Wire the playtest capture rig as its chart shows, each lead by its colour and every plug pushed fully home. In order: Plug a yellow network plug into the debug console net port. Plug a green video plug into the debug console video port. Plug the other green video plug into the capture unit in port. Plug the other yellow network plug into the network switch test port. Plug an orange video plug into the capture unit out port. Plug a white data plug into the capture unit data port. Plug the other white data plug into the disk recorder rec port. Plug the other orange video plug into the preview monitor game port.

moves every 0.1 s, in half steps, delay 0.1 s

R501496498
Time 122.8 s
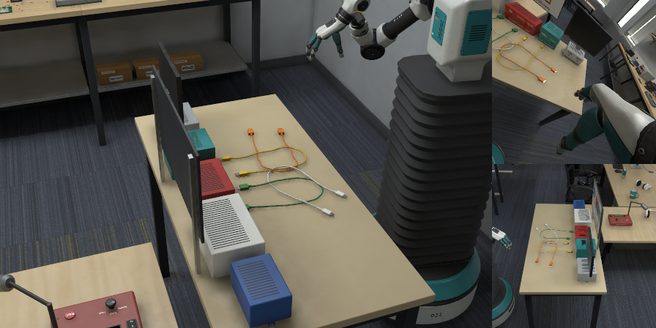C534 R572729768500600500401500484096t515488623i521606624m504606625r487607622l472604602e624739817

Rm500498500
Ri498500500m500481499r500489501l500498501
R503498497i496500500m500456485r500458494l502476507
Ri495500500m502444462r502436467l506446496
Rm502458456r503448447l507438468
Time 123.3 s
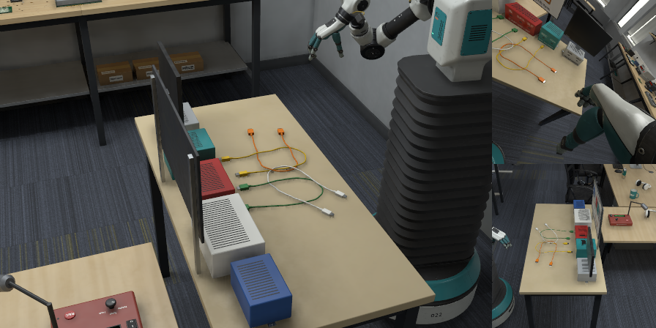C534 R572729768500600500401500484081t515488623i517606624m504562610r488564614l474578609e624739817

Ri498500500m502481468r502475456l504461454
Rl502488462
Rm500499494l500500484
Rm500500495r500501495l501500495
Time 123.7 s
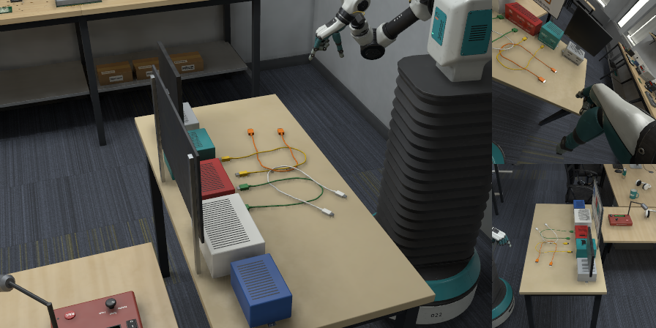C534 R572729768500600500401500484071t515488623i516605624m506543578r490539571l479539562e624739817

B502501504
B507504514
Rl500501499 B515508529
B522512544
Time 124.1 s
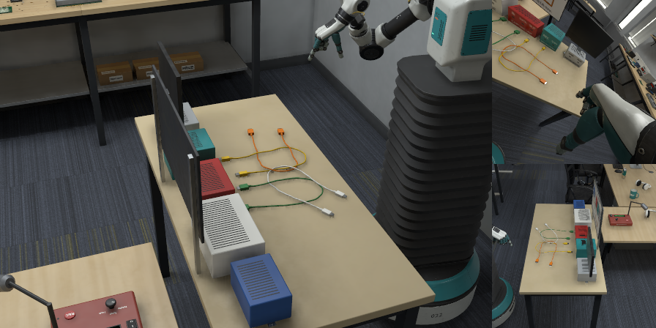C534 R570728762500600499402499480072t515488623i516605624m506543574r490540567l479539560e618739812

B529516556
B533519566
B537522574
B538523578
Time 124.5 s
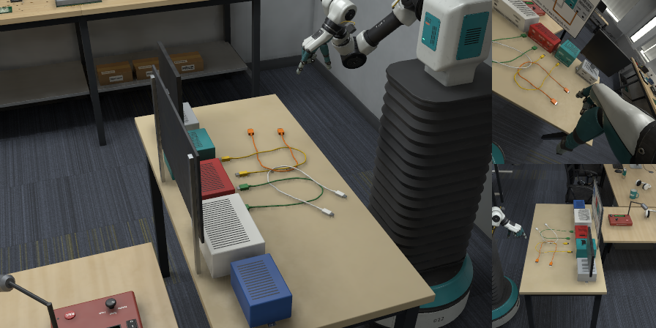C534 R555729732500600499407500463072t515488623i516605624m506543574r490540566l479539560e595739790

B539523579
B537522575
B535521570
B530518561
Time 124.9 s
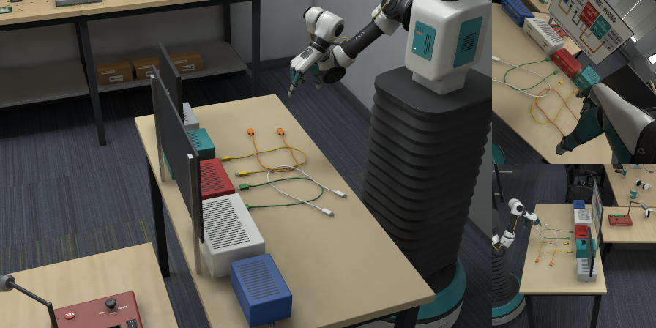C534 R546729693500600500417500444072t515488623i516605624m506543574r490540566l479539560e573739759

B525514550
B518510537
B511506522
hold
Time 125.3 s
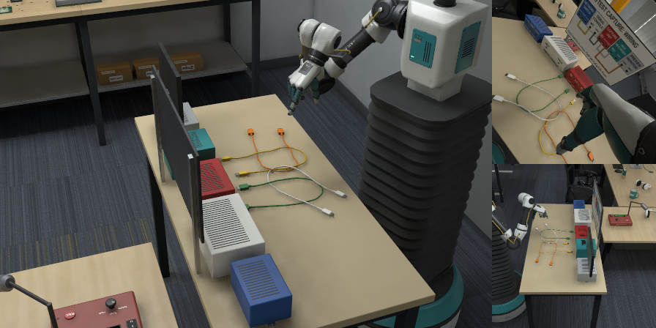C534 R545729672500600500424500435072t515488623i516605624m506543574r490540566l479539560e564738742

hold
hold
hold
hold
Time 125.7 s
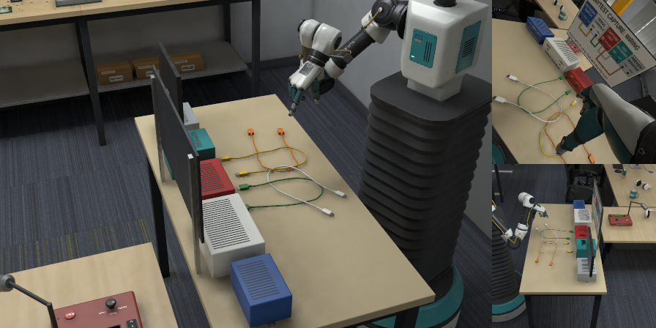C534 R545729673500600500424500434072t515488623i516605624m506543574r490540566l479539560e564739742

hold
R503488497e498488507
R503472500e499472508
R503454500e501454507
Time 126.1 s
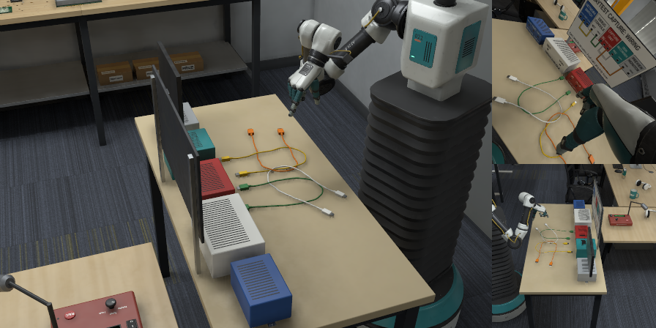C534 R545727672500600500424500434072t515488623i516605624m506543574r490540566l479539560e564737741

R503446500e502448506
R504448499e502448506
R503458497e506454511
R502474499
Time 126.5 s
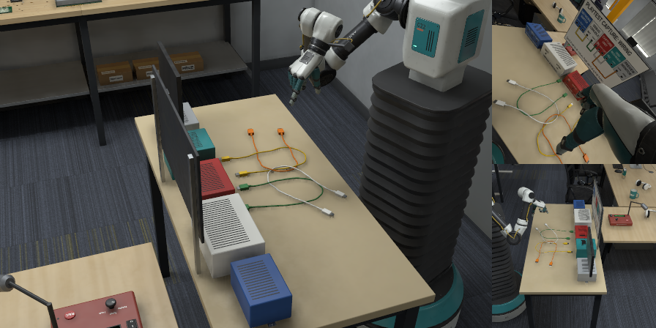C534 R545717673500600500424500434072t515488623i516605624m506543574r490540566l479539560e564727741

R502490499
hold
hold
hold
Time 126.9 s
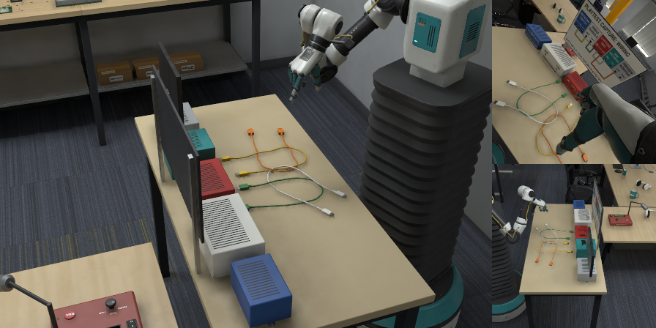C534 R545716673500600500424500435072t515488623i516605624m506543574r490540566l479539560e565726742

hold
E497500
E479502
E448506
E414509
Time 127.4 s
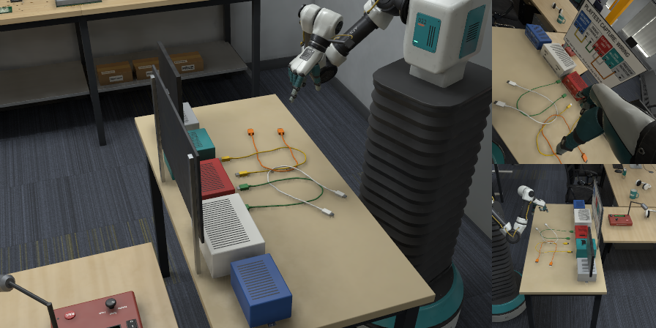C534 R545716673500600500424500434072t515488623i516605624m506543574r490540566l479539560e565726742

E387512
E379513
E391512
E420509
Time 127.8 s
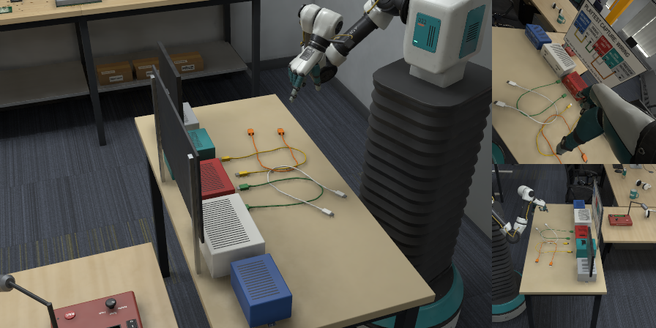C534 R545716673500600500424500435072t515488623i516605624m506543574r490540566l479539560e565726742

hold
hold
hold
hold
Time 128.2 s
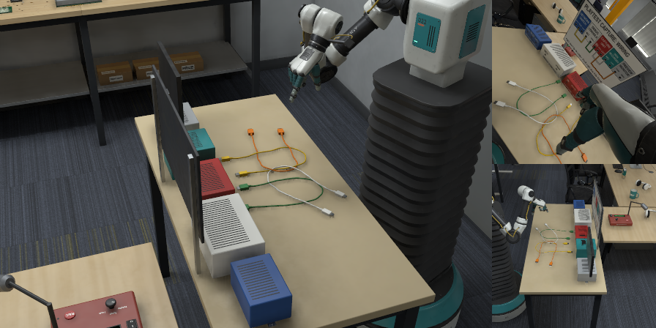C534 R545716673500600500424500435072t515488623i516605624m506543574r490540566l479539560e565726742

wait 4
R505498497498500500500
R507498493496500497500
R511500488493502495500
R514500482487502493500
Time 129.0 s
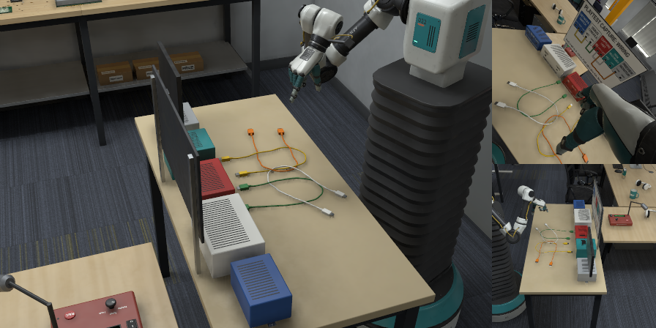C534 R546716672501600498424500435072t515488623i516605624m506543574r490540566l479539560e565727742

R518500479484502491500
R521498476480502488500
R526496472477504483500
R531496469472504478500
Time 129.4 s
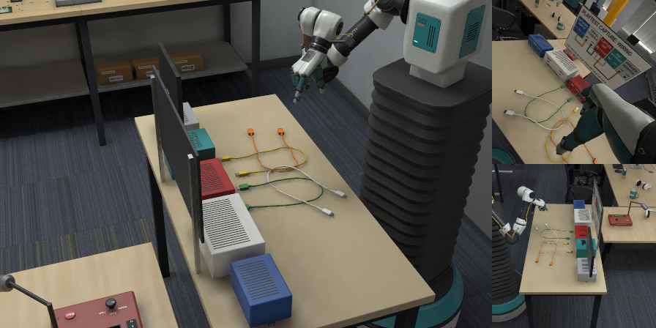C534 R549717668508599487423498436072t515488623i516605624m506543574r490540566l479539560e567728743

R535494466469506473500
R540490463465508469500
R544484462464508464500
R548478463461508458500
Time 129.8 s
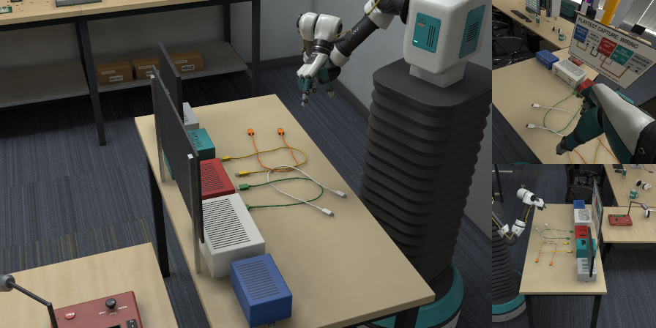C534 R556715660524591466420499440072t515488623i516605624m506543574r490540566l479539560e570730746

R548474465459510451500
R549466469458512445500
R546460472457514437500
R545450476457514428500
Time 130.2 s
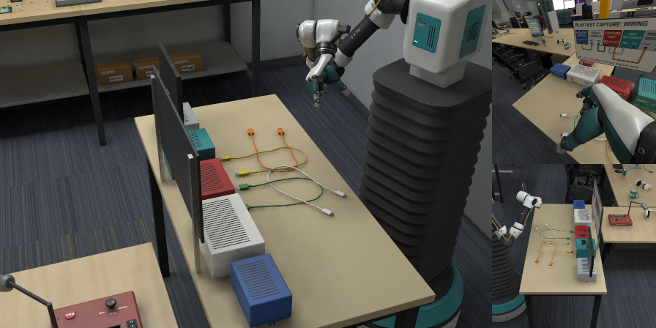C534 R566709653547566442417510445072t515488623i516605624m506543574r490540566l479539560e574732751

R538444481456516422500
R529436487457516416500
R517432495459516408500
R502430502458516402500
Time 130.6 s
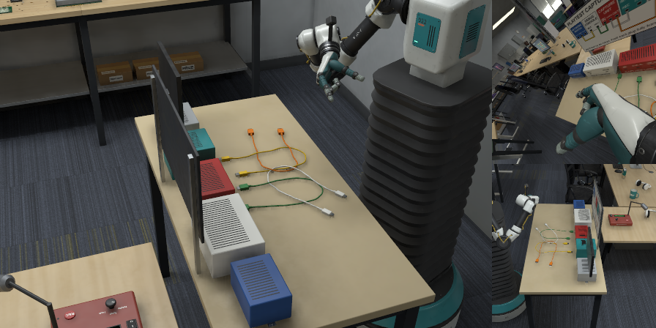C534 R573696649562516423424537446072t515488623i516605624m506543574r490540566l479539560e579734757

R486430511459516396500
R468434518461516388500
R452442527462514384500
R434454534461514380500
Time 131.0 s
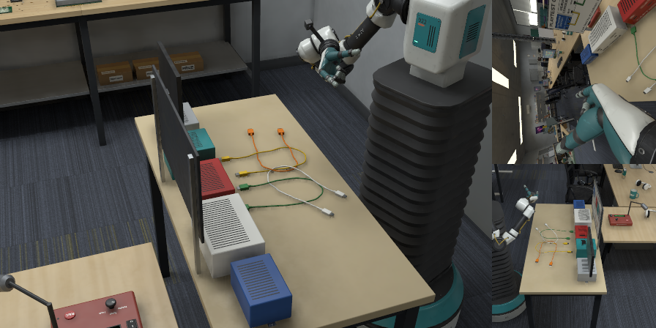C534 R568681652543456421456566439072t515488623i516605624m506543574r490540566l479539560e584734764

R419470541459516378500
R407488547459516376500
R398508553458516373500
R393528558457516375500
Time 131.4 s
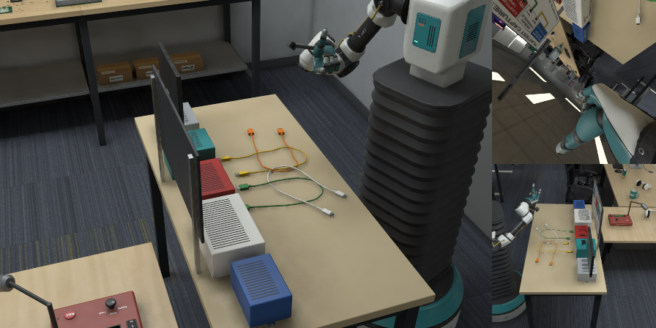C534 R550675662484424437504563423072t515488623i516605624m506543574r490540566l479539560e590734771

R390552564455520375500
R395572569455522377500
R404592575453526379500
R415608577451528384500
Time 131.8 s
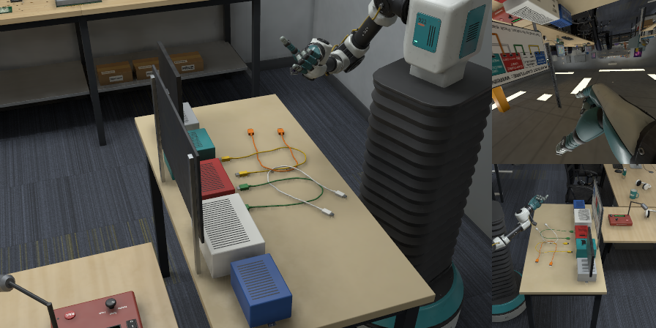C534 R527687676422450463531521407072t515488623i516605624m506543574r490540566l479539560e596731779

R429622580451534386500e544496523
R443632581452538393500
R461636582453542399500
R477640585456546404500
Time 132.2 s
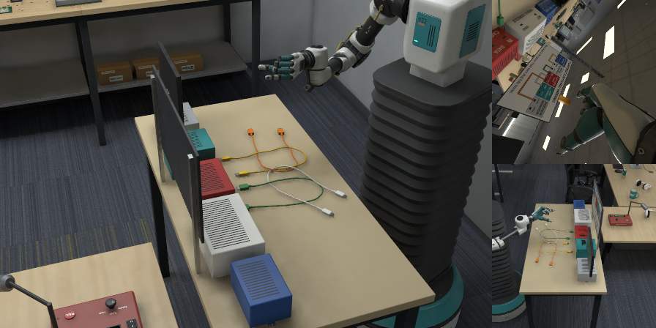C534 R513713693401511490507473404072t515488623i516605624m506543574r490540566l479539560e603730784

R491638586459550410500
R505632587461554417500
R516622583464556424500
R524604574468556433500
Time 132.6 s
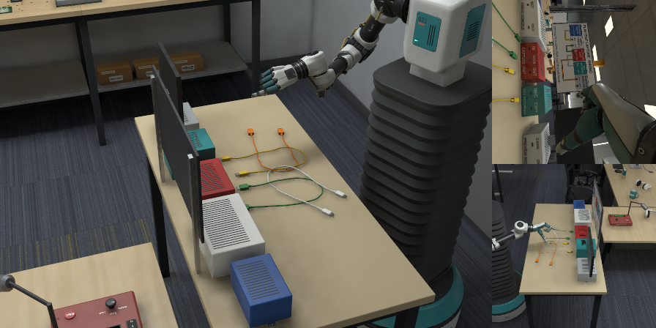C534 R512742711424565508456458421072t515488623i516605624m506543574r490540566l479539560e608727789

R526586562473552442500
R529568551478548449500
R529552540482544456500
R527540530485540460500
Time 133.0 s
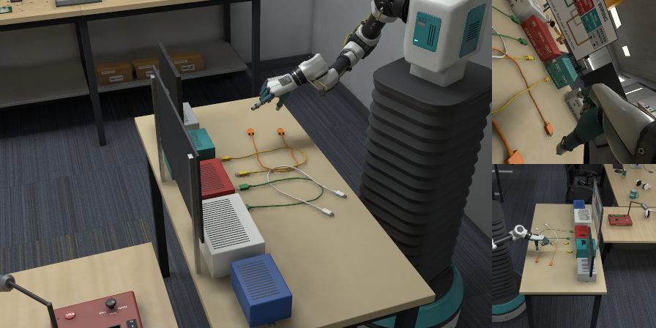C534 R519760723459590513419471449072t515488623i516605624m506543574r490540566l479539560e609725791

R524528521488534467500
R524520515491528472500
R522514511493524474500
R519510506494520478500
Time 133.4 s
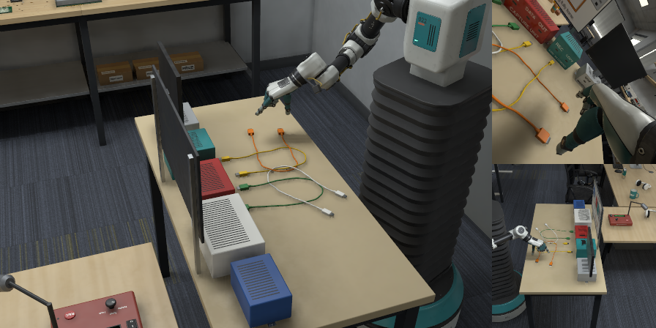C534 R525766728482598512405487471072t515488623i516605624m506543574r490540566l479539560e607725791

R516504503495518483500
R514502501497514485500
R510502500498510487500
R508502500500506492500
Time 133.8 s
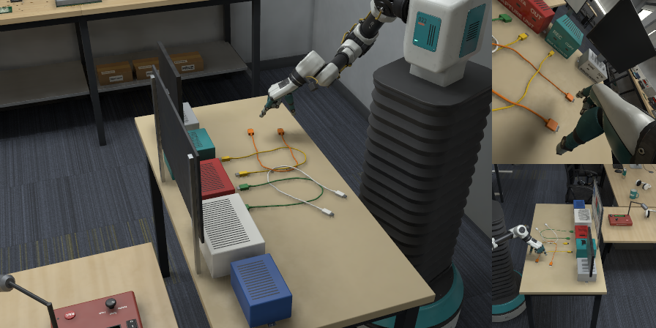C534 R528768729495599510402497482072t515488623i516605624m506543574r490540566l479539560e605724791

hold
R503498496500502498500
hold
R501498496
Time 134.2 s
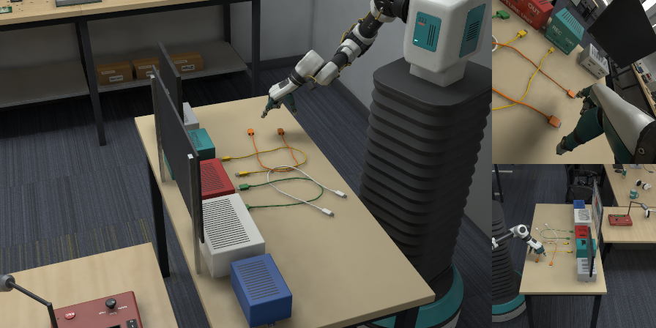C534 R529768729498599510401500484072t515488623i516605624m506543574r490540566l479539560e605725791

hold
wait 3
R501496494
hold
hold
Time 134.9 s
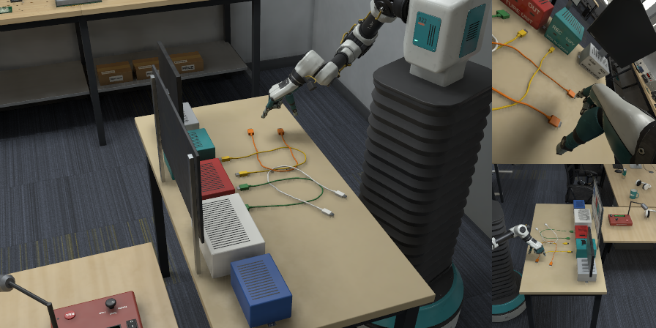C534 R529768729499599510401500485072t515488623i516605624m506543574r490540566l479539560e605725790

hold
R501506496t500504501i500496501
R505516495t500512501i500489501
R509528496t500511501i500488501
R509536494t500513500i500486500
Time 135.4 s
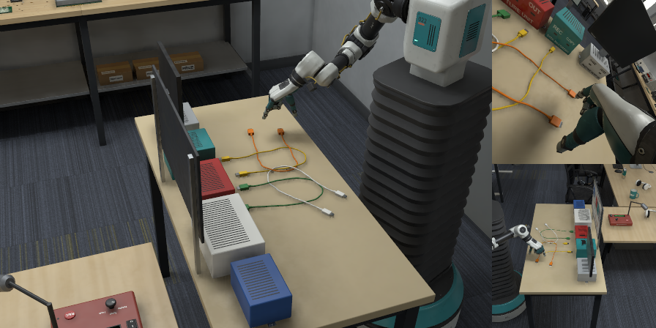C534 R530770729499599510401500484060t515495624i516597625m506543574r490540566l479539560e608728788

R507534495t500512500i500487500
R505526495t500513500i500487500
R503514496t500503500i500498500
Rt500511500i500490500m500500499r500500499l500500499
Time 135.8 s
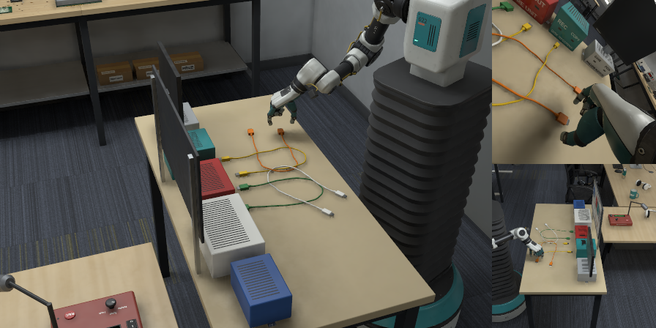C534 R531776728498599510401500484037t515510624i516581625m506543574r490540566l479539560e613731784

Rt500504500i500496500m501500500r500500499l501500500
Rm500500501r501500500
Rt500502500i500497500m500500501r500500501
R500500498t501513498i501486498m500500498r500500498l500500498
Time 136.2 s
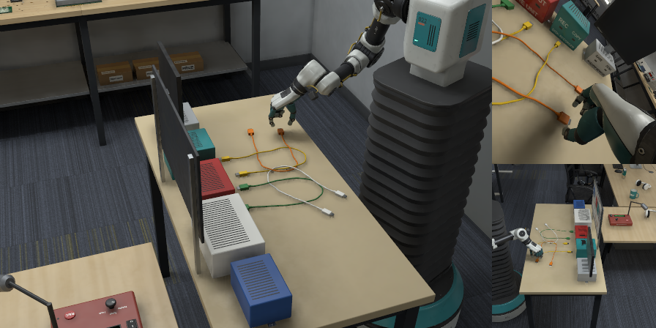C534 R531777728498599510401500484030t515515624i516576625m506543575r490540566l479539559e613731784

R500504498t500503500i500496500m500500499r499500500l499500500
R500508498t499498500i499504500m500500501l500500501
R500510498t499494501i499509501m500500501r500500501l500500501
R498510498
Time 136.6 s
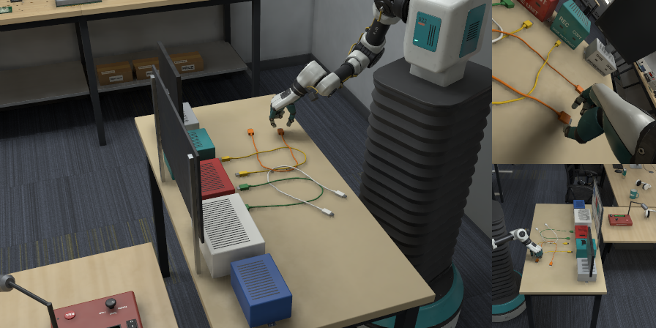C534 R531778728498599510401500485026t515518624i515575625m506543574r490540566l479539560e614732783

R498510498
R498510498
R500512498
R501512496
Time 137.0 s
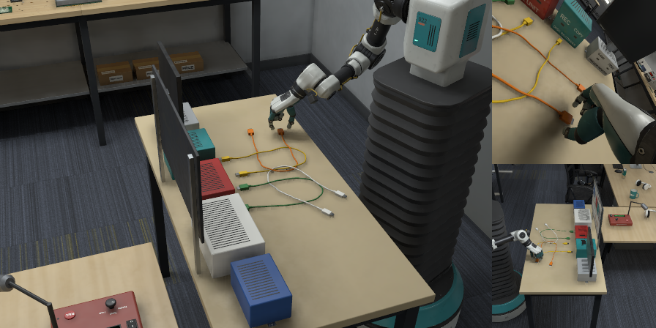C534 R531781728498599510401500484028t515517625i515577625m506543574r490540566l478539559e615733782

R501510496
R500508498
hold
R500504498
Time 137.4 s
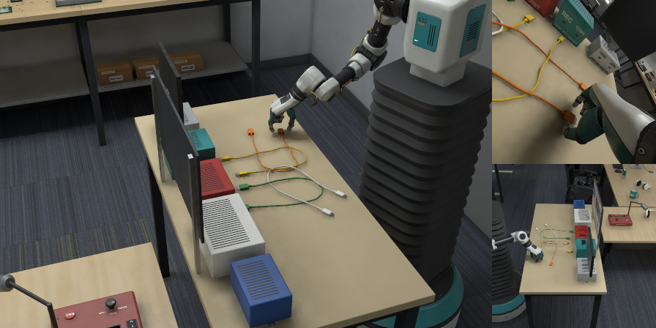C534 R531783728499599510401500484028t515517625i515577625m506543574r490540566l478539559e616733781

R501502496
R501504496
R501502496
R498504498
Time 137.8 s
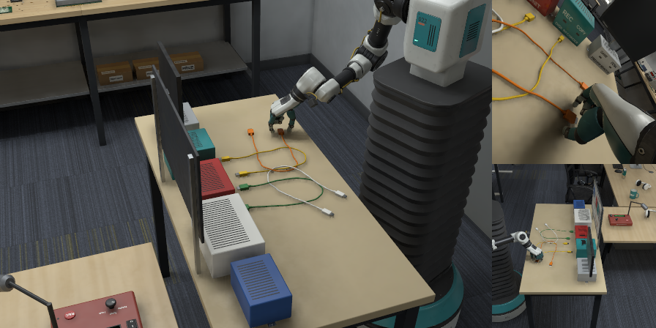C534 R531784728498599510401500484028t515517625i515577625m506543574r490540566l478539559e616734780

R498504498
R498504498
R500498498
Ri500501500
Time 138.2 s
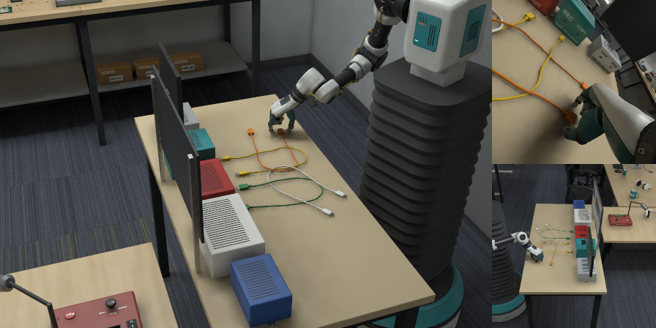C534 R531784728498599510401500484029t515516625i515577625m506543574r490540566l478539559e616734780

hold
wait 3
Rt500506500i500495500
hold
Ri500495500
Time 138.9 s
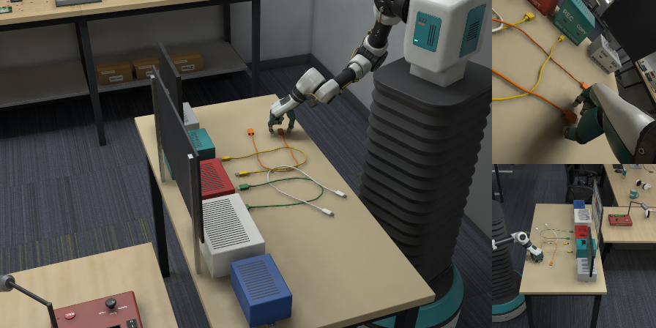C534 R531784728498599510401500484026t515519625i515575625m506543574r490540566l478539559e616734780

Rt501505500i500495500
Rt501505500i500495500
Rt500505500i500495500
Rt500505500i500495500
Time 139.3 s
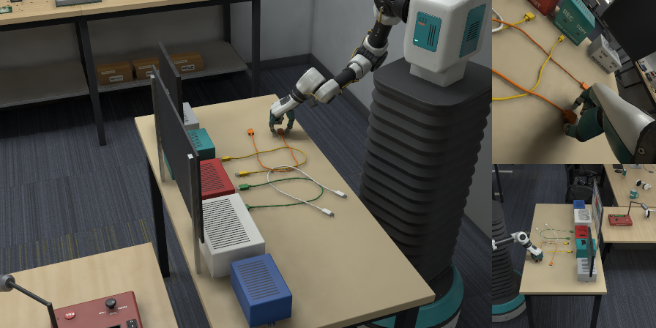C534 R531784728499599510401500484017t515524625i515569625m506543574r490540566l478539559e616734780

Rt500506500i500495500
R499496496t500506500i500495500
R501492496t500506500i500495500
R499484496t500506500i500495500
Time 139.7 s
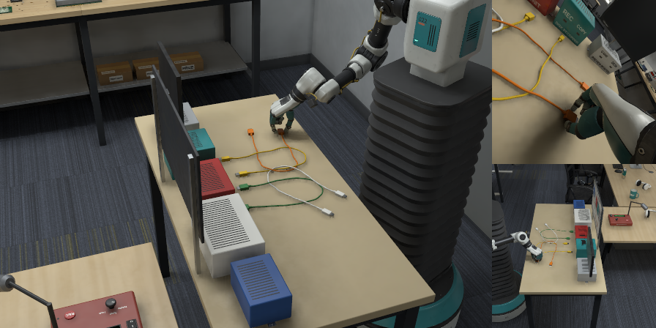C534 R531784728499599510401500485009t515529625i515564626m506543574r490540566l478539559e616734780

R499478496t501509497i501491497
R499472496t502521492i503479492m500500497r500500497l500500498
R500472498t504533485i506468485l501500497
R500474498t504534484i506468484m500500497r500500497
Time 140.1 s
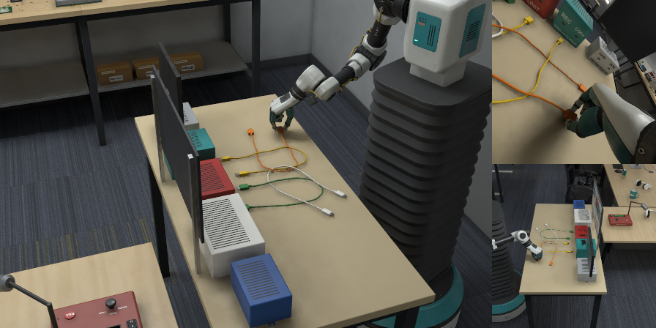C534 R530780728498599510401500485006t515532624i515562625m506543573r490540565l478539558e614733782

R500480498t504534484i506467483m500500497r500500497l501501497
R500486498i506467483m500500497r500500497
Rm500500497l500500498
Rt505533485m500500497r500500497l500500498
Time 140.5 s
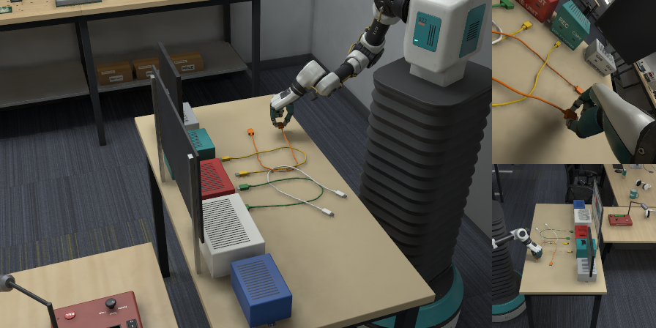C534 R530777728498599510401500484005t514533624i516562625m507544569r490540561l479540555e613732784

hold
Rm500500497r500501497l500501498
hold
R499498496500498500500
R497496493500492500500m500501498r500501499l500501499
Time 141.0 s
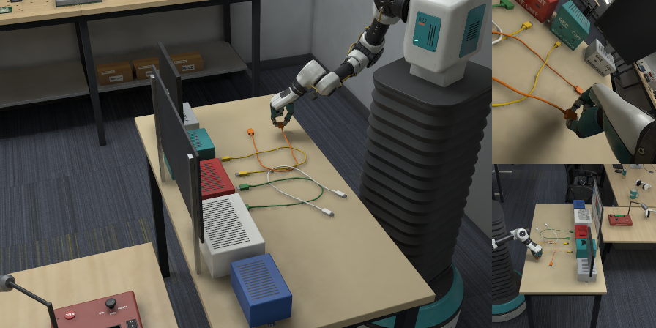C534 R530777728498599510401500484005t514533624i516562625m507544565r490541557l478541552e613732784

R492494488500486500500
R489490486500478500500
R483486482500472500500r499501499l500500499
R483486482500468500500
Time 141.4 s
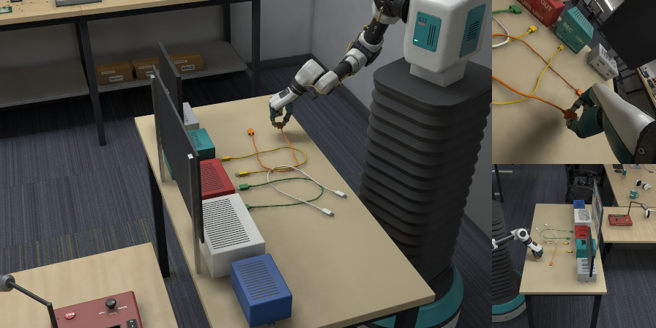C534 R529776726497599510403500474005t514533624i516562625m507545563r490541557l478542552e609729787

R483488480500468500500
R486490479500470500500
R486488477498470500500
R487488475498468500500
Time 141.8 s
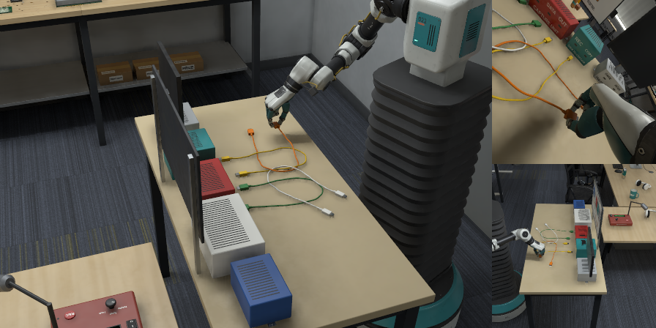C534 R526774723495599509411500454005t514533624i516562625m507545563r490542556l478542551e602725790

R486490477500468500500
R486492477500468500500t506533484r500501500
R488492477500470500500
R488492477500470500500
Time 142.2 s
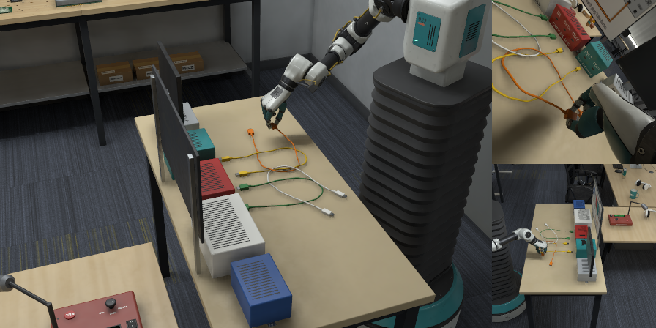C534 R523773719494600508423500437005t515533624i516562625m507545563r490542556l478542551e596721792

R490496478500468500500
R489496475498468500500
R489498473498468500500
R489496471500470500500
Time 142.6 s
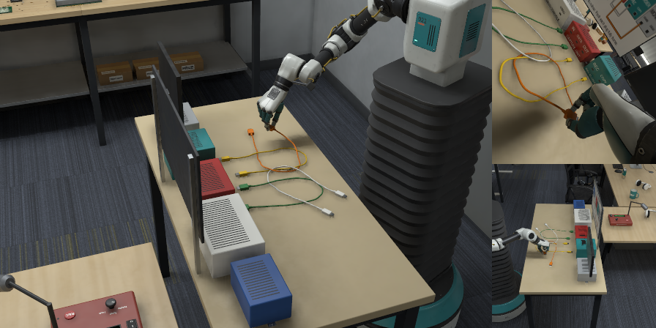C534 R521772715493600506438500422005t515533624i516562625m507545563r490543556l478542551e591720790

R489498471500470500500
R489500471500468500500
R489500471500468500500
R489500471500468500500
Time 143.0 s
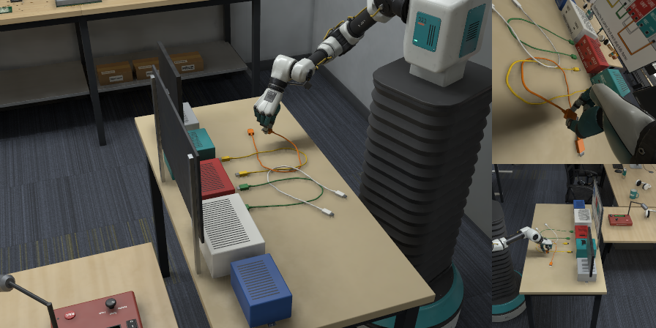C534 R518772710491600504456500410005t515533624i516562625m507545563r490543556l478542551e588723785

R490498469500470500500
R492500470500470500500
R494500468500470500500
R498498469500468500500
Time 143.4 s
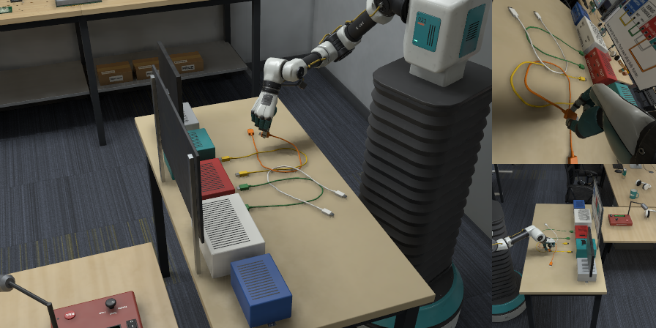C534 R516773704491600503475500403005t515533624i516562625m507545563r490543556l478542551e584726778

R500498467500468500500
R502500470500468500500
R504502470498468500500
R506504471500468500500t506533485
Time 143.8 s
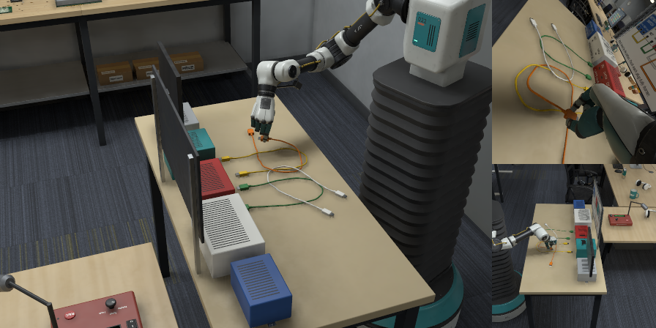C534 R516773699490600500496500400005t515533624i516562625m507545563r490543556l478542551e581729770

R508506471500470500500
R508508471500470500500
R505510473500470500500
R506512471500468500500
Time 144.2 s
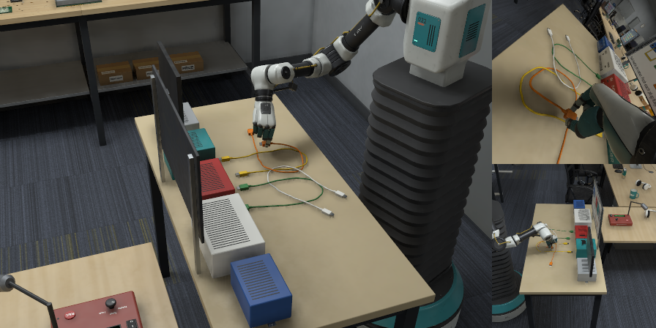C534 R517775693490600498517500401005t516533624i516562625m507545563r490543556l478542551e579732761

R508512471500468500500
R512514472500468500500
R511514474500472500500
R510514480500476500500
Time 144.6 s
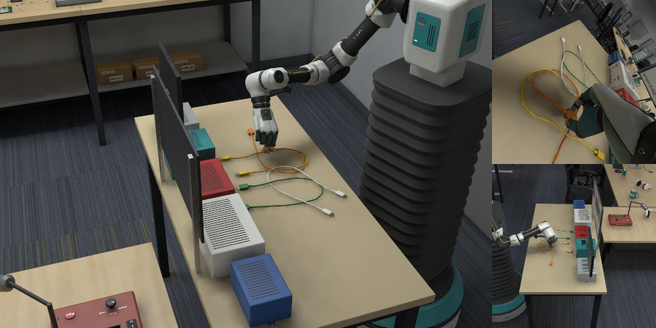C534 R518778688491600496537499407005t517533624i516562625m507545563r490543556l478542551e578734751

R507510485500484500500
hold
R503498496
hold
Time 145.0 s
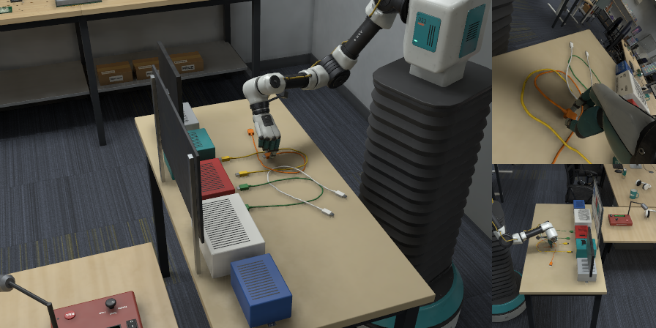C534 R519781685492600495546499411005t517533624i516562625m507545563r490543556l478542551e577734747

hold
hold
R502498498500498500500
R502496500t503533485
hold
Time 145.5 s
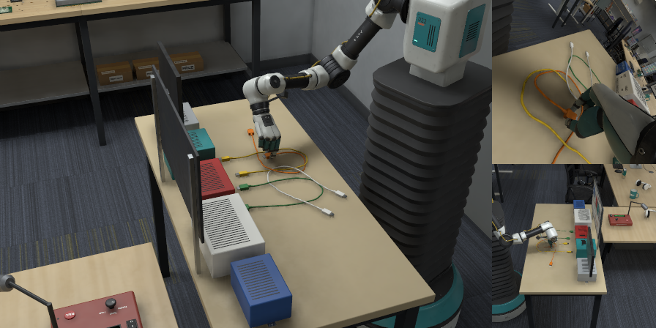C534 R519781685492600495546499411005t517533624i516562625m507545563r490543556l478542551e577734747

hold
R504498501
hold
hold
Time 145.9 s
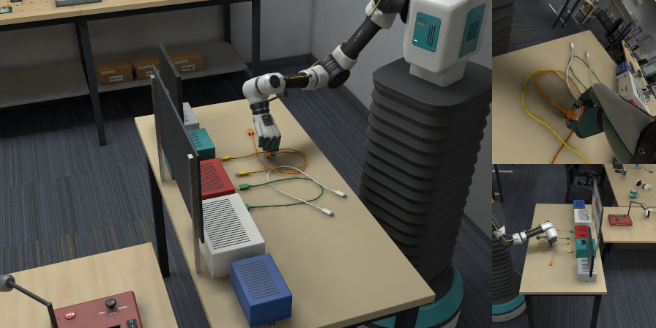C534 R519781685492600495546499411005t516533624i516562625m507545563r490543556l478542551e577734747

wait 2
R502500500
R502504500
R500508502
R500508500
R500504500
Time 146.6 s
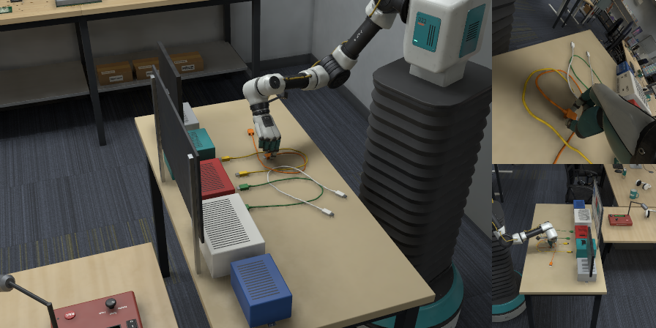C534 R519782686492600495547499411005t516533624i516562625m507545563r490543556l478542551e577734747

R502502498
hold
R502502498
R502502498
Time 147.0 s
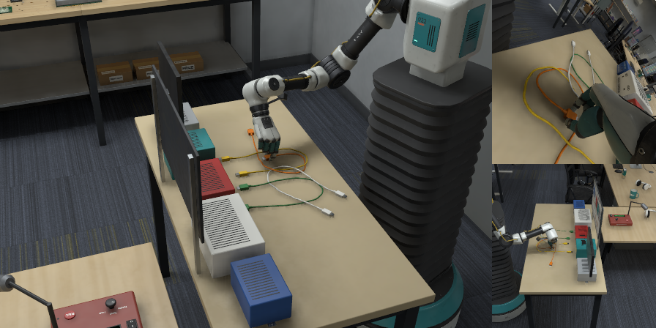C534 R519783686492600495546499411005t516533624i516562625m507545563r490543556l478542551e577734747

R502502500
R502500500
hold
R502498498
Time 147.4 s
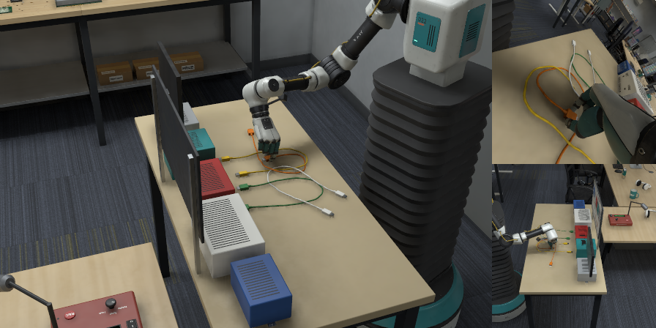C534 R519784686492600495546499411005t516533624i516562625m507545563r490543556l478542551e577734746

R500498498
hold
hold
hold
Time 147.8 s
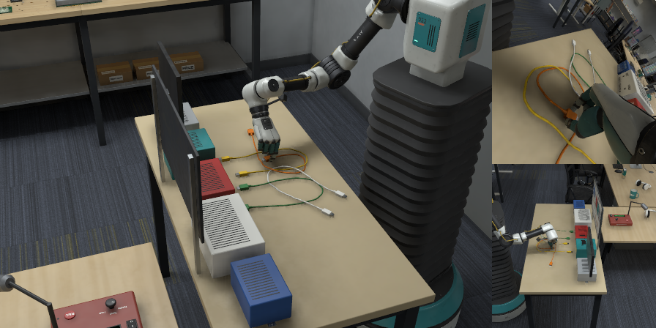C534 R519784686492600495546499411005t516533624i516562625m507545563r490543556l478542551e577734746

R502498500t502522492i504477490
Rt501505499i501494499
Rt500498500i499501500
Rt501497500i497504500
Rt500493500i498507500m500500501r500500501l500500501
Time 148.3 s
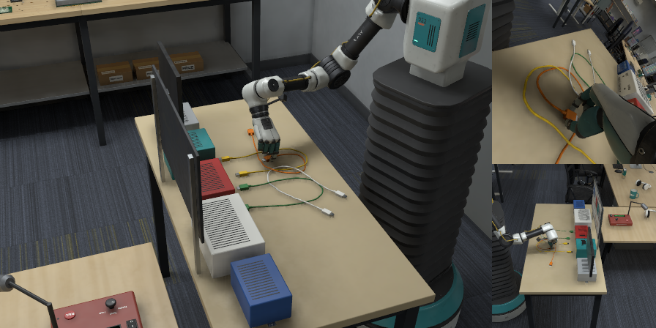C534 R519784686492600495547499411009t515530625i517563626m507545563r490543556l478542551e577734746

Rt500490500i498511500m500499505r500499502l501499504
Rt500489500i498512500m500500506r500498506l500499503
Rt500491499i499509499m500500506r500499504l501498505
Ri500502499m500500506l500500503
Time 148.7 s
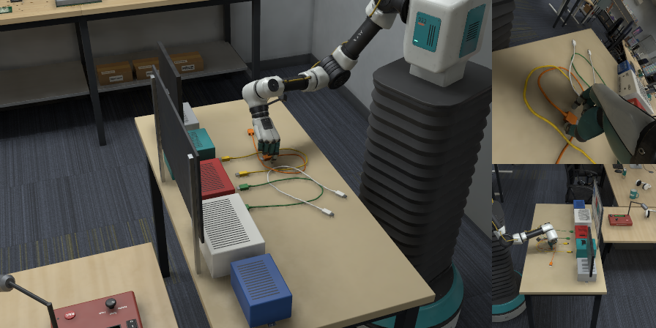C534 R519784686492600495546499411024t515521624i515575626m507544568r490541560l478541554e577734746

Rt500497500i500497500r500500502l500500503
Rt500502501i500496501m500500503r500500502l500500502
Rt500504501
Rt500506500i501495500r500499503l501499502
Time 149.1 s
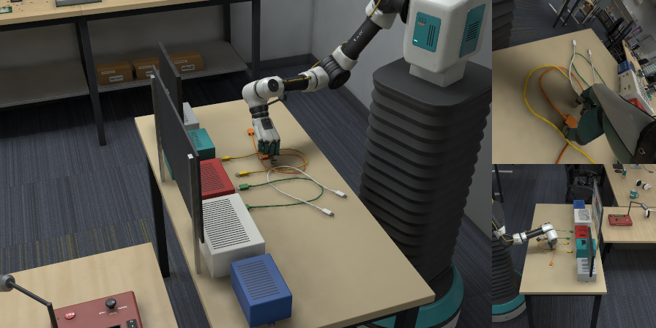C534 R519784686492600495546499411026t515517624i515574626m507544573r490541563l478540558e577734746

Rt501517497i502484497m500500498r500499501l501500500
Rt502523495i503478494m500500497r500500497l501501498
R502498498t500498500i500504500m499500500r500500499l501500500
Rt499491502i498511502r500500502l500500501
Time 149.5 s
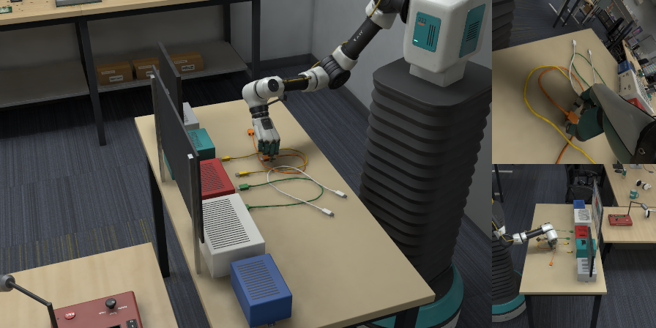C534 R519784686492600495546499411008t516530623i516562624m507544571r490541563l479540557e577734746

Rt499489502i498512502m500500502r500499503l500499503
Rt499491501i499505500m500500502r500500502
Ri500501500r500500501
Rt500496500i500499500
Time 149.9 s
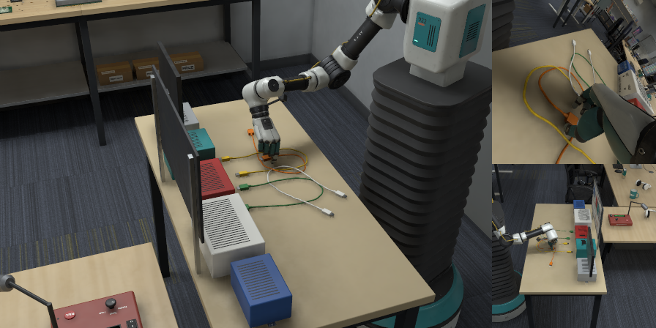C534 R519784686492600495546499411023t514520625i515573625m506544574r490540565l479539560e577734746

Ri500499500
Rt501499500
hold
Rt501500500
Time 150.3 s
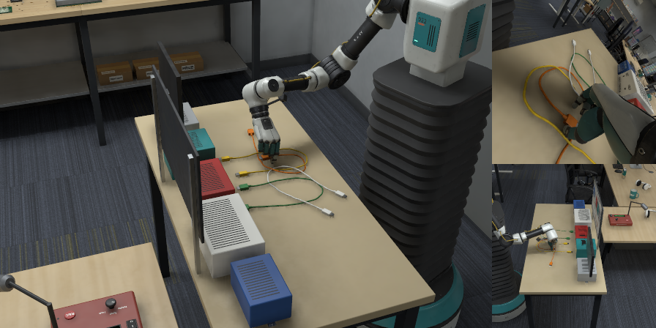C534 R519784686492600495547499411024t514519624i515573625m506544574r490540566l479539560e577734746

Rt501501500
hold
R504488499t501502500
R504474499
R502456498500504500500t501502500
R500444498500510500500t500502500
R500450498500522500500t500501500
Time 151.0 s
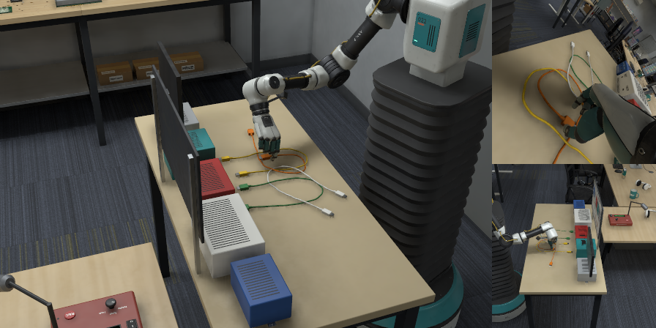C534 R519779686492600495545499411022t515521624i515573625m506544574r490540566l479539560e577734749

R500464498498532498500
R500476498499540496500
R496478499499542496500
R496482501499544496500
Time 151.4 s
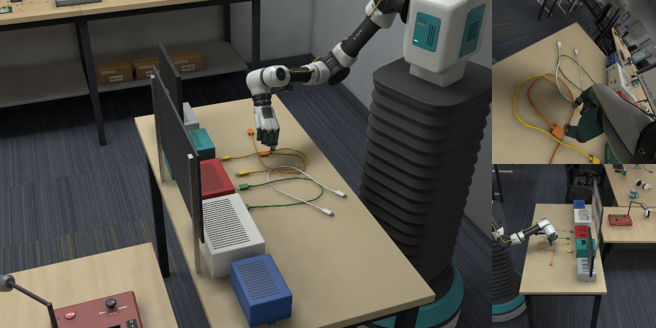C534 R518772685493600496525498403022t515521624i515573625m506544574r490540566l479539560e579734754

R494484501499544496500
R496486501499542496500
R494484499498542498500
R494486499498542498500
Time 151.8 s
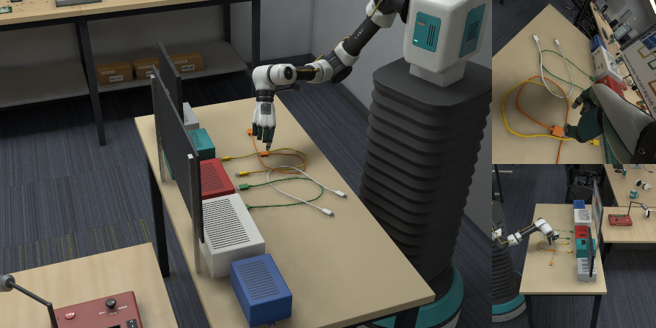C534 R517770686495600497496497400022t515521624i515573625m506544574r490540566l479539560e582734757

R492486498498542498500
R492488498499542496500
R490488498499542496500
R490490500499544496500
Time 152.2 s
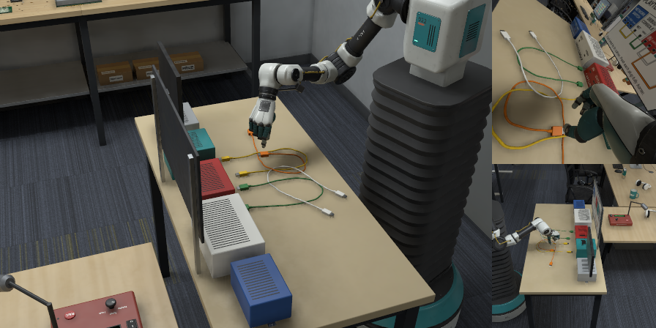C534 R515768686497600497468497405022t515521624i515573625m506544574r490540566l479539560e585736757

R488492500499544496500
R488494500498544498500
R488494498500542498500
R488494500501542496500
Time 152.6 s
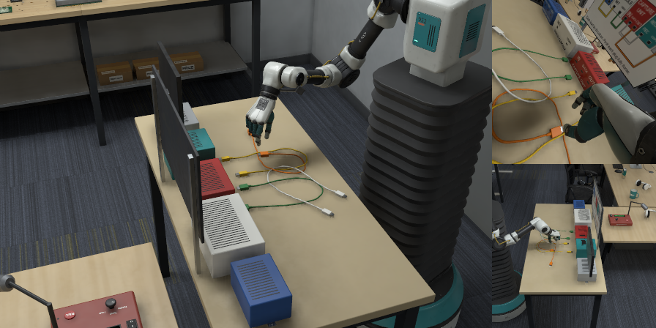C534 R513767686499600497442497419022t515521624i515573625m506544574r490540566l479539560e589739753

R488494500499542496500
R488494500499542496500
R488496500498542498500
R486494499498542498500
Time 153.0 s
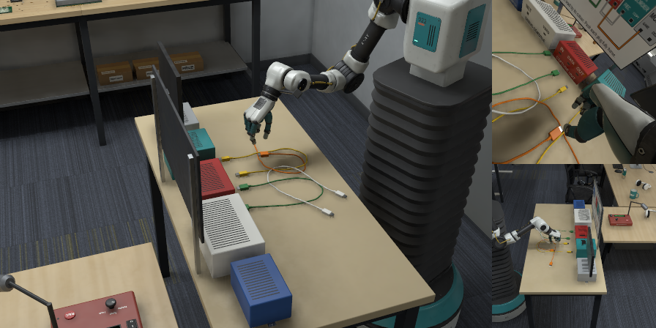C534 R510766686501600496421498438022t515521624i515573625m506544574r490540566l479539560e591741747

R488496500498542498500
R492496498498532498500
hold
hold
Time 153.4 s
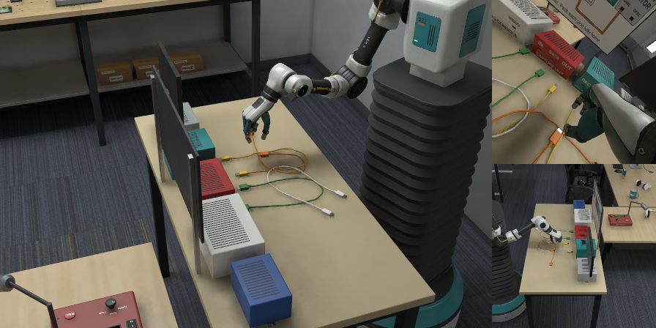C534 R508766686502600494409499459022t515521624i515573625m506544574r490540566l479539560e593742741

hold
R496498499497514504500
R492498500493530505500
R490498500491540506500
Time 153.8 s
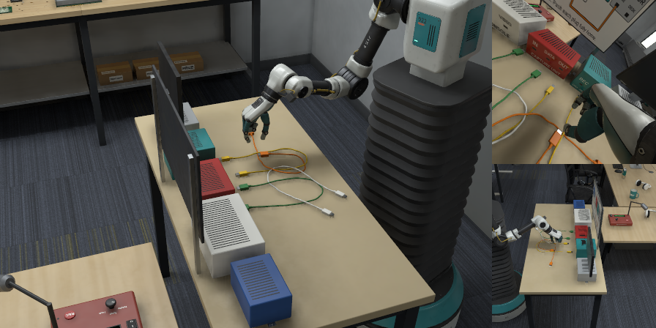C534 R507766686500600492405497468022t515521624i515573625m506544574r490540566l479539560e594742740

R487498502489542506500
R488500500489542506500
R488500500489542506500
R488500498489540506500
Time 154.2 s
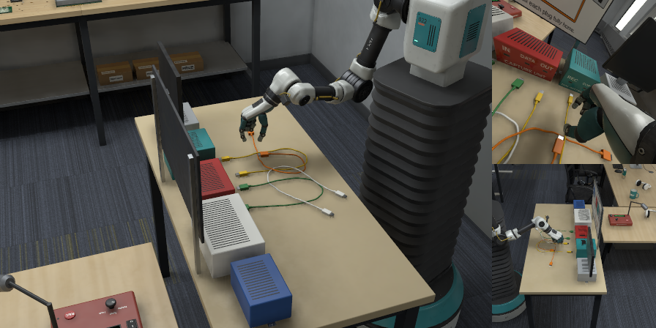C534 R504766686493599485400492495022t515521624i515573625m506544574r490540566l479539560e597743735

R488500500491542506500
R488502500491542504500
R486504499491542504500
R484502497489540506500
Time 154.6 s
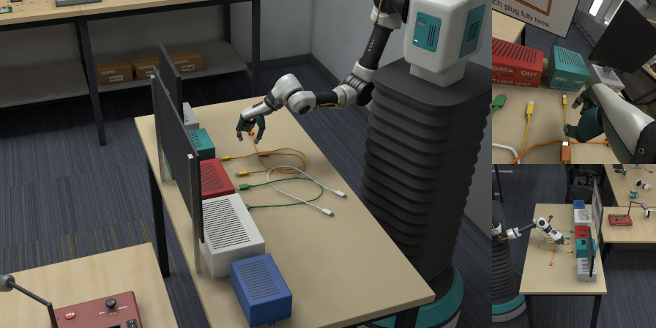C534 R501767686485597482403490524022t515521624i515573625m506544574r490540566l479539560e598743730

R486502499489540506500
R486502499489542506500
R484502501491542506500
R484504499491540506500
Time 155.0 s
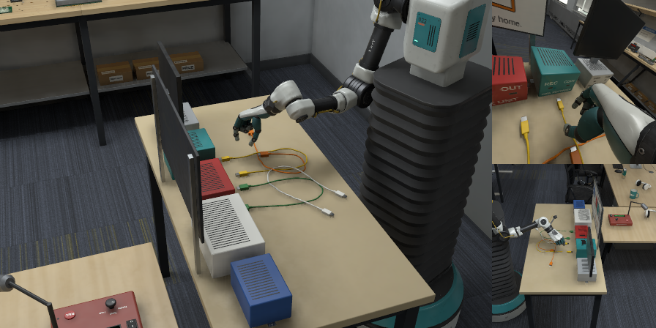C534 R497768686476595480414489550022t515521624i515573625m506544574r490540566l479539560e598742724

R484506499489540506500
R484508499489542506500
R482506498489542506500
R482506497489542504500
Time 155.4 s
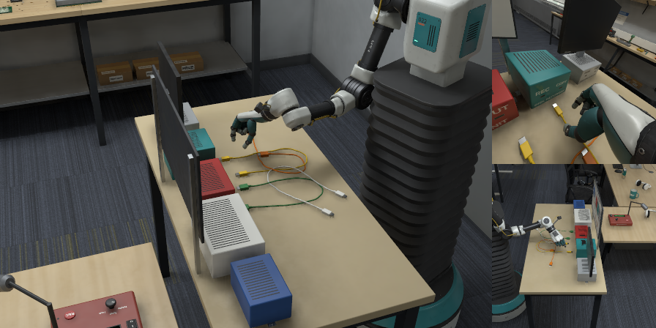C534 R493770686467592481431491572022t515521624i515573625m506544574r490540566l479539560e594740719

R482506497489540504500
R484506497489540506500
R484508497491540506500
R484510497491542504500
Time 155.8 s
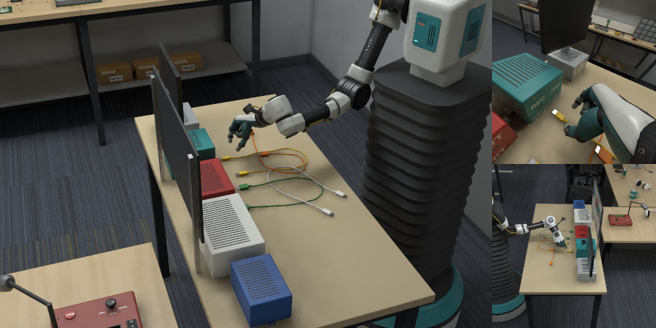C534 R489772685459590484454495588022t515521624i515573625m506544574r490540566l479539560e589737712

R482510497489540504500
R484510497491534504500
R488506500493526503500
hold
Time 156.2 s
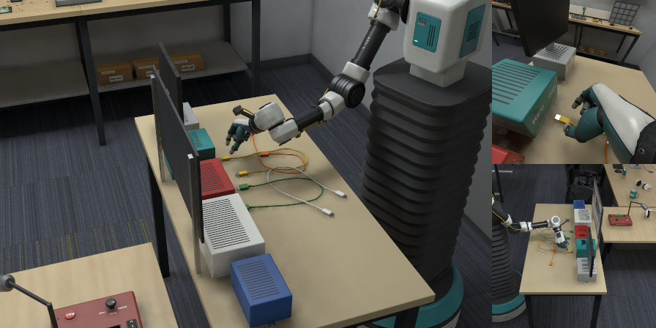C534 R485774685454588489476499597022t515521624i515573625m506544574r490540566l479539560e583732707

R500498500498506502500
hold
hold
hold
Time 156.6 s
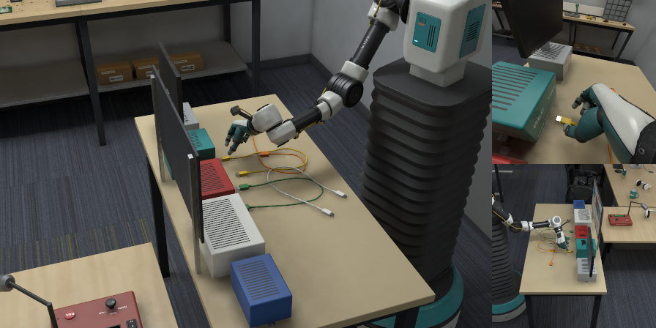C534 R485774685453588489478500598022t515521624i515573625m506544574r490540566l479539560e582731706

R502500498500498500500
R502506498
R500514498500498500500
R498520498500498500500
R496522497500496500500
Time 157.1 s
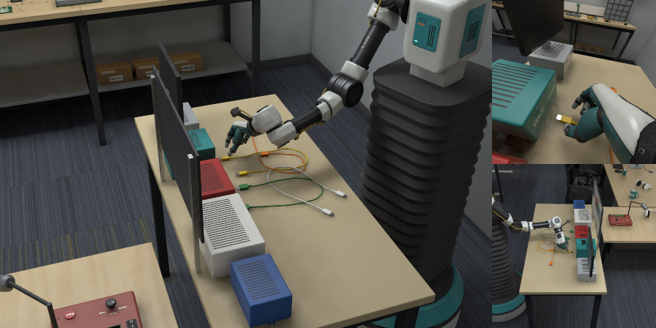C534 R485777685453588489477500597022t515521624i515573625m506544574r490540566l479539560e582731706

R496522497
R498522500
R500520500
R502516500
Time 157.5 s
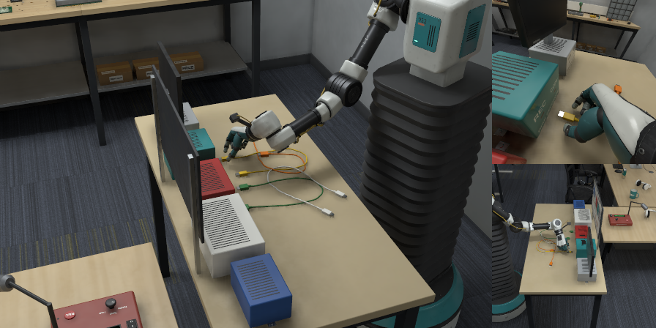C534 R484782684454588488476500597022t515521624i515573625m506544574r490540566l479539560e581730706

R500510500
hold
hold
hold
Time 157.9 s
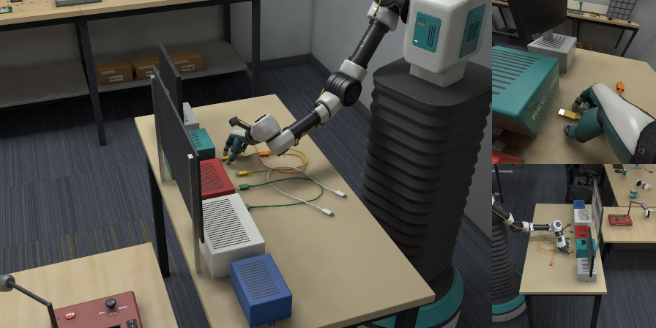C534 R483784685453588488476500597022t516521624i515572625m506544574r490540566l479539560e580730705

Rt499505500i500495500
hold
Ri500495500
Rt499505500i500495500
Ri500495500
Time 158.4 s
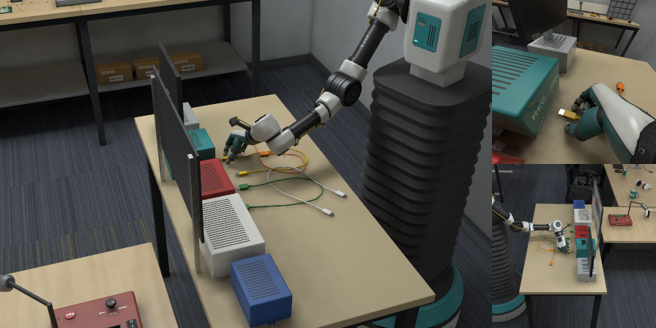C534 R483784684453588488475500597016t516525624i515568625m506544574r490540566l479539560e580730705

Rt499505500i500495500
Rt499505500i500495500
Rt499505500i500495500
Rt499506500i500494500
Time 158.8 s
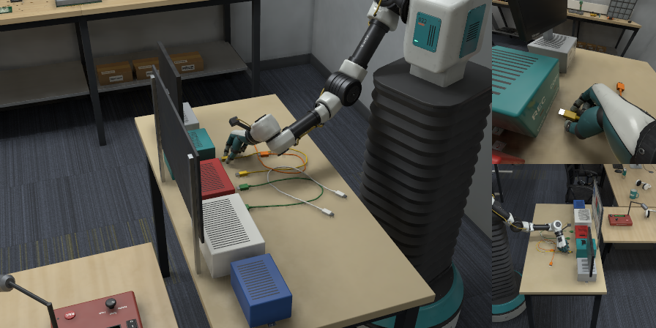C534 R483784684453588488475500597008t516530625i515562626m506544574r490540566l479539560e580730705

Rt499506500i501494500
Rt499504500i501497500
Rt500514495i502487495m500500499r500500499l500500499
Rt502526489i505475488m500500497r500500497l500500497
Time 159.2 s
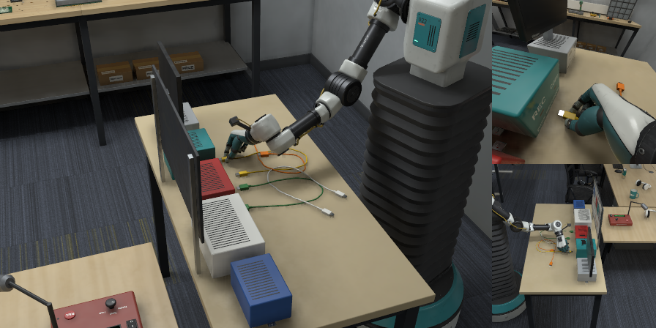C534 R483784684453588488476500597004t516532626i516559626m506544574r490540566l479539560e580730705

Rt503535482i507467481l501500497
Ri507468482m500500497r500500497
Rt503535483i507467482m500500497r500500497l501501497
Rt502528488i505474487m500500497
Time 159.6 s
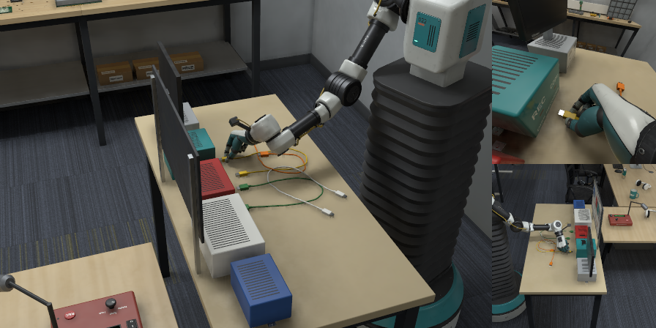C534 R483784685453588488476500597002t517534624i516557625m506544571r490540562l479539557e580730705

Rt501520493i504481492m500500497r500500497
Rt500517494i503484494m500500497r500501497l500500498
Rm500500497l500500498
Rt501519493i498482492m500500497r500501497l500500498
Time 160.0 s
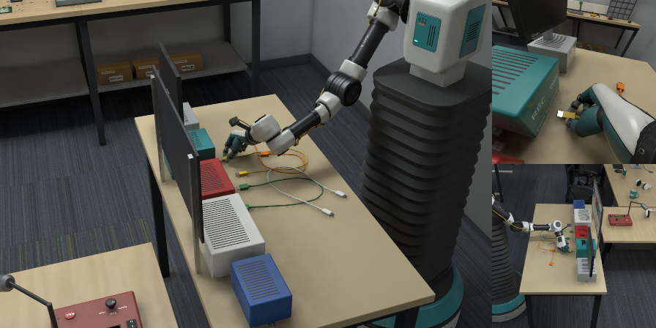C534 R483784685453588488476500597002t516534624i520558626m506544567r490541559l479540554e580730705

Rt502522492i501478490m500500497l500501498
Rt502523492i503477490m500500497r500501498
Rt502519494i502480492
Rt502520493i497479491m500501498r500501499l500501499
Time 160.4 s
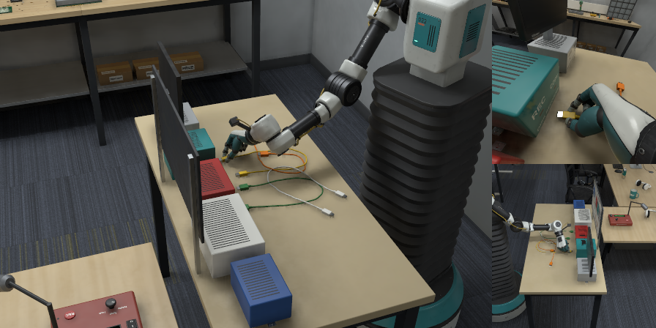C534 R483784684453588488476500597002t516534624i522558626m506544564r490541556l479541552e580730705

Rt504523491i500476489r499502499
Rt504526489i501473486
Rt505530487i500470484
Rt506533485i506468483
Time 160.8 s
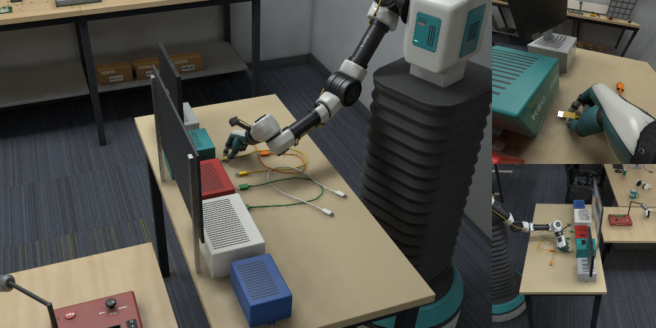C534 R483784685453588488476500597002t516534624i516558626m506545562r490543556l478542551e580730705

Rt506534483i507467482
hold
hold
hold
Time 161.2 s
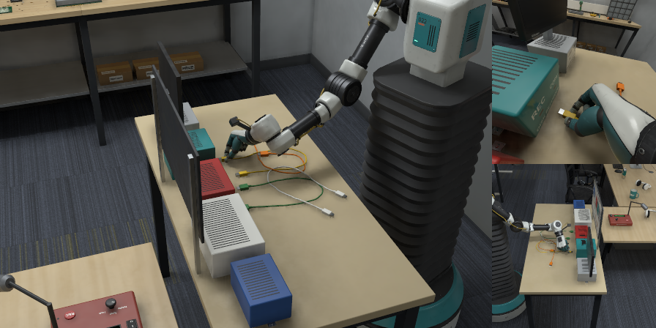C534 R483784685453588488475500597002t520535624i516557625m506545562r489543556l478542551e580730705

Rt500533484
hold
hold
R502488500
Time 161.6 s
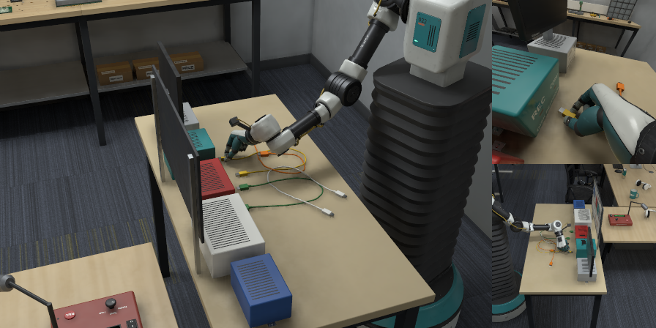C534 R483784685453588488476500597001t521535624i516557626m506545562r489543556l478542551e580730705

R502474500
R506454501500498500500t498528488i506471486
R510440502t496520493i504478491
R514434501500498500500t495515495i503483493
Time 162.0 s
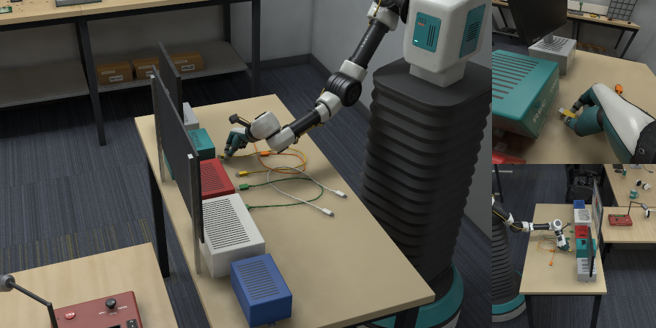C534 R484779685454588488475500597002t520535624i516558626m506545562r489543556l478542551e582731707

R516434501500496500500
R518434503t499516495
R517434507502494500500
R517434507t503520493i504480492
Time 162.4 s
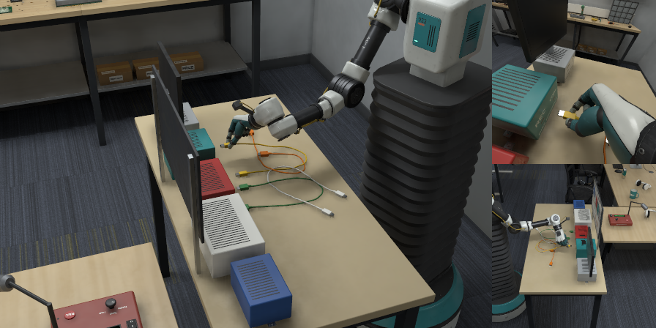C534 R486767685454588487473500596003t515533625i516558625m506545562r489543556l478542551e585733708

R518434510502494500500t503521492
R520436510t502518494i501484494
R522438511500496500500t503517494i498483493
R521446508500496500500t505516495
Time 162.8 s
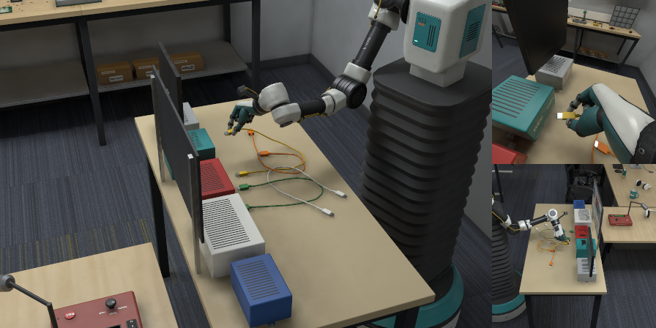C534 R490755687455588486469500595002t514534624i518558626m506545562r489543556l478542551e586734709

R519458506
R511476504
R506488501
hold
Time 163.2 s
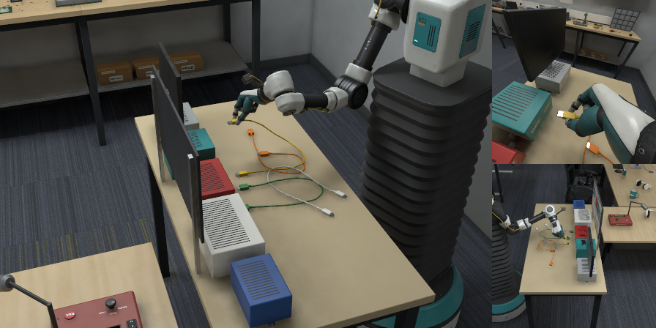C534 R492748688455588485468500595003t516534625i519558626m506545562r489543556l478542551e587735710

hold
hold
Rt504517494
hold
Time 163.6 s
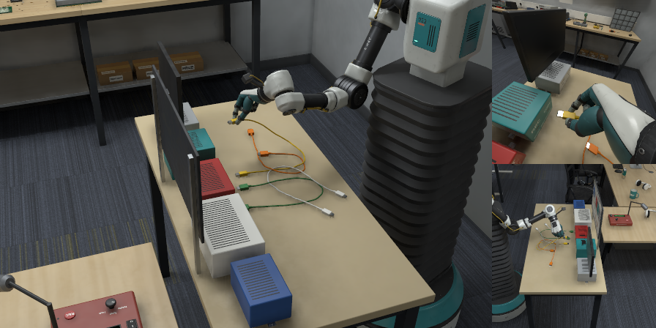C534 R492748688455588485468500595003t516534625i519558626m506545562r489543556l478542551e587735709

B501502500
B504509501
B510521501
B516534502
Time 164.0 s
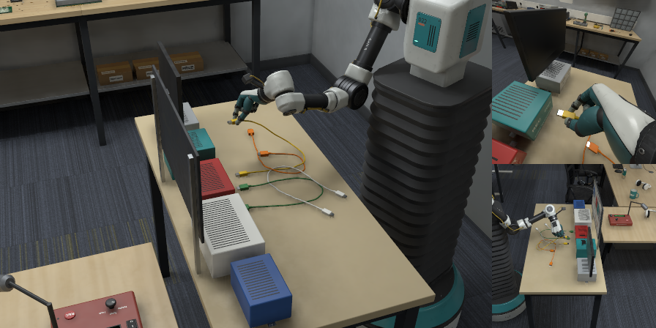C534 R493749685455588484468500595003t518534625i519558626m506545562r489543556l478542551e588735705

B520545502
B524554503
B526558503
Rt504517495i500482493 B527560504
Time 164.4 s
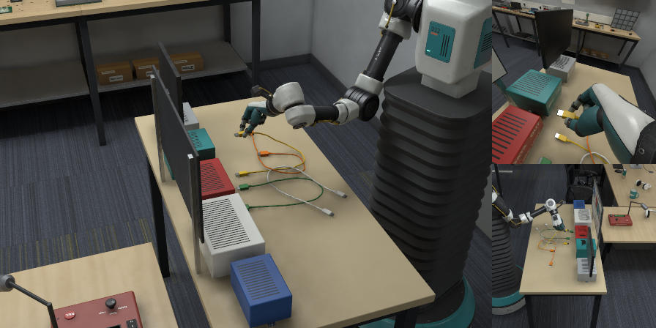C534 R501748660455588485467500594003t518534625i519558626m506545562r489543556l478542551e595735682

B526557504
B524551503
Rt502517494i502484493 B520544502
B515533502
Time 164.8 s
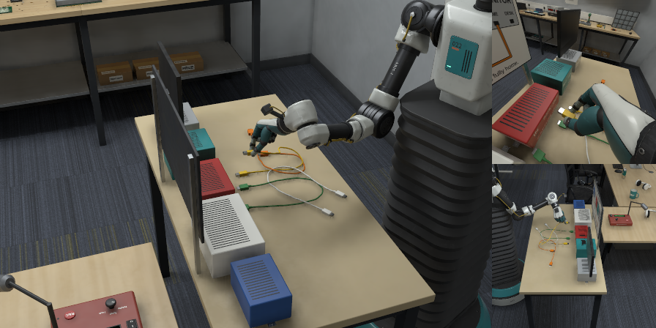C534 R507748636455588484466499594003t521534625i516558626m506545562r489543556l478542551e601735660

B509520501
Rt499516494
hold
hold
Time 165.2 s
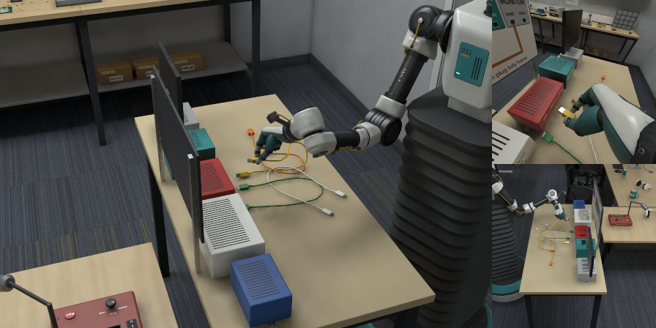C534 R509748631455588484466499594003t521534625i516558625m506545562r489543556l478542551e603735655

hold
Rt498516495
hold
hold
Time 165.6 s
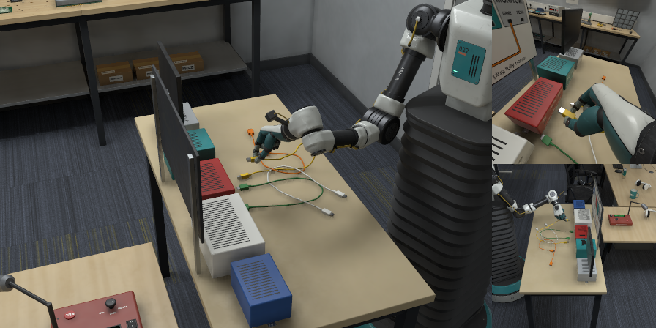C534 R509748631455588484466499594003t520534625i516558625m506545562r489543556l478542551e603735655

hold
hold
hold
hold
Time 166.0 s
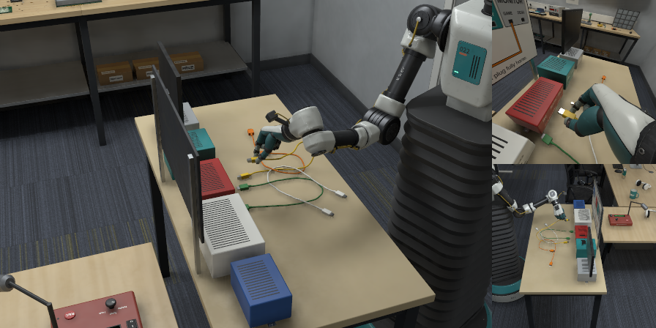C534 R509748632455588484466500594003t519533625i516558625m506545562r489543556l478542551e603735655

hold
E496500
Rt498517494i503483494 E480501
E462502
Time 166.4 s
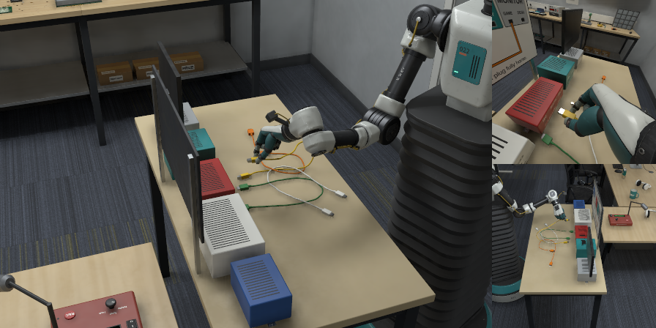C534 R509748631455588484466500594003t518533625i516558625m506545562r489543556l478542551e603735655

E455502
hold
hold
hold
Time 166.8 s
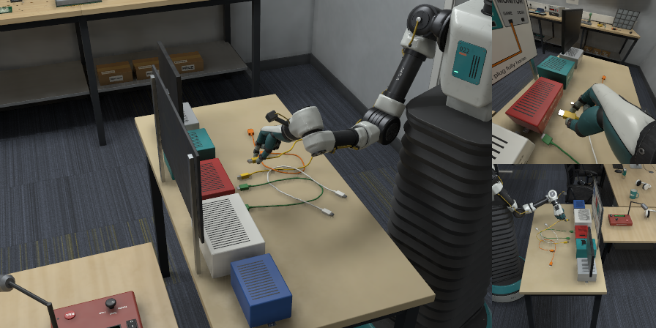C534 R509748632455588484466500594003t516534624i516558626m506545562r489543556l478542551e603735655

hold
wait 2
Rt502516495
B501501500
B504509500
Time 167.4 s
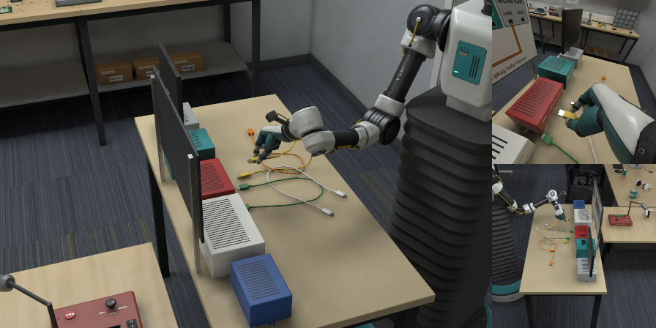C534 R509748631455588484466500594003t516534625i516558626m506545562r489543556l478542551e603735655

B510523500
B517537499
B522547499
B524552499
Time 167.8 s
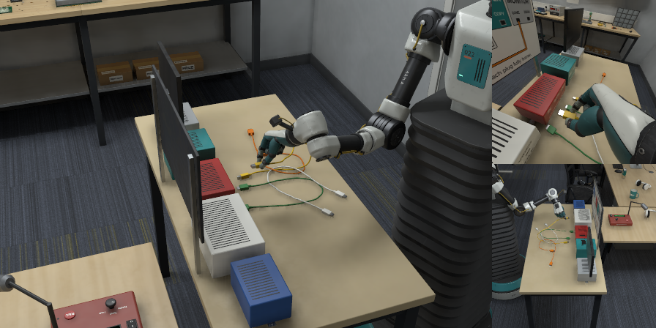C534 R514748618455588484466500594003t516534625i516558626m506545562r489543556l478542551e608735640

B524552499
B521546499
B516534499
B509519500
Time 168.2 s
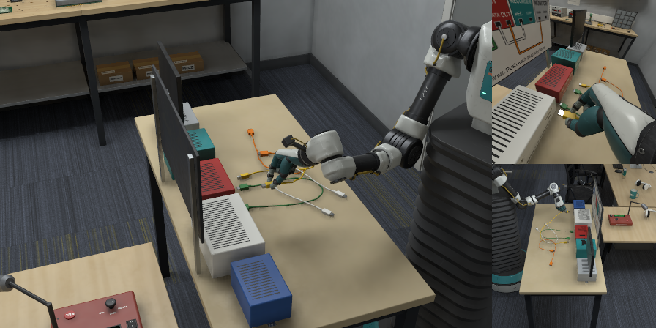C534 R520748597455588485466499594003t516534625i516558626m506545562r489543556l478542551e613735622

hold
hold
hold
hold
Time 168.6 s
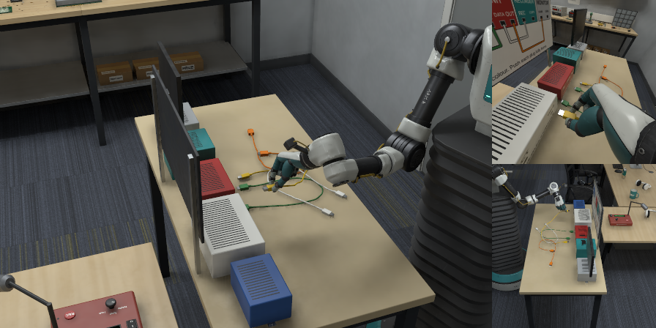C534 R519748598455588484466500594003t516534625i516558626m506545562r489543556l478542551e614735620

hold
hold
R504496496
hold
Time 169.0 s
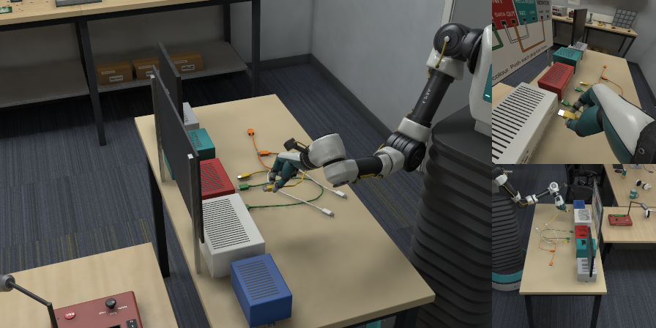C534 R520748596455588484466499594003t516534625i516558626m506545562r489543556l478542551e614735619

hold
hold
hold
hold
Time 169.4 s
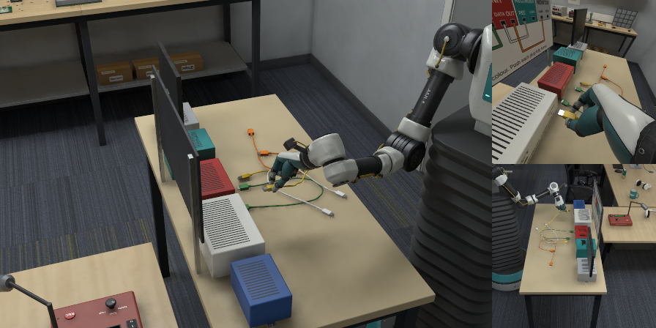C534 R520748597455588484466500594003t516534625i516558626m506545562r489543556l478542551e614735620

hold
hold
hold
hold
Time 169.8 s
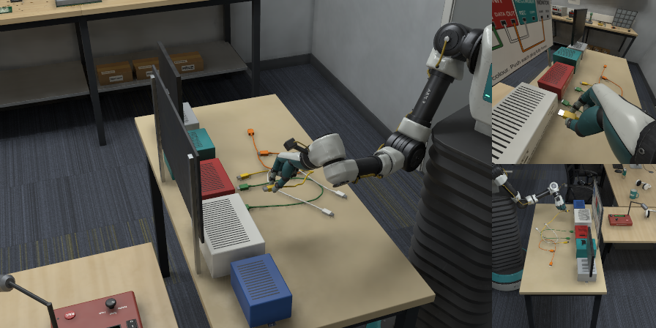C534 R520748597455588484466500594003t516534625i516558626m506545562r489543556l478542551e614735620

hold
hold
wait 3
R504498498
R506506492
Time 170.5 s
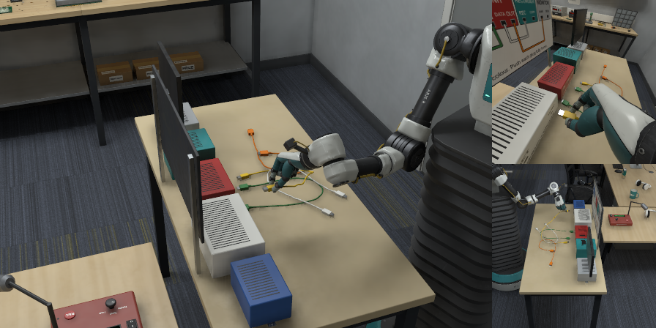C534 R520748597455588484466500594003t516534625i516558626m506545562r489543556l478542551e614735619

R511516482
R513526470502502500500
R515534461
R514538456502502500500
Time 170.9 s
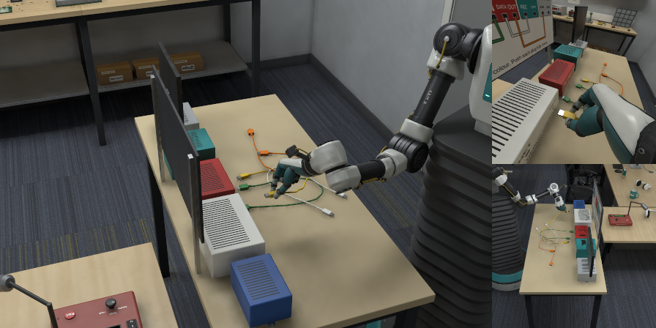C534 R521754592455588486467499594003t516534625i516558626m506545562r489543556l478542551e616734616

R512540456502502500500t503516495
R511540458502502500500
R509542458502502500500
R509544458502502500500
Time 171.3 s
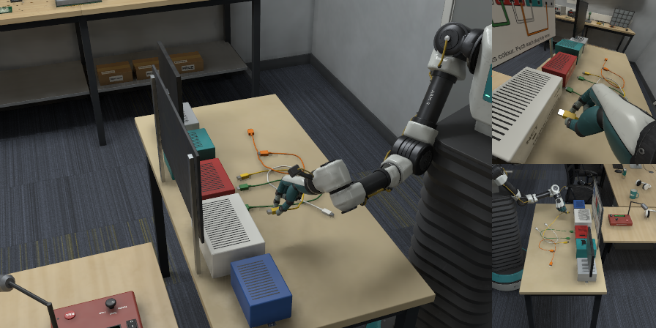C534 R523762584455589488468497595003t517533625i516558626m506545562r489543556l478542551e618732611

R507542458
R505544462
R501544462
R499538468
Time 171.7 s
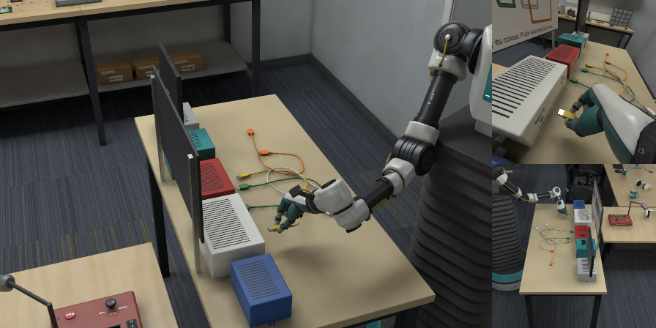C534 R523772576455589489469497595003t517533625i516558626m506545562r489543556l478542551e617729606

R499528476t502520493i504479491
R500514488t502523491i504476489
Rt501516494i503483493
hold
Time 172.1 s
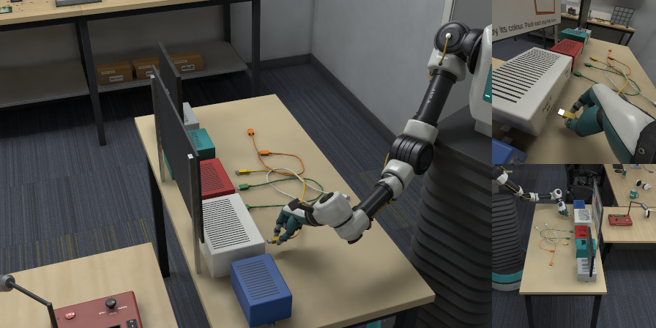C534 R523776573455589488469497595003t517534625i517558626m506545562r489543556l478542551e615727604

Rt501516495
hold
hold
hold
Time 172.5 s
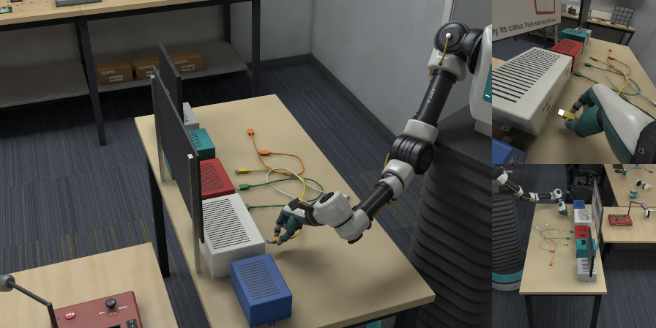C534 R523776573455589488469497595003t517533625i516557625m506545562r489543556l478542551e615727604

hold
hold
hold
hold
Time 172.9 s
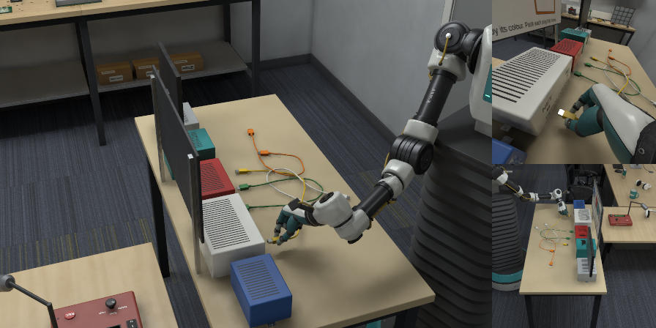C534 R523776573455589488469497595003t517533625i516557625m506545562r489543556l478542551e615727604

hold
hold
hold
hold
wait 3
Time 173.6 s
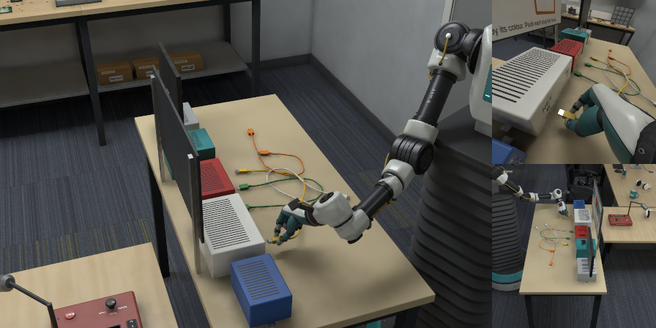C534 R523776573455589488469497595003t517533625i516557625m506545562r489543556l478542551e615727604

hold
hold
hold
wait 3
Rt501518494i503484494
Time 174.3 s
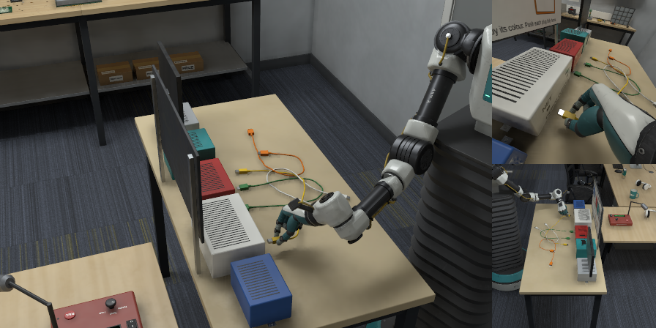C534 R523776573455589488469497595003t517533625i516557625m506545562r489543556l478542551e615727604

hold
hold
hold
hold
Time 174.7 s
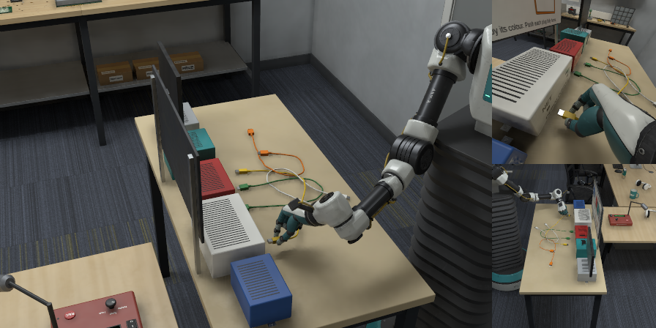C534 R523776573455589488469497595003t517533625i517557626m506545562r489543556l478542551e615727604

hold
hold
hold
hold
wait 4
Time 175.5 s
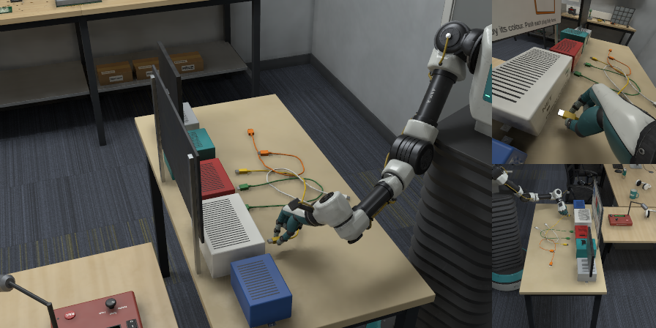C534 R523776573455589488469497595003t516533625i517557626m506545562r489543556l478542551e615727604

hold
hold
hold
hold
hold
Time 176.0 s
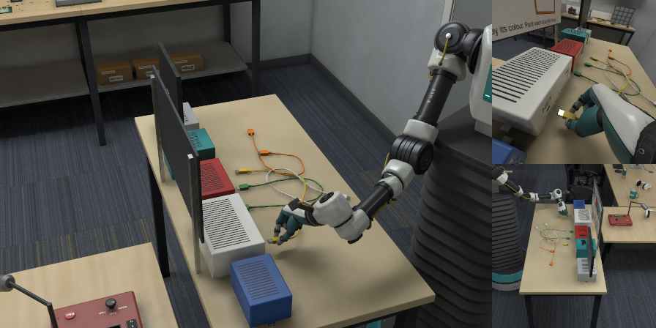C534 R523776573455589488469497595003t516533625i517557626m506545562r489543556l478542551e615727604

hold
hold
hold
hold
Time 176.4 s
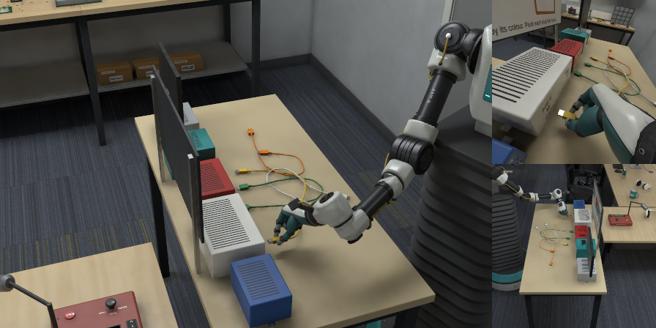C534 R523776573455589488469497595003t516533625i517557626m506545562r489543556l478542551e615727604

hold
hold
hold
Rt503517494
hold
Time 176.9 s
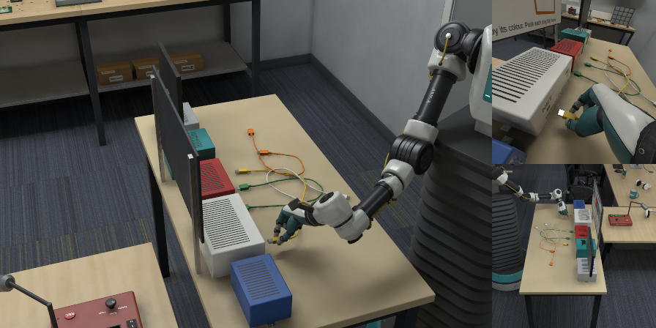C534 R523776573455589488469497595003t516533625i517557626m506545562r489543556l478542551e615727604

hold
hold
hold
hold
hold
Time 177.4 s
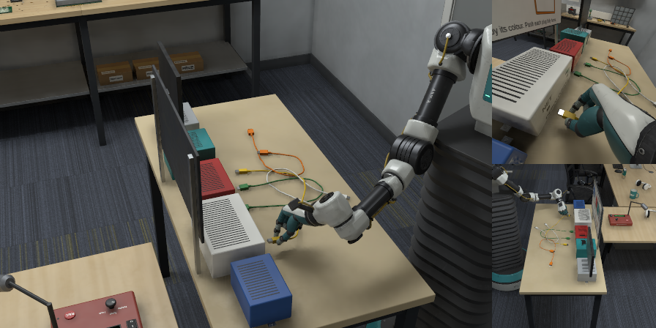C534 R523776573455589488469497595003t517533624i517558626m506545562r489543556l478542551e615727604

hold
hold
hold
hold
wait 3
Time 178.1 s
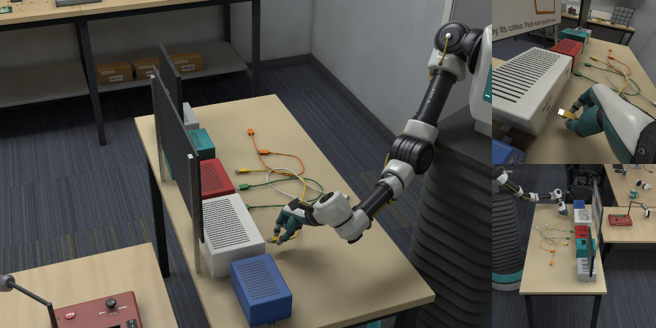C534 R523776573455589488469497595003t517533624i517558626m506545562r489543556l478542551e615727604

hold
hold
hold
hold
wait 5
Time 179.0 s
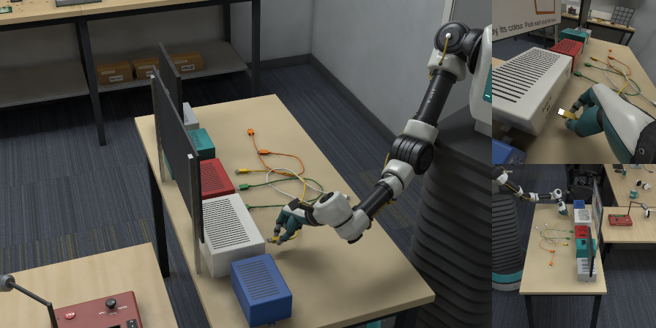C534 R523776573455589488469497595003t517533624i517558626m506545562r489543556l478542551e615727604

hold
hold
hold
hold
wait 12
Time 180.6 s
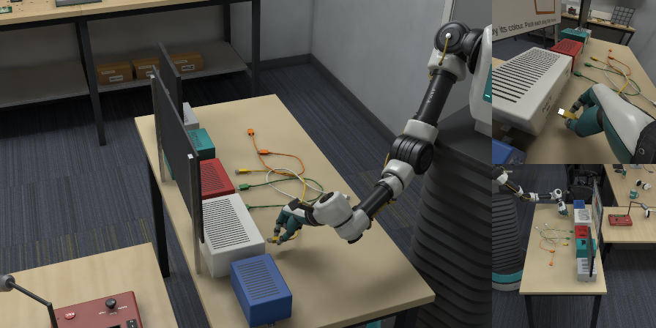C534 R523776573455589488469497595003t517533624i517558626m506545562r489543556l478542551e615727604

hold
hold
hold
hold
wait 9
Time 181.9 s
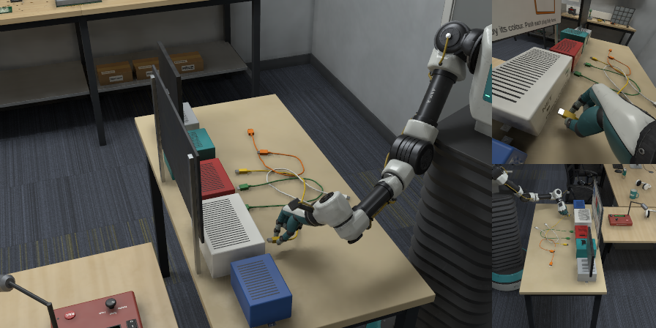C534 R523776573455589488469497595003t517533624i517558626m506545562r489543556l478542551e615727604

hold
hold
hold
hold
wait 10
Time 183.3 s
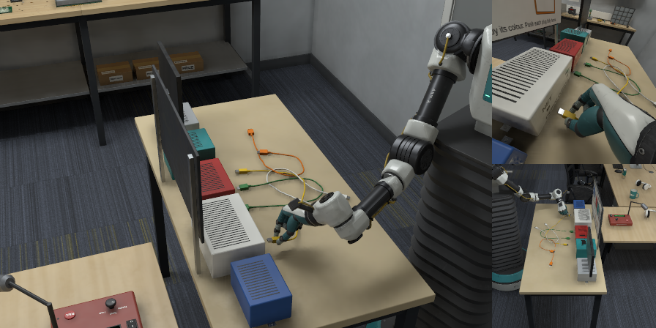C534 R523776573455589488469497595003t518533624i517558626m506545562r489543556l478542551e615727604

Rt501516495i502482493
hold
hold
hold
hold
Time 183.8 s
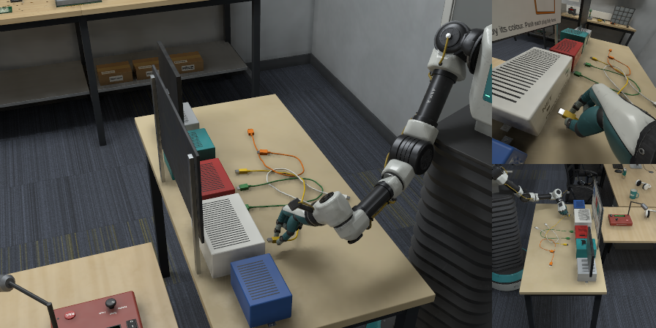C534 R523776573455589488469497595003t517533625i516557626m506545562r489543556l478542551e615727604

hold
hold
hold
hold
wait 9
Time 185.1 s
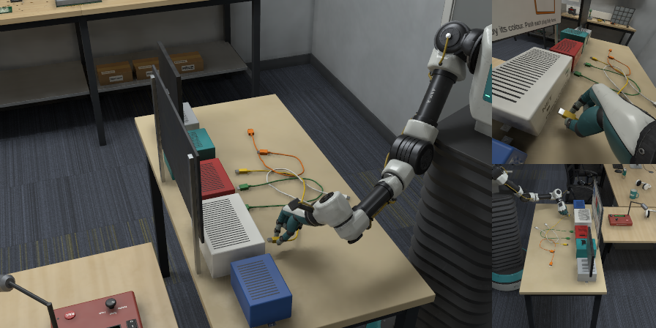C534 R523776573455589488469497595003t517533625i516557626m506545562r489543556l478542551e615727604

hold
hold
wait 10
Rt500516495
hold
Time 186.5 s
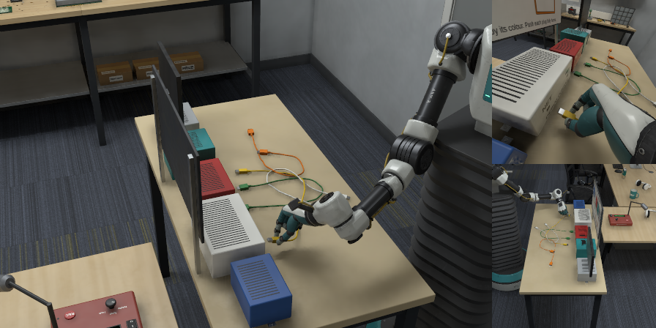C534 R523776573455589488469497595003t517533625i516557626m506545562r489543556l478542551e615727604

hold
hold
hold
hold
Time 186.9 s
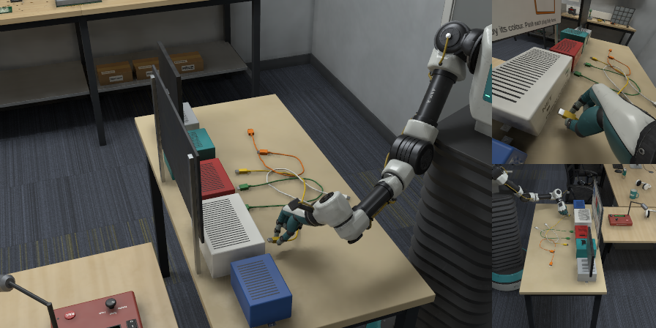C534 R523776573455589488469497595003t517533625i516557626m506545562r489543556l478542551e615727604

hold
hold
hold
hold
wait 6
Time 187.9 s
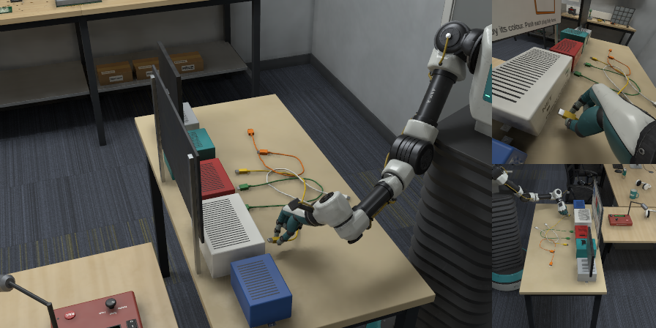C534 R523776573455589488469497595003t516533625i516557626m506545562r489543556l478542551e615727604

hold
hold
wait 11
R500494500502500498500
R496494498502500496500
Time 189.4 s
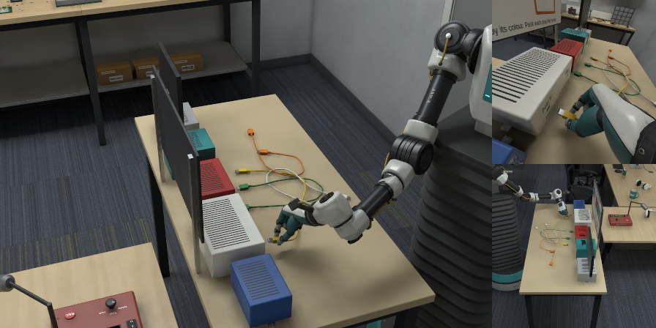C534 R523776573456589489469497595003t516533625i516557626m506545562r489543556l478542551e615727604

R488492496504500492500
R484492493504500488500
R482490493504498488500
R484492493504498488500
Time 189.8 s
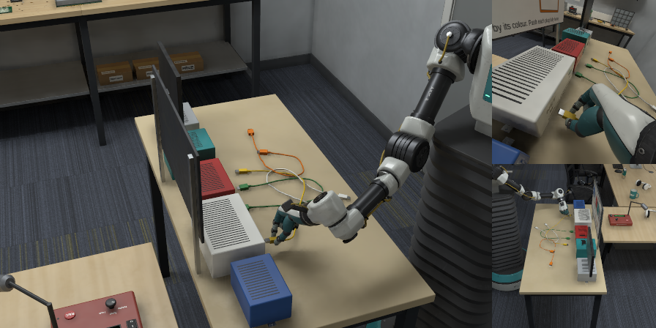C534 R520775572462592491468496595003t516533625i516557626m506545562r489543556l478542551e609722601

R488492496504498490500
R492492496504500492500
R498494500502500494500
R500494500
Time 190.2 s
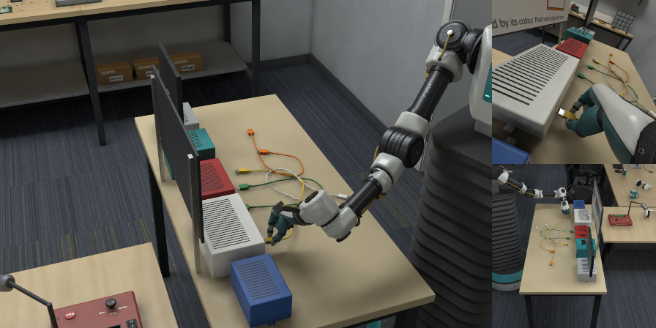C534 R518775571467594493467495594003t516533625i516557626m506545562r489543556l478542551e605717599

Rt503517495
hold
hold
hold
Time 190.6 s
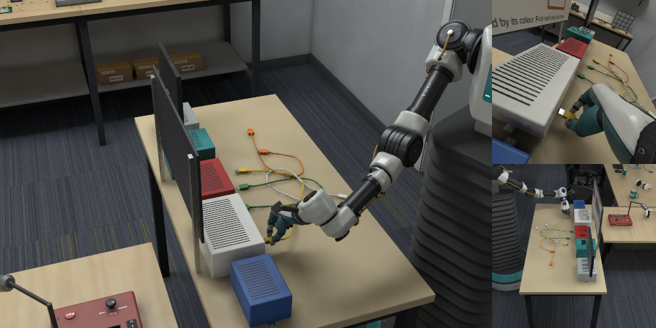C534 R518775571467594493467496594003t517533625i516557625m506545562r489543556l478542551e605717599

hold
hold
hold
hold
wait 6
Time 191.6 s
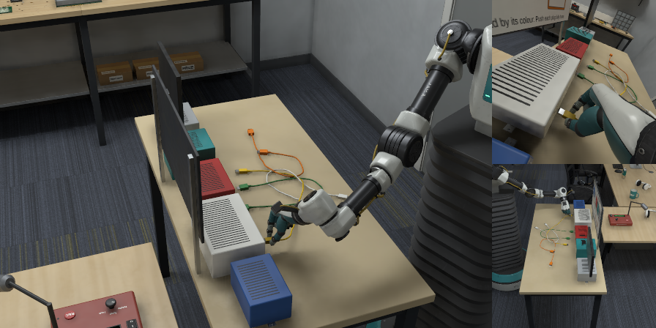C534 R518775571467594493467496594003t517533625i516557625m506545562r489543556l478542551e605717599

hold
hold
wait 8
Rt500517494
hold
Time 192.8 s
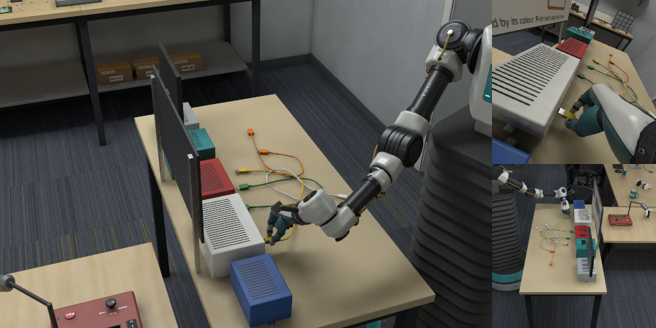C534 R518775571467594493467496594003t517533625i516557625m506545562r489543556l478542551e605717599

hold
hold
hold
hold
hold
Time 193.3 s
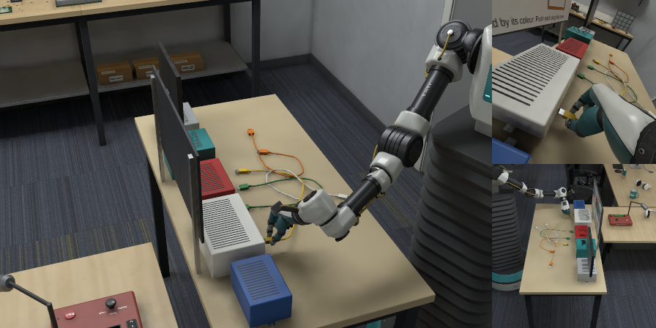C534 R518775571467594493467496594003t516533625i516557626m506545562r489543556l478542551e605717599

hold
hold
hold
hold
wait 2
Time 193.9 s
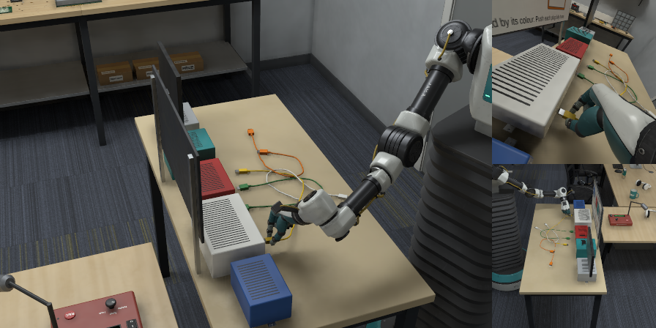C534 R518775571467594493467496594003t516533625i516557626m506545562r489543556l478542551e605717599

Rt502517495
hold
hold
hold
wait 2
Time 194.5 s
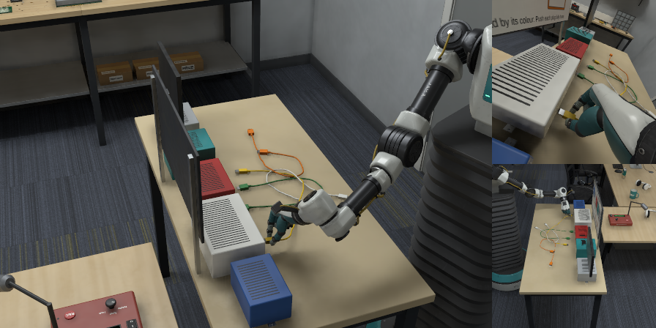C534 R518775571467594493467496594003t516533625i516557625m506545562r489543556l478542551e605717599

hold
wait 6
Rt503517494i503483493
hold
hold
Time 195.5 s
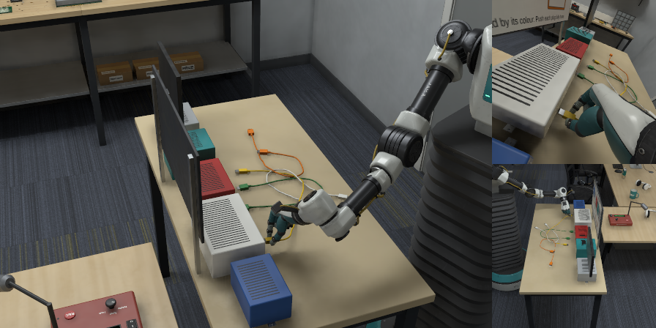C534 R518775571467594493467496594003t516533625i516557625m506545562r489543556l478542551e605717599

hold
hold
R502498500
R502500498
R500502498
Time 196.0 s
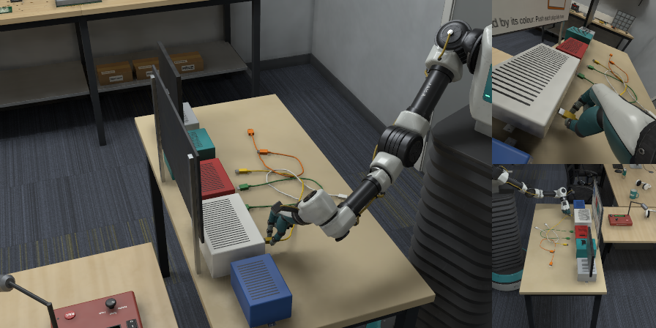C534 R518775571467594493467496594003t517533625i516557625m506545562r489543556l478542551e605716599

R500502500
R500502500
R500502502
hold
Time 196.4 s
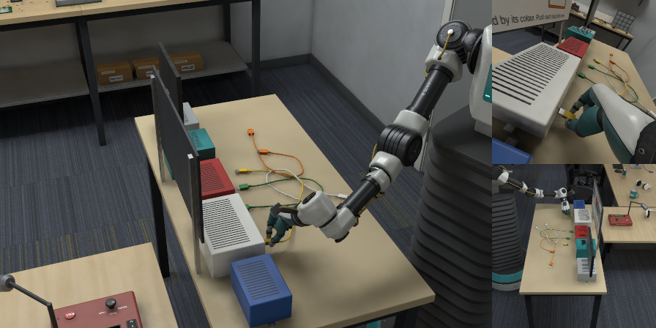C534 R517776571468594493467496594003t517533625i516557625m506545562r489543556l478542551e604715598

hold
hold
hold
hold
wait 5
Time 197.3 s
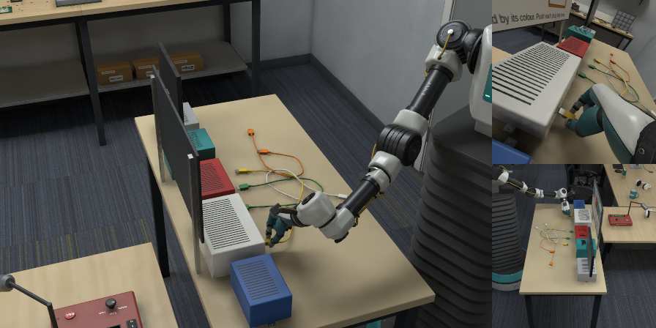C534 R517776571467594493467496594003t517533625i516557625m506545562r489543556l478542551e604715598

hold
hold
hold
hold
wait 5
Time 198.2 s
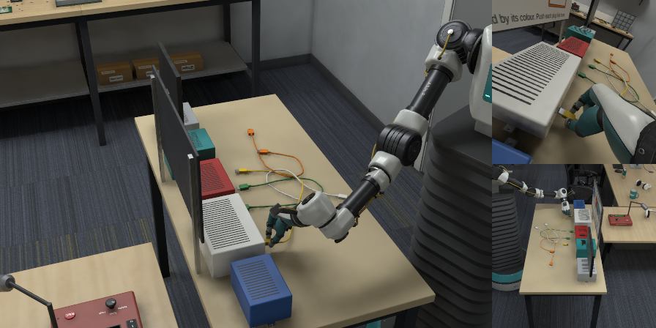C534 R517776571467594493467496594003t517533625i516557625m506545562r489543556l478542551e604715598

hold
hold
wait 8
Rt500517494
hold
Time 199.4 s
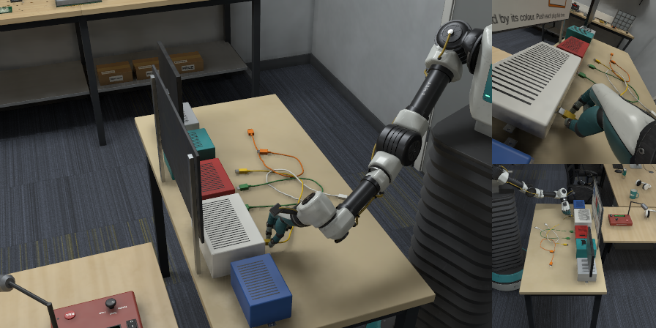C534 R517776571467594493467496594003t517533625i516557625m506545562r489543556l478542551e604715598

hold
hold
hold
hold
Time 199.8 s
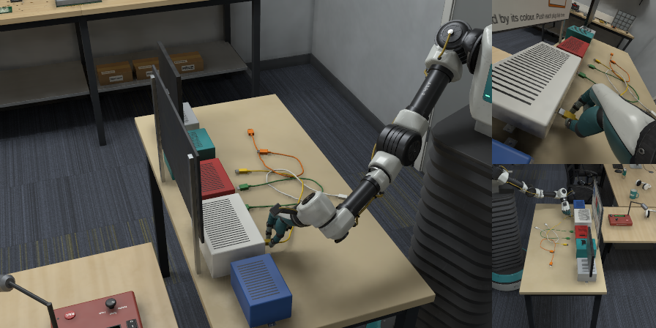C534 R517776571467594493467496594003t516533625i516557625m506545562r489543556l478542551e604715598

hold
hold
hold
hold
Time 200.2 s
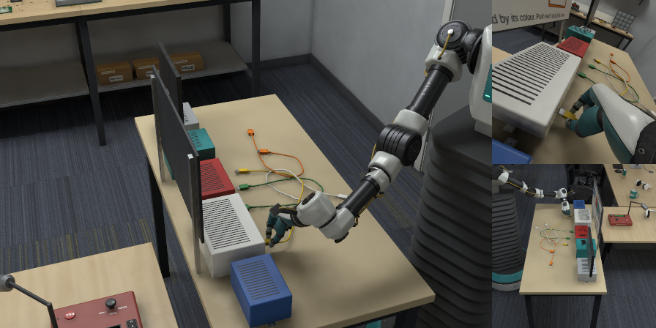C534 R517776571467594493467496594003t516533625i516557625m506545562r489543556l478542551e604715598

hold
hold
hold
hold
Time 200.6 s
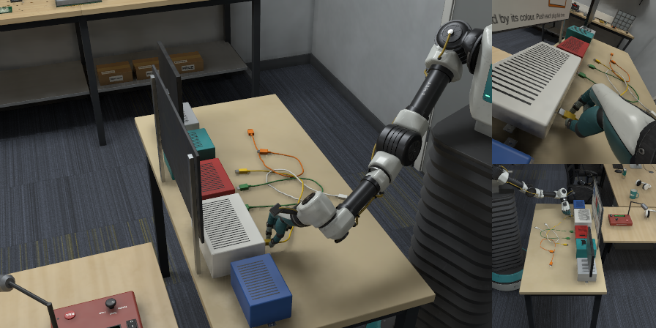C534 R517776571467594493467496594003t516533625i516557625m506545562r489543556l478542551e604715598

hold
hold
Rt503517495
hold
hold
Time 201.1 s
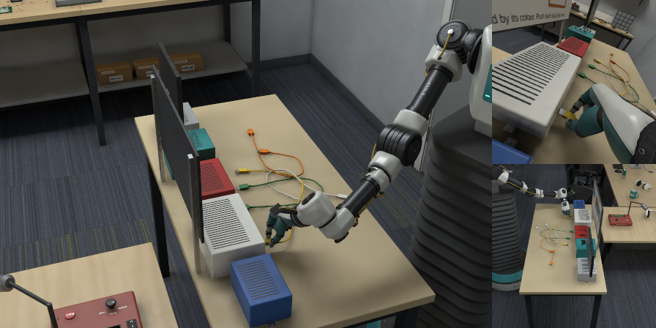C534 R517776571467594493467496594004t517532625i516557625m506545562r489543556l478542551e604715598

hold
hold
hold
hold
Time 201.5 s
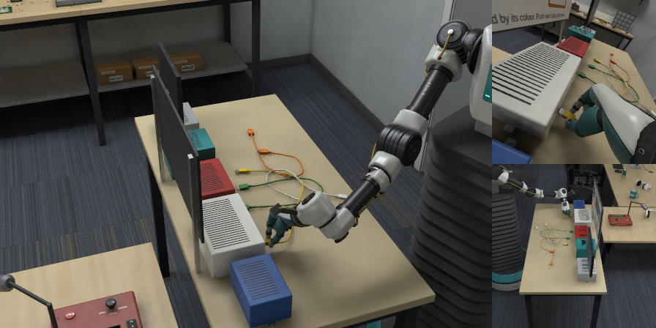C534 R517776571467594493467496594004t517532625i516557625m506545562r489543556l478542551e604715598

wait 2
R504494498
R504492498
hold
Rt501518494
hold
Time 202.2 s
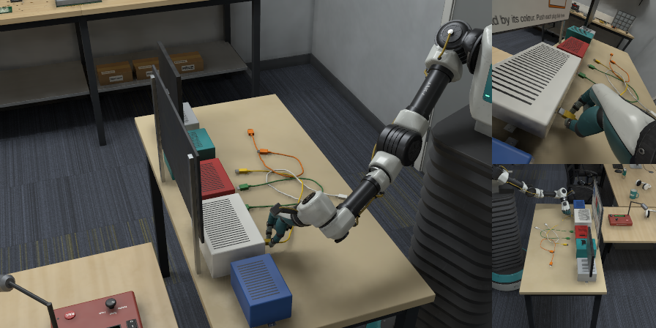C534 R517776571467594493467496594004t517532625i516557625m506545562r489543556l478542551e604715598

hold
hold
hold
hold
hold
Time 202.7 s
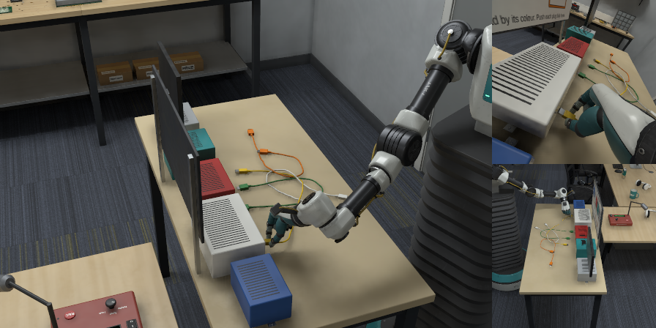C534 R517776571467594493467496594003t517532625i516557625m506545562r489543556l478542551e604715598

hold
hold
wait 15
R504496498
hold
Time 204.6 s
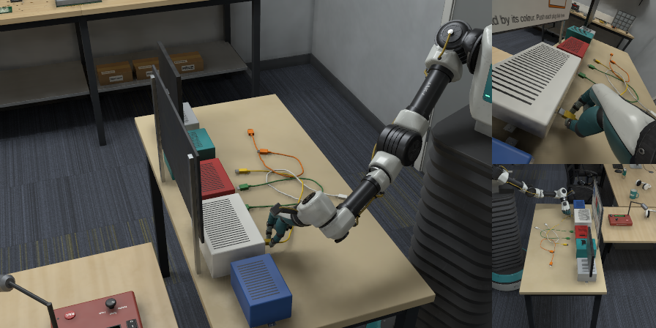C534 R517776571467594493467496594003t517532625i516557625m506545562r489543556l478542551e604715598

R502498496
R500498496
R500498498
R500496500
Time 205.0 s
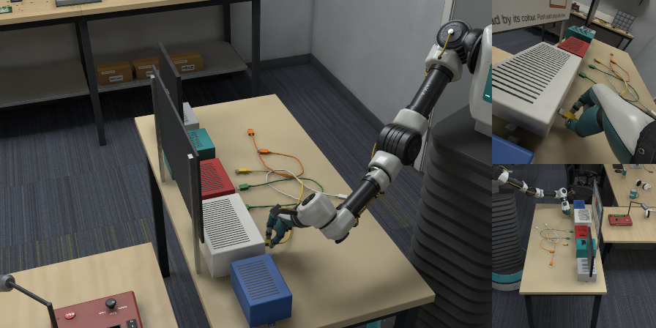C534 R517776570467594493467496594003t516532625i516557625m506545562r489543556l478542551e603714597

hold
R498496500
hold
R498494500
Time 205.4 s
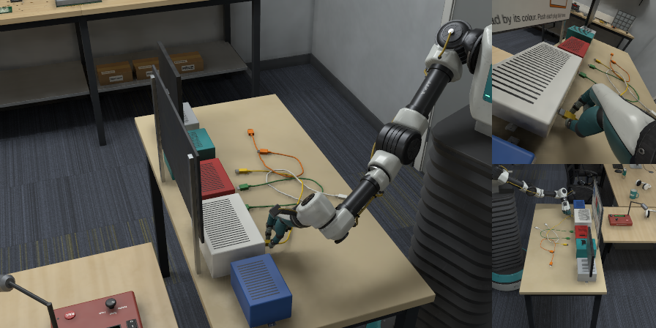C534 R517776570468594493467496594003t515533625i516557625m506545562r489543556l478542551e602713597

Rt504521493i503481492
R496492500t505525491i504478490m500500501
R496492500t506528489i505475488
R502496500500500500500t506532486i506471485
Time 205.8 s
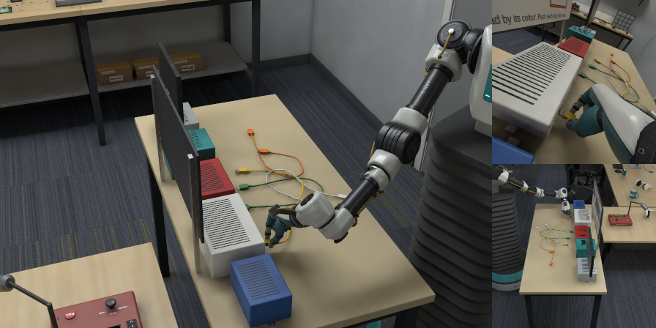C534 R516776571468594493467496594003t514533625i516557625m506545563r489543556l478542551e602713597

Rt507534484i506469483
R502498498
hold
Rt507533485
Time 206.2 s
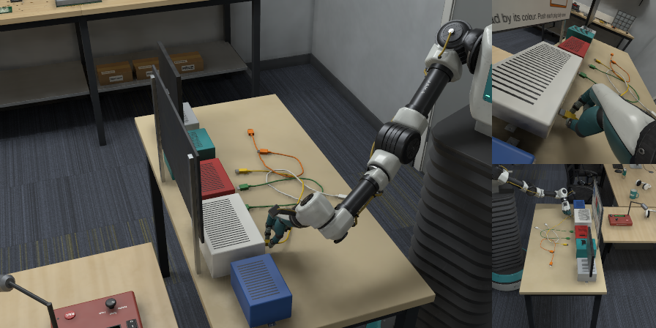C534 R517777571468595493467496594002t515534624i516557625m506545563r489543556l478542551e602713597

hold
R502496500500500502500t507535484i507467482
R504496500
R510498502
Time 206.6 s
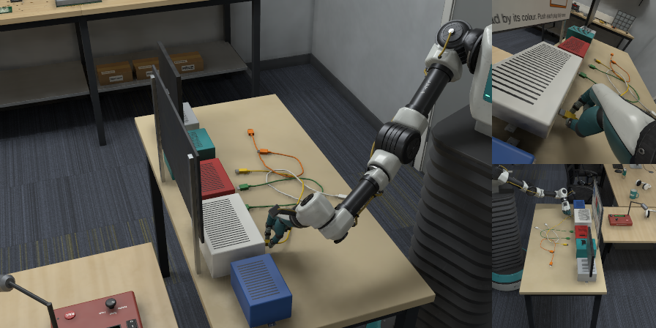C534 R517777571467594493467495594002t515534624i516557625m506545563r489543556l478542551e602713597

R520500507498500502500t507534484i507468483
R530504513494500506500t506526489i505475488m500500499
R532512513492500508500t503518494i503483493l500500499
R528520511492500510500t502517495i503484494
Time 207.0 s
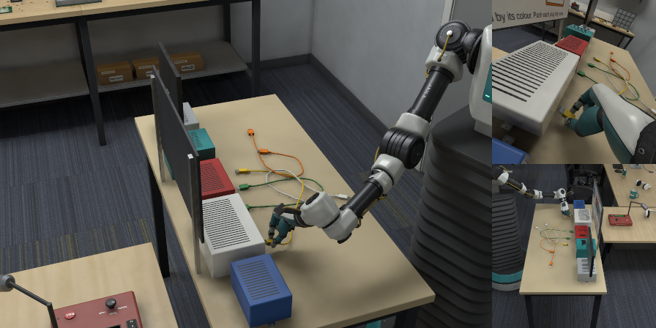C534 R521778572465593490467498594003t519533625i516557625m506545562r489543555l478542551e609722601

R518524507492500508500t500517495
R512522506494500506500t500517494l500500501
R506512502496500504500
R504504502
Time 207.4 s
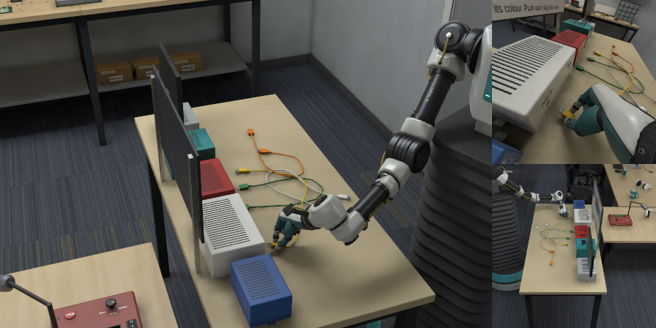C534 R523782573461591486467500595003t519533625i517558626m506545562r489543556l477542551e612726604

hold
hold
hold
hold
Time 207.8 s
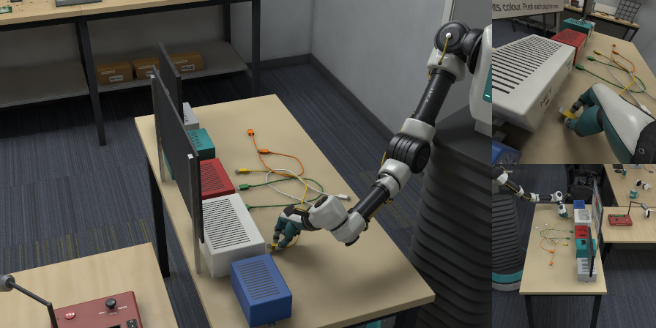C534 R523783573461591486467500594003t519533625i517558626m506545562r489543556l477542551e613726604

hold
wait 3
R502498500
R502500500
R502500500
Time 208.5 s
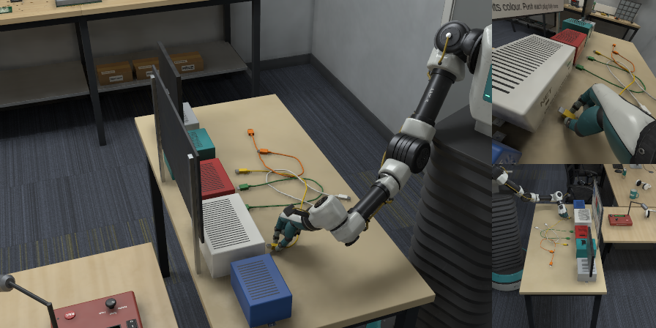C534 R523783573461591486467500594003t519533625i517558626m506545562r489543556l477542551e612726604

R502500500t499517494i502483493m500500501l501500500
R502500500
R504500500
R504500498
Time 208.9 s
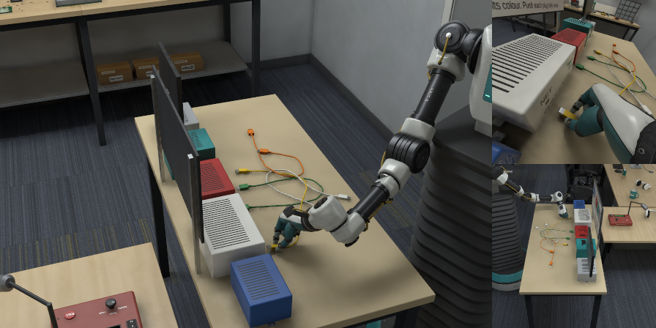C534 R522783573461591486467500594003t518533625i516557625m506545563r489543556l478542551e612726604

R504502498
R502502500t500518494i503482493
R502502500t501522492i504479491
Rt501526490i505476489
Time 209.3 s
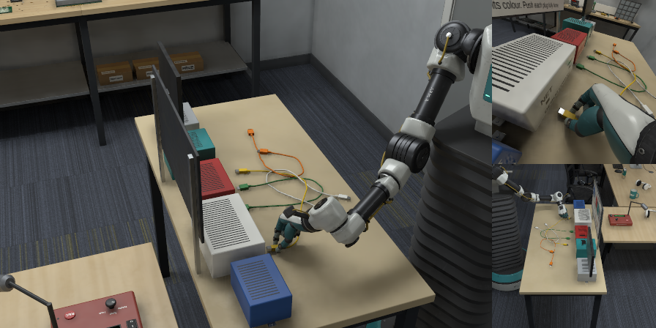C534 R522784573461591486467500594003t518533625i516557625m506545563r489543556l478542551e612725604

Rt502529488i506473486
Rt502532486i506470484
Rt503535483i507467481
Ri507468482
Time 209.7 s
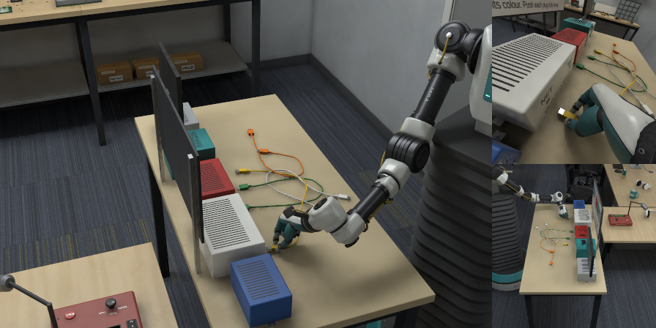C534 R522784573461591486467500595003t517533625i516556625m506545563r489543556l478542551e612725604

hold
Rt502534484
R504500502500500502500
R506500502500500504500
R506500502498500508500
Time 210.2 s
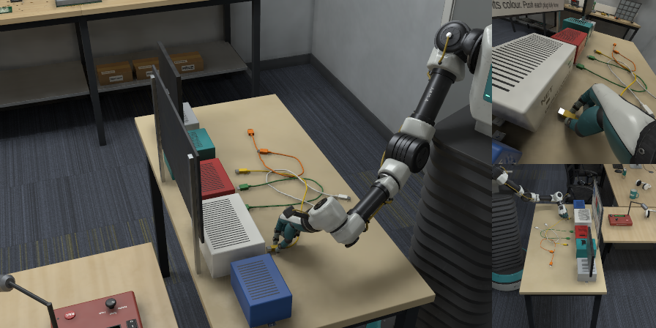C534 R522784573460591486467500594002t518533625i516557625m506545563r489543556l478542551e612726604

R504502502496500510500
R504502502496500512500
R506502502496500514500
R506502502496500514500
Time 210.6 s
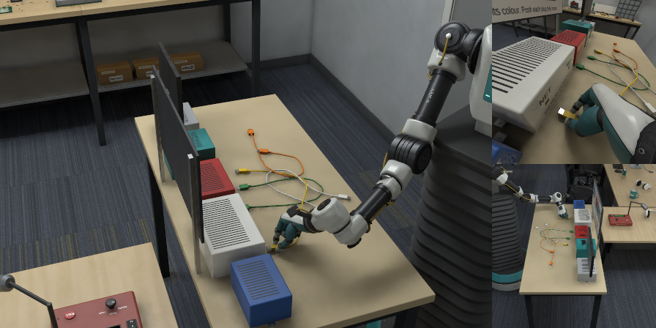C534 R522784573454587484467500594002t518533625i516557625m506545563r489543556l478542551e615728606

R506504502496500514500
R504504500496500514500
R504504500496500514500
R504504500496500514500
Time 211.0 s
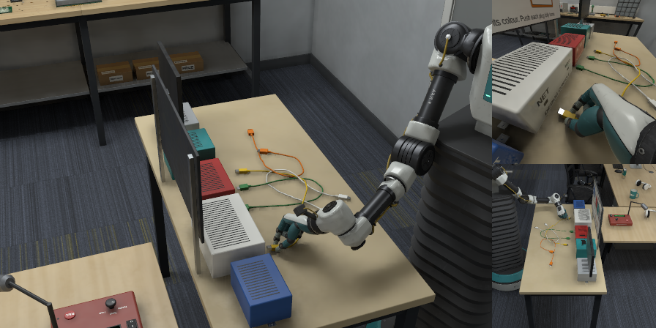C534 R523784573446582482467500595002t517533625i516557625m506545563r489543556l478542551e618730607

R504504500494500514500
R504504500496500512500
R504504500496500510500
R504504500498500508500
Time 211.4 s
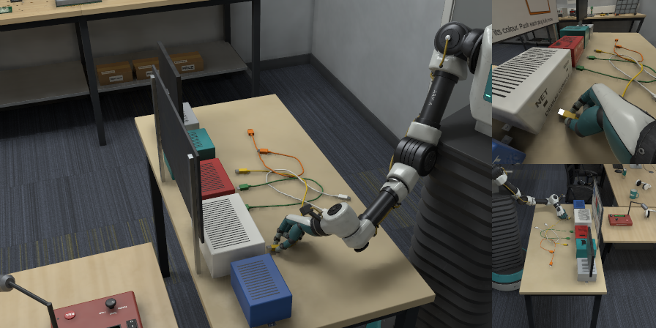C534 R523784573440577479467500595002t517533625i516557625m506545563r489543556l478542551e620732609

hold
hold
R502498500
hold
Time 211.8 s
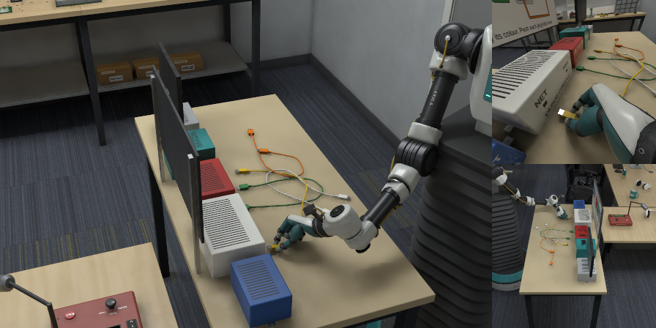C534 R523784573438575478467500595002t517533625i516557625m506545563r489543556l478542551e620733609

hold
hold
hold
R502496500
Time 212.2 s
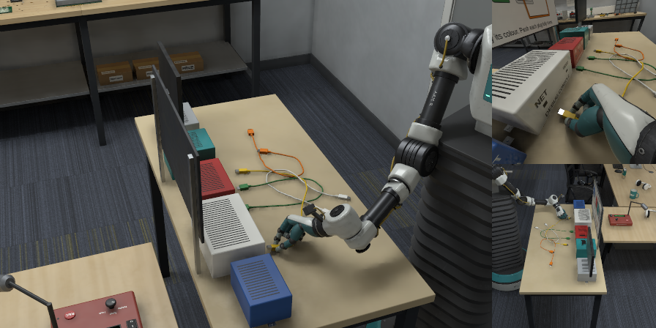C534 R523784573438575478467500595002t517533625i516557625m506545563r489543556l478542551e620733609

hold
hold
hold
Rt500524491i504477490
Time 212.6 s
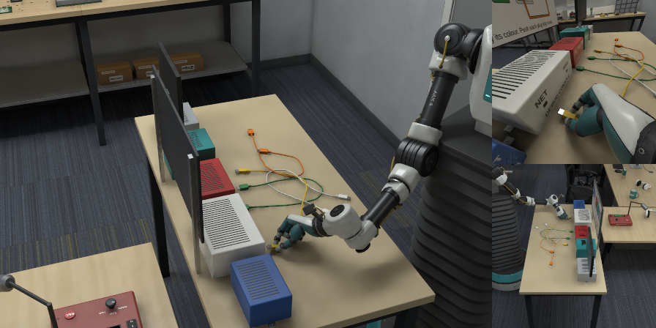C534 R523784573438575478467500595002t517533625i516557625m506545563r489543556l478542551e621733609

R502498500t500506498i501494498
Rt500498500i500501500
Rt500496500i498503500
Rt500494500i499506500m500500501r500499501l500500501
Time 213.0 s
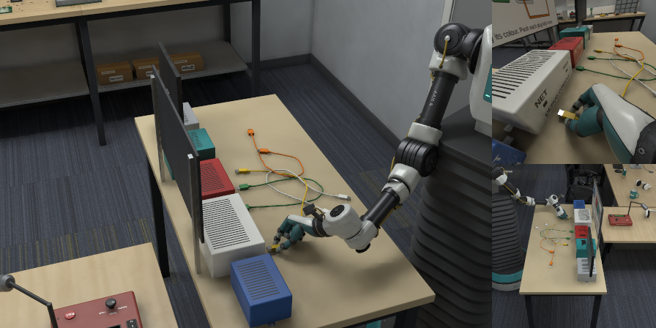C534 R523784573438575478467500595005t517532625i516558625m506545563r489543556l478542551e620733609

Rt499496500i499507500m500498504r500498504l501498504
Rt499499500m500497505r500498506l500499503
Rt499501500i500502500m500500505r500499503l500499504
Rm500500503r501497504l500500502
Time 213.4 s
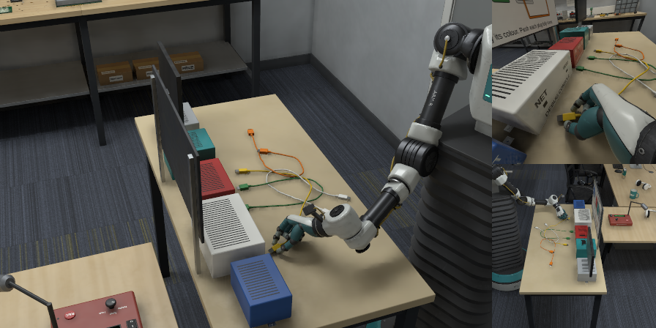C534 R523784573438575478467500595011t516527625i515565626m506543567r489541560l478541554e620733609

Rt499501500m500500502r501498504l501498504
Rm500500502
Rm500500502r500501503l501499503
Rm500500502
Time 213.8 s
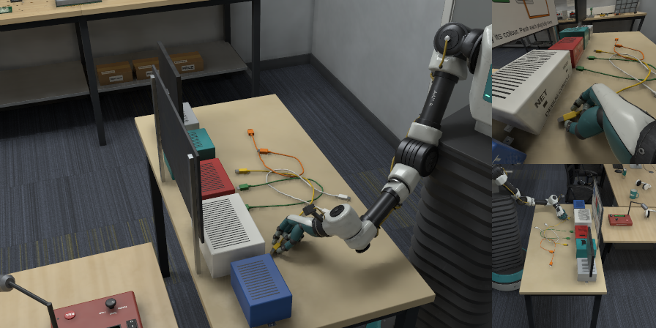C534 R523784573438575478467500595011t515528625i515565626m506543570r490539564l479539558e620733609

Rm500500502
Rm500500502l500500501
Rm500500502
R502498500m500500502
R502502500
R502504500
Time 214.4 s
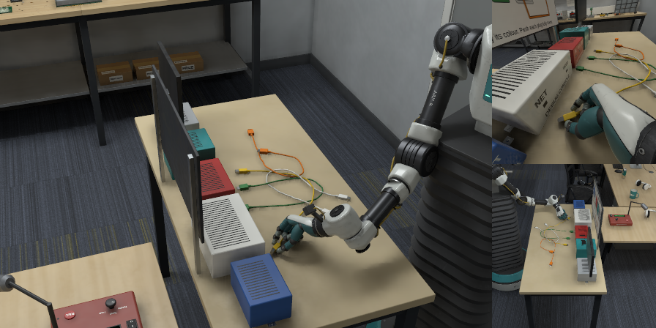C534 R523784573438575478467500595011t515528625i515565626m507543573r490540566l479539560e620733609

R504504502
R502496500
hold
hold
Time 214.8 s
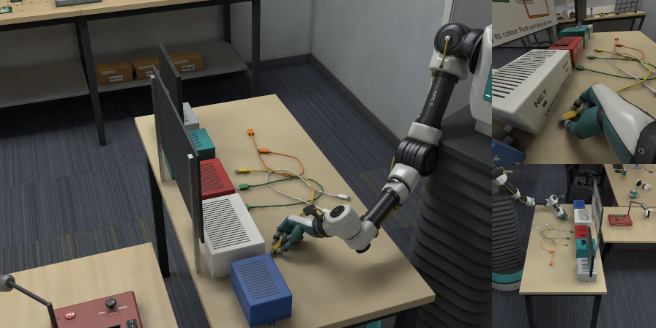C534 R523784573438575478467500595010t516529625i516565626m507543574r490540566l479539560e620733609

R502496500t498500499
hold
hold
hold
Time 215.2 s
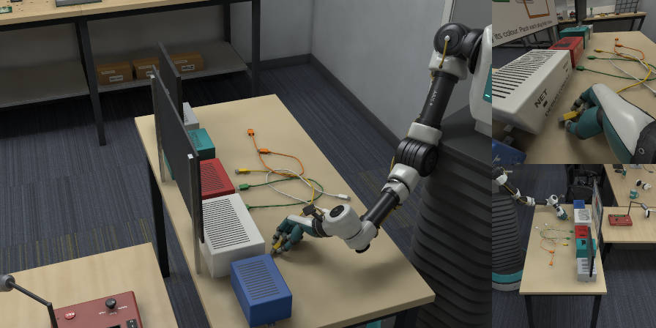C534 R523784573438575478467500595010t515529624i515565626m507543574r490540566l479539560e620733609

hold
R502496500502496498500t500495500i500505500
R502496500502490496500t500494501
R500496502504482494500t500494501
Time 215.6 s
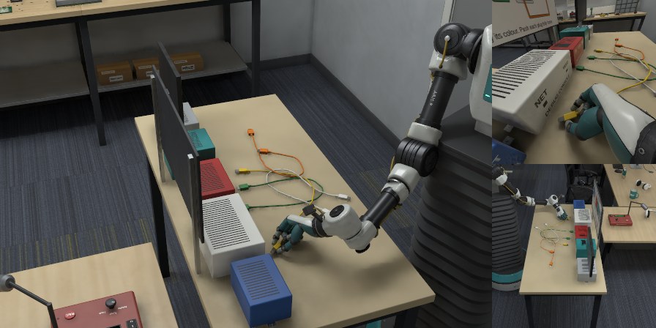C534 R523784573439576478466500594013t514527624i516567626m507543574r490540566l479539560e621733610

R500496502506478494500t500498501
R500496502506476494500t500499500
R500496500506476492500
R500496502506476492500
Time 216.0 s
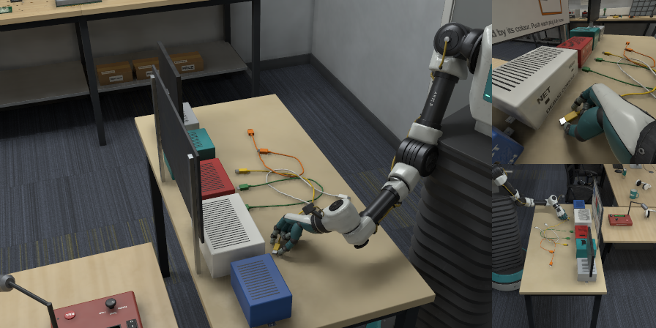C534 R523784573446579472453499588018t516523625i516570626m507543574r490540566l479539560e623736614

R500496502506474492500
R500496502506474494500t499500500
R498494502508476494500
R498494502508476492500
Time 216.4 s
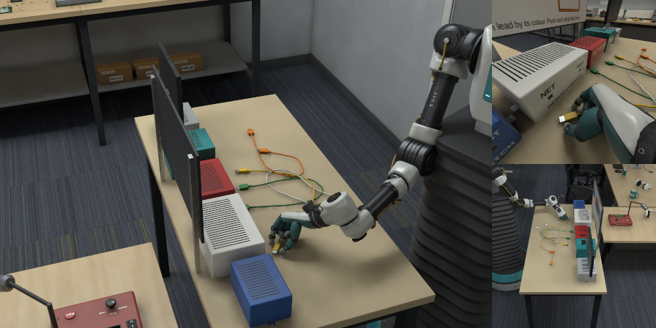C534 R522784574455583467439498579018t516523624i516570626m507543574r490540566l479539560e624737617

R498494500506476492500
R498494500506474492500t498501500
R498494500506476492500
R498496500506476492500t500501500
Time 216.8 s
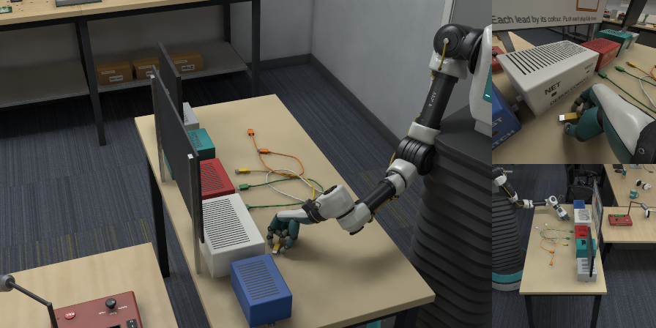C534 R522784574465587465426498568018t515524624i516570626m507543574r490540566l479539560e623738620

R498496500506476492500t501500500
R498494502506476494500
R498494502506476494500
R498494500506480494500
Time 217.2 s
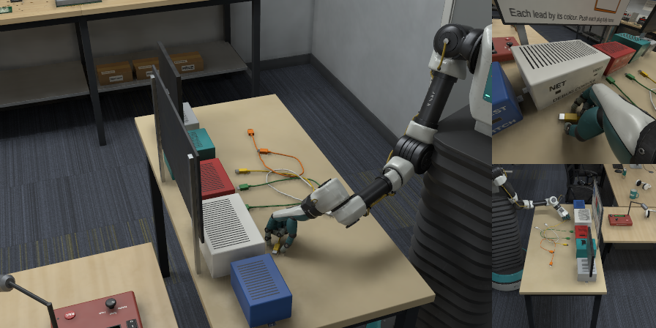C534 R521784574475590464416499555017t515524624i516570626m507543574r490540566l479539560e622739622

R498494498504484494500
hold
hold
hold
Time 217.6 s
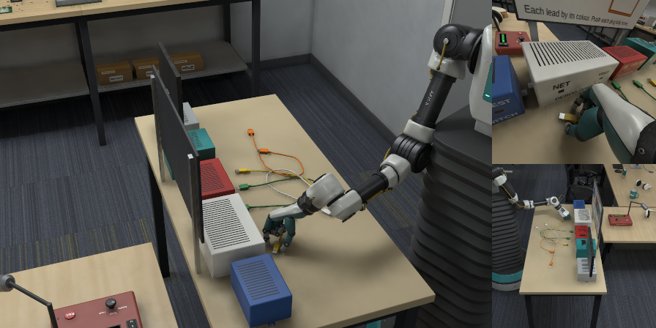C534 R521783574481591464412501547017t515524624i516570626m507543574r490540566l479539560e620738623

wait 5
R504498500498496502500t500503499i500497499
R506498502494494504500t501513497i501488497m500500498r500500498l500500498
R506500504492492506500t500505499i500496499m500501500r499500500l501500500
R506498504488490506500t501514497i501487497m500500498r500500498l500501498
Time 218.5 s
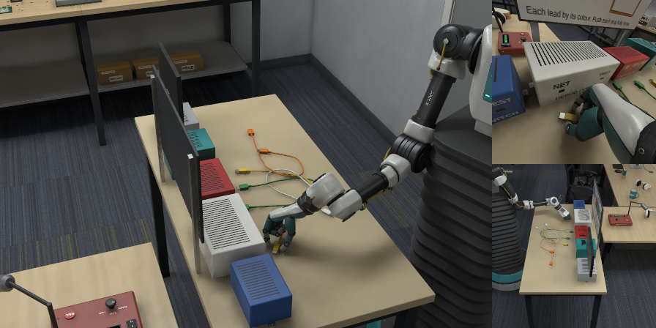C534 R522784574481590461411500545007t516531623i516563624m507543573r490540565l479539559e622740625

R504500504486486505500t499496502i499503502m500500502r500500501l500500501
R504498504486486505500t500504499i500495499m499500500r500501500l500500499
R504500504486486505500i500497499m500500497r500500497l501500498
R504498502488488508500t500496501i500503501m500500501r500500501l500500501
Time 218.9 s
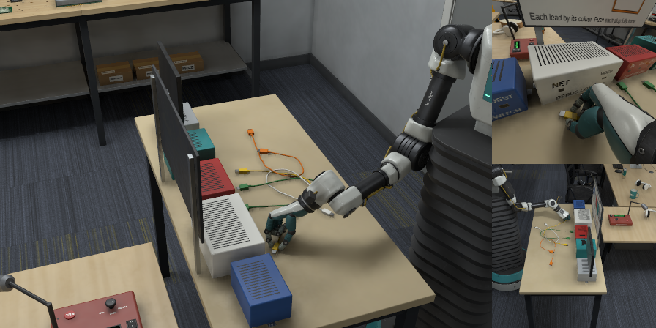C534 R522784574481586452407501537004t515533623i516561624m506543573r490541565l479539558e623741631

R504498502488490506500i499506502m500500502
R504498500492492504500t499494502i499506502m500500502r500500502l500500502
Rt500498500i500502500m500500501r500500501
R502498500498498502500
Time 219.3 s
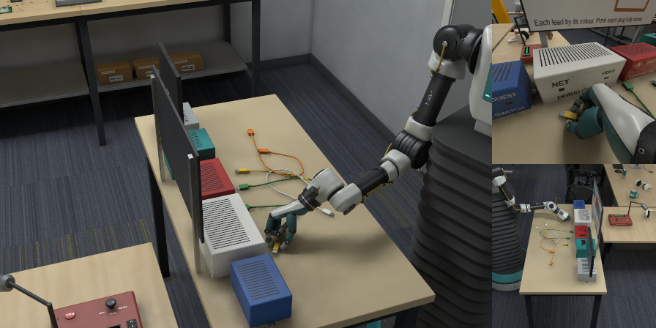C534 R522784574482582445405500531011t515528625i515566626m506543574r490540566l479539559e624742634

R502498500
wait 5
R502498500t500500501
hold
R502500500i499500500
R502498500t499500500
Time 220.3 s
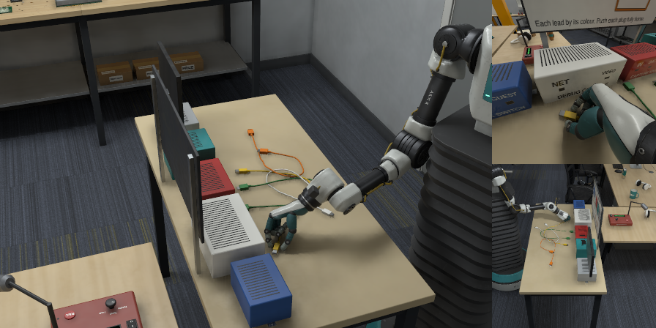C534 R522784575482581445405500531011t516529625i515566625m507543574r490540566l479539559e624742635

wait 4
Rt498499500
Rt499505500i501495500
hold
Rt499506500
Rt499506499i500495500
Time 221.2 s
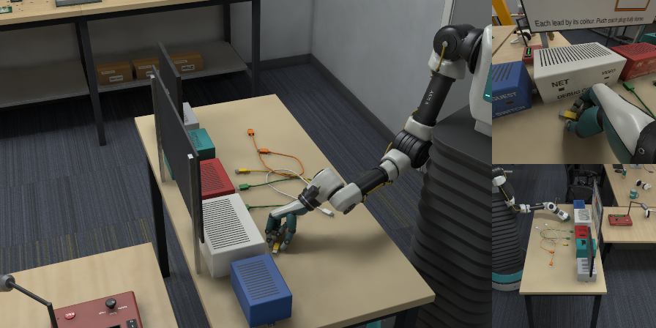C534 R522784575482581445405500531005t516532625i516562625m507543574r490540566l479539559e624742635

Rt499506499
Rt499504499i500497499
Rt501517494i503485494m500500498r500500498l500500499
Rt502529487i505473487m500500497r500500497l500500497
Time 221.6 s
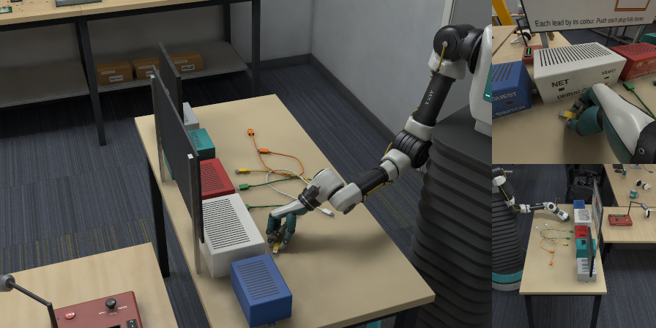C534 R522784575482581445405500531003t516534625i515560626m507543574r490540566l479539559e624742635

Ri505473487l501500497
Rt501519492i503481492m500500497r500500497
Rt501514495i502485494m500500497r500500497l501501498
R502496498m500500497l501500498
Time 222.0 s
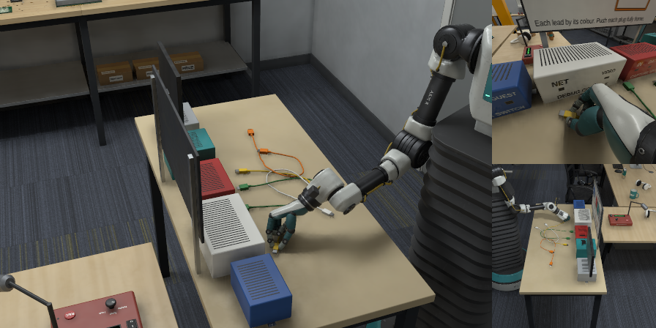C534 R522784575482581445405500531001t516536624i517560625m507543571r490540562l479539556e624742635

Rm500500497r500500497l500500498
Rm500500497l500500498
hold
Rm500500497r500501497l500501498
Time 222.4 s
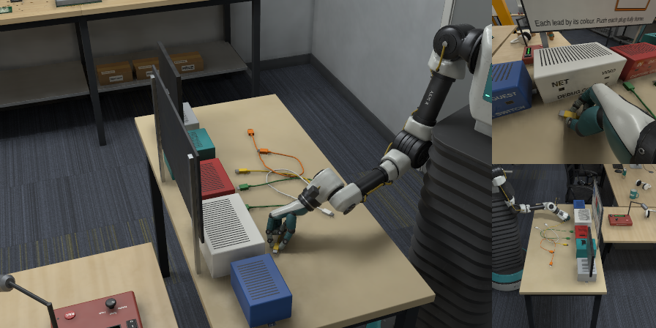C534 R522784574482581445405500531001t516535624i517560625m507543567r490540559l479540553e624742635

hold
hold
Rm500501498r499501499l500501499
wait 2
Rt502515495m500501499r500502499
hold
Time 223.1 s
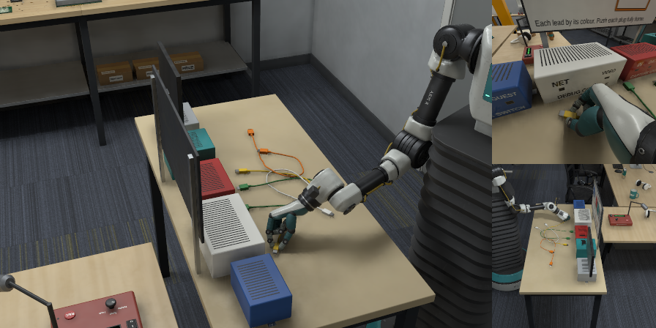C534 R522784574482581445405500531002t516535624i517560625m507545563r490542556l478541551e624742635

hold
R502490500
R502482500500502500500
R502476500500508500500
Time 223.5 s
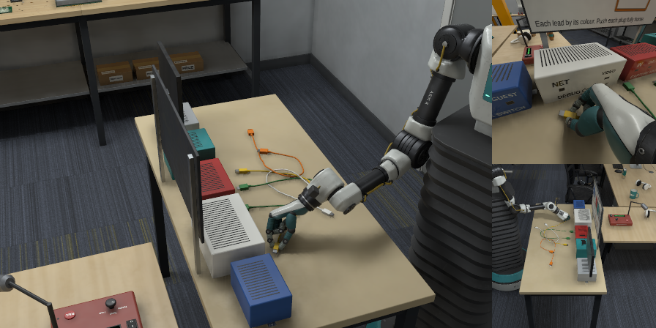C534 R522783575482581445405500531002t516535624i517560625m507545563r490543556l478541551e624742635

R504474500498516500500
R506476498496526500500
R506480498496534500500
R504486496496538498500
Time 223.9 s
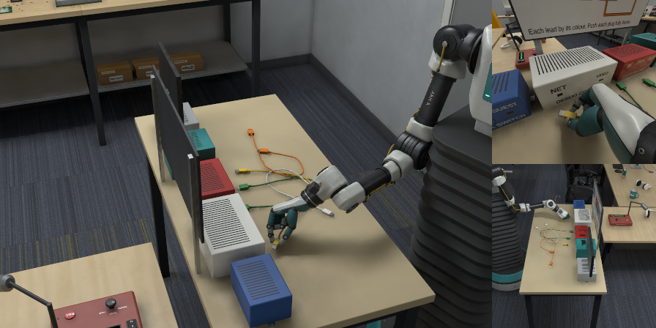C534 R522779575474580447411501545002t516535624i517560625m507545563r490543556l478541551e626742631

R504488496496538498500
R502490494496538498500
R502490494496540500500
R502490494498540500500
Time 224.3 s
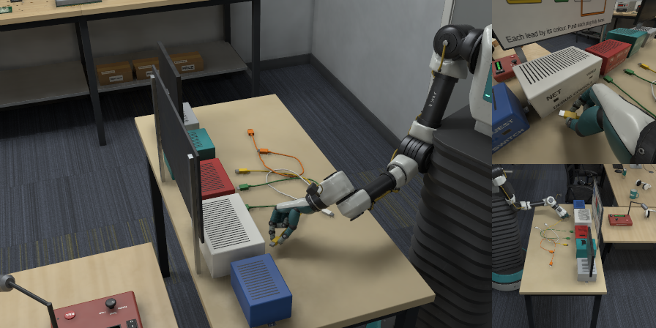C534 R522778574462579453425503567002t516535624i517560625m507545563r490543556l478541551e626741624

R502490494498538500500
R502492494496538498500
R502494494496538498500
R502494494496538498500
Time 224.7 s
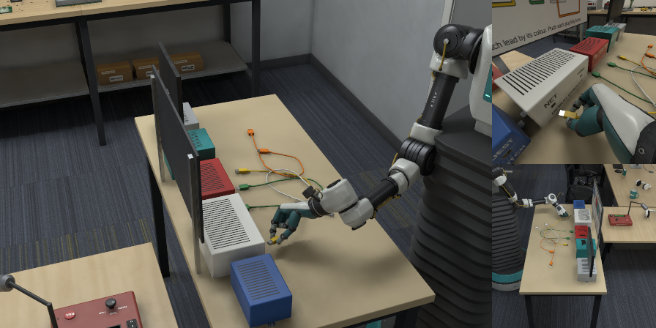C534 R522776574451579462445506583002t516535624i517560625m507545563r490543556l478541551e624738617

R502496492496538498500
R498496492496536498500
R496496492498532500500
R492496492498520500500
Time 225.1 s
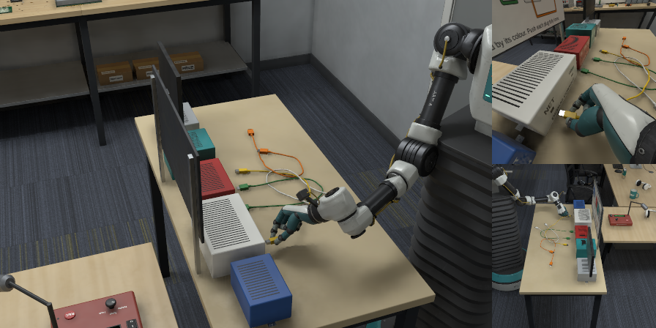C534 R521776572444578473467508594002t516535624i517560625m507545563r490543556l478541551e619732610

R490498494
R492496498t503515495
hold
hold
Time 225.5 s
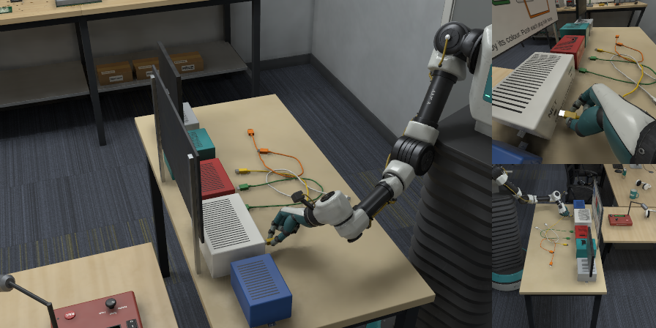C534 R519776572443578475470509595002t516535624i517560625m507545563r490543556l478541551e617730608

hold
hold
hold
hold
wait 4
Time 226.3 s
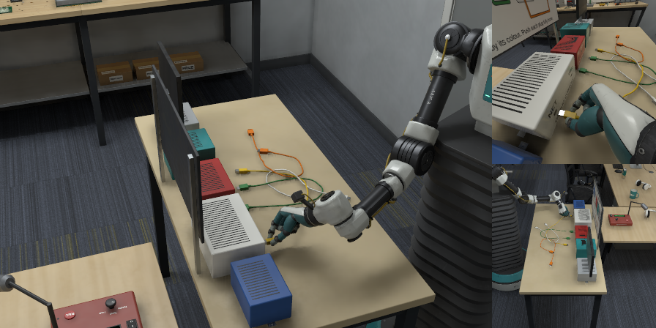C534 R519776572443578475470509595002t517535624i517559625m507545563r490543556l478541551e617730608

hold
hold
hold
hold
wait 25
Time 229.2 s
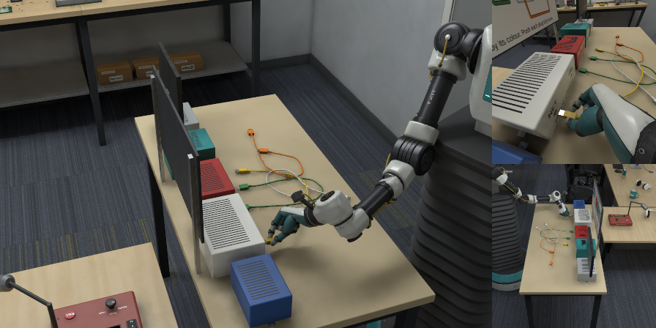C534 R519776572443578475470509595002t517535624i517559625m507545563r490543556l478541551e617730608

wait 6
R500494496504502496500
R498492494510504494500
R496490492512504492500
R496492492514504493500
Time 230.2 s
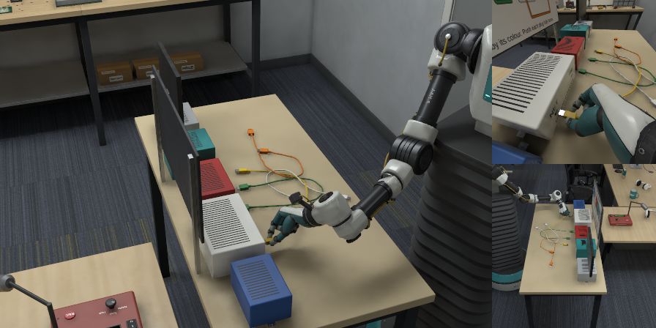C534 R518776571445581480472505596002t517535624i517559625m507545563r490543556l478541551e614727605

R498490494514504493500
R500490494512504492500
R502492498508502494500
R502494498
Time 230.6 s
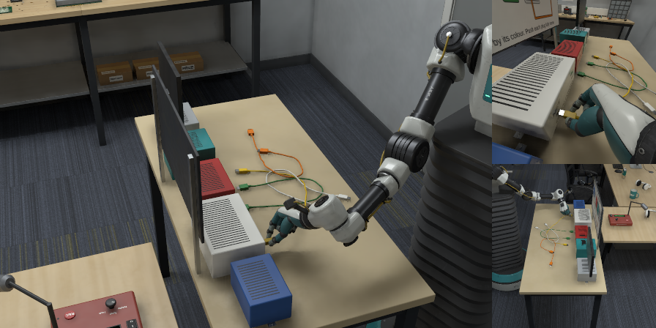C534 R518775570449585487474499597002t517535624i517559625m507545563r490543556l478541551e610722601

R502496500
hold
hold
hold
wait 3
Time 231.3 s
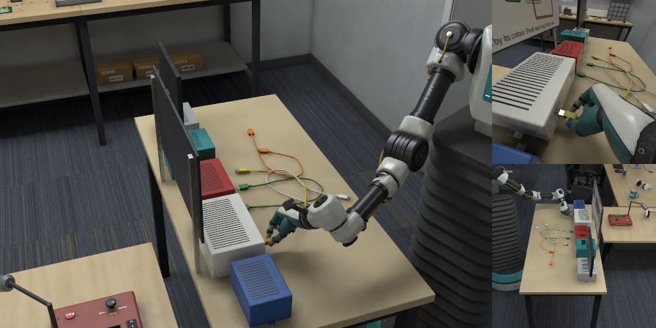C534 R518775570449585488474499597002t517535624i517559625m507545563r490543556l478541551e610722601

hold
hold
hold
hold
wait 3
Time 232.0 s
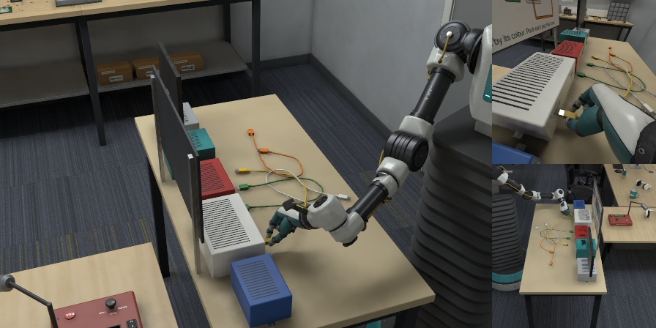C534 R518775570449585488474499597002t517535624i517559625m507545563r490543556l478541551e610722601

hold
hold
hold
hold
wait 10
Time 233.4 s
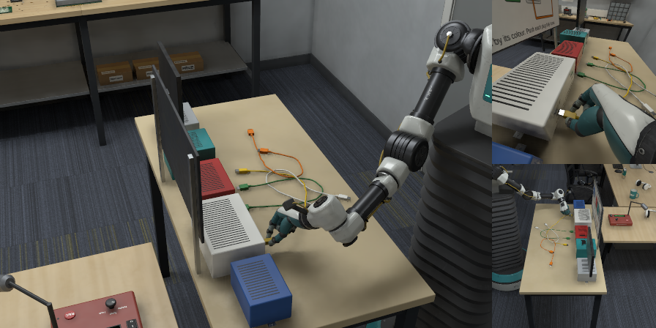C534 R518775570449585488474499597002t517535624i517559625m507545563r490543556l478541551e610722601

hold
hold
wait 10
Rt502514495
hold
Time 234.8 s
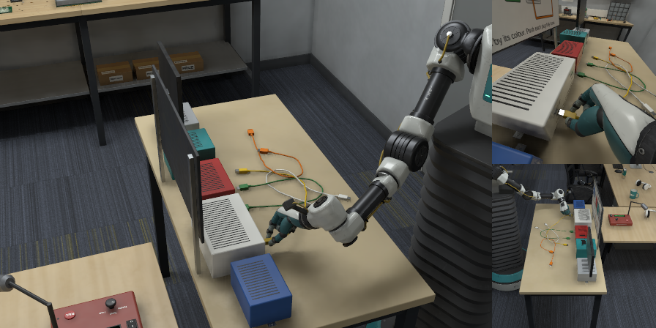C534 R518775570449585488474499597002t517535624i517559625m507545563r490543556l478541551e610722601

hold
hold
hold
hold
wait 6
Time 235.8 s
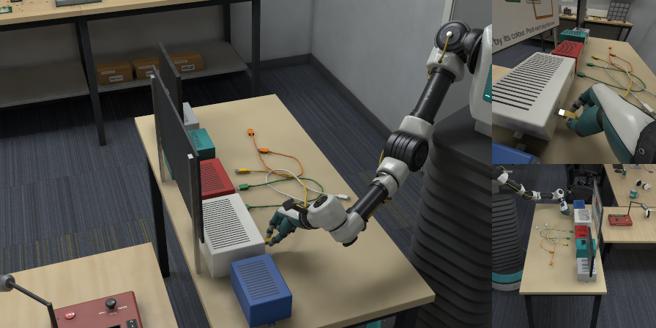C534 R518775570449585488474499597002t517535624i517559625m507545563r490543556l478541551e610722601

R502500500
R502502500
hold
R502498500
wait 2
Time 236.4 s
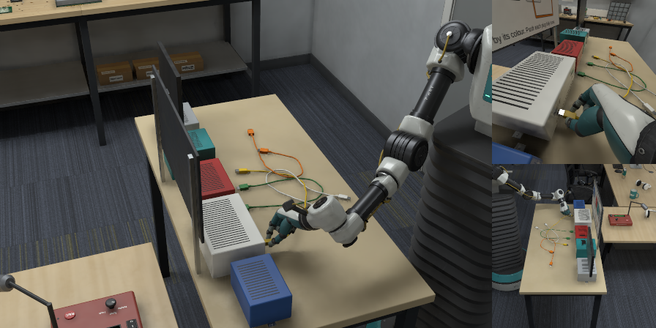C534 R518776570449585488474499597002t517535624i517559625m507545563r490543556l478541551e610722601

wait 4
Rt501514496i502485494
hold
hold
hold
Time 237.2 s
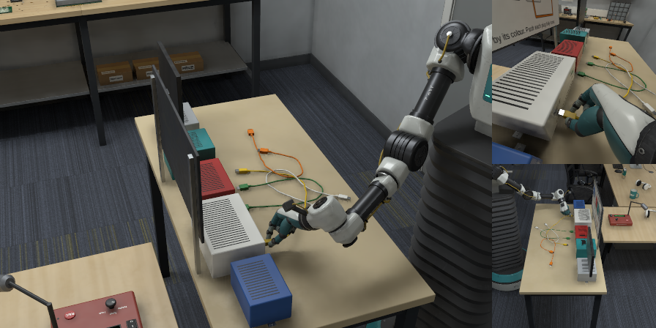C534 R518776570449585488474499597003t517534625i517559625m507545563r490543556l478541551e610722601

R502496498
hold
R500496496
R500496498
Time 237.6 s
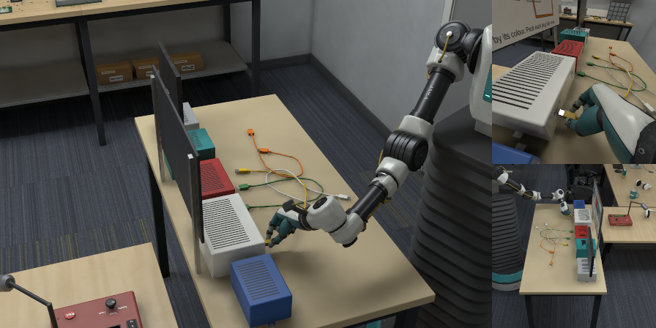C534 R517776570449585488474498597003t517534625i517559625m507545563r490543556l478541551e609721601

hold
R498496500
hold
R498496498t503517494i502485494
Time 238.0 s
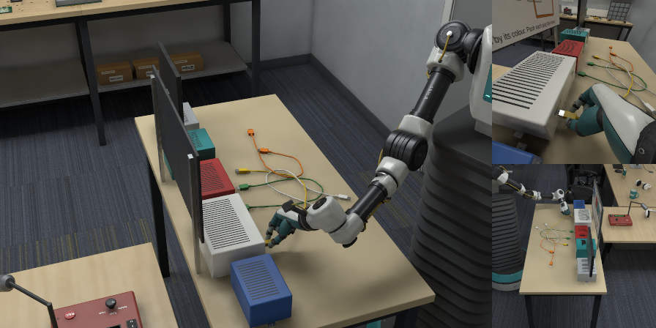C534 R517776570450585488474498597003t515534625i517559625m507545563r490543556l478541551e609721600

R498494498t504521492i502481492
R496494498t505524490i503478490
R496494498t506527489i505475488
R502496500t507530487i506472486
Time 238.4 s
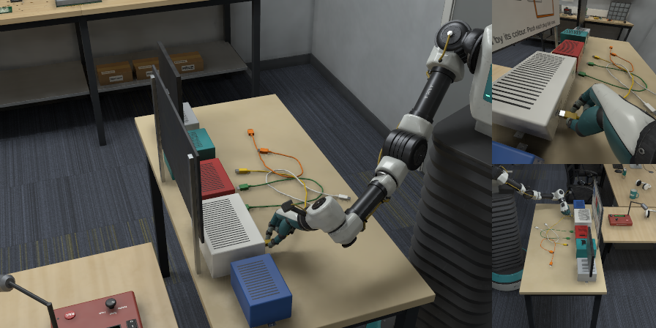C534 R517776570450586488474498597002t515535624i517559625m507545563r490543556l478541551e608720600

Rt507531485i505468483
Rt507532485
Ri506469484
hold
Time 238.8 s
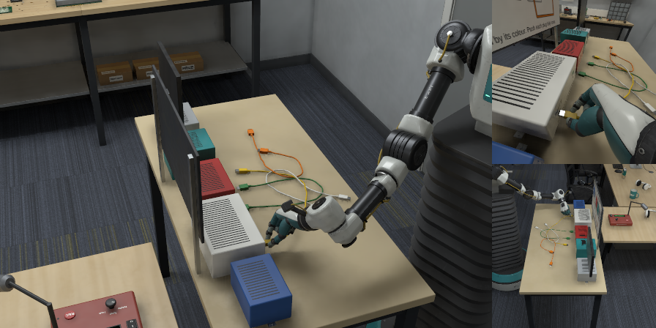C534 R517776570450585488474498597002t515535624i516559624m507545562r490543556l478541551e609721600

hold
hold
hold
hold
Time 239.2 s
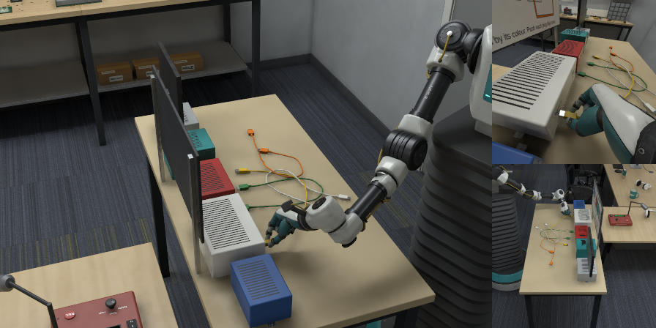C534 R517776570450585488474498597001t515535624i516559625m507545562r490543556l478541551e609721600

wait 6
R500494500t508532484i506469483
hold
R500496502
hold
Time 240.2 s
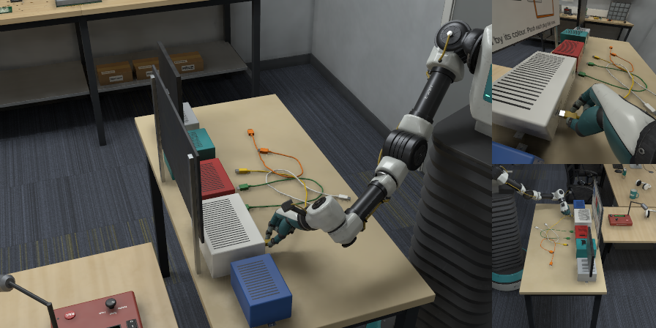C534 R517776570450585488474498597001t515536624i516559625m507545562r490543556l478541551e609721600

hold
R502494502
R502494502t505529487i506472486
R500496502t505532485i507469484
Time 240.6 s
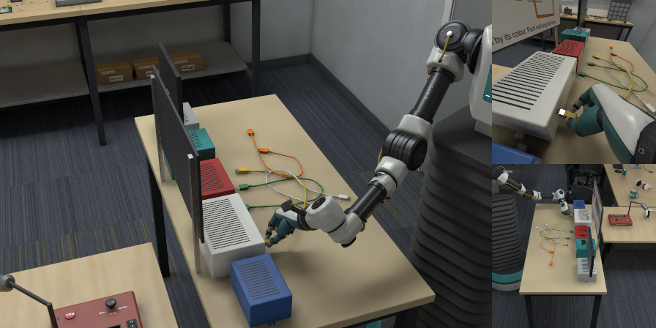C534 R517776570449585488474499596001t517535624i516559625m507545562r490543556l478541551e609721601

R500496502
hold
hold
R500496504
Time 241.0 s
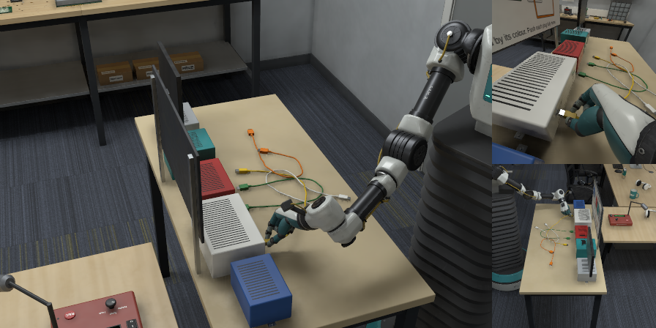C534 R517776570450585487474499596002t517535624i516559625m507545562r490543556l478541551e609721601

hold
hold
hold
R500496504
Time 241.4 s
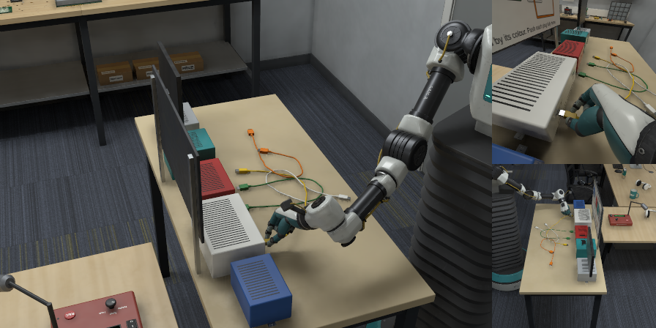C534 R516776570450585487474499596002t516535624i516558625m507545562r490543556l478541551e609721601

hold
hold
hold
hold
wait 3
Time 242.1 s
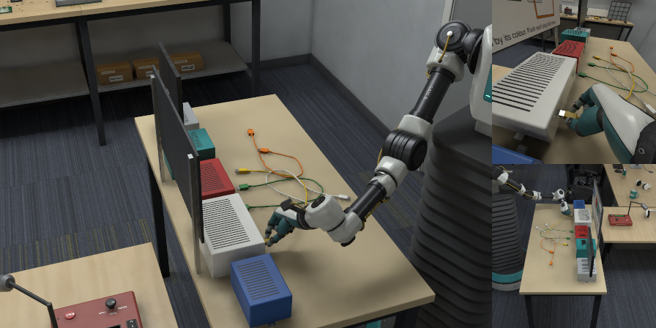C534 R516776570450585487474499596002t516535624i516559625m507545562r490543556l478541551e609721601

hold
R498496502
hold
R496496500
hold
R498494498
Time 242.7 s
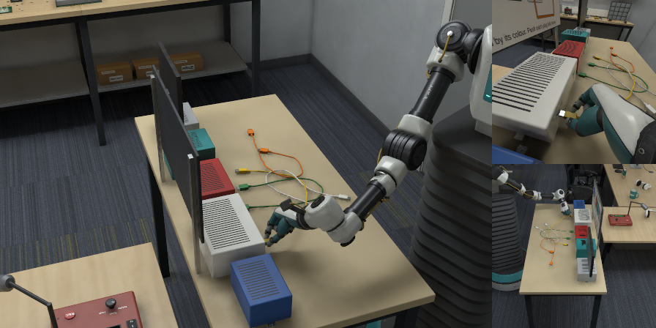C534 R516776570450585487474499596002t515535624i516559625m507545562r490543556l478541551e608720600

R498494498
hold
R496496498
hold
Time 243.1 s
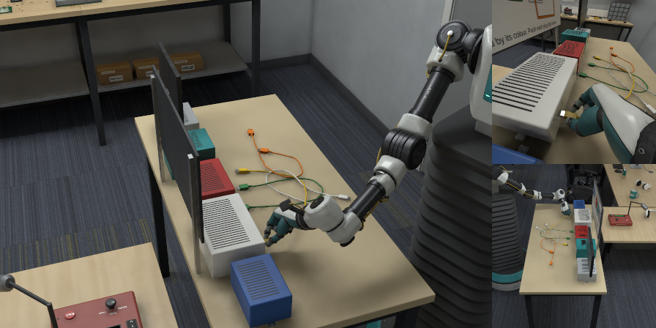C534 R516776570450586488474498596001t515535624i516559625m507545562r490543556l478541551e607720600

hold
R498496500
hold
R496494498
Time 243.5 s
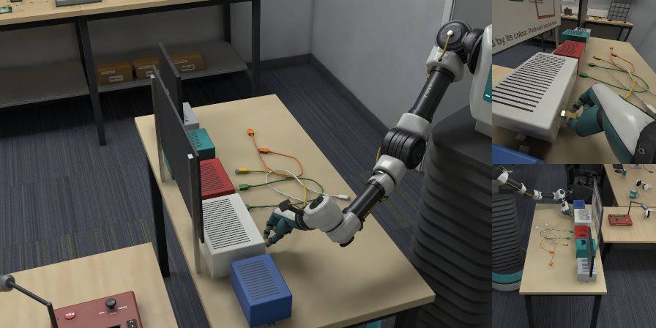C534 R515776570450586488474498597001t516535624i516559625m507545562r490543556l478541551e607719600

hold
hold
R496496500
hold
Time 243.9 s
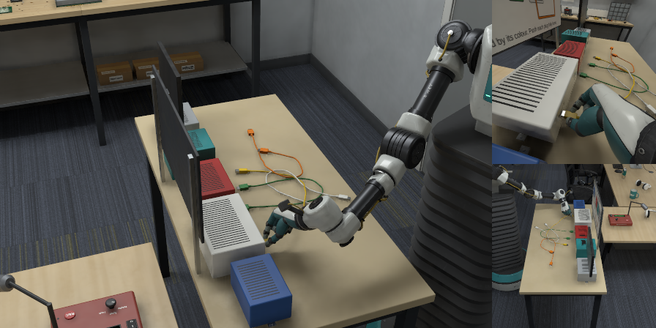C534 R515776570450586488474498597001t516535624i516559625m507545562r490543556l478541551e607719600

R496496498
R494496498
hold
hold
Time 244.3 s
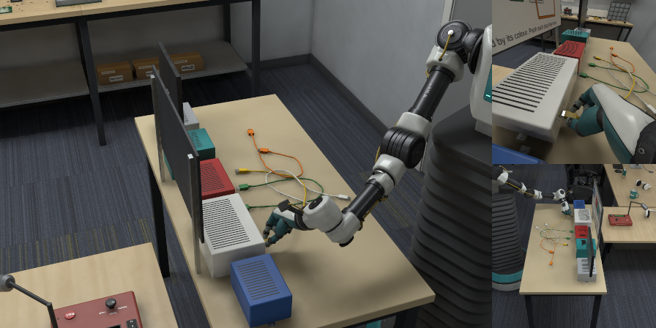C534 R515776570450586488474498597001t515536624i516559625m507545562r490543556l478541551e606718599

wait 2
R494496498
R492496498
hold
R492496496
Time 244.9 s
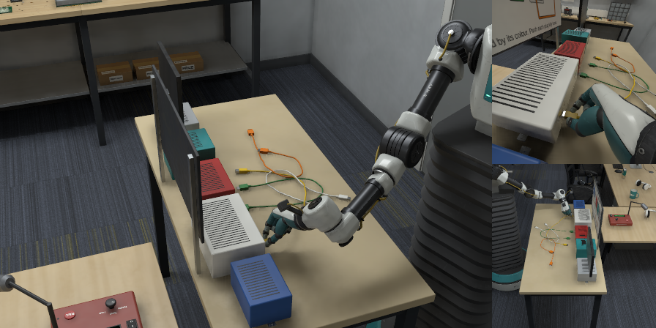C534 R515775570450586488474498597001t515536624i516559625m507545562r490543556l478541551e606718599

hold
R490496496
hold
hold
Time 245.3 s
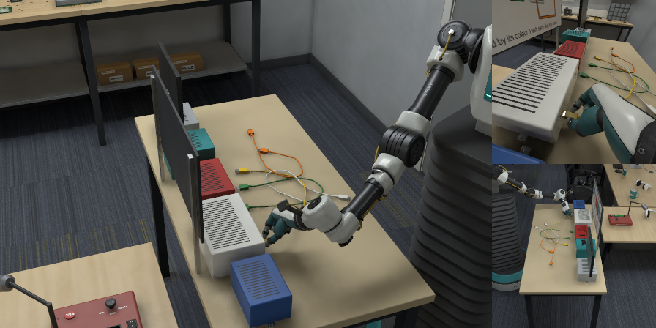C534 R514775570450586488474498597001t514536624i516559625m507545562r490543556l478541551e605717599

hold
R490496496
hold
Rt510531485i507469483
hold
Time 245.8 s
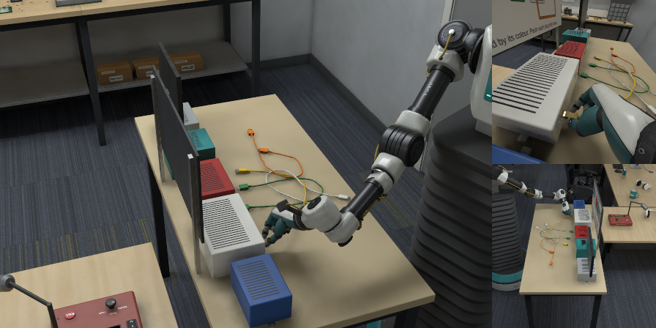C534 R514775570450586488474498597001t514536624i516559625m507545562r490543556l478541551e605717599

R490496496
hold
hold
R494496498
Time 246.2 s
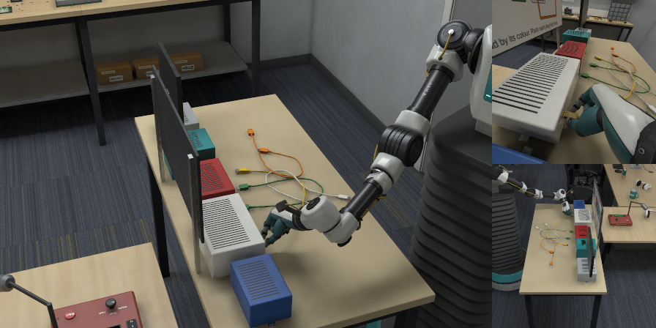C534 R514775569450586488474498597001t515535624i516559625m507545562r490543556l478541551e605716598

hold
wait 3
R492496498
R490496498
hold
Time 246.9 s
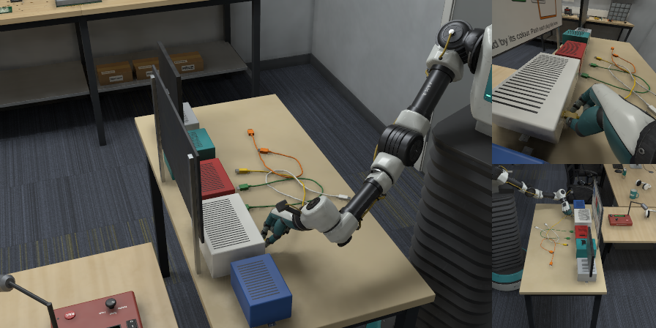C534 R514775569450586488474498597001t515535624i516559625m507545562r490543556l478541551e604716598

hold
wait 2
R490496496
hold
hold
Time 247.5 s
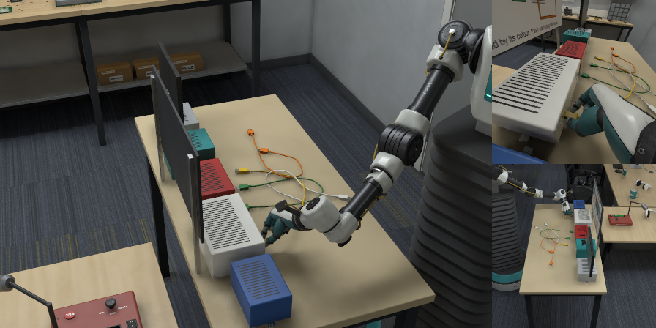C534 R513775569450586488474498597001t515535624i516559625m507545562r490543556l478541551e604715598

hold
hold
R494498498
R498498500
R504498502
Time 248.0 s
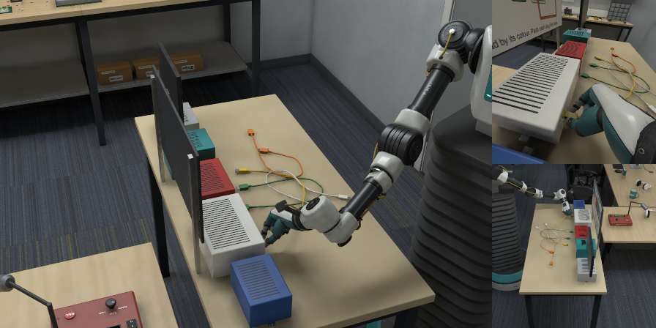C534 R514775569450586488474498597001t516535624i516559625m507545562r490543556l478541551e604716598

R508498504
R512498504
R514496504
R514496504
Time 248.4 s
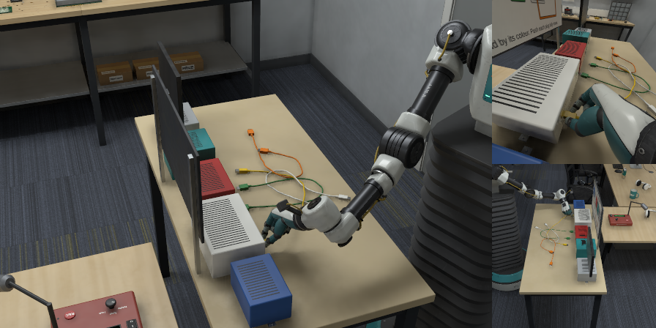C534 R514776569449585487474499596002t518535624i516558624m507545562r490543556l478541551e607719600

hold
R508496504t504533484i506471484
hold
hold
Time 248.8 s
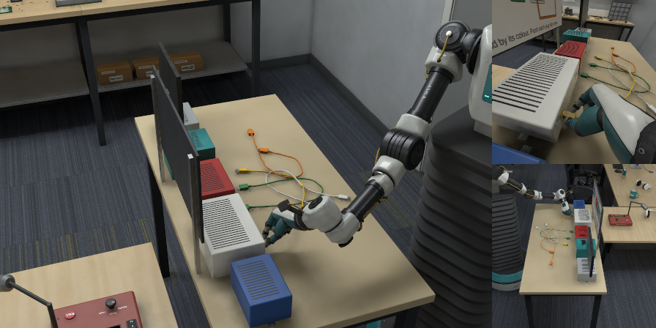C534 R514776569449585487473499596002t519535624i516558624m507545562r490543556l478541551e607719600

R506496504
hold
R506496502
hold
hold
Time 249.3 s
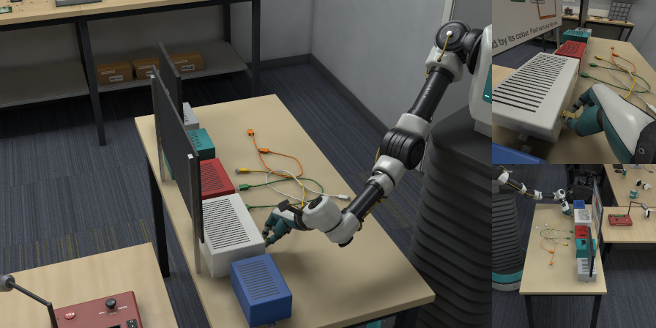C534 R514776569449585487474499596002t519535624i516558624m507545562r490543556l478541551e607719600

R504496500500500500500
hold
R504494502500502500500t503533485i506470484
R502494502
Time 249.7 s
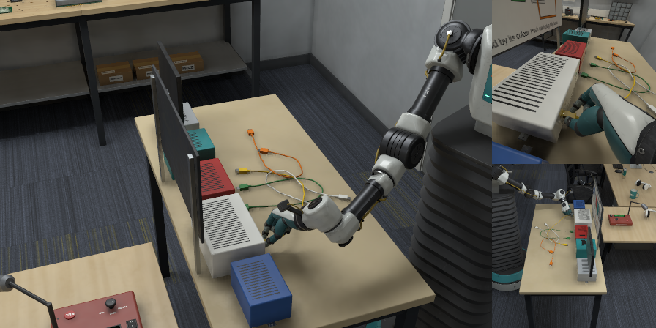C534 R514775569450585487473499596002t518535624i516558624m507545562r490543556l478541551e607719600

hold
R502496500
hold
hold
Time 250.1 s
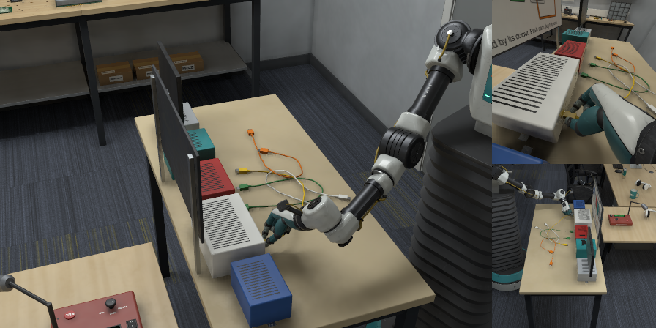C534 R514775569450585488474499597002t517535624i516558624m507545562r490543556l478541551e606718599

Rt503530486i505473486
Rt503531485i506471485
Rt503530486i505473486
Rt502522491i503479491m500500499r500501499l500501499
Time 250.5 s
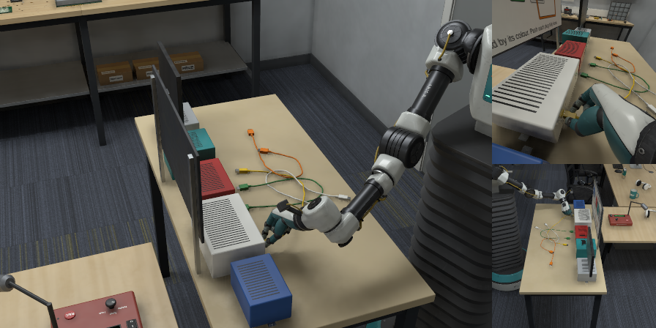C534 R514775569450585488474499597002t517535624i516558624m507545562r490543556l478541551e606718599

Rt501511496i502489496r500500499
Rt500499500i499500500m500500501r500499500l500500501
Rt500498500i496501500m500500501r500500501l500499501
Rt501496500i499503500
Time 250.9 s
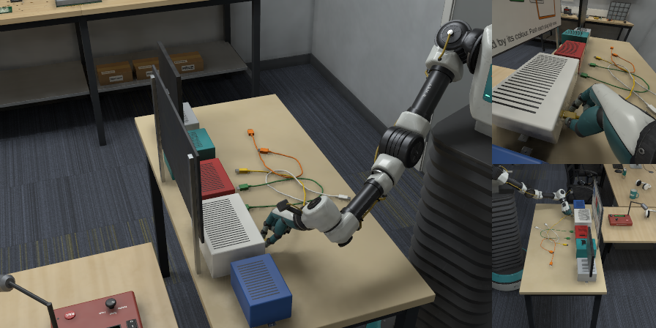C534 R514775569449585488474499597005t517533624i518560625m507545563r490543556l478542551e606718599

Rt500488500i498510500m500499503r500499502l501499502
Rt499485500i497517500m500498507r500499502l501498503
Rt498489500i497513500m500498507r500497504l501497504
Rt499496500i499505500m500499507r500498506l500499505
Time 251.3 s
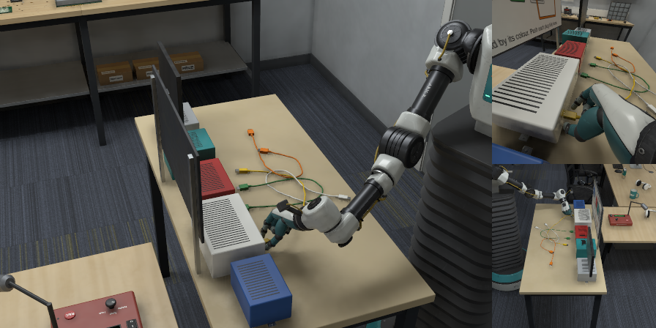C534 R514775569449585488474499597024t516520624i515575625m507543569r490541559l478539554e606718599

Rt499500500i500499500m499500505
Rr500500504l500501503
Rr500500502
Rr500500502l501500501
Rl501500501
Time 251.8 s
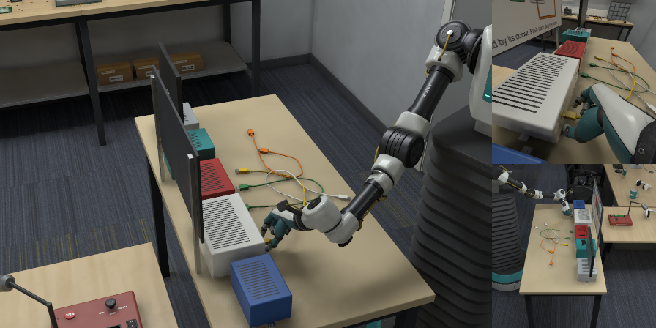C534 R514775569449585488474499597024t515520624i515575625m506543574r490540566l479539559e606718599

hold
Rm500501501r500500501
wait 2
R508484502
R512472506
R517462515500502502500
R515460525500504504500
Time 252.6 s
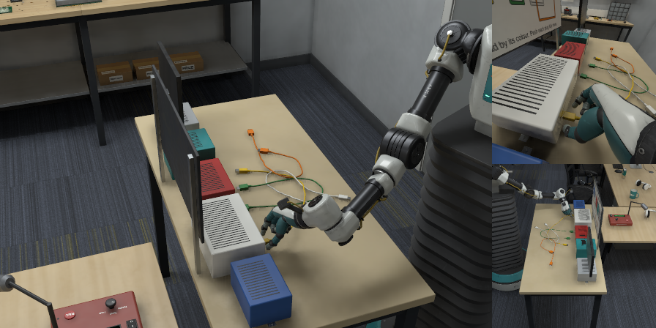C534 R515773570449585488474499597024t515520624i515575625m506544574r490540566l479539559e609721601

R507470542498504504500
R494482558498504504500
R488494568498506504500
R488496570500506504500
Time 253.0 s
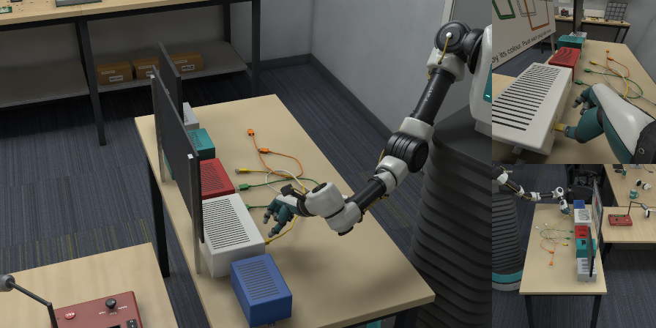C534 R515768579447584488477499597024t515520624i515575625m506544574r490540566l479539559e611728608

R488498568500506504500
R488498566500504504500
R488496566498504504500
R488496568498504504500
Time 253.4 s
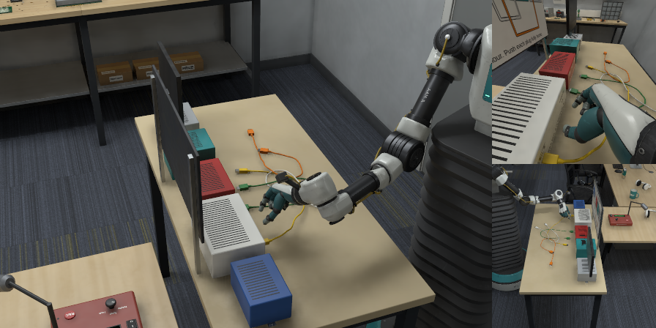C534 R512768592445583489480500598024t515520624i515575625m506544574r490540566l479539559e611732617

R486496568
R482502567500504502500
R480510561500502502500
R478516557
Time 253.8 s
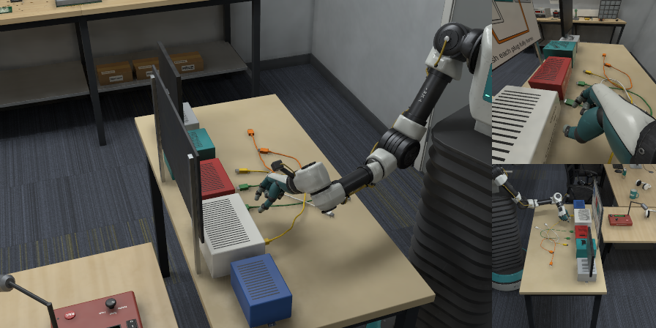C534 R509769605443582490482500598024t515520624i515575625m506544574r490540566l479539559e610735626

R478526555
R478528553
R480526543
R485518533
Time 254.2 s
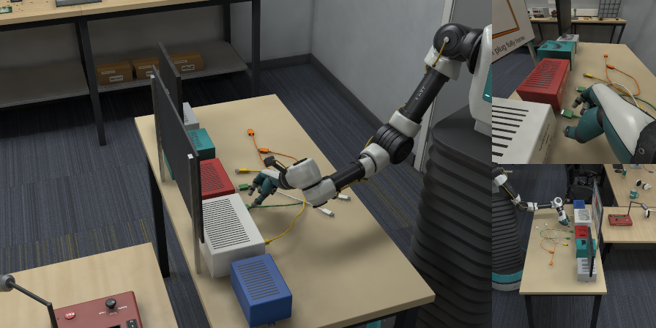C534 R504774615443581490482500598024t515520624i515575625m506544574r490540566l479539559e607735633

R493508518
R500500506
hold
hold
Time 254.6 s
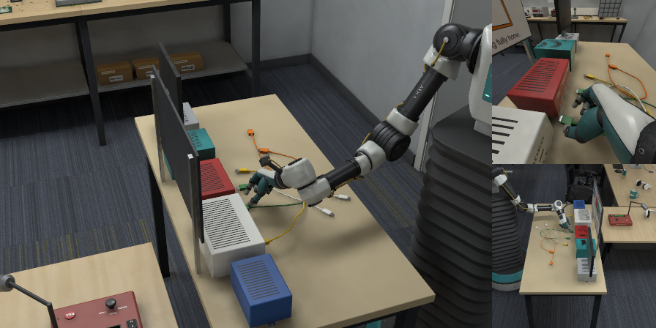C534 R502776619443581490482500598024t515520624i515575625m506544574r490540566l479539559e606735634

R502496500
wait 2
R500500500t500503500i500497500
R498504502500502500500t500511498i501490498m500500498r500501498l500500499
R496512502t500505499i500496499m501500500r500500499l500499500
R494520500500502500500t501512498i501489498m500500498r500500498l500500498
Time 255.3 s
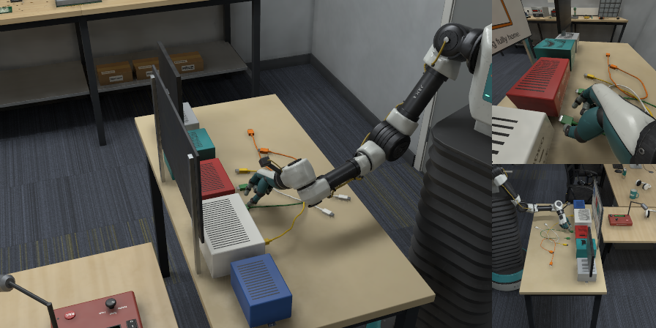C534 R502777619443581490483500599016t515525624i516569625m506544573r490540565l479539559e606735633

R496524498t500496501i499503501m500500501r500500501l500500501
R496524498500502500500l500500501
R500518500
R500512502m500500501
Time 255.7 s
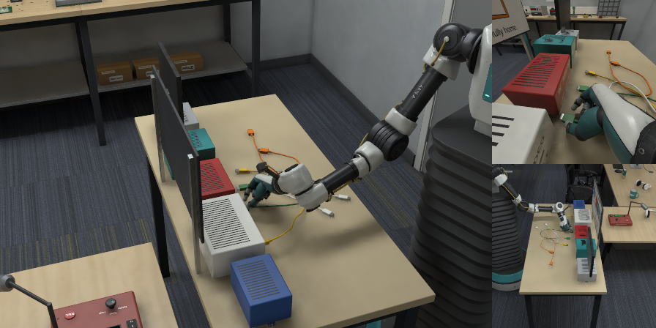C534 R500782619443581491484500599017t515525624i515570625m506544574r490540566l479539559e604733631

R502504502
hold
hold
hold
hold
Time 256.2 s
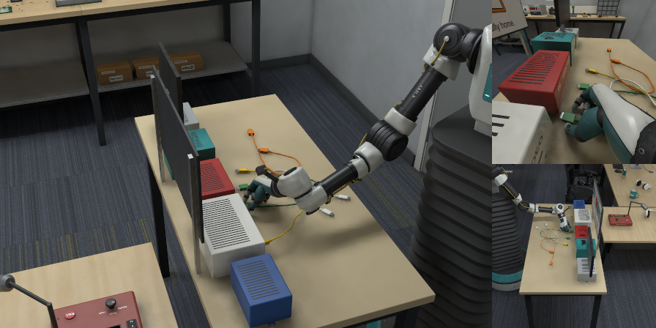C534 R500784619443581491484500599019t515523624i515571625m506544574r490540566l479539560e604733631

R502498498
hold
R502498500
R502500500
hold
R502496500t499499500
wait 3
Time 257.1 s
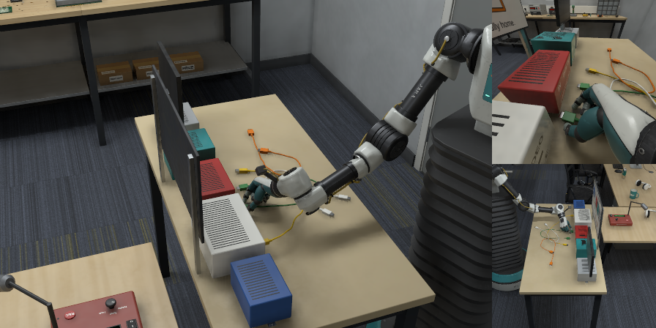C534 R500784619443581491484500599020t515523624i515571625m506544574r490540566l479539560e604733631

Rt499499500
hold
Rt499505500i500496500
R504496496
R504496494t500505500i500496500
R504496494t500504500i500496500
R502496496t500504500i500496500
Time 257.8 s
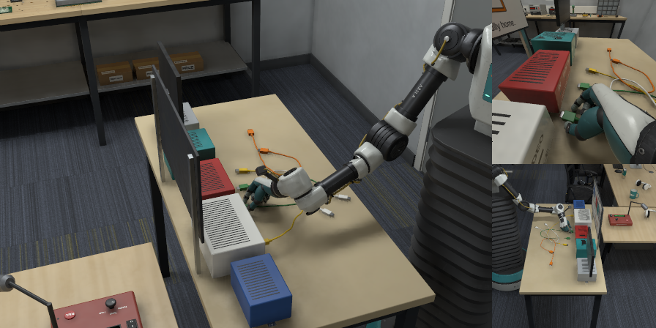C534 R500784618443581491484500599013t515527624i515567625m506544574r490540566l479539560e604733631

Rt500504500i500496500
Rt499504500i500495500
Rt499499500i500497500
Rt501511497i502489497m500500499r500500499l500500499
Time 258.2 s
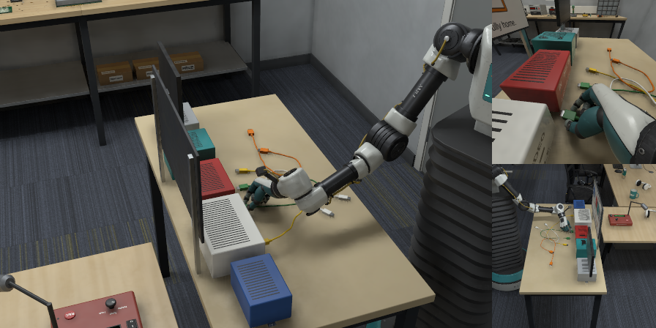C534 R500784618443581491484500599008t515530625i515564626m506544574r490540566l479539560e604733630

Rt502524491i504477491m500500497r500500497l500500497
Rt503530487i505473487l501500497
Rt502522492i503480492m500500497r500500497
Rt501514495i502487495m500500497r500500497l501501497
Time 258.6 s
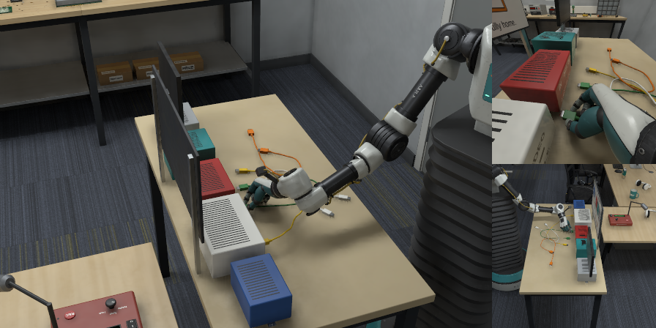C534 R500784618443582491484500599006t515532624i516562625m506544572r490540563l479539557e604733630

Ri502486495m500500497
Rt501514496m500500497r500500497
Rm500500497r500500497l500500498
hold
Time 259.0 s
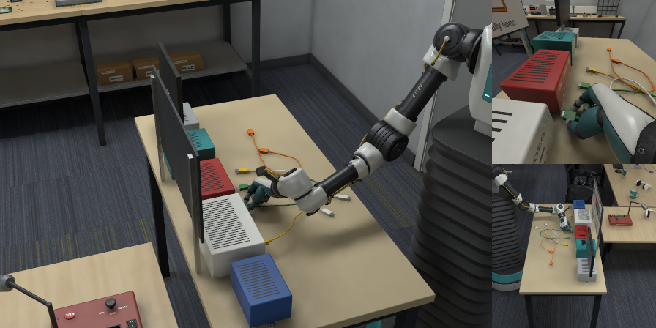C534 R500784618443581491484500599006t515531624i515562625m506544568r490540560l479540554e604733630

Rm500500497r500501497l500500498
R506492500
R510486502m500500497l500501499
R514476502500498500500
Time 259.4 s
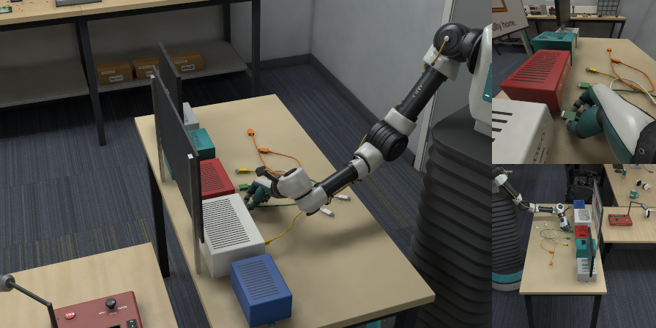C534 R501784618443581491484500599007t515531624i515562625m507544565r491541557l479540552e604733631

R518470501500494498500m500501498r499501499l500501499
R520470493500492498500
R521474483500490498500
R521478475500490498500
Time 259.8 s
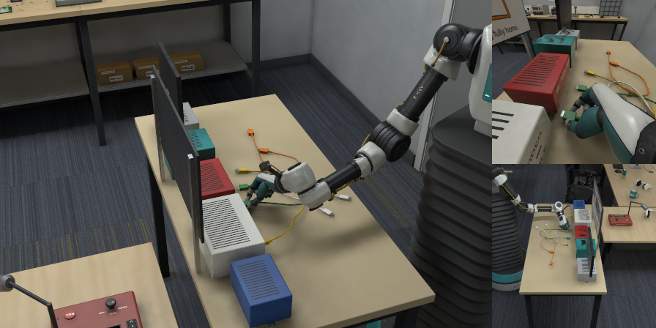C534 R504779618444582489481500598007t515531624i515562625m507545563r490542556l478541551e608736633

R519480471500490500500
R519484469502490500500
R517488469502490498500
R517490467500490498500
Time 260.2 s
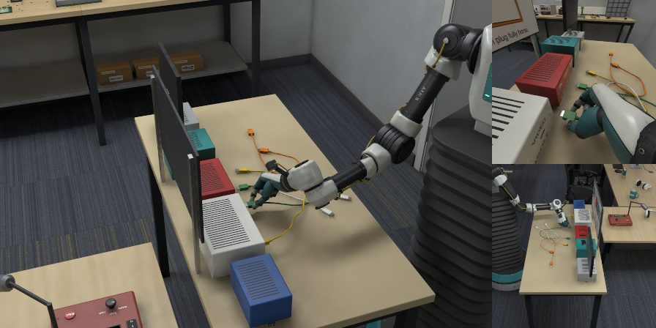C534 R507776612446583485474500597007t515531624i515562625m507545563r490542556l478541551e611737632

R513492466500490500500
R509494466500492500500
R503494468500494500500
R497494472500496500500
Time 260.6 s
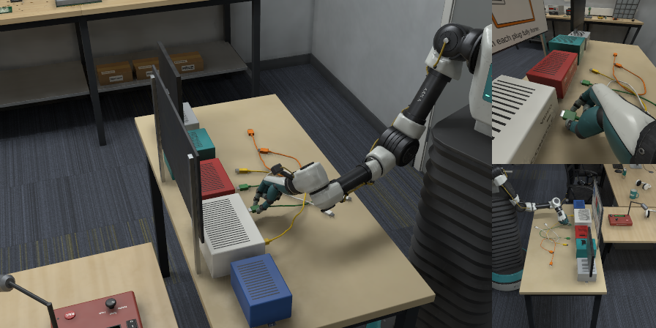C534 R509776605447583482468500595007t515531624i515562625m507545563r490542556l478541551e612737629

R495496478
R497496484
hold
hold
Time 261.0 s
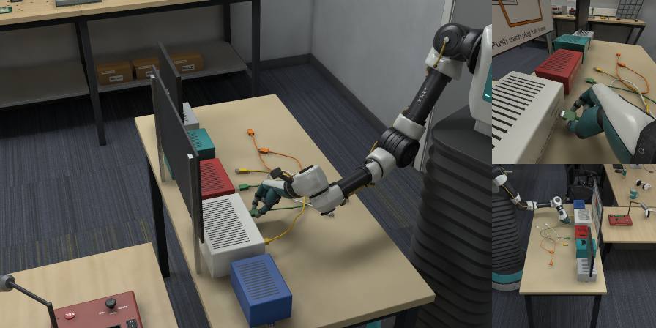C534 R508775601448583482467500594007t515531624i515562625m507545563r490542556l478541551e611736626

hold
hold
hold
hold
Rt502515495i502486495r500501499l500501500
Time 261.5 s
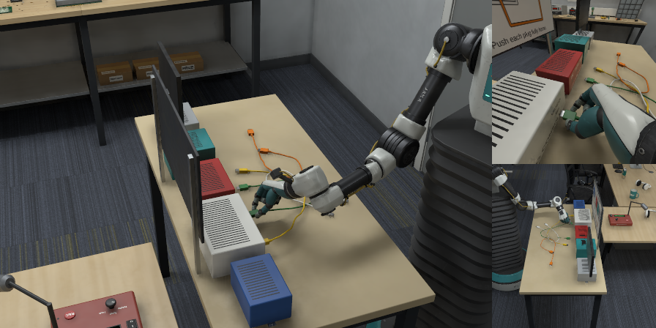C534 R508775601448583482467500594007t515531624i515562625m507545563r490542556l478541551e611736626

hold
R502496500
R498496502498502498500
R494496502498504496500
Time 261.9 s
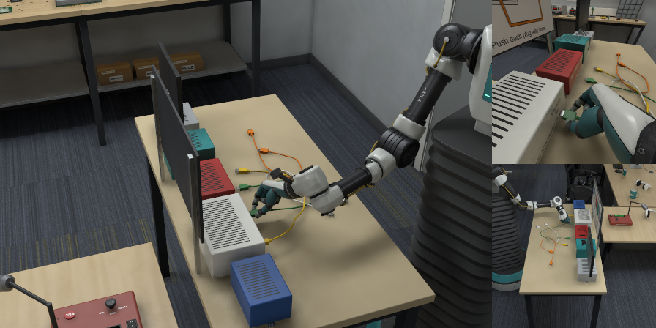C534 R508776601448583482467501594007t515532624i515562625m507545563r490543556l478542551e611736626

R492496502496504496500
R492496500
R496496500498502498500
hold
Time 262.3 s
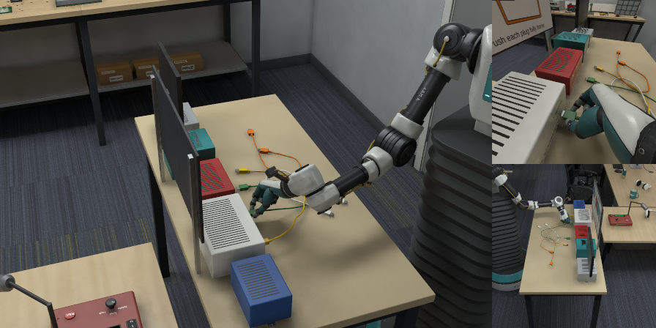C534 R506776602449584481469503595007t515532624i515562625m507545563r490543556l478542551e608734625

hold
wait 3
R502490498
R502486496
R502484496
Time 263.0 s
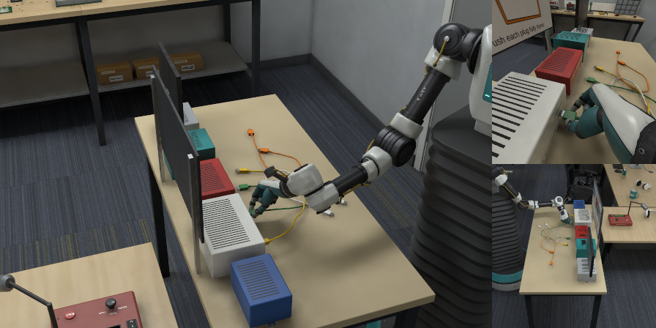C534 R506775601450584481470503595007t515532624i515562625m507545563r490543556l478542551e608734625

R500484496
hold
hold
R500496500
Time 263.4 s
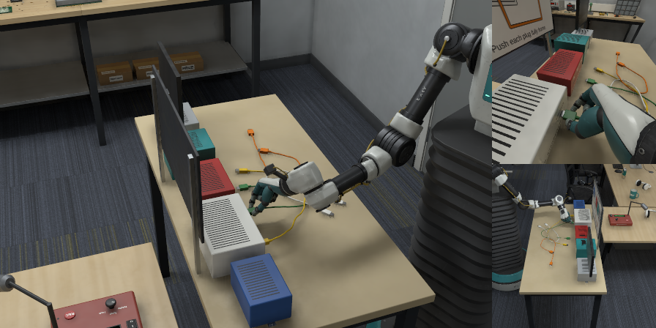C534 R505773601450584481470503595007t515532624i515563625m507545563r490543556l478542551e608733625

R498494498
Rt503515495i503485495
R504496500t504519493i503481493
hold
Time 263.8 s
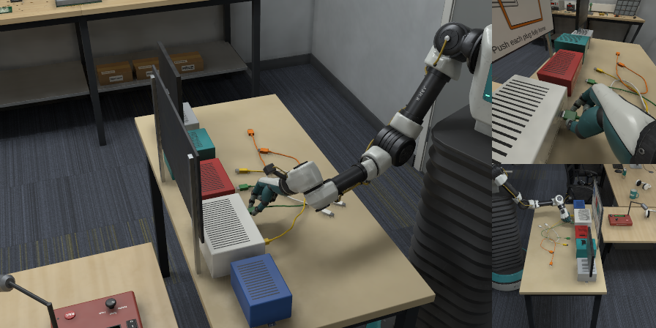C534 R505773601450584481470503595007t515532624i515563625m507545563r490543556l478542551e608733624

hold
hold
hold
hold
Rt502513496i502486495r500501500
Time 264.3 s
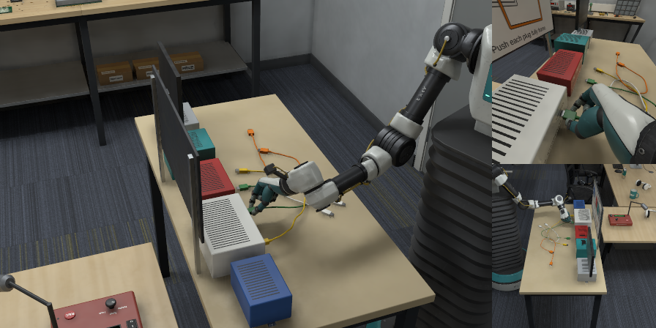C534 R506773601450584481470503595006t516532624i515563625m507545563r490543556l478542551e608734625

R504498500
R506502500
R506506502
R504506502
R502506502
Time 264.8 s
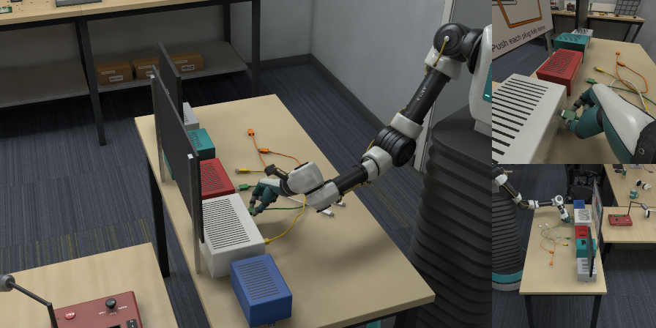C534 R506774601450584481470503595007t517532624i515562625m507545563r490543556l478542551e608734625

hold
R502500500
hold
hold
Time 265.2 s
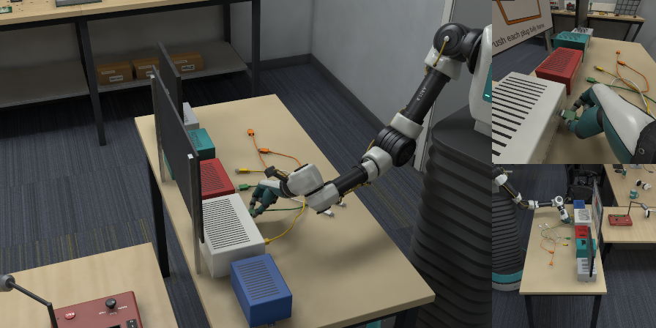C534 R506775601450584481470503595007t517532624i515562625m507545563r490543556l478542551e608734625

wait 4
R504498498t500514496
R502498498
hold
hold
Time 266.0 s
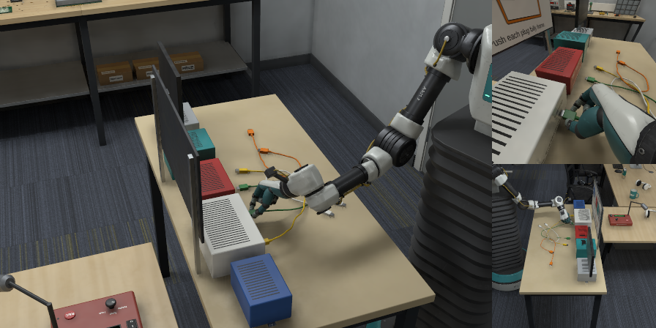C534 R506776601450584481470503595007t516532624i515562625m507545563r490543556l478542551e608734625

R500496500
R500496498
R500496498
R500496498
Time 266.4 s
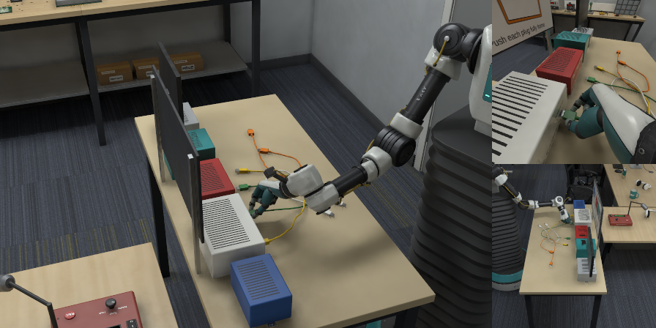C534 R505775601450584481470503595007t515532624i515562625m507545563r490543556l478542551e608733624

R500496498
R498496498
R502496500t503519493i503481493
hold
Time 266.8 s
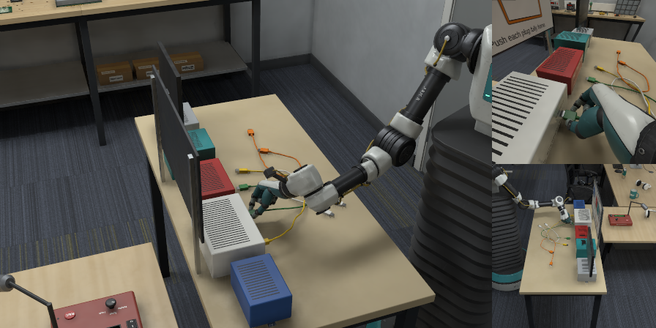C534 R505775601450584481470503595007t514532624i515562625m507545563r490543556l478542551e608733624

Rt503520493i503480493
R502498500
hold
hold
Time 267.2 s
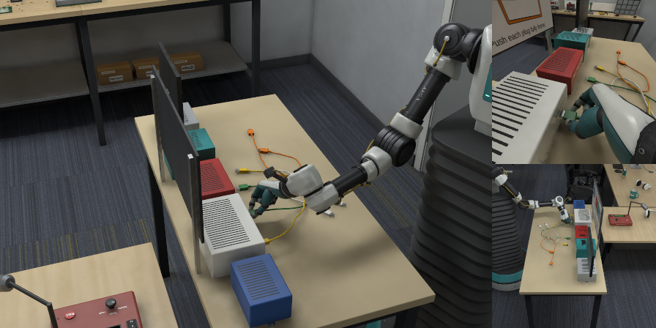C534 R505775601450584481470503595006t515532624i515562625m507545563r490543556l478542551e608733624

Rt502514496i502485495
hold
hold
hold
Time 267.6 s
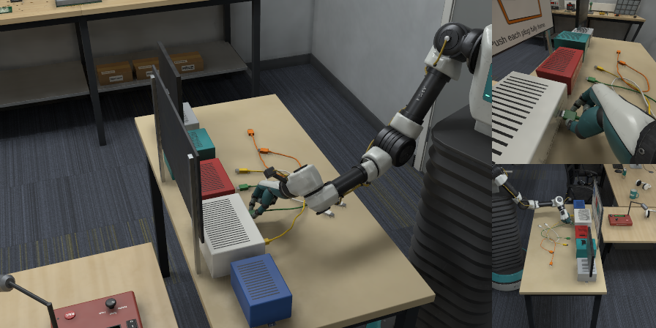C534 R505775601450584481470503595007t515532624i515562625m507545563r490543556l478542551e608733624

R500496500
hold
Rt503516495i503484495
R500498500t504520493i504481493
Rt504524491i504477491
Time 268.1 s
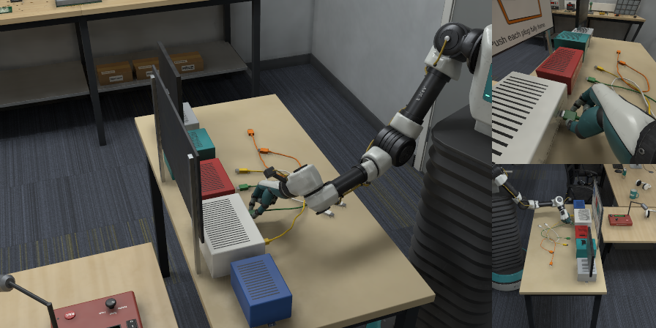C534 R505775601450584481470503595007t515532624i516562625m507545563r490543556l478542551e608733624

Rt504527489i504474489
R500496502t505530487i505471487
R500496502t505526489i505475489
Rt505529487i505472487
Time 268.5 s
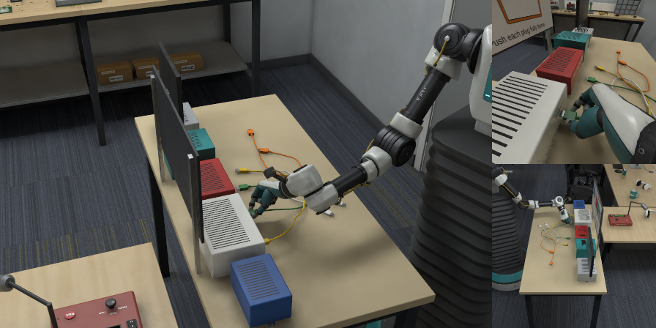C534 R505776601450584481470503595006t515532624i515562625m507545563r490543556l478542551e608733625

Rt504526490i505474489
R500496500t505529488i506471487
Rt505532486i506468485
Rt505529488i506472487
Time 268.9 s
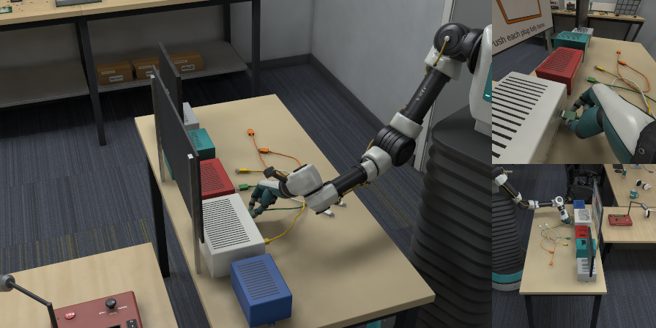C534 R505776601450584481470503595006t515532624i515562625m507545563r490543556l478542551e608733625

Rt505532486i506469485
hold
hold
hold
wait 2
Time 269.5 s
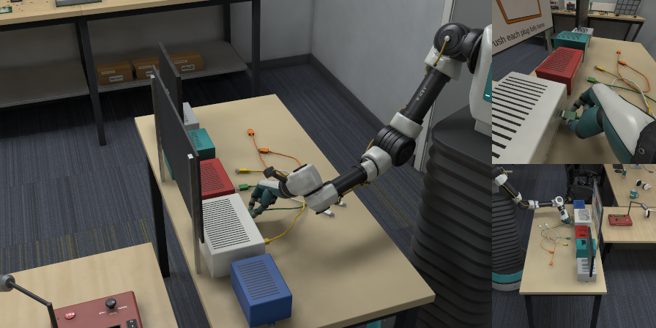C534 R505776601450584481470503595006t515533624i516562625m507545563r490543556l478542551e608733625

hold
R500494498
hold
R502494498
hold
R500494498
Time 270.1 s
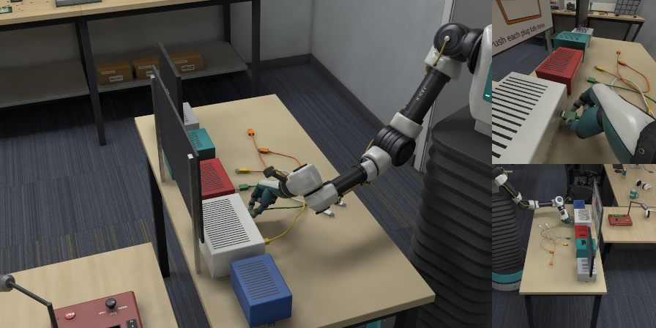C534 R505775601450584481470503595006t516533624i516562625m507545563r490543556l478542551e608733625

Rt505529488i505471487
Rt505532485i506469484
R502494500
hold
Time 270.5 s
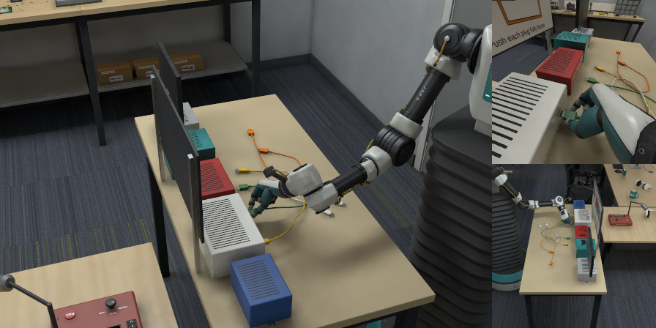C534 R505775601450584481470503595006t516533624i515562625m507545563r490543556l478542551e608733625

Ri506469485
R500496498t505527489i505474489
Rt505526489i505475489
Rt504522491i504478491
R502496500t504526490i505474489
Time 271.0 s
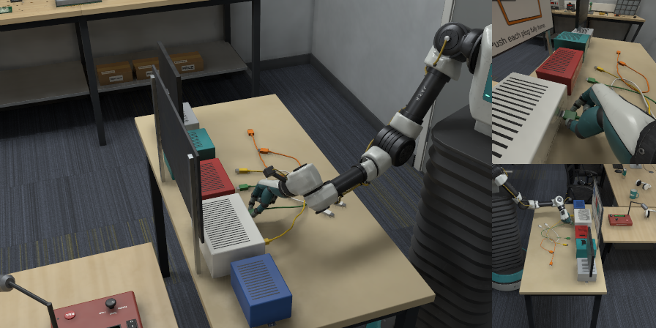C534 R505775601450584481470503595006t516532624i515562625m507545563r490543556l478542551e607733625

Rt504529488i505471487
Rt505532486i507469485
Rt504529487i505472487
Rt505532485i506469484
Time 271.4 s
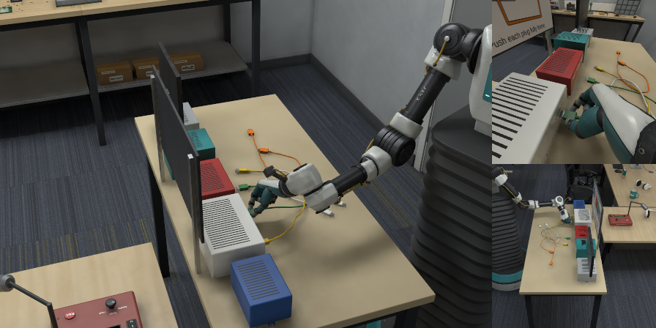C534 R505775601450584481470503595006t516532624i515562625m507545563r490543556l478542551e608733625

Rt504529487i506472487
Rt504532486i506469485
Rt504530487i506470486
Rt504532486i506469485
R500496498
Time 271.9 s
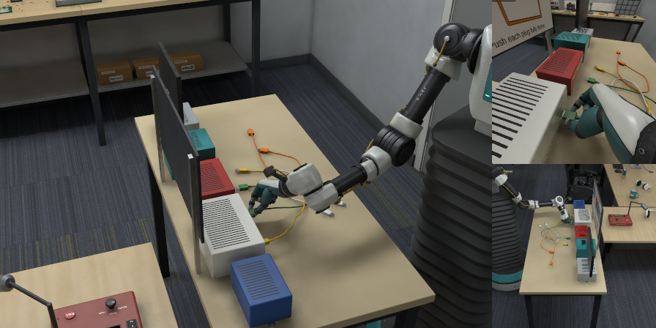C534 R505775601450584481470503595006t516532624i515562625m507545563r490543556l478542551e608733625

hold
R502496496
hold
hold
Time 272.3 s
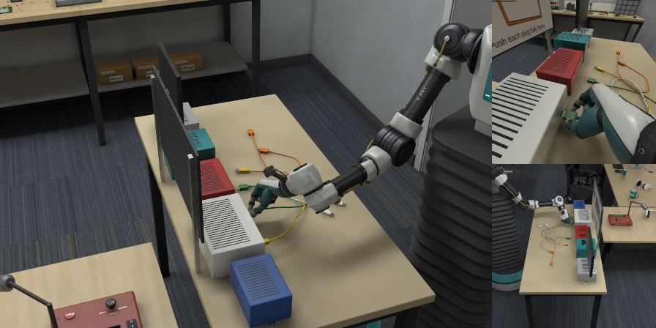C534 R505775601450584481470503595006t516533624i516562625m507545563r490543556l478542551e608733624

Rt504530487i505470486
R502498498
Rt505532485i506469484
Ri505468484
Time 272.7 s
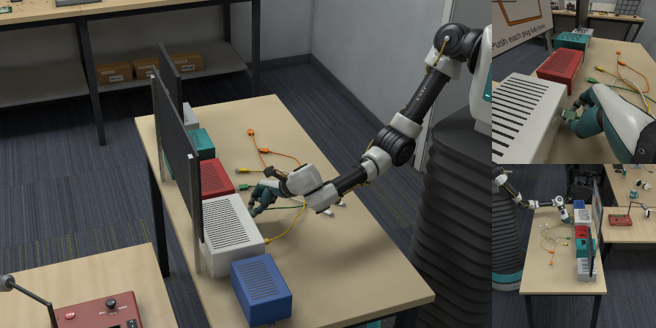C534 R505775601450584481470503595006t516533624i517562625m507545563r490543556l478542551e608733624

R500496496
Rt504529488i506472487
Rt504532486i506469485
R502498500
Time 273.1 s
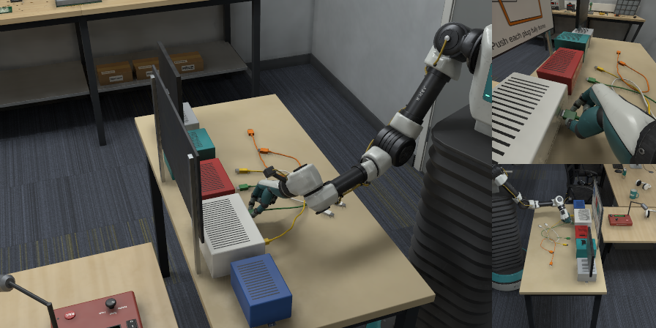C534 R505775600450584481470503595006t517533624i515562625m507545563r490543556l478542551e607733624

hold
hold
Rt503526490i505474489m500500499r500500499l500500499
R500498500t502520493i504479492
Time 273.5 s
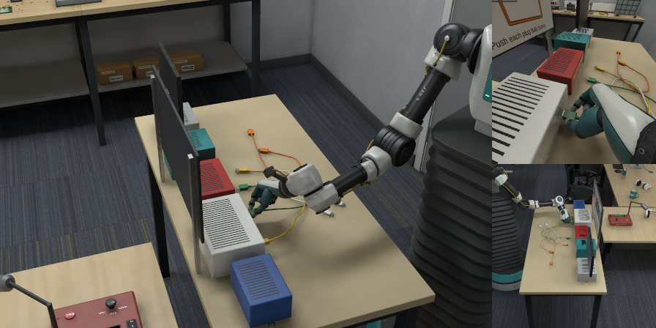C534 R505775601450584481470503595006t517533624i515562625m507545563r490543556l478542551e608733624

Rt502521492
hold
R498500498t503524491i504476490
Rt503527489i504472488m500500501r500500501l501500501
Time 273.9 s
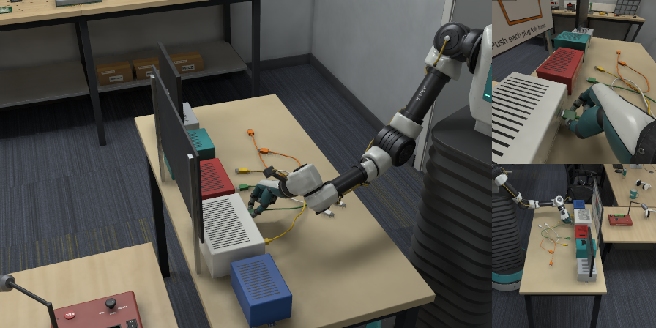C534 R505775601450584481470503595006t516532624i517562625m507545562r490543555l478542550e607733624

R498498498t504530487i500469484
R500496496t506530486i494468482
R504502500t510530486i503467483
R502500500i505468484
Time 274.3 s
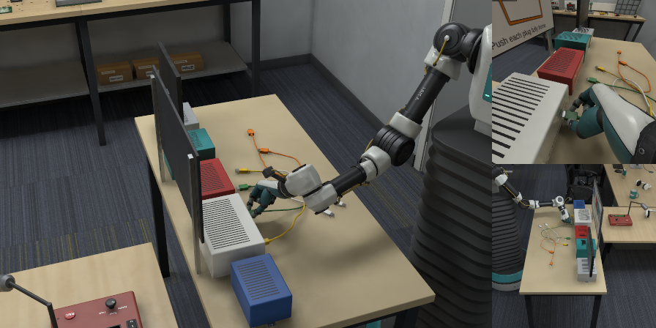C534 R505775600449584481470503595006t513533624i517562625m507545563r490543556l478542551e607733624

R500500502t509533485i505470485
R496498500t507530487i505473488
Rt507533485i506470486
R498496500
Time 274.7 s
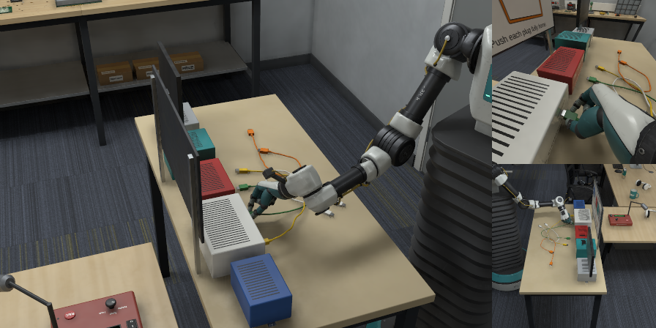C534 R505776600450584481469503595006t515532624i516561625m507545563r490543556l478542551e607733624

hold
hold
hold
hold
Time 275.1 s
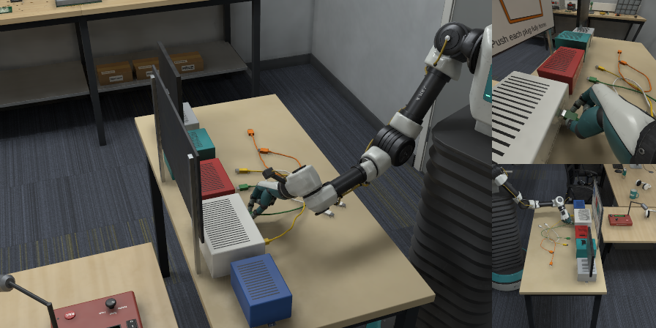C534 R505776600450584481469503595006t516532624i515561625m507545563r490543556l478542551e607733624

R496496500
hold
R494496500
hold
hold
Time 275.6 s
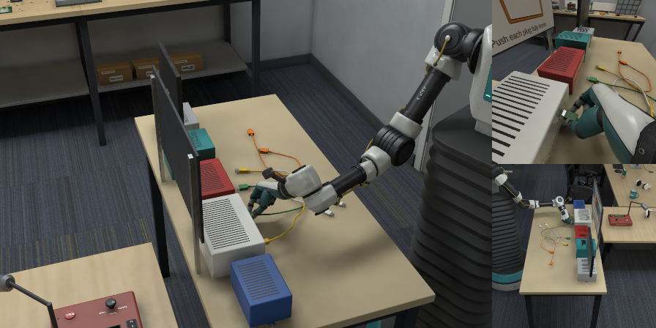C534 R504776600450584481469503595006t515532624i515561625m507545563r490543556l478542551e607732624

R494496500
hold
hold
R494496500
R492496500
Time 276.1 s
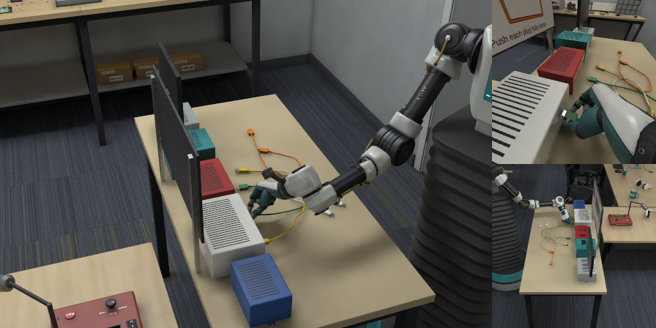C534 R504776600450584481469503595006t515532624i515561625m507545563r490543556l478542551e606732624

hold
hold
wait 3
R494496498500498502500
hold
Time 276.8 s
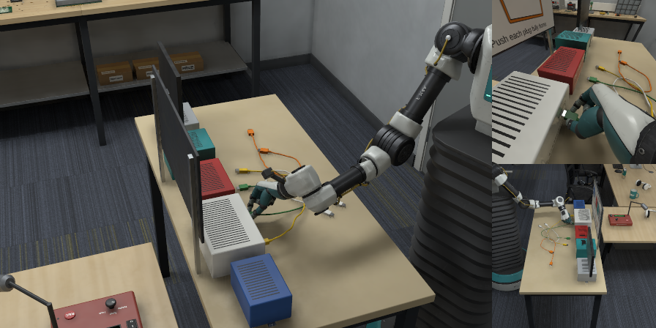C534 R504776600450584481469503595006t515532624i515561625m507545563r490543556l478542551e606732624

R494496498500496502500
R492494498500496500500
R494494498500496500500
R494494496500496500500
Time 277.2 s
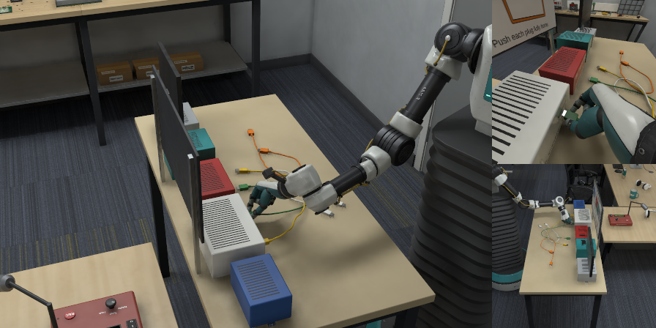C534 R504776600450584480467503594006t515532624i515561625m507545563r490543556l478542551e607733624

R494496496500496502500
R494494496500496502500
hold
R492496496
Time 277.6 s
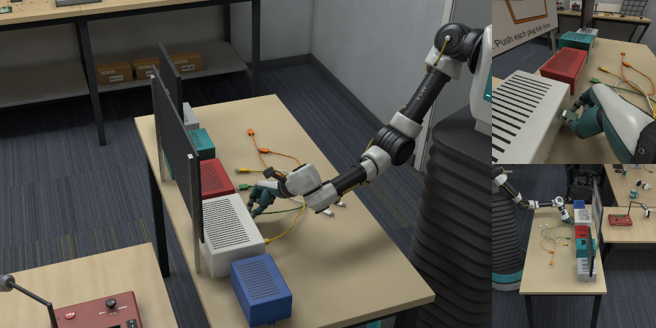C534 R504775600451584479465503594006t515532624i515561625m507545563r490543556l478542551e607733625

hold
R494496496
Rt509533485
hold
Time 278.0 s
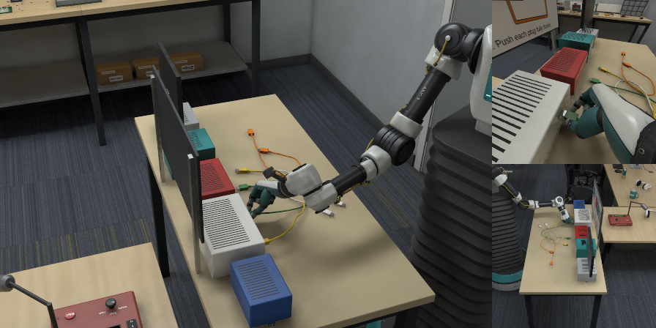C534 R504775600451584479465503594006t515532624i515561625m507545563r490543556l478542551e607733625

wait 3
R492496496
R490496494
hold
R490494494
hold
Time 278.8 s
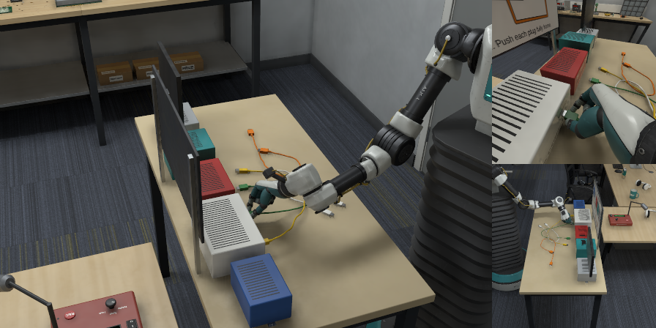C534 R504775600451584479465503594006t516532624i515561625m507545563r490543556l478542551e607733625

R488494494
hold
R488496494
hold
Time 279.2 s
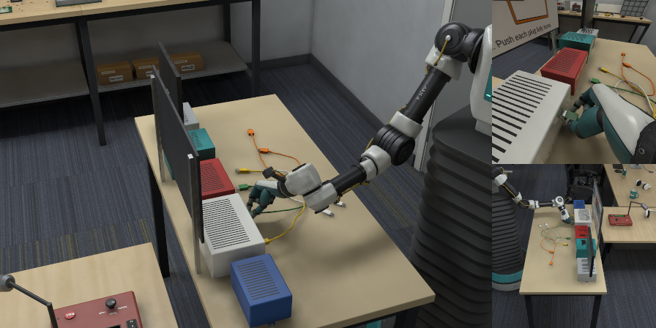C534 R504775600451585479465503594006t516532624i515561625m507545563r490543556l478542551e607733625

R488496494
hold
hold
R486496494
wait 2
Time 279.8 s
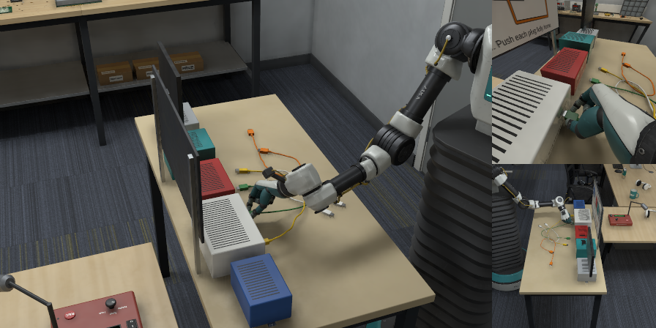C534 R504775600451585479465503594006t515532624i515561625m507545563r490543556l478542551e606733624

R488496494
hold
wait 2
R490498494500498502500
R492498496500494502500
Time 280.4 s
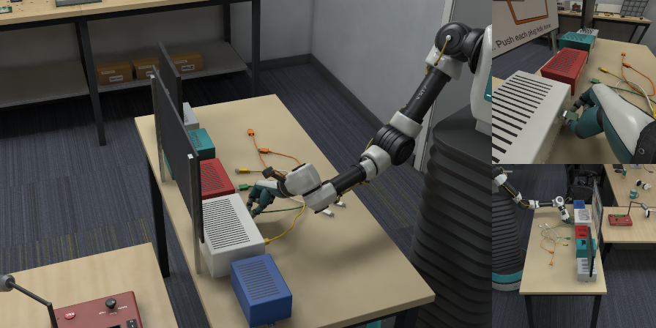C534 R504775600451585479465503594006t515532624i515561625m507545563r490543556l478542551e606733624

R494498496502492502500
R492498496502492502500
R494498496502494502500
R494496498500494502500
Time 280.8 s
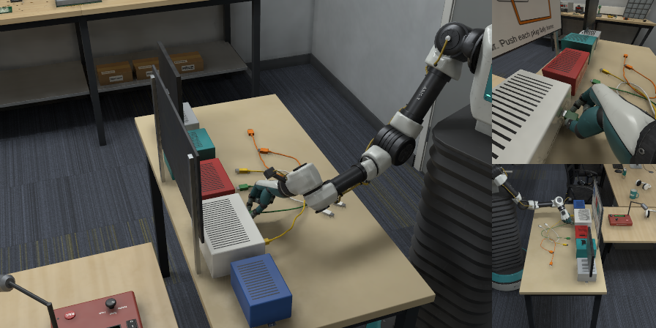C534 R504775600451585479461501592006t517532624i515561625m507545563r490543556l478542551e608734626

R494496498502492502500
R494498496502492502500
R494498496502492502500
R494498498500494502500
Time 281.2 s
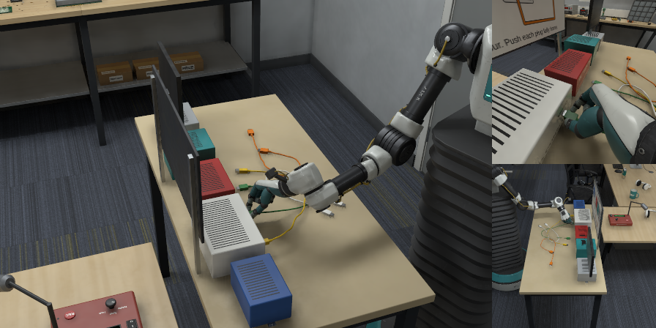C534 R504775600452585478457499590006t518532624i516561625m507545563r490543556l478542551e608735627

R496498498500494502500
hold
R494496496t504534484i506472486
R494496496
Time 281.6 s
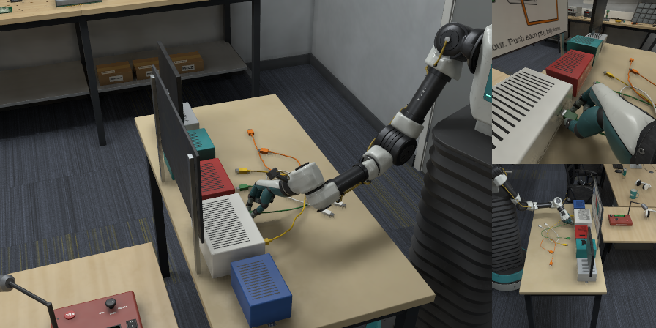C534 R504776601452584477455499589006t519532624i516561625m507545563r490543556l478542551e609735628

R496496496
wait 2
R496496496500500500500
R498496498
R498496498502500502500
R498496498504500502500t503534484
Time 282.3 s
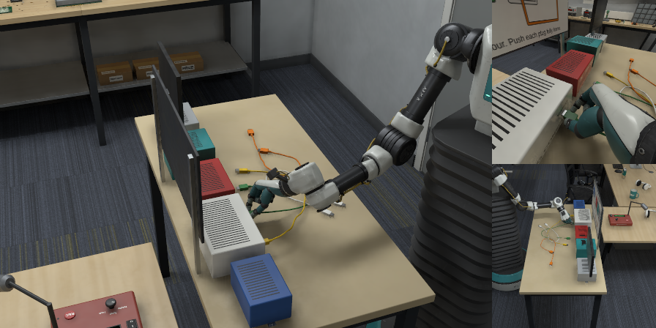C534 R504775601452585477455499589006t519532624i516560624m507545563r490543556l478542551e609735628

R498496498504500502500
hold
R498496500502500502500
R498496500504500502500
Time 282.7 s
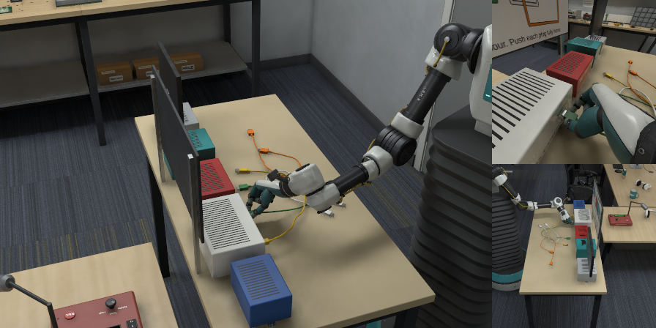C534 R504775601451585479455496589006t518532624i516560624m507545563r490543556l478542551e609735628

R498496500504500502500
R496496500504500502500
hold
R498496502502500502500t503533484i506471486
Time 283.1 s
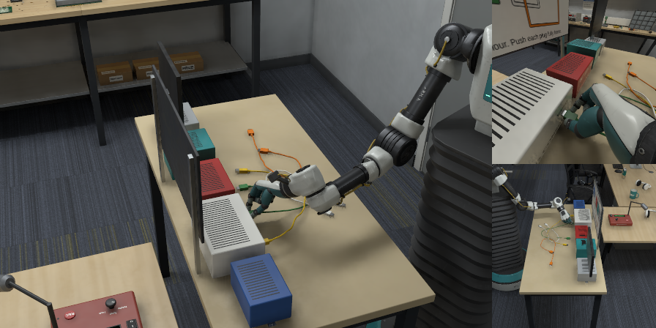C534 R504776601450585481455494589006t518532624i516560624m507545563r490543556l478542551e609735627

hold
hold
R498494500
hold
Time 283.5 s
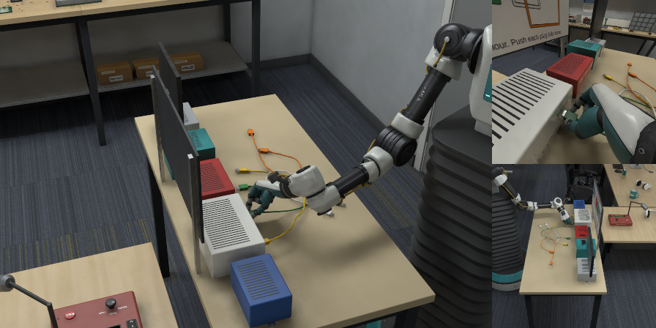C534 R504776601450585481455493589006t517531624i516560624m507545563r490543556l478542551e609735627

hold
hold
hold
R494494498t503534485
R490494498
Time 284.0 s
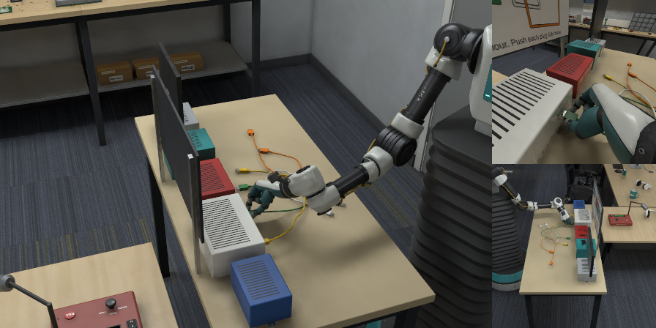C534 R504776601450585481455493589006t517532624i516561624m507545563r490543556l478542551e609735627

R490494496
R490496496
hold
R490496496
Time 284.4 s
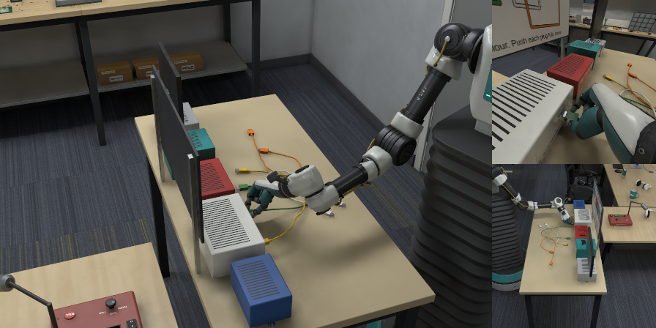C534 R503775601450585481455493589006t513532624i515561625m507545563r490543556l478542551e608734626

R488496496
R488496494
R488498494t509533485
hold
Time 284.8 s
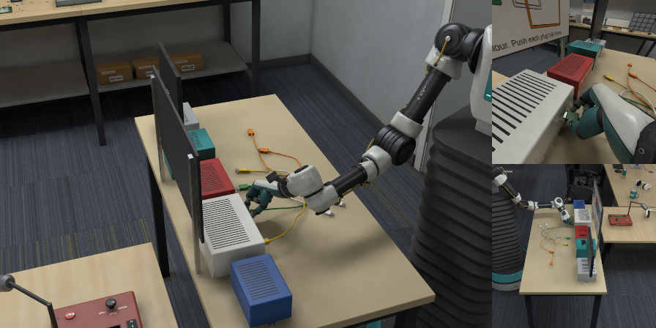C534 R503775601450585481455493589006t512532623i515561625m507545563r490543556l478542551e608734626

R488498494
R486496494
R486496492
Rt511533485
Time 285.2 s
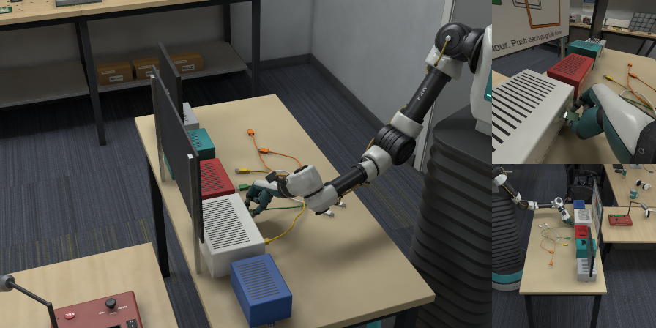C534 R502775601450585481455493589005t511532623i515561625m507545563r490543556l478542551e607734626

hold
hold
R486498492
hold
Rt507532486i506469485
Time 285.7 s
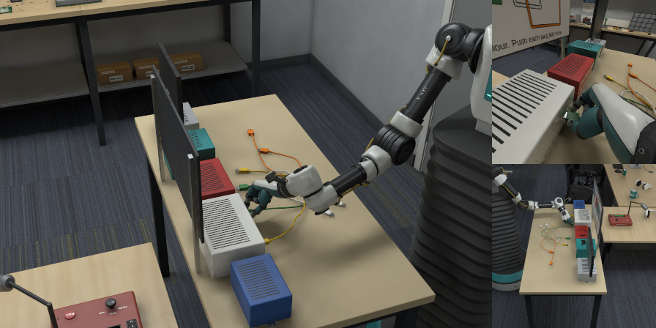C534 R502775601450585482455493589005t512532623i515561625m507545563r490543556l478542551e607733626

hold
hold
R490498494500502502500
R494498494500504502500
R494498492500506502500
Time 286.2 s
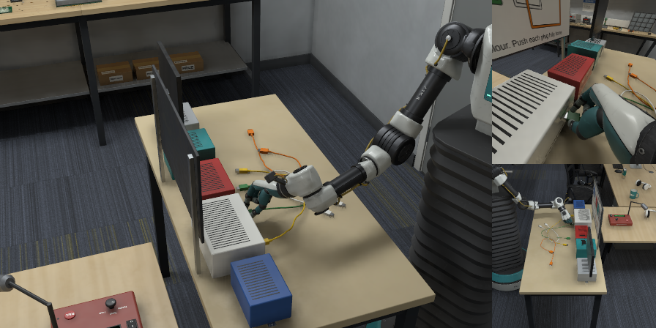C534 R502775601450585482456493590005t510533623i516561625m507545563r490543556l478542551e607733625

R496498492500506500500
R496498492498506500500
R496498492498506502500
R496498492498508502500
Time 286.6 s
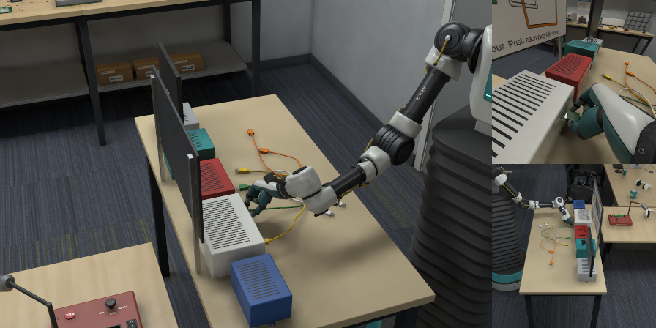C534 R502775601450585483460494591005t510533623i516562625m507545563r490543556l478542551e606733624

R496498490500508502500
R496498490500508500500t510531487i506468484
R496498490500506500500
R498498490498506500500
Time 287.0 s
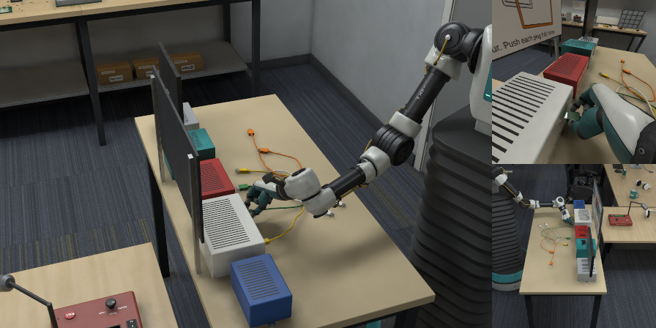C534 R502775600449585486465494594004t509534623i516562625m507545563r490543556l478542551e605731622

R498498490498506500500
R496498490
R496498492500502502500t511529487i506468484
hold
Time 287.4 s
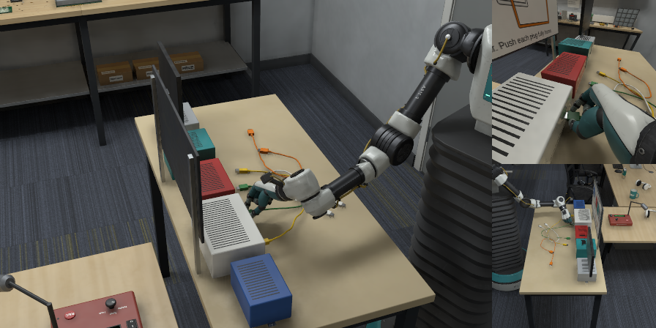C534 R502775600449585487468495595004t509535623i516563625m507545563r490543556l478542551e605730621

hold
hold
Rt512529487
R496498492
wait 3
R498498492t513529487
R500498492
R500498490
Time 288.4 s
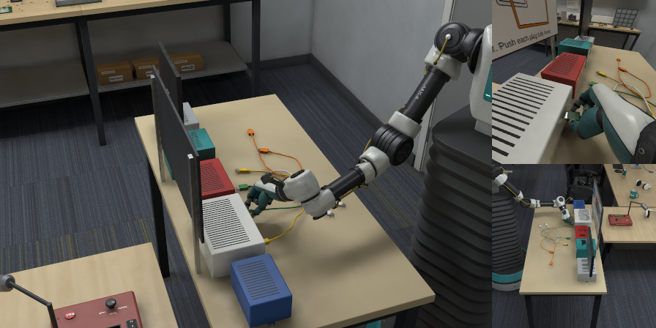C534 R502775600448585488469495595004t510535623i516563625m507545563r490543556l478542551e605731621

R500496490
R500496490
R500496490498500500500
R500496490
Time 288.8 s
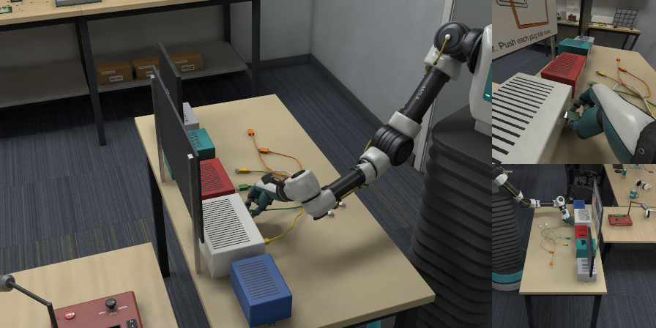C534 R503775600448585488469494595004t511534623i516563625m507545563r490543556l478542551e605731621

R500496490
hold
R500496492
R500496492
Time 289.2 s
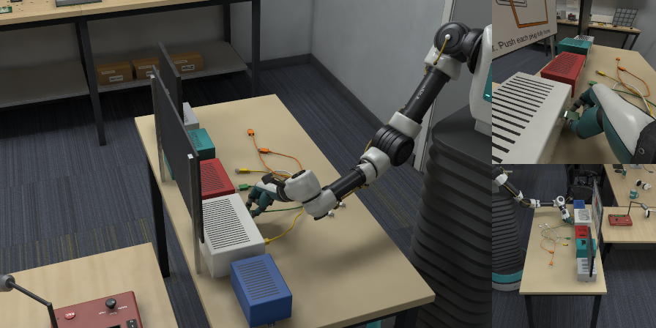C534 R503775600448585488469495595005t513534623i515563625m507545563r490543556l478542551e605731621

hold
R500496494
hold
Rt507529487
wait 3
R496496494
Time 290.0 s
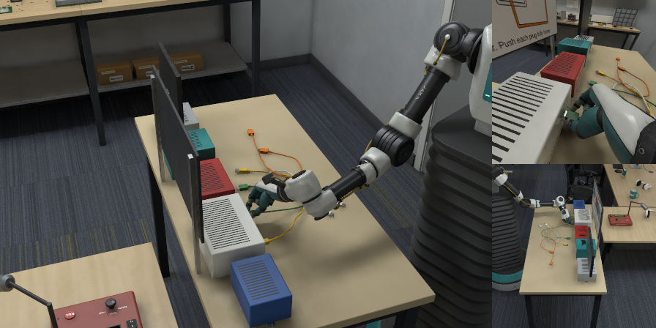C534 R503775600448585488469495595005t514534623i516563625m507545563r490543556l478542551e606731621

R492496494
R490496494t506529487
R490496494
hold
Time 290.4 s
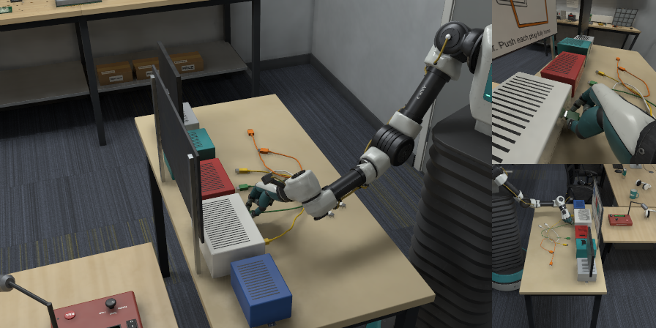C534 R503775600448585488469495595005t513534623i515563625m507545563r490543556l478542551e605730620

R490498494
R488498492
Ri507467483
hold
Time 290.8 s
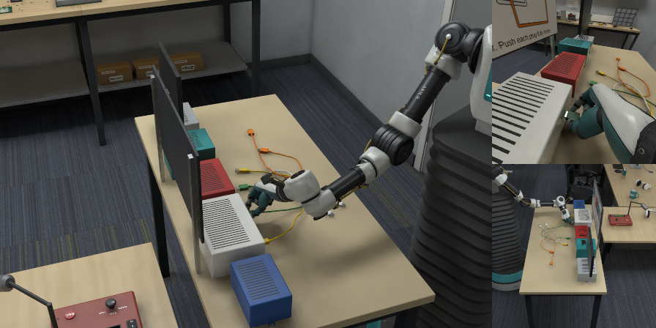C534 R503775600448585488469495595005t512534623i515563625m507545563r490543556l478542551e604730620

R490496492
hold
R490496490
R490498490
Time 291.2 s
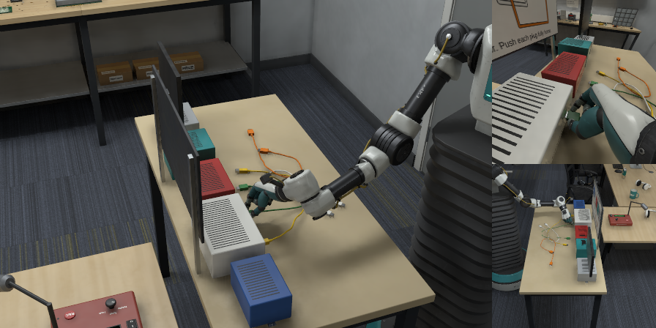C534 R502775600449585488469495595005t511534623i515562625m507545563r490543556l478542551e604730620

hold
hold
hold
R488498490
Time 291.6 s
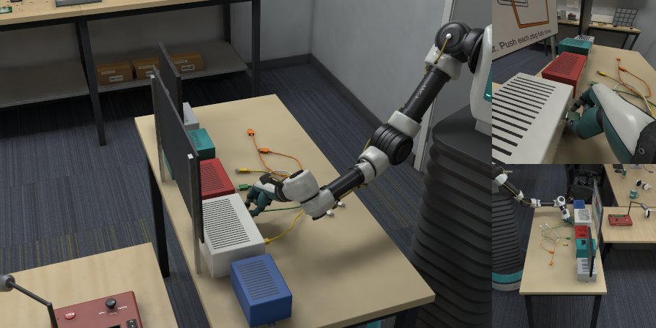C534 R502775600449585488469495595005t511534623i515562625m507545563r490543556l478542551e604729620

hold
R488496490
R488498490
R488498488
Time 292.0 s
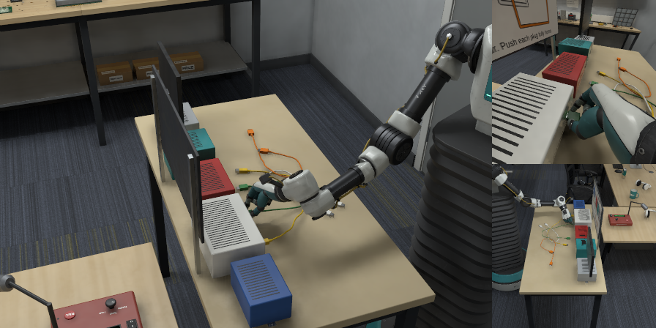C534 R502775599449585488469495595005t511534623i515562625m507545563r490543556l478542551e603729620

hold
R488498488
hold
R486498490
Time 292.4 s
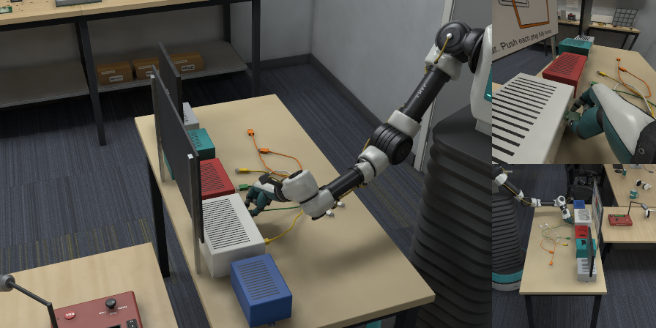C534 R501775599449585488469495595005t511534623i515562625m507545563r490543556l478542551e603729619

Rt508530486i507468484
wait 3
R486498490
hold
hold
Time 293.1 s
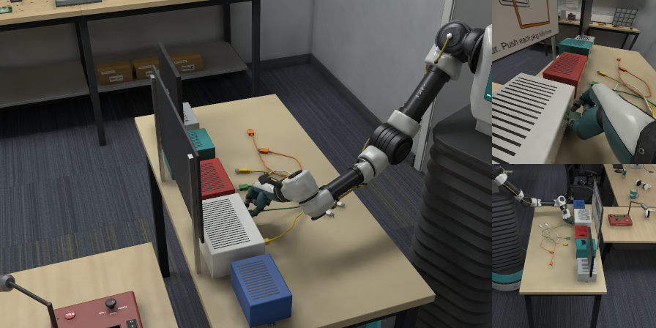C534 R501775599449585488469495595004t509534622i515563625m507545563r490543556l478542551e603728619

hold
R490498492
R494498494
R500498494
R506500496
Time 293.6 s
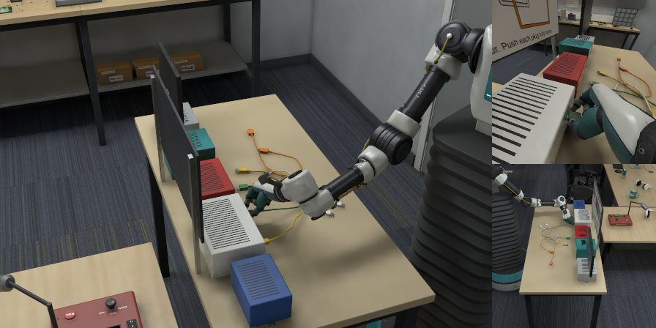C534 R501775599448585488469495595005t510534622i515563625m507545563r490543556l478542551e603729619

R510500498
R512498498
R512498498
R512496500t505530486i506468484
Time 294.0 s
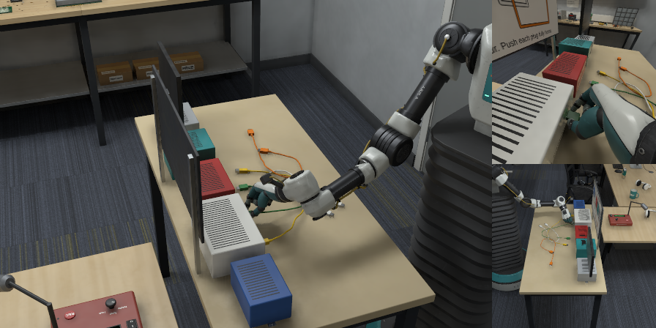C534 R502775599448584487469495595005t513534623i515563625m507545563r490543556l478542551e605731621

R510496498
R508496498
R506496498
hold
hold
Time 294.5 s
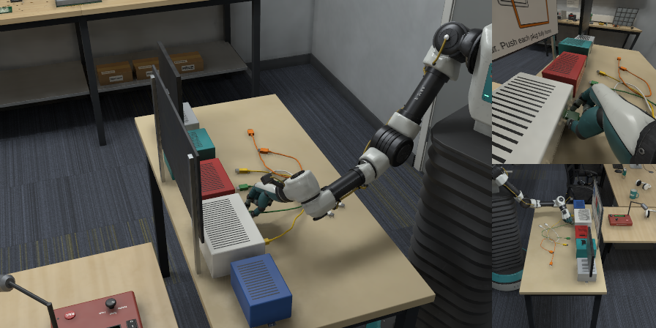C534 R502775599448584487469495595005t513534623i517563625m507545563r490543556l478542551e605731621

R506496498
Rt503530486i505467484
hold
R506496498
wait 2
R506496498
R502496496
R496496494
R494496492t503530487
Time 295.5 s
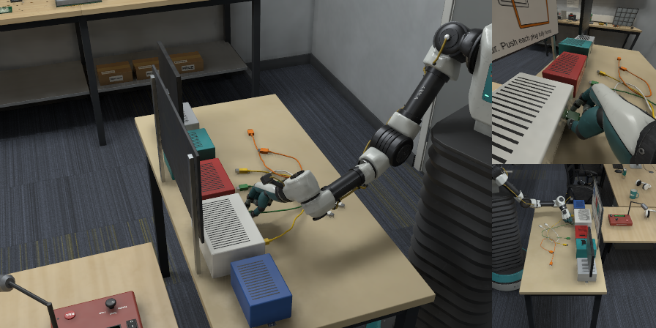C534 R502775599448585487469495595005t512534623i516563625m507545563r490543556l478542551e605730620

R492496492
R490498492
R494498492
hold
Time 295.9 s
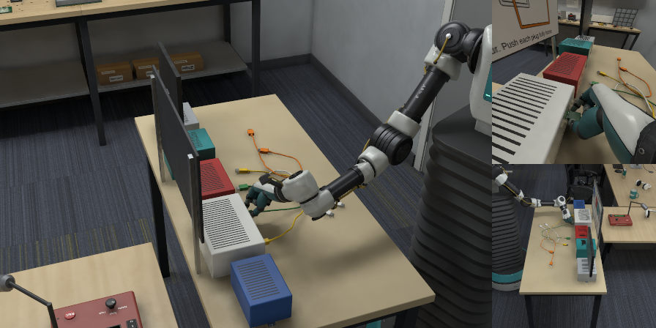C534 R501775599448585488469495595004t509534622i515563625m507545563r490543556l478542551e603729619

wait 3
R494500492
hold
hold
R496498492t506525490i506471487
R496496494t502511497i502487496
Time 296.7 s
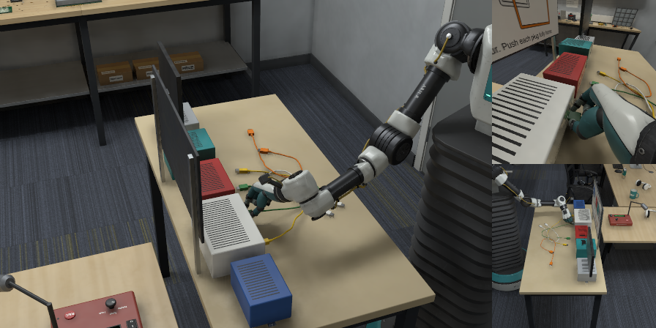C534 R501775599448585488469495595004t508535622i515563625m507545563r490543556l478542551e603729619

R498496494t500499500i500501500
R500496496t500497500i500503500
Rt500495500i500504500
Rt503486501i500510500m500499504r500498503l500498502
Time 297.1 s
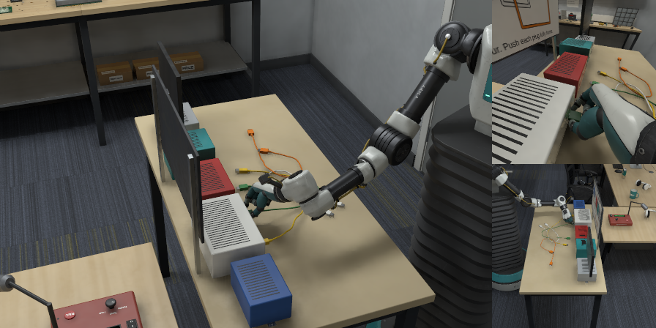C534 R501775598448585487469495595009t508532622i515567625m507545563r490543556l478542551e604729620

R500494498t505488502i501511500m500499506r500497504l500499503
Ri501511500m500500506r500498506l501498505
Rt504497501i501507500m500500506l500499503
Ri501505500m500500505r500500503
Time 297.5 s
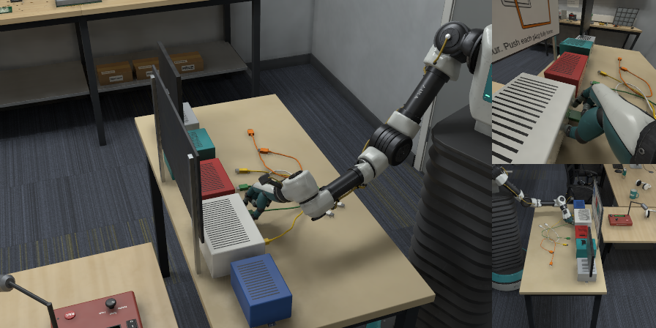C534 R501775598448585487469495595026t513520624i515578625m507544570r490540562l479540556e604729619

Rt502500500m500499504r500500502l500500502
Ri500498500m500500503r500500504l501499504
Rt502505499i500496500m500500501r500500503
R504490500t503514498i501487499m500500498r499500500l501500500
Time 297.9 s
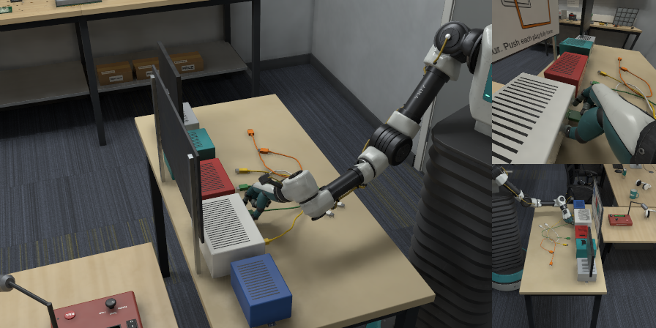C534 R501775598448585487469495595026t513520624i515578625m507544574r490540566l479539559e604729619

R510480502t504523494i503479496m500500497r500500497l500500497
R516468511t504523494i503478495m500500497l501500497
R519460523t500489502i499506501m500500502r500500502l500500502
R517462539r500500502l500500502
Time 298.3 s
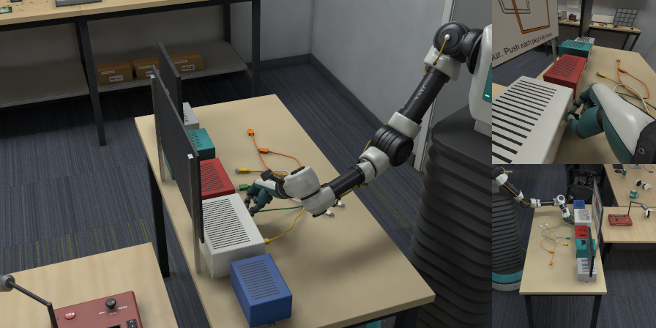C534 R503770600448585487468495595000t517540620i517559622m507544571r490540563l479539557e606732622

R498504494r500500502
R493518478r500500501l500500501
hold
hold
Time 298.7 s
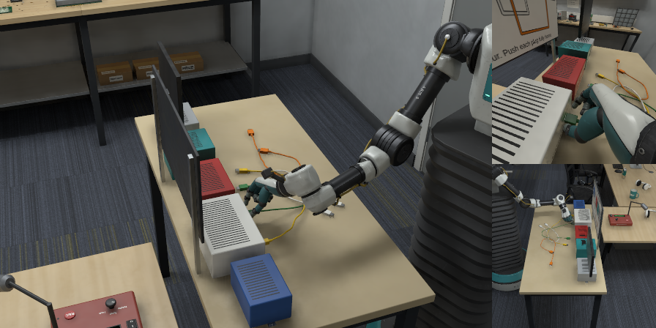C534 R502771599448585487469495595022t515521624i515573625m507544574r490540566l479539559e605731621

R504496500
R504494504
R506486510
R507478522
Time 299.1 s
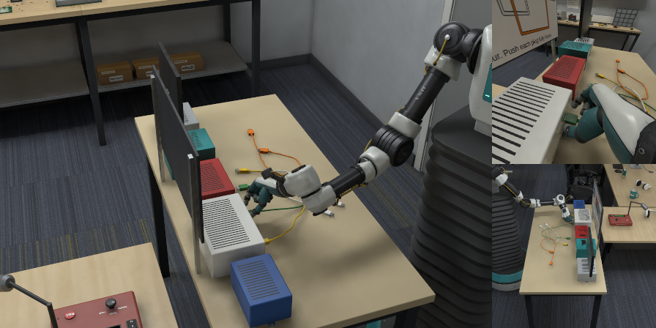C534 R503771600448585487469495595023t515520624i515573625m507544574r490540566l479539560e606731622

R509474538
R508476552
R508486560498502504500
R510496560496502504500
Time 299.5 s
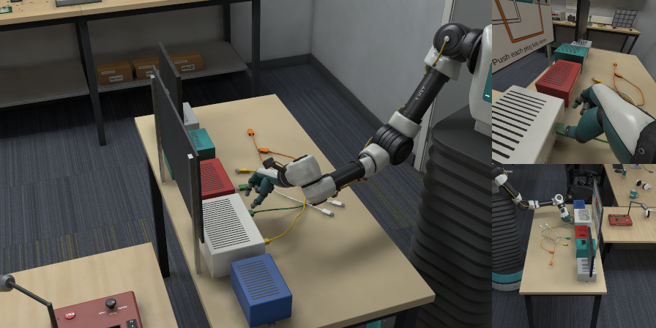C534 R504767609448584487469496595023t515520624i515573625m507544574r490540566l479539560e607735630

R510504562496504506500
R508504560496504506500
R506508560496504504500
R504508560496504504500
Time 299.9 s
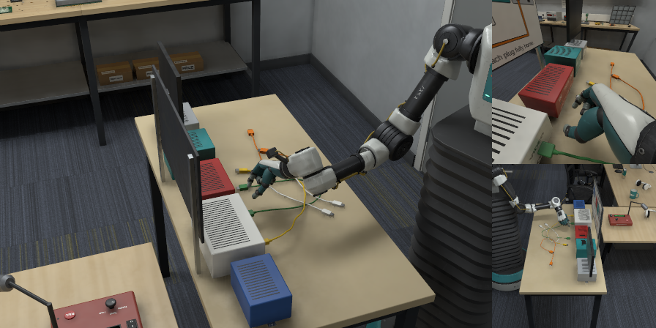C534 R505769621445582485471498596023t515520624i515573625m507544574r490540566l479539560e610738641

R500508562496504504500
R498510562496504506500
R494510562496504506500
R494514560
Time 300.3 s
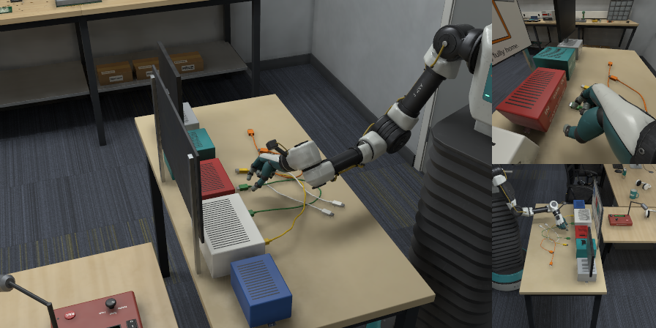C534 R504771633442580484474500596023t515520624i515573625m507544574r490540566l479539560e611738652

R490514558498502502500
R488518552
R489516540
R491512528
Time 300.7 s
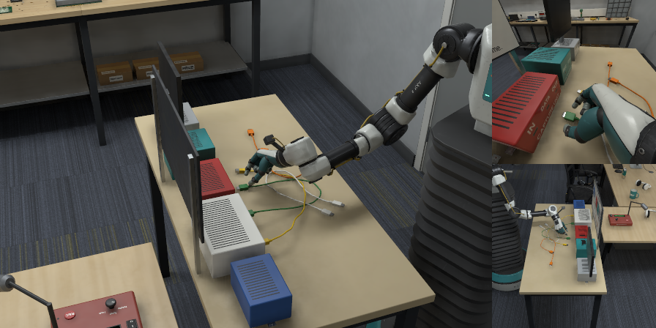C534 R502775643441579484474500597023t515520624i515573625m507544574r490540566l479539560e610737660

R496504512
hold
hold
hold
hold
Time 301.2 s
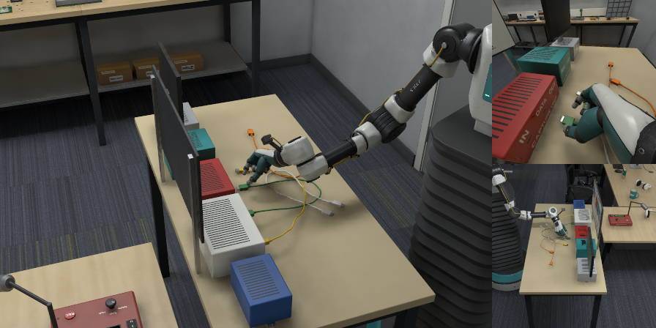C534 R501776645441579484475500597023t515520624i515573625m507544574r490540566l479539560e609737661

R502504500t500502500
R502510502t500507499i500495500m500500499r500500499l500500499
R502518500t500502500i500498500m499500500r500500501l501500500
R500520500500502500500t500506499i500495499r500500499l500500499
R500524498t500498500i500501500m500500501r500500501l500500501
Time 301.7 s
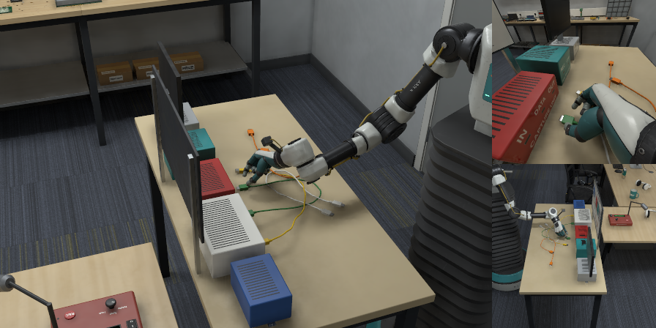C534 R501779645441579484475500597017t515524624i515570625m506544573r490540566l479539559e609737660

R502522498
R502518500
R502512500
R502506500
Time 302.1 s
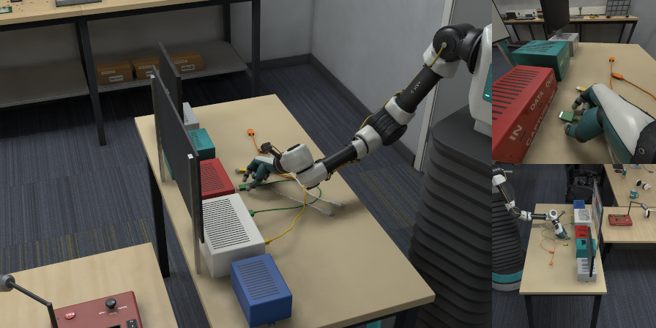C534 R501783645441579485475500597019t515523624i515571625m507543574r490540567l479539560e609737658

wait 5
R500498500
hold
hold
R502498498
Rt500500501
R502500498
R502496500
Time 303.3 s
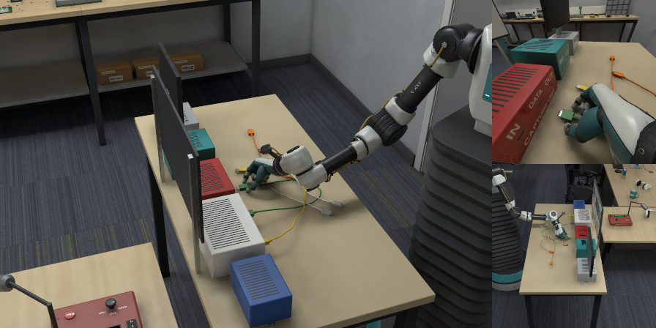C534 R501784645441579484475501597019t516523625i515571625m507543574r490540567l479539560e609737658

Rt499499500
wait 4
Rt499504500i500498501
R502498498t500505500i500496501
Rt500505500i500496500
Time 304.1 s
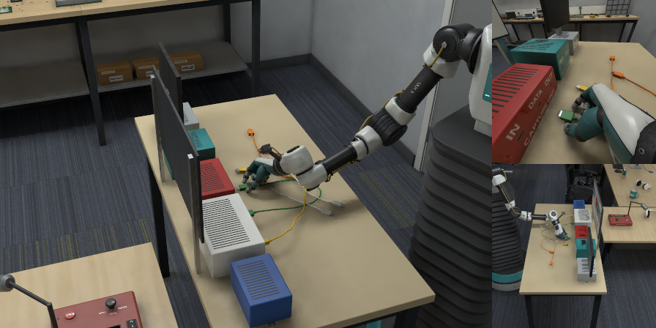C534 R501784645441579485475500597017t515525625i515570626m507543574r490540567l479539560e609737658

Rt500505500i500493500
Rt499505500i500493500
R502498498t499505500i500494500
R502498496t499505500i500493500
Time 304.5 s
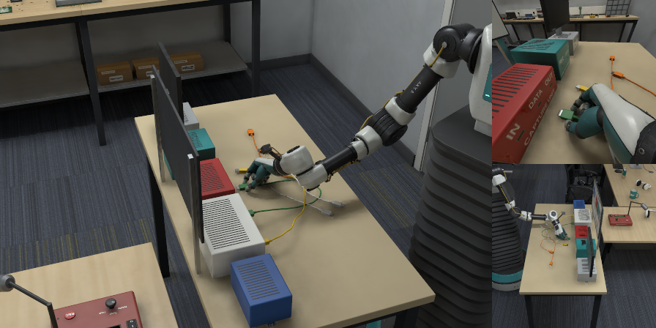C534 R501784645441579485475500597009t516530625i515564626m507544574r490540567l479539560e609737658

Rt500505498i501493498r500500499
Rt501517494i503480493m500500498r500500497l500500498
R502500498t503529487i506469485m500500497l501500497
Rt503533485i506468484r500500497
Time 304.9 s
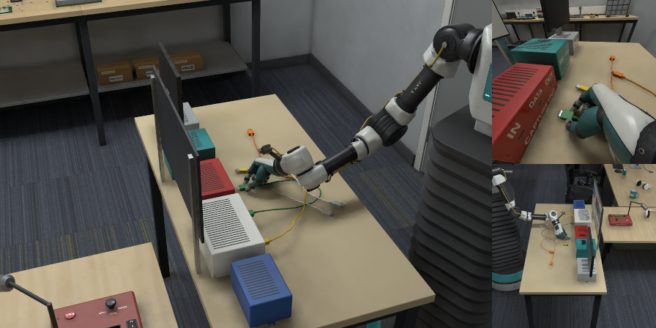C534 R501784644441579485475500597006t516531624i515561626m507544573r490540564l479539558e609737657

Rm500500497r500500497l501501497
Rt504533485i507467483m500500497r500500497
Rm500500497r500500497l500500498
Rm500500497r500500497l500500498
hold
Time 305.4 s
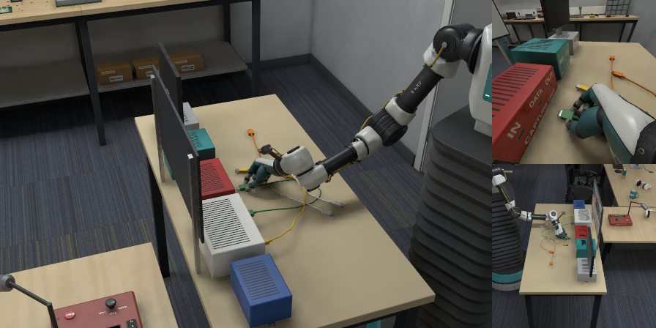C534 R501784644441579485475500597005t516532624i515561626m507544568r490540560l479540555e609737657

Rm500500497r500501497l500501498
hold
R502496500m500500497l500501498
R502488498
R500480496t503531486i506469484m500501498r500501499
R496468492500498502500t502524491i504476490m500501498r500501498l500501499
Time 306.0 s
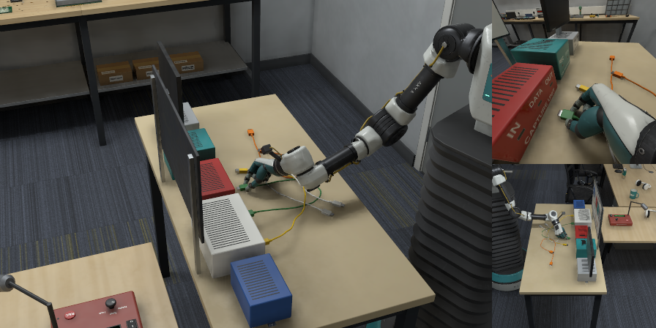C534 R501784644441579485475500597006t516532624i515561626m507544564r490541557l479541552e610737658

R496466488500496502500t501516495i503483494m500501498
R501468478500494500500t502515495i499484494r499501499l500501499
R505476470500494500500t506514495i493484493r499502499
R505480464500494500500t508515495i499484494
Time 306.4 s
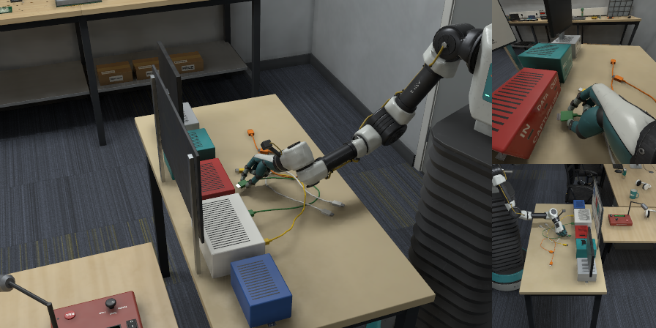C534 R500778641441579483473500596007t512532624i517561626m507545562r490542556l478542551e609737657

R505484466500494500500
R503488466500494500500
R503492466500494500500t500517495i502485495
R499494464500494500500
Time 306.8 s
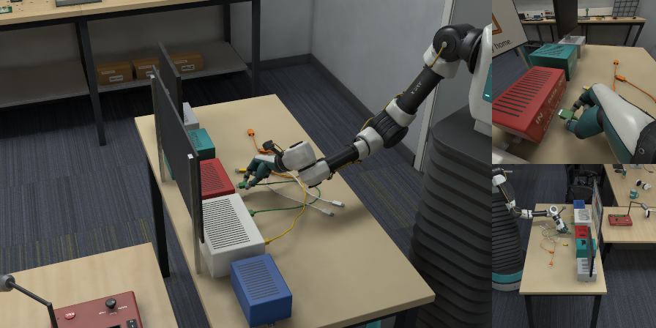C534 R501776635442579481469500595007t518531624i515561625m507545562r490543555l478542550e610738654

R495492468
R491494474
R493494484
hold
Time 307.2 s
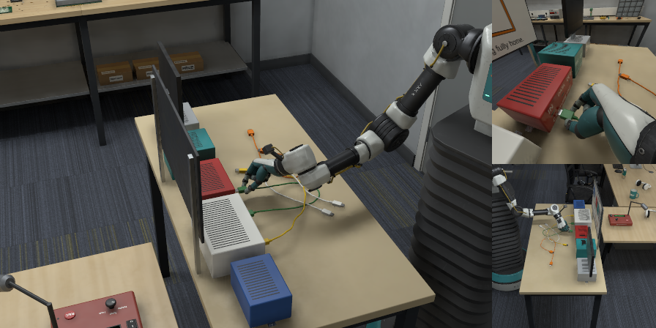C534 R499776629442579479467500594007t517531624i515561626m507545562r490543555l478542550e608737649

R500496498
hold
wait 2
R502496498
R500496498502496502500
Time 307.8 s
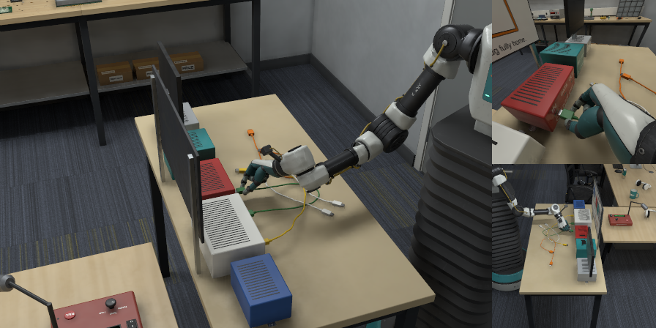C534 R499775629442579479467500594007t517531624i515561626m507545562r490543555l478542550e608737649

R500496496504494502500
R500496498504492502500
R498496498504492502500t500516495i503484494r500500501
hold
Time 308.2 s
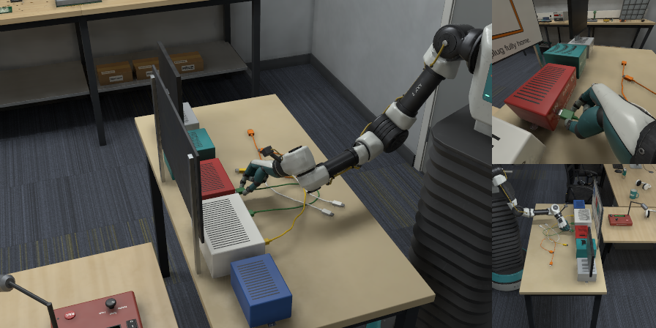C534 R498775628442579479463498593007t517531624i515561626m507545562r490543555l478542551e608737649

hold
R500498500
hold
R498496498
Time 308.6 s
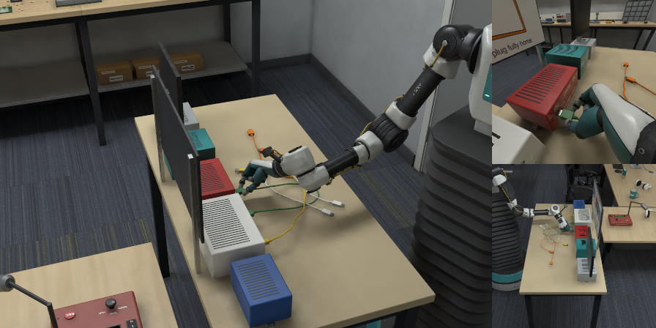C534 R498776628442579478462497592007t516531624i516561625m507545562r490543556l478542551e608737649

hold
R500496498
hold
R498496498
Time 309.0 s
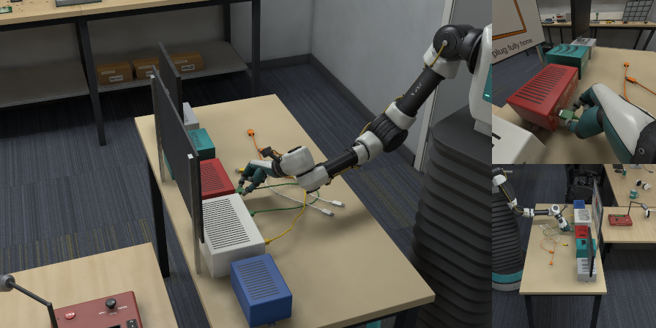C534 R498776628442579478462497592007t516531624i516562625m507545562r490543556l478542551e608737649

R498496498
R498496498
R502496500t502519494i503480493
Rt502521493i503479492
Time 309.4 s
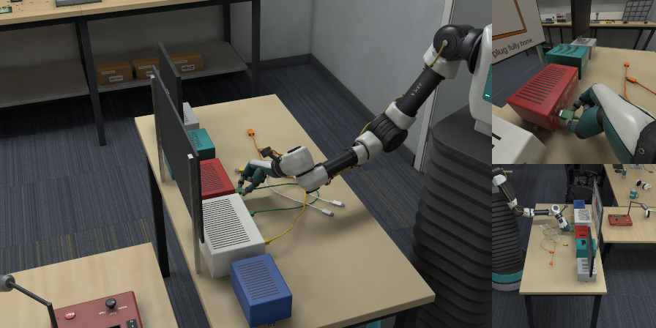C534 R497775628442579478462497592007t515531624i516562625m507545562r490543556l478542551e608737649

hold
hold
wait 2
R502498498t502516495i503484494r500500499
R500498498500502500500
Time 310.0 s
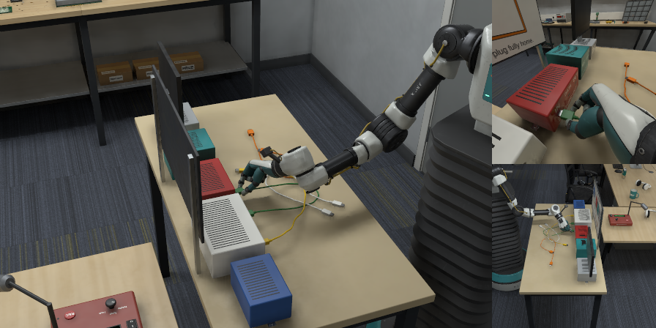C534 R497775628442579478462497592007t515531624i515562625m507545562r490543556l478542551e608737649

R500498496500504500500
R498496496500506500500
R500496496500506500500t503519494i503481493
R500496496t504522492i504477491
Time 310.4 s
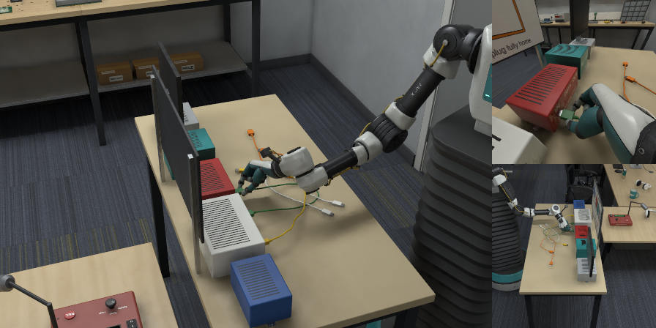C534 R497776628442579480464497593007t514531624i516562625m507545562r490543555l478542550e607737647

R500498496500504500500t504526490i504474489
Rt505529488i505471487
R498496494t505531486i503468484
Rt506532485i504466483
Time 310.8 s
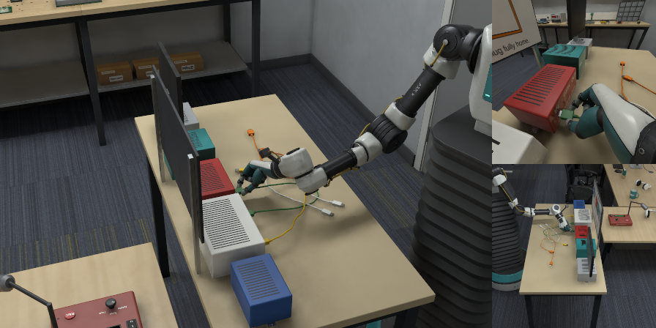C534 R497776628441579482467497594006t514532624i516562625m507545562r490543555l478542550e607737646

Ri507467484
hold
hold
hold
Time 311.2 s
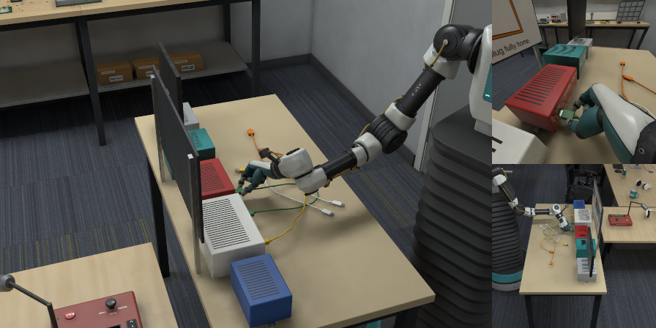C534 R497776628441579482467497594006t515533624i515562625m507545562r490543555l478542550e607737646

hold
R496498496
R492498494
hold
R492496494
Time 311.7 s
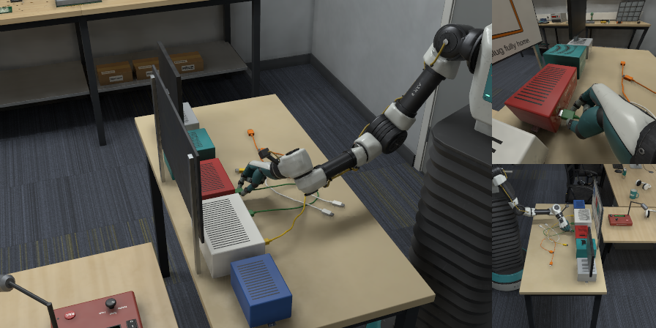C534 R497776628442579482467497594006t514533623i515562625m507545562r490543555l478542550e606736645

R492496494
R490496492
hold
hold
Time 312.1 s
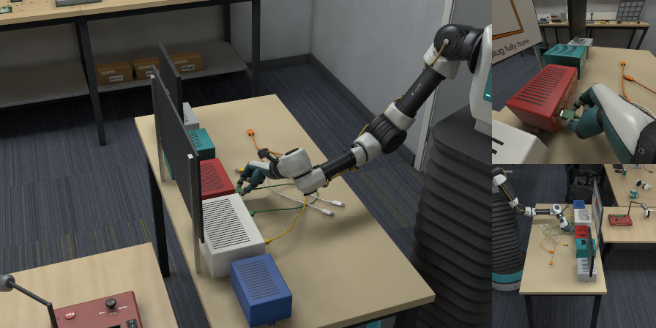C534 R496776627442579482467497594005t513533623i515562626m507545562r490543555l478542550e606736645

R490498492
Rt509531486i507466483
R488496492
hold
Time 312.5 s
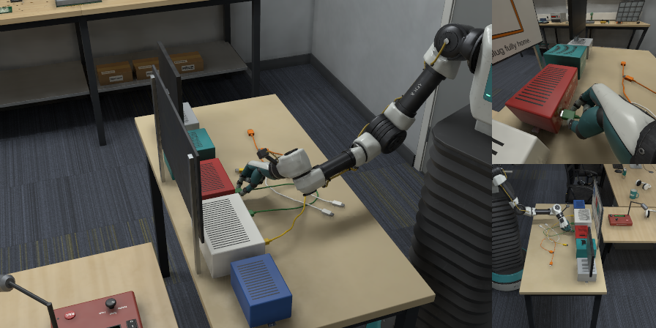C534 R496776627442579482467497594005t513534623i515563626m507545562r490543555l478542550e605736645

hold
R490498492
hold
hold
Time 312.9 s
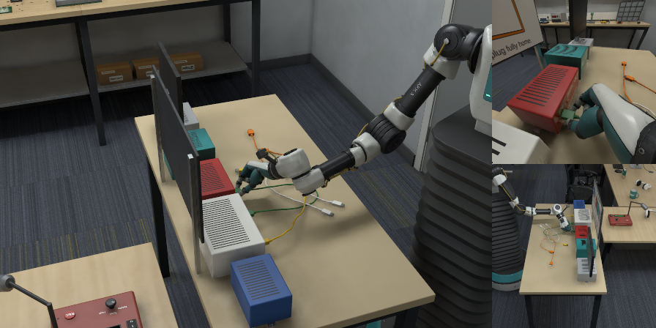C534 R495776627442579482467497594005t514533623i515562626m507545562r490543555l478542550e605735644

hold
R498498494
R502498496
R506498498
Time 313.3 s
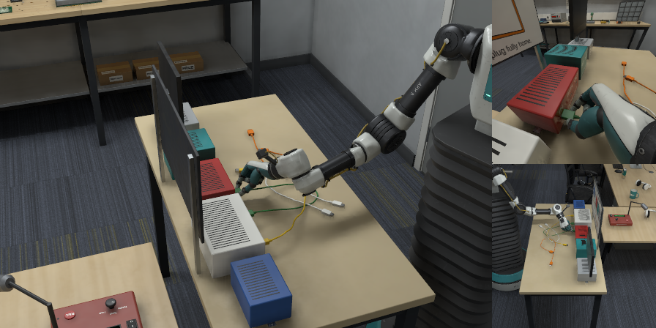C534 R496776627442579482467497594005t515533623i515562626m507545562r490543555l478542550e605736645

R508496500
R508496500
R510496502t504527489i506470486
Rt504530487i507468484
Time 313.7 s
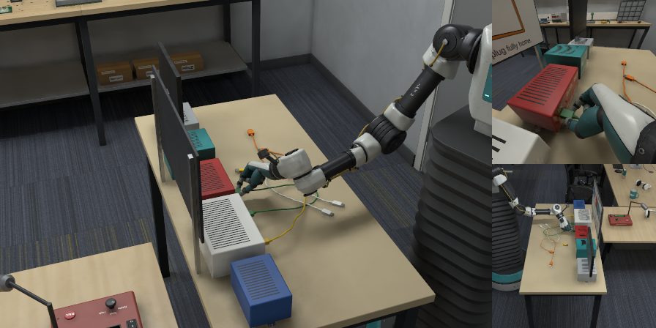C534 R496776627441579481466497594006t518533624i515562625m507545562r490543555l478542550e606736645

Rt504531486i507466483
R506496502
Rt503532485
hold
R504496500
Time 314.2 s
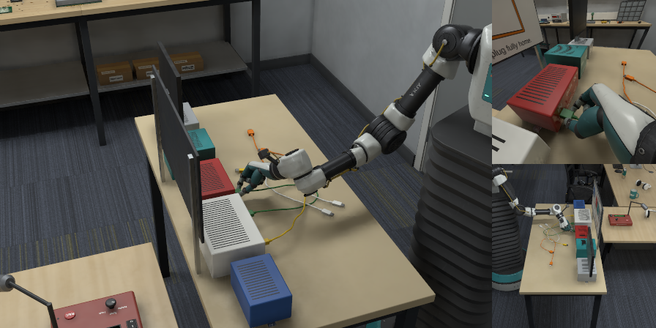C534 R496776627441579481466497594006t519532624i515561625m507545562r490543555l478542550e606736646

hold
hold
R506496502t502532485
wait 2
R504496500
R500496498
R496496496
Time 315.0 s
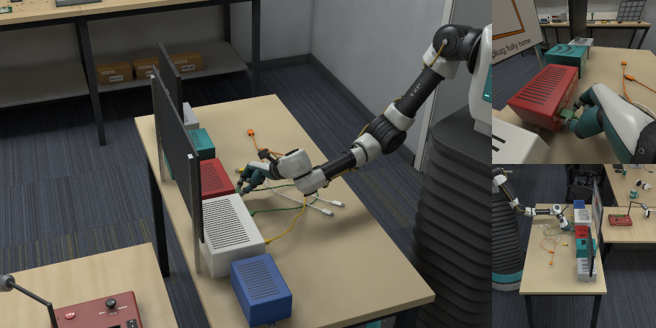C534 R496776627441579481466497594006t518532624i515561625m507545562r490543555l478542550e606736645

R492496494t501528488i506470486
R490496494t501524491i505474489
R490496494t502527489i506470486
R492496494t503530487i506467484
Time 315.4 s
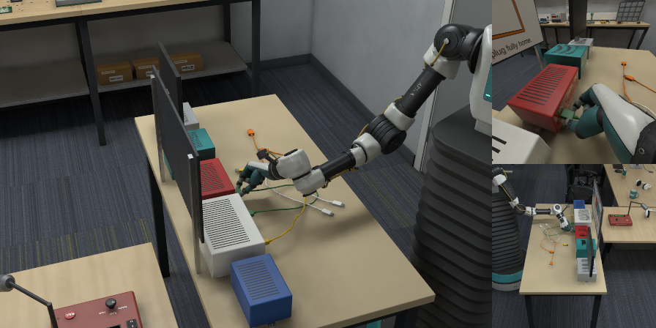C534 R496776627442579482467497594006t515532624i515562625m507545562r490543555l478542550e605735644

Rt504532486i507466483
hold
R492496492
Rt505531486
hold
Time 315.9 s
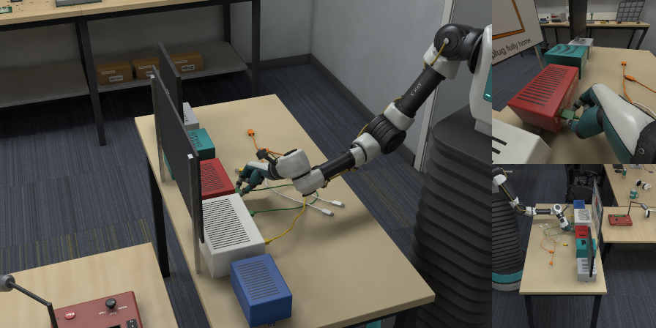C534 R495776627442579482467497594006t514533624i515562625m507545562r490543555l478542550e605735644

hold
R498498496t504523492i505475490
R496496494t501507498i501492498
Rt500499500i500501500
R496496494t500497500i500503500
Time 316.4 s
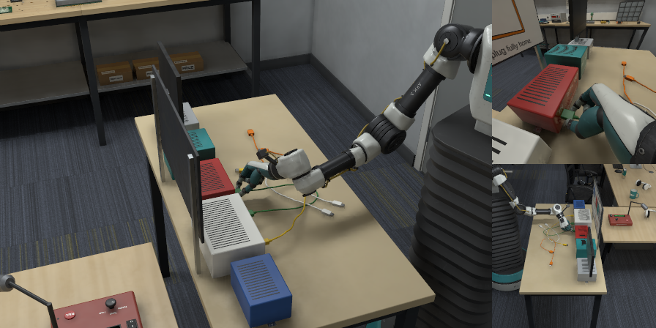C534 R495776627442579482467497594007t514532624i515563626m507545562r490543555l478542550e605735644

Rt501494500i500504500m500500501r500500501
Rt501487500i500511499m500500502r500499502l500499501
Rt500490500i500512499m500499507r500498506l500499504
Ri500507499r500499504l501498507
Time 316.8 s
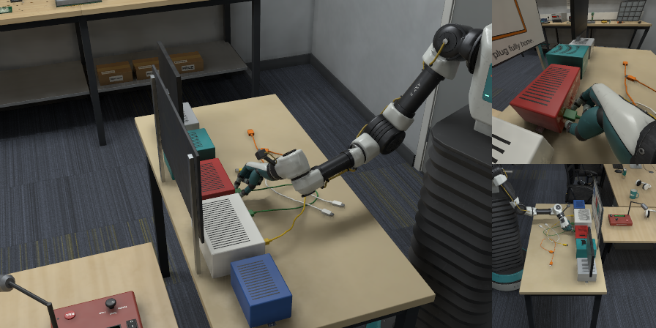C534 R494776626441579481466497594020t515523624i515571625m507545563r490543557l478542551e605735644

Ri500501500m499500506r500498507l501498506
Rm499500506l500499502
Rr500499504l500500502
Ri500499500m500499503r500500502l500500502
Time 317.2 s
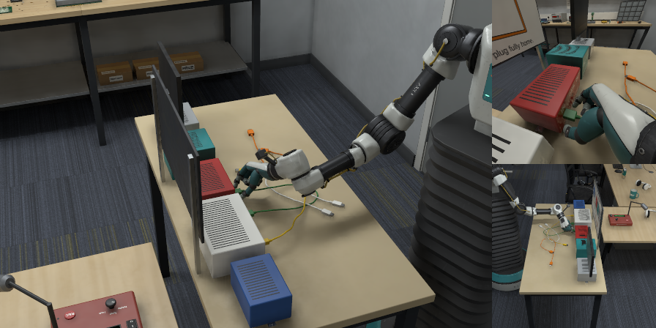C534 R495776626441579481466497594025t515519624i515575625m506544572r490540564l478540557e605735644

hold
Rm500500501r500500501
hold
R502496502
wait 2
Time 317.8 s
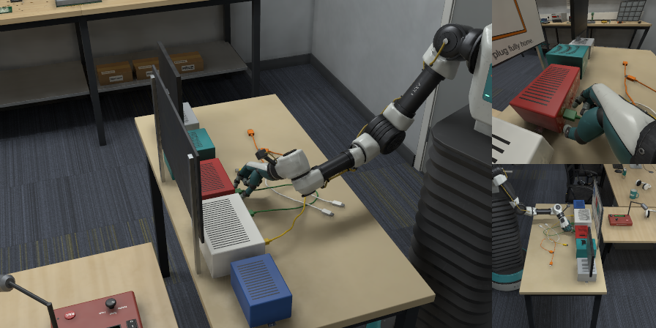C534 R495776626441579481467497594025t515519624i515575625m506544574r490540566l478539559e605735644

hold
R508484500
R514470500
R520454505
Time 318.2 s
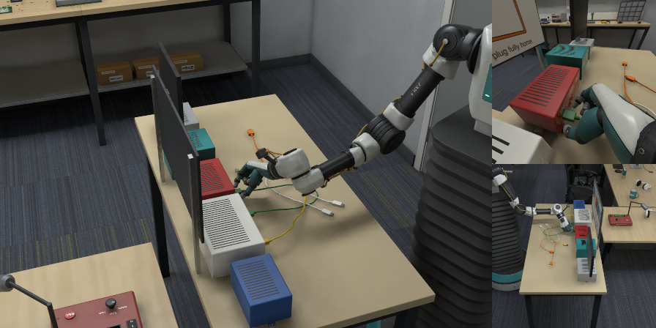C534 R495773627441579481466497594025t515519624i515575625m506544574r490540566l478539559e605736645

R524444509
R528438511
R530438511
R526448511
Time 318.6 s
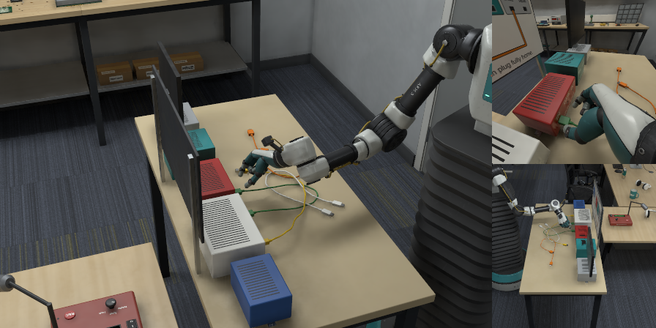C534 R500763628441579481466497594025t515519624i515575625m506544574r490540566l478539559e608737650

R522460509
R514476502
hold
hold
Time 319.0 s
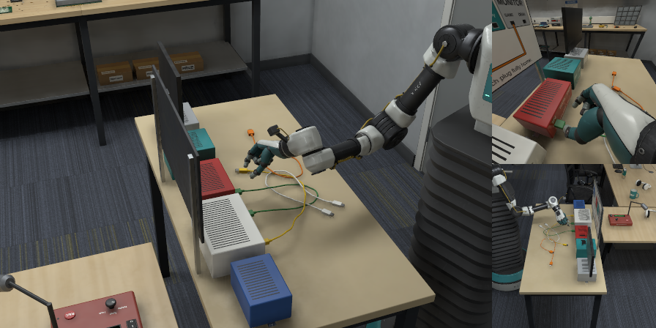C534 R503758629441579481466497594025t515519624i515575625m506544574r490540566l478539559e609737653

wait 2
R502496500
B499498500
B496493500
B493486501
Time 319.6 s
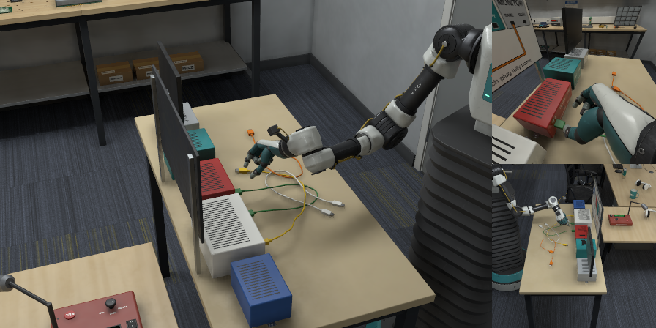C534 R503758630441579482466497594025t515519624i515575625m506544574r490540566l478539559e608737654

B489479501
B486473501
B483467501
B481464502
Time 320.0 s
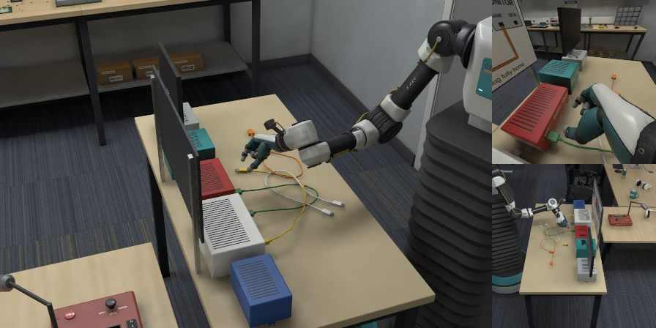C534 R499758642441579481466497594025t515519624i515575625m506544574r490540566l478539559e605737666

B480462502
B480462502
B482464502
B483467502
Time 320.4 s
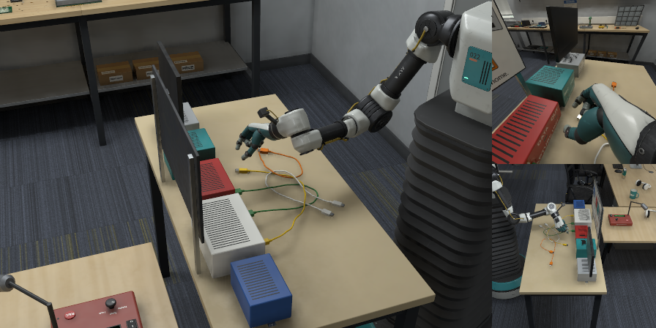C534 R495758658442579481466498594025t515519624i515575625m506544574r490540566l478539559e601737681

B485471501
B488477501
B492484501
B496492501
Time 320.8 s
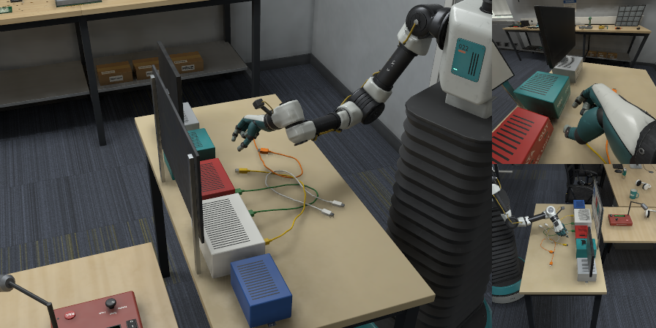C534 R492758668442579480465498594025t515519624i515575625m506544574r490540566l478539559e598737692

hold
hold
hold
hold
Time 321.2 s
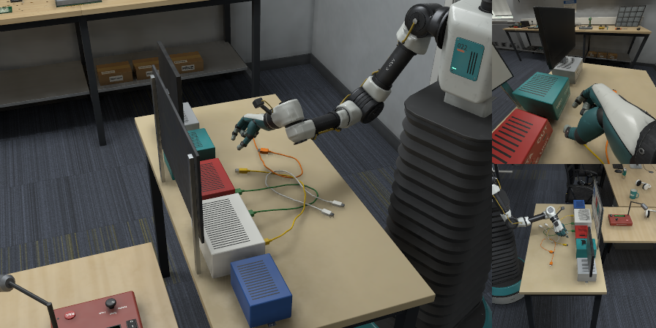C534 R492758667442579481465497594025t515519624i515575625m506544574r490540566l478539559e598737692

hold
hold
hold
hold
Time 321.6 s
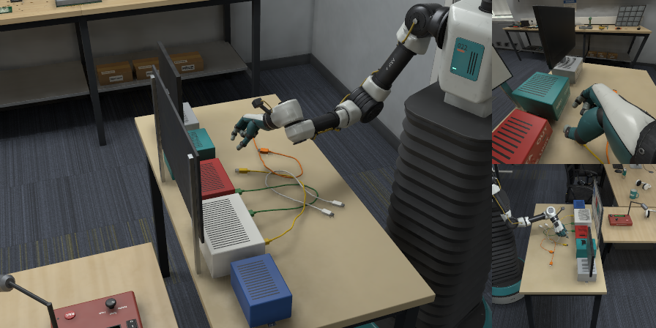C534 R492758668442579481465497594025t515519624i515575625m506544574r490540566l478539559e597737693

hold
hold
hold
B499497500
B496490500
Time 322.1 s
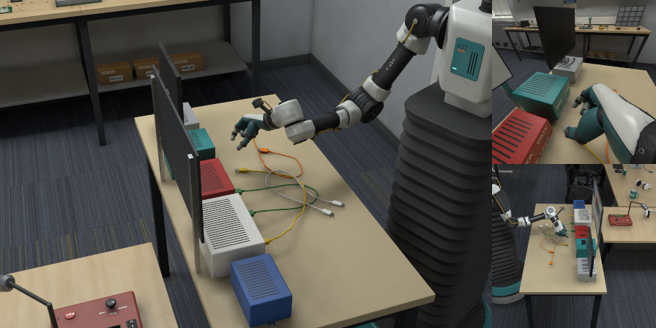C534 R492758668442579481465497594025t515519624i515575625m506544574r490540566l478539559e597737693

B492482499
B488474499
B486468499
B484463499
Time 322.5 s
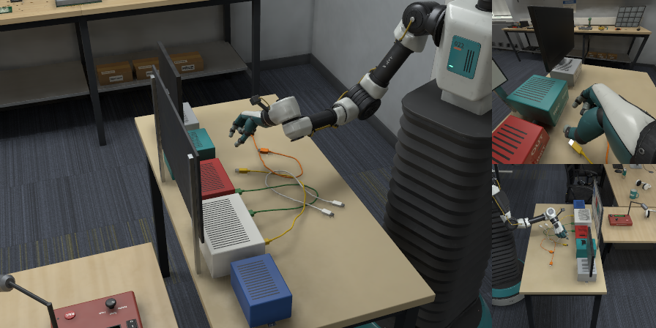C534 R489758676442579481465497594025t515519624i515575625m506544574r490540566l478539559e594737704

B484463499
B485464499
B487469499
B489476499
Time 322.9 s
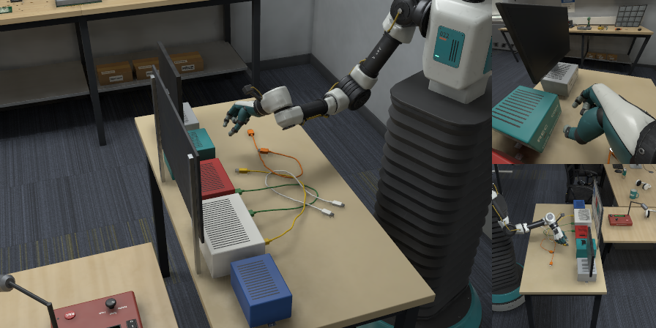C534 R484758693442579481466498594025t515519624i515575625m506544574r490540566l478539559e589737718

B493484499
B497492499
hold
hold
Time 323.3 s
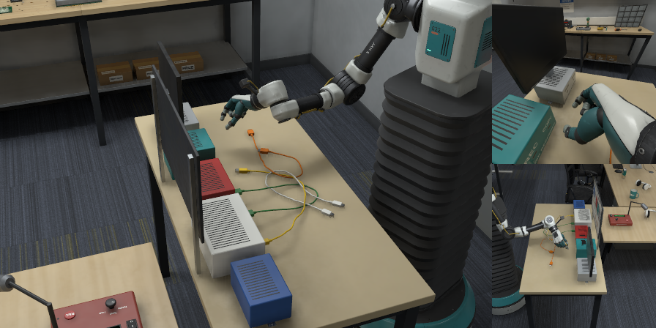C534 R482758699441579481466497594025t515519624i515575625m506544574r490540566l478539559e588737722

hold
hold
hold
hold
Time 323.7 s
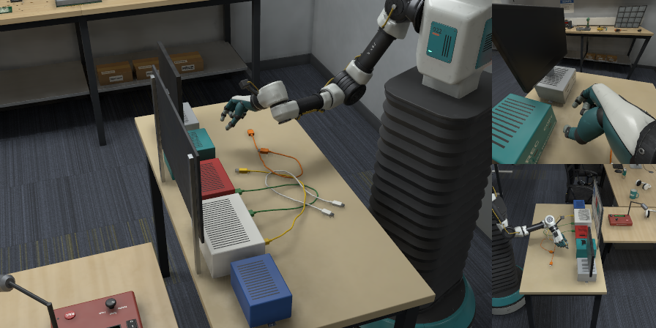C534 R482758699442579481466497594025t515519624i515575625m506544574r490540566l478539559e587737723

hold
hold
hold
hold
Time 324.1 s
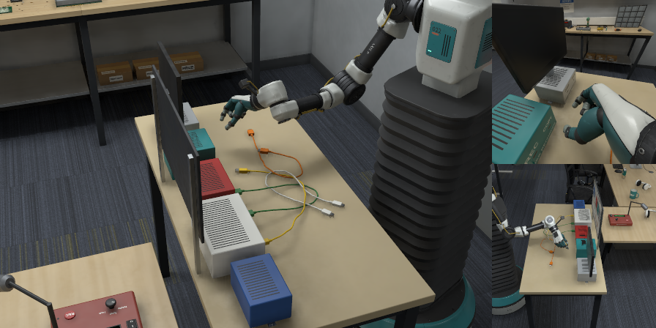C534 R482758699442579481466497594025t515519624i515575625m506544574r490540566l478539559e587737723

R506496502504494498500
R510496504508488494500
R514496509514480491500
R516496511516474489500
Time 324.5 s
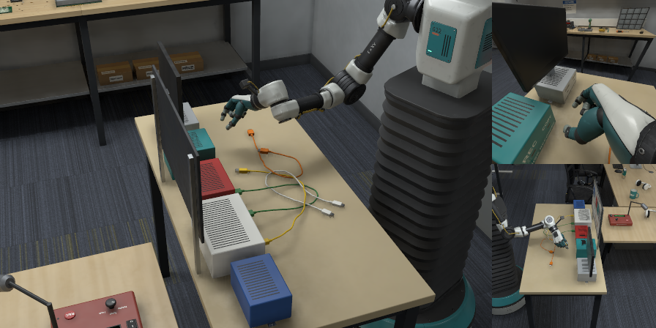C534 R483758699444581481461495592025t515519624i515575625m506544574r490540566l478539559e588737725

R520496511521470487500
R519498513521468487500
R519500513521470487500
R519500515521470487500
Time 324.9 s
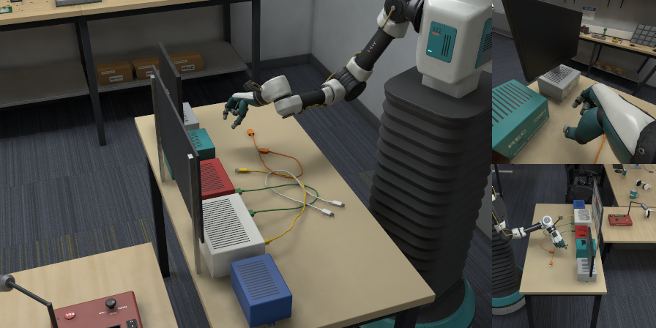C534 R486758702455588482443488581025t515519624i515575625m506544574r490540566l478539559e590737733

R519500517521470487500
R519498517521470487500
R517498519521470487500
R517500519521468487500
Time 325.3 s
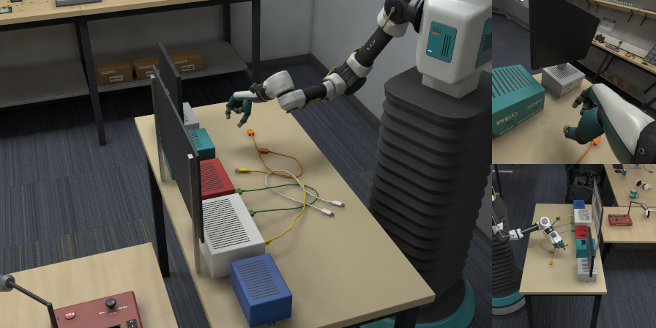C534 R490759705467593487427483566025t515519624i515575625m506544574r490540566l478539559e590735741

R515502519521468487500
R517502517521470487500
R517504519521472487500
R517504519521470487500
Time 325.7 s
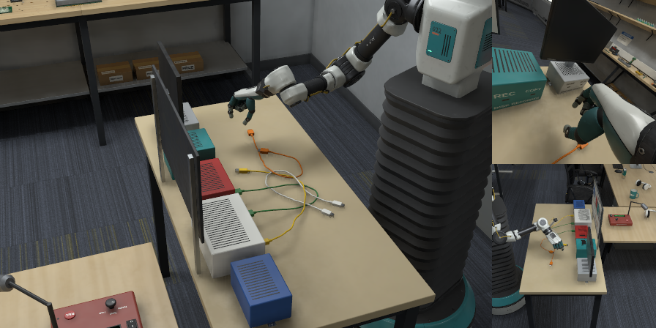C534 R494760709477597494414482547025t515519624i515575625m506544574r490540566l478539559e590732750

R515506519519470487500
R513506519519470487500
R513508521521470487500
R515508521521470487500
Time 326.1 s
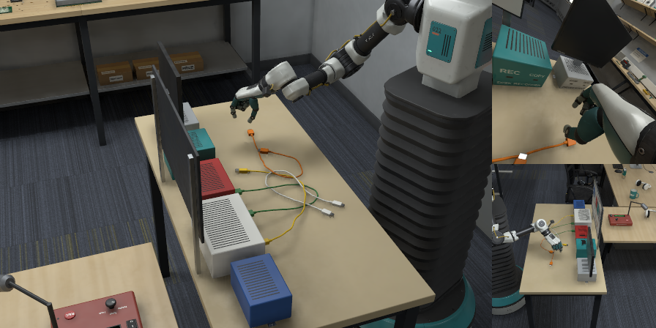C534 R497762714486599503405486527025t515519624i515575625m506544574r490540566l478539559e589727758

R517510521521470485500
R517512521521470487500
R517514521521470487500
R517518523521470487500
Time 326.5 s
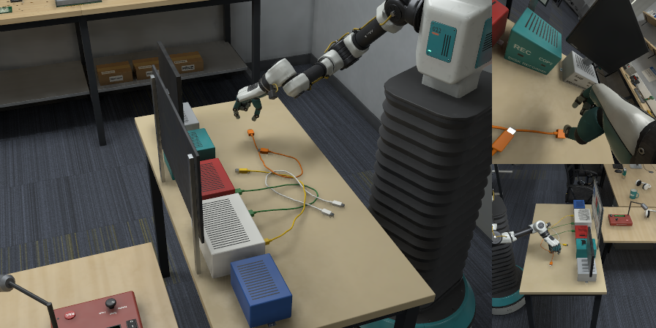C534 R500765719493599515400492506025t515519624i515575625m506544574r490540566l478539559e589722764

R517528525520470489500
R515540529518470493500
R511546524514476497500
R507542516508484500500
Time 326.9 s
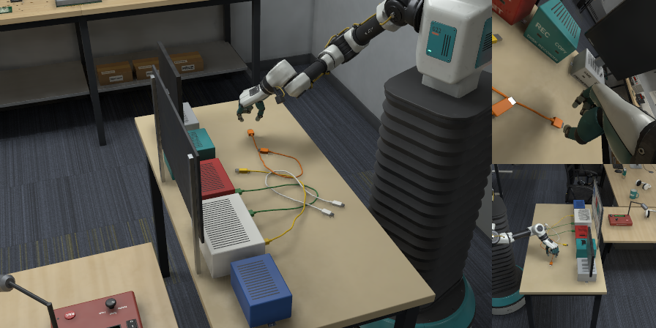C534 R503771724496596527401500485025t515519624i515575625m506544574r490540566l478539559e591719768

R504528506
hold
R500498498
hold
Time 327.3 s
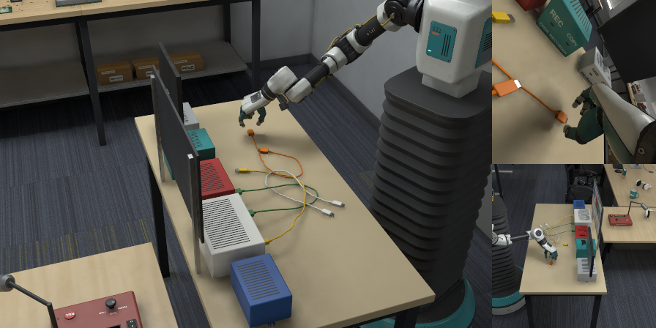C534 R503776726494596529402500480025t515519624i515575625m506544574r490540566l478539559e593721768

hold
hold
hold
R498498496
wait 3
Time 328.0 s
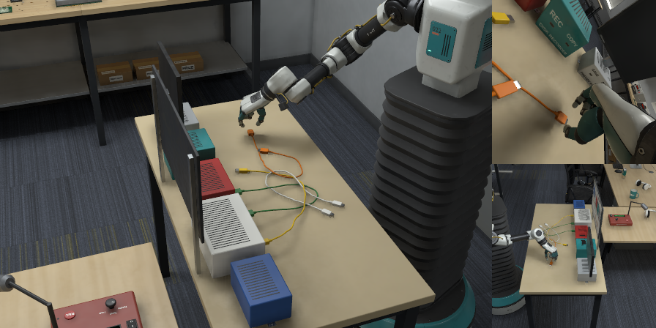C534 R503776726494596529402500480025t515519624i515575625m506544574r490540566l478539559e593721767

R502502498500498500500t500499500
R504508496t501506500i501494500m500500499r500500499
R504516494500498500500t500502500i500497500m501500500r500500501
R504520490500498500500t501509499i501492499m500500499r500500499
R502522492t500499500i499500500m500500501r500500501
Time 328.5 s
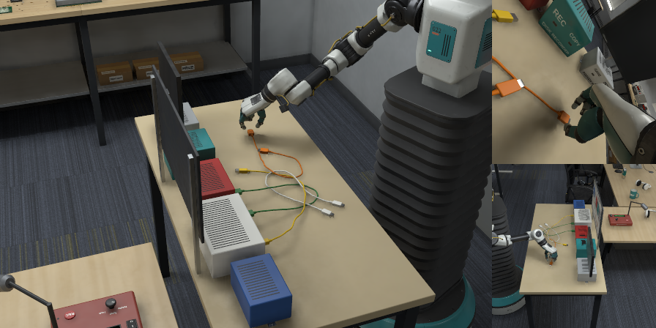C534 R504779725494596529402500479019t515523624i516570625m507544574r490540566l478539559e594724765

R502522494502498500500i500502501
R500516498
R500512500t500498501
hold
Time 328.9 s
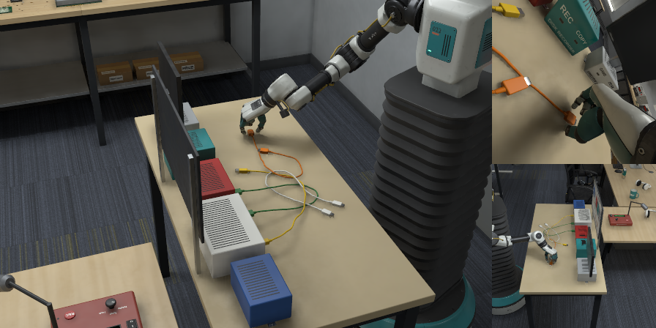C534 R504783725494595529402500478021t515522624i516572626m506544574r490540567l478539559e596727763

Ri499500499
hold
Rr500500499
hold
R502498498
R502500498
hold
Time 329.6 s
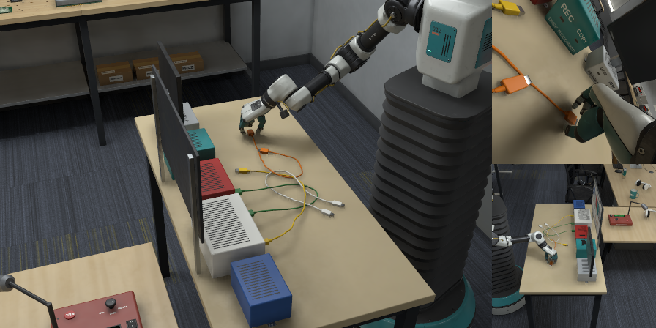C534 R504784725493595529402500478022t515521625i515572625m506544575r490540566l478539559e596727762

hold
R500498498
R500500498
hold
R500498498
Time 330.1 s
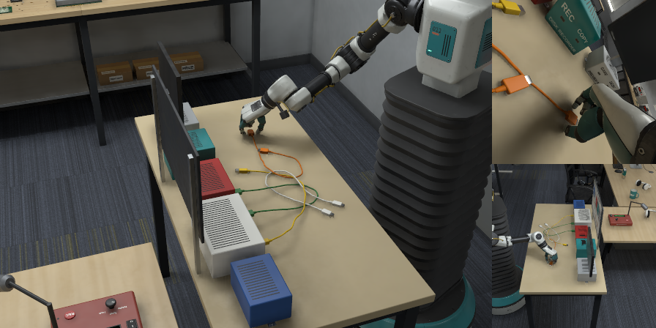C534 R504784725493595529402500478022t515521625i515572625m506544575r490540566l478539559e596727762

hold
hold
R502496498t500501499
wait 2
R502498498t500501500i500499500
R504498498t500503500i500496500
Rt500503501
R504496500t500503500i500496500
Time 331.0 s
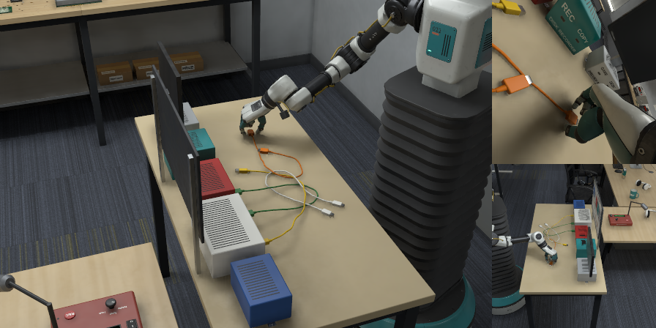C534 R504784725493595529402500478018t515524624i515570625m506544574r490540566l478539559e596727762

Rt500503500i500496500
Rt500504500i500496500
Ri500496500
Rt500503500i500496500
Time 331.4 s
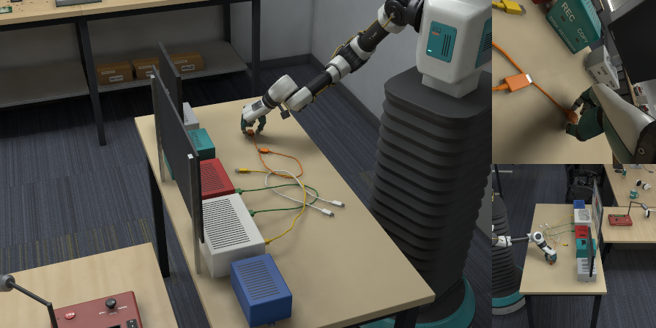C534 R504784725493595529402500478012t515527624i515566625m506544574r490540566l478539559e597727763

Rt500504500i500496500
Rt500504500i500496500
R502498498t500499500i500499500
Rt501512496i502488496m500500498r500500499l501500499
Rt502524491i504476490m500500497r500500497l501500497
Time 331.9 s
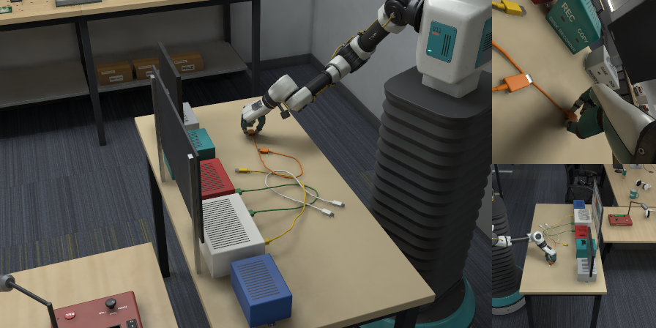C534 R504784725493595529402500478009t515529624i515563626m506544574r490540566l478539559e597727763

Rt504534485i506468484m500500497
Rt504532486m500500497r500500497
R494494494500498500500t504532486m500500497r500500497l500500498
R482488489500496500500m500500497l500500498
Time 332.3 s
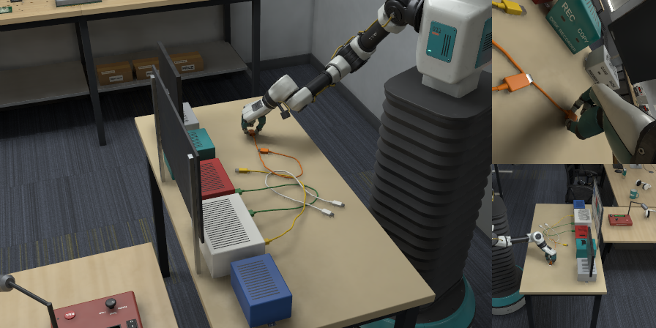C534 R504784725493595529402500478006t515532624i516561625m506544571r490540562l479540556e596727763

R467484481500488500500m500500497r500500497l500501498
R453484470500478500500
R448484460500468500500i505468484m500500497r500501497l500501498
R452484454500464500500
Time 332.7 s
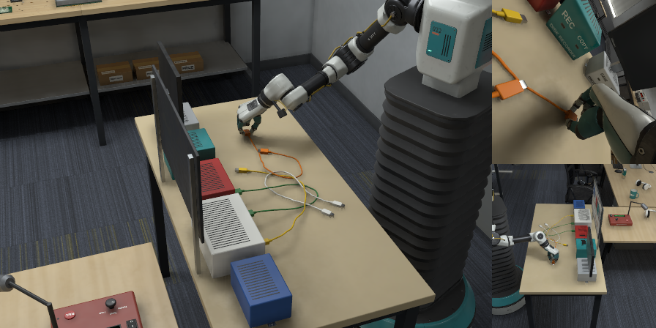C534 R497782721491595528405500468005t515532624i516561625m506544567r490540559l479540554e591727758

R460474448500466500500m500500497r500501498l500501498
R468460441498468500500
R477444437498472502500
R483434437500476502500t505532486m500501498r500501499l500500499
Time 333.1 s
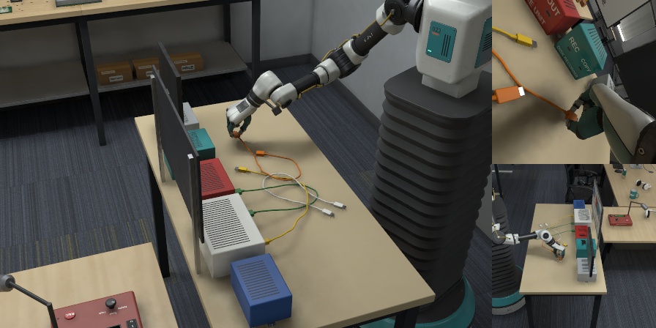C534 R489777711485596525415500448006t515532624i517561625m507544564r490541557l478542552e585728752

R486430439500478500500
R490428440500480500500
R496428440500478500500i505469484r499501499
R503430438500478500500
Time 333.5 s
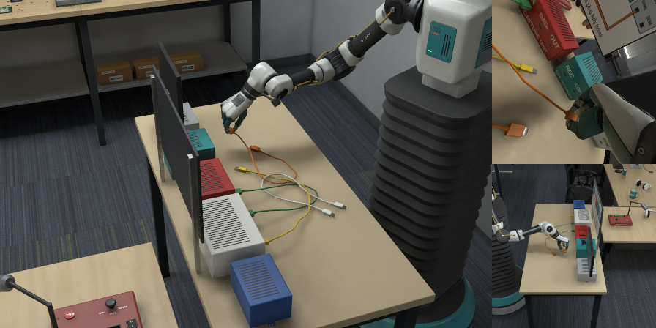C534 R486764699481595523423500436006t515532624i517561625m507545563r490542556l478541551e580727746

R507432438500478500500
R509432436500478500500
R513430436500478500500
R516430441500478500500
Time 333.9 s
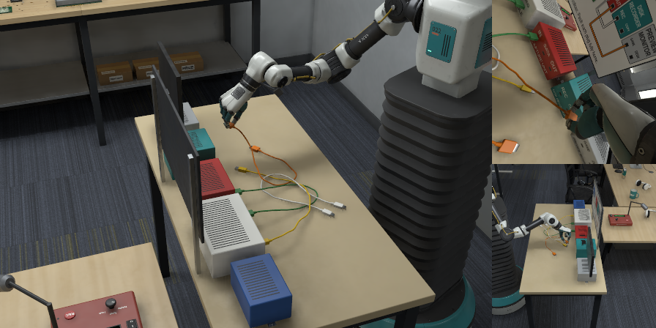C534 R487751687477595520434500425006t515532624i516561625m507545563r490542556l478541551e575727738

R520432443500480500500
R522432443500480500500
R522436443498480498500
R524440443498480498500
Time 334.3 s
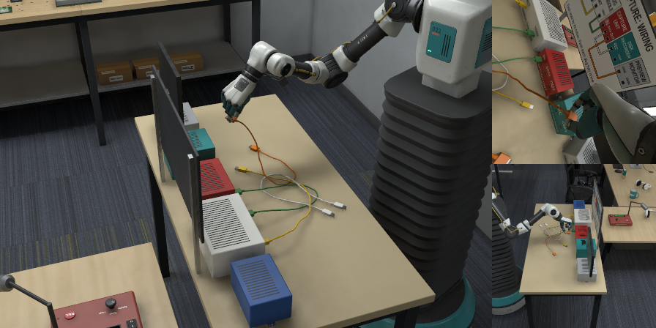C534 R490739676475595517445500417006t515532624i516561625m507545563r490542556l478541551e572726729

R528448441500478500500t506532486r500501500
R531454435500476500500
R533466429500476500500
R535482423500478500500
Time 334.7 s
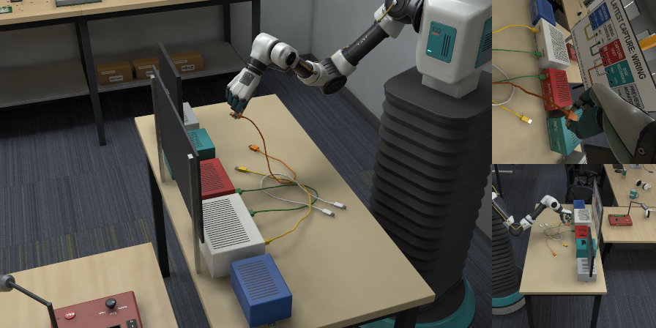C534 R495729664473595512458500409006t516532624i516561625m507545563r490543556l478541551e570726716

R537502423500482500500
R537518425500484500500
R537532431500488500500
R537540435500490500500
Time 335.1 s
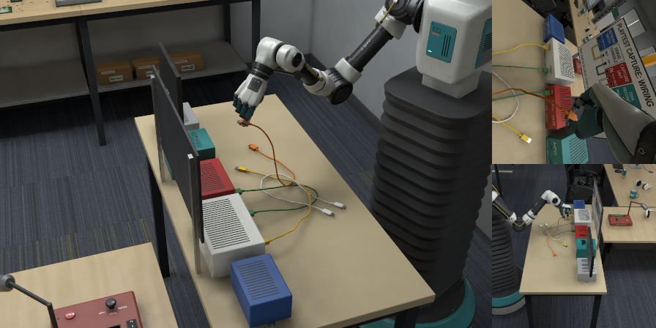C534 R501731649472596509469500405006t516532624i516561625m507545563r490543556l478541551e576729702

R536550443500490500500
R534560453500488500500
R525568469500488500500
R515574487
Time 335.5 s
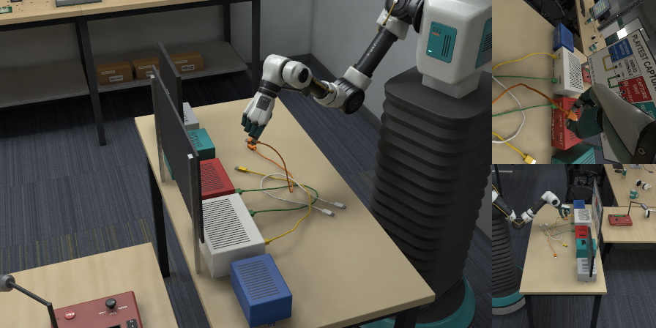C534 R508742639472596507476500403006t517532624i516561625m507545563r490543556l478541551e585732695

R504576506
R497578518
R491570524
R491556522
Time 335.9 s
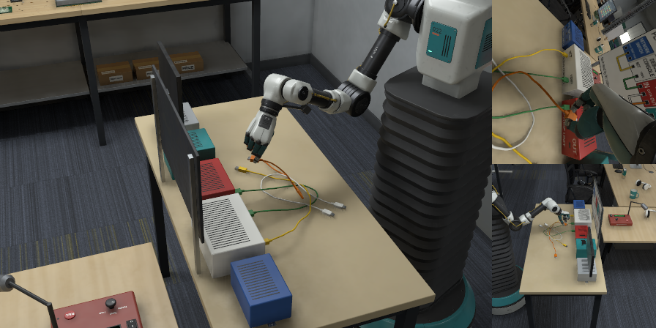C534 R508757640472596507478500402006t517532624i516561625m507545563r490543556l478541551e588736700

R491534518
hold
hold
hold
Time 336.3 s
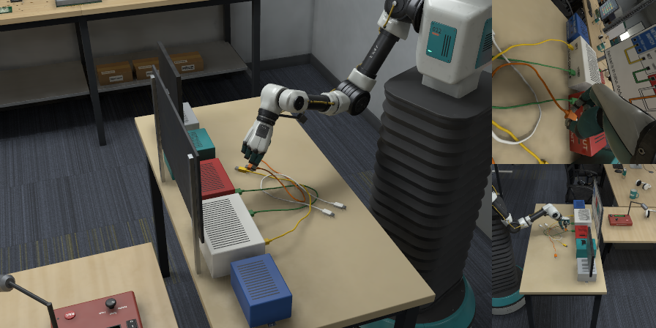C534 R506764643472596506478500402006t517532624i516561625m507545563r490543556l478541551e588736703

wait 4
R504496502
hold
hold
hold
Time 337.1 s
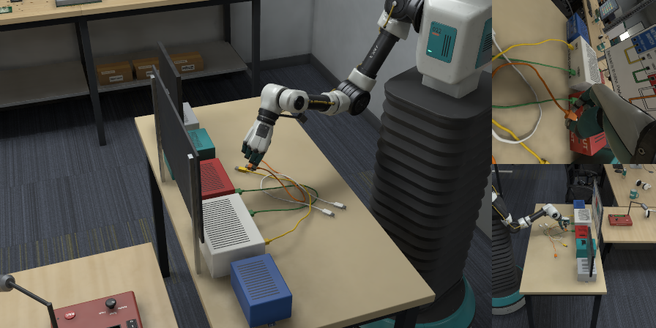C534 R506763643472596506478500402006t517532624i516561625m507545563r490543556l478541551e588736703

R500504504500494502500t503532486
R496514508500490502500
R491528516500484500500
R491538520500482500500
R489546524500478500500
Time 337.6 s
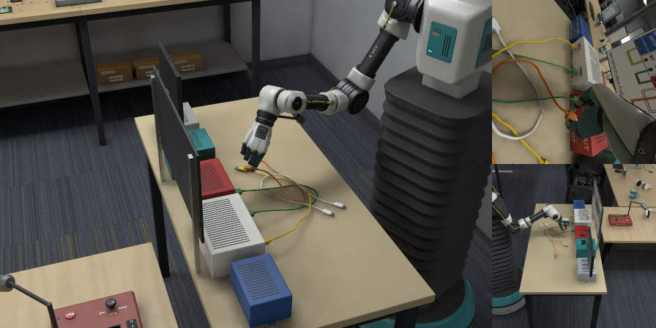C534 R505768645471596504485500401006t517532624i516561625m507545563r490543556l478541551e586736707

R489548522500478500500
R489548518500484502500
R493546514500490502500
R498538510
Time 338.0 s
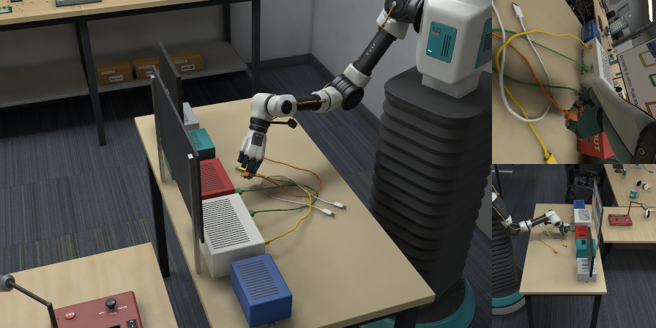C534 R502778649470595501498500400006t517532624i516561625m507545563r490543556l478541551e584735711

R500526506
R502514502
hold
hold
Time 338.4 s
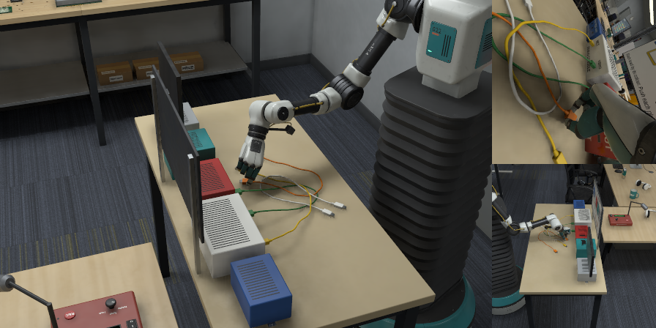C534 R502783650470595501499500400006t517532624i516561625m507545563r490543556l478541551e584735711

hold
hold
R504498500
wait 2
R504498500
hold
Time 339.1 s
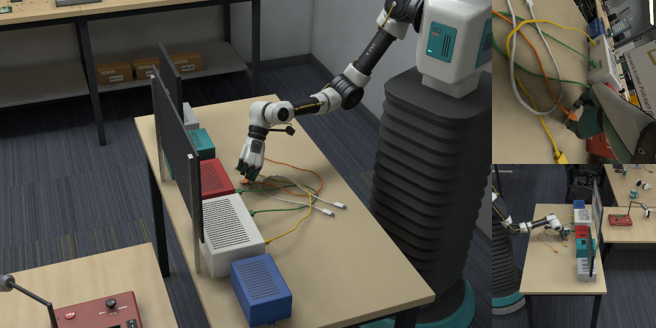C534 R502783650470595501499500400006t517532624i516561625m507545563r490543556l478541551e584735711

R504500500
R502500500
hold
R502498500t502532485
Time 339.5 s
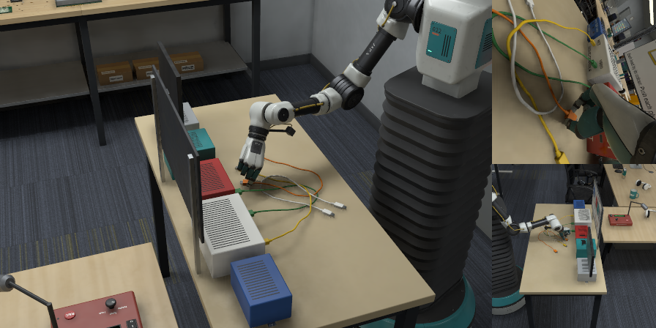C534 R502784650470595501499500400006t517532624i516561625m507545563r490543556l478541551e584735711

R502498498
R502500498
R502500498
R502496500
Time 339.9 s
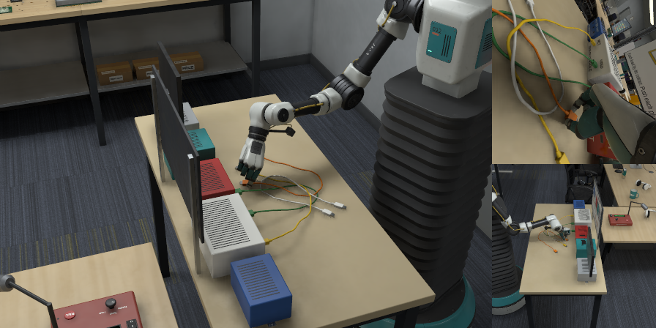C534 R502784650470595501499500400006t515532624i516561625m507545563r490543556l478541551e584735711

hold
hold
hold
hold
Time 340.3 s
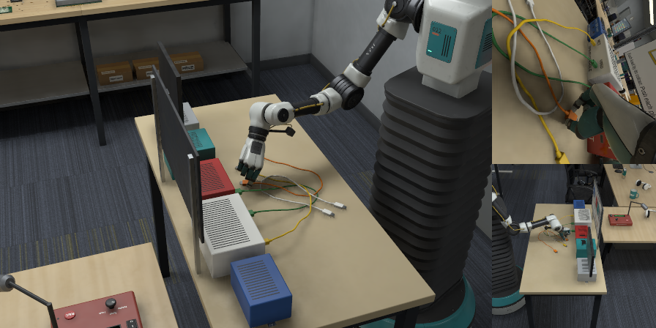C534 R502784650470595500499500400006t515532624i516561625m507545563r490543556l478541551e584735711

hold
hold
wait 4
Rt502517495i503483494
Rt500499500i500499500
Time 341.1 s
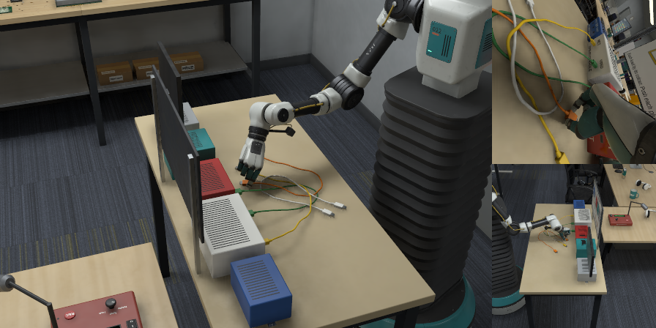C534 R502784650470595501499500400006t515532624i516561625m507545563r490543556l478541551e584735711

Rt500498500i500502500
Rt500496500i499504500
Rt500492500i500508500m500500502r500499502l500499501
Rt500492500i499509500m500499507r500500504l501497503
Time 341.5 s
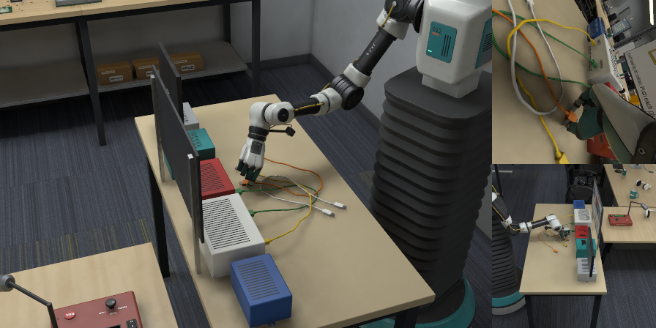C534 R502784650470595501499500400011t515528624i516565625m507545563r490543556l478541551e584735711

Rt500495500i499508500m500498508r500499505l501498505
Ri499505500m500499507r500497505
Ri500499500m500500505r500497504
R502494498r500498503l500500502
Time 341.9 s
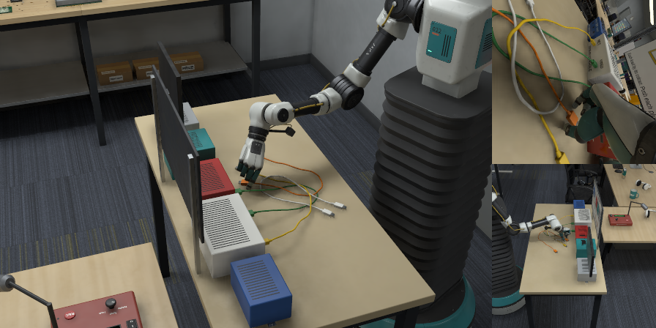C534 R502784650470595501499500400021t515522624i515574625m507543571r490541562l479539556e584735711

Rm500500502r500500502
Rr500500502l500500502
hold
Rr500500502l501500502
hold
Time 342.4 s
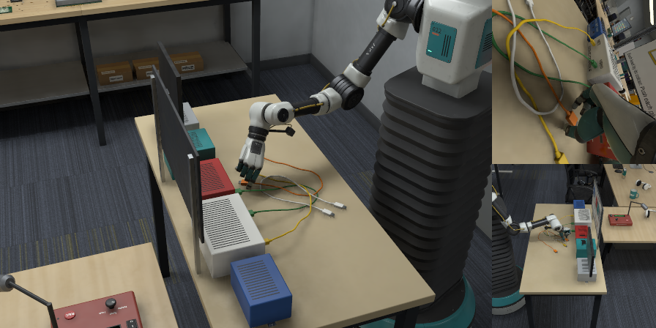C534 R502784650470595501499500400020t515522624i515571625m507543574r490540566l479539559e584735711

hold
R504480500
R504464502500502500500
R502450502498510498500
R502450502498522496500
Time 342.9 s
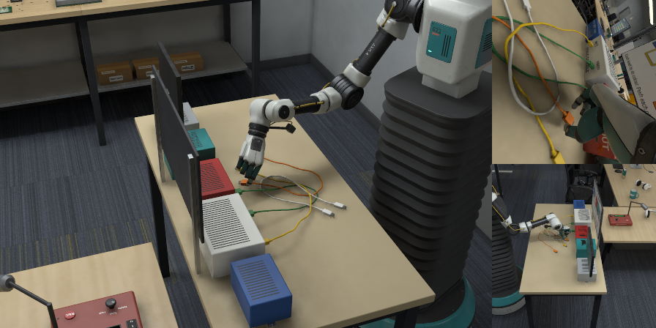C534 R502779650470595501497500400020t515522624i515571625m507543574r490540566l479539559e584735712

R504454502498532496500
R506462504498538496500
R506468506498542496500
R506470506498542496500
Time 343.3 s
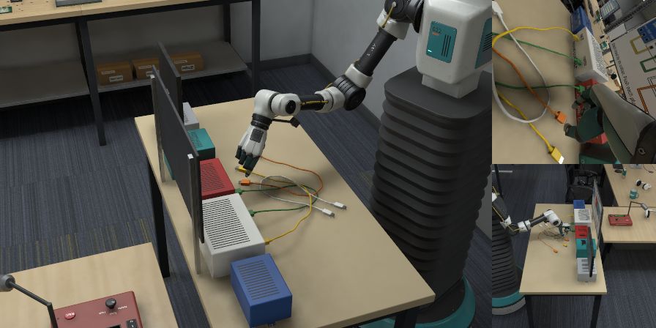C534 R502771651474596506473499404020t515522624i515571625m507543574r490540566l479539559e587737711

R506472506498542496500
R508476508498542496500
R506480510498542496500
R506484510498542496500
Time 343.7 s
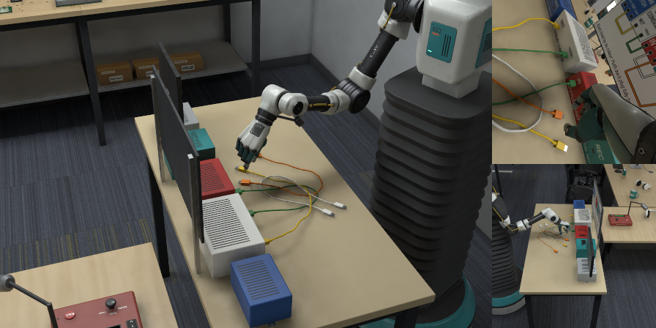C534 R503767653479597511447498415020t515522624i515571625m507543574r490540566l479539559e590738709

R504484510500542496500
R504486510500542496500
R504490510498542496500
R502494510498542498500
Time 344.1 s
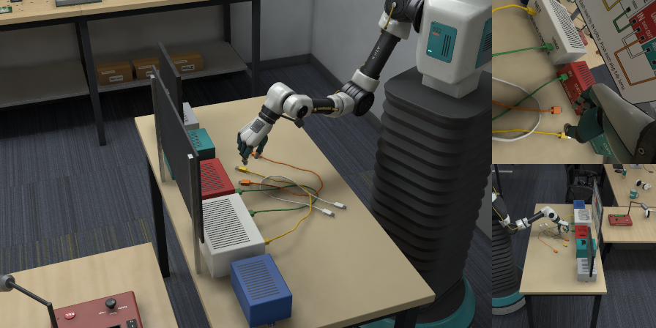C534 R504765655486598515426499433020t515522624i515571625m507543574r490540566l479539559e593739705

R502496510494540498500
R502494510490540500500
R502496510486538499500
R502496510484538499500
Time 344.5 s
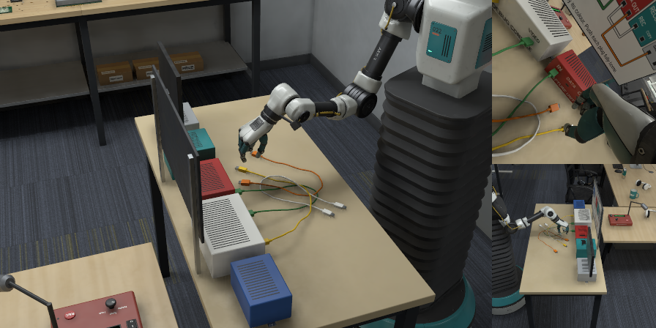C534 R504765657491599512410497456020t515522624i515571625m507543574r490540566l479539559e595739703

R502496510482538501500
R502496510484538501500
R502496510484538501500
R500498510484538499500
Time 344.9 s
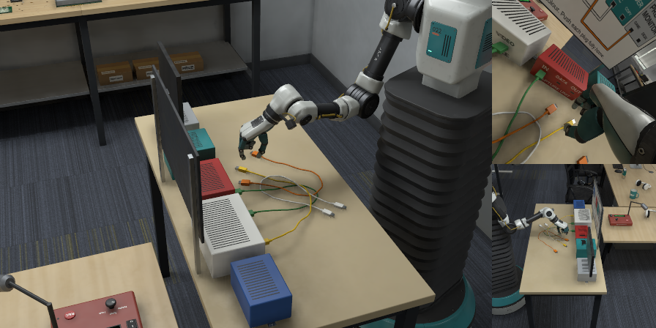C534 R504765658493600502402493480020t515522624i515571625m507543574r490540566l479539559e596740704

R500498510484538499500
R500498510484538499500
R502498510484538501500
R502498510484536501500
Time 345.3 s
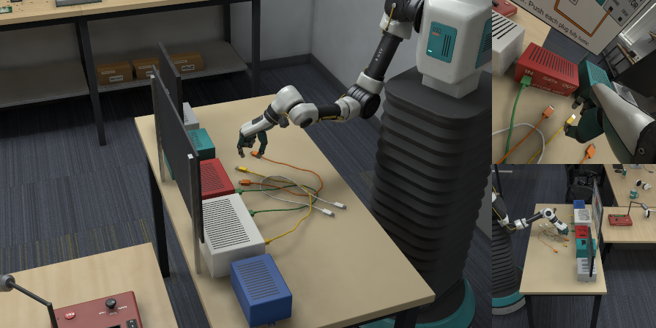C534 R503765660492599493400493507020t515522624i515571625m507543574r490540566l479539559e597740703

R502496506490526500500
R502496502496512500500
hold
hold
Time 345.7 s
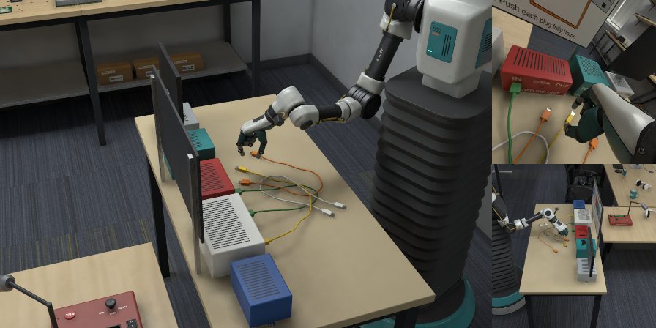C534 R503765661491599489402493518020t515522624i515571625m507543574r490540566l479539559e598741703

hold
R502496504494514500500
R502496508488528500500
R502498510484538501500
R502498508484538501500
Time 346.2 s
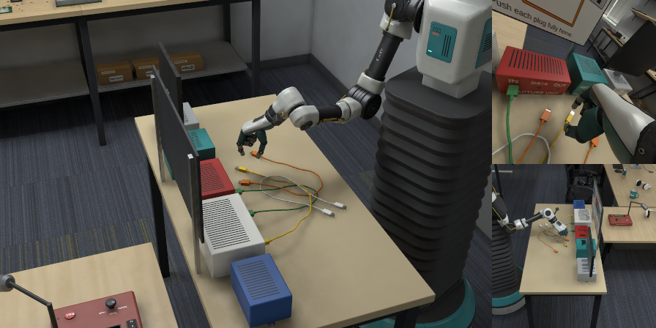C534 R503765662490598486405494530020t515522624i515571625m507543574r490540566l479539559e598740703

R502498508482538501500
R502496508484538499500
R504496508486540501500
R504496508488540505500
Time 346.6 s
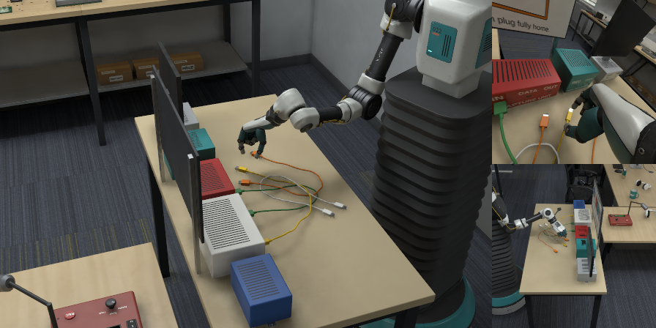C534 R503765663485596478415499553020t515522624i515571625m507543574r490540566l479539559e598740701

R504500506490538512500
R504502506491538514500
R504506504493540514500
R502506504493540514500
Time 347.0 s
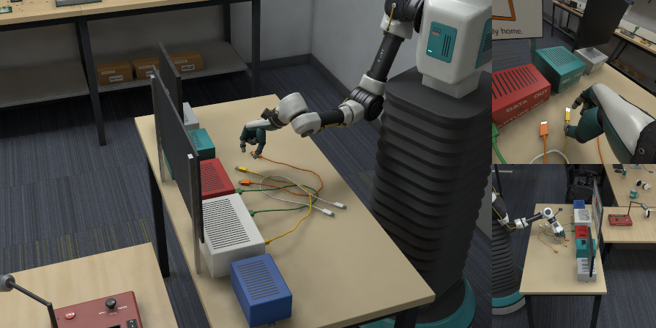C534 R502766665472593477432498574020t515522624i515571625m507543574r490540566l479539559e600740698

R500510502493538514500
R500512502493538514500
R500514502493538514500
R502516502493540514500
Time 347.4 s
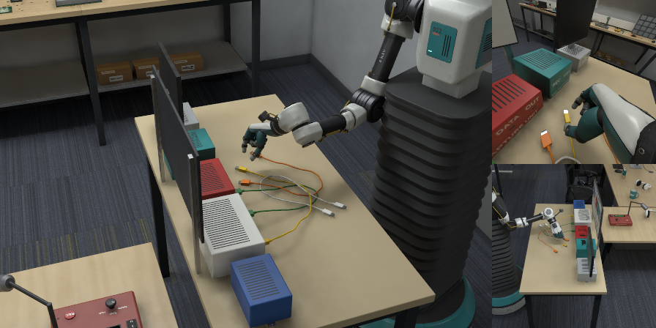C534 R502768665458589482454496589020t515522624i515571625m507543574r490540566l479539559e600739694

R500518504493540516500
R500518502493540516500
R500518502493538514500
R502516500491538514500
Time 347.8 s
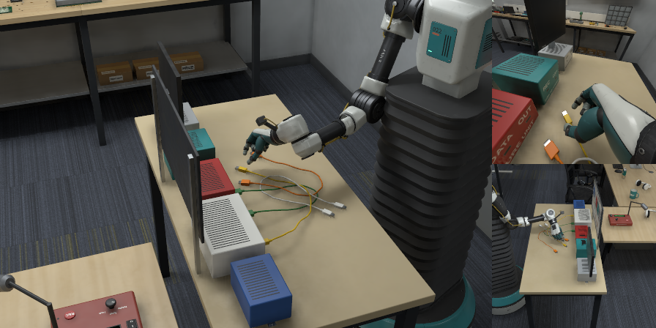C534 R501772666446584491479497598020t515522624i515571625m507543574r490540566l479539559e598737689

R500514500494532512500
R500512500496524508500
R500504500498512504500
hold
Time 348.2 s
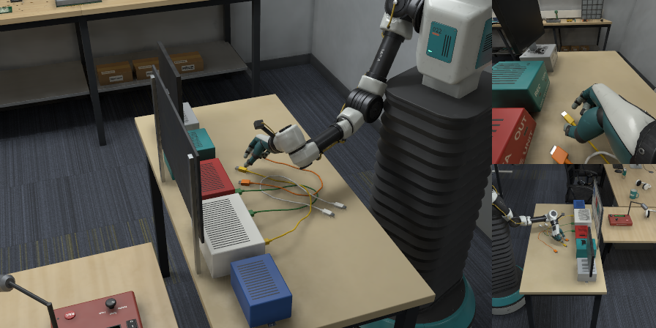C534 R500775667439580499499500600020t515522624i515571625m507543574r490540566l479539559e595734686

hold
R502496500500500500500
hold
hold
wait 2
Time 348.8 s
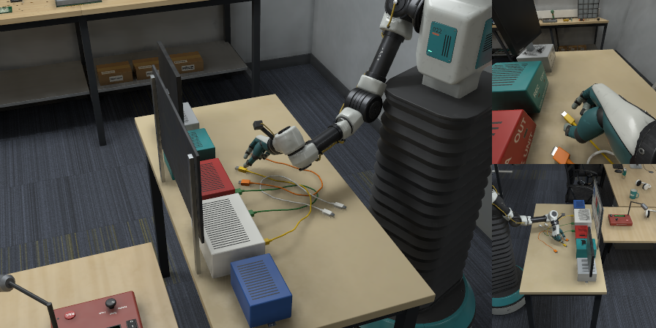C534 R500775667439579500500500600020t515522624i515571625m507543574r490540566l479539559e595734686

R502496502
R502498504 B501502500
R502498506 B502503500
R502496508 B502504500
R500496510 B502505500
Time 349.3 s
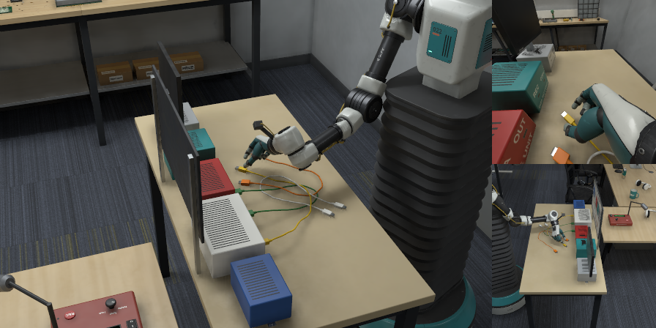C534 R500775667439579500500500600020t515522624i515571625m507543574r490540566l479539559e595734685

R497496516 B503507500
R497496518 B504508500
R497496520 B504509500
R495498522 B505509500
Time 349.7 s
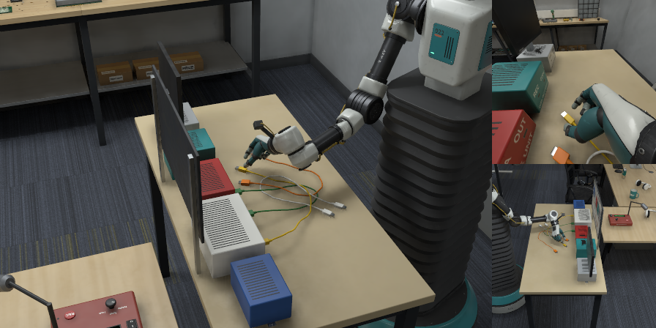C534 R500775667439579500500500600020t515522624i515571625m507543574r490540566l479539559e596735685

R495496524 B505510500
R493496526 B506511500
R495496528 B506513500
R495496530 B507513500
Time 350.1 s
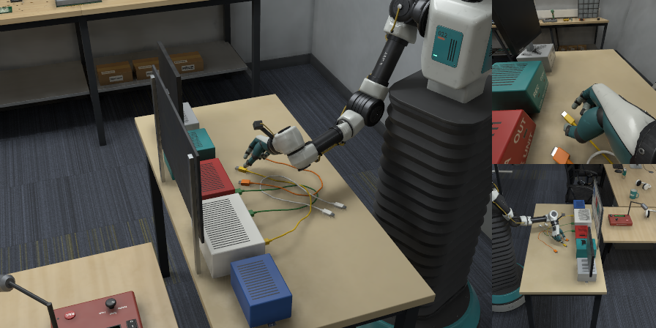C534 R500775667439579499500500600020t515522624i515571625m507543574r490540566l479539559e597736683

R495496530 B507514500
R493496532 B507514500
R491496534 B507515500
R493496536 B507515500
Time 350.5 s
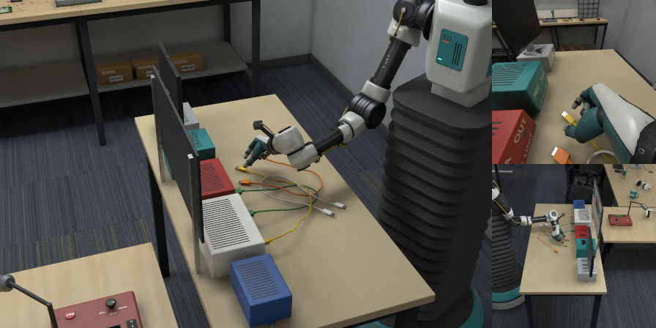C534 R500775667439579500500500600020t515522624i515571625m507543574r490540566l479539559e598738682

R492498538 B508516500
R493496536 B508516500
R493498536 B508516500
R491496536 B508516500
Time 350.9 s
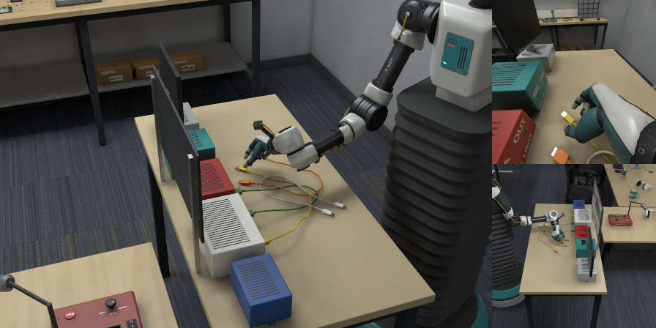C534 R500775667439579500500500600020t515522624i515571625m507543574r490540566l479539559e599738680

R490496538 B508516500
R492496538 B508516500
R493496536 B508516500
R493496534 B508515500
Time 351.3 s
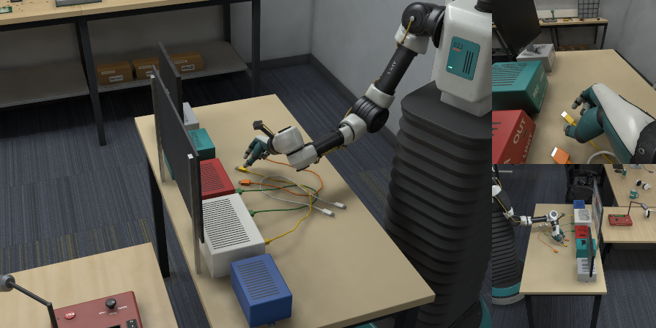C534 R500775667439579500500500600020t515522624i515571625m507543574r490540566l479539559e600739679

R493496532 B507515499
R493496534 B507515499
R493496532 B507514500
R493496530 B507513500
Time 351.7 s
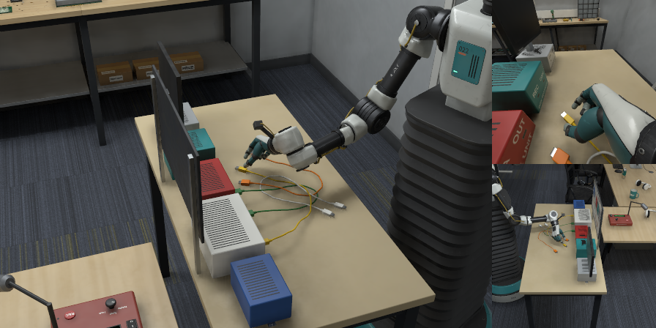C534 R500775667439579500500500600020t515522624i515571625m507543574r490540566l479539559e600739678

R493496528 B506512500
R495496526 B505511500
R497496524 B505511500
R497496524 B505510500
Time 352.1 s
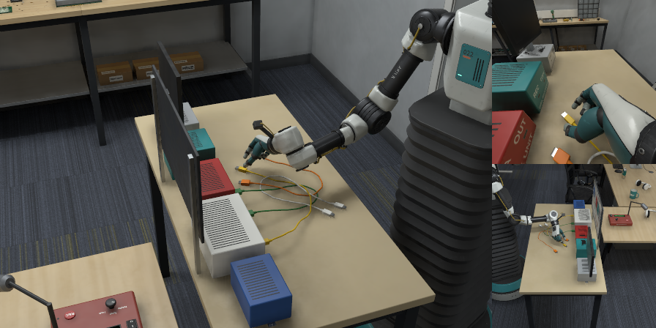C534 R500775667439579500500500600020t515522624i515571625m507543574r490540566l479539559e601738677

R497494520 B505509500
R495496516 B504508500
R497498514 B503507500
R500498512 B502505500
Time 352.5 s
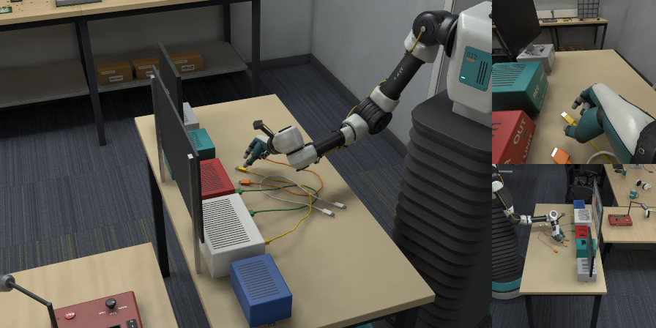C534 R500775667439579500500500600020t515522624i515571625m507543574r490540566l479539559e601738676

R500496512 B502504500
R500496508 B502503500
hold
hold
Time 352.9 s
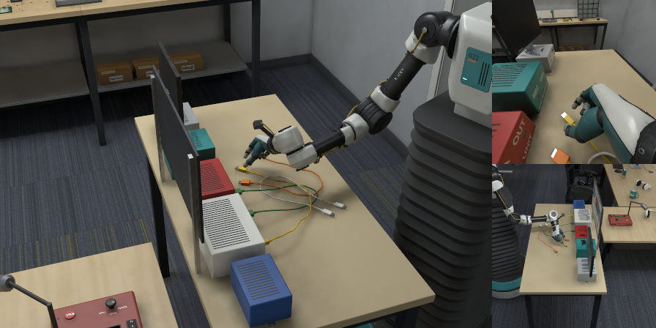C534 R500775667439579500500500600020t515522624i515571625m507543574r490540566l479539559e601738676

hold
hold
R502498498500506500500
R500502498500514500500t500506499i500494499r500501499l500500499
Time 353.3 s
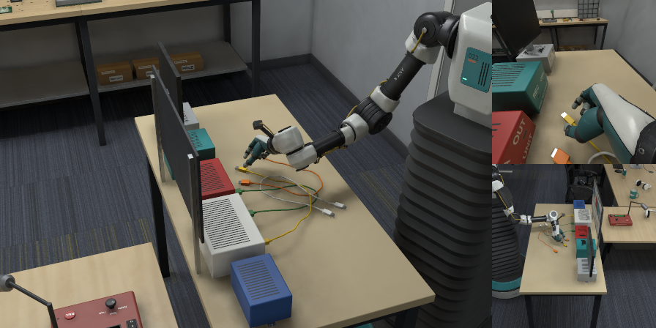C534 R500775667439579500501500600020t515522624i515571625m507543574r490540566l479539559e601738676

R498506496500526500500t500502500i500498500l500500501
R498508498500532500500t500507499i500493499l500500499
R496508498500536500500t500498501i500502501l500500501
R498508500502536500500t500505499i500495499m500500499l500500499
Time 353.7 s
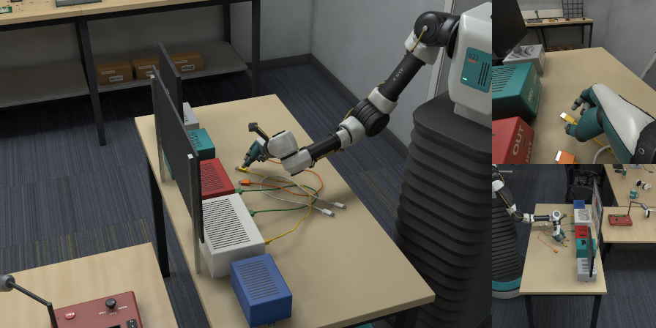C534 R499777668440579512520501598013t515527623i515566625m507543574r490541566l479539559e596735667

R498504500502530500500t500497501i500503501m500500501r500500501l500500501
R500500500500522502500
R502498500500512502500
hold
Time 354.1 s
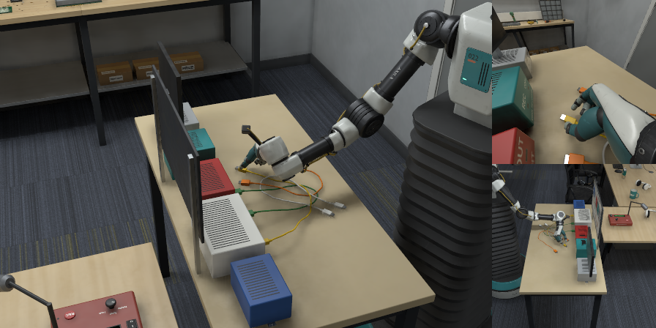C534 R498779668442579522535500593016t515525624i515569626m507543574r490541566l479539560e591731661

hold
hold
hold
R502500498500502500500
R502504496500504500500
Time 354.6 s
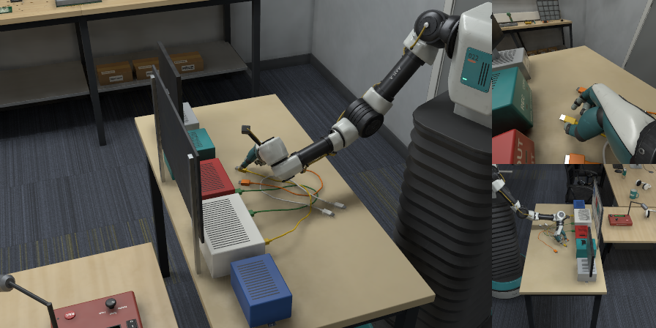C534 R499779668443579522536500593017t515524624i515569626m507543574r490541566l479539560e591731660

R500508494498506498500
R502512494498506498500
R502512494500506500500
R506514496500504500500
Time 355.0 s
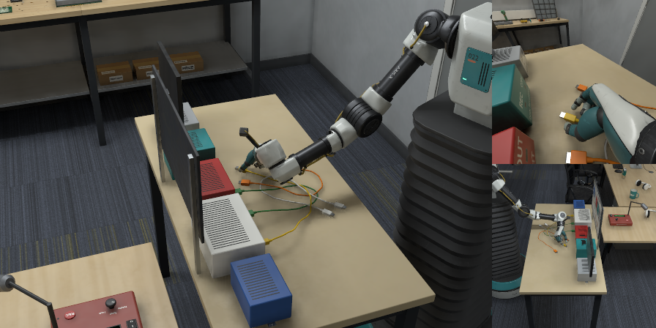C534 R498782667444579524540500592017t515524624i515569626m507543574r490541566l479539560e589729657

R504508498
R504506500500502500500
hold
R502498500
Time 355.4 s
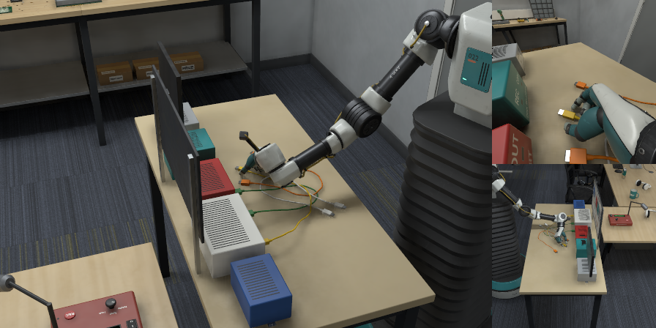C534 R499784667445579525541500591017t515524624i515569626m507543574r490541566l479539560e588728655

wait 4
R502496500
R502498500
hold
R502498500
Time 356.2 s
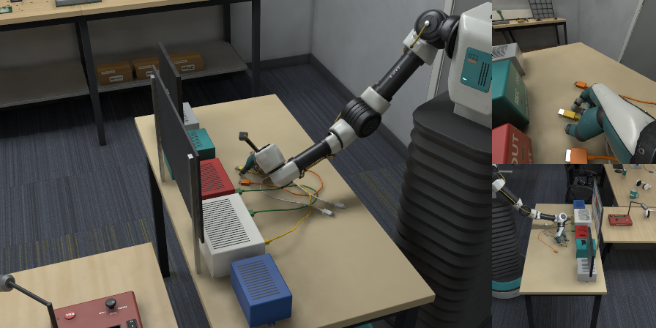C534 R498784667445579525541500591017t515524624i515569626m507543574r490541566l479539560e588728655

R502498500
R502498500
hold
R502498500
R502500500
R502496500
Rt499500500
Ri499500499
hold
R504496500t499499500
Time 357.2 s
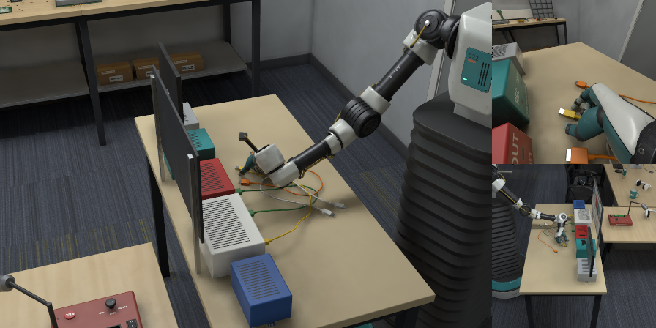C534 R498784667445579525541500591017t515524624i515569625m507543575r490541566l479539560e588727655

hold
Rt499505500i500497501
R504496500
R506498502i500496500
R506498504t500505500i501493500
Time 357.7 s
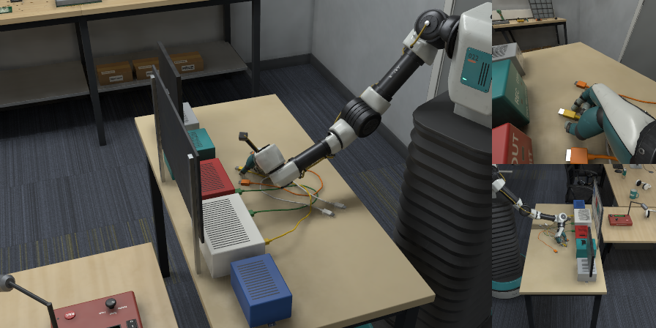C534 R499784667445579525541500591011t515528624i515567626m507543575r490541566l479539560e588728655

R506498504t500504500
Rt500505500i501495500
Rt499505500i500494500
Rt499505500i500494500
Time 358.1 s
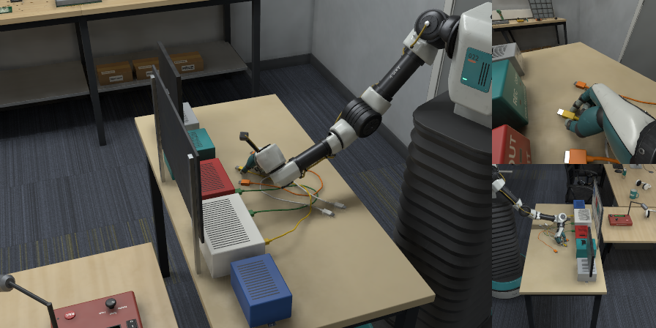C534 R499784667445579525541500591005t516532625i516560626m507543575r490541566l479539560e588728656

Rt499502499i500497499
Rt501516494i503485494m500500498r500500498l500500498
Rt502528488i505474487m500500497r500500497l501500497
Rt503535483i506468482
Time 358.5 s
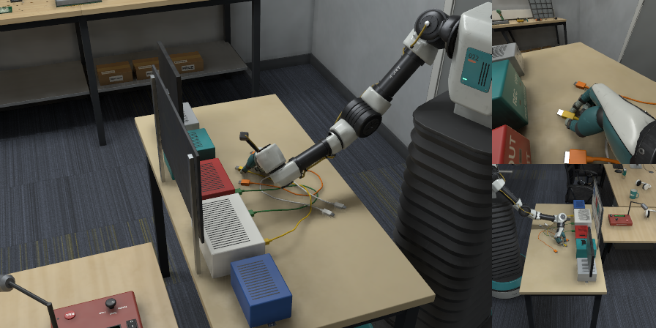C534 R499784667445579525541500591002t516534624i516558625m507543573r490541565l479539558e588728656

Rt502526489i504475488m500500497r500500497l501501497
Rt500518494i502483493m500500497r500500497
Rt500515495i501486494m500500497l500500498
Ri502485494m500500497r500500497l500500498
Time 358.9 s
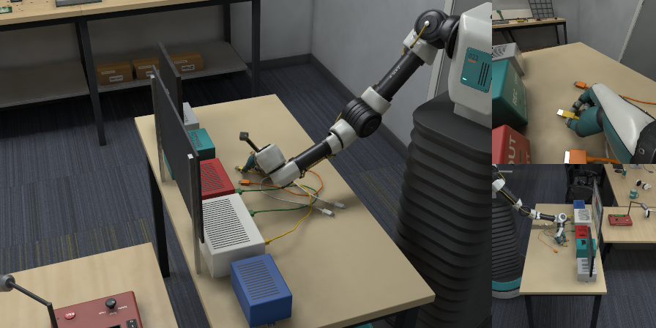C534 R499784667445579525541500591002t516534624i516559625m507543569r490540561l479540555e588728656

Rt501515495m500500497l500500498
hold
R506488502m500500497r500501497l500501498
R510474504500498500500
R521464523500494500500
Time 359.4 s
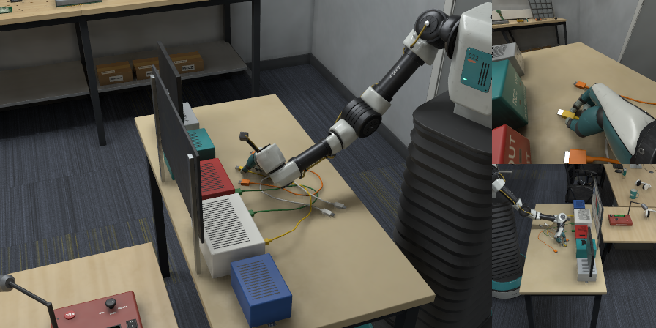C534 R499784667445579525541500591002t516534624i516559625m507544566r490541558l479540553e589729657

R534464549500488500500m500501498r500501498l500501499
R543470572500484502500t501517494i503483493l500501499
R545476580500482502500t502520492i504480491r500501499
R549476568500482502500t502524490i504477489r499501499
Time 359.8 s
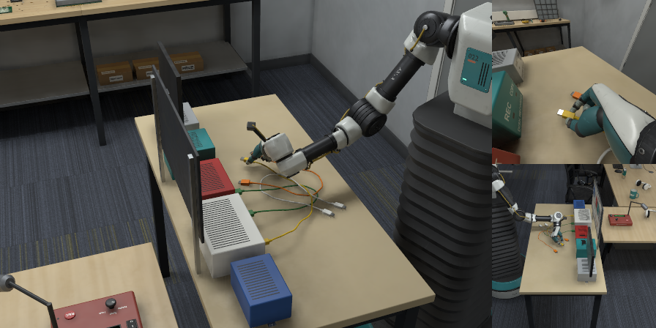C534 R505778677442579520534501594002t516534624i516558625m507545564r490542556l478542551e599737676

R560474552502480500500t501515495i502485494m500501499
R575470535502480500500
R583468523500482500500t503518494i500482493r500501500
R577458515500480500500t504522492i503478491
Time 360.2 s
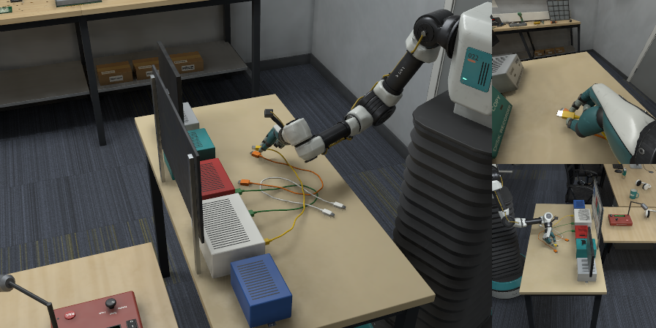C534 R518773687440579513521500598003t515534624i516559625m507545563r490543556l478542551e612738696

R560446508500476500500t504525490i504475489
R538432494500472500500t504528487i505472486
R523424475500472500500t504531485i505470484
R512420456500474500500t505533484i505468483
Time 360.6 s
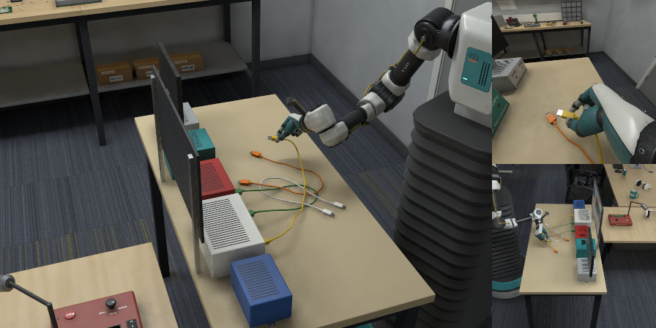C534 R528763687439579502505501600002t516535624i517558625m507546562r490543556l478542551e618734711

R508422444502476500500t504529487i505471485
R508422438502478500500t503521492i504478491r500500499l500500499
R510426438500480500500t502514495i502485494m500500499
R508436448500484500500
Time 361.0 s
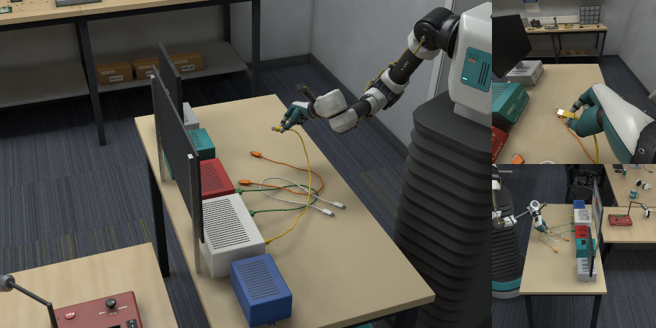C534 R530748677439579493489500599002t516535624i516558625m507546562r490543556l478542551e617736706

R508452460500488500500
R505470474m500500501
Rl500500501
hold
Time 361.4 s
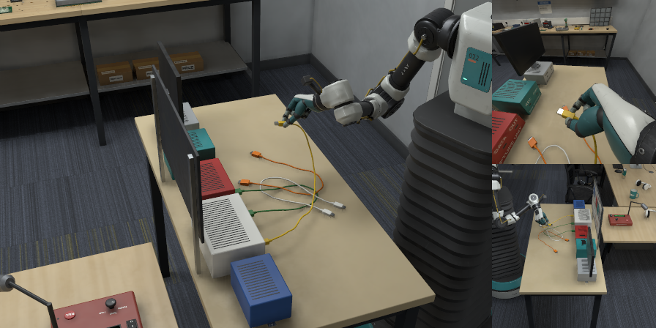C534 R531740670440579489482500598003t517534624i516558625m507546562r490543555l478542550e616738699

R500498498
hold
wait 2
R500498496
R500498494500498500500
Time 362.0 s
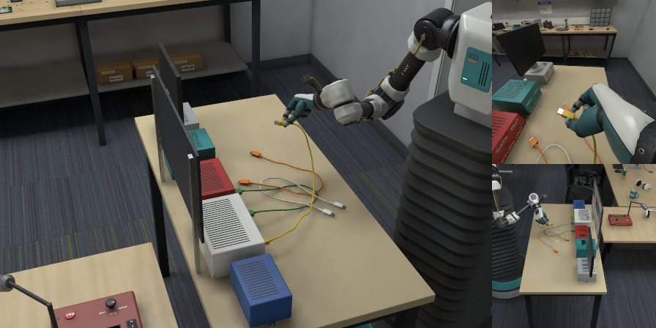C534 R531740670440579489482500598003t517534624i516558625m507546563r490543555l477542551e616738699

hold
hold
hold
hold
hold
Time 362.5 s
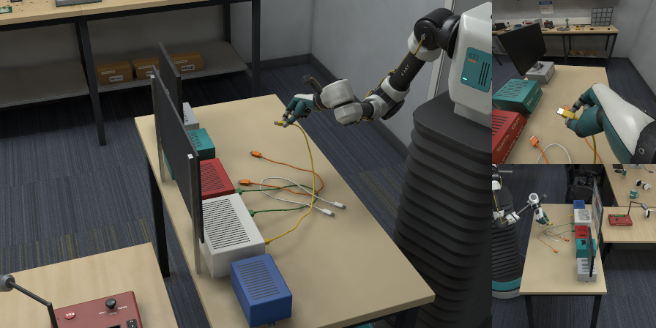C534 R531740669440579488481500598003t517534624i516558625m507546563r490543555l477542551e616738699

hold
R490488488
R481478477500498500500t500515495l501500500
R466466459500494500500
R458460444500492500500
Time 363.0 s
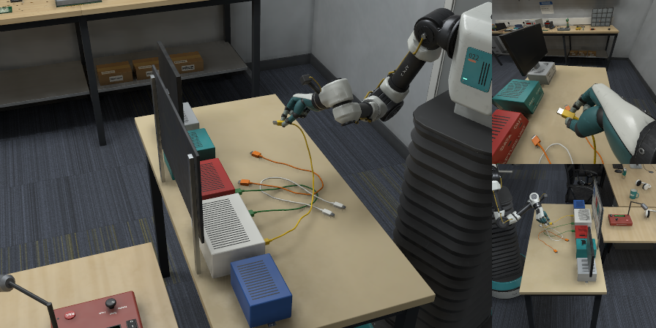C534 R529738667440579488480500598003t517534624i516558625m507546563r490543555l478542551e612739693

R455456432500490500500
R459460428500490500500
R463468424502490500500
R465476421502492502500
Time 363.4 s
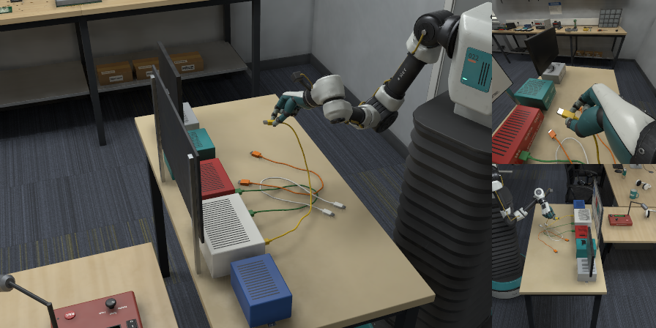C534 R520731654441579484474500597003t516534624i516558625m507546563r490543555l478542551e605740674

R469482415500492502500
R475488413
R482492411498494500500
R487496415500494500500
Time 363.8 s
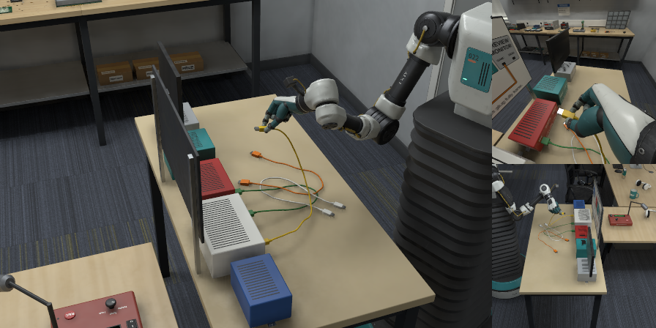C534 R514728638442579482470500596003t516534624i516558625m507546563r490543555l478542551e604737655

R495498428
R498498446
R501498470500498502500
hold
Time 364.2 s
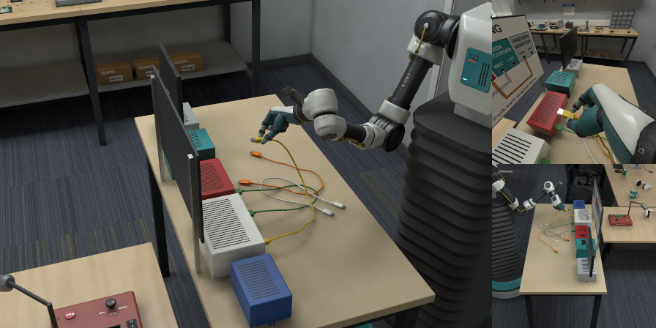C534 R512728625442579481468500595003t516534624i516558625m507546563r490543555l478542551e605735644

hold
R504496500498500500500
hold
hold
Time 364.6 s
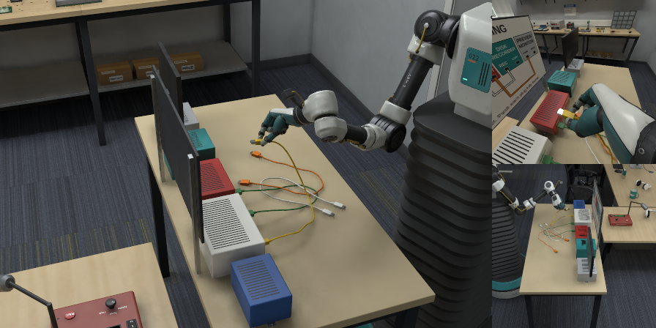C534 R512728624442579480467500595003t516534624i516558625m507546563r490543555l478542551e605735644

hold
hold
hold
B501505500
B504513500
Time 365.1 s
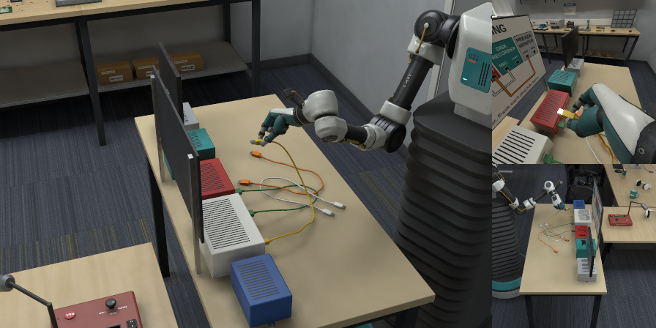C534 R512728624442579480467501594003t516534624i516558625m507546563r490543555l478542551e606735644

B507524500
B509535500
B511545500
B514553500
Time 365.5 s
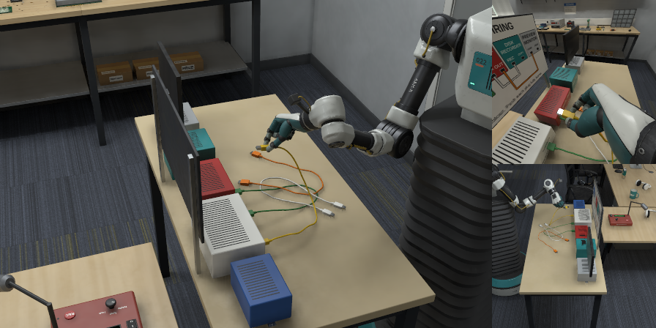C534 R519728612442579480467500594003t516534624i516558625m507546563r490543555l478542551e612735631

B516560500
B517565500
B518568500
B519569500
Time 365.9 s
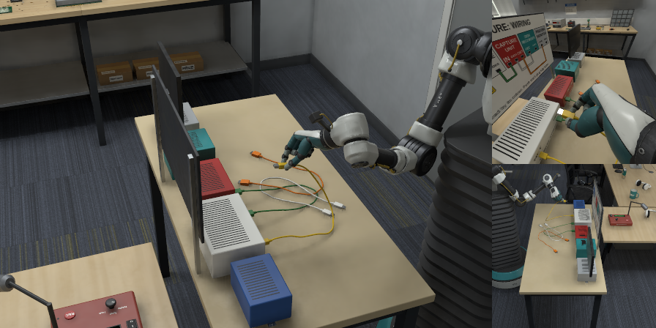C534 R531728588442579480467500594003t516534624i516558625m507546563r490543555l478542551e624735608

B518568500
B517566500
B516561500
B515555500
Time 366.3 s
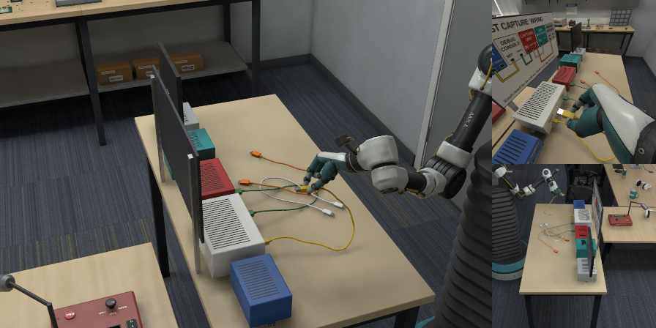C534 R544728563442579480467500595003t516534624i516558625m507546563r490543555l478542551e637735583

B513548500
B511540500
B508530500
B505519500
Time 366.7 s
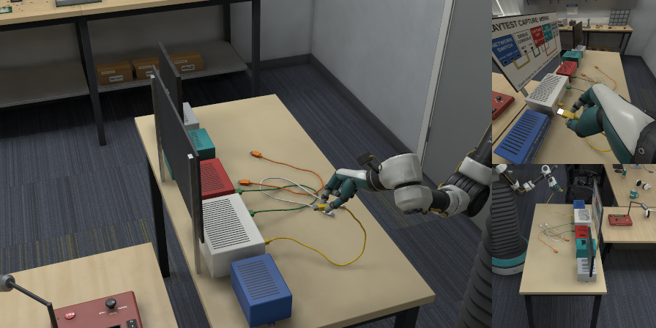C534 R552728547442579480467500595003t516534624i516558625m507546563r490543555l478542551e645735568

hold
hold
hold
hold
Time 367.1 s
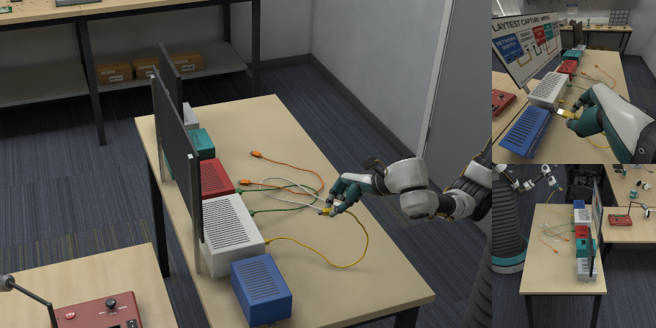C534 R552728546442579480467500595003t516534624i516558625m507546563r490543555l478542551e646735566

hold
Rt500515495i503485494
hold
hold
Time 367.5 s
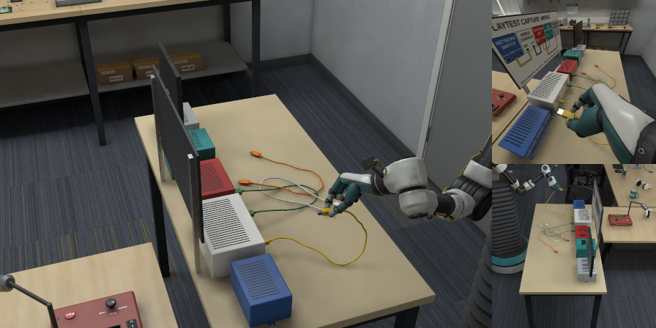C534 R553728545442579480467500594003t515534624i516558625m507546563r490543555l478542551e646735565

hold
hold
R504496498
hold
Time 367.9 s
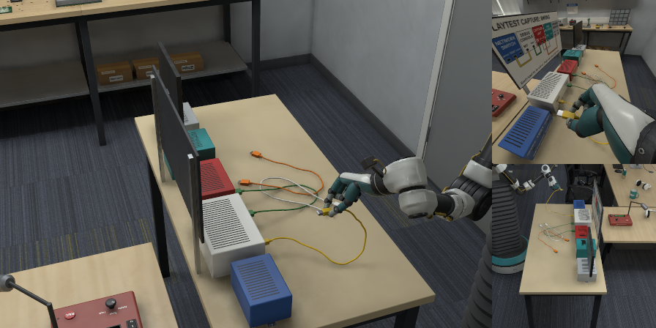C534 R552728546442579480467500595003t515534624i517558625m507546563r490543555l478542551e646735566

R502498496
R494508494
R483520485500500498500
R469540473502498496500
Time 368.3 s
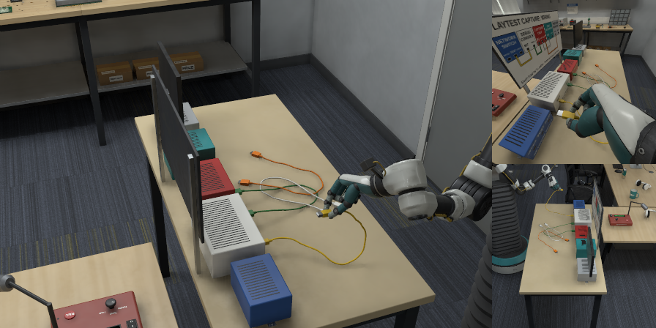C534 R551730544443579480467500595003t514534624i517558625m507546563r490543555l478542551e645734565

R459556464502498496500t503515495
R459568462502498494500
R461570466502498494500t504519494i503482493
R467570475502498496500t504522492i503479491
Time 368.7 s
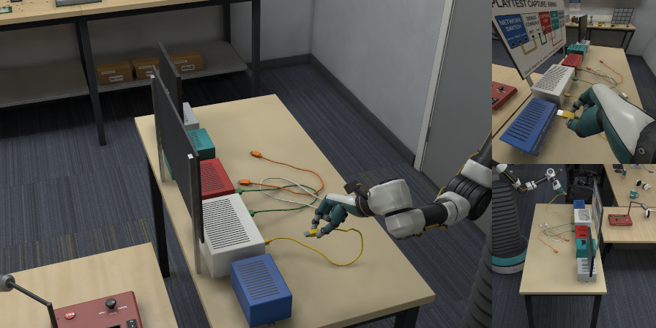C534 R543743537446582481466500594003t515534624i517558625m507546563r490543555l478542551e642732562

R473574481502498496500t504525490i503475489
R476578487500498496500t504528488i502472486
R480582493500498496500t505531486i503469484
R486584499t507533484i505468483
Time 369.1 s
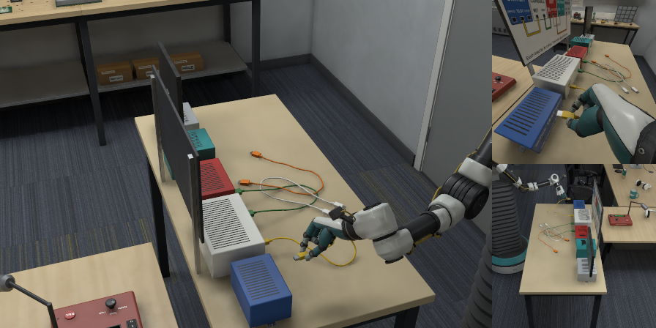C534 R537759535449584481465500594002t514535624i517558625m507546563r490543555l478542551e639730561

R492580502
R496568504i506469483
R498550504
R500524504
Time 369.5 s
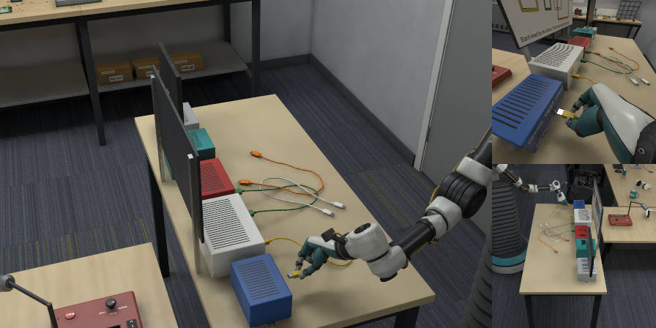C534 R536773535449584481465500594002t517535624i516558625m507546563r490543555l478542551e638729562

Rt503525489i505475488
R502496500t502517494i503482493m500500499l500500499
Rt501514495i502485494
hold
Rl501500501
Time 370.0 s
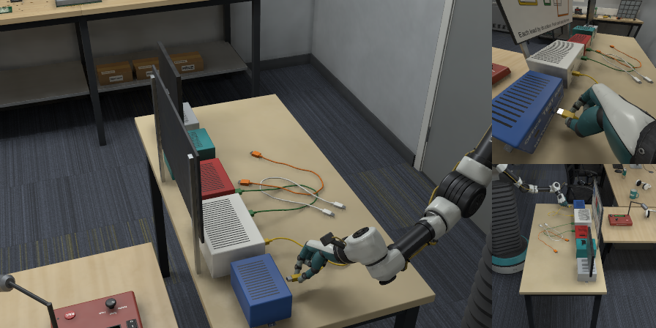C534 R535775535449584481465500594003t517534624i516558625m507546562r490543555l478542550e638729562

hold
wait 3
R504496502
hold
R504496502
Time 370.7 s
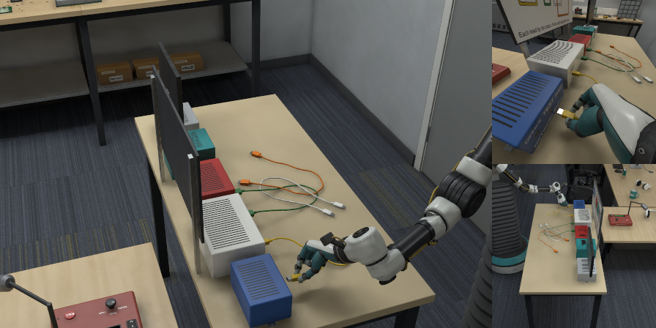C534 R535774536449584481465500594003t517534624i516558625m507546562r490543555l478542551e638729562

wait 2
R498496498502500498500
R494496496506498496500
R490496494508498494500
R492496492508498492500
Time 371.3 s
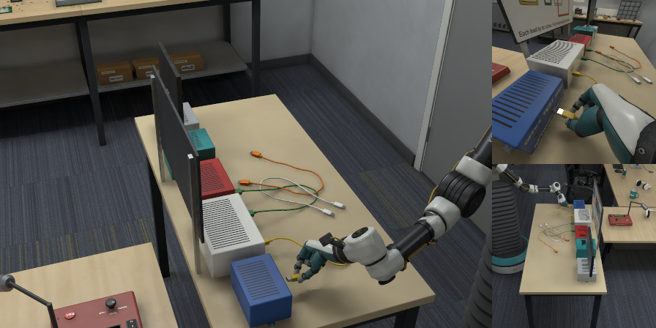C534 R535775535451585483464498593003t517534624i516558625m507546562r490543555l478542551e636727560

R492496492506498492500
R494496492506498494500
hold
R500496498502500498500
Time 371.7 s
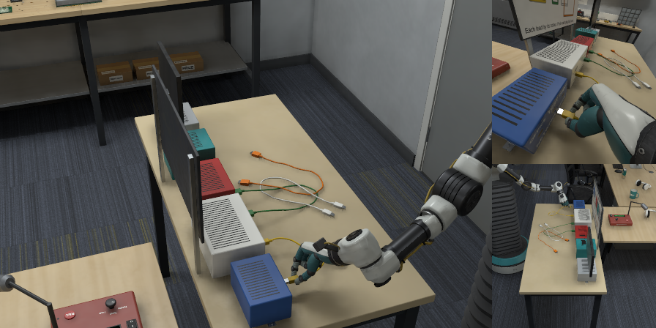C534 R533775534455588486463496593003t517534624i516558625m507546562r490543555l478542551e633723557

hold
hold
hold
hold
R502496500t500515495i503485494m499500501
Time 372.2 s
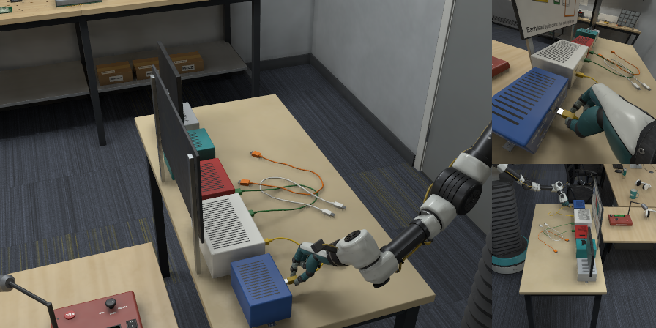C534 R533775534455588486463496593003t517534624i516558625m507546562r490543555l478542551e632723557

R500498498
R498498498502500500500
R498496496
hold
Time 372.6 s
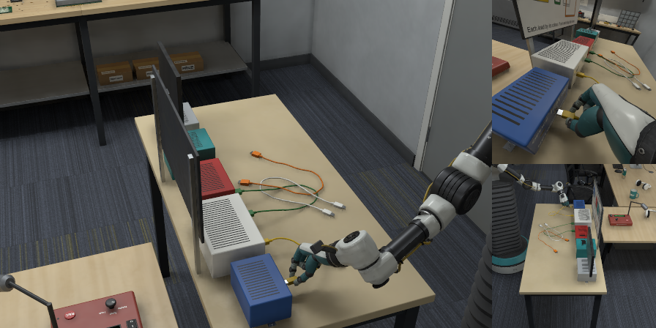C534 R532775533456589487463495593003t516534624i517558625m506546563r490543555l478542551e631722556

R500496496500502498500
R498496498
R498496498502502500500
R500498500502500500500
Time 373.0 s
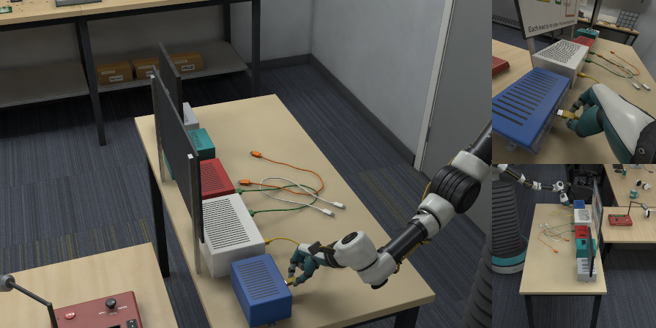C534 R531775533456589488464495593003t516534624i517558625m506546563r490543555l478542551e630720555

R500496500
R498494500
hold
R500496498t503515495
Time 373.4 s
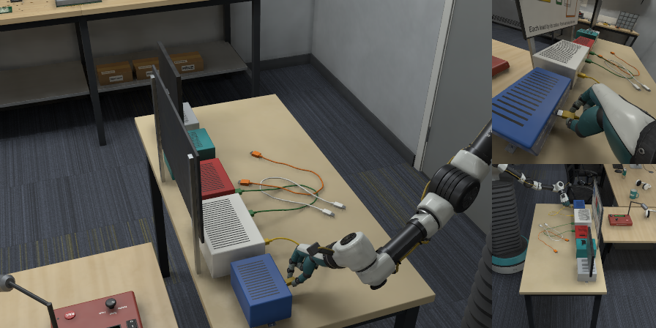C534 R531775533456589488464495593003t515534624i517559625m506546563r490543555l478542551e629719554

R500498498t504517494i502483493
Rt504515495i502485494
R504496500t505518494i503482493
hold
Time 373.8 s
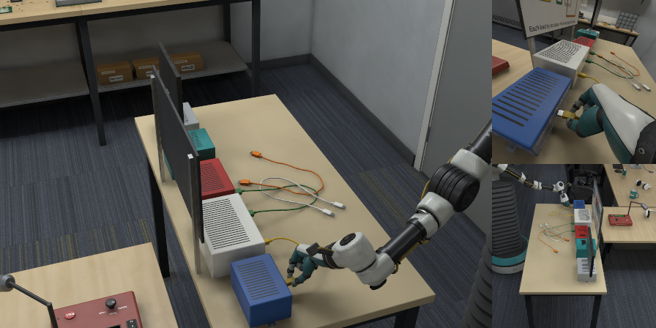C534 R531775533456589488464494593003t515534624i516559625m506546563r490543555l478542551e629718554

R502496500
hold
hold
hold
R506494500t505523491i503476489
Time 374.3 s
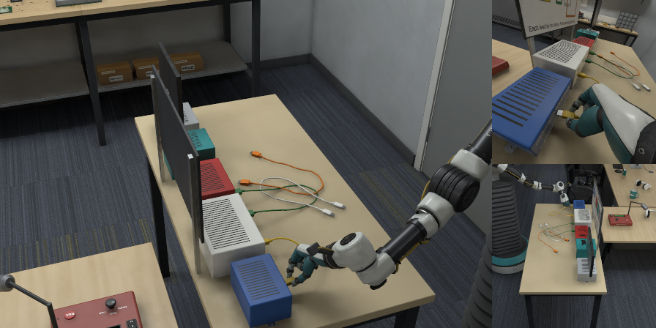C534 R531776533456589488464494593002t515535624i518559625m506546563r490543555l478542551e629718554

R512492502t505526489i503473487
R516494503t506529487i505471485
R514494503t503522491i504478490m500500499
R510496502t502514495i502485494l500500499
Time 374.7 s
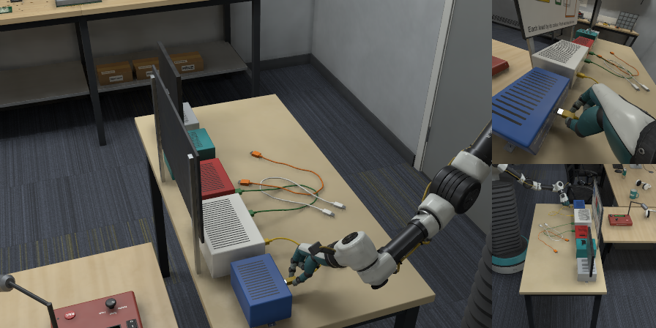C534 R532775533456589488464495593002t517535624i516558625m506546563r490543555l478542551e631721556

hold
hold
Rm500500501l500500501
hold
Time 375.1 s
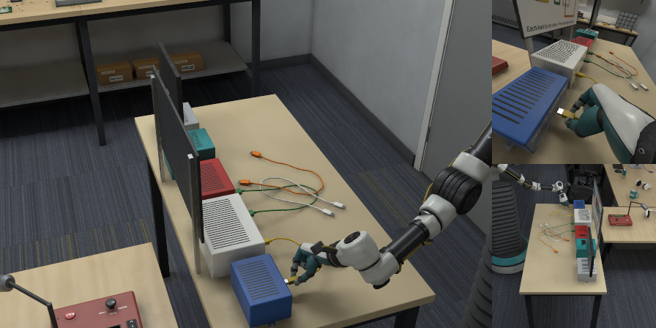C534 R533775534456589488464495593003t518534624i516558625m506546562r490543555l478542550e632722556

R506496500 B501500500
R512496502 B503499500
R518496507 B507497500
R522496509 B510496500
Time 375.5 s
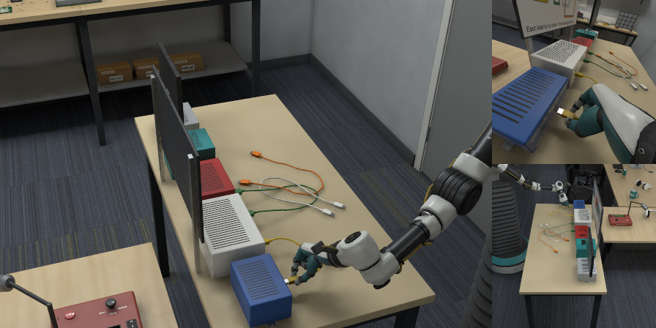C534 R533775534456589488464494593003t518534624i516558625m506545563r490543555l478542551e632723556

R522498509 B511496500
R524500507 B511496500
R524496507 B510496500
R518494507 B507497500
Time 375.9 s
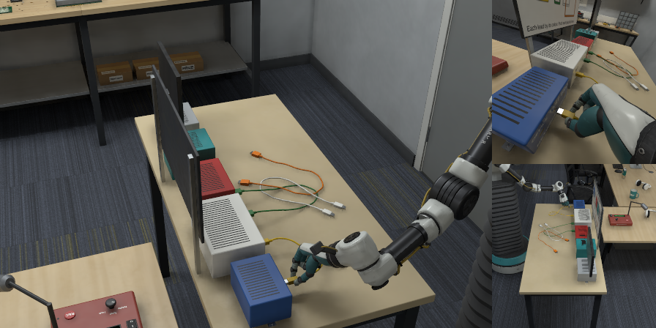C534 R533775533456589488464495593003t518534624i516558625m506545563r490543555l478542551e632728557

R512494504t500515495
hold
hold
hold
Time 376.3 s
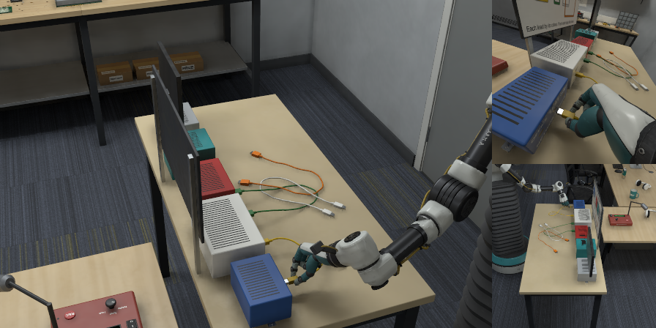C534 R533775534456589488464495593003t517534624i516558625m506545563r490543555l478542551e632729558

hold
hold
hold
hold
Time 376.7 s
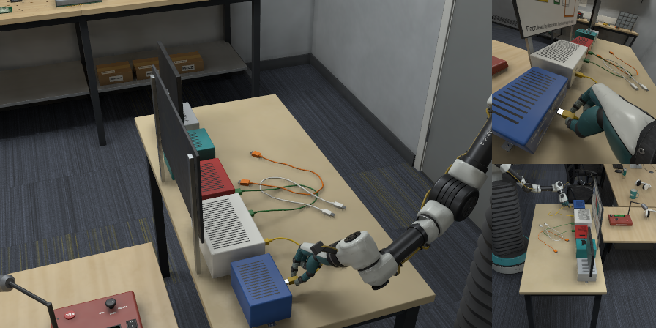C534 R533775534456589488464495593003t517534624i516558625m506545563r490543555l478542551e632729558

hold
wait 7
R498496498498502502500
R494496496496506502500
R494496496
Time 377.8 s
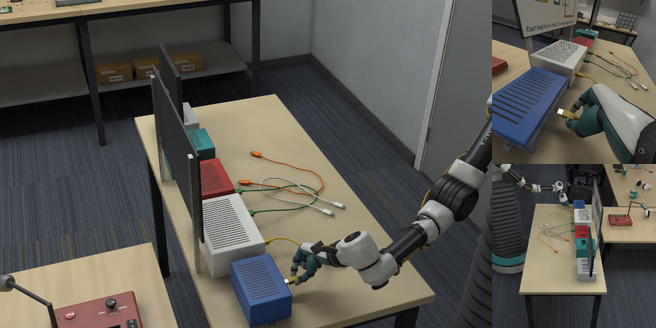C534 R532775534456589488465495593003t517534624i516558625m506545563r490543555l478542551e631728557

hold
hold
hold
hold
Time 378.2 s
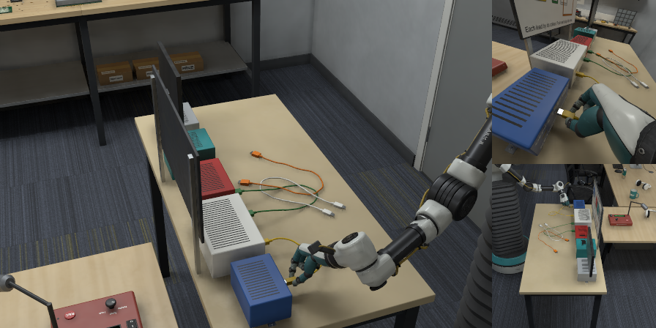C534 R532775533455589488466496594003t517534624i516558625m506545563r490543555l478542551e630727557

hold
R502498500
R500498500
hold
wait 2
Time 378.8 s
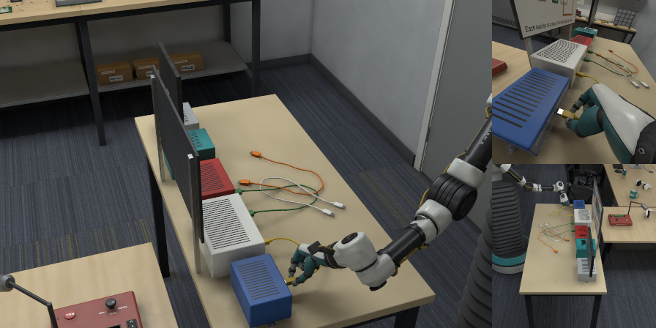C534 R531775533455589488466496594003t517534624i516558625m506545563r490543555l478542551e630727557

R502496500
hold
R500496500
hold
R500496498
R500496498
hold
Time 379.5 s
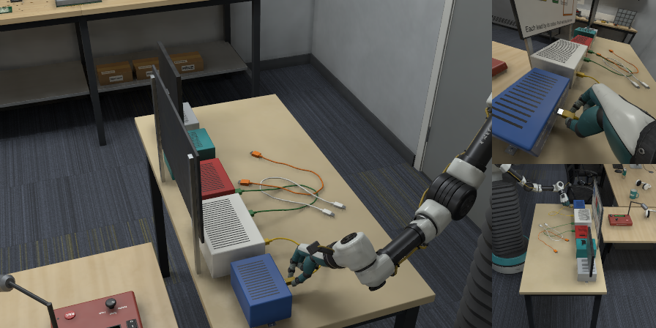C534 R531775533455589488466496594003t517534624i516558625m506545563r490543555l478542551e629726556

R500496498
Rt500515495
R500494498
R500496500
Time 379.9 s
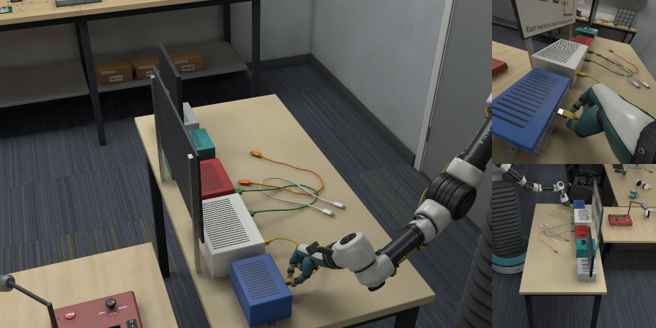C534 R530775533455589488466496594003t516534624i516559625m506545563r490543555l478542551e629726556

R500496498
R500496498t501516494i503483493
R500496498t501516495
R502496500t502519493i504479491
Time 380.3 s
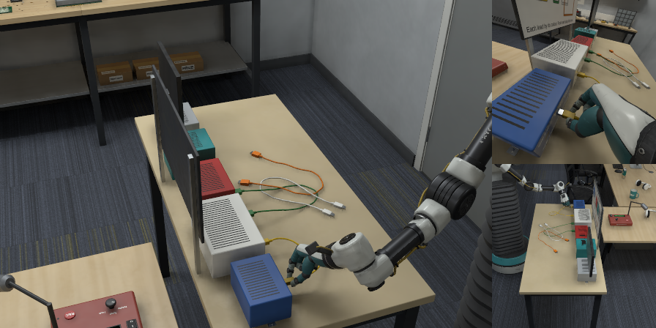C534 R530775533455589488466496594003t515534624i516559625m506546563r490543555l478542551e629726556

hold
hold
R502496498
hold
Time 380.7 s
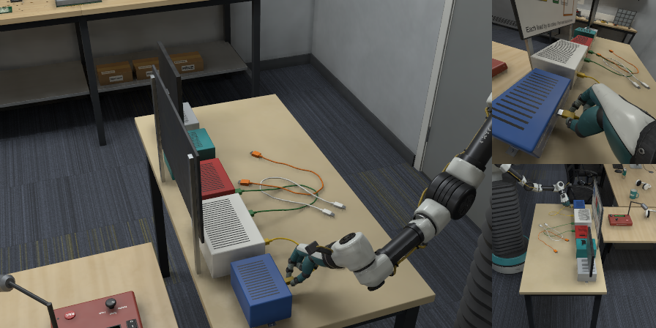C534 R530775533455589488467496594002t516535624i518559625m506546563r490543555l478542551e629726556

hold
Rt503524491i503474488
R500496496t503527489i503471486
R500496494t504530486i505469483
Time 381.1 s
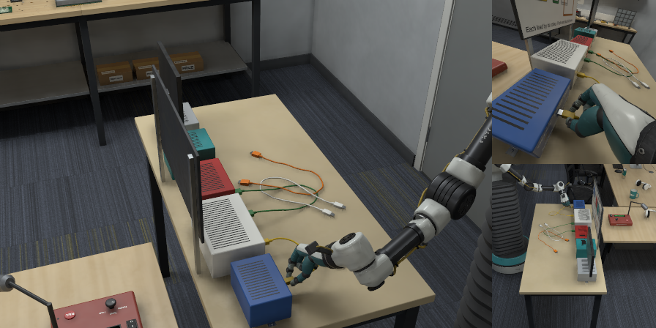C534 R530775533455589488466496594002t516535624i516558625m506546563r490543555l478542551e629726556

Rt504527488i506472486
R502496494t504530486i506469484
R500496494t504531485i507468482
hold
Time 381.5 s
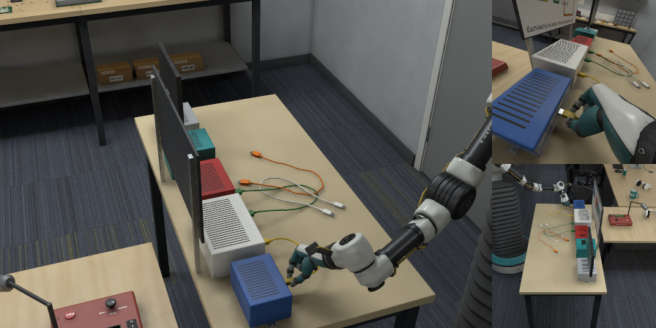C534 R530775532456589488467496594002t516535624i516558625m506546563r490543555l478542551e628725555

hold
R500496496
R498496496
hold
hold
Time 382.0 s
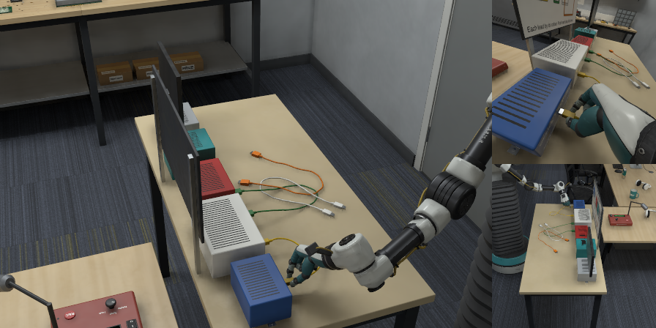C534 R530775532456589488467496594002t516535624i516559625m506546563r490543555l478542551e628725555

hold
R498496496
hold
hold
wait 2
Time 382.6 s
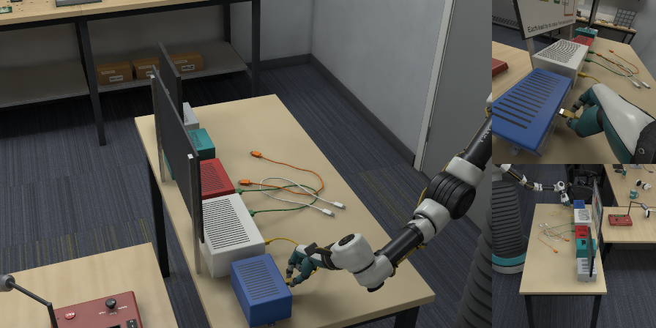C534 R530775532456589488467496594002t516535624i516559625m506546563r490543555l478542551e628725555

R498496496
R496494494
R496494494
R496494494
R494496494
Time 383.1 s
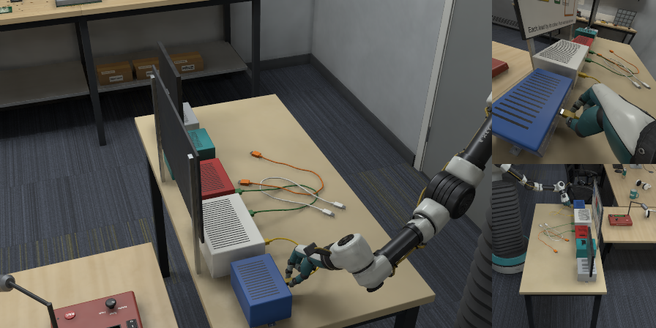C534 R529775532456589488467496594002t516536624i516559625m506546563r490543555l478542551e627724554

hold
R494496494
R494496494
R492496494
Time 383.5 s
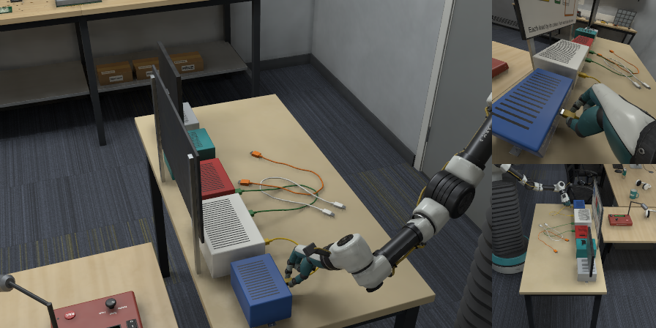C534 R529775532456589488467496594001t516536624i516559625m506546563r490543555l478542551e627723554

R492494494
hold
hold
R492496492
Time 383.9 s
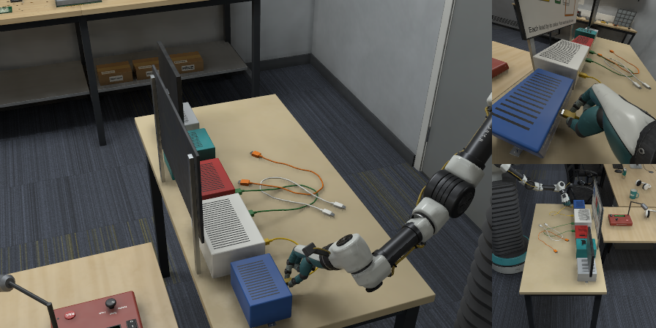C534 R529775532456589488467496594001t515536623i516559625m506546563r490543555l478542551e626723554

hold
hold
hold
hold
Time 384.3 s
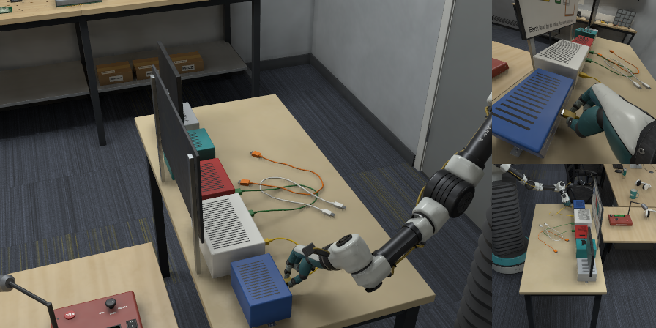C534 R529775532456589489467496594001t515536623i516559625m506546563r490543555l478542551e626723554

hold
R490494492
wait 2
R492496494
R492496492
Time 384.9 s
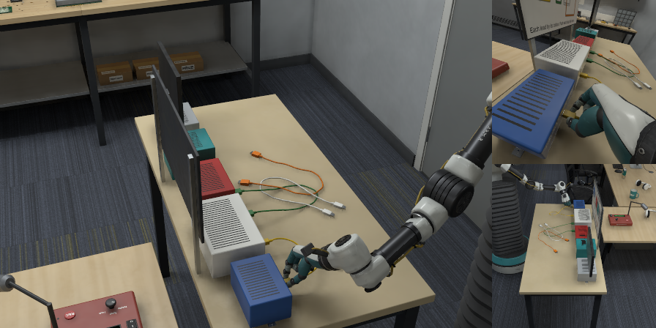C534 R528775532456589488467496594001t515536623i516559625m506546563r490543555l478542551e626722553

R492496492t506530486
R490496492
hold
hold
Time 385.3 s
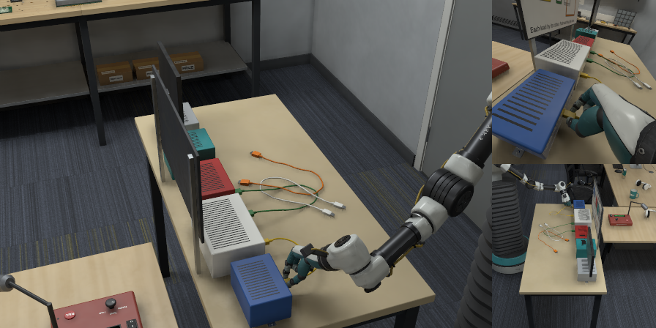C534 R528775531456589489467496594001t515536623i516559625m506546563r490543555l478542551e625721553

R488494492
hold
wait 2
R488496492
hold
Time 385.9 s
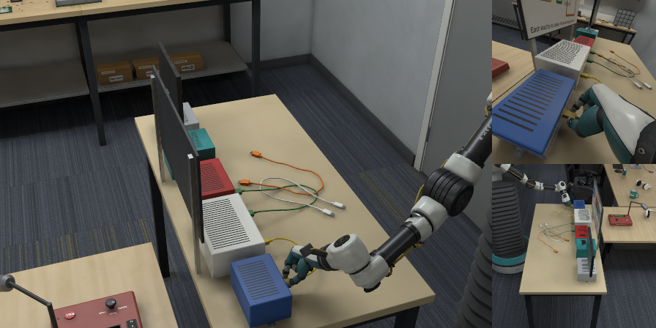C534 R527775531456589489467496594001t514536623i516559625m506546563r490543555l478542551e625721553

hold
hold
Rt509530486
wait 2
R492496494t505531485i507467483
R496496494
R502496496
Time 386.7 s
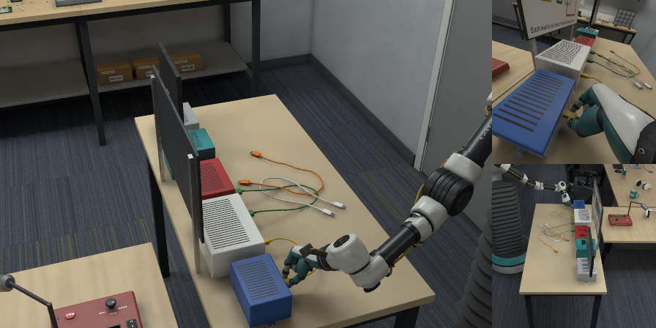C534 R527775531456589488467496594001t514536623i516559625m506546563r490543555l478542551e625721553

R508496498
R510496500
R514496501
R514496501
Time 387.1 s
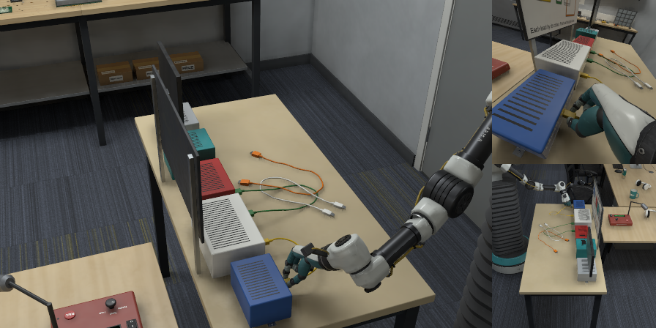C534 R528775531455589488466496594001t515536623i516559625m506546563r490543555l478542551e627723554

hold
hold
R508496500
hold
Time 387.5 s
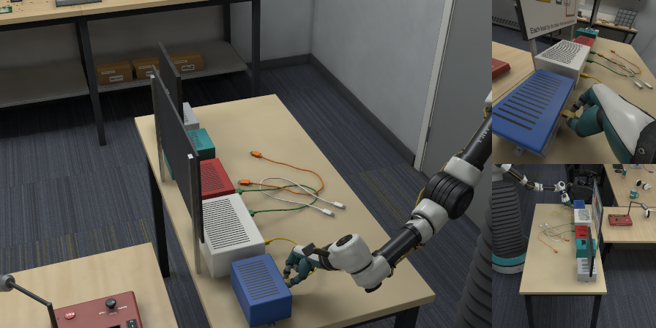C534 R528775531455588488466496594001t516536623i516559625m506546563r490543555l478542551e627724554

hold
R508496500
R506496500
hold
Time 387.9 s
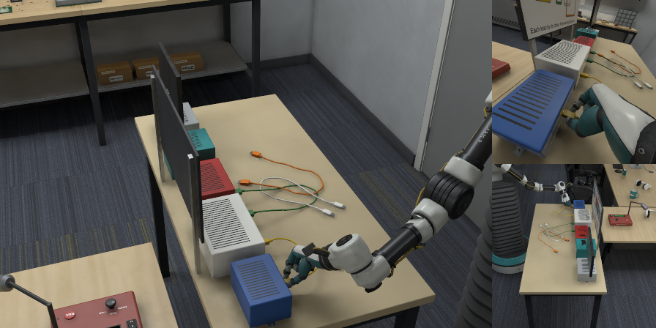C534 R528775531455589488466496594001t516536623i516559625m506546563r490543555l478542551e627724554

hold
R506496498t502531485i507467482
R502496498
R496496496
R492496496
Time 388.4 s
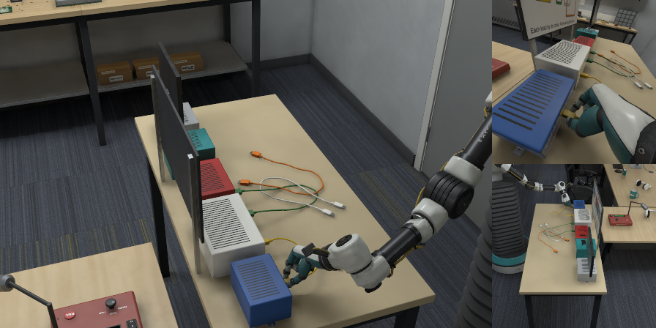C534 R528775531455589488466496594001t515536623i516559625m506546563r490543555l478542551e626723554

R490496494
R490496494
hold
R494496494
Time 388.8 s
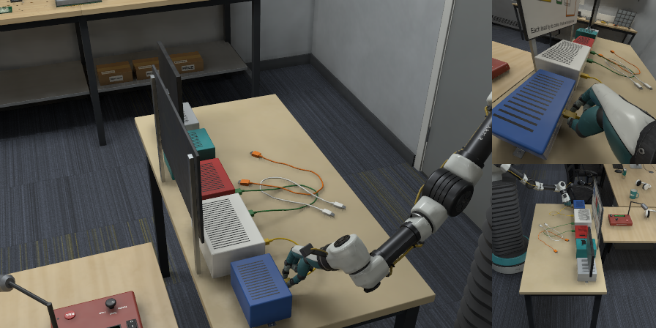C534 R527775531456589489467496594001t513536623i516560625m506546563r490543555l478542551e625721553

hold
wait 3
R498498496t503516494i503482493
Rt499500500i500499500
Rt500498500i500502500
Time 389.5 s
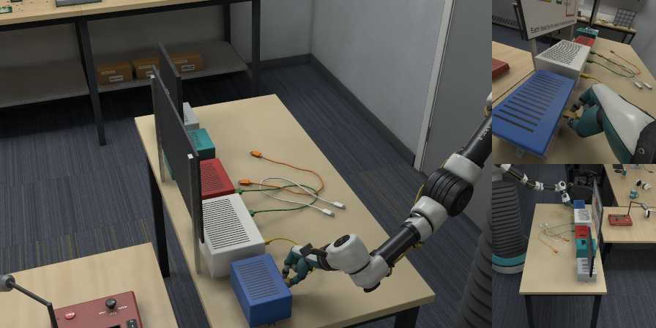C534 R527775531456589488467496594002t513536623i516560625m506546563r490543555l478542551e625721553

R498498496t500496500i500504500
Rt502489500i500509499m500500502r500499502l500499501
R504496500t502487501i500512499m500498506r500498506l501498505
Rt502490501i500508500m500499504r500499504l501499503
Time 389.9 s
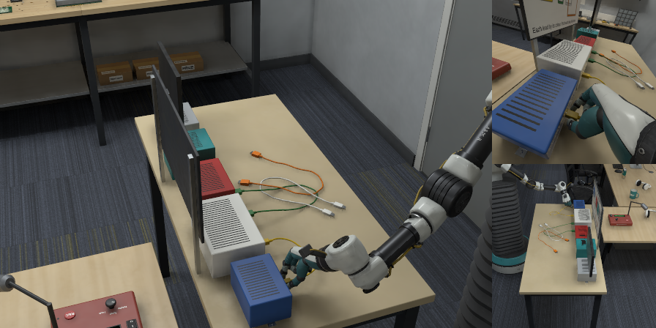C534 R526776531455589488466496594012t513529623i515567625m506545564r490542556l477541551e625721553

Rm500499508r500497504l501499506
Ri500499500r500499505l501499504
Rm500500505
Rl500500502
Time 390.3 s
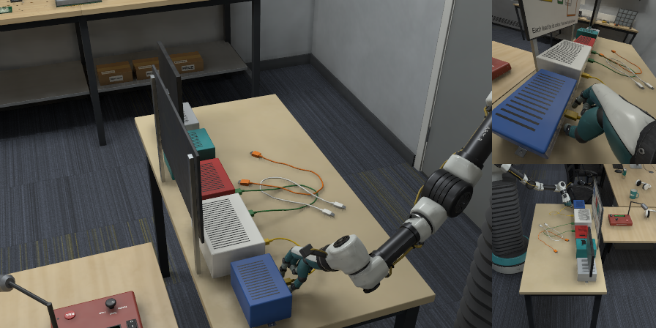C534 R527776531455589488466496594022t514522624i515573625m506544572r490540563l479539558e625721553

Rm500500502r500500502l500500501
Rl500500501
R508490502
R514480503
R524468505
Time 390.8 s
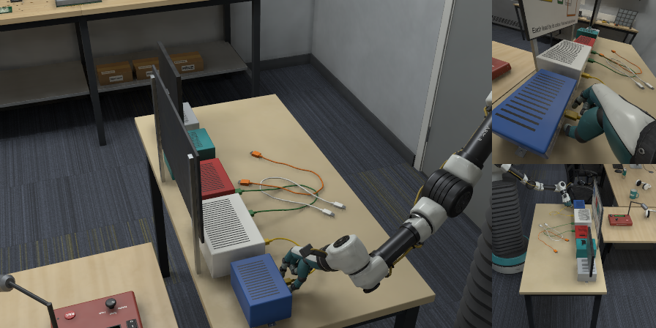C534 R527775531455589488466496594021t514521624i515572625m506544574r490540566l479539559e626723554

R534456509498504502500
R541446514496506506500
R543444514494508510500
R544444512494510510500
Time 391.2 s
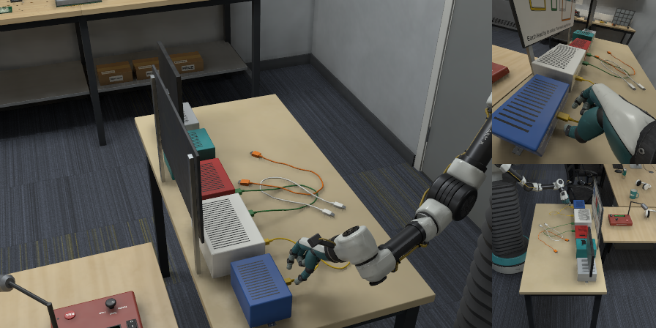C534 R533767533453587487469497595021t514521624i515572625m506544574r490540566l479539559e633729558

R544446512494512510500
R539450514494510510500
R531462513496508508500
R518474511498506506500
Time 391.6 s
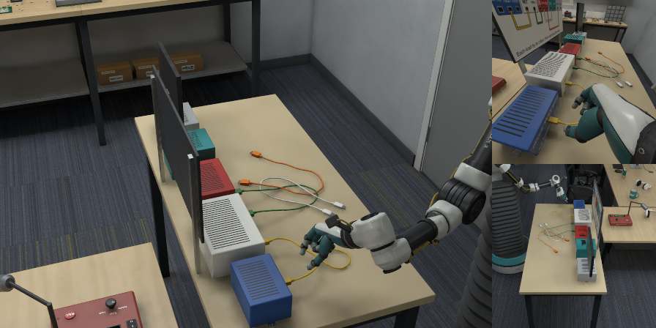C534 R541757535447583487475500597021t514521624i515572625m506544574r490540566l479539559e639734560

hold
R504494502
hold
hold
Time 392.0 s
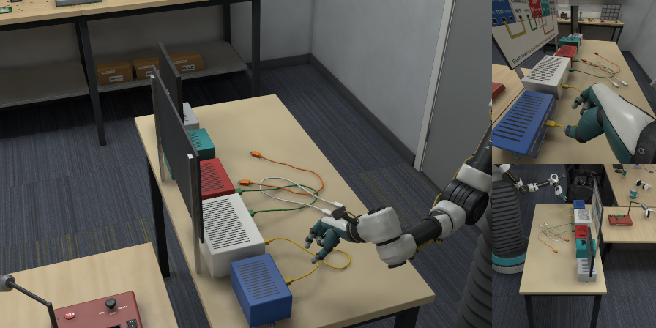C534 R542755537445582487477500597021t514521624i515572625m506544574r490540566l479539559e640734560

hold
B499497500
B497492500
B495485500
B494479500
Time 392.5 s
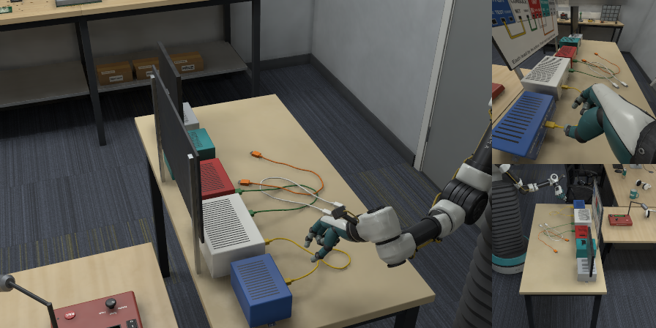C534 R541755539445582488477500597021t514521624i515572625m506544574r490540566l479539559e639734563

B492473500
B490468500
B489464500
R502496500 B488460500
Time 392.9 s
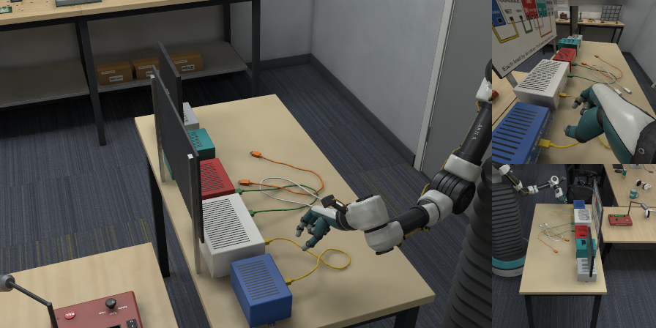C534 R535755551445583487477500597021t514521624i515572625m506544574r490540566l479539559e633734575

B487456501
B486453501
B485451500
B484451500
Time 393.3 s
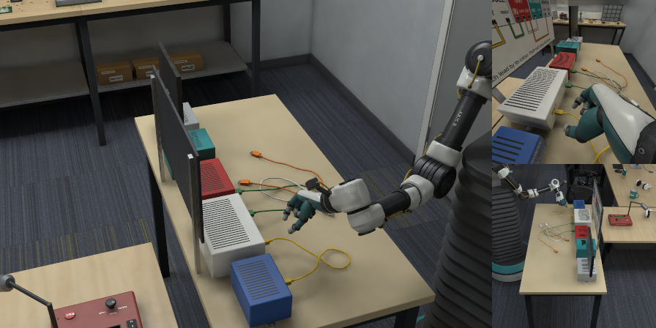C534 R526755569445583487477500597021t514521624i515572625m506544574r490540566l479539559e624734592

B485451500
B485451500
B486454500
B486456501
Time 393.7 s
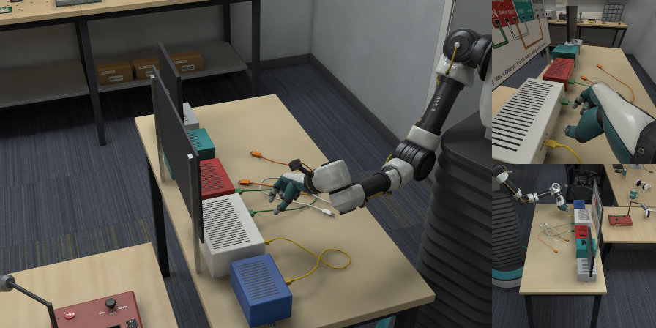C534 R518755588445583487477500597021t514521624i515572625m506544574r490540566l479539559e616734611

B487459501
B488462500
B490467500
B492472500
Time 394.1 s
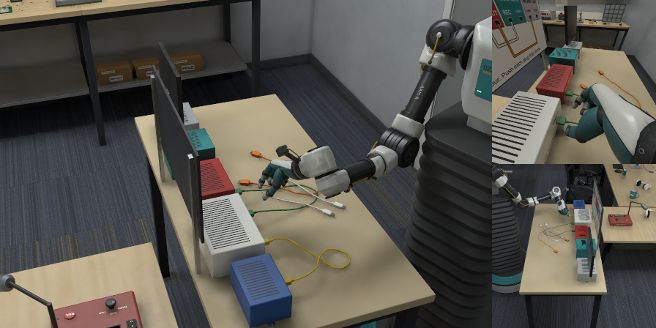C534 R511755603445582487477500597021t514521624i515572625m506544574r490540566l479539559e609734626

B494478500
B495483500
B497490500
hold
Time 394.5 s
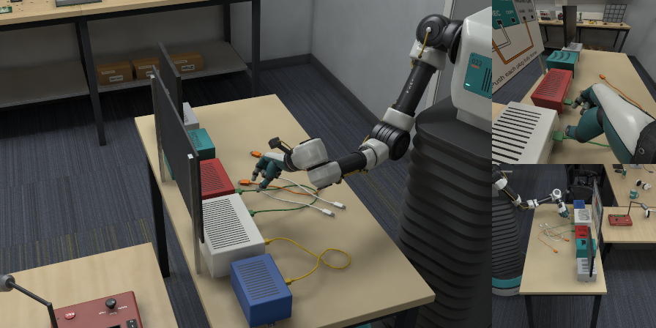C534 R508755609445583487477500597021t514521624i515572625m506544574r490540566l479539559e606734633

hold
hold
hold
hold
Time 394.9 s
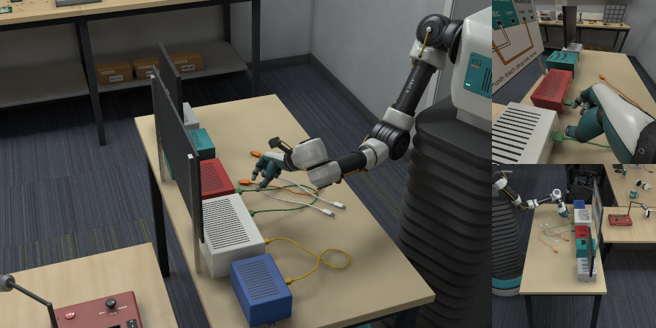C534 R508755609445582487477500597021t514521624i515572625m506544574r490540566l479539559e606734633

hold
hold
hold
hold
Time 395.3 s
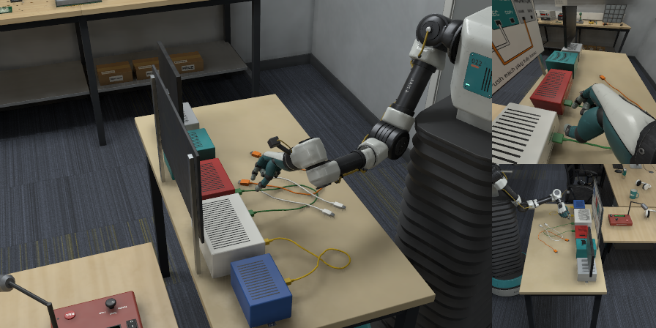C534 R507755610445582487477500597021t514521624i515572625m506544574r490540566l479539559e605734633

R501496516500504500500
R500496536500508502500
R497500560500514502500
R497504572500516504500
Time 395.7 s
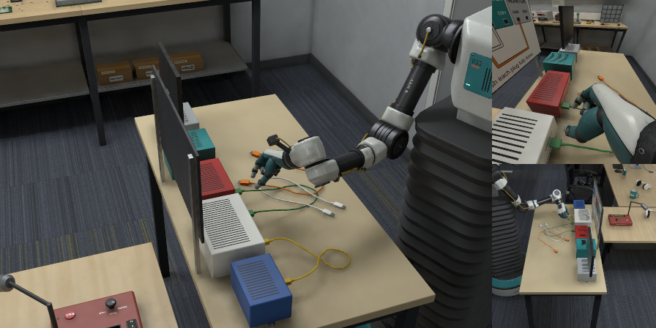C534 R507755615444582490481500598021t514521624i515572625m506544574r490540566l479539559e605735637

R495508582500520504500
R495512582500522504500
R493518580500524504500
R491524578500526504500
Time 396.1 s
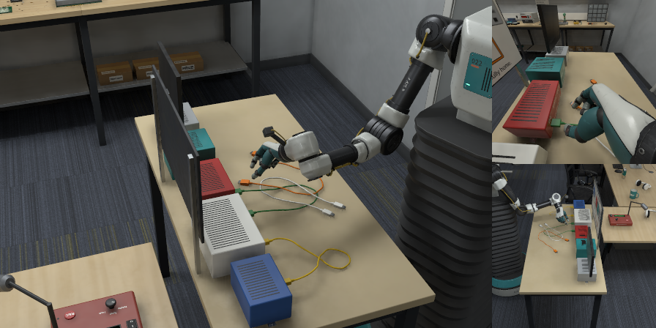C534 R505758631441581497495500600021t514522624i515572625m506544574r490540566l479539559e602737646

R491532576500528504500
R489536572500528504500
R489548560500526504500
R490558546500524502500
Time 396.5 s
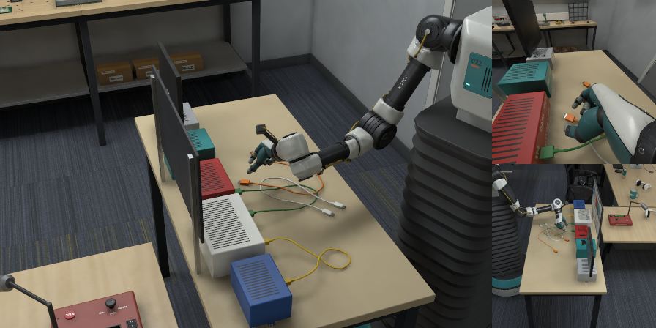C534 R503766646439579508513500599021t514522624i515572625m506544574r490540566l479539559e599736653

R493556528500518500500
R495542516500512500500
R500522506
R502506500500502500500
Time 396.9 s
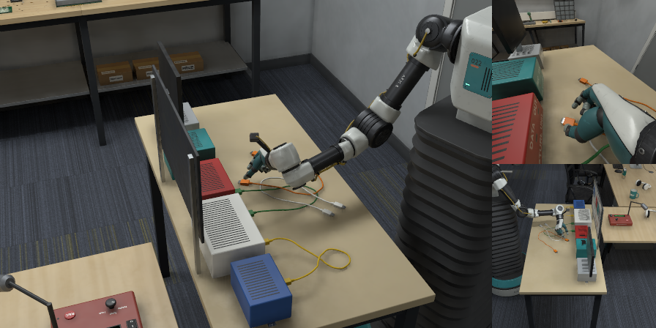C534 R501775650440579514523500597021t514522624i515572625m506544574r490540566l479539559e597735652

hold
hold
hold
R502502500i500501500
R502510498500498500500t501505500i500497500m500500499
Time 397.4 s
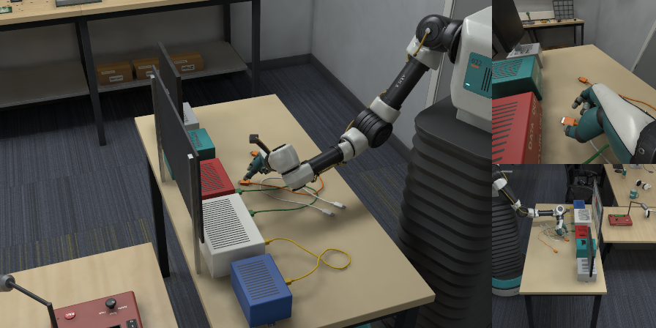C534 R501775650440579514523500597021t514522624i515572625m506544574r490540566l479539559e596735651

R502518500500496500500t501501500i500498500m500499500
R504524500500494500500t501505499i500495499m500500499
R502526502t500498500i499500500m500500501
R502524500500496500500
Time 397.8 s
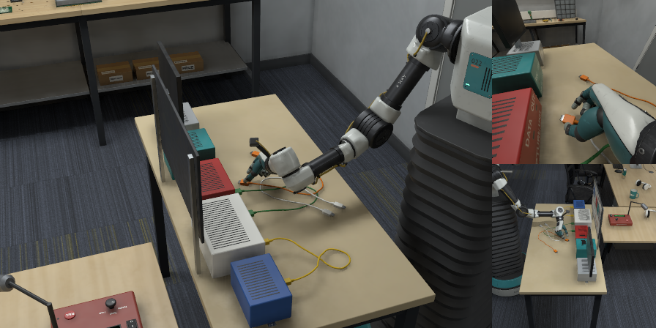C534 R502780650440579512520500598016t515525624i516569625m506543574r490540566l479539559e597735651

R500518500
R502514500
R502506500
hold
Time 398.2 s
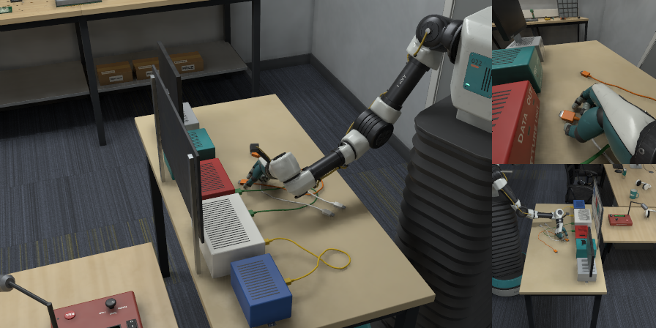C534 R501784650440579512519500598020t515523624i515571625m506543575r490540566l479539559e597735651

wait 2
R502498498
hold
R502500498
hold
R502496500
hold
R502496500t499500500
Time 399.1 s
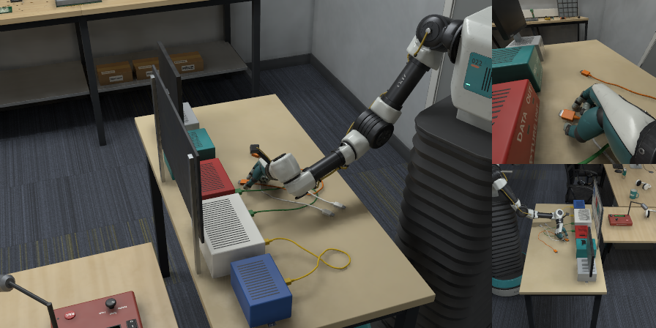C534 R501784650440579511519500598020t516523624i515571625m506543575r490540566l479539559e597735651

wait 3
Rt499504500i500496500
hold
Rt500504500i500496500
Rt500504500i500496500
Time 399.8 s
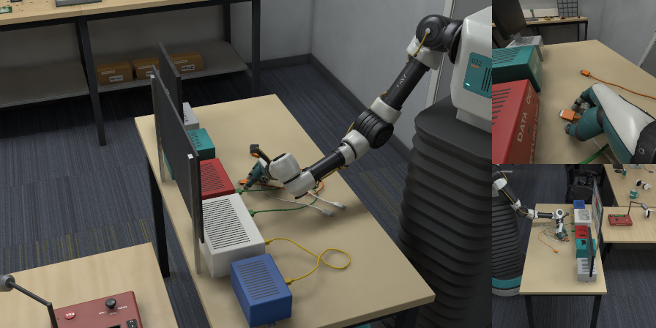C534 R501784650440579511519500598015t515526624i515568625m506543575r490540566l479539559e597735651

Rt500504500i500496500
Ri500496500
Rt499504500i500495500
Rt499504500i500495500
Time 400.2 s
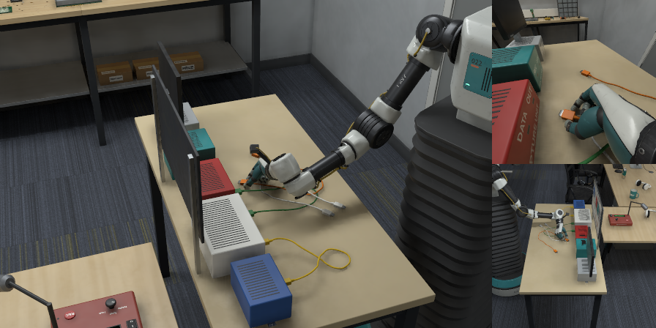C534 R501784650440579511519500598009t516529624i515564625m506543575r490540566l479539559e597735651

Rt499500500i500499500
R502498500t501512496i502488496m500500498r500500499l500500499
Rt502525490i504476489m500500497r500500497l500500497
Rt502526489i504475489l501500497
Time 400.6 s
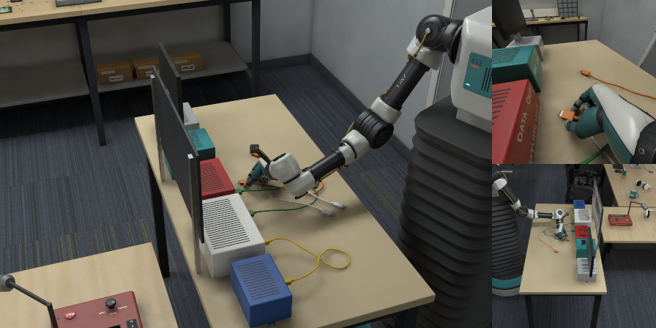C534 R501784650440579511519500598006t516531624i515562625m506544573r490540565l478539558e597735651

Rt501517494i503484494m500500497r500500497
Rt501514496i501486496m500500497r500500497l501501498
Rt503514496i492484494m500500497l501501498
Rt505518494i499479492m500500497r500500497l500500498
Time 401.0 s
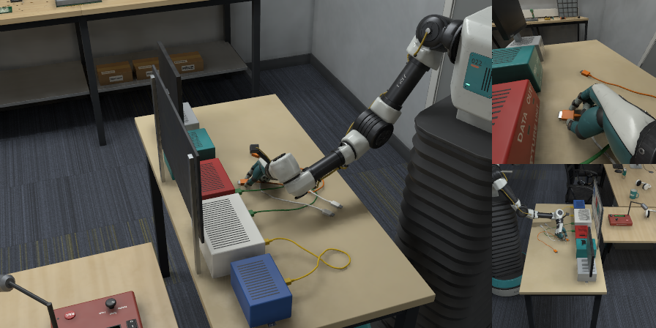C534 R501784650440579512519500598006t515532624i516563626m506544569r490540561l479540555e597735651

Rt504517495i502481493m500500497r500501497l500500498
Rt503514496i502486495m500500497l500500498
Rm500500497r500501498l500501498
Rm500500497r500501498l500501498
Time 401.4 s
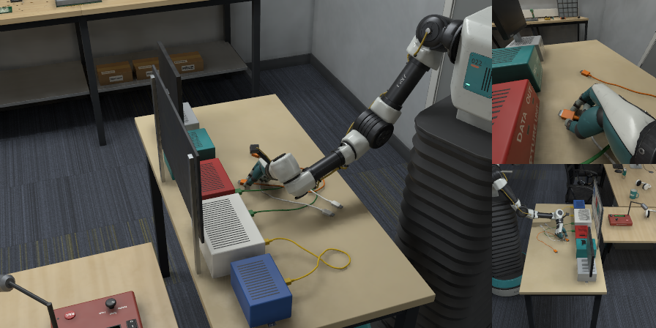C534 R501784650440579512519500598006t517531624i515562625m506544566r490541558l479540553e597735651

hold
hold
R502488498m500501499r499501499l500501499
R502478498
R502470500500492500500
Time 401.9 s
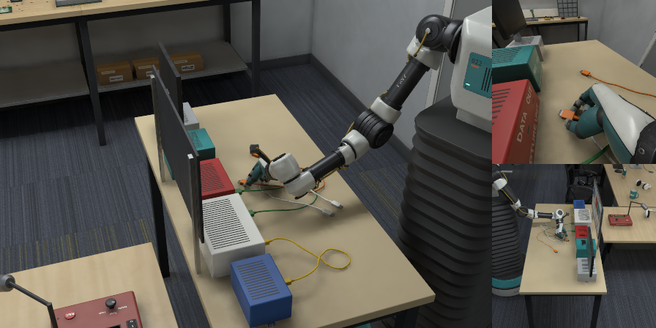C534 R501784649440579511519500598007t517531624i515562625m507544563r490542556l478541551e597735651

R500468504500484502500
R495468512502474502500
R491472518502470502500
R487478523502468502500
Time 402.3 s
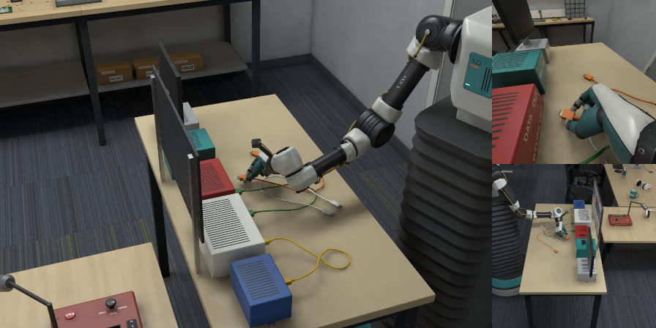C534 R500778650439579505507500600007t517531624i515562625m507545563r490542556l478542551e600738658

R485482523500468502500
R481484523500468502500
R479486519500468502500
R475492515500468502500t500514496r500501500
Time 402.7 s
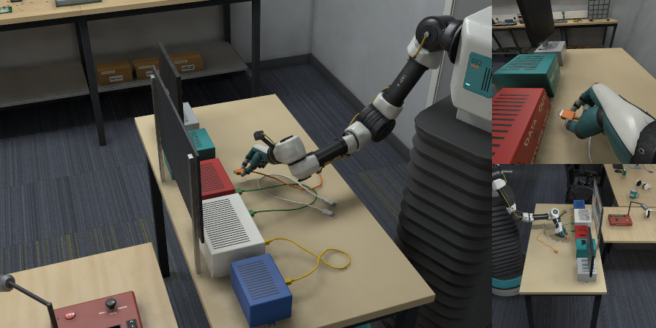C534 R497776654438578492486499599007t517531624i515562625m507545563r490542556l478542551e602738670

R474496511500470502500
R476498507500474502500
R482498505502480500500t501518494i503482494
Rt500514495i502486495m500500499
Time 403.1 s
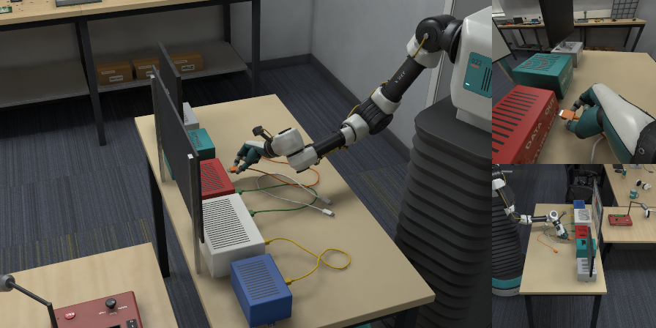C534 R492775656440578480467499595007t516531624i515562625m507545563r490543556l478542551e601737676

R498496500500496500500
hold
hold
hold
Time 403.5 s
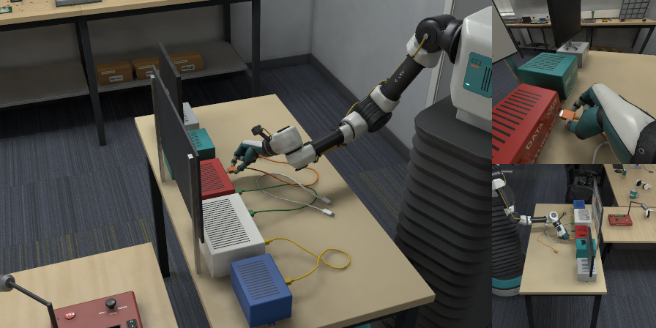C534 R491775656441578478464499593007t516531624i515562625m507545562r490543556l478542551e601737677

hold
hold
R500498500
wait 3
R496496496500502500500
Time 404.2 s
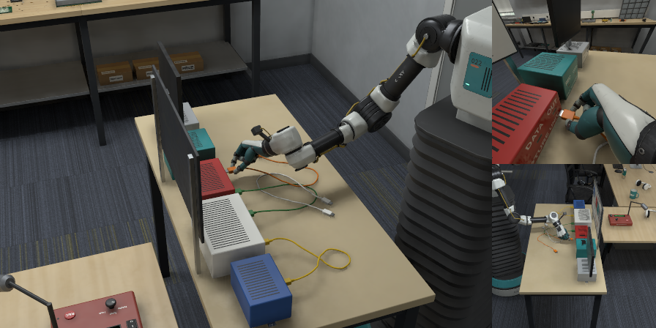C534 R491776656441578478464499593007t516531624i515562625m507545562r490543556l478542551e601737677

R492496494500504498500
R490496494500506498500
R490498494
hold
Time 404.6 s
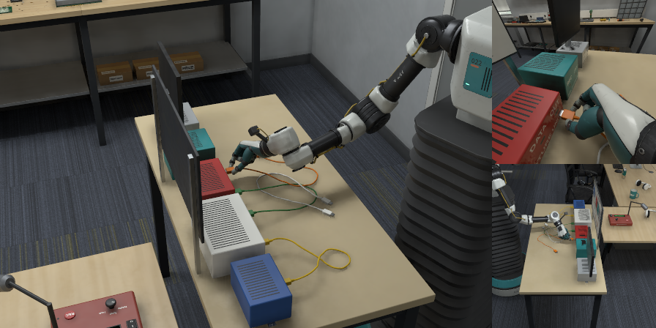C534 R489776655441578480467499594007t516531624i515562625m507545562r490543556l478542551e599736674

R498496498500502500500
hold
hold
hold
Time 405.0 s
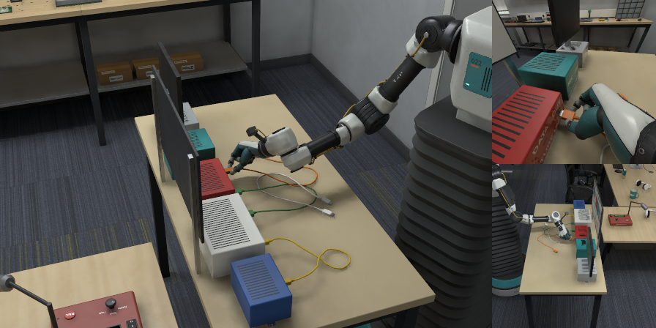C534 R488776655441579481468500595007t516531624i515562625m507545562r490543556l478542551e598736673

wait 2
R502494498
R500494500
R500494500
hold
R500496498
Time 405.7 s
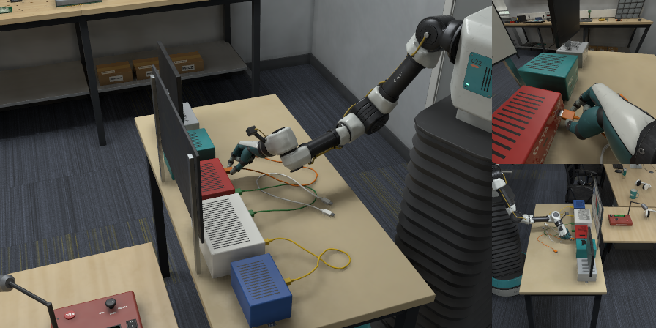C534 R488775655441579481468500595007t516531624i515562625m507545562r490543556l478542551e598736673

hold
R498494498
hold
hold
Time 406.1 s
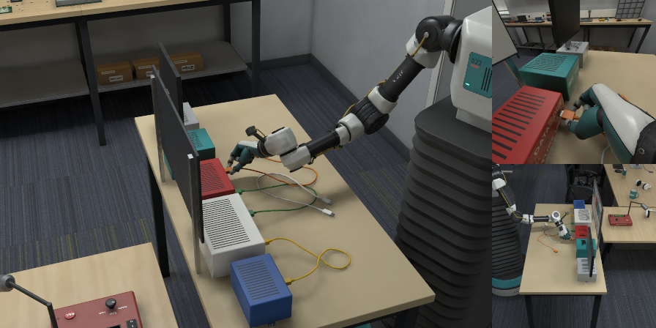C534 R487775655441579481468500595007t515531624i515562625m507545562r490543556l478542551e598736673

R500498500t502514496
R500498498
R498496498
hold
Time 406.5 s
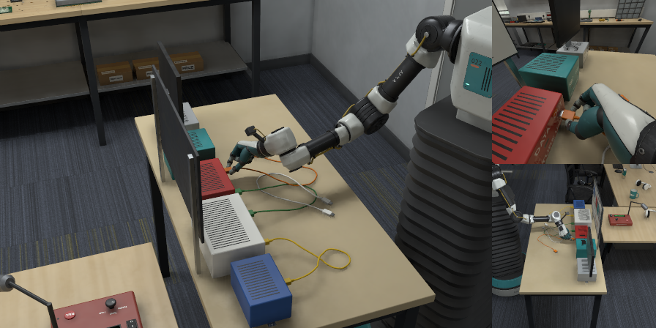C534 R487775655441579481468500595007t516531624i515562625m507545562r490543556l478542551e598736672

R502496500t503517495i503484494
Rt503520494i503481493
hold
Rt502520493
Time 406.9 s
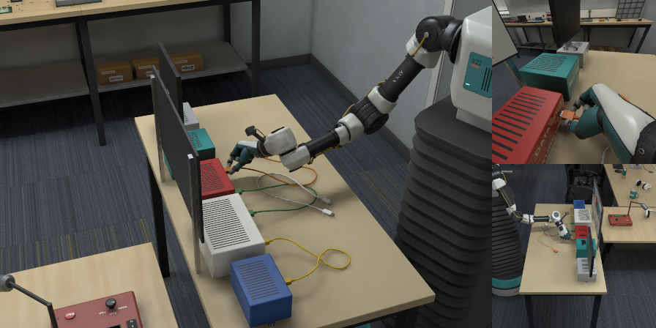C534 R487775655441579480468500595007t516531624i515561625m507545562r490543556l478542551e598736672

hold
hold
Rt502518494i503483494
R500496498t502514496i502486495
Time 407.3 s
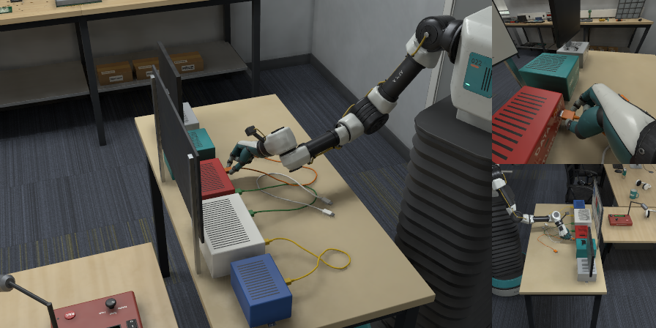C534 R487775655441579480468500595007t516531624i515562625m507545562r490543556l478542551e598736672

R498496498
R498498496t502515495
R498498496t503519493i503482493
Rt503522492i504479492
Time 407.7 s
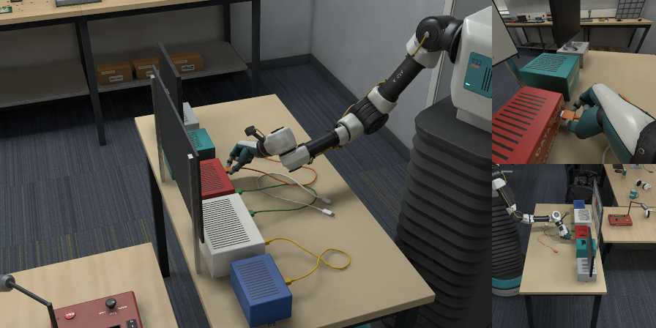C534 R487775655441579481468499595007t515531624i515562625m507545562r490543556l478542551e597736672

Rt504525490i505475489
R498498496t504528488i505472487
Rt505531486i506469485
Rt505531486
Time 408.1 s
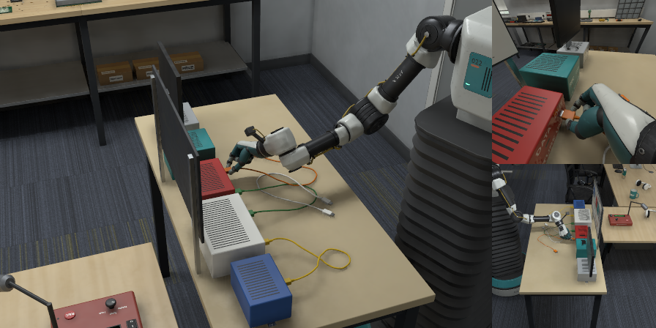C534 R487775655441579481468499595006t516532624i516562625m507545562r490543556l478542551e597736672

R496496498i506469484
hold
hold
hold
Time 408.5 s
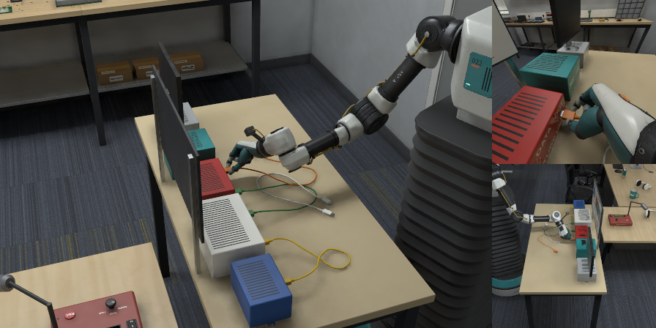C534 R487775655441579481468499595006t515532624i515561625m507545562r490543556l478542551e597735672

R496498496
R494498494
R492498492
R490498492
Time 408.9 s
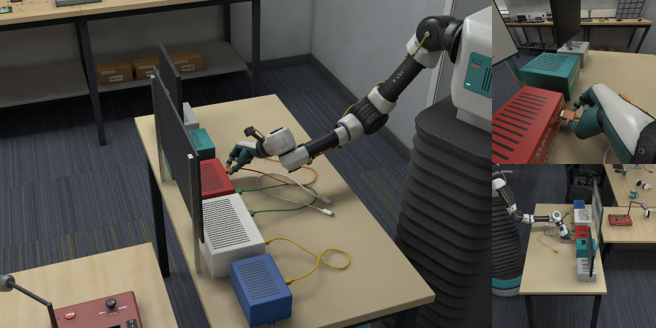C534 R487775655441579481468499595006t515532624i515561625m507545562r490543556l478542551e597735671

R490498492
hold
R490498492
R490498492
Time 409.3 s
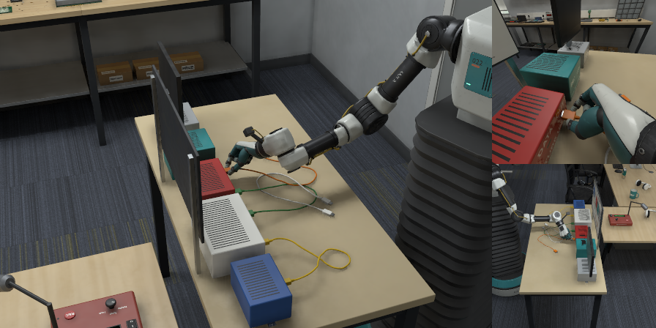C534 R486776655441579481468499595006t514532623i515561625m507545562r490543556l478542551e596735670

R488498490
hold
Rt508531486i506469485
R492498492
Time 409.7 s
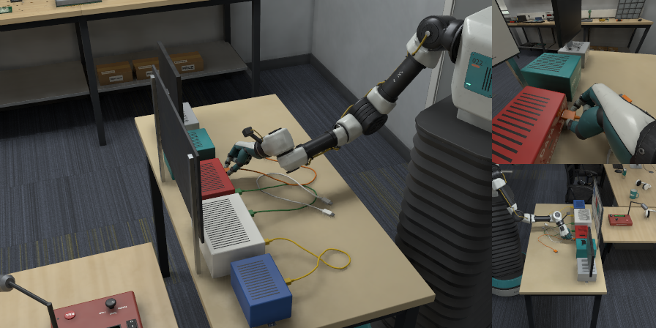C534 R485776654441579481468499595006t514532623i515561625m507545562r490543556l478542551e596735670

R490498492
hold
R488496491
hold
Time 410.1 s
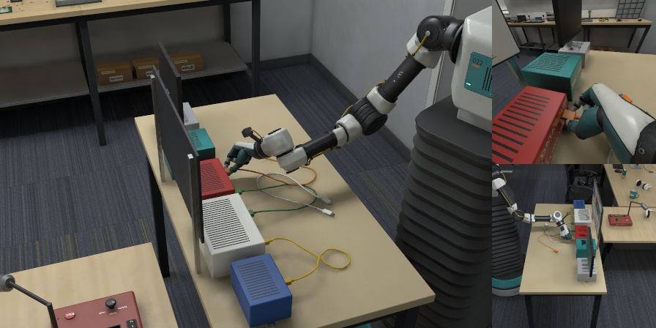C534 R485776654441579481468499595006t514532623i515561625m507545562r490543556l478542551e595735669

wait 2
R490498492
R496498494
R500498496
R506498498
R510496498
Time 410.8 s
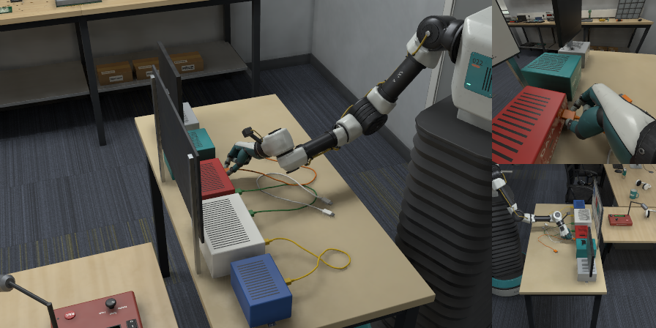C534 R485776654441579481468499595006t515532624i516561625m507545562r490543556l478542551e596735670

R512496499
R512496501t506528488i505472487
Rt505531486i506470485
R508496500
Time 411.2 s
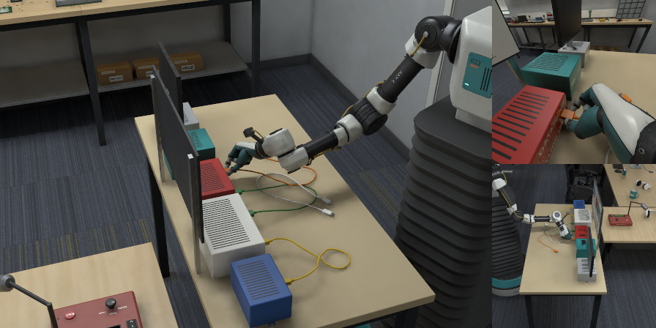C534 R486776654441578481468499595006t519532624i516561625m507545562r490543556l478542551e597736671

R506496500
hold
R506496500
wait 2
R506496500
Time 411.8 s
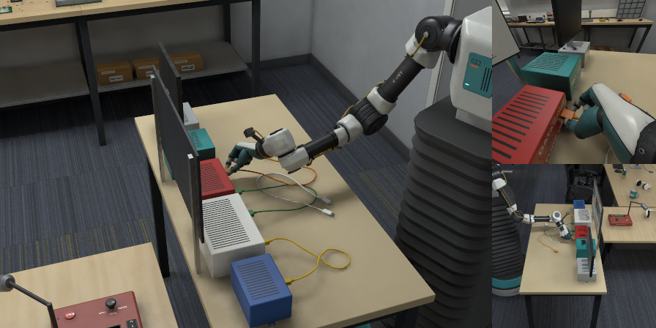C534 R486776654441578481468499595006t518532624i516561625m507545562r490543556l478542551e597736671

hold
Rt502531486i506470485
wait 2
R504496500
R500496498
R496496498
R492496496t502527489i505473488
R490496496t501519494i503481493m500501500r500501499
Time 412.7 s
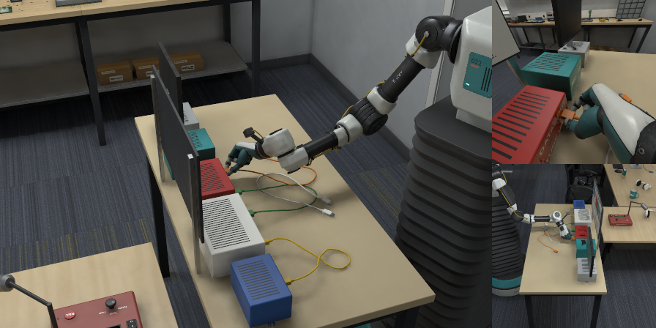C534 R486776654441579481468499595006t517532624i515561625m507545562r490543556l478542551e596735670

Rt502521493i504479492
Rt504524490i505475489
Rt505528488i506472487
Rt505531486i506469485
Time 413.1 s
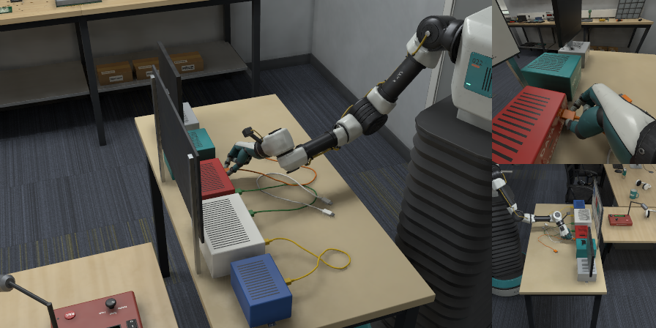C534 R485776654441579481468499595007t515532624i515562625m507546562r490544555l478542551e596735670

R494496494
Rt506531486
hold
hold
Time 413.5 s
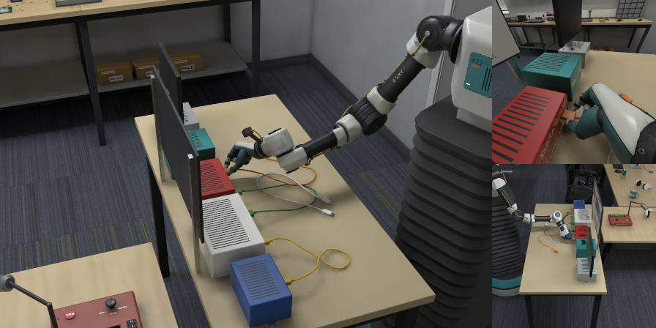C534 R485776654441579481468499595006t515532624i515562625m507546562r490544555l478542551e596735669

R498498496t504521492i504479491
Rt501505499i501495499
Rt500498500i500501500
R498496496t499496500i499503500
R500496498t500493500i500506500m500499501r500499501l500500501
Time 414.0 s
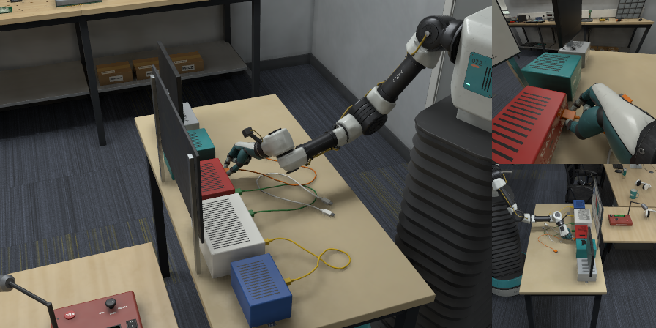C534 R485776654441579481468499595009t515531624i515564625m507546562r490544555l478542551e596735670

Rt501490500i500509500m500499505r500498504l500498504
Rt501493501m500498507r500496505l500499503
Ri499503500m500499508r500498506l501498505
Rm500499507l501500503
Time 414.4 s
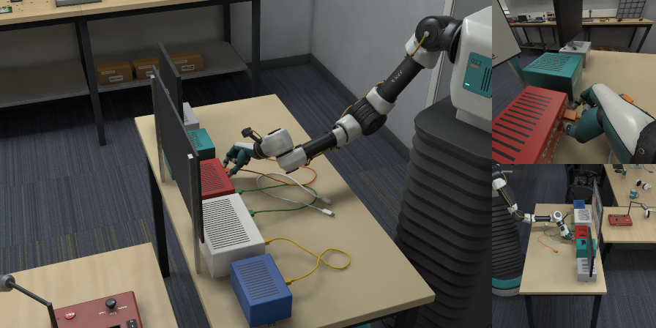C534 R485775654441579481468500595021t515522624i515573625m507544568r490540560l478541554e596735670

Ri500499500r500500502l500500503
Rr500500502l500500502
Rr500500502
Rm500501501r500500502l500500501
R506490500t500504499i500497499r500500502l501499502
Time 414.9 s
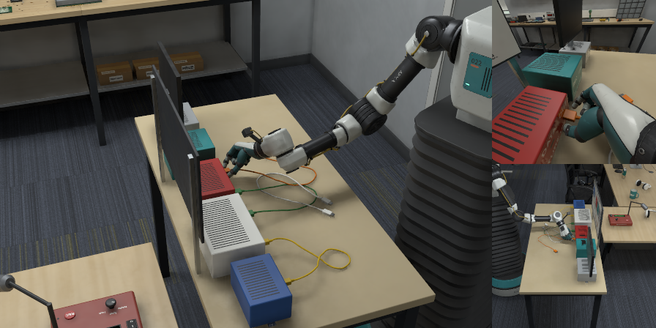C534 R485776654441579481468500595021t515521625i515572625m507543573r490540564l478540558e596735670

R514480503t500508499i500493499m500500498r500500499l501500499
R520472505t500503500i500498500m499500500r500500501l501499501
R520470507t500498501i500501501
R514474505
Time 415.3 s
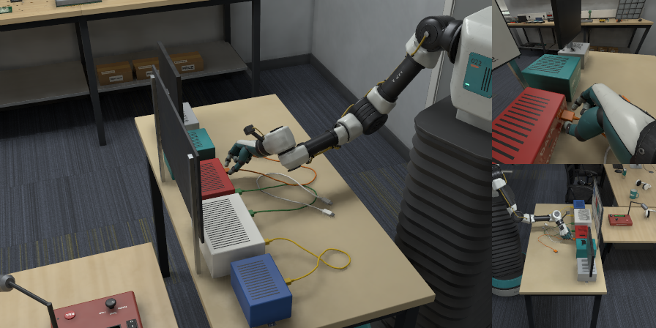C534 R487772654441578481468499595014t515526624i515568625m506543573r490540565l479539558e598736673

R508484502t500497500m500500501
hold
hold
hold
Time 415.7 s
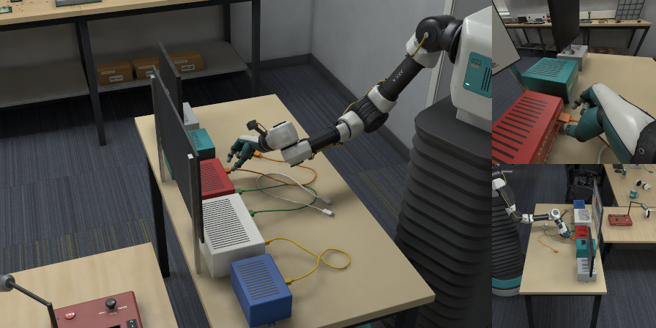C534 R488770655441579481468499595019t515523624i515571626m506543574r490540566l479539559e598736674

R510484500500492498500
R518470501500482498500
R532454501502470498500
R540448498502464496500
R546458494502458496500
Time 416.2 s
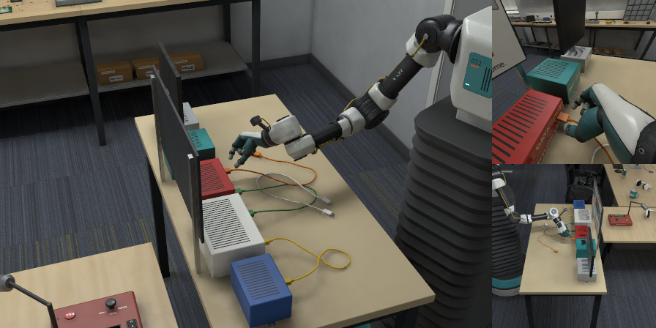C534 R492765655445579474456499590019t515522624i515571626m506543574r490540566l479539559e601734686

R547472488500456496500
R549486484500456498500
R547488480500458500500
R547490478500458500500
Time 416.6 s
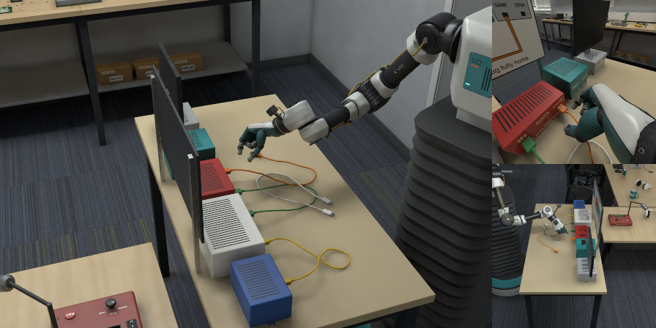C534 R502760652456581460432500574019t515522624i515571626m506543574r490540566l479539559e605729703

R547488476500456500500
R549490472500456498500
R549494470500456498500
R547496468500458500500
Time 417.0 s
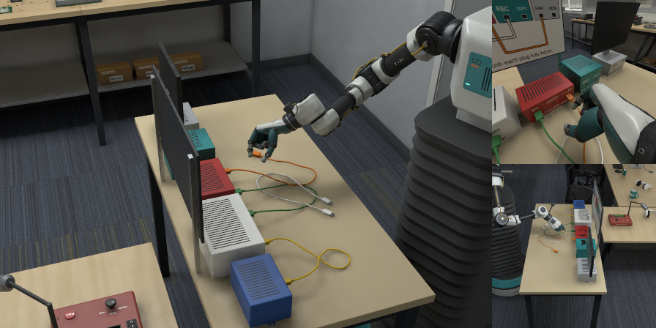C534 R511759647470581450414500551019t515522624i515571626m506543574r490540566l479539559e606720716

R545496466500456500500
R546496464500456500500
R544496464502456498500
R544496464502458498500
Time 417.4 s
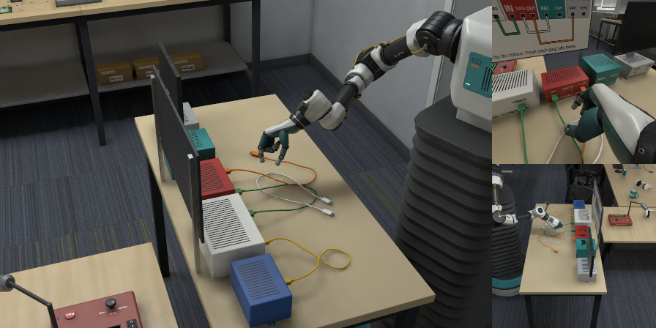C534 R521758641485581443403500525019t515522624i515571626m506543574r490540566l479539559e605711723

R543496466500458500500
R544496464500458500500
R544498464500456500500
R544500464500456498500
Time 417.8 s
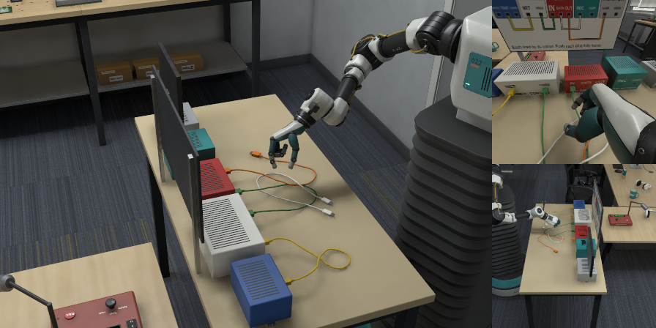C534 R530758634502582442400500497019t515522624i515571626m506543574r490540566l479539559e603705726

R545502466500456498500
R543506466498458498500
R539508466498458498500
R540512464498458498500
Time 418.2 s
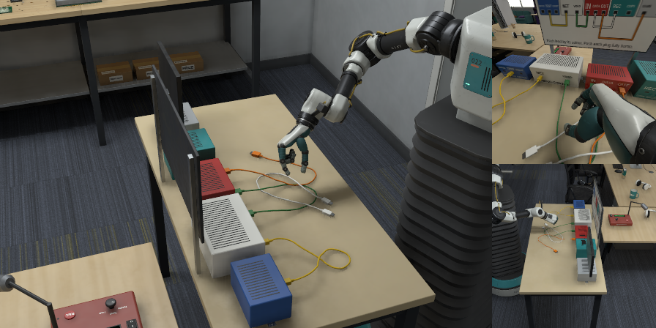C534 R539759628519581444405501469019t515522624i515571626m506543574r490540566l479539559e601705725

R542516464498456500500
R544522462498456500500
R542524462498456498500
R542526462500458498500
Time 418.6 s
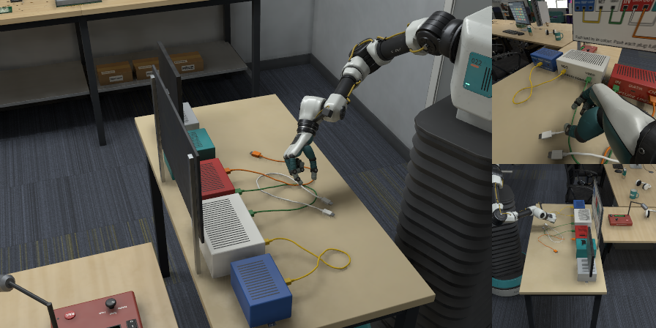C534 R547763622534580451418501443019t515522624i515571626m506543574r490540566l479539559e602713720

R541528466500456498500
R541534468500456500500
R541538472498458500500
R535540475498464500500
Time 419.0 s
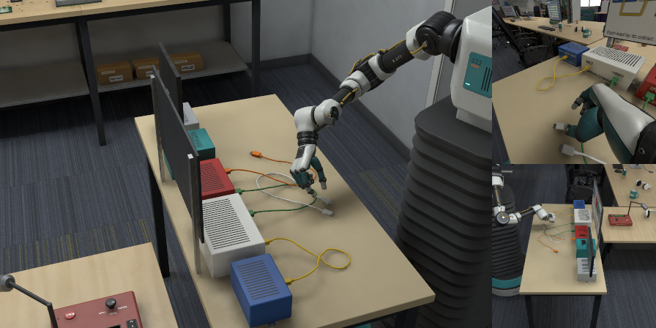C534 R556769616548579462437501422019t515522624i515571626m506543574r490540566l479539559e604724709

R529534483500472500500
R516518491
R508506496500494500500
hold
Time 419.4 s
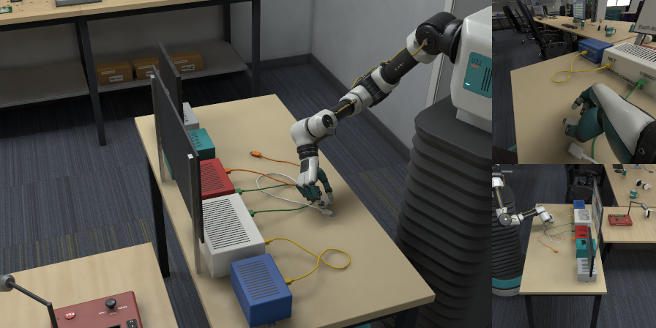C534 R561775613553579470450501413019t515522624i515571626m506543574r490540566l479539559e605729703

hold
hold
R498502498t500502500i500499500
R498510498502502500500
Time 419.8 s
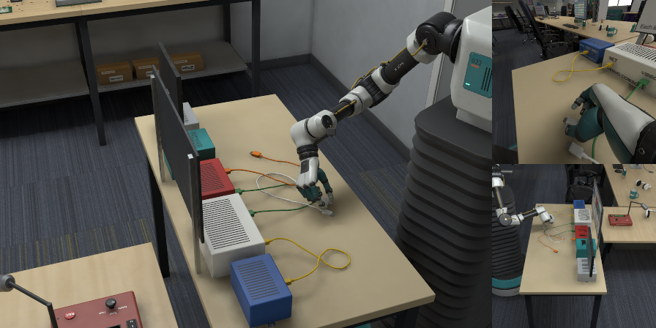C534 R560776614554579470450500413019t515523624i515571626m506543574r490540566l479539559e605729702

R496518500502504500500
R496522500500504502500
R496526500
R498526498
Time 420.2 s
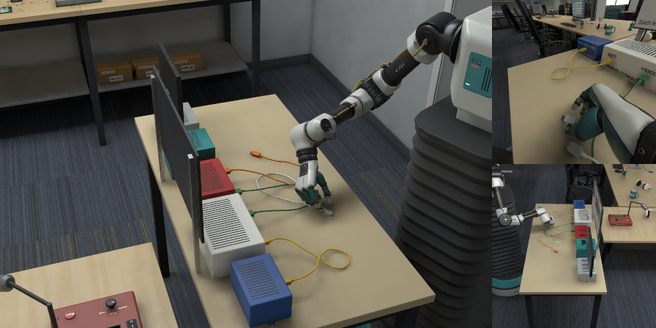C534 R559780614552579469449500414017t515524624i515570626m506543574r490540566l479539559e607731701

R500522498
R498514500
hold
hold
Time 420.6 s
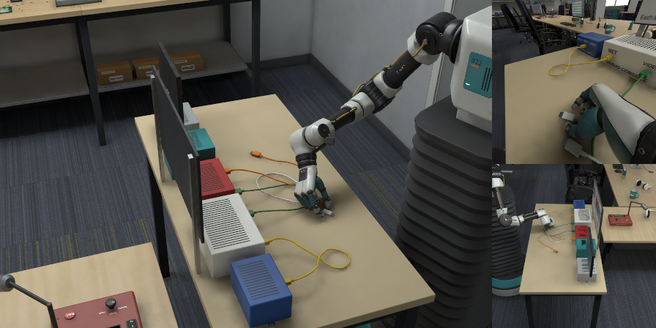C534 R559784614552579469449500414017t515524624i515570626m506543574r490540566l479539559e607732699

R502498498
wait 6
R502500500
hold
R502502498
hold
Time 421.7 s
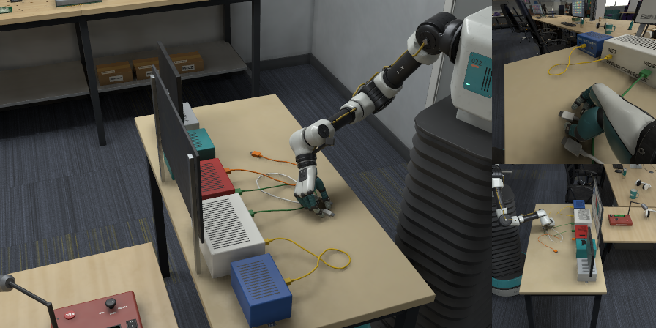C534 R559784614552579469449500414017t515524624i515570626m506543574r490540566l479539559e607732699

R502498498
Rt499500500
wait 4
Rt499502500i500497500
Rt499505500i499494500
Ri500494500
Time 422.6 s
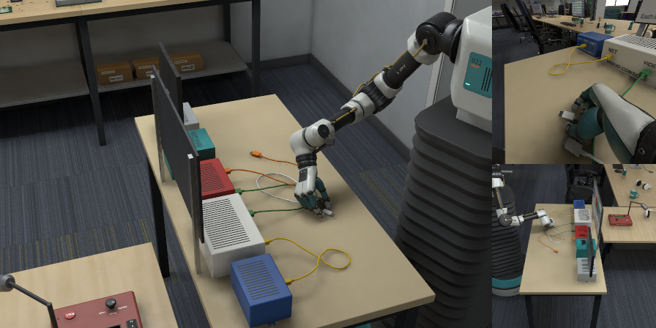C534 R559784614552579469449500414015t516526624i515568626m506543574r490540566l479539559e607732699

R502498500t499505500i500493500
Rt500504500i501493500
Rt500504500i501493500
Rt500505500i501493500
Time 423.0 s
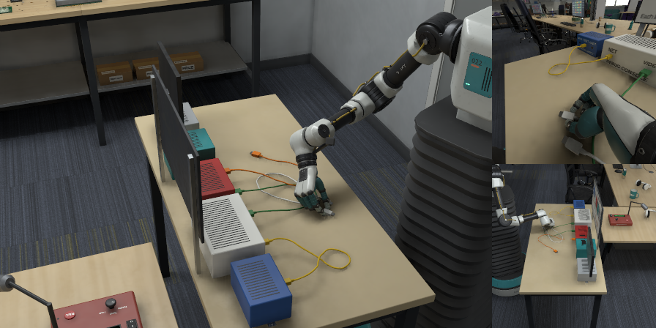C534 R559784614552579469449500414006t516530625i516560626m506543574r490540566l479539559e608732699

Rt499503499i500495498
R502498498t501517494i503483493m500500498r500500498l500501499
Rt502529488i505472486m500500497r500500497l500500497
Rt502526490i504476489
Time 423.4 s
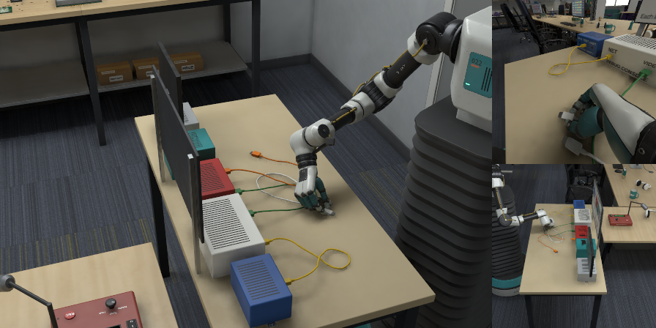C534 R560784614552579469449500414004t516532624i517558626m506544573r490540564l479539558e608732699

Rt501516495i502484494m500500497r500500497l501500497
Ri502485494m500500497r500500497
Rm500500497l501501498
Rt502516495m500500497r500500497l500500498
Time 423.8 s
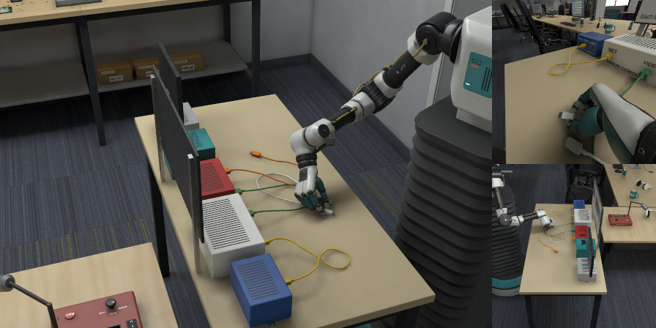C534 R559784614552579469449500414004t515532624i517558626m506544569r490540561l479539555e608732699

hold
Ri501484494m500500497r500501497l500500498
hold
R502492498m500500497r500501498l500501498
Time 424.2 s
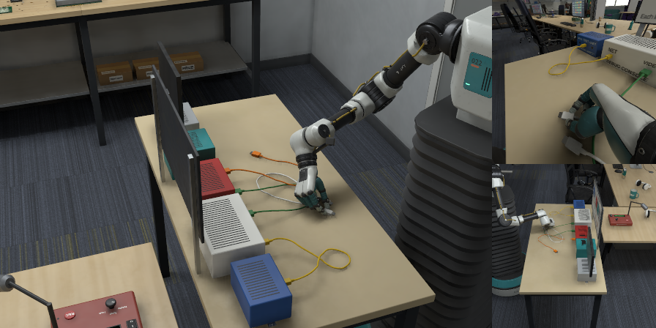C534 R559784614552579469449500414004t515532624i516558626m506544566r490541558l479540553e608732699

R500480496
R498466496502504500500
R492458496502516500500t503516495m500501498r500501499l500501499
R486458495500526500500
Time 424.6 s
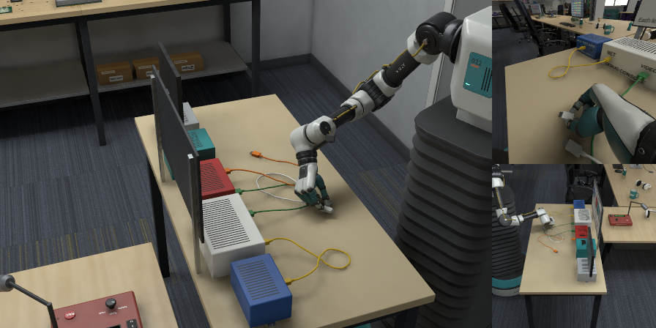C534 R559779614551580468445501416004t515532624i516558626m506544564r490541557l479541551e607730702

R482464493500534500500
R478468491500538500500r499502499l500501500
R478476489500540500500t501516495
R476480489498540500500
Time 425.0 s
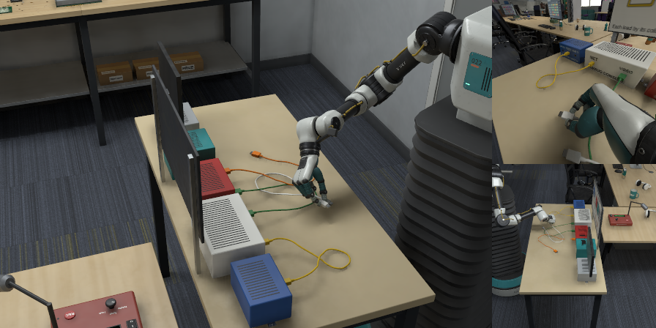C534 R554773612542580456427501432005t516532624i516558626m506545563r490543556l478542551e610729705

R474486489500540500500t501518494i503482493
R474490493500540500500t502522492i504479491
R474490493500542500500t503525490i505475489
R474490495500542500500t503528488i505472486
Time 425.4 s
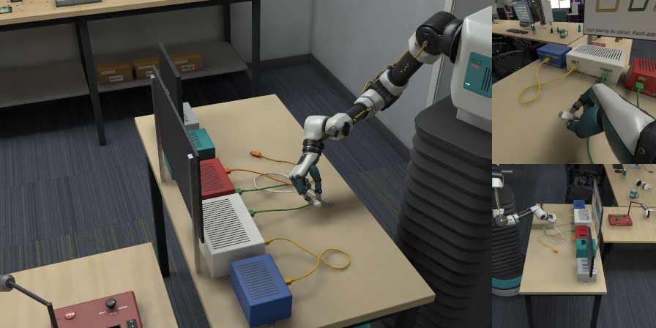C534 R548771611529579446411501454004t516532624i517558626m506545563r490543556l478542551e616733703

R470490495500540500500t504531486i505469484
R470492497500540502500t504533485i507467482
R470494501500540502500
R470494503502540500500
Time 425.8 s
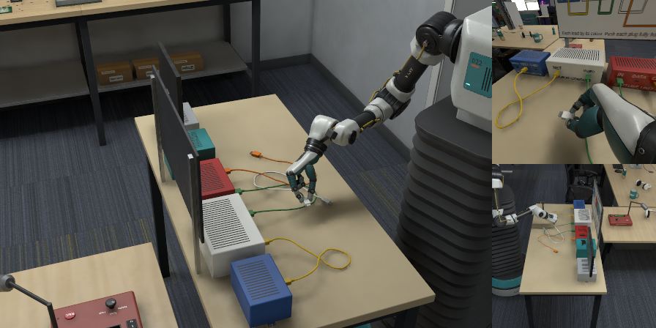C534 R542770610513579440402500479003t516533624i516558625m506545562r490543556l478542551e622738696

R468494503502540500500
R468494503500540500500
R470494505500542502500
R470494505500542502500
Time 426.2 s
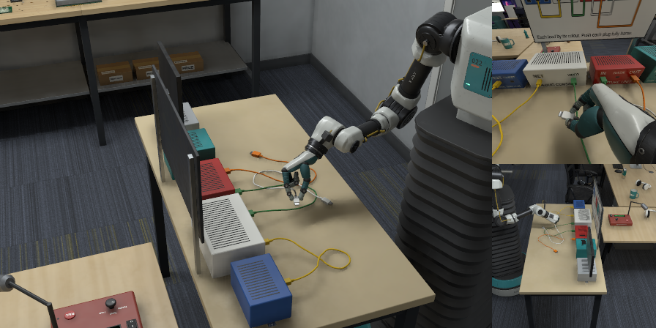C534 R535769611497579439400501506003t516533624i516558625m506545562r490543556l478542551e626742688

R472494505502540500500
R472496505502540500500t504532485i507468483
R470496505502540500500t503529487i506471485
R470496507500542500500t502521492i504478490
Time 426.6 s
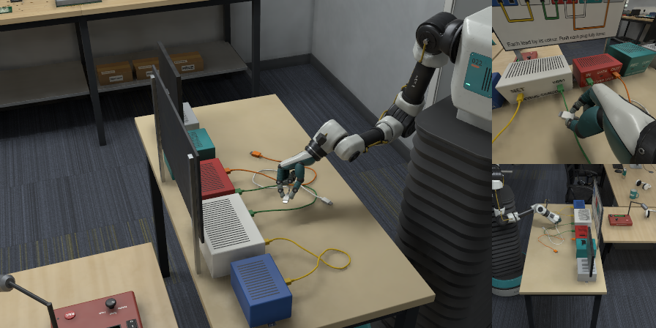C534 R529769613481579442405500532003t516533624i516558626m506545562r490543556l478542551e627744678

R472496509500540500500t501518494i503481492
R473496513500540502500t501514495i502484494
R473496513502540502500
R473496517502542500500
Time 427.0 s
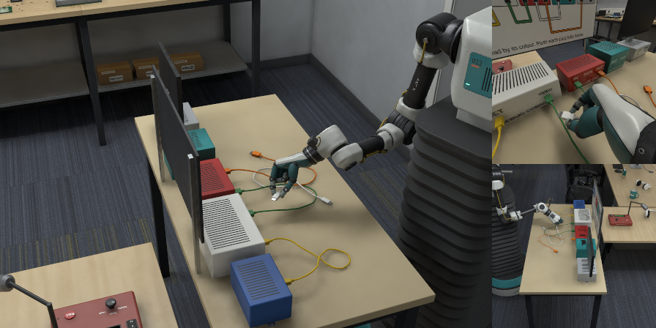C534 R522768616466579450417500556004t516532624i516558625m506545562r490543556l478542551e626745669

R473494519500542500500
R473496525500540500500
R473496527500540500500
R471494529502540500500
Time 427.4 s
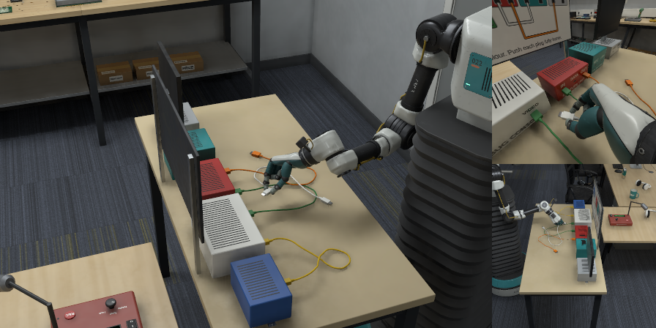C534 R516768621454579460435500576004t516532624i516558625m506545562r490543556l478542551e622745663

R471494531502540500500
R471496533502540500500
R466500539502538500500
R462500546504534498500
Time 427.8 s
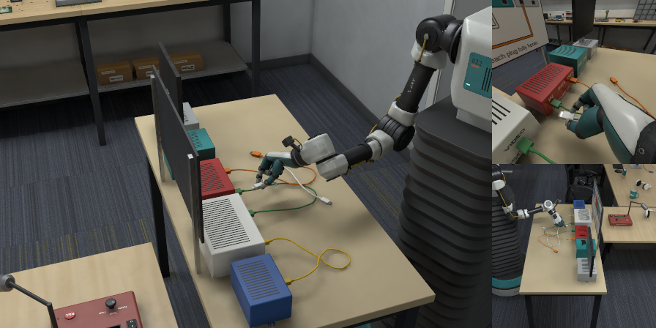C534 R510768628445580475458500591004t516532624i516558625m506545562r490543556l478542551e614743659

R462504554506528494500
R463508558506522492500
R460518554506518492500
R456522544504514494500
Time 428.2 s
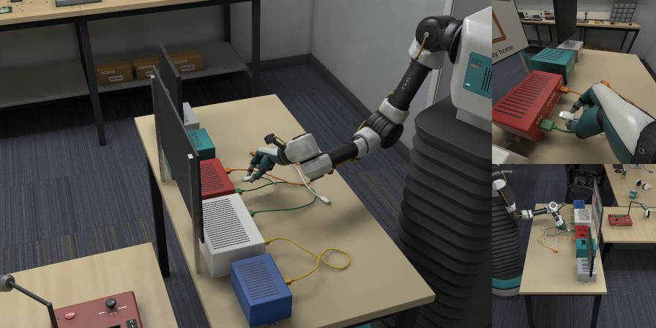C534 R502770639445583487473498596004t516532624i516558625m506545562r490543556l478542551e605740660

R463526526t501516495
R473520513t502520494i504480492
R488510503502500500500t502521493i504478491
Rt501515495i502484494
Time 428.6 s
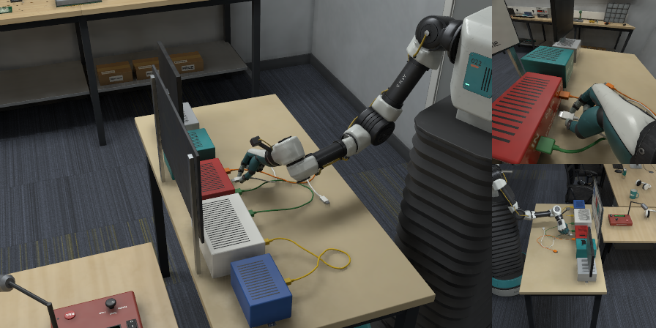C534 R495775643446584489476497597004t516532624i519558626m506545562r490543556l478542551e600737659

hold
Rt502515495
hold
hold
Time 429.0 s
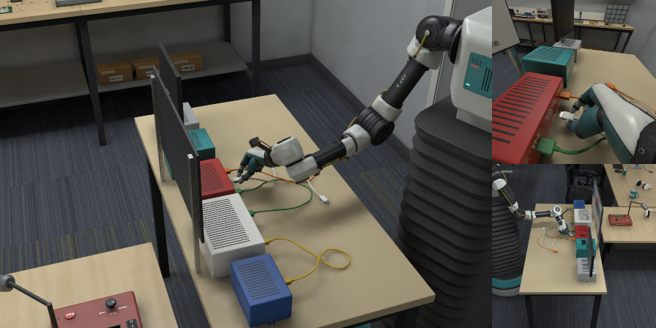C534 R496775643446584490476497597005t516532624i516558625m506545562r490543556l478542551e600737659

R496498496
R492500494
R486498489500498502500
R486498491502498502500
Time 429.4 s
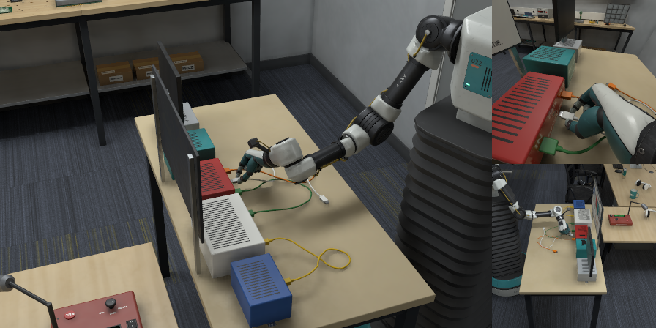C534 R494776642446584490476497597005t516532624i516558625m506545562r490543556l478542551e599737657

R490496494
hold
hold
hold
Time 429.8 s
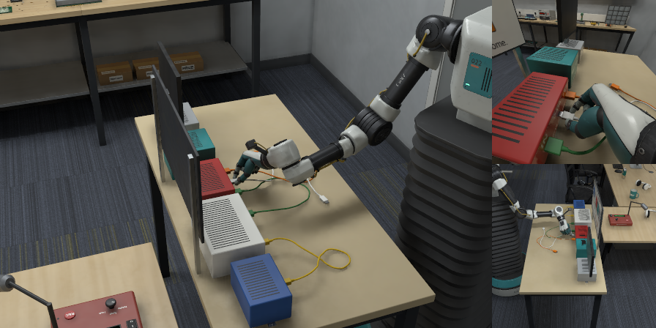C534 R492775641445583490475496597005t516532624i516558625m506545562r490543556l478542551e598736656

hold
hold
R502496500500498500500
hold
R500494500500496500500
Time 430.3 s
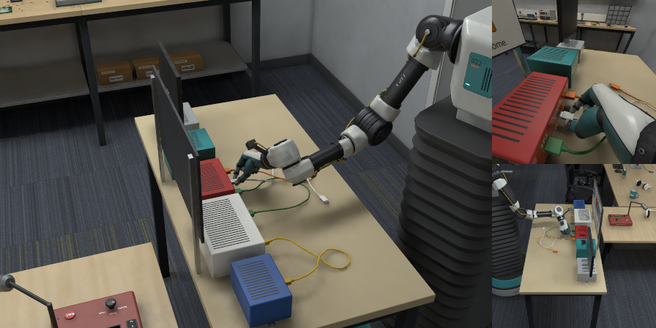C534 R492776641446583489475496597005t516532624i516558625m506545562r490543556l478542551e598736657

hold
R500494500500496502500
R500494500
R500494500500496500500
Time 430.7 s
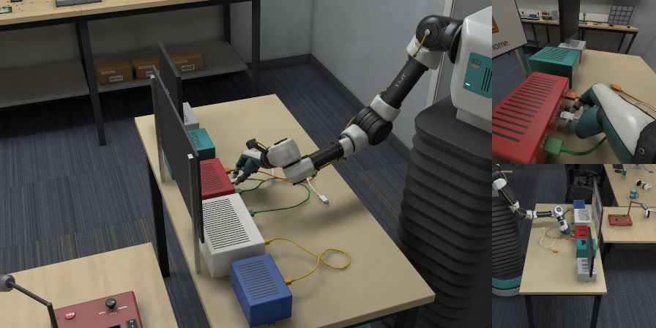C534 R492775642445583488473496596005t516532624i516558625m506545562r490543556l478542551e598736658

hold
hold
hold
hold
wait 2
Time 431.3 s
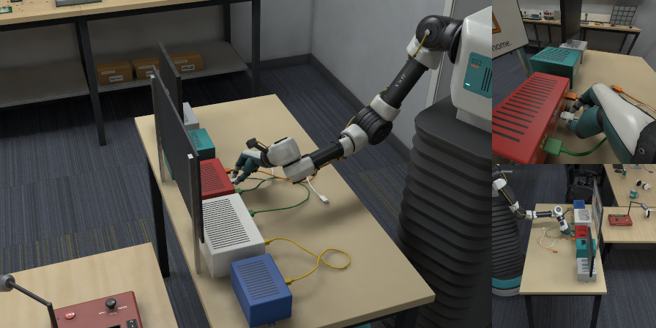C534 R492775642446583488472496596005t516532624i516558625m506545562r490543556l478542551e598736658

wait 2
R504496500
R506494500500500502500
R508494500498500506500
R508494500496500510500
hold
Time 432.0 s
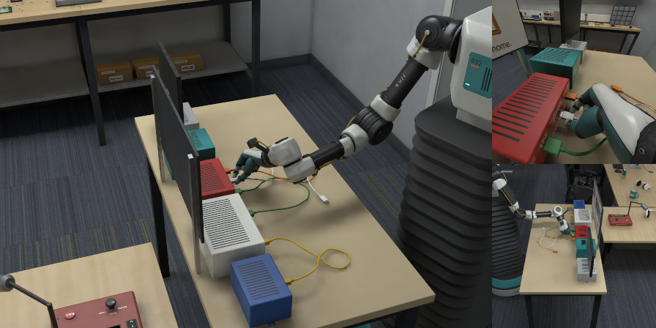C534 R493774641444582487472496596005t516532624i516558625m506545562r490543556l478542551e599737659

hold
R502496500500500502500
hold
hold
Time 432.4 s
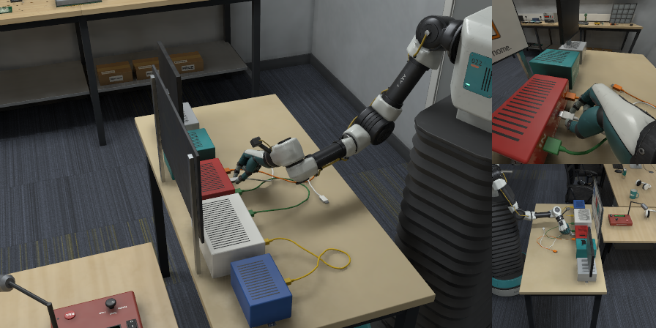C534 R493774642442580486472496596005t516532624i516558625m506545562r490543556l478542551e600737660

hold
hold
hold
hold
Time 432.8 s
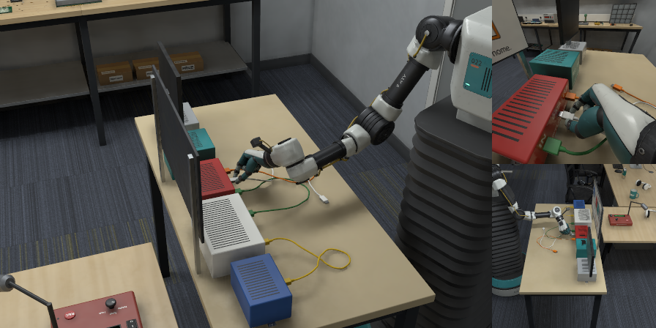C534 R493774642442580486472496596005t516532624i516558625m506545562r490543556l478542551e600737660

R502498500
hold
R502500498
hold
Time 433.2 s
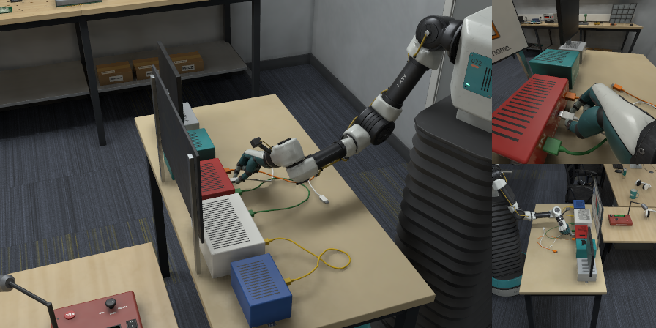C534 R493775642442580486472496596005t516532624i516558625m506545562r490543556l478542551e600737660

hold
hold
Rt500516495
hold
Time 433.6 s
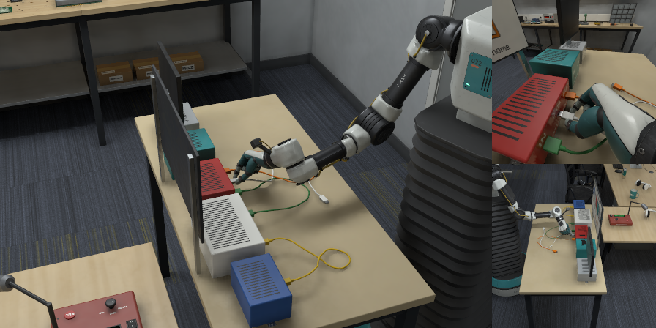C534 R493775641442580486472496596005t516532624i516558625m506545562r490543556l478542551e600737660

hold
R500496500
hold
R500498500
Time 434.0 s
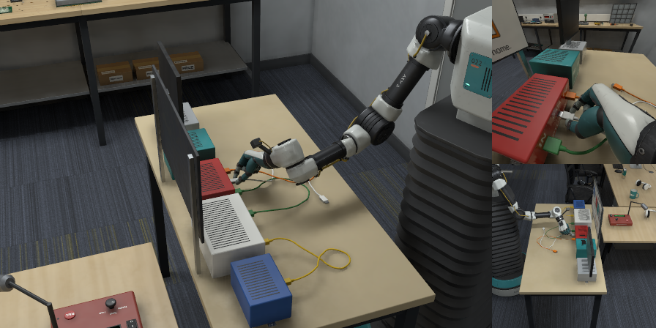C534 R493775642442580486472496596005t515532624i516558625m506545562r490543556l478542551e600737659

R500498500
hold
hold
R500496498
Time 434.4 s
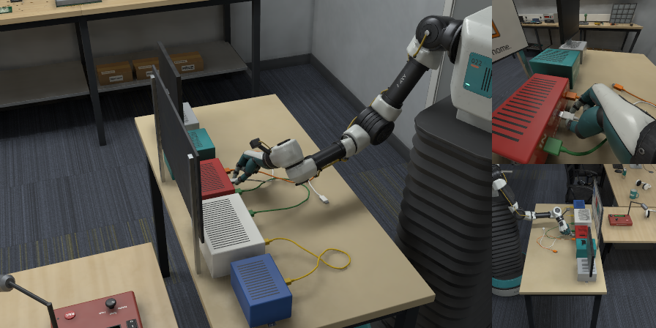C534 R492775642442580486472496596005t515532624i516558625m506545562r490543556l478542551e600737659

hold
R498496498
hold
R498496498
R498498498t502517494i503483493
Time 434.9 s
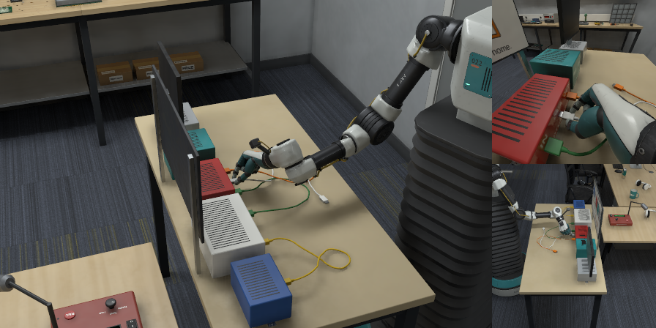C534 R492775642442580486472496596004t515532624i516558626m506545562r490543556l478542551e599737659

Rt503521493i504479491
R502496498t503524491i504476489
R504496498
Ri503476489
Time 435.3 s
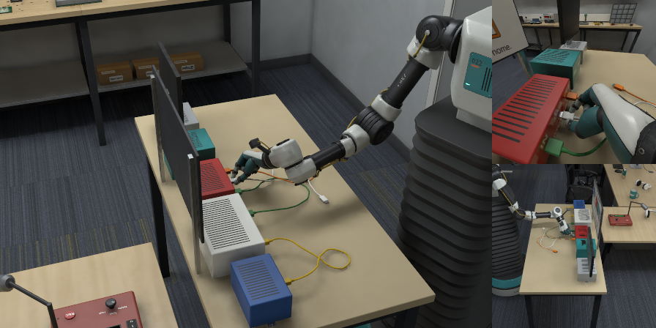C534 R492775642442580486472496596004t515533624i519558626m506545562r490543556l478542551e599737659

Rt503523491
hold
hold
Rt503515495i503484494
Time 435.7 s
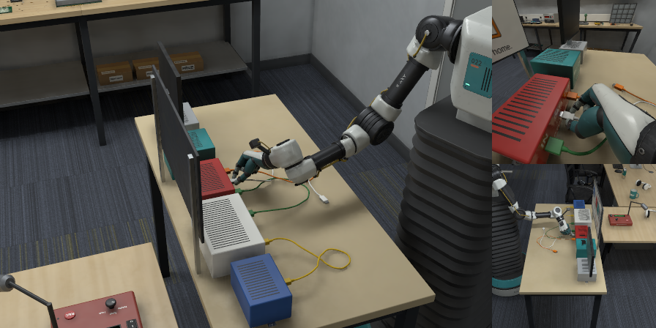C534 R492775641442580486472496596004t516532624i516558625m506545562r490543556l478542551e599737659

Rt502515495i503485494
R500498498
R498496496
R496496496
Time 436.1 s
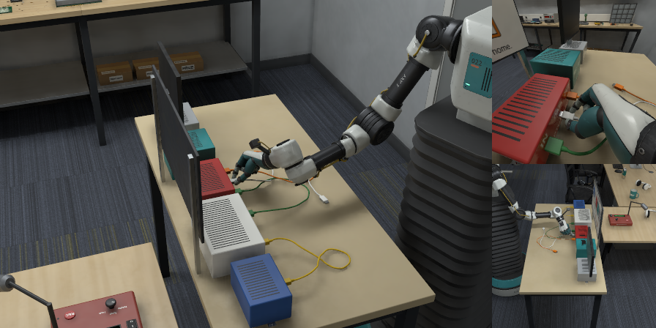C534 R492775641442580486472496596004t516532624i516559625m506545562r490543556l478542551e599737659

R496496496t503518494i503481492
R498498496t503522492i504477490
Rt504525490i504474488
R498496496t504528488i505472486
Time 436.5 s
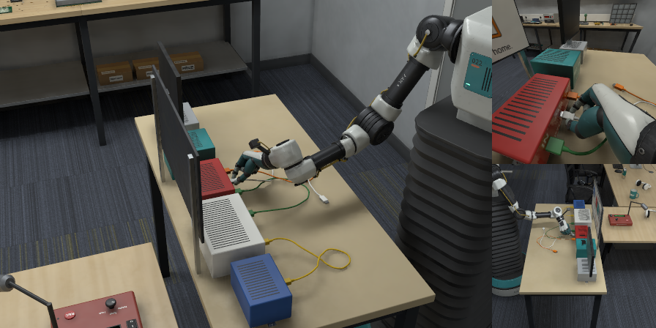C534 R492775641442580486472496596004t516533624i516558625m506545562r490543556l478542551e599737658

R498496496t504531486i506469484
Rt505532485i507467483
hold
hold
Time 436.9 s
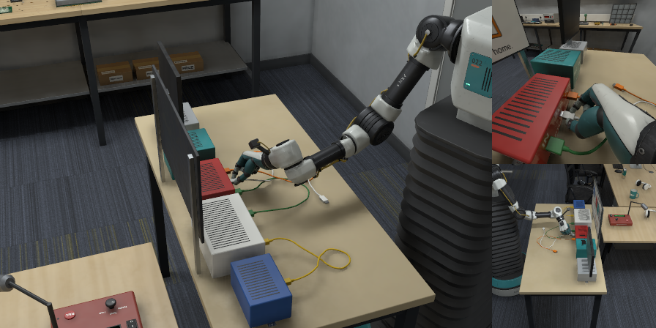C534 R492775641442580486472496596003t516533623i516559625m506545562r490543556l478542551e599737658

hold
R496496496
hold
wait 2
R496498496
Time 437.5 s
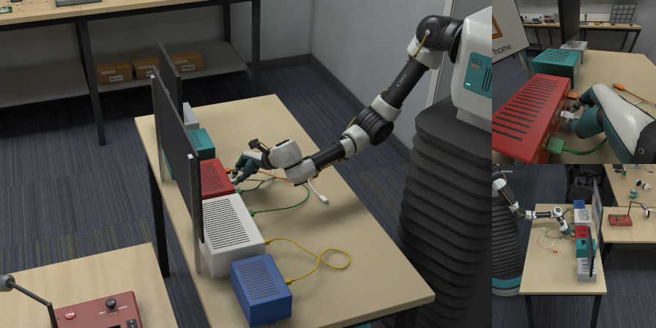C534 R492775641442580486472496596003t516534623i516559626m506545562r490543556l478542551e599737658

R492498496
R490496494
R490496494
R490496494
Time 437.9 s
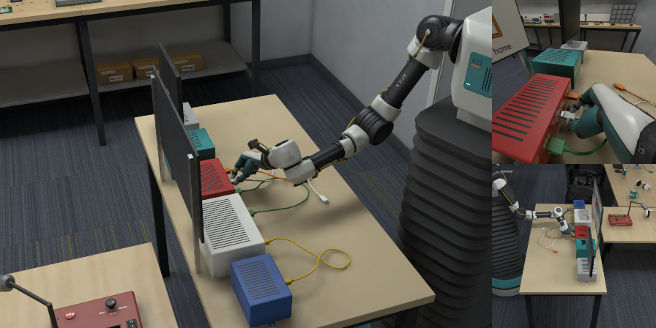C534 R491775641442580487472496596003t515534623i516559626m506545562r490543556l478542551e598736657

R490496494
R488496491
hold
hold
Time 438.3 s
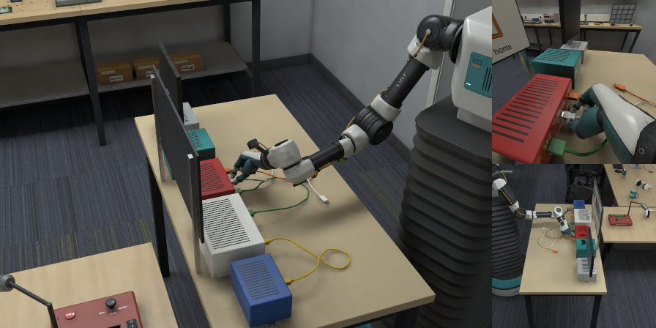C534 R490775641442580487472496596003t514534623i516559626m506545562r490543556l478542551e597736657

R490498492t507530486i507466481
R490496492
R490496492
R490496492
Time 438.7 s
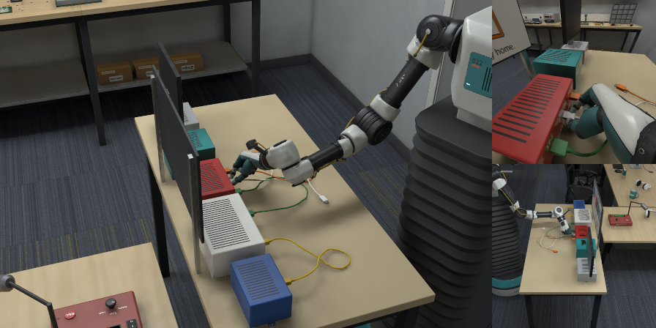C534 R490775640442580487472496596003t514534623i516559625m506545562r490543556l478542551e597736656

hold
R488496491
hold
hold
R488498491
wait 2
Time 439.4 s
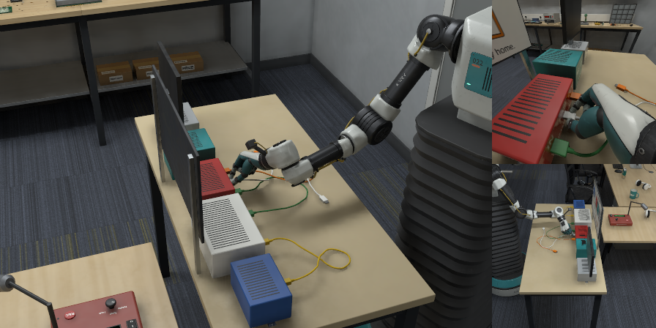C534 R490775640442580487472496596003t514534623i516559625m506545562r490543556l478542551e597735656

R490496492
R494496494t509530486i507467482
R500498496
R504498498
R508496498
R510496498
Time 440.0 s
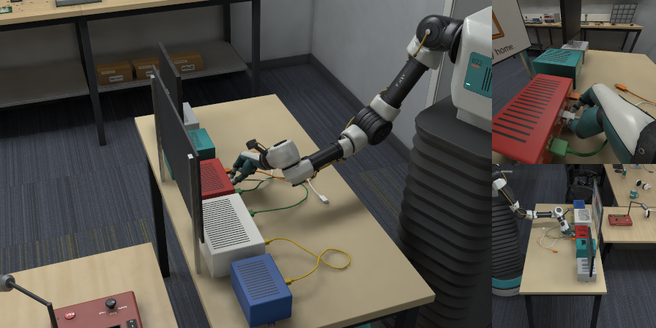C534 R490775640442580486472496596003t515534623i516559625m506545562r490543556l478542551e598736657

R512496499
R512496501
hold
Rt503531486i507467482
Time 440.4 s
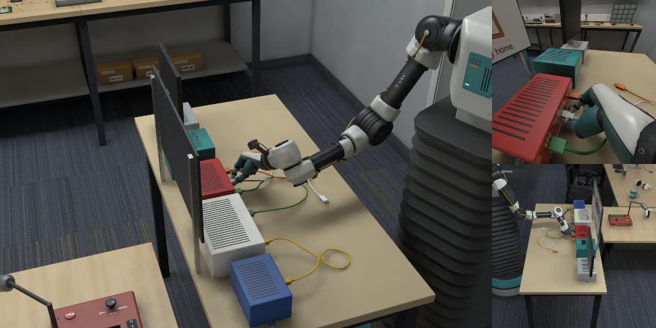C534 R491775640442580486472496596003t519533624i516558625m506545562r490543556l478542551e599737658

R506494500
hold
hold
R506496502
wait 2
R502496500
R498496498t502531486
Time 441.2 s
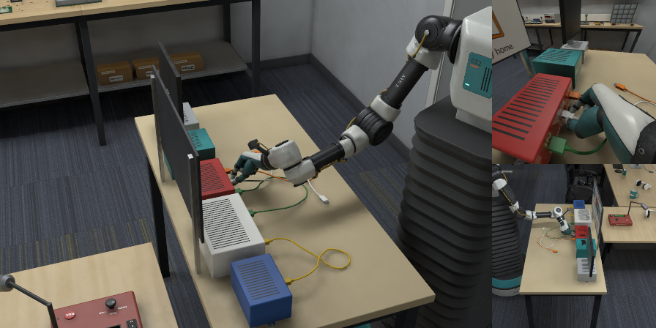C534 R491775640442580486472496596003t518533624i516558625m506545562r490543556l478542551e599737658

R494496498
R490496496t501524491i505473487
R488496495t501518494i504478491
Rt503521492i505475489
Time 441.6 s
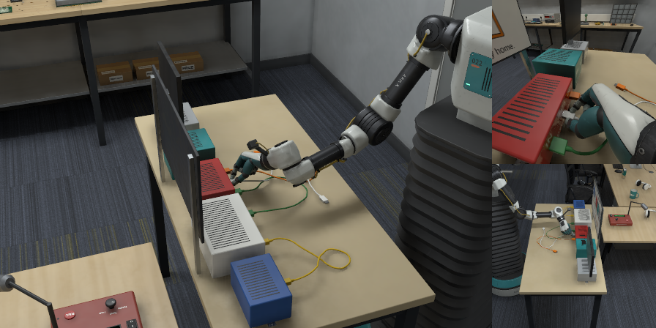C534 R490775640442580486472496596004t516533624i516559625m506545562r490543556l478542551e597736657

R494496496t504525490i505472486
Rt505529488i506469484
R494498496t506532486i507466482
hold
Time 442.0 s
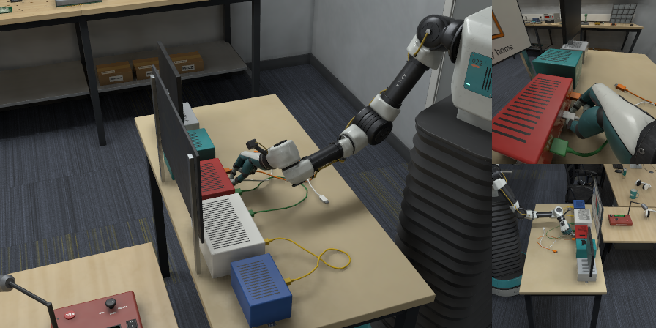C534 R490775640442580486472496596003t514533624i516558625m506545562r490543556l478542551e597736657

R492496494t506531486
hold
hold
R494498494
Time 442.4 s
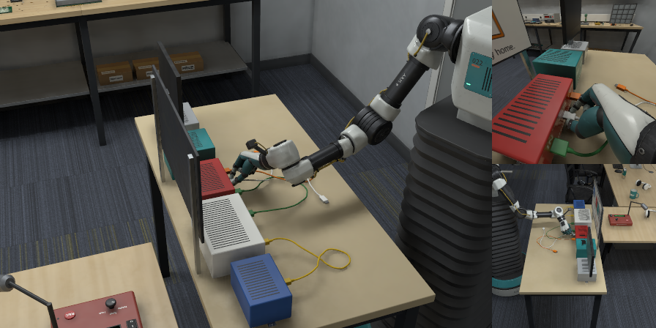C534 R490775640442580486472496596003t514533624i516559625m506545562r490543556l478542551e597736656

hold
R500498498500500500500t505524491i505474488
R498498498t502508498i502490497
R496498496t500499500i500501500
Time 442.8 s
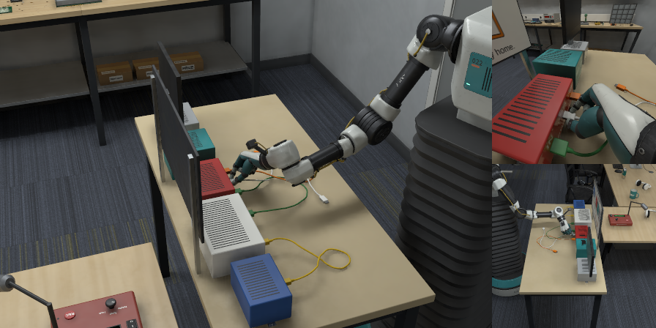C534 R490775640442580487472496596004t514533624i516559625m506545562r490543556l478542551e597736657

R498496496t500497500i500503500
R500496498t500495500i499505500
Rt500490500i499509499m500499505r500498504l501498503
Rt500493500i499509499m500499504l500499503
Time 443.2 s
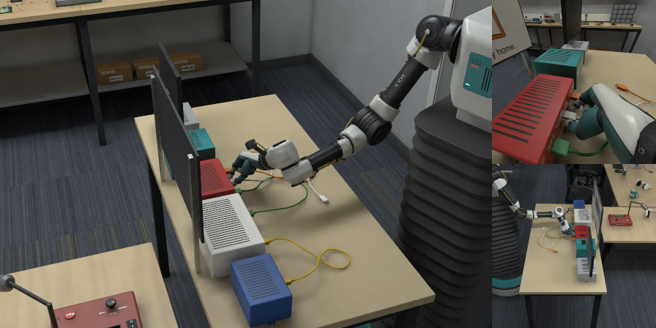C534 R489775640442580486472496596012t514528624i515565626m506544563r490543556l478542551e597736656

Rt501497501i500505500m500499508r500498507l500499504
Rm500500504r500500504l500499502
Rm500500503r500500502l501498504
Ri500499500m500500502r500500502
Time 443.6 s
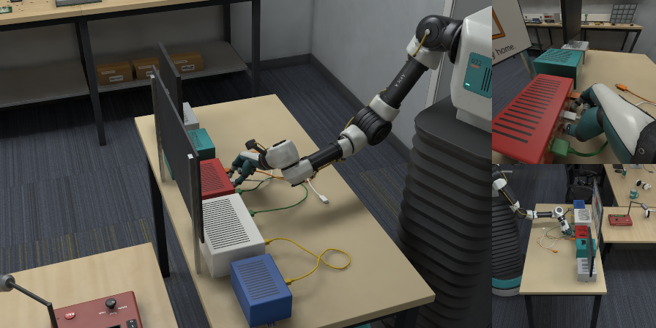C534 R489775640442580486472496596018t515524625i515570626m506543570r490541562l478540556e597736657

Rm500500502r500500502l501499503
Rm500500502
Rm500500502r500500502l500500502
Rm500500502
R504494500m500500502
Rr500499501
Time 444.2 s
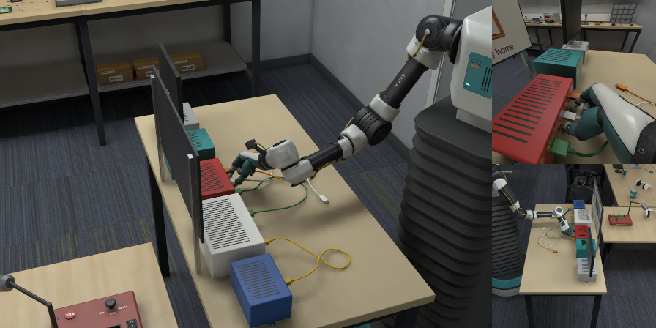C534 R490775640442580486472496596017t515524625i515570626m506543573r490541566l478539560e597736657

hold
hold
R508484500
R516474501
R520466505
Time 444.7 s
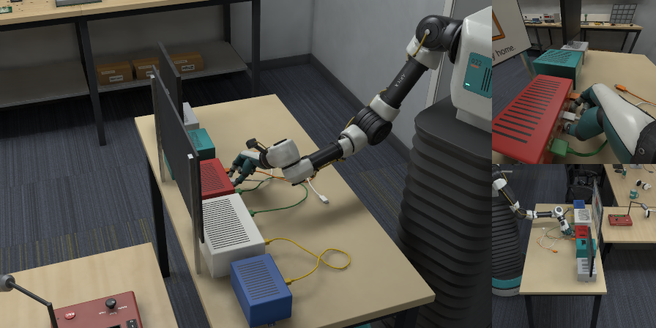C534 R491773640442580486472496596017t515524625i515570626m506543574r490540566l478539560e598736658

R520468505
R514476505
hold
hold
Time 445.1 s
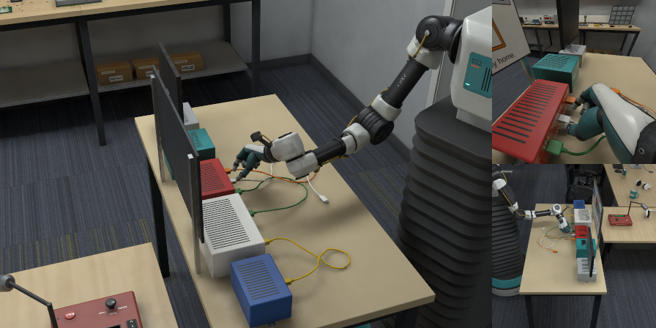C534 R493769641442580486472496596017t515524625i515570626m506543574r490540566l478539560e600737660

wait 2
R510484500498492500500
R520470505498482500500
R532456509496472500500
R540452510496466500500
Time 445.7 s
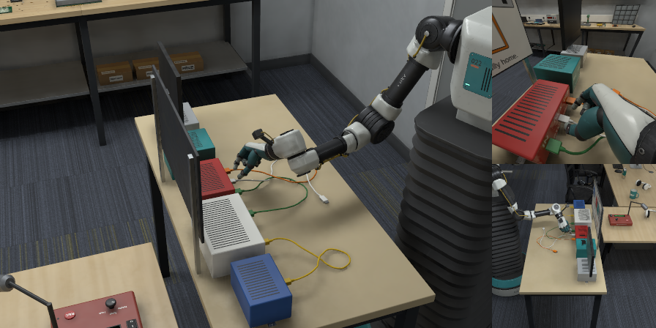C534 R495766641443580482465497594017t515524625i515570626m506543574r490540566l478539560e602739667

R546462506496460498500
R546478502496458498500
R546490500498458498500
R548494498500458500500
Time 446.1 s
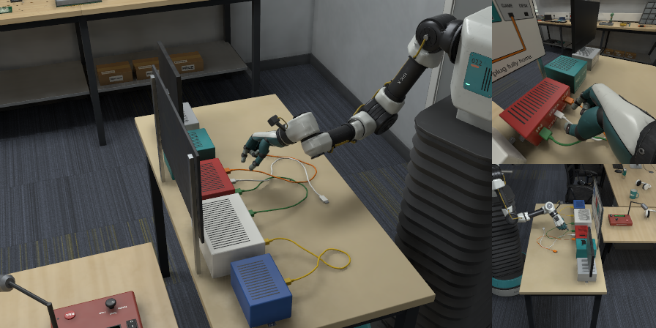C534 R504760642451580466442500582017t515525625i515570626m506543574r490540566l478539560e608738684

R550494496502460500500
R550496492502460500500
R550494490500460500500
R551496488500458498500
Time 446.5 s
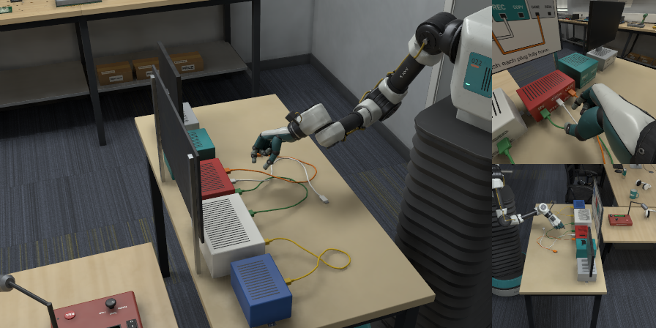C534 R513760641462581455423499563017t515525625i515570626m506543574r490540566l478539560e613734699

R551496486500458498500
R551498484500458500500
R553498484500458500500
R553496484500458500500
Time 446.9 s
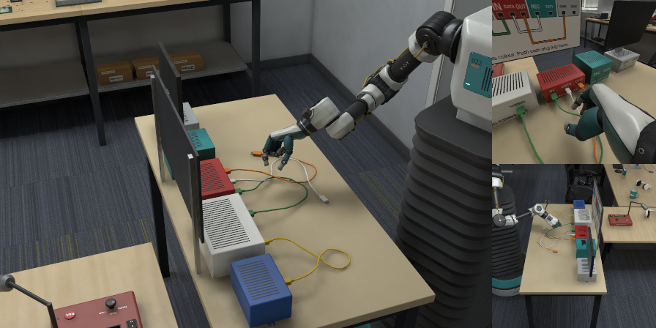C534 R524760638476581446408499540017t515525625i515570626m506543574r490540566l478539560e615725714

R551496486500458498500
R549498488500460498500
R548506490500460500500
R552514492498458500500
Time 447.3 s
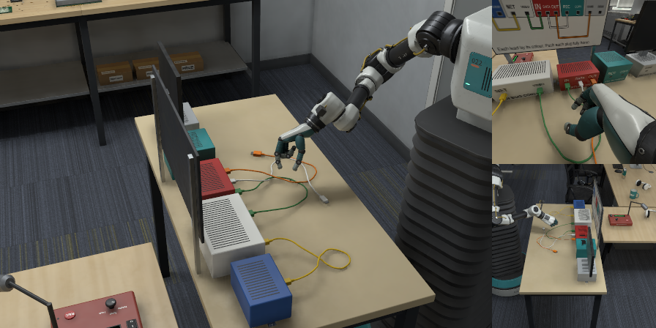C534 R534759636492581442401500513017t515525625i515570626m506543574r490540566l478539560e611712725

R557520488496458500500
R557524486496458498500
R557528484496460500500
R555532486498460500500
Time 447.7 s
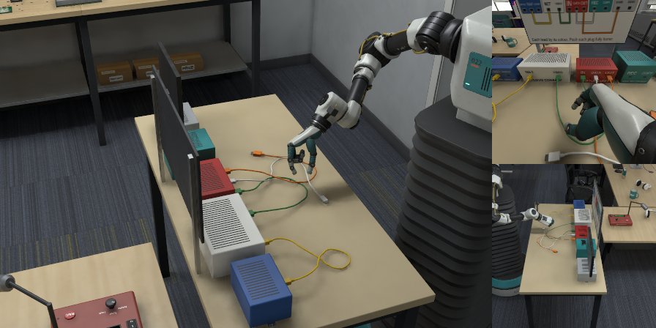C534 R546764634509580440401500486017t515525625i515570626m506543574r490540566l478539560e611706730

R555540486498460500500
R551544484500460500500
R541544486500466500500
R530538489500474500500
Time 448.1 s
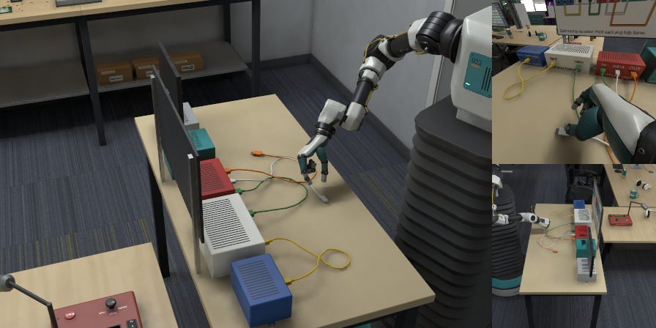C534 R556772632524579444408499461017t515524625i515570626m506543574r490540566l478539560e616711728

R516522495500486500500
hold
R500498498502498500500
hold
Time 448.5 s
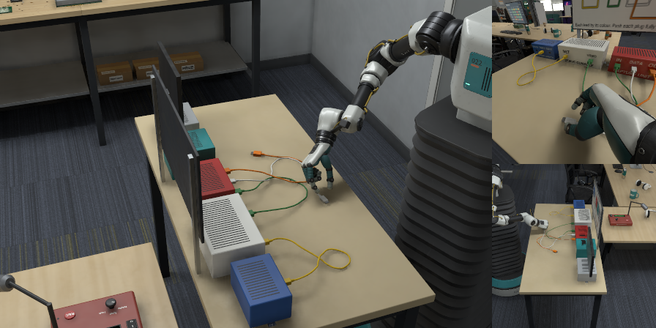C534 R560776631528579445412499453017t515525625i515570626m506543574r490540566l478539560e617712727

hold
hold
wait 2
R500498496
hold
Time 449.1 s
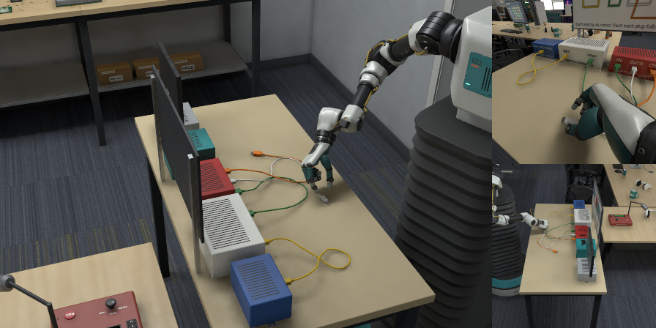C534 R559776631529579446412500452017t515525625i515570626m506543574r490540566l478539560e616712727

R500500496
hold
R500498496
hold
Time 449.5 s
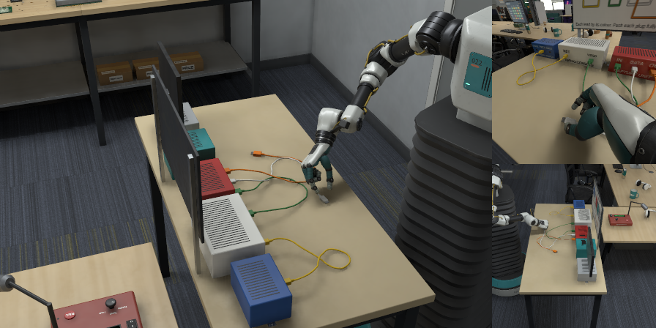C534 R559776631529579446412500453017t515525625i515570626m506543574r490540566l478539560e617713727

R500500498
R502506500
R502512500
R500518500500502498500
R500522498
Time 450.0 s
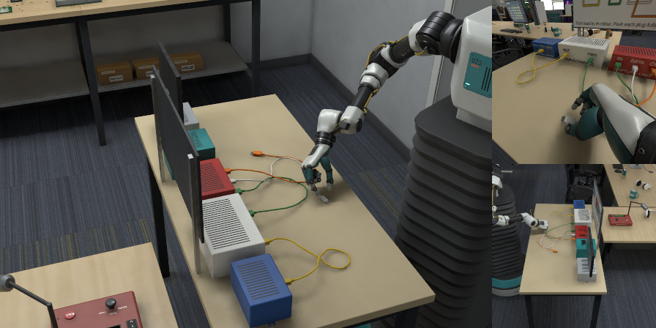C534 R559778631529579446412500453017t515525625i515570626m506543574r490540566l478539560e618715726

R500524498
R500520496
R500516496
R500510496
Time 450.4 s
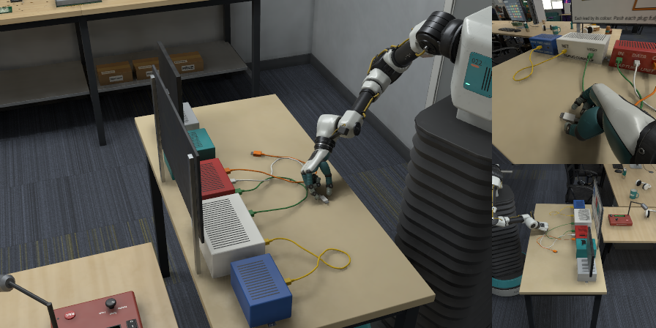C534 R559783631529579446412500453017t515525625i515570626m506543574r490540566l478539560e620719723

hold
hold
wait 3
R500500498
hold
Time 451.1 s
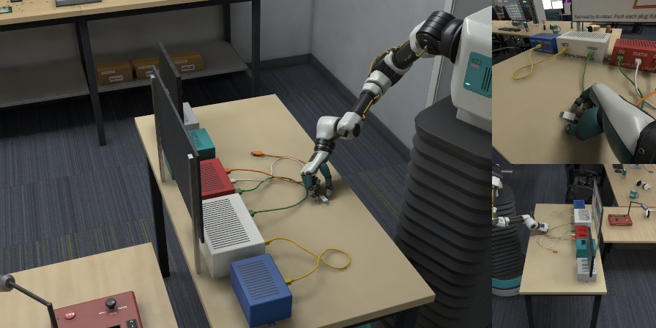C534 R559784631529579446412500453017t515525625i515570626m506543574r490540566l478539560e621719722

hold
R500500496
hold
hold
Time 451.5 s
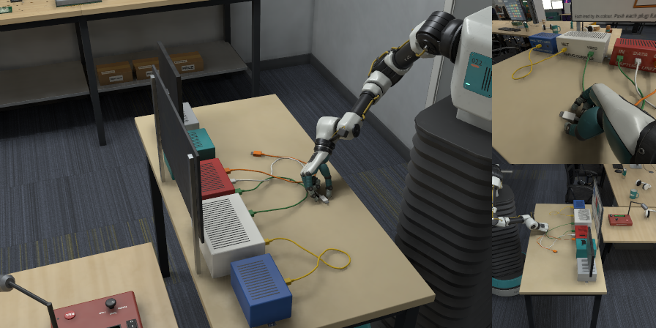C534 R559784631529579446412500453017t515525625i515570626m506543574r490540566l478539560e621720722

R500498498
hold
Rt500499499
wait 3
Rt500504501i500495500
Rt500503501
Rt500504500i500494500
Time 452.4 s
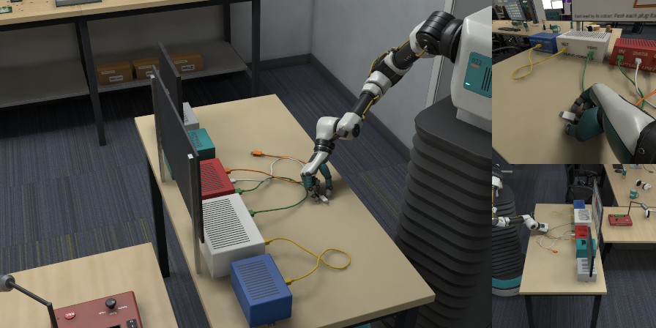C534 R559784631529579446412500453014t515526625i515567626m506543574r490540566l478539560e621720722

Rt499505500i500494500
Rt499505500i500494500
Rt500504500i501494500
Rt500505500i501494500
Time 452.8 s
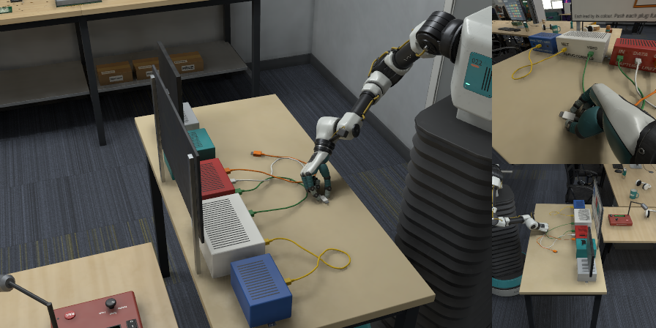C534 R559784631529579446412500453007t515530625i515561626m506543574r490540566l478539560e621720722

Rt500504499i501495499
Rt501516495i502485494m500500498r500500498l500501498
R502500498t502526489i504475488m500500497r500500497l501500497
Rt503529488i505473487m500500497l501501497
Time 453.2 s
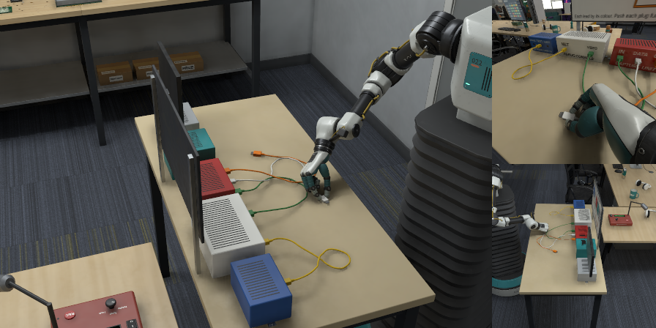C534 R559784631529579446412500453004t515532624i516558625m506543572r490540565l478539558e621720722

Rt502520493i503481492m500500497r500500497l501501497
Rt501515495i501485494m500500497r500500497
Rm500500497l500500498
R502498498m500500497r500500497l500500498
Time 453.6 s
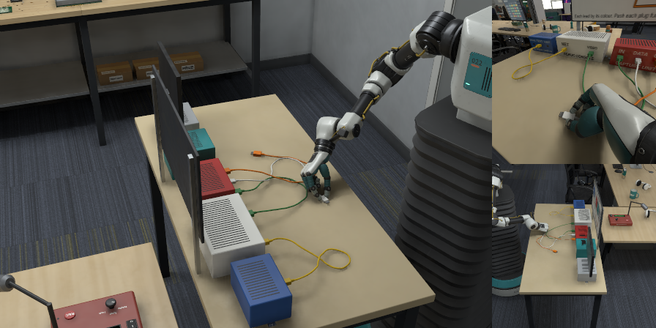C534 R559784631529579446412500453004t515532624i516559625m507543569r490540561l479540555e621720722

hold
Rm500500497r500501497l500501498
hold
Rm500500497r500501498l500501498
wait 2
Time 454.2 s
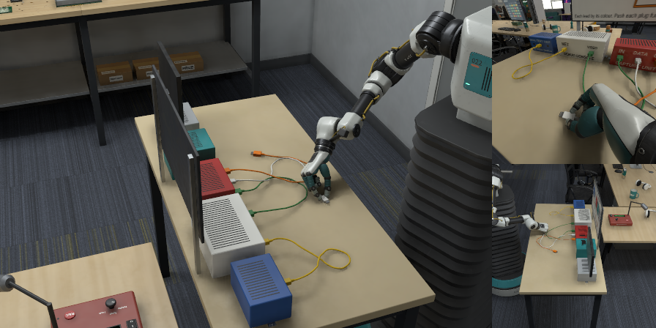C534 R559784631529579446412500453004t515532624i516559625m507544564r490541557l478541552e621719722

Rm500501499r500501499l500501499
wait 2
R500482498m500501499r500501499
R498468498500502500500
R490454498500512500500
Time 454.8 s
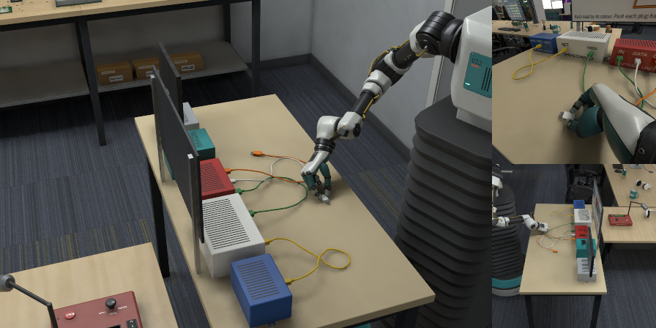C534 R559782631529579446411500454004t515532624i516559625m507545563r490542556l478542551e620717724

R482452499500522500500
R472456501500532500500
R464462502500538500500t502519493i503481492
R454470506500542500500t503522492i504478490
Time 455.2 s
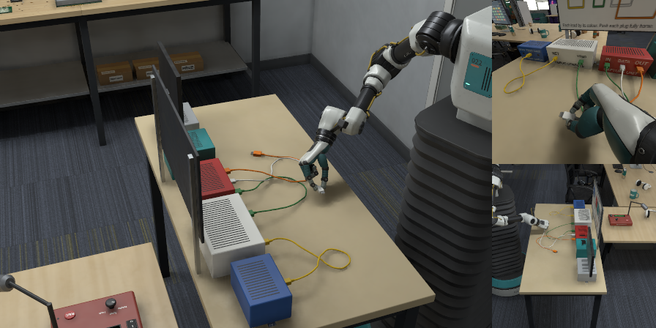C534 R554774632518579442404501471004t515532624i516559625m507545562r490542556l478542551e620715726

R446474506498542502500t504525490i505475488
R442478508500542502500t504529488i506472486
R446480508500542500500t505532486i504470484
R449480512500542500500t505533484i506469483
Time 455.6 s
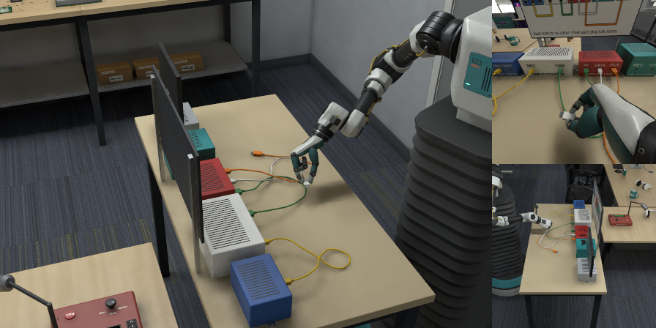C534 R543769634501579439400500498004t515532624i516558625m507545562r490542556l478542551e621719723

R455482514500542500500
R459482520500542500500
R459480522500542500500
R459484526500542500500
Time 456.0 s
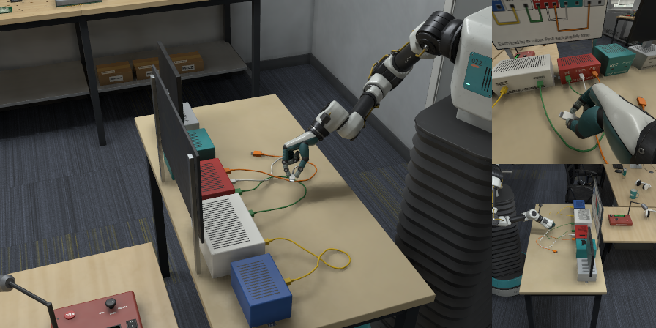C534 R534766638485579440403500526000t516535623i516556624m507545562r490542556l478542551e620722719

R457486524500542500500t503531485i506469483
R455488526502542500500t503524488i505477487r499501500
R502498496500498500500t500497503i499505503m499498512r500498510l501497509
Rt500498503i499504503
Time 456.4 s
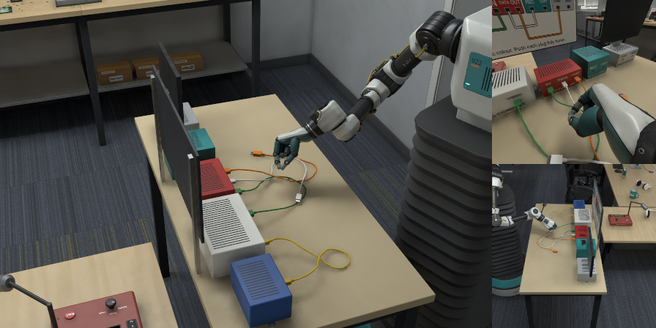C534 R527764642473579445411501545000t515541622i517551623m507544564r490542558l478541552e619726715

Rt500499503
Rt500503501i500498501
Rt501504499i501496499
Rt502515494i503485494m500500499r500500499l500500499
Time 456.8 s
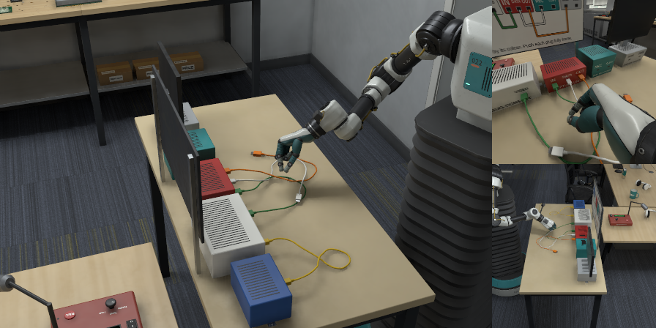C534 R529765641477578442408501538000t515540625i516553626m506543574r490540566l479539560e620724717

R506500492500498500500t502510496i502490496
R515502487502494500500t500497499i499504499
R525508481502488500500t500485501i498516501m500500501r500500501l500500501
R533516477500482500500t500482501i498518500l500500501
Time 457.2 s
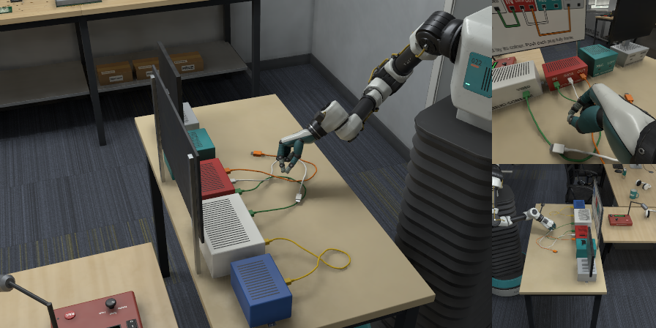C534 R532766639479579442406500535000t515538623i517556625m506543573r490540565l479539559e622725716

R535524473500478500500
R533530473500476500500t500493500i499506500
R527536473502482500500
R525542477502490500500
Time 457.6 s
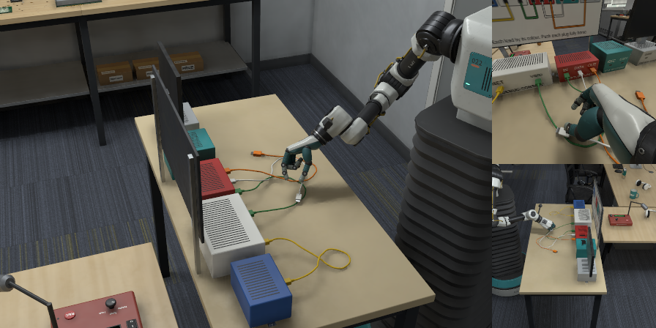C534 R538772635487579440402500521017t515524624i516570626m506543574r490540566l479539560e628729713

R519538479500496500500
R513530485
R506516490
hold
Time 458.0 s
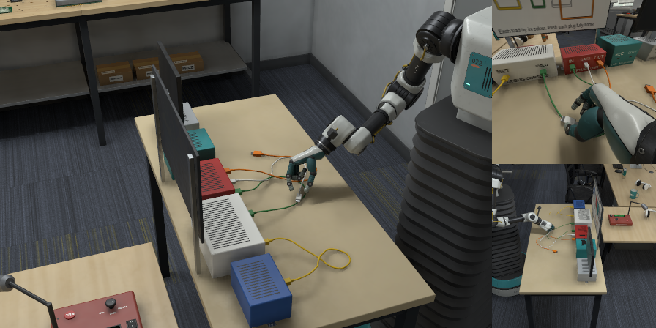C534 R541778632488579440402500520018t515524624i515570626m506543574r490540566l479539560e633734707

R500500498
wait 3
R502500498
R502506498
R504512498500502500500
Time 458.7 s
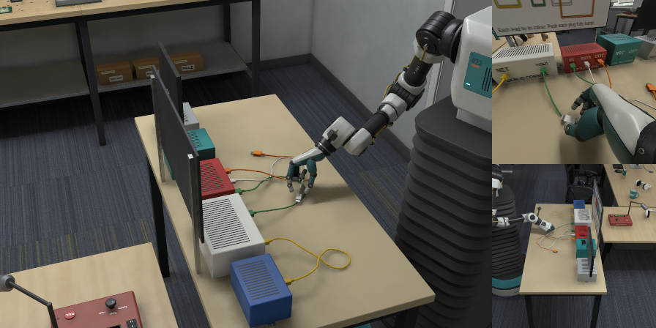C534 R541778632488579440402500520018t515524624i515570626m506543574r490540566l479539560e634734706

R502514496
R502514496
R502512496
R502512498
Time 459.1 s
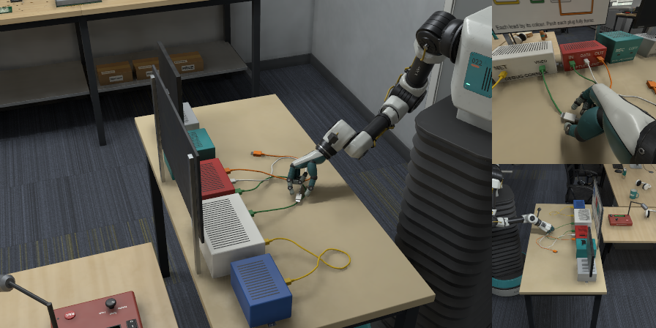C534 R542781632488579440402500520018t515524624i515570626m506543574r490540566l479539560e635735704

R500508500
hold
hold
R500500498
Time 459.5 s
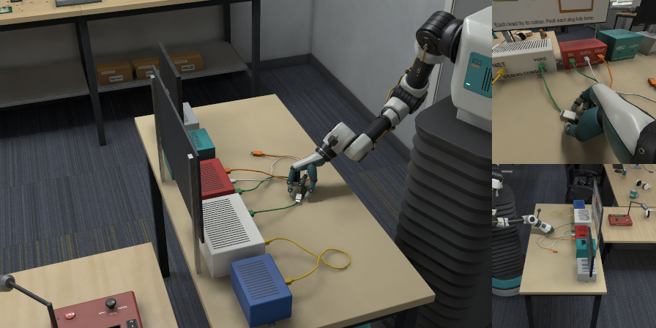C534 R542783632488579440402500520018t515524624i515570626m506543574r490540566l479539560e636736704

hold
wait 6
R498500498
hold
hold
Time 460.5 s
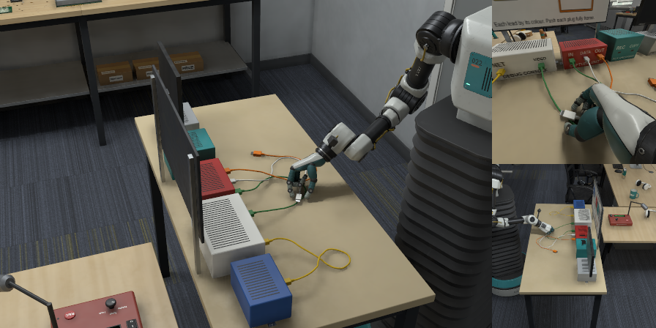C534 R542784632488579440402500520018t515524624i515570626m506543574r490540566l479539560e635736704

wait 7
R502500496
hold
hold
hold
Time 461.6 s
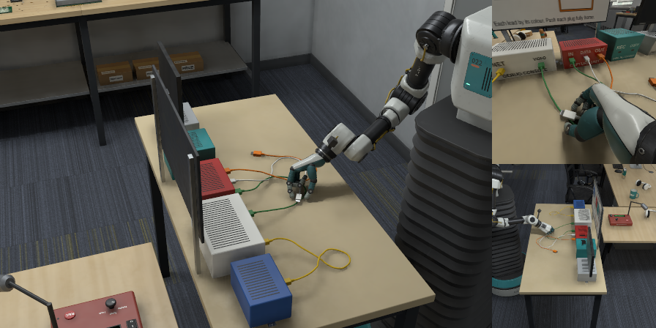C534 R542784632488579440402500520018t515524624i515570626m506543574r490540566l479539560e636736703

R500500498
hold
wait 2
Rt500505500i500494500
hold
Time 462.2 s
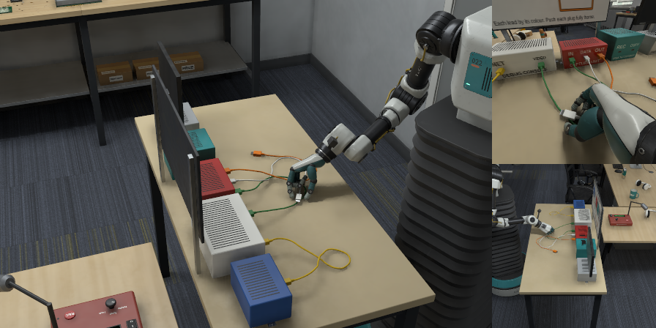C534 R542784632488579440402500520017t515524624i515569626m506543574r490540566l479539560e636736703

Rt500505500i500494500
Rt500504500i500494500
Rt500504500i500494500
Rt499504500i500494500
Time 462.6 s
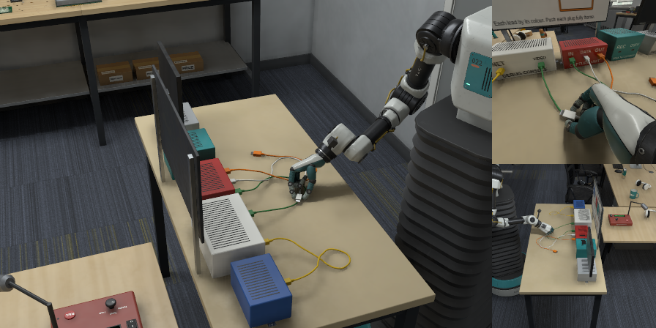C534 R542784632488579440402500520007t515530624i516561626m506543574r490540566l479539560e636736703

Rt499504500i500495500
Rt501512496i502487495m500500499r500500499l500500499
Rt503524490i505475488m500500497r500500497l500500497
Rt504534484i507466481l501500497
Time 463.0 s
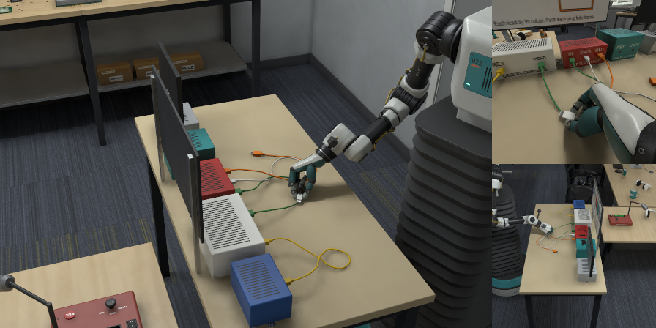C534 R542784632488579440402500520004t515532624i516558625m506543573r490540565l479539559e636736703

Ri507468483m500500497r500500497
Rt503526489i505475488m500500497r500500497l501501498
Rt502518494i503483493m500500497l501500498
Rt502515495i503486494m500500497r500500497l500500498
Rm500500497r500500497l500500498
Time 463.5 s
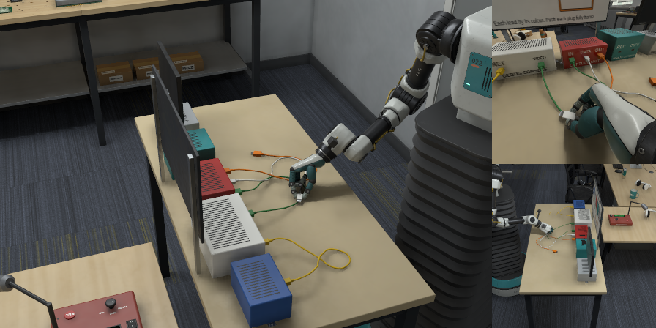C534 R542784632488579440402500520004t515532624i516558625m506544569r490540561l480540555e636736703

Rm500500497l500500498
Rm500500497r500501497l500501498
hold
Rt502514496m500500497l500501499
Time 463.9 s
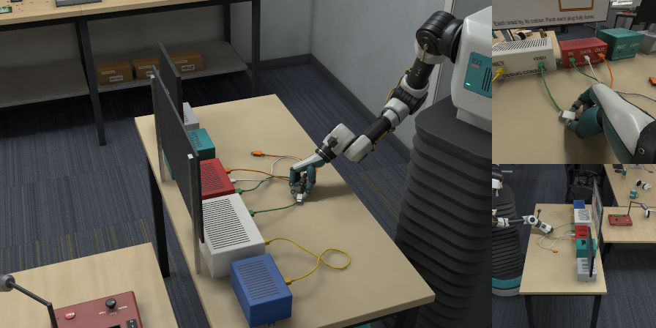C534 R542784632488579440402500520004t515532624i517559625m506544565r490541557l479540552e636736703

hold
Rm500501498r499501499l500501499
hold
hold
R500486496t503516495i501485495r500501499
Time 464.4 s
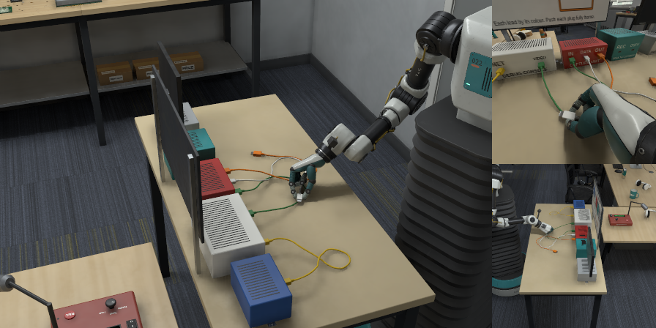C534 R542784632488579440402500520005t515532624i517558625m506545563r490542556l478542551e636736703

R500474496500502500500
R494462494500508500500
R488456493502514502500
R478456493500520502500
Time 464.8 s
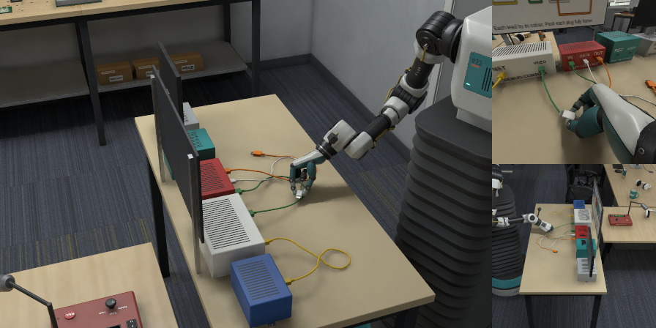C534 R540778631485579441403500525004t516532624i516559626m506545563r490543556l478542551e635736704

R470462497500526500500
R460468496500530500500
R456474498502532500500
R454478500502532500500
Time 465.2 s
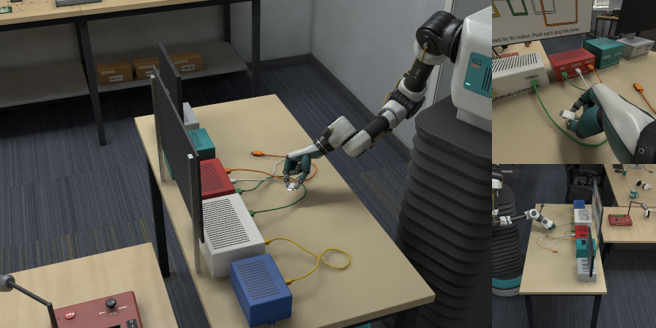C534 R533772631474579444409500542004t516532624i516559626m506545563r490543556l478542551e632739697

R454480502500532500500
R458484506500532500500
R460486508500532500500
R459486516502530500500
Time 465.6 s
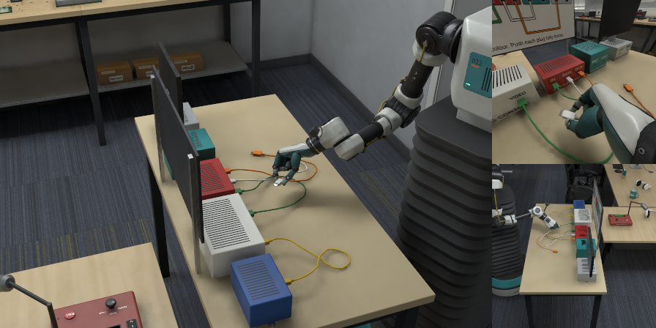C534 R524769633463579451420500560004t516532624i516559626m506545563r490543556l478542551e627741689

R457486522502530502500
R457488530500530502500t501515495
R457490532500530500500
R459490534500528500500
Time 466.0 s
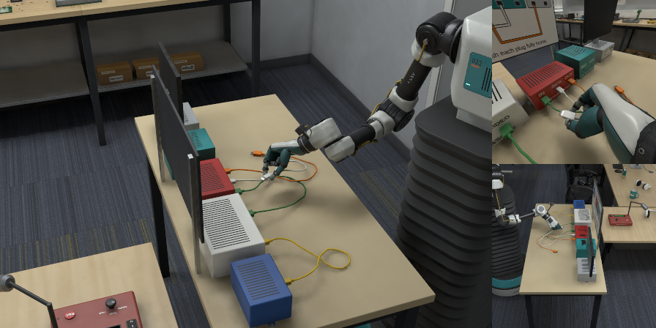C534 R515767639454579459434500575004t516532624i516559626m506545563r490543556l478542551e620741686

R463490534502526500500
R462492536500526500500
R462492538500526500500
R462494542500524500500
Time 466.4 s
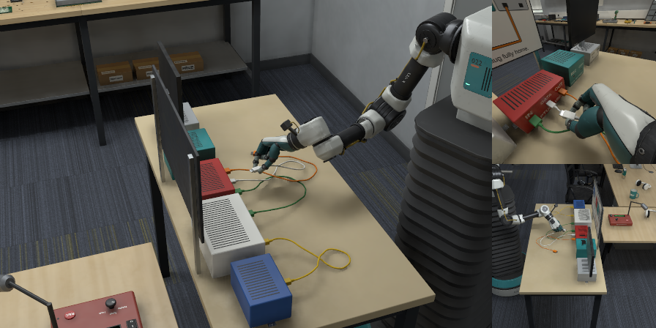C534 R507767646448579468448500585004t516532624i516559626m506545563r490543556l478542551e612740684

R466494545502522500500
R470498547502518500500
R472500547500514500500
R476502547500512500500
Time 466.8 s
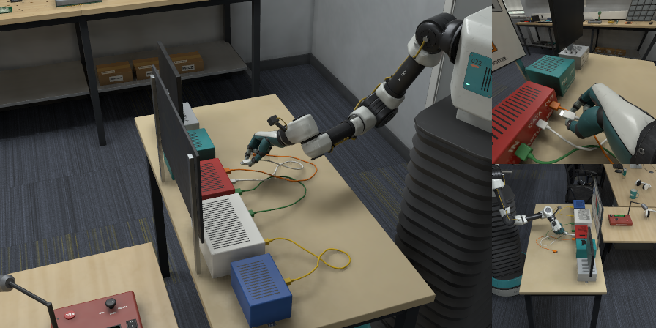C534 R501767656444579475459500591004t516532624i516559626m506545563r490543556l478542551e607737687

R478502549500512500500
R476502551500514500500
R472502549500512500500
R468504547498512498500
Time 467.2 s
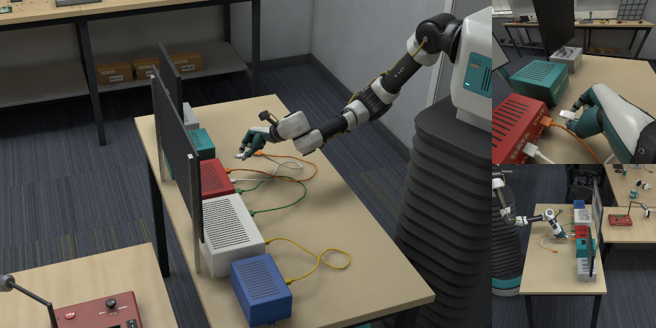C534 R496768666442579479467500594004t516532624i516559626m506545563r490543556l478542551e602733691

R468506547498510496500
R468510545494508494500
R470516541492506494500t500514495i503484494
R470522535492504494500
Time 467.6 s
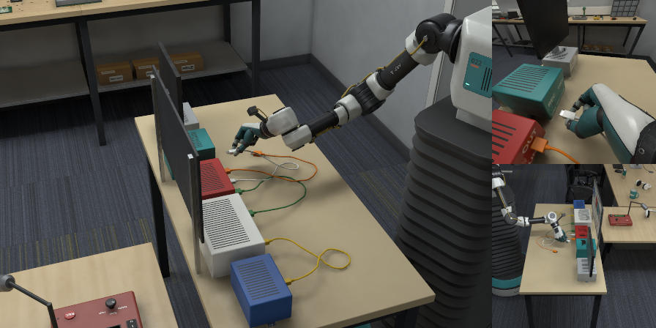C534 R489770675444580480472505596004t516532624i516559626m506545563r490543556l478542551e597730693

R469526527492504494500
R471522517t501516495i503483493
R478518507498502498500t501520493i503479491
R488510499t502523491i504476489
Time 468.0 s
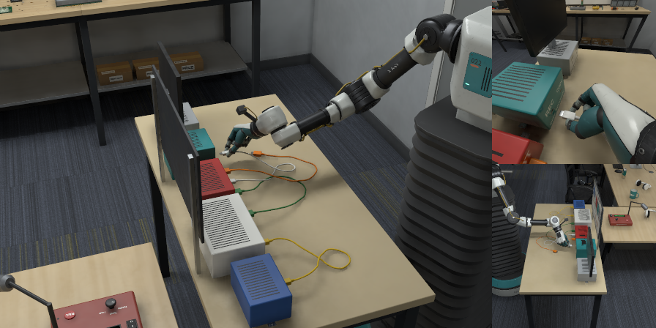C534 R484776679446581478474509596004t515532624i516558625m506545563r490543556l478542551e593728690

Rt502516495i503484494
Rt502515496i503485495
R504496500
Ri502485494
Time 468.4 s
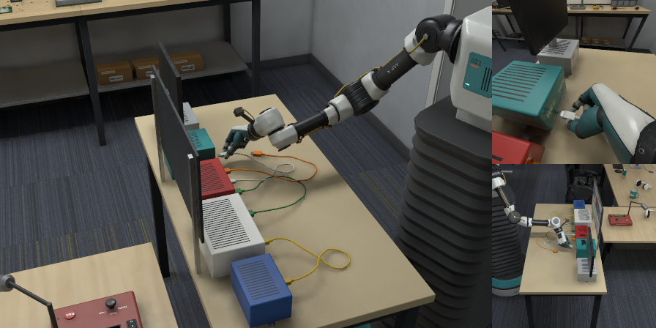C534 R483776679446581478474509596004t515532624i517559626m506545563r490543556l478542551e593729689

hold
hold
hold
hold
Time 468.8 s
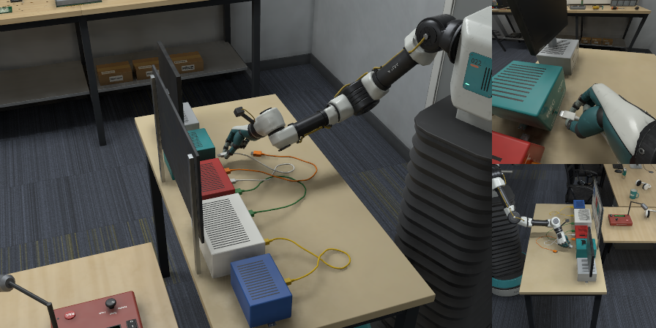C534 R483776679446581478474509596005t515532624i517558625m506545563r490543556l478542551e593729689

R504496500
hold
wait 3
R498494498504498498500
R492494496508498498500
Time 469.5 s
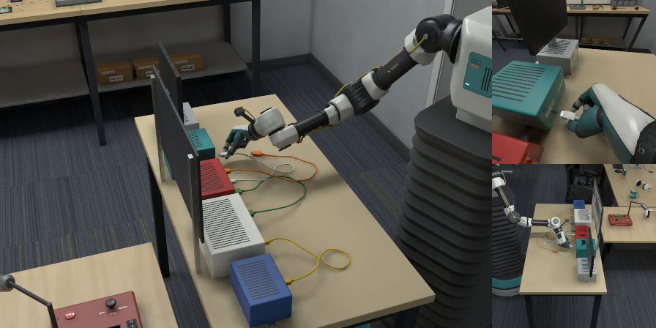C534 R483776679446581478474509596005t515532624i517558625m506545563r490543556l478542551e593728689

R490494494510498498500
R490494494510498498500
R492492496512498499500
R492492498512498501500
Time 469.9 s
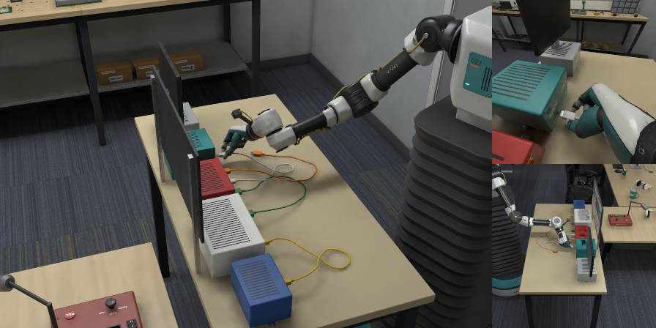C534 R481776678448583483473503596005t515532624i517558625m506545563r490543556l478542551e591729684

R496494498
hold
Rt503516495i502486495
hold
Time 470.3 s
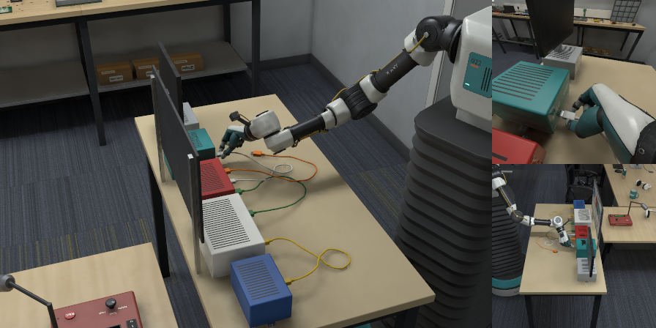C534 R480775678448584486472499596005t515532624i517558625m506545563r490543556l478542551e590729683

hold
hold
hold
hold
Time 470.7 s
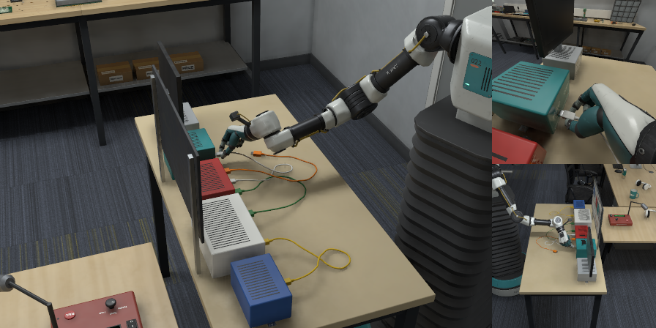C534 R480775678448584486472499596005t516532624i517558625m506545563r490543556l478542551e590729683

hold
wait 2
R500498498502498496500
R498500498504496494500
R498500496504496496500
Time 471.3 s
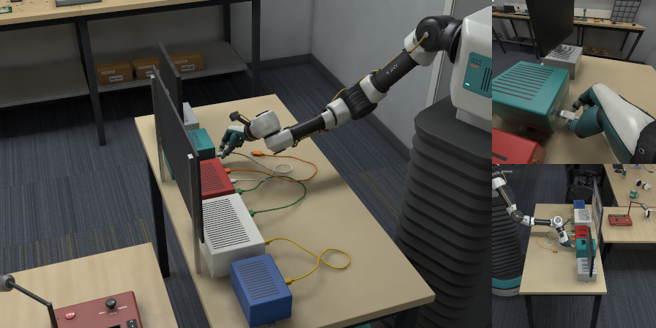C534 R480776678449585486471499596005t516532624i517558625m506545563r490543556l478542551e589729682

R502498498
hold
hold
hold
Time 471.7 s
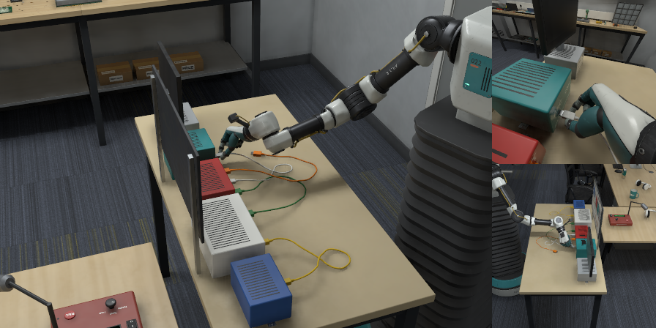C534 R480776678450586487470498595005t517532624i517558625m506545563r490543556l478542551e589729682

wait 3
R500496500
hold
hold
R502496498
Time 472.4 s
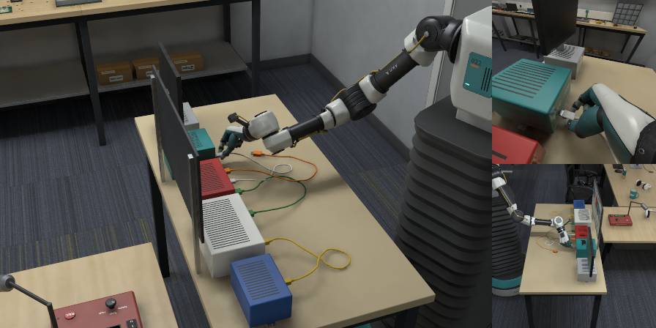C534 R479776678450586487470497595005t517532624i517558625m506545563r490543556l478542551e589729681

R500496498
R500498498
R500498498
R500498498
R498496500
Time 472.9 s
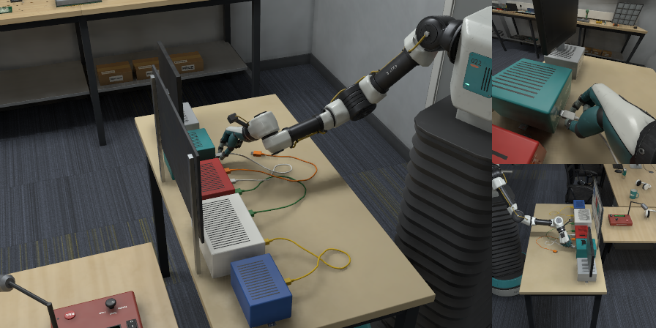C534 R479776678450586487470498595005t517532624i517558625m506545563r490543556l478542551e589728681

R498494500
R502496500t502519493i502483493
Rt503521492i503481492
hold
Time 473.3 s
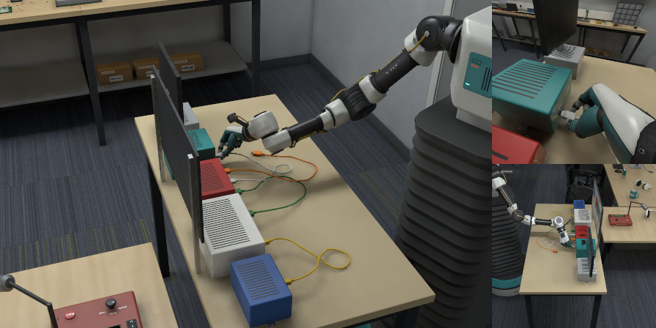C534 R479776678450585486470498595004t516532624i516559625m506545563r490543556l478542551e589728681

hold
Ri501480492
hold
Rt502521492i501478490
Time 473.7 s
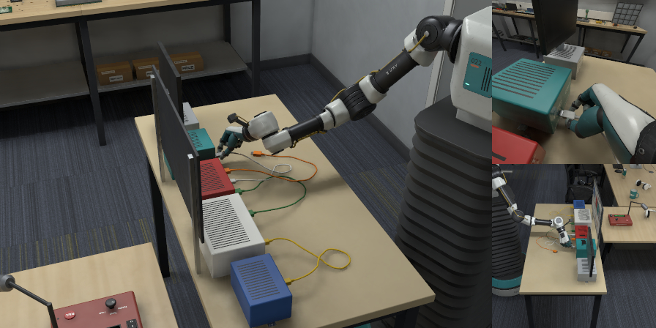C534 R479776678450585487470498595004t516533624i517559626m506545563r490543556l478542551e589728681

Rt502514495i501484494
Rt502516494i501482493
R502494498t503521492i502478491
R506496498t502516494i503484494
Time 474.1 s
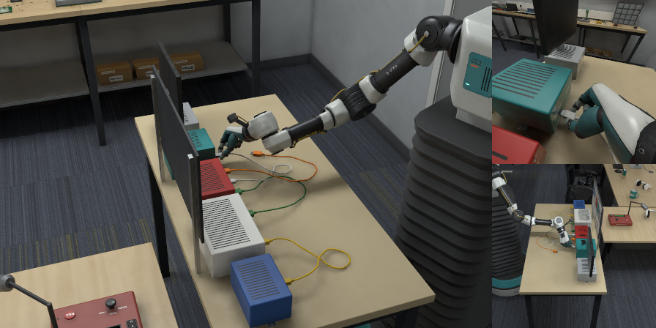C534 R479776678450585487470498595004t517533624i516559625m506545563r490543556l478542551e589728681

R506494496t501515495i502485495
R506494496
hold
hold
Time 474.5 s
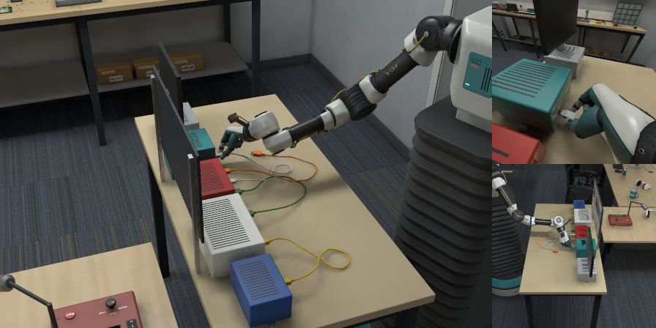C534 R480776677450585487470497595004t517533624i516559626m506545563r490543556l478542551e589729681

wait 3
R504496498502498500500
R504494498504496500500
R504494498506494500500
R502494498508494502500t500514496i503484494
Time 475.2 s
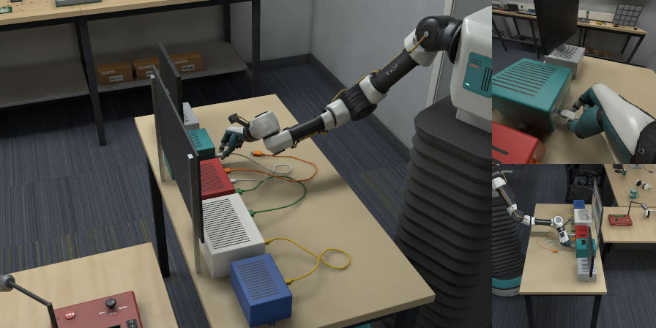C534 R480776677450586487469496595004t517533624i516559626m506545563r490543556l478542551e590729682

R502496498506494502500
R502496498
R500496498502498500500
hold
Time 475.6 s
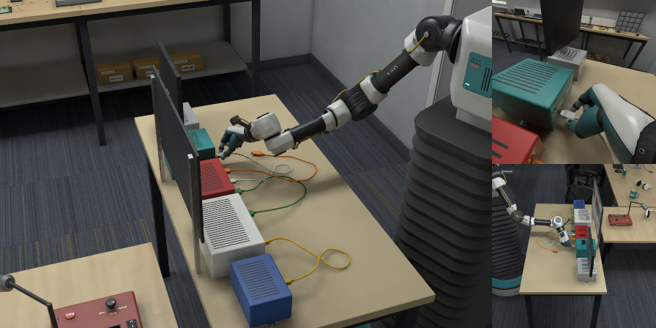C534 R480776677450586488466493594004t517532624i516559626m506545563r490543556l478542551e590729682

R500496498
R500496498
hold
hold
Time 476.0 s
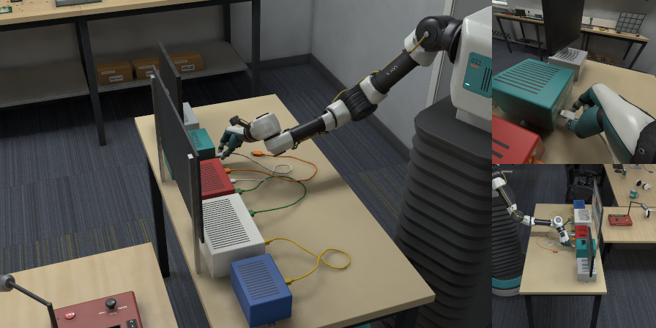C534 R479776677450586489465492594004t517532624i516559626m506545563r490543556l478542551e590729681

R500494498
hold
R498496496
R498496496
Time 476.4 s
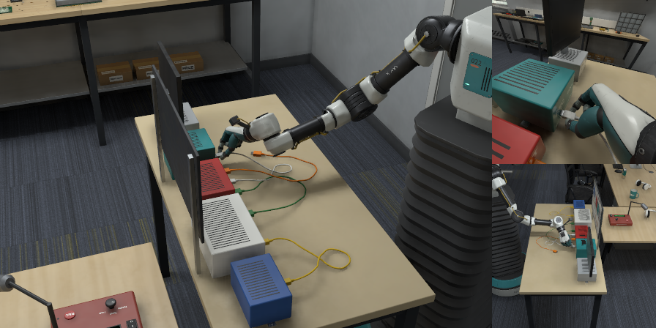C534 R479776677450586489466492594004t516532624i516559626m506545563r490543556l478542551e590729681

R498494496t501516495i503483494
R502494498t502520493i503479492
hold
hold
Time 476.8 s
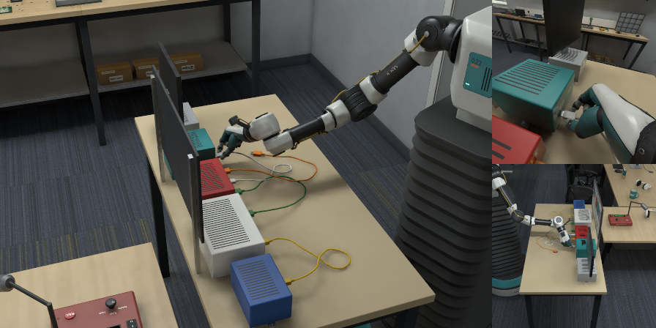C534 R479775677450586489466492594004t515533624i516559626m506545563r490543556l478542551e590729681

hold
R502496500
hold
Rt503515495i503485494
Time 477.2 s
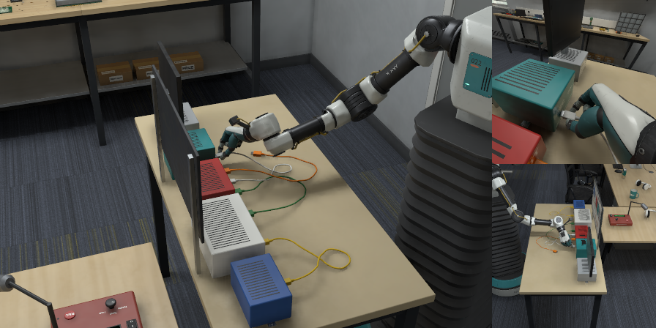C534 R479775677450586489465492594004t515532624i516559626m506545563r490543556l478542551e590729681

hold
hold
R500496500t502515495
hold
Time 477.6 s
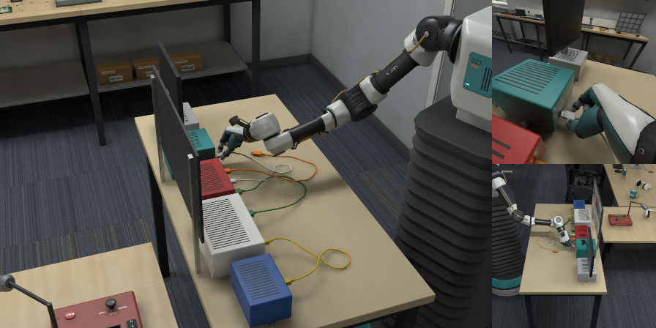C534 R479775677450586489465492594004t515532624i516559625m506545563r490543556l478542551e590729681

hold
R502496500
R500496500
hold
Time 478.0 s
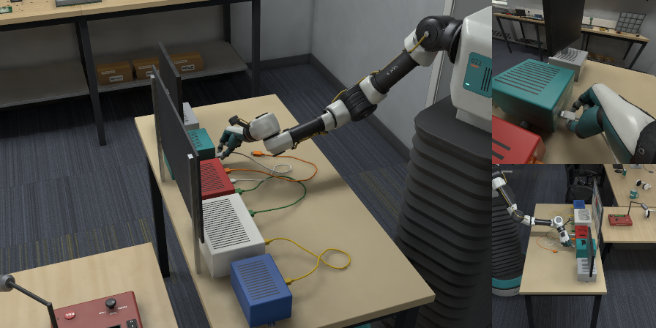C534 R479775677450586489465492594004t515532624i516559625m506545563r490543556l478542551e590729681

R500496500
R502496500t503517494i502483493
Rt504520493i503480492
R500498502t503515495i502485495
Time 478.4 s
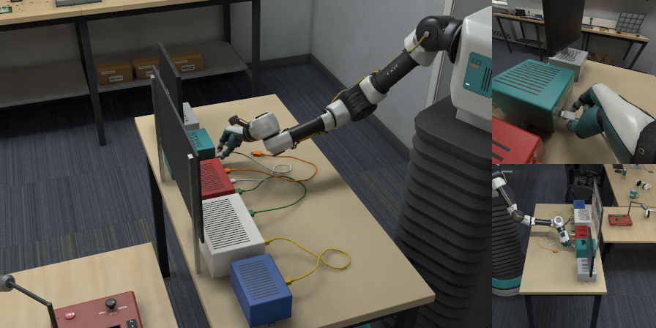C534 R479775677450586489465492594004t515532624i516558625m506545563r490543556l478542551e590729681

hold
Rt503515495
hold
R502496500
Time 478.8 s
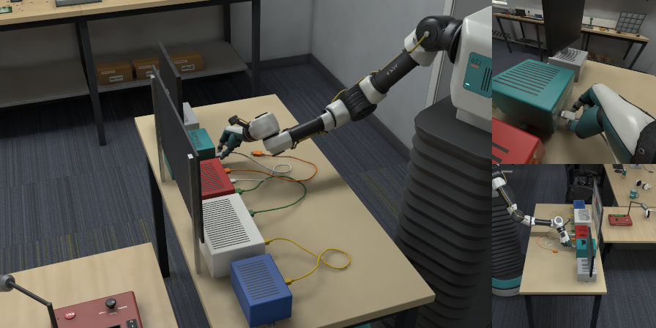C534 R479776678450586489465492594004t515532624i516559626m506545563r490543556l478542551e589729681

hold
R500496500
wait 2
R502496500t503517494i503483493
Rt503515495i503485494
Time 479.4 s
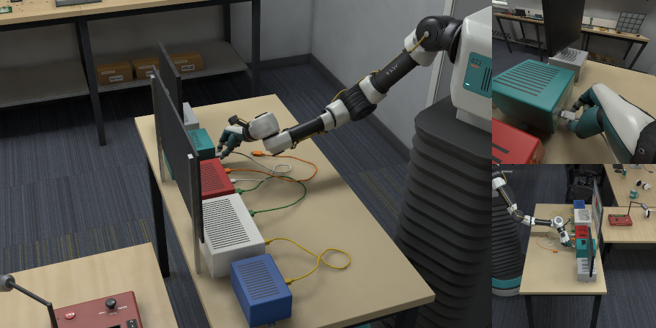C534 R478776678450586489465492594004t515532624i516559626m506545563r490543556l478542551e589729681

hold
hold
hold
R500496496
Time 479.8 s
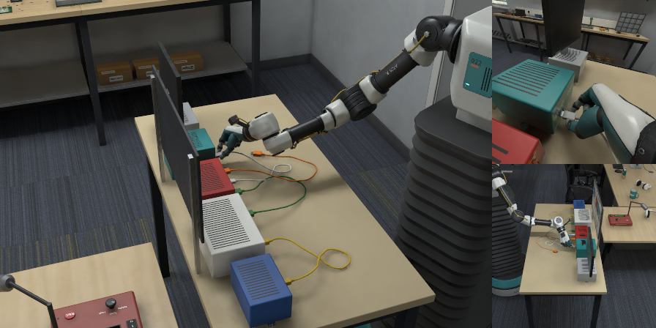C534 R479776678450586489465492594005t515532624i517558625m506545563r490543556l478542551e589729681

R498496496
hold
R500498496t503519494i502482493
R500498496t504522492i503479491
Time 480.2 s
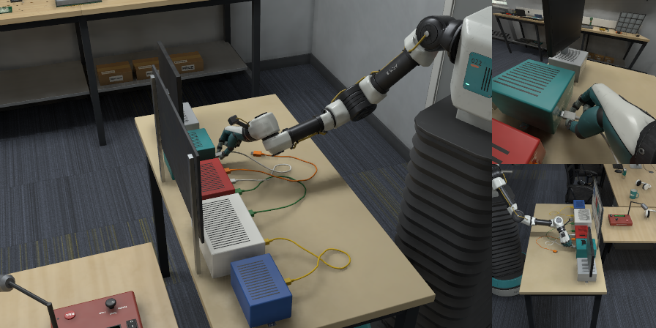C534 R478776678450586489466492594004t515532624i517558625m506545563r490543556l478542551e589729680

R498498496t505526490i504476489
R498496496t505529488i505473487
Rt506532486i506470485
Rt506533485i506468483
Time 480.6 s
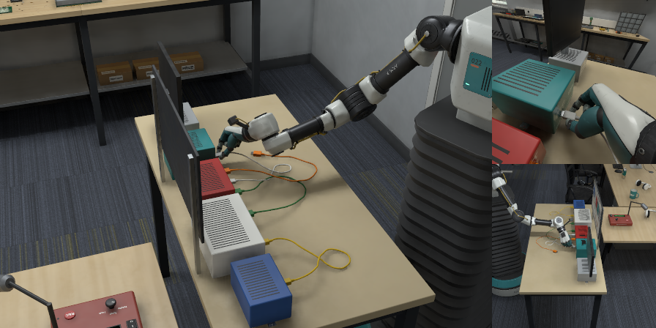C534 R478776677450586489466492594004t515533624i517558625m506545563r490543556l478542551e589729680

R498496496
hold
hold
R498496496
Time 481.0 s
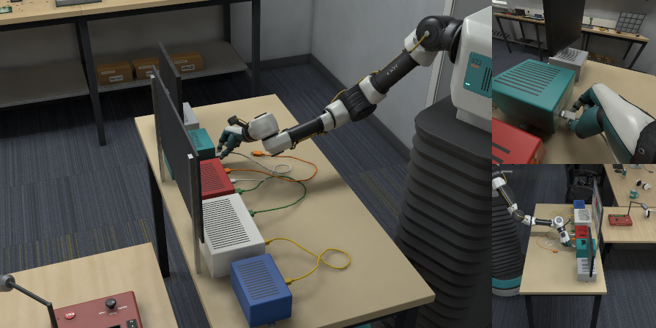C534 R478776677450586489466492594003t515533624i516558625m506545563r490543556l478542551e589729680

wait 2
R496496494
R492496492
R492496490
R492496490
R492496490
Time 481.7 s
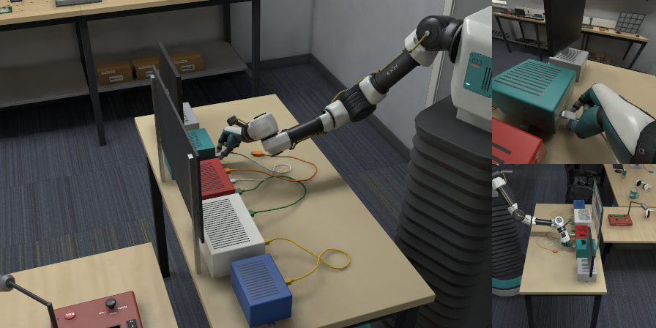C534 R478776677450586489466492594003t515533624i516558625m506545563r490543556l478542551e588728679

R490496490
R491496488
R491496488
hold
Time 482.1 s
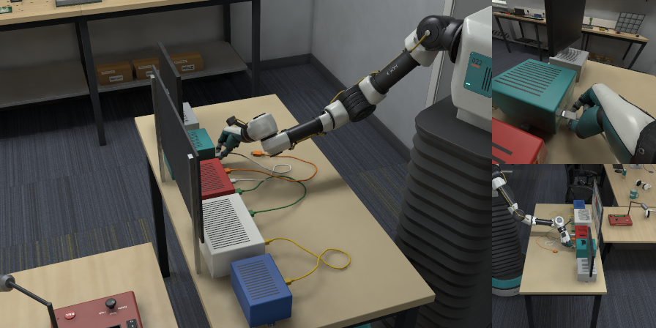C534 R477776677450586489466492594003t514534623i516559625m506545563r490543556l478542551e588728678

R490496490
R489496488
hold
hold
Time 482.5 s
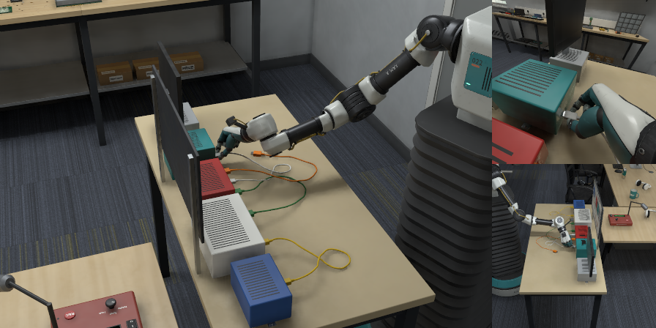C534 R477776677450586489466492594003t513534623i516559625m506545563r490543556l478542551e587728677

Rt510531485i507468483
R489496488
hold
hold
hold
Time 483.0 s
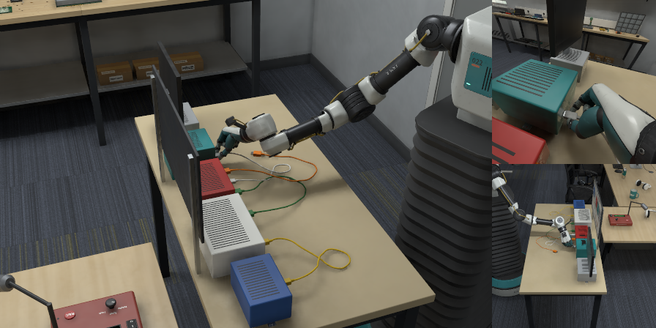C534 R476776676450586489466492594003t514534623i516559625m506545563r490543556l478542551e587728677

hold
hold
R490496490
R491494488
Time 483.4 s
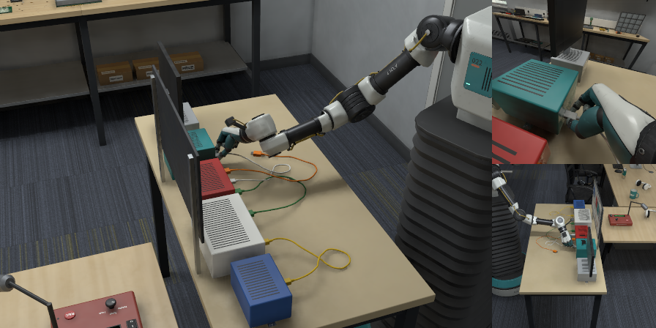C534 R476776676450586489466492594003t514534623i516559625m506545563r490543556l478542551e587728676

R491494488
R489494488
hold
hold
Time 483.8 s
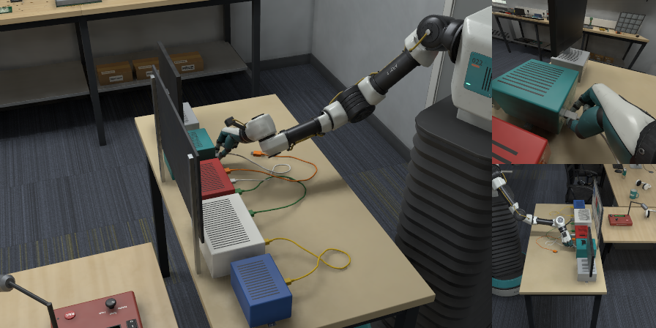C534 R476776676451586490466492594003t514534623i516559625m506545563r490543556l478542551e586728676

hold
R489494488
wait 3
R487494487
hold
Rt505530486i507467482
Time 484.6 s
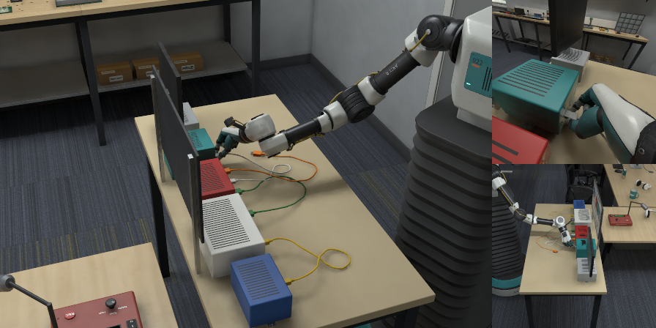C534 R476776676451586490466492594003t514534623i516559625m506545563r490543556l478542551e586728675

hold
hold
R492494490
R496494492
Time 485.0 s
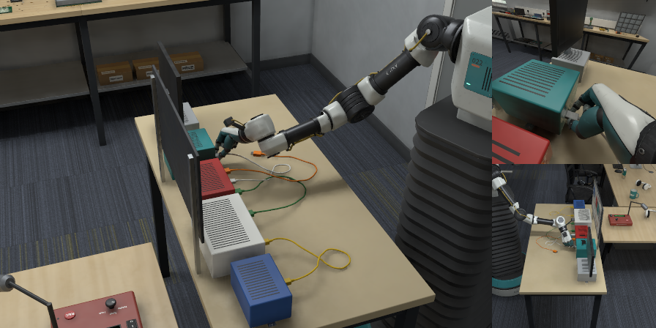C534 R476776676451586490466492594003t512534623i516560626m506545563r490543556l478542551e586727675

R502496494
R506496496
R510496496
R512496497
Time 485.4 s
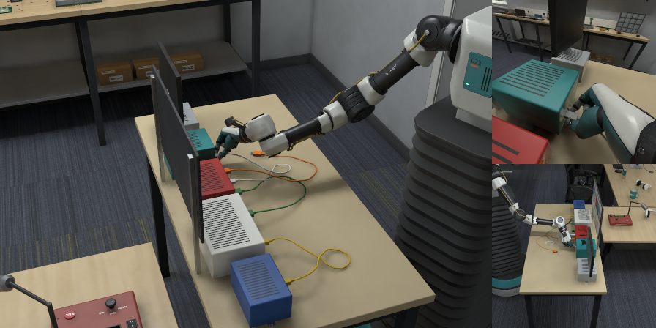C534 R476776676450586489466492594003t514534623i516559626m506545563r490543556l478542551e587728677

R512496497
R512494497
hold
R506496498
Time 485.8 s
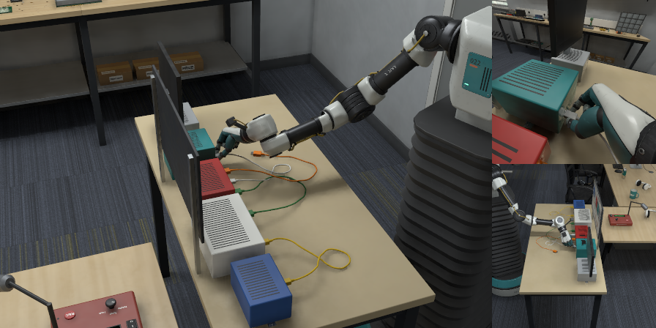C534 R477776676450586489466492594003t516534623i516559626m506545563r490543556l478542551e588729678

R506496498
hold
hold
R506496498
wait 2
R504496498
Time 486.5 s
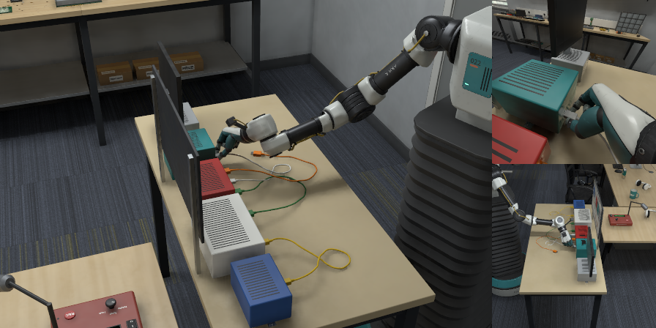C534 R477776676450586489466492594003t516534623i516559625m506545563r490543556l478542551e588728678

R500496496
R496496494
R492496494t502528488i506469485
R490496492t503529487i507468483
Rt504531486i507466482
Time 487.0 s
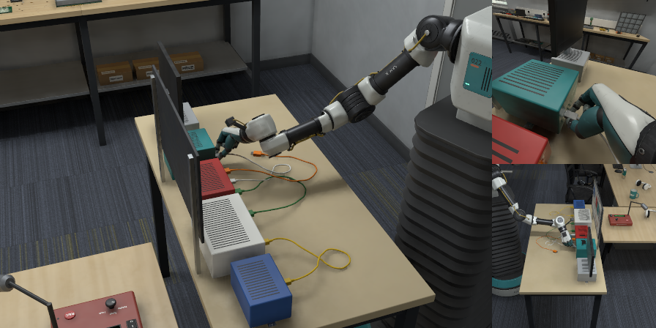C534 R476776676450586489466492594003t513534623i516559626m506545563r490543556l478542551e587728676

R496496492t506530486
hold
R494496492
hold
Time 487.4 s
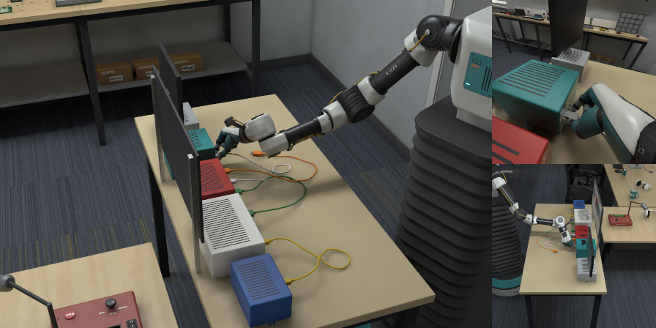C534 R476776676450586489466492594003t512534623i516560626m506545563r490543556l478542551e587728676

hold
hold
R498498496t504516495i503482493
R498496494t501500500i500499500
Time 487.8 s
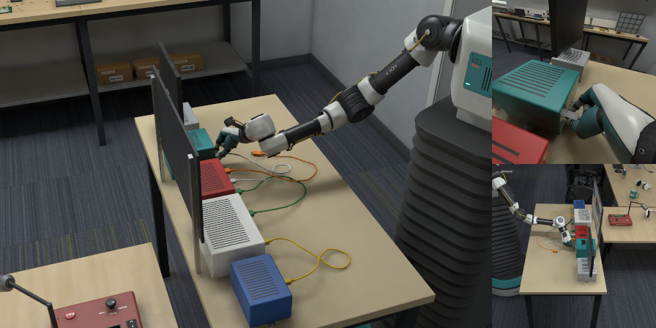C534 R476776676450586489466492594003t512534623i516560626m506545563r490543556l478542551e586728676

R498496494t500498500i500502500
R500498496t500496500i500504500
Rt501490500i500510499m500500502r500499502l500499502
Rt502489501i500510499m500497504r500497503l500499504
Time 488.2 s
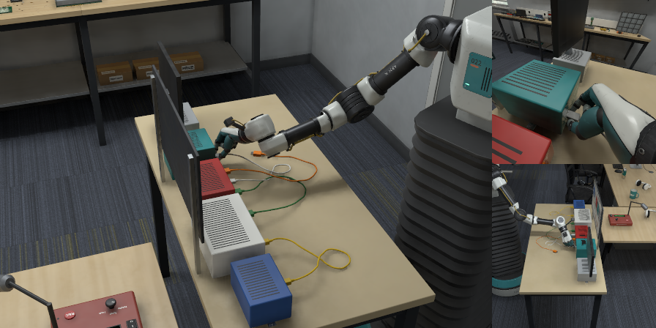C534 R475776675450586489465492594010t512530623i515565626m506545563r490542556l478541551e587728676

R504494500t502493501i499507499m500499507r500498506l500499503
Rt502497501i500502500m500500506r500499504l501499505
Ri500499500m500500506
Rm500500502r500500502l501499504
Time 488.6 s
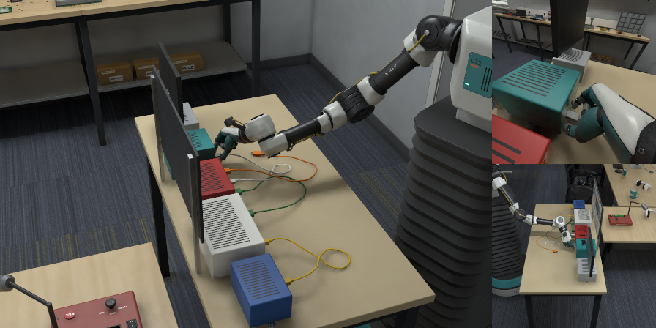C534 R475776675450586489465492594020t514522624i515572625m506543571r490540562l479540557e587728676

Rm500500502r500500502l500500502
Rm500500502r500500502l500500502
Rr500500502l500500501
R506490500m500501502r500500502
R512480503m500501501r500500502
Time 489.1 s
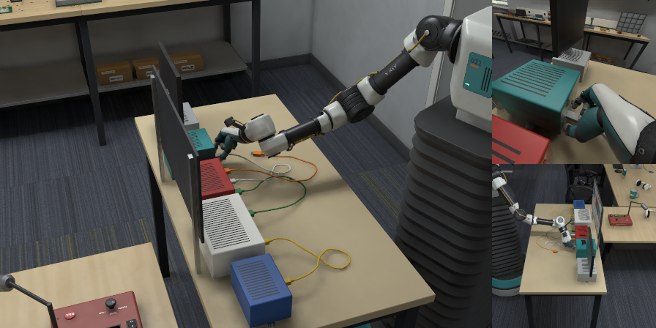C534 R476776676450586489465492594020t514522624i515572625m506543573r490540565l479539559e587728677

R518468505
R522464507
R520470505
R512482503
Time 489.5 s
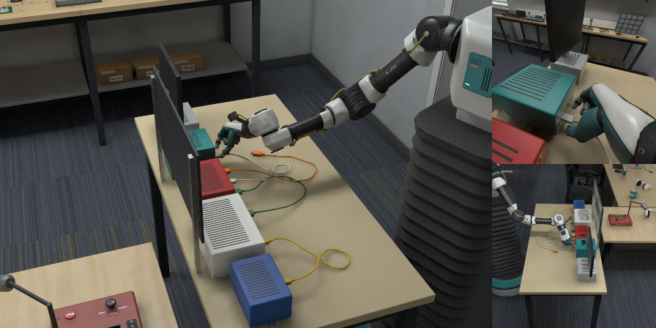C534 R479770677450586489466492594020t514522624i515572625m506544574r490540566l479539559e589728683

hold
hold
hold
R510484504496502502500
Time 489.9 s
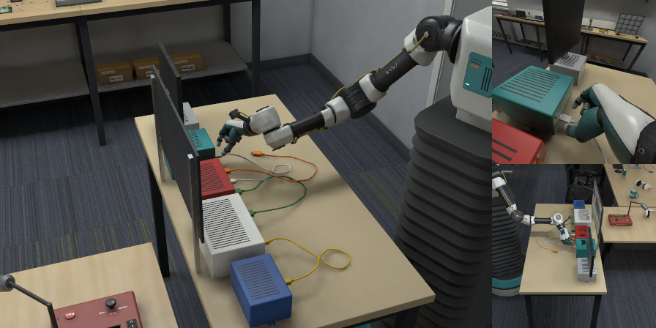C534 R479770677450586489465492594020t514522624i515572625m506544574r490540566l479539559e589728683

R522472511494506502500
R537458522490512504500
R551456526488516505500
R563466529490522506500
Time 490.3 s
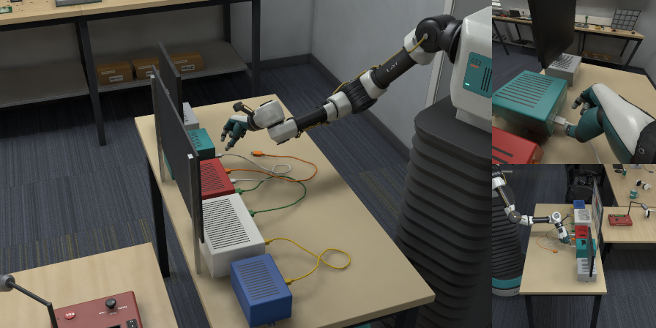C534 R485764680447584487472497596020t514522624i515572625m506544574r490540566l479539559e592726693

R571484529492526506500
R573502529496528506500
R573512531498530506500
R571520529500530506500
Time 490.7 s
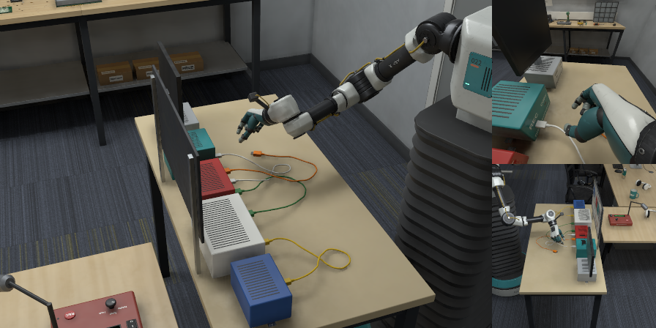C534 R498763686442581494490500599020t514522624i515572625m506544574r490540566l479539559e599725704

R565528527500530504500
R555540520500530504500
R541548514500528502500
R528548507500520502500
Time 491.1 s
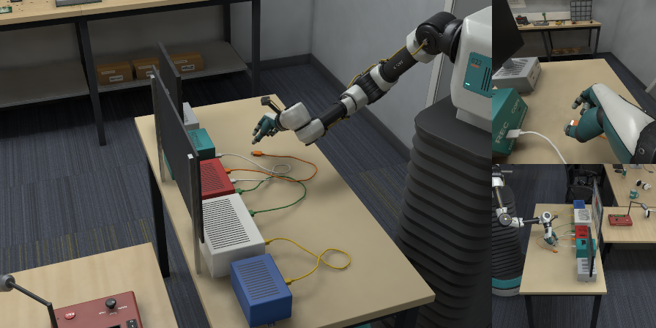C534 R509770691439579505509500600020t514522624i515572625m506544574r490540566l479539559e605729703

R516538503500512500500
R508522500500506500500
R504508500
hold
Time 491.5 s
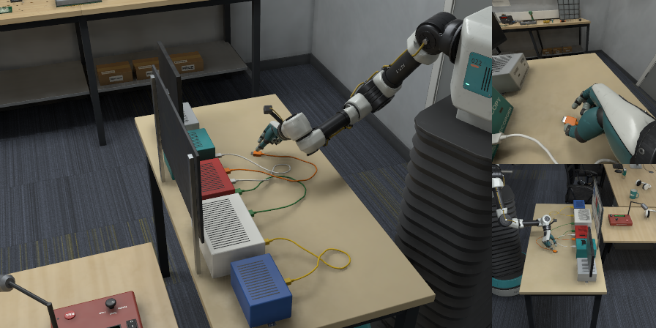C534 R511776692439579509515501599020t514522624i515572625m506544574r490540566l479539559e607732699

hold
hold
R502502498
R504508498
R504516496
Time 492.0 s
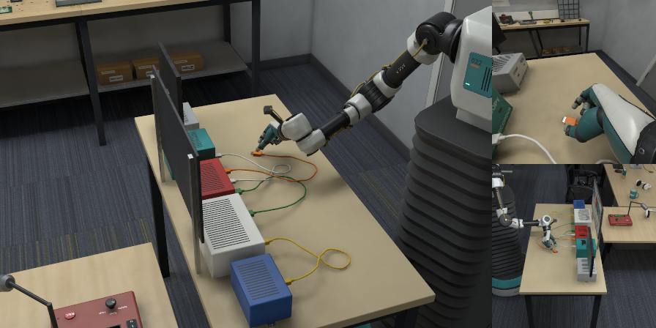C534 R511777692440579509515500599020t514522624i515572625m506544574r490540566l479539559e607732699

R504520496502500500500
R504524496
R504524498
R502518500
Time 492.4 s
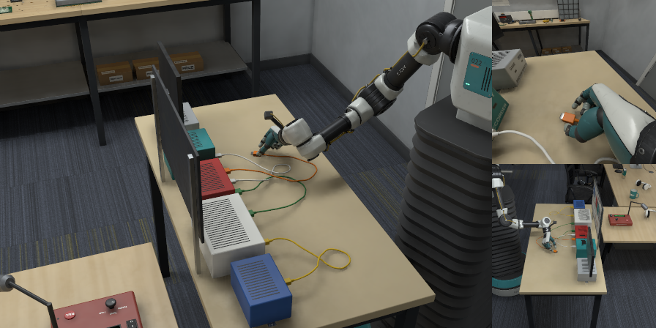C534 R512782692440579510515500599020t514522624i515572625m506544574r490540566l479539559e608734696

R500512500
R500504500
hold
hold
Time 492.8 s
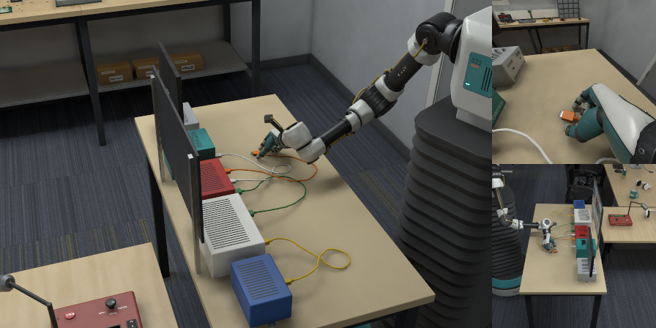C534 R512784692440579509515500599020t514522624i515572625m506544574r490540566l479539559e609734695

hold
R500498498
hold
hold
R500498498
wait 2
R500498498
hold
R502500498
R502500500
hold
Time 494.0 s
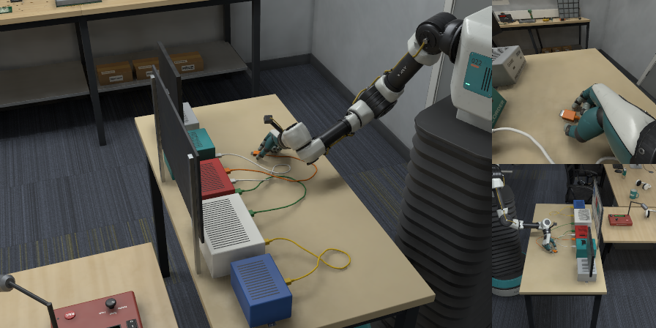C534 R511784692440579509515500599020t515522624i515572625m506544574r490540566l479539559e608735695

R500496498
R500496498t500501500
hold
hold
hold
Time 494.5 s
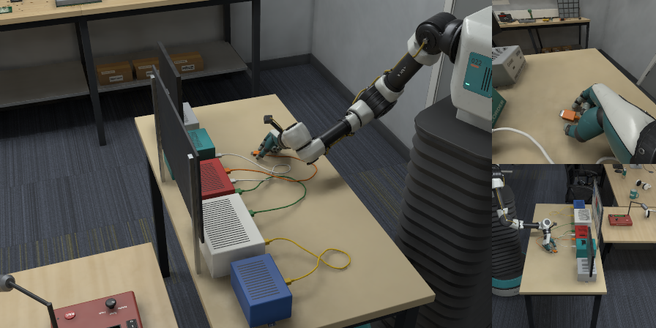C534 R511784692440579509515500599019t515523624i515572625m506544574r490540566l479539559e608735695

hold
Rt500505500i500496500
R502498498
Ri500496500
Rt500504500i500496500
R502498498t500504500i500496500
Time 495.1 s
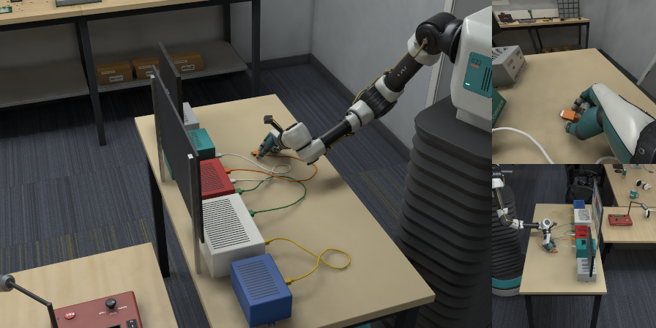C534 R511784692440579509515500599012t516528624i515567625m506544574r490540566l479539559e608735695

Rt499504500i500496500
Rt499504500i500496500
Rt499505500i500498500
Rt500506498i501495498
R502498498t501518493i503482493m500500498r500500498l500500498
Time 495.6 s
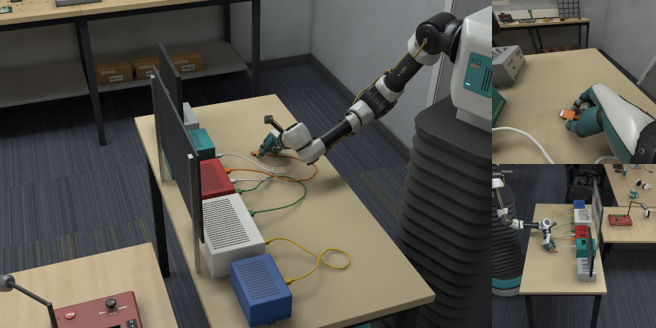C534 R512784692440579509515500599007t516532625i515565626m506544574r490540566l479539559e609735695

Rt502529487i505471487m500500497r500500497
Rt501522492i503478492m500500497l501500497
R500498498t501513496i502486496m500500497r500500497
Rm500500497r500500497l501501498
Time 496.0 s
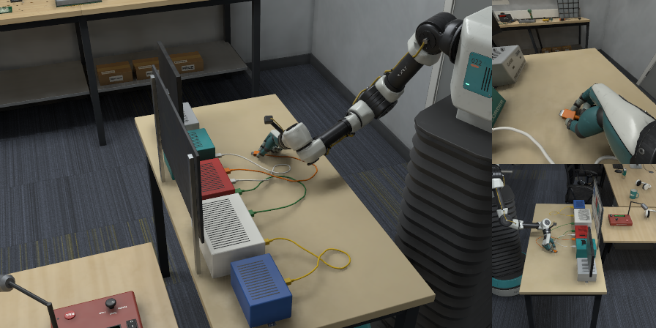C534 R512784692440579509515500599006t516533624i515563625m506544571r490540563l479539557e609735694

Rm500500497l500500498
Rm500500497r500500497l500500498
hold
Ri502485495m500500497r500501497l500501498
hold
Rm500500497r500501498l500501498
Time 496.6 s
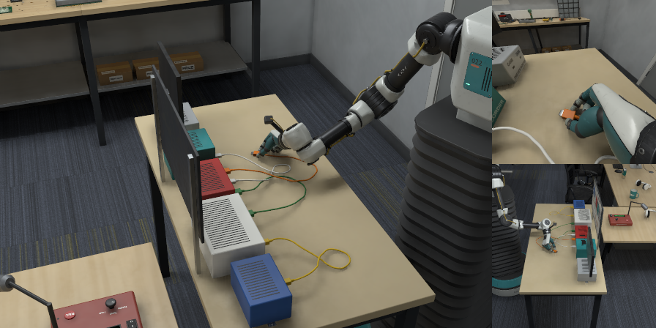C534 R512784692440579509515500599006t516533624i516563625m506544565r490541558l479541553e609735694

Rt501515495i502483495r500501498l500501498
R500496498t501514495i502485495m500501498
R502488498r499501499l500501499
R502478496r499502499
R496460498500498500500
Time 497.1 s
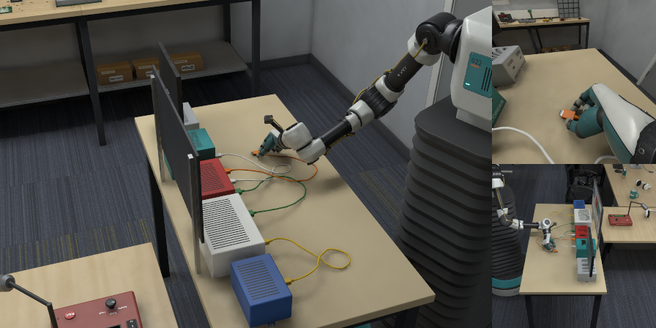C534 R512783692440579509515500599006t516532624i516563625m507545563r490542556l478542551e609734695

R490448502500496500500
R482442503500492500500
R478446503500492500500
R478454501500492500500
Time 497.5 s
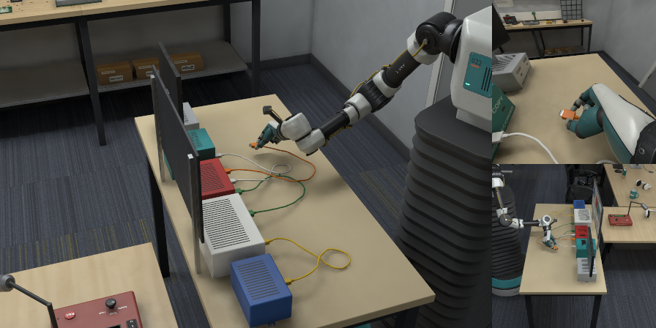C534 R509773692439579507511500599006t516532624i516563625m507545563r490543556l478542551e605730701

R482466499500494500500
R490478498
hold
hold
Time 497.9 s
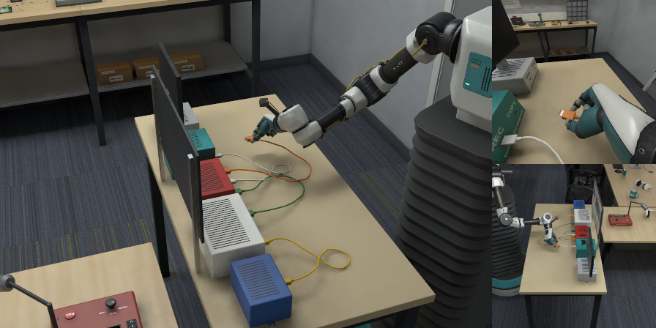C534 R506769692439579505508500600006t516532624i516563625m507545563r490543556l478542551e603728703

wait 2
B499499500
B498494500
B495488500
B491481500
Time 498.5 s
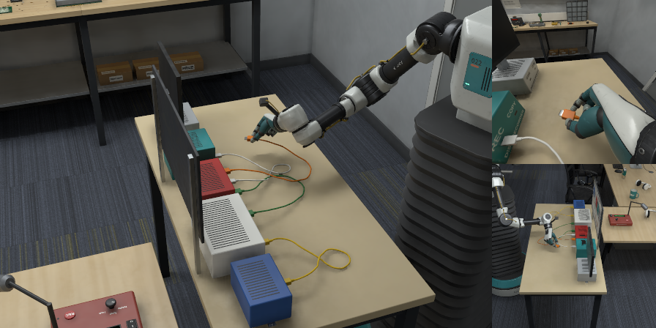C534 R506769693439579505508500600006t516532624i516563625m507545563r490543556l478542551e602728705

B488475500
B487469501
B485465501
B483463500
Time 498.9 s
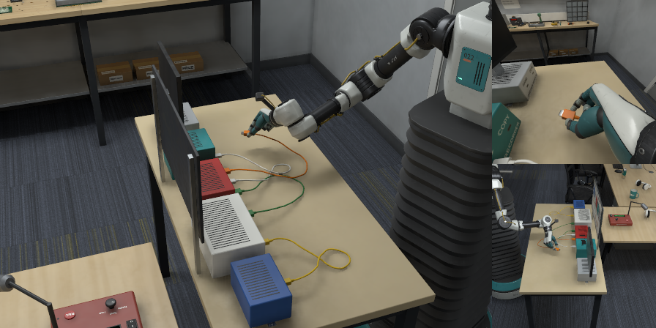C534 R502769705439579505508500600006t516532624i516563625m507545563r490543556l478542551e598728717

B483463500
B484463500
B484465501
B486469500
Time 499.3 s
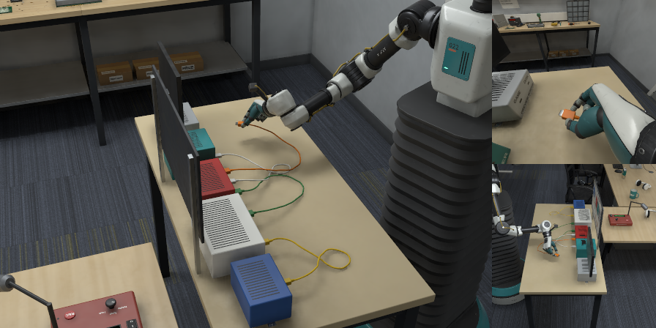C534 R497769721439579505508500600006t516532624i516563625m507545563r490543556l478542551e593728733

B488473500
B490478500
B493485501
B497492500
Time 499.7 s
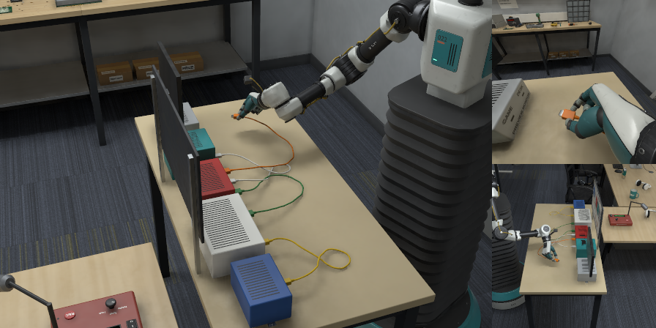C534 R493769732439579505508500600006t516532624i516563625m507545563r490543556l478542551e590728743

hold
hold
hold
hold
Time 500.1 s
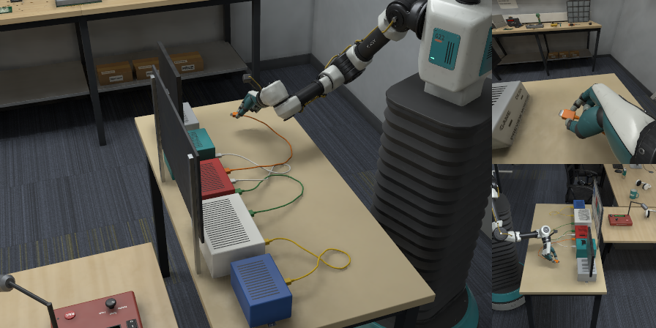C534 R493769732439579505508500600006t516532624i516563625m507545563r490543556l478542551e590728743

hold
hold
hold
hold
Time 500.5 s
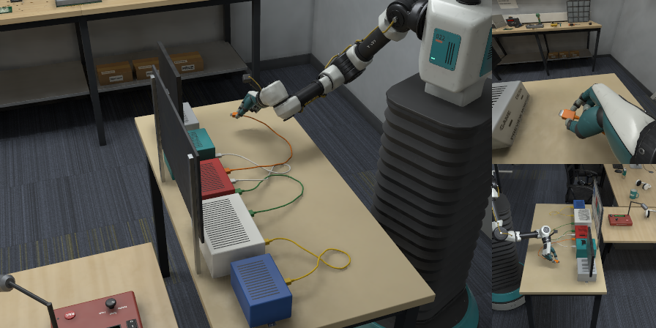C534 R492769733439579505508500600006t516532624i516563625m507545563r490543556l478542551e590728743

R500496498
R492498498500496500500
R480500497500490500500
R466504494500482498500
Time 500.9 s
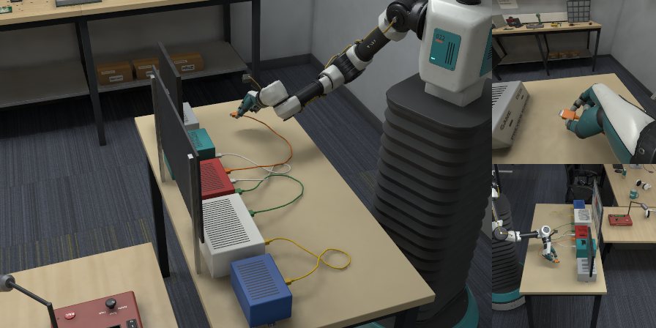C534 R492769732439579504506500600006t516532624i516563625m507545563r490543556l478542551e589728743

R456506492500478498500
R450508490500476498500
R446508490500474500500t502518494i503483494
R444510489500474500500t502521492i503479492
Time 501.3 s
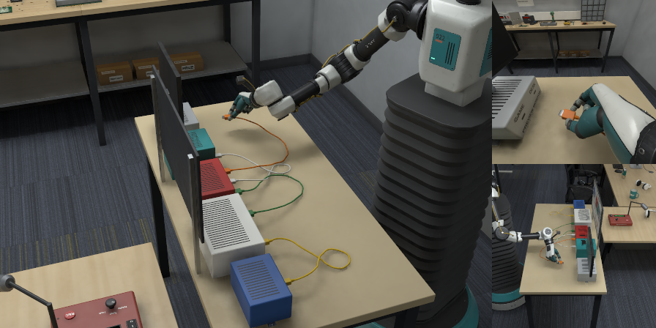C534 R483771731440580495492500600006t516532624i516563625m507545563r490543556l478542551e586727741

R444510489500474500500t503524490i504476490
R445510487500476500500t503527488i504473488
R449510486500478500500t503530487i505470486
R458506488500482500500t504530486i501468484
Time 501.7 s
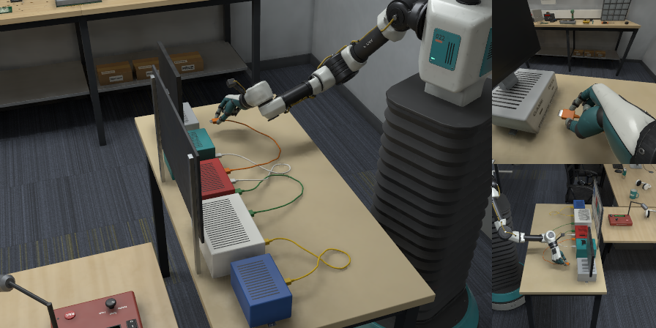C534 R472774729442580485476500597005t515534623i520563625m507545563r490543556l478542551e581727736

R470504491500486500500
Rt506531486
R496498496t504524490i503475489m500500499
Rt503516495i502483494r500501499l500500499
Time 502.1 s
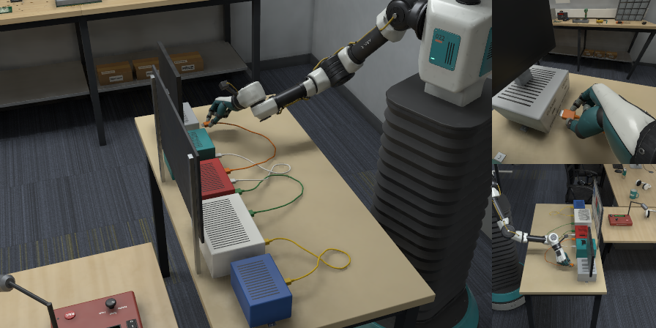C534 R466775727444581481468500595005t516533624i517563625m507545563r490543556l478542551e579727734

Rt503513496i497485495
Rt507513496i490485494
R502496500t508514496i498486495
hold
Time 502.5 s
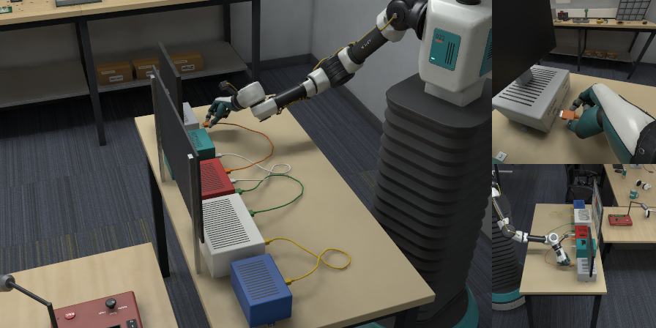C534 R466775727444580481468500595007t518532624i515562625m507545562r490544555l478542550e579727734

Rt501515495i502487496r500500501l500500501
hold
Rt498514495m500500501
R500496498500498500500
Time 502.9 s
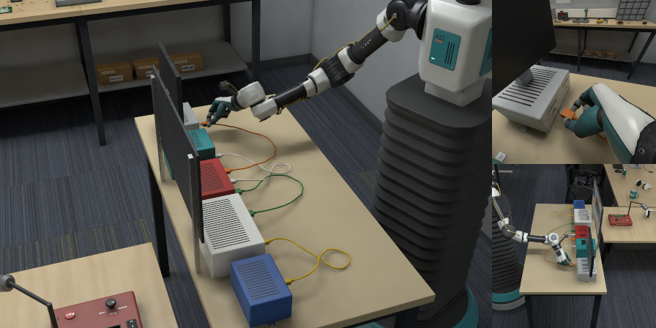C534 R466775727444580481468500595006t520533624i515563625m507545562r490544556l477542551e579727734

R496496498502494500500
R494496500504492498500
R494496500504490498500
R496496500504490498500t498514496i502486495l501500500
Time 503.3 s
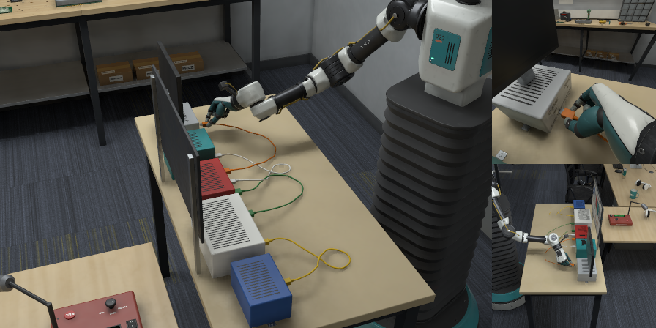C534 R465775727445581480465499594006t519533624i515563625m507545563r490544556l477542551e578726734

R496496500504490500500
R496496498506490500500
R494496498504492500500
R496496498504494498500
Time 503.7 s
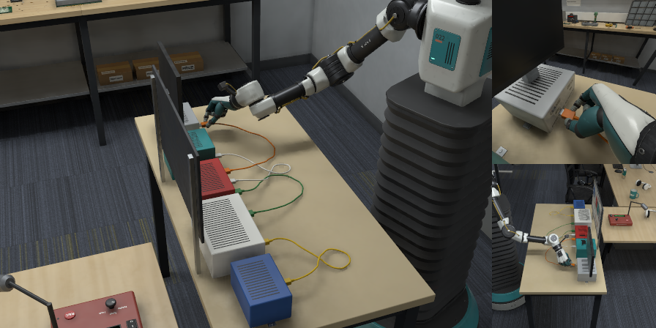C534 R464775727447582479458496591007t517532624i515563625m507545563r490544556l478542551e578726734

R498496498502496500500
hold
hold
hold
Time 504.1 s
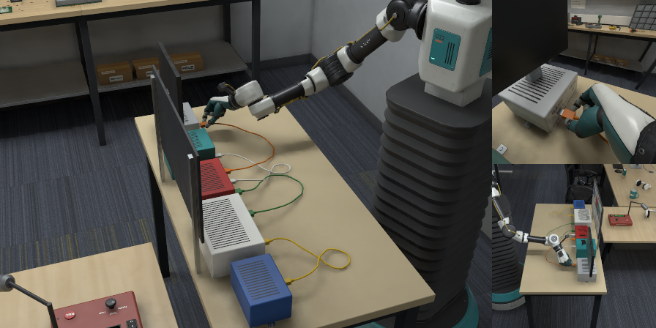C534 R463775727447582479456495590007t517532624i515563625m507545563r490544556l478542551e578726734

hold
R502496498500502500500
R500496498498504498500
R498496496498506498500
R498496496498508500500
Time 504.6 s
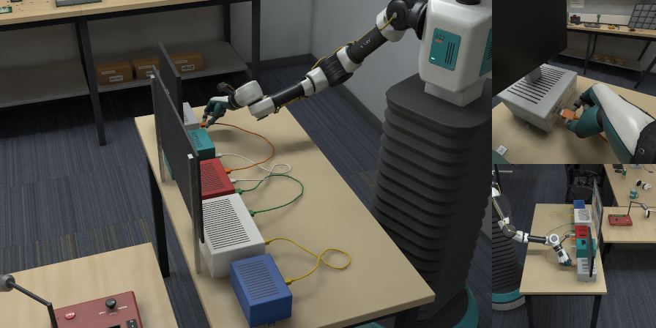C534 R463775727448583479458497591007t517532624i515563625m507545563r490544556l478542551e577726733

R500496496498506500500
R500496498
hold
hold
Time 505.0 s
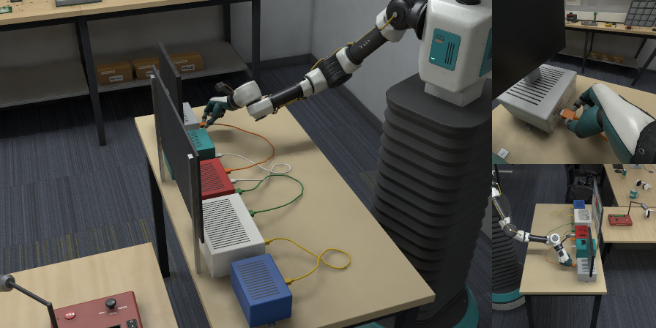C534 R463775726447582480461497592007t517532624i515563625m507545563r490544556l478542551e577726731

hold
R500496500
Rt499514495
R498496498
hold
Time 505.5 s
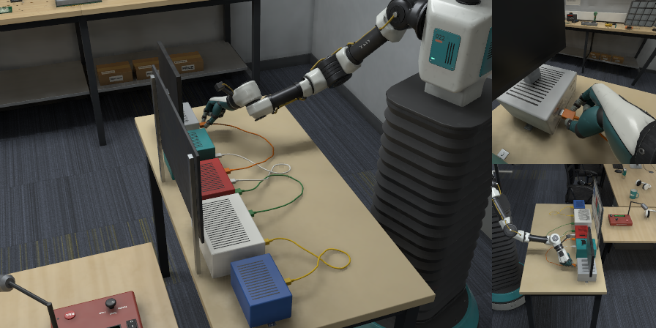C534 R462775726447582480461497592007t516532624i515563625m507545563r490544556l478542551e576726731

hold
R500498498
hold
R498496496
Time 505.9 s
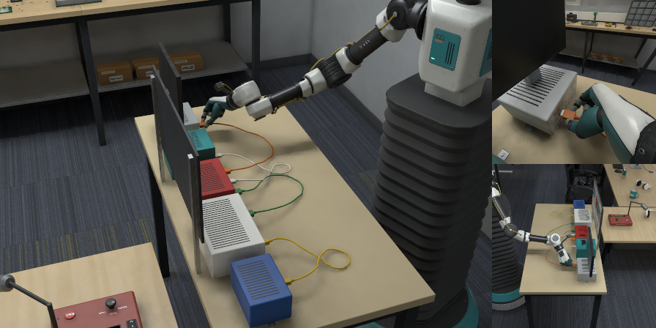C534 R462775726447582480461497592006t515532624i515563625m507545563r490544556l478542551e576726730

hold
R502496498t502519494i503481494
Rt503521493i504479492
hold
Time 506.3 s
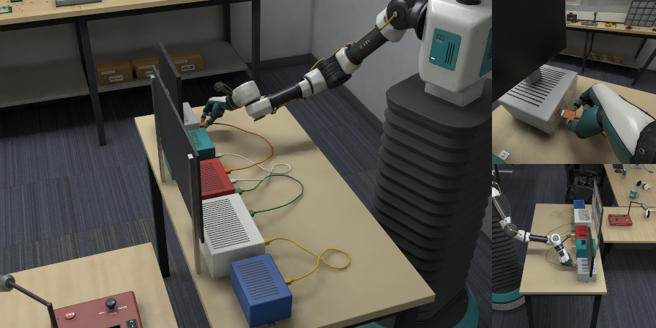C534 R462775726447582480461497592006t515533624i515563625m507545563r490544556l478542551e576726730

Ri504478492
hold
hold
Rt502518494i502481493m500500499r500500499
Rt502515495i501484494
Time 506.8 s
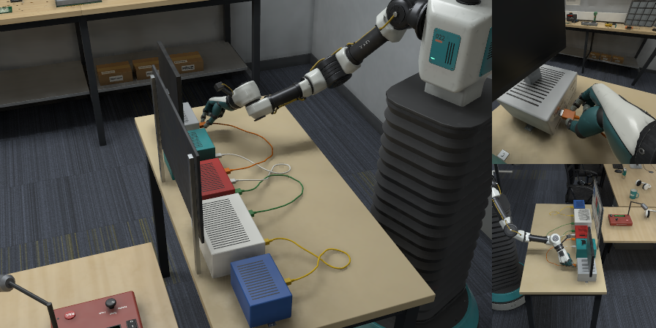C534 R462775726447582480461497592006t515533624i517563625m507545563r490544556l478542551e576726731

R498498496i502483494
R498498496t502514495i502485495
Rt503516495i503484495m500500501
R500496494t503519493i503481493
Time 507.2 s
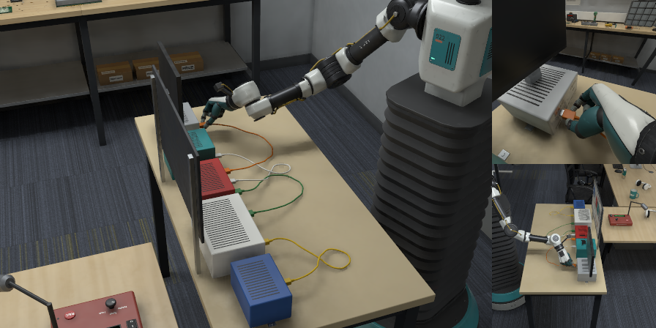C534 R462775726447582480461497592006t515532624i515563625m507545562r490544556l478542551e576726730

Rt503523491i504477491
R498496494t504526490i505474489
Rt504529488i506471487
Rt504532486i506468485
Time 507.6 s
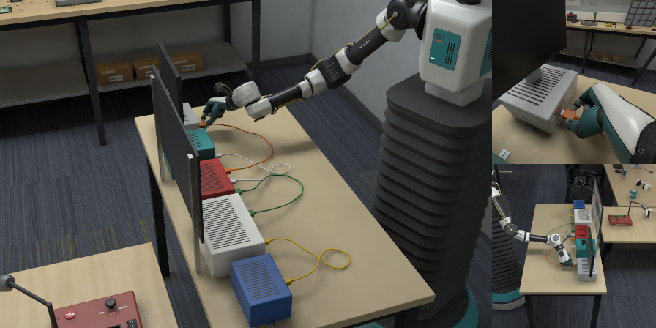C534 R462775726447583480461497592006t516533624i515563625m507545563r490544556l478542551e576726730

hold
R496498496
hold
R496496494
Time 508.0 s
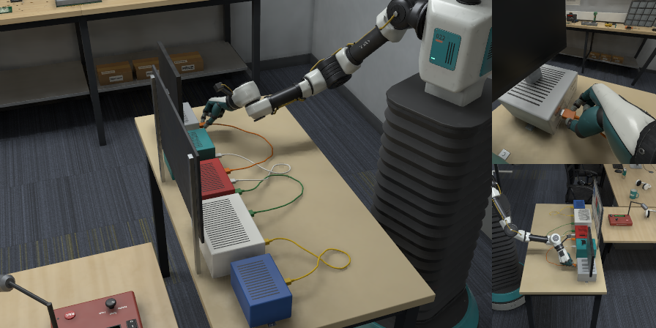C534 R462776726447583480461497592005t515533624i516563625m507545563r490544556l478542551e576726729

hold
hold
hold
hold
R492496490
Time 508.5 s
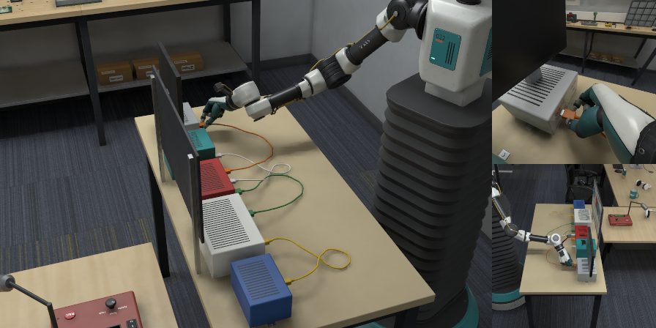C534 R462775726447583480461497592005t515534624i516563625m507545563r490544556l478542551e575726729

hold
R491496488
R493496486
hold
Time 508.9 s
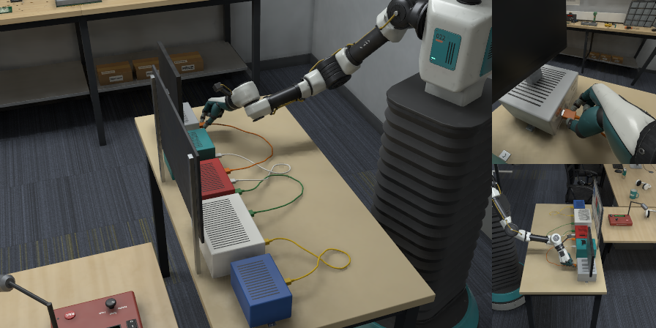C534 R461775726447583480461497592005t514534624i516563625m507545563r490544556l478542551e575726728

R491496488t507530486i506468484
hold
R489496487
hold
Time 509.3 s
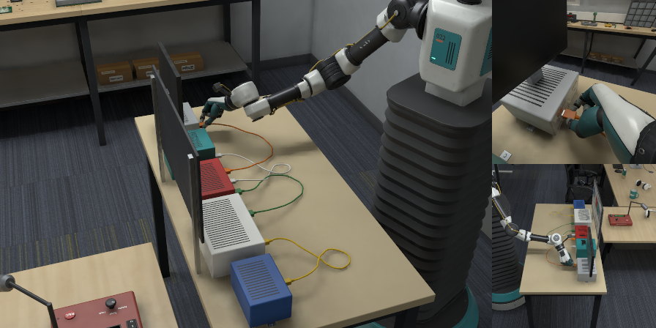C534 R461775725447583480461497592005t515534624i515563625m507545563r490544556l478542551e574726727

R491498488
R493498488
R491496488
hold
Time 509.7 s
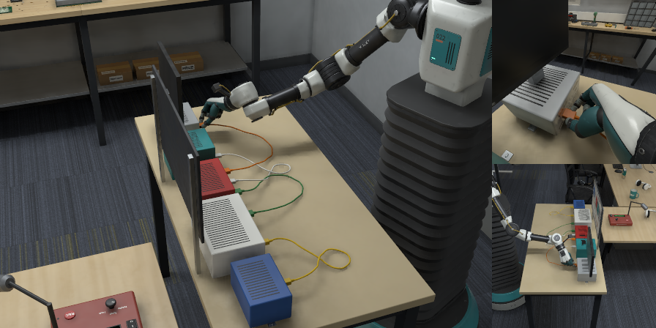C534 R460775725448583481461497592005t516534624i515563625m507545563r490544556l478542551e574726726

R488496489
hold
R489496487
hold
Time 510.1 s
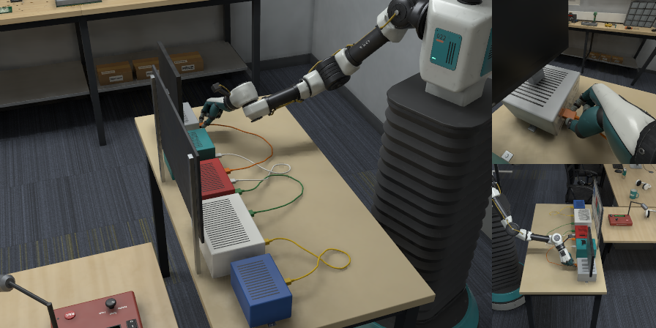C534 R460775725448583481461497592005t516534624i515563625m507545563r490544556l478542551e574726726

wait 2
R490496490
R496496492
R500496492
R506496494
R510496496
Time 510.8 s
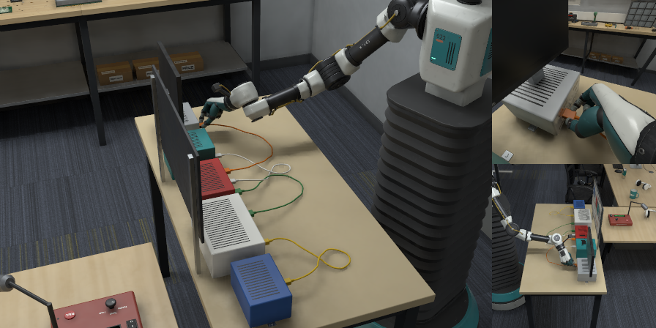C534 R460775725447583480461497592005t516534624i515563625m507545563r490544556l478542551e574726727

R512496497
R512496497
R512496499
R508496498t501530486
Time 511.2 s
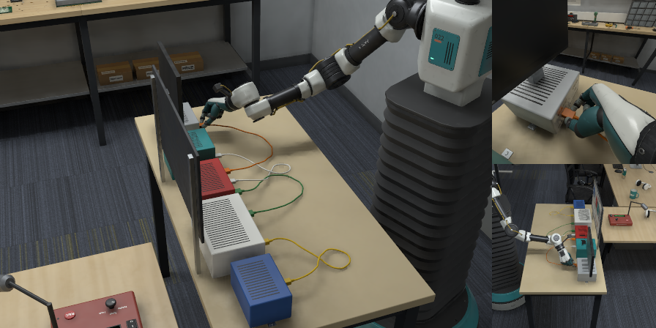C534 R461776725447582480461497592005t519534624i515563625m507545563r490544556l478542551e576726729

hold
R506494498
hold
R506496498
Rt499530486i506468484
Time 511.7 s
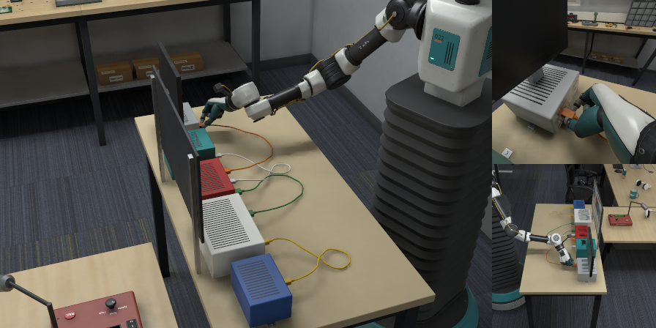C534 R461776725447582480461497592005t519534624i516563625m507545563r490544556l478542551e576726729

R506496498
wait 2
R504496498
R500496496
R496496496
R492496494
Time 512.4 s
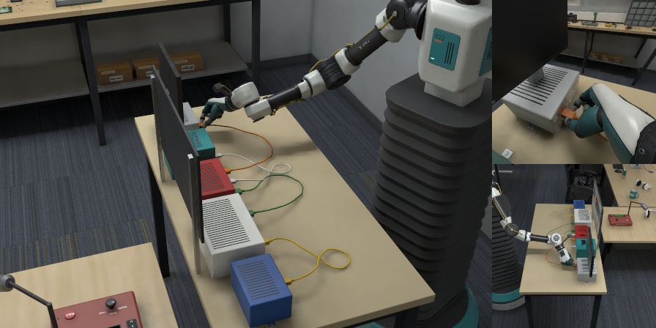C534 R461775725447583480461497592005t518534624i515563625m507545563r490544556l478542551e575726728

R490496494
R490496492
R494496492
hold
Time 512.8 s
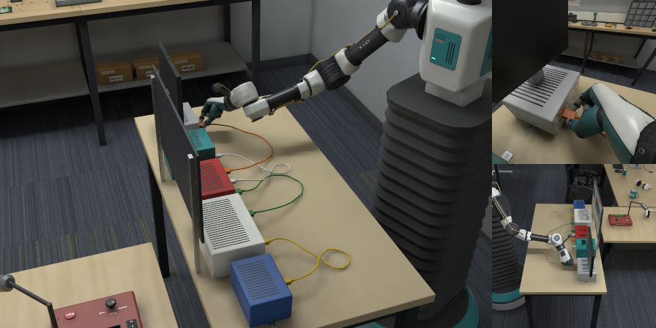C534 R460775725447583480461497592005t515534624i515563625m507545563r490544556l478542551e574726727

R494498492
hold
hold
hold
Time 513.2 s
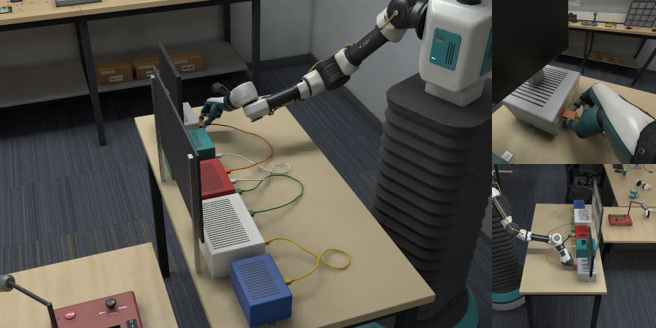C534 R460775725447583480461497592005t514534623i515563625m507545563r490544556l478542551e574726727

R498498494500500500500t502519493i503479492
Rt500503499i500496499
R500496494t500498500i500502500
R500496494498498502500t500496500i500504500
R502496496t501490500i500507500m500500502r500499501l500499501
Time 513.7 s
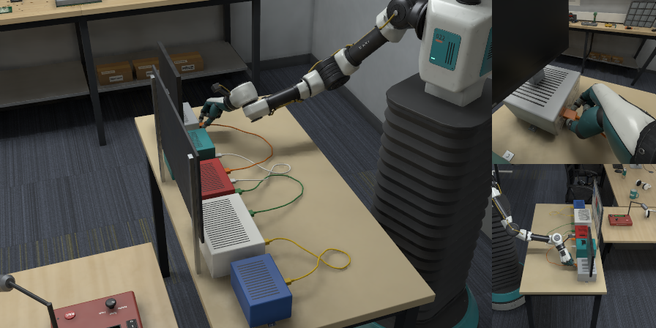C534 R460775724447583480461497592009t514532624i515567625m507545563r490544556l478542551e574726727

Rt501487500i500511500m500499506r500497503
Ri500509500m500498507r500498506l501498505
Rt500495500i500502500m500499507r500499504l501499504
Rt500499501m500500505r500499507l501499506
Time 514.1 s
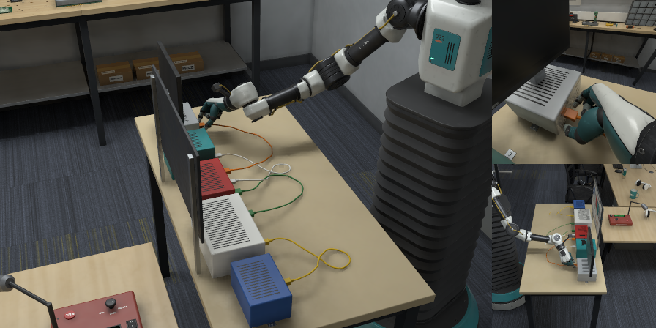C534 R460775724447582479461498592025t515520624i515576625m507543570r490541561l479540555e574726727

Rm500500504l500499504
Rl500499504
hold
Rr500500501
R506488500
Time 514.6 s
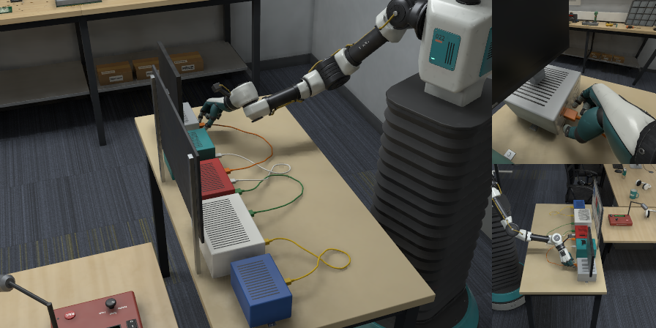C534 R460775724447582479461498592024t515520625i515574625m507543574r490540565l479539560e574726727

R514478503
R518466505
R520464507
R516468505
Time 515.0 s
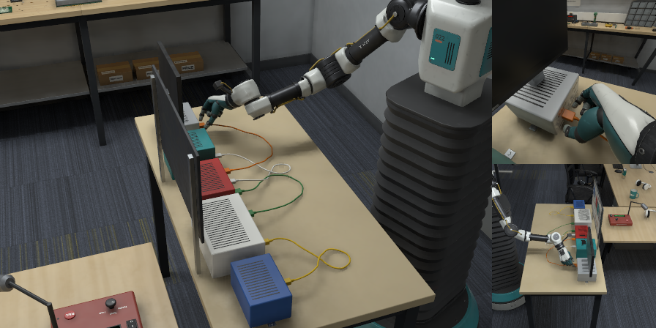C534 R462771725447582480461498592024t515520625i515574625m507543574r490540566l479539560e576725733

R510482502
hold
hold
hold
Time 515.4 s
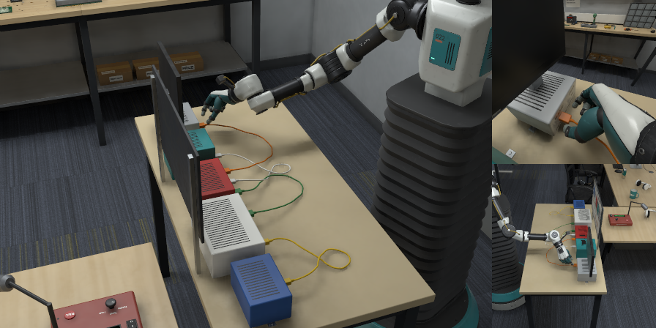C534 R464769726447582479461498592024t515520625i515574625m507543574r490540566l479539560e577724735

hold
R510484502t500488500i500512500
R518470507t500476500i500524500
R533452514t500470499i500529499
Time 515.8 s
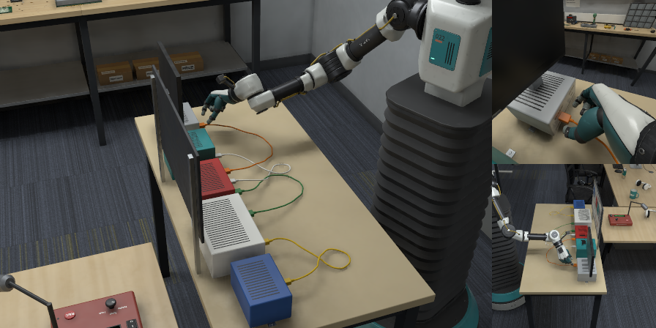C534 R465767726447582480461498592040t515510625i515585626m507543574r490540566l479539560e578723738

R545444514
R558444511
R562450503i500503499
R564458493t500499500
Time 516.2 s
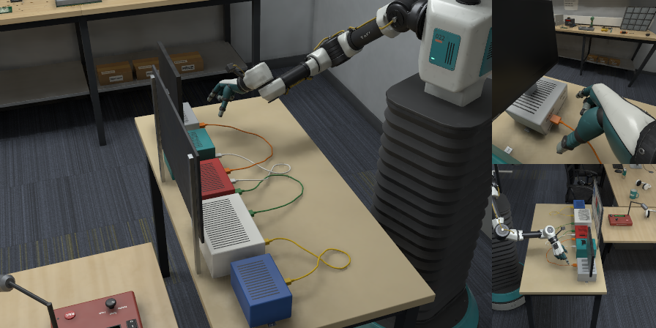C534 R474757729446582480461497592070t515489623i515605624m507543574r490540566l479539560e580712755

R565462487
R555474482
R541482484
R523492489500500498500
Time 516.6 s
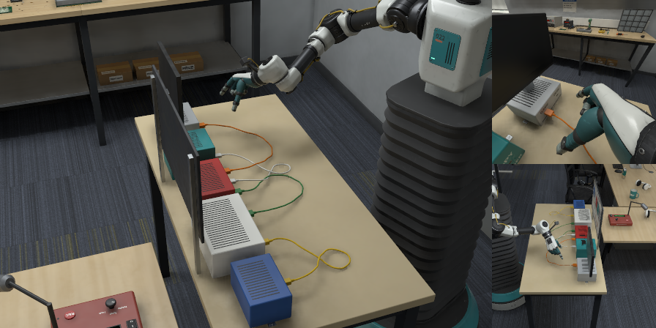C534 R485752726446582479461498592071t515488623i515606623m507543574r490540566l479539560e579696765

R508494494
hold
hold
hold
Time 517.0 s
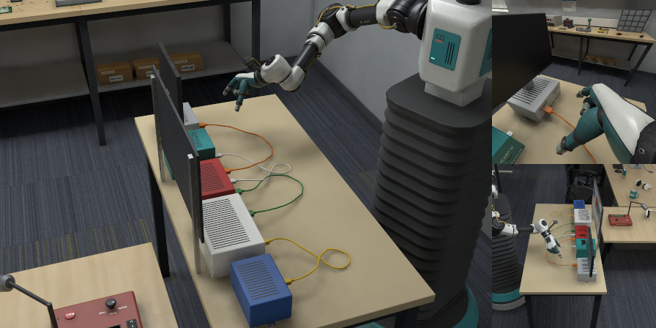C534 R486752726447582480461498592071t515488623i515606623m507543574r490540566l479539560e578694766

hold
hold
hold
hold
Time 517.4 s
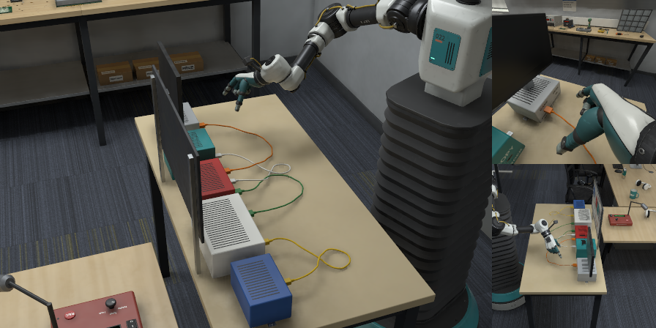C534 R486752726447582480461498592071t515488623i515606623m507543574r490540566l479539560e578694766

hold
hold
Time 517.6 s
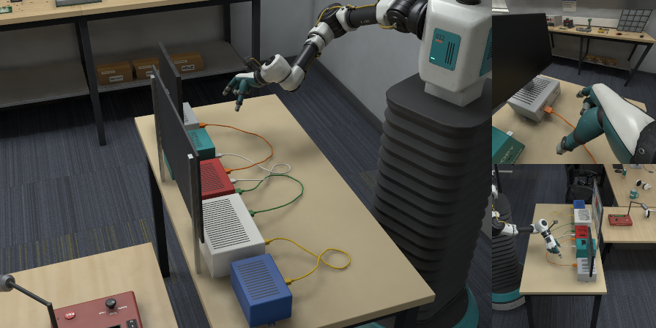C534 R486752726447582480461498592071t515488623i515606623m507543574r490540566l479539560e578694766

hold
hold
hold
hold
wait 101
done
